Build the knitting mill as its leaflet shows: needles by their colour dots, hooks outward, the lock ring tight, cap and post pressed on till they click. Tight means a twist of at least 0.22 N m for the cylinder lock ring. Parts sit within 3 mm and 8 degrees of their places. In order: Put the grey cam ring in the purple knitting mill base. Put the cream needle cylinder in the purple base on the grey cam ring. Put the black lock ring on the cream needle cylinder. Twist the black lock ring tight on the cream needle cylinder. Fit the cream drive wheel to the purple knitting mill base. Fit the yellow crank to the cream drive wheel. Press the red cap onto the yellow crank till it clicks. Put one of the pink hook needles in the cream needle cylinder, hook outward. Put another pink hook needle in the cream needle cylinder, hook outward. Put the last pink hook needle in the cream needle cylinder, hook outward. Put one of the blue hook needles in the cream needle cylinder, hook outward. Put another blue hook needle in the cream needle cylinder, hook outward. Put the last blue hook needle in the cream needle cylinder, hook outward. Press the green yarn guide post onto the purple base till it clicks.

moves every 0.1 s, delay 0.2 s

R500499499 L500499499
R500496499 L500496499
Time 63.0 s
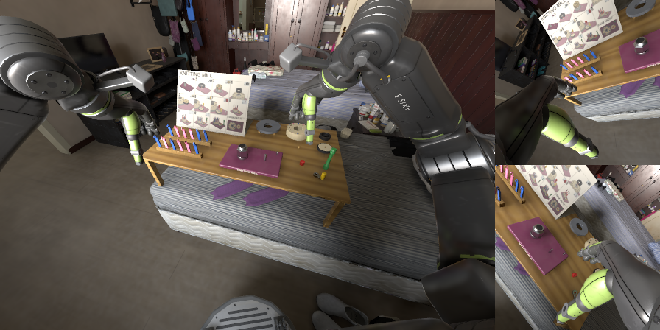C543 R535557347501600499487501599096t515488623i521606624m504606625r487607622l472604602e599553310 L439560334500600500513500401096t515512623i521394624m504394625r487393622l472396602e386553279

R500490499e500491500 L500490499e500491500
R500482499e500483500 L501482499e500483501
R501475499e499478500 L500475499e500478501
R501474499e499477501 L500475499e501478501
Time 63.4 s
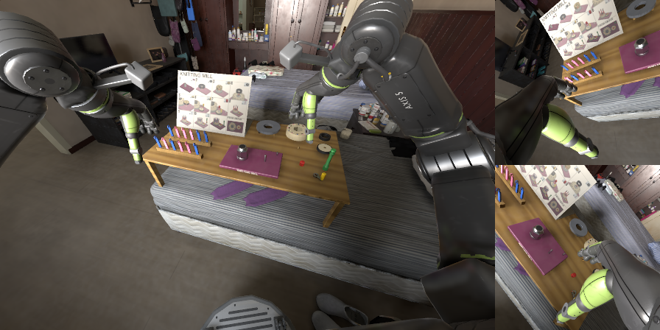C543 R535556347501600499487501599096t515488623i521606624m504606625r487607622l472604602e599552310 L439559334500600500513500401096t515512623i521394624m504394625r487393622l472396602e386552279

R500476499e499478500 L500477499e500479501
R500479498e500480500 L500478499e500480500
R500483498e500483500 L500482498e500483500
R500488499e502486499 L501488498e499486499
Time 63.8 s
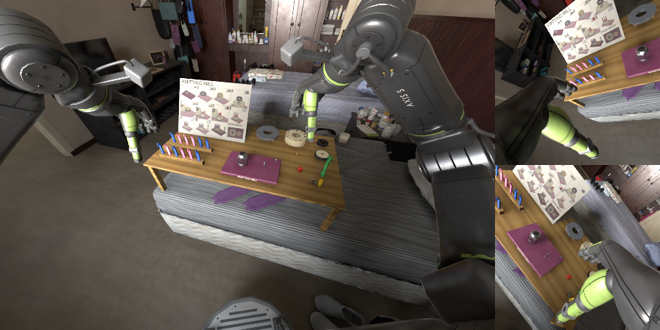C543 R535555347501600499487501599096t515488623i521606624m504606625r487607622l472604602e598552310 L439558334500600500513500401096t515512623i521394624m504394625r487393622l472396602e386553279

Re502494499
L500499499
hold
hold
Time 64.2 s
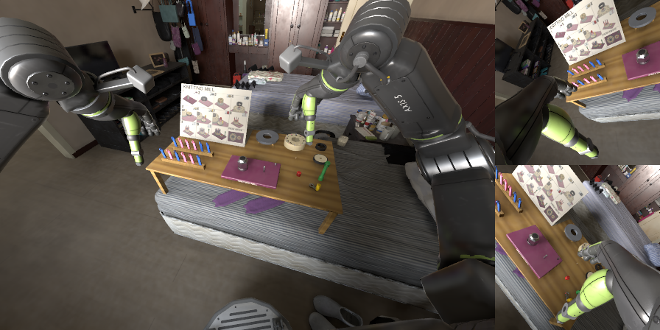C543 R535557347501600499487501599096t515488623i521606624m504606625r487607622l472604602e599553310 L439560333500600500513500401096t515512623i521394624m504394625r487393622l472396602e386553278

hold
B502501501
B508503503
B518506505
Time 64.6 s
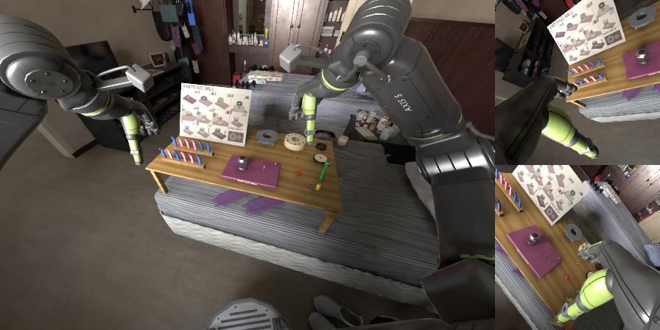C543 R535557347501600499487501599096t515488623i521606624m504606625r487607622l472604602e599552310 L439560334500600500513500401096t515512623i521394624m504394625r487393622l472396602e386553279

B528509509
B537512512
B543514514
B548517515
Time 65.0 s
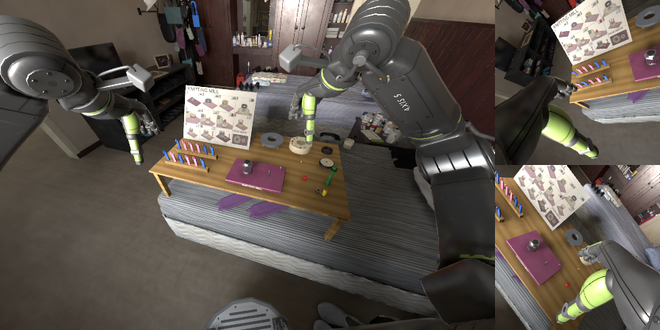C543 R535557347500600499487501599096t515488623i521606624m504606625r487607622l472604602e598553311 L439560334499600500513500401096t515512623i521394624m504394625r487393622l472396602e385553280

B552518517
B553518517
B552518517
B550517516
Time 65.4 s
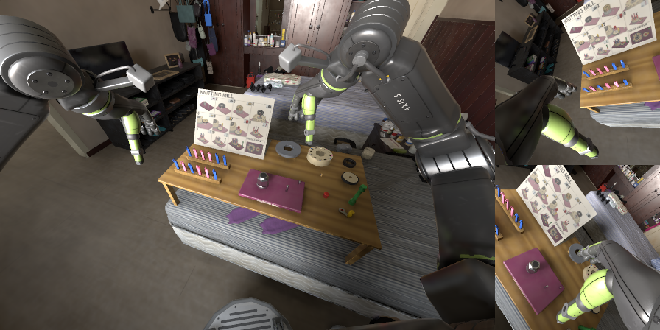C543 R535557347501600499487501599096t515488623i521606624m504606625r487607622l472604602e601553307 L439560334500600500513500401096t515512623i521394624m504394625r487393622l472396602e387553277

B545515514
B539513512
B531510510
B521507507
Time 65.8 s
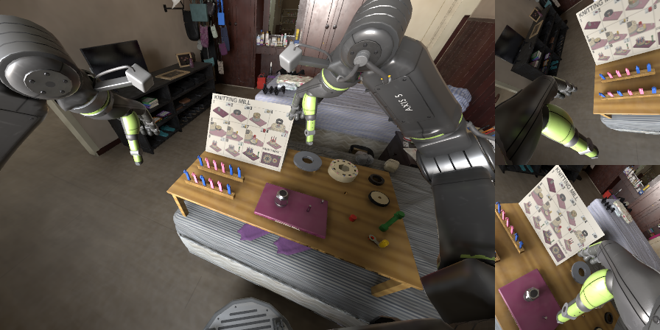C543 R535557346501600499487501599096t515488623i521606624m504606625r487607622l472604602e599552309 L439560333500600500513500401096t515512623i521394624m504394625r487393622l472396602e386553277

B512504504
hold
hold
R502499499
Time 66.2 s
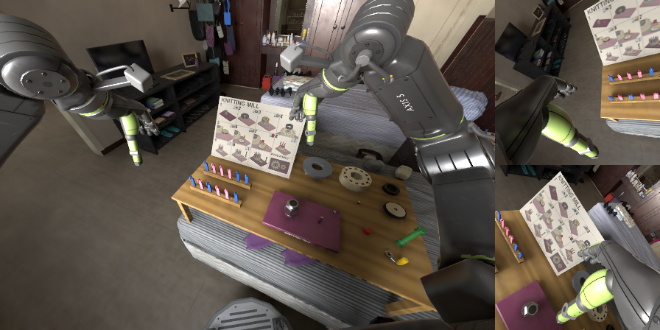C543 R535557346501600499487501599096t515488623i521606624m504606625r487607622l472604602e600552309 L440560333500600500513500401096t515512623i521394624m504394625r487393622l472396602e386553277

hold
hold
hold
hold
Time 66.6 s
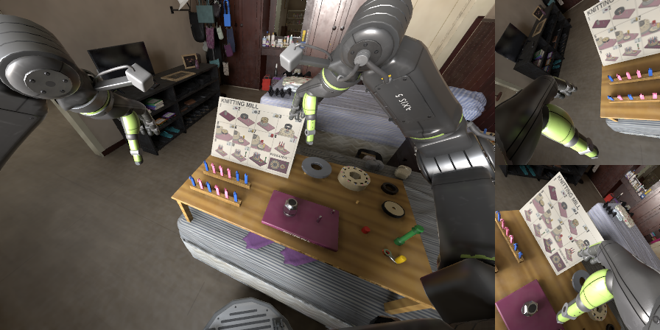C543 R535557347500600499487501599096t515488623i521606624m504606625r487607622l472604602e599552310 L439560334500600500513500401096t515512623i521394624m504394625r487393622l472396602e386553279

hold
hold
hold
hold
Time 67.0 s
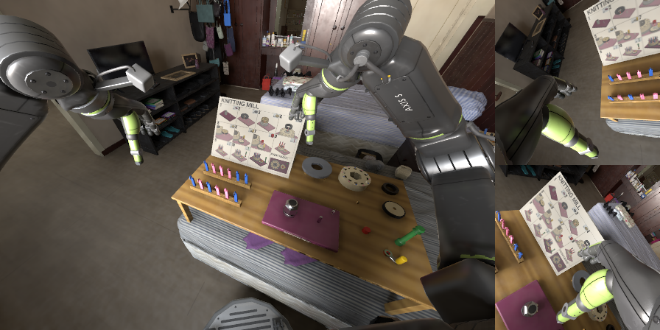C543 R535557347501600499487501599096t515488623i521606624m504606625r487607622l472604602e599552310 L439560333500600500513500401096t515512623i521394624m504394625r487393622l472396602e386553279

R499500499499499501500
R497502497499498502500
R494504496498497504500
R492505494496496506500e505504498
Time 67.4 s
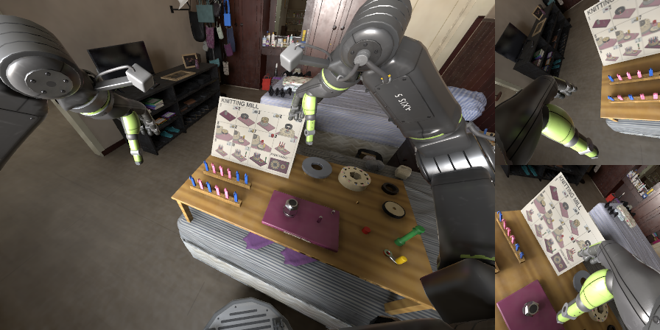C543 R534557346499600498486502599096t515488623i521606624m504606625r487607622l472604602e599553310 L439560334500600500513500401096t515512623i521394624m504394625r487393622l472396602e386553279

R489506492495494508500e507502496
R487507490494493511500e509507494
R485507487493493513500e508508494
R483505484492493515500e509508493
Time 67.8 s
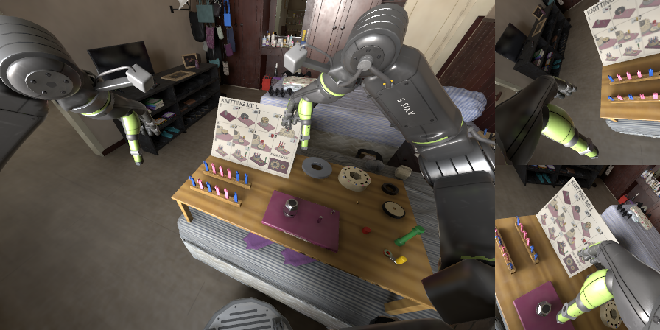C543 R529560343488599490477507597096t515488623i521606624m504606625r487607622l472604602e602555308 L439560334500600500513500401096t515512623i521394624m504394625r487393622l472396602e386553279

R481503481490492518500e511508491
R481501479488492520500e512510490
R481497477486493522500e512510489
R481491475485494524500e514511487
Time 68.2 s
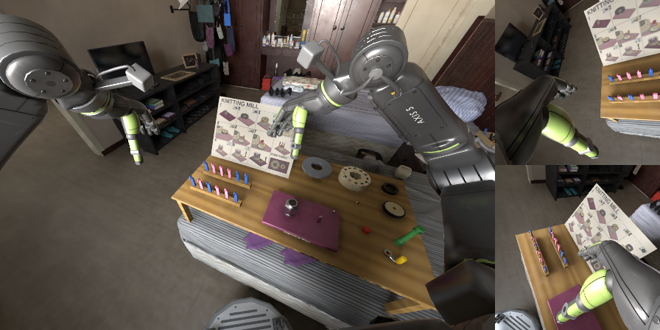C543 R520562335465590472463514592096t515488623i521606624m504606625r487607622l472604602e606558305 L439560334500600500513500401096t515512623i521394624m504394625r487393622l472396602e386553279

R483484475483496527500e515511485
R485478476480498529500e515510484
R489472480479500530500e515510483
R494465485477502532500e513510483
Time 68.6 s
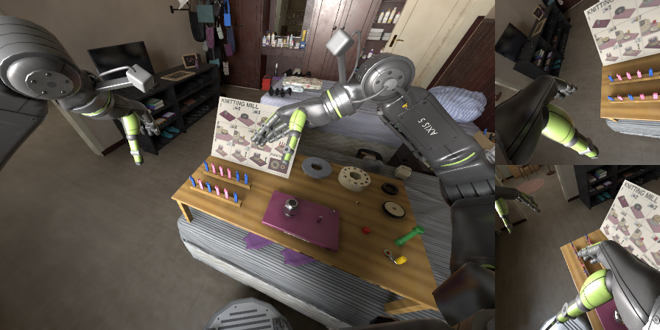C543 R511555323438559449451521584096t515488623i521606624m504606625r487607622l472604602e612563299 L439560334500600500513500401096t515512623i521394624m504394625r487393622l472396602e386553279

R500460492475504533500e513509482
R506458502473507533500e516506479
R514457512470510533500e514504479
R522460522468513533500e515504477
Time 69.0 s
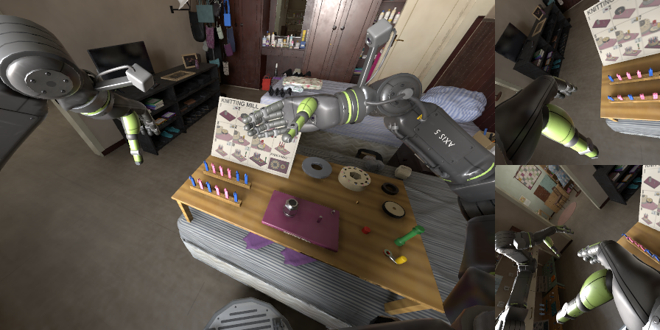C543 R510536320418502442445527579096t515488623i521606624m504606625r487607622l472604602e619566290 L439560334500600500513500401096t515512623i521394624m504394625r487393622l472396602e386553279

R529464532466515533500e514502478
R533471539463515532500e510502482
R534476541459513533500
R531482539455508536500
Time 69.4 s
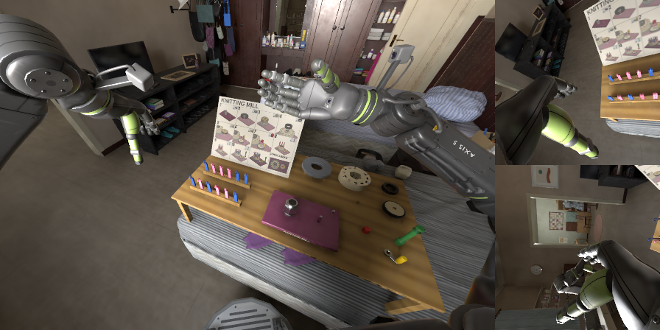C543 R522518335424440477445541573096t515488623i521606624m504606625r487607622l472604602e624567282 L439560334500600500513500401096t515512623i521394624m504394625r487393622l472396602e386553279

R525488535451502540500
R518493529450496543500
R512502523452492543500
R508511518454490541500e488516513
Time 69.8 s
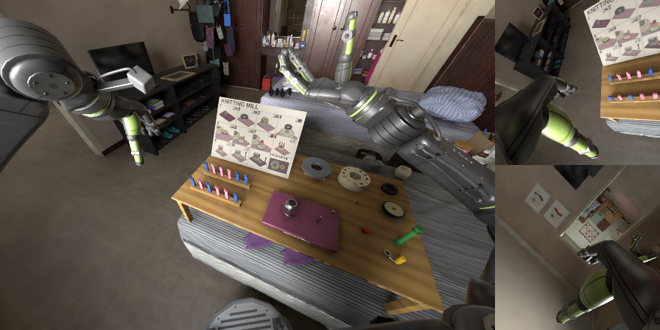C543 R535512354469413539422547541096t515488623i521606624m504606625r487607622l472604602e623572282 L439560334499600500513500401096t515512623i521394624m504394625r487393622l472396602e385553279

R506520515455491540500e488514512
R506528512455493539500e488513510
R507537509454495537500
R509546504453498534500
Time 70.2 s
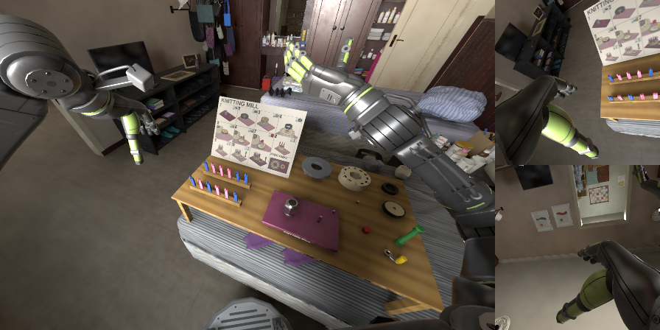C543 R539520362501446584401514510096t515488623i521606624m504606625r487607622l472604602e619576286 L439560334499600500513500401096t515512623i521394624m504394625r487393622l472396602e386553279

R510552498453501531500
R511555491454504528500
R511553484456506524500e503505493
R511550477458507521500e503504492
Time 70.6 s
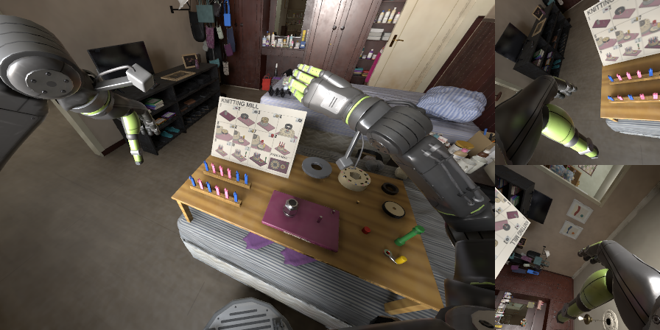C543 R543544364510519598405472515096t515488623i521606624m504606625r487607622l472604602e617581286 L439560334500600500513500401096t515512623i521394624m504394625r487393622l472396602e386553279

R509544472461509518500e503503493
R508539469464510515500e502502495
R507533468467509512500e502502495
R506528468470509509500e502502496
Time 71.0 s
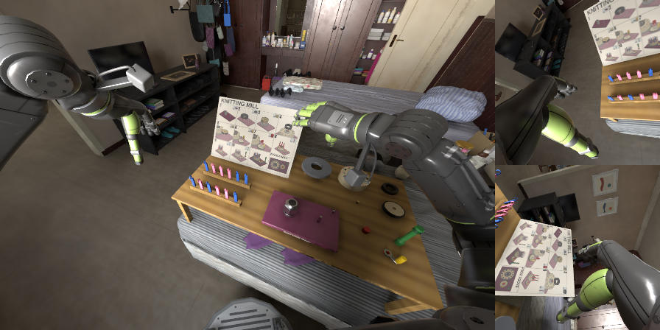C543 R548570351505579561421466551096t515488623i521606624m504606625r487607622l472604602e619583282 L439560334500600500513500401096t515512623i521394624m504394625r487393622l472396602e386553279

R506522469474509507500e502500496
R506518471477508505500e502501496
R505514474481507503500e501501497
R504511477484506502500e501500498
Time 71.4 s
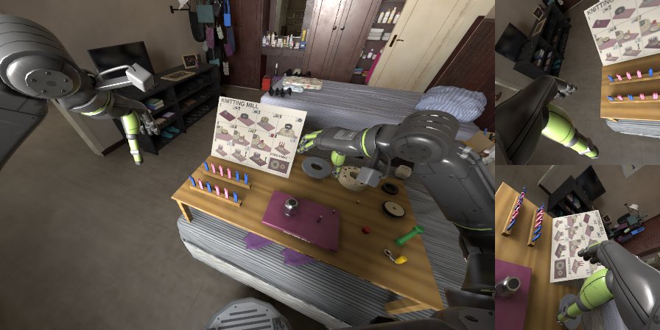C543 R551582336501597524432483571096t515488623i521606624m504606625r487607622l472604602e621584279 L439560334500600500513500401096t515512623i521394624m504394625r487393622l472396602e386553279

R504507481487505501500e501500499
R503505485490504501500e500500499
R502503490493502501500e500500499
R501501494496501500500
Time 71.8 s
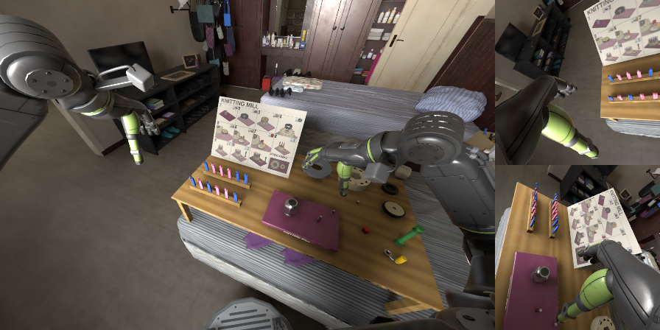C543 R553586327500600503438497579096t515488623i521606624m504606625r487607622l472604602e621584278 L439560334500600500513500401096t515512623i521394624m504394625r487393622l472396602e386553279

hold
hold
R500499499
hold
R501500501500501500500
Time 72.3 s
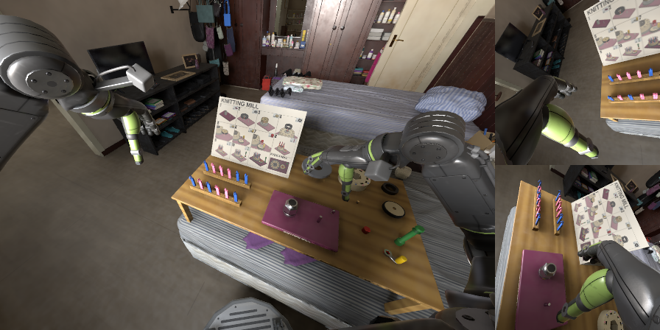C543 R553587325500600500439500579096t515488623i521606624m504606625r487607622l472604602e621584278 L439560334499600500513500401096t515512623i521394624m504394625r487393622l472396602e386553279

R504504510500506500500
R509510521500512500500
R516518536500519500500
R522524549501526500500
R524528556501530500500
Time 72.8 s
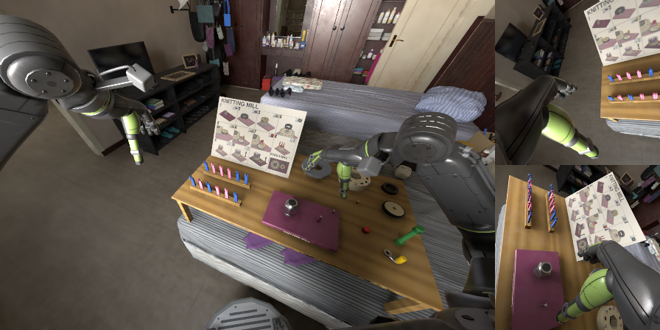C543 R556590333500600499450500587096t515488623i521606624m504606625r487607622l472604602e620585278 L439560334499600500513500401096t515512623i521394624m504394625r487393622l472396602e386553279

R525529559501532500500
R526529560501532500500
R526529560501532500500
R525529559501532499500
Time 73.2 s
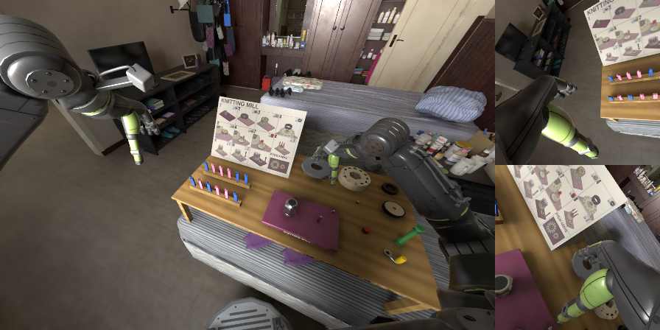C543 R565601354499600499487501599096t515488623i521606624m504606625r487607622l472604602e615590283 L439560334499600500513500401096t515512623i521394624m504394625r487393622l472396602e386553279

R525530558502532499500
R523530554502530499500
R520530547501526499500
R513526532501518499500
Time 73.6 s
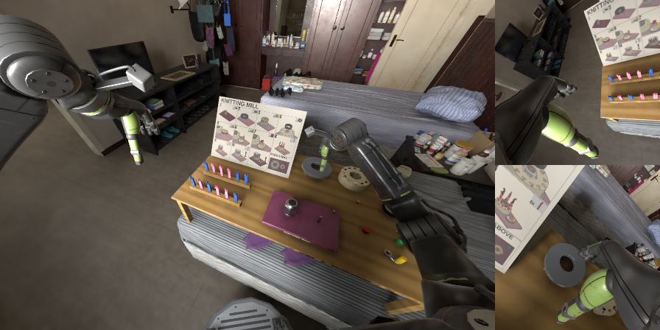C543 R578617384499600499540501592096t515488623i521606624m504606625r487607622l472604602e597594298 L439560334499600500513500401096t515512623i521394624m504394625r487393622l472396602e386553279

R507520517502510499500
R503510507
R501502501
hold
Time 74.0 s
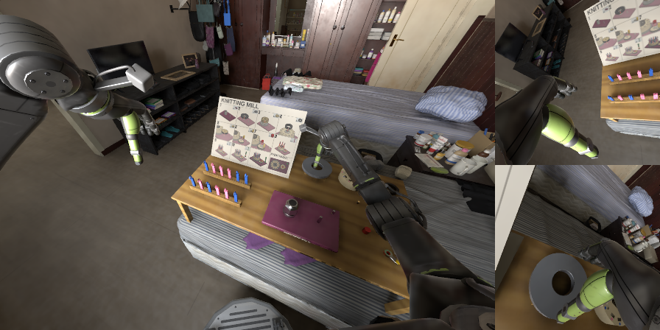C543 R583627396500600499560500580096t515488623i521606624m504606625r487607622l472604602e590593303 L439560333499600500513500401096t515512623i521394624m504394625r487393622l472396602e386553278

hold
hold
hold
R500497499
hold
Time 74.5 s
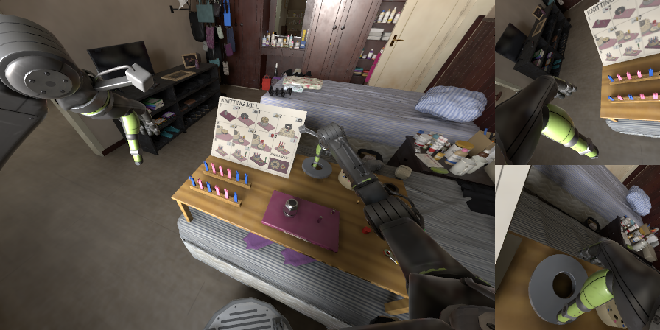C543 R583628397501600501560499580096t515488623i521606624m504606625r487607622l472604602e589594303 L439560333500600500513500401096t515512623i521394624m504394625r487393622l472396602e386553278

hold
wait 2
Rt500496499i500505498m500502499r500501500
Rt500488495i500513493m500509495r500506497l500502499
Rt499482489i500518489m500513491r500514492l499509494
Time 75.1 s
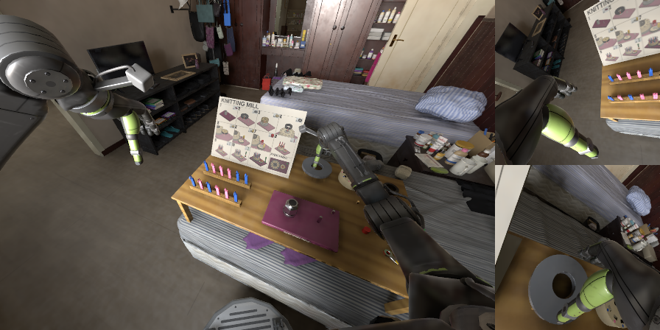C543 R583628397500600501560499580096t515487623i521607624m504607625r487607622l472604602e589593304 L439560333500600500513500401096t515512623i521394624m504394625r487393622l472396602e386553278

Rt500481486i500519485m500520485r500516489l499513490
Rt500486488r500516487l498517484
Rt501493493i500503495m500511492
Rt500497497i500503496r500507494
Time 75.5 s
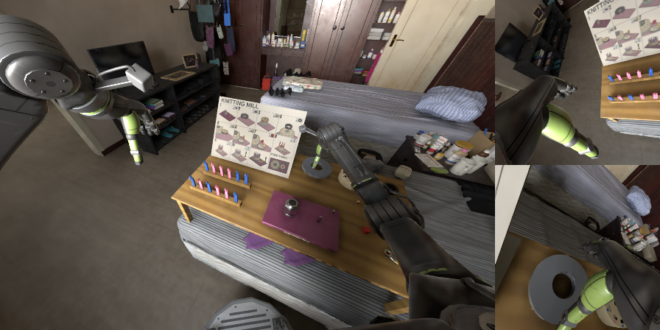C543 R583628397500600501560499580096t515466609i521626611m504626611r487624611l471617593e589593304 L439560333500600500513500401096t515512623i521394624m504394625r487393622l472396602e386553278

Rl499504495
R499500499t500501501i500499501m500499500r500499502l500500499
R498508498t500505503i500495503m500498501
R498516498499501501500t500503502i500499500m500499501
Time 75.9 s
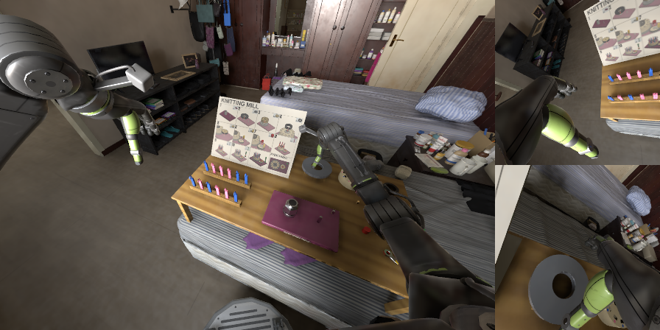C543 R583628397500600501560499580096t515464607i521629608m504630608r487630605l470623586e589594304 L439560333499600500513500401096t515512623i521394624m504394625r487393622l472396602e386553278

R498521499t500507505i500497502m500497502
R498523499t500499500i500502499m500500501r500499500
R499520499t500504503i500498502m500498501
R500514499t500498499i500501500m500501500
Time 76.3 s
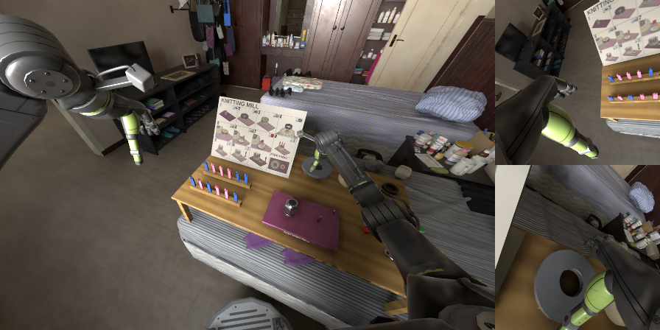C543 R582636397499600499561501579096t515469611i521625610m504628610r487628608l471620589e588595303 L439560333499600500513500401096t515512623i521394624m504394625r487393622l472396602e386553278

R500507499m500499501
hold
R500498499
hold
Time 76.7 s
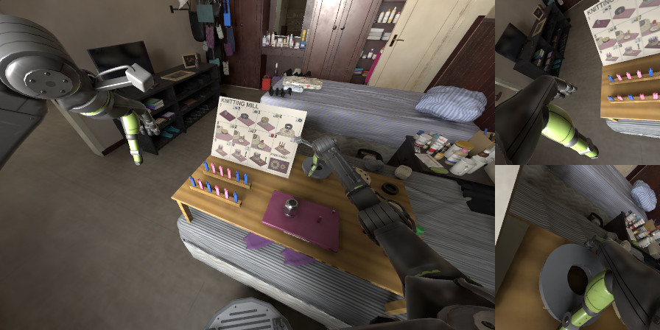C543 R582641397500600500561501579096t515467610i521626610m504627611r487627608l471620589e586598302 L439560333500600500513500401096t515512623i521394624m504394625r487393622l472396602e386553278

hold
R500499499i500498501m500499501r500499501l500501500
Rt500505504i500494504m500495504r500495504l501494506
Rm500495504l501495505
Ri500496503m500495504r500495504
Rt500498498i500502499m500495504r500496504l500495504
Rt500498498i500501499m500499500r500495504l500498501
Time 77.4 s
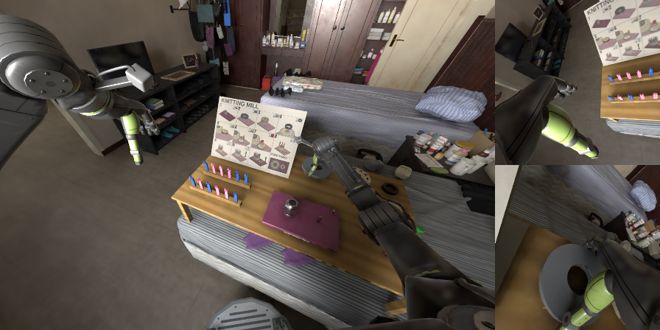C543 R582641397500600500561501579096t515470612i521622613m504623615r488623611l472616594e587598302 L439560333500600500513500401096t515512623i521394624m504394625r487393622l472396602e386553278

Rt500504502i500497501
Rt500511507i500493504m500497500l500502499
Rt500515508i500491504m500495501
Rt500511506i500494503r500497501
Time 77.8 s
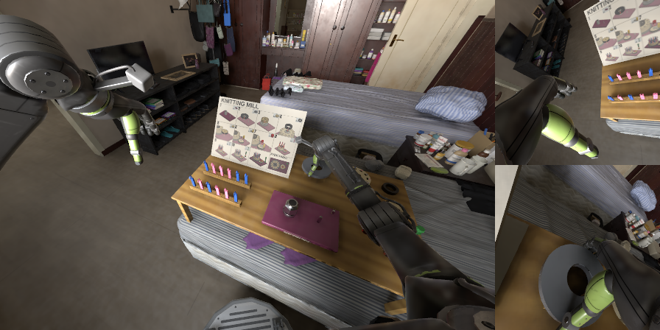C543 R582641397500600500561501579096t515470612i521621614m504622615r488618615l472613595e586598302 L439560333500600500513500401096t515512623i521394624m504394625r487393622l472396602e386553278

Rt500512506i500493504m500494503r500495502l500499501
Rt499513506i500491504m500493503l500498501
Rt499514506i500490505l500498502
R500499499m501492503
R500491498
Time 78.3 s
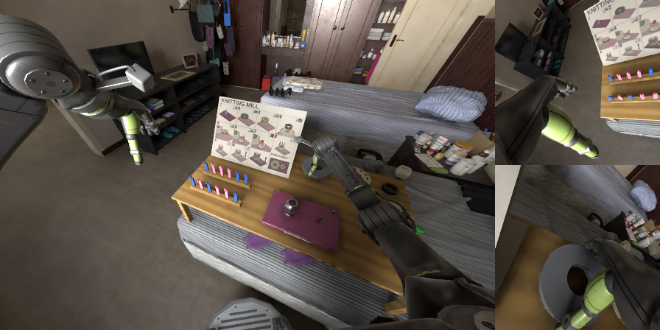C543 R582641397499600500561501579096t516473615i521620615m504620616r487617616l472612596e586598302 L439560333500600500513500401096t515512623i521394624m504394625r487393622l472396602e386553279

R499480497
R492469488t498513506i499490505m500492503r501496502l500498501
R480465472t500512504i500494503m500496502r500499500l500497502
R470468457t501509503i500496502
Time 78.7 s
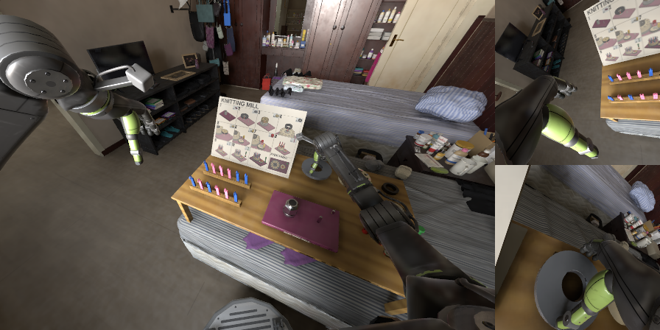C543 R580634394499600500561500579096t515485620i521611619m504613619r488613617l472611597e588597301 L439560333499600500513500401096t515512623i521394624m504394625r487393622l472396602e386553278

R502502502500500500500t501490496i500503500m500500502r500497502l500495504
Rt500491498i500504500m500500502r500498502
Rt500495500i500502501m500499503r500498502l500496503
Rt500499500i500497502m500497502r500497502l500495503
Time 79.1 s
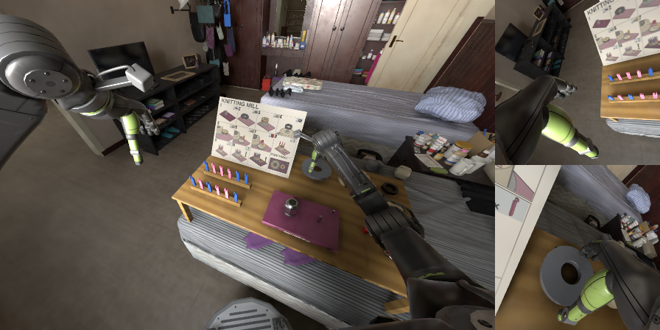C543 R579630392500600500561500579096t516486621i521610621m504612621r488612618l472607600e590599300 L439560334500600500513500401096t515512623i521394624m504394625r487393622l472396602e386553279

Rt500505503i500494503m500495503r500496502
Rt500505502i500494503m500495502r500496502
R500495499t500497499i500509495m500511493r500512493l501512491
R500486499t501483490i500518488m500520487r500517489l499521483
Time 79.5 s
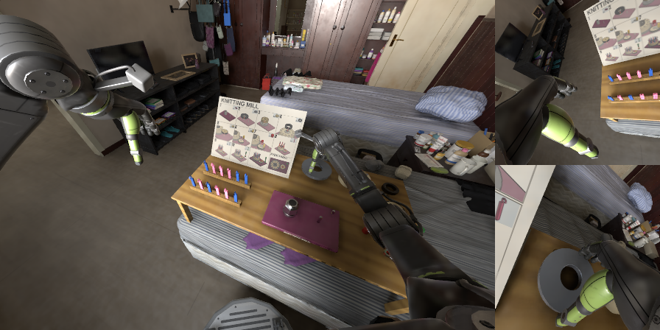C543 R578630392499600500561500579096t515486622i521607624m504607625r488607621l472602604e589598301 L439560333499600500513500401096t515512623i521394624m504394625r487393622l472396602e386553279

R500474499t500481488i500517488
R500463499t499487491i500511491m500509493r500508494
R500458499t499495494i500505495r500505496
R500456499
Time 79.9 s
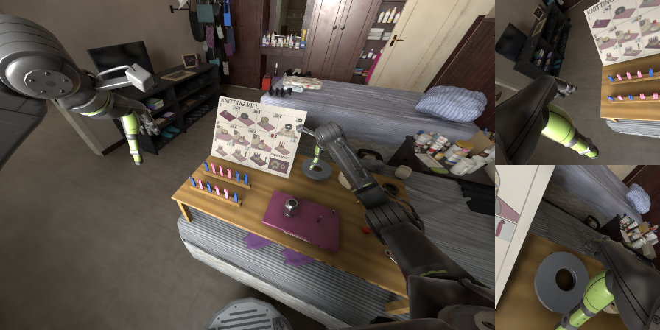C543 R578620391499600500561500579096t515468612i521624612m504626612r488624610l471621588e590595302 L439560333500600500513500401096t515512623i521394624m504394625r487393622l472396602e386553278

R500460498
R500468498
R500478499
R500490499
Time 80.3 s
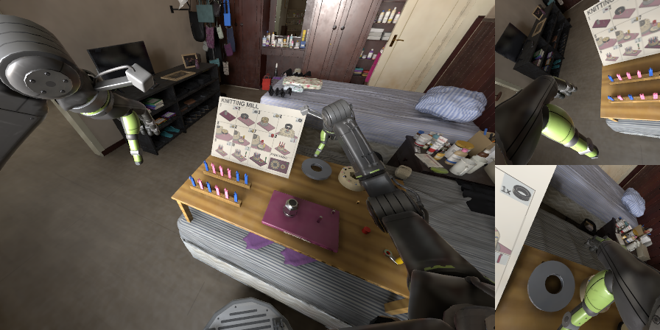C543 R579605391500600500561500579096t515467609i521626610m504627611r488627608l470622588e590589306 L439560333500600500513500401096t515512623i521394624m504394625r487393622l472396602e386553278

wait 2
R500499499
hold
R502506501e502500499
R504516503e502503497
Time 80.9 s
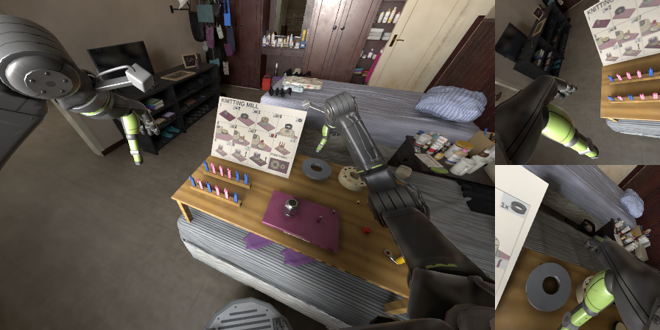C543 R579601391500600500561500579096t515467609i521626610m504627611r488627608l470622588e589587307 L439560333500600500513500401096t515512623i521394624m504394625r487393622l472396602e386553278

R506528505e500509495
R505538505e499514493
R503542503
R502539501
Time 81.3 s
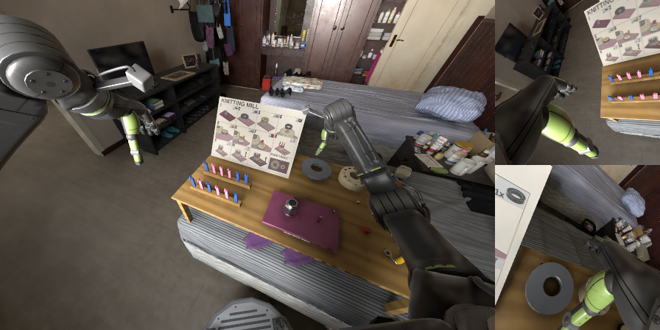C543 R580609393500600500561500579096t515467609i521626610m504627611r488627608l470622587e590588306 L439560333500600500513500401096t515512623i521394624m504394625r487393622l472396602e386553278

R501531500
R500521499
R499510499
hold
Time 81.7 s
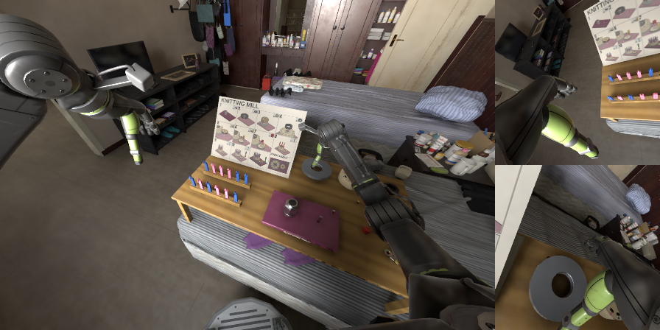C543 R581627394499600500561500579096t515467609i521626610m504627611r488627608l470622587e589595302 L439560333499600500513500401096t515512623i521394624m504394625r487393622l472396602e386553278

R500499499
hold
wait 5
R500506498500500499500
R501515498
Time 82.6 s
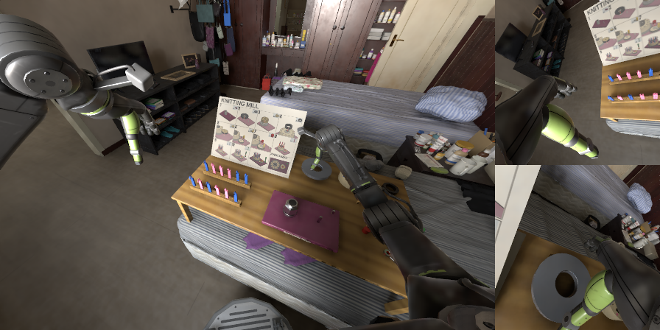C543 R581629394499600500561500579096t515467609i521626610m504627611r488627608l470622588e589596302 L439560333500600500513500401096t515512623i521394624m504394625r487393622l472396602e386553278

R500521499500499500500
R500521500
R500518499
R500514498
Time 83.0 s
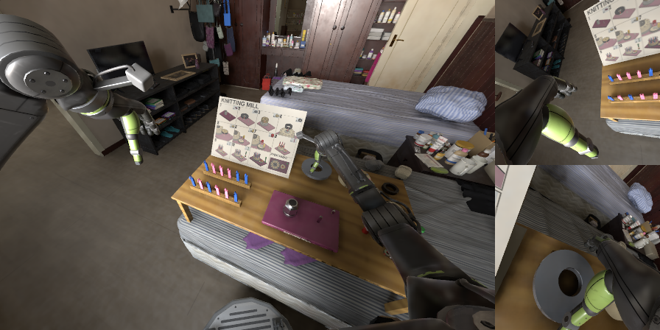C543 R581636394500600500560500580096t515467609i521626610m504627611r488627608l470622588e588598301 L439560333500600500513500401096t515512623i521394624m504394625r487393622l472396602e386553278

R500507499
hold
hold
Rt500500501
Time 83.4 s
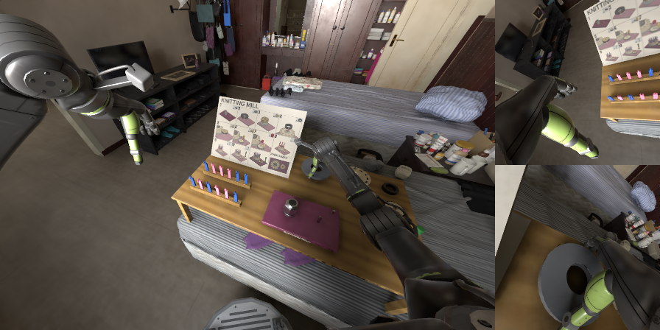C543 R581641394500600500560500580096t515467609i521626610m504627611r488627608l470622588e587600300 L439560333500600500513500401096t515512623i521394624m504394625r487393622l472396602e386553278

Rt500502502i500495504m500495504r500495504l501495505
Rt500504504
Rt500505504i500495504m500495504r500495504l501495505
Rt500499500i500495504m500495504r500495504l500494505
Rt500498498i501500500m500495504r500495504
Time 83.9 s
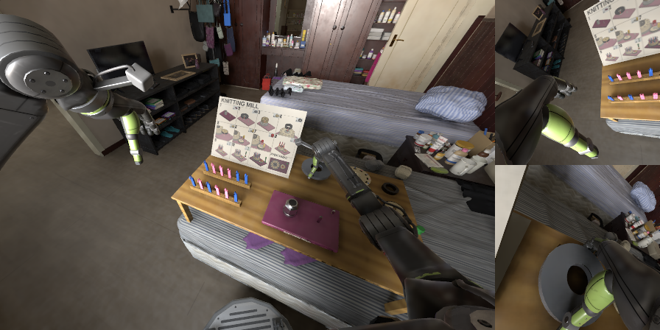C543 R581641394500600500560500580096t515469611i521622614m504622615r488623611l472615594e587600300 L439560333500600500513500401096t515512623i521394624m504394625r487393622l472396602e386553278

R500499499t500502501i500498501m500499500r500495504l500499501
Rt500509505i500495502m500499499
Rt500514508i499492503m500497499
Rt500511506m500495501r500497501
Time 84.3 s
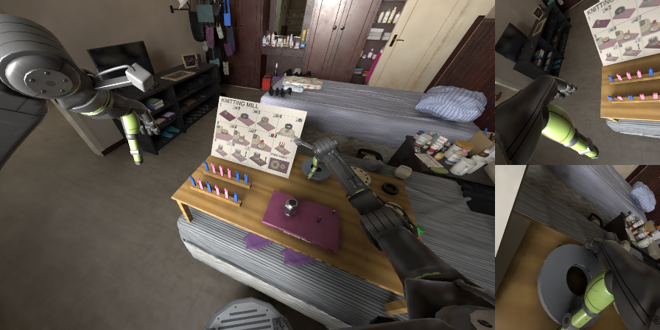C543 R581641394500600500560500580096t515468611i521621615m504620617r488617616l472612597e587600300 L439560333500600500513500401096t515512623i521394624m504394625r487393622l472396602e386553278

Rt499511505i500489505m500491503r500494502l500498501
Rt499511505i500488506m500490504
Rt498511505
R500499499
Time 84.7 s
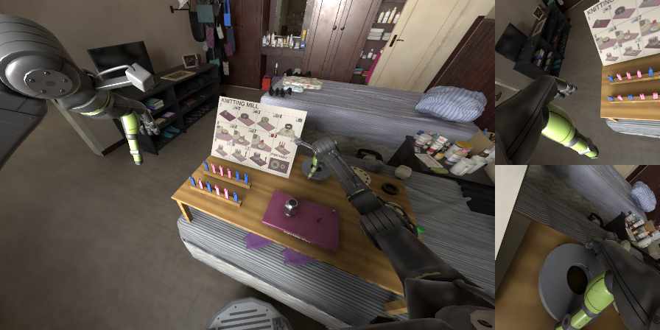C543 R581641394500600500560500580096t516473615i521620615m504620617r487617616l472611597e587600300 L439560333500600500513500401096t515512623i521394624m504394625r487393622l472396602e386553279

R500497499t497510504r501495502
R500488498
R497475495t496508503i499487505m501490503
R488465482
R477463467e512501491
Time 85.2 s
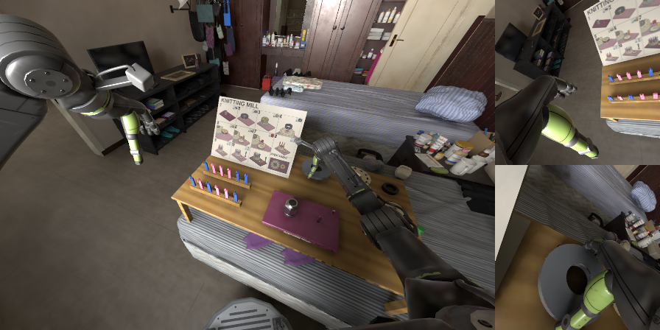C543 R581638393500600500560500580096t517474615i522620615m504620617r487617616l472611597e588599300 L439560333499600500513500401096t515512623i521394624m504394625r487393622l472396602e386553278

R468470455
R462479447t495506502m500489503r502494502
R459486444
R460488446499500500500
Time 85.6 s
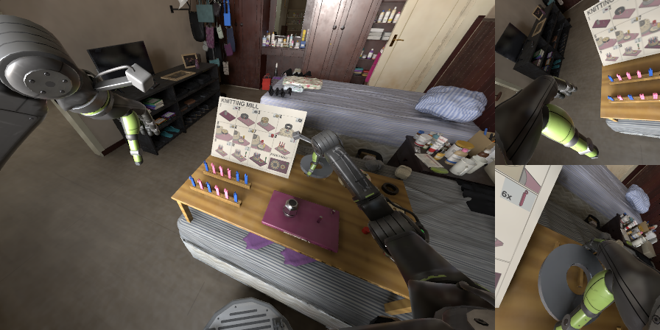C543 R570625378500600501560499580096t516474615i521620615m504620617r487617616l472611597e593602294 L439560333500600500513500401096t515512623i521394624m504394625r487393622l472396602e386553278

R468490457e495508497
R476492470t497506503i499487506m501488504e506491505
R480493476e524466514
R482493476e528453518
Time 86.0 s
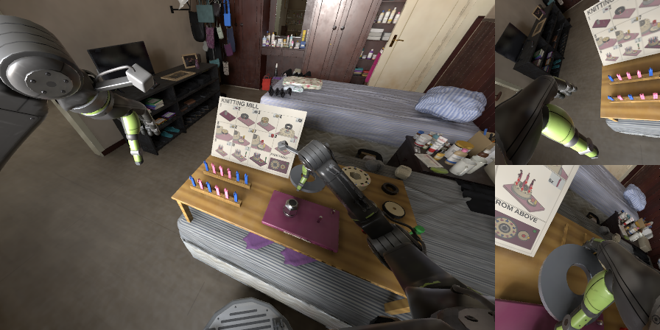C543 R555620358500600501561499580096t515474615i522620615m504620617r487617616l472611597e593604293 L439560334500600500513500401096t515512623i521394624m504394625r487393622l472396602e386553279

R482495472e521451519
R476496466e511449522
R473498462e501451524
R481505470e496467517
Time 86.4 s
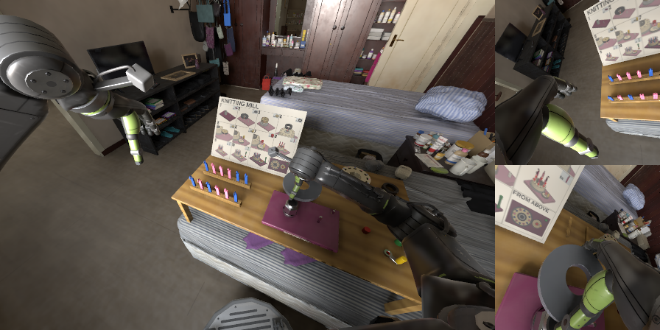C543 R547618346500600501560499580096t515473615i522619616m504619618r488616616l472611597e602584301 L439560334499600500513500401096t515512623i521394624m504394625r487393622l472396602e386553278

R489511483e495486509
R495508493e497496504
Rm500488503r501494502
hold
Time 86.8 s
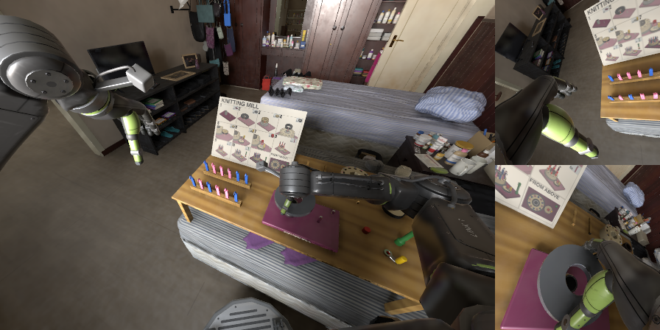C543 R540621336500600500561499580096t515473615i522619616m504619618r488616616l472611597e600575306 L439560334500600500513500401096t515512623i521394624m504394625r487393622l472396602e386553279

hold
hold
R501501499501500502500
R502503500501500503500
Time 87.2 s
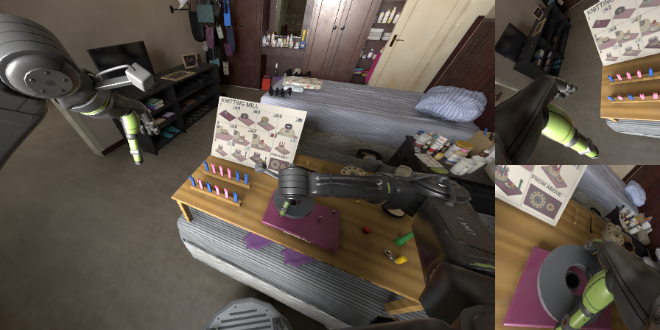C543 R540621335500600500561500580096t516473615i522619616m504619618r488616616l472611597e600575306 L439560334500600500513500401096t515512623i521394624m504394625r487393622l472396602e386553279

R502504500501501504500
R502504499
R501504499500500502500
R500504499
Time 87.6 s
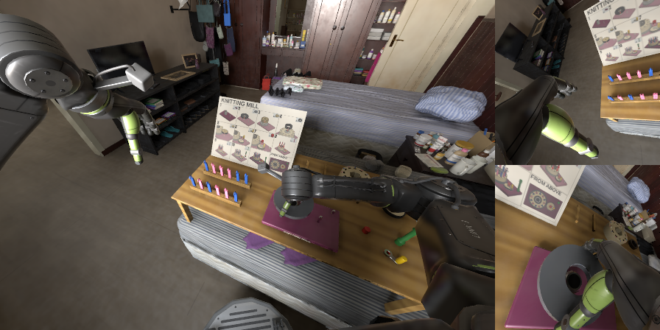C543 R540623336495600501561502579096t516473615i522619616m504619618r488616616l472611597e603576304 L439560334500600500513500401096t515512623i521394624m504394625r487393622l472396602e386553279

R500504499
R500505499t498507503i498487505r502494503
R500505499
R500504499
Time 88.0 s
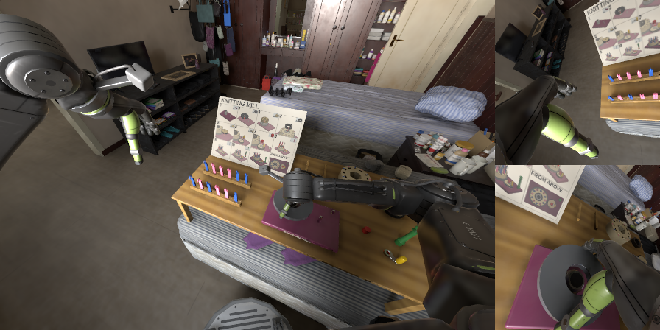C543 R540626336494600501561503579096t516473616i522619616m504619618r488616616l472611597e603577303 L439560334500600500513500401096t515512623i521394624m504394625r487393622l472396602e386553279

R500504499t496508503m501489503r502492503
R500504499
R500504499
R500504499
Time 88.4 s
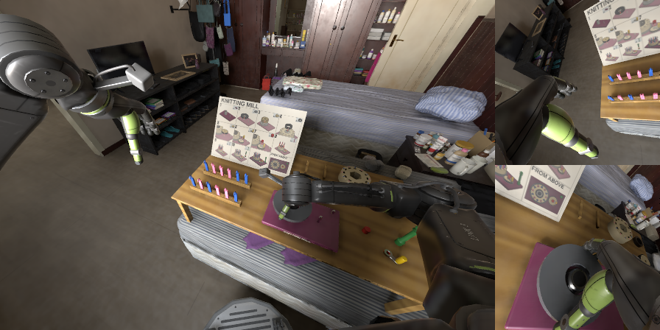C543 R540629336494600501561503579096t517473616i521619616m504619618r488615617l472611597e603578303 L439560334500600500513500401096t515512623i521394624m504394625r487393622l472396602e386553279

R500504499
R500504499
R500504499
R500504499
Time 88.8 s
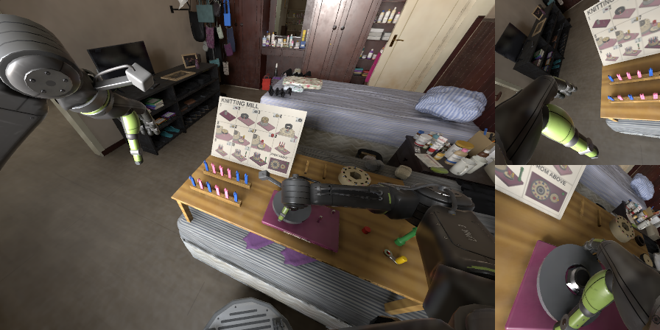C543 R540631336494600501561503579096t517473616i521619616m504619618r488615617l472611597e603579302 L439560334500600500513500401096t515512623i521394624m504394625r487393622l472396602e386553279

R500504499
R500504500
R500504500
R500504499
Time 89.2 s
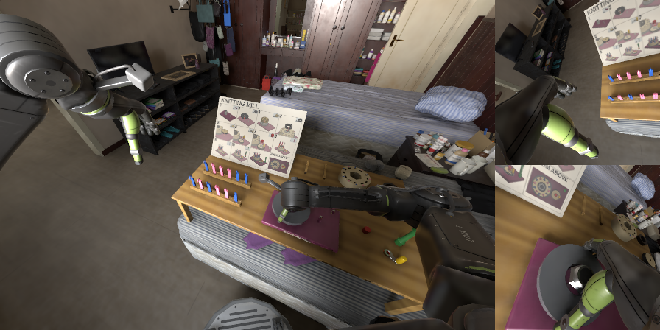C543 R540633336494600501561503579096t517473616i521619616m504619618r488615617l472611597e603580302 L439560334500600500513500401096t515512623i521394624m504394625r487393622l472396602e386553279

R500504499
R500504499
R500504499
R500505499
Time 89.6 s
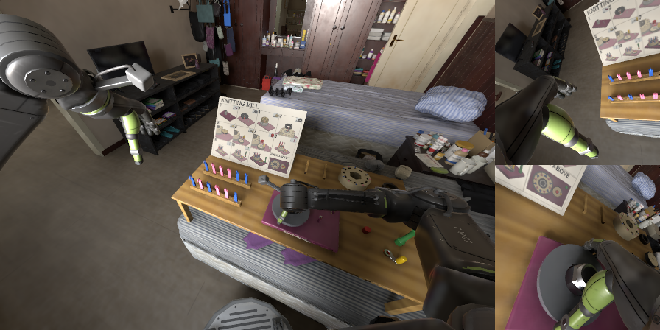C543 R540636336494600501561503579096t517473616i522619616m504619618r488615617l472611597e603582301 L439560334500600500513500401096t515512623i521394624m504394625r487393622l472396602e386553279

R500505500e499499501
R500504500
R500503500
R500503499
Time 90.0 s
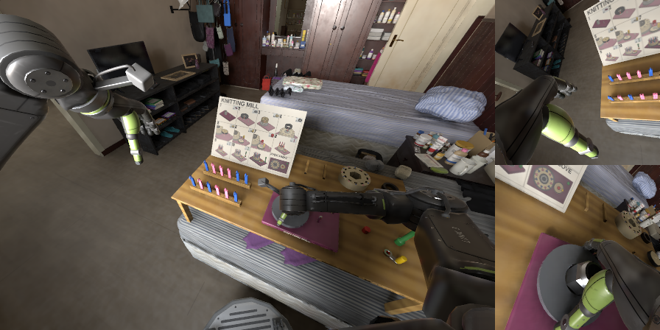C543 R540638336494600501561503579096t516473616i521619616m504619618r488615617l472611597e602582301 L439560334500600500513500401096t515512623i521394624m504394625r487393622l472396602e386553279

R500498499
hold
hold
hold
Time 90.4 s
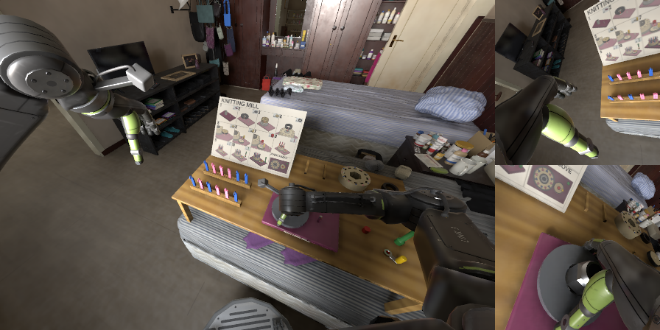C543 R540639336495600501561503579096t516473616i521619616m504619618r488615617l472611597e602582302 L439560334500600500513500401096t515512623i521394624m504394625r487393622l472396602e386553279

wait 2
Rt497505502i499492504m500494502r502495502
Rt500501500i500499500m500499500r500499500
Rt500498499i500502499m500502499r500502499l500502499
Rt500496497i500503497m500503497r500503497l500504497
Rt498493495i500507494m500506494r500511491l499510491
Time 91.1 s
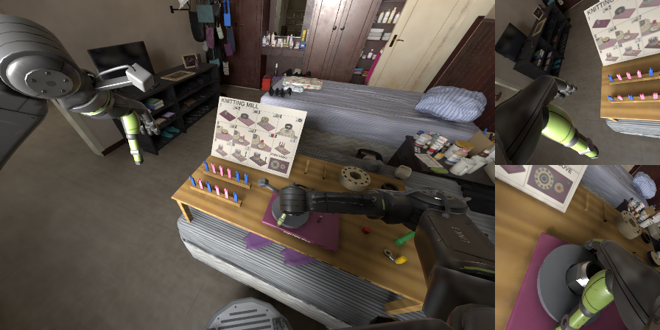C543 R540639336494600501561503579096t516473616i522621615m504620618r487617617l472611597e602582302 L439560334500600500513500401096t515512623i521394624m504394625r487393622l472396602e386553279

Rt499495494i500506495m500507493l499509491
Rt499497496i500503497m500505496
Rm500502499
hold
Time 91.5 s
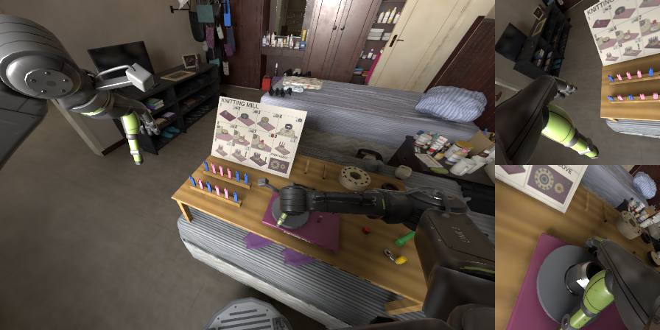C543 R540638336494600501561503579096t515466610i522627610m504626612r487627608l471621589e602582301 L439560334500600500513500401096t515512623i521394624m504394625r487393622l472396602e386553279

R500498499
R500494499t500501501
R500486499
R503476501i499500500
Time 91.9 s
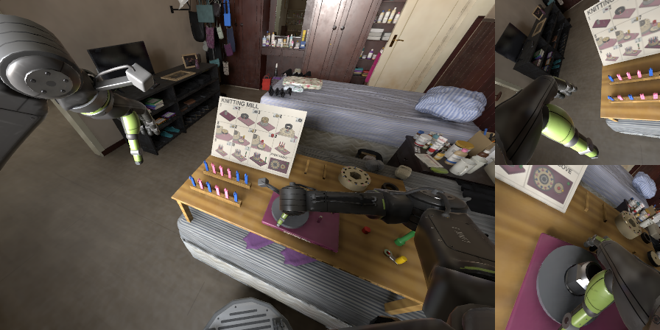C543 R540637336494600501561503579096t515466609i522626610m504627612r487628608l471621588e602582302 L439560334500600500513500401096t515512623i521394624m504394625r487393622l472396602e386553279

R509464504
R521461509500501499500
R537470518500502499500e525475486
R550482526500502499500
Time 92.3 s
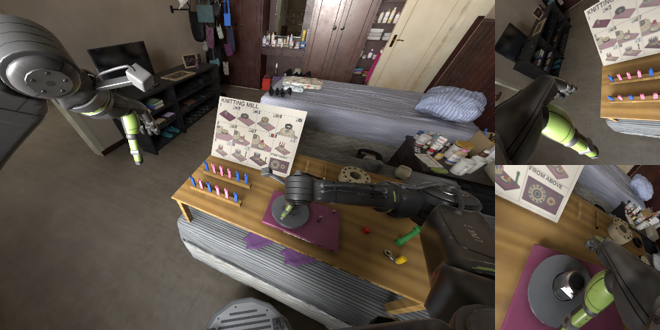C543 R545624338495600501562502579096t515467610i521626610m504627612r487628608l471621588e607575301 L439560334500600500513500401096t515512623i521394624m504394625r487393622l472396602e386553279

R556493529500502499500
R557499529500503499500
R557501529500503499500
R557502529500503499500
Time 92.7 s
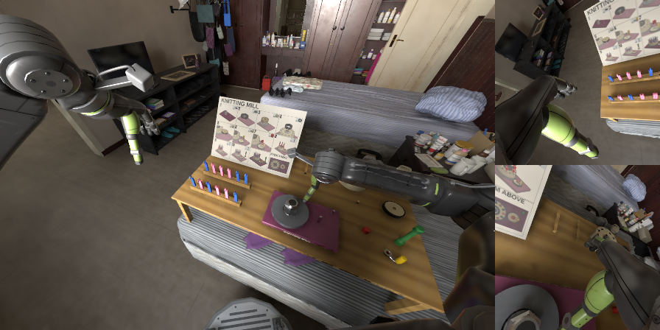C543 R568620351496600500564502576096t515467610i521626610m504627612r487628608l471621588e618568290 L439560334500600500513500401096t515512623i521394624m504394625r487393622l472396602e385553279

R558503530501503498500e510492487
R558503529501503498500
R557502529
R554504528500502499500
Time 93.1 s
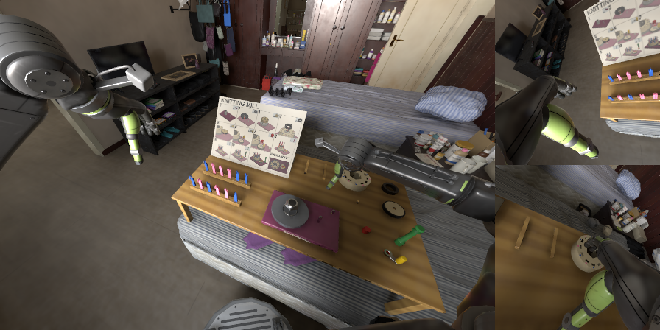C543 R593621365498600500568501574096t515467610i521626610m504627612r487628608l471621588e623565284 L439560334499600500513500401096t515512623i521394624m504394625r487393622l472396602e386553279

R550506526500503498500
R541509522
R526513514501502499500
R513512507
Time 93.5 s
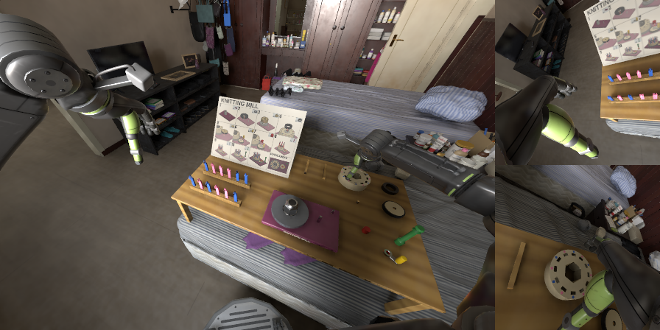C543 R613624376499600499570501572096t515467610i521626610m504627612r487628608l471621588e622565285 L439559334499600500513500401096t515512623i521394624m504394625r487393622l472396602e385553279

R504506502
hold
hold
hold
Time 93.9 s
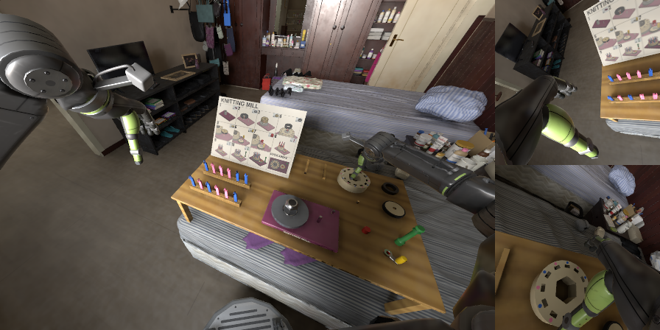C543 R619628379500600500571500571096t515467610i521626610m504627612r487628607l471621588e621567287 L439560333499600500513500401096t515512623i521394624m504394625r487393622l472396602e385553279

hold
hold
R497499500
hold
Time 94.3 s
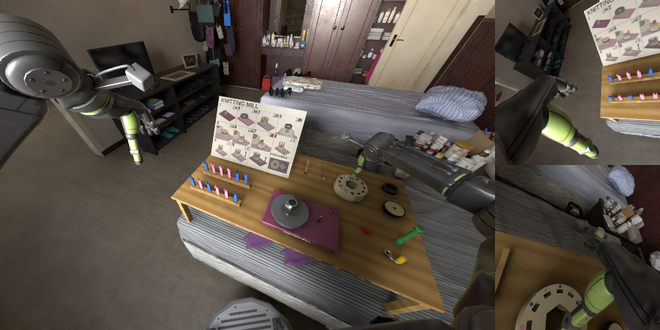C543 R619628379500600500571500571096t515467610i521626610m504627612r487628607l471621588e621567287 L439560334499600500513500401096t515512623i521394624m504394625r487393622l472396602e385553279

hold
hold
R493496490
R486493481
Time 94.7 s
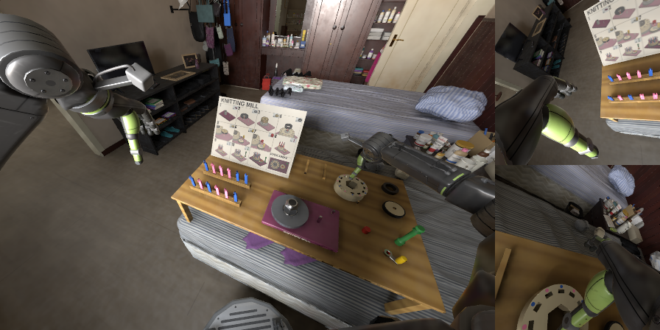C543 R619628379500600500571500571096t515467610i521626610m504627612r487628607l471621588e621567287 L439560334499600500513500401096t515512623i521394624m504394625r487393622l472396602e385553279

R482492474
R479495472e509493486
R483501478e506495490
R489506487
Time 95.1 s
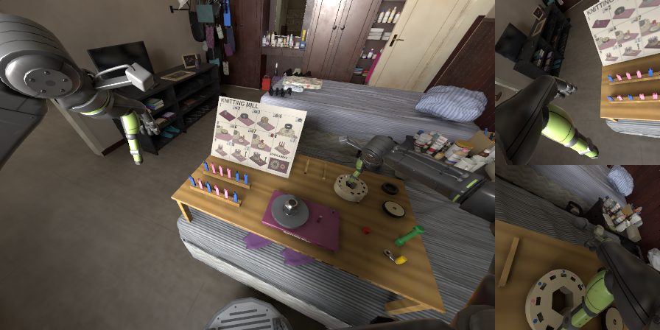C543 R613626371500600501571500571096t515467610i521626610m504627612r487628607l471621588e624566283 L439560333499600500513500401096t515512623i521394624m504394625r487393622l472396602e385553279

R495506494
hold
hold
hold
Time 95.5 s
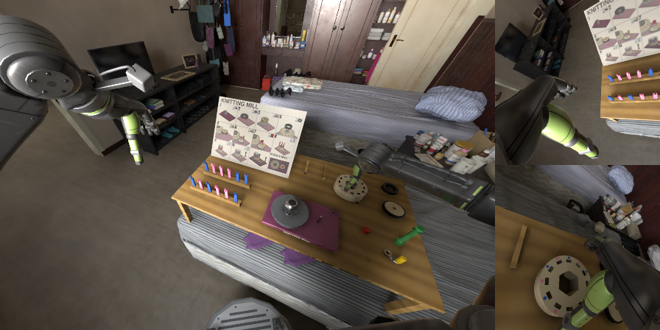C543 R609629366500600500571500571096t515467610i521626610m504627612r487628607l471621588e626565280 L439560334499600500513500401096t515512623i521394624m504394625r487393622l472396602e385553279

hold
hold
R500498499
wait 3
R500508498500500499500t500504504i500496504m500495504r500495504l501498502
R500518498
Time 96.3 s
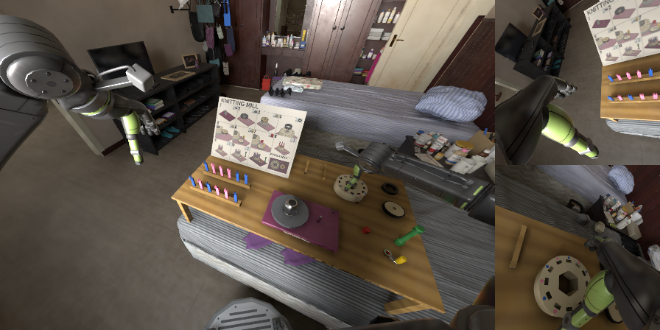C543 R609628366500600500571500571096t515467610i521626610m504627612r487628608l471621588e626565280 L439560334499600500513500401096t515512623i521394624m504394625r487393622l472396602e385553279

R499520499t500502502i501500500m500499500
R500517499t500504502i500498500m500498500
R500509499t500501500i500499501m500499500
Ri500497502m500498501
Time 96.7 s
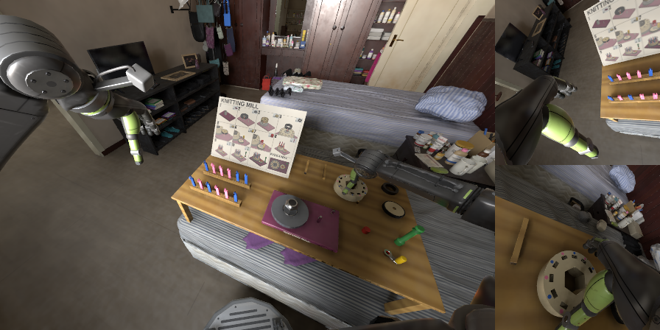C543 R609636366500600500571500571096t515471613i521624612m504624614r487623611l472618592e625567280 L439560334499600500513500401096t515512623i521394624m504394625r487393622l472396602e385553279

Rt500506503i500495503m500497502
Rt500499500i500500501m500500501
Rt500501501i500500501r500495504l500497503
Rt500501501i500497502m500496503l500495505
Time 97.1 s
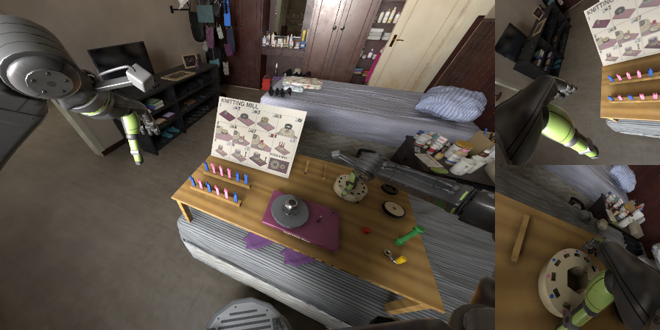C543 R609637366500600500571500571096t515475615i521620615m504621616r487623611l472618592e625568281 L439560334499600500513500401096t515512623i521394624m504394625r487393622l472396602e385553279

Rt500503502i500493504m500495504r500494504l500495505
Rt500503502m500495504r500494504l500495504
Rt500503502i500497503m500495504r500494503l500495504
Rt500503501i500497502m500494503r500495503l500491506
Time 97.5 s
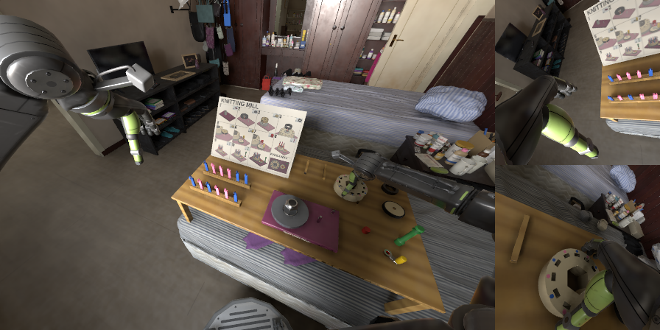C543 R609637366500600500571500571096t515476617i521615618m504617619r487616616l472611598e625568281 L439560334499600500513500401096t515512623i521394624m504394625r487393622l472396602e385553279

Rt500503501i500496503m500494503r500495503l500492505
Rt500503502i500497502m500494503r500496503
R499499499t500503502i500499500m500500499r500495502l500498501
Rt500502500i500496501m500499500l500502499
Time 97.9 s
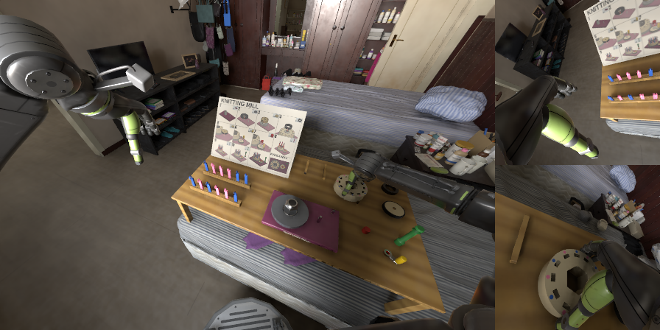C543 R609637366500600500571500571096t515479618i521613620m504612622r487610620l472602603e625568281 L439560334499600500513500401096t515512623i521394624m504394625r487393622l472396602e385553279

Rt500510503i500492503m500496501
Rt500518505i500488505m500492502r500498501
Rt500520505i500487504
Rt500520505i500485505m500491502r500497501
Rt500520504m500490502r501495501l500499501
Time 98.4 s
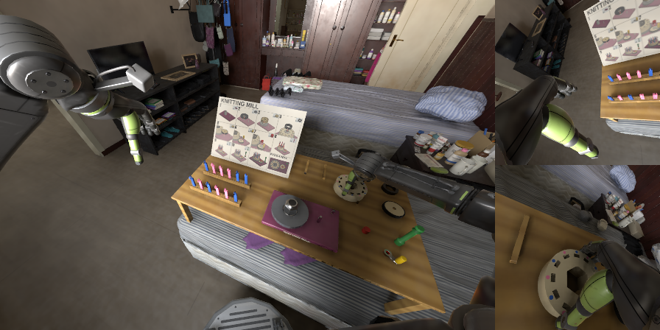C543 R609637366501600500571500571096t515482620i521612621m504611623r487608621l472604603e625568281 L439560334499600500513500401096t515512623i521394624m504394625r487393622l472396602e385553279

Ri499484505
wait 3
R500498499t499518503
R500490499
R499479499
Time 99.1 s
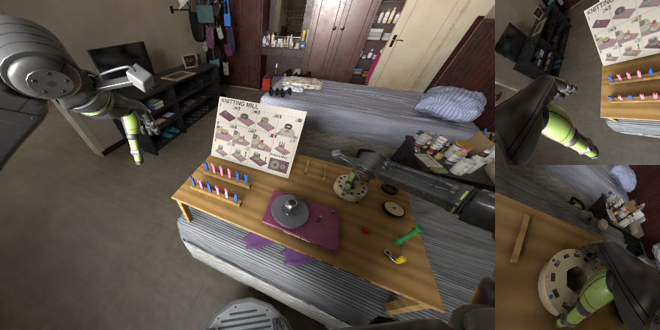C543 R609637366500600500571500571096t516483621i521612621m504612623r487608621l472602603e625568281 L439560334499600500513500401096t515512623i521394624m504394625r487393622l472396602e386553279

R491467495t496517503i500483505m501489502
R479460490
R462465484
R448474479500501500500e495496511
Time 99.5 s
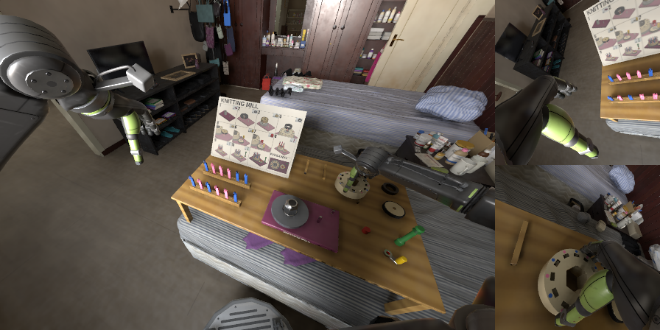C543 R606628364500600500571500571096t516484621i521613621m504612623r487608621l472602603e626565279 L439560333499600500513500401096t515512623i521394624m504394625r487393622l472396602e385553278

R441481476
R439485475
R438488474
R438487474499501500500t496517503i499483505r501494502
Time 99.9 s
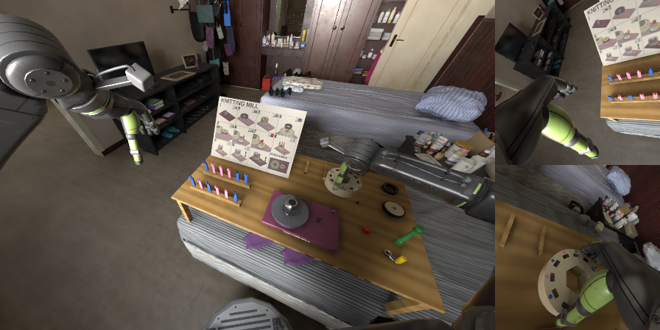C543 R585617355501600501571499570096t515483621i522612621m504612623r487608621l472602603e622565286 L439560334499600500513500401096t515512623i521394624m504394625r487393622l472396602e386553279

R438487474e470503537
R439489474500501501500e465491539
R442492476e463485538
R449497479e462483534
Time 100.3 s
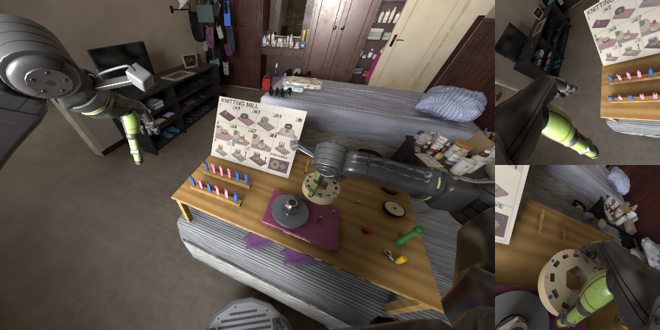C543 R558613343500600500572499569096t515483621i522612621m504612623r488608621l472602603e610566301 L439560334499600500513500401096t515512623i521394624m504394625r487393622l472396602e386553279

R466505486499500500500t497516503r501493502e471486523
R483510492e483491512
R494507496e492495505
hold
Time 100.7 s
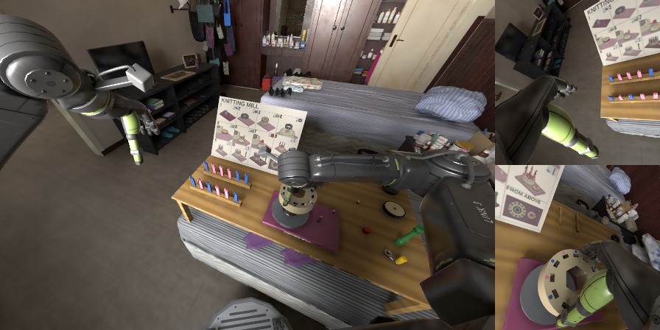C543 R541613336501600500573499569096t515483621i522612621m504612623r488608621l472602603e597560311 L439560333500600500513500401096t515512623i521394624m504394625r487393622l472396602e386553279

hold
hold
hold
Rt498515503i498483505
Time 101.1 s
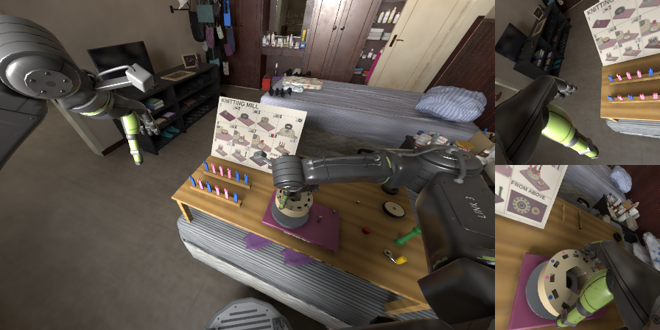C543 R540615335500600500573500569096t515483621i522612621m504612623r488607622l472602603e597560311 L439560333500600500513500401096t515512623i521394624m504394625r487393622l472396602e386553279

R501499499
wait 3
R500500499
R501502500501501501500
R502503500e502499499
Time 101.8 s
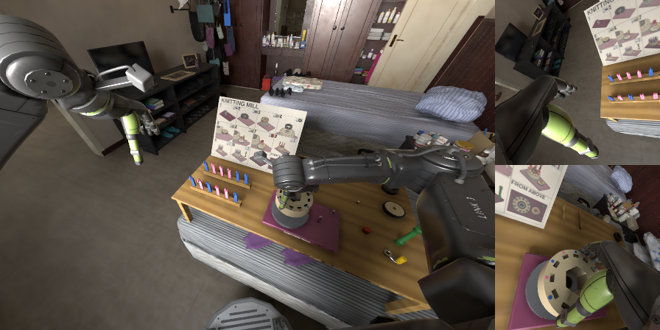C543 R540615335500600500573500569096t515483621i521612621m504611623r488607622l472602603e597560311 L439560333500600500513500401096t515512623i521394624m504394625r487393622l472396602e386553279

R502503499501501501500e502498499
R501503499e500497500
R500504499e499497501
R500504500e499498501
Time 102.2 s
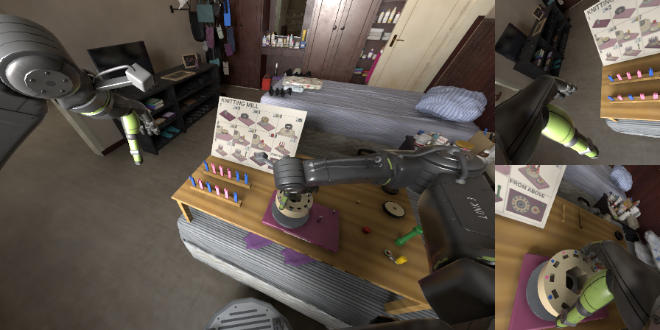C543 R540618336499600501573500568096t515483621i521612621m504611623r488607622l472602603e597560311 L439560333500600500513500401096t515512623i521394624m504394625r487393622l472396602e386553278

R500504499e498499501
R500504499e499498501
R500504499e499498501
R500503499e498499501
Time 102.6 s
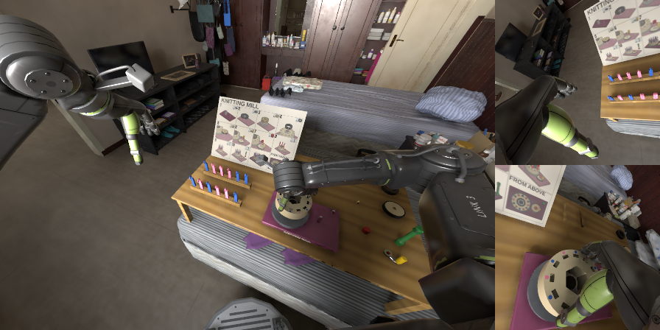C543 R540620336499600501574500568096t515483621i521612621m504611623r488607622l472602603e597559311 L439560333500600500513500401096t515512623i521394624m504394625r487393622l472396602e386553279

R500504499e498500501
R500504499e499498501
R500503499e498499501
R500503499e498500501
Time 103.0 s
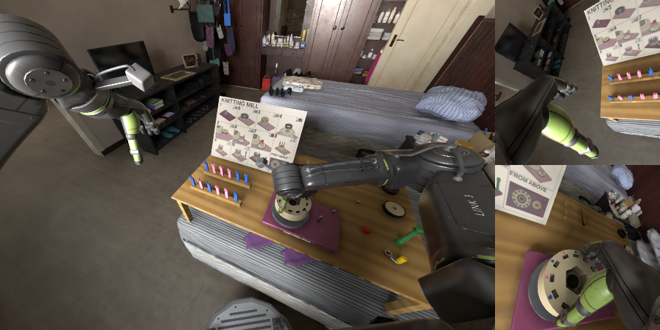C543 R540622336499600501574500568096t515483621i521611621m504611623r488607622l472602603e597558311 L439560333500600500513500401096t515512623i521394624m504394625r487393622l472396602e386553279

R500504499e498501501
R500504499
R500504499
R500504499
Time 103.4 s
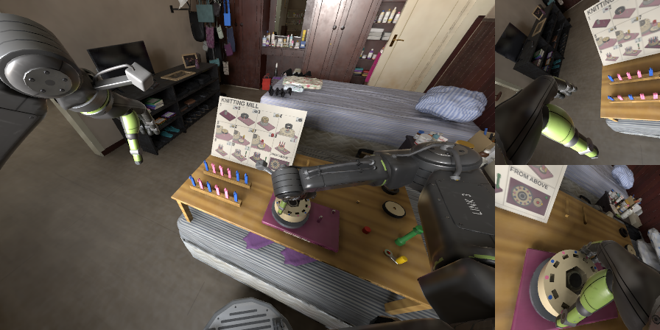C543 R540624336499600501574500568096t515483621i521611621m504611623r488607622l472602603e596558312 L439559333500600500513500401096t515512623i521394624m504394625r487393622l472396602e386552279

R500504499m501489502r501493502
R500504499
R500504499
R500502499
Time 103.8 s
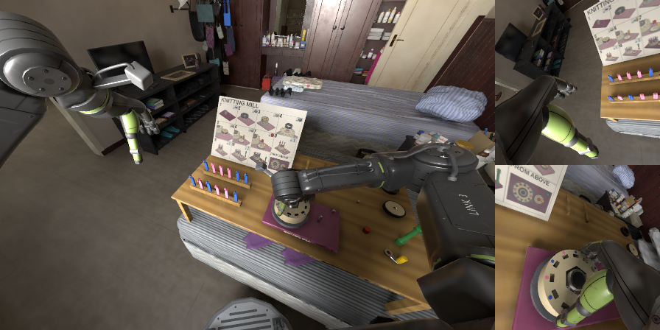C543 R540627336499600501574500568096t515483621i521611621m504611623r488607622l472602603e596559312 L439559334500600500513500401096t515512623i521394624m504394625r487393622l472396602e386552279

hold
hold
R500500499t498510502i499489504m500493502r501495501
Rt500502501i500497501m500498501r500499500
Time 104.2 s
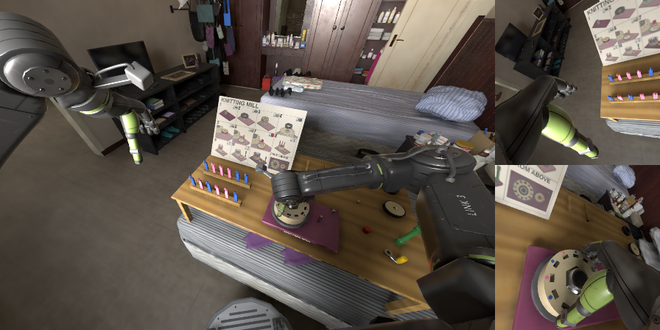C543 R540628336499600501574500568096t515482621i521612621m504612623r487608622l472602603e596560312 L439559334500600500513500401096t515512623i521394624m504394625r487393622l472396602e386552279

Rt500498499i500501499m500501499r500502499l500502499
Rt500497498i500503498m500503498r500504498l500504497
R500499499t500495496i500506495m500507495r500508496l500508494
Rt500489492i500511491m500511491r500510493l500512491
Rt500492494i500508494m500508493
Rt498496497i500504497r500507494
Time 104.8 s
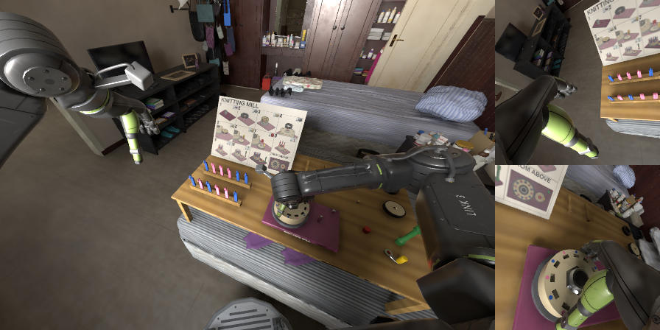C543 R540628336499600501574500568096t515477618i521616618m504617620r487613619l472606601e596560312 L439559334500600500513500401096t515512623i521394624m504394625r487393622l472396602e386552279

Rt500501500i500500501m500501500r500505496l499505496
R500498499
R501495499
R503487500500499500500l500502498
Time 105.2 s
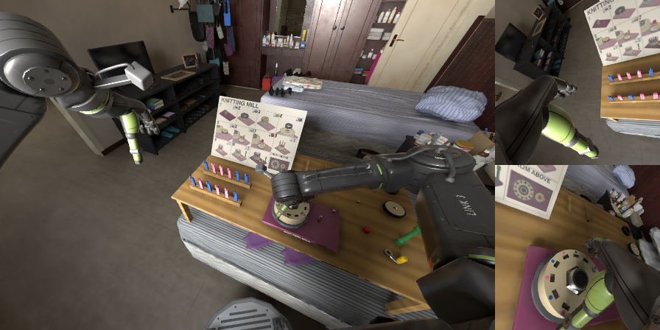C543 R540628336499600501574500568096t515472613i521622614m504623615r487622611l471617593e596560312 L439559334500600500513500401096t515512623i521394624m504394625r487393622l472396602e386552279

R511481502500498500500
R530483507500495500500e530484480
R549489511500493500500
R560495513500492500500
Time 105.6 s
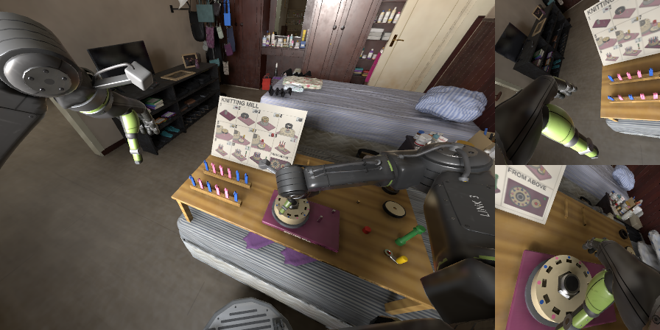C543 R544622337499600501572500570096t514472614i521622614m504623615r487623611l472618591e599558310 L439559333500600500513500401096t515512623i521394624m504394625r487393622l472396602e386553279

R565499514500491500500
R566500515500491499500
R565500515500491499500
R564500516501491499500
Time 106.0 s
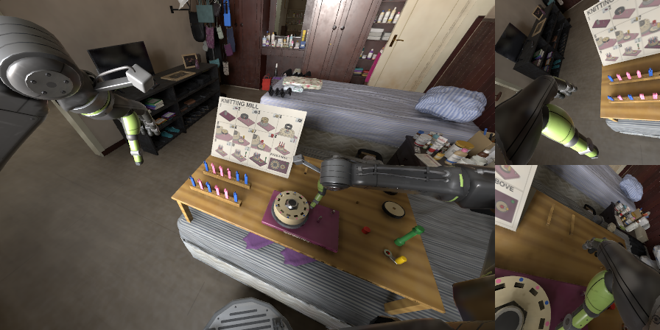C543 R574622345499600500561501579096t514472614i521622614m504623615r487623611l472618591e623555286 L439560334500600500513500401096t515512623i521394624m504394625r487393622l472396602e385553279

R565501515501491499500
R564501515500491500500
R564500515500491500500
R564500515501491499500
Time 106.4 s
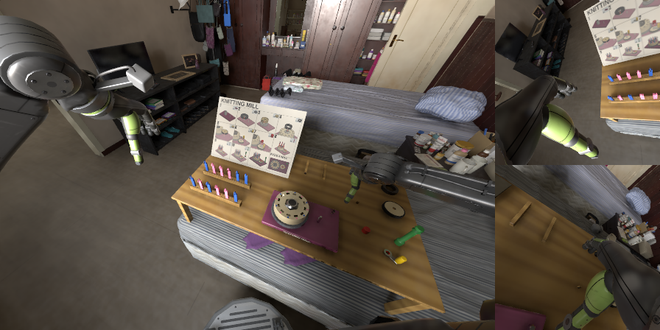C543 R599623351499600500550501586096t514472614i521622614m504623615r487623611l472618591e630555271 L439560334500600500513500401096t515512623i521394624m504394625r487393622l472396602e385553279

R564501515501491499500
R563501516501491500500
R561501516500492500500
R557504514500492499500
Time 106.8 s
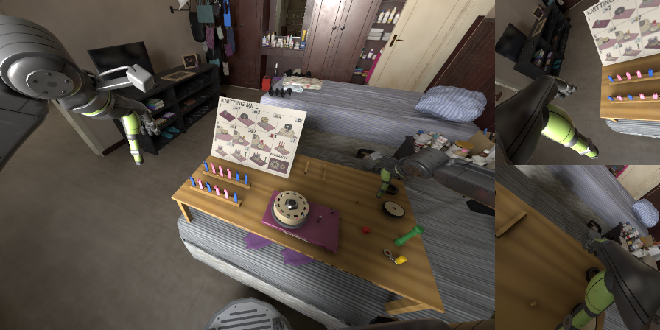C543 R627624359499600500538501593096t514472614i521622614m504623615r487623611l472618591e633556263 L439560334499600500513500401096t515512623i521394624m504394625r487393622l472396602e385553279

R548507513501493499500
R532510509501495499500
R517510505501497500500e495500516
R505506502e497498511
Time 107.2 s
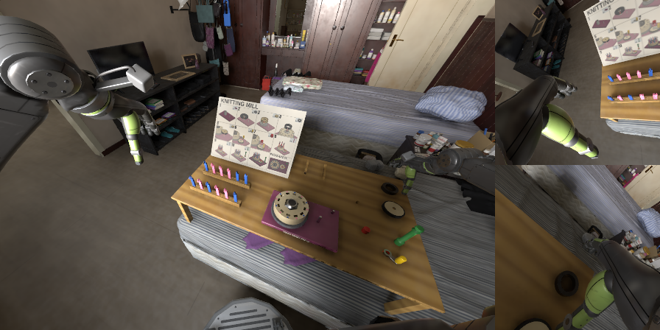C543 R652627365500600500527500596096t514472614i521622614m504623615r487623611l472618591e630557271 L439560334499600500513500401096t515512623i521394624m504394625r487393622l472396602e385553279

R500500501
hold
hold
hold
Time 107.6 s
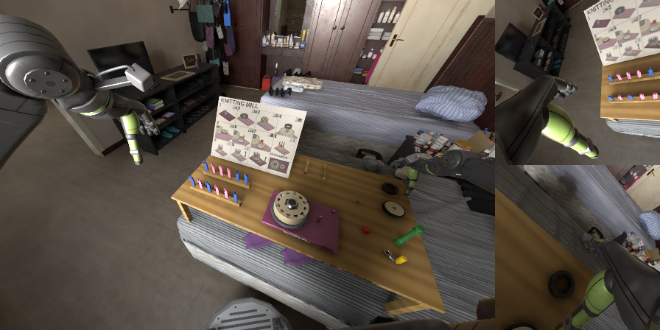C543 R654629366500600500526500597096t514472614i521622614m504623615r487623611l472618591e629556273 L439560334499600500513500401096t515512623i521394624m504394625r487393622l472396602e385553279

hold
R497498499
hold
hold
hold
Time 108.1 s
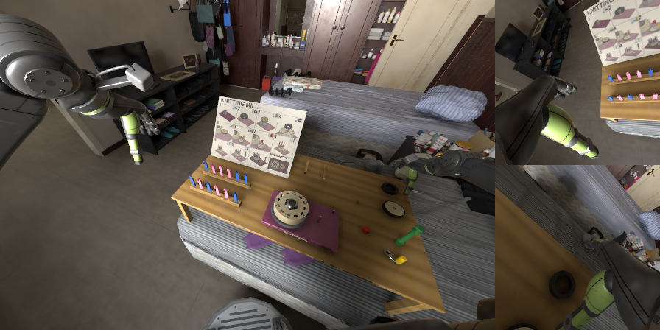C543 R654629366500600500526500597096t514472614i521622614m504623615r487623611l472618591e629556273 L439560334499600500513500401096t515512623i521394624m504394625r487393622l472396602e385553279

R499499499t501500500i500499501m500499500
Rt501504503i501494504m501496502r500487505l500497502
Rt501509506i502489507m501491506r500448502l502471515
Rt500514508i502487508m502487509r502423475l505438507
Rt500512507i501488507m502487508r503436456l507427476
Rt502508504i501493504r502470456l505452454
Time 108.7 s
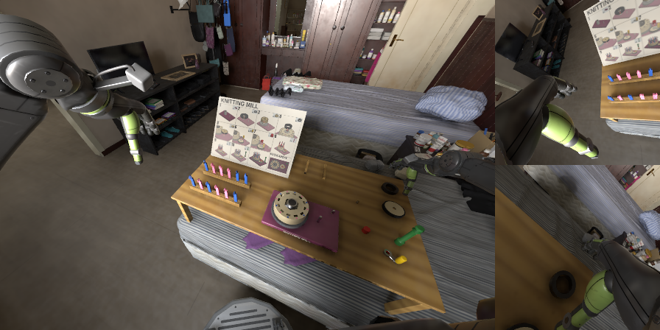C543 R654629366500600500526500597096t515478618i523615619m505617619r487588617l473601603e629556273 L439560334499600500513500401096t515512623i521394624m504394625r487393622l472396602e385553279

Rr501493480l502484463
Rt500501500r500499495l501499486
Rt498504501i500497501m500498500r501500496l501500495
R499503499t498515501i500488501m500488500
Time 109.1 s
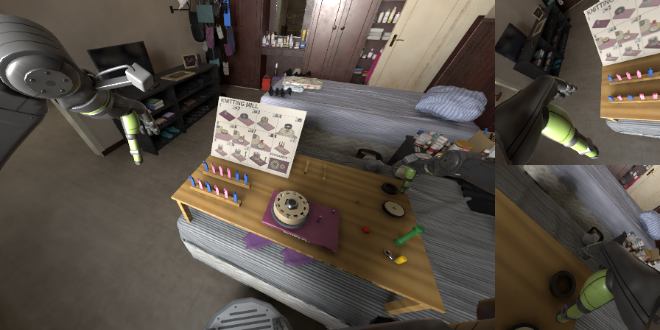C543 R654629366500600500526500597096t517488623i524605624m507606625r490540570l478539563e629556273 L439560334499600500513500401096t515512623i521394624m504394625r487393622l472396602e385553279

R500510499t499510501i500488500
R501517499t500507500i500490499m500488500
R501522499t500504500i500498499m500495500
R500521499i500499500m500499500
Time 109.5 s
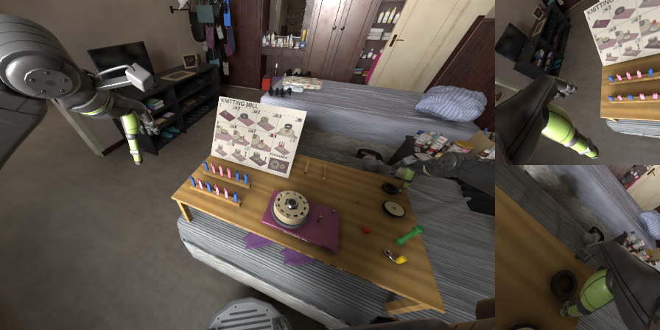C543 R654632366500600500526500597079t515499624i524593626m507595625r491540567l479539560e629558275 L439560334499600500513500401096t515512623i521394624m504394625r487393622l472396602e385553279

R500515499i500499500m500498500
R499508499500500499500
hold
hold
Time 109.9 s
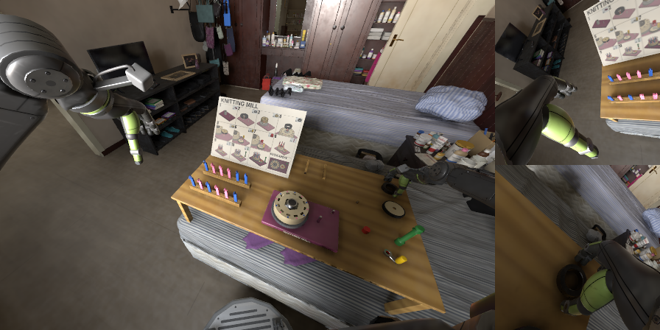C543 R654641366500600500526500597074t515503624i524591625m507592625r491540567l479539560e627561277 L439560334499600500513500401096t515512623i521394624m504394625r487393622l472396602e385553279

hold
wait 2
R500497499
hold
hold
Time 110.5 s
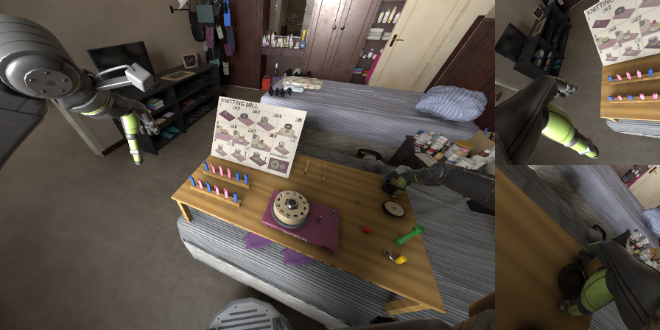C543 R655641366500600500526500597072t515503624i524590625m506590625r491540567l479539560e627561277 L439560334499600500513500401096t515512623i521394624m504394625r487393622l472396602e385553279

Rt500503500i500496500m500498500
Rt500505500i500493500m500495500
Rt500505500m500495500
Rt500505500i500494500m500495500
Rt500505500i500494500m500495500
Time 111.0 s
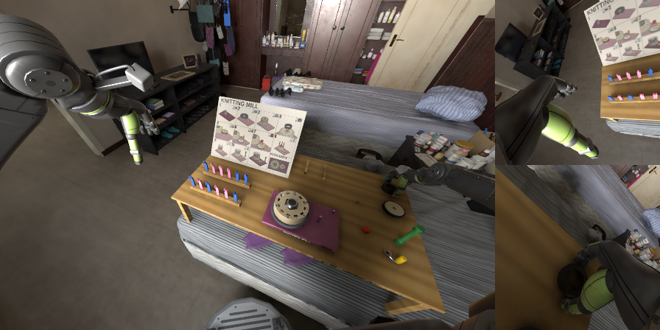C543 R655641366500600500526500597063t515507624i524584625m506586625r491540567l479539560e627561277 L439560334499600500513500401096t515512623i521394624m504394625r487393622l472396602e385553279

Rt500505500i500494500m500495500
Rt500505500i500495500m500495500
Rt500499500i500500501m500495500
Ri500501500m500495500
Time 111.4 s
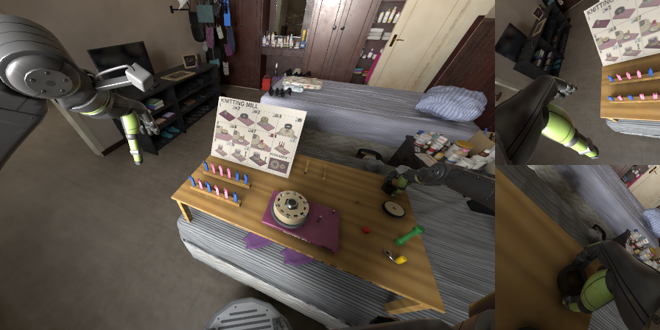C543 R655641366500600500526500597054t515511624i524579625m506580625r491540567l479539560e627561277 L439560334499600500513500401096t515512623i521394624m504394625r487393622l472396602e385553279

Rt500502500i500499500m500499500
Rt500509499i500496499m500499499r499500498l500501499
Rt501514499i499494500m500497499r500500497l500500497
Rt501513499m500495499
Rt501513499i499493499m500493498r500500497l501500497
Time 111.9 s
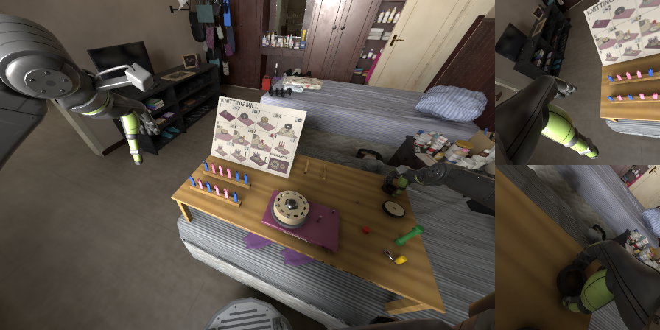C543 R655641366500600500526500597053t515511624i524579625m506579625r490540566l479539559e627561277 L439560334499600500513500401096t515512623i521394624m504394625r487393622l472396602e385553279

Rm500493499r500500497
R499497499l501501498
R497490498500498500500r500500497l500500498
R495480497500495500500
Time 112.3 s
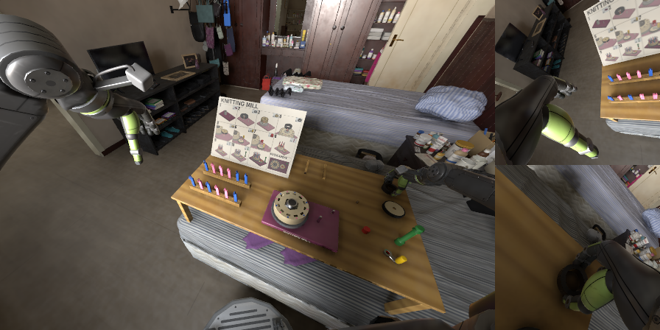C543 R655641366500600500526500597051t515512624i524579625m506578625r490540562l479539555e627561277 L439560334499600500513500401096t515512623i521394624m504394625r487393622l472396602e385553279

R483476494500483500500r500500497l500500498
R466477491500467500500
R455481488500456500500
R450485487500451500500r499501498l500501499
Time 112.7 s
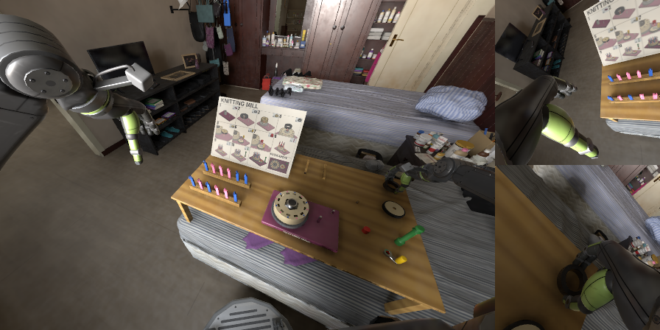C543 R649634365500600500507500600051t515512624i524579625m506578625r491540559l479540553e630558271 L439560334499600500513500401096t515512623i521394624m504394625r487393622l472396602e385553279

R448488487501448500500e498499506
R446489487500446500500e494499514
R445489486500446500500t500513499r500501499l500501499e492501520
R445490485500446501500e489502524
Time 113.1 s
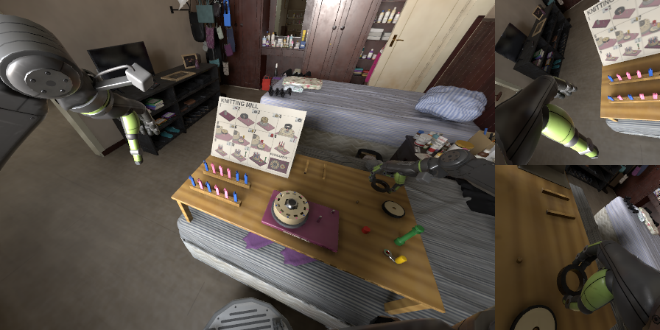C543 R628628359501600501437500578051t515512624i524579625m506578625r490541557l479541552e629558273 L439560334499600500513500401096t515512623i521394624m504394625r487393622l472396602e385553279

R445489485499446501500e486501528
R446490486499446500500r500502499e483500531
R446490486499446499500e480500533
R445489485499446500500e477498535
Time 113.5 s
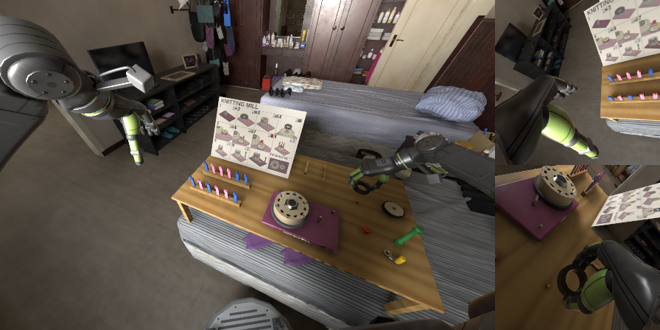C543 R605624353500600501400500508051t514512624i524579625m506578625r490541556l478541551e624558283 L439560334499600500513500401096t515512623i521394624m504394625r487393622l472396602e385553279

R445489485499446500500e475498534
R446490486499446499500e472497533
R445490485500446499500e469496534
R445489485500447500500e467494532
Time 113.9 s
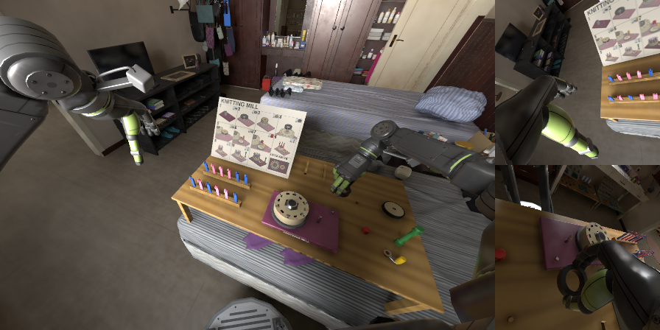C543 R582620346500600501426500432051t514512624i524578625m506578625r490543556l478541551e614557297 L439560334499600500513500401096t515512623i521394624m504394625r487393622l472396602e385553278

R446490485499446500500e461495533
R446491485499446499500e457489531 Le500501500
R449492487500451499500e455480528
R455497488500455499500e456481523
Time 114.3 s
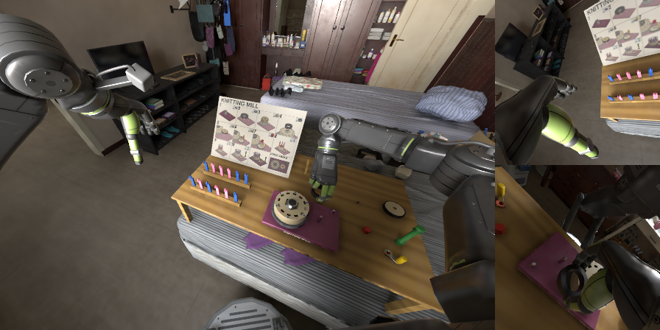C543 R562616341499600500490500401051t514512624i524578625m506578625r490543556l478541551e603555307 L439560333499600500513500401096t515512623i521394624m504394625r487393622l472396602e386553279

R466503490500466500500e467492515
R480510493500480501500e479501509
R492510496500491501500e489505505
R498504499500497500500
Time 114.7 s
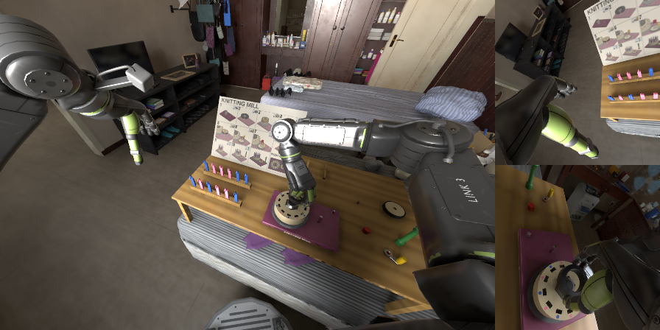C543 R542616335500600500557500418051t514512624i524578625m506578625r490543556l478541551e585549317 L439559333500600500513500401096t515512623i521394624m504394625r487393622l472396602e387553279

hold
hold
hold
hold
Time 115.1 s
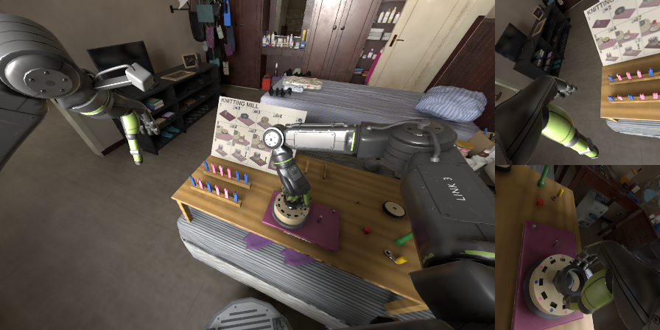C543 R540618335500600500561500421051t514512624i524578625m506578625r490543556l478541551e583550317 L439560333500600500513500401096t515512623i521394624m504394625r487393622l472396602e386553279

hold
R501500499
hold
Rt502513499i500494500
R501499499
hold
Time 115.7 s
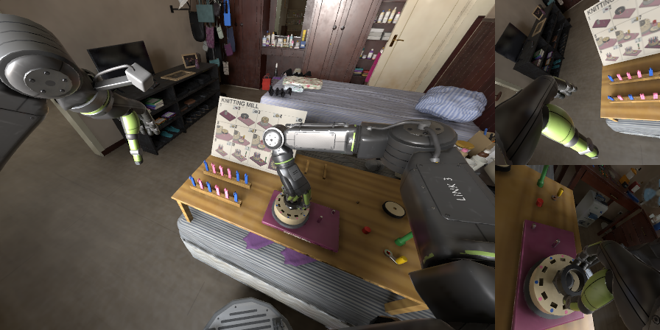C543 R540618335500600500561500421052t514512624i524579625m506578625r490543556l478541551e583550317 L439560333500600500513500401096t515512623i521394624m504394625r487393622l472396602e386553279

hold
R502501499
R503503499499499500500
R503504499
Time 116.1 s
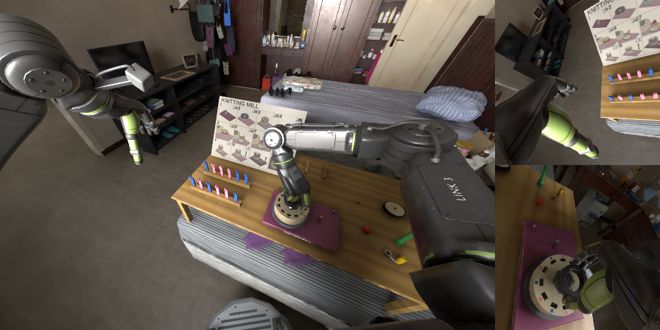C543 R541619335500600500561500421051t515512624i524579626m506578625r490543556l478541551e584550317 L439560333500600500513500401096t515512623i521394624m504394625r487393622l472396602e386553279

R502505500499500499500
R502505500
R501505499
R501504499
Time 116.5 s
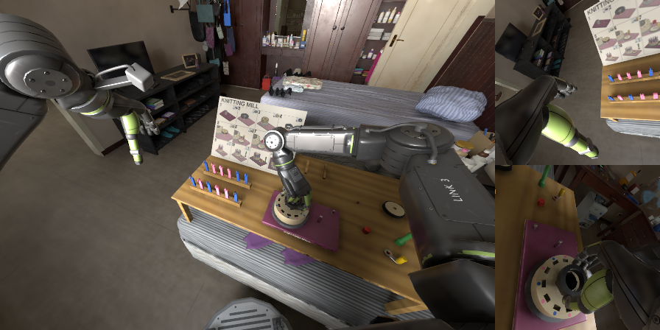C543 R542621335501600498561498421051t515512624i524579626m506578625r490543556l478541551e583551318 L439560333500600500513500401096t515512623i521394624m504394625r487393622l472396602e386553279

R501504499
hold
R501499499
hold
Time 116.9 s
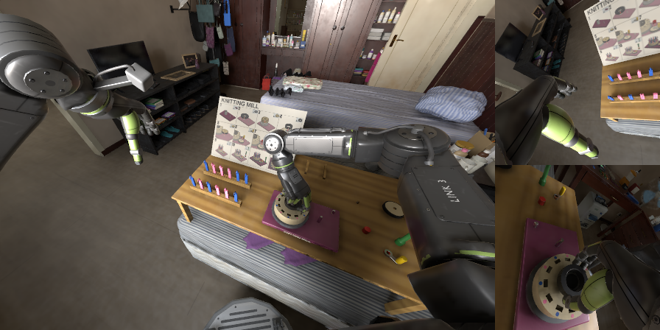C543 R542623335501600498561498421051t515512624i524579626m506578626r490543556l478541551e583552318 L439560333500600500513500401096t515512623i521394624m504394625r487393622l472396602e386553279

hold
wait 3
R500499499500504500500
R500500499501523500500
R499500498501544501500t500512499
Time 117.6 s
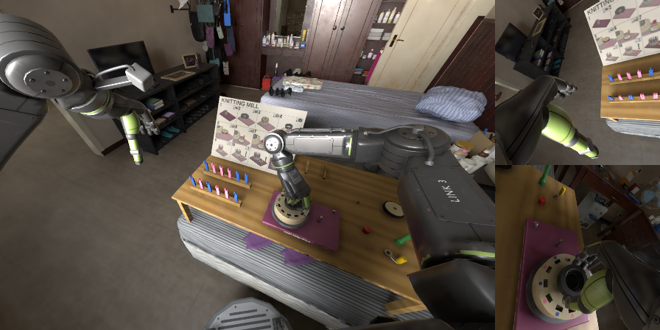C543 R542622335501600498561498420051t515512624i524579626m506578626r490543556l478541551e583552318 L439560333500600500513500401096t515512623i521394624m504394625r487393622l472396602e386553279

R498499498501553501500e524505490
R498499499501555501500
R498499499501555501500t500512499m499495499e533502482
R497499499501555501500
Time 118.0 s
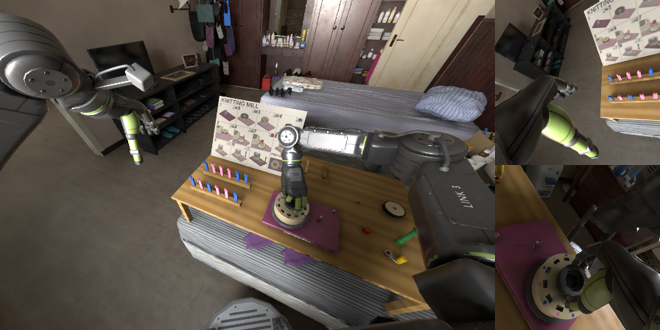C543 R541622335500600500490500401051t516512624i525579626m507578625r490543556l478541551e593555313 L439559333500600500513500401096t515512623i521394624m504394625r487393622l472396602e386553279

R497499500501554500500e536499475
R497499500501555500500t499512499m500496499
R497499500501556501500
R498498501501554501500e530494469
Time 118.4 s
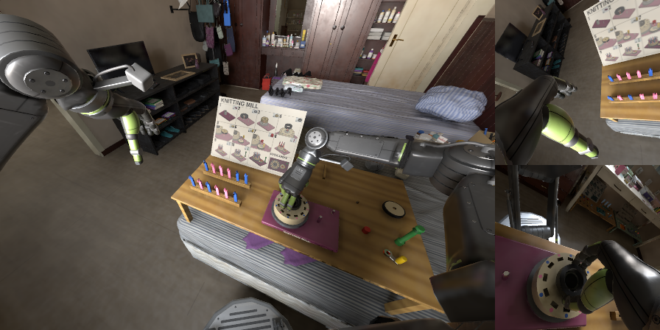C543 R540622335501600501419501442051t516511624i525578626m506577625r490543556l478541551e609554302 L439559333499600500513500401096t515512623i521394624m504394625r487393622l472396602e386553279

R498498501501547501500
R498499501501539501500e514489481
R498499501501535501500
R498499501501533501500
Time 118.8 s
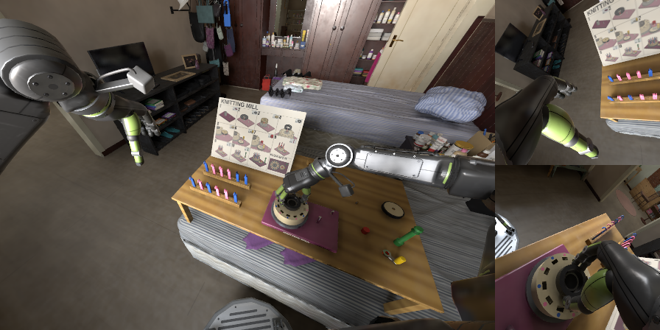C543 R540623336501600500401501510052t514510624i524577626m506577625r490543556l478541551e619552291 L439560334499600500513500401096t515512623i521394624m504394625r487393622l472396602e385553279

R498499501500531501500
R499499501500530500500t502513499i499497499m500498499
R499499501501530500500
R499499501501532500500
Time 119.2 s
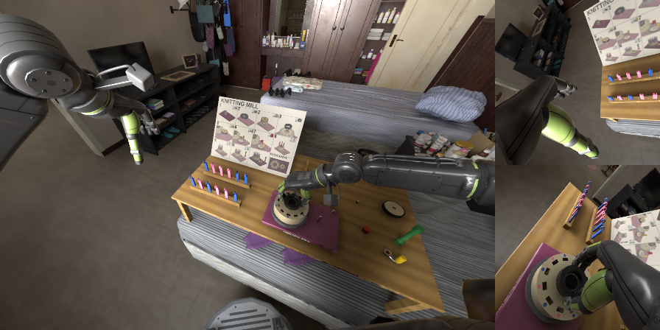C543 R540623336500600500414501550051t513510624i524576625m506576625r490543556l478541551e621550288 L439560334499600500513500401096t515512623i521394624m504394625r487393622l472396602e385553279

R499499501501534500500t504514499m500498500
R499498501501536500500
R500498501501543500500
R500499501501550500500
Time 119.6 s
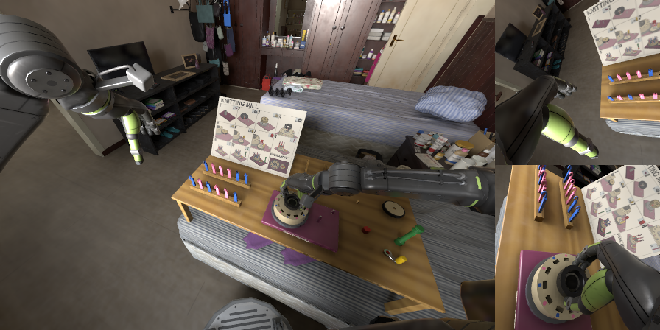C543 R540623336500600499454501589052t513510624i524577625m506577625r490543556l478541551e621553289 L439560334499600500513500401096t515512623i521394624m504394625r487393622l472396602e385553279

R500499501501554499500
R500499500501555499500e458508542
R500499499501556499500
R499499499500555499500t505512500e455503534
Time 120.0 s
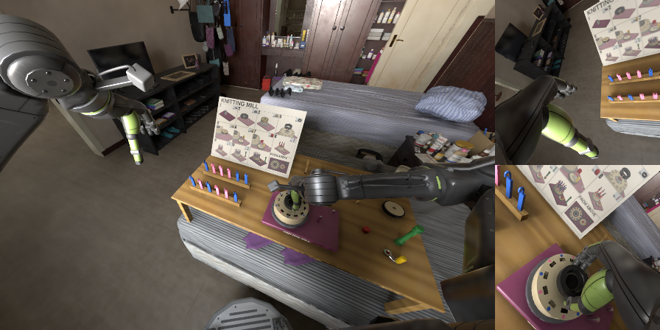C543 R541623336499600499520501598052t513511624i524577625m506577625r490543556l478541551e613556299 L439560334499600500513500401096t515512623i521394624m504394625r487393622l472396602e386553279

R499499498500555499500
R499499498500553499500
R499499499500534499500i499494500m500495499e468461516 Le500500501
R500499500500513499500
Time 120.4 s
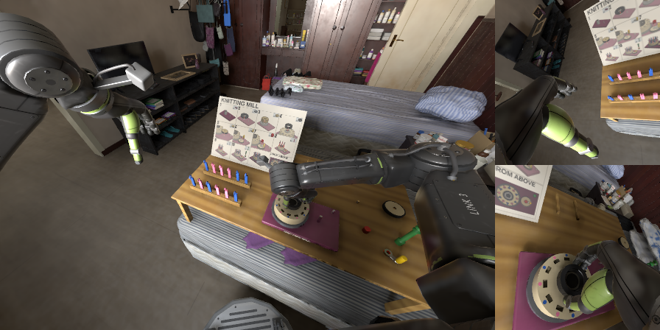C543 R541623335499600501586500551051t514512624i524579625m506579625r490543556l478541551e595559312 L439559334499600500513500401096t515512623i521394624m504394625r487393622l472396602e386553279

R501498500i499491499m500493499
hold
Rt502508499i499494499m500495499
R500498500500499499500t500503500i500498500m500498500
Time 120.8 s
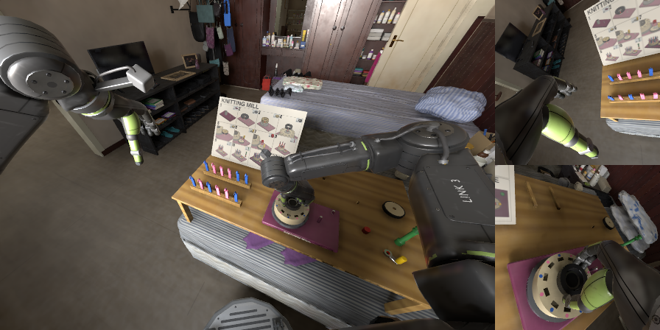C543 R542623335500600501595500532051t516513625i524579625m506579625r490543556l478541551e587550316 L439560334500600500513500401096t515512623i521394624m504394625r487393622l472396602e386553279

R499498500500495499500t500499500i500501500m500501500
R499499501500477500500t500498500i500504500m500504500
R500499502500457500500t500496500i500505500m500505500e520487489
R500498501500446499500t500492500i500508500m500509500r500499502l501498502
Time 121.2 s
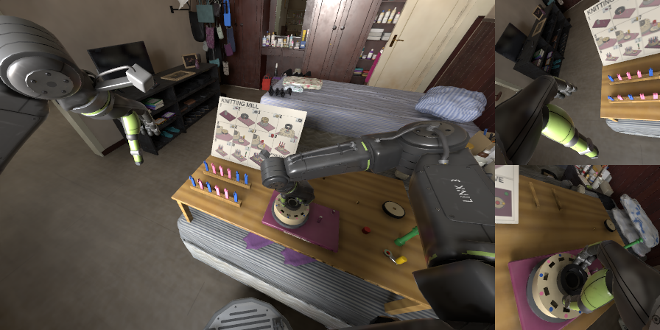C543 R541623335500600501589500546055t515511625i524581625m506581626r490543556l478541551e589549315 L439560334500600500513500401096t515512623i521394624m504394625r487393622l472396602e386553279

R500498500500444499500t500495500i500506500m500507500r500498506l500498505
R500499500500444499500i500503500m501504500r500499504l501498505e542493469
R499499500501444499500r500499503l500499503
R499499500500445500500r500498504l500500502e539496462
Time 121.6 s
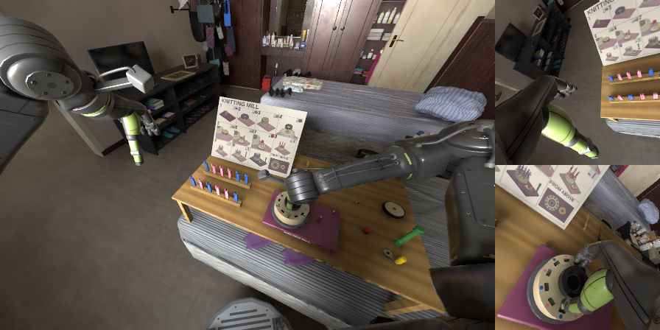C543 R541623336501600500525500597069t515505625i524588625m506589626r490541560l478539555e604544305 L439560334500600500513500401096t515512623i521394624m504394625r487393622l472396602e386553279

R500499500500446500500l500500502
R500498500501455500500
R499498499500465500500r500500502l501500502e508488487
R499499499500470500500
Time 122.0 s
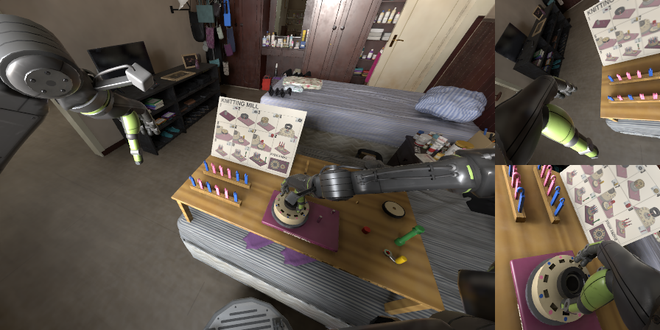C543 R540623336501600500450500586069t515505625i524588625m507589626r490539564l478539558e618542292 L439560334500600500513500401096t515512623i521394624m504394625r487393622l472396602e386553279

R499499499500471500500r500501501l500500502
R499499499500474500500r500501501l500500501e492482504
R500498500500478500500e496495503
R500499499500480500500e502511501
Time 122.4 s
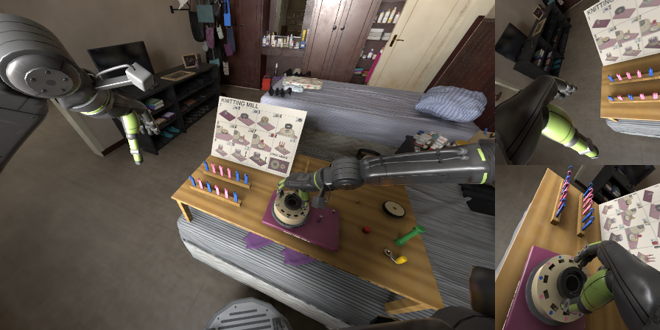C543 R540623336501600500418500557069t516505625i524588625m507589626r490540566l479539559e616534291 L439560334500600500513500401096t515512623i521394624m504394625r487393622l472396602e386553279

R499499499500480500500t499501500e506523500
R499499498500479500500e508527499
R500499498500474500500e503529503
R501499498500465499500t499502499
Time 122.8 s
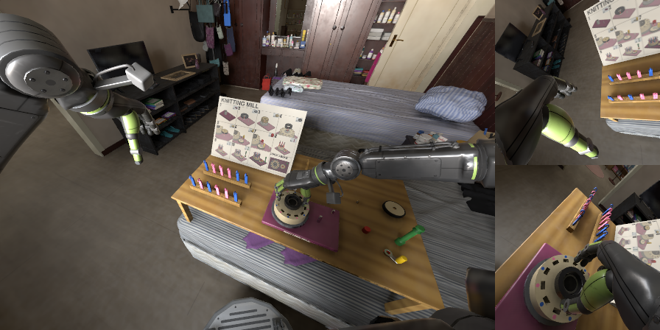C543 R539622336501600500406501534069t516504625i524588625m507589626r490540566l479539560e617538291 L439559334499600500513500401096t515512623i521394624m504394625r487393622l472396602e386553279

R500499497500458499500
R499499497500452500500
R500500497500446500500t500499500
R500499498500444500500e465505533
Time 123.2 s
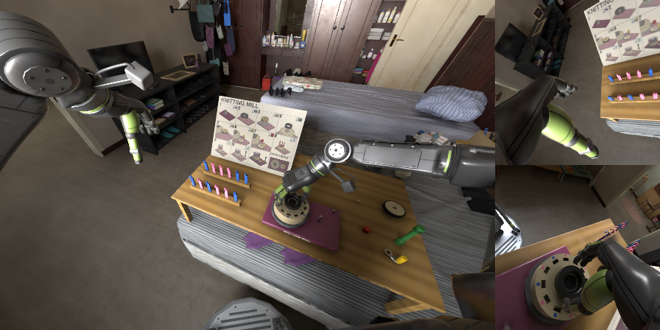C543 R540622335501600501405501470068t515506624i524588625m507589626r490540566l479539560e613549298 L439559334499600500513500401096t515512623i521394624m504394625r487393622l472396602e386553279

R500499498500444499500
R501500498500444499500e459500529
R502501498500444498500
R503498499501443498500e463496520
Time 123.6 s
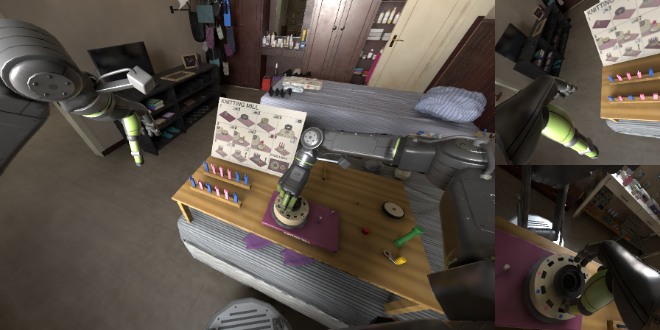C543 R540623334499600500460500408068t515505624i524588625m507589626r490540566l479539560e598552310 L439560333499600500513500401096t515512623i521394624m504394625r487393622l472396602e386554279

R503499499501443498500
R503500500501444498500e473492511
R503500501501447498500
R502499501501465498500
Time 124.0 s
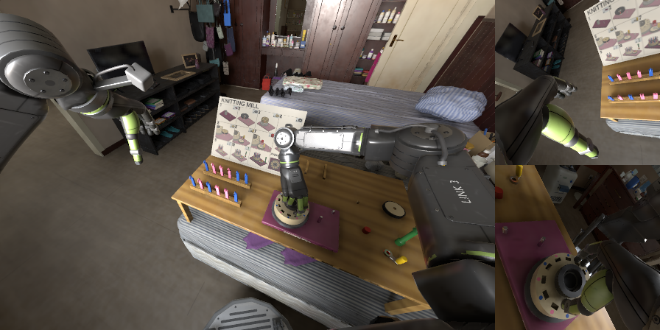C543 R541623334499600500543500410069t515505624i524588625m507589626r490540566l479539560e585550317 L439560333500600500513500401096t515512623i521394624m504394625r487393622l472396602e386553279

R501499500501487499500
hold
hold
R501499499
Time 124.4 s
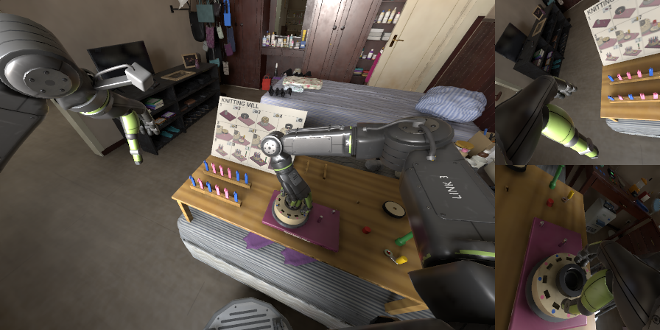C543 R541623335500600500569500428069t515505624i524588625m507589626r490540566l479539560e582549318 L439559333500600500513500401096t515512623i521394624m504394625r487393622l472396602e386553279

hold
Rt500507500i500495500m500495499
R501499499500501500500
R501499499500502500500i500495500m500495500
R501499499500503500500t500505500i500495500m500495500
R501499499500503500500t501500500i500495500m500495500
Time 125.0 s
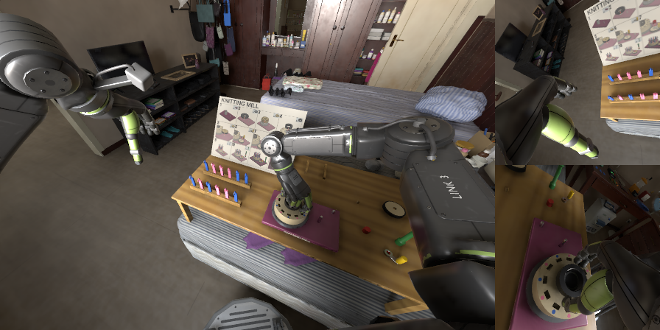C543 R542622335501600501568500427059t515510624i524584625m507585625r490540566l479539560e582548318 L439560333500600500513500401096t515512623i521394624m504394625r487393622l472396602e386553279

R501500499500502500500i500495500m500495500
R500500499500512500500i500495500m500495500e500500500
R499499499500534501500i500501500m500495500
R499499499500550501500t501505500i500499500m500499500e518505493
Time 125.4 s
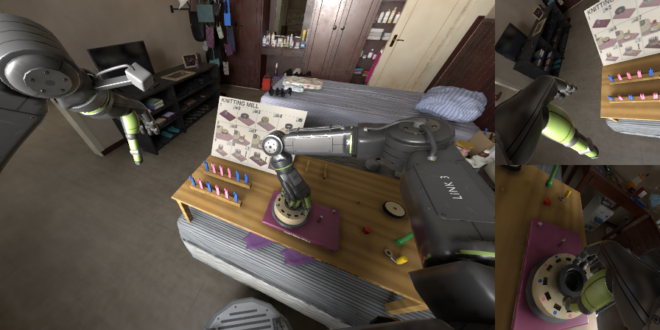C543 R542623335501600500566500425055t514510624i524580625m507580625r490540566l479539560e582549318 L439560333500600500513500401096t515512623i521394624m504394625r487393622l472396602e386553279

R499499499500555501500t500509500i499497500m500498500r500500498l500500498
R499499500500555501500t500513500i499494500m499497499r500500497l501500497e529503486
R499499500500556501500t500511500m499496499
R499498499500556501500t501512499i500494499m499494498r500500497l501501497
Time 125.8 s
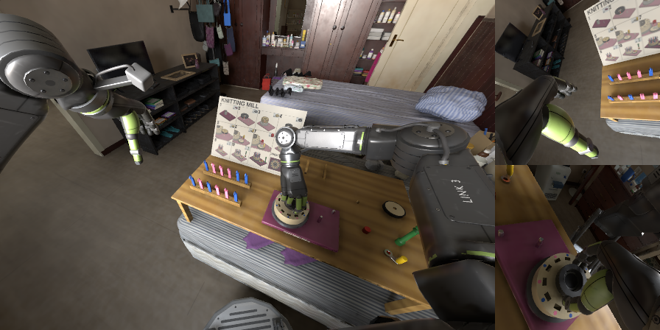C543 R541623335501600500506500400053t515510624i524579625m507579625r490540566l479539559e589550315 L439560333500600500513500401096t515512623i521394624m504394625r487393622l472396602e386553279

R498499499500555501500m500494499r500500497e538501473
R498499500500555501500m500495499l500500498
R499499500501556501500r500500497l500500498e534495468
R499499500501552501500
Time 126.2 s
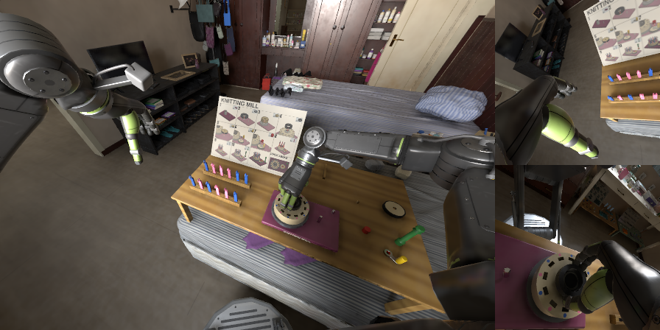C543 R540623335501600500422501438052t515511624i524578625m506577625r490540561l479540555e609552302 L439560333499600500513500401096t515512623i521394624m504394625r487393622l472396602e386553279

R498498500500544501500t500512499r500500497l500501498e519491477
R498499500500539501500
R498499501500535501500
R499499500500531500500m500497500r499501499l500501499
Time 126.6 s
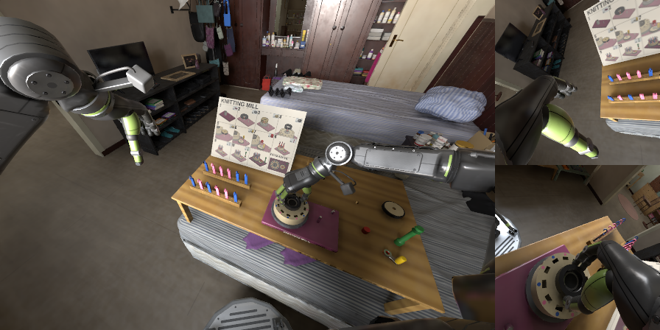C543 R540623336501600500400501500052t514510624i524577625m506577625r491540559l479540553e617549293 L439560334499600500513500401096t515512623i521394624m504394625r487393622l472396602e386553279

R499499500501528500500e505496493
R498499500501527500500t503513500i499497500l500501499e504508495
R498499500500529500500t504513499m500497499r500501499e504517496
R500499500500532500500e502521498
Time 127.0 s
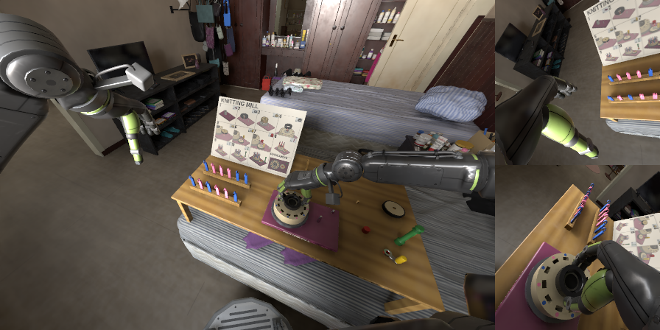C543 R540623336500600500411500547052t513510624i524577625m506577625r490541557l478541552e621545289 L439560334499600500513500401096t515512623i521394624m504394625r487393622l472396602e386553279

R500499501501535500500r500501499
R499499501501538500500r500502499
R499499501501544499500
R499499501501549499500
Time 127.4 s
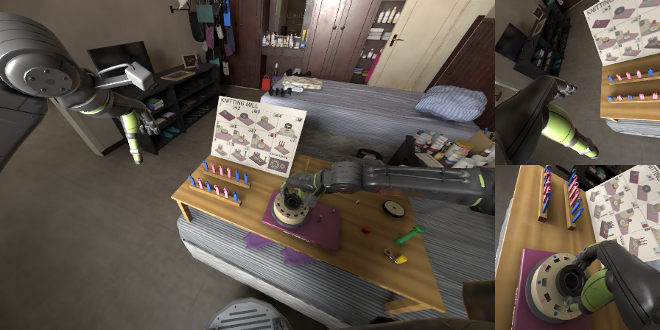C543 R540623336499600499449501586052t513510624i523577625m506577625r490542556l478542551e621553289 L439559334499600500513500401096t515512623i521394624m504394625r487393622l472396602e386553279

R499499501501553500500e464507540
R500499501501555500500
R500499500500556499500e454508539
R500499499500556499500e454503534
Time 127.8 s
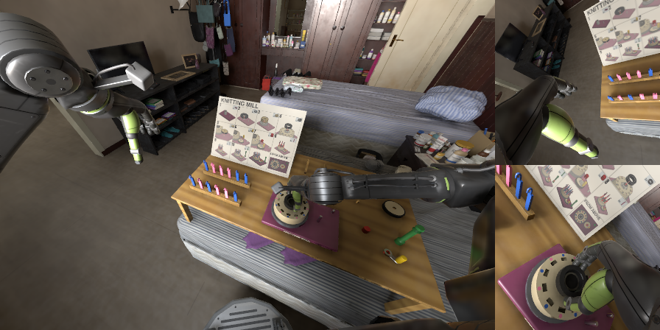C543 R541623336498600499522501598052t513510624i523577625m506577625r490543556l478542551e608557303 L439559334499600500513500401096t515512623i521394624m504394625r487393622l472396602e386553280

R499499499499556499500e454489530
R499499499499553499500t505513499e457475524 Le500500501
R500498500500533498500e471479514
R500498500500512498500
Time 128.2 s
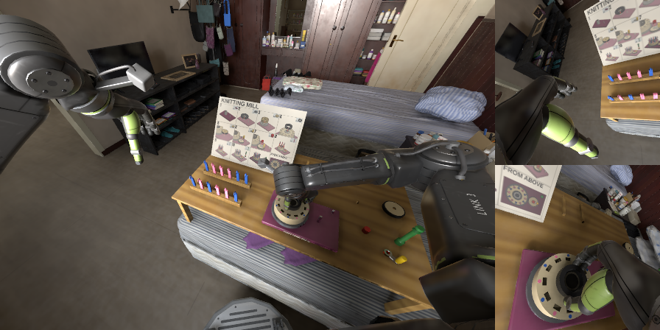C543 R542623336498600500587502549052t513511624i523578625m506578625r490543556l478542551e590552315 L439560334499600500513500401096t515512623i521394624m504394625r487393622l472396602e386553279

hold
R500498501500500500500i499494499m500495499
Rt502509500i499495500m500496500
R500499501500498500500t501503500i500499500m500499500
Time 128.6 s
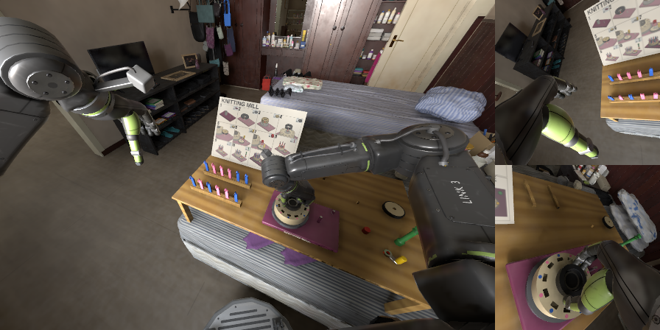C543 R542624335500600500595500530052t515511624i523579626m506578625r490543556l478542551e588551316 L439560334500600500513500401096t515512623i521394624m504394625r487393622l472396602e386554279

R500499501500494499500t500499500i500501500m500501500e499490500
R500499502501475499500t500497500i500503500m500503500e504482496 Le498498500
R499498502500454499500t500495500i500505500m500505500
R500498501500446499500t500493500i500509500m500510500r500498504l500499501
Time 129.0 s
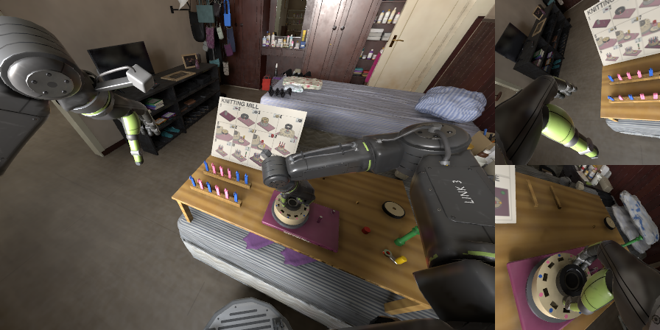C543 R542623336500600500592500539054t514510624i523580626m506579625r490543556l478542551e589546315 L439560334500600500513500401096t515512623i521394624m504394625r487393622l472396602e386553279

R500499501501445499500t500496500m500508500r500499503l501498505
R499499500501444500500t501499500r500498507l500499504
R499499500500444500500i501501500m501501500r500500504l500499503e544496463
R500499500500445499500r500500504l500500502
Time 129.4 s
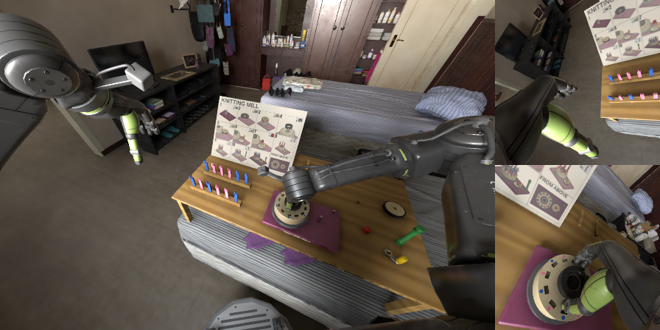C543 R541623336500600500535500594069t514504624i523588626m506588625r490542559l479540554e605544305 L439559333500600500513500401096t515512623i521394624m504394625r487393622l472396602e386553279

R499498500501447499500r500500502e529495467
R499498500501456500500r500500502l500500502
R499499500501466501500r500500502e507489488
R499500500500471500500r500500502l500500502
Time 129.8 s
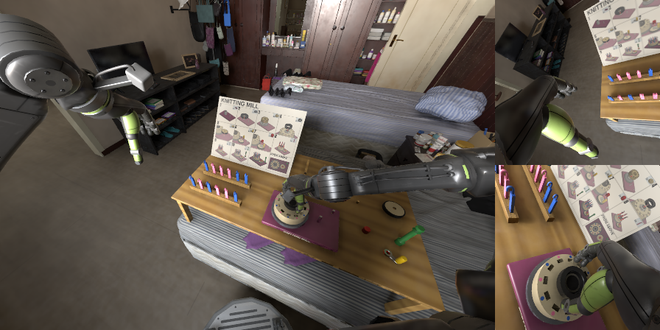C543 R540623336501600499463501593069t515505624i524589626m507589625r490541563l478540557e616542294 L439559334500600500513500401096t515512623i521394624m504394625r487393622l472396602e386553279

R499499499500473500500r500499501
R500498499500476500500r500499501e494486502
R500498500500478500500e499498501
R500499499500480500500l501499501e502510501
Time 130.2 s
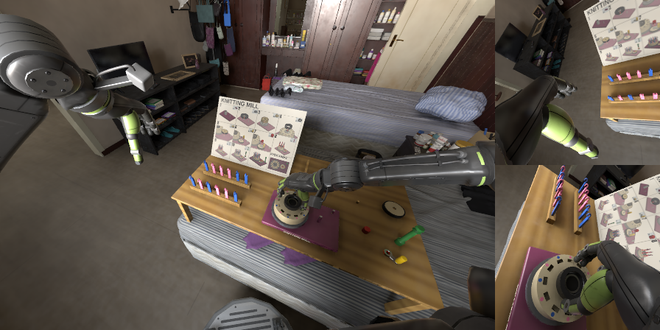C543 R540623336500600500422500562069t515505624i524589626m507589625r490541566l478540559e616534291 L439560334500600500513500401096t515512623i521394624m504394625r487393622l472396602e386553279

R500499499501480500500e506519499
R500499498500480500500t499501500e507526499
R500499498500476500500e504529502
R500499498500467500500e499531507
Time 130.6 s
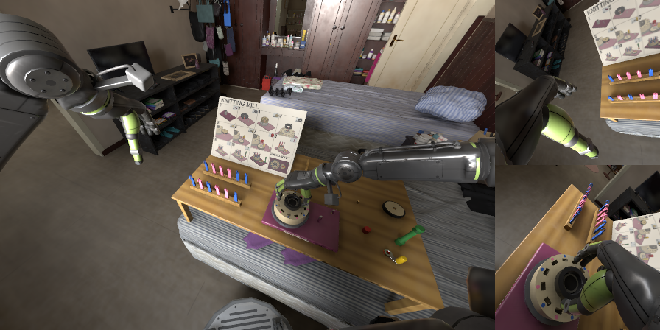C543 R540623336500600500407500536069t516505624i524589626m507589625r490540566l479539560e618541291 L439559334499600500513500401096t515512623i521394624m504394625r487393622l472396602e386553279

R500499497500459500500
R500499497500452500500
R499499498501447500500
R499500498500445500500
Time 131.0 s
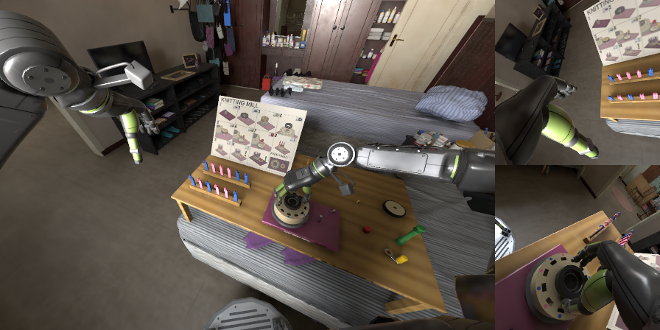C543 R540622335500600500401500484068t515505624i524589626m507589625r490540566l479539560e614550297 L439559334499600500513500401096t515512623i521394624m504394625r487393622l472396602e386552279

R500499497500444499500e462503533
R501499497501443499500
R502500499501443499500e459494526
R503501499501444498500e460492523
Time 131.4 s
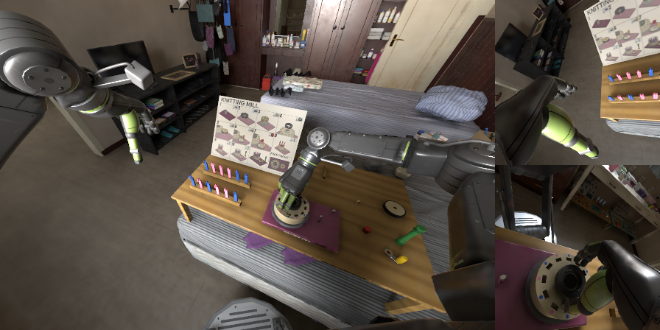C543 R540623335499600500446499416068t515505624i524589626m507589625r490540566l479539560e600554309 L439560334500600500513500401096t515512623i521394624m504394625r487393622l472396602e386553278

R503498499501444498500
R503499500501444498500e470492513
R503500501502445499500
R502499501501461499500
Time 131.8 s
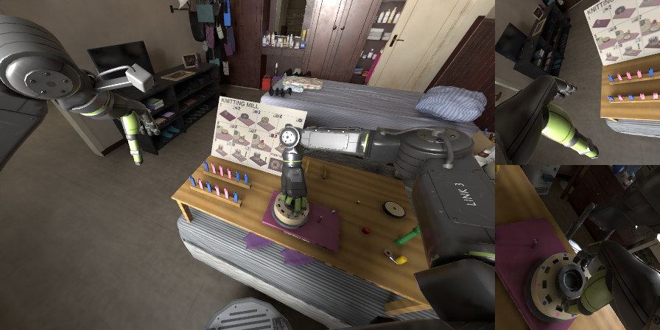C543 R541623334499600499528500404068t515505624i524589626m507589625r490540566l479539560e586551317 L439560333500600500513500401096t515512623i521394624m504394625r487393622l472396602e386553279

R501499500501484499500
R501499499501496499500
hold
Rt500503500i500499500m500498500
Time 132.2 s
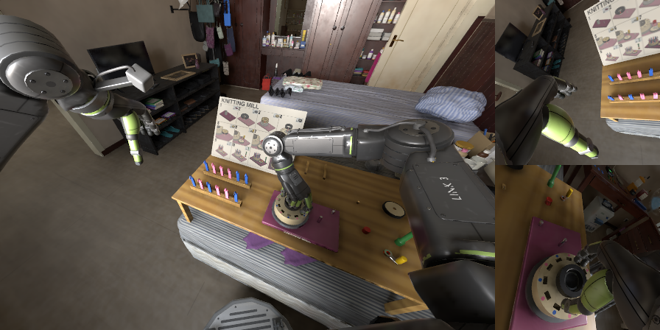C543 R542623335499600499568500427068t515505624i524589626m507589625r490540566l479539560e583550318 L439560333500600500513500401096t515512623i521394624m504394625r487393622l472396602e386553279

R501499500500501500500t500506500i500496500m500495500
R500499500500502500500
R500499499501503500500t500505500i500496500m500495500
Rt500505500i500496500m500495500
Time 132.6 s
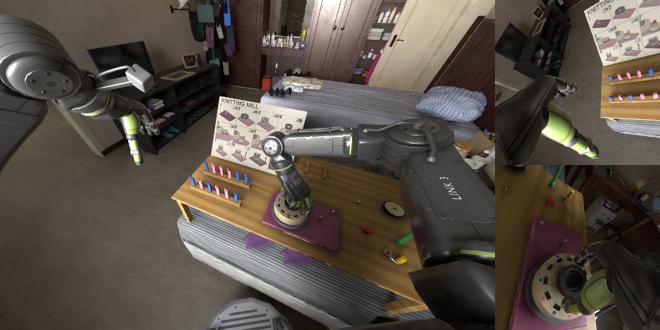C543 R542623335500600500568500427062t515509624i524586626m507586625r490540566l479539560e582550318 L439560333500600500513500401096t515512623i521394624m504394625r487393622l472396602e386553279

R501499499500502500500t500499500i500496500m500495500
R501499499500503500500t500499500i500495500m500495500
R501500498500519500500i500495500m500495500e503501499
R499500498500540501500i500495500m499500500
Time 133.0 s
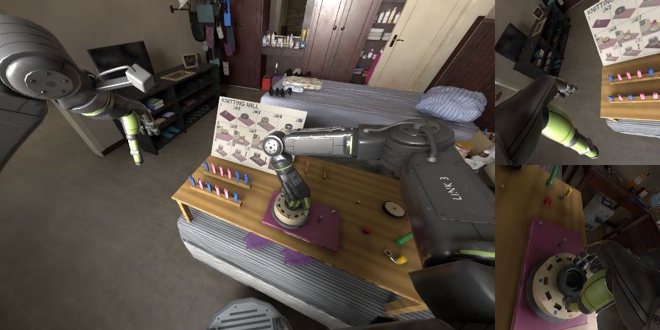C543 R542623335500600500565500424056t514510624i524581626m507580625r490540566l479539560e583550318 L439560333500600500513500401096t515512623i521394624m504394625r487393622l472396602e386553279

R499499499500552501500i500495500m500501500e520507492
R499499500500555501500t501505500i499498499m500498499
R498499500500556501500t501510500i499497499m500495499r500500498l500501498e531503484
R498499500500555501500t501512500i499495499m500493499r500500497l501500497
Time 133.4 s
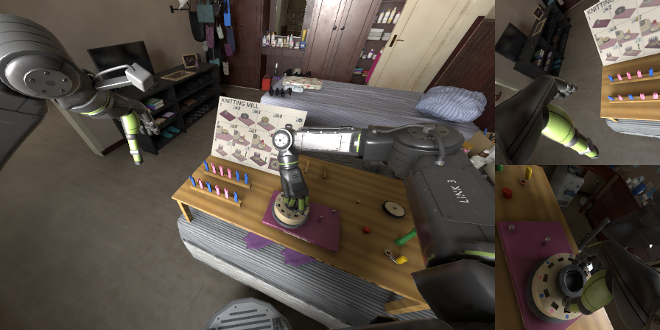C543 R541623335500600500509500400055t514509624i525578626m506580626r490540566l479539560e591552314 L439560333500600500513500401096t515512623i521394624m504394625r487393622l472396602e386553279

R498498500500555501500l501500497e536500476
R498498500500555501500i499493499r500500497l501500497
R498499501500555501500t500511499r500500497e535498470
R499499501501556501500i499495500r500500497l500500498
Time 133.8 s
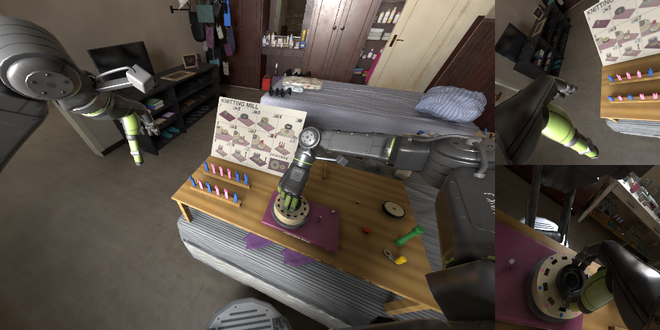C543 R540624335501600500431501427052t515511625i525578625m507577625r490540563l479539557e607552304 L439560333500600500513500401096t515512623i521394624m504394625r487393622l472396602e386553279

R499499501501550501500r500500497l500500498e525492472
R499498501500542501500
R499499501500537501500t500512499m500496499r500501497l500501498
R499499501500534501500
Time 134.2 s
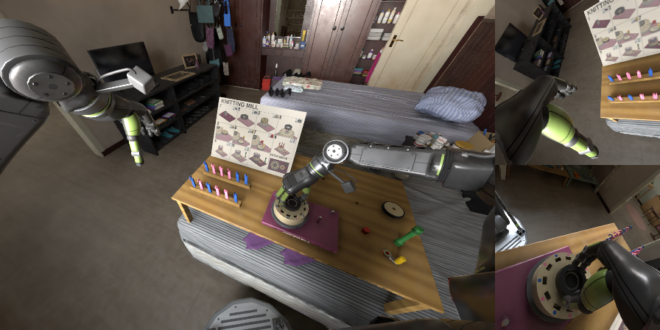C543 R540623336501600501400501497052t515510624i524577625m507577625r491540560l479539554e618549293 L439560334499600500513500401096t515512623i521394624m504394625r487393622l472396602e386553279

R499499501500531501500
R499499501500528500500t500512499r499501498l500501499e503499495
R499499500501528500500e505511494
R499499500501531500500e505521495
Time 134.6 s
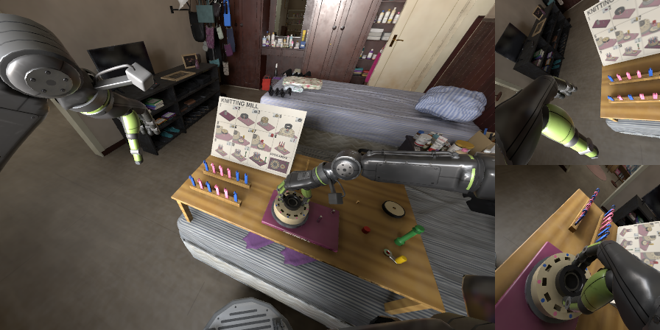C543 R540623336500600500411500545052t514509624i524576626m507576625r491541558l479540552e621546288 L439559334499600500513500401096t515512623i521394624m504394625r487393622l472396602e386553279

R500499501500535500500
R501499502501537500500t503513499i499497499r500502499l500501499
R501499501501541500500
R501499501501547500500
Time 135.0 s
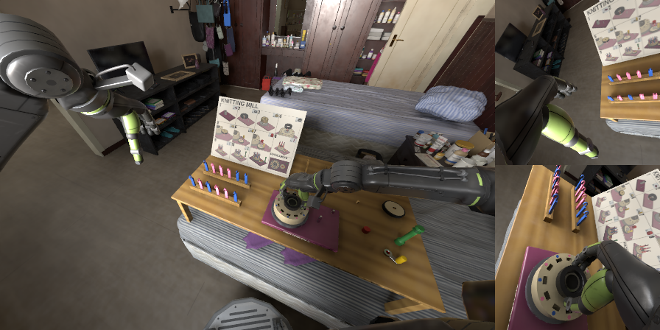C543 R540623336500600499441501581052t512509624i524576626m507576625r490541556l478541552e622553288 L439559334499600500513500401096t515512623i521394624m504394625r487393622l472396602e386553279

R501499501501551500500
R501499501500555500500e461509541
R501499500500556500500
R501499499500557499500t504512500e455511536
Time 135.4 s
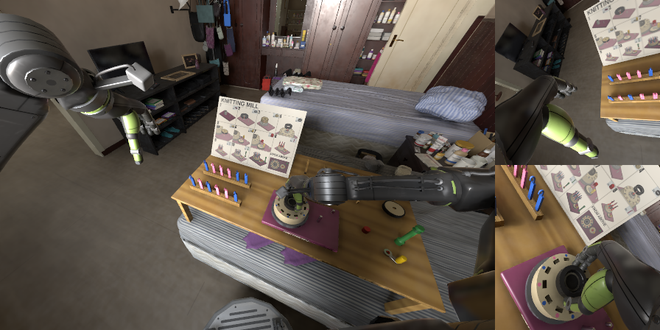C543 R541623336499600500509500600052t513510624i524577625m506577625r490543556l478542551e611557301 L439559334499600500513500401096t515512623i521394624m504394625r487393622l472396602e386553279

R500499499500556499500e453495533
R500499498499556499500e453476530
R500499498499546499500t505512499m500496499
R500499499500524499500e480485509 Le500500501
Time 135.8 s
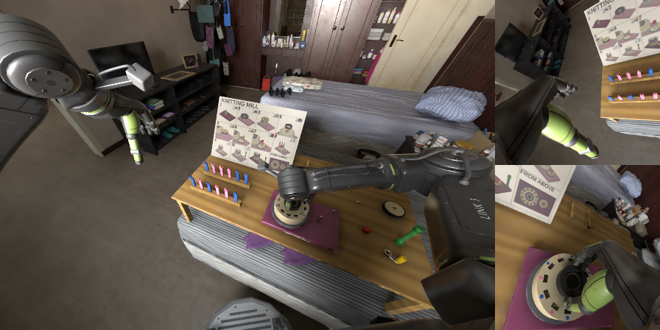C543 R541624336499600501574501567052t512510624i524577625m506577625r490543556l478542551e597558311 L439560334499600500513500401096t515512623i521394624m504394625r487393622l472396602e386553279

hold
hold
hold
R500499500499499499500t502506500i500497500m500497500
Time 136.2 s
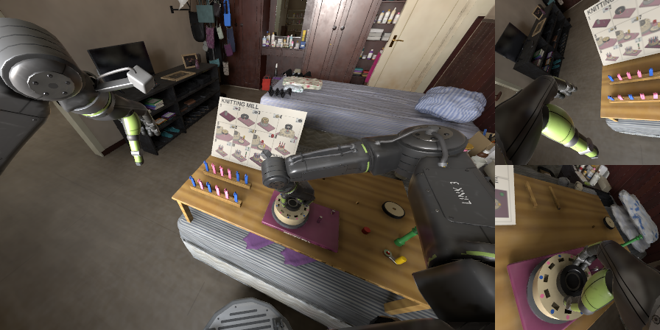C543 R542624336500600501595500531052t513511624i524578625m506578625r490543556l478542551e588551316 L439560334500600500513500401096t515512623i521394624m504394625r487393622l472396602e386554279

R500499501499494499500t500501500i500499500m500499500e496489501
R500499502500475499500t500498500i500502500m500502500e506482496
R499499502500455499500t500496500i500504500m500504500
R500499500499446499500t500493500i500510500m500510500r500499502l500499501
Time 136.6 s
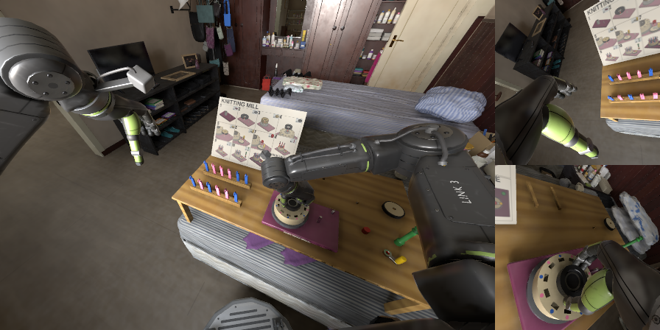C543 R542624336500600501592500539053t513510624i524578625m506578625r490543556l478542551e589547315 L439560334500600500513500401096t515512623i521394624m504394625r487393622l472396602e386554279

R500498499500444499500t501494500m500509500r500498504l500498504
R500499499500444499500t501498500r500497505l501497504e543495469
R499499500500444499500t501501500m500502500r500499506l501498505
R499499500500445499500i500501500l500500503e538496463
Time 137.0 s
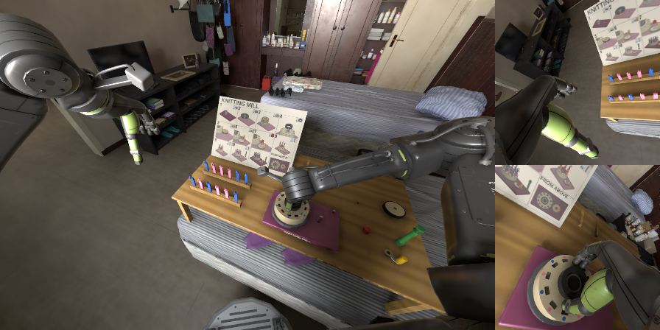C543 R541623336500600500535500594069t514503624i524587625m506588625r490541558l478541553e605544305 L439559333500600500513500401096t515512623i521394624m504394625r487393622l472396602e386553279

R499499499500447499500r500500504l500500503
R500499500501456500500e519492476
R500499500501466500500r500500502l501500502
R499499500500472500500
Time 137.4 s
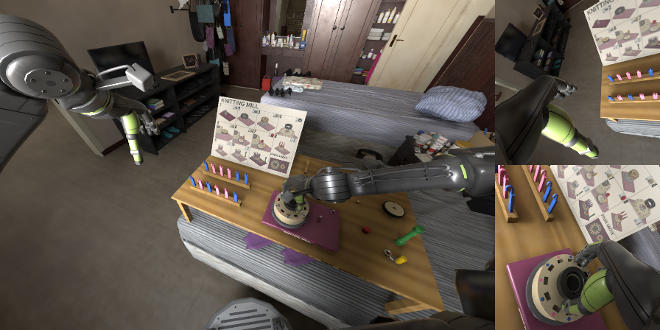C543 R540623336501600500456501590069t514505624i524588625m506589625r490541564l478539557e617541292 L439560334500600500513500401096t515512623i521394624m504394625r487393622l472396602e386553279

R499499499499473500500r500500501
R500499499500476500500l500500501e493484503
R500498500501479500500e497498502
R500499499500480500500e501507501
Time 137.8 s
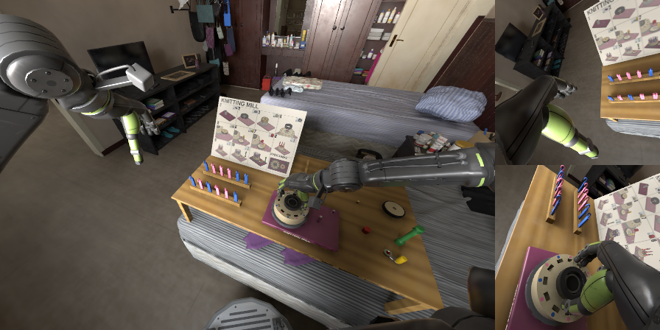C543 R540624336501600500425501566069t515505624i524588625m506589625r490541565l479539559e616535292 L439560334499600500513500401096t515512623i521394624m504394625r487393622l472396602e386553279

R500499499500480500500e506518499
R499499498500480500500e507525499
R500499498500478500500t500501500e506528500
R500499498500470499500e500531506
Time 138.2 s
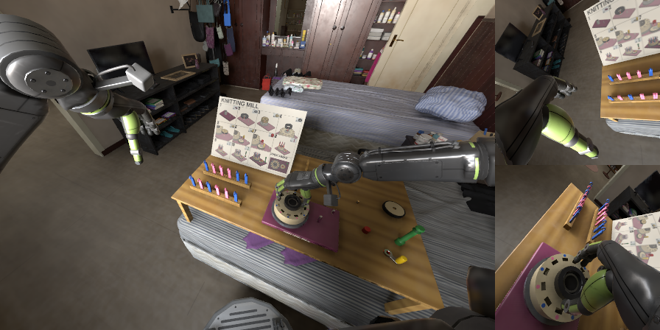C543 R540623336501600501407500537069t515504624i524588625m506589625r490540566l479539560e618541291 L439560334500600500513500401096t515512623i521394624m504394625r487393622l472396602e386553279

R500499498500462499500
R500499497500456500500
R499498498500450500500
R500500497500445500500
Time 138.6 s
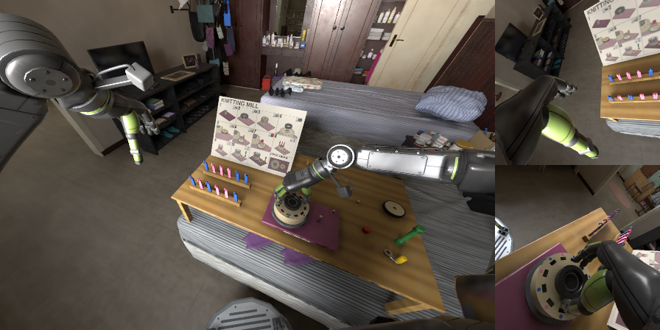C543 R540623336501600500401501488068t515505624i524588625m506589625r490540566l479539560e615550296 L439559334499600500513500401096t515512623i521394624m504394625r487393622l472396602e386553279

R500500497500444499500e464505532
R501499498500444499500
R501499498500444499500e459496527
R502501498501443498500e459491524
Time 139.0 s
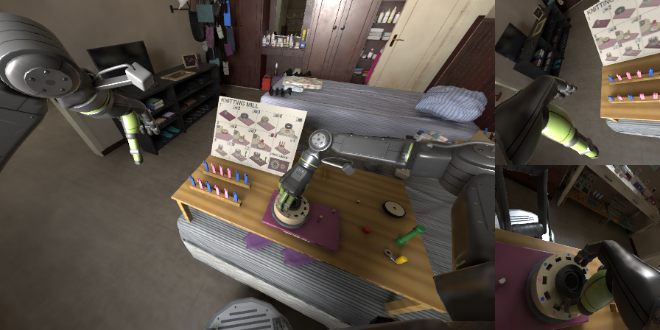C543 R540624335500600501441500419068t515505624i524588625m506589625r490540566l479539560e601554309 L439560334499600500513500401096t515512623i521394624m504394625r487393622l472396602e386553279

R503499499501444498500
R503498500501444498500e469493514
R503500500501444498500
R503499501501454498500e483492506
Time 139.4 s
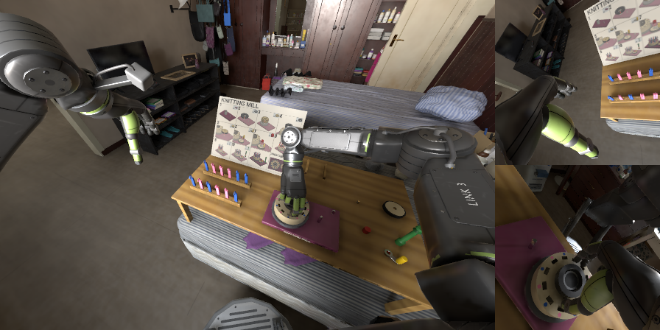C543 R541623334499600500522500402068t515505624i524588625m506589625r490540566l479539560e586551316 L439559333500600500513500401096t515512623i521394624m504394625r487393622l472396602e386553279

R502499500501477499500
hold
hold
hold
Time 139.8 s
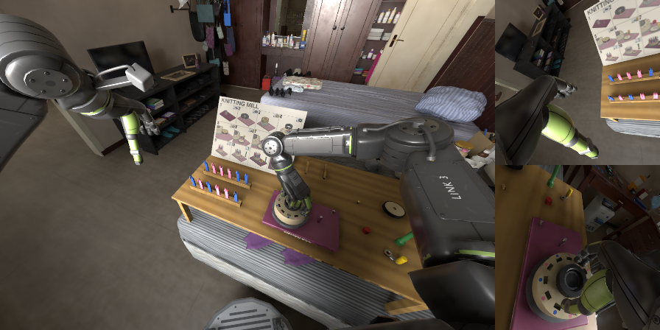C543 R541623335500600500568500427068t515505624i524588625m506589625r490540566l479539560e582549318 L439560333500600500513500401096t515512623i521394624m504394625r487393622l472396602e386553279

R501499500
Rt500506500i500495500m500495500
Ri500494500
R501499499500501500500t500506500m500495500
R501499499500502500500t500505500i500495500m500495500
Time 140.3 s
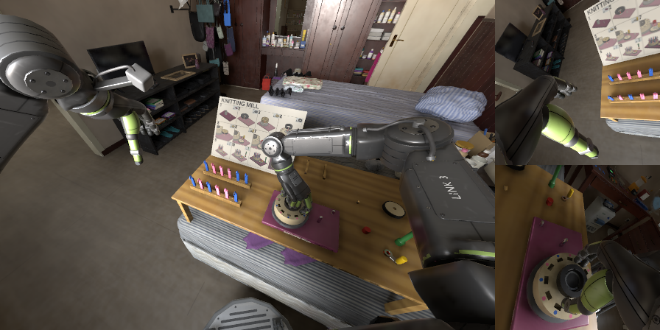C543 R542624335500600500568500427063t515508624i524586625m506586625r490540566l479539560e582549318 L439560333500600500513500401096t515512623i521394624m504394625r487393622l472396602e386553279

R501499499500503500500t500500501i500495500m500495500
Rt500499500i500495500m500495500
R500499499500505500500i500495500m500495500
R499499499500523500500t501501500i500499500m500499500
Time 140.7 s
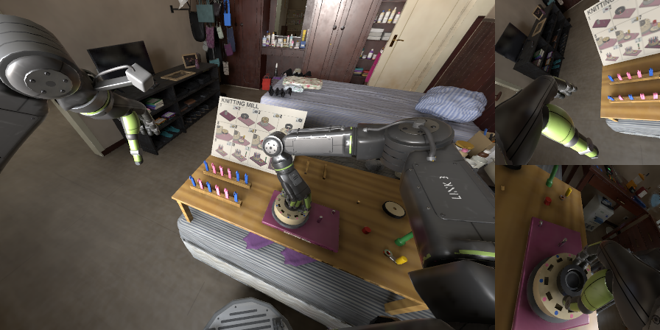C543 R542623335500600500565500424055t514510625i524579625m506580625r490540566l479539560e582549318 L439560333500600500513500401096t515512623i521394624m504394625r487393622l472396602e386553279

R499499499501543501500t501506500i499498500m500498499r500500499l500500499e514506495
R498500499501553501500t501510500i499496500m500496499r500500497l501500497
R498499499500555501500e526504488
R498499500500555501500t500510499i499493499m500494499r500500497
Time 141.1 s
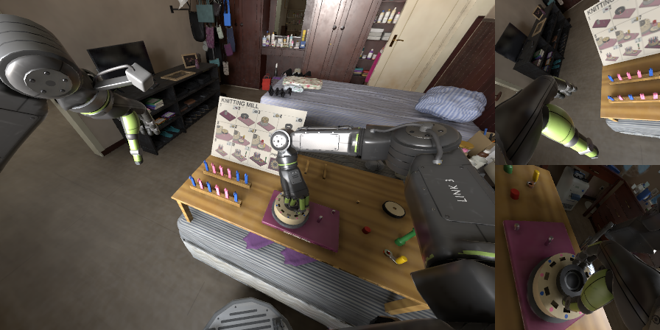C543 R541623335501600501516501401053t515511624i524579625m506579625r490540565l479539559e588551316 L439560333500600500513500401096t515512623i521394624m504394625r487393622l472396602e386553279

R498499500500555501500r500500497l501500498e534501480
R498499500500555501500t499510499i499493499l500500498
R498499501500556501500r500500497l500500498
R498499501501555501500r500500497l500500498e536498469
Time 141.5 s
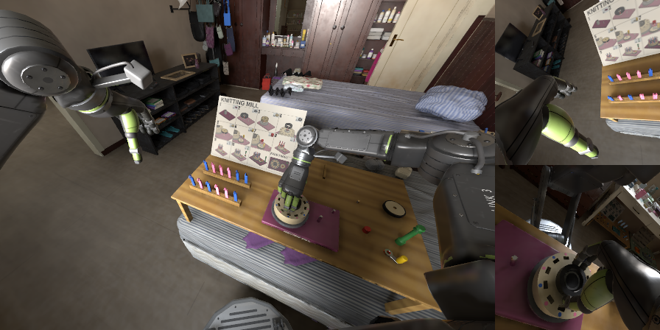C543 R540623335501600500436501423052t516511624i524578625m506577625r490540561l479539555e603551307 L439559333500600500513500401096t515512623i521394624m504394625r487393622l472396602e386553279

R498498501501555501500
R498499502501548501500r500501497l500501498e523491474
R499499502501541501500
R499498502501538501500
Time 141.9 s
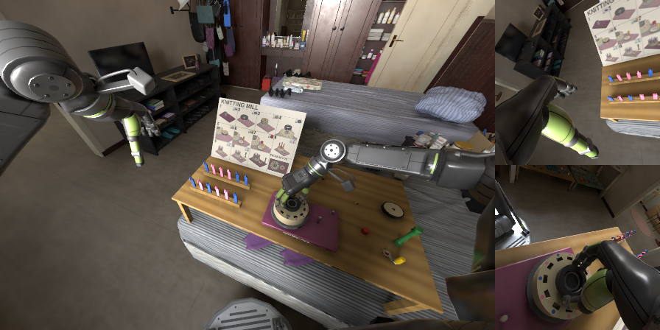C543 R540625336501600500400501492052t515510624i524577625m506577625r490540558l479540553e616550295 L439561334499600500513500401096t515512623i521394624m504394625r487393622l472396602e385554279

R499499502500534501500t499512499i499495500m500497500r499501499l500501499e506486490
R499499501500530501500e504491493
R499499501501528500500e504504494
R499499501501528500500i499496499m500498499r500502499l500501499e507514493
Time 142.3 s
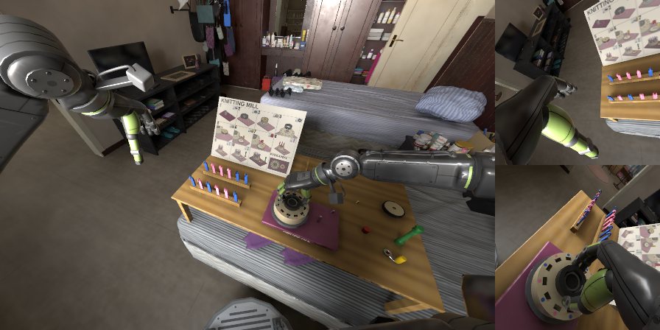C543 R540624336500600500410501543052t514510624i524576625m506576625r490542557l478541552e620545289 L439560334499600500513500401096t515512623i521394624m504394625r487393622l472396602e386553279

R500499501501530500500
R501499502501532500500
R500499502501533500500
R500499502501538500500
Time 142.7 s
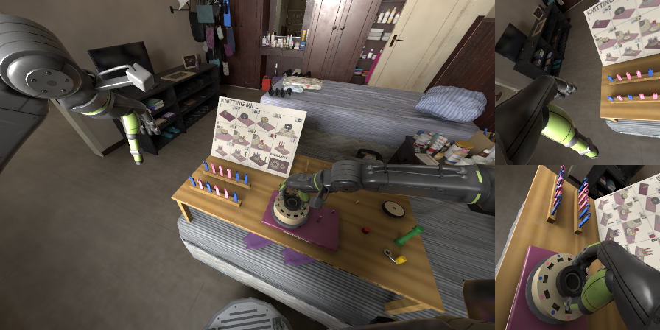C543 R540624336500600500437500577052t513510624i524576625m506576625r490543556l478542551e622551287 L439560334499600500513500401096t515512623i521394624m504394625r487393622l472396602e386553279

R501499502500544500500t503513500
R501499501500550500500e472506534
R501499501501554499500
R501499500501556499500
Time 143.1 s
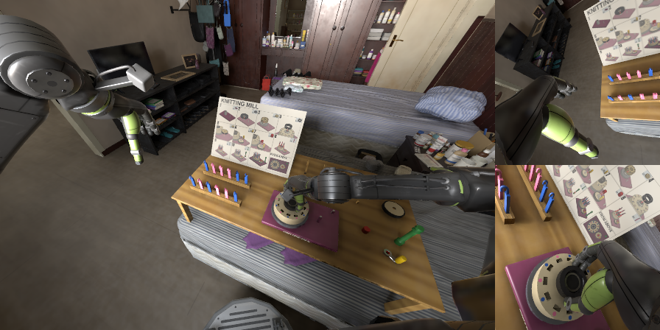C543 R540624336499600499496501600052t513510624i524576625m506576625r490543556l478542551e615554297 L439560334499600500513500401096t515512623i521394624m504394625r487393622l472396602e386553279

R501499500500557499500e456512536
R501499499500556499500t505513499e455499532
R500499498500556499500
R500499498499547499500
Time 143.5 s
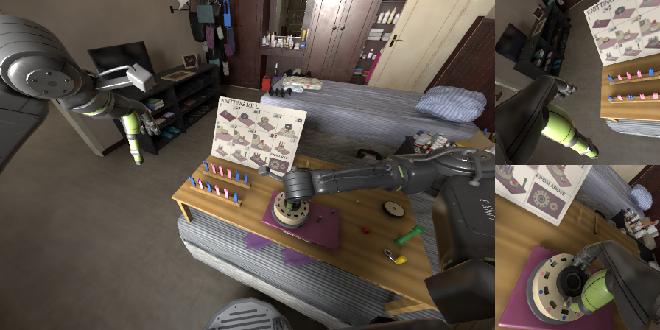C543 R541624336498600500572501569052t512510624i524577625m506577625r490543556l478542551e597557311 L439560334499600500513500401096t515512623i521394624m504394625r487393622l472396602e386553279

R500499499499526499500e474467512 Le499500500
hold
Rt506510500i499493500m500494500
hold
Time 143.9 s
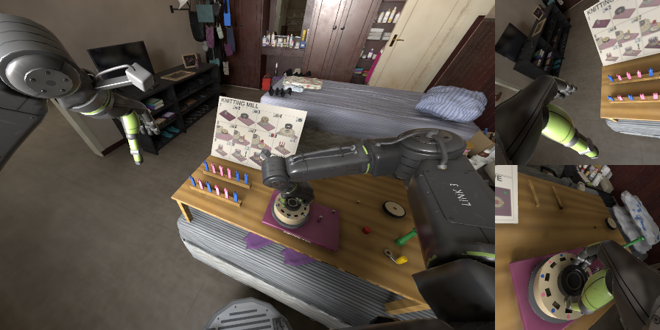C543 R542623336499600501595500532052t512512624i524578625m506579625r490543556l478542551e587549316 L439559334500600500513500401096t515512623i521394624m504394625r487393622l472396602e386552279

Rt504506500i499496500m500496500
R501499500500499500500t500501500i500500499m500500499
R501499500500491500500t500499500i500502500m500502500
R500499500500471499500t500497500i500504500m500505500
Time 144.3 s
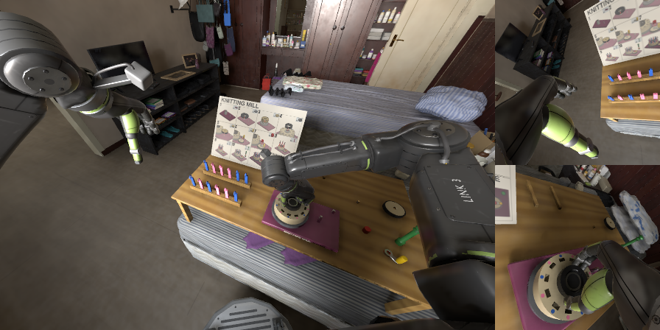C543 R542623336500600500594500533053t512511624i524578625m506578626r490543556l478542551e587549316 L439559334500600500513500401096t515512623i521394624m504394625r487393622l472396602e386552279

R500499501500454499500t500493500i500509500m500509500r500499501l500499501e522488488
R500499501500448500500t501493500i500508500m500509500r500499502
R500499500500448500500t502496500m500505500r500498506l500499504e536490476
R499499499501447499500t503500500r500499504l501498506
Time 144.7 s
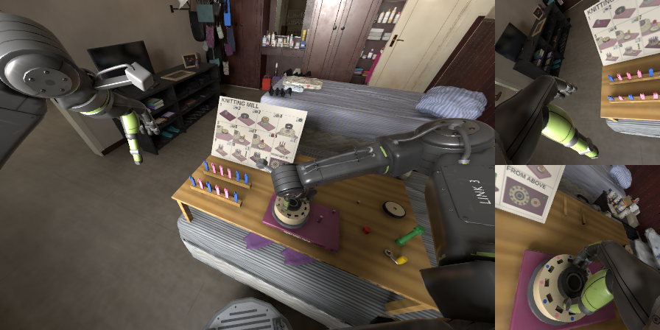C543 R541624337500600500560500580067t512504624i524586625m506587626r490542557l478541551e597546311 L439560333500600500513500401096t515512623i521394624m504394625r487393622l472396602e386553279

R499498499501455500500t502502500i499501500r500499507
R500498499501476500500r500499505l500500503
R500499499500493500500r500499503l500500502
Rr500500502
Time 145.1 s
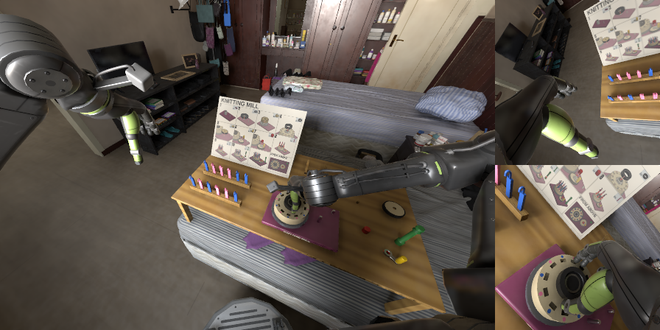C543 R541623337501600501504499600069t515504624i524588625m506588626r490541564l478540557e610544301 L439559334499600500513500401096t515512623i521394624m504394625r487393622l472396602e385553279

R500499500r500500501l501499502
Rt500505500i500495500m500495500
hold
Rt501500500i500495500m500495500
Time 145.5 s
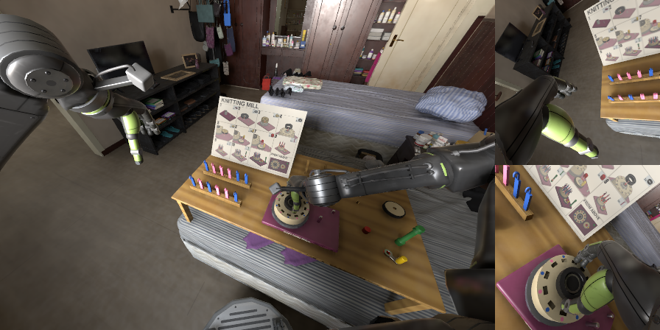C543 R541624337501600500503500600067t515505624i523587625m506587626r490540566l479539559e610544301 L439560334500600500513500401096t515512623i521394624m504394625r487393622l472396602e386553279

Rt500499500i500495500m500495500
Ri500495500m500495500
Ri500495500m500495500
Ri500495500m500494500
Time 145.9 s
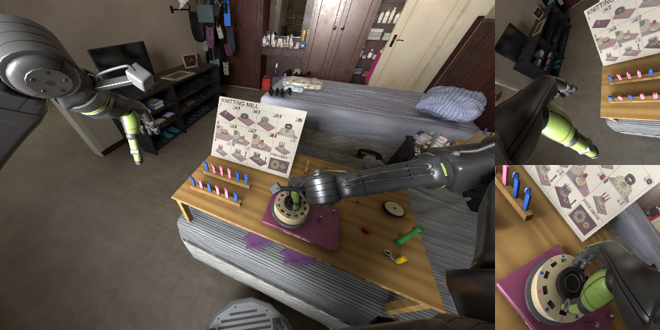C543 R541624337500600500503500600061t515505624i523581625m506581626r490540566l479539560e610544301 L439560334500600500513500401096t515512623i521394624m504394625r487393622l472396602e386553279

Ri500495500m500494500
Ri500495500m500494500
Ri500495500m500494500
Rt500503500i500499500m500498499
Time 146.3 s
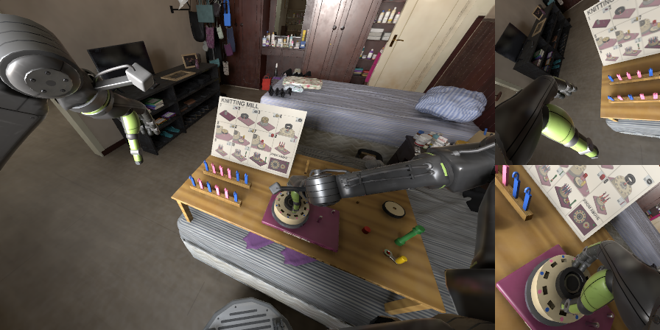C543 R541624337500600500503500600054t515504624i523574626m506574626r490540566l479539560e610544301 L439560334500600500513500401096t515512623i521394624m504394625r487393622l472396602e386553279

Rt500508500i500498499m500497498r500500499l500500499
Rt501513500i500496499m500496498r500500497l501500497
hold
Ri499494500m500493499r500500497l501501497
Ri499494499r500500497l501500497
R500499499501504500500
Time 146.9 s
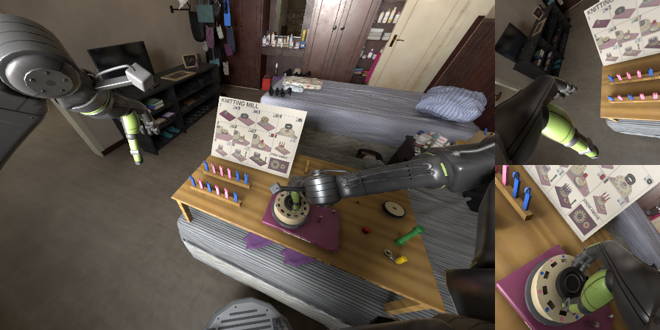C543 R541624337500600500503500600052t515507624i524574625m506574625r490540564l479539557e610544301 L439560334500600500513500401096t515512623i521394624m504394625r487393622l472396602e386553279

R500499499500508500500r500500497l500500498
R500499499500511500500
R500499499500512500500t503511500r500501497l500501498
R501499498500512500500
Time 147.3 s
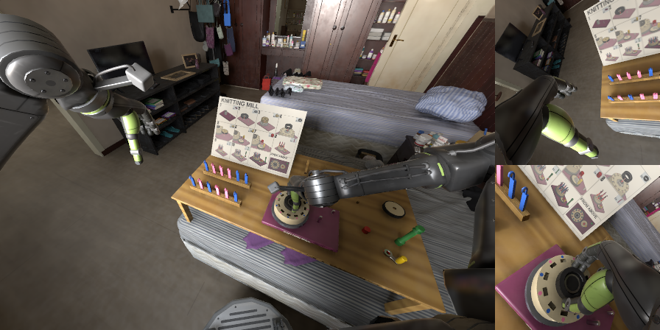C543 R541624337500600500511500599052t513507624i524573625m507574626r490540560l479539554e608545303 L439560334500600500513500401096t515512623i521394624m504394625r487393622l472396602e386553279

R501499498500511500500t506511500r500501498l500501498
R500499498500512500500
R500499498500512500500
R500499498500508500500t507511500m499492497r499501499l500501499
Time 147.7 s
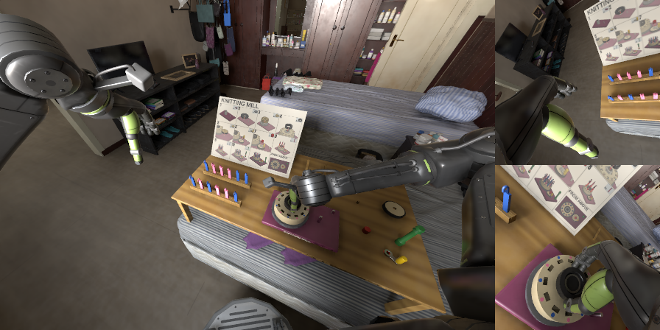C543 R541624336500600500528500596052t512507624i524573625m507574626r490541558l479540552e604546306 L439560334500600500513500401096t515512623i521394624m504394625r487393622l472396602e386553279

hold
hold
R501499498500505500500t504510500r500502499
R501499498500509500500
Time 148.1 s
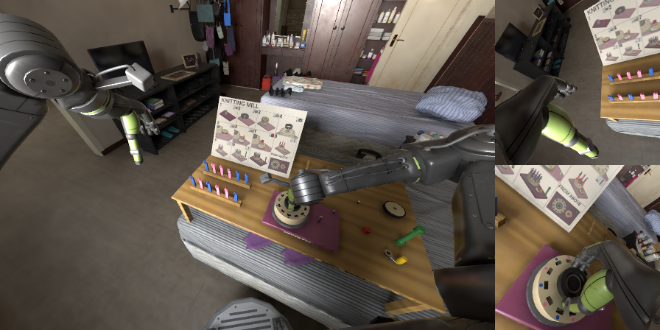C543 R541623336500600500536499593051t515508624i524573625m507575626r490542557l478542551e603546307 L439560333500600500513500401096t515512623i521394624m504394625r487393622l472396602e386553278

R501499498500510500500
R501499497500510500500
hold
R502500498500503500500
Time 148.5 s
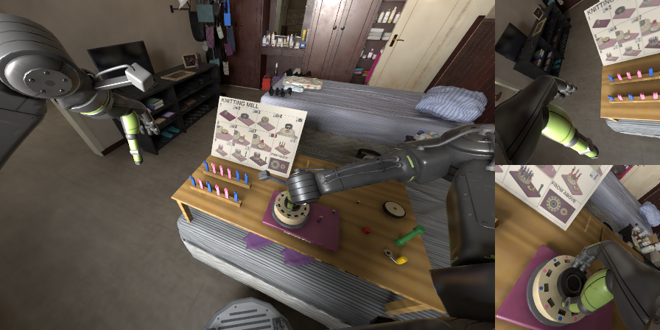C543 R541623336500600501546499589051t515508624i524573625m507575626r490543556l478542551e600547309 L439560333500600500513500401096t515512623i521394624m504394625r487393622l472396602e386553278

hold
hold
hold
R501499497499504500500
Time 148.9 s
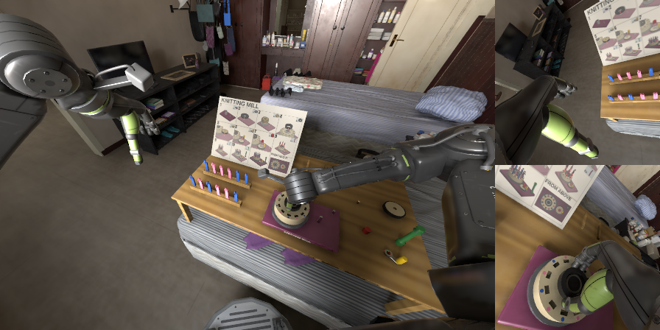C543 R541623336500600501549499587051t515508625i524573625m507576626r490543556l478542551e600547309 L439560333500600500513500401096t515512623i521394624m504394625r487393622l472396602e386553278

R501499497499508500500
R502500497500509500500e491499505
R501499497500508500500
hold
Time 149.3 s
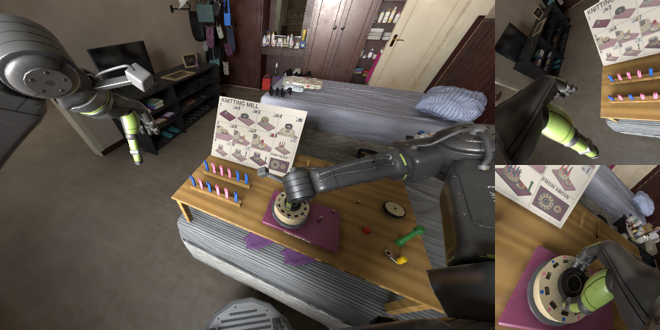C543 R541623336500600500554500584051t514508625i524573625m507576626r490543556l478542551e599548309 L439560333500600500513500401096t515512623i521394624m504394625r487393622l472396602e386553278

hold
R502500496499507500500
R502500496499512500500
R501500496500514500500
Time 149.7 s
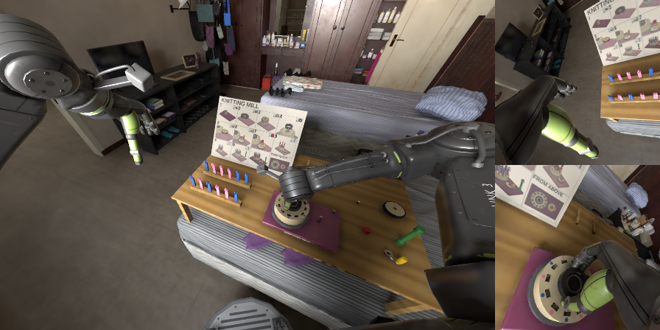C543 R541623336500600501560500580051t517509625i524573625m506576626r490543556l478542551e597547311 L439560333500600500513500401096t515512623i521394624m504394625r487393622l472396602e386553278

R501500496500513500500
R500500497499508500500
hold
hold
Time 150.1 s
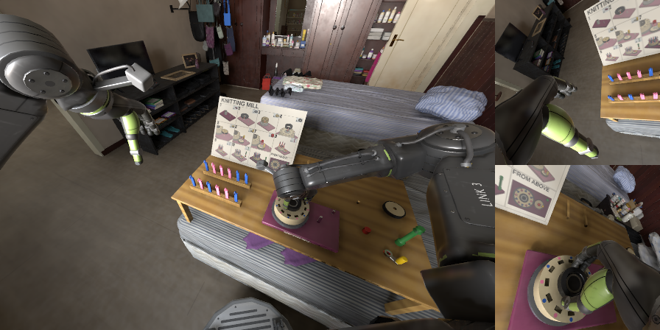C543 R541624336500600501574500568051t516509625i524574625m506576626r490543556l478542551e594549312 L439560333500600500513500401096t515512623i521394624m504394625r487393622l472396602e386553278

Rt503510499i498493499m499489497
Rt503511499m499488497
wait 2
R500499496500505500500
R500499496500509500500
R500500496499510500500
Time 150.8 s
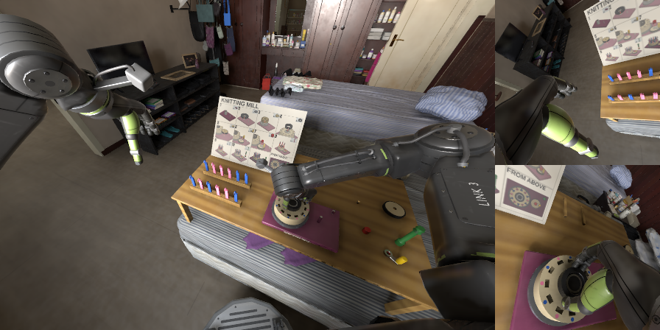C543 R541623336500600501576499565051t515509624i524574625m506576626r490543556l478542551e593549313 L439560333500600500513500401096t515512623i521394624m504394625r487393622l472396602e386553278

R500500496499509500500
R500500496499506500500t505511500m499490498
hold
hold
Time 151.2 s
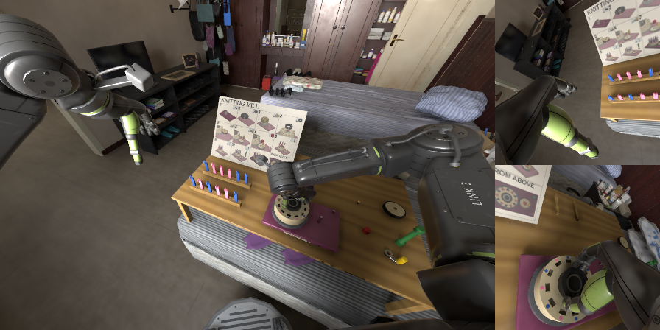C543 R541623336500600501583499556051t514509624i524573625m507576626r490543556l478542551e591550314 L439560333500600500513500401096t515512623i521394624m504394625r487393622l472396602e386553278

R500499499500500500500t506511500m499487497
hold
hold
R500499498
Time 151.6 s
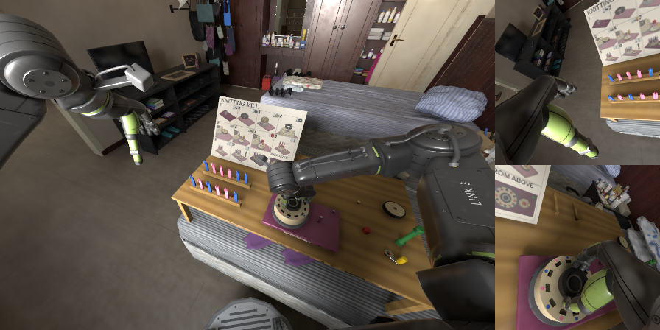C543 R541623337500600501582499557051t514509624i524573625m506576626r490543556l478542551e591550314 L439560333500600500513500401096t515512623i521394624m504394625r487393622l472396602e386553278

R500499499500500500500
Rt507512500
hold
hold
Rt505509500i499496500m500492498
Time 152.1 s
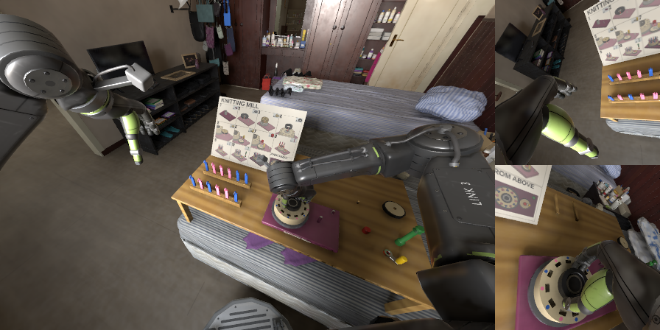C543 R541623337501600501582499557051t514508625i523573625m506575626r490543556l478542551e591550314 L439560333500600500513500401096t515512623i521394624m504394625r487393622l472396602e386553278

R500499497499502500500t501503500i500499500m500498500
R500499495499503501500t500499500i500501500m500501500
R500500495t500496500i500503500m499503500
Rt500494500i499506500m499505500
Rt500493499i499515499m499513498r500500503l500499501
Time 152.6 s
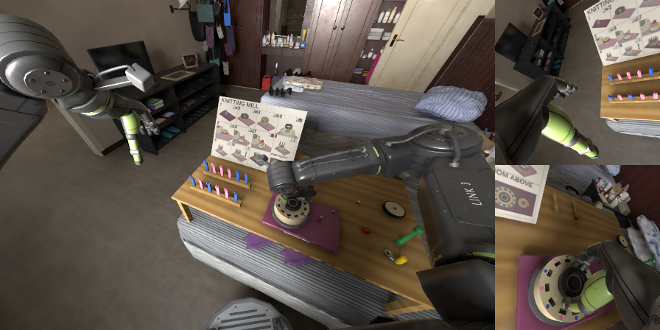C543 R541623336500600501583500555055t514507625i524576626m507579627r490543556l478542551e591550314 L439560333500600500513500401096t515512623i521394624m504394625r487393622l472396602e386553278

Rt500499500i499515499r500499504l500498505
R500499500t501502500i500509499m500506499r500497507l500499504
Ri500501500r500498504l501499506
Ri501497500m500498500
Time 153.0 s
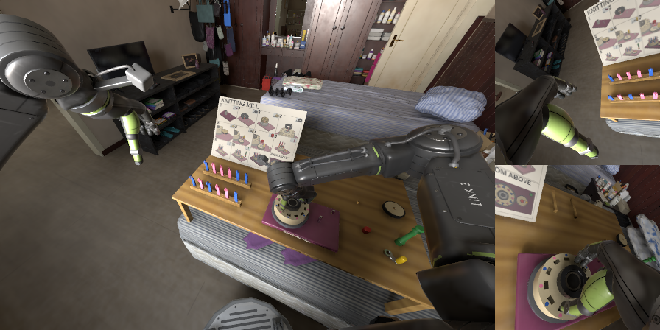C543 R541624336500600500583500555073t515503624i523591625m506591625r490542560l478540554e591550314 L439560334500600500513500401096t515512623i521394624m504394625r487393622l472396602e386553279

Rt500501500r500500502l501499504
Rl500500502
Rr500500502
Rr500500502
hold
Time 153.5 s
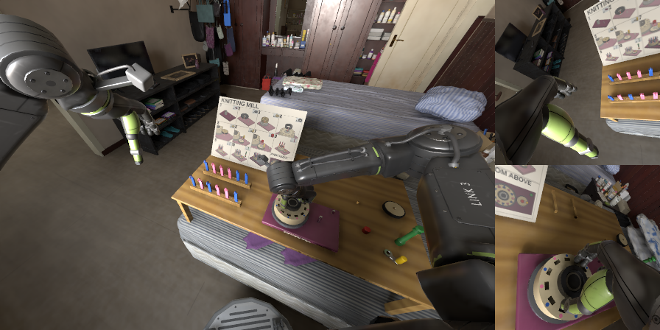C543 R541624336500600500583500555069t515505624i524588625m506589625r490541565l478539559e591550314 L439560334500600500513500401096t515512623i521394624m504394625r487393622l472396602e386553279

Rt500499500i500502500m500502500r500499501
R501498499
hold
R500497499t500499500
R501495499
R504489499
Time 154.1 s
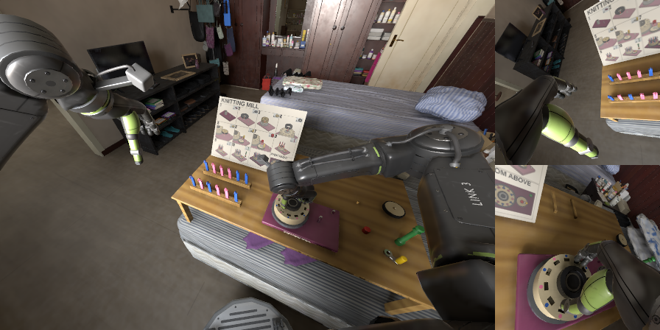C543 R541623336500600500583500555071t515504624i524590625m506591625r490540566l479539559e592550314 L439560334500600500513500401096t515512623i521394624m504394625r487393622l472396602e386553279

R512484499
R532485499
R551490500500501500500
R562496500e550497459
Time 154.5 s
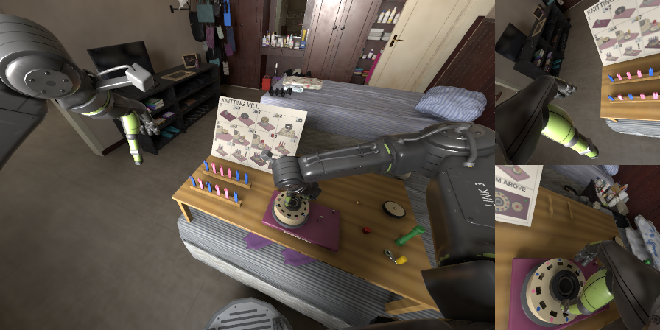C543 R549618336500600500583500555072t515504624i524590625m506591625r490540566l479539559e599547310 L439560333500600500513500401096t515512623i521394624m504394625r487393622l472396602e386553278

R567500500500501500500e547500453
R567501500e542506449
R567501500501501499500e539509445
R566501500501502499500e531512447
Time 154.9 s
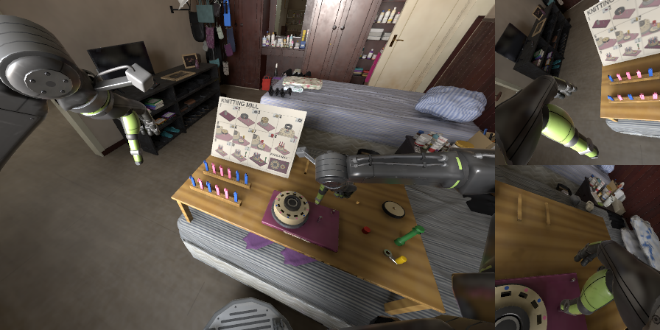C543 R576617337499600500584501554072t515504624i524590625m506591625r490540566l479539559e620548289 L439560334500600500513500401096t515512623i521394624m504394625r487393622l472396602e385553279

R566501500e523512449
R567502500500501499500e518511452
R566501500500501499500
R565501500
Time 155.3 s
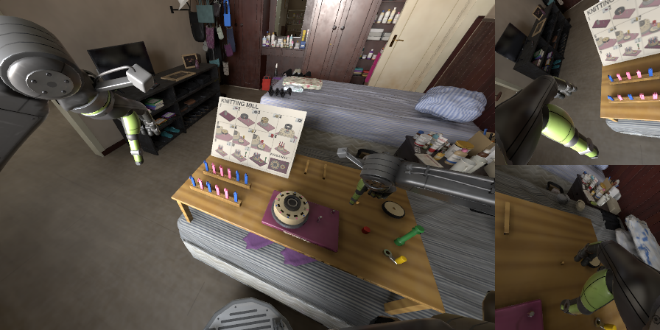C543 R606619338500600500585500552072t515504624i524590625m506591625r490540566l479539559e632553266 L439560334500600500513500401096t515512623i521394624m504394625r487393622l472396602e385553279

R563505500501502500500
R556512501
R545518501
R527520500
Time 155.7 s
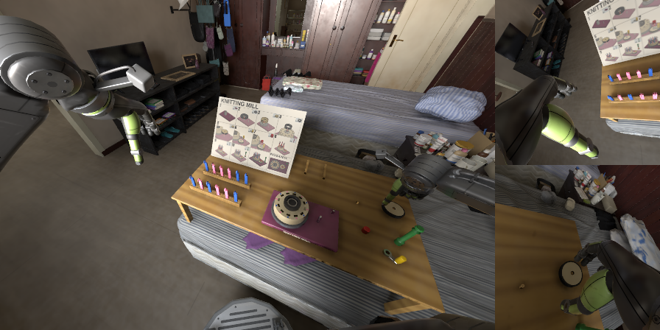C543 R633622339499600500586501551072t515504624i524590625m506591625r490540566l479539559e634556254 L439560334499600500513500401096t515512623i521394624m504394625r487393622l472396602e385553279

R510518500
R501510500500500499500
hold
hold
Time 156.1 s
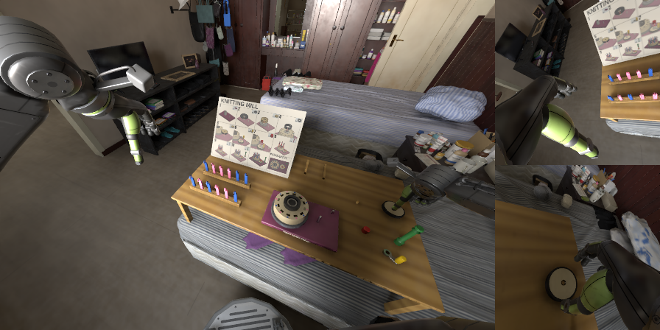C543 R641630339500600500586500551072t515504624i524590625m506591625r490540566l479539559e634557255 L439560334499600500513500401096t515512623i521394624m504394625r487393622l472396602e385553279

hold
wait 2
R498498500
hold
hold
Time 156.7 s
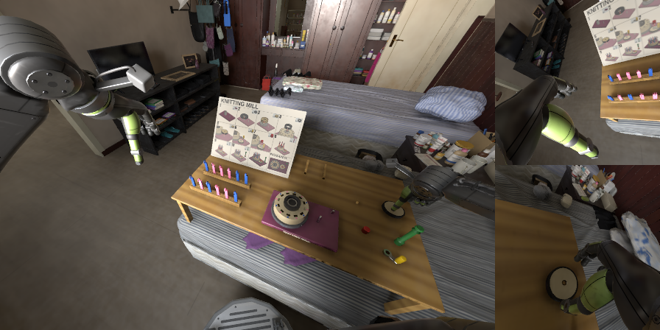C543 R641630339500600500586500550072t515504624i524590625m506591625r490540566l479539559e634557255 L439560334499600500513500401096t515512623i521394624m504394625r487393622l472396602e385553279

R498500499t500499500i500501500
R498508500t500494500i500506500m500506500
R498517500
R498520500
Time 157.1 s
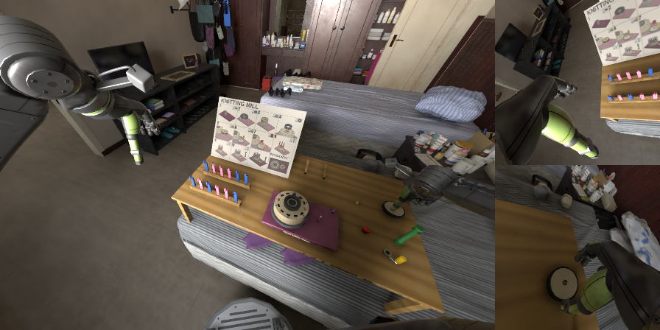C543 R641631340500600500586500551073t515503625i524591625m506591625r490540566l479539559e634556256 L439560334499600500513500401096t515512623i521394624m504394625r487393622l472396602e385553279

R498518499501501500500
R498510499
R499502499500500500500
hold
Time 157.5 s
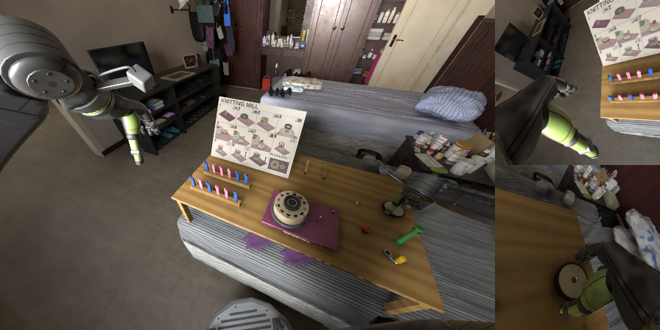C543 R640639340500600500587500550084t515498624i524596625m506596625r490540566l479539559e634556259 L439560334499600500513500401096t515512623i521394624m504394625r487393622l472396602e385553279

hold
R499498499t500505500i500493500m500495500
hold
Ri500493500m500495500
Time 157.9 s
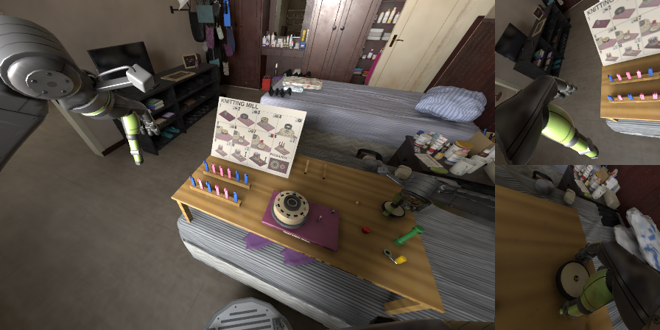C543 R640640340500600500587500550083t515498624i524596625m506596625r490540566l479539559e634556260 L439560334499600500513500401096t515512623i521394624m504394625r487393622l472396602e385553279

Rt500504500i500493500m500495500
Rt500504500i500493500m500495500
Rt500504500i500498500m500495500
Rt500504500m500495500
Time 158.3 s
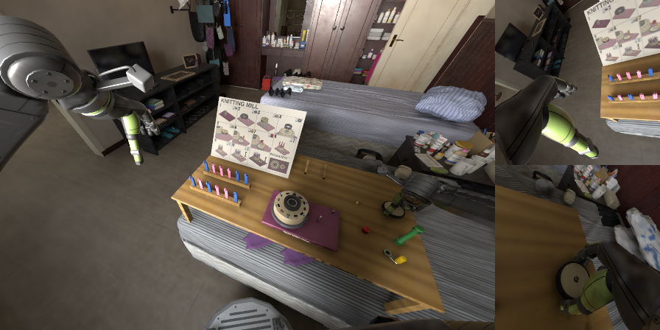C543 R640639340500600500587500550068t515504625i524587625m506589625r490540566l479539559e634556259 L439560334499600500513500401096t515512623i521394624m504394625r487393622l472396602e385553279

Rt500504500m501500500
Ri499496500m500498500
Rt500511500i499491501m500494500r500501498l500500498
Rt501519499i499487500m500489499r500500497l501500497
Rt501520499r500500497
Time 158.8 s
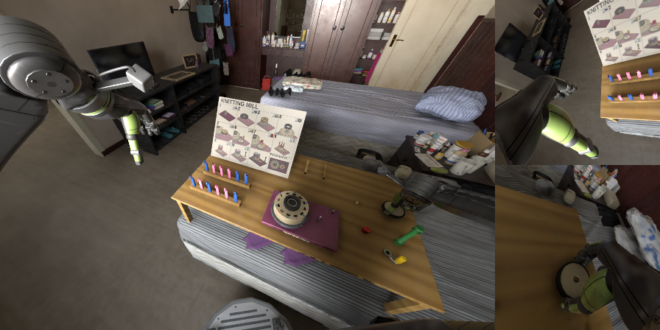C543 R640639340500600500587500550065t515507624i524586625m506588625r490540565l478539559e634556259 L439560334499600500513500401096t515512623i521394624m504394625r487393622l472396602e385553279

Rt501520498i499487499m500489498r500500497l501501498
Rr500500497l501500498
Rl500500498
Rr500500497l500500498
hold
Rr500501497l500501498
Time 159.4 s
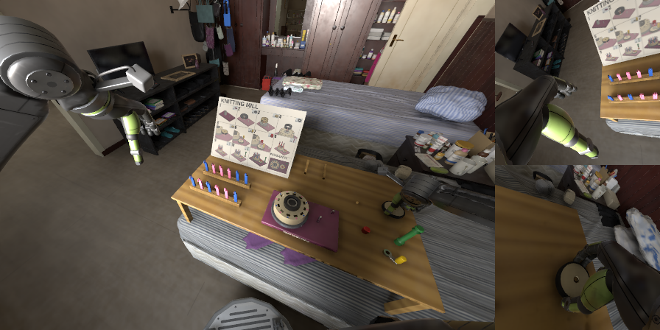C543 R640639340500600500587500550063t515508625i525585625m506587625r490540560l479540554e633556259 L439560334499600500513500401096t515512623i521394624m504394625r487393622l472396602e385553279

hold
R499496499
R499488499r499501499l500501498
R496480498
R484475496
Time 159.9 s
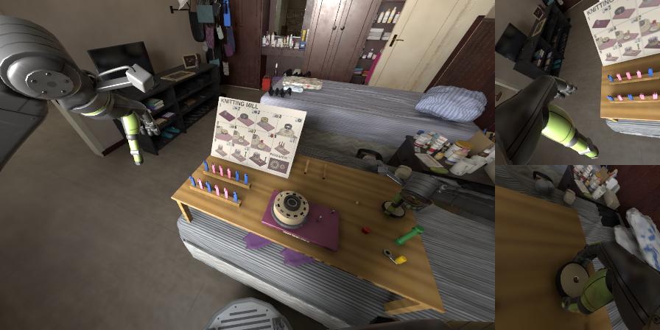C543 R640638340500600500587500550063t515508624i525585625m506587625r490541557l479541552e634556258 L439560334499600500513500401096t515512623i521394624m504394625r487393622l472396602e385553279

R469475494i498489499r500501499
R454479492
R442485490
R437489489
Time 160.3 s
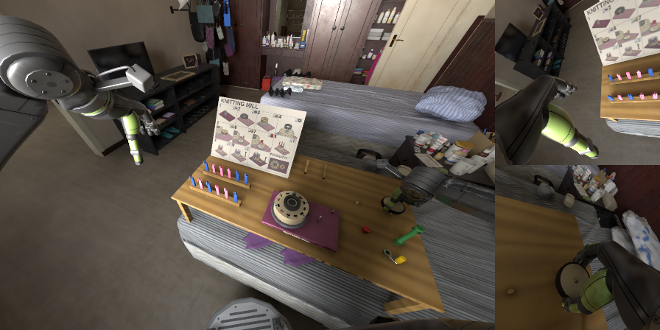C543 R628628338500600501587500550063t515507624i524585625m506586625r490542556l478542551e634556257 L439560334499600500513500401096t515512623i521394624m504394625r487393622l472396602e385553279

R436491489
R435492489
R435492488
R435492488
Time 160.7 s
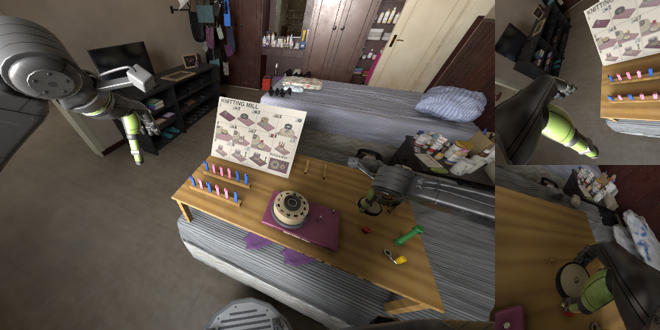C543 R600624333500600501587499550063t515507624i524585625m506586625r490542556l478542551e631555268 L439560334499600500513500401096t515512623i521394624m504394625r487393622l472396602e385553279

R436493488
R441497489e467486554 Le500500501
R448501491e465487550
R466507494e474497533
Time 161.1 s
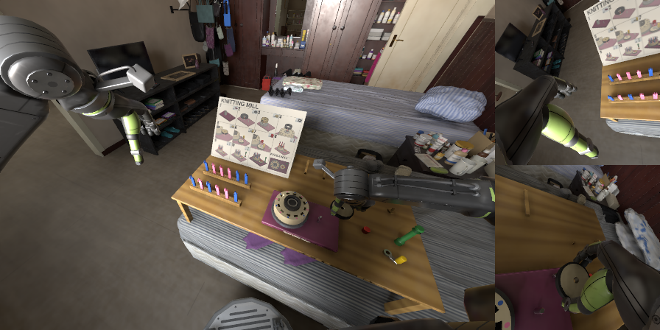C543 R574622327500600500587500550063t515507624i524585625m506586625r490542556l478542551e620553290 L439560334499600500513500401096t515512623i521394624m504394625r487393622l472396602e386553279

R482512496
R494508498
hold
R500499499
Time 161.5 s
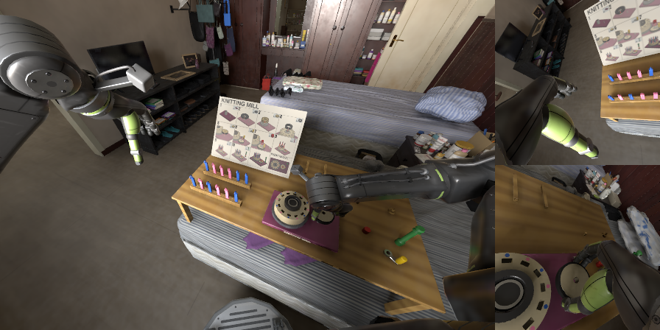C543 R564625325501600500587499550063t515507624i524585625m506586625r490542556l478542551e613552299 L439560334500600500513500401096t515512623i521394624m504394625r487393622l472396602e386553279

hold
hold
R500501500500499501500
R501504500501499502500
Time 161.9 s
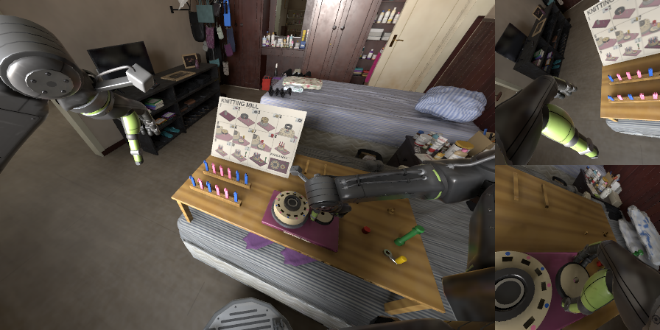C543 R564625325500600500587500550063t515507624i524585625m506586625r490542556l478542551e612553299 L439560334499600500513500401096t515512623i521394624m504394625r487393622l472396602e386553279

R502505500
R502505500500500501500
R501504499500500501500
R500504499
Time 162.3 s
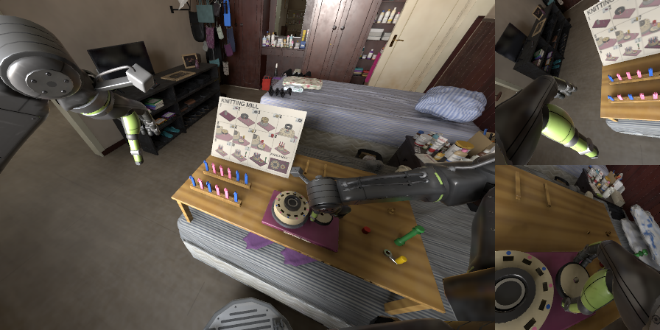C543 R564628326498600501586502551063t515507624i524585625m506586625r490542556l478542551e613554298 L439560334500600500513500401096t515512623i521394624m504394625r487393622l472396602e386553279

R499504499
R499505499
R500505499
R500504499
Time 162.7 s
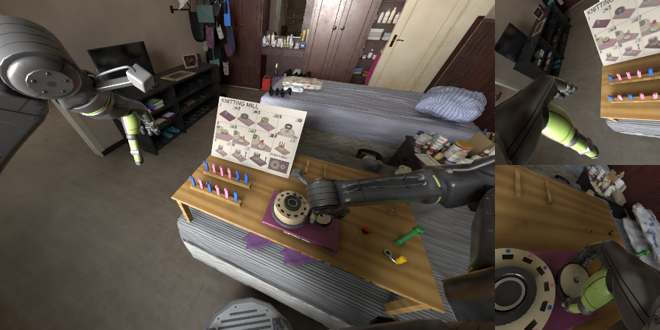C543 R564630326498600501586502551063t515507624i524585625m506586625r490542556l478542551e613555298 L439560334499600500513500401096t515512623i521394624m504394625r487393622l472396602e386553279

R500504499
R499504499
R499505499
R500505499
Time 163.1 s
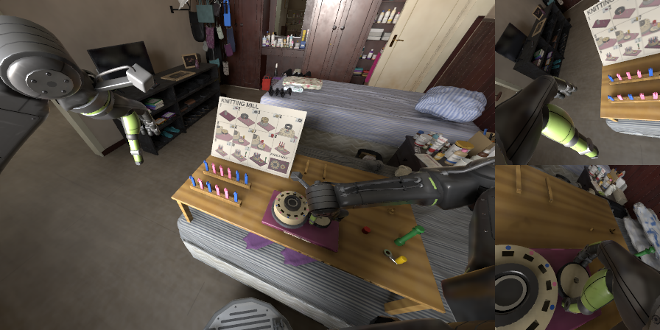C543 R564633326497600501586502551063t515507624i524585625m506586625r490542556l478542551e613556299 L439560334499600500513500401096t515512623i521394624m504394625r487393622l472396602e386553279

R500504499
R499504500
R499505500
R500505499
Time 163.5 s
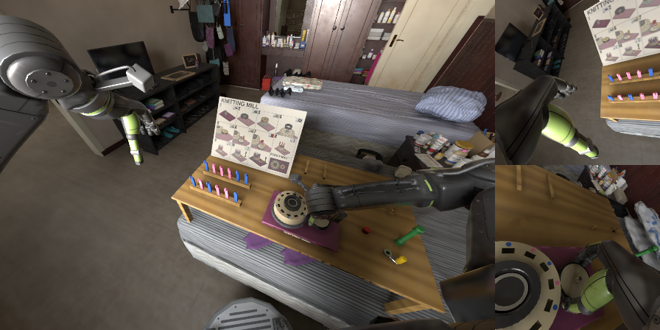C543 R564635326498600501586502551063t515507624i524585625m506586625r490542556l478542551e612558299 L439560334499600500513500401096t515512623i521394624m504394625r487393622l472396602e386553279

R500504499
R500502499
hold
hold
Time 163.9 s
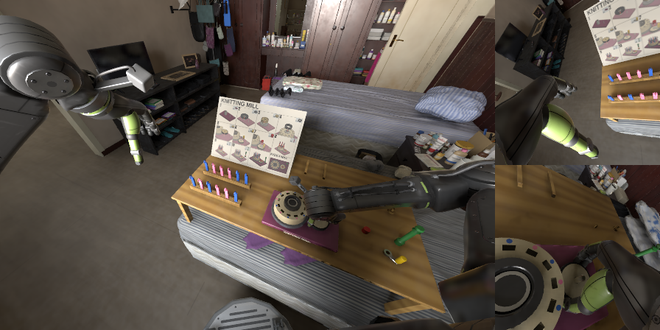C543 R564637326498600501586502551063t514507624i524585625m506586625r490542556l478542551e612559299 L439560334500600500513500401096t515512623i521394624m504394625r487393622l472396602e386553279

Rt502513500i500493500m500494500
Rt500502500i500499500m500499500
Rt500498500i500502500m500502500
Rt500496500i500504500m500504500
Rt500493500i500509500m500508500r500499501l500499501
R500499499t500491500i500510500m500510500r500497503
R500498499t500494500m500507500r500499506l500499504
Ri500503500m500504500r500499505l501499504
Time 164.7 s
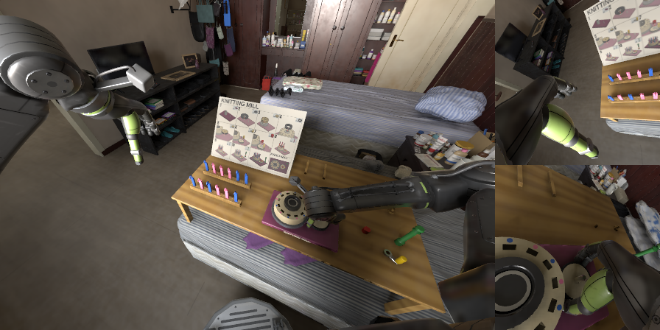C543 R564637326497600501586502551072t514503624i524590625m506590625r490542556l478541551e612559299 L439560334500600500513500401096t515512623i521394624m504394625r487393622l472396602e386553279

Rt501500500m501500500l501499506
R500498499m500499500r500500502
R501494499r500500502l500499504
R504487498r500500502l500500502
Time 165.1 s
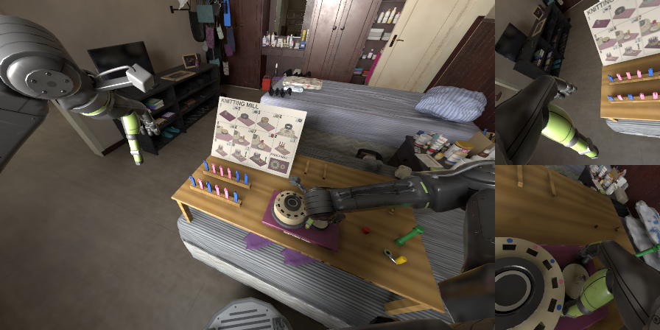C543 R564637326497600501586502551085t515497624i524597625m506597625r490540562l479540557e612559299 L439560334500600500513500401096t515512623i521394624m504394625r487393622l472396602e386553279

R512481497501496500500r500500502e514488485
R528476496503490500500r500500502e531487462
R542475494504486501500e544492434
R548479492504485502500
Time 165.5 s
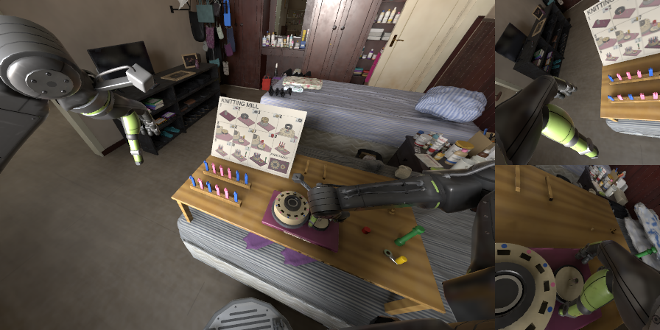C543 R569631325497600502584501555085t515497624i524597625m506596625r490540565l478539559e620554290 L439560334500600500513500401096t515512623i521394624m504394625r487393622l472396602e386553279

R549482490505484501500
R545483485505483501500
R541484480504483502500
R540483474504483503500e493498402
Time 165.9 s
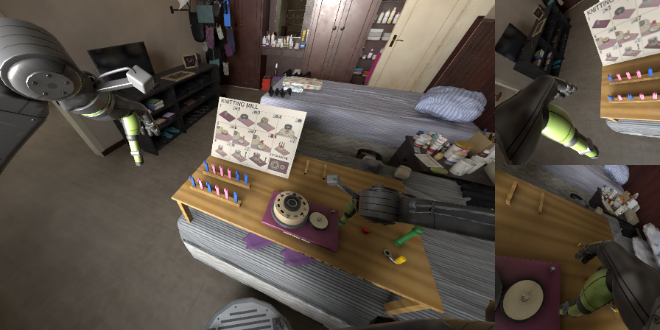C543 R586623324494600506571500571085t515497624i524597625m506596625r490540566l478539559e633556262 L439560334499600500513500401096t515512623i521394624m504394625r487393622l472396602e385554279

R540482464504482503500e480484404
R537482457504482502500
R530485459504484503500
R524489463503486503500e469462456
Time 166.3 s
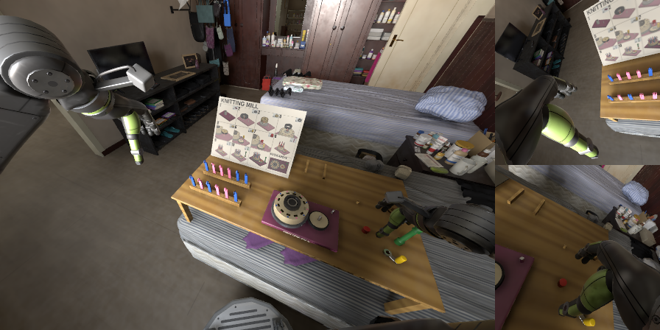C543 R606615310486599510547498588085t515497624i524597625m506596625r490540566l479539559e628552209 L439560334499600500513500401096t515512623i521394624m504394625r487393622l472396602e385553279

R519495473503489502500e478469476
R514503482502492501500e488483489
R508506490501495501500
R503504496
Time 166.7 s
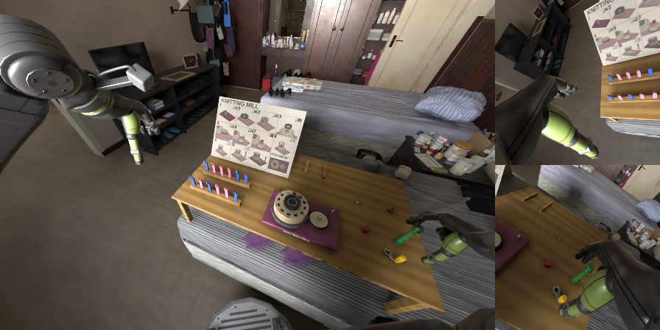C543 R616612297481597511530495595085t515497624i524597625m506596625r490540566l479539559e618539197 L439560334499600500513500401096t515512623i521394624m504394625r487393622l472396602e386553280

hold
hold
hold
hold
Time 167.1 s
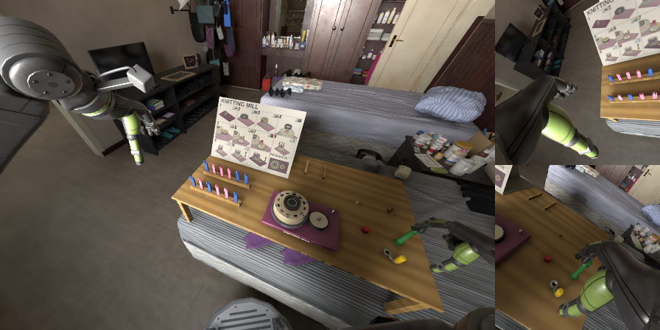C543 R618613295479597511527494596085t515497624i524597625m506596625r490540566l479539559e618539196 L439560334499600500513500401096t515512623i521394624m504394625r487393622l472396602e386553280

hold
R499500501
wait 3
Ri499500500m500498500
Rt500498500i497503500m499486498
Rt500494499i494506499m499458480
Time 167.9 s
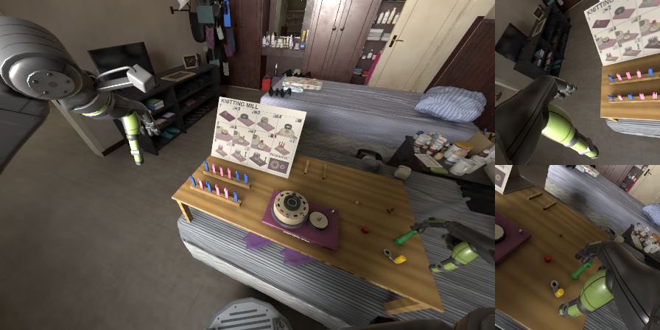C543 R618614295479597511527494596085t515497624i524597625m506596625r490540566l479539559e618539196 L439560334499600500513500401096t515512623i521394624m504394625r487393622l472396602e386553280

Rt500492499i493507499m500453461
Rt500493499i494505499m501466458
Ri497503499
hold
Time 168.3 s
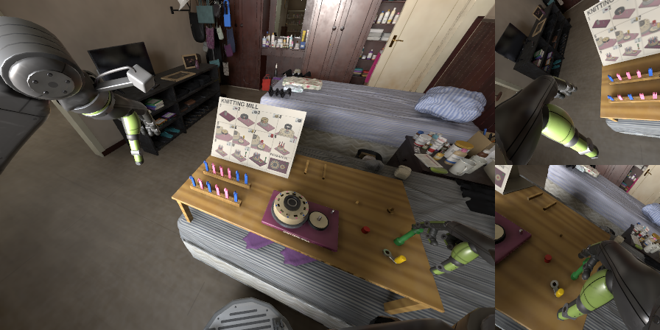C543 R618614295479597511527494596072t515490624i517604624m505550596r490540566l479539559e618539196 L439560334499600500513500401096t515512623i521394624m504394625r487393622l472396602e386553280

R499499500m500499494
Rt500501500i500499500m500500495
R499505500t500513501i500488501
R499514500t500516501i500488501
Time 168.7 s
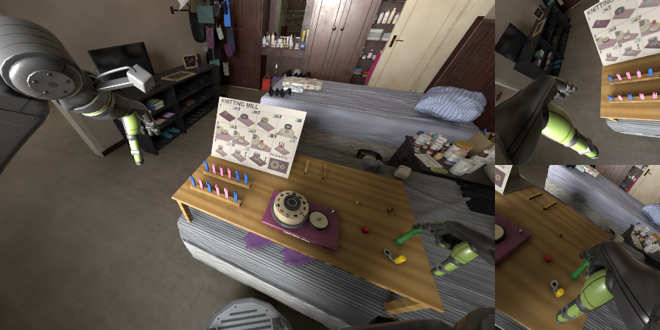C543 R618614295479597511527494596070t515488623i515604624m506544576r490540566l479539559e618539196 L439560334499600500513500401096t515512623i521394624m504394625r487393622l472396602e386553280

R499524500t500515501i500490500
R499531500t500513500i500490499
R499532500499500499500t500514500i500489500
R499530500t500513500i500488500
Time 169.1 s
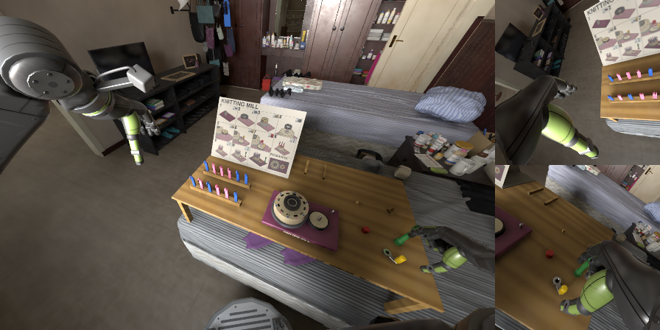C543 R617622295479597511527495596048t515504624i515591626m506544574r490540566l479539559e620541198 L439560334499600500513500401096t515512623i521394624m504394625r487393622l472396602e386553280

R499525500t500511500i500488500
R500520500t500509500i500488500e501522499
R499512500t500508500i500489500e500514498
R499504500t500502500i500495500
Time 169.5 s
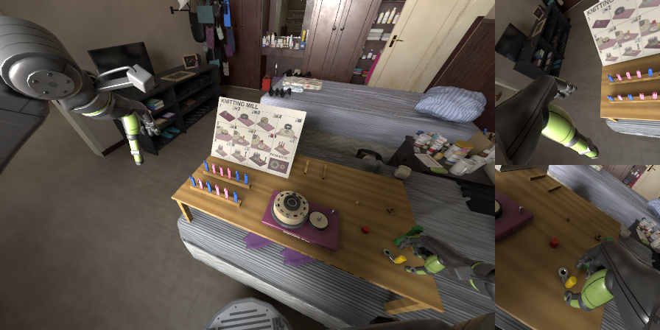C543 R617635295480597510527495596023t515521624i516573625m506544574r490540566l479539559e623552201 L439560334499600500513500401096t515512623i521394624m504394625r487393622l472396602e386553280

Rt500503500i500497500
Ri500497499
Rt500501500i500499500
Rt500505500i500496500
Rt500505500
Rt500505500i500495500
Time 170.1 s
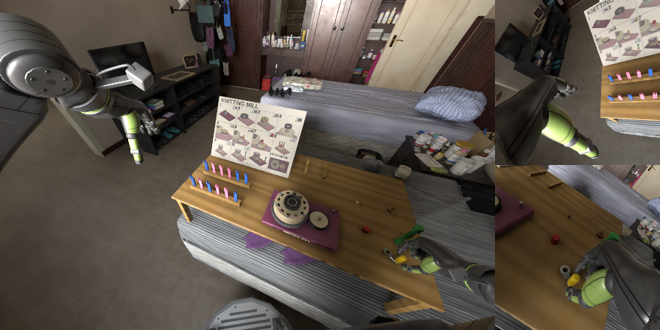C543 R617636295480597510527495596015t515525624i516567625m506544574r490540566l479539559e623553201 L439559334499600500513500401096t515512623i521394624m504394625r487393622l472396602e386553280

Rt500505500i500495500
Rt500504500i500495500
Rt499505500i500495500
Rt500501499i500498499
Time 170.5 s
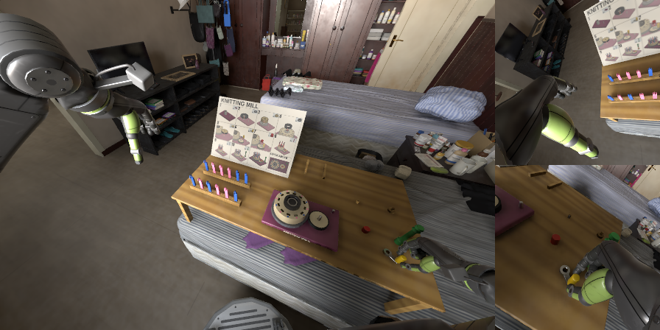C543 R617636295480597510527495596006t515532625i516561626m506544574r490540566l479539559e623553201 L439559334499600500513500401096t515512623i521394624m504394625r487393622l472396602e386553280

Rt500507498i501493498m500500499r500500499l500500499
Rt501512496i502488496m500500497r500500497l501500497
Rt501515495i502486495
Rt502514495m500500497r500500497
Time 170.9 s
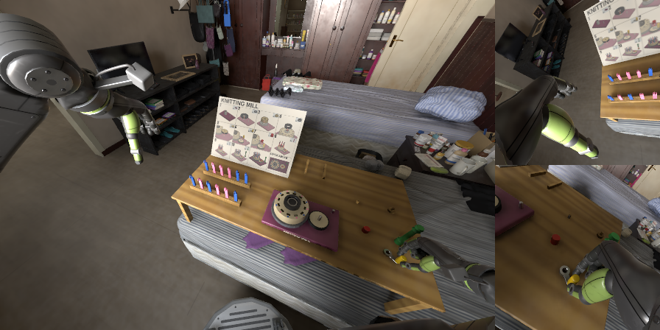C543 R617636295480597510527495596004t515532624i516560625m506544574r490540566l478539559e623553201 L439559334499600500513500401096t515512623i521394624m504394625r487393622l472396602e386553280

Rt502515495i502486495m500500497r500500497l501500498
Rm500500497l500500498
Rm500500497r500500497l500500498
Rm500500497r500500497l500500498
hold
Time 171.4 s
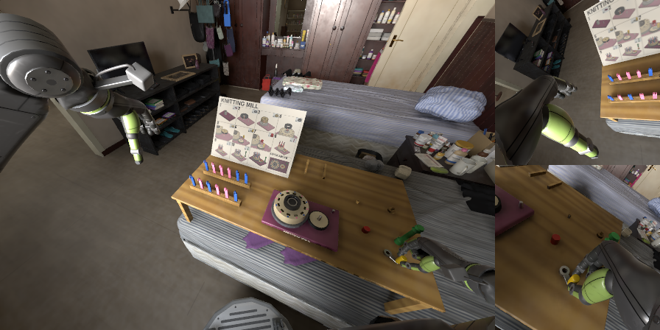C543 R617636295480597510527495596003t515533624i516559625m506544569r490540560l479540555e623553201 L439559334499600500513500401096t515512623i521394624m504394625r487393622l472396602e386553280

Rm500500497r500501498l500501498
R499492500
R498481500m500500497l500501498
R488472506500496500500m500500497r500501499
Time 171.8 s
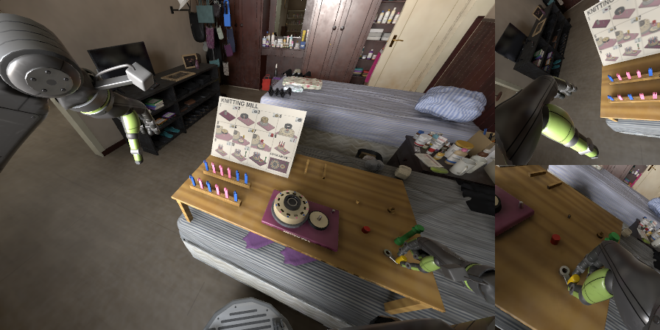C543 R617636295480597510527495596003t515533624i516559625m506544566r490540558l479540553e623553201 L439559334499600500513500401096t515512623i521394624m504394625r487393622l472396602e386553280

R474466516500489500500
R460469526500483500500e513486523
R449478533500478500500m500501500r499501499l500501500e519501534
R445484537500476500500e522510547
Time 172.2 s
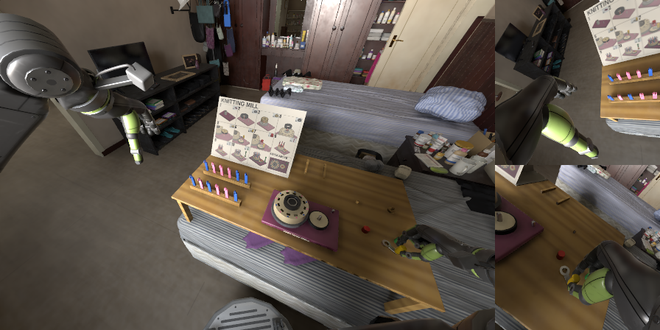C543 R610624300479597508516495599003t515533624i516559625m506544563r490541557l478541551e624545203 L439559334499600500513500401096t515512623i521394624m504394625r487393622l472396602e386553280

R443488538500476500500e522513556
R446491535500477500500e518513559
R449495532501479500500e512514560
R461502524501484500500
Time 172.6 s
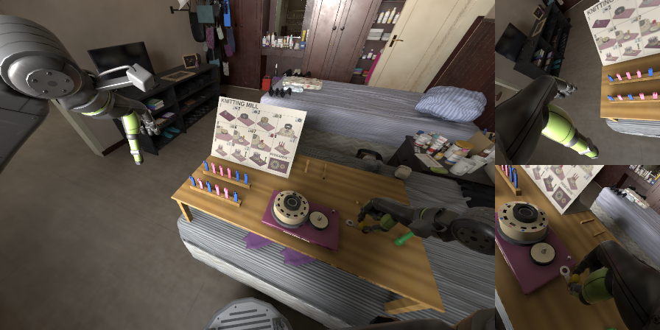C543 R582617316478598499476496597003t515533624i516559625m506545563r490542556l478542551e634549229 L439560334499600500513500401096t515512623i521394624m504394625r487393622l472396602e386553279

R477509514500491500500
R491510505500496501500
R497504500
R500499499501500500500
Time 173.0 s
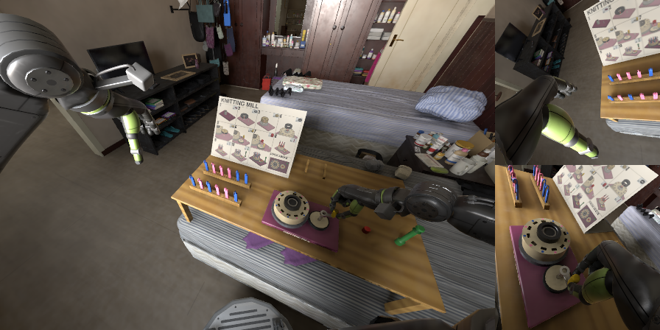C543 R571620323478598495460496592003t515533624i516559625m506545563r490542556l478542551e635552244 L439560334499600500513500401096t515512623i521394624m504394625r487393622l472396602e386553279

hold
hold
R499499499
R499500499
R500502498500502501500
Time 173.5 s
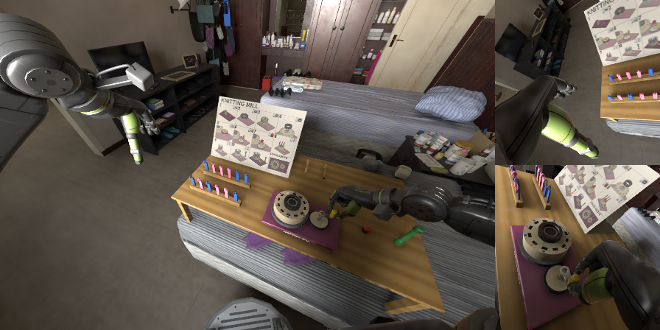C543 R571620323478597495460495591003t515533624i516559625m506545563r490542556l478542551e635553245 L439559334499600500513500401096t515512623i521394624m504394625r487393622l472396602e386553279

R500503498499503501500
R499504498499503501500
R499505499
R500505499
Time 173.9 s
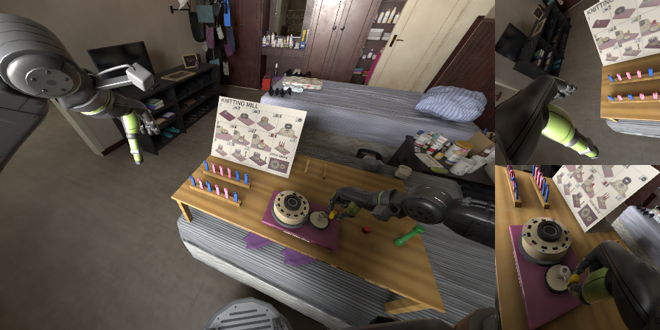C543 R571622323477597495462496593003t515533624i516559625m506545563r490542556l478542551e635553245 L439559334499600500513500401096t515512623i521394624m504394625r487393622l472396602e386553279

R500504499
R499504499
R499505499
R499505499
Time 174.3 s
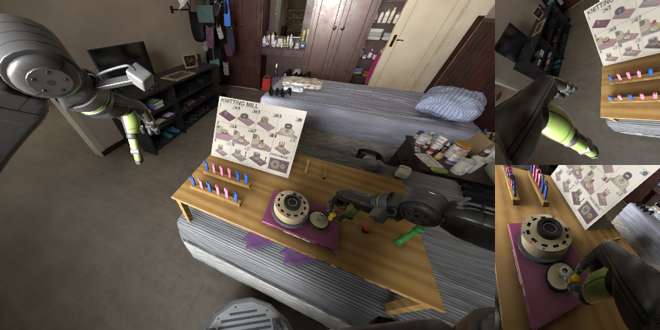C543 R571624323476597495463496593003t515533624i516559625m506545563r490542556l478542551e635553246 L439559334499600500513500401096t515512623i521394624m504394625r487393622l472396602e386553279

R499504499
R499504499
R500504499
R500504499
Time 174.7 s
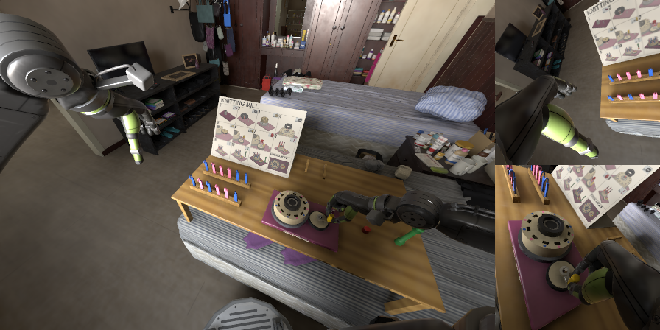C543 R571627323476597495463496593003t515533624i516559625m506545563r490542556l478542551e635553247 L439559334499600500513500401096t515512623i521394624m504394625r487393622l472396602e386553279

R499503499
R499501499t503514496r500501499
R499499499
hold
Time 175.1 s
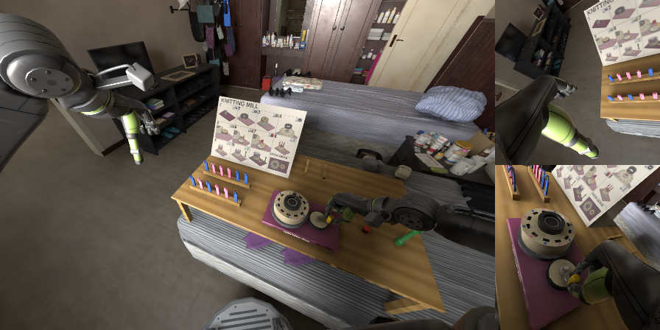C543 R571629323476597495463495593003t515533624i516559625m506545563r490542556l478542551e635553248 L439559334499600500513500401096t515512623i521394624m504394625r487393622l472396602e386553279

hold
hold
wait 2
R500499500t501509498i501492498
R500498500t500502500i500499500
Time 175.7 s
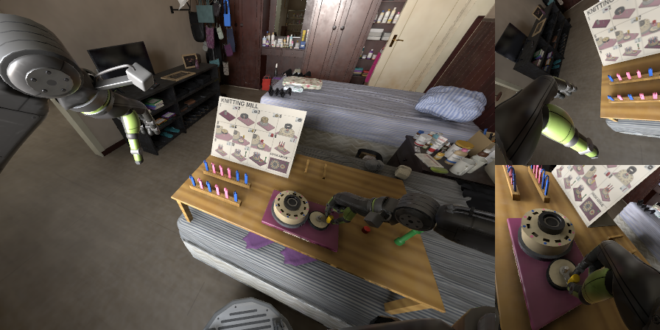C543 R571629323476597495463496593004t515533624i516559625m506545563r490543556l478542551e635553248 L439559334499600500513500401096t515512623i521394624m504394625r487393622l472396602e386553279

Rt500498500i500502500
R499496499t500496500i500504500
R499488499t500494499i499506499m500500502r500499501l500499501
R502480499501498500500t500495500i499506500m500501504r500497503l500500503
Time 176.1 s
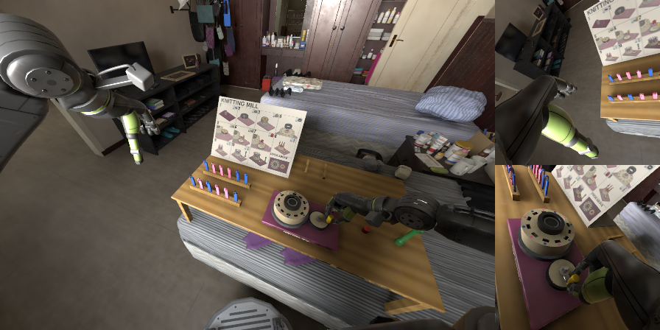C543 R571628323476597495463496593006t515532625i516560626m506545563r490543556l478542551e635553248 L439559334499600500513500401096t515512623i521394624m504394625r487393622l472396602e386553279

R511481497501491498500t500498500m500499505r500498506l501498505
R520486496502484496500m500498508r500499504l500499503
R524488497502480496500m500498505r500500503l501498504
R528490496503476495500m500499505r500501504
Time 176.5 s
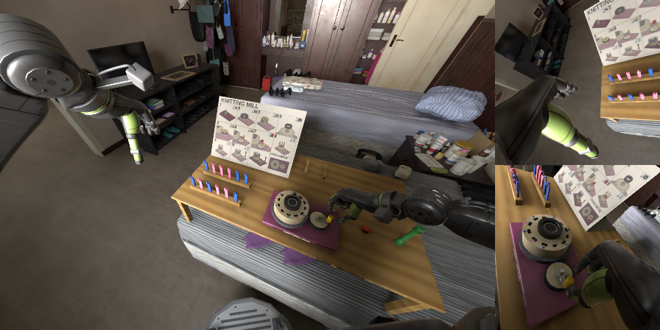C543 R575622322479598494455495589014t515527624i515567625m506545567r490540560l478540555e635551243 L439559334499600500513500401096t515512623i521394624m504394625r487393622l472396602e386553279

R532495495505472494500l501499503
R535497495506470494500r500501503
R537503494506468494500m500501501r500500502l500500502
R540512493507467495500
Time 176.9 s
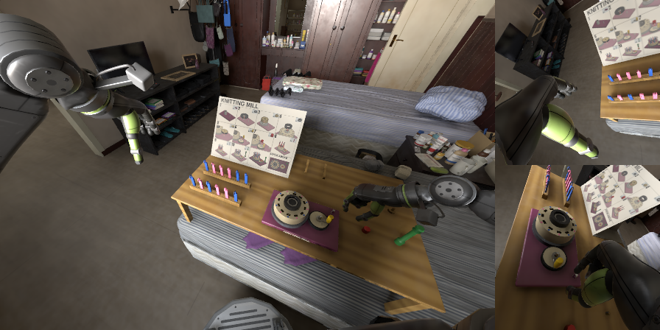C543 R589619321489599494425495566013t515527624i515567626m507543573r490541564l479539558e635552241 L439559334499600500513500401096t515512623i521394624m504394625r487393622l472396602e386553279

R533518495506473496500r500499501
R518520497504485497500
R506515498502493498500
R501506499
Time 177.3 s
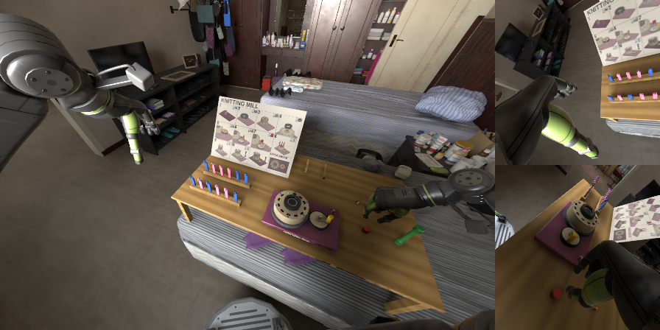C543 R604625320496600500404496529013t515527624i515567626m507544574r490540566l478539560e635553246 L439559334499600500513500401096t515512623i521394624m504394625r487393622l472396602e386553279

hold
hold
hold
R499499499
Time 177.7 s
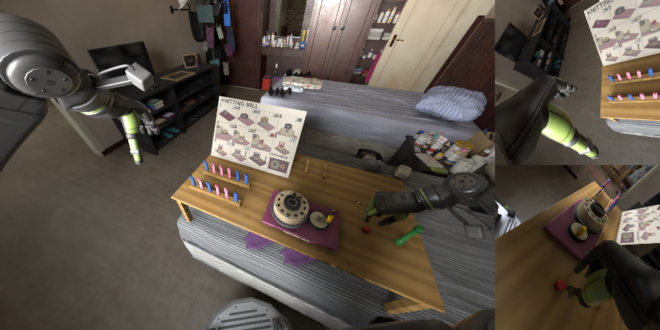C543 R605628319497600501403497526013t515527624i515567626m507544574r490540566l478539560e635553247 L439559334499600500513500401096t515512623i521394624m504394625r487393622l472396602e386553279

hold
R499498498
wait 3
R499507500t500494500i500505500
R500515500
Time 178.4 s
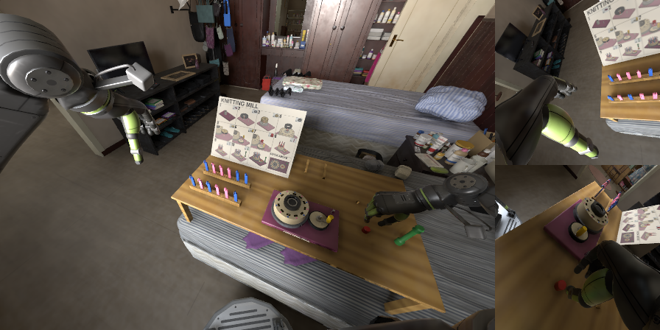C543 R605628319497600501403497526013t515527624i515567626m507544574r490540566l478539560e635553247 L439559334499600500513500401096t515512623i521394624m504394625r487393622l472396602e386553279

R500520500500500501500
R500523500
R500520500500500500500
R500514499
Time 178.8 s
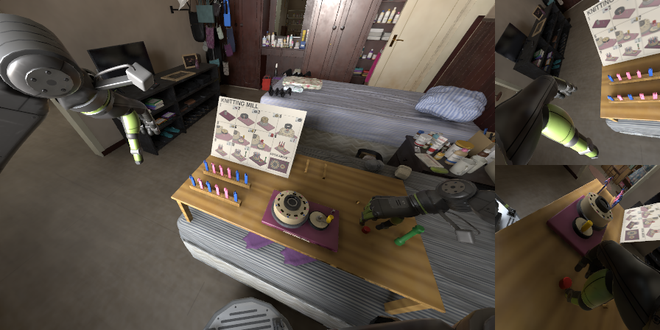C543 R605637319496600501403496526021t515521624i515572626m507544574r490540566l478539560e635555251 L439559334499600500513500401096t515512623i521394624m504394625r487393622l472396602e386553279

R499507499
hold
R499499499
hold
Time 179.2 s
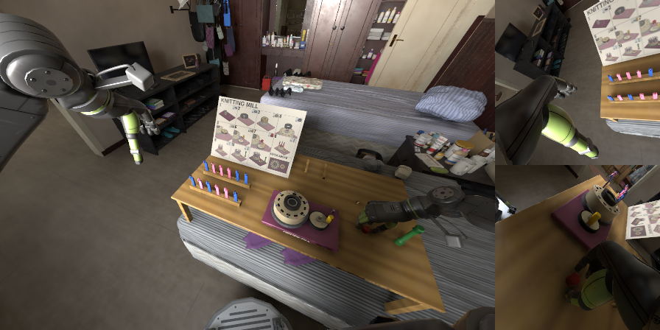C543 R605641319496600501403496526022t515521624i515572626m507544574r490540566l478539560e635555253 L439559334499600500513500401096t515512623i521394624m504394625r487393622l472396602e386553279

Rt500505500i500494500
hold
Rt500505500i500494500
Rt500504500i500494500
Rt500504500i501494500
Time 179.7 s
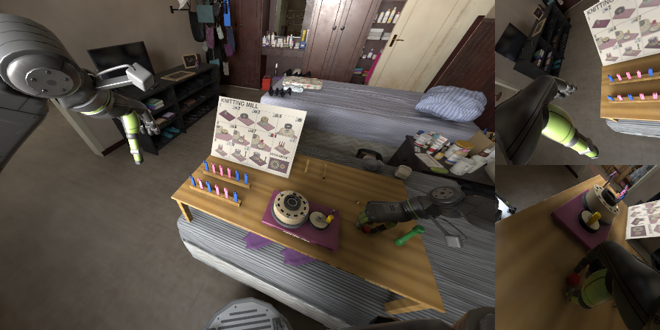C543 R605641319496600501403496526014t515526624i515567626m507544574r490540566l478539560e635555253 L439559334499600500513500401096t515512623i521394624m504394625r487393622l472396602e386553279

Rt500504500i501494500
Rt500504500i501494500
Rt500503499i500495498
Rt501511497i502488496m500500498r500501498l501501498
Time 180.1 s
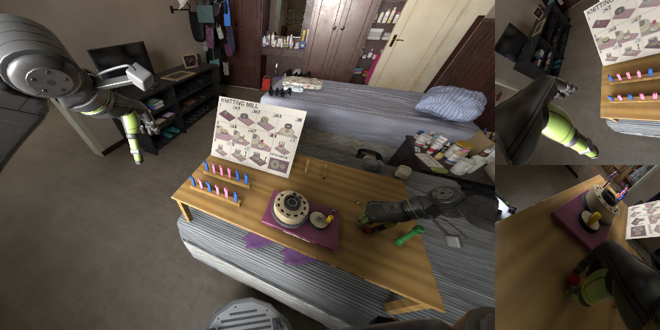C543 R605641319496600501403496526009t515529625i516562626m507544574r490540566l478539560e635555253 L439559334499600500513500401096t515512623i521394624m504394625r487393622l472396602e386553279

Rt502518494i503482493m500500497r500500497
Rt502521493i503482493m500500497r500500497l501500497
Rt502521493i503481492m500500497r500500497l501500497
Rm500500497r500500497
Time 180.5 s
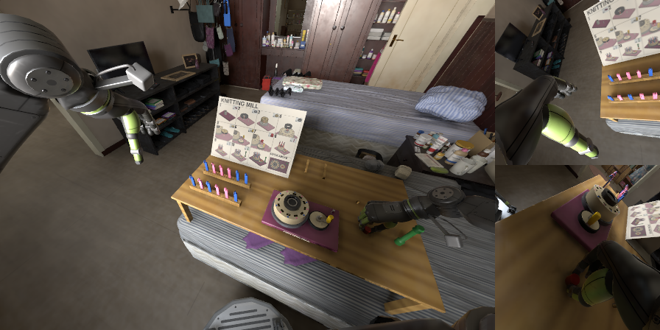C543 R605641319496600501403496526007t516530624i516560625m507544571r490540564l479540558e635555253 L439559334499600500513500401096t515512623i521394624m504394625r487393622l472396602e386553279

Rm500500497r500500497l500500498
Ri503481493m500500497r500500497l500500498
hold
R499498499m500500497r500501497l500501498
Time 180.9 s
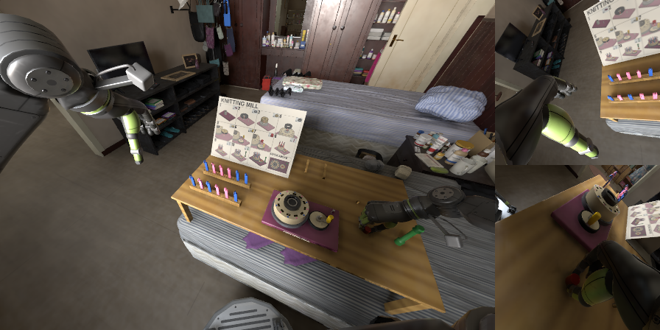C543 R605641319496600501403496526007t515530624i516559625m507544568r490540560l479540555e635555253 L439559334499600500513500401096t515512623i521394624m504394625r487393622l472396602e386553279

R499496499
R499489499
R497480499500499500500m500500497r500501498l500501498
R487469501500493500500
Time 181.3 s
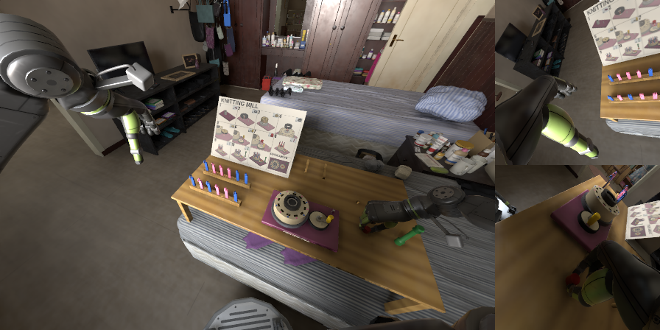C543 R605640319496600501403496525007t516530624i516560626m507544565r490541558l479540553e635555252 L439559334499600500513500401096t515512623i521394624m504394625r487393622l472396602e386553279

R473463503500486500500
R459466505500479500500t501519494r499502499
R448471507500473500500
R443477509500470499500
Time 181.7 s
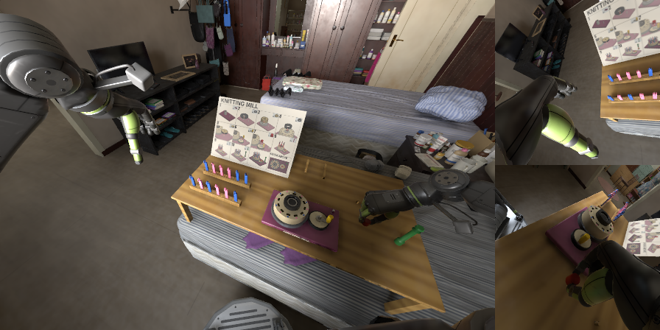C543 R594625321496600501400496506007t516530624i516560626m507544563r490542556l478541551e635555254 L439559334499600500513500401096t515512623i521394624m504394625r487393622l472396602e386553279

R443483509499469499500e487504553
R449495508499472500500e483501552
R457506507500477500500e481504545
R473514503500486500500e487507527
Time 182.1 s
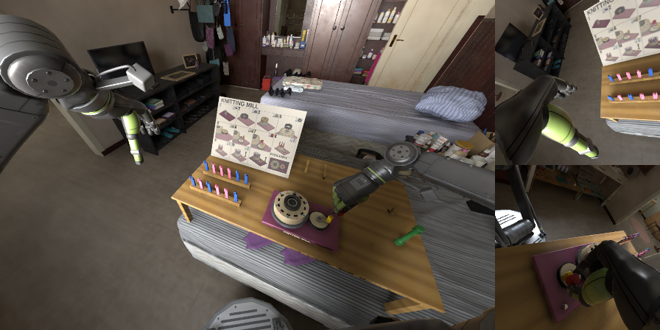C543 R573619324497600499406497466007t515530624i516560626m507544563r490543556l478541551e631557269 L439560334499600500513500401096t515512623i521394624m504394625r487393622l472396602e386553279

R489515500500495501500e494506511
R498509498
hold
R500500499
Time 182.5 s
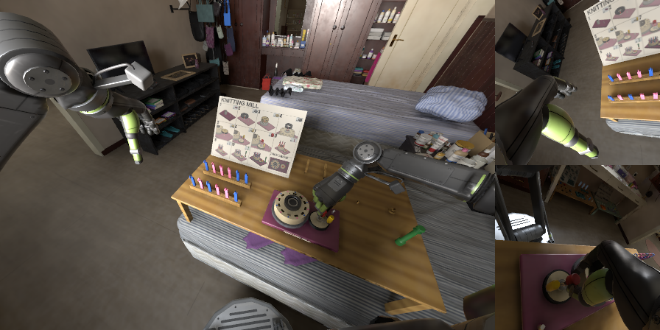C543 R564624325497600498413496450007t515530624i516560626m507544563r490543556l478541551e625559282 L439559334499600500513500401096t515512623i521394624m504394625r487393622l472396602e386553279

hold
hold
hold
R500500499
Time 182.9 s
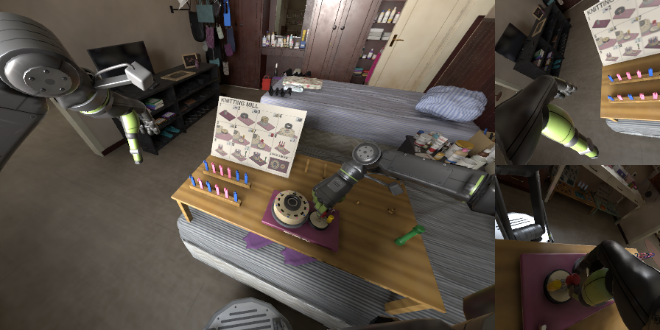C543 R564625325496600498413496450007t515530624i516560626m507544563r490543556l478541551e625559282 L439559334499600500513500401096t515512623i521394624m504394625r487393622l472396602e386553279

R500502499500500499500
R500504500
R500504500500499499500
R500504499
R500505499
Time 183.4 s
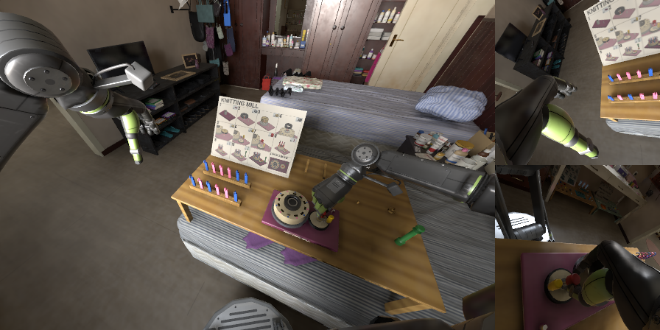C543 R564626326497600497413496450007t515530624i516560626m507544563r490543556l478541551e625559283 L439559334499600500513500401096t515512623i521394624m504394625r487393622l472396602e386553279

R500505499
R499504499
R499504499
R500505499
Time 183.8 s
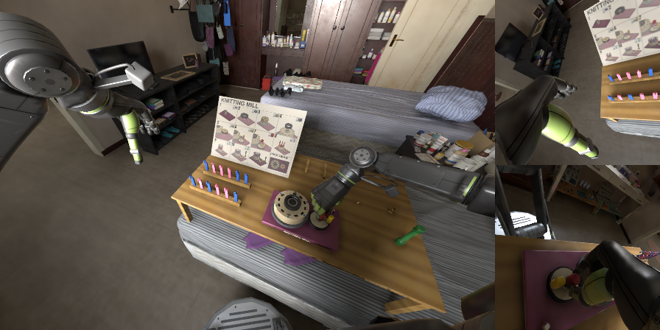C543 R564629325498600497414497449007t515530624i516560626m507544563r490543556l478541551e624560284 L439559334499600500513500401096t515512623i521394624m504394625r487393622l472396602e386553279

R500504499
hold
hold
R499501499
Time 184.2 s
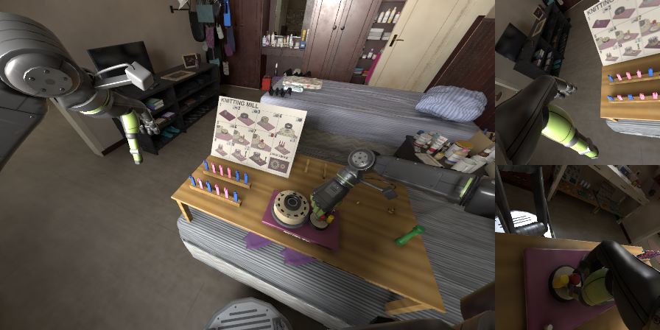C543 R564631325498600497414497449007t515530624i516560625m507544563r490543556l478541551e624561284 L439559334499600500513500401096t515512623i521394624m504394625r487393622l472396602e386553279

R499503499
R500504499
R500505499
R500506499
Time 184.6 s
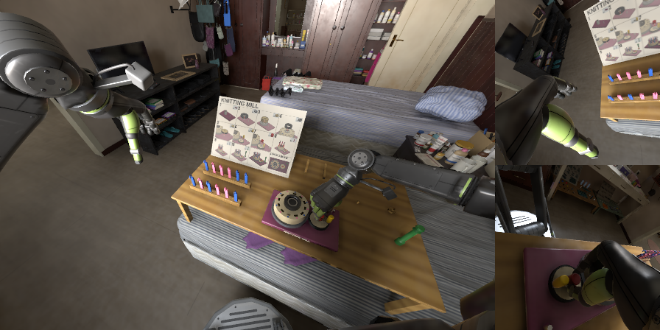C543 R564631326498600498414497449007t515530624i516560625m507544562r490543556l478541551e624561284 L439559334499600500513500401096t515512623i521394624m504394625r487393622l472396602e386553279

R500499500
hold
hold
R500500499
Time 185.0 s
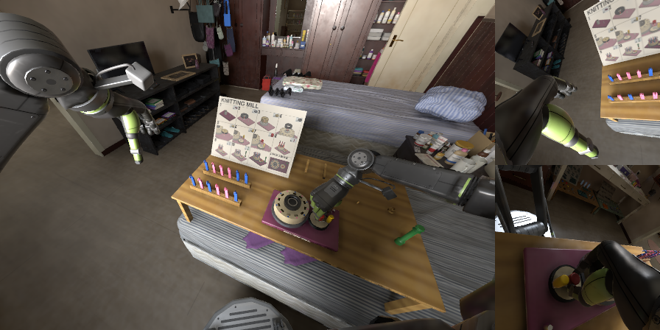C543 R564631326498600497414497449007t515530624i516560625m507544562r490543556l478541551e624561284 L439559334500600500513500401096t515512623i521394624m504394625r487393622l472396602e386553279

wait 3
R500499499
R500498499
hold
R499497500
R499496500
hold
R499496499
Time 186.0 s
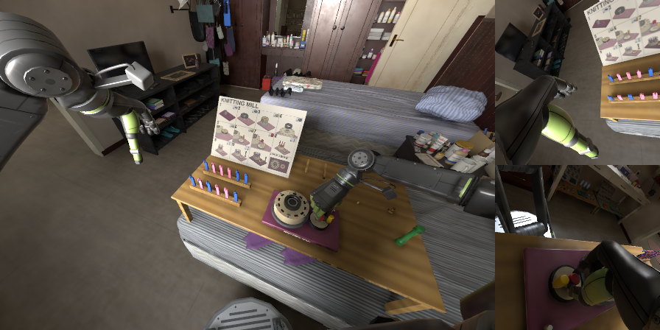C543 R564631325498600497414497449007t515530624i516560626m507544562r490543556l478541551e624561284 L439559334499600500513500401096t515512623i521394624m504394625r487393622l472396602e386553279

R499499499
hold
Rt502520493m500501500
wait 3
R500498499t501513496i502487495 L490505495500502500500e490499487
R500497499t500503499i500497499 L479513491500504500500e479502472
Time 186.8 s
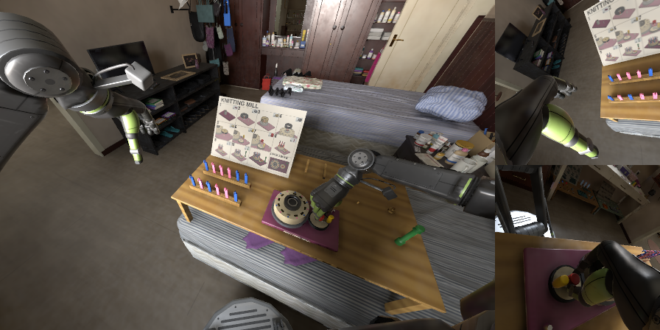C543 R564631325498600497414497450007t515530624i516560626m507545562r490543556l478541551e624561284 L439559334499600500513500401096t515512623i521394624m504394625r487393622l472396602e386553279

Rt500498500i500501500e500500500 L465523485500506500500e471511455
R499494499t500496500i500503500 L454531480500508499500e468518440
R498485500500501500500t500493500i500508500m500499501r500499501l500500501 L446535477500510499500e470516427
R494476500500505500500t500489500i500512499m500498504r500498504l500500503 L443538477500511500500e476505419
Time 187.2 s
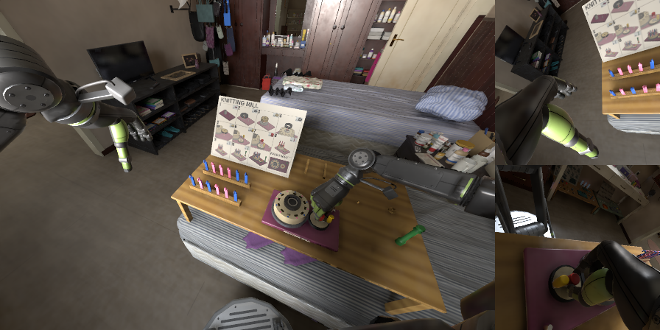C543 R564630325498600497414497449009t515529624i515561626m507545562r490543556l478541551e624561283 L431565330499600500507500400096t515512623i521394624m504394625r487393622l472396602e378555268

R478470505500519501500t500494500i500509500m499499508l500499503 L444538477501510500500
R462469511500533502500t500498500m499499509r500499506l501498505 L447536477501509500500
R458478512500537502500l501499503e501489500 L456530482500508500500
R460489512500536502500i500499500m500500504r500500502l500500503 L466525487500506500500
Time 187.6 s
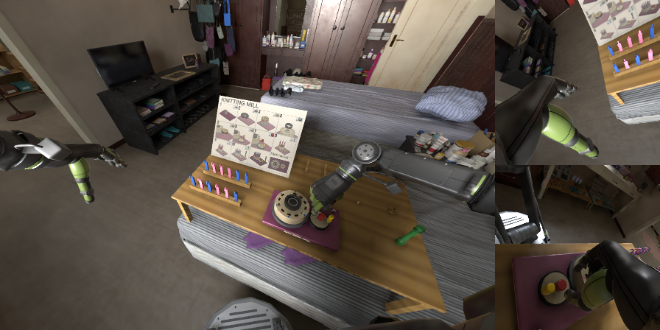C543 R557619328497600498405496468023t515520624i515573625m506544568r490541559l478541554e626558282 L404584319500600500490500401096t515512623i521394624m504394625r487393622l472396602e368554227

R462495512500534502500t500501500r500500502l500500502 L473522490500505500500
R465496510500531502500r500500502 L480518492500504500500
R469496509501527501500 L489513495
R471497508501525501500r500500502l501500501 L494510496
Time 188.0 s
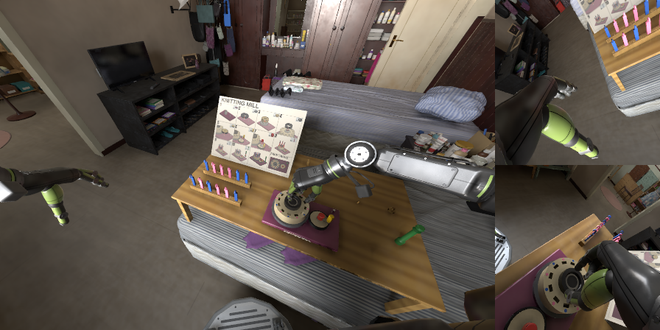C543 R542615332495600500401495515022t515521624i515573626m506543573r490541563l478540557e625555284 L391594314500600500481500402096t515512623i521394624m504394625r487393622l472396602e369550217

R472497507501525501500e485492521 L495509497500501500500
R472497507501525501500 L496508497
R469496508502527501500r500499501l500499501
R468497509502528501500
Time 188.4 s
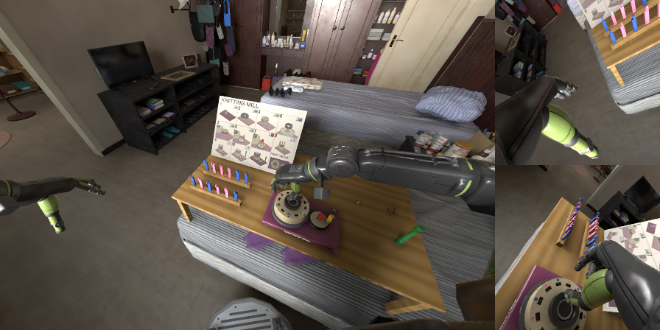C543 R528614336495600502414494551022t515521624i515573626m506543574r490541565l479540559e620553291 L387600313500600500479500402096t515512623i521394624m504394625r487393622l472396602e370549215

R468496510502529502500 L501499500
R465496510501532502500
R456495512501539501500e428505546 L501499499
R449495515502544500500 Le500500499
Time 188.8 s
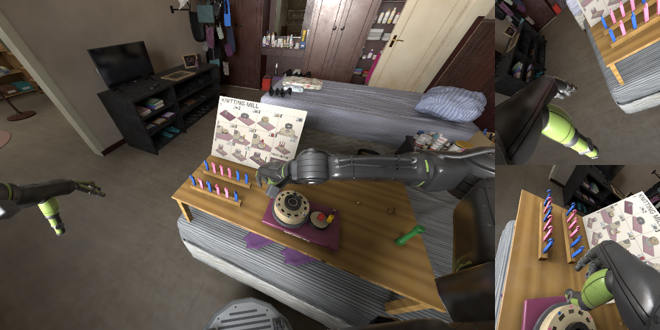C543 R512612341495600507447491585022t515521624i515572626m506543574r490540566l478539560e601556309 L386601312500600500478500402096t515512623i521394624m504394625r487393622l472396602e370548215

R446496515502546500500
R448499514502545500500
R461508508501535499500
R477510504501522499500
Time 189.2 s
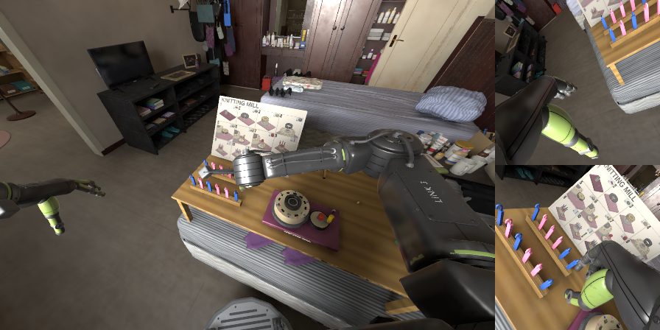C543 R490611348500599511510489599022t515521624i515572626m506543574r490540566l478539560e560559323 L387601312500600500478500402096t515512623i521394624m504394625r487393622l472396602e370548214

R491508502500511499500
hold
hold
hold
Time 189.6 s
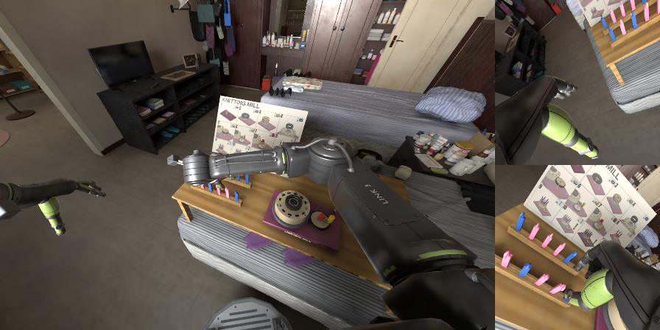C543 R481614350505599511538488592022t515521624i515572626m506543574r490540566l478539560e546562322 L387601312500600500478500402096t515512623i521394624m504394625r487393622l472396602e371548214

hold
hold
R502499499 L502498499
R503499499
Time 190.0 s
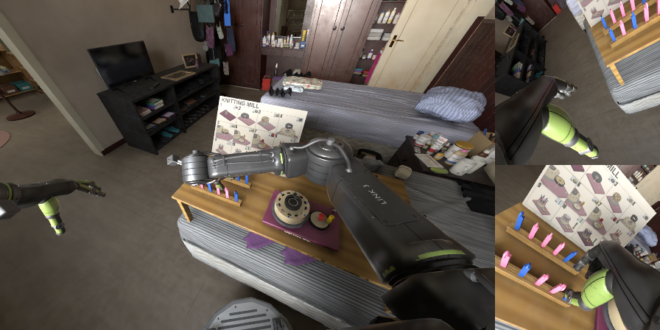C543 R481615350505599511538488592022t515521624i515572626m506543574r490540566l478539560e546562322 L387601312500600500478500402096t515512623i521394624m504394625r487393622l472396602e371548214

hold
hold
hold
R499508497501500501500t500501500i500498500
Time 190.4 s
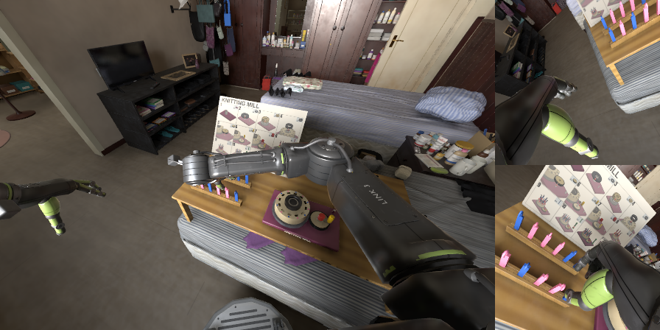C543 R482615350505599511538488592022t515521624i515572626m506543574r490540566l478539560e547562322 L387601312500600500478500402096t515512623i521394624m504394625r487393622l472396602e370548214

R498518495t500508499i500492498m500500499r500500499l501501499
R499522496t500502500i500497500m500500501l501500500
R501522499t500509498i500491498m500500499r500501498l500500498
R502519501t500502500i500499500m500500501r500501500l500500501
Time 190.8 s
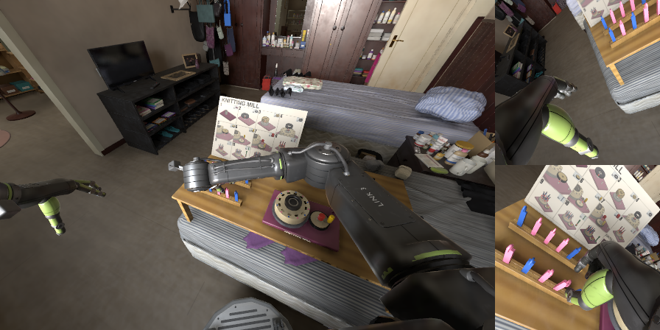C543 R481621349505599512538488592015t515526624i516567625m506543573r490540566l479539559e546567321 L387601312500600500478500402096t515512623i521394624m504394625r487393622l472396602e371548214

R502516502t500509498i501492498m500500498r500500498l500501498e498504499
R502508502t499496501i499505501m500500501r500500501l500500501e498502499
Re499500500
hold
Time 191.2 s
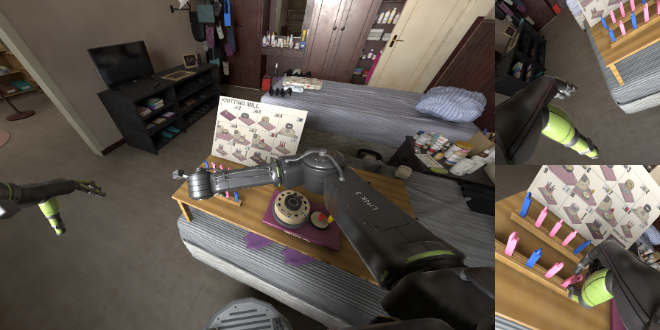C543 R481629350504599512538487592007t515531623i516563624m506543573r490540564l479540558e545570320 L387601312500600500478500402096t515512623i521394624m504394625r487393622l472396602e371548214

Rt500497501
hold
hold
R502500499t500506500i500496500
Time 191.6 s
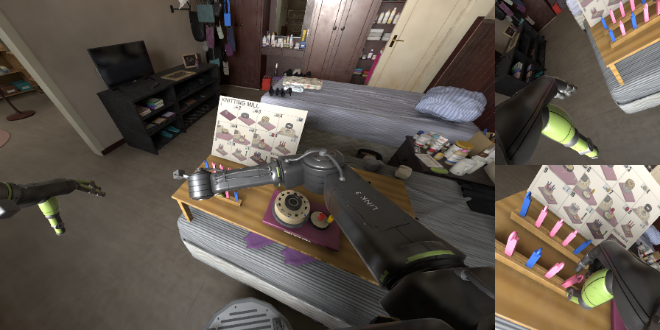C543 R481628350504599512538487592017t515524625i515569625m506543574r490541566l478539560e546569321 L387601312500600500478500402096t515512623i521394624m504394625r487393622l472396602e371548214

hold
R502499499499500500500t500506500i500496500
Rt500505500i500496500
Rt500504500i500496500
Rt500505500i500496500
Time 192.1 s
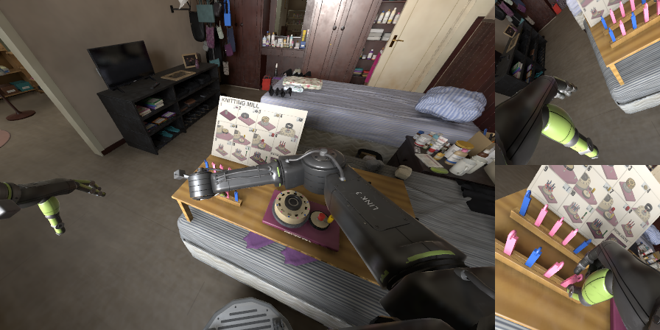C543 R481628350505599511538488592008t515531625i515565625m506543574r490541566l478539560e546569321 L387601312500600500478500402096t515512623i521394624m504394625r487393622l472396602e371548214

Rt500505500i500495500
Rt500505500i500495500
Rt500505500i500495500
Rt500505500i501495500
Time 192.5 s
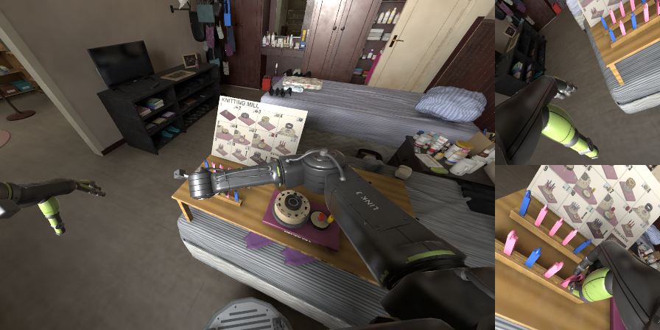C543 R481628350505599511538488592000t515537625i516559626m506543574r490541566l478539560e546569321 L387601312500600500478500402096t515512623i521394624m504394625r487393622l472396602e371548214

Rt500505500i501495500
R501498499t501504498i501496498
R501490499t501508497i501492497m500500498r500500498l501500498
R501479499t501511495i502488495m500500497r500500497
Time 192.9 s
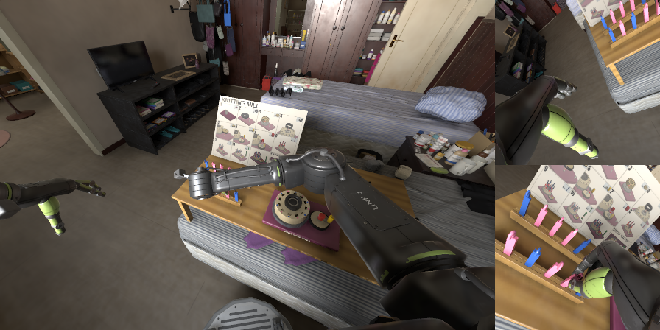C543 R481628350505599511538488592000t515540625i516557626m506543574r490541566l478539560e546569321 L387601312500600500478500402096t515512623i521394624m504394625r487393622l472396602e371548214

R501467499m500500497l501501497
R502457499t501511496i502488496m500500497r500500497
R509447497501495500500m500500497r500500497l501500498e512460505
R519445494500488500500m500500497l500500498 Le500499500
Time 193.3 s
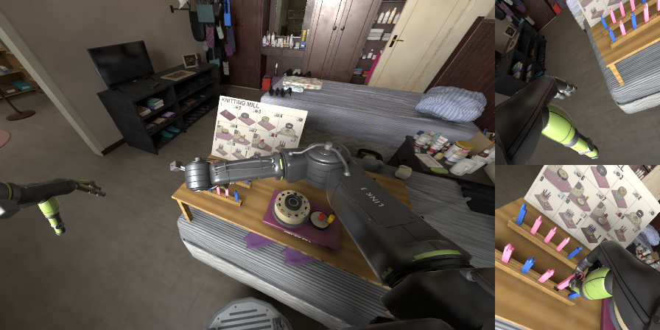C543 R481617349504599511538488592000t515540624i516556625m506543571r490540563l479540557e547565321 L387601312500600500478500402096t515512623i521394624m504394625r487393622l472396602e371548214

R538455489500478499500m500500497r500500497l500500498e559473500
R554470486500469500500e584486491 Le500497501
R560488484500465500500m500500497r500501497l500501498e596494478
R560497483500464499500e597501464
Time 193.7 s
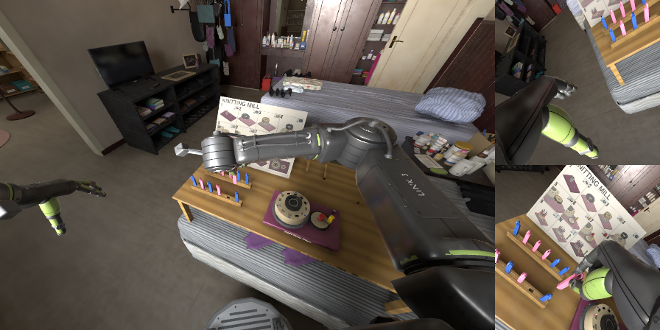C543 R496597346501599512507487599000t515540624i516556626m506544567r490540559l479540554e572550321 L387602312501600500478500402096t515512623i521394624m504394625r487393622l472396602e371548214

R558501483499463499500m500500497r500501498l500501498
R558502483499463499500
R555504484499466500500
R548503486500471501500m500501499r500501499l500501499
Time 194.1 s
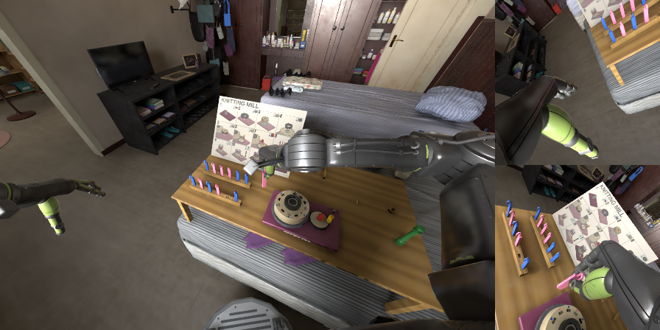C543 R521596339496599511454489588000t515540624i516556626m506544564r490541557l478541552e611551301 L387601312500600500478500402096t515512623i521394624m504394625r487393622l472396602e370548214

R543503488500474500500
R540506490499475500500
R539514491499475500500
R538520491500476500500 L501499500
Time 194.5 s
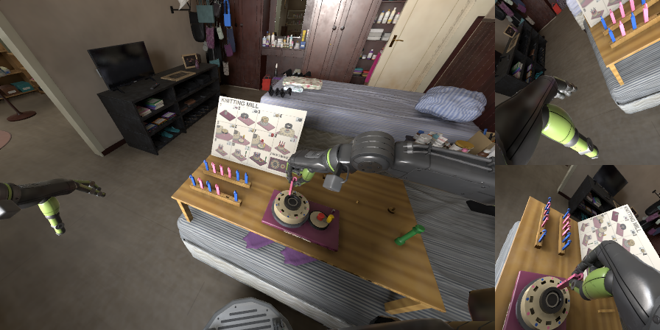C543 R538597334492599508425488565000t515540624i516556626m507545563r490542556l478542551e626553281 L387601312500600500478500402096t515512623i521394624m504394625r487393622l472396602e370548215

R526522494500484501500
R512521497500493500500
R503514499
hold
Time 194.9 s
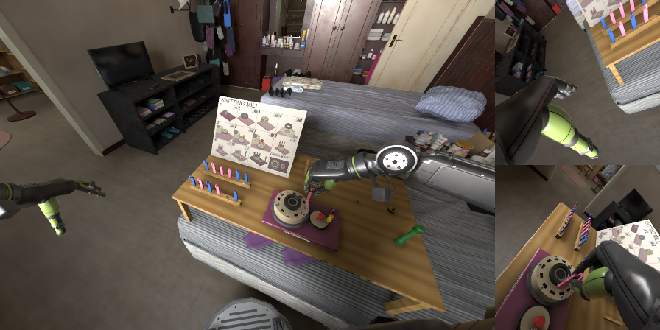C543 R551607331489599506410488542000t515540624i516556626m507545563r490542556l478542551e632555268 L387601312500600500478500402096t515512623i521394624m504394625r487393622l472396602e370548215

R500500500
hold
hold
R501501500500501502500
R502503500499503503500
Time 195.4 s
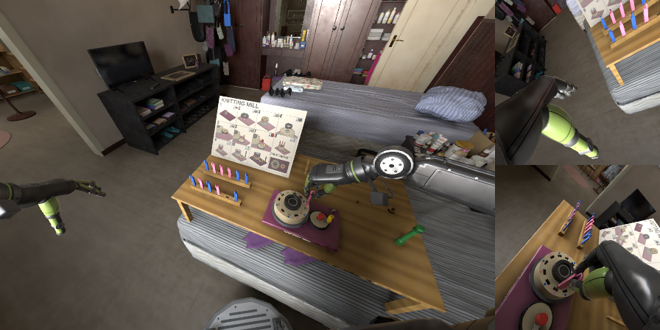C543 R551608331489599505410488541000t515540624i516556626m507545563r490542556l478542551e632556268 L387601312500600500478500402096t515512623i521394624m504394625r487393622l472396602e370548215

R503505500499504503500t503511497r499501499
R502506500500503503500
R501505499
R501505499
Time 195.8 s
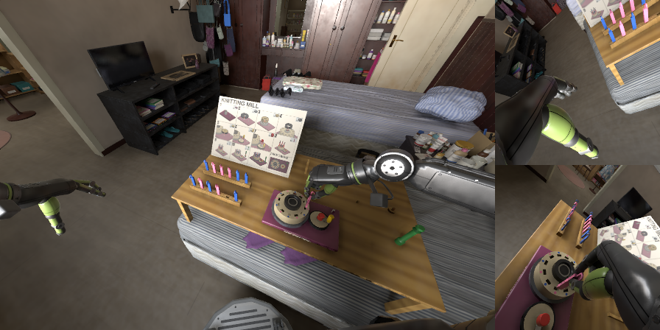C543 R552610331486599505412485545000t515540624i516556626m507545563r490543556l478542551e633556266 L387601312500600500478500402096t515512623i521394624m504394625r487393622l472396602e370548215

R501505500
R500505500
R500505500
R500505500500501501500
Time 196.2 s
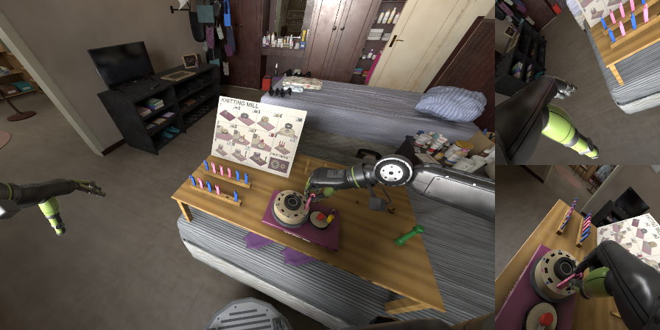C543 R552613331485599505413484546000t516540625i516556626m507545563r490543556l478542551e633556266 L387601312500600500478500402096t515512623i521394624m504394625r487393622l472396602e370548215

R500505500
R501505499500500500500
R501505499
R500505500
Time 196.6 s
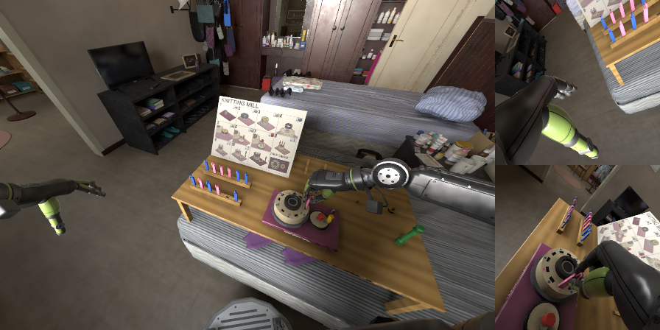C543 R552615331484599505413483547000t516540625i516556626m507545563r490543556l478542551e632557266 L387601312500600500478500402096t515512623i521394624m504394625r487393622l472396602e370548215

R500505500
R500505499
R500505499
R500505500
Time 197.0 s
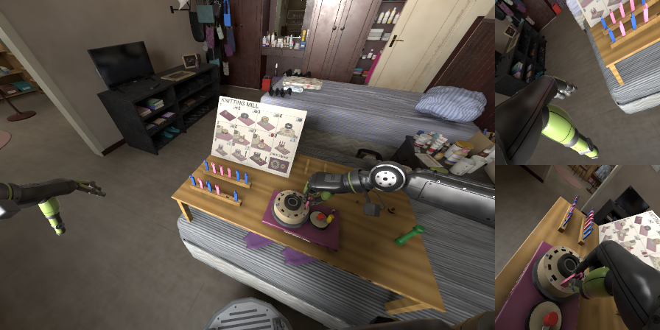C543 R552618331484599505413484546000t516540625i516556626m507545563r490543556l478542551e632557266 L387601312500600500478500402096t515512623i521394624m504394625r487393622l472396602e370548215

R501505500
R501505500
hold
R500500499
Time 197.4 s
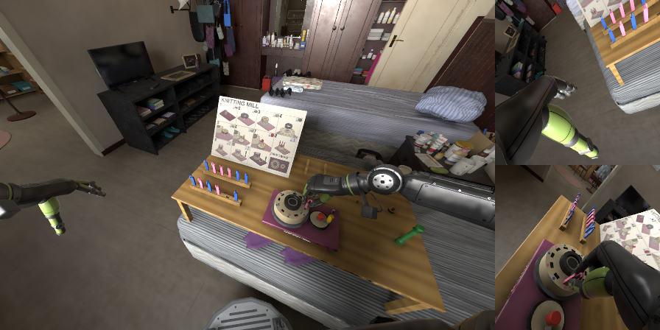C543 R552620331484599505413484546000t516540625i516556626m507545563r490543556l478542551e632558267 L387601312500600500478500402096t515512623i521394624m504394625r487393622l472396602e370548215

hold
hold
hold
hold
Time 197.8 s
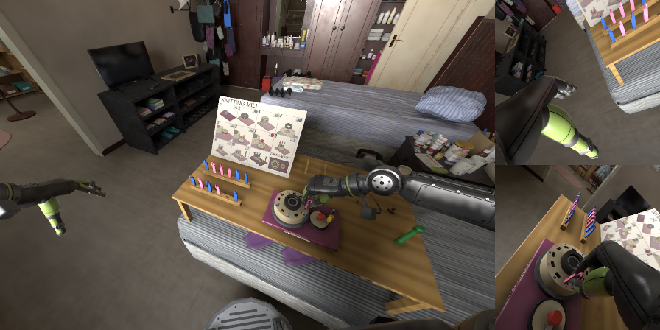C543 R552620331484599505413484546000t516540625i516556626m507545563r490543556l478542551e632558267 L387601312500600500478500402096t515512623i521394624m504394625r487393622l472396602e370548215

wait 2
R501499500t501506498i501493498
Rt500501500i500499500
R500498500t500498500i500502500
R500496500t500496500i500504500
R500488500t500489499i499509499m500500502r500499502l500499501
R500480500t500484499i499514499r500498504l501498503
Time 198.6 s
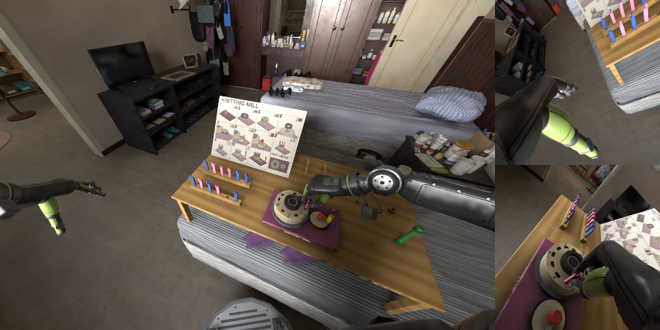C543 R552620331484599505413484546000t515539625i516558626m507545563r490543556l478542551e632557267 L387601312500600500478500402096t515512623i521394624m504394625r487393622l472396602e370548215

R498472500500501500500t500488500i499509500m500499507l501498506
R494469501500504500500t500494500m500499504r500499506l500499504
R481476504500510499500i500499500m500500506l500500502
R468485508499516499500i500499500m500500502r500499504l500500502
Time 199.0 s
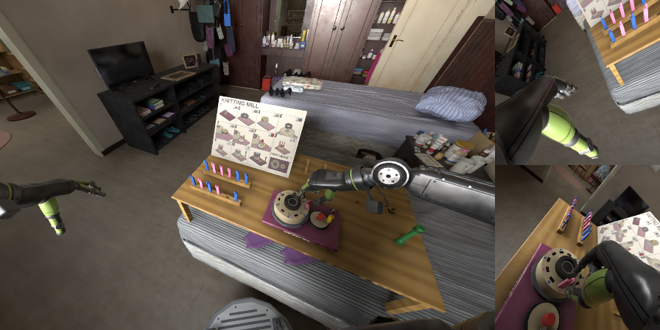C543 R551610331484599506414484548018t515524624i515570625m507544568r490541560l478540555e633556266 L387601312500600500478500402096t515512623i521394624m504394625r487393622l472396602e370548215

R462491511499520500500m500500502r500499503
R459498512500522500500m500500502r500500502
R457504512500523500500r500500502l501500502
R454507512500524500500m500500502
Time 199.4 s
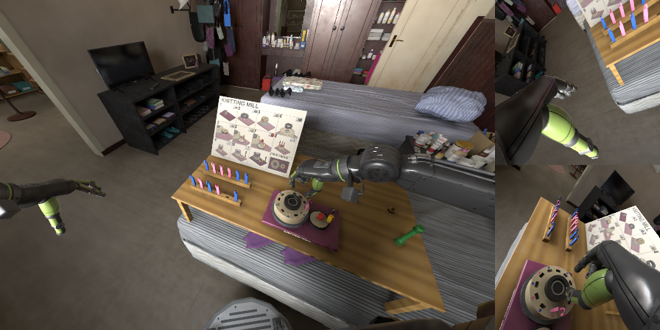C543 R538605335488599508428486567018t515524624i515570626m507544571r490540565l478540558e627557281 L387601312500600500478500402096t515512623i521394624m504394625r487393622l472396602e370548215

R448509514500528499500m500500502
R442510516500531499500l500499501
R438510517500533500500
R439511516500533500500e404516545
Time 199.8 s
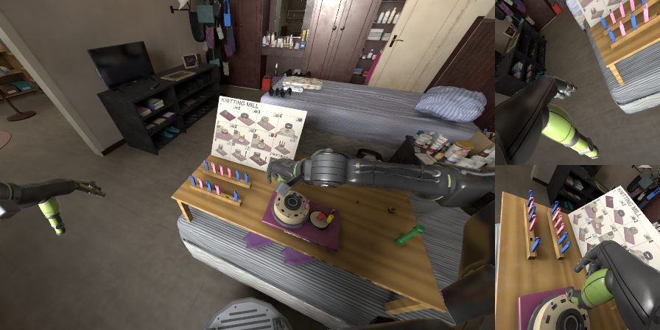C543 R516608341493599511458487590018t515524624i515570626m507543574r490540566l479540559e602564308 L387601312500600500478500402096t515512623i521394624m504394625r487393622l472396602e370548215

R439512515500532499500e400513530
R440513515499532499500e400510516
R445517514499530499500
R453520512499526499500
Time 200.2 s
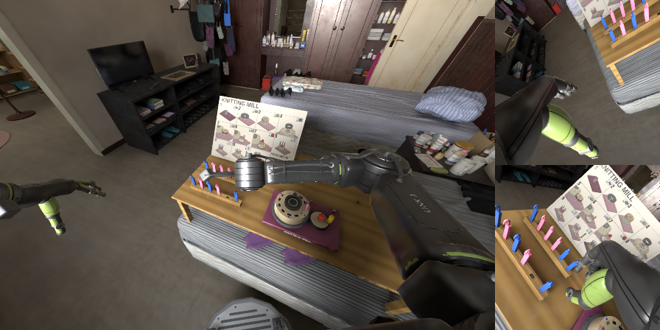C543 R489613348500599513505487599017t515524624i515570626m507544574r490540566l478539560e561570321 L387601312500600500478500402096t515512623i521394624m504394625r487393622l472396602e370548214

R471523506499517500500
R489524502500508500500
R500522502
R502516503
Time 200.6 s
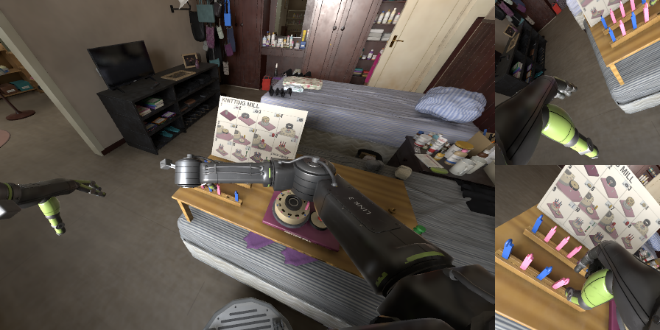C543 R472622352504599511537488592017t515524624i515570626m507544574r490540566l478539560e538576317 L387601312501600500478500402096t515512623i521394624m504394625r487393622l472396602e371548214

R502508502
hold
R501500499
hold
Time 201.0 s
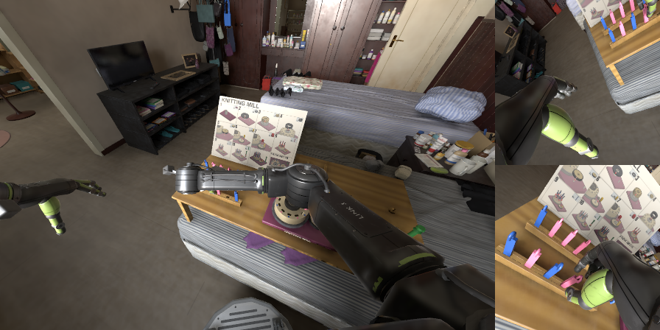C543 R472628354505599511538488592017t515524624i515570626m507544574r490540566l478539560e537578316 L387601312500600500478500402096t515512623i521394624m504394625r487393622l472396602e370548214

hold
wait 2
R502499499
hold
hold
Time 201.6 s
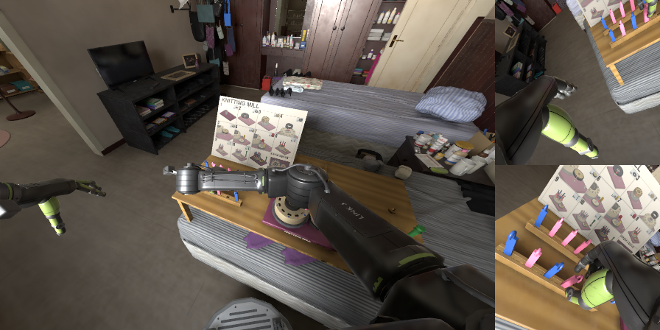C543 R472628354505599511538488592017t515524624i515570626m507544574r490540566l478539560e538578317 L387601312500600500478500402096t515512623i521394624m504394625r487393622l472396602e371548214

hold
Rt500504500i500494500
hold
Rt500504500i500494500
Rt499504500i500494500
Ri500494500
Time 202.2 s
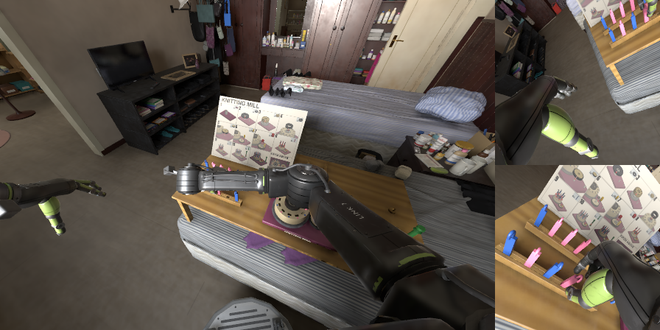C543 R472628354505599511538488592012t515527624i515565626m507544574r490540566l478539560e538578317 L387601312500600500478500402096t515512623i521394624m504394625r487393622l472396602e371548214

Rt500504500i501494500
Rt500504500i501494500
Rt500504500i501494500
Rt500504500i501494499
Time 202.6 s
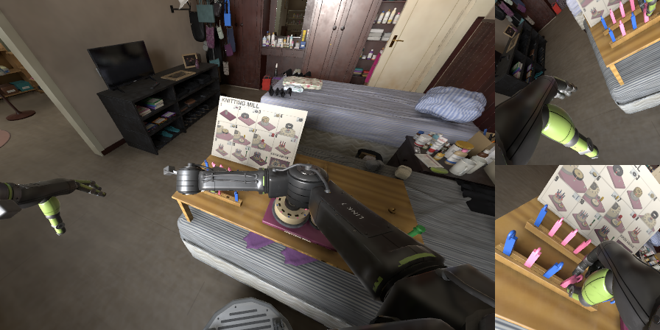C543 R472628354505599511538488592005t515531624i516559626m507544574r490540566l478539560e538578317 L387601312500600500478500402096t515512623i521394624m504394625r487393622l472396602e371548214

Rt500504500i500495499
Rt500502500i500498499
Rt501503499i501495499r500500499l501500499
Rt501507498i502490497m500500497r500500497l501501498
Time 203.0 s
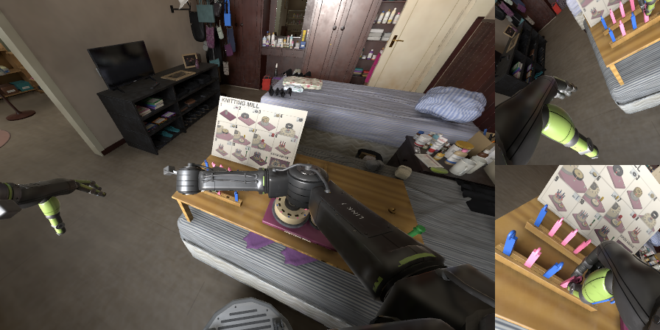C543 R472628354505599511538488592000t515535624i517553626m507544574r490540566l478539560e538578317 L387601312500600500478500402096t515512623i521394624m504394625r487393622l472396602e371548214

Rt501511496i502487495l501500497
Rm500500497r500500497l501500497
Rt501512496i502487495m500500497r500500497l501500497
R501493499m500500497r500500497
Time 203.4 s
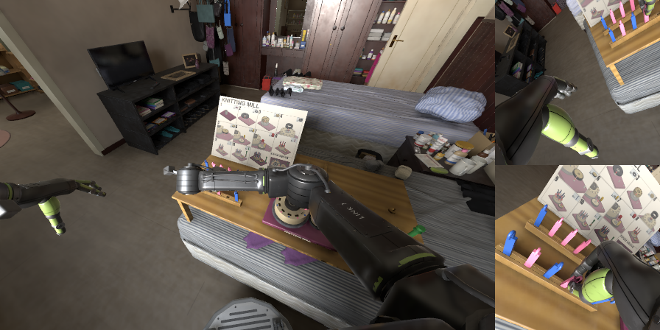C543 R472628354505599511538488592000t515536624i516552626m507544572r490540564l479539557e538578317 L387601312500600500478500402096t515512623i521394624m504394625r487393622l472396602e371548214

R501483499t501511497m500500497r500500497l500500498
R502470499500499500500m500500497r500500497l500500498e501480506
R503459499500497500500e504467509
R510453498500487500500m500500497r500501497l500501498e521465511
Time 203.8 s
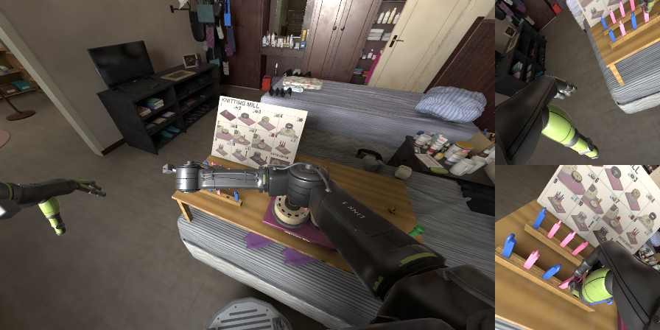C543 R472624354505599511537488592000t515536624i517552626m507544568r490539560l479539555e538574318 L387601312500600500478500402096t515512623i521394624m504394625r487393622l472396602e371548214

R521453497500471500500e550468512
R531462497500457500500m500500497e574477507
R536478496499450500500m500501498r500501499l500501499e586496496
R536490496500450500500e582504486
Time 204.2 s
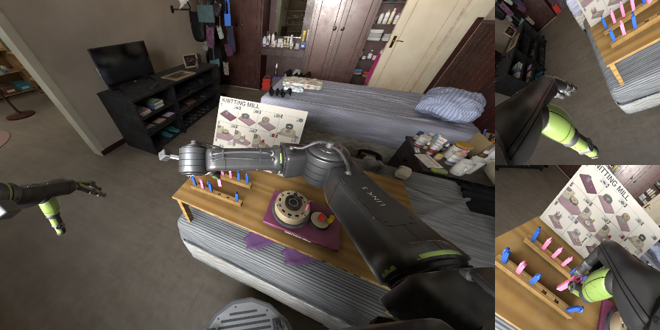C543 R477606353502599512516487598000t515536624i517552626m507544565r490540558l479540552e550562322 L387601312501600500478500402096t515512623i521394624m504394625r487393622l472396602e371548214

R533499496500452500500e572502480
R529500496500455500500r500502499l500501499
R525499497500460500500
R524500498499464501500
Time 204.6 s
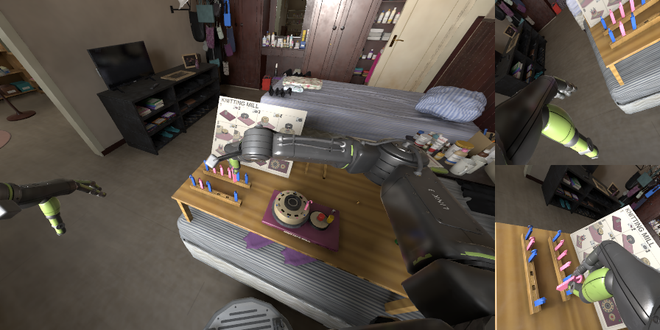C543 R490601352494599510445489583000t515536624i517552626m507545563r490541557l478541551e583561318 L387601312500600500478500402096t515512623i521394624m504394625r487393622l472396602e370548214

R523500499499466501500
R524500499500467501500
R524500499500466501500e507505495
R524501498500465500500e499506500
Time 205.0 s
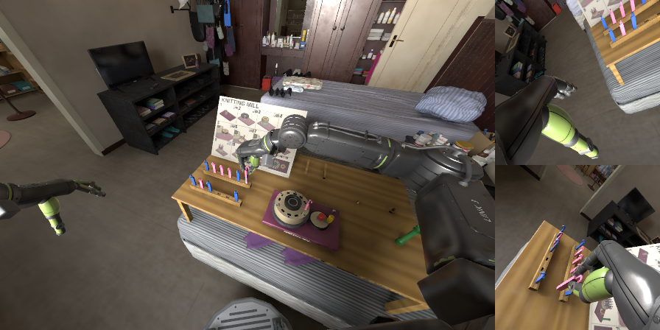C543 R501601351490599505409489541000t515536624i517552626m507545563r490543556l478542551e598561311 L387601312500600500478500402096t515512623i521394624m504394625r487393622l472396602e370548215

R526500498500461500500e491507505
R529501497499455500500e483505510
R531501496499450500500
R533501496500448500500
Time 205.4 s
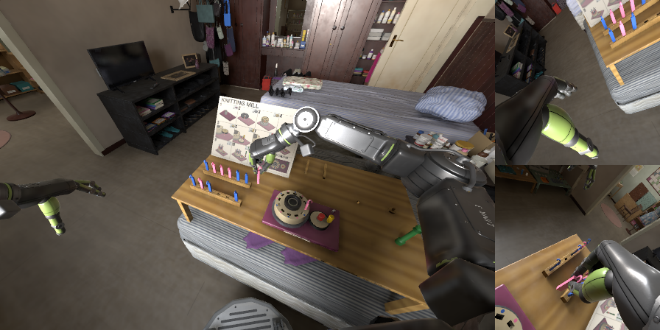C543 R513601350488599498403488480000t515536624i517552626m507545563r490543556l478542551e597564311 L387601312500600500478500402096t515512623i521394624m504394625r487393622l472396602e370548214

R534501496500447499500
R534502495500447498500e467485515
R530504495500451498500e474473511
R526505497500459499500e479465508 Le500500501
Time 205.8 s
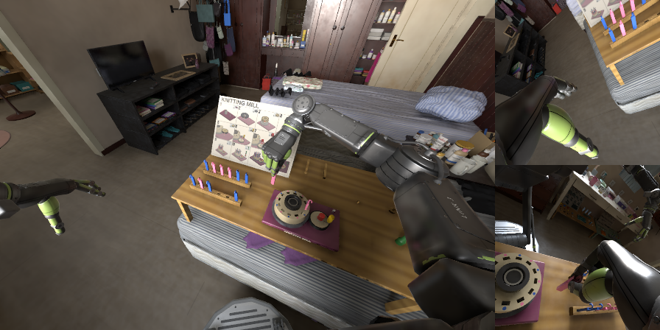C543 R525602349491599491438488423000t515536624i517552626m507545563r490543556l478542551e587563316 L387601312500600500478500402096t515512623i521394624m504394625r487393622l472396602e370548214

R522508497500467498500e483466505
R517511498500477498500e488484503
R511513498500486499500e493498502
R505509499500494499500
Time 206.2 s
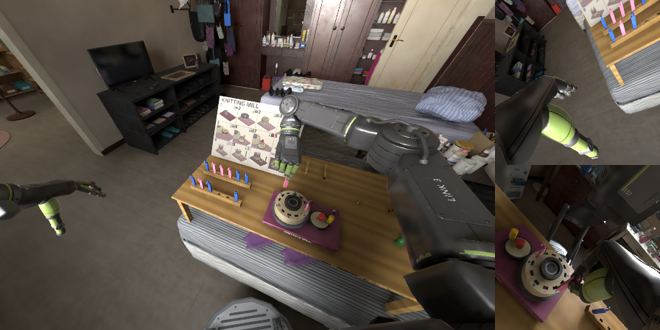C543 R537605347498599488495488401000t515536624i517552626m507545563r490543556l478542551e578551319 L387601312500600500478500402096t515512623i521394624m504394625r487393622l472396602e370548214

hold
hold
R501499499
hold
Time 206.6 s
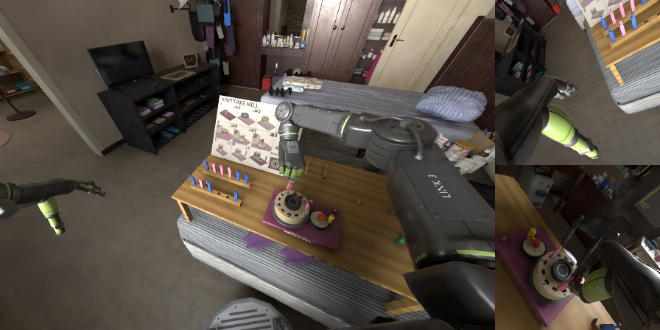C543 R539608347501599487508487401000t515536624i517552626m507545563r490543556l478542551e577550320 L387601312500600500478500402096t515512623i521394624m504394625r487393622l472396602e370548214

hold
R501502499499502499500
R502504499498504498500
R502505499498505498500
R502505499498503499500
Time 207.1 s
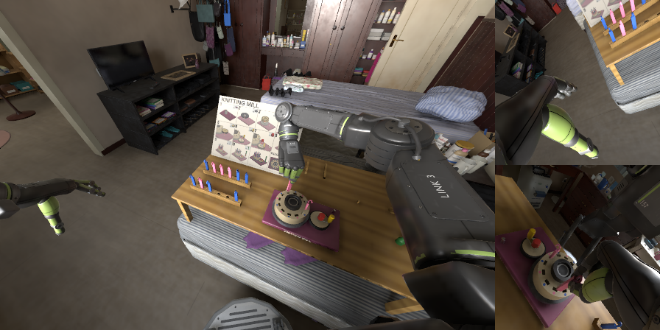C543 R540609347503599486505486401000t515536624i517552626m507545563r490543556l478542551e576551320 L387601312500600500478500402096t515512623i521394624m504394625r487393622l472396602e370548214

R501505499
R501505499
R501505499e498499500
R501505499
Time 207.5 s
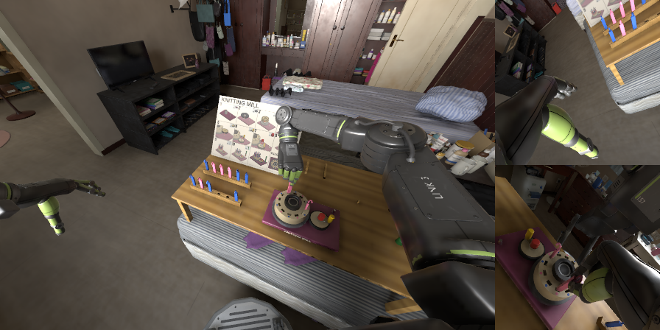C543 R540612347503599484502484401000t515536624i517552626m507545563r490543556l478542551e575553320 L387601312500600500478500402096t515512623i521394624m504394625r487393622l472396602e370548214

R501504500
R502505499
R501505499
R501505499
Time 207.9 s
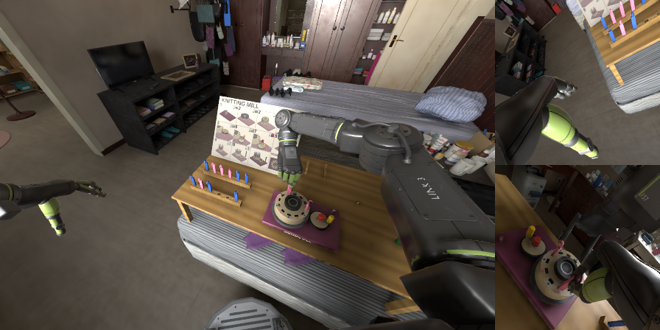C543 R540615347503599484502484401000t515536624i517552626m507545563r490543556l478542551e575554321 L387601312500600500478500402096t515512623i521394624m504394625r487393622l472396602e370548214

R501504499
R501504499
R501505499
R501505499
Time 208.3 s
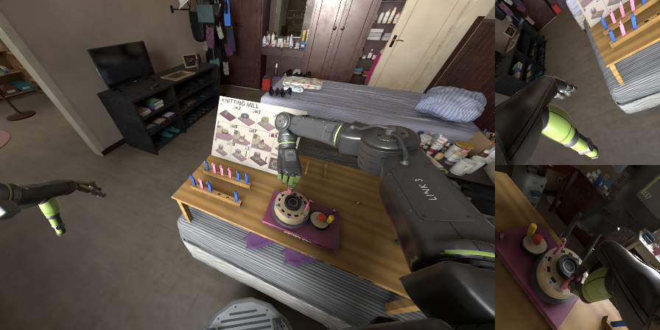C543 R540617347503599484502484401000t515536624i517552626m507545563r490543556l478542551e574555321 L387601312500600500478500402096t515512623i521394624m504394625r487393622l472396602e370548214

R501504499
R501504499
R501505499
R501504499
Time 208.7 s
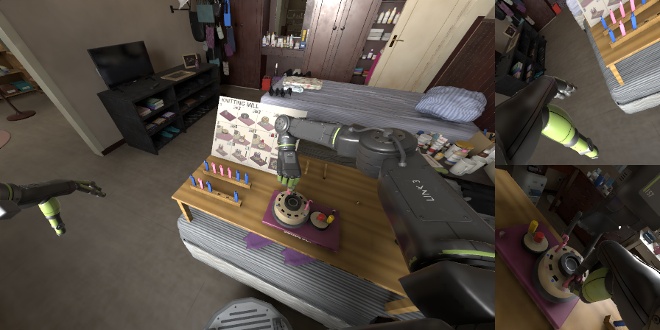C543 R540620347503599484502484401000t515536624i517552626m507545563r490543556l478542551e574556321 L387601312500600500478500402096t515512623i521394624m504394625r487393622l472396602e370548214

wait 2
Rt501507498i501493498
R501499499500501500500t500501500i500499500
R501498500t500498500i500502500
R501496500t500496500i500504500
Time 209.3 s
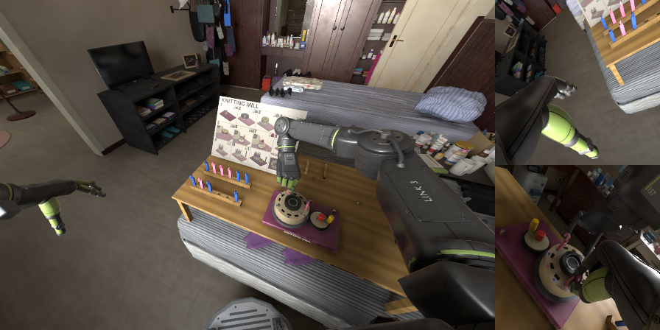C543 R540621347503599484502484401000t515536624i516552626m507545563r490543556l478542551e574557321 L387601312500600500478500402096t515512623i521394624m504394625r487393622l472396602e370548214

R501488499t500491499i498514500m500499502r500499502l500499501
R501479499500501500500t501486499i499518498m500499506r500499504l500498504
R499474500500505500500t501491500i499517498l501497504e501487500
R495474502500512500500t500497500i499508499m500500507r500499506l501499505e502486499
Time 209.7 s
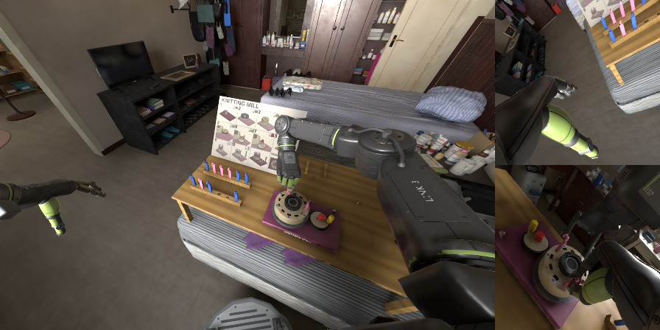C543 R540617347503599484501484401007t514529624i516559627m507544564r490542557l478541551e575555320 L387601312500600500478500402096t515512623i521394624m504394625r487393622l472396602e370548214

R487480507500526501500t500502501i499501501m499500505e504493499
R479489511500540501500m499500504r500499505l500500503
R475497513500548501500r499500502l500499502
R474501513501551501500i500499500m500500502r499500502l500500502
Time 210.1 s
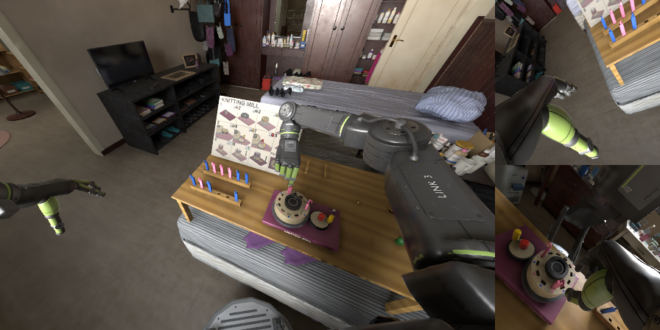C543 R535607350498599484472484405018t515524624i515570625m506543572r491541563l479540557e578551320 L387601312500600500478500402096t515512623i521394624m504394625r487393622l472396602e370548214

R473501513501552500500r500500501
R473501513501552500500
R472502513501552501500
R472502513501551501500e522486487
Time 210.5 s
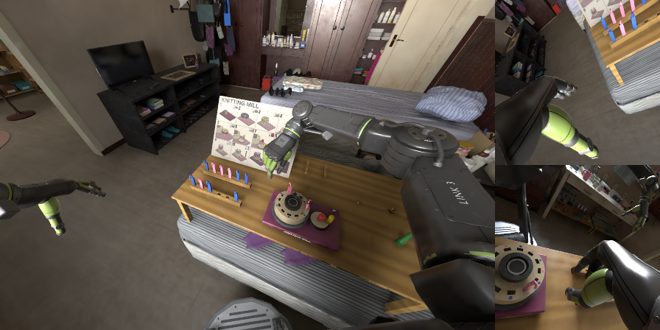C543 R522608356490599490414486451017t515524625i515570626m506543574r490540566l478539559e591552315 L387601312500600500478500402096t515512623i521394624m504394625r487393622l472396602e370548214

R475501511501545501500e511478492
R479501509502538501500e499471497
R480501508502534501500e485459501
R482501506501529501500e470450503
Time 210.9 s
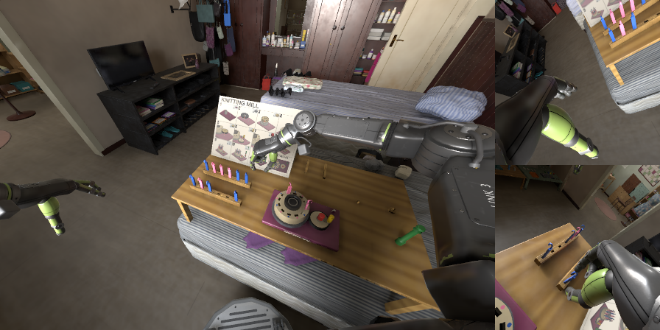C543 R510609361487599500403487519017t515524625i515570626m506543574r490540566l478539559e595543312 L387601312500600500478500402096t515512623i521394624m504394625r487393622l472396602e370548214

R484501504500524500500
R490500503501518500500
R496498502501510500500e467469497
hold
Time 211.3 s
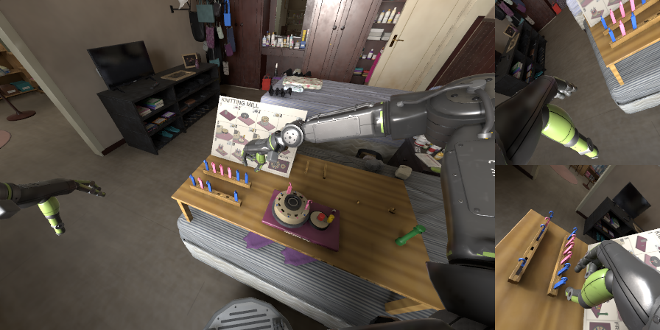C543 R503610364488599505417487553017t515524625i515570626m506543574r490540566l478539559e583526312 L387601312500600500478500402096t515512623i521394624m504394625r487393622l472396602e370548214

hold
R503499500
hold
hold
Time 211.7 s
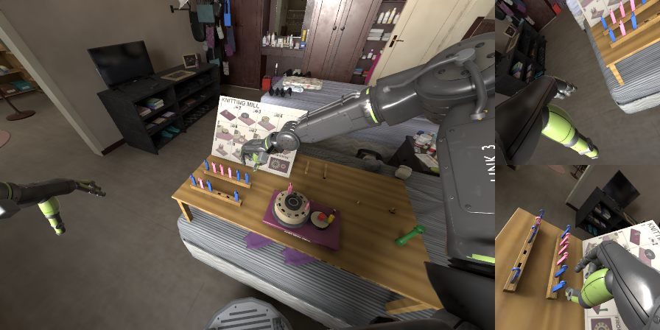C543 R503610365488599507422486561017t515524625i515570626m506543574r490540566l478539559e576519312 L387601312500600500478500402096t515512623i521394624m504394625r487393622l472396602e370548214

hold
hold
R501499499
hold
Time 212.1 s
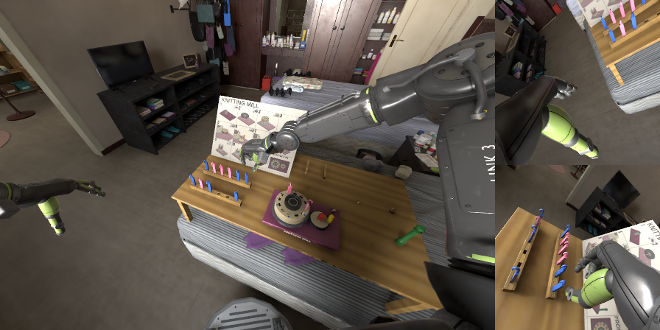C543 R503610365488599507422487560017t515524625i515570626m506543574r490540566l478539559e576519312 L387601312500600500478500402096t515512623i521394624m504394625r487393622l472396602e370548214

R500499499
hold
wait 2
Re502502501
Re507506501
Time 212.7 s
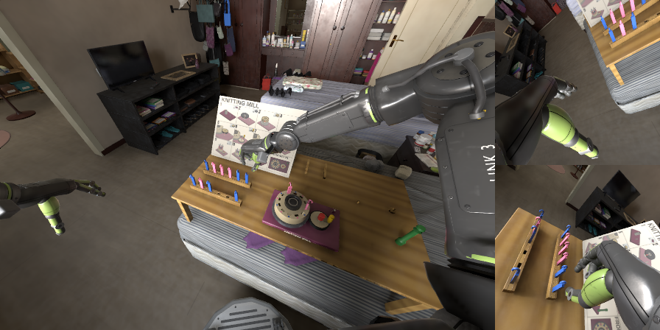C543 R502610365489599507422487560017t515524625i515570626m506543574r490540566l478539559e575518312 L387601312500600500478500402096t515512623i521394624m504394625r487393622l472396602e370548214

Re512511502
Re516517503
Re517520503
R502499499e519523502
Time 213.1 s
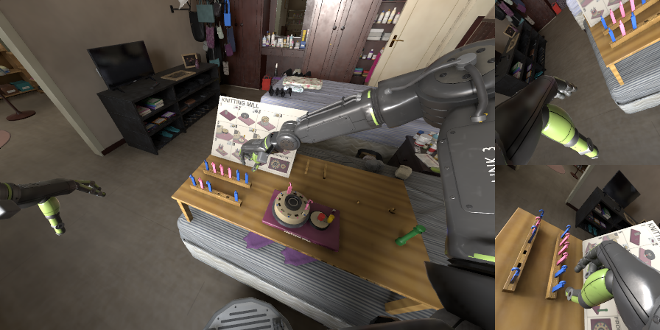C543 R502610365489599507421487560017t515524625i515570626m506543574r490540566l478539559e580523313 L387601312500600500478500402096t515512623i521394624m504394625r487393622l472396602e370548214

Re519526502
Re518528501
Re515529501
R502499499e512529501
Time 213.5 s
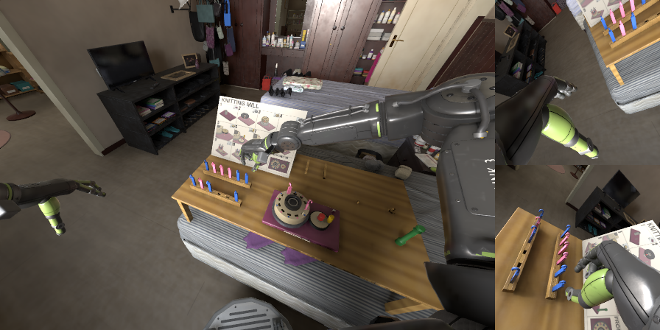C543 R502610365488599507421487560017t515524625i515570626m506543574r490540566l478539559e588534313 L387601312500600500478500402096t515512623i521394624m504394625r487393622l472396602e370548214

Re511529500
Re508528500
Re507528499
R501500500e506530499
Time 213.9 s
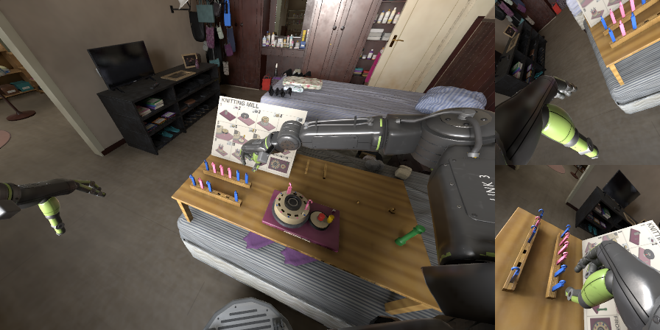C543 R502610365488599507421487560017t515524625i515570626m506543574r490540566l478539559e593547313 L387601312500600500478500402096t515512623i521394624m504394625r487393622l472396602e370548214

R501500500500501500500e503528498
R499501501500505500500e499520500
R496504502501510500500e494508503
R493506502500513500500e490505505
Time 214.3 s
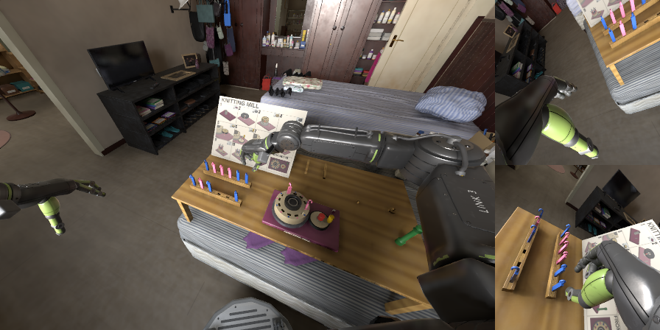C543 R502610365489599507422487562017t515524625i515570626m506543574r490540566l478539559e594558313 L387601312500600500478500402096t515512623i521394624m504394625r487393622l472396602e370548214

R492506503500515500500e488505506
R492506504500516500500
R493507504500516500500
R493507504500517500500
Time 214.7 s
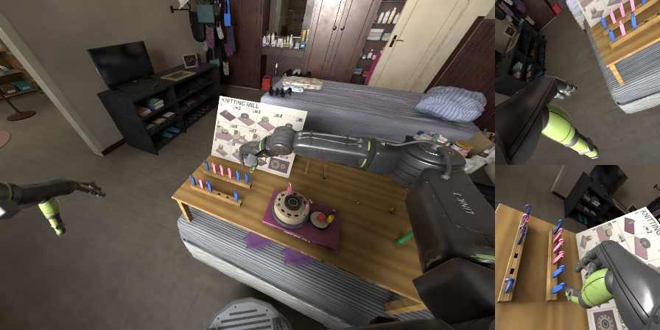C543 R499613367490599509434487574017t515524625i515570626m506543574r490540566l478539559e591559315 L387601312500600500478500402096t515512623i521394624m504394625r487393622l472396602e370548214

R492507504501517500500
R492506504501516500500
R492506504500516500500
R493507504500516500500
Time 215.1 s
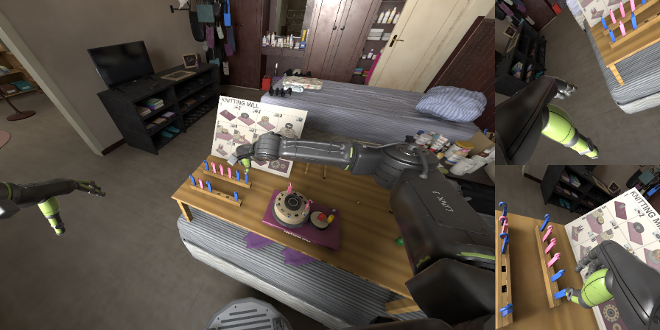C543 R496616369493599511455487588017t515524625i515570626m506543574r490540566l478539559e584563317 L387601312500600500478500402096t515512623i521394624m504394625r487393622l472396602e370548214

R492507503500516500500
R492507503500516500500
R492507504500516500500e472503505
R492507504500516500500
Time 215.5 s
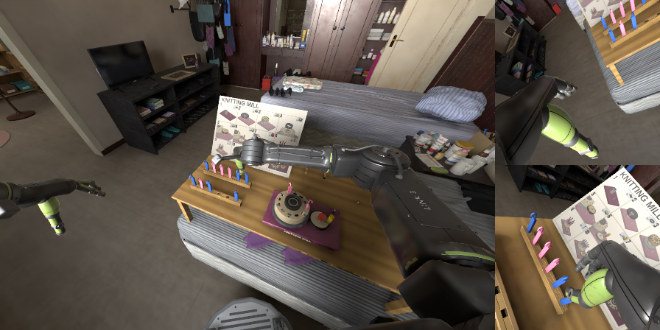C543 R491620371496599512481487597017t515524625i515570626m506543574r490540566l478539559e572567320 L387601312500600500478500402096t515512623i521394624m504394625r487393622l472396602e370548214

R493506504500516499500
R493507504500516499500
R492507504500516500500
R492507504500517500500
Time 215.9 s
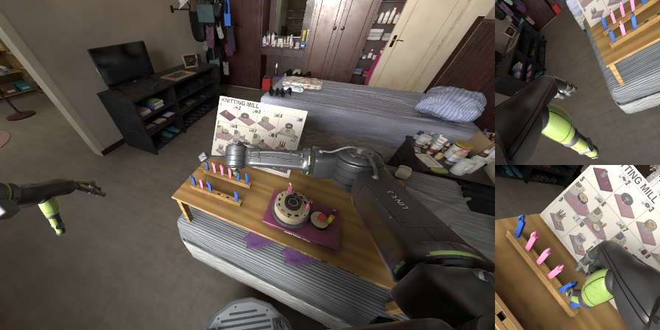C543 R488623373500599513505487599017t515524625i515570626m506543574r490540566l478539559e560569321 L387601312500600500478500402096t515512623i521394624m504394625r487393622l472396602e370548214

R493507504500516500500
R493506503500514500500
R495505502500512500500
R498502501500507500500
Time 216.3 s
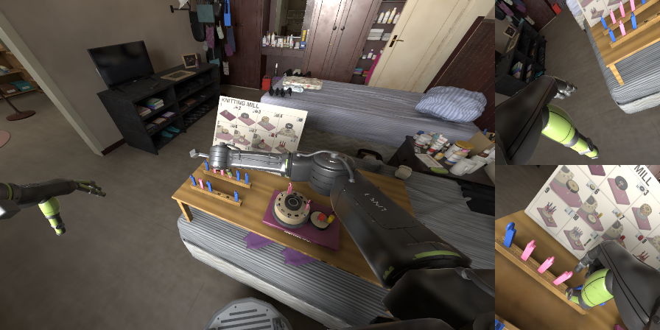C543 R484627376503599512529488595017t515524625i515570626m506543574r490540566l478539559e547572320 L387601312500600500478500402096t515512623i521394624m504394625r487393622l472396602e371548214

R500500500
hold
hold
Rt500504500i500495500
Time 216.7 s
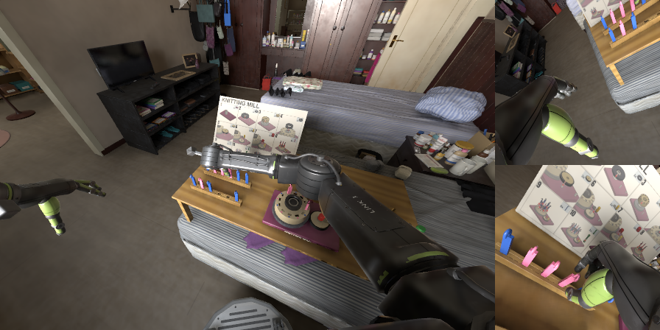C543 R483628376504599511538488592017t515524625i515570626m506543574r490540566l478539559e544573319 L387601312500600500478500402096t515512623i521394624m504394625r487393622l472396602e371548214

Rt500506500i500494500
Rt500506500i500494500
Rt500505500i501493500
Rt500505500i501494500
Rt500505500i501493500
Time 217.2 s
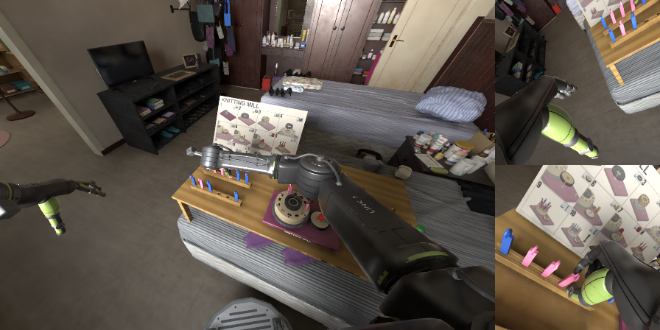C543 R483628376504599511537488592008t515530625i515564626m506543574r490540566l478539559e544573319 L387601312500600500478500402096t515512623i521394624m504394625r487393622l472396602e371548214

Rt500505500i501494500
Rt500505500i501494500
Rt500505499i501494499
Rt500502499i500497499
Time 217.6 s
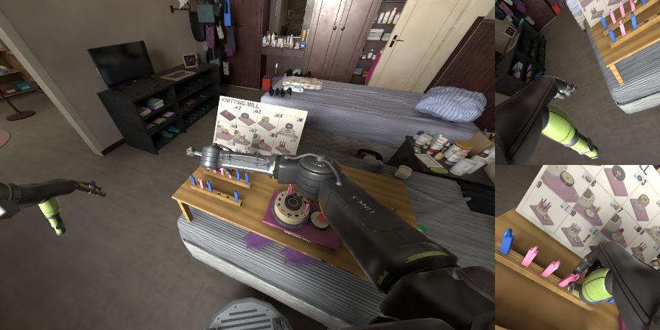C543 R483628376504599511537488592000t515536625i516556626m506543574r490540566l478539559e544573319 L387601312500600500478500402096t515512623i521394624m504394625r487393622l472396602e371548214

Rt500506498i500493498m500500499
Rt501510496i501490496m500500497r500500497l501500498
Rt501512496i502487495
Ri502488495m500500497r500500497l501500497
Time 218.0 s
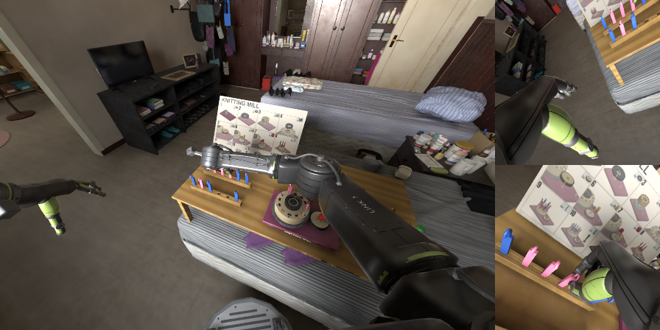C543 R483628376504599511537488592000t515537624i516554626m506543574r490540566l478539559e544573319 L387601312500600500478500402096t515512623i521394624m504394625r487393622l472396602e371548214

R501498499t501512496m500500497r500500497
R501490499m500500497l500500498
R501480499m500500497r500500497l500500498
R501469499e500482504
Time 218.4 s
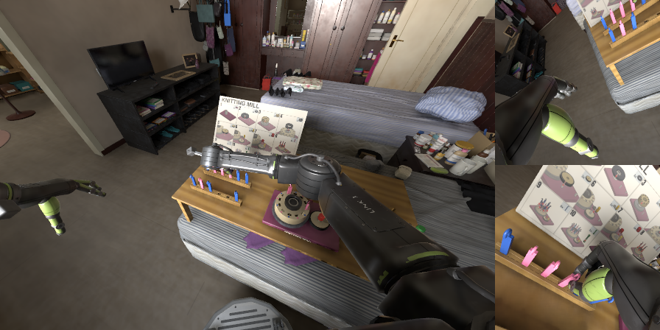C543 R483628376504599511537488592000t515538624i516554626m506543570r490540562l479540556e544572319 L387601312500600500478500402096t515512623i521394624m504394625r487393622l472396602e371548214

R501460499m500500497r500500497l500501498e502477504
R507450496500495500500e515475505
R513444492500487500500m500500497r499501498l500501498e529472506
R525450488500475500500
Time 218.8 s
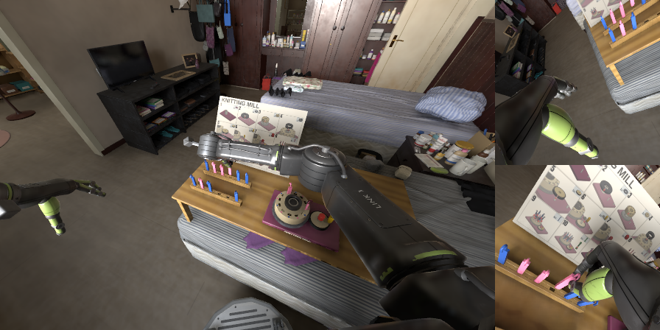C543 R483616376504599512537488592000t515538624i516554625m506544567r491540559l479540554e545566321 L387601312500600500478500402096t515512623i521394624m504394625r487393622l472396602e371548214

R537461482500464500500m500501498r500501499l500501498
R545475478500456500500
R548485476500451500500m500501498r500501499e589499473
R546492477499453500500e577496467
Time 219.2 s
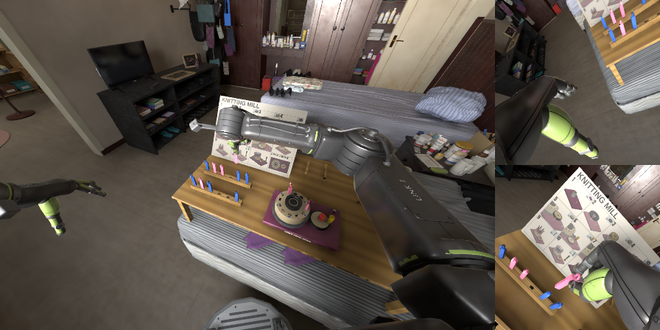C543 R495594370499599513494487599000t515538624i516554625m506544564r490541557l478541551e578556320 L387601312501600500478500402096t515512623i521394624m504394625r487393622l472396602e371548214

R540494479499458500500e559496467
R536496481500461500500r500501499e544500470
R536495483500462500500
R536496483499463501500
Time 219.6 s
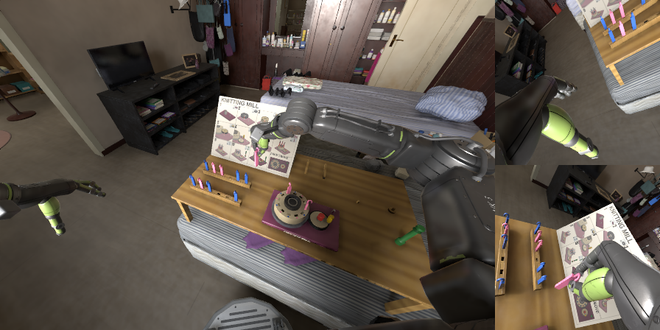C543 R511591362493599509439488579000t515538624i516554625m506545563r490542556l478542551e600555310 L387601312500600500478500402096t515512623i521394624m504394625r487393622l472396602e370548214

R536496483499462501500e516514484
R540497481499458500500e508521490
R543498479499455500500e502516496
R544507478499453500500e499508500
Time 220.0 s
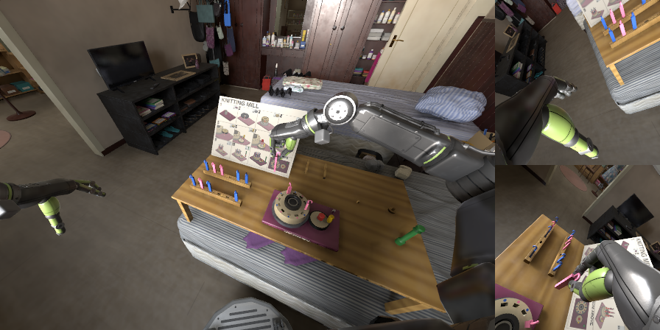C543 R527589355489599504407488533000t515538624i516554625m506545563r490543556l478542551e612558300 L387601312500600500478500402096t515512623i521394624m504394625r487393622l472396602e370548215

R542518479499455500500
R532532483499465500500
R520541489499477500500
R510538495499488499500
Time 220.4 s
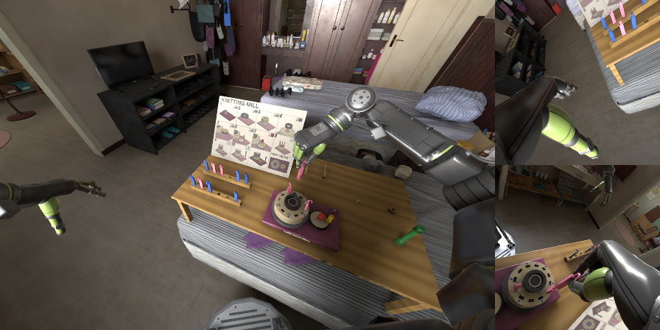C543 R547593345489599496408488462000t515538624i516554625m506545563r490543556l478542551e613565299 L387601312500600500478500402096t515512623i521394624m504394625r487393622l472396602e370548215

R504527498
R501514499
R501505499
hold
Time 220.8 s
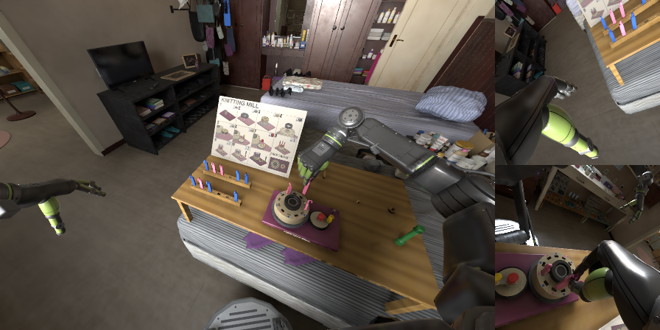C543 R551607343490599494415488448000t515538624i516554625m506545563r490543556l478542551e612569298 L387601312500600500478500402096t515512623i521394624m504394625r487393622l472396602e370548214

hold
hold
R500500500499498502500
R499502501498496503500
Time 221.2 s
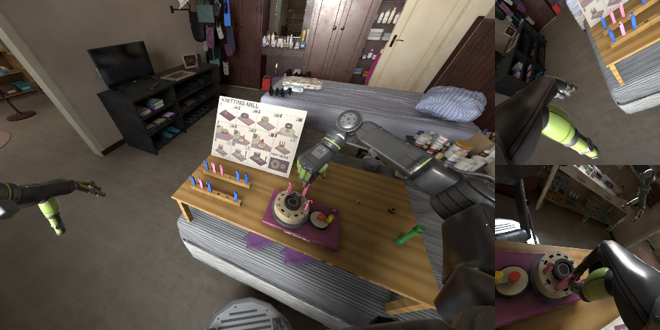C543 R551609343490599493415488448000t515538624i516554625m506545563r490543556l478542551e612570298 L387601312500600500478500402096t515512623i521394624m504394625r487393622l472396602e370548215

R498504502498496503500
R499505501498497502500
R500504500499498501500
R500504499500499501500
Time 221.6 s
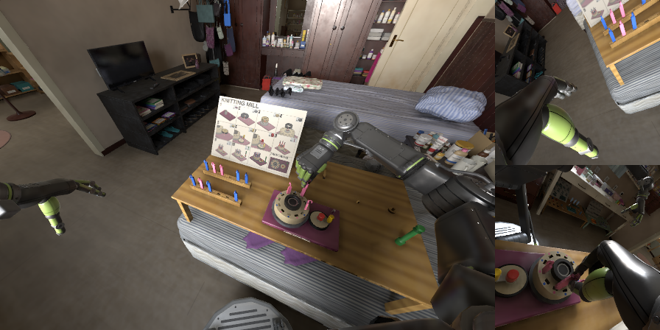C543 R550610344486599490419483444000t515538624i516554625m506545563r490543556l478542551e609571300 L387601312500600500478500402096t515512623i521394624m504394625r487393622l472396602e370548214

R501505499500499501500
R501505500
R501505500
R500505499
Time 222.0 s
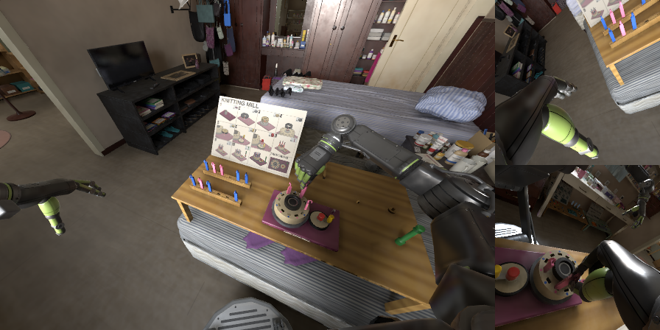C543 R550613344486598489420482443000t515538624i516554625m506545563r490543556l478542551e608572301 L387601312500600500478500402096t515512623i521394624m504394625r487393622l472396602e370548214

R500505499
R501504499
R501505499
R501505499
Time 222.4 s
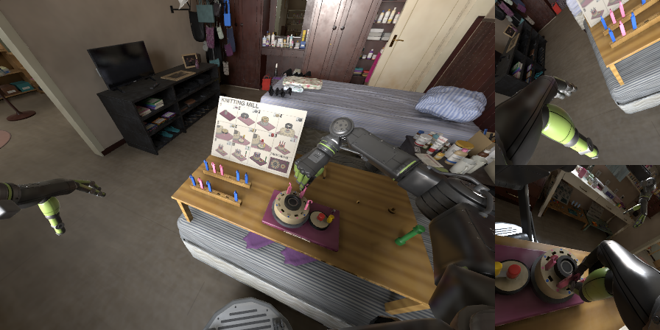C543 R550615344486598489420482443000t515538624i516554625m506545563r490543556l478542551e608573301 L387601312500600500478500402096t515512623i521394624m504394625r487393622l472396602e370548214

R501505499
R500505499e500498501
R500505499t503512497
R501504500
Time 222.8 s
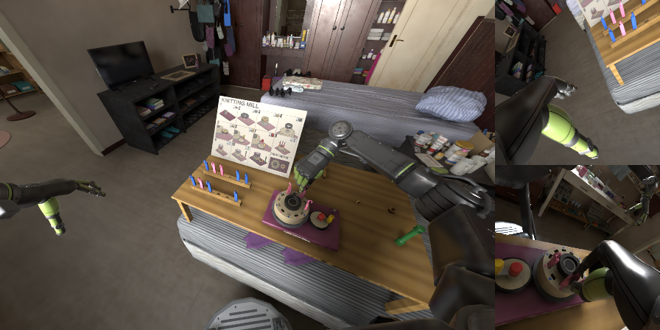C543 R550618344486598489420482443000t515538624i516554625m506545563r490543556l478542551e608574300 L387601312500600500478500402096t515512623i521394624m504394625r487393622l472396602e370548214

R501505499
R501504499
R501502499
hold
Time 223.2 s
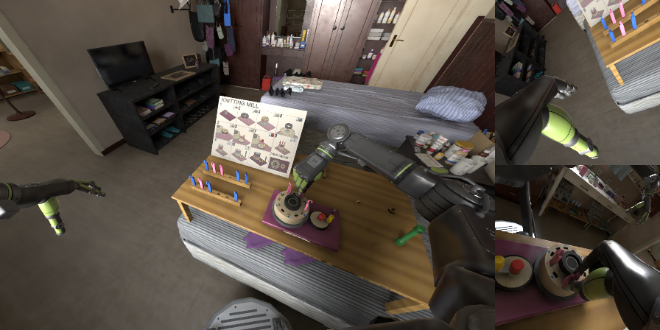C543 R550620344486598489420482443000t516538625i516554626m506545563r490543556l478542551e608574301 L387601312500600500478500402096t515512623i521394624m504394625r487393622l472396602e370548214

hold
Rt501508497i501491497
R500499499t500502499i500497499
R500498499t500499500i500501500
R501496499t500497500i499503500
R501487499t500495500i499506500m500500501r500500501
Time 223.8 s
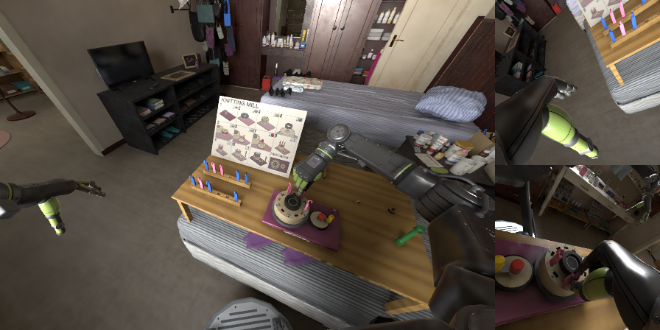C543 R550620344486598489420482443000t515537624i516555626m506545563r490543556l478542551e608574301 L387601312500600500478500402096t515512623i521394624m504394625r487393622l472396602e370548215

R501477499500501500500t500485500i499516499m500500502r500497503l500499501
R497469500500504500500t500488500i499513500m500499507r500498506l500498505
R489466504500511500500t500493500m500499504r500499504l500499504
R473475512500527499500i500501500m500499507r500500503l501499506
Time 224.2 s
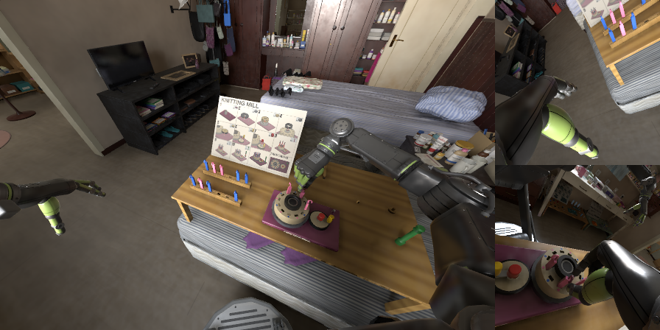C543 R549611344485598490418482445016t515525625i515568625m506544565r490540559l478540552e609571301 L387601312500600500478500402096t515512623i521394624m504394625r487393622l472396602e370548214

R458487520500542499500m500500505r500500502e507496494
R453498521500545500500m500500505l501499504e505496496
R456504520501543500500r500500502l500500502e502493500
R460506518501540500500m500500502r500500502
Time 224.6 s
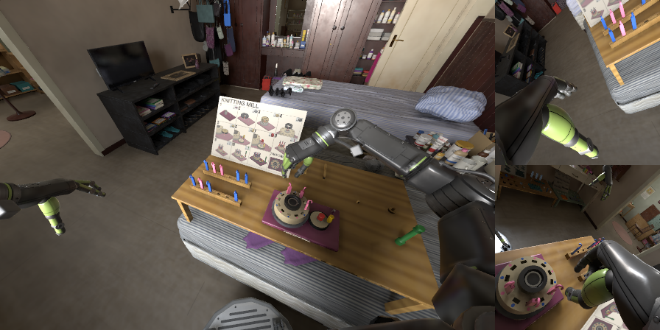C543 R533605352484599497401484494017t515524625i515569625m506543572r490540563l479539558e610569300 L387601312500600500478500402096t515512623i521394624m504394625r487393622l472396602e370548215

R465506515501535500500r500500502
R467505514501532500500r500500502
R468505513501530500500e483492516
R467506513501531500500
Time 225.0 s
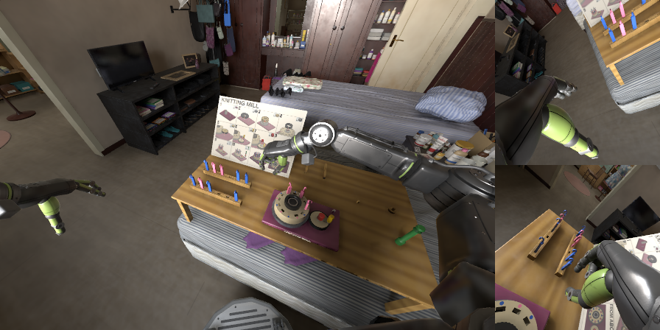C543 R517608359487599505413486546017t515524625i515569625m506543574r490540565l479539559e607566304 L387601312500600500478500402096t515512623i521394624m504394625r487393622l472396602e370548215

R466506515501533500500
R465507516501534500500
R461507519500537500500
R454509522500544499500
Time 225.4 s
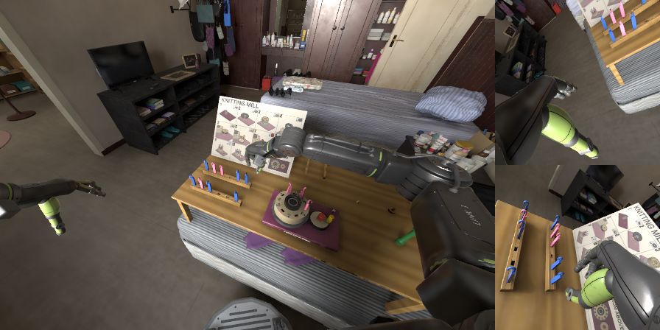C543 R502611366491599511444486582017t515524625i515569625m506543574r490540566l479539559e592568313 L387601312500600500478500402096t515512623i521394624m504394625r487393622l472396602e370548214

R451510522500547499500e407508520
R458510517500540499500e414503509
R467509514500532499500
R472512512500529499500e428497492
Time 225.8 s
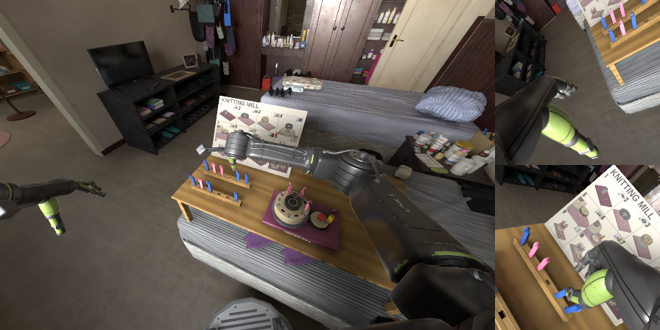C543 R484615374499599512497488599017t515524625i515569625m506543574r490540566l479539559e565571320 L387601312500600500478500402096t515512623i521394624m504394625r487393622l472396602e370548214

R479517508500522499500e439495489
R487523505501515499500e455502487
R495523504501508500500
R500518503
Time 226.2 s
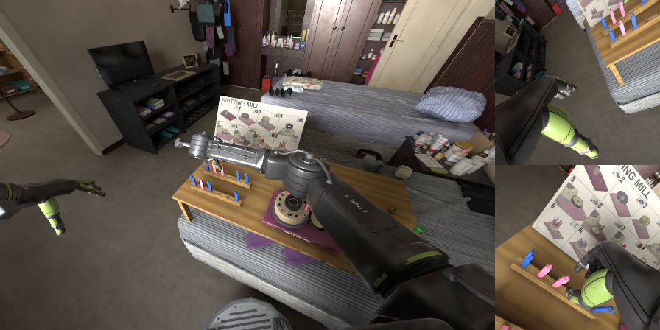C543 R473623379504599511536488593017t515524625i515569625m506543574r490540566l479539559e532571317 L387601312500600500478500402096t515512623i521394624m504394625r487393622l472396602e371548214

R503509502
hold
hold
hold
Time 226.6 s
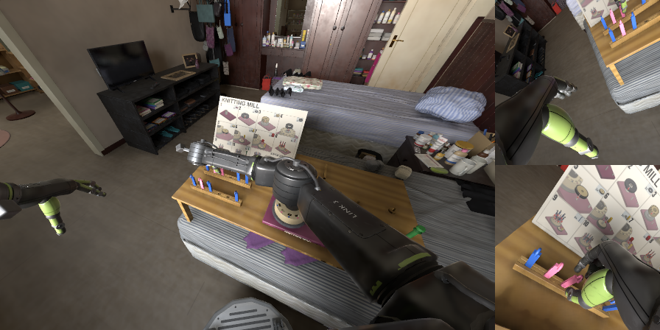C543 R472628381504599511538488592017t515524625i515569625m506543574r490540566l479539559e529573315 L387601312500600500478500402096t515512623i521394624m504394625r487393622l472396602e371548214

Rt500506500i500495500
hold
Rt500506500i500495500
Rt500505500i500495500
Rt500505500i500495500
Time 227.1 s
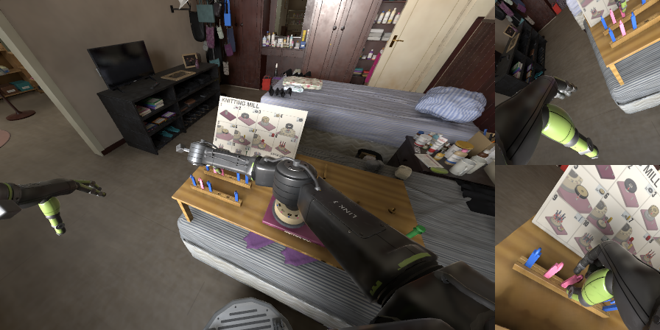C543 R472628381504599511538488592009t515530625i515565626m506543574r490540566l479539559e529573315 L387601312500600500478500402096t515512623i521394624m504394625r487393622l472396602e371548214

Rt500505500i501494500
Rt500505500i501494500
Rt500505500i501494500
Rt500505500i501494500
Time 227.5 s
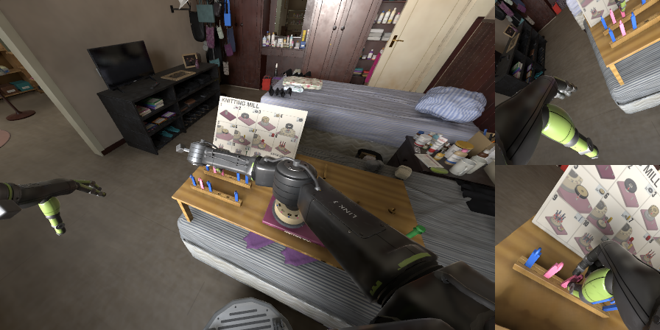C543 R472628381504599511538488592000t515536625i516558626m506543574r490540566l479539559e529573315 L387601312500600500478500402096t515512623i521394624m504394625r487393622l472396602e371548214

Ri501494500
Rt500504498i500495498
Rt501508497i501491496m500500497r500500498l500500498
R501495499t501513495i501489495r500500497
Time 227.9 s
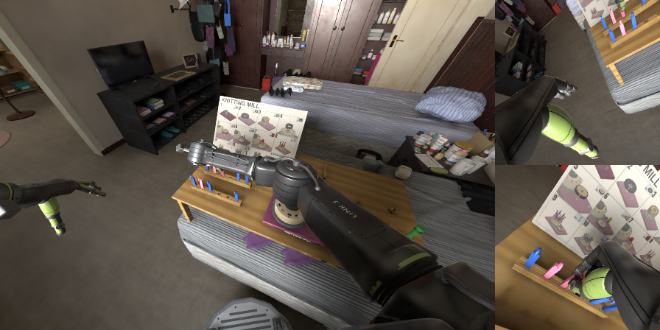C543 R472628381504599511538488592000t515537625i517555627m506543574r490540566l479539559e529573315 L387601312500600500478500402096t515512623i521394624m504394625r487393622l472396602e371548214

R501486498i502491496m500500497l501500497
R501474498i501492496m500500497r500500497
R502464498i501492496m500500497r500500497l501501498
R507457493500502500500i502492496m500500497l500500498
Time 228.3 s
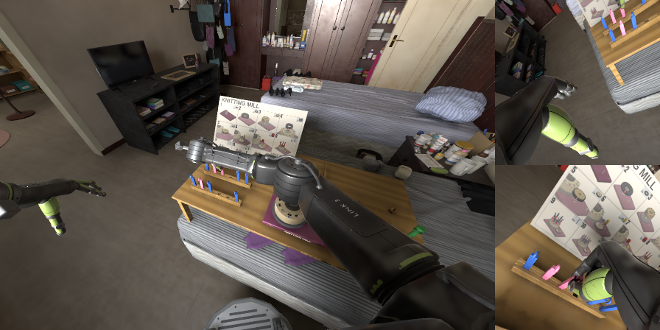C543 R473624380504599511538488592000t515537625i516553626m506544571r490540563l479539557e530572315 L387601312500600500478500402096t515512623i521394624m504394625r487393622l472396602e371548214

R517451485500505500500m500500497r500500497l500500498e520470510
R529458475500508500500e531472511
R541473464499511500500t502511496i501489495m500500497r500501497l500501498e539486509
R547488458499513500500e541487507
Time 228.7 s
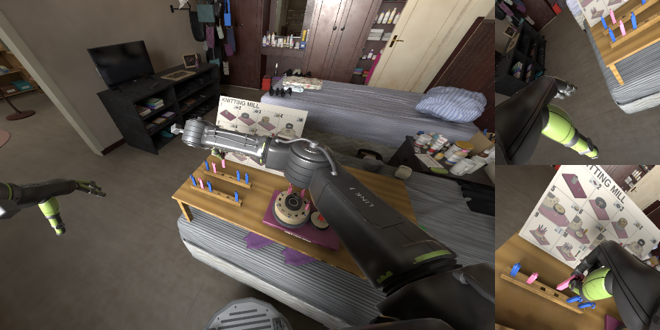C543 R478605376505599512542487590000t515539624i517555626m506544567r491540560l479540554e536563319 L387601312501600500478500402096t515512623i521394624m504394625r487393622l472396602e371548214

R550496456500514500500m500500497r499501498l500501498e541479504 Le500501501
R550500455499514500500e538473501 Le500497501
R549501456499514500500e533469498
R550503455498514499500m500501499r500501499l500501499e530467495
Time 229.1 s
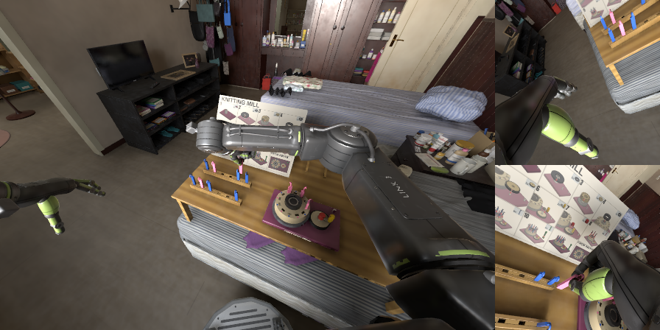C543 R500601356506599511561487579000t515539624i516555625m507544564r490541557l479541552e558552323 L387601312500600500478500402096t515512623i521394624m504394625r487393622l472396602e370548214

R550502455498514499500e528462491
R548504457499514500500e524464489
R544507461499513500500e519469489
R535511469499510500500e510475491
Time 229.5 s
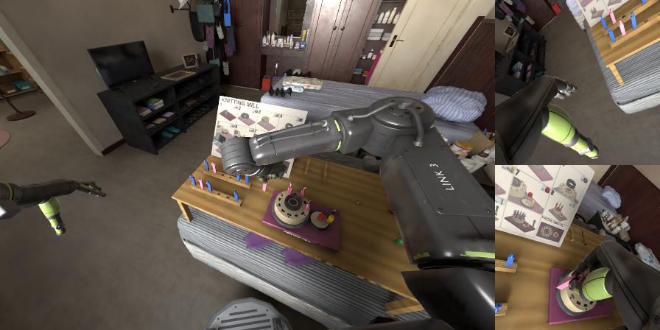C543 R522602337508599510575488565000t515539624i516555625m507545563r490542556l478542551e572536319 L387601312501600500478500402096t515512623i521394624m504394625r487393622l472396602e370548214

R521516481498506499500e500484495
R509513492498503499500e495493499
R504506497499502500500e497498500
hold
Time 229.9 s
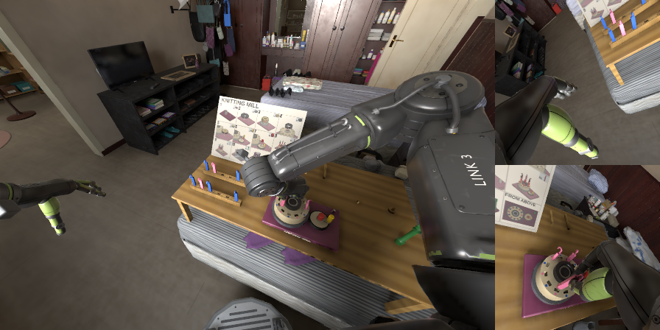C543 R532608329510599507581488557000t515539624i516555625m507545563r490542556l478542551e573529317 L387601312500600500478500402096t515512623i521394624m504394625r487393622l472396602e370548215

hold
hold
hold
hold
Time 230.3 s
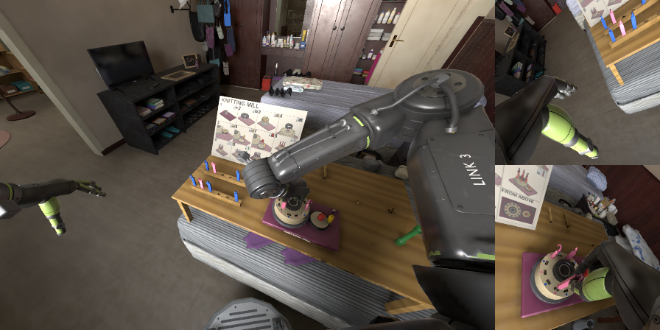C543 R532608328509599507582488556000t515539624i516555625m507545563r490542556l478542551e574529317 L387601312500600500478500402096t515512623i521394624m504394625r487393622l472396602e370548215

R500502499500500499500
R500504499500501498500
R501505499500502498500
R501505499500502498500
R501505499
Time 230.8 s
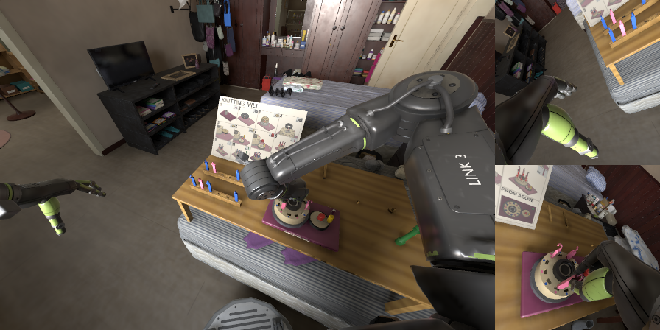C543 R532610329512599507582487556000t515539624i516555625m507545563r490542556l478542551e572531318 L387601312500600500478500402096t515512623i521394624m504394625r487393622l472396602e370548215

R501505499
R501505499
R501505499
R501505499
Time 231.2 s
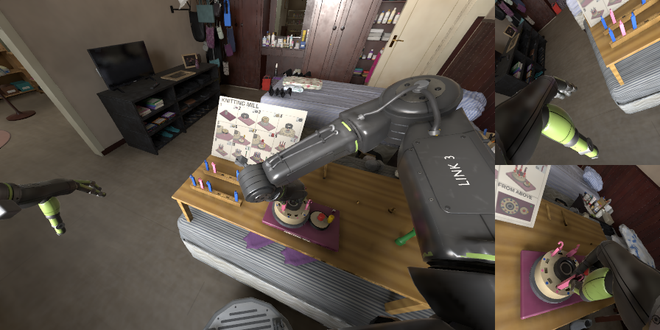C543 R532612328513599507583485554000t515539624i516555625m507545563r490542556l478542551e570532319 L387601312500600500478500402096t515512623i521394624m504394625r487393622l472396602e370548215

R501505499
R501505499
R501504500
R501504500500500500500
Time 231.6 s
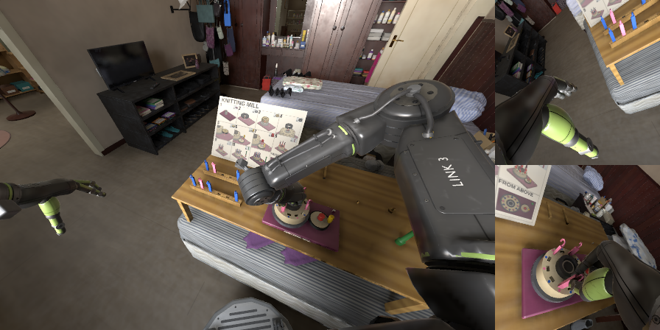C543 R532615328513599507583485554000t515539624i516555625m507545563r490542556l478542551e570534319 L387601312500600500478500402096t515512623i521394624m504394625r487393622l472396602e370548215

R501505499t503510497r500501500
R501505499
R502505499
R502505499
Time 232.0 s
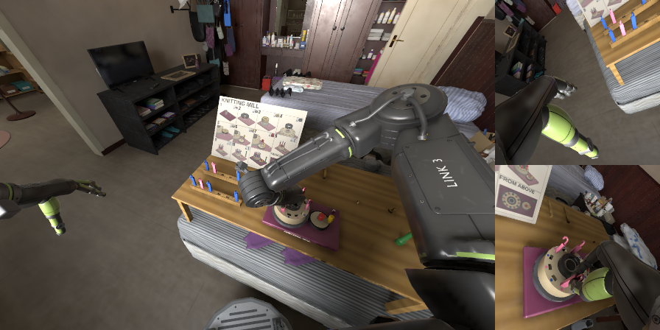C543 R532617328513599507583485555000t515539624i516555625m507545563r490542556l478542551e569536320 L387601312500600500478500402096t515512623i521394624m504394625r487393622l472396602e370548215

R501505499
R500504499
R501504499
R501503499
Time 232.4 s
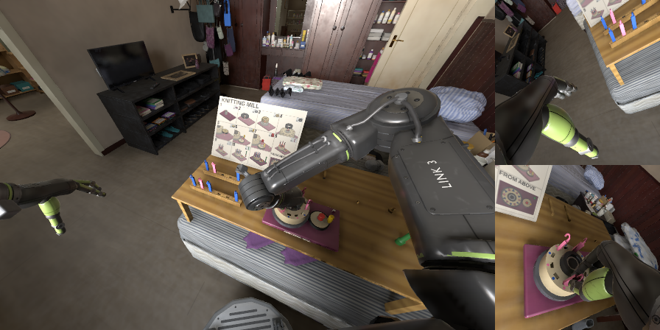C543 R532620328513599507583485554000t515539624i516555625m507545563r490543556l478542551e569537320 L387601312500600500478500402096t515512623i521394624m504394625r487393622l472396602e370548215

hold
hold
Rt501507498i501493497
Rt500502500i500498500
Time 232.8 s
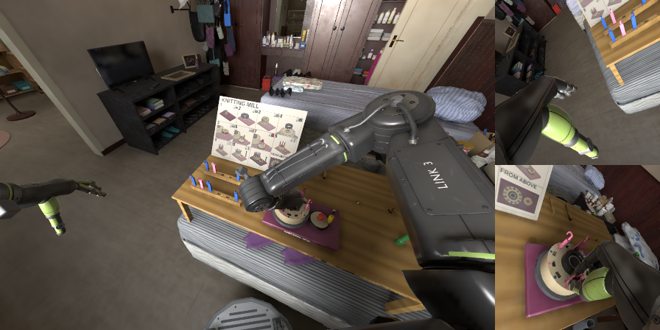C543 R532621328513599507583485555000t515539624i516555625m507545563r490543556l478542551e568538320 L387601312500600500478500402096t515512623i521394624m504394625r487393622l472396602e370548215

R501499500t500498500i500501500
R501496500t500496500i499503500
R502487499t500493500i499506499m500500501r500500501l500500501
R501478500t500486499i499514499m500499505r500500503l501498503
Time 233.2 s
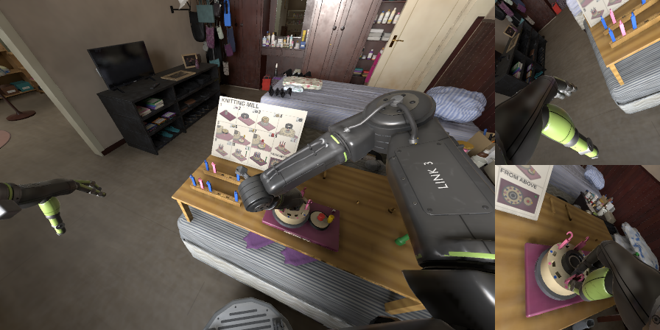C543 R532620328513599506583485555000t515537624i516556626m507545563r490543556l478542551e569538320 L387601312500600500478500402096t515512623i521394624m504394625r487393622l472396602e370548215

R497471505500495500500t500489500i499512500m500499504r500499503l500499503e503478493
R491469514500488501500t500493500i500507500m500499507r500498506l501498505
R479473531500474501500m500500504r500499504l500499503
R469481547500462501500m500501504r500500504
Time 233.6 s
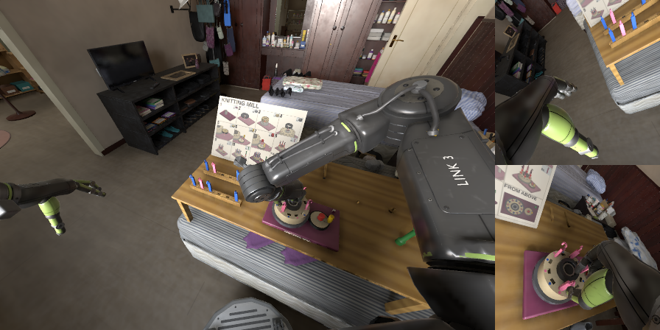C543 R531610330513599507579486559016t515525624i515569625m507544567r490542559l478541554e570532318 L387601312500600500478500402096t515512623i521394624m504394625r487393622l472396602e370548214

R466488553500458501500m500500502r500500502l500500502e510492495
R468494551500459502500m500500502r500500502e511498497
R478502537501469501500m500500502r500500502
R487508522501481501500m500500502r500500502l500500502
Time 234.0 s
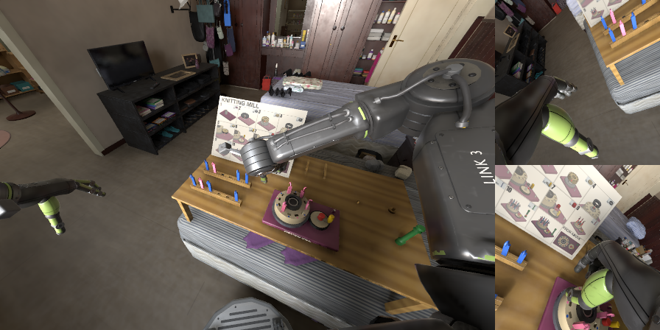C543 R517604351506599511537488592017t515524624i515569625m507544572r490541564l478539557e574526316 L387601312500600500478500402096t515512623i521394624m504394625r487393622l472396602e370548215

R494508509501491501500r500499501
Rr500499501
Rl501500500
hold
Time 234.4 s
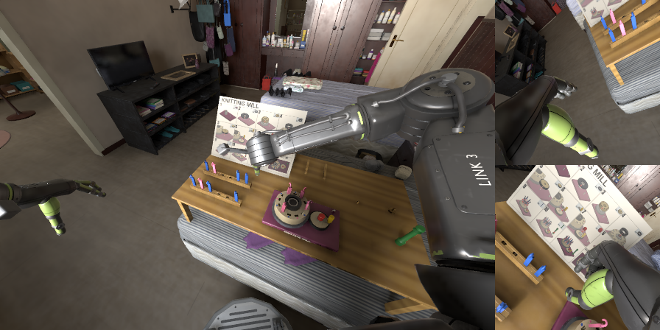C543 R511606359502599512513488598017t515524624i515569625m507543574r490540566l478539560e576529316 L387601312500600500478500402096t515512623i521394624m504394625r487393622l472396602e370548214

hold
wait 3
R501500499
hold
hold
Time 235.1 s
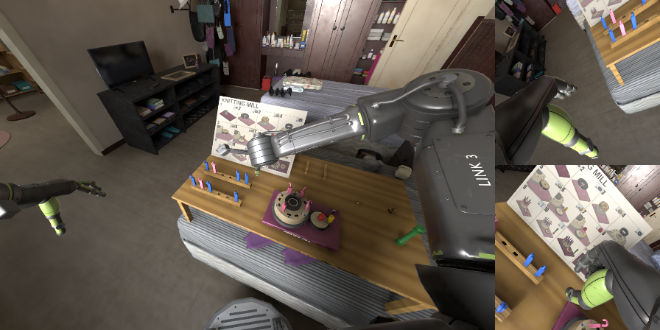C543 R511607359502599512513487598017t515524624i515569625m507543574r490540566l479539559e576529316 L387601312500600500478500402096t515512623i521394624m504394625r487393622l472396602e370548214

hold
B500502499
B501507497
B502515494
B502524491
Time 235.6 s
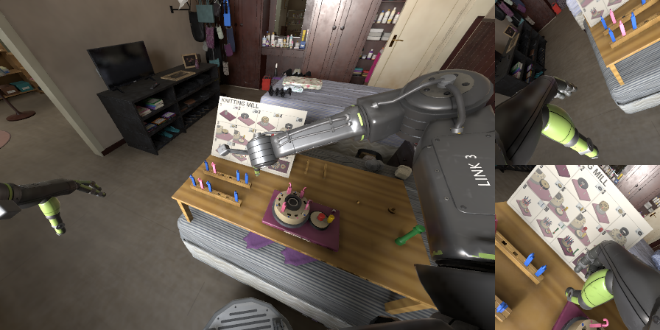C543 R510607359502599512513488598017t515524624i515569625m507543574r490540566l479539559e575529316 L387601312500600500478500402096t515512623i521394624m504394625r487393622l472396602e369548215

B503532487
R498498498500500500500 B504539485
B505544483
B506549480
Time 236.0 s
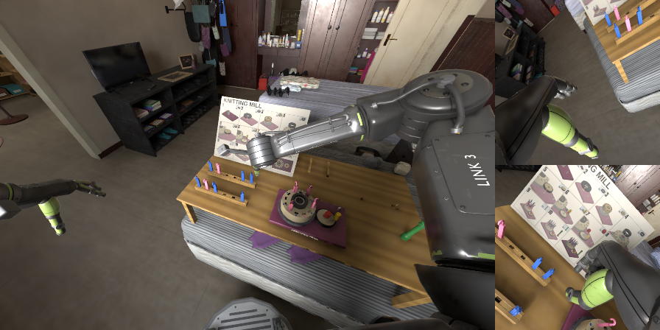C543 R510607359502599512513488598017t515524624i515569625m507543574r490540566l479539559e577529317 L387601312500600500479500402096t515512623i521394624m504394625r487393622l472396602e372548214

B506553478
B506556478
B507558477
R500499499 B507558477
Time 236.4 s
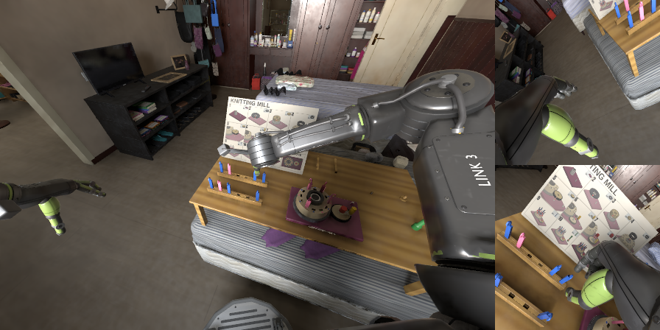C543 R511607359501599512513488598017t515524624i515569625m507543574r490540566l479539559e576529316 L387601312500600500478500402096t515512623i521394624m504394625r487393622l472396602e370548214

B506557477
B506556477
B506553478
B506548481
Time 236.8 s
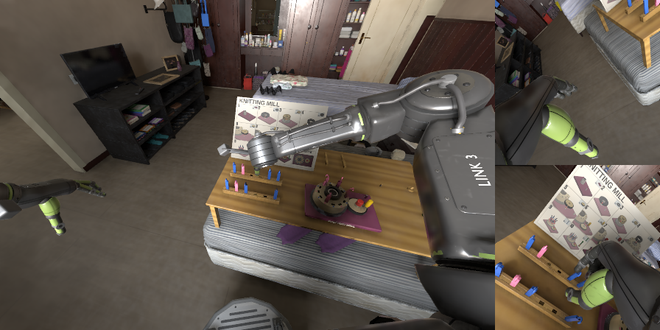C543 R511607359502599512513488598017t515524624i515569625m507543574r490540566l479539559e579529317 L387601312501600500478500402096t515512623i521394624m504394625r487393622l472396602e374548214

B505543483
B504538485
B503531488
B502523491
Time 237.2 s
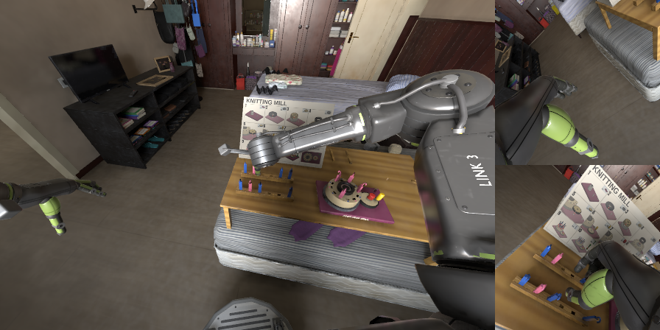C543 R512607359502599512513488598017t515524624i515569625m507543574r490540566l479539559e578529316 L388601312501600500478500402096t515512623i521394624m504394625r487393622l472396602e371548215

B502515493
B501508497
hold
hold
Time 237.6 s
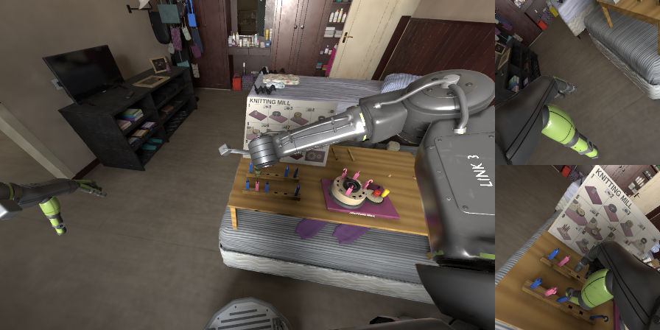C543 R512607359502599512513488598017t515524624i515569625m507543574r490540566l479539559e578529316 L388601312501600500478500402096t515512623i521394624m504394625r487393622l472396602e372548215

hold
hold
R498509498
R498520497500501500500
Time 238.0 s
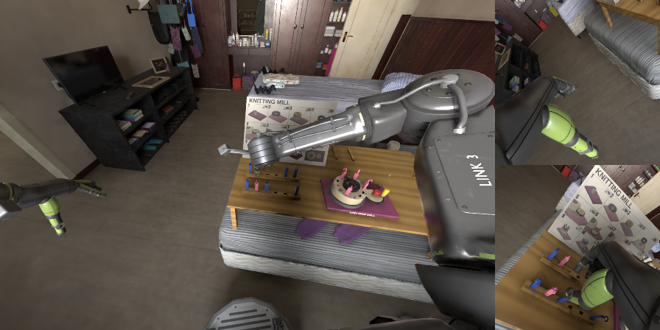C543 R511607359501599512513488598017t515524624i515569625m507543574r490540566l479539559e576529316 L387601312500600500478500402096t515512623i521394624m504394625r487393622l472396602e370548214

R500530497
R501535498e491519507
R501531499
R501523500
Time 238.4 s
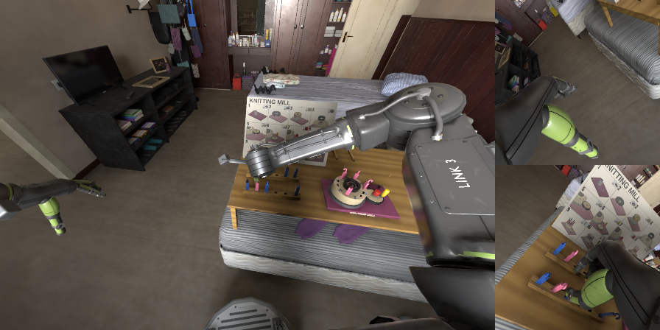C543 R510619358502599512514488598017t515524624i515569625m507543574r490540566l479539559e573536319 L387601312500600500478500402096t515512623i521394624m504394625r487393622l472396602e370548214

R501517500 L501498499
R501512501
R501506501
hold
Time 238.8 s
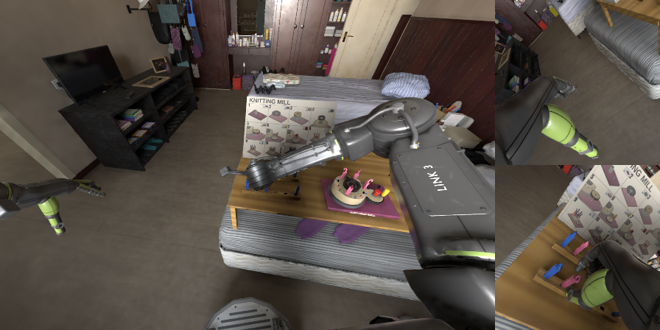C543 R510627358502599512514488598017t515524624i515569625m507543574r490540566l479539559e572541320 L387601312500600500478500402096t515512623i521394624m504394625r487393622l472396602e370548214

hold
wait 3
R501498500
hold
hold
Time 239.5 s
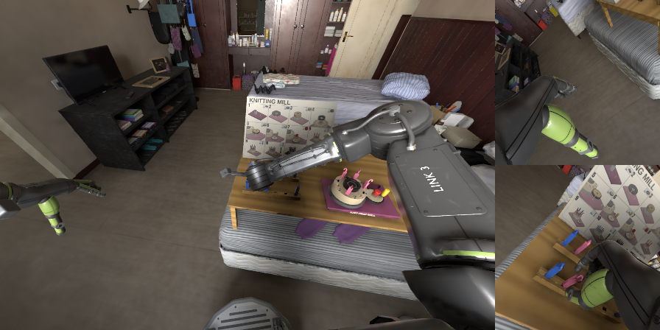C543 R510628359502599512514488598017t515524624i515569625m507543574r490540566l479539559e572542320 L387601312500600500478500402096t515512623i521394624m504394625r487393622l472396602e370548214

hold
R502500499t500505500i500497500
hold
R502500498i500497500
Rt500504500i500496500
Rt500504500
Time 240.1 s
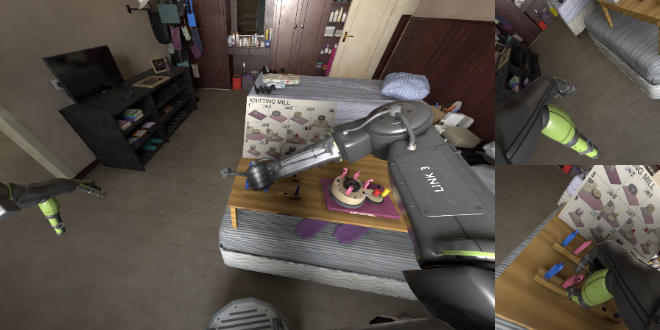C543 R511628359502599512514488598013t515527624i516567625m507543574r490540566l479539559e572542320 L387601312500600500478500402096t515512623i521394624m504394625r487393622l472396602e370548214

Ri500496500
Rt500504500i500496500
Rt500504500i500496500
Rt500504500i500496500
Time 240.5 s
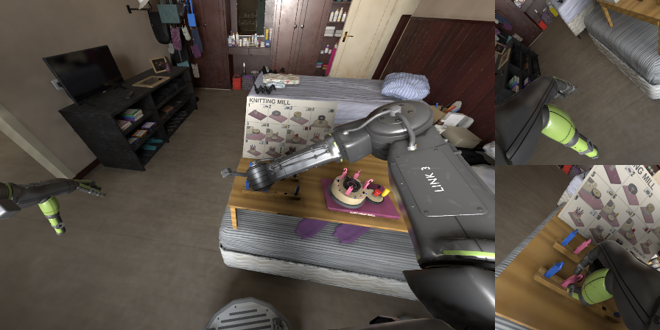C543 R511628359502599512514488598006t515532624i516563625m507543574r490540566l479539559e572542320 L387601312500600500478500402096t515512623i521394624m504394625r487393622l472396602e370548214

Rt500504500i501496500
Rt500504500i501496500
R501497500t500504500i501496500
R501489499t500504500i500496500
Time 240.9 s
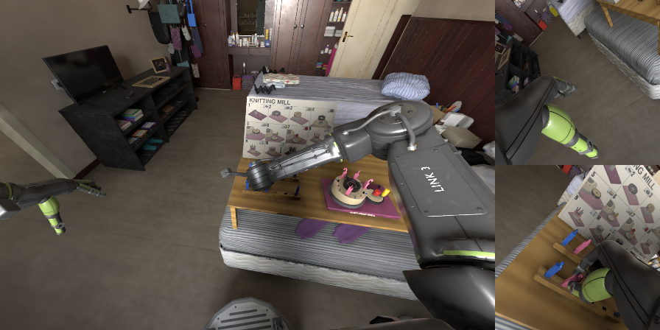C543 R511628359502599512514488598000t515537624i516558625m507544574r490540566l479539559e572542320 L387601312500600500478500402096t515512623i521394624m504394625r487393622l472396602e370548214

R501478499t500502499i500498499e502485497
R501465499t501506497i501493497m500500498r500500498l500500499e504475494
R502455499500501500500t501510496i502489496m500500497r500500497l500500497
R511447498500506500500t501511496m500500497
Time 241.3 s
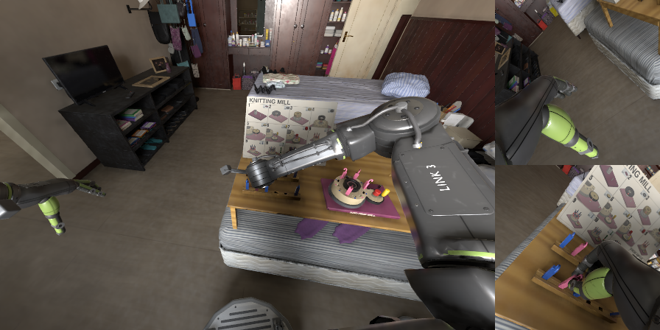C543 R511622359502599512514488598000t515538625i516557626m507544574r490540566l479539559e573536319 L387601312500600500478500402096t515512623i521394624m504394625r487393622l472396602e370548214

R523445498500513500500m500500497r500500497l501500497e515470486
R541459498499523500500m500500497r500500497e517476486
R557478498499533500500m500500497l501501498e519488488
R567494498499539500500m500500497r500500497l500500498e520499491
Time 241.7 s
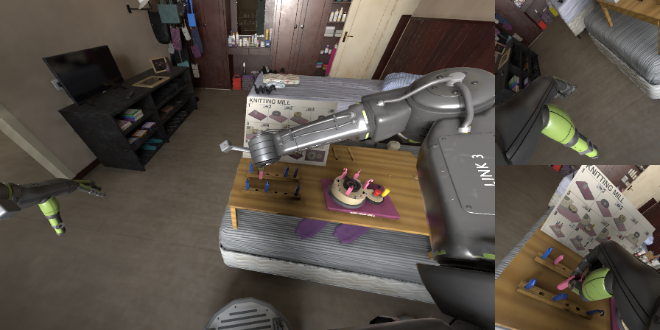C543 R516602359503599512524487596000t515539624i517555625m507544570r491540563l479539556e579527315 L387601312500600500478500402096t515512623i521394624m504394625r487393622l472396602e370548214

R569503498500540500500e520504493
R570507499500541500500m500500497r499500497l500500498e520508494
R571507498500541499500e520510494
R571507498499541499500m500500497r500501498l500501498e521512493
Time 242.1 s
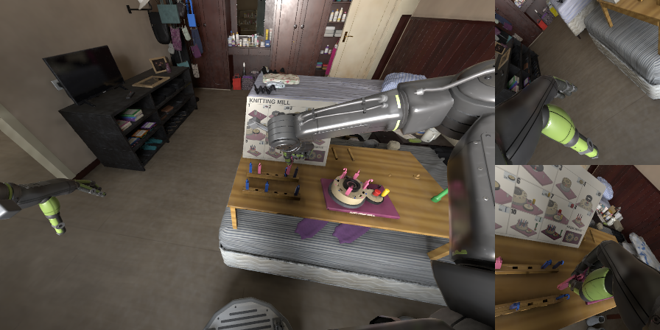C543 R546598358508599508575488565000t515539624i517555625m507544567r491540559l479540554e590526309 L387601312500600500478500402096t515512623i521394624m504394625r487393622l472396602e370548215

R570508498499541500500e520513493
R565511498500538500500e516514495
R556514498500532499500m500501499r499501499l500501499e512514497
R538516498500521499500
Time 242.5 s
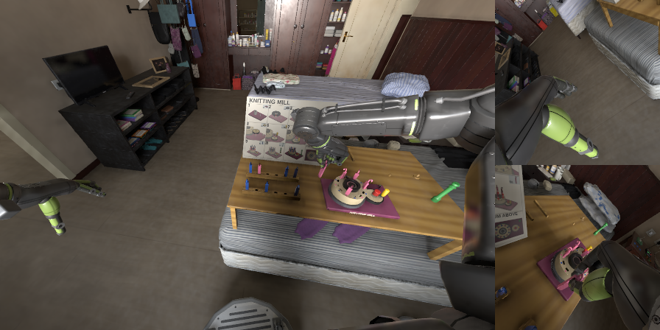C543 R576601358511599501599489509000t515539624i517555625m507544564r491541557l479541552e599531306 L387601312500600500478500402096t515512623i521394624m504394625r487393622l472396602e370548215

R520516499500511499500
R508510499i501490496r500502499
R502502499500501500500
R500499499
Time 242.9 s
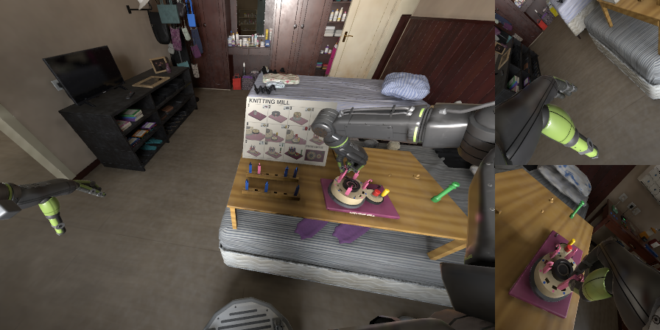C543 R590608358512599497598488482000t515539624i517555625m507545563r490541556l478542551e601536306 L387601312500600500478500402096t515512623i521394624m504394625r487393622l472396602e370548214

hold
hold
hold
R501500500500501499500
R501502500501502498500
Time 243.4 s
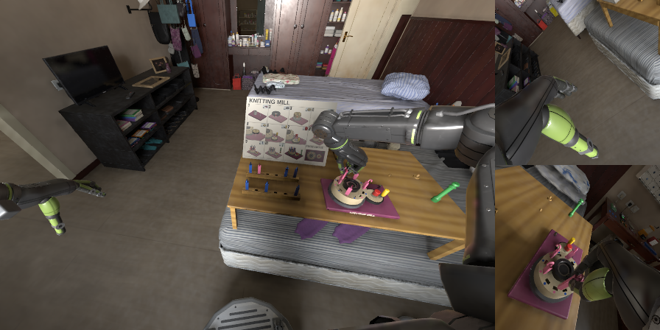C543 R590608358512599498597488481000t515539624i516555625m507545563r490543556l478542551e601536306 L387601312500600500478500402096t515512623i521394624m504394625r487393622l472396602e370548214

R500504500501503497500
R500505500500503498500
R500506499500502499500
R501505499
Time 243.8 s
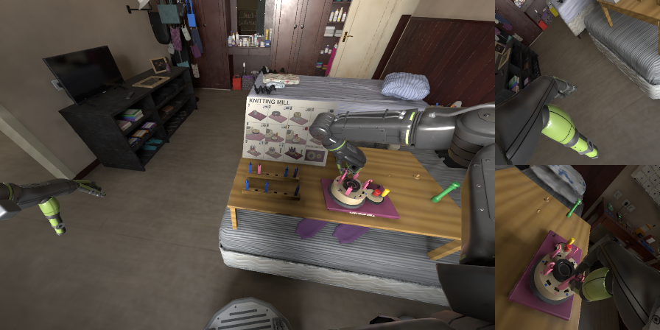C543 R590610358515599498596485478000t515539624i516555625m507545563r490543556l478542551e600537308 L387601312500600500478500402096t515512623i521394624m504394625r487393622l472396602e370548214

R501505499
R501505499
R501505500
R501504500
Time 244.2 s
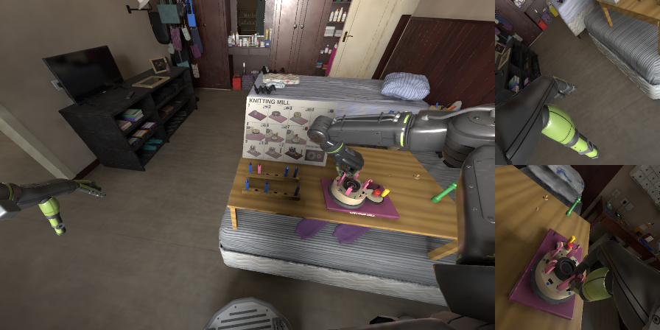C543 R590612358516599498596484477000t515539624i516555625m507545563r490543556l478542551e599538309 L387601312500600500478500402096t515512623i521394624m504394625r487393622l472396602e370548214

R501504499
R500505499
R500505499500501500500
R501505499
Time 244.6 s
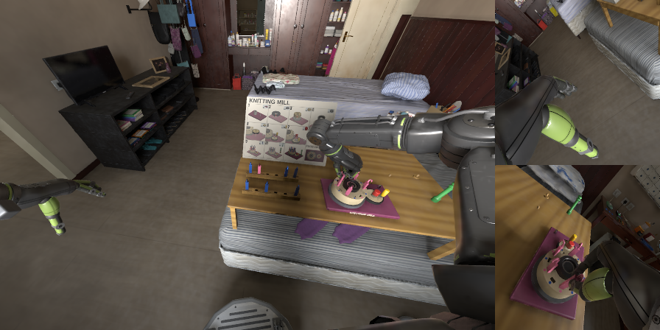C543 R590615358516599498596484477000t515539624i516555625m507545563r490543556l478542551e598540309 L387601312500600500478500402096t515512623i521394624m504394625r487393622l472396602e370548214

R501505499
R501505499
R501504499
R501504499
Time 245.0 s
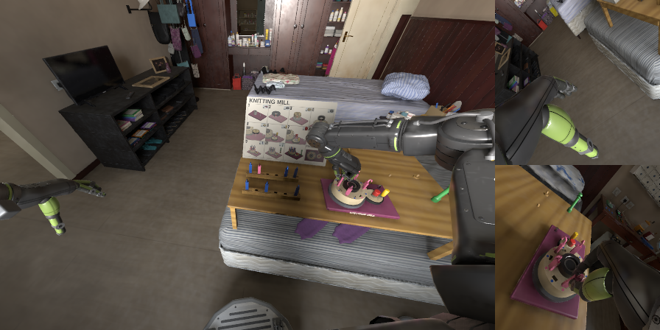C543 R590618358516599497596484476000t515539624i516555625m507545563r490543556l478542551e598541310 L387601312500600500478500402096t515512623i521394624m504394625r487393622l472396602e370548214

R501505499
R500505499
R500504500
hold
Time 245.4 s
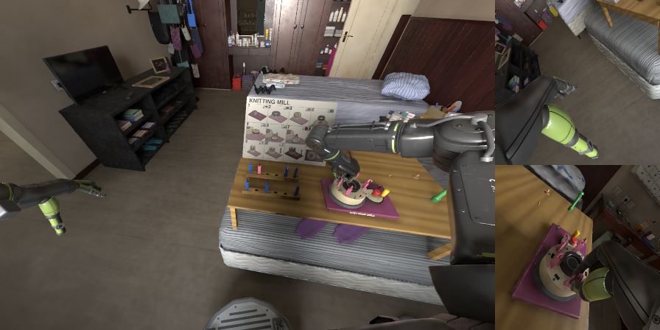C543 R590620358516599497596484476000t515539624i516555625m507545563r490543556l478542551e598542310 L387601312500600500478500402096t515512623i521394624m504394625r487393622l472396602e370548214

R501500499
R501499499
hold
hold
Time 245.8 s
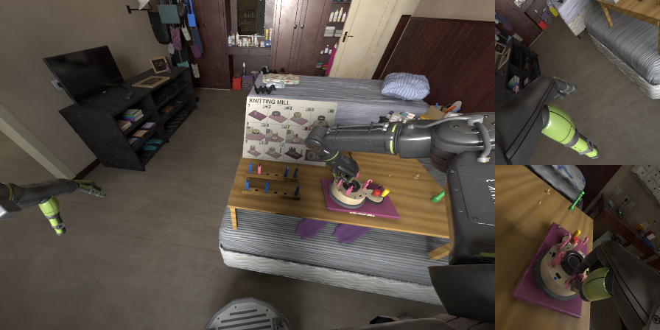C543 R590620358516599497596484476000t515539624i516555625m507545563r490543556l478542551e597543310 L387601312500600500478500402096t515512623i521394624m504394625r487393622l472396602e370548215

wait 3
Rt501505498i501495498
R501499499t500501500i500499500
R501498499t500498500i500502500
R501496499t500496500i499504500
R501487499t500490500i499509500m500500502r500499502l500499501
R500477499t500487500i499512500m500499505r500498504l500499504
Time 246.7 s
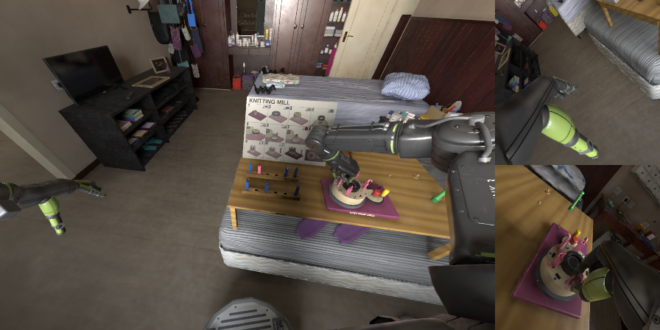C543 R590620358516599497596484476000t515537624i516557625m507545563r490543556l478542551e598542310 L387601312500600500478500402096t515512623i521394624m504394625r487393622l472396602e370548214

R496469500500497500500m500499504l500499503
R488467502500492500500t500495500m499499507r500499506l501499505
R467476510500479500500m499500504l500500503e488483503
R447489517500466501500m500501504r500499504l500500503e479486509
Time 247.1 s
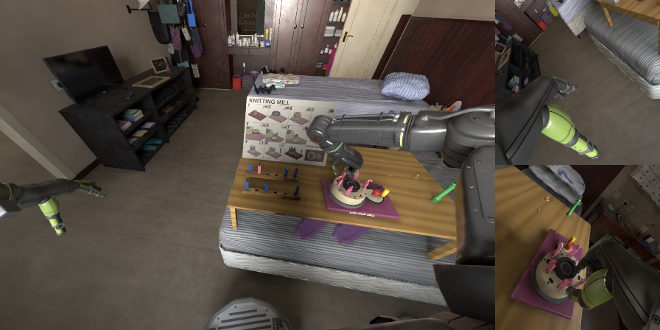C543 R587608359516599498597484482016t515525624i515569625m507544568r490541560l478540555e599537308 L387601312500600500478500402096t515512623i521394624m504394625r487393622l472396602e370548214

R437502520500460500500m500500502r500500502l500500502e475493512
R434509521500458500500m500500502r500500502e474499513
R434513521500457501500m500500502r500500502e475502512
R435513521500457501500m500500502l501500501e476503511
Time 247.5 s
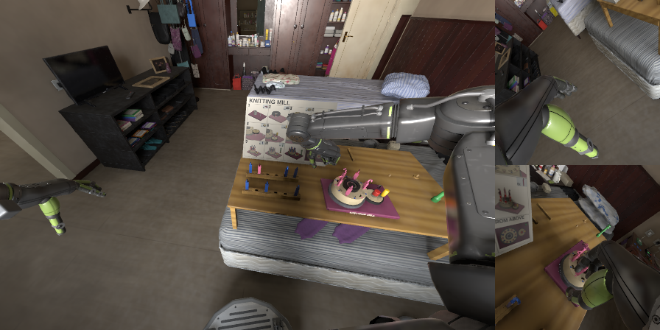C543 R561607368514599506591485537017t515525624i515570625m506543572r490540565l478540558e588533313 L387601312500600500478500402096t515512623i521394624m504394625r487393622l472396602e370548215

R435513521499457501500e478506510
R436513521499458501500l500499501e479508509
R440517520500461501500l500499501e480512509
R447519518500465501500e482514508
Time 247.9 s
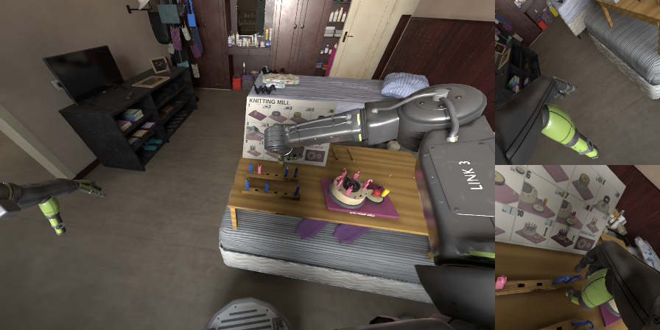C543 R535613376508599510557487581017t515525624i515570625m506543574r490540566l479540559e580534317 L387601312500600500478500402096t515512623i521394624m504394625r487393622l472396602e370548214

R464523513500475501500
R482526507501487501500
R494523504501495501500
R501517503
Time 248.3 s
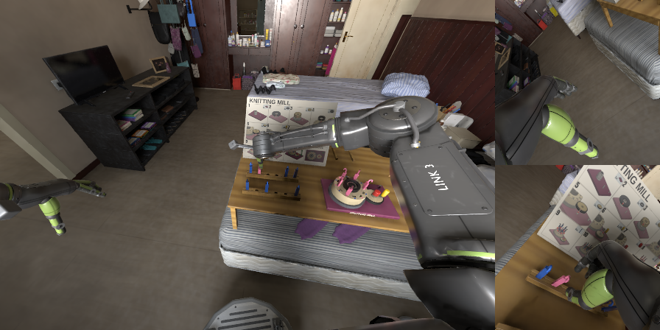C543 R514624382503599512515488598017t515525624i515570625m506543574r490540566l479539560e571542320 L387601312500600500478500402096t515512623i521394624m504394625r487393622l472396602e370548214

R502509502
hold
hold
hold
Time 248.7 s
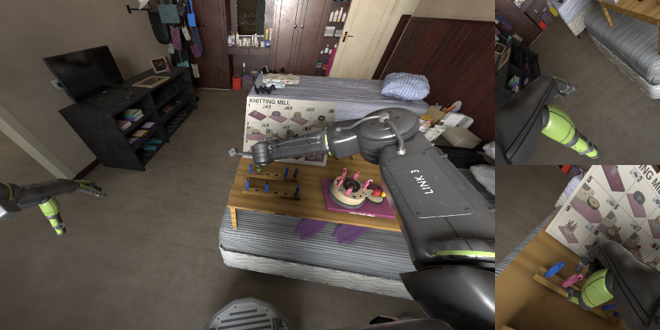C543 R514629383502599512514488598017t515525624i515570625m506543574r490540566l479539560e570546321 L387601312500600500478500402096t515512623i521394624m504394625r487393622l472396602e370548214

Rt500504500i500496500
hold
Ri500496500
Rt500503500i500495500
Rt500503500
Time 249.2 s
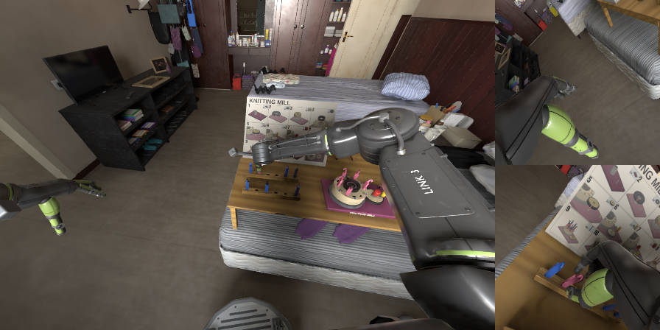C543 R514629383502599512514488598012t515528624i515567625m506543574r490540566l479539560e570546321 L387601312500600500478500402096t515512623i521394624m504394625r487393622l472396602e370548214

Rt500503500i500495500
Rt500503500i500495500
Rt500503500i501495500
Rt500503500i501495500
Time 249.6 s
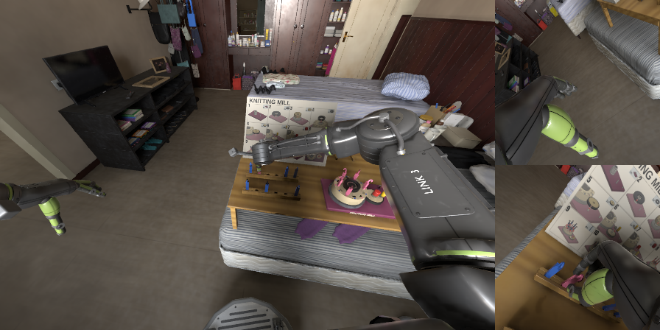C543 R514629383502599512514488598006t515531624i515561626m506543574r490540566l479539560e570546321 L387601312500600500478500402096t515512623i521394624m504394625r487393622l472396602e370548214

Rt500503500i501495500
Rt500503500i500495500
Rt500501501i500495500
Rt500501500i500497499
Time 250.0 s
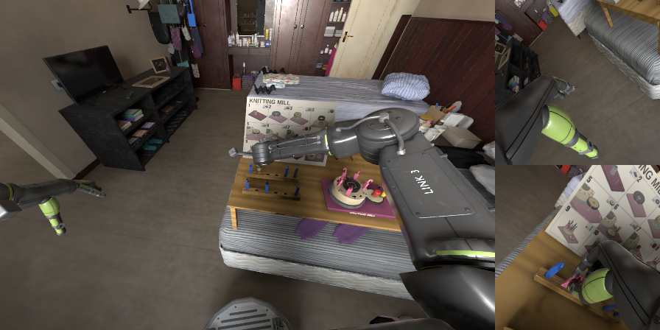C543 R514629383502599512514488598000t515535624i516556626m506543574r490540566l479539560e570546321 L387601312500600500478500402096t515512623i521394624m504394625r487393622l472396602e370548214

Rt500506498i501493497m500500499r500500498l500500499
Rt501511496i502489495m500500497r500500497l501500497
Rt501512496i502491496
Ri501492496m500500497r500500497l501501497
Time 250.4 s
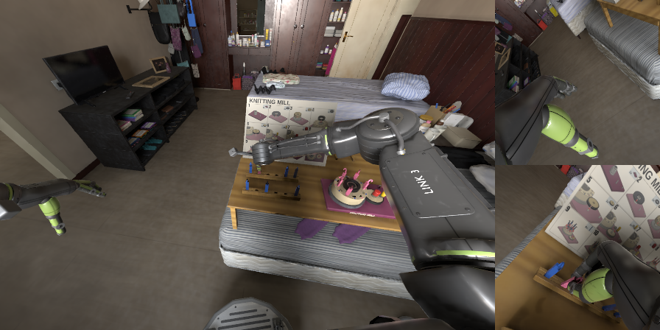C543 R514629384502599512514487598000t515535624i516552626m506543574r490540565l478539559e570546321 L387601312500600500478500402096t515512623i521394624m504394625r487393622l472396602e370548214

Rt501511497i501492496m500500497r500500497l501501497
R501493498i501492496m500500497
R501483498i501492496m500500497r500500497l500500498e501487498
R505471496500499500500
R512462493500498500500i501492496m500500497r500501497l500500498
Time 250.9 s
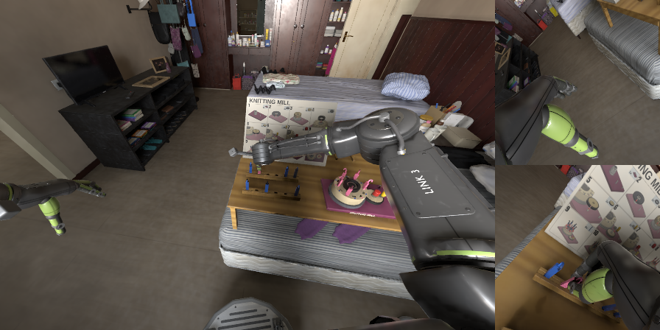C543 R514628383502599513514487598000t515535624i517551625m506544569r490540561l479540555e570546321 L387601312500600500478500402096t515512623i521394624m504394625r487393622l472396602e370548214

R528461488500496500500i501493496m500500497l500501498
R546466481499494500500
R559473475499492500500t502512496m500501498r499501498l500501499e567492467
R564478472500491500500
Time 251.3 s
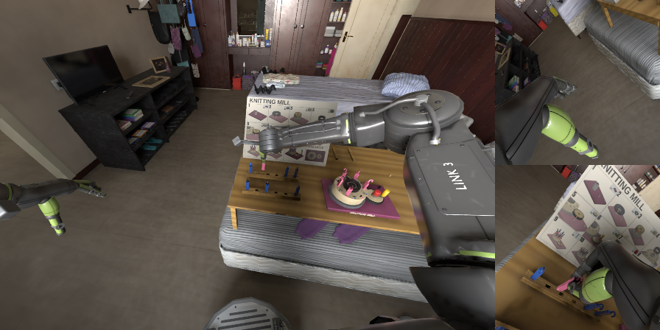C543 R523612380502599513509487599000t515536624i516552626m506544565r490541558l479540552e587534314 L387601312501600500478500402096t515512623i521394624m504394625r487393622l472396602e371548214

R565481472500491500500t502508497i502489496m500501498r500501499l500501499e568510450
R565482472499491500500
R566482472499491500500r500502499
R565482471500491500500e547527432
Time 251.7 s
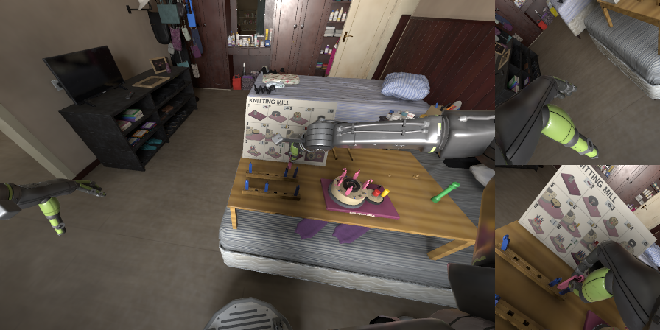C543 R550602368500599513496487599000t515538623i516554625m506545563r490542556l478542551e616537293 L387601312500600500478500402096t515512623i521394624m504394625r487393622l472396602e370548214

R565482471500491500500e536533433
R565482471499491499500
R564488472499491499500
R561498473499492500500
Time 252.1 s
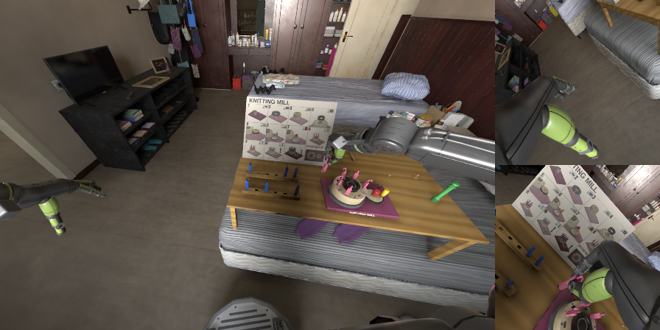C543 R578594357498599513483487598000t515537623i517553625m506545563r490543556l478542551e633550264 L387601312500600500478500402096t515512623i521394624m504394625r487393622l472396602e370548215

R551513478500493500500
R535532485500495499500
R520539493499497499500
R508533498
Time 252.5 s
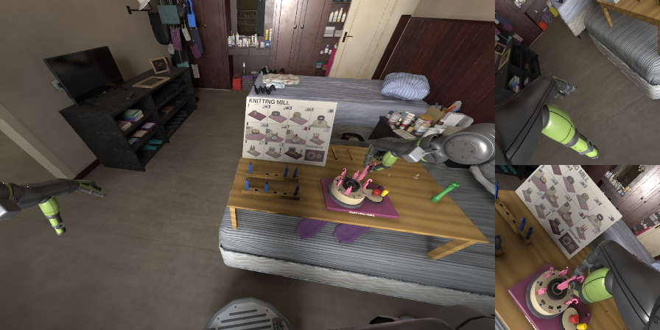C543 R602596347496599513472487595000t515537623i517553625m506545563r490543556l478542551e635562246 L387601313500600500478500402096t515512623i521394624m504394625r487393622l472396602e370548215

R502521500
R500509500
hold
hold
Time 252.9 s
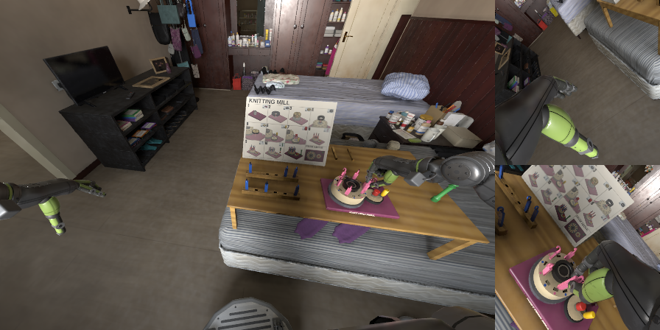C543 R605608345497599512470488595000t515537623i517553625m506545563r490543556l478542551e635563244 L387601312500600500478500402096t515512623i521394624m504394625r487393622l472396602e370548215

hold
hold
R499499500
R498499501
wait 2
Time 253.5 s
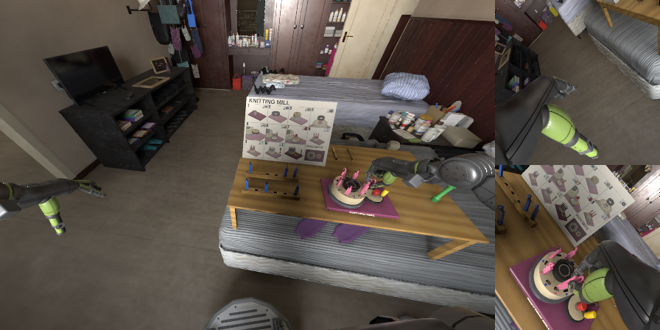C543 R605609346497599512470488595000t515537623i517553625m506545563r490543556l478542551e635562245 L387601312500600500478500402096t515512623i521394624m504394625r487393622l472396602e370548215

hold
R500501500
R500503500500499500500
R501505500500498499500
R501505500500498499500e500502499
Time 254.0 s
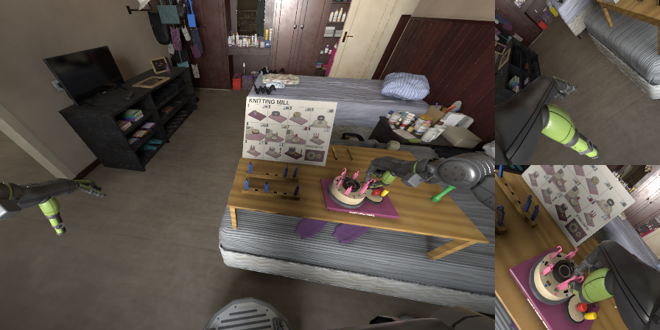C543 R605609346497599512470488595000t515537623i517553625m506545563r490543556l478542551e635562245 L387601312500600500478500402096t515512623i521394624m504394625r487393622l472396602e370548215

R501505500500498499500e500502499
R501505500
R500505500
R499505500
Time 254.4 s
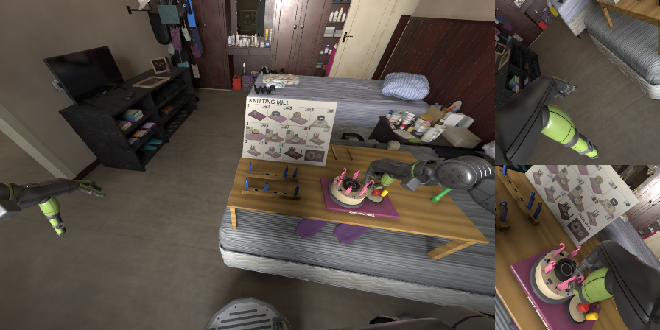C543 R605612346498599512467488594000t515537623i517553625m506545563r490543556l478542551e635563245 L387601312500600500478500402096t515512623i521394624m504394625r487393622l472396602e370548215

R500505500
R500505500
R500504500
R500505500
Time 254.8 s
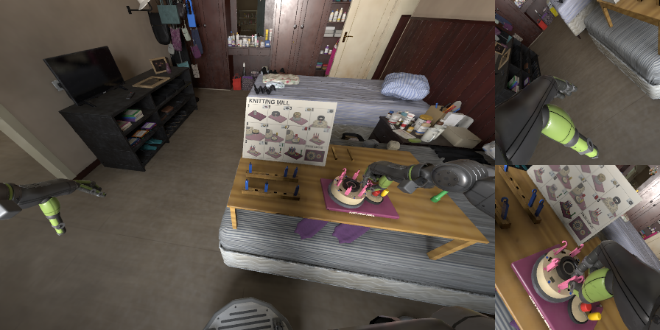C543 R605615346498599512467488594000t515537623i517553625m506545563r490543556l478542551e635562246 L387601312500600500478500402096t515512623i521394624m504394625r487393622l472396602e370548215

R500505500
R500505500e501494501
R500505500e500496502
R499505500e500499502
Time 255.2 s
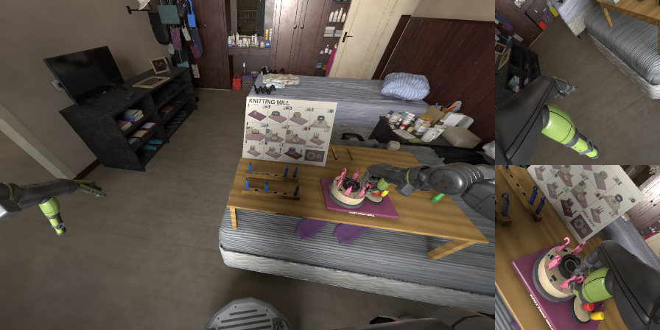C543 R605617346498599512467488594000t515537623i517553625m506545563r490543556l478542551e635561246 L387601312500600500478500402096t515512623i521394624m504394625r487393622l472396602e370548215

R500504500e500499501
R500505499e500499501
R500504500e500498502
R500504500e500498503
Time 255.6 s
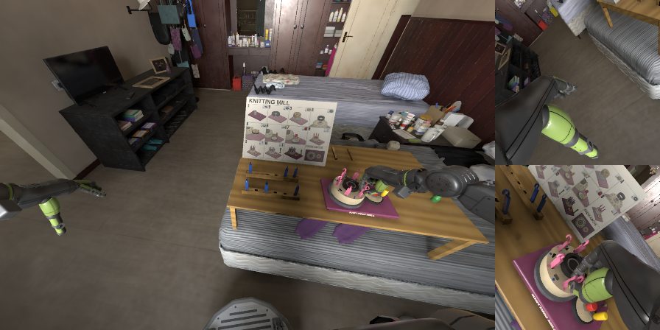C543 R605620346498599512467488594000t515537623i517553625m506545563r490543556l478542551e635561246 L387601312500600500478500402096t515512623i521394624m504394625r487393622l472396602e370548215

R500502500e500499501
Re500500500
R500499500
L500500500
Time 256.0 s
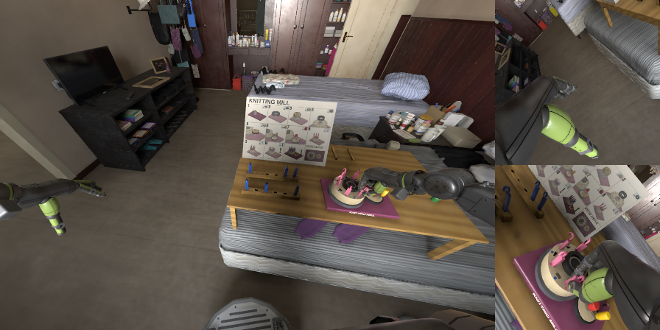C543 R605621346498599512467488594000t515537623i517553625m506545563r490543556l478542551e635560247 L387601312500600500478500402096t515512623i521394624m504394625r487393622l472396602e370548215

hold
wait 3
Rt501506498i501493497
Rt500502499i500498499
R500498500t500499500i500501500
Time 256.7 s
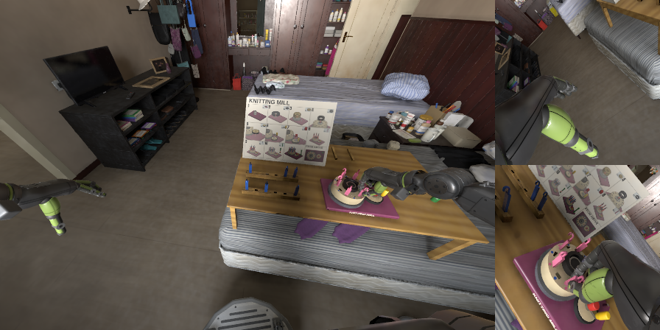C543 R605621346498599512467488594000t515537623i517553625m506545563r490543556l478542551e635560247 L387601312500600500478500402096t515512623i521394624m504394625r487393622l472396602e370548215

R500496500t500497500i500503500
R500488499t500495500i499506500m500500501
R500479499500500501500t500486501i499516500m500500502r500499502l500499501
R497471500t500489501i499514500m500499507r500498506l501498505
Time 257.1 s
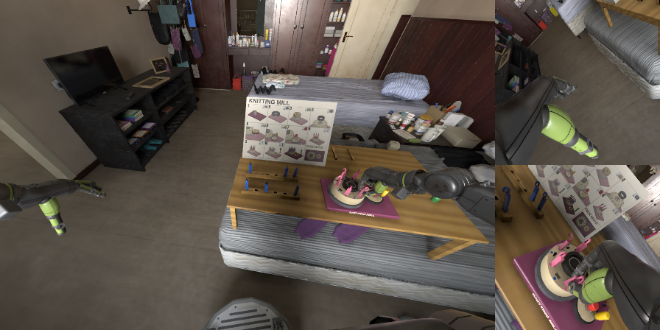C543 R605620346498599512467488594001t515534623i516555625m506545563r490543556l478542551e635560246 L387601312500600500478500402096t515512623i521394624m504394625r487393622l472396602e370548215

R490469501500502501500t500494500i499509500m500499504r500498504l500498504
R470477504500507500500m500499507r500498507l501499506
R450489507500512500500t500501500m500500505
R441502509500515500500m500500505r500500505l501500504
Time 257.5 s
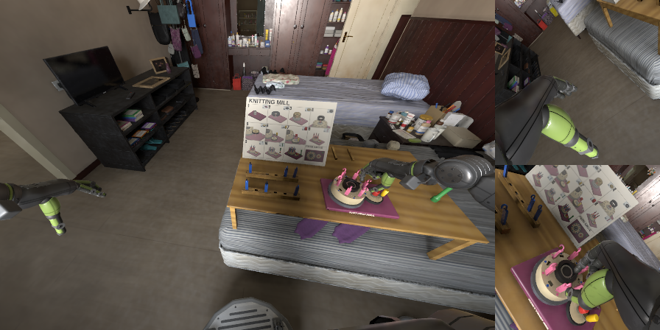C543 R602608346497599512470488595018t515524624i515569625m506544568r490541560l478540555e635559248 L387601312500600500478500402096t515512623i521394624m504394625r487393622l472396602e369548215

R440511509500515500500r500500502l500500502
R438516509500515501500m500500502
R437518510500516501500e472479575
R441520509501515501500e464485574
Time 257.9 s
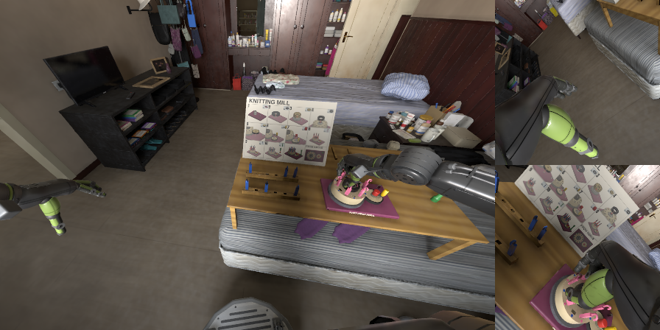C543 R576610349500599512490488599017t515524624i515570625m507544573r490540566l479539559e631552269 L387601312500600500478500402096t515512623i521394624m504394625r487393622l472396602e370548215

R447521507501514501500e458494567
R464524504500510501500e465505547
R483525502500505501500e479509525
R496522501
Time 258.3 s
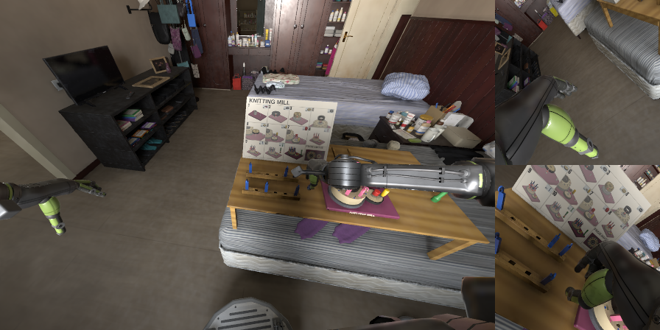C543 R554618352502599512510488599017t515525624i515570625m507543574r490540566l479539560e619548292 L387601312500600500478500402096t515512623i521394624m504394625r487393622l472396602e370548215

R500516502
R501509502
R501503501
hold
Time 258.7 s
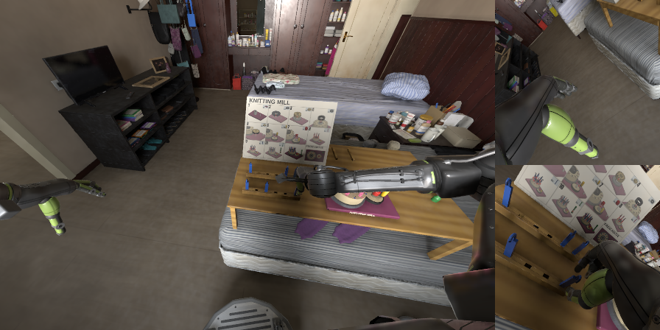C543 R550628353502599512514488598017t515525624i515570625m507543574r490540566l479539560e612552300 L387601312500600500478500402096t515512623i521394624m504394625r487393622l472396602e370548215

hold
hold
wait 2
R502499498
hold
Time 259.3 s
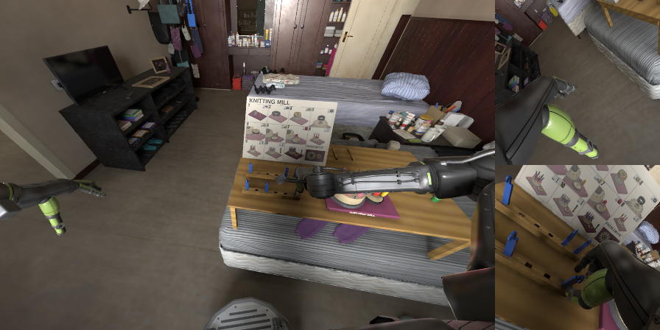C543 R550629354502599512514488598017t515525624i515570625m507543574r490540566l479539560e612552300 L387601312500600500478500402096t515512623i521394624m504394625r487393622l472396602e370548215

hold
hold
Rt500505500i500495500
hold
Ri500495500
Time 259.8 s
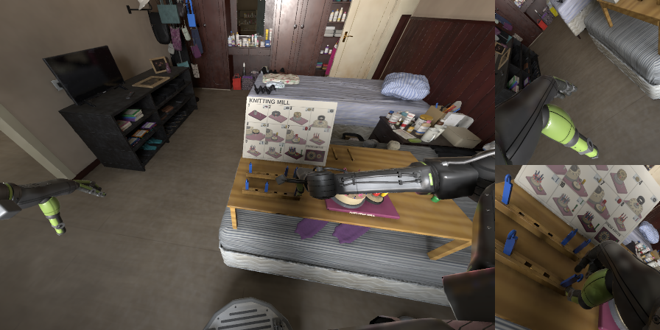C543 R550629353502599512514488598016t515525624i515569625m507543574r490540566l479539560e613552300 L387601312500600500478500402096t515512623i521394624m504394625r487393622l472396602e370548215

Rt500504500i500495500
Rt500504500i501495500
Ri501495500
R501499499t500504500i501495500
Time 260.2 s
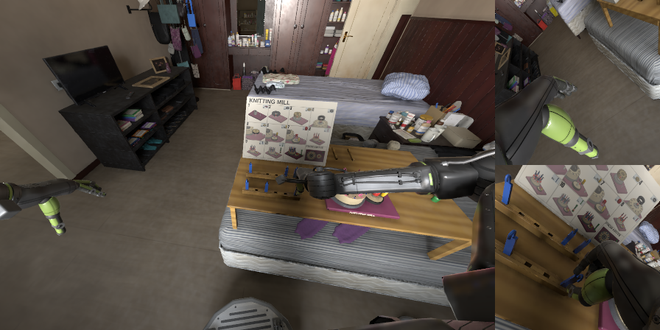C543 R550629353502599512514488598007t515531624i515562625m507543574r490540566l479539560e613552300 L387601312500600500478500402096t515512623i521394624m504394625r487393622l472396602e370548215

Rt500504500i500495500
Rt500504500i500495500
Rt499504500i500495500
Rt500504500i501495500
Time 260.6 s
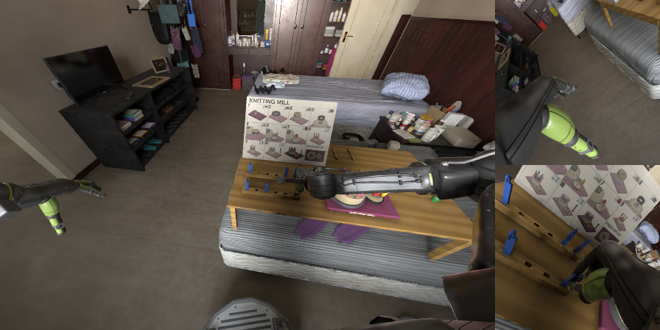C543 R550629353502599512514488598000t515536624i516556626m507544574r490540566l479539560e613552300 L387601312500600500478500402096t515512623i521394624m504394625r487393622l472396602e370548215

Rt500501499i500498499
Rt501505498i501494497m500500499r500500499l500500499
Rt501510496i502490495m500500497r500500497l500500497
Rt501511496i502489496l501500497
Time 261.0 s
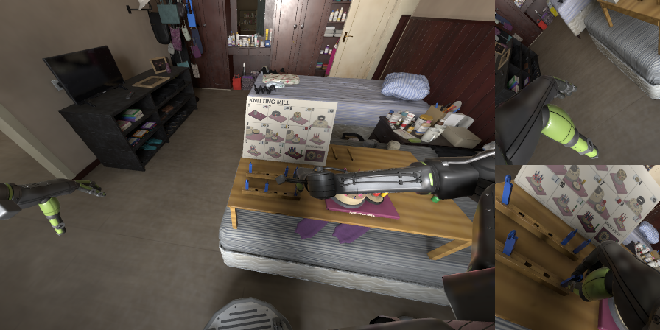C543 R550629353502599512514488598000t515536624i516555626m507544574r490540566l479539559e613552300 L387601312500600500478500402096t515512623i521394624m504394625r487393622l472396602e370548215

Rm500500497r500500497
R501495499t501510497m500500497r500500497l501501498
R500486499m500500497l500500498
R502475499m500500497r500500497l500500498
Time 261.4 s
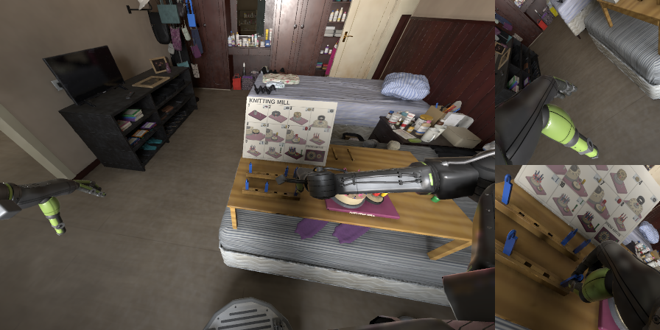C543 R550628353502599512514488598000t515538624i517554625m507544570r490540562l479540556e613552299 L387601312500600500478500402096t515512623i521394624m504394625r487393622l472396602e370548215

R508465498500497500500m500500497r500500497l500500498
R520461497500491500500e523484469
R537461496500484500500m500500497r500501498l500501498
R549465494499479500500
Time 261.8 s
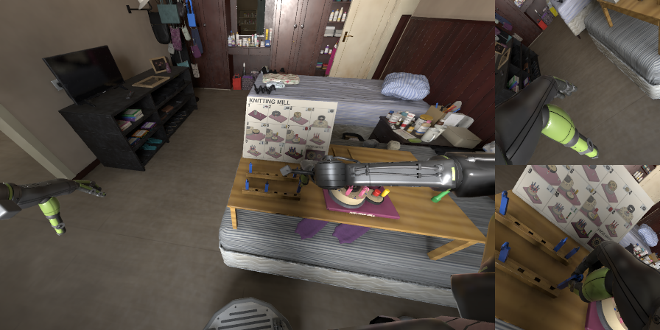C543 R554614353501599512508488599000t515538624i517554625m507544567r490540559l479540553e619546291 L387601312501600500478500402096t515512623i521394624m504394625r487393622l472396602e370548214

R550472494500478500500
R547478496500479500500m500501498r499501499l500501499
R546481497500479499500
R545481497500478499500
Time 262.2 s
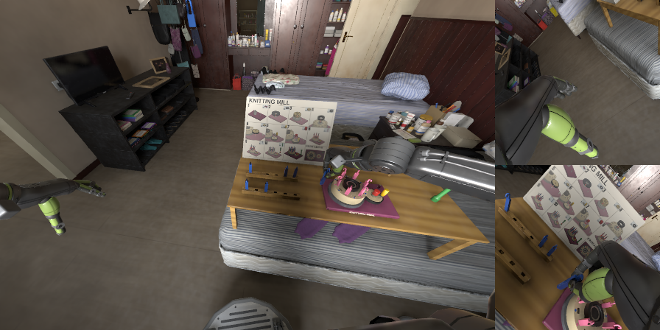C543 R572603352498599512481488597000t515538624i517554625m507544565r490541557l478541552e631549271 L387601312500600500478500402096t515512623i521394624m504394625r487393622l472396602e370548215

R545481496500478500500t502510497r500501499l500500499
R547485496500478500500
R550492495500476499500
R546504496500477500500
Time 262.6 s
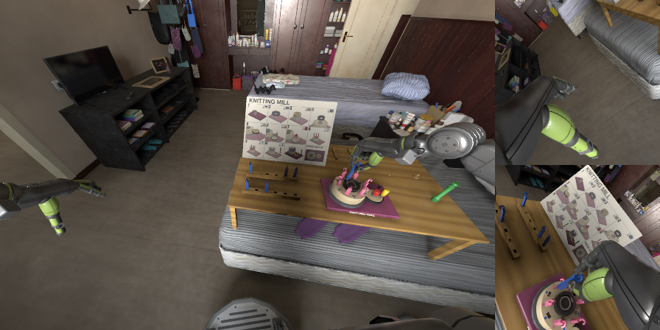C543 R595594351494599510448488584000t515538624i517554625m507545563r490542556l478542551e635556255 L387601312500600500478500402096t515512623i521394624m504394625r487393622l472396602e370548215

R533524498500483500500
R520536499500490499500
R509533499500495499500
R502521500
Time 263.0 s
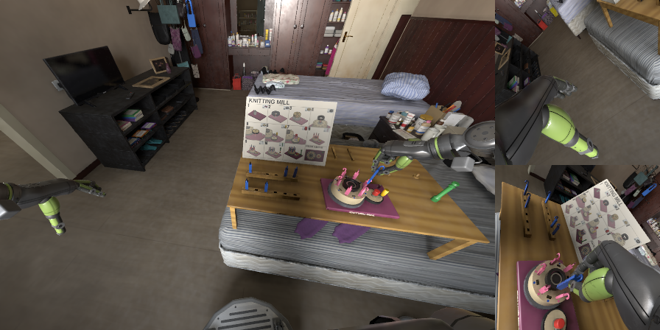C543 R610603349491599508428488569000t516538624i517554625m507545563r490542556l478542551e634555256 L387601312500600500478500402096t515512623i521394624m504394625r487393622l472396602e369548215

R500509500
hold
hold
hold
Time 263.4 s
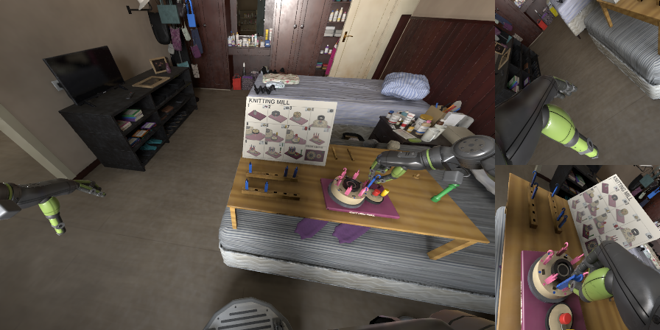C543 R611609349492599508427488567000t516538624i517554625m507545563r490542556l478542551e634555257 L387601312500600500478500402096t515512623i521394624m504394625r487393622l472396602e370548215

hold
R499499500
R498499500
hold
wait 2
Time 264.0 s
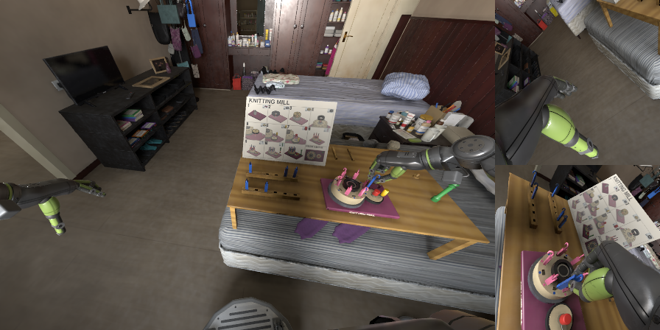C543 R610609350492599508427488567000t516538624i517554625m507545563r490542556l478542551e634555257 L387601312500600500478500402096t515512623i521394624m504394625r487393622l472396602e370548215

R500501500500501501500
R501504500500503501500
R501505499500503501500
R501505499500503501500
R500505500
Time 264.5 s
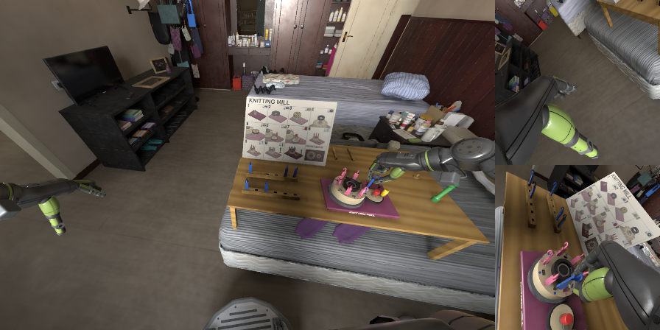C543 R611610350491599508429488569000t516538624i517554625m507545563r490542556l478542551e634555257 L387601312500600500478500402096t515512623i521394624m504394625r487393622l472396602e370548215

R500505500
R500504500
R500504500
R499504500
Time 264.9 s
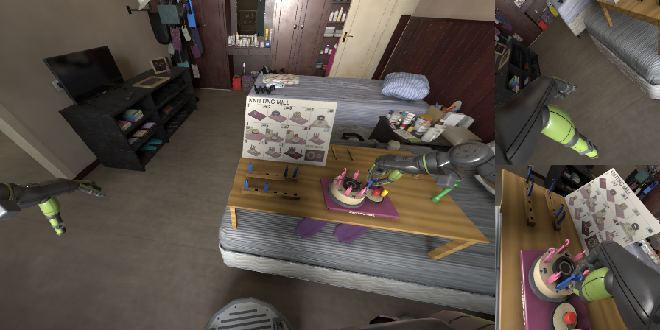C543 R611613350490599509431487571000t516538624i517554625m507545563r490542556l478542551e634556257 L387601312500600500478500402096t515512623i521394624m504394625r487393622l472396602e370548215

R499505499
R500505499
R500505500
R500505500
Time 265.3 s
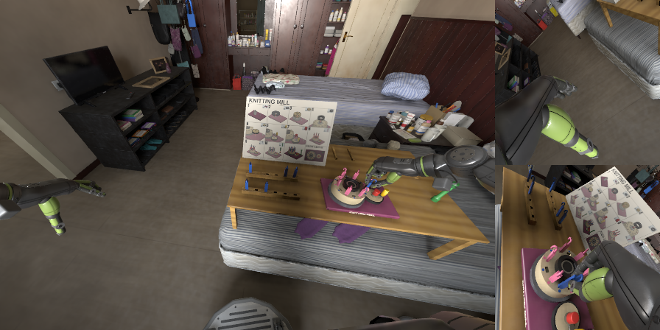C543 R611615349490599509431487571000t516538624i517554625m507545563r490542556l478542551e634556257 L387601312500600500478500402096t515512623i521394624m504394625r487393622l472396602e370548215

R500505499
R500504499
R500504500
R500504500
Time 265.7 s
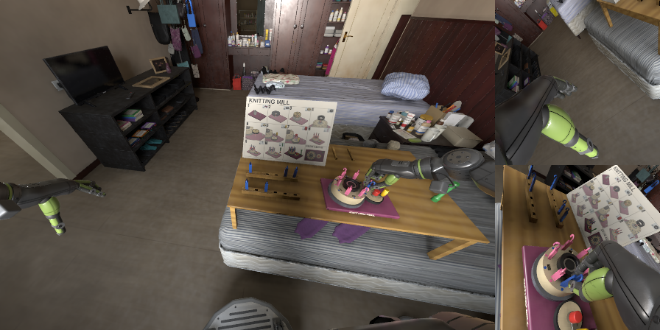C543 R611618349490599508431487571000t516538624i517554625m507545563r490542556l478542551e634556258 L387601312500600500478500402096t515512623i521394624m504394625r487393622l472396602e370548215

R499505500
R499505500
R500504500
hold
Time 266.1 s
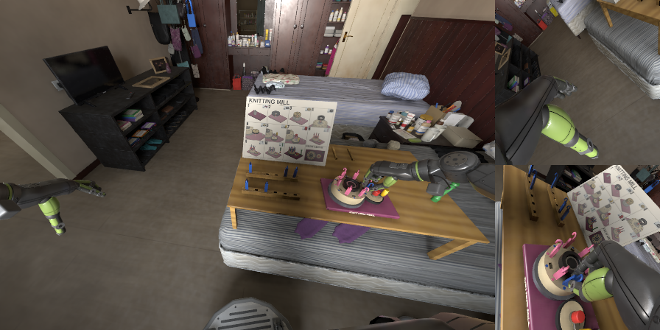C543 R611620350490599508431487571000t516538624i517554625m507545563r490542556l478542551e634556258 L387601312500600500478500402096t515512623i521394624m504394625r487393622l472396602e370548215

hold
Rt502509497i501491496r500501500
R499498499t501504499i501496499
Rt500499500i500501500r500499500
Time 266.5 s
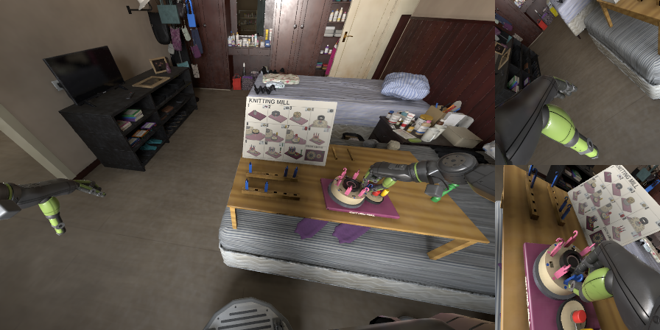C543 R611621350490599508431487571000t516538624i516554625m507545563r490542556l478542551e634556259 L387601312500600500478500402096t515512623i521394624m504394625r487393622l472396602e370548215

R500496500t500497500i500502500r500499500
R500488500t500495500i499504500
R500479499t500487500i499515500m500499503r500499502l500499501
R499472499500501500500t500489500i499514500m500500504r500499506l501498505
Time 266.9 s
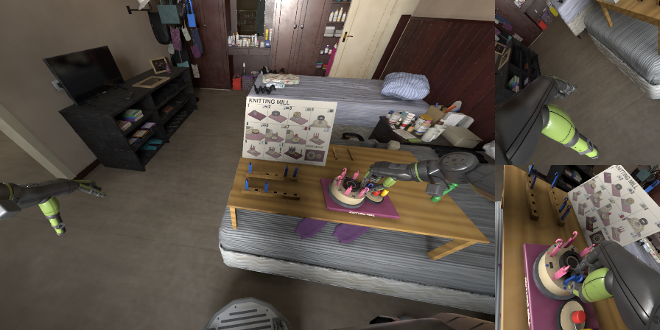C543 R611618350490599509431487571001t516535624i516556625m507545563r490542556l478542551e634556258 L387601312500600500478500402096t515512623i521394624m504394625r487393622l472396602e370548215

R496467501500502500500i499510500m500497506r500499505l501499504
R480466509500509500500t500498500m500499506l501498504
R465472517499516500500m499500506r500500502l500499504
R457488521499519499500m500500502r500500502
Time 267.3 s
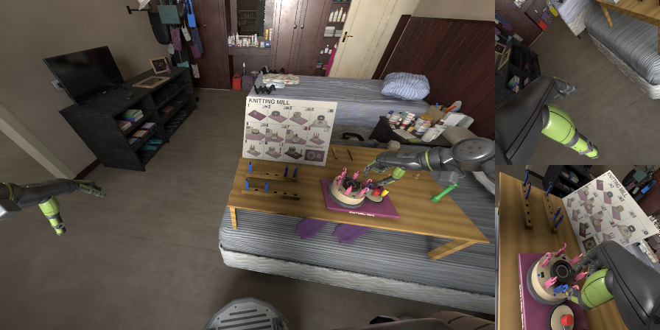C543 R607605351491599509435487575017t515524624i515570626m507542569r490541561l479540555e634556256 L387601312500600500478500402096t515512623i521394624m504394625r487393622l472396602e369548215

R456504522500520499500i500499500m500500502r500500502l500501503
R456512522501520500500m500500502r500500502l501500502
R456514521500520501500r500500502e489488534
R457514521500520501500r500500502e487490539
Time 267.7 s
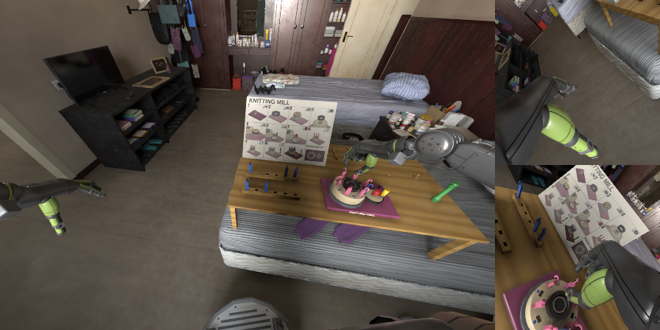C543 R588605360495599511459488591017t515524624i515570626m507543573r490541564l478539559e633553265 L387601312500600500478500402096t515512623i521394624m504394625r487393622l472396602e370548215

R455515523501521500500m500501501e481502547
R450519524501524500500e473510555
R451521524501524500500e464511558
R454523523500522500500e458509556
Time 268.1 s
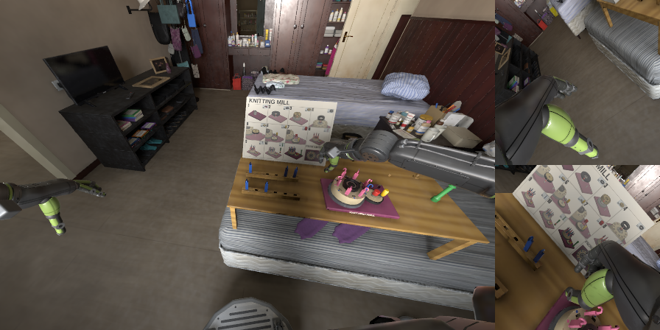C543 R568612370499599512490488599017t515524624i515569626m506543574r490540566l479539560e624553285 L387601312500600500478500402096t515512623i521394624m504394625r487393622l472396602e370548215

R467525516500516500500
R483525508501508500500
R496522503501503500500
R501518502500501500500
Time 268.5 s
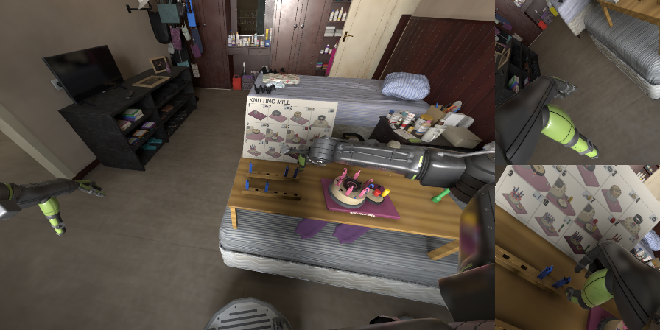C543 R553623377502599512513488598017t515524624i515569626m506544574r490540566l479539560e610557302 L387601312500600500478500402096t515512623i521394624m504394625r487393622l472396602e370548214

R502511501
R501504500
hold
hold
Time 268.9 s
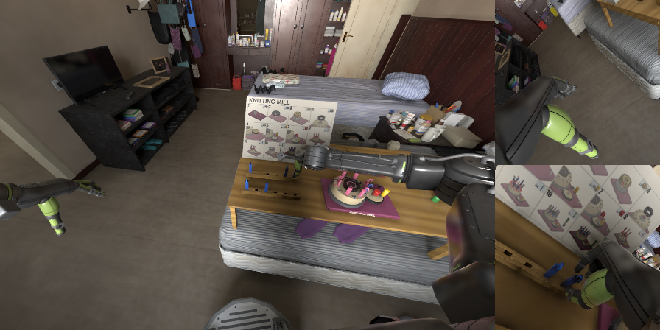C543 R553628378502599512514488598017t515524624i515569626m506544574r490540566l479539560e608559303 L387601312500600500478500402096t515512623i521394624m504394625r487393622l472396602e370548214

R501499499
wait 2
R502500499
hold
R502499499
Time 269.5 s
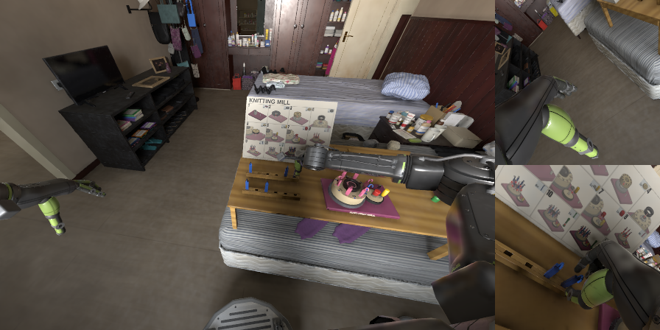C543 R553628378502599512514488598017t515524624i515569626m506544574r490540566l479539560e608559304 L387601312500600500478500402096t515512623i521394624m504394625r487393622l472396602e370548214

hold
hold
R500499499t499504500i500494500
R499498499
Rt500504500i500494500
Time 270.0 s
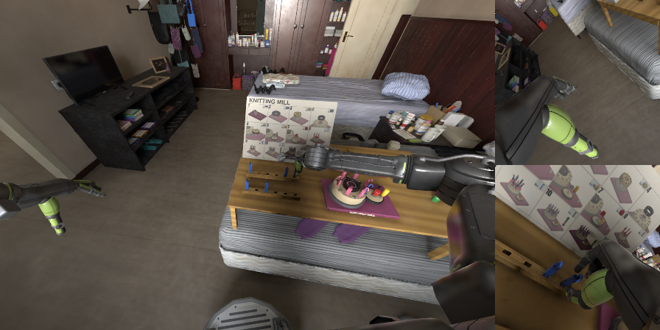C543 R554628378502599512514488598017t515524624i515569626m506544574r490540566l479539560e608560303 L387601312500600500478500402096t515512623i521394624m504394625r487393622l472396602e370548214

Rt500504500i500494500
Rt500504500i500494500
Rt500504500i501493500
Rt500504500i501493500
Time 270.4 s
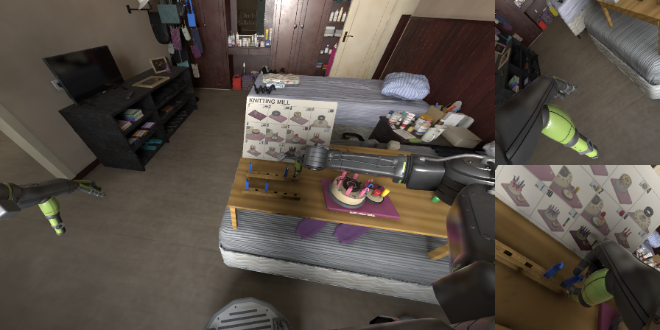C543 R553628378502599512514488598008t515530624i515561626m506544575r490540566l479539560e608559303 L387601312500600500478500402096t515512623i521394624m504394625r487393622l472396602e370548214

Rt500504500i501493499
Rt500504500i501494499
Rt500504500
Rt500503499i500496499m500500499
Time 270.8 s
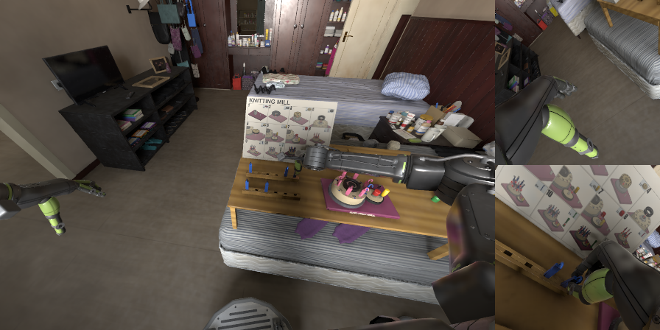C543 R553628378502599512514488598000t515534624i516553626m506544575r490540566l479539560e608559303 L387601312500600500478500402096t515512623i521394624m504394625r487393622l472396602e370548214

R501498499t500506498i501491497m500500497r500500498l500501498
R501490499t501510496i502487495r500500497l501500497
R502479499m500500497
R504467497t501511497i502487495m500500497r500500497l501500497
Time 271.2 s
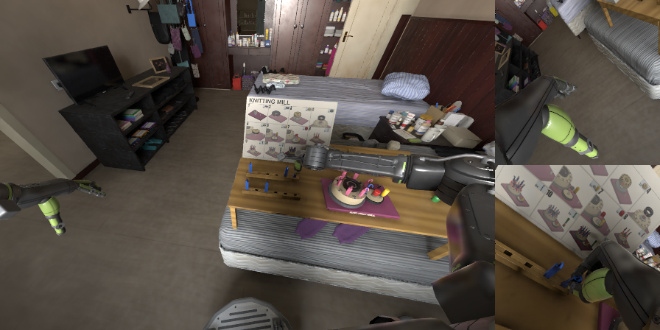C543 R553628378502599512514488598000t515535624i516553626m506544573r490541565l479539559e609559303 L387601312500600500478500402096t515512623i521394624m504394625r487393622l472396602e370548214

R508459493m500500497r500500497e510481491 Le500499500
R520455485500501500500m500500497l500500497e518479481
R532455476m500500497r500500497l500500498
R543462467499502501500
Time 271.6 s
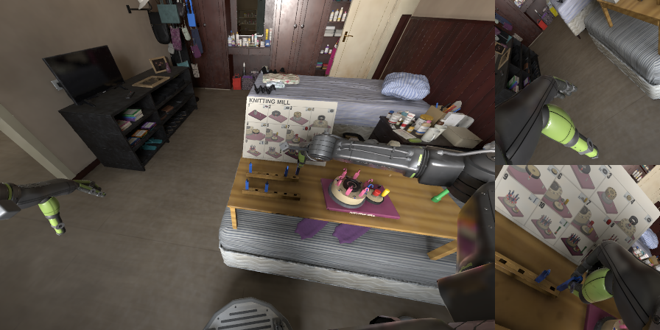C543 R556613376502599512514487598000t515536624i517552626m506544569r490540561l480539555e614552298 L387601312500600500478500402096t515512623i521394624m504394625r487393622l472396602e370548214

R550470463500502500500m500500497r500501497l500501498
R553476462500502500500
R553479461499502500500m500500497
R551488462499502500500m500501498r499501499l500501499
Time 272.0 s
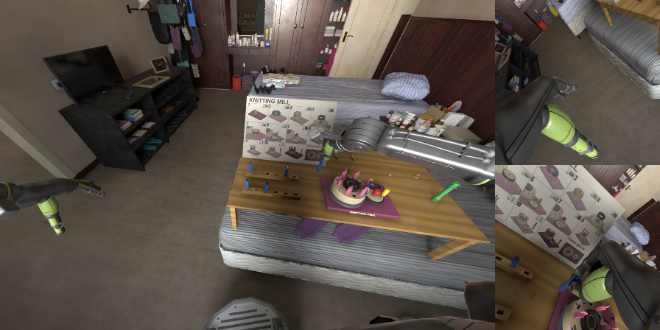C543 R572598365502599513517487598000t515536624i516552626m506544566r491540558l479539553e625550283 L387601312500600500478500402096t515512623i521394624m504394625r487393622l472396602e370548215

R547501465499502500500
R535520475
R521536485500501500500r500501499l500501499
R510536494
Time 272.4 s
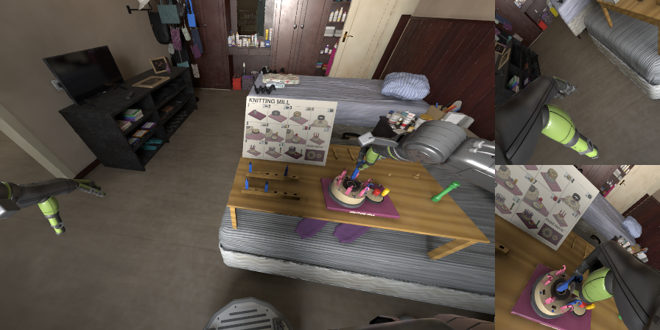C543 R596594348502599512520488597000t515536624i516552626m506545563r490542557l478541552e635555253 L387600312500600500478500402096t515512623i521394624m504394625r487393622l472396602e370548215

R503526498
R501513500
hold
hold
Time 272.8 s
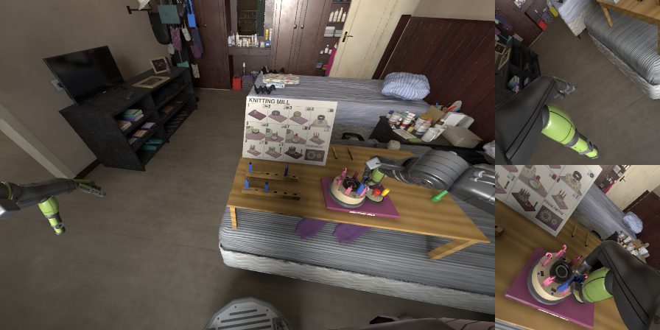C543 R600607345502599512520488597000t515536624i516552626m506545563r490542556l478542551e635556250 L387600312500600500478500402096t515512623i521394624m504394625r487393622l472396602e370548215

hold
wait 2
R499499501
hold
hold
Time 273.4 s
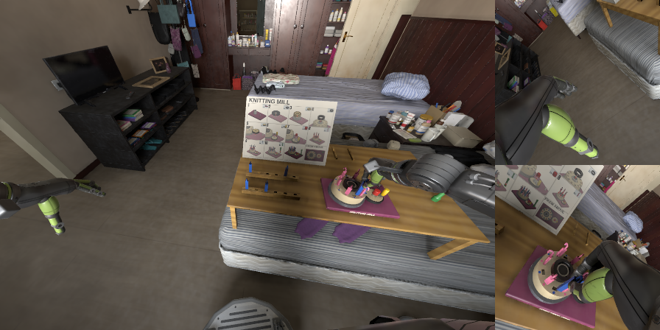C543 R600608345502599512520488597000t515536624i516552626m506545563r490542556l478542551e635556250 L387601312500600500478500402096t515512623i521394624m504394625r487393622l472396602e370548215

hold
R500501500
R499503501501500500500
R499505501502501500500
R499505500502501500500
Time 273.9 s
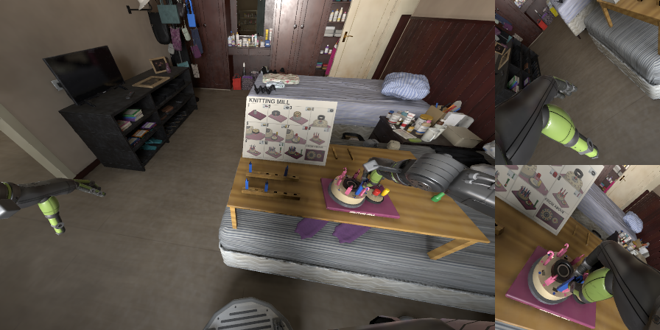C543 R600608345502599512520487597000t515536624i516552626m506545563r490542556l478542551e635556251 L387601312500600500478500402096t515512623i521394624m504394625r487393622l472396602e370548215

R500505500
R500505500
R500505500
R500505500
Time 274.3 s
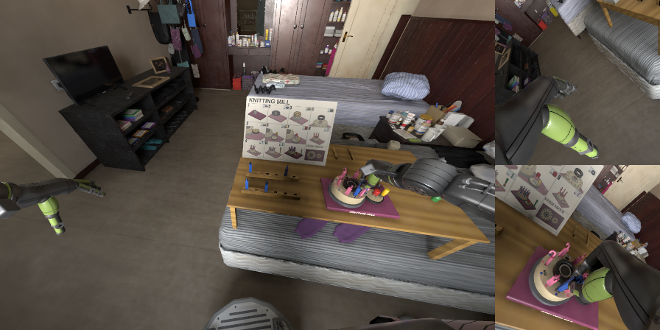C543 R599611345502599514521486597000t515536624i516552626m506545563r490542556l478542551e635556251 L387601312500600500478500402096t515512623i521394624m504394625r487393622l472396602e370548215

R500505499t502511497i502488496m500500499r500501500
R500505499
R500505500
R500505500
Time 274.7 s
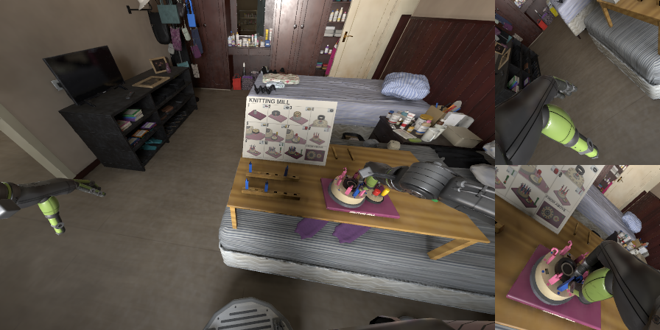C543 R599613345502599514521486597000t515536624i516552626m506545563r490543556l478542551e635556251 L387601312500600500478500402096t515512623i521394624m504394625r487393622l472396602e370548215

R500505500
R500505500
R500505500
R500505500
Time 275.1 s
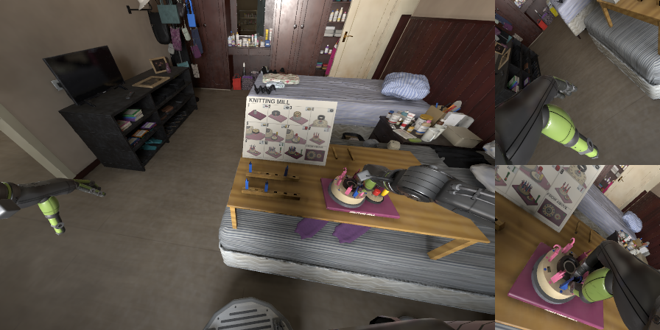C543 R599616345502599514521486597000t515536624i517551626m507545562r490543556l478542551e635556252 L387601312500600500478500402096t515512623i521394624m504394625r487393622l472396602e370548215

R500505500
R500505500
R500505500
R500504500
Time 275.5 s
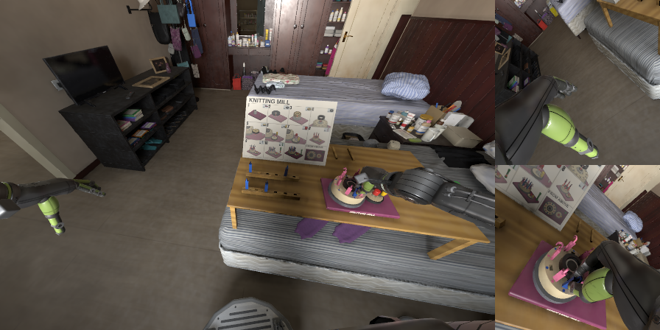C543 R599618345502599514521486597000t515536624i517551626m507545562r490543556l478542551e635556252 L387601312500600500478500402096t515512623i521394624m504394625r487393622l472396602e370548215

hold
R500499500
hold
R501500500
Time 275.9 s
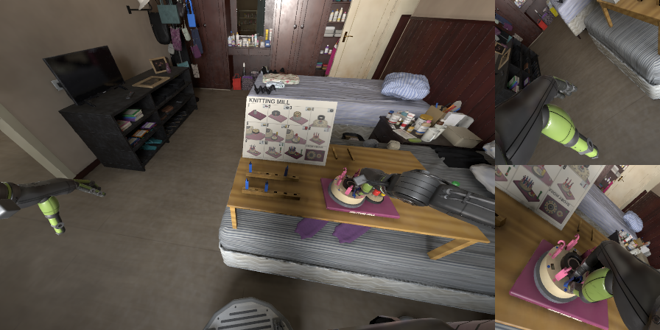C543 R599620346502599514521485597000t515536624i517551626m507545562r490543556l478542551e635556253 L387601312500600500478500402096t515512623i521394624m504394625r487393622l472396602e370548215

Rt503512496i502489496
hold
hold
R500499500t502510497i501492497
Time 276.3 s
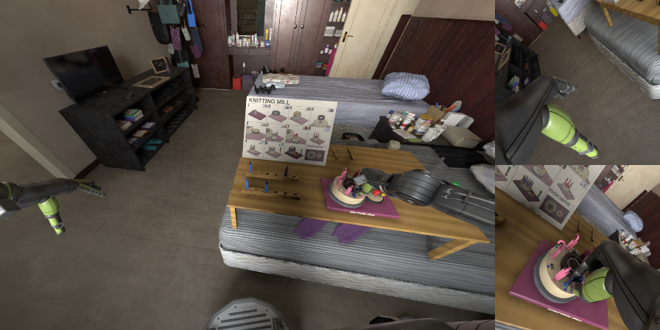C543 R599620345502599514521485597000t515535624i517551625m507545562r490543556l478542551e635556253 L387601312500600500478500402096t515512623i521394624m504394625r487393622l472396602e370548215

Rt500504499i500497499
R500498500t500499500i500501500
R500496500t500498500i500504501
R500488499t500496500i499506501
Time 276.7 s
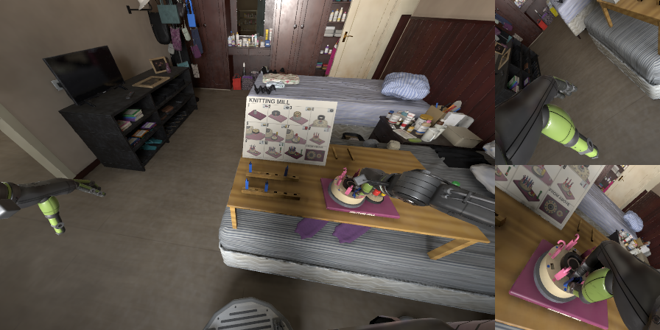C543 R599619345502599514521486597000t515534625i517551625m507545562r490543556l478542551e635556253 L387601312500600500478500402096t515512623i521394624m504394625r487393622l472396602e370548215

R499480500t500486500i498522500m500499505r500500503l500499501
R495474502t500484499i498521498m500498507r500497506l501498505
R488473507t500492499i498518499m500499509r500498504l500499504
R472480518500499500500t500502500i499504500r500498506l500499503
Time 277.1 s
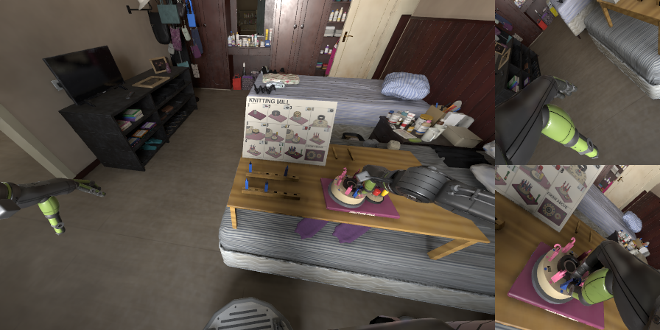C543 R599613346502599515521485597013t515525625i516561627m507544565r490543557l478541551e635556252 L387600312500600500478500402096t515512623i521394624m504394625r487393622l472396602e370548215

R456488528499498500500t500506500i500499501m500501505r500499505l501498503
R446495533499498500500m500500502l501498503
R443499535499498500500m500500502
R443500535499498500500l500500501e469493562
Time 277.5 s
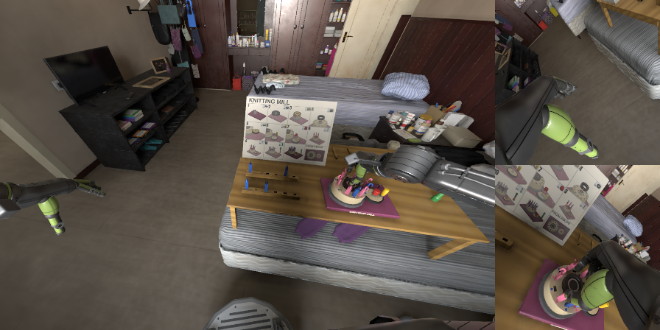C543 R584606355502599514520486597019t515523624i515571626m507543573r490540565l479539557e631554272 L387600312500600500478500402096t515512623i521394624m504394625r487393622l472396602e370548215

R444501534500498500500l500501501e463493559
R446504532500498500500
R450512529500498500500l500501501
R461524523500498500500
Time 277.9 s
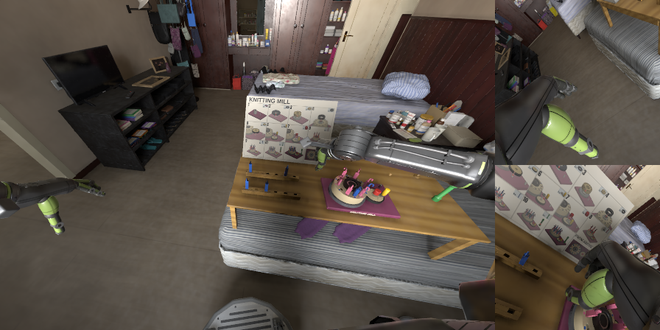C543 R559606369502599512516487598018t515524624i515570626m507543574r490540566l479539558e615551297 L387600312500600500478500402096t515512623i521394624m504394625r487393622l472396602e370548215

R474534516l500500501
R487535508
R497529502e491512506
R502522501
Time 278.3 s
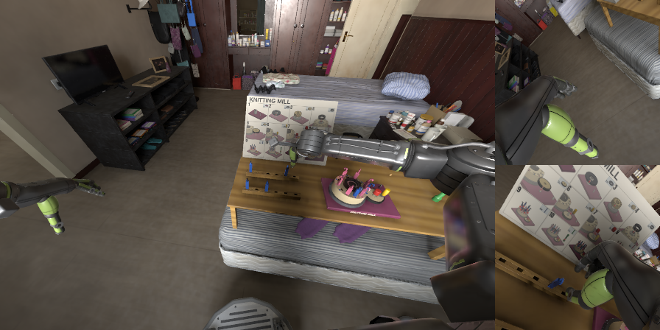C543 R543618378502599511514488598017t515524624i515570626m507543574r490540566l479539559e603558308 L387600312500600500478500402096t515512623i521394624m504394625r487393622l472396602e370548214

R502516502
R502508501
hold
hold
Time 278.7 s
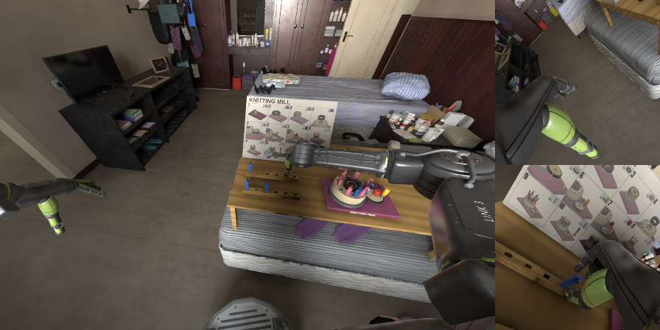C543 R543628379501599512514488598017t515524624i515570626m507543574r490540566l479539560e601561308 L387601312500600500478500402096t515512623i521394624m504394625r487393622l472396602e370548214

hold
hold
hold
R502499499
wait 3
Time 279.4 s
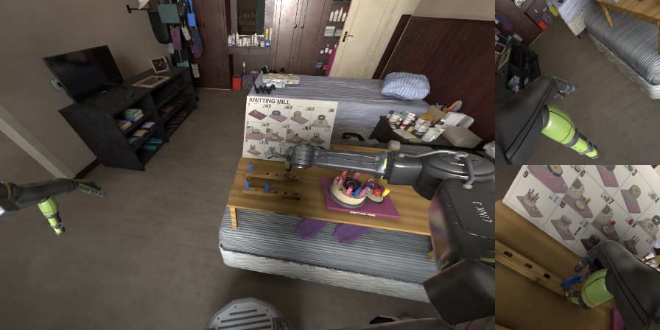C543 R543628379501599512514488598017t515524624i515570626m507543574r490540566l479539560e602561308 L387601312500600500478500402096t515512623i521394624m504394625r487393622l472396602e370548214

Rt500504500i500494499
hold
Rt500504500i500494500
Rt500504500i500496500
Ri500496500
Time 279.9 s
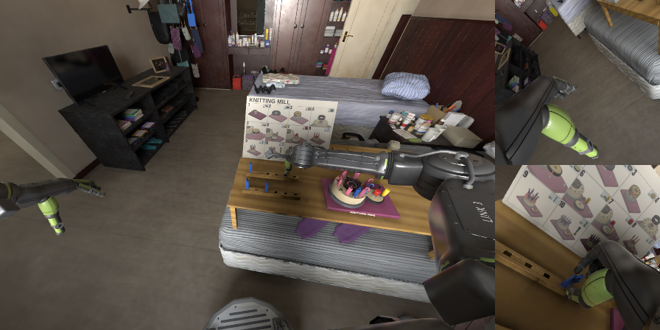C543 R543628379501599512514488598011t515528624i515565625m507543574r490540566l479539560e602561308 L387601312500600500478500402096t515512623i521394624m504394625r487393622l472396602e370548214

Rt500504500i501495500
Rt500504500
Rt500504500i501496500
Rt500504500i500495500
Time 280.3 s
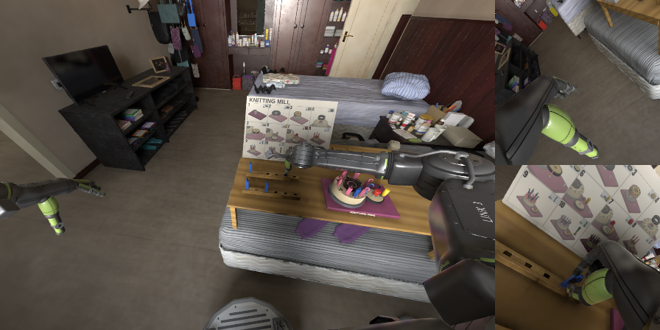C543 R543628379501599512514488598004t515532624i516560625m507543574r490540566l479539560e602561308 L387601312500600500478500402096t515512623i521394624m504394625r487393622l472396602e370548214

Rt500504500
Rt500504500i500495500
Rt500504500i501495500
Rt500501499i501497499
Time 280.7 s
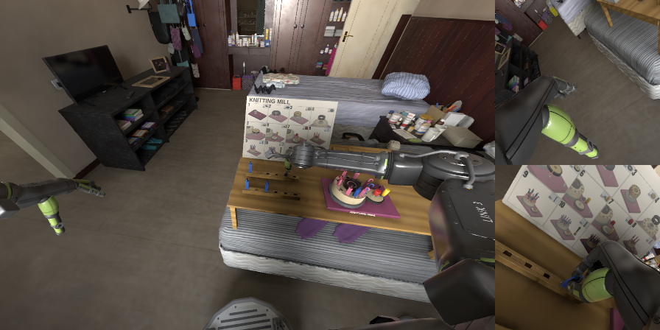C543 R543628379501599512514488598000t515536624i516556626m507543574r490540566l479539560e602561308 L387601312500600500478500402096t515512623i521394624m504394625r487393622l472396602e370548214

R501500499t500505498i501493497m500500499r500500499l500500499
Rt501510496i502489495m500500497r500500497l501500497
Rt501513496i501491496
Ri501492496m500500497r500500497l501501497
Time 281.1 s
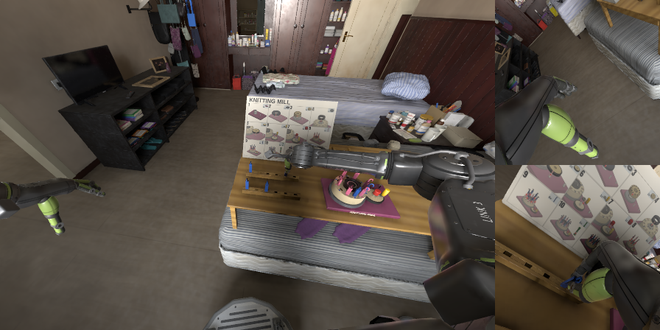C543 R543628379501599512514488598000t515536624i517552626m507543573r490540565l479539559e602561308 L387601312500600500478500402096t515512623i521394624m504394625r487393622l472396602e370548214

R501499498t501512496i501492496m500500497r500500497l501501497
R501494498i501492496m500500497
R501484499i501492496m500500497r500500497l500500498
R505474497500506500500i501492496m500500497r500500497l500500498
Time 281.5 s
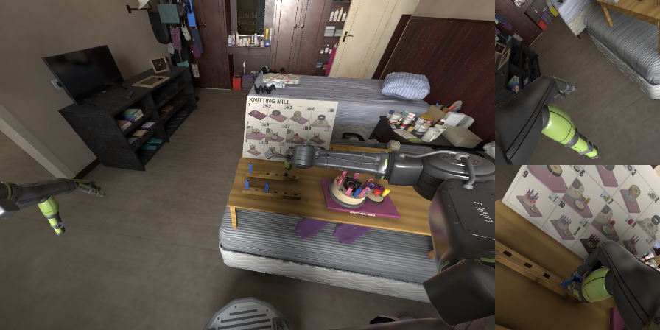C543 R543627379501599512514488598000t515536624i516552626m507543569r490540561l479540555e602561308 L387601312500600500478500402096t515512623i521394624m504394625r487393622l472396602e370548214

R513470494500516500500i501492496m500500497l500500498
R523471491500529501500i502493496m500500497r500501498l500501498e497486503
R532475488500542501500e492489506
R538479486499550500500t502513496m500501498e488494509
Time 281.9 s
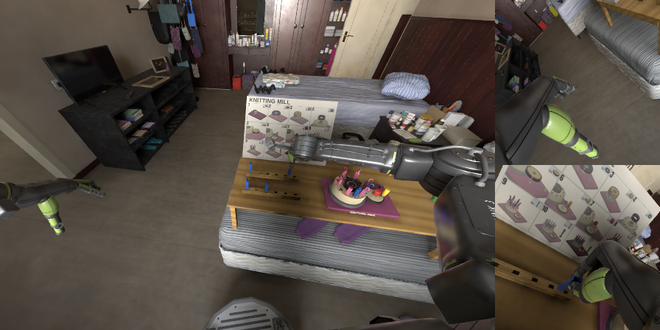C543 R549615377504599512538487592000t515536624i516552626m507543565r491540558l479540552e603556308 L387601312500600500478500402096t515512623i521394624m504394625r487393622l472396602e370548214

R541482486499553500500t502510497i501490496r499501499l500501499e486497510
R540483486499553500500e486490509 Le500500499
R541484485499554500500e484477509
R542483486499554500500m500501499r500502499e485471507
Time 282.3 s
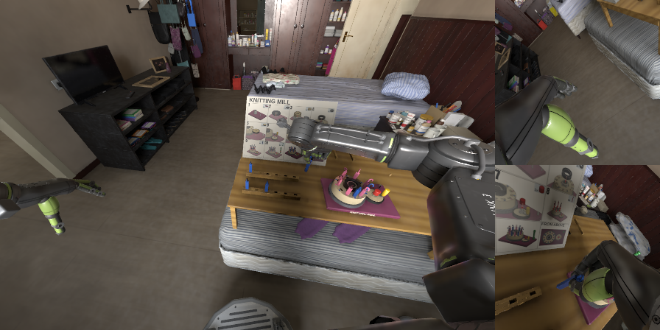C543 R566608372510599505591488539000t515539623i516555626m507544563r490541557l478542551e598553311 L387601312500600500478500402096t515512623i521394624m504394625r487393622l472396602e370548214

R542484486499554500500e485470505
R540490487499551500500e487480504
R537499488500547500500e489490504
R529509491500536500500e490498505
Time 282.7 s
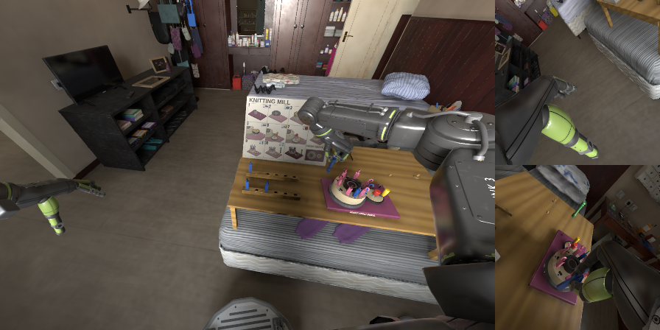C543 R584602366511599496592488462000t515538623i516554626m507545563r490543556l478542551e593542313 L387601312500600500478500402096t515512623i521394624m504394625r487393622l472396602e370548214

R516516495500519500500
R507516497500508499500
R503508498
R501501499500500500500
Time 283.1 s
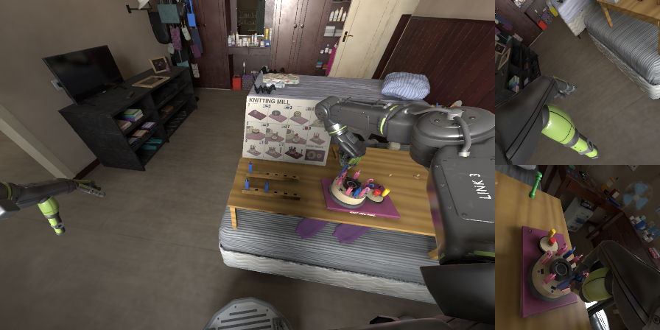C543 R592608363509599492572488432000t515538623i516554626m507545563r490543556l478542551e590543314 L387601312500600500478500402096t515512623i521394624m504394625r487393622l472396602e370548214

hold
hold
R501500500
R501503501498500500500
R501505501497500499500
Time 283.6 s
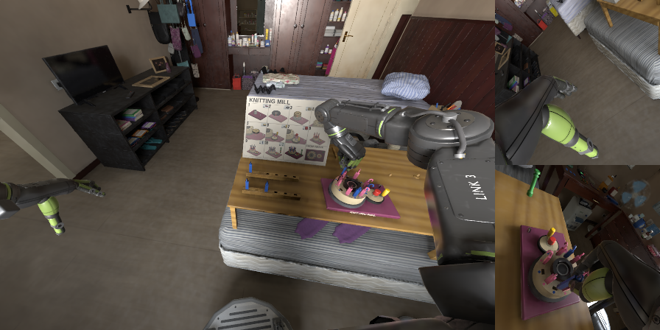C543 R592608363509599492572488432000t515538623i516554626m507545563r490543556l478542551e590544314 L387601312500600500478500402096t515512623i521394624m504394625r487393622l472396602e370548214

R502505501
R502504500499499499500
R501504499t503508497
R501505499500500500500
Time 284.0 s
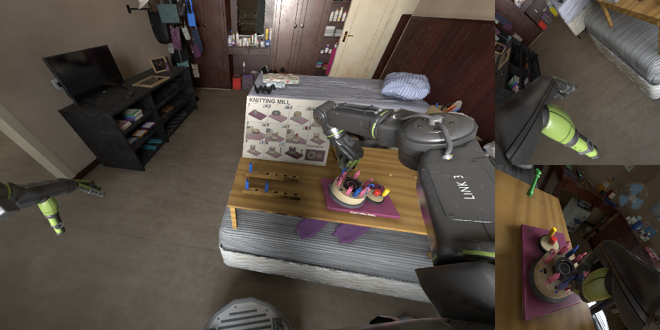C543 R593611364511599489572485433000t515538623i516554626m507545563r490543556l478542551e587546316 L387601312500600500478500402096t515512623i521394624m504394625r487393622l472396602e370548214

R501505499
R501505499
R501505499
R501505499
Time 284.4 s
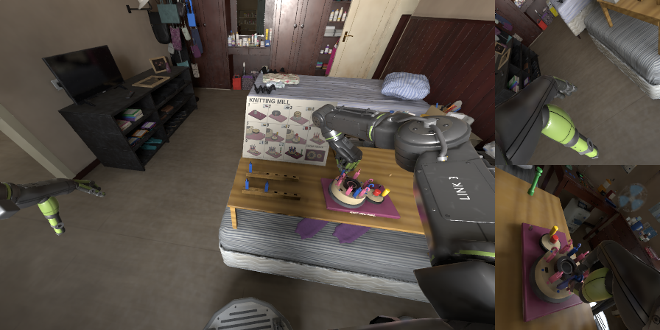C543 R593613364511599489572484433000t516538623i516554625m507545562r490543556l478542551e587548316 L387601312500600500478500402096t515512623i521394624m504394625r487393622l472396602e370548214

R501505499
R501505499
R500505499
R500504499
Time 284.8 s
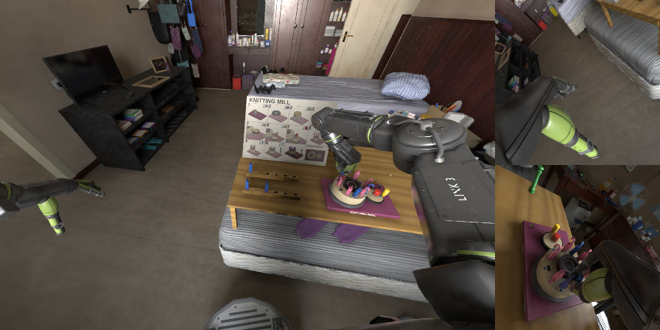C543 R593616364511599489572484433000t516538623i516554625m507545562r490543556l478542551e587549316 L387601312500600500478500402096t515512623i521394624m504394625r487393622l472396602e370548214

R501504499
R501505499
R501505500
R501505500
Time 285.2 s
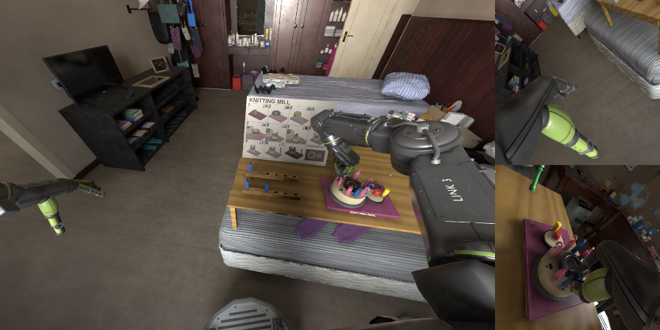C543 R593618364511599489572484433000t516538623i516554625m507545562r490543556l478542551e587550317 L387601312500600500478500402096t515512623i521394624m504394625r487393622l472396602e370548214

R501503499
hold
hold
Rt501506498i501493497
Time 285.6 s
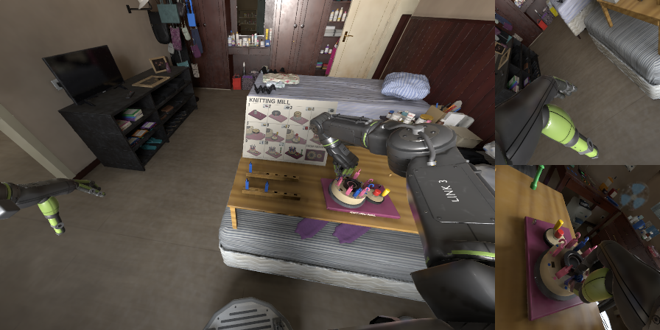C543 R593620364511599489572484433000t516538623i516554625m507545562r490543556l478542551e586551317 L387601312500600500478500402096t515512623i521394624m504394625r487393622l472396602e370548214

Rt500501500i500498500
R500498499t500499500i500502500
R500496499t500496500i499503500
R501488499t500493500i499509499m500500501r500500501l500500501
R500478498500499500500t500486500i499515499m500499505r500498504l500499504
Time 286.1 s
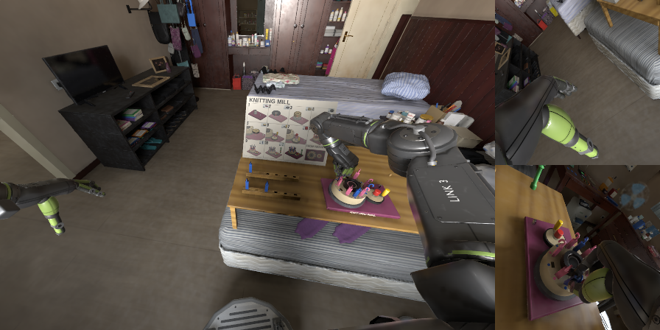C543 R593619364511599489572484433000t515536624i516556626m507545562r490543556l478542551e586551317 L387601312500600500478500402096t515512623i521394624m504394625r487393622l472396602e370548214

R494472496500495500500t500491501i499512500m500497506r500499503l500499503
R486471494500490500500m500499504r500498506l501498505e506477494
R470478490500480500500m500498504l500500503e504475494
R456487485500471500500m500499504r500500504l500500503
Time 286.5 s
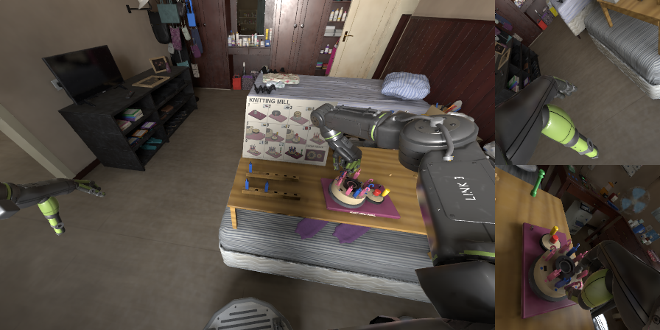C543 R590608363512599490578485439017t515525624i515569625m507543568r490541560l478540555e589544315 L387601312500600500478500402096t515512623i521394624m504394625r487393622l472396602e370548214

R447492482501464500500r500500502l500500502
R440494480501459501500r500500502
R435495478500456501500m499501502r500500502e486483502
R434496477500455501500r500500502l500500501e479483504
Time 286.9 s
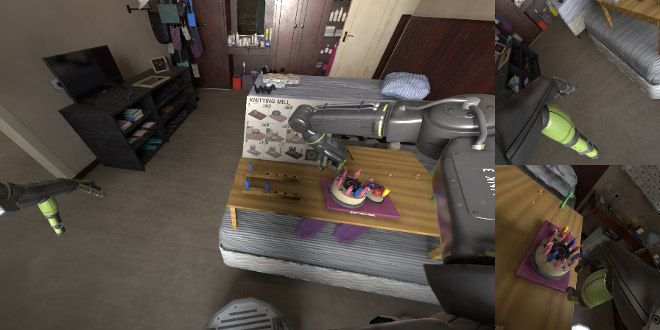C543 R567604356515599498598485486016t515525625i515570625m507542572r490541564l478540558e589535313 L387601312500600500478500402096t515512623i521394624m504394625r487393622l472396602e370548214

R435496477500455501500
R435496477499455501500m500501502
R435496478499456501500l501499501e474489505
R435497478500455501500i500499500e473489504
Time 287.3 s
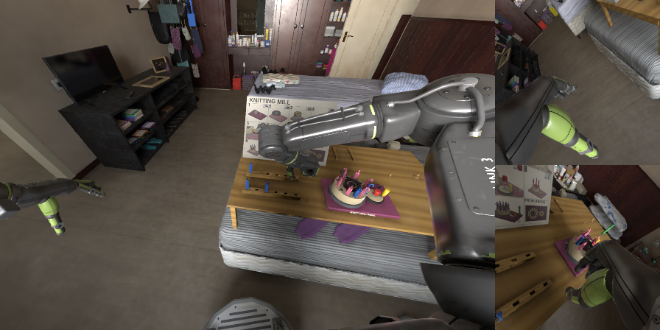C543 R538603346512599507584486552017t515525625i515570625m506543573r490541566l478540559e580529315 L387601312501600500478500402096t515512623i521394624m504394625r487393622l472396602e370548215

R437498479500456501500e475492503
R442500480499459501500e479498503
R454504484499467501500e482501503
R470510490500478501500
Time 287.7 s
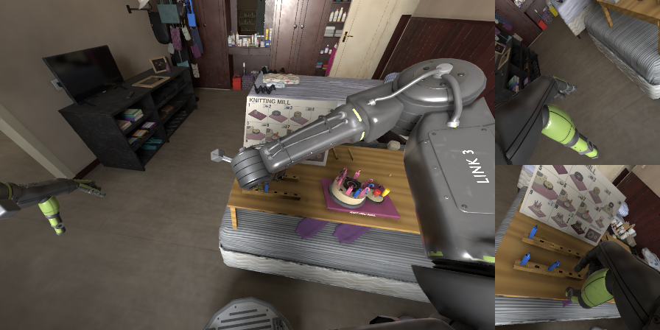C543 R510602336505599512534487593017t515525625i515570625m506543574r490541566l479539560e568526317 L387601312500600500478500402096t515512623i521394624m504394625r487393622l472396602e370548215

R485510496500489501500
R495505499
hold
hold
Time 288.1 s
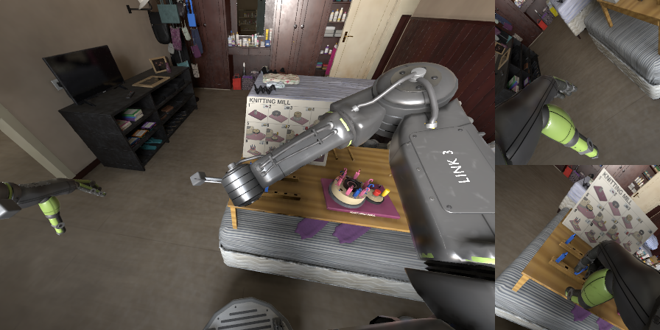C543 R500606334502599512513488598017t515525625i515570625m506543574r490541566l479539560e564528318 L387601312500600500478500402096t515512623i521394624m504394625r487393622l472396602e370548215

R502499499 B501499500
B506493500
B517483499
B527473498
B534466498
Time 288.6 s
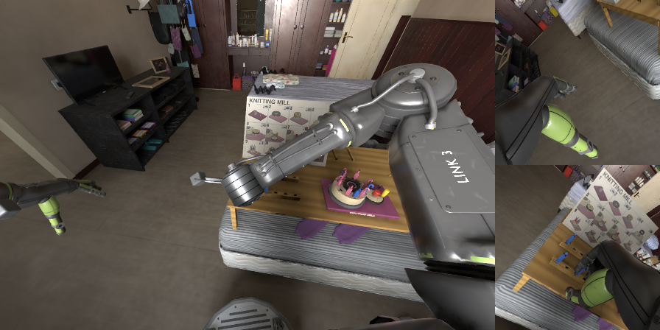C543 R501606334502599512513487598017t515525625i515570625m506543574r490541566l479539560e565528319 L387601313501600500478500402096t515512623i521394624m504394625r487393622l472396602e371548216

B536463498
B533466498
B526474498
B515485499
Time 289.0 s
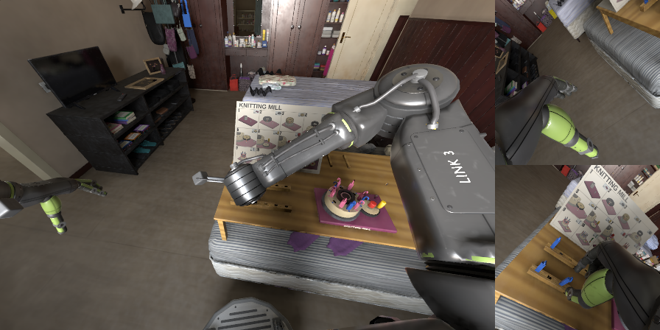C543 R501606334502599512514488598017t515525625i515570625m506543574r490541566l479539560e565528317 L388601313500600500478500402096t515512623i521394624m504394625r487393622l472396602e370548215

hold
hold
hold
hold
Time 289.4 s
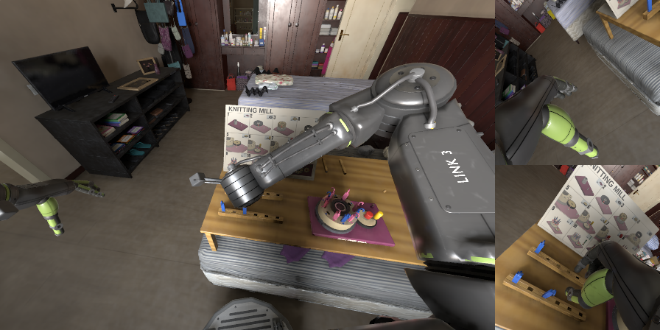C543 R500606332501599512513488598017t515525625i515570625m506543574r490541566l479539560e562527316 L386601311500600500479500402096t515512623i521394624m504394625r487393622l472396602e369547212

hold
hold
hold
hold
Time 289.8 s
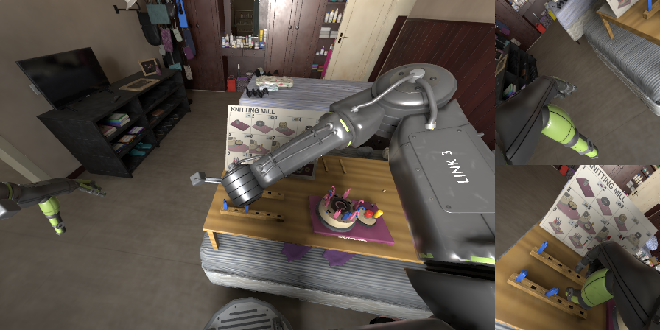C543 R501606334502599512513488598017t515525625i515570625m506543574r490541566l479539560e564528318 L387601312500600500478500402096t515512623i521394624m504394625r487393622l472396602e370548215

hold
hold
R501509498
R501520496
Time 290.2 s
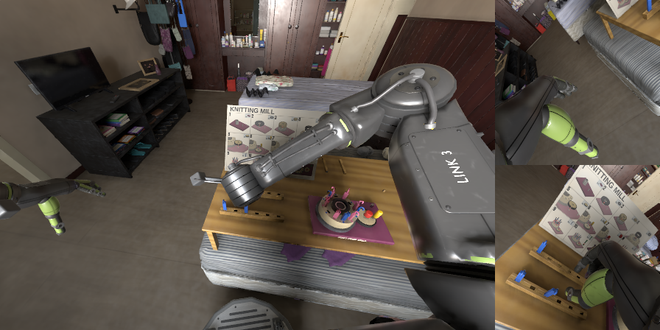C543 R500606334502599512513488598017t515525625i515570625m506543574r490541566l479539560e564528318 L387601312500600500478500402096t515512623i521394624m504394625r487393622l472396602e370548215

R500530496
R500536497
R500532499
R501524500e499527505
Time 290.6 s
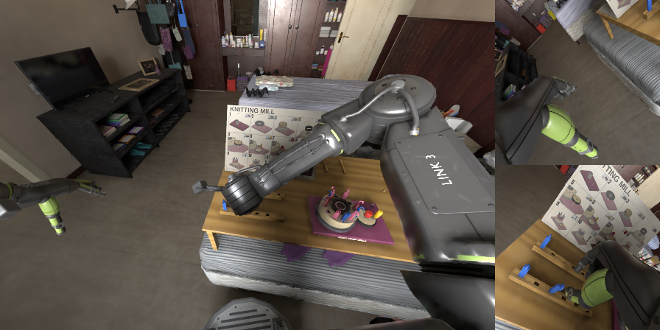C543 R500617332502599512513488598017t515525625i515570625m506543574r490541566l479539560e560537321 L387601312500600500478500402096t515512623i521394624m504394625r487393622l472396602e370548215

R502517501e501523503
R502512501
R501506501
R501502500
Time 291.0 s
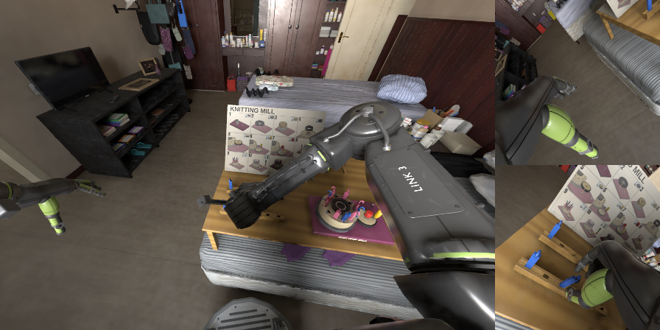C543 R500626332502599512513488598017t515525625i515570625m506543574r490541566l479539560e560544322 L387601312500600500478500402096t515512623i521394624m504394625r487393622l472396602e370548215

hold
hold
Rt500505500i500495500
R502499499
Rt499505500i500495500
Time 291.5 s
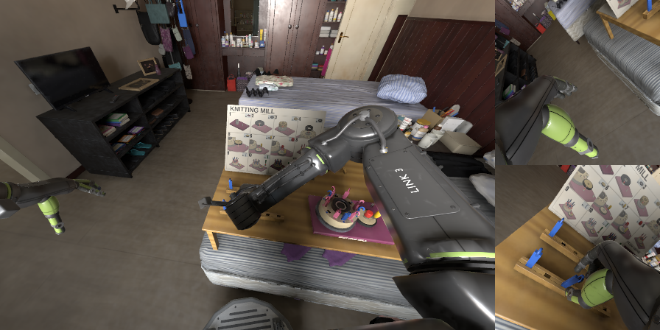C543 R500628333502599512513488598016t515525625i515569625m506543574r490541566l479539560e560546322 L387601312500600500478500402096t515512623i521394624m504394625r487393622l472396602e370548215

Rt499505500i500494500
Ri500495500
Rt500505500i500494500
Rt500505500i501494500
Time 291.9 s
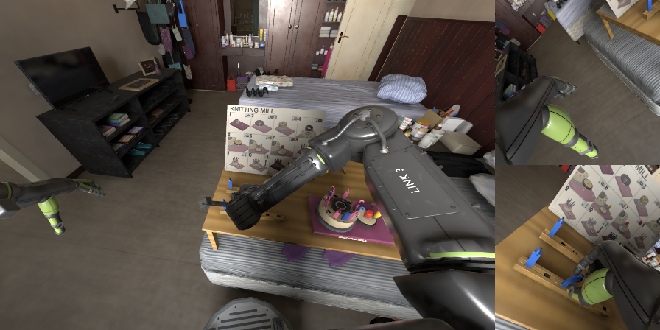C543 R500628333502599512513488598007t515531625i515563626m506543575r490541566l479539560e561546322 L387601312500600500478500402096t515512623i521394624m504394625r487393622l472396602e370548215

Rt500505500i501494500
Rt500505500i501494500
Rt500505500i501494500
Rt500503499m500500499
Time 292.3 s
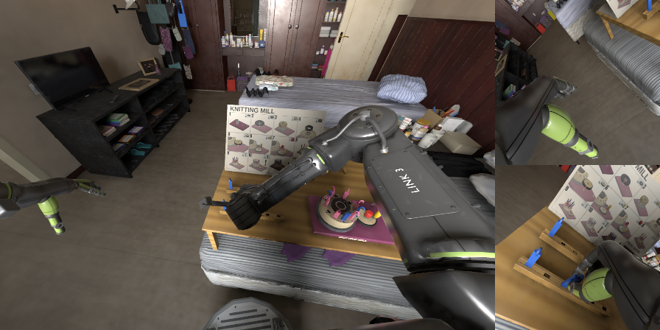C543 R500628333502599512513488598000t515537625i516556626m506544575r490541566l479539560e561546322 L387601312500600500478500402096t515512623i521394624m504394625r487393622l472396602e370548215

R502497499t501507497i501491496m500500498r500500498l500500498
R502490499t502512495i502488495m500500497r500500497l500500497
R502481498t502513495i502490495m500500497l501500497
R509474495500504500500t501513496m500500497r500500497l501501497
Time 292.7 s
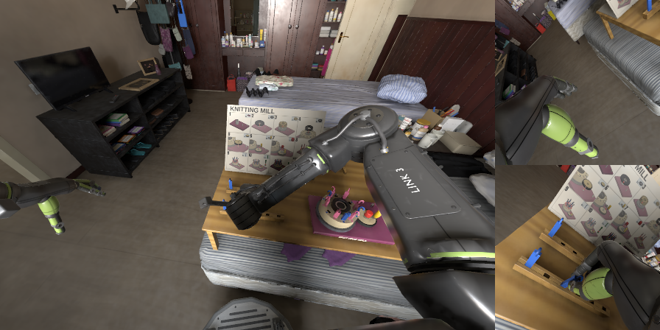C543 R501627333502599512513488598000t515536625i516553626m506544573r490540565l479539559e561544322 L387601312500600500478500402096t515512623i521394624m504394625r487393622l472396602e370548215

R519472490500509500500t501513496m500500497r500500497e513482497
R535476483500516501500m500500497l500500498e517484495
R549481478500522500500t501510497i501488496m500500497r500500497l500500498e524490495
R558485478499525500500e530496492
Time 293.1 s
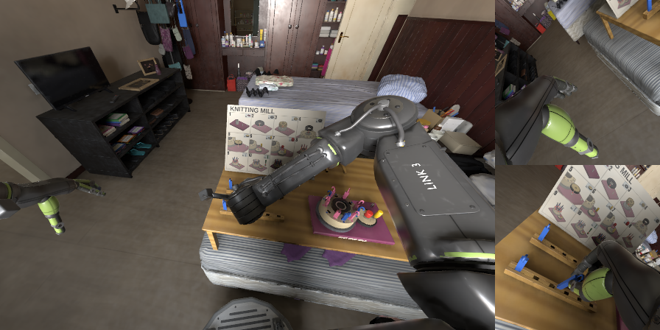C543 R507617330502599512523488597000t515539624i517555626m506544569r490540562l479540555e567538320 L387601312500600500478500402096t515512623i521394624m504394625r487393622l472396602e371548215

R561487481500527500500t502509497m500500497r500500497l500501498e531488489
R562488488500528500500e535483484
R563487495499528499500t502510496m500500497r499501498l500501498e544486479
R564487503499528499500
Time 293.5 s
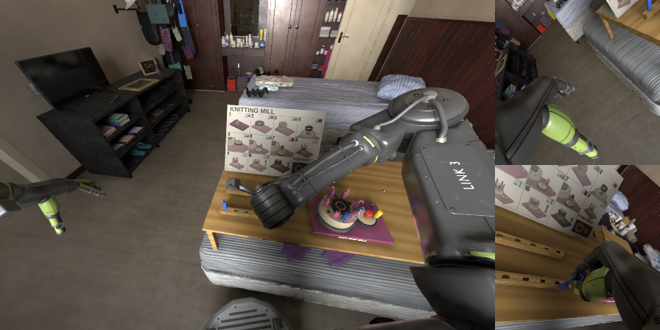C543 R531610322506599511557488581000t515538624i516554626m506544566r491540559l479540553e582533316 L387601312500600500478500402096t515512623i521394624m504394625r487393622l472396602e370548215

R563488510500527500500
R559493513500525500500m500501498r500501499l500501499
R551499512499522499500e532505476
R534506508499515499500
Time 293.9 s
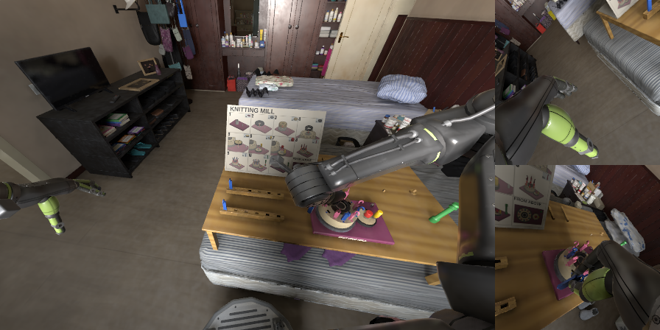C543 R558605325509599507585489551000t515538624i516554626m506544564r490541557l478541552e605533303 L387601312500600500478500402096t515512623i521394624m504394625r487393622l472396602e370548215

R517511504500507499500t502511497r500501499
R506508501
R502502500
R501499500501500500500
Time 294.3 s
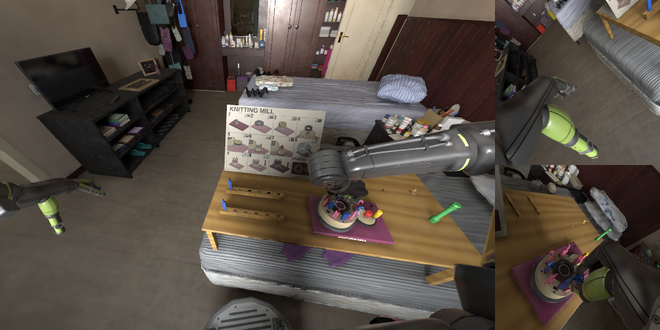C543 R571608328511599503593488535000t515538624i516554626m506545562r490542556l478542551e609535299 L387601312500600500478500402096t515512623i521394624m504394625r487393622l472396602e370548215

hold
R500500499500501500500
R500502499500503499500
R500504499500506498500
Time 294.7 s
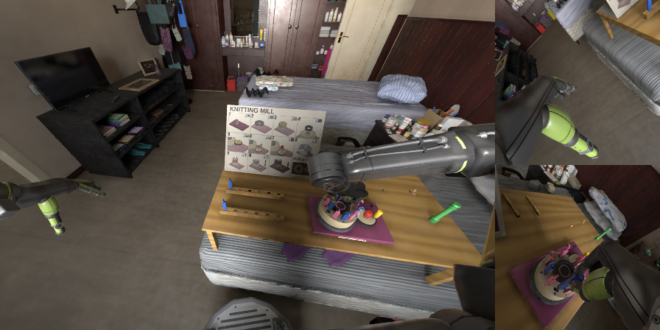C543 R571608328511599504593488534000t515538624i516554626m506545562r490542556l478542551e609535300 L387601312500600500478500402096t515512623i521394624m504394625r487393622l472396602e370548215

R500505499500506499500
R500505499500504499500
R500505499
R501505499500501500500
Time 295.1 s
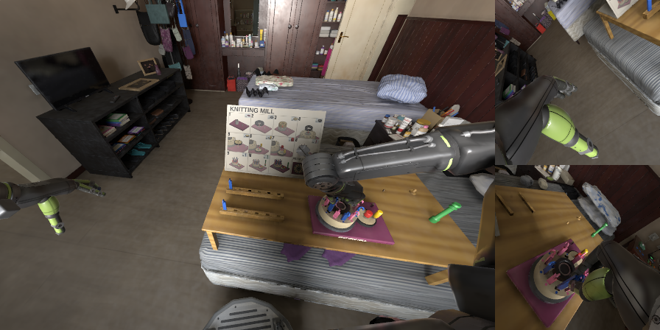C543 R571610328514599503595486527000t515538624i516554626m506545562r490542556l478542551e607536302 L387601312500600500478500402096t515512623i521394624m504394625r487393622l472396602e370548215

R501505500
R501505500
R501505499
R501505499
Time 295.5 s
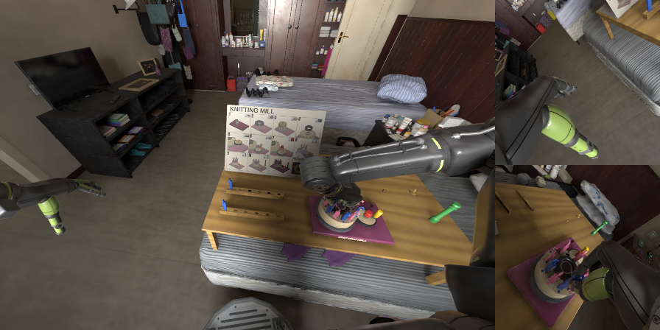C543 R571613328514599503595485526000t515538624i516554626m506545562r490542556l478542551e606538303 L387601312500600500478500402096t515512623i521394624m504394625r487393622l472396602e370548215

R501505499
R501505499
R500505500
R500505500
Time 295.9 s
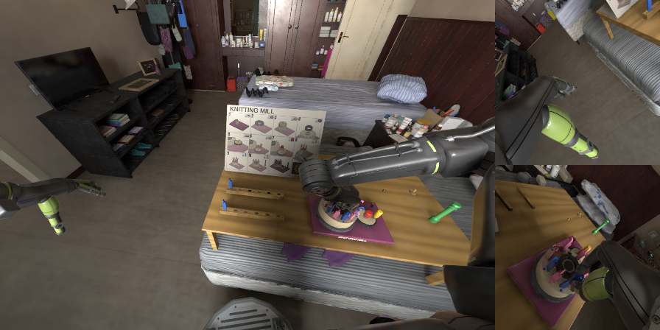C543 R571615328514599503595486526000t515538624i516554626m506545562r490542556l478542551e606539304 L387601312500600500478500402096t515512623i521394624m504394625r487393622l472396602e370548215

R501505499
R502505499
R501504499
R501504499
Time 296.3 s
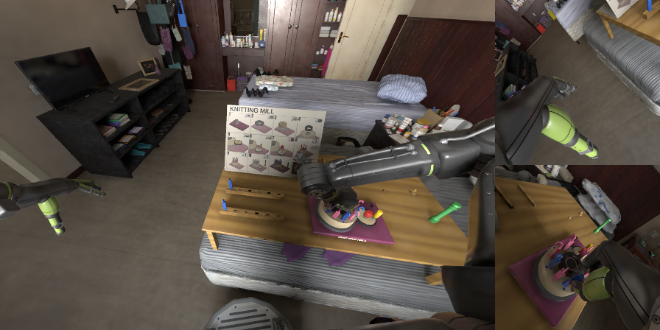C543 R571618328514599503595486526000t515538624i516554626m506545562r490542556l478542551e605541305 L387601312500600500478500402096t515512623i521394624m504394625r487393622l472396602e370548215

R501505499
R501504500
hold
hold
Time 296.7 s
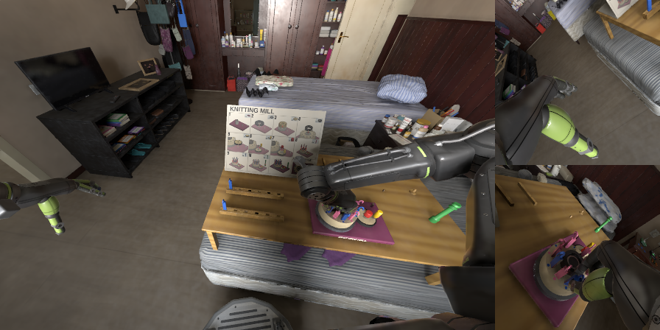C543 R571620328514599503595485526000t515538624i516554626m506545562r490542556l478542551e605542305 L387601312500600500478500402096t515512623i521394624m504394625r487393622l472396602e370548215

Rt502508498i501491497
R501499499t501503499i501497499
R501498499t500499500i500501500
R501496499t500497500i500503500
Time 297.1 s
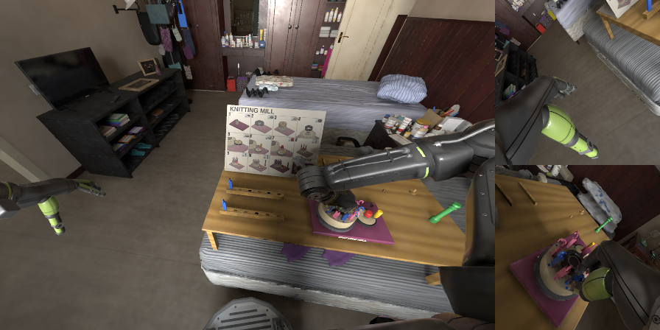C543 R571620328514599503595486526000t515538624i516554626m506545562r490542556l478542551e605542305 L387601312500600500478500402096t515512623i521394624m504394625r487393622l472396602e370548215

R501488499t500495500i499505500e500491498
R500479499t500485500i498516499m500499505r500500503l500498504
R497471499500498500500t501489500i499513499m500499504r500499504l500499503
R491467499500496500500m500499507r500498507l501498506
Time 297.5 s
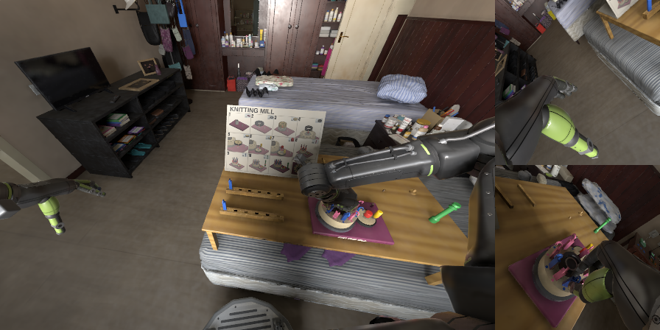C543 R570615328514599503595486526006t515531624i516561626m506544563r490542556l478541551e605539304 L387601312500600500478500402096t515512623i521394624m504394625r487393622l472396602e370548215

R470474502500489500500i500502500m500500504r500500504l500499503
R448486504500480500500r500500504l500500503e458478522
R435498505500476500500m500500502r500500502l500500502e444478527
R433506505500475500500i500499500m500500502r500500502e443490525
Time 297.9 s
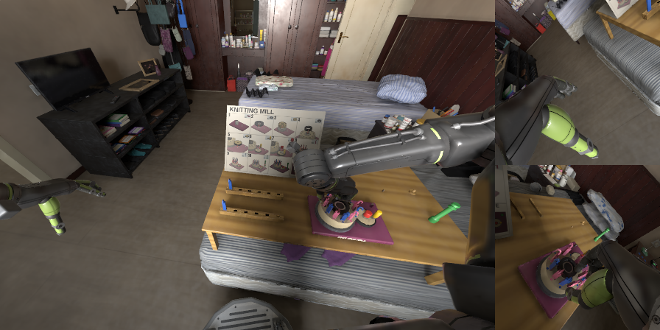C543 R557605329513599506589486543018t515524624i515570625m506544570r490541563l478540557e596531308 L387601312500600500478500402096t515512623i521394624m504394625r487393622l472396602e370548215

R433510505500475501500m500500502r500500502e446501522
R434511505499475501500m500500502l501500501e448504517
R434510505500475502500m500500502r500499501e452507513
R434510505500475502500m500500502r500499501
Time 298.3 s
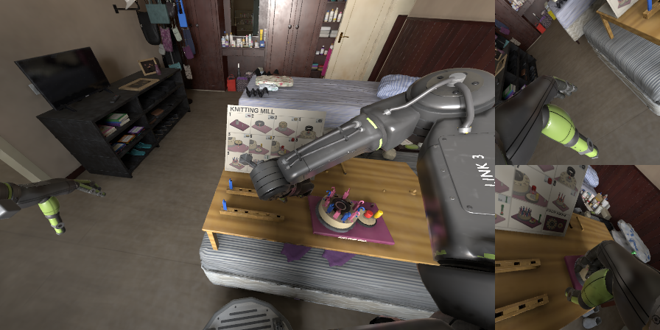C543 R527609331511599509567486573017t515524624i515570625m506543572r490541565l478539558e572529317 L387601312500600500478500402096t515512623i521394624m504394625r487393622l472396602e370548215

R434510506500474501500m500500502l500500501
R435512507500475501500
R439514506500477502500
R447517505500479502500
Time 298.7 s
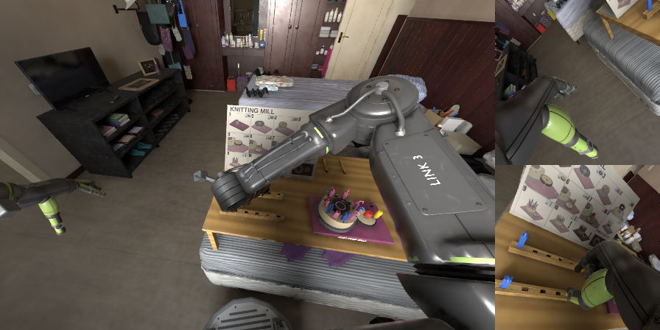C543 R498614333506599511535487593017t515524624i515570625m506543574r490540566l479539560e552534320 L387601312500600500478500402096t515512623i521394624m504394625r487393622l472396602e370548215

R466521504500486501500
R484524503501493501500
R496521503e495520502
R501516503e502521503
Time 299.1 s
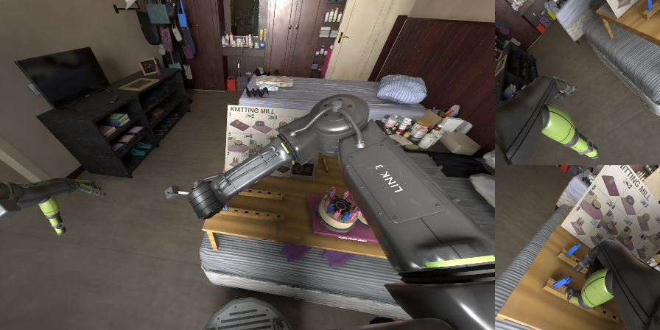C543 R481623335502599512514488598017t515524624i515570625m506543574r490540566l479539560e543542320 L387601312500600500478500402096t515512623i521394624m504394625r487393622l472396602e371548215

R502509502e502514502
Re501506501
R501499500500500500500
hold
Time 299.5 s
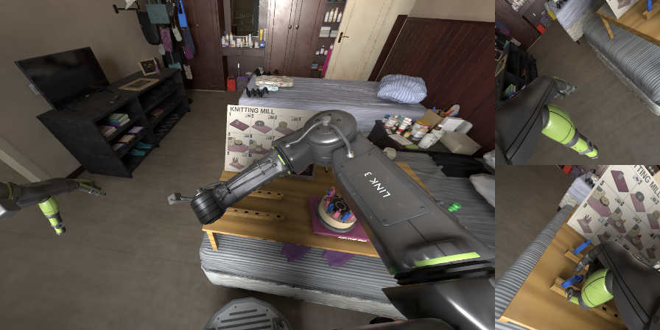C543 R480628336501599512514488598017t515524624i515570625m506543574r490540566l479539560e543548321 L387601312500600500478500402096t515512623i521394624m504394625r487393622l472396602e370548215

R502499499
Rt500505500i500496500
R502499499
Ri500496500
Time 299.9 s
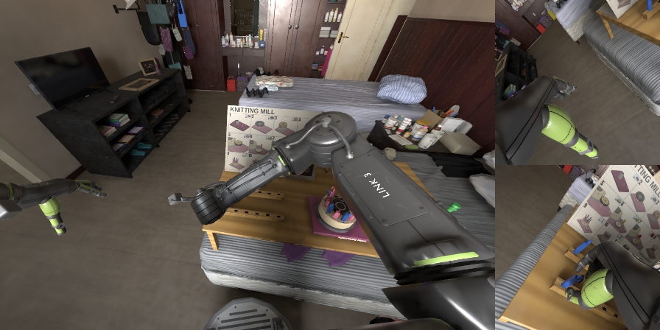C543 R481628336502599512514488598016t515525624i515569625m506543574r490540566l479539560e543548321 L387601312500600500478500402096t515512623i521394624m504394625r487393622l472396602e371548215

Rt500504500i500495500
Rt499504500
Ri500495500
Rt500504500i501495500
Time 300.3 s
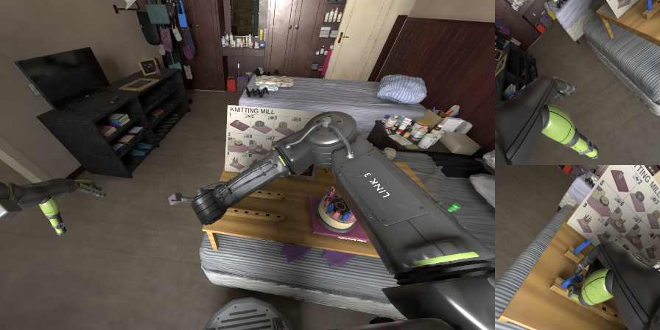C543 R481628336502599512514488598007t515531624i515563625m506543574r490540566l479539560e543548321 L387601312500600500478500402096t515512623i521394624m504394625r487393622l472396602e371548215

Rt500504500i500495500
Rt500504500i500495500
Rt500504500i500495500
Rt500504500i501495500
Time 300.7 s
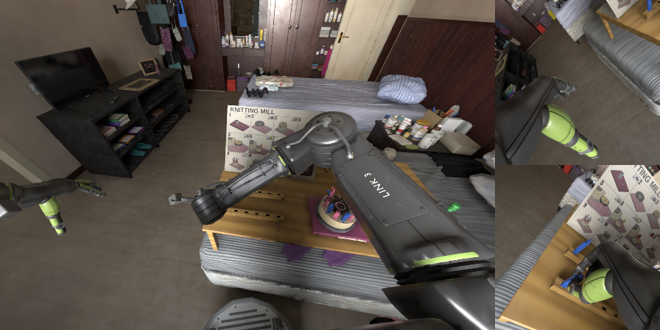C543 R481628336502599512514488598001t515535624i516558626m506543574r490540566l479539560e543548321 L387601312500600500478500402096t515512623i521394624m504394625r487393622l472396602e371548215

Rt500504500i501494500
R501497499t500503499i500496499
R501489499t501507498i501492497m500500498r500500498l500500498
R503479499500498500500t501511496i502488495m500500497r500500497
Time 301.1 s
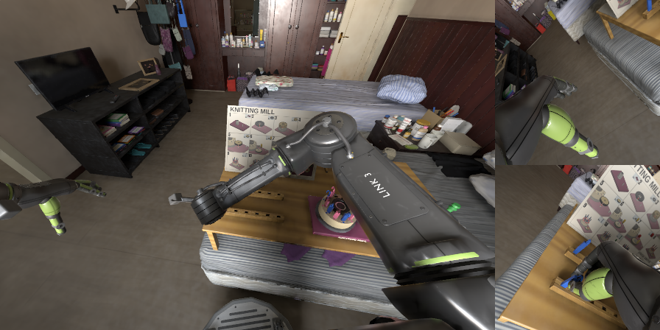C543 R481628336502599512514488598000t515537625i516555626m506543574r490540566l479539560e543548321 L387601312500600500478500402096t515512623i521394624m504394625r487393622l472396602e371548215

R512472500500490500500t501511496m500500497l501500497
R524470501500480500500t501512496i502488496m500500497r500500497e545470498
R540472503500468500500m500500497r500500497l501501498e574469492
R551477503500458500500m500500497r500500497l500500498e596474480
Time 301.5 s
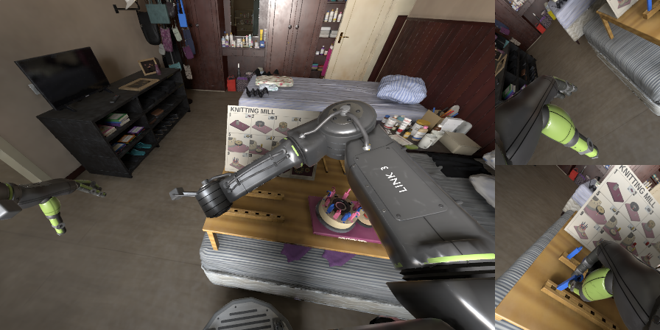C543 R486617336500599512498488599000t515538624i516554626m506543571r490540563l479539557e555539321 L387601312501600500478500402096t515512623i521394624m504394625r487393622l472396602e371548215

R553481502500456500500m500500497r500500497l500500498e597480467
R549485501500459499500e580485460
R542487501500463500500m500500497r500501497l500501498e558482459
R528491502500475501500
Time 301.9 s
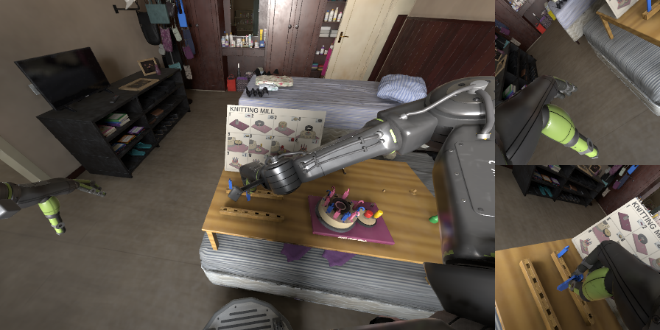C543 R504609337494599510446488583000t515538624i516554626m507543567r490540560l479540555e585531313 L387601312500600500478500402096t515512623i521394624m504394625r487393622l472396602e370548214

R516494502500486501500m500500497l500501498
R511496501499490500500m500501498r499501498l500501498
R512496501499491499500e498481491
R512497500500491499500e501488492
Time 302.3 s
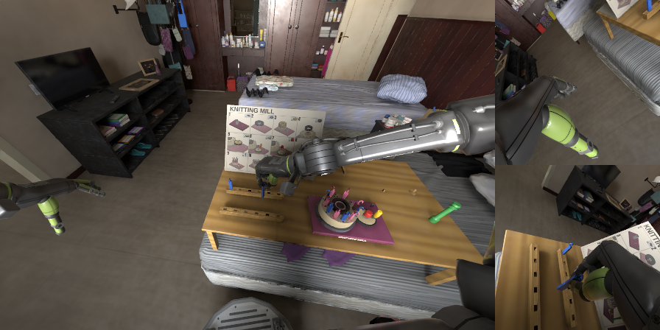C543 R515606338490599508421487560000t515538624i516554626m507544564r490541558l479541552e602524301 L387601312500600500479500402096t515512623i521394624m504394625r487393622l472396602e370548215

R513497501500491500500m500501499r500502499e505496493
R513496501500491500500e510503493
R511495501500491500500e516513494
R510497499500491500500e522526494
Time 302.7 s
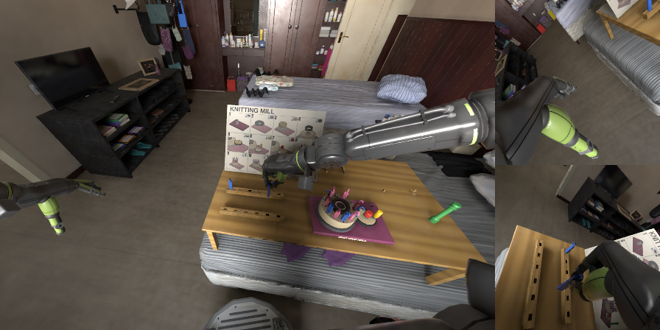C543 R521604339489599506413488548000t515538624i516554626m507545563r490543556l478542551e605519296 L387601312500600500478500402096t515512623i521394624m504394625r487393622l472396602e370548215

R512497499500491500500
R513496500500490500500
R518494501500485500500e520534492
R527492501500477499500e520540491
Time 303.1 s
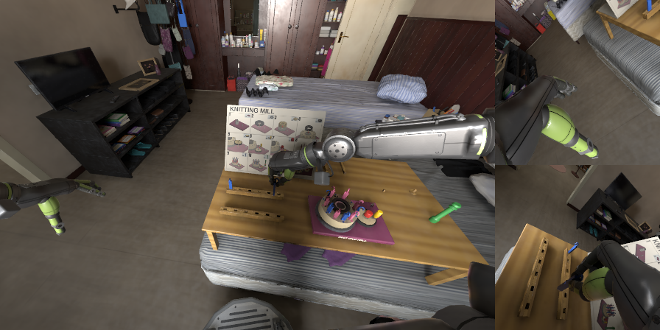C543 R525603339489599504407488535000t515538624i516554626m507545563r490543556l478542551e614531294 L387601312500600500478500402096t515512623i521394624m504394625r487393622l472396602e370548215

R534490501500472500500e514535493
R538489502500469500500e505522499
R547486503500460499500e496509507
R555483504500451499500e487501516
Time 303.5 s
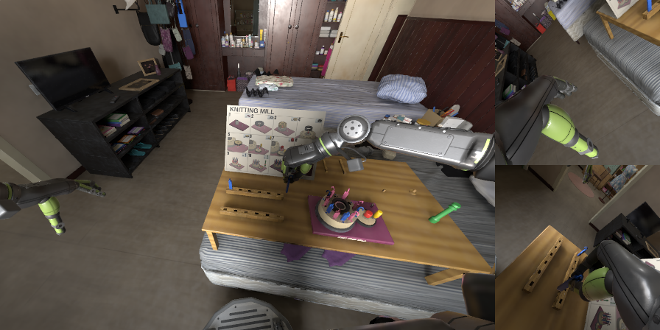C543 R538599340488599499401488497000t515538624i516554626m507545563r490543556l478542551e619545291 L387601312500600500478500402096t515512623i521394624m504394625r487393622l472396602e370548215

R558482504500448500500e479497525
R557483504500449500500e476492525
R544490503500460499500e479492520
R530498501500472498500e485496514
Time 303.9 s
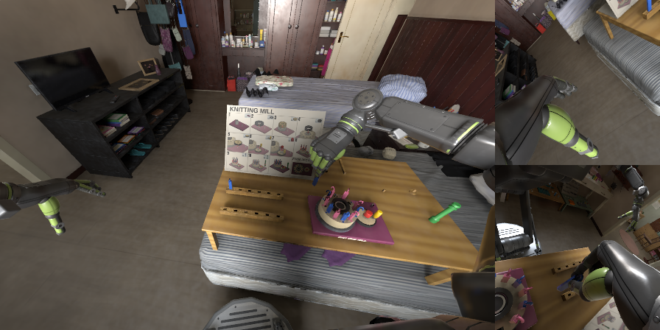C543 R563592342489599492430487430000t515538624i516554626m507545563r490543556l478542551e613545299 L387601312500600500478500402096t515512623i521394624m504394625r487393622l472396602e370548214

R524502500500478497500e488495510
R523503501500479497500e485483510
R523508502500479498500e483478509
R522524502501481498500e488494509
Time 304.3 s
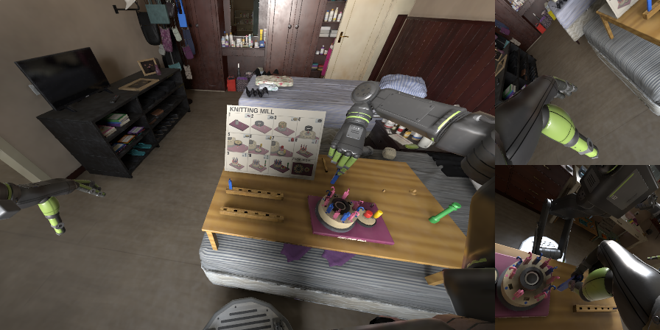C543 R575592343494599488460487409000t515538624i516554626m507545563r490543556l478542551e607541303 L387601312500600500478500402096t515512623i521394624m504394625r487393622l472396602e370548214

R518537502501484498500t503511496
R511534501500491499500
R504523500
R501511499
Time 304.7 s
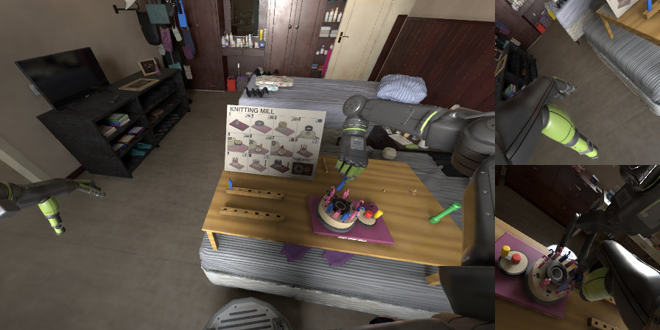C543 R583605344497599487482487403000t515538624i516554626m507545563r490543556l478542551e603543306 L387601312500600500478500402096t515512623i521394624m504394625r487393622l472396602e370548214

hold
hold
hold
R501500499
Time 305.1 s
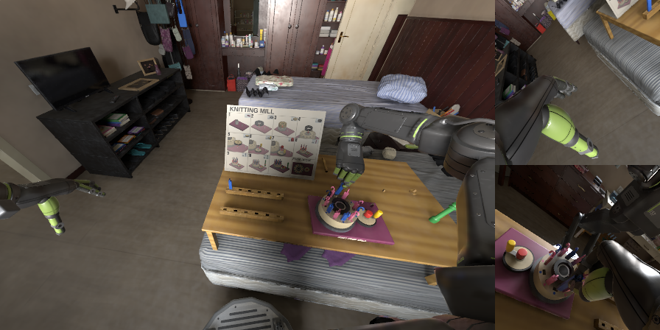C543 R583608344498599488482487402000t516538624i516554626m507545563r490543556l478542551e603544307 L387601312500600500478500402096t515512623i521394624m504394625r487393622l472396602e370548214

R501502500498500500500
R502504501495501500500
R501505501495501500500e488504510
R500505500497501500500
R500505500
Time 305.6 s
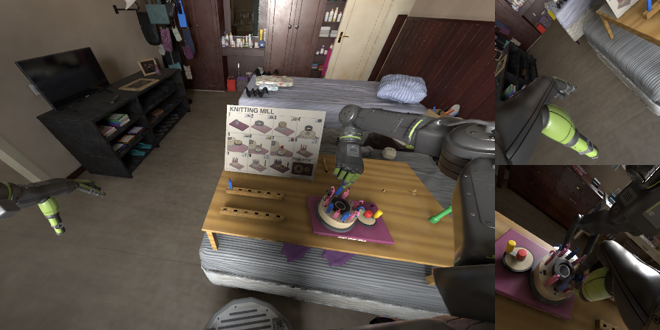C543 R583610344498599483481483403000t516538624i516554626m507545563r490543556l478542551e600546309 L387601312500600500478500402096t515512623i521394624m504394625r487393622l472396602e370548214

R501505499
R501504499
R501504499
R500505499
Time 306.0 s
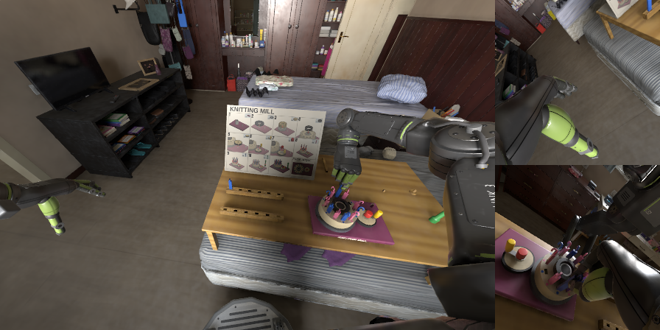C543 R583612344498598481480481404000t516538624i516554626m507545563r490543556l478542551e599547310 L387601312500600500478500402096t515512623i521394624m504394625r487393622l472396602e370548214

R500505499
R501505499
R501505499
R501505499
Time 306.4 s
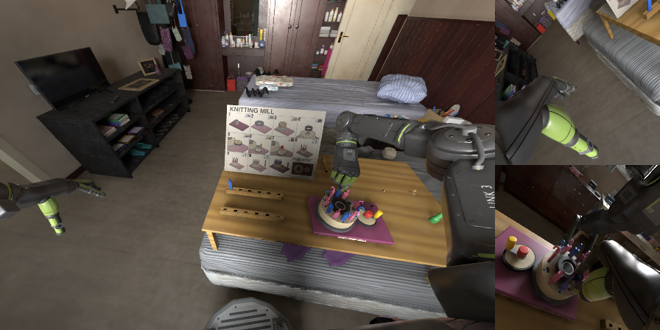C543 R583614344498598481480481404000t516538624i516554626m507545563r490543556l478542551e599548310 L387601312500600500478500402096t515512623i521394624m504394625r487393622l472396602e370548214

R501505499t501511497i502487495
R500505499
R500504499
R501504499
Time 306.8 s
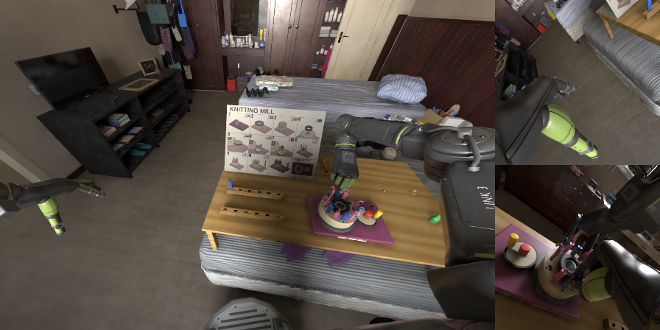C543 R583617344498598481480481404000t515538624i516554626m507545563r490543556l478542551e599550310 L387601312500600500478500402096t515512623i521394624m504394625r487393622l472396602e370548214

R501505499
hold
hold
Rt502510497i502489496
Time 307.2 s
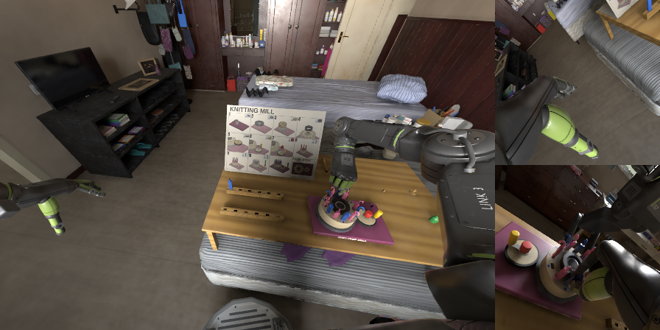C543 R583620344498598481480481404000t515538624i516554626m507545563r490543556l478542551e598551311 L387601312500600500478500402096t515512623i521394624m504394625r487393622l472396602e370548214

Rt501505499i501495499
R500498499t500499500i500501500
R500496499t500497500i500502500
R501488499t500495500i499504499
R500480499500501500500t500487500i498514499m500500502r500499502l500499502e501488499
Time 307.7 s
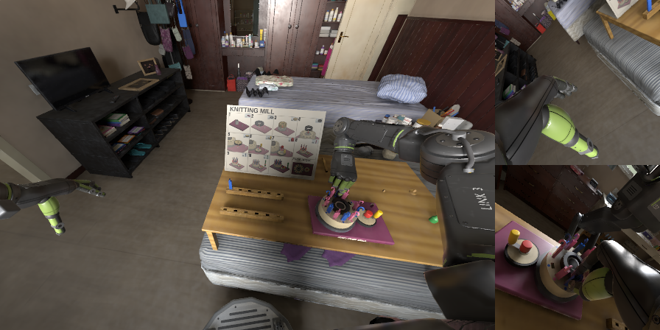C543 R583619344498598482480481404000t515537625i516555626m507545563r490543556l478542551e599551310 L387601312500600500478500402096t515512623i521394624m504394625r487393622l472396602e370548214

R496474500500505500500i499514499m500499507r500498506l500499503
R488473501500511500500t500492500m500499505r500499504l501497504
R473481503500525500500m500499507r500497504l501499505
R458490506501538500500m500499505r500498504l500500503
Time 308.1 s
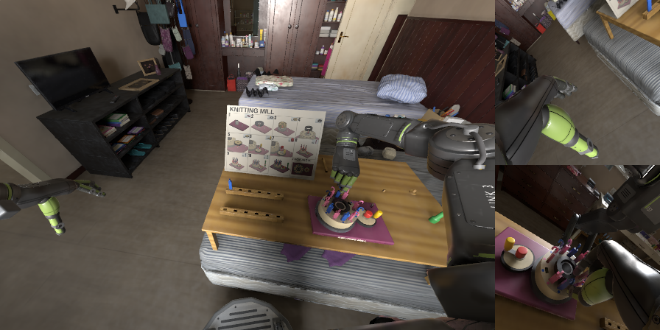C543 R582611344497598482475482405016t515525625i515568625m507544567r490541559l478541553e600546309 L387601312500600500478500402096t515512623i521394624m504394625r487393622l472396602e370548214

R450497507501547501500m500499504l500500503e521506486
R446501508501550501500t500501500m500500502e527512479
R445502508501551500500m500500502r500500502e527513477
R445501508501552500500l500500501e523504478
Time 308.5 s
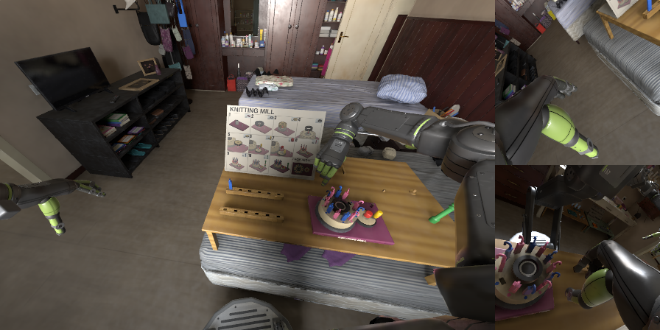C543 R562607347489599488426483435018t515523625i515570625m507543573r490539564l478539558e608548303 L387601312500600500478500402096t515512623i521394624m504394625r487393622l472396602e370548214

R448501507501548501500r500501501e515495484
R452501507501544501500r500501501e506487492
R462501505501534501500e499483498
R477500502502520501500e497488501
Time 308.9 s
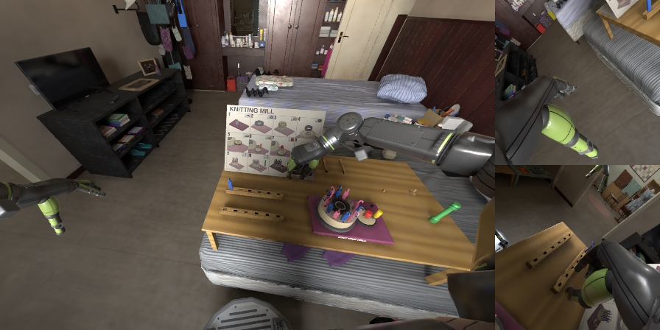C543 R538609351486599498401486501017t515524625i515570625m507543574r490540565l478539559e614546298 L387601312500600500478500402096t515512623i521394624m504394625r487393622l472396602e370548215

R489500501501511501500e497491501
R493499501501508501500e496491502
R493500500501507500500e496492502
R492499500501507500500
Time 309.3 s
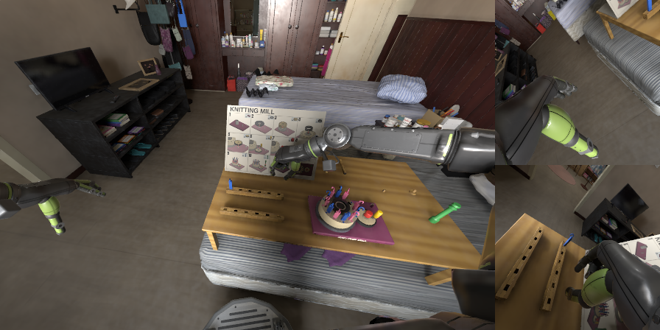C543 R529609353485599503406485530017t515524625i515570625m507543574r490540566l478539559e612540298 L387601312500600500478500402096t515512623i521394624m504394625r487393622l472396602e370548215

R492500500500507500500
R492500500500507500500
R492500500500507500500
R493499500500507500500
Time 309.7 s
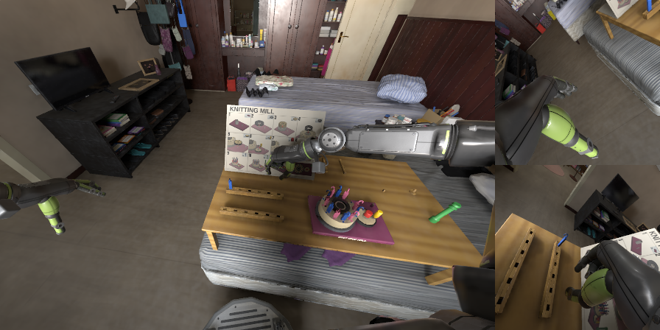C543 R526609353486599505409485539017t515524625i515570625m507543574r490540566l478539559e610537299 L387601312500600500478500402096t515512623i521394624m504394625r487393622l472396602e370548215

R492499500500507500500
R492500500501507500500
R494500501501508499500e477475506
R494499501500508499500e482483505
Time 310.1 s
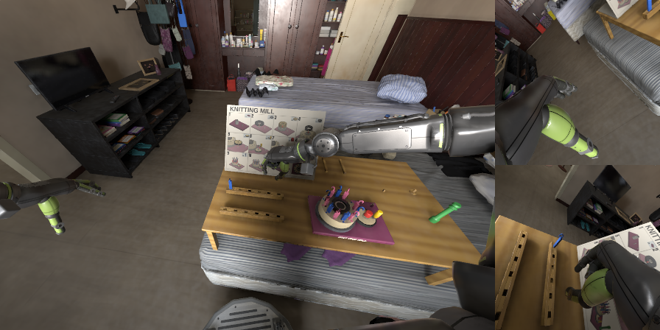C543 R522609353486599506414485548017t515524625i515570625m507543574r490540566l478539559e604529301 L387601312500600500478500402096t515512623i521394624m504394625r487393622l472396602e370548215

R492500499499507500500e487492505
R491500500499509500500e493500505
R490499501500510500500e499510506
R490498502501510501500e503517506
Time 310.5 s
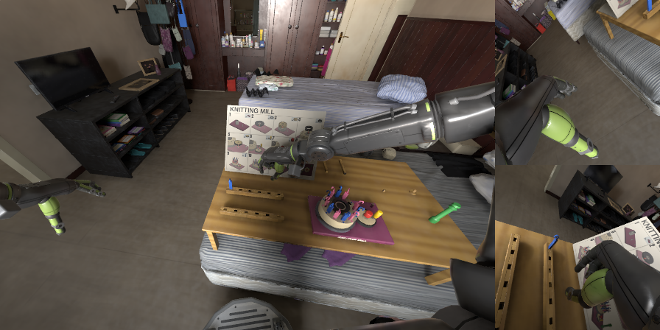C543 R519610354488599508419486557017t515524625i515570625m507543574r490540566l478539559e597522304 L387601312500600500478500402096t515512623i521394624m504394625r487393622l472396602e370548215

R491499502501511501500
R490499501500511500500
R490499501500510500500
R489500501500509500500
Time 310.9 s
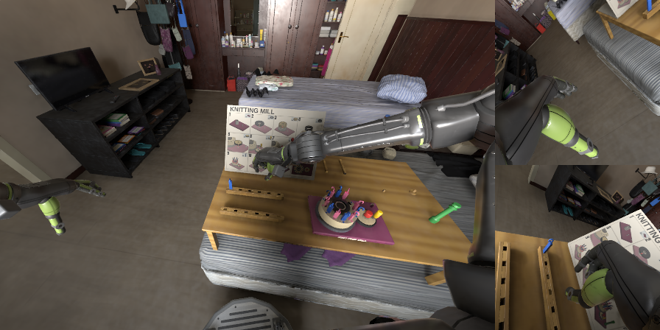C543 R514610355489599510429486569017t515524625i515570625m507543574r490540566l478539559e597527306 L387601312500600500478500402096t515512623i521394624m504394625r487393622l472396602e370548215

R490500501500510500500
R490499501500510500500
R484501502500514500500
R468503505499529500500
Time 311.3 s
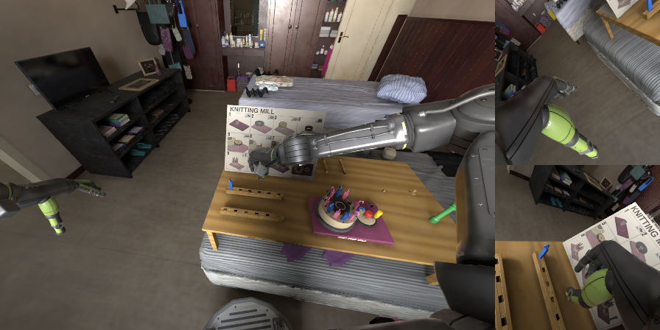C543 R508610356492599511442486580017t515524625i515570625m507543574r490540566l478539559e592532311 L387601312500600500478500402096t515512623i521394624m504394625r487393622l472396602e370548214

R453507507499542500500e420510529
R450516507499543500500e408515523
R458524505500536499500
R476527501500522500500
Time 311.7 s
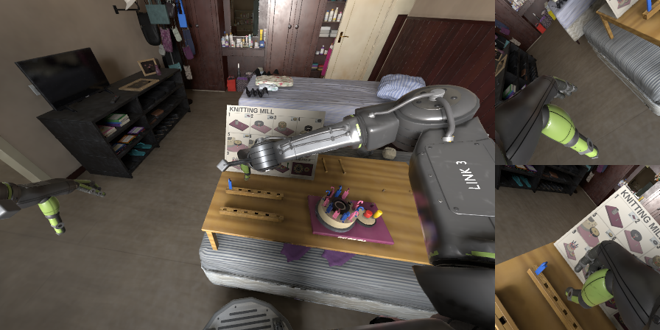C543 R492613358497599512486488598017t515525625i515570625m507543574r490540566l478539559e563537321 L387601312500600500478500402096t515512623i521394624m504394625r487393622l472396602e370548215

R493526500500509500500
R502521502
R502515502
R500508501
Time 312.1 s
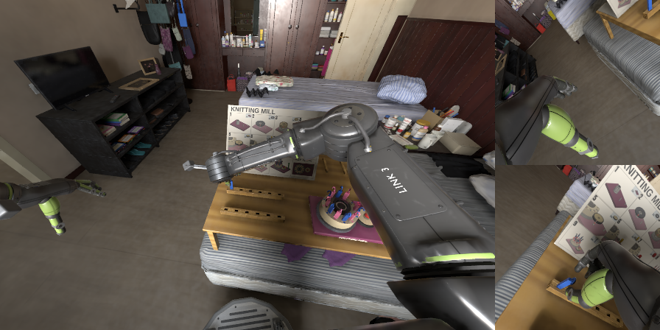C543 R484625360502599512514488598017t515525625i515570625m507543574r490540566l478539559e550547322 L388601312500600500478500402096t515512623i521394624m504394625r487393622l472396602e371548214

hold
hold
hold
Rt500506500i500497501
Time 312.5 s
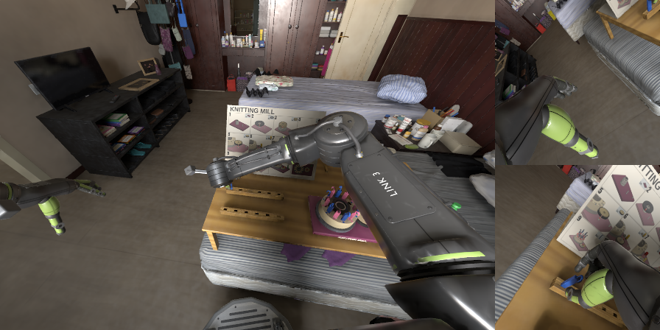C543 R484628360502599512513488598017t515525625i515570625m507543574r490540566l478539559e549549322 L387601312500600500478500402096t515512623i521394624m504394625r487393622l472396602e371548214

hold
Rt500506499i500496500
R501499499t500505500i500494500
Rt500505500i500494500
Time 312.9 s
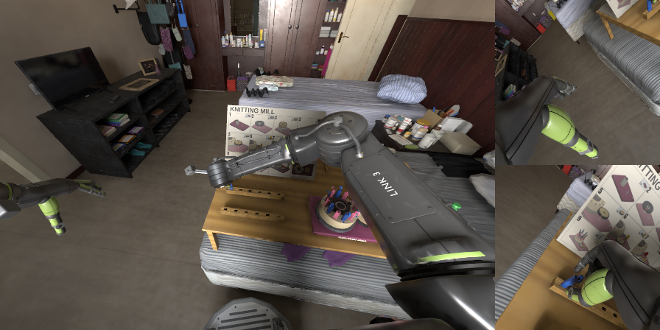C543 R484628360502599512513488598012t515529625i515568626m507543574r490540566l478539559e549549322 L387601312500600500478500402096t515512623i521394624m504394625r487393622l472396602e370548214

Ri500494500
Rt500505500i501493500
Rt500505500i501494500
Rt500505500i501494500
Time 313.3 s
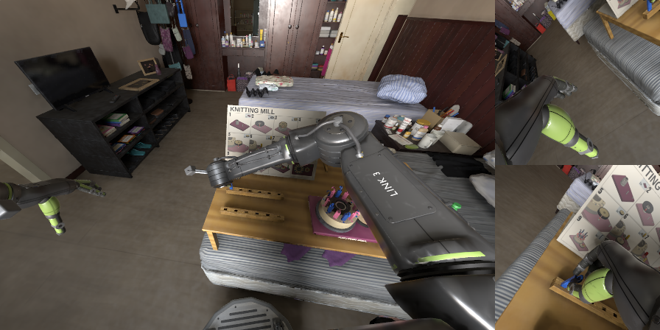C543 R484628360502599512513488598002t515535625i515561626m507543574r490540566l478539559e549549322 L387601312500600500478500402096t515512623i521394624m504394625r487393622l472396602e371548214

Rt500505500i501493500
Rt500503499i500496499
Rt501507497i501492497m500500498r500500499l501500499
R501497499t501511495i502488495m500500497r500500497l501500497
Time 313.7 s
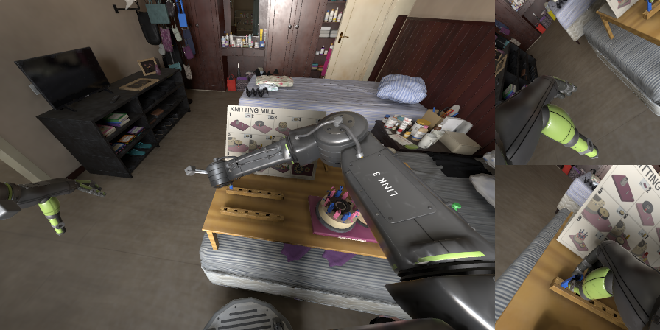C543 R484628360502599512513488598000t515538625i516556627m507543574r490540566l478539559e549549322 L387601312500600500478500402096t515512623i521394624m504394625r487393622l472396602e371548214

R500487499t501512495i502488495m500500497
R503477498500499500500t501511496m500500497r500500497
R513471496500493500500m500500497r500500497l501501498
R527470493500486500500m500500497l501501498
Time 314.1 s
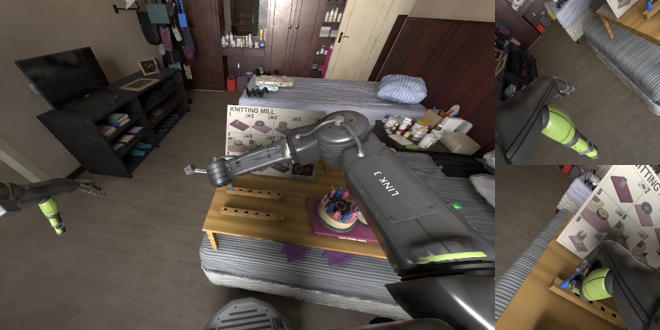C543 R484624360502599512513488598000t515539624i516555626m507543571r490540563l479539557e551546322 L387601312500600500478500402096t515512623i521394624m504394625r487393622l472396602e371548214

R546472490500477500500m500500497r500500497l500500498
R560476487500469500500m500500497r500500497l500500498e588478478
R566479485500465500500e593482464
R564482484500466500500m500500497r500501498l500501498e585488454
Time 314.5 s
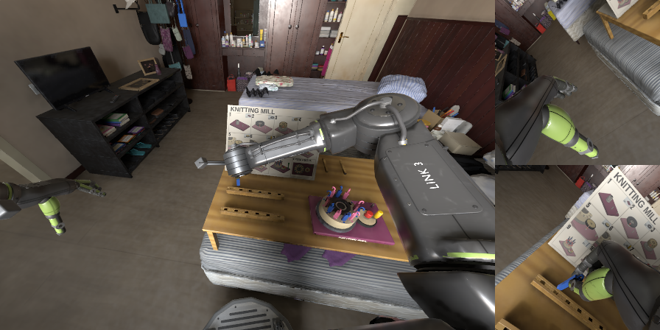C543 R495614358500599512492488599000t515539624i516555625m507543568r490540561l479540554e569538320 L387601312501600500478500402096t515512623i521394624m504394625r487393622l472396602e371548214

R553486486499471500500
R540489489499477499500e541487462
R536490491499480499500m500501498r499501499l500501499e527483466
R534489492500482500500e524488468
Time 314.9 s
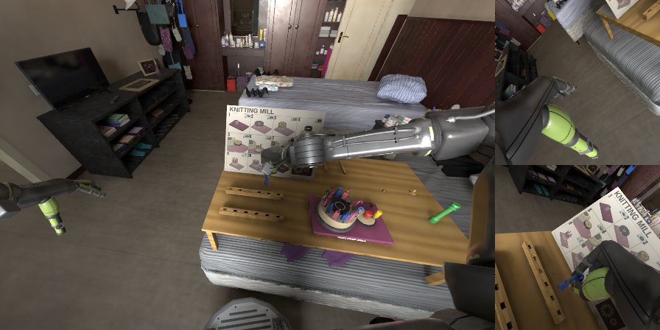C543 R522606352494599510443488582000t515539624i516555625m507543565r491541558l479541552e607531299 L387601312500600500478500402096t515512623i521394624m504394625r487393622l472396602e370548215

R531490494500484500500e523501473
R530492494500485500500m500501499r500501499e523515477
R529493493500485500500e524527478
R528492493500484500500e521530480
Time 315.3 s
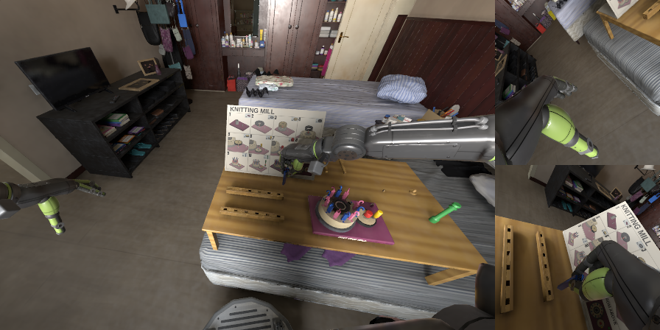C543 R535601349492599508426488566000t515539624i516555625m507545563r490541557l478542551e616529289 L387601312501600500478500402096t515512623i521394624m504394625r487393622l472396602e370548215

R535491491499481499500e519532479
R544488489500476499500e516530479
R552486488500472499500e511521483
R558483486500468500500e506509489
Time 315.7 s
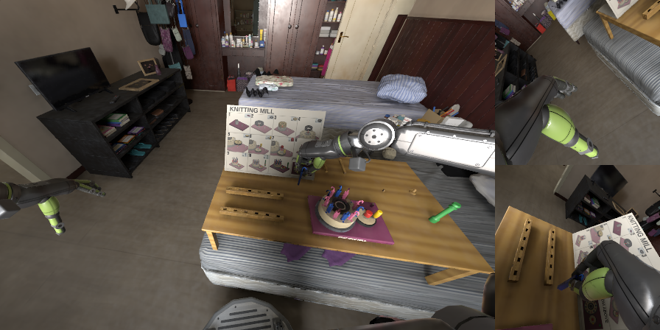C543 R548598346490599506412488546000t515539624i516555625m507545563r490542556l478542551e626541280 L387601312500600500478500402096t515512623i521394624m504394625r487393622l472396602e370548215

R562484485500465500500
R561494485500466499500
R556508487499469499500
R540526491499477499500
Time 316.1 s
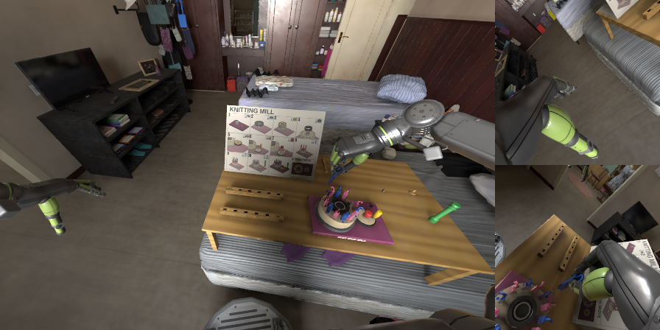C543 R576591340487599501401487496000t515539624i516555625m507545563r490542556l478542551e629548274 L387601312500600500478500402096t515512623i521394624m504394625r487393622l472396602e370548215

R523538495499486498500
R511536497499493498500
R503525499
R500512500
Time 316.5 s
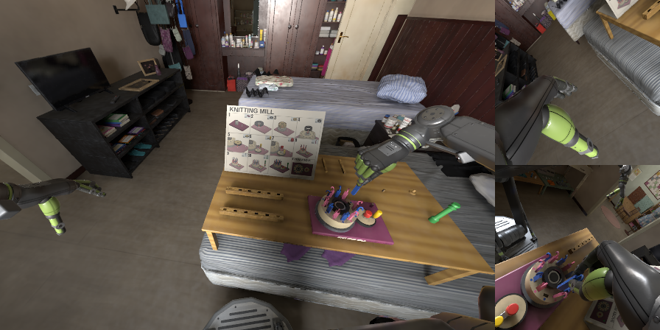C543 R591601337487599497406487468000t515539624i516555625m507545563r490542556l478542551e628550277 L387601312500600500478500402096t515512623i521394624m504394625r487393622l472396602e370548215

R500503499500500499500
hold
hold
hold
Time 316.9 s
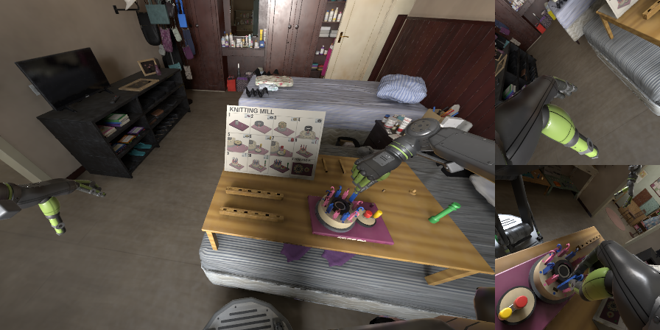C543 R592608336488599496407488466000t515539624i516555625m507545563r490542556l478542551e628551278 L387601312500600500478500402096t515512623i521394624m504394625r487393622l472396602e370548215

hold
R499499500
Re499497501
hold
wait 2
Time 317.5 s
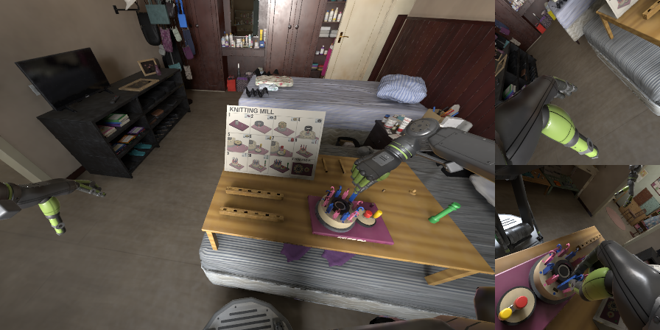C543 R592608337489599496407488466000t515539624i516555625m507545563r490542556l478542551e627550278 L387601312500600500478500402096t515512623i521394624m504394625r487393622l472396602e370548215

R500500499
R501502500499500501500
R502504500498500502500
R502505500498500502500
R501505500
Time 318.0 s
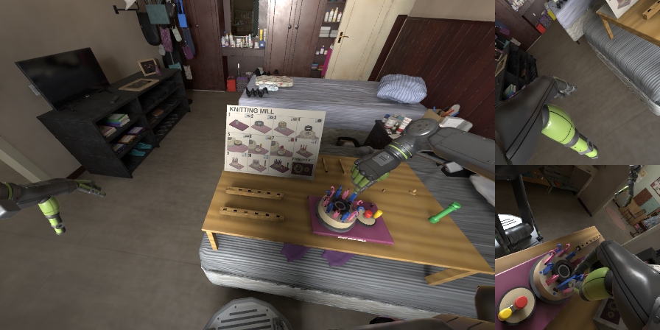C543 R592609337488599495407487467000t515539624i516555625m507545563r490542556l478542551e627551279 L387601312500600500478500402096t515512623i521394624m504394625r487393622l472396602e370548215

R501504500
R501504499500500500500
R500505499
R500505499
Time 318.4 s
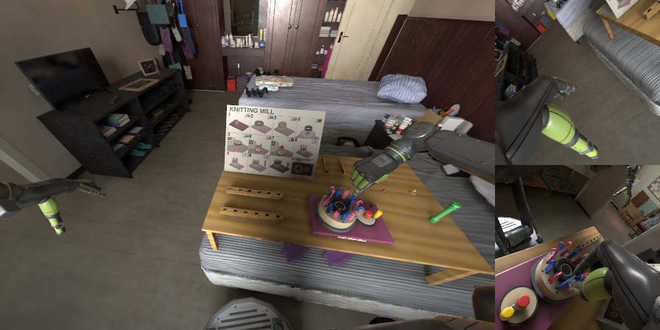C543 R592611337486599494407485467000t515539624i516555625m507545563r490542556l478542551e627551280 L387601312500600500478500402096t515512623i521394624m504394625r487393622l472396602e370548215

R500505499
R500505499
R500504499
R500504499
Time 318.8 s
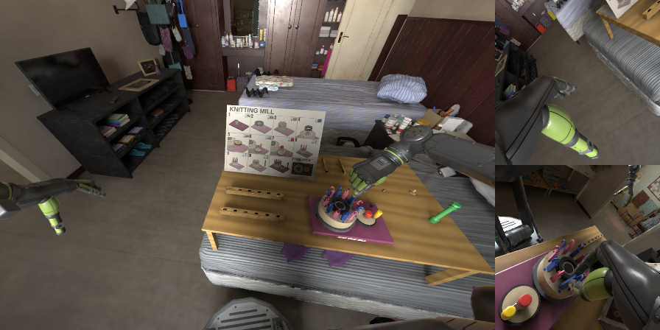C543 R592614337486599494407485467000t515539624i516555625m507545563r490542556l478542551e626552280 L387601312500600500478500402096t515512623i521394624m504394625r487393622l472396602e370548215

R500505500
R500505500
R500505499
R501504499
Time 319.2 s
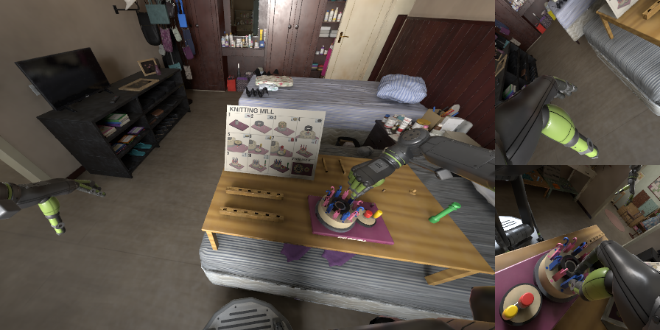C543 R592617337486599494407485467000t515539624i516555625m507545563r490542556l478542551e626553281 L387601312500600500478500402096t515512623i521394624m504394625r487393622l472396602e370548215

R501504499
R500505499
R500505499
hold
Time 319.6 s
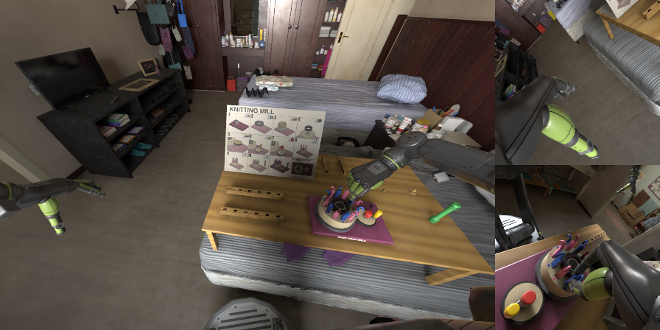C543 R593619337486599494407485467000t515539624i516555625m507545563r490542556l478542551e626553281 L387601312500600500478500402096t515512623i521394624m504394625r487393622l472396602e370548215

R500500500
hold
hold
Rt502509497i502490496r500501499
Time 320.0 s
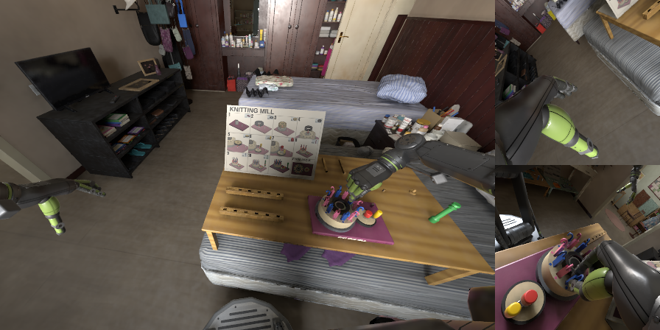C543 R593620337486599494407485467000t515539624i516555625m507545563r490542556l478542551e626554282 L387601312500600500478500402096t515512623i521394624m504394625r487393622l472396602e370548215

R500499499t501504499i501496499
Rt500499500i500501500r500499500
R500496499t500497500i500503500r500499500
R500487499t500495500i499504500
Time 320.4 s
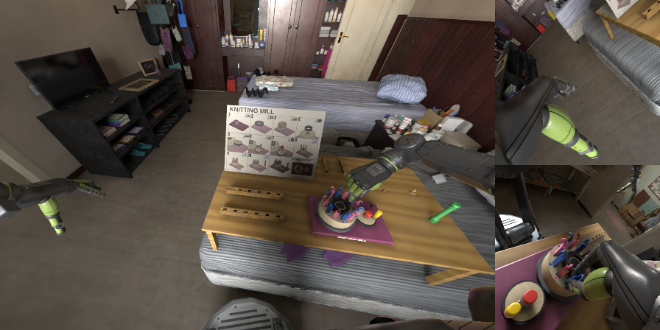C543 R593620337486599494407485467000t515539624i516556626m507545563r490542556l478542551e626554282 L387601312500600500478500402096t515512623i521394624m504394625r487393622l472396602e370548215

R501478499t500486500i499513499m500499504r500499502l500499503e501492497
R507473498500504500500t500488500i499512500r500499506
R516472497500510500500i499508500m499499507r500499505l501498506
R537479495500522499500t500497500m499500506
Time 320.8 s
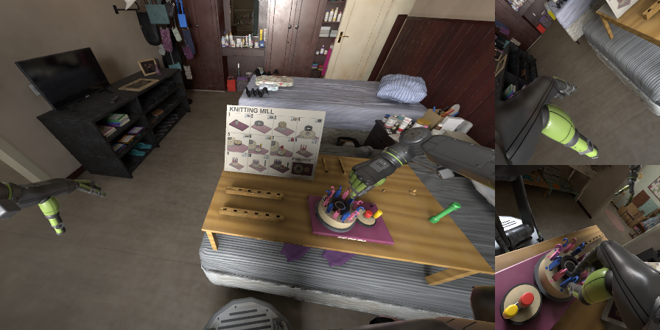C543 R594612336486599494406485469013t515527624i515567625m507544565r490541559l478541553e627551279 L387601312500600500478500402096t515512623i521394624m504394625r487393622l472396602e370548215

R557488493500533499500m500500503r500500502l500500503
R567494491500539499500m500500502r500500502l500500502
R569498491500540498500m500500502r500500502l500500502
R567499492500540498500r500500502
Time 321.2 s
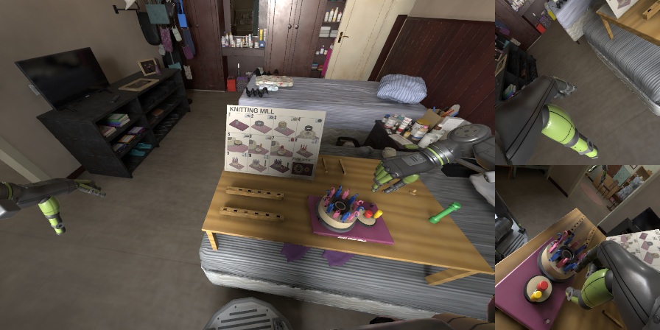C543 R616606335487599500402487513017t515524624i515570626m506544570r490540563l478540558e633554263 L387601312500600500478500402096t515512623i521394624m504394625r487393622l472396602e370548215

R567499493499541498500m500500502r500500502
R568499493499541498500m500500502r500500502e501508476
R567500493499540498500e501508483
R563502494498538498500e500505489
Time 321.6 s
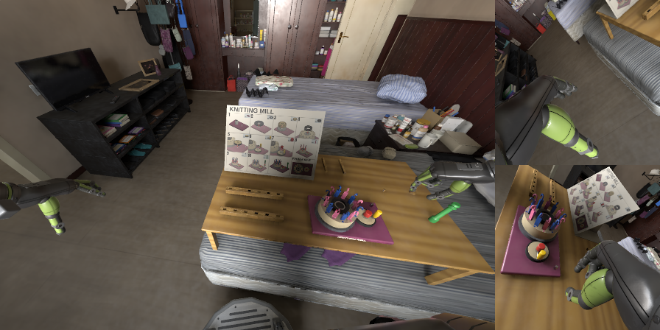C543 R642606333491599506423489562017t515524624i515570626m506544572r490540565l479540559e635556253 L387601312500600500478500402096t515512623i521394624m504394625r487393622l472396602e369548215

R556505495498534498500m500500501
R541510497499525498500
R523512499499515498500
R509508500
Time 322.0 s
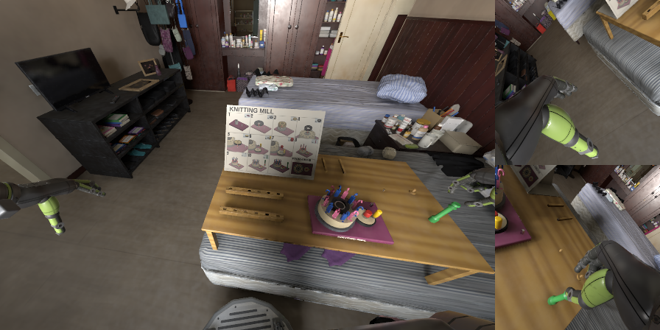C543 R670608330496600507469492595017t515524624i515570626m506543574r490540566l479540559e635558248 L387600312500600500478500402096t515512623i521394624m504394625r487393622l472396602e369548215

R502502501500501499500
hold
hold
hold
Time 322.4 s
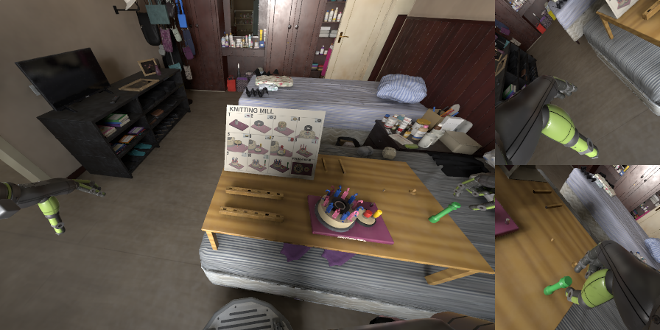C543 R673611330498600507474493596017t515524624i515570626m506543574r490540566l479540559e635558248 L387600312500600500478500402096t515512623i521394624m504394625r487393622l472396602e369548215

hold
R498499501
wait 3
R499508501t500496500i500504500
R499517502
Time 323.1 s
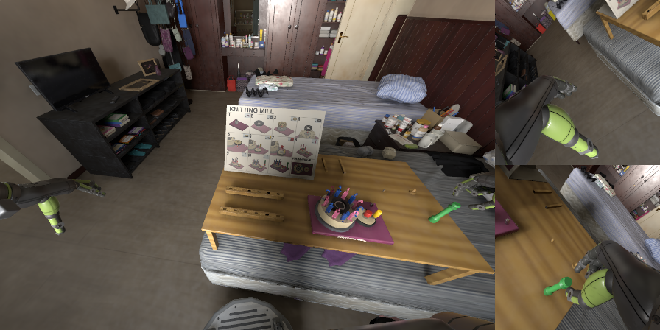C543 R673611330498600507474493596017t515524624i515570626m506543574r490540566l479540559e635558248 L387600312500600500478500402096t515512623i521394624m504394625r487393622l472396602e369548215

R499518502
R499515501
R499509501
hold
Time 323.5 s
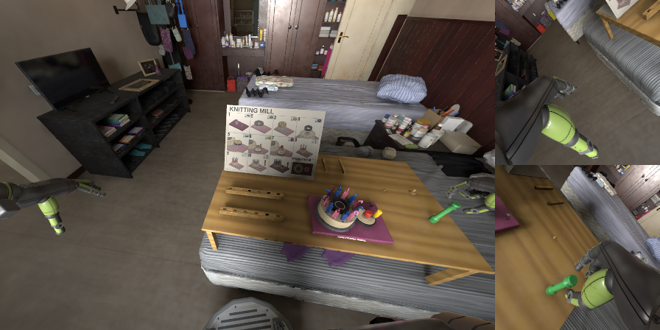C543 R673617331498600507474493596023t515521624i515573626m506544574r490540566l479540559e635558250 L387600312500600500478500402096t515512623i521394624m504394625r487393622l472396602e369548215

hold
hold
Rt500505500i500494500
hold
Rt500505500i500494500
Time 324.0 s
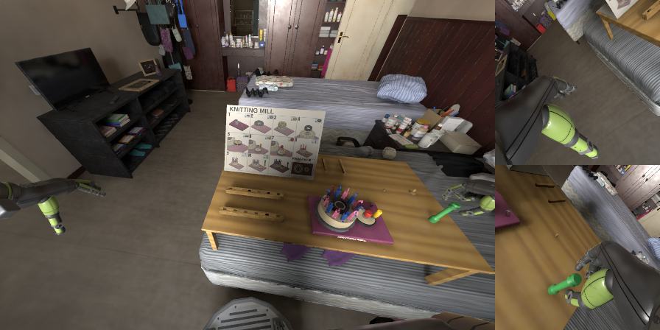C543 R673619331498600507474493596022t515521624i515573626m506544574r490540566l479540559e635558250 L387600312500600500478500402096t515512623i521394624m504394625r487393622l472396602e369548215

Rt500504500i500494500
Rt500504500i500494500
Ri500494500
Rt500504500i501494500
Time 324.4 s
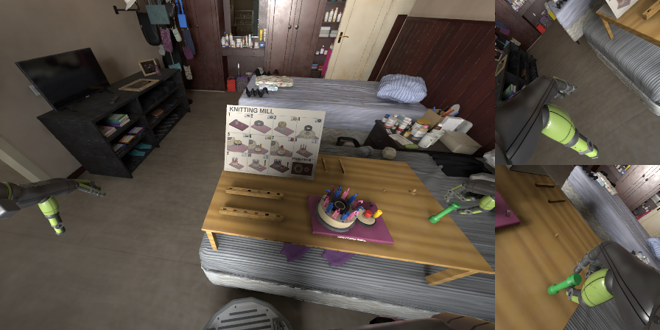C543 R673619331498600507474493596013t515527624i515566626m506544574r490540566l479540559e635558250 L387600312500600500478500402096t515512623i521394624m504394625r487393622l472396602e369548215

Rt500504500i501494500
Rt500504500i501494500
Rt500502499i500496498
Rt500508498i501491497m500500498r500500498l500500499
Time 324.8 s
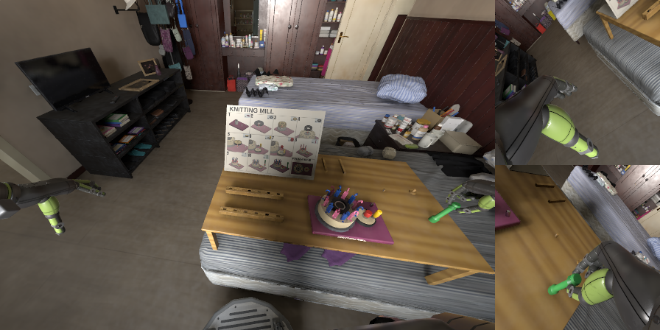C543 R673619331498600507474493596007t515530625i516559626m506544574r490540566l479540559e635558250 L387600312500600500478500402096t515512623i521394624m504394625r487393622l472396602e369548215

Rt501514496i502487495m500500497r500500497l500500497
Rt501515495i502487495l501500497
Rt502516495i503486495m500500497r500500497
Rm500500497r500500497l501501498
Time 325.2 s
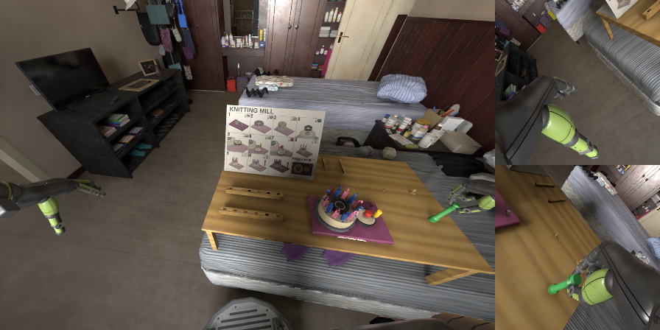C543 R673619331498600507474493596005t515531624i516557625m506544572r490540563l479540557e635558250 L387600312500600500478500402096t515512623i521394624m504394625r487393622l472396602e369548215

Rm500500497l500500498
Ri501486495m500500497r500500497l500500498
Rm500500497l500500498
R499498500m500500497r500501497l500501498
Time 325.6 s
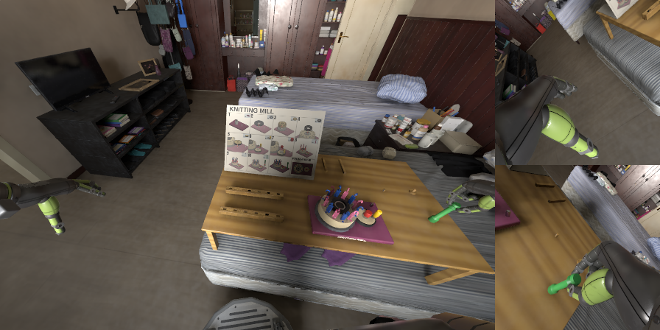C543 R673619331498600507474493596005t515531624i517557625m506544568r490540560l479540554e635558250 L387600312500600500478500402096t515512623i521394624m504394625r487393622l472396602e369548215

R499492500
R499483500t502514496m500500497l500501498
R490476501r499501498
R476473505
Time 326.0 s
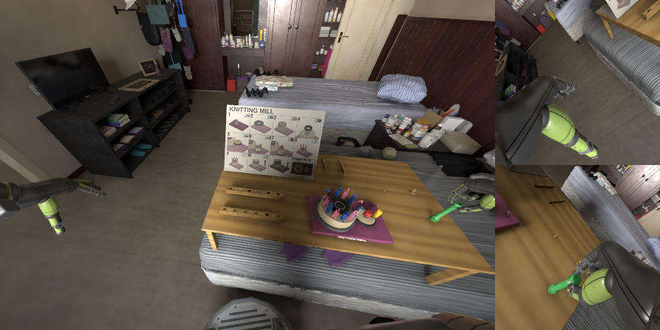C543 R673616331498600507474493596005t515531624i516557625m507544565r491541557l479541552e635558249 L387600312500600500478500402096t515512623i521394624m504394625r487393622l472396602e369548215

R460476508m500501499r499501499l500501499
R445483512e499504479
R435487515e499503484
R432490517e499502492
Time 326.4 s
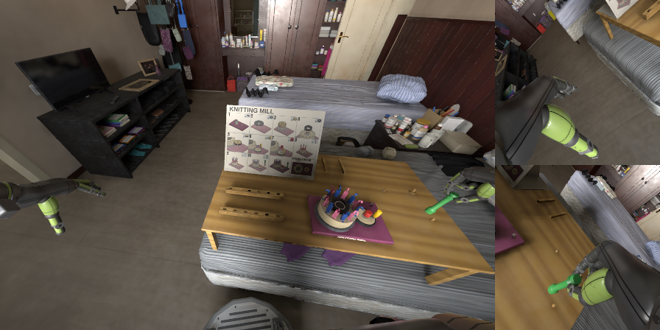C543 R656607334498600507474493596005t515531624i516557625m507545563r490542556l478542551e635559241 L387600312500600500478500402096t515512623i521394624m504394625r487393622l472396602e369548215

R434494516
R438498515
R452505511
R471511507
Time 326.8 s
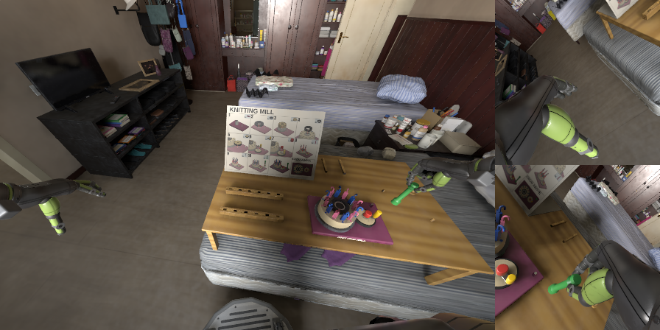C543 R631604340499600507474493596005t515531624i516557625m507545563r490542556l478542551e635560239 L387601312500600500478500402096t515512623i521394624m504394625r487393622l472396602e370548215

R486511503
hold
R500500500
hold
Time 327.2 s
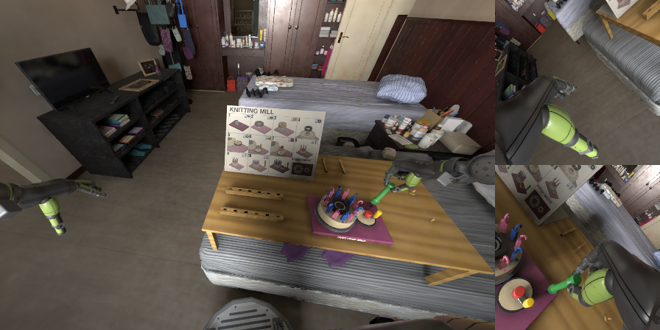C543 R620608342498600507474493596005t515531624i516557625m507545563r490542556l478542551e635558241 L387601312500600500478500402096t515512623i521394624m504394625r487393622l472396602e370548215

hold
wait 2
R501500500
hold
hold
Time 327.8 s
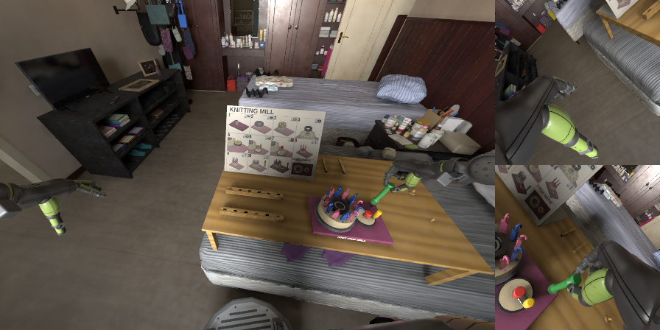C543 R620608342498600507474493596005t515531624i516557625m507545563r490542556l478542551e635558241 L387601312500600500478500402096t515512623i521394624m504394625r487393622l472396602e370548215

hold
R500500500499501499500
R499502501
R498504501499500499500
R499505501498500498500
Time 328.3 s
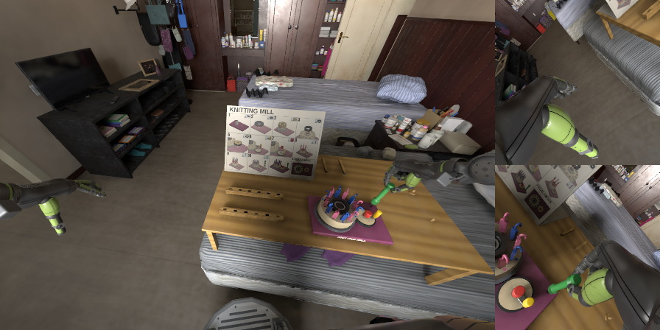C543 R620609342499600506475494597005t515531624i516557625m507545563r490542556l478542551e635558242 L387601312500600500478500402096t515512623i521394624m504394625r487393622l472396602e370548215

R500505501
R500505501
R500505500
R500505499
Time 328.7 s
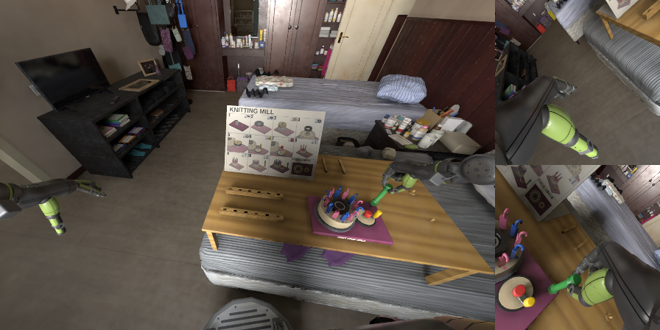C543 R620611343500600504475496597005t515531624i516557625m507545563r490542556l478542551e636558243 L387601312500600500478500402096t515512623i521394624m504394625r487393622l472396602e370548215

R500505499
R500505500
R500505500
R499505500
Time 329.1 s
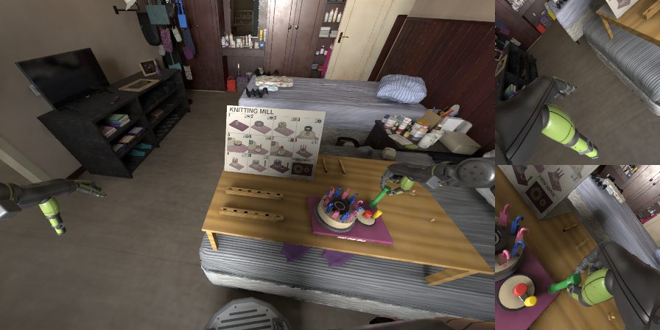C543 R620614343500600504475496597005t515531624i516557625m507545563r490542556l478542551e635557243 L387601312500600500478500402096t515512623i521394624m504394625r487393622l472396602e370548215

R499503500
R500499500
hold
hold
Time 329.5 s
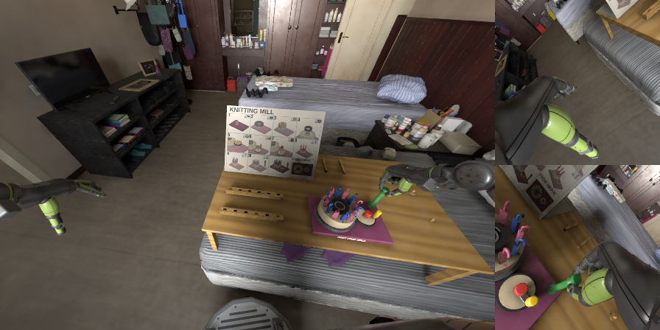C543 R620615343500600505475496597005t515531624i516557625m507545563r490542556l478542551e636557244 L387601312500600500478500402096t515512623i521394624m504394625r487393622l472396602e370548215

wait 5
R499497500
R499496500
R500499500
hold
hold
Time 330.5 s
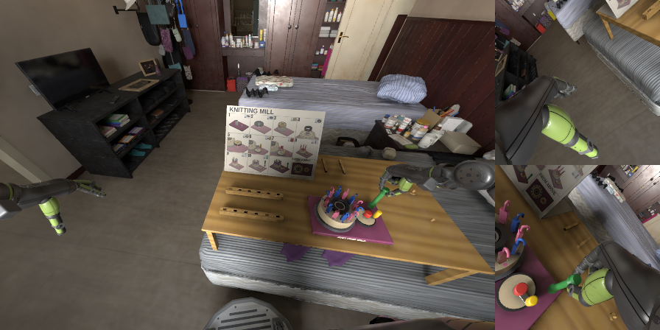C543 R620615343500600504475496597005t515531624i516557625m507545563r490542556l478542551e635557243 L387601312500600500478500402096t515512623i521394624m504394625r487393622l472396602e369548215

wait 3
Rt502513496i502489496r500501500
Rt501505499i501495499
R499498500t500499500i500501500r500499500
Rt500497500i500503500r500499500
Rt500495500i499504500
Rt500488500i499516499m500498503r500500503l500498503
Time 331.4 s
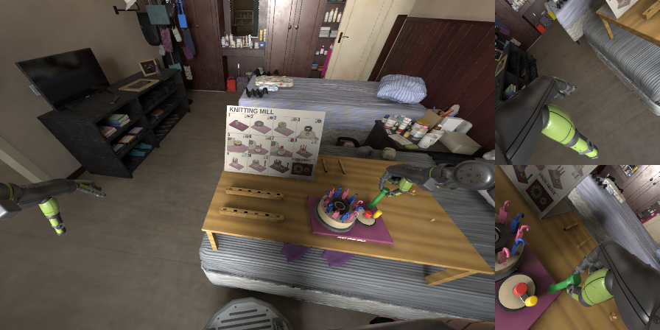C543 R620615343500600504475496597008t515529624i516559626m507545563r490542556l478542551e635557244 L387601312500600500478500402096t515512623i521394624m504394625r487393622l472396602e370548215

Rt500489500i499514500m500498505r500499504
Rt500496500i500510500m500499508r500499507l501498506
Rl501500504
Rm500501506r500500504l501500502
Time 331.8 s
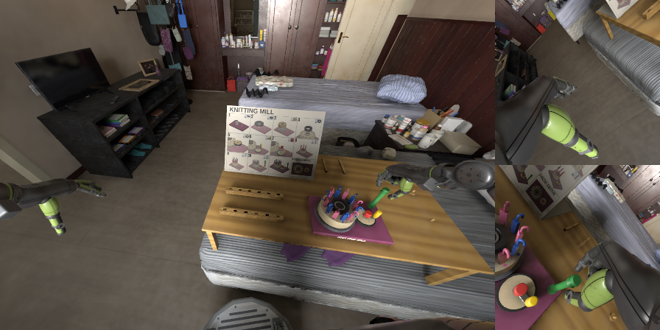C543 R620615343500600504475496597025t515518624i515573625m507543568r490541560l478540554e636557244 L387601312500600500478500402096t515512623i521394624m504394625r487393622l472396602e370548215

Rr500500502l500500502
R500499499r500500502
R500497499r500500502
R500491500l500500501
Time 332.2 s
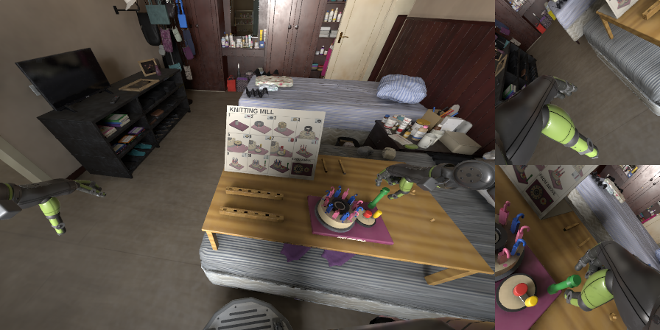C543 R620615343500600504475496597023t515520624i515573626m507544574r490540564l478540557e635557244 L387601312500600500478500402096t515512623i521394624m504394625r487393622l472396602e370548215

R499483499
R494473494
R486465487499500500500l501499501
R477460478498500500500
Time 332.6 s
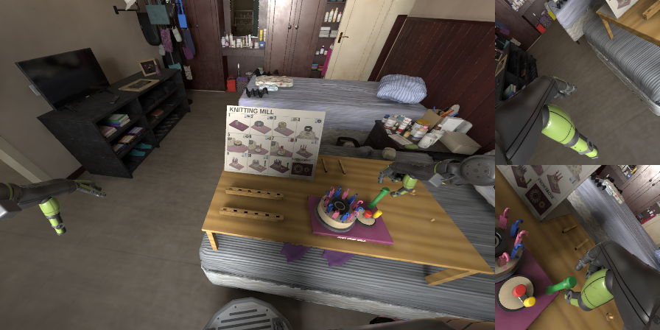C543 R619608342500600504475496597023t515520624i515573626m507544574r490540566l478540559e635557242 L387601312500600500478500402096t515512623i521394624m504394625r487393622l472396602e370548215

R472459472498500500500
R470462471498500501500e498506489
R470468472497500501500
R477481478
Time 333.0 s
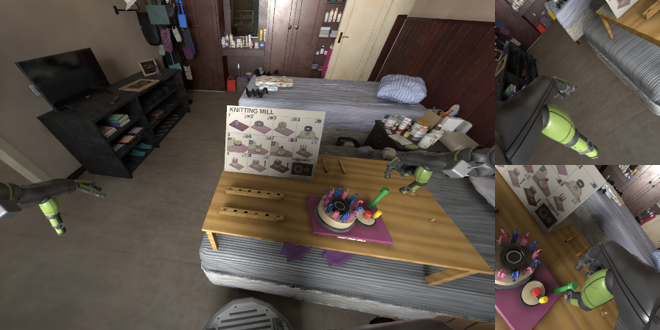C543 R609593332501600503475497597023t515520624i515574626m507544574r490540566l479539560e635558237 L387601312500600500478500402096t515512623i521394624m504394625r487393622l472396602e370548215

R484496486
R492501493
hold
R500500500499500500500
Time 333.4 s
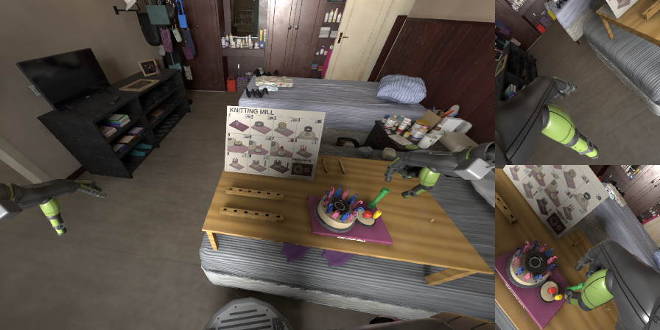C543 R600587323500600501475499597023t515520624i515574626m507544574r490540566l479539560e635560233 L387602312500600500478500402096t515512623i521394624m504394625r487393622l472396602e370548215

hold
hold
hold
hold
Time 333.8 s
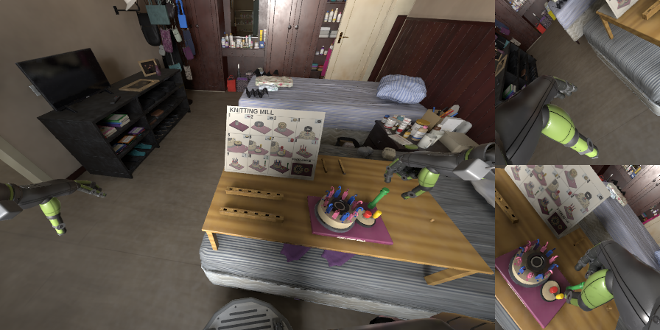C543 R600587323500600500475500597023t515520624i515574626m507544574r490540566l479539560e635560233 L387602312500600500478500402096t515512623i521394624m504394625r487393622l472396602e370548215

hold
hold
hold
hold
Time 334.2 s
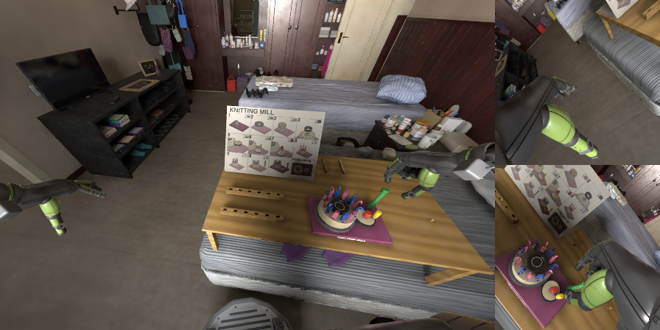C543 R600587323500600500475500597023t515520624i515574626m507544574r490540566l479539560e635560233 L387601312500600500478500402096t515512623i521394624m504394625r487393622l472396602e370548215

hold
hold
hold
hold
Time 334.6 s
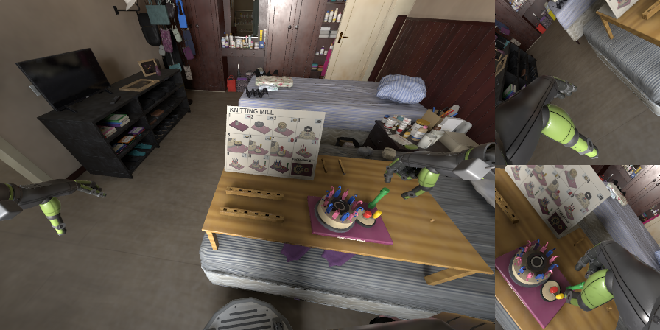C543 R600587323500600500475500597023t515520624i515574626m507544574r490540566l479539560e635560233 L387601312500600500478500402096t515512623i521394624m504394625r487393622l472396602e370548215

done
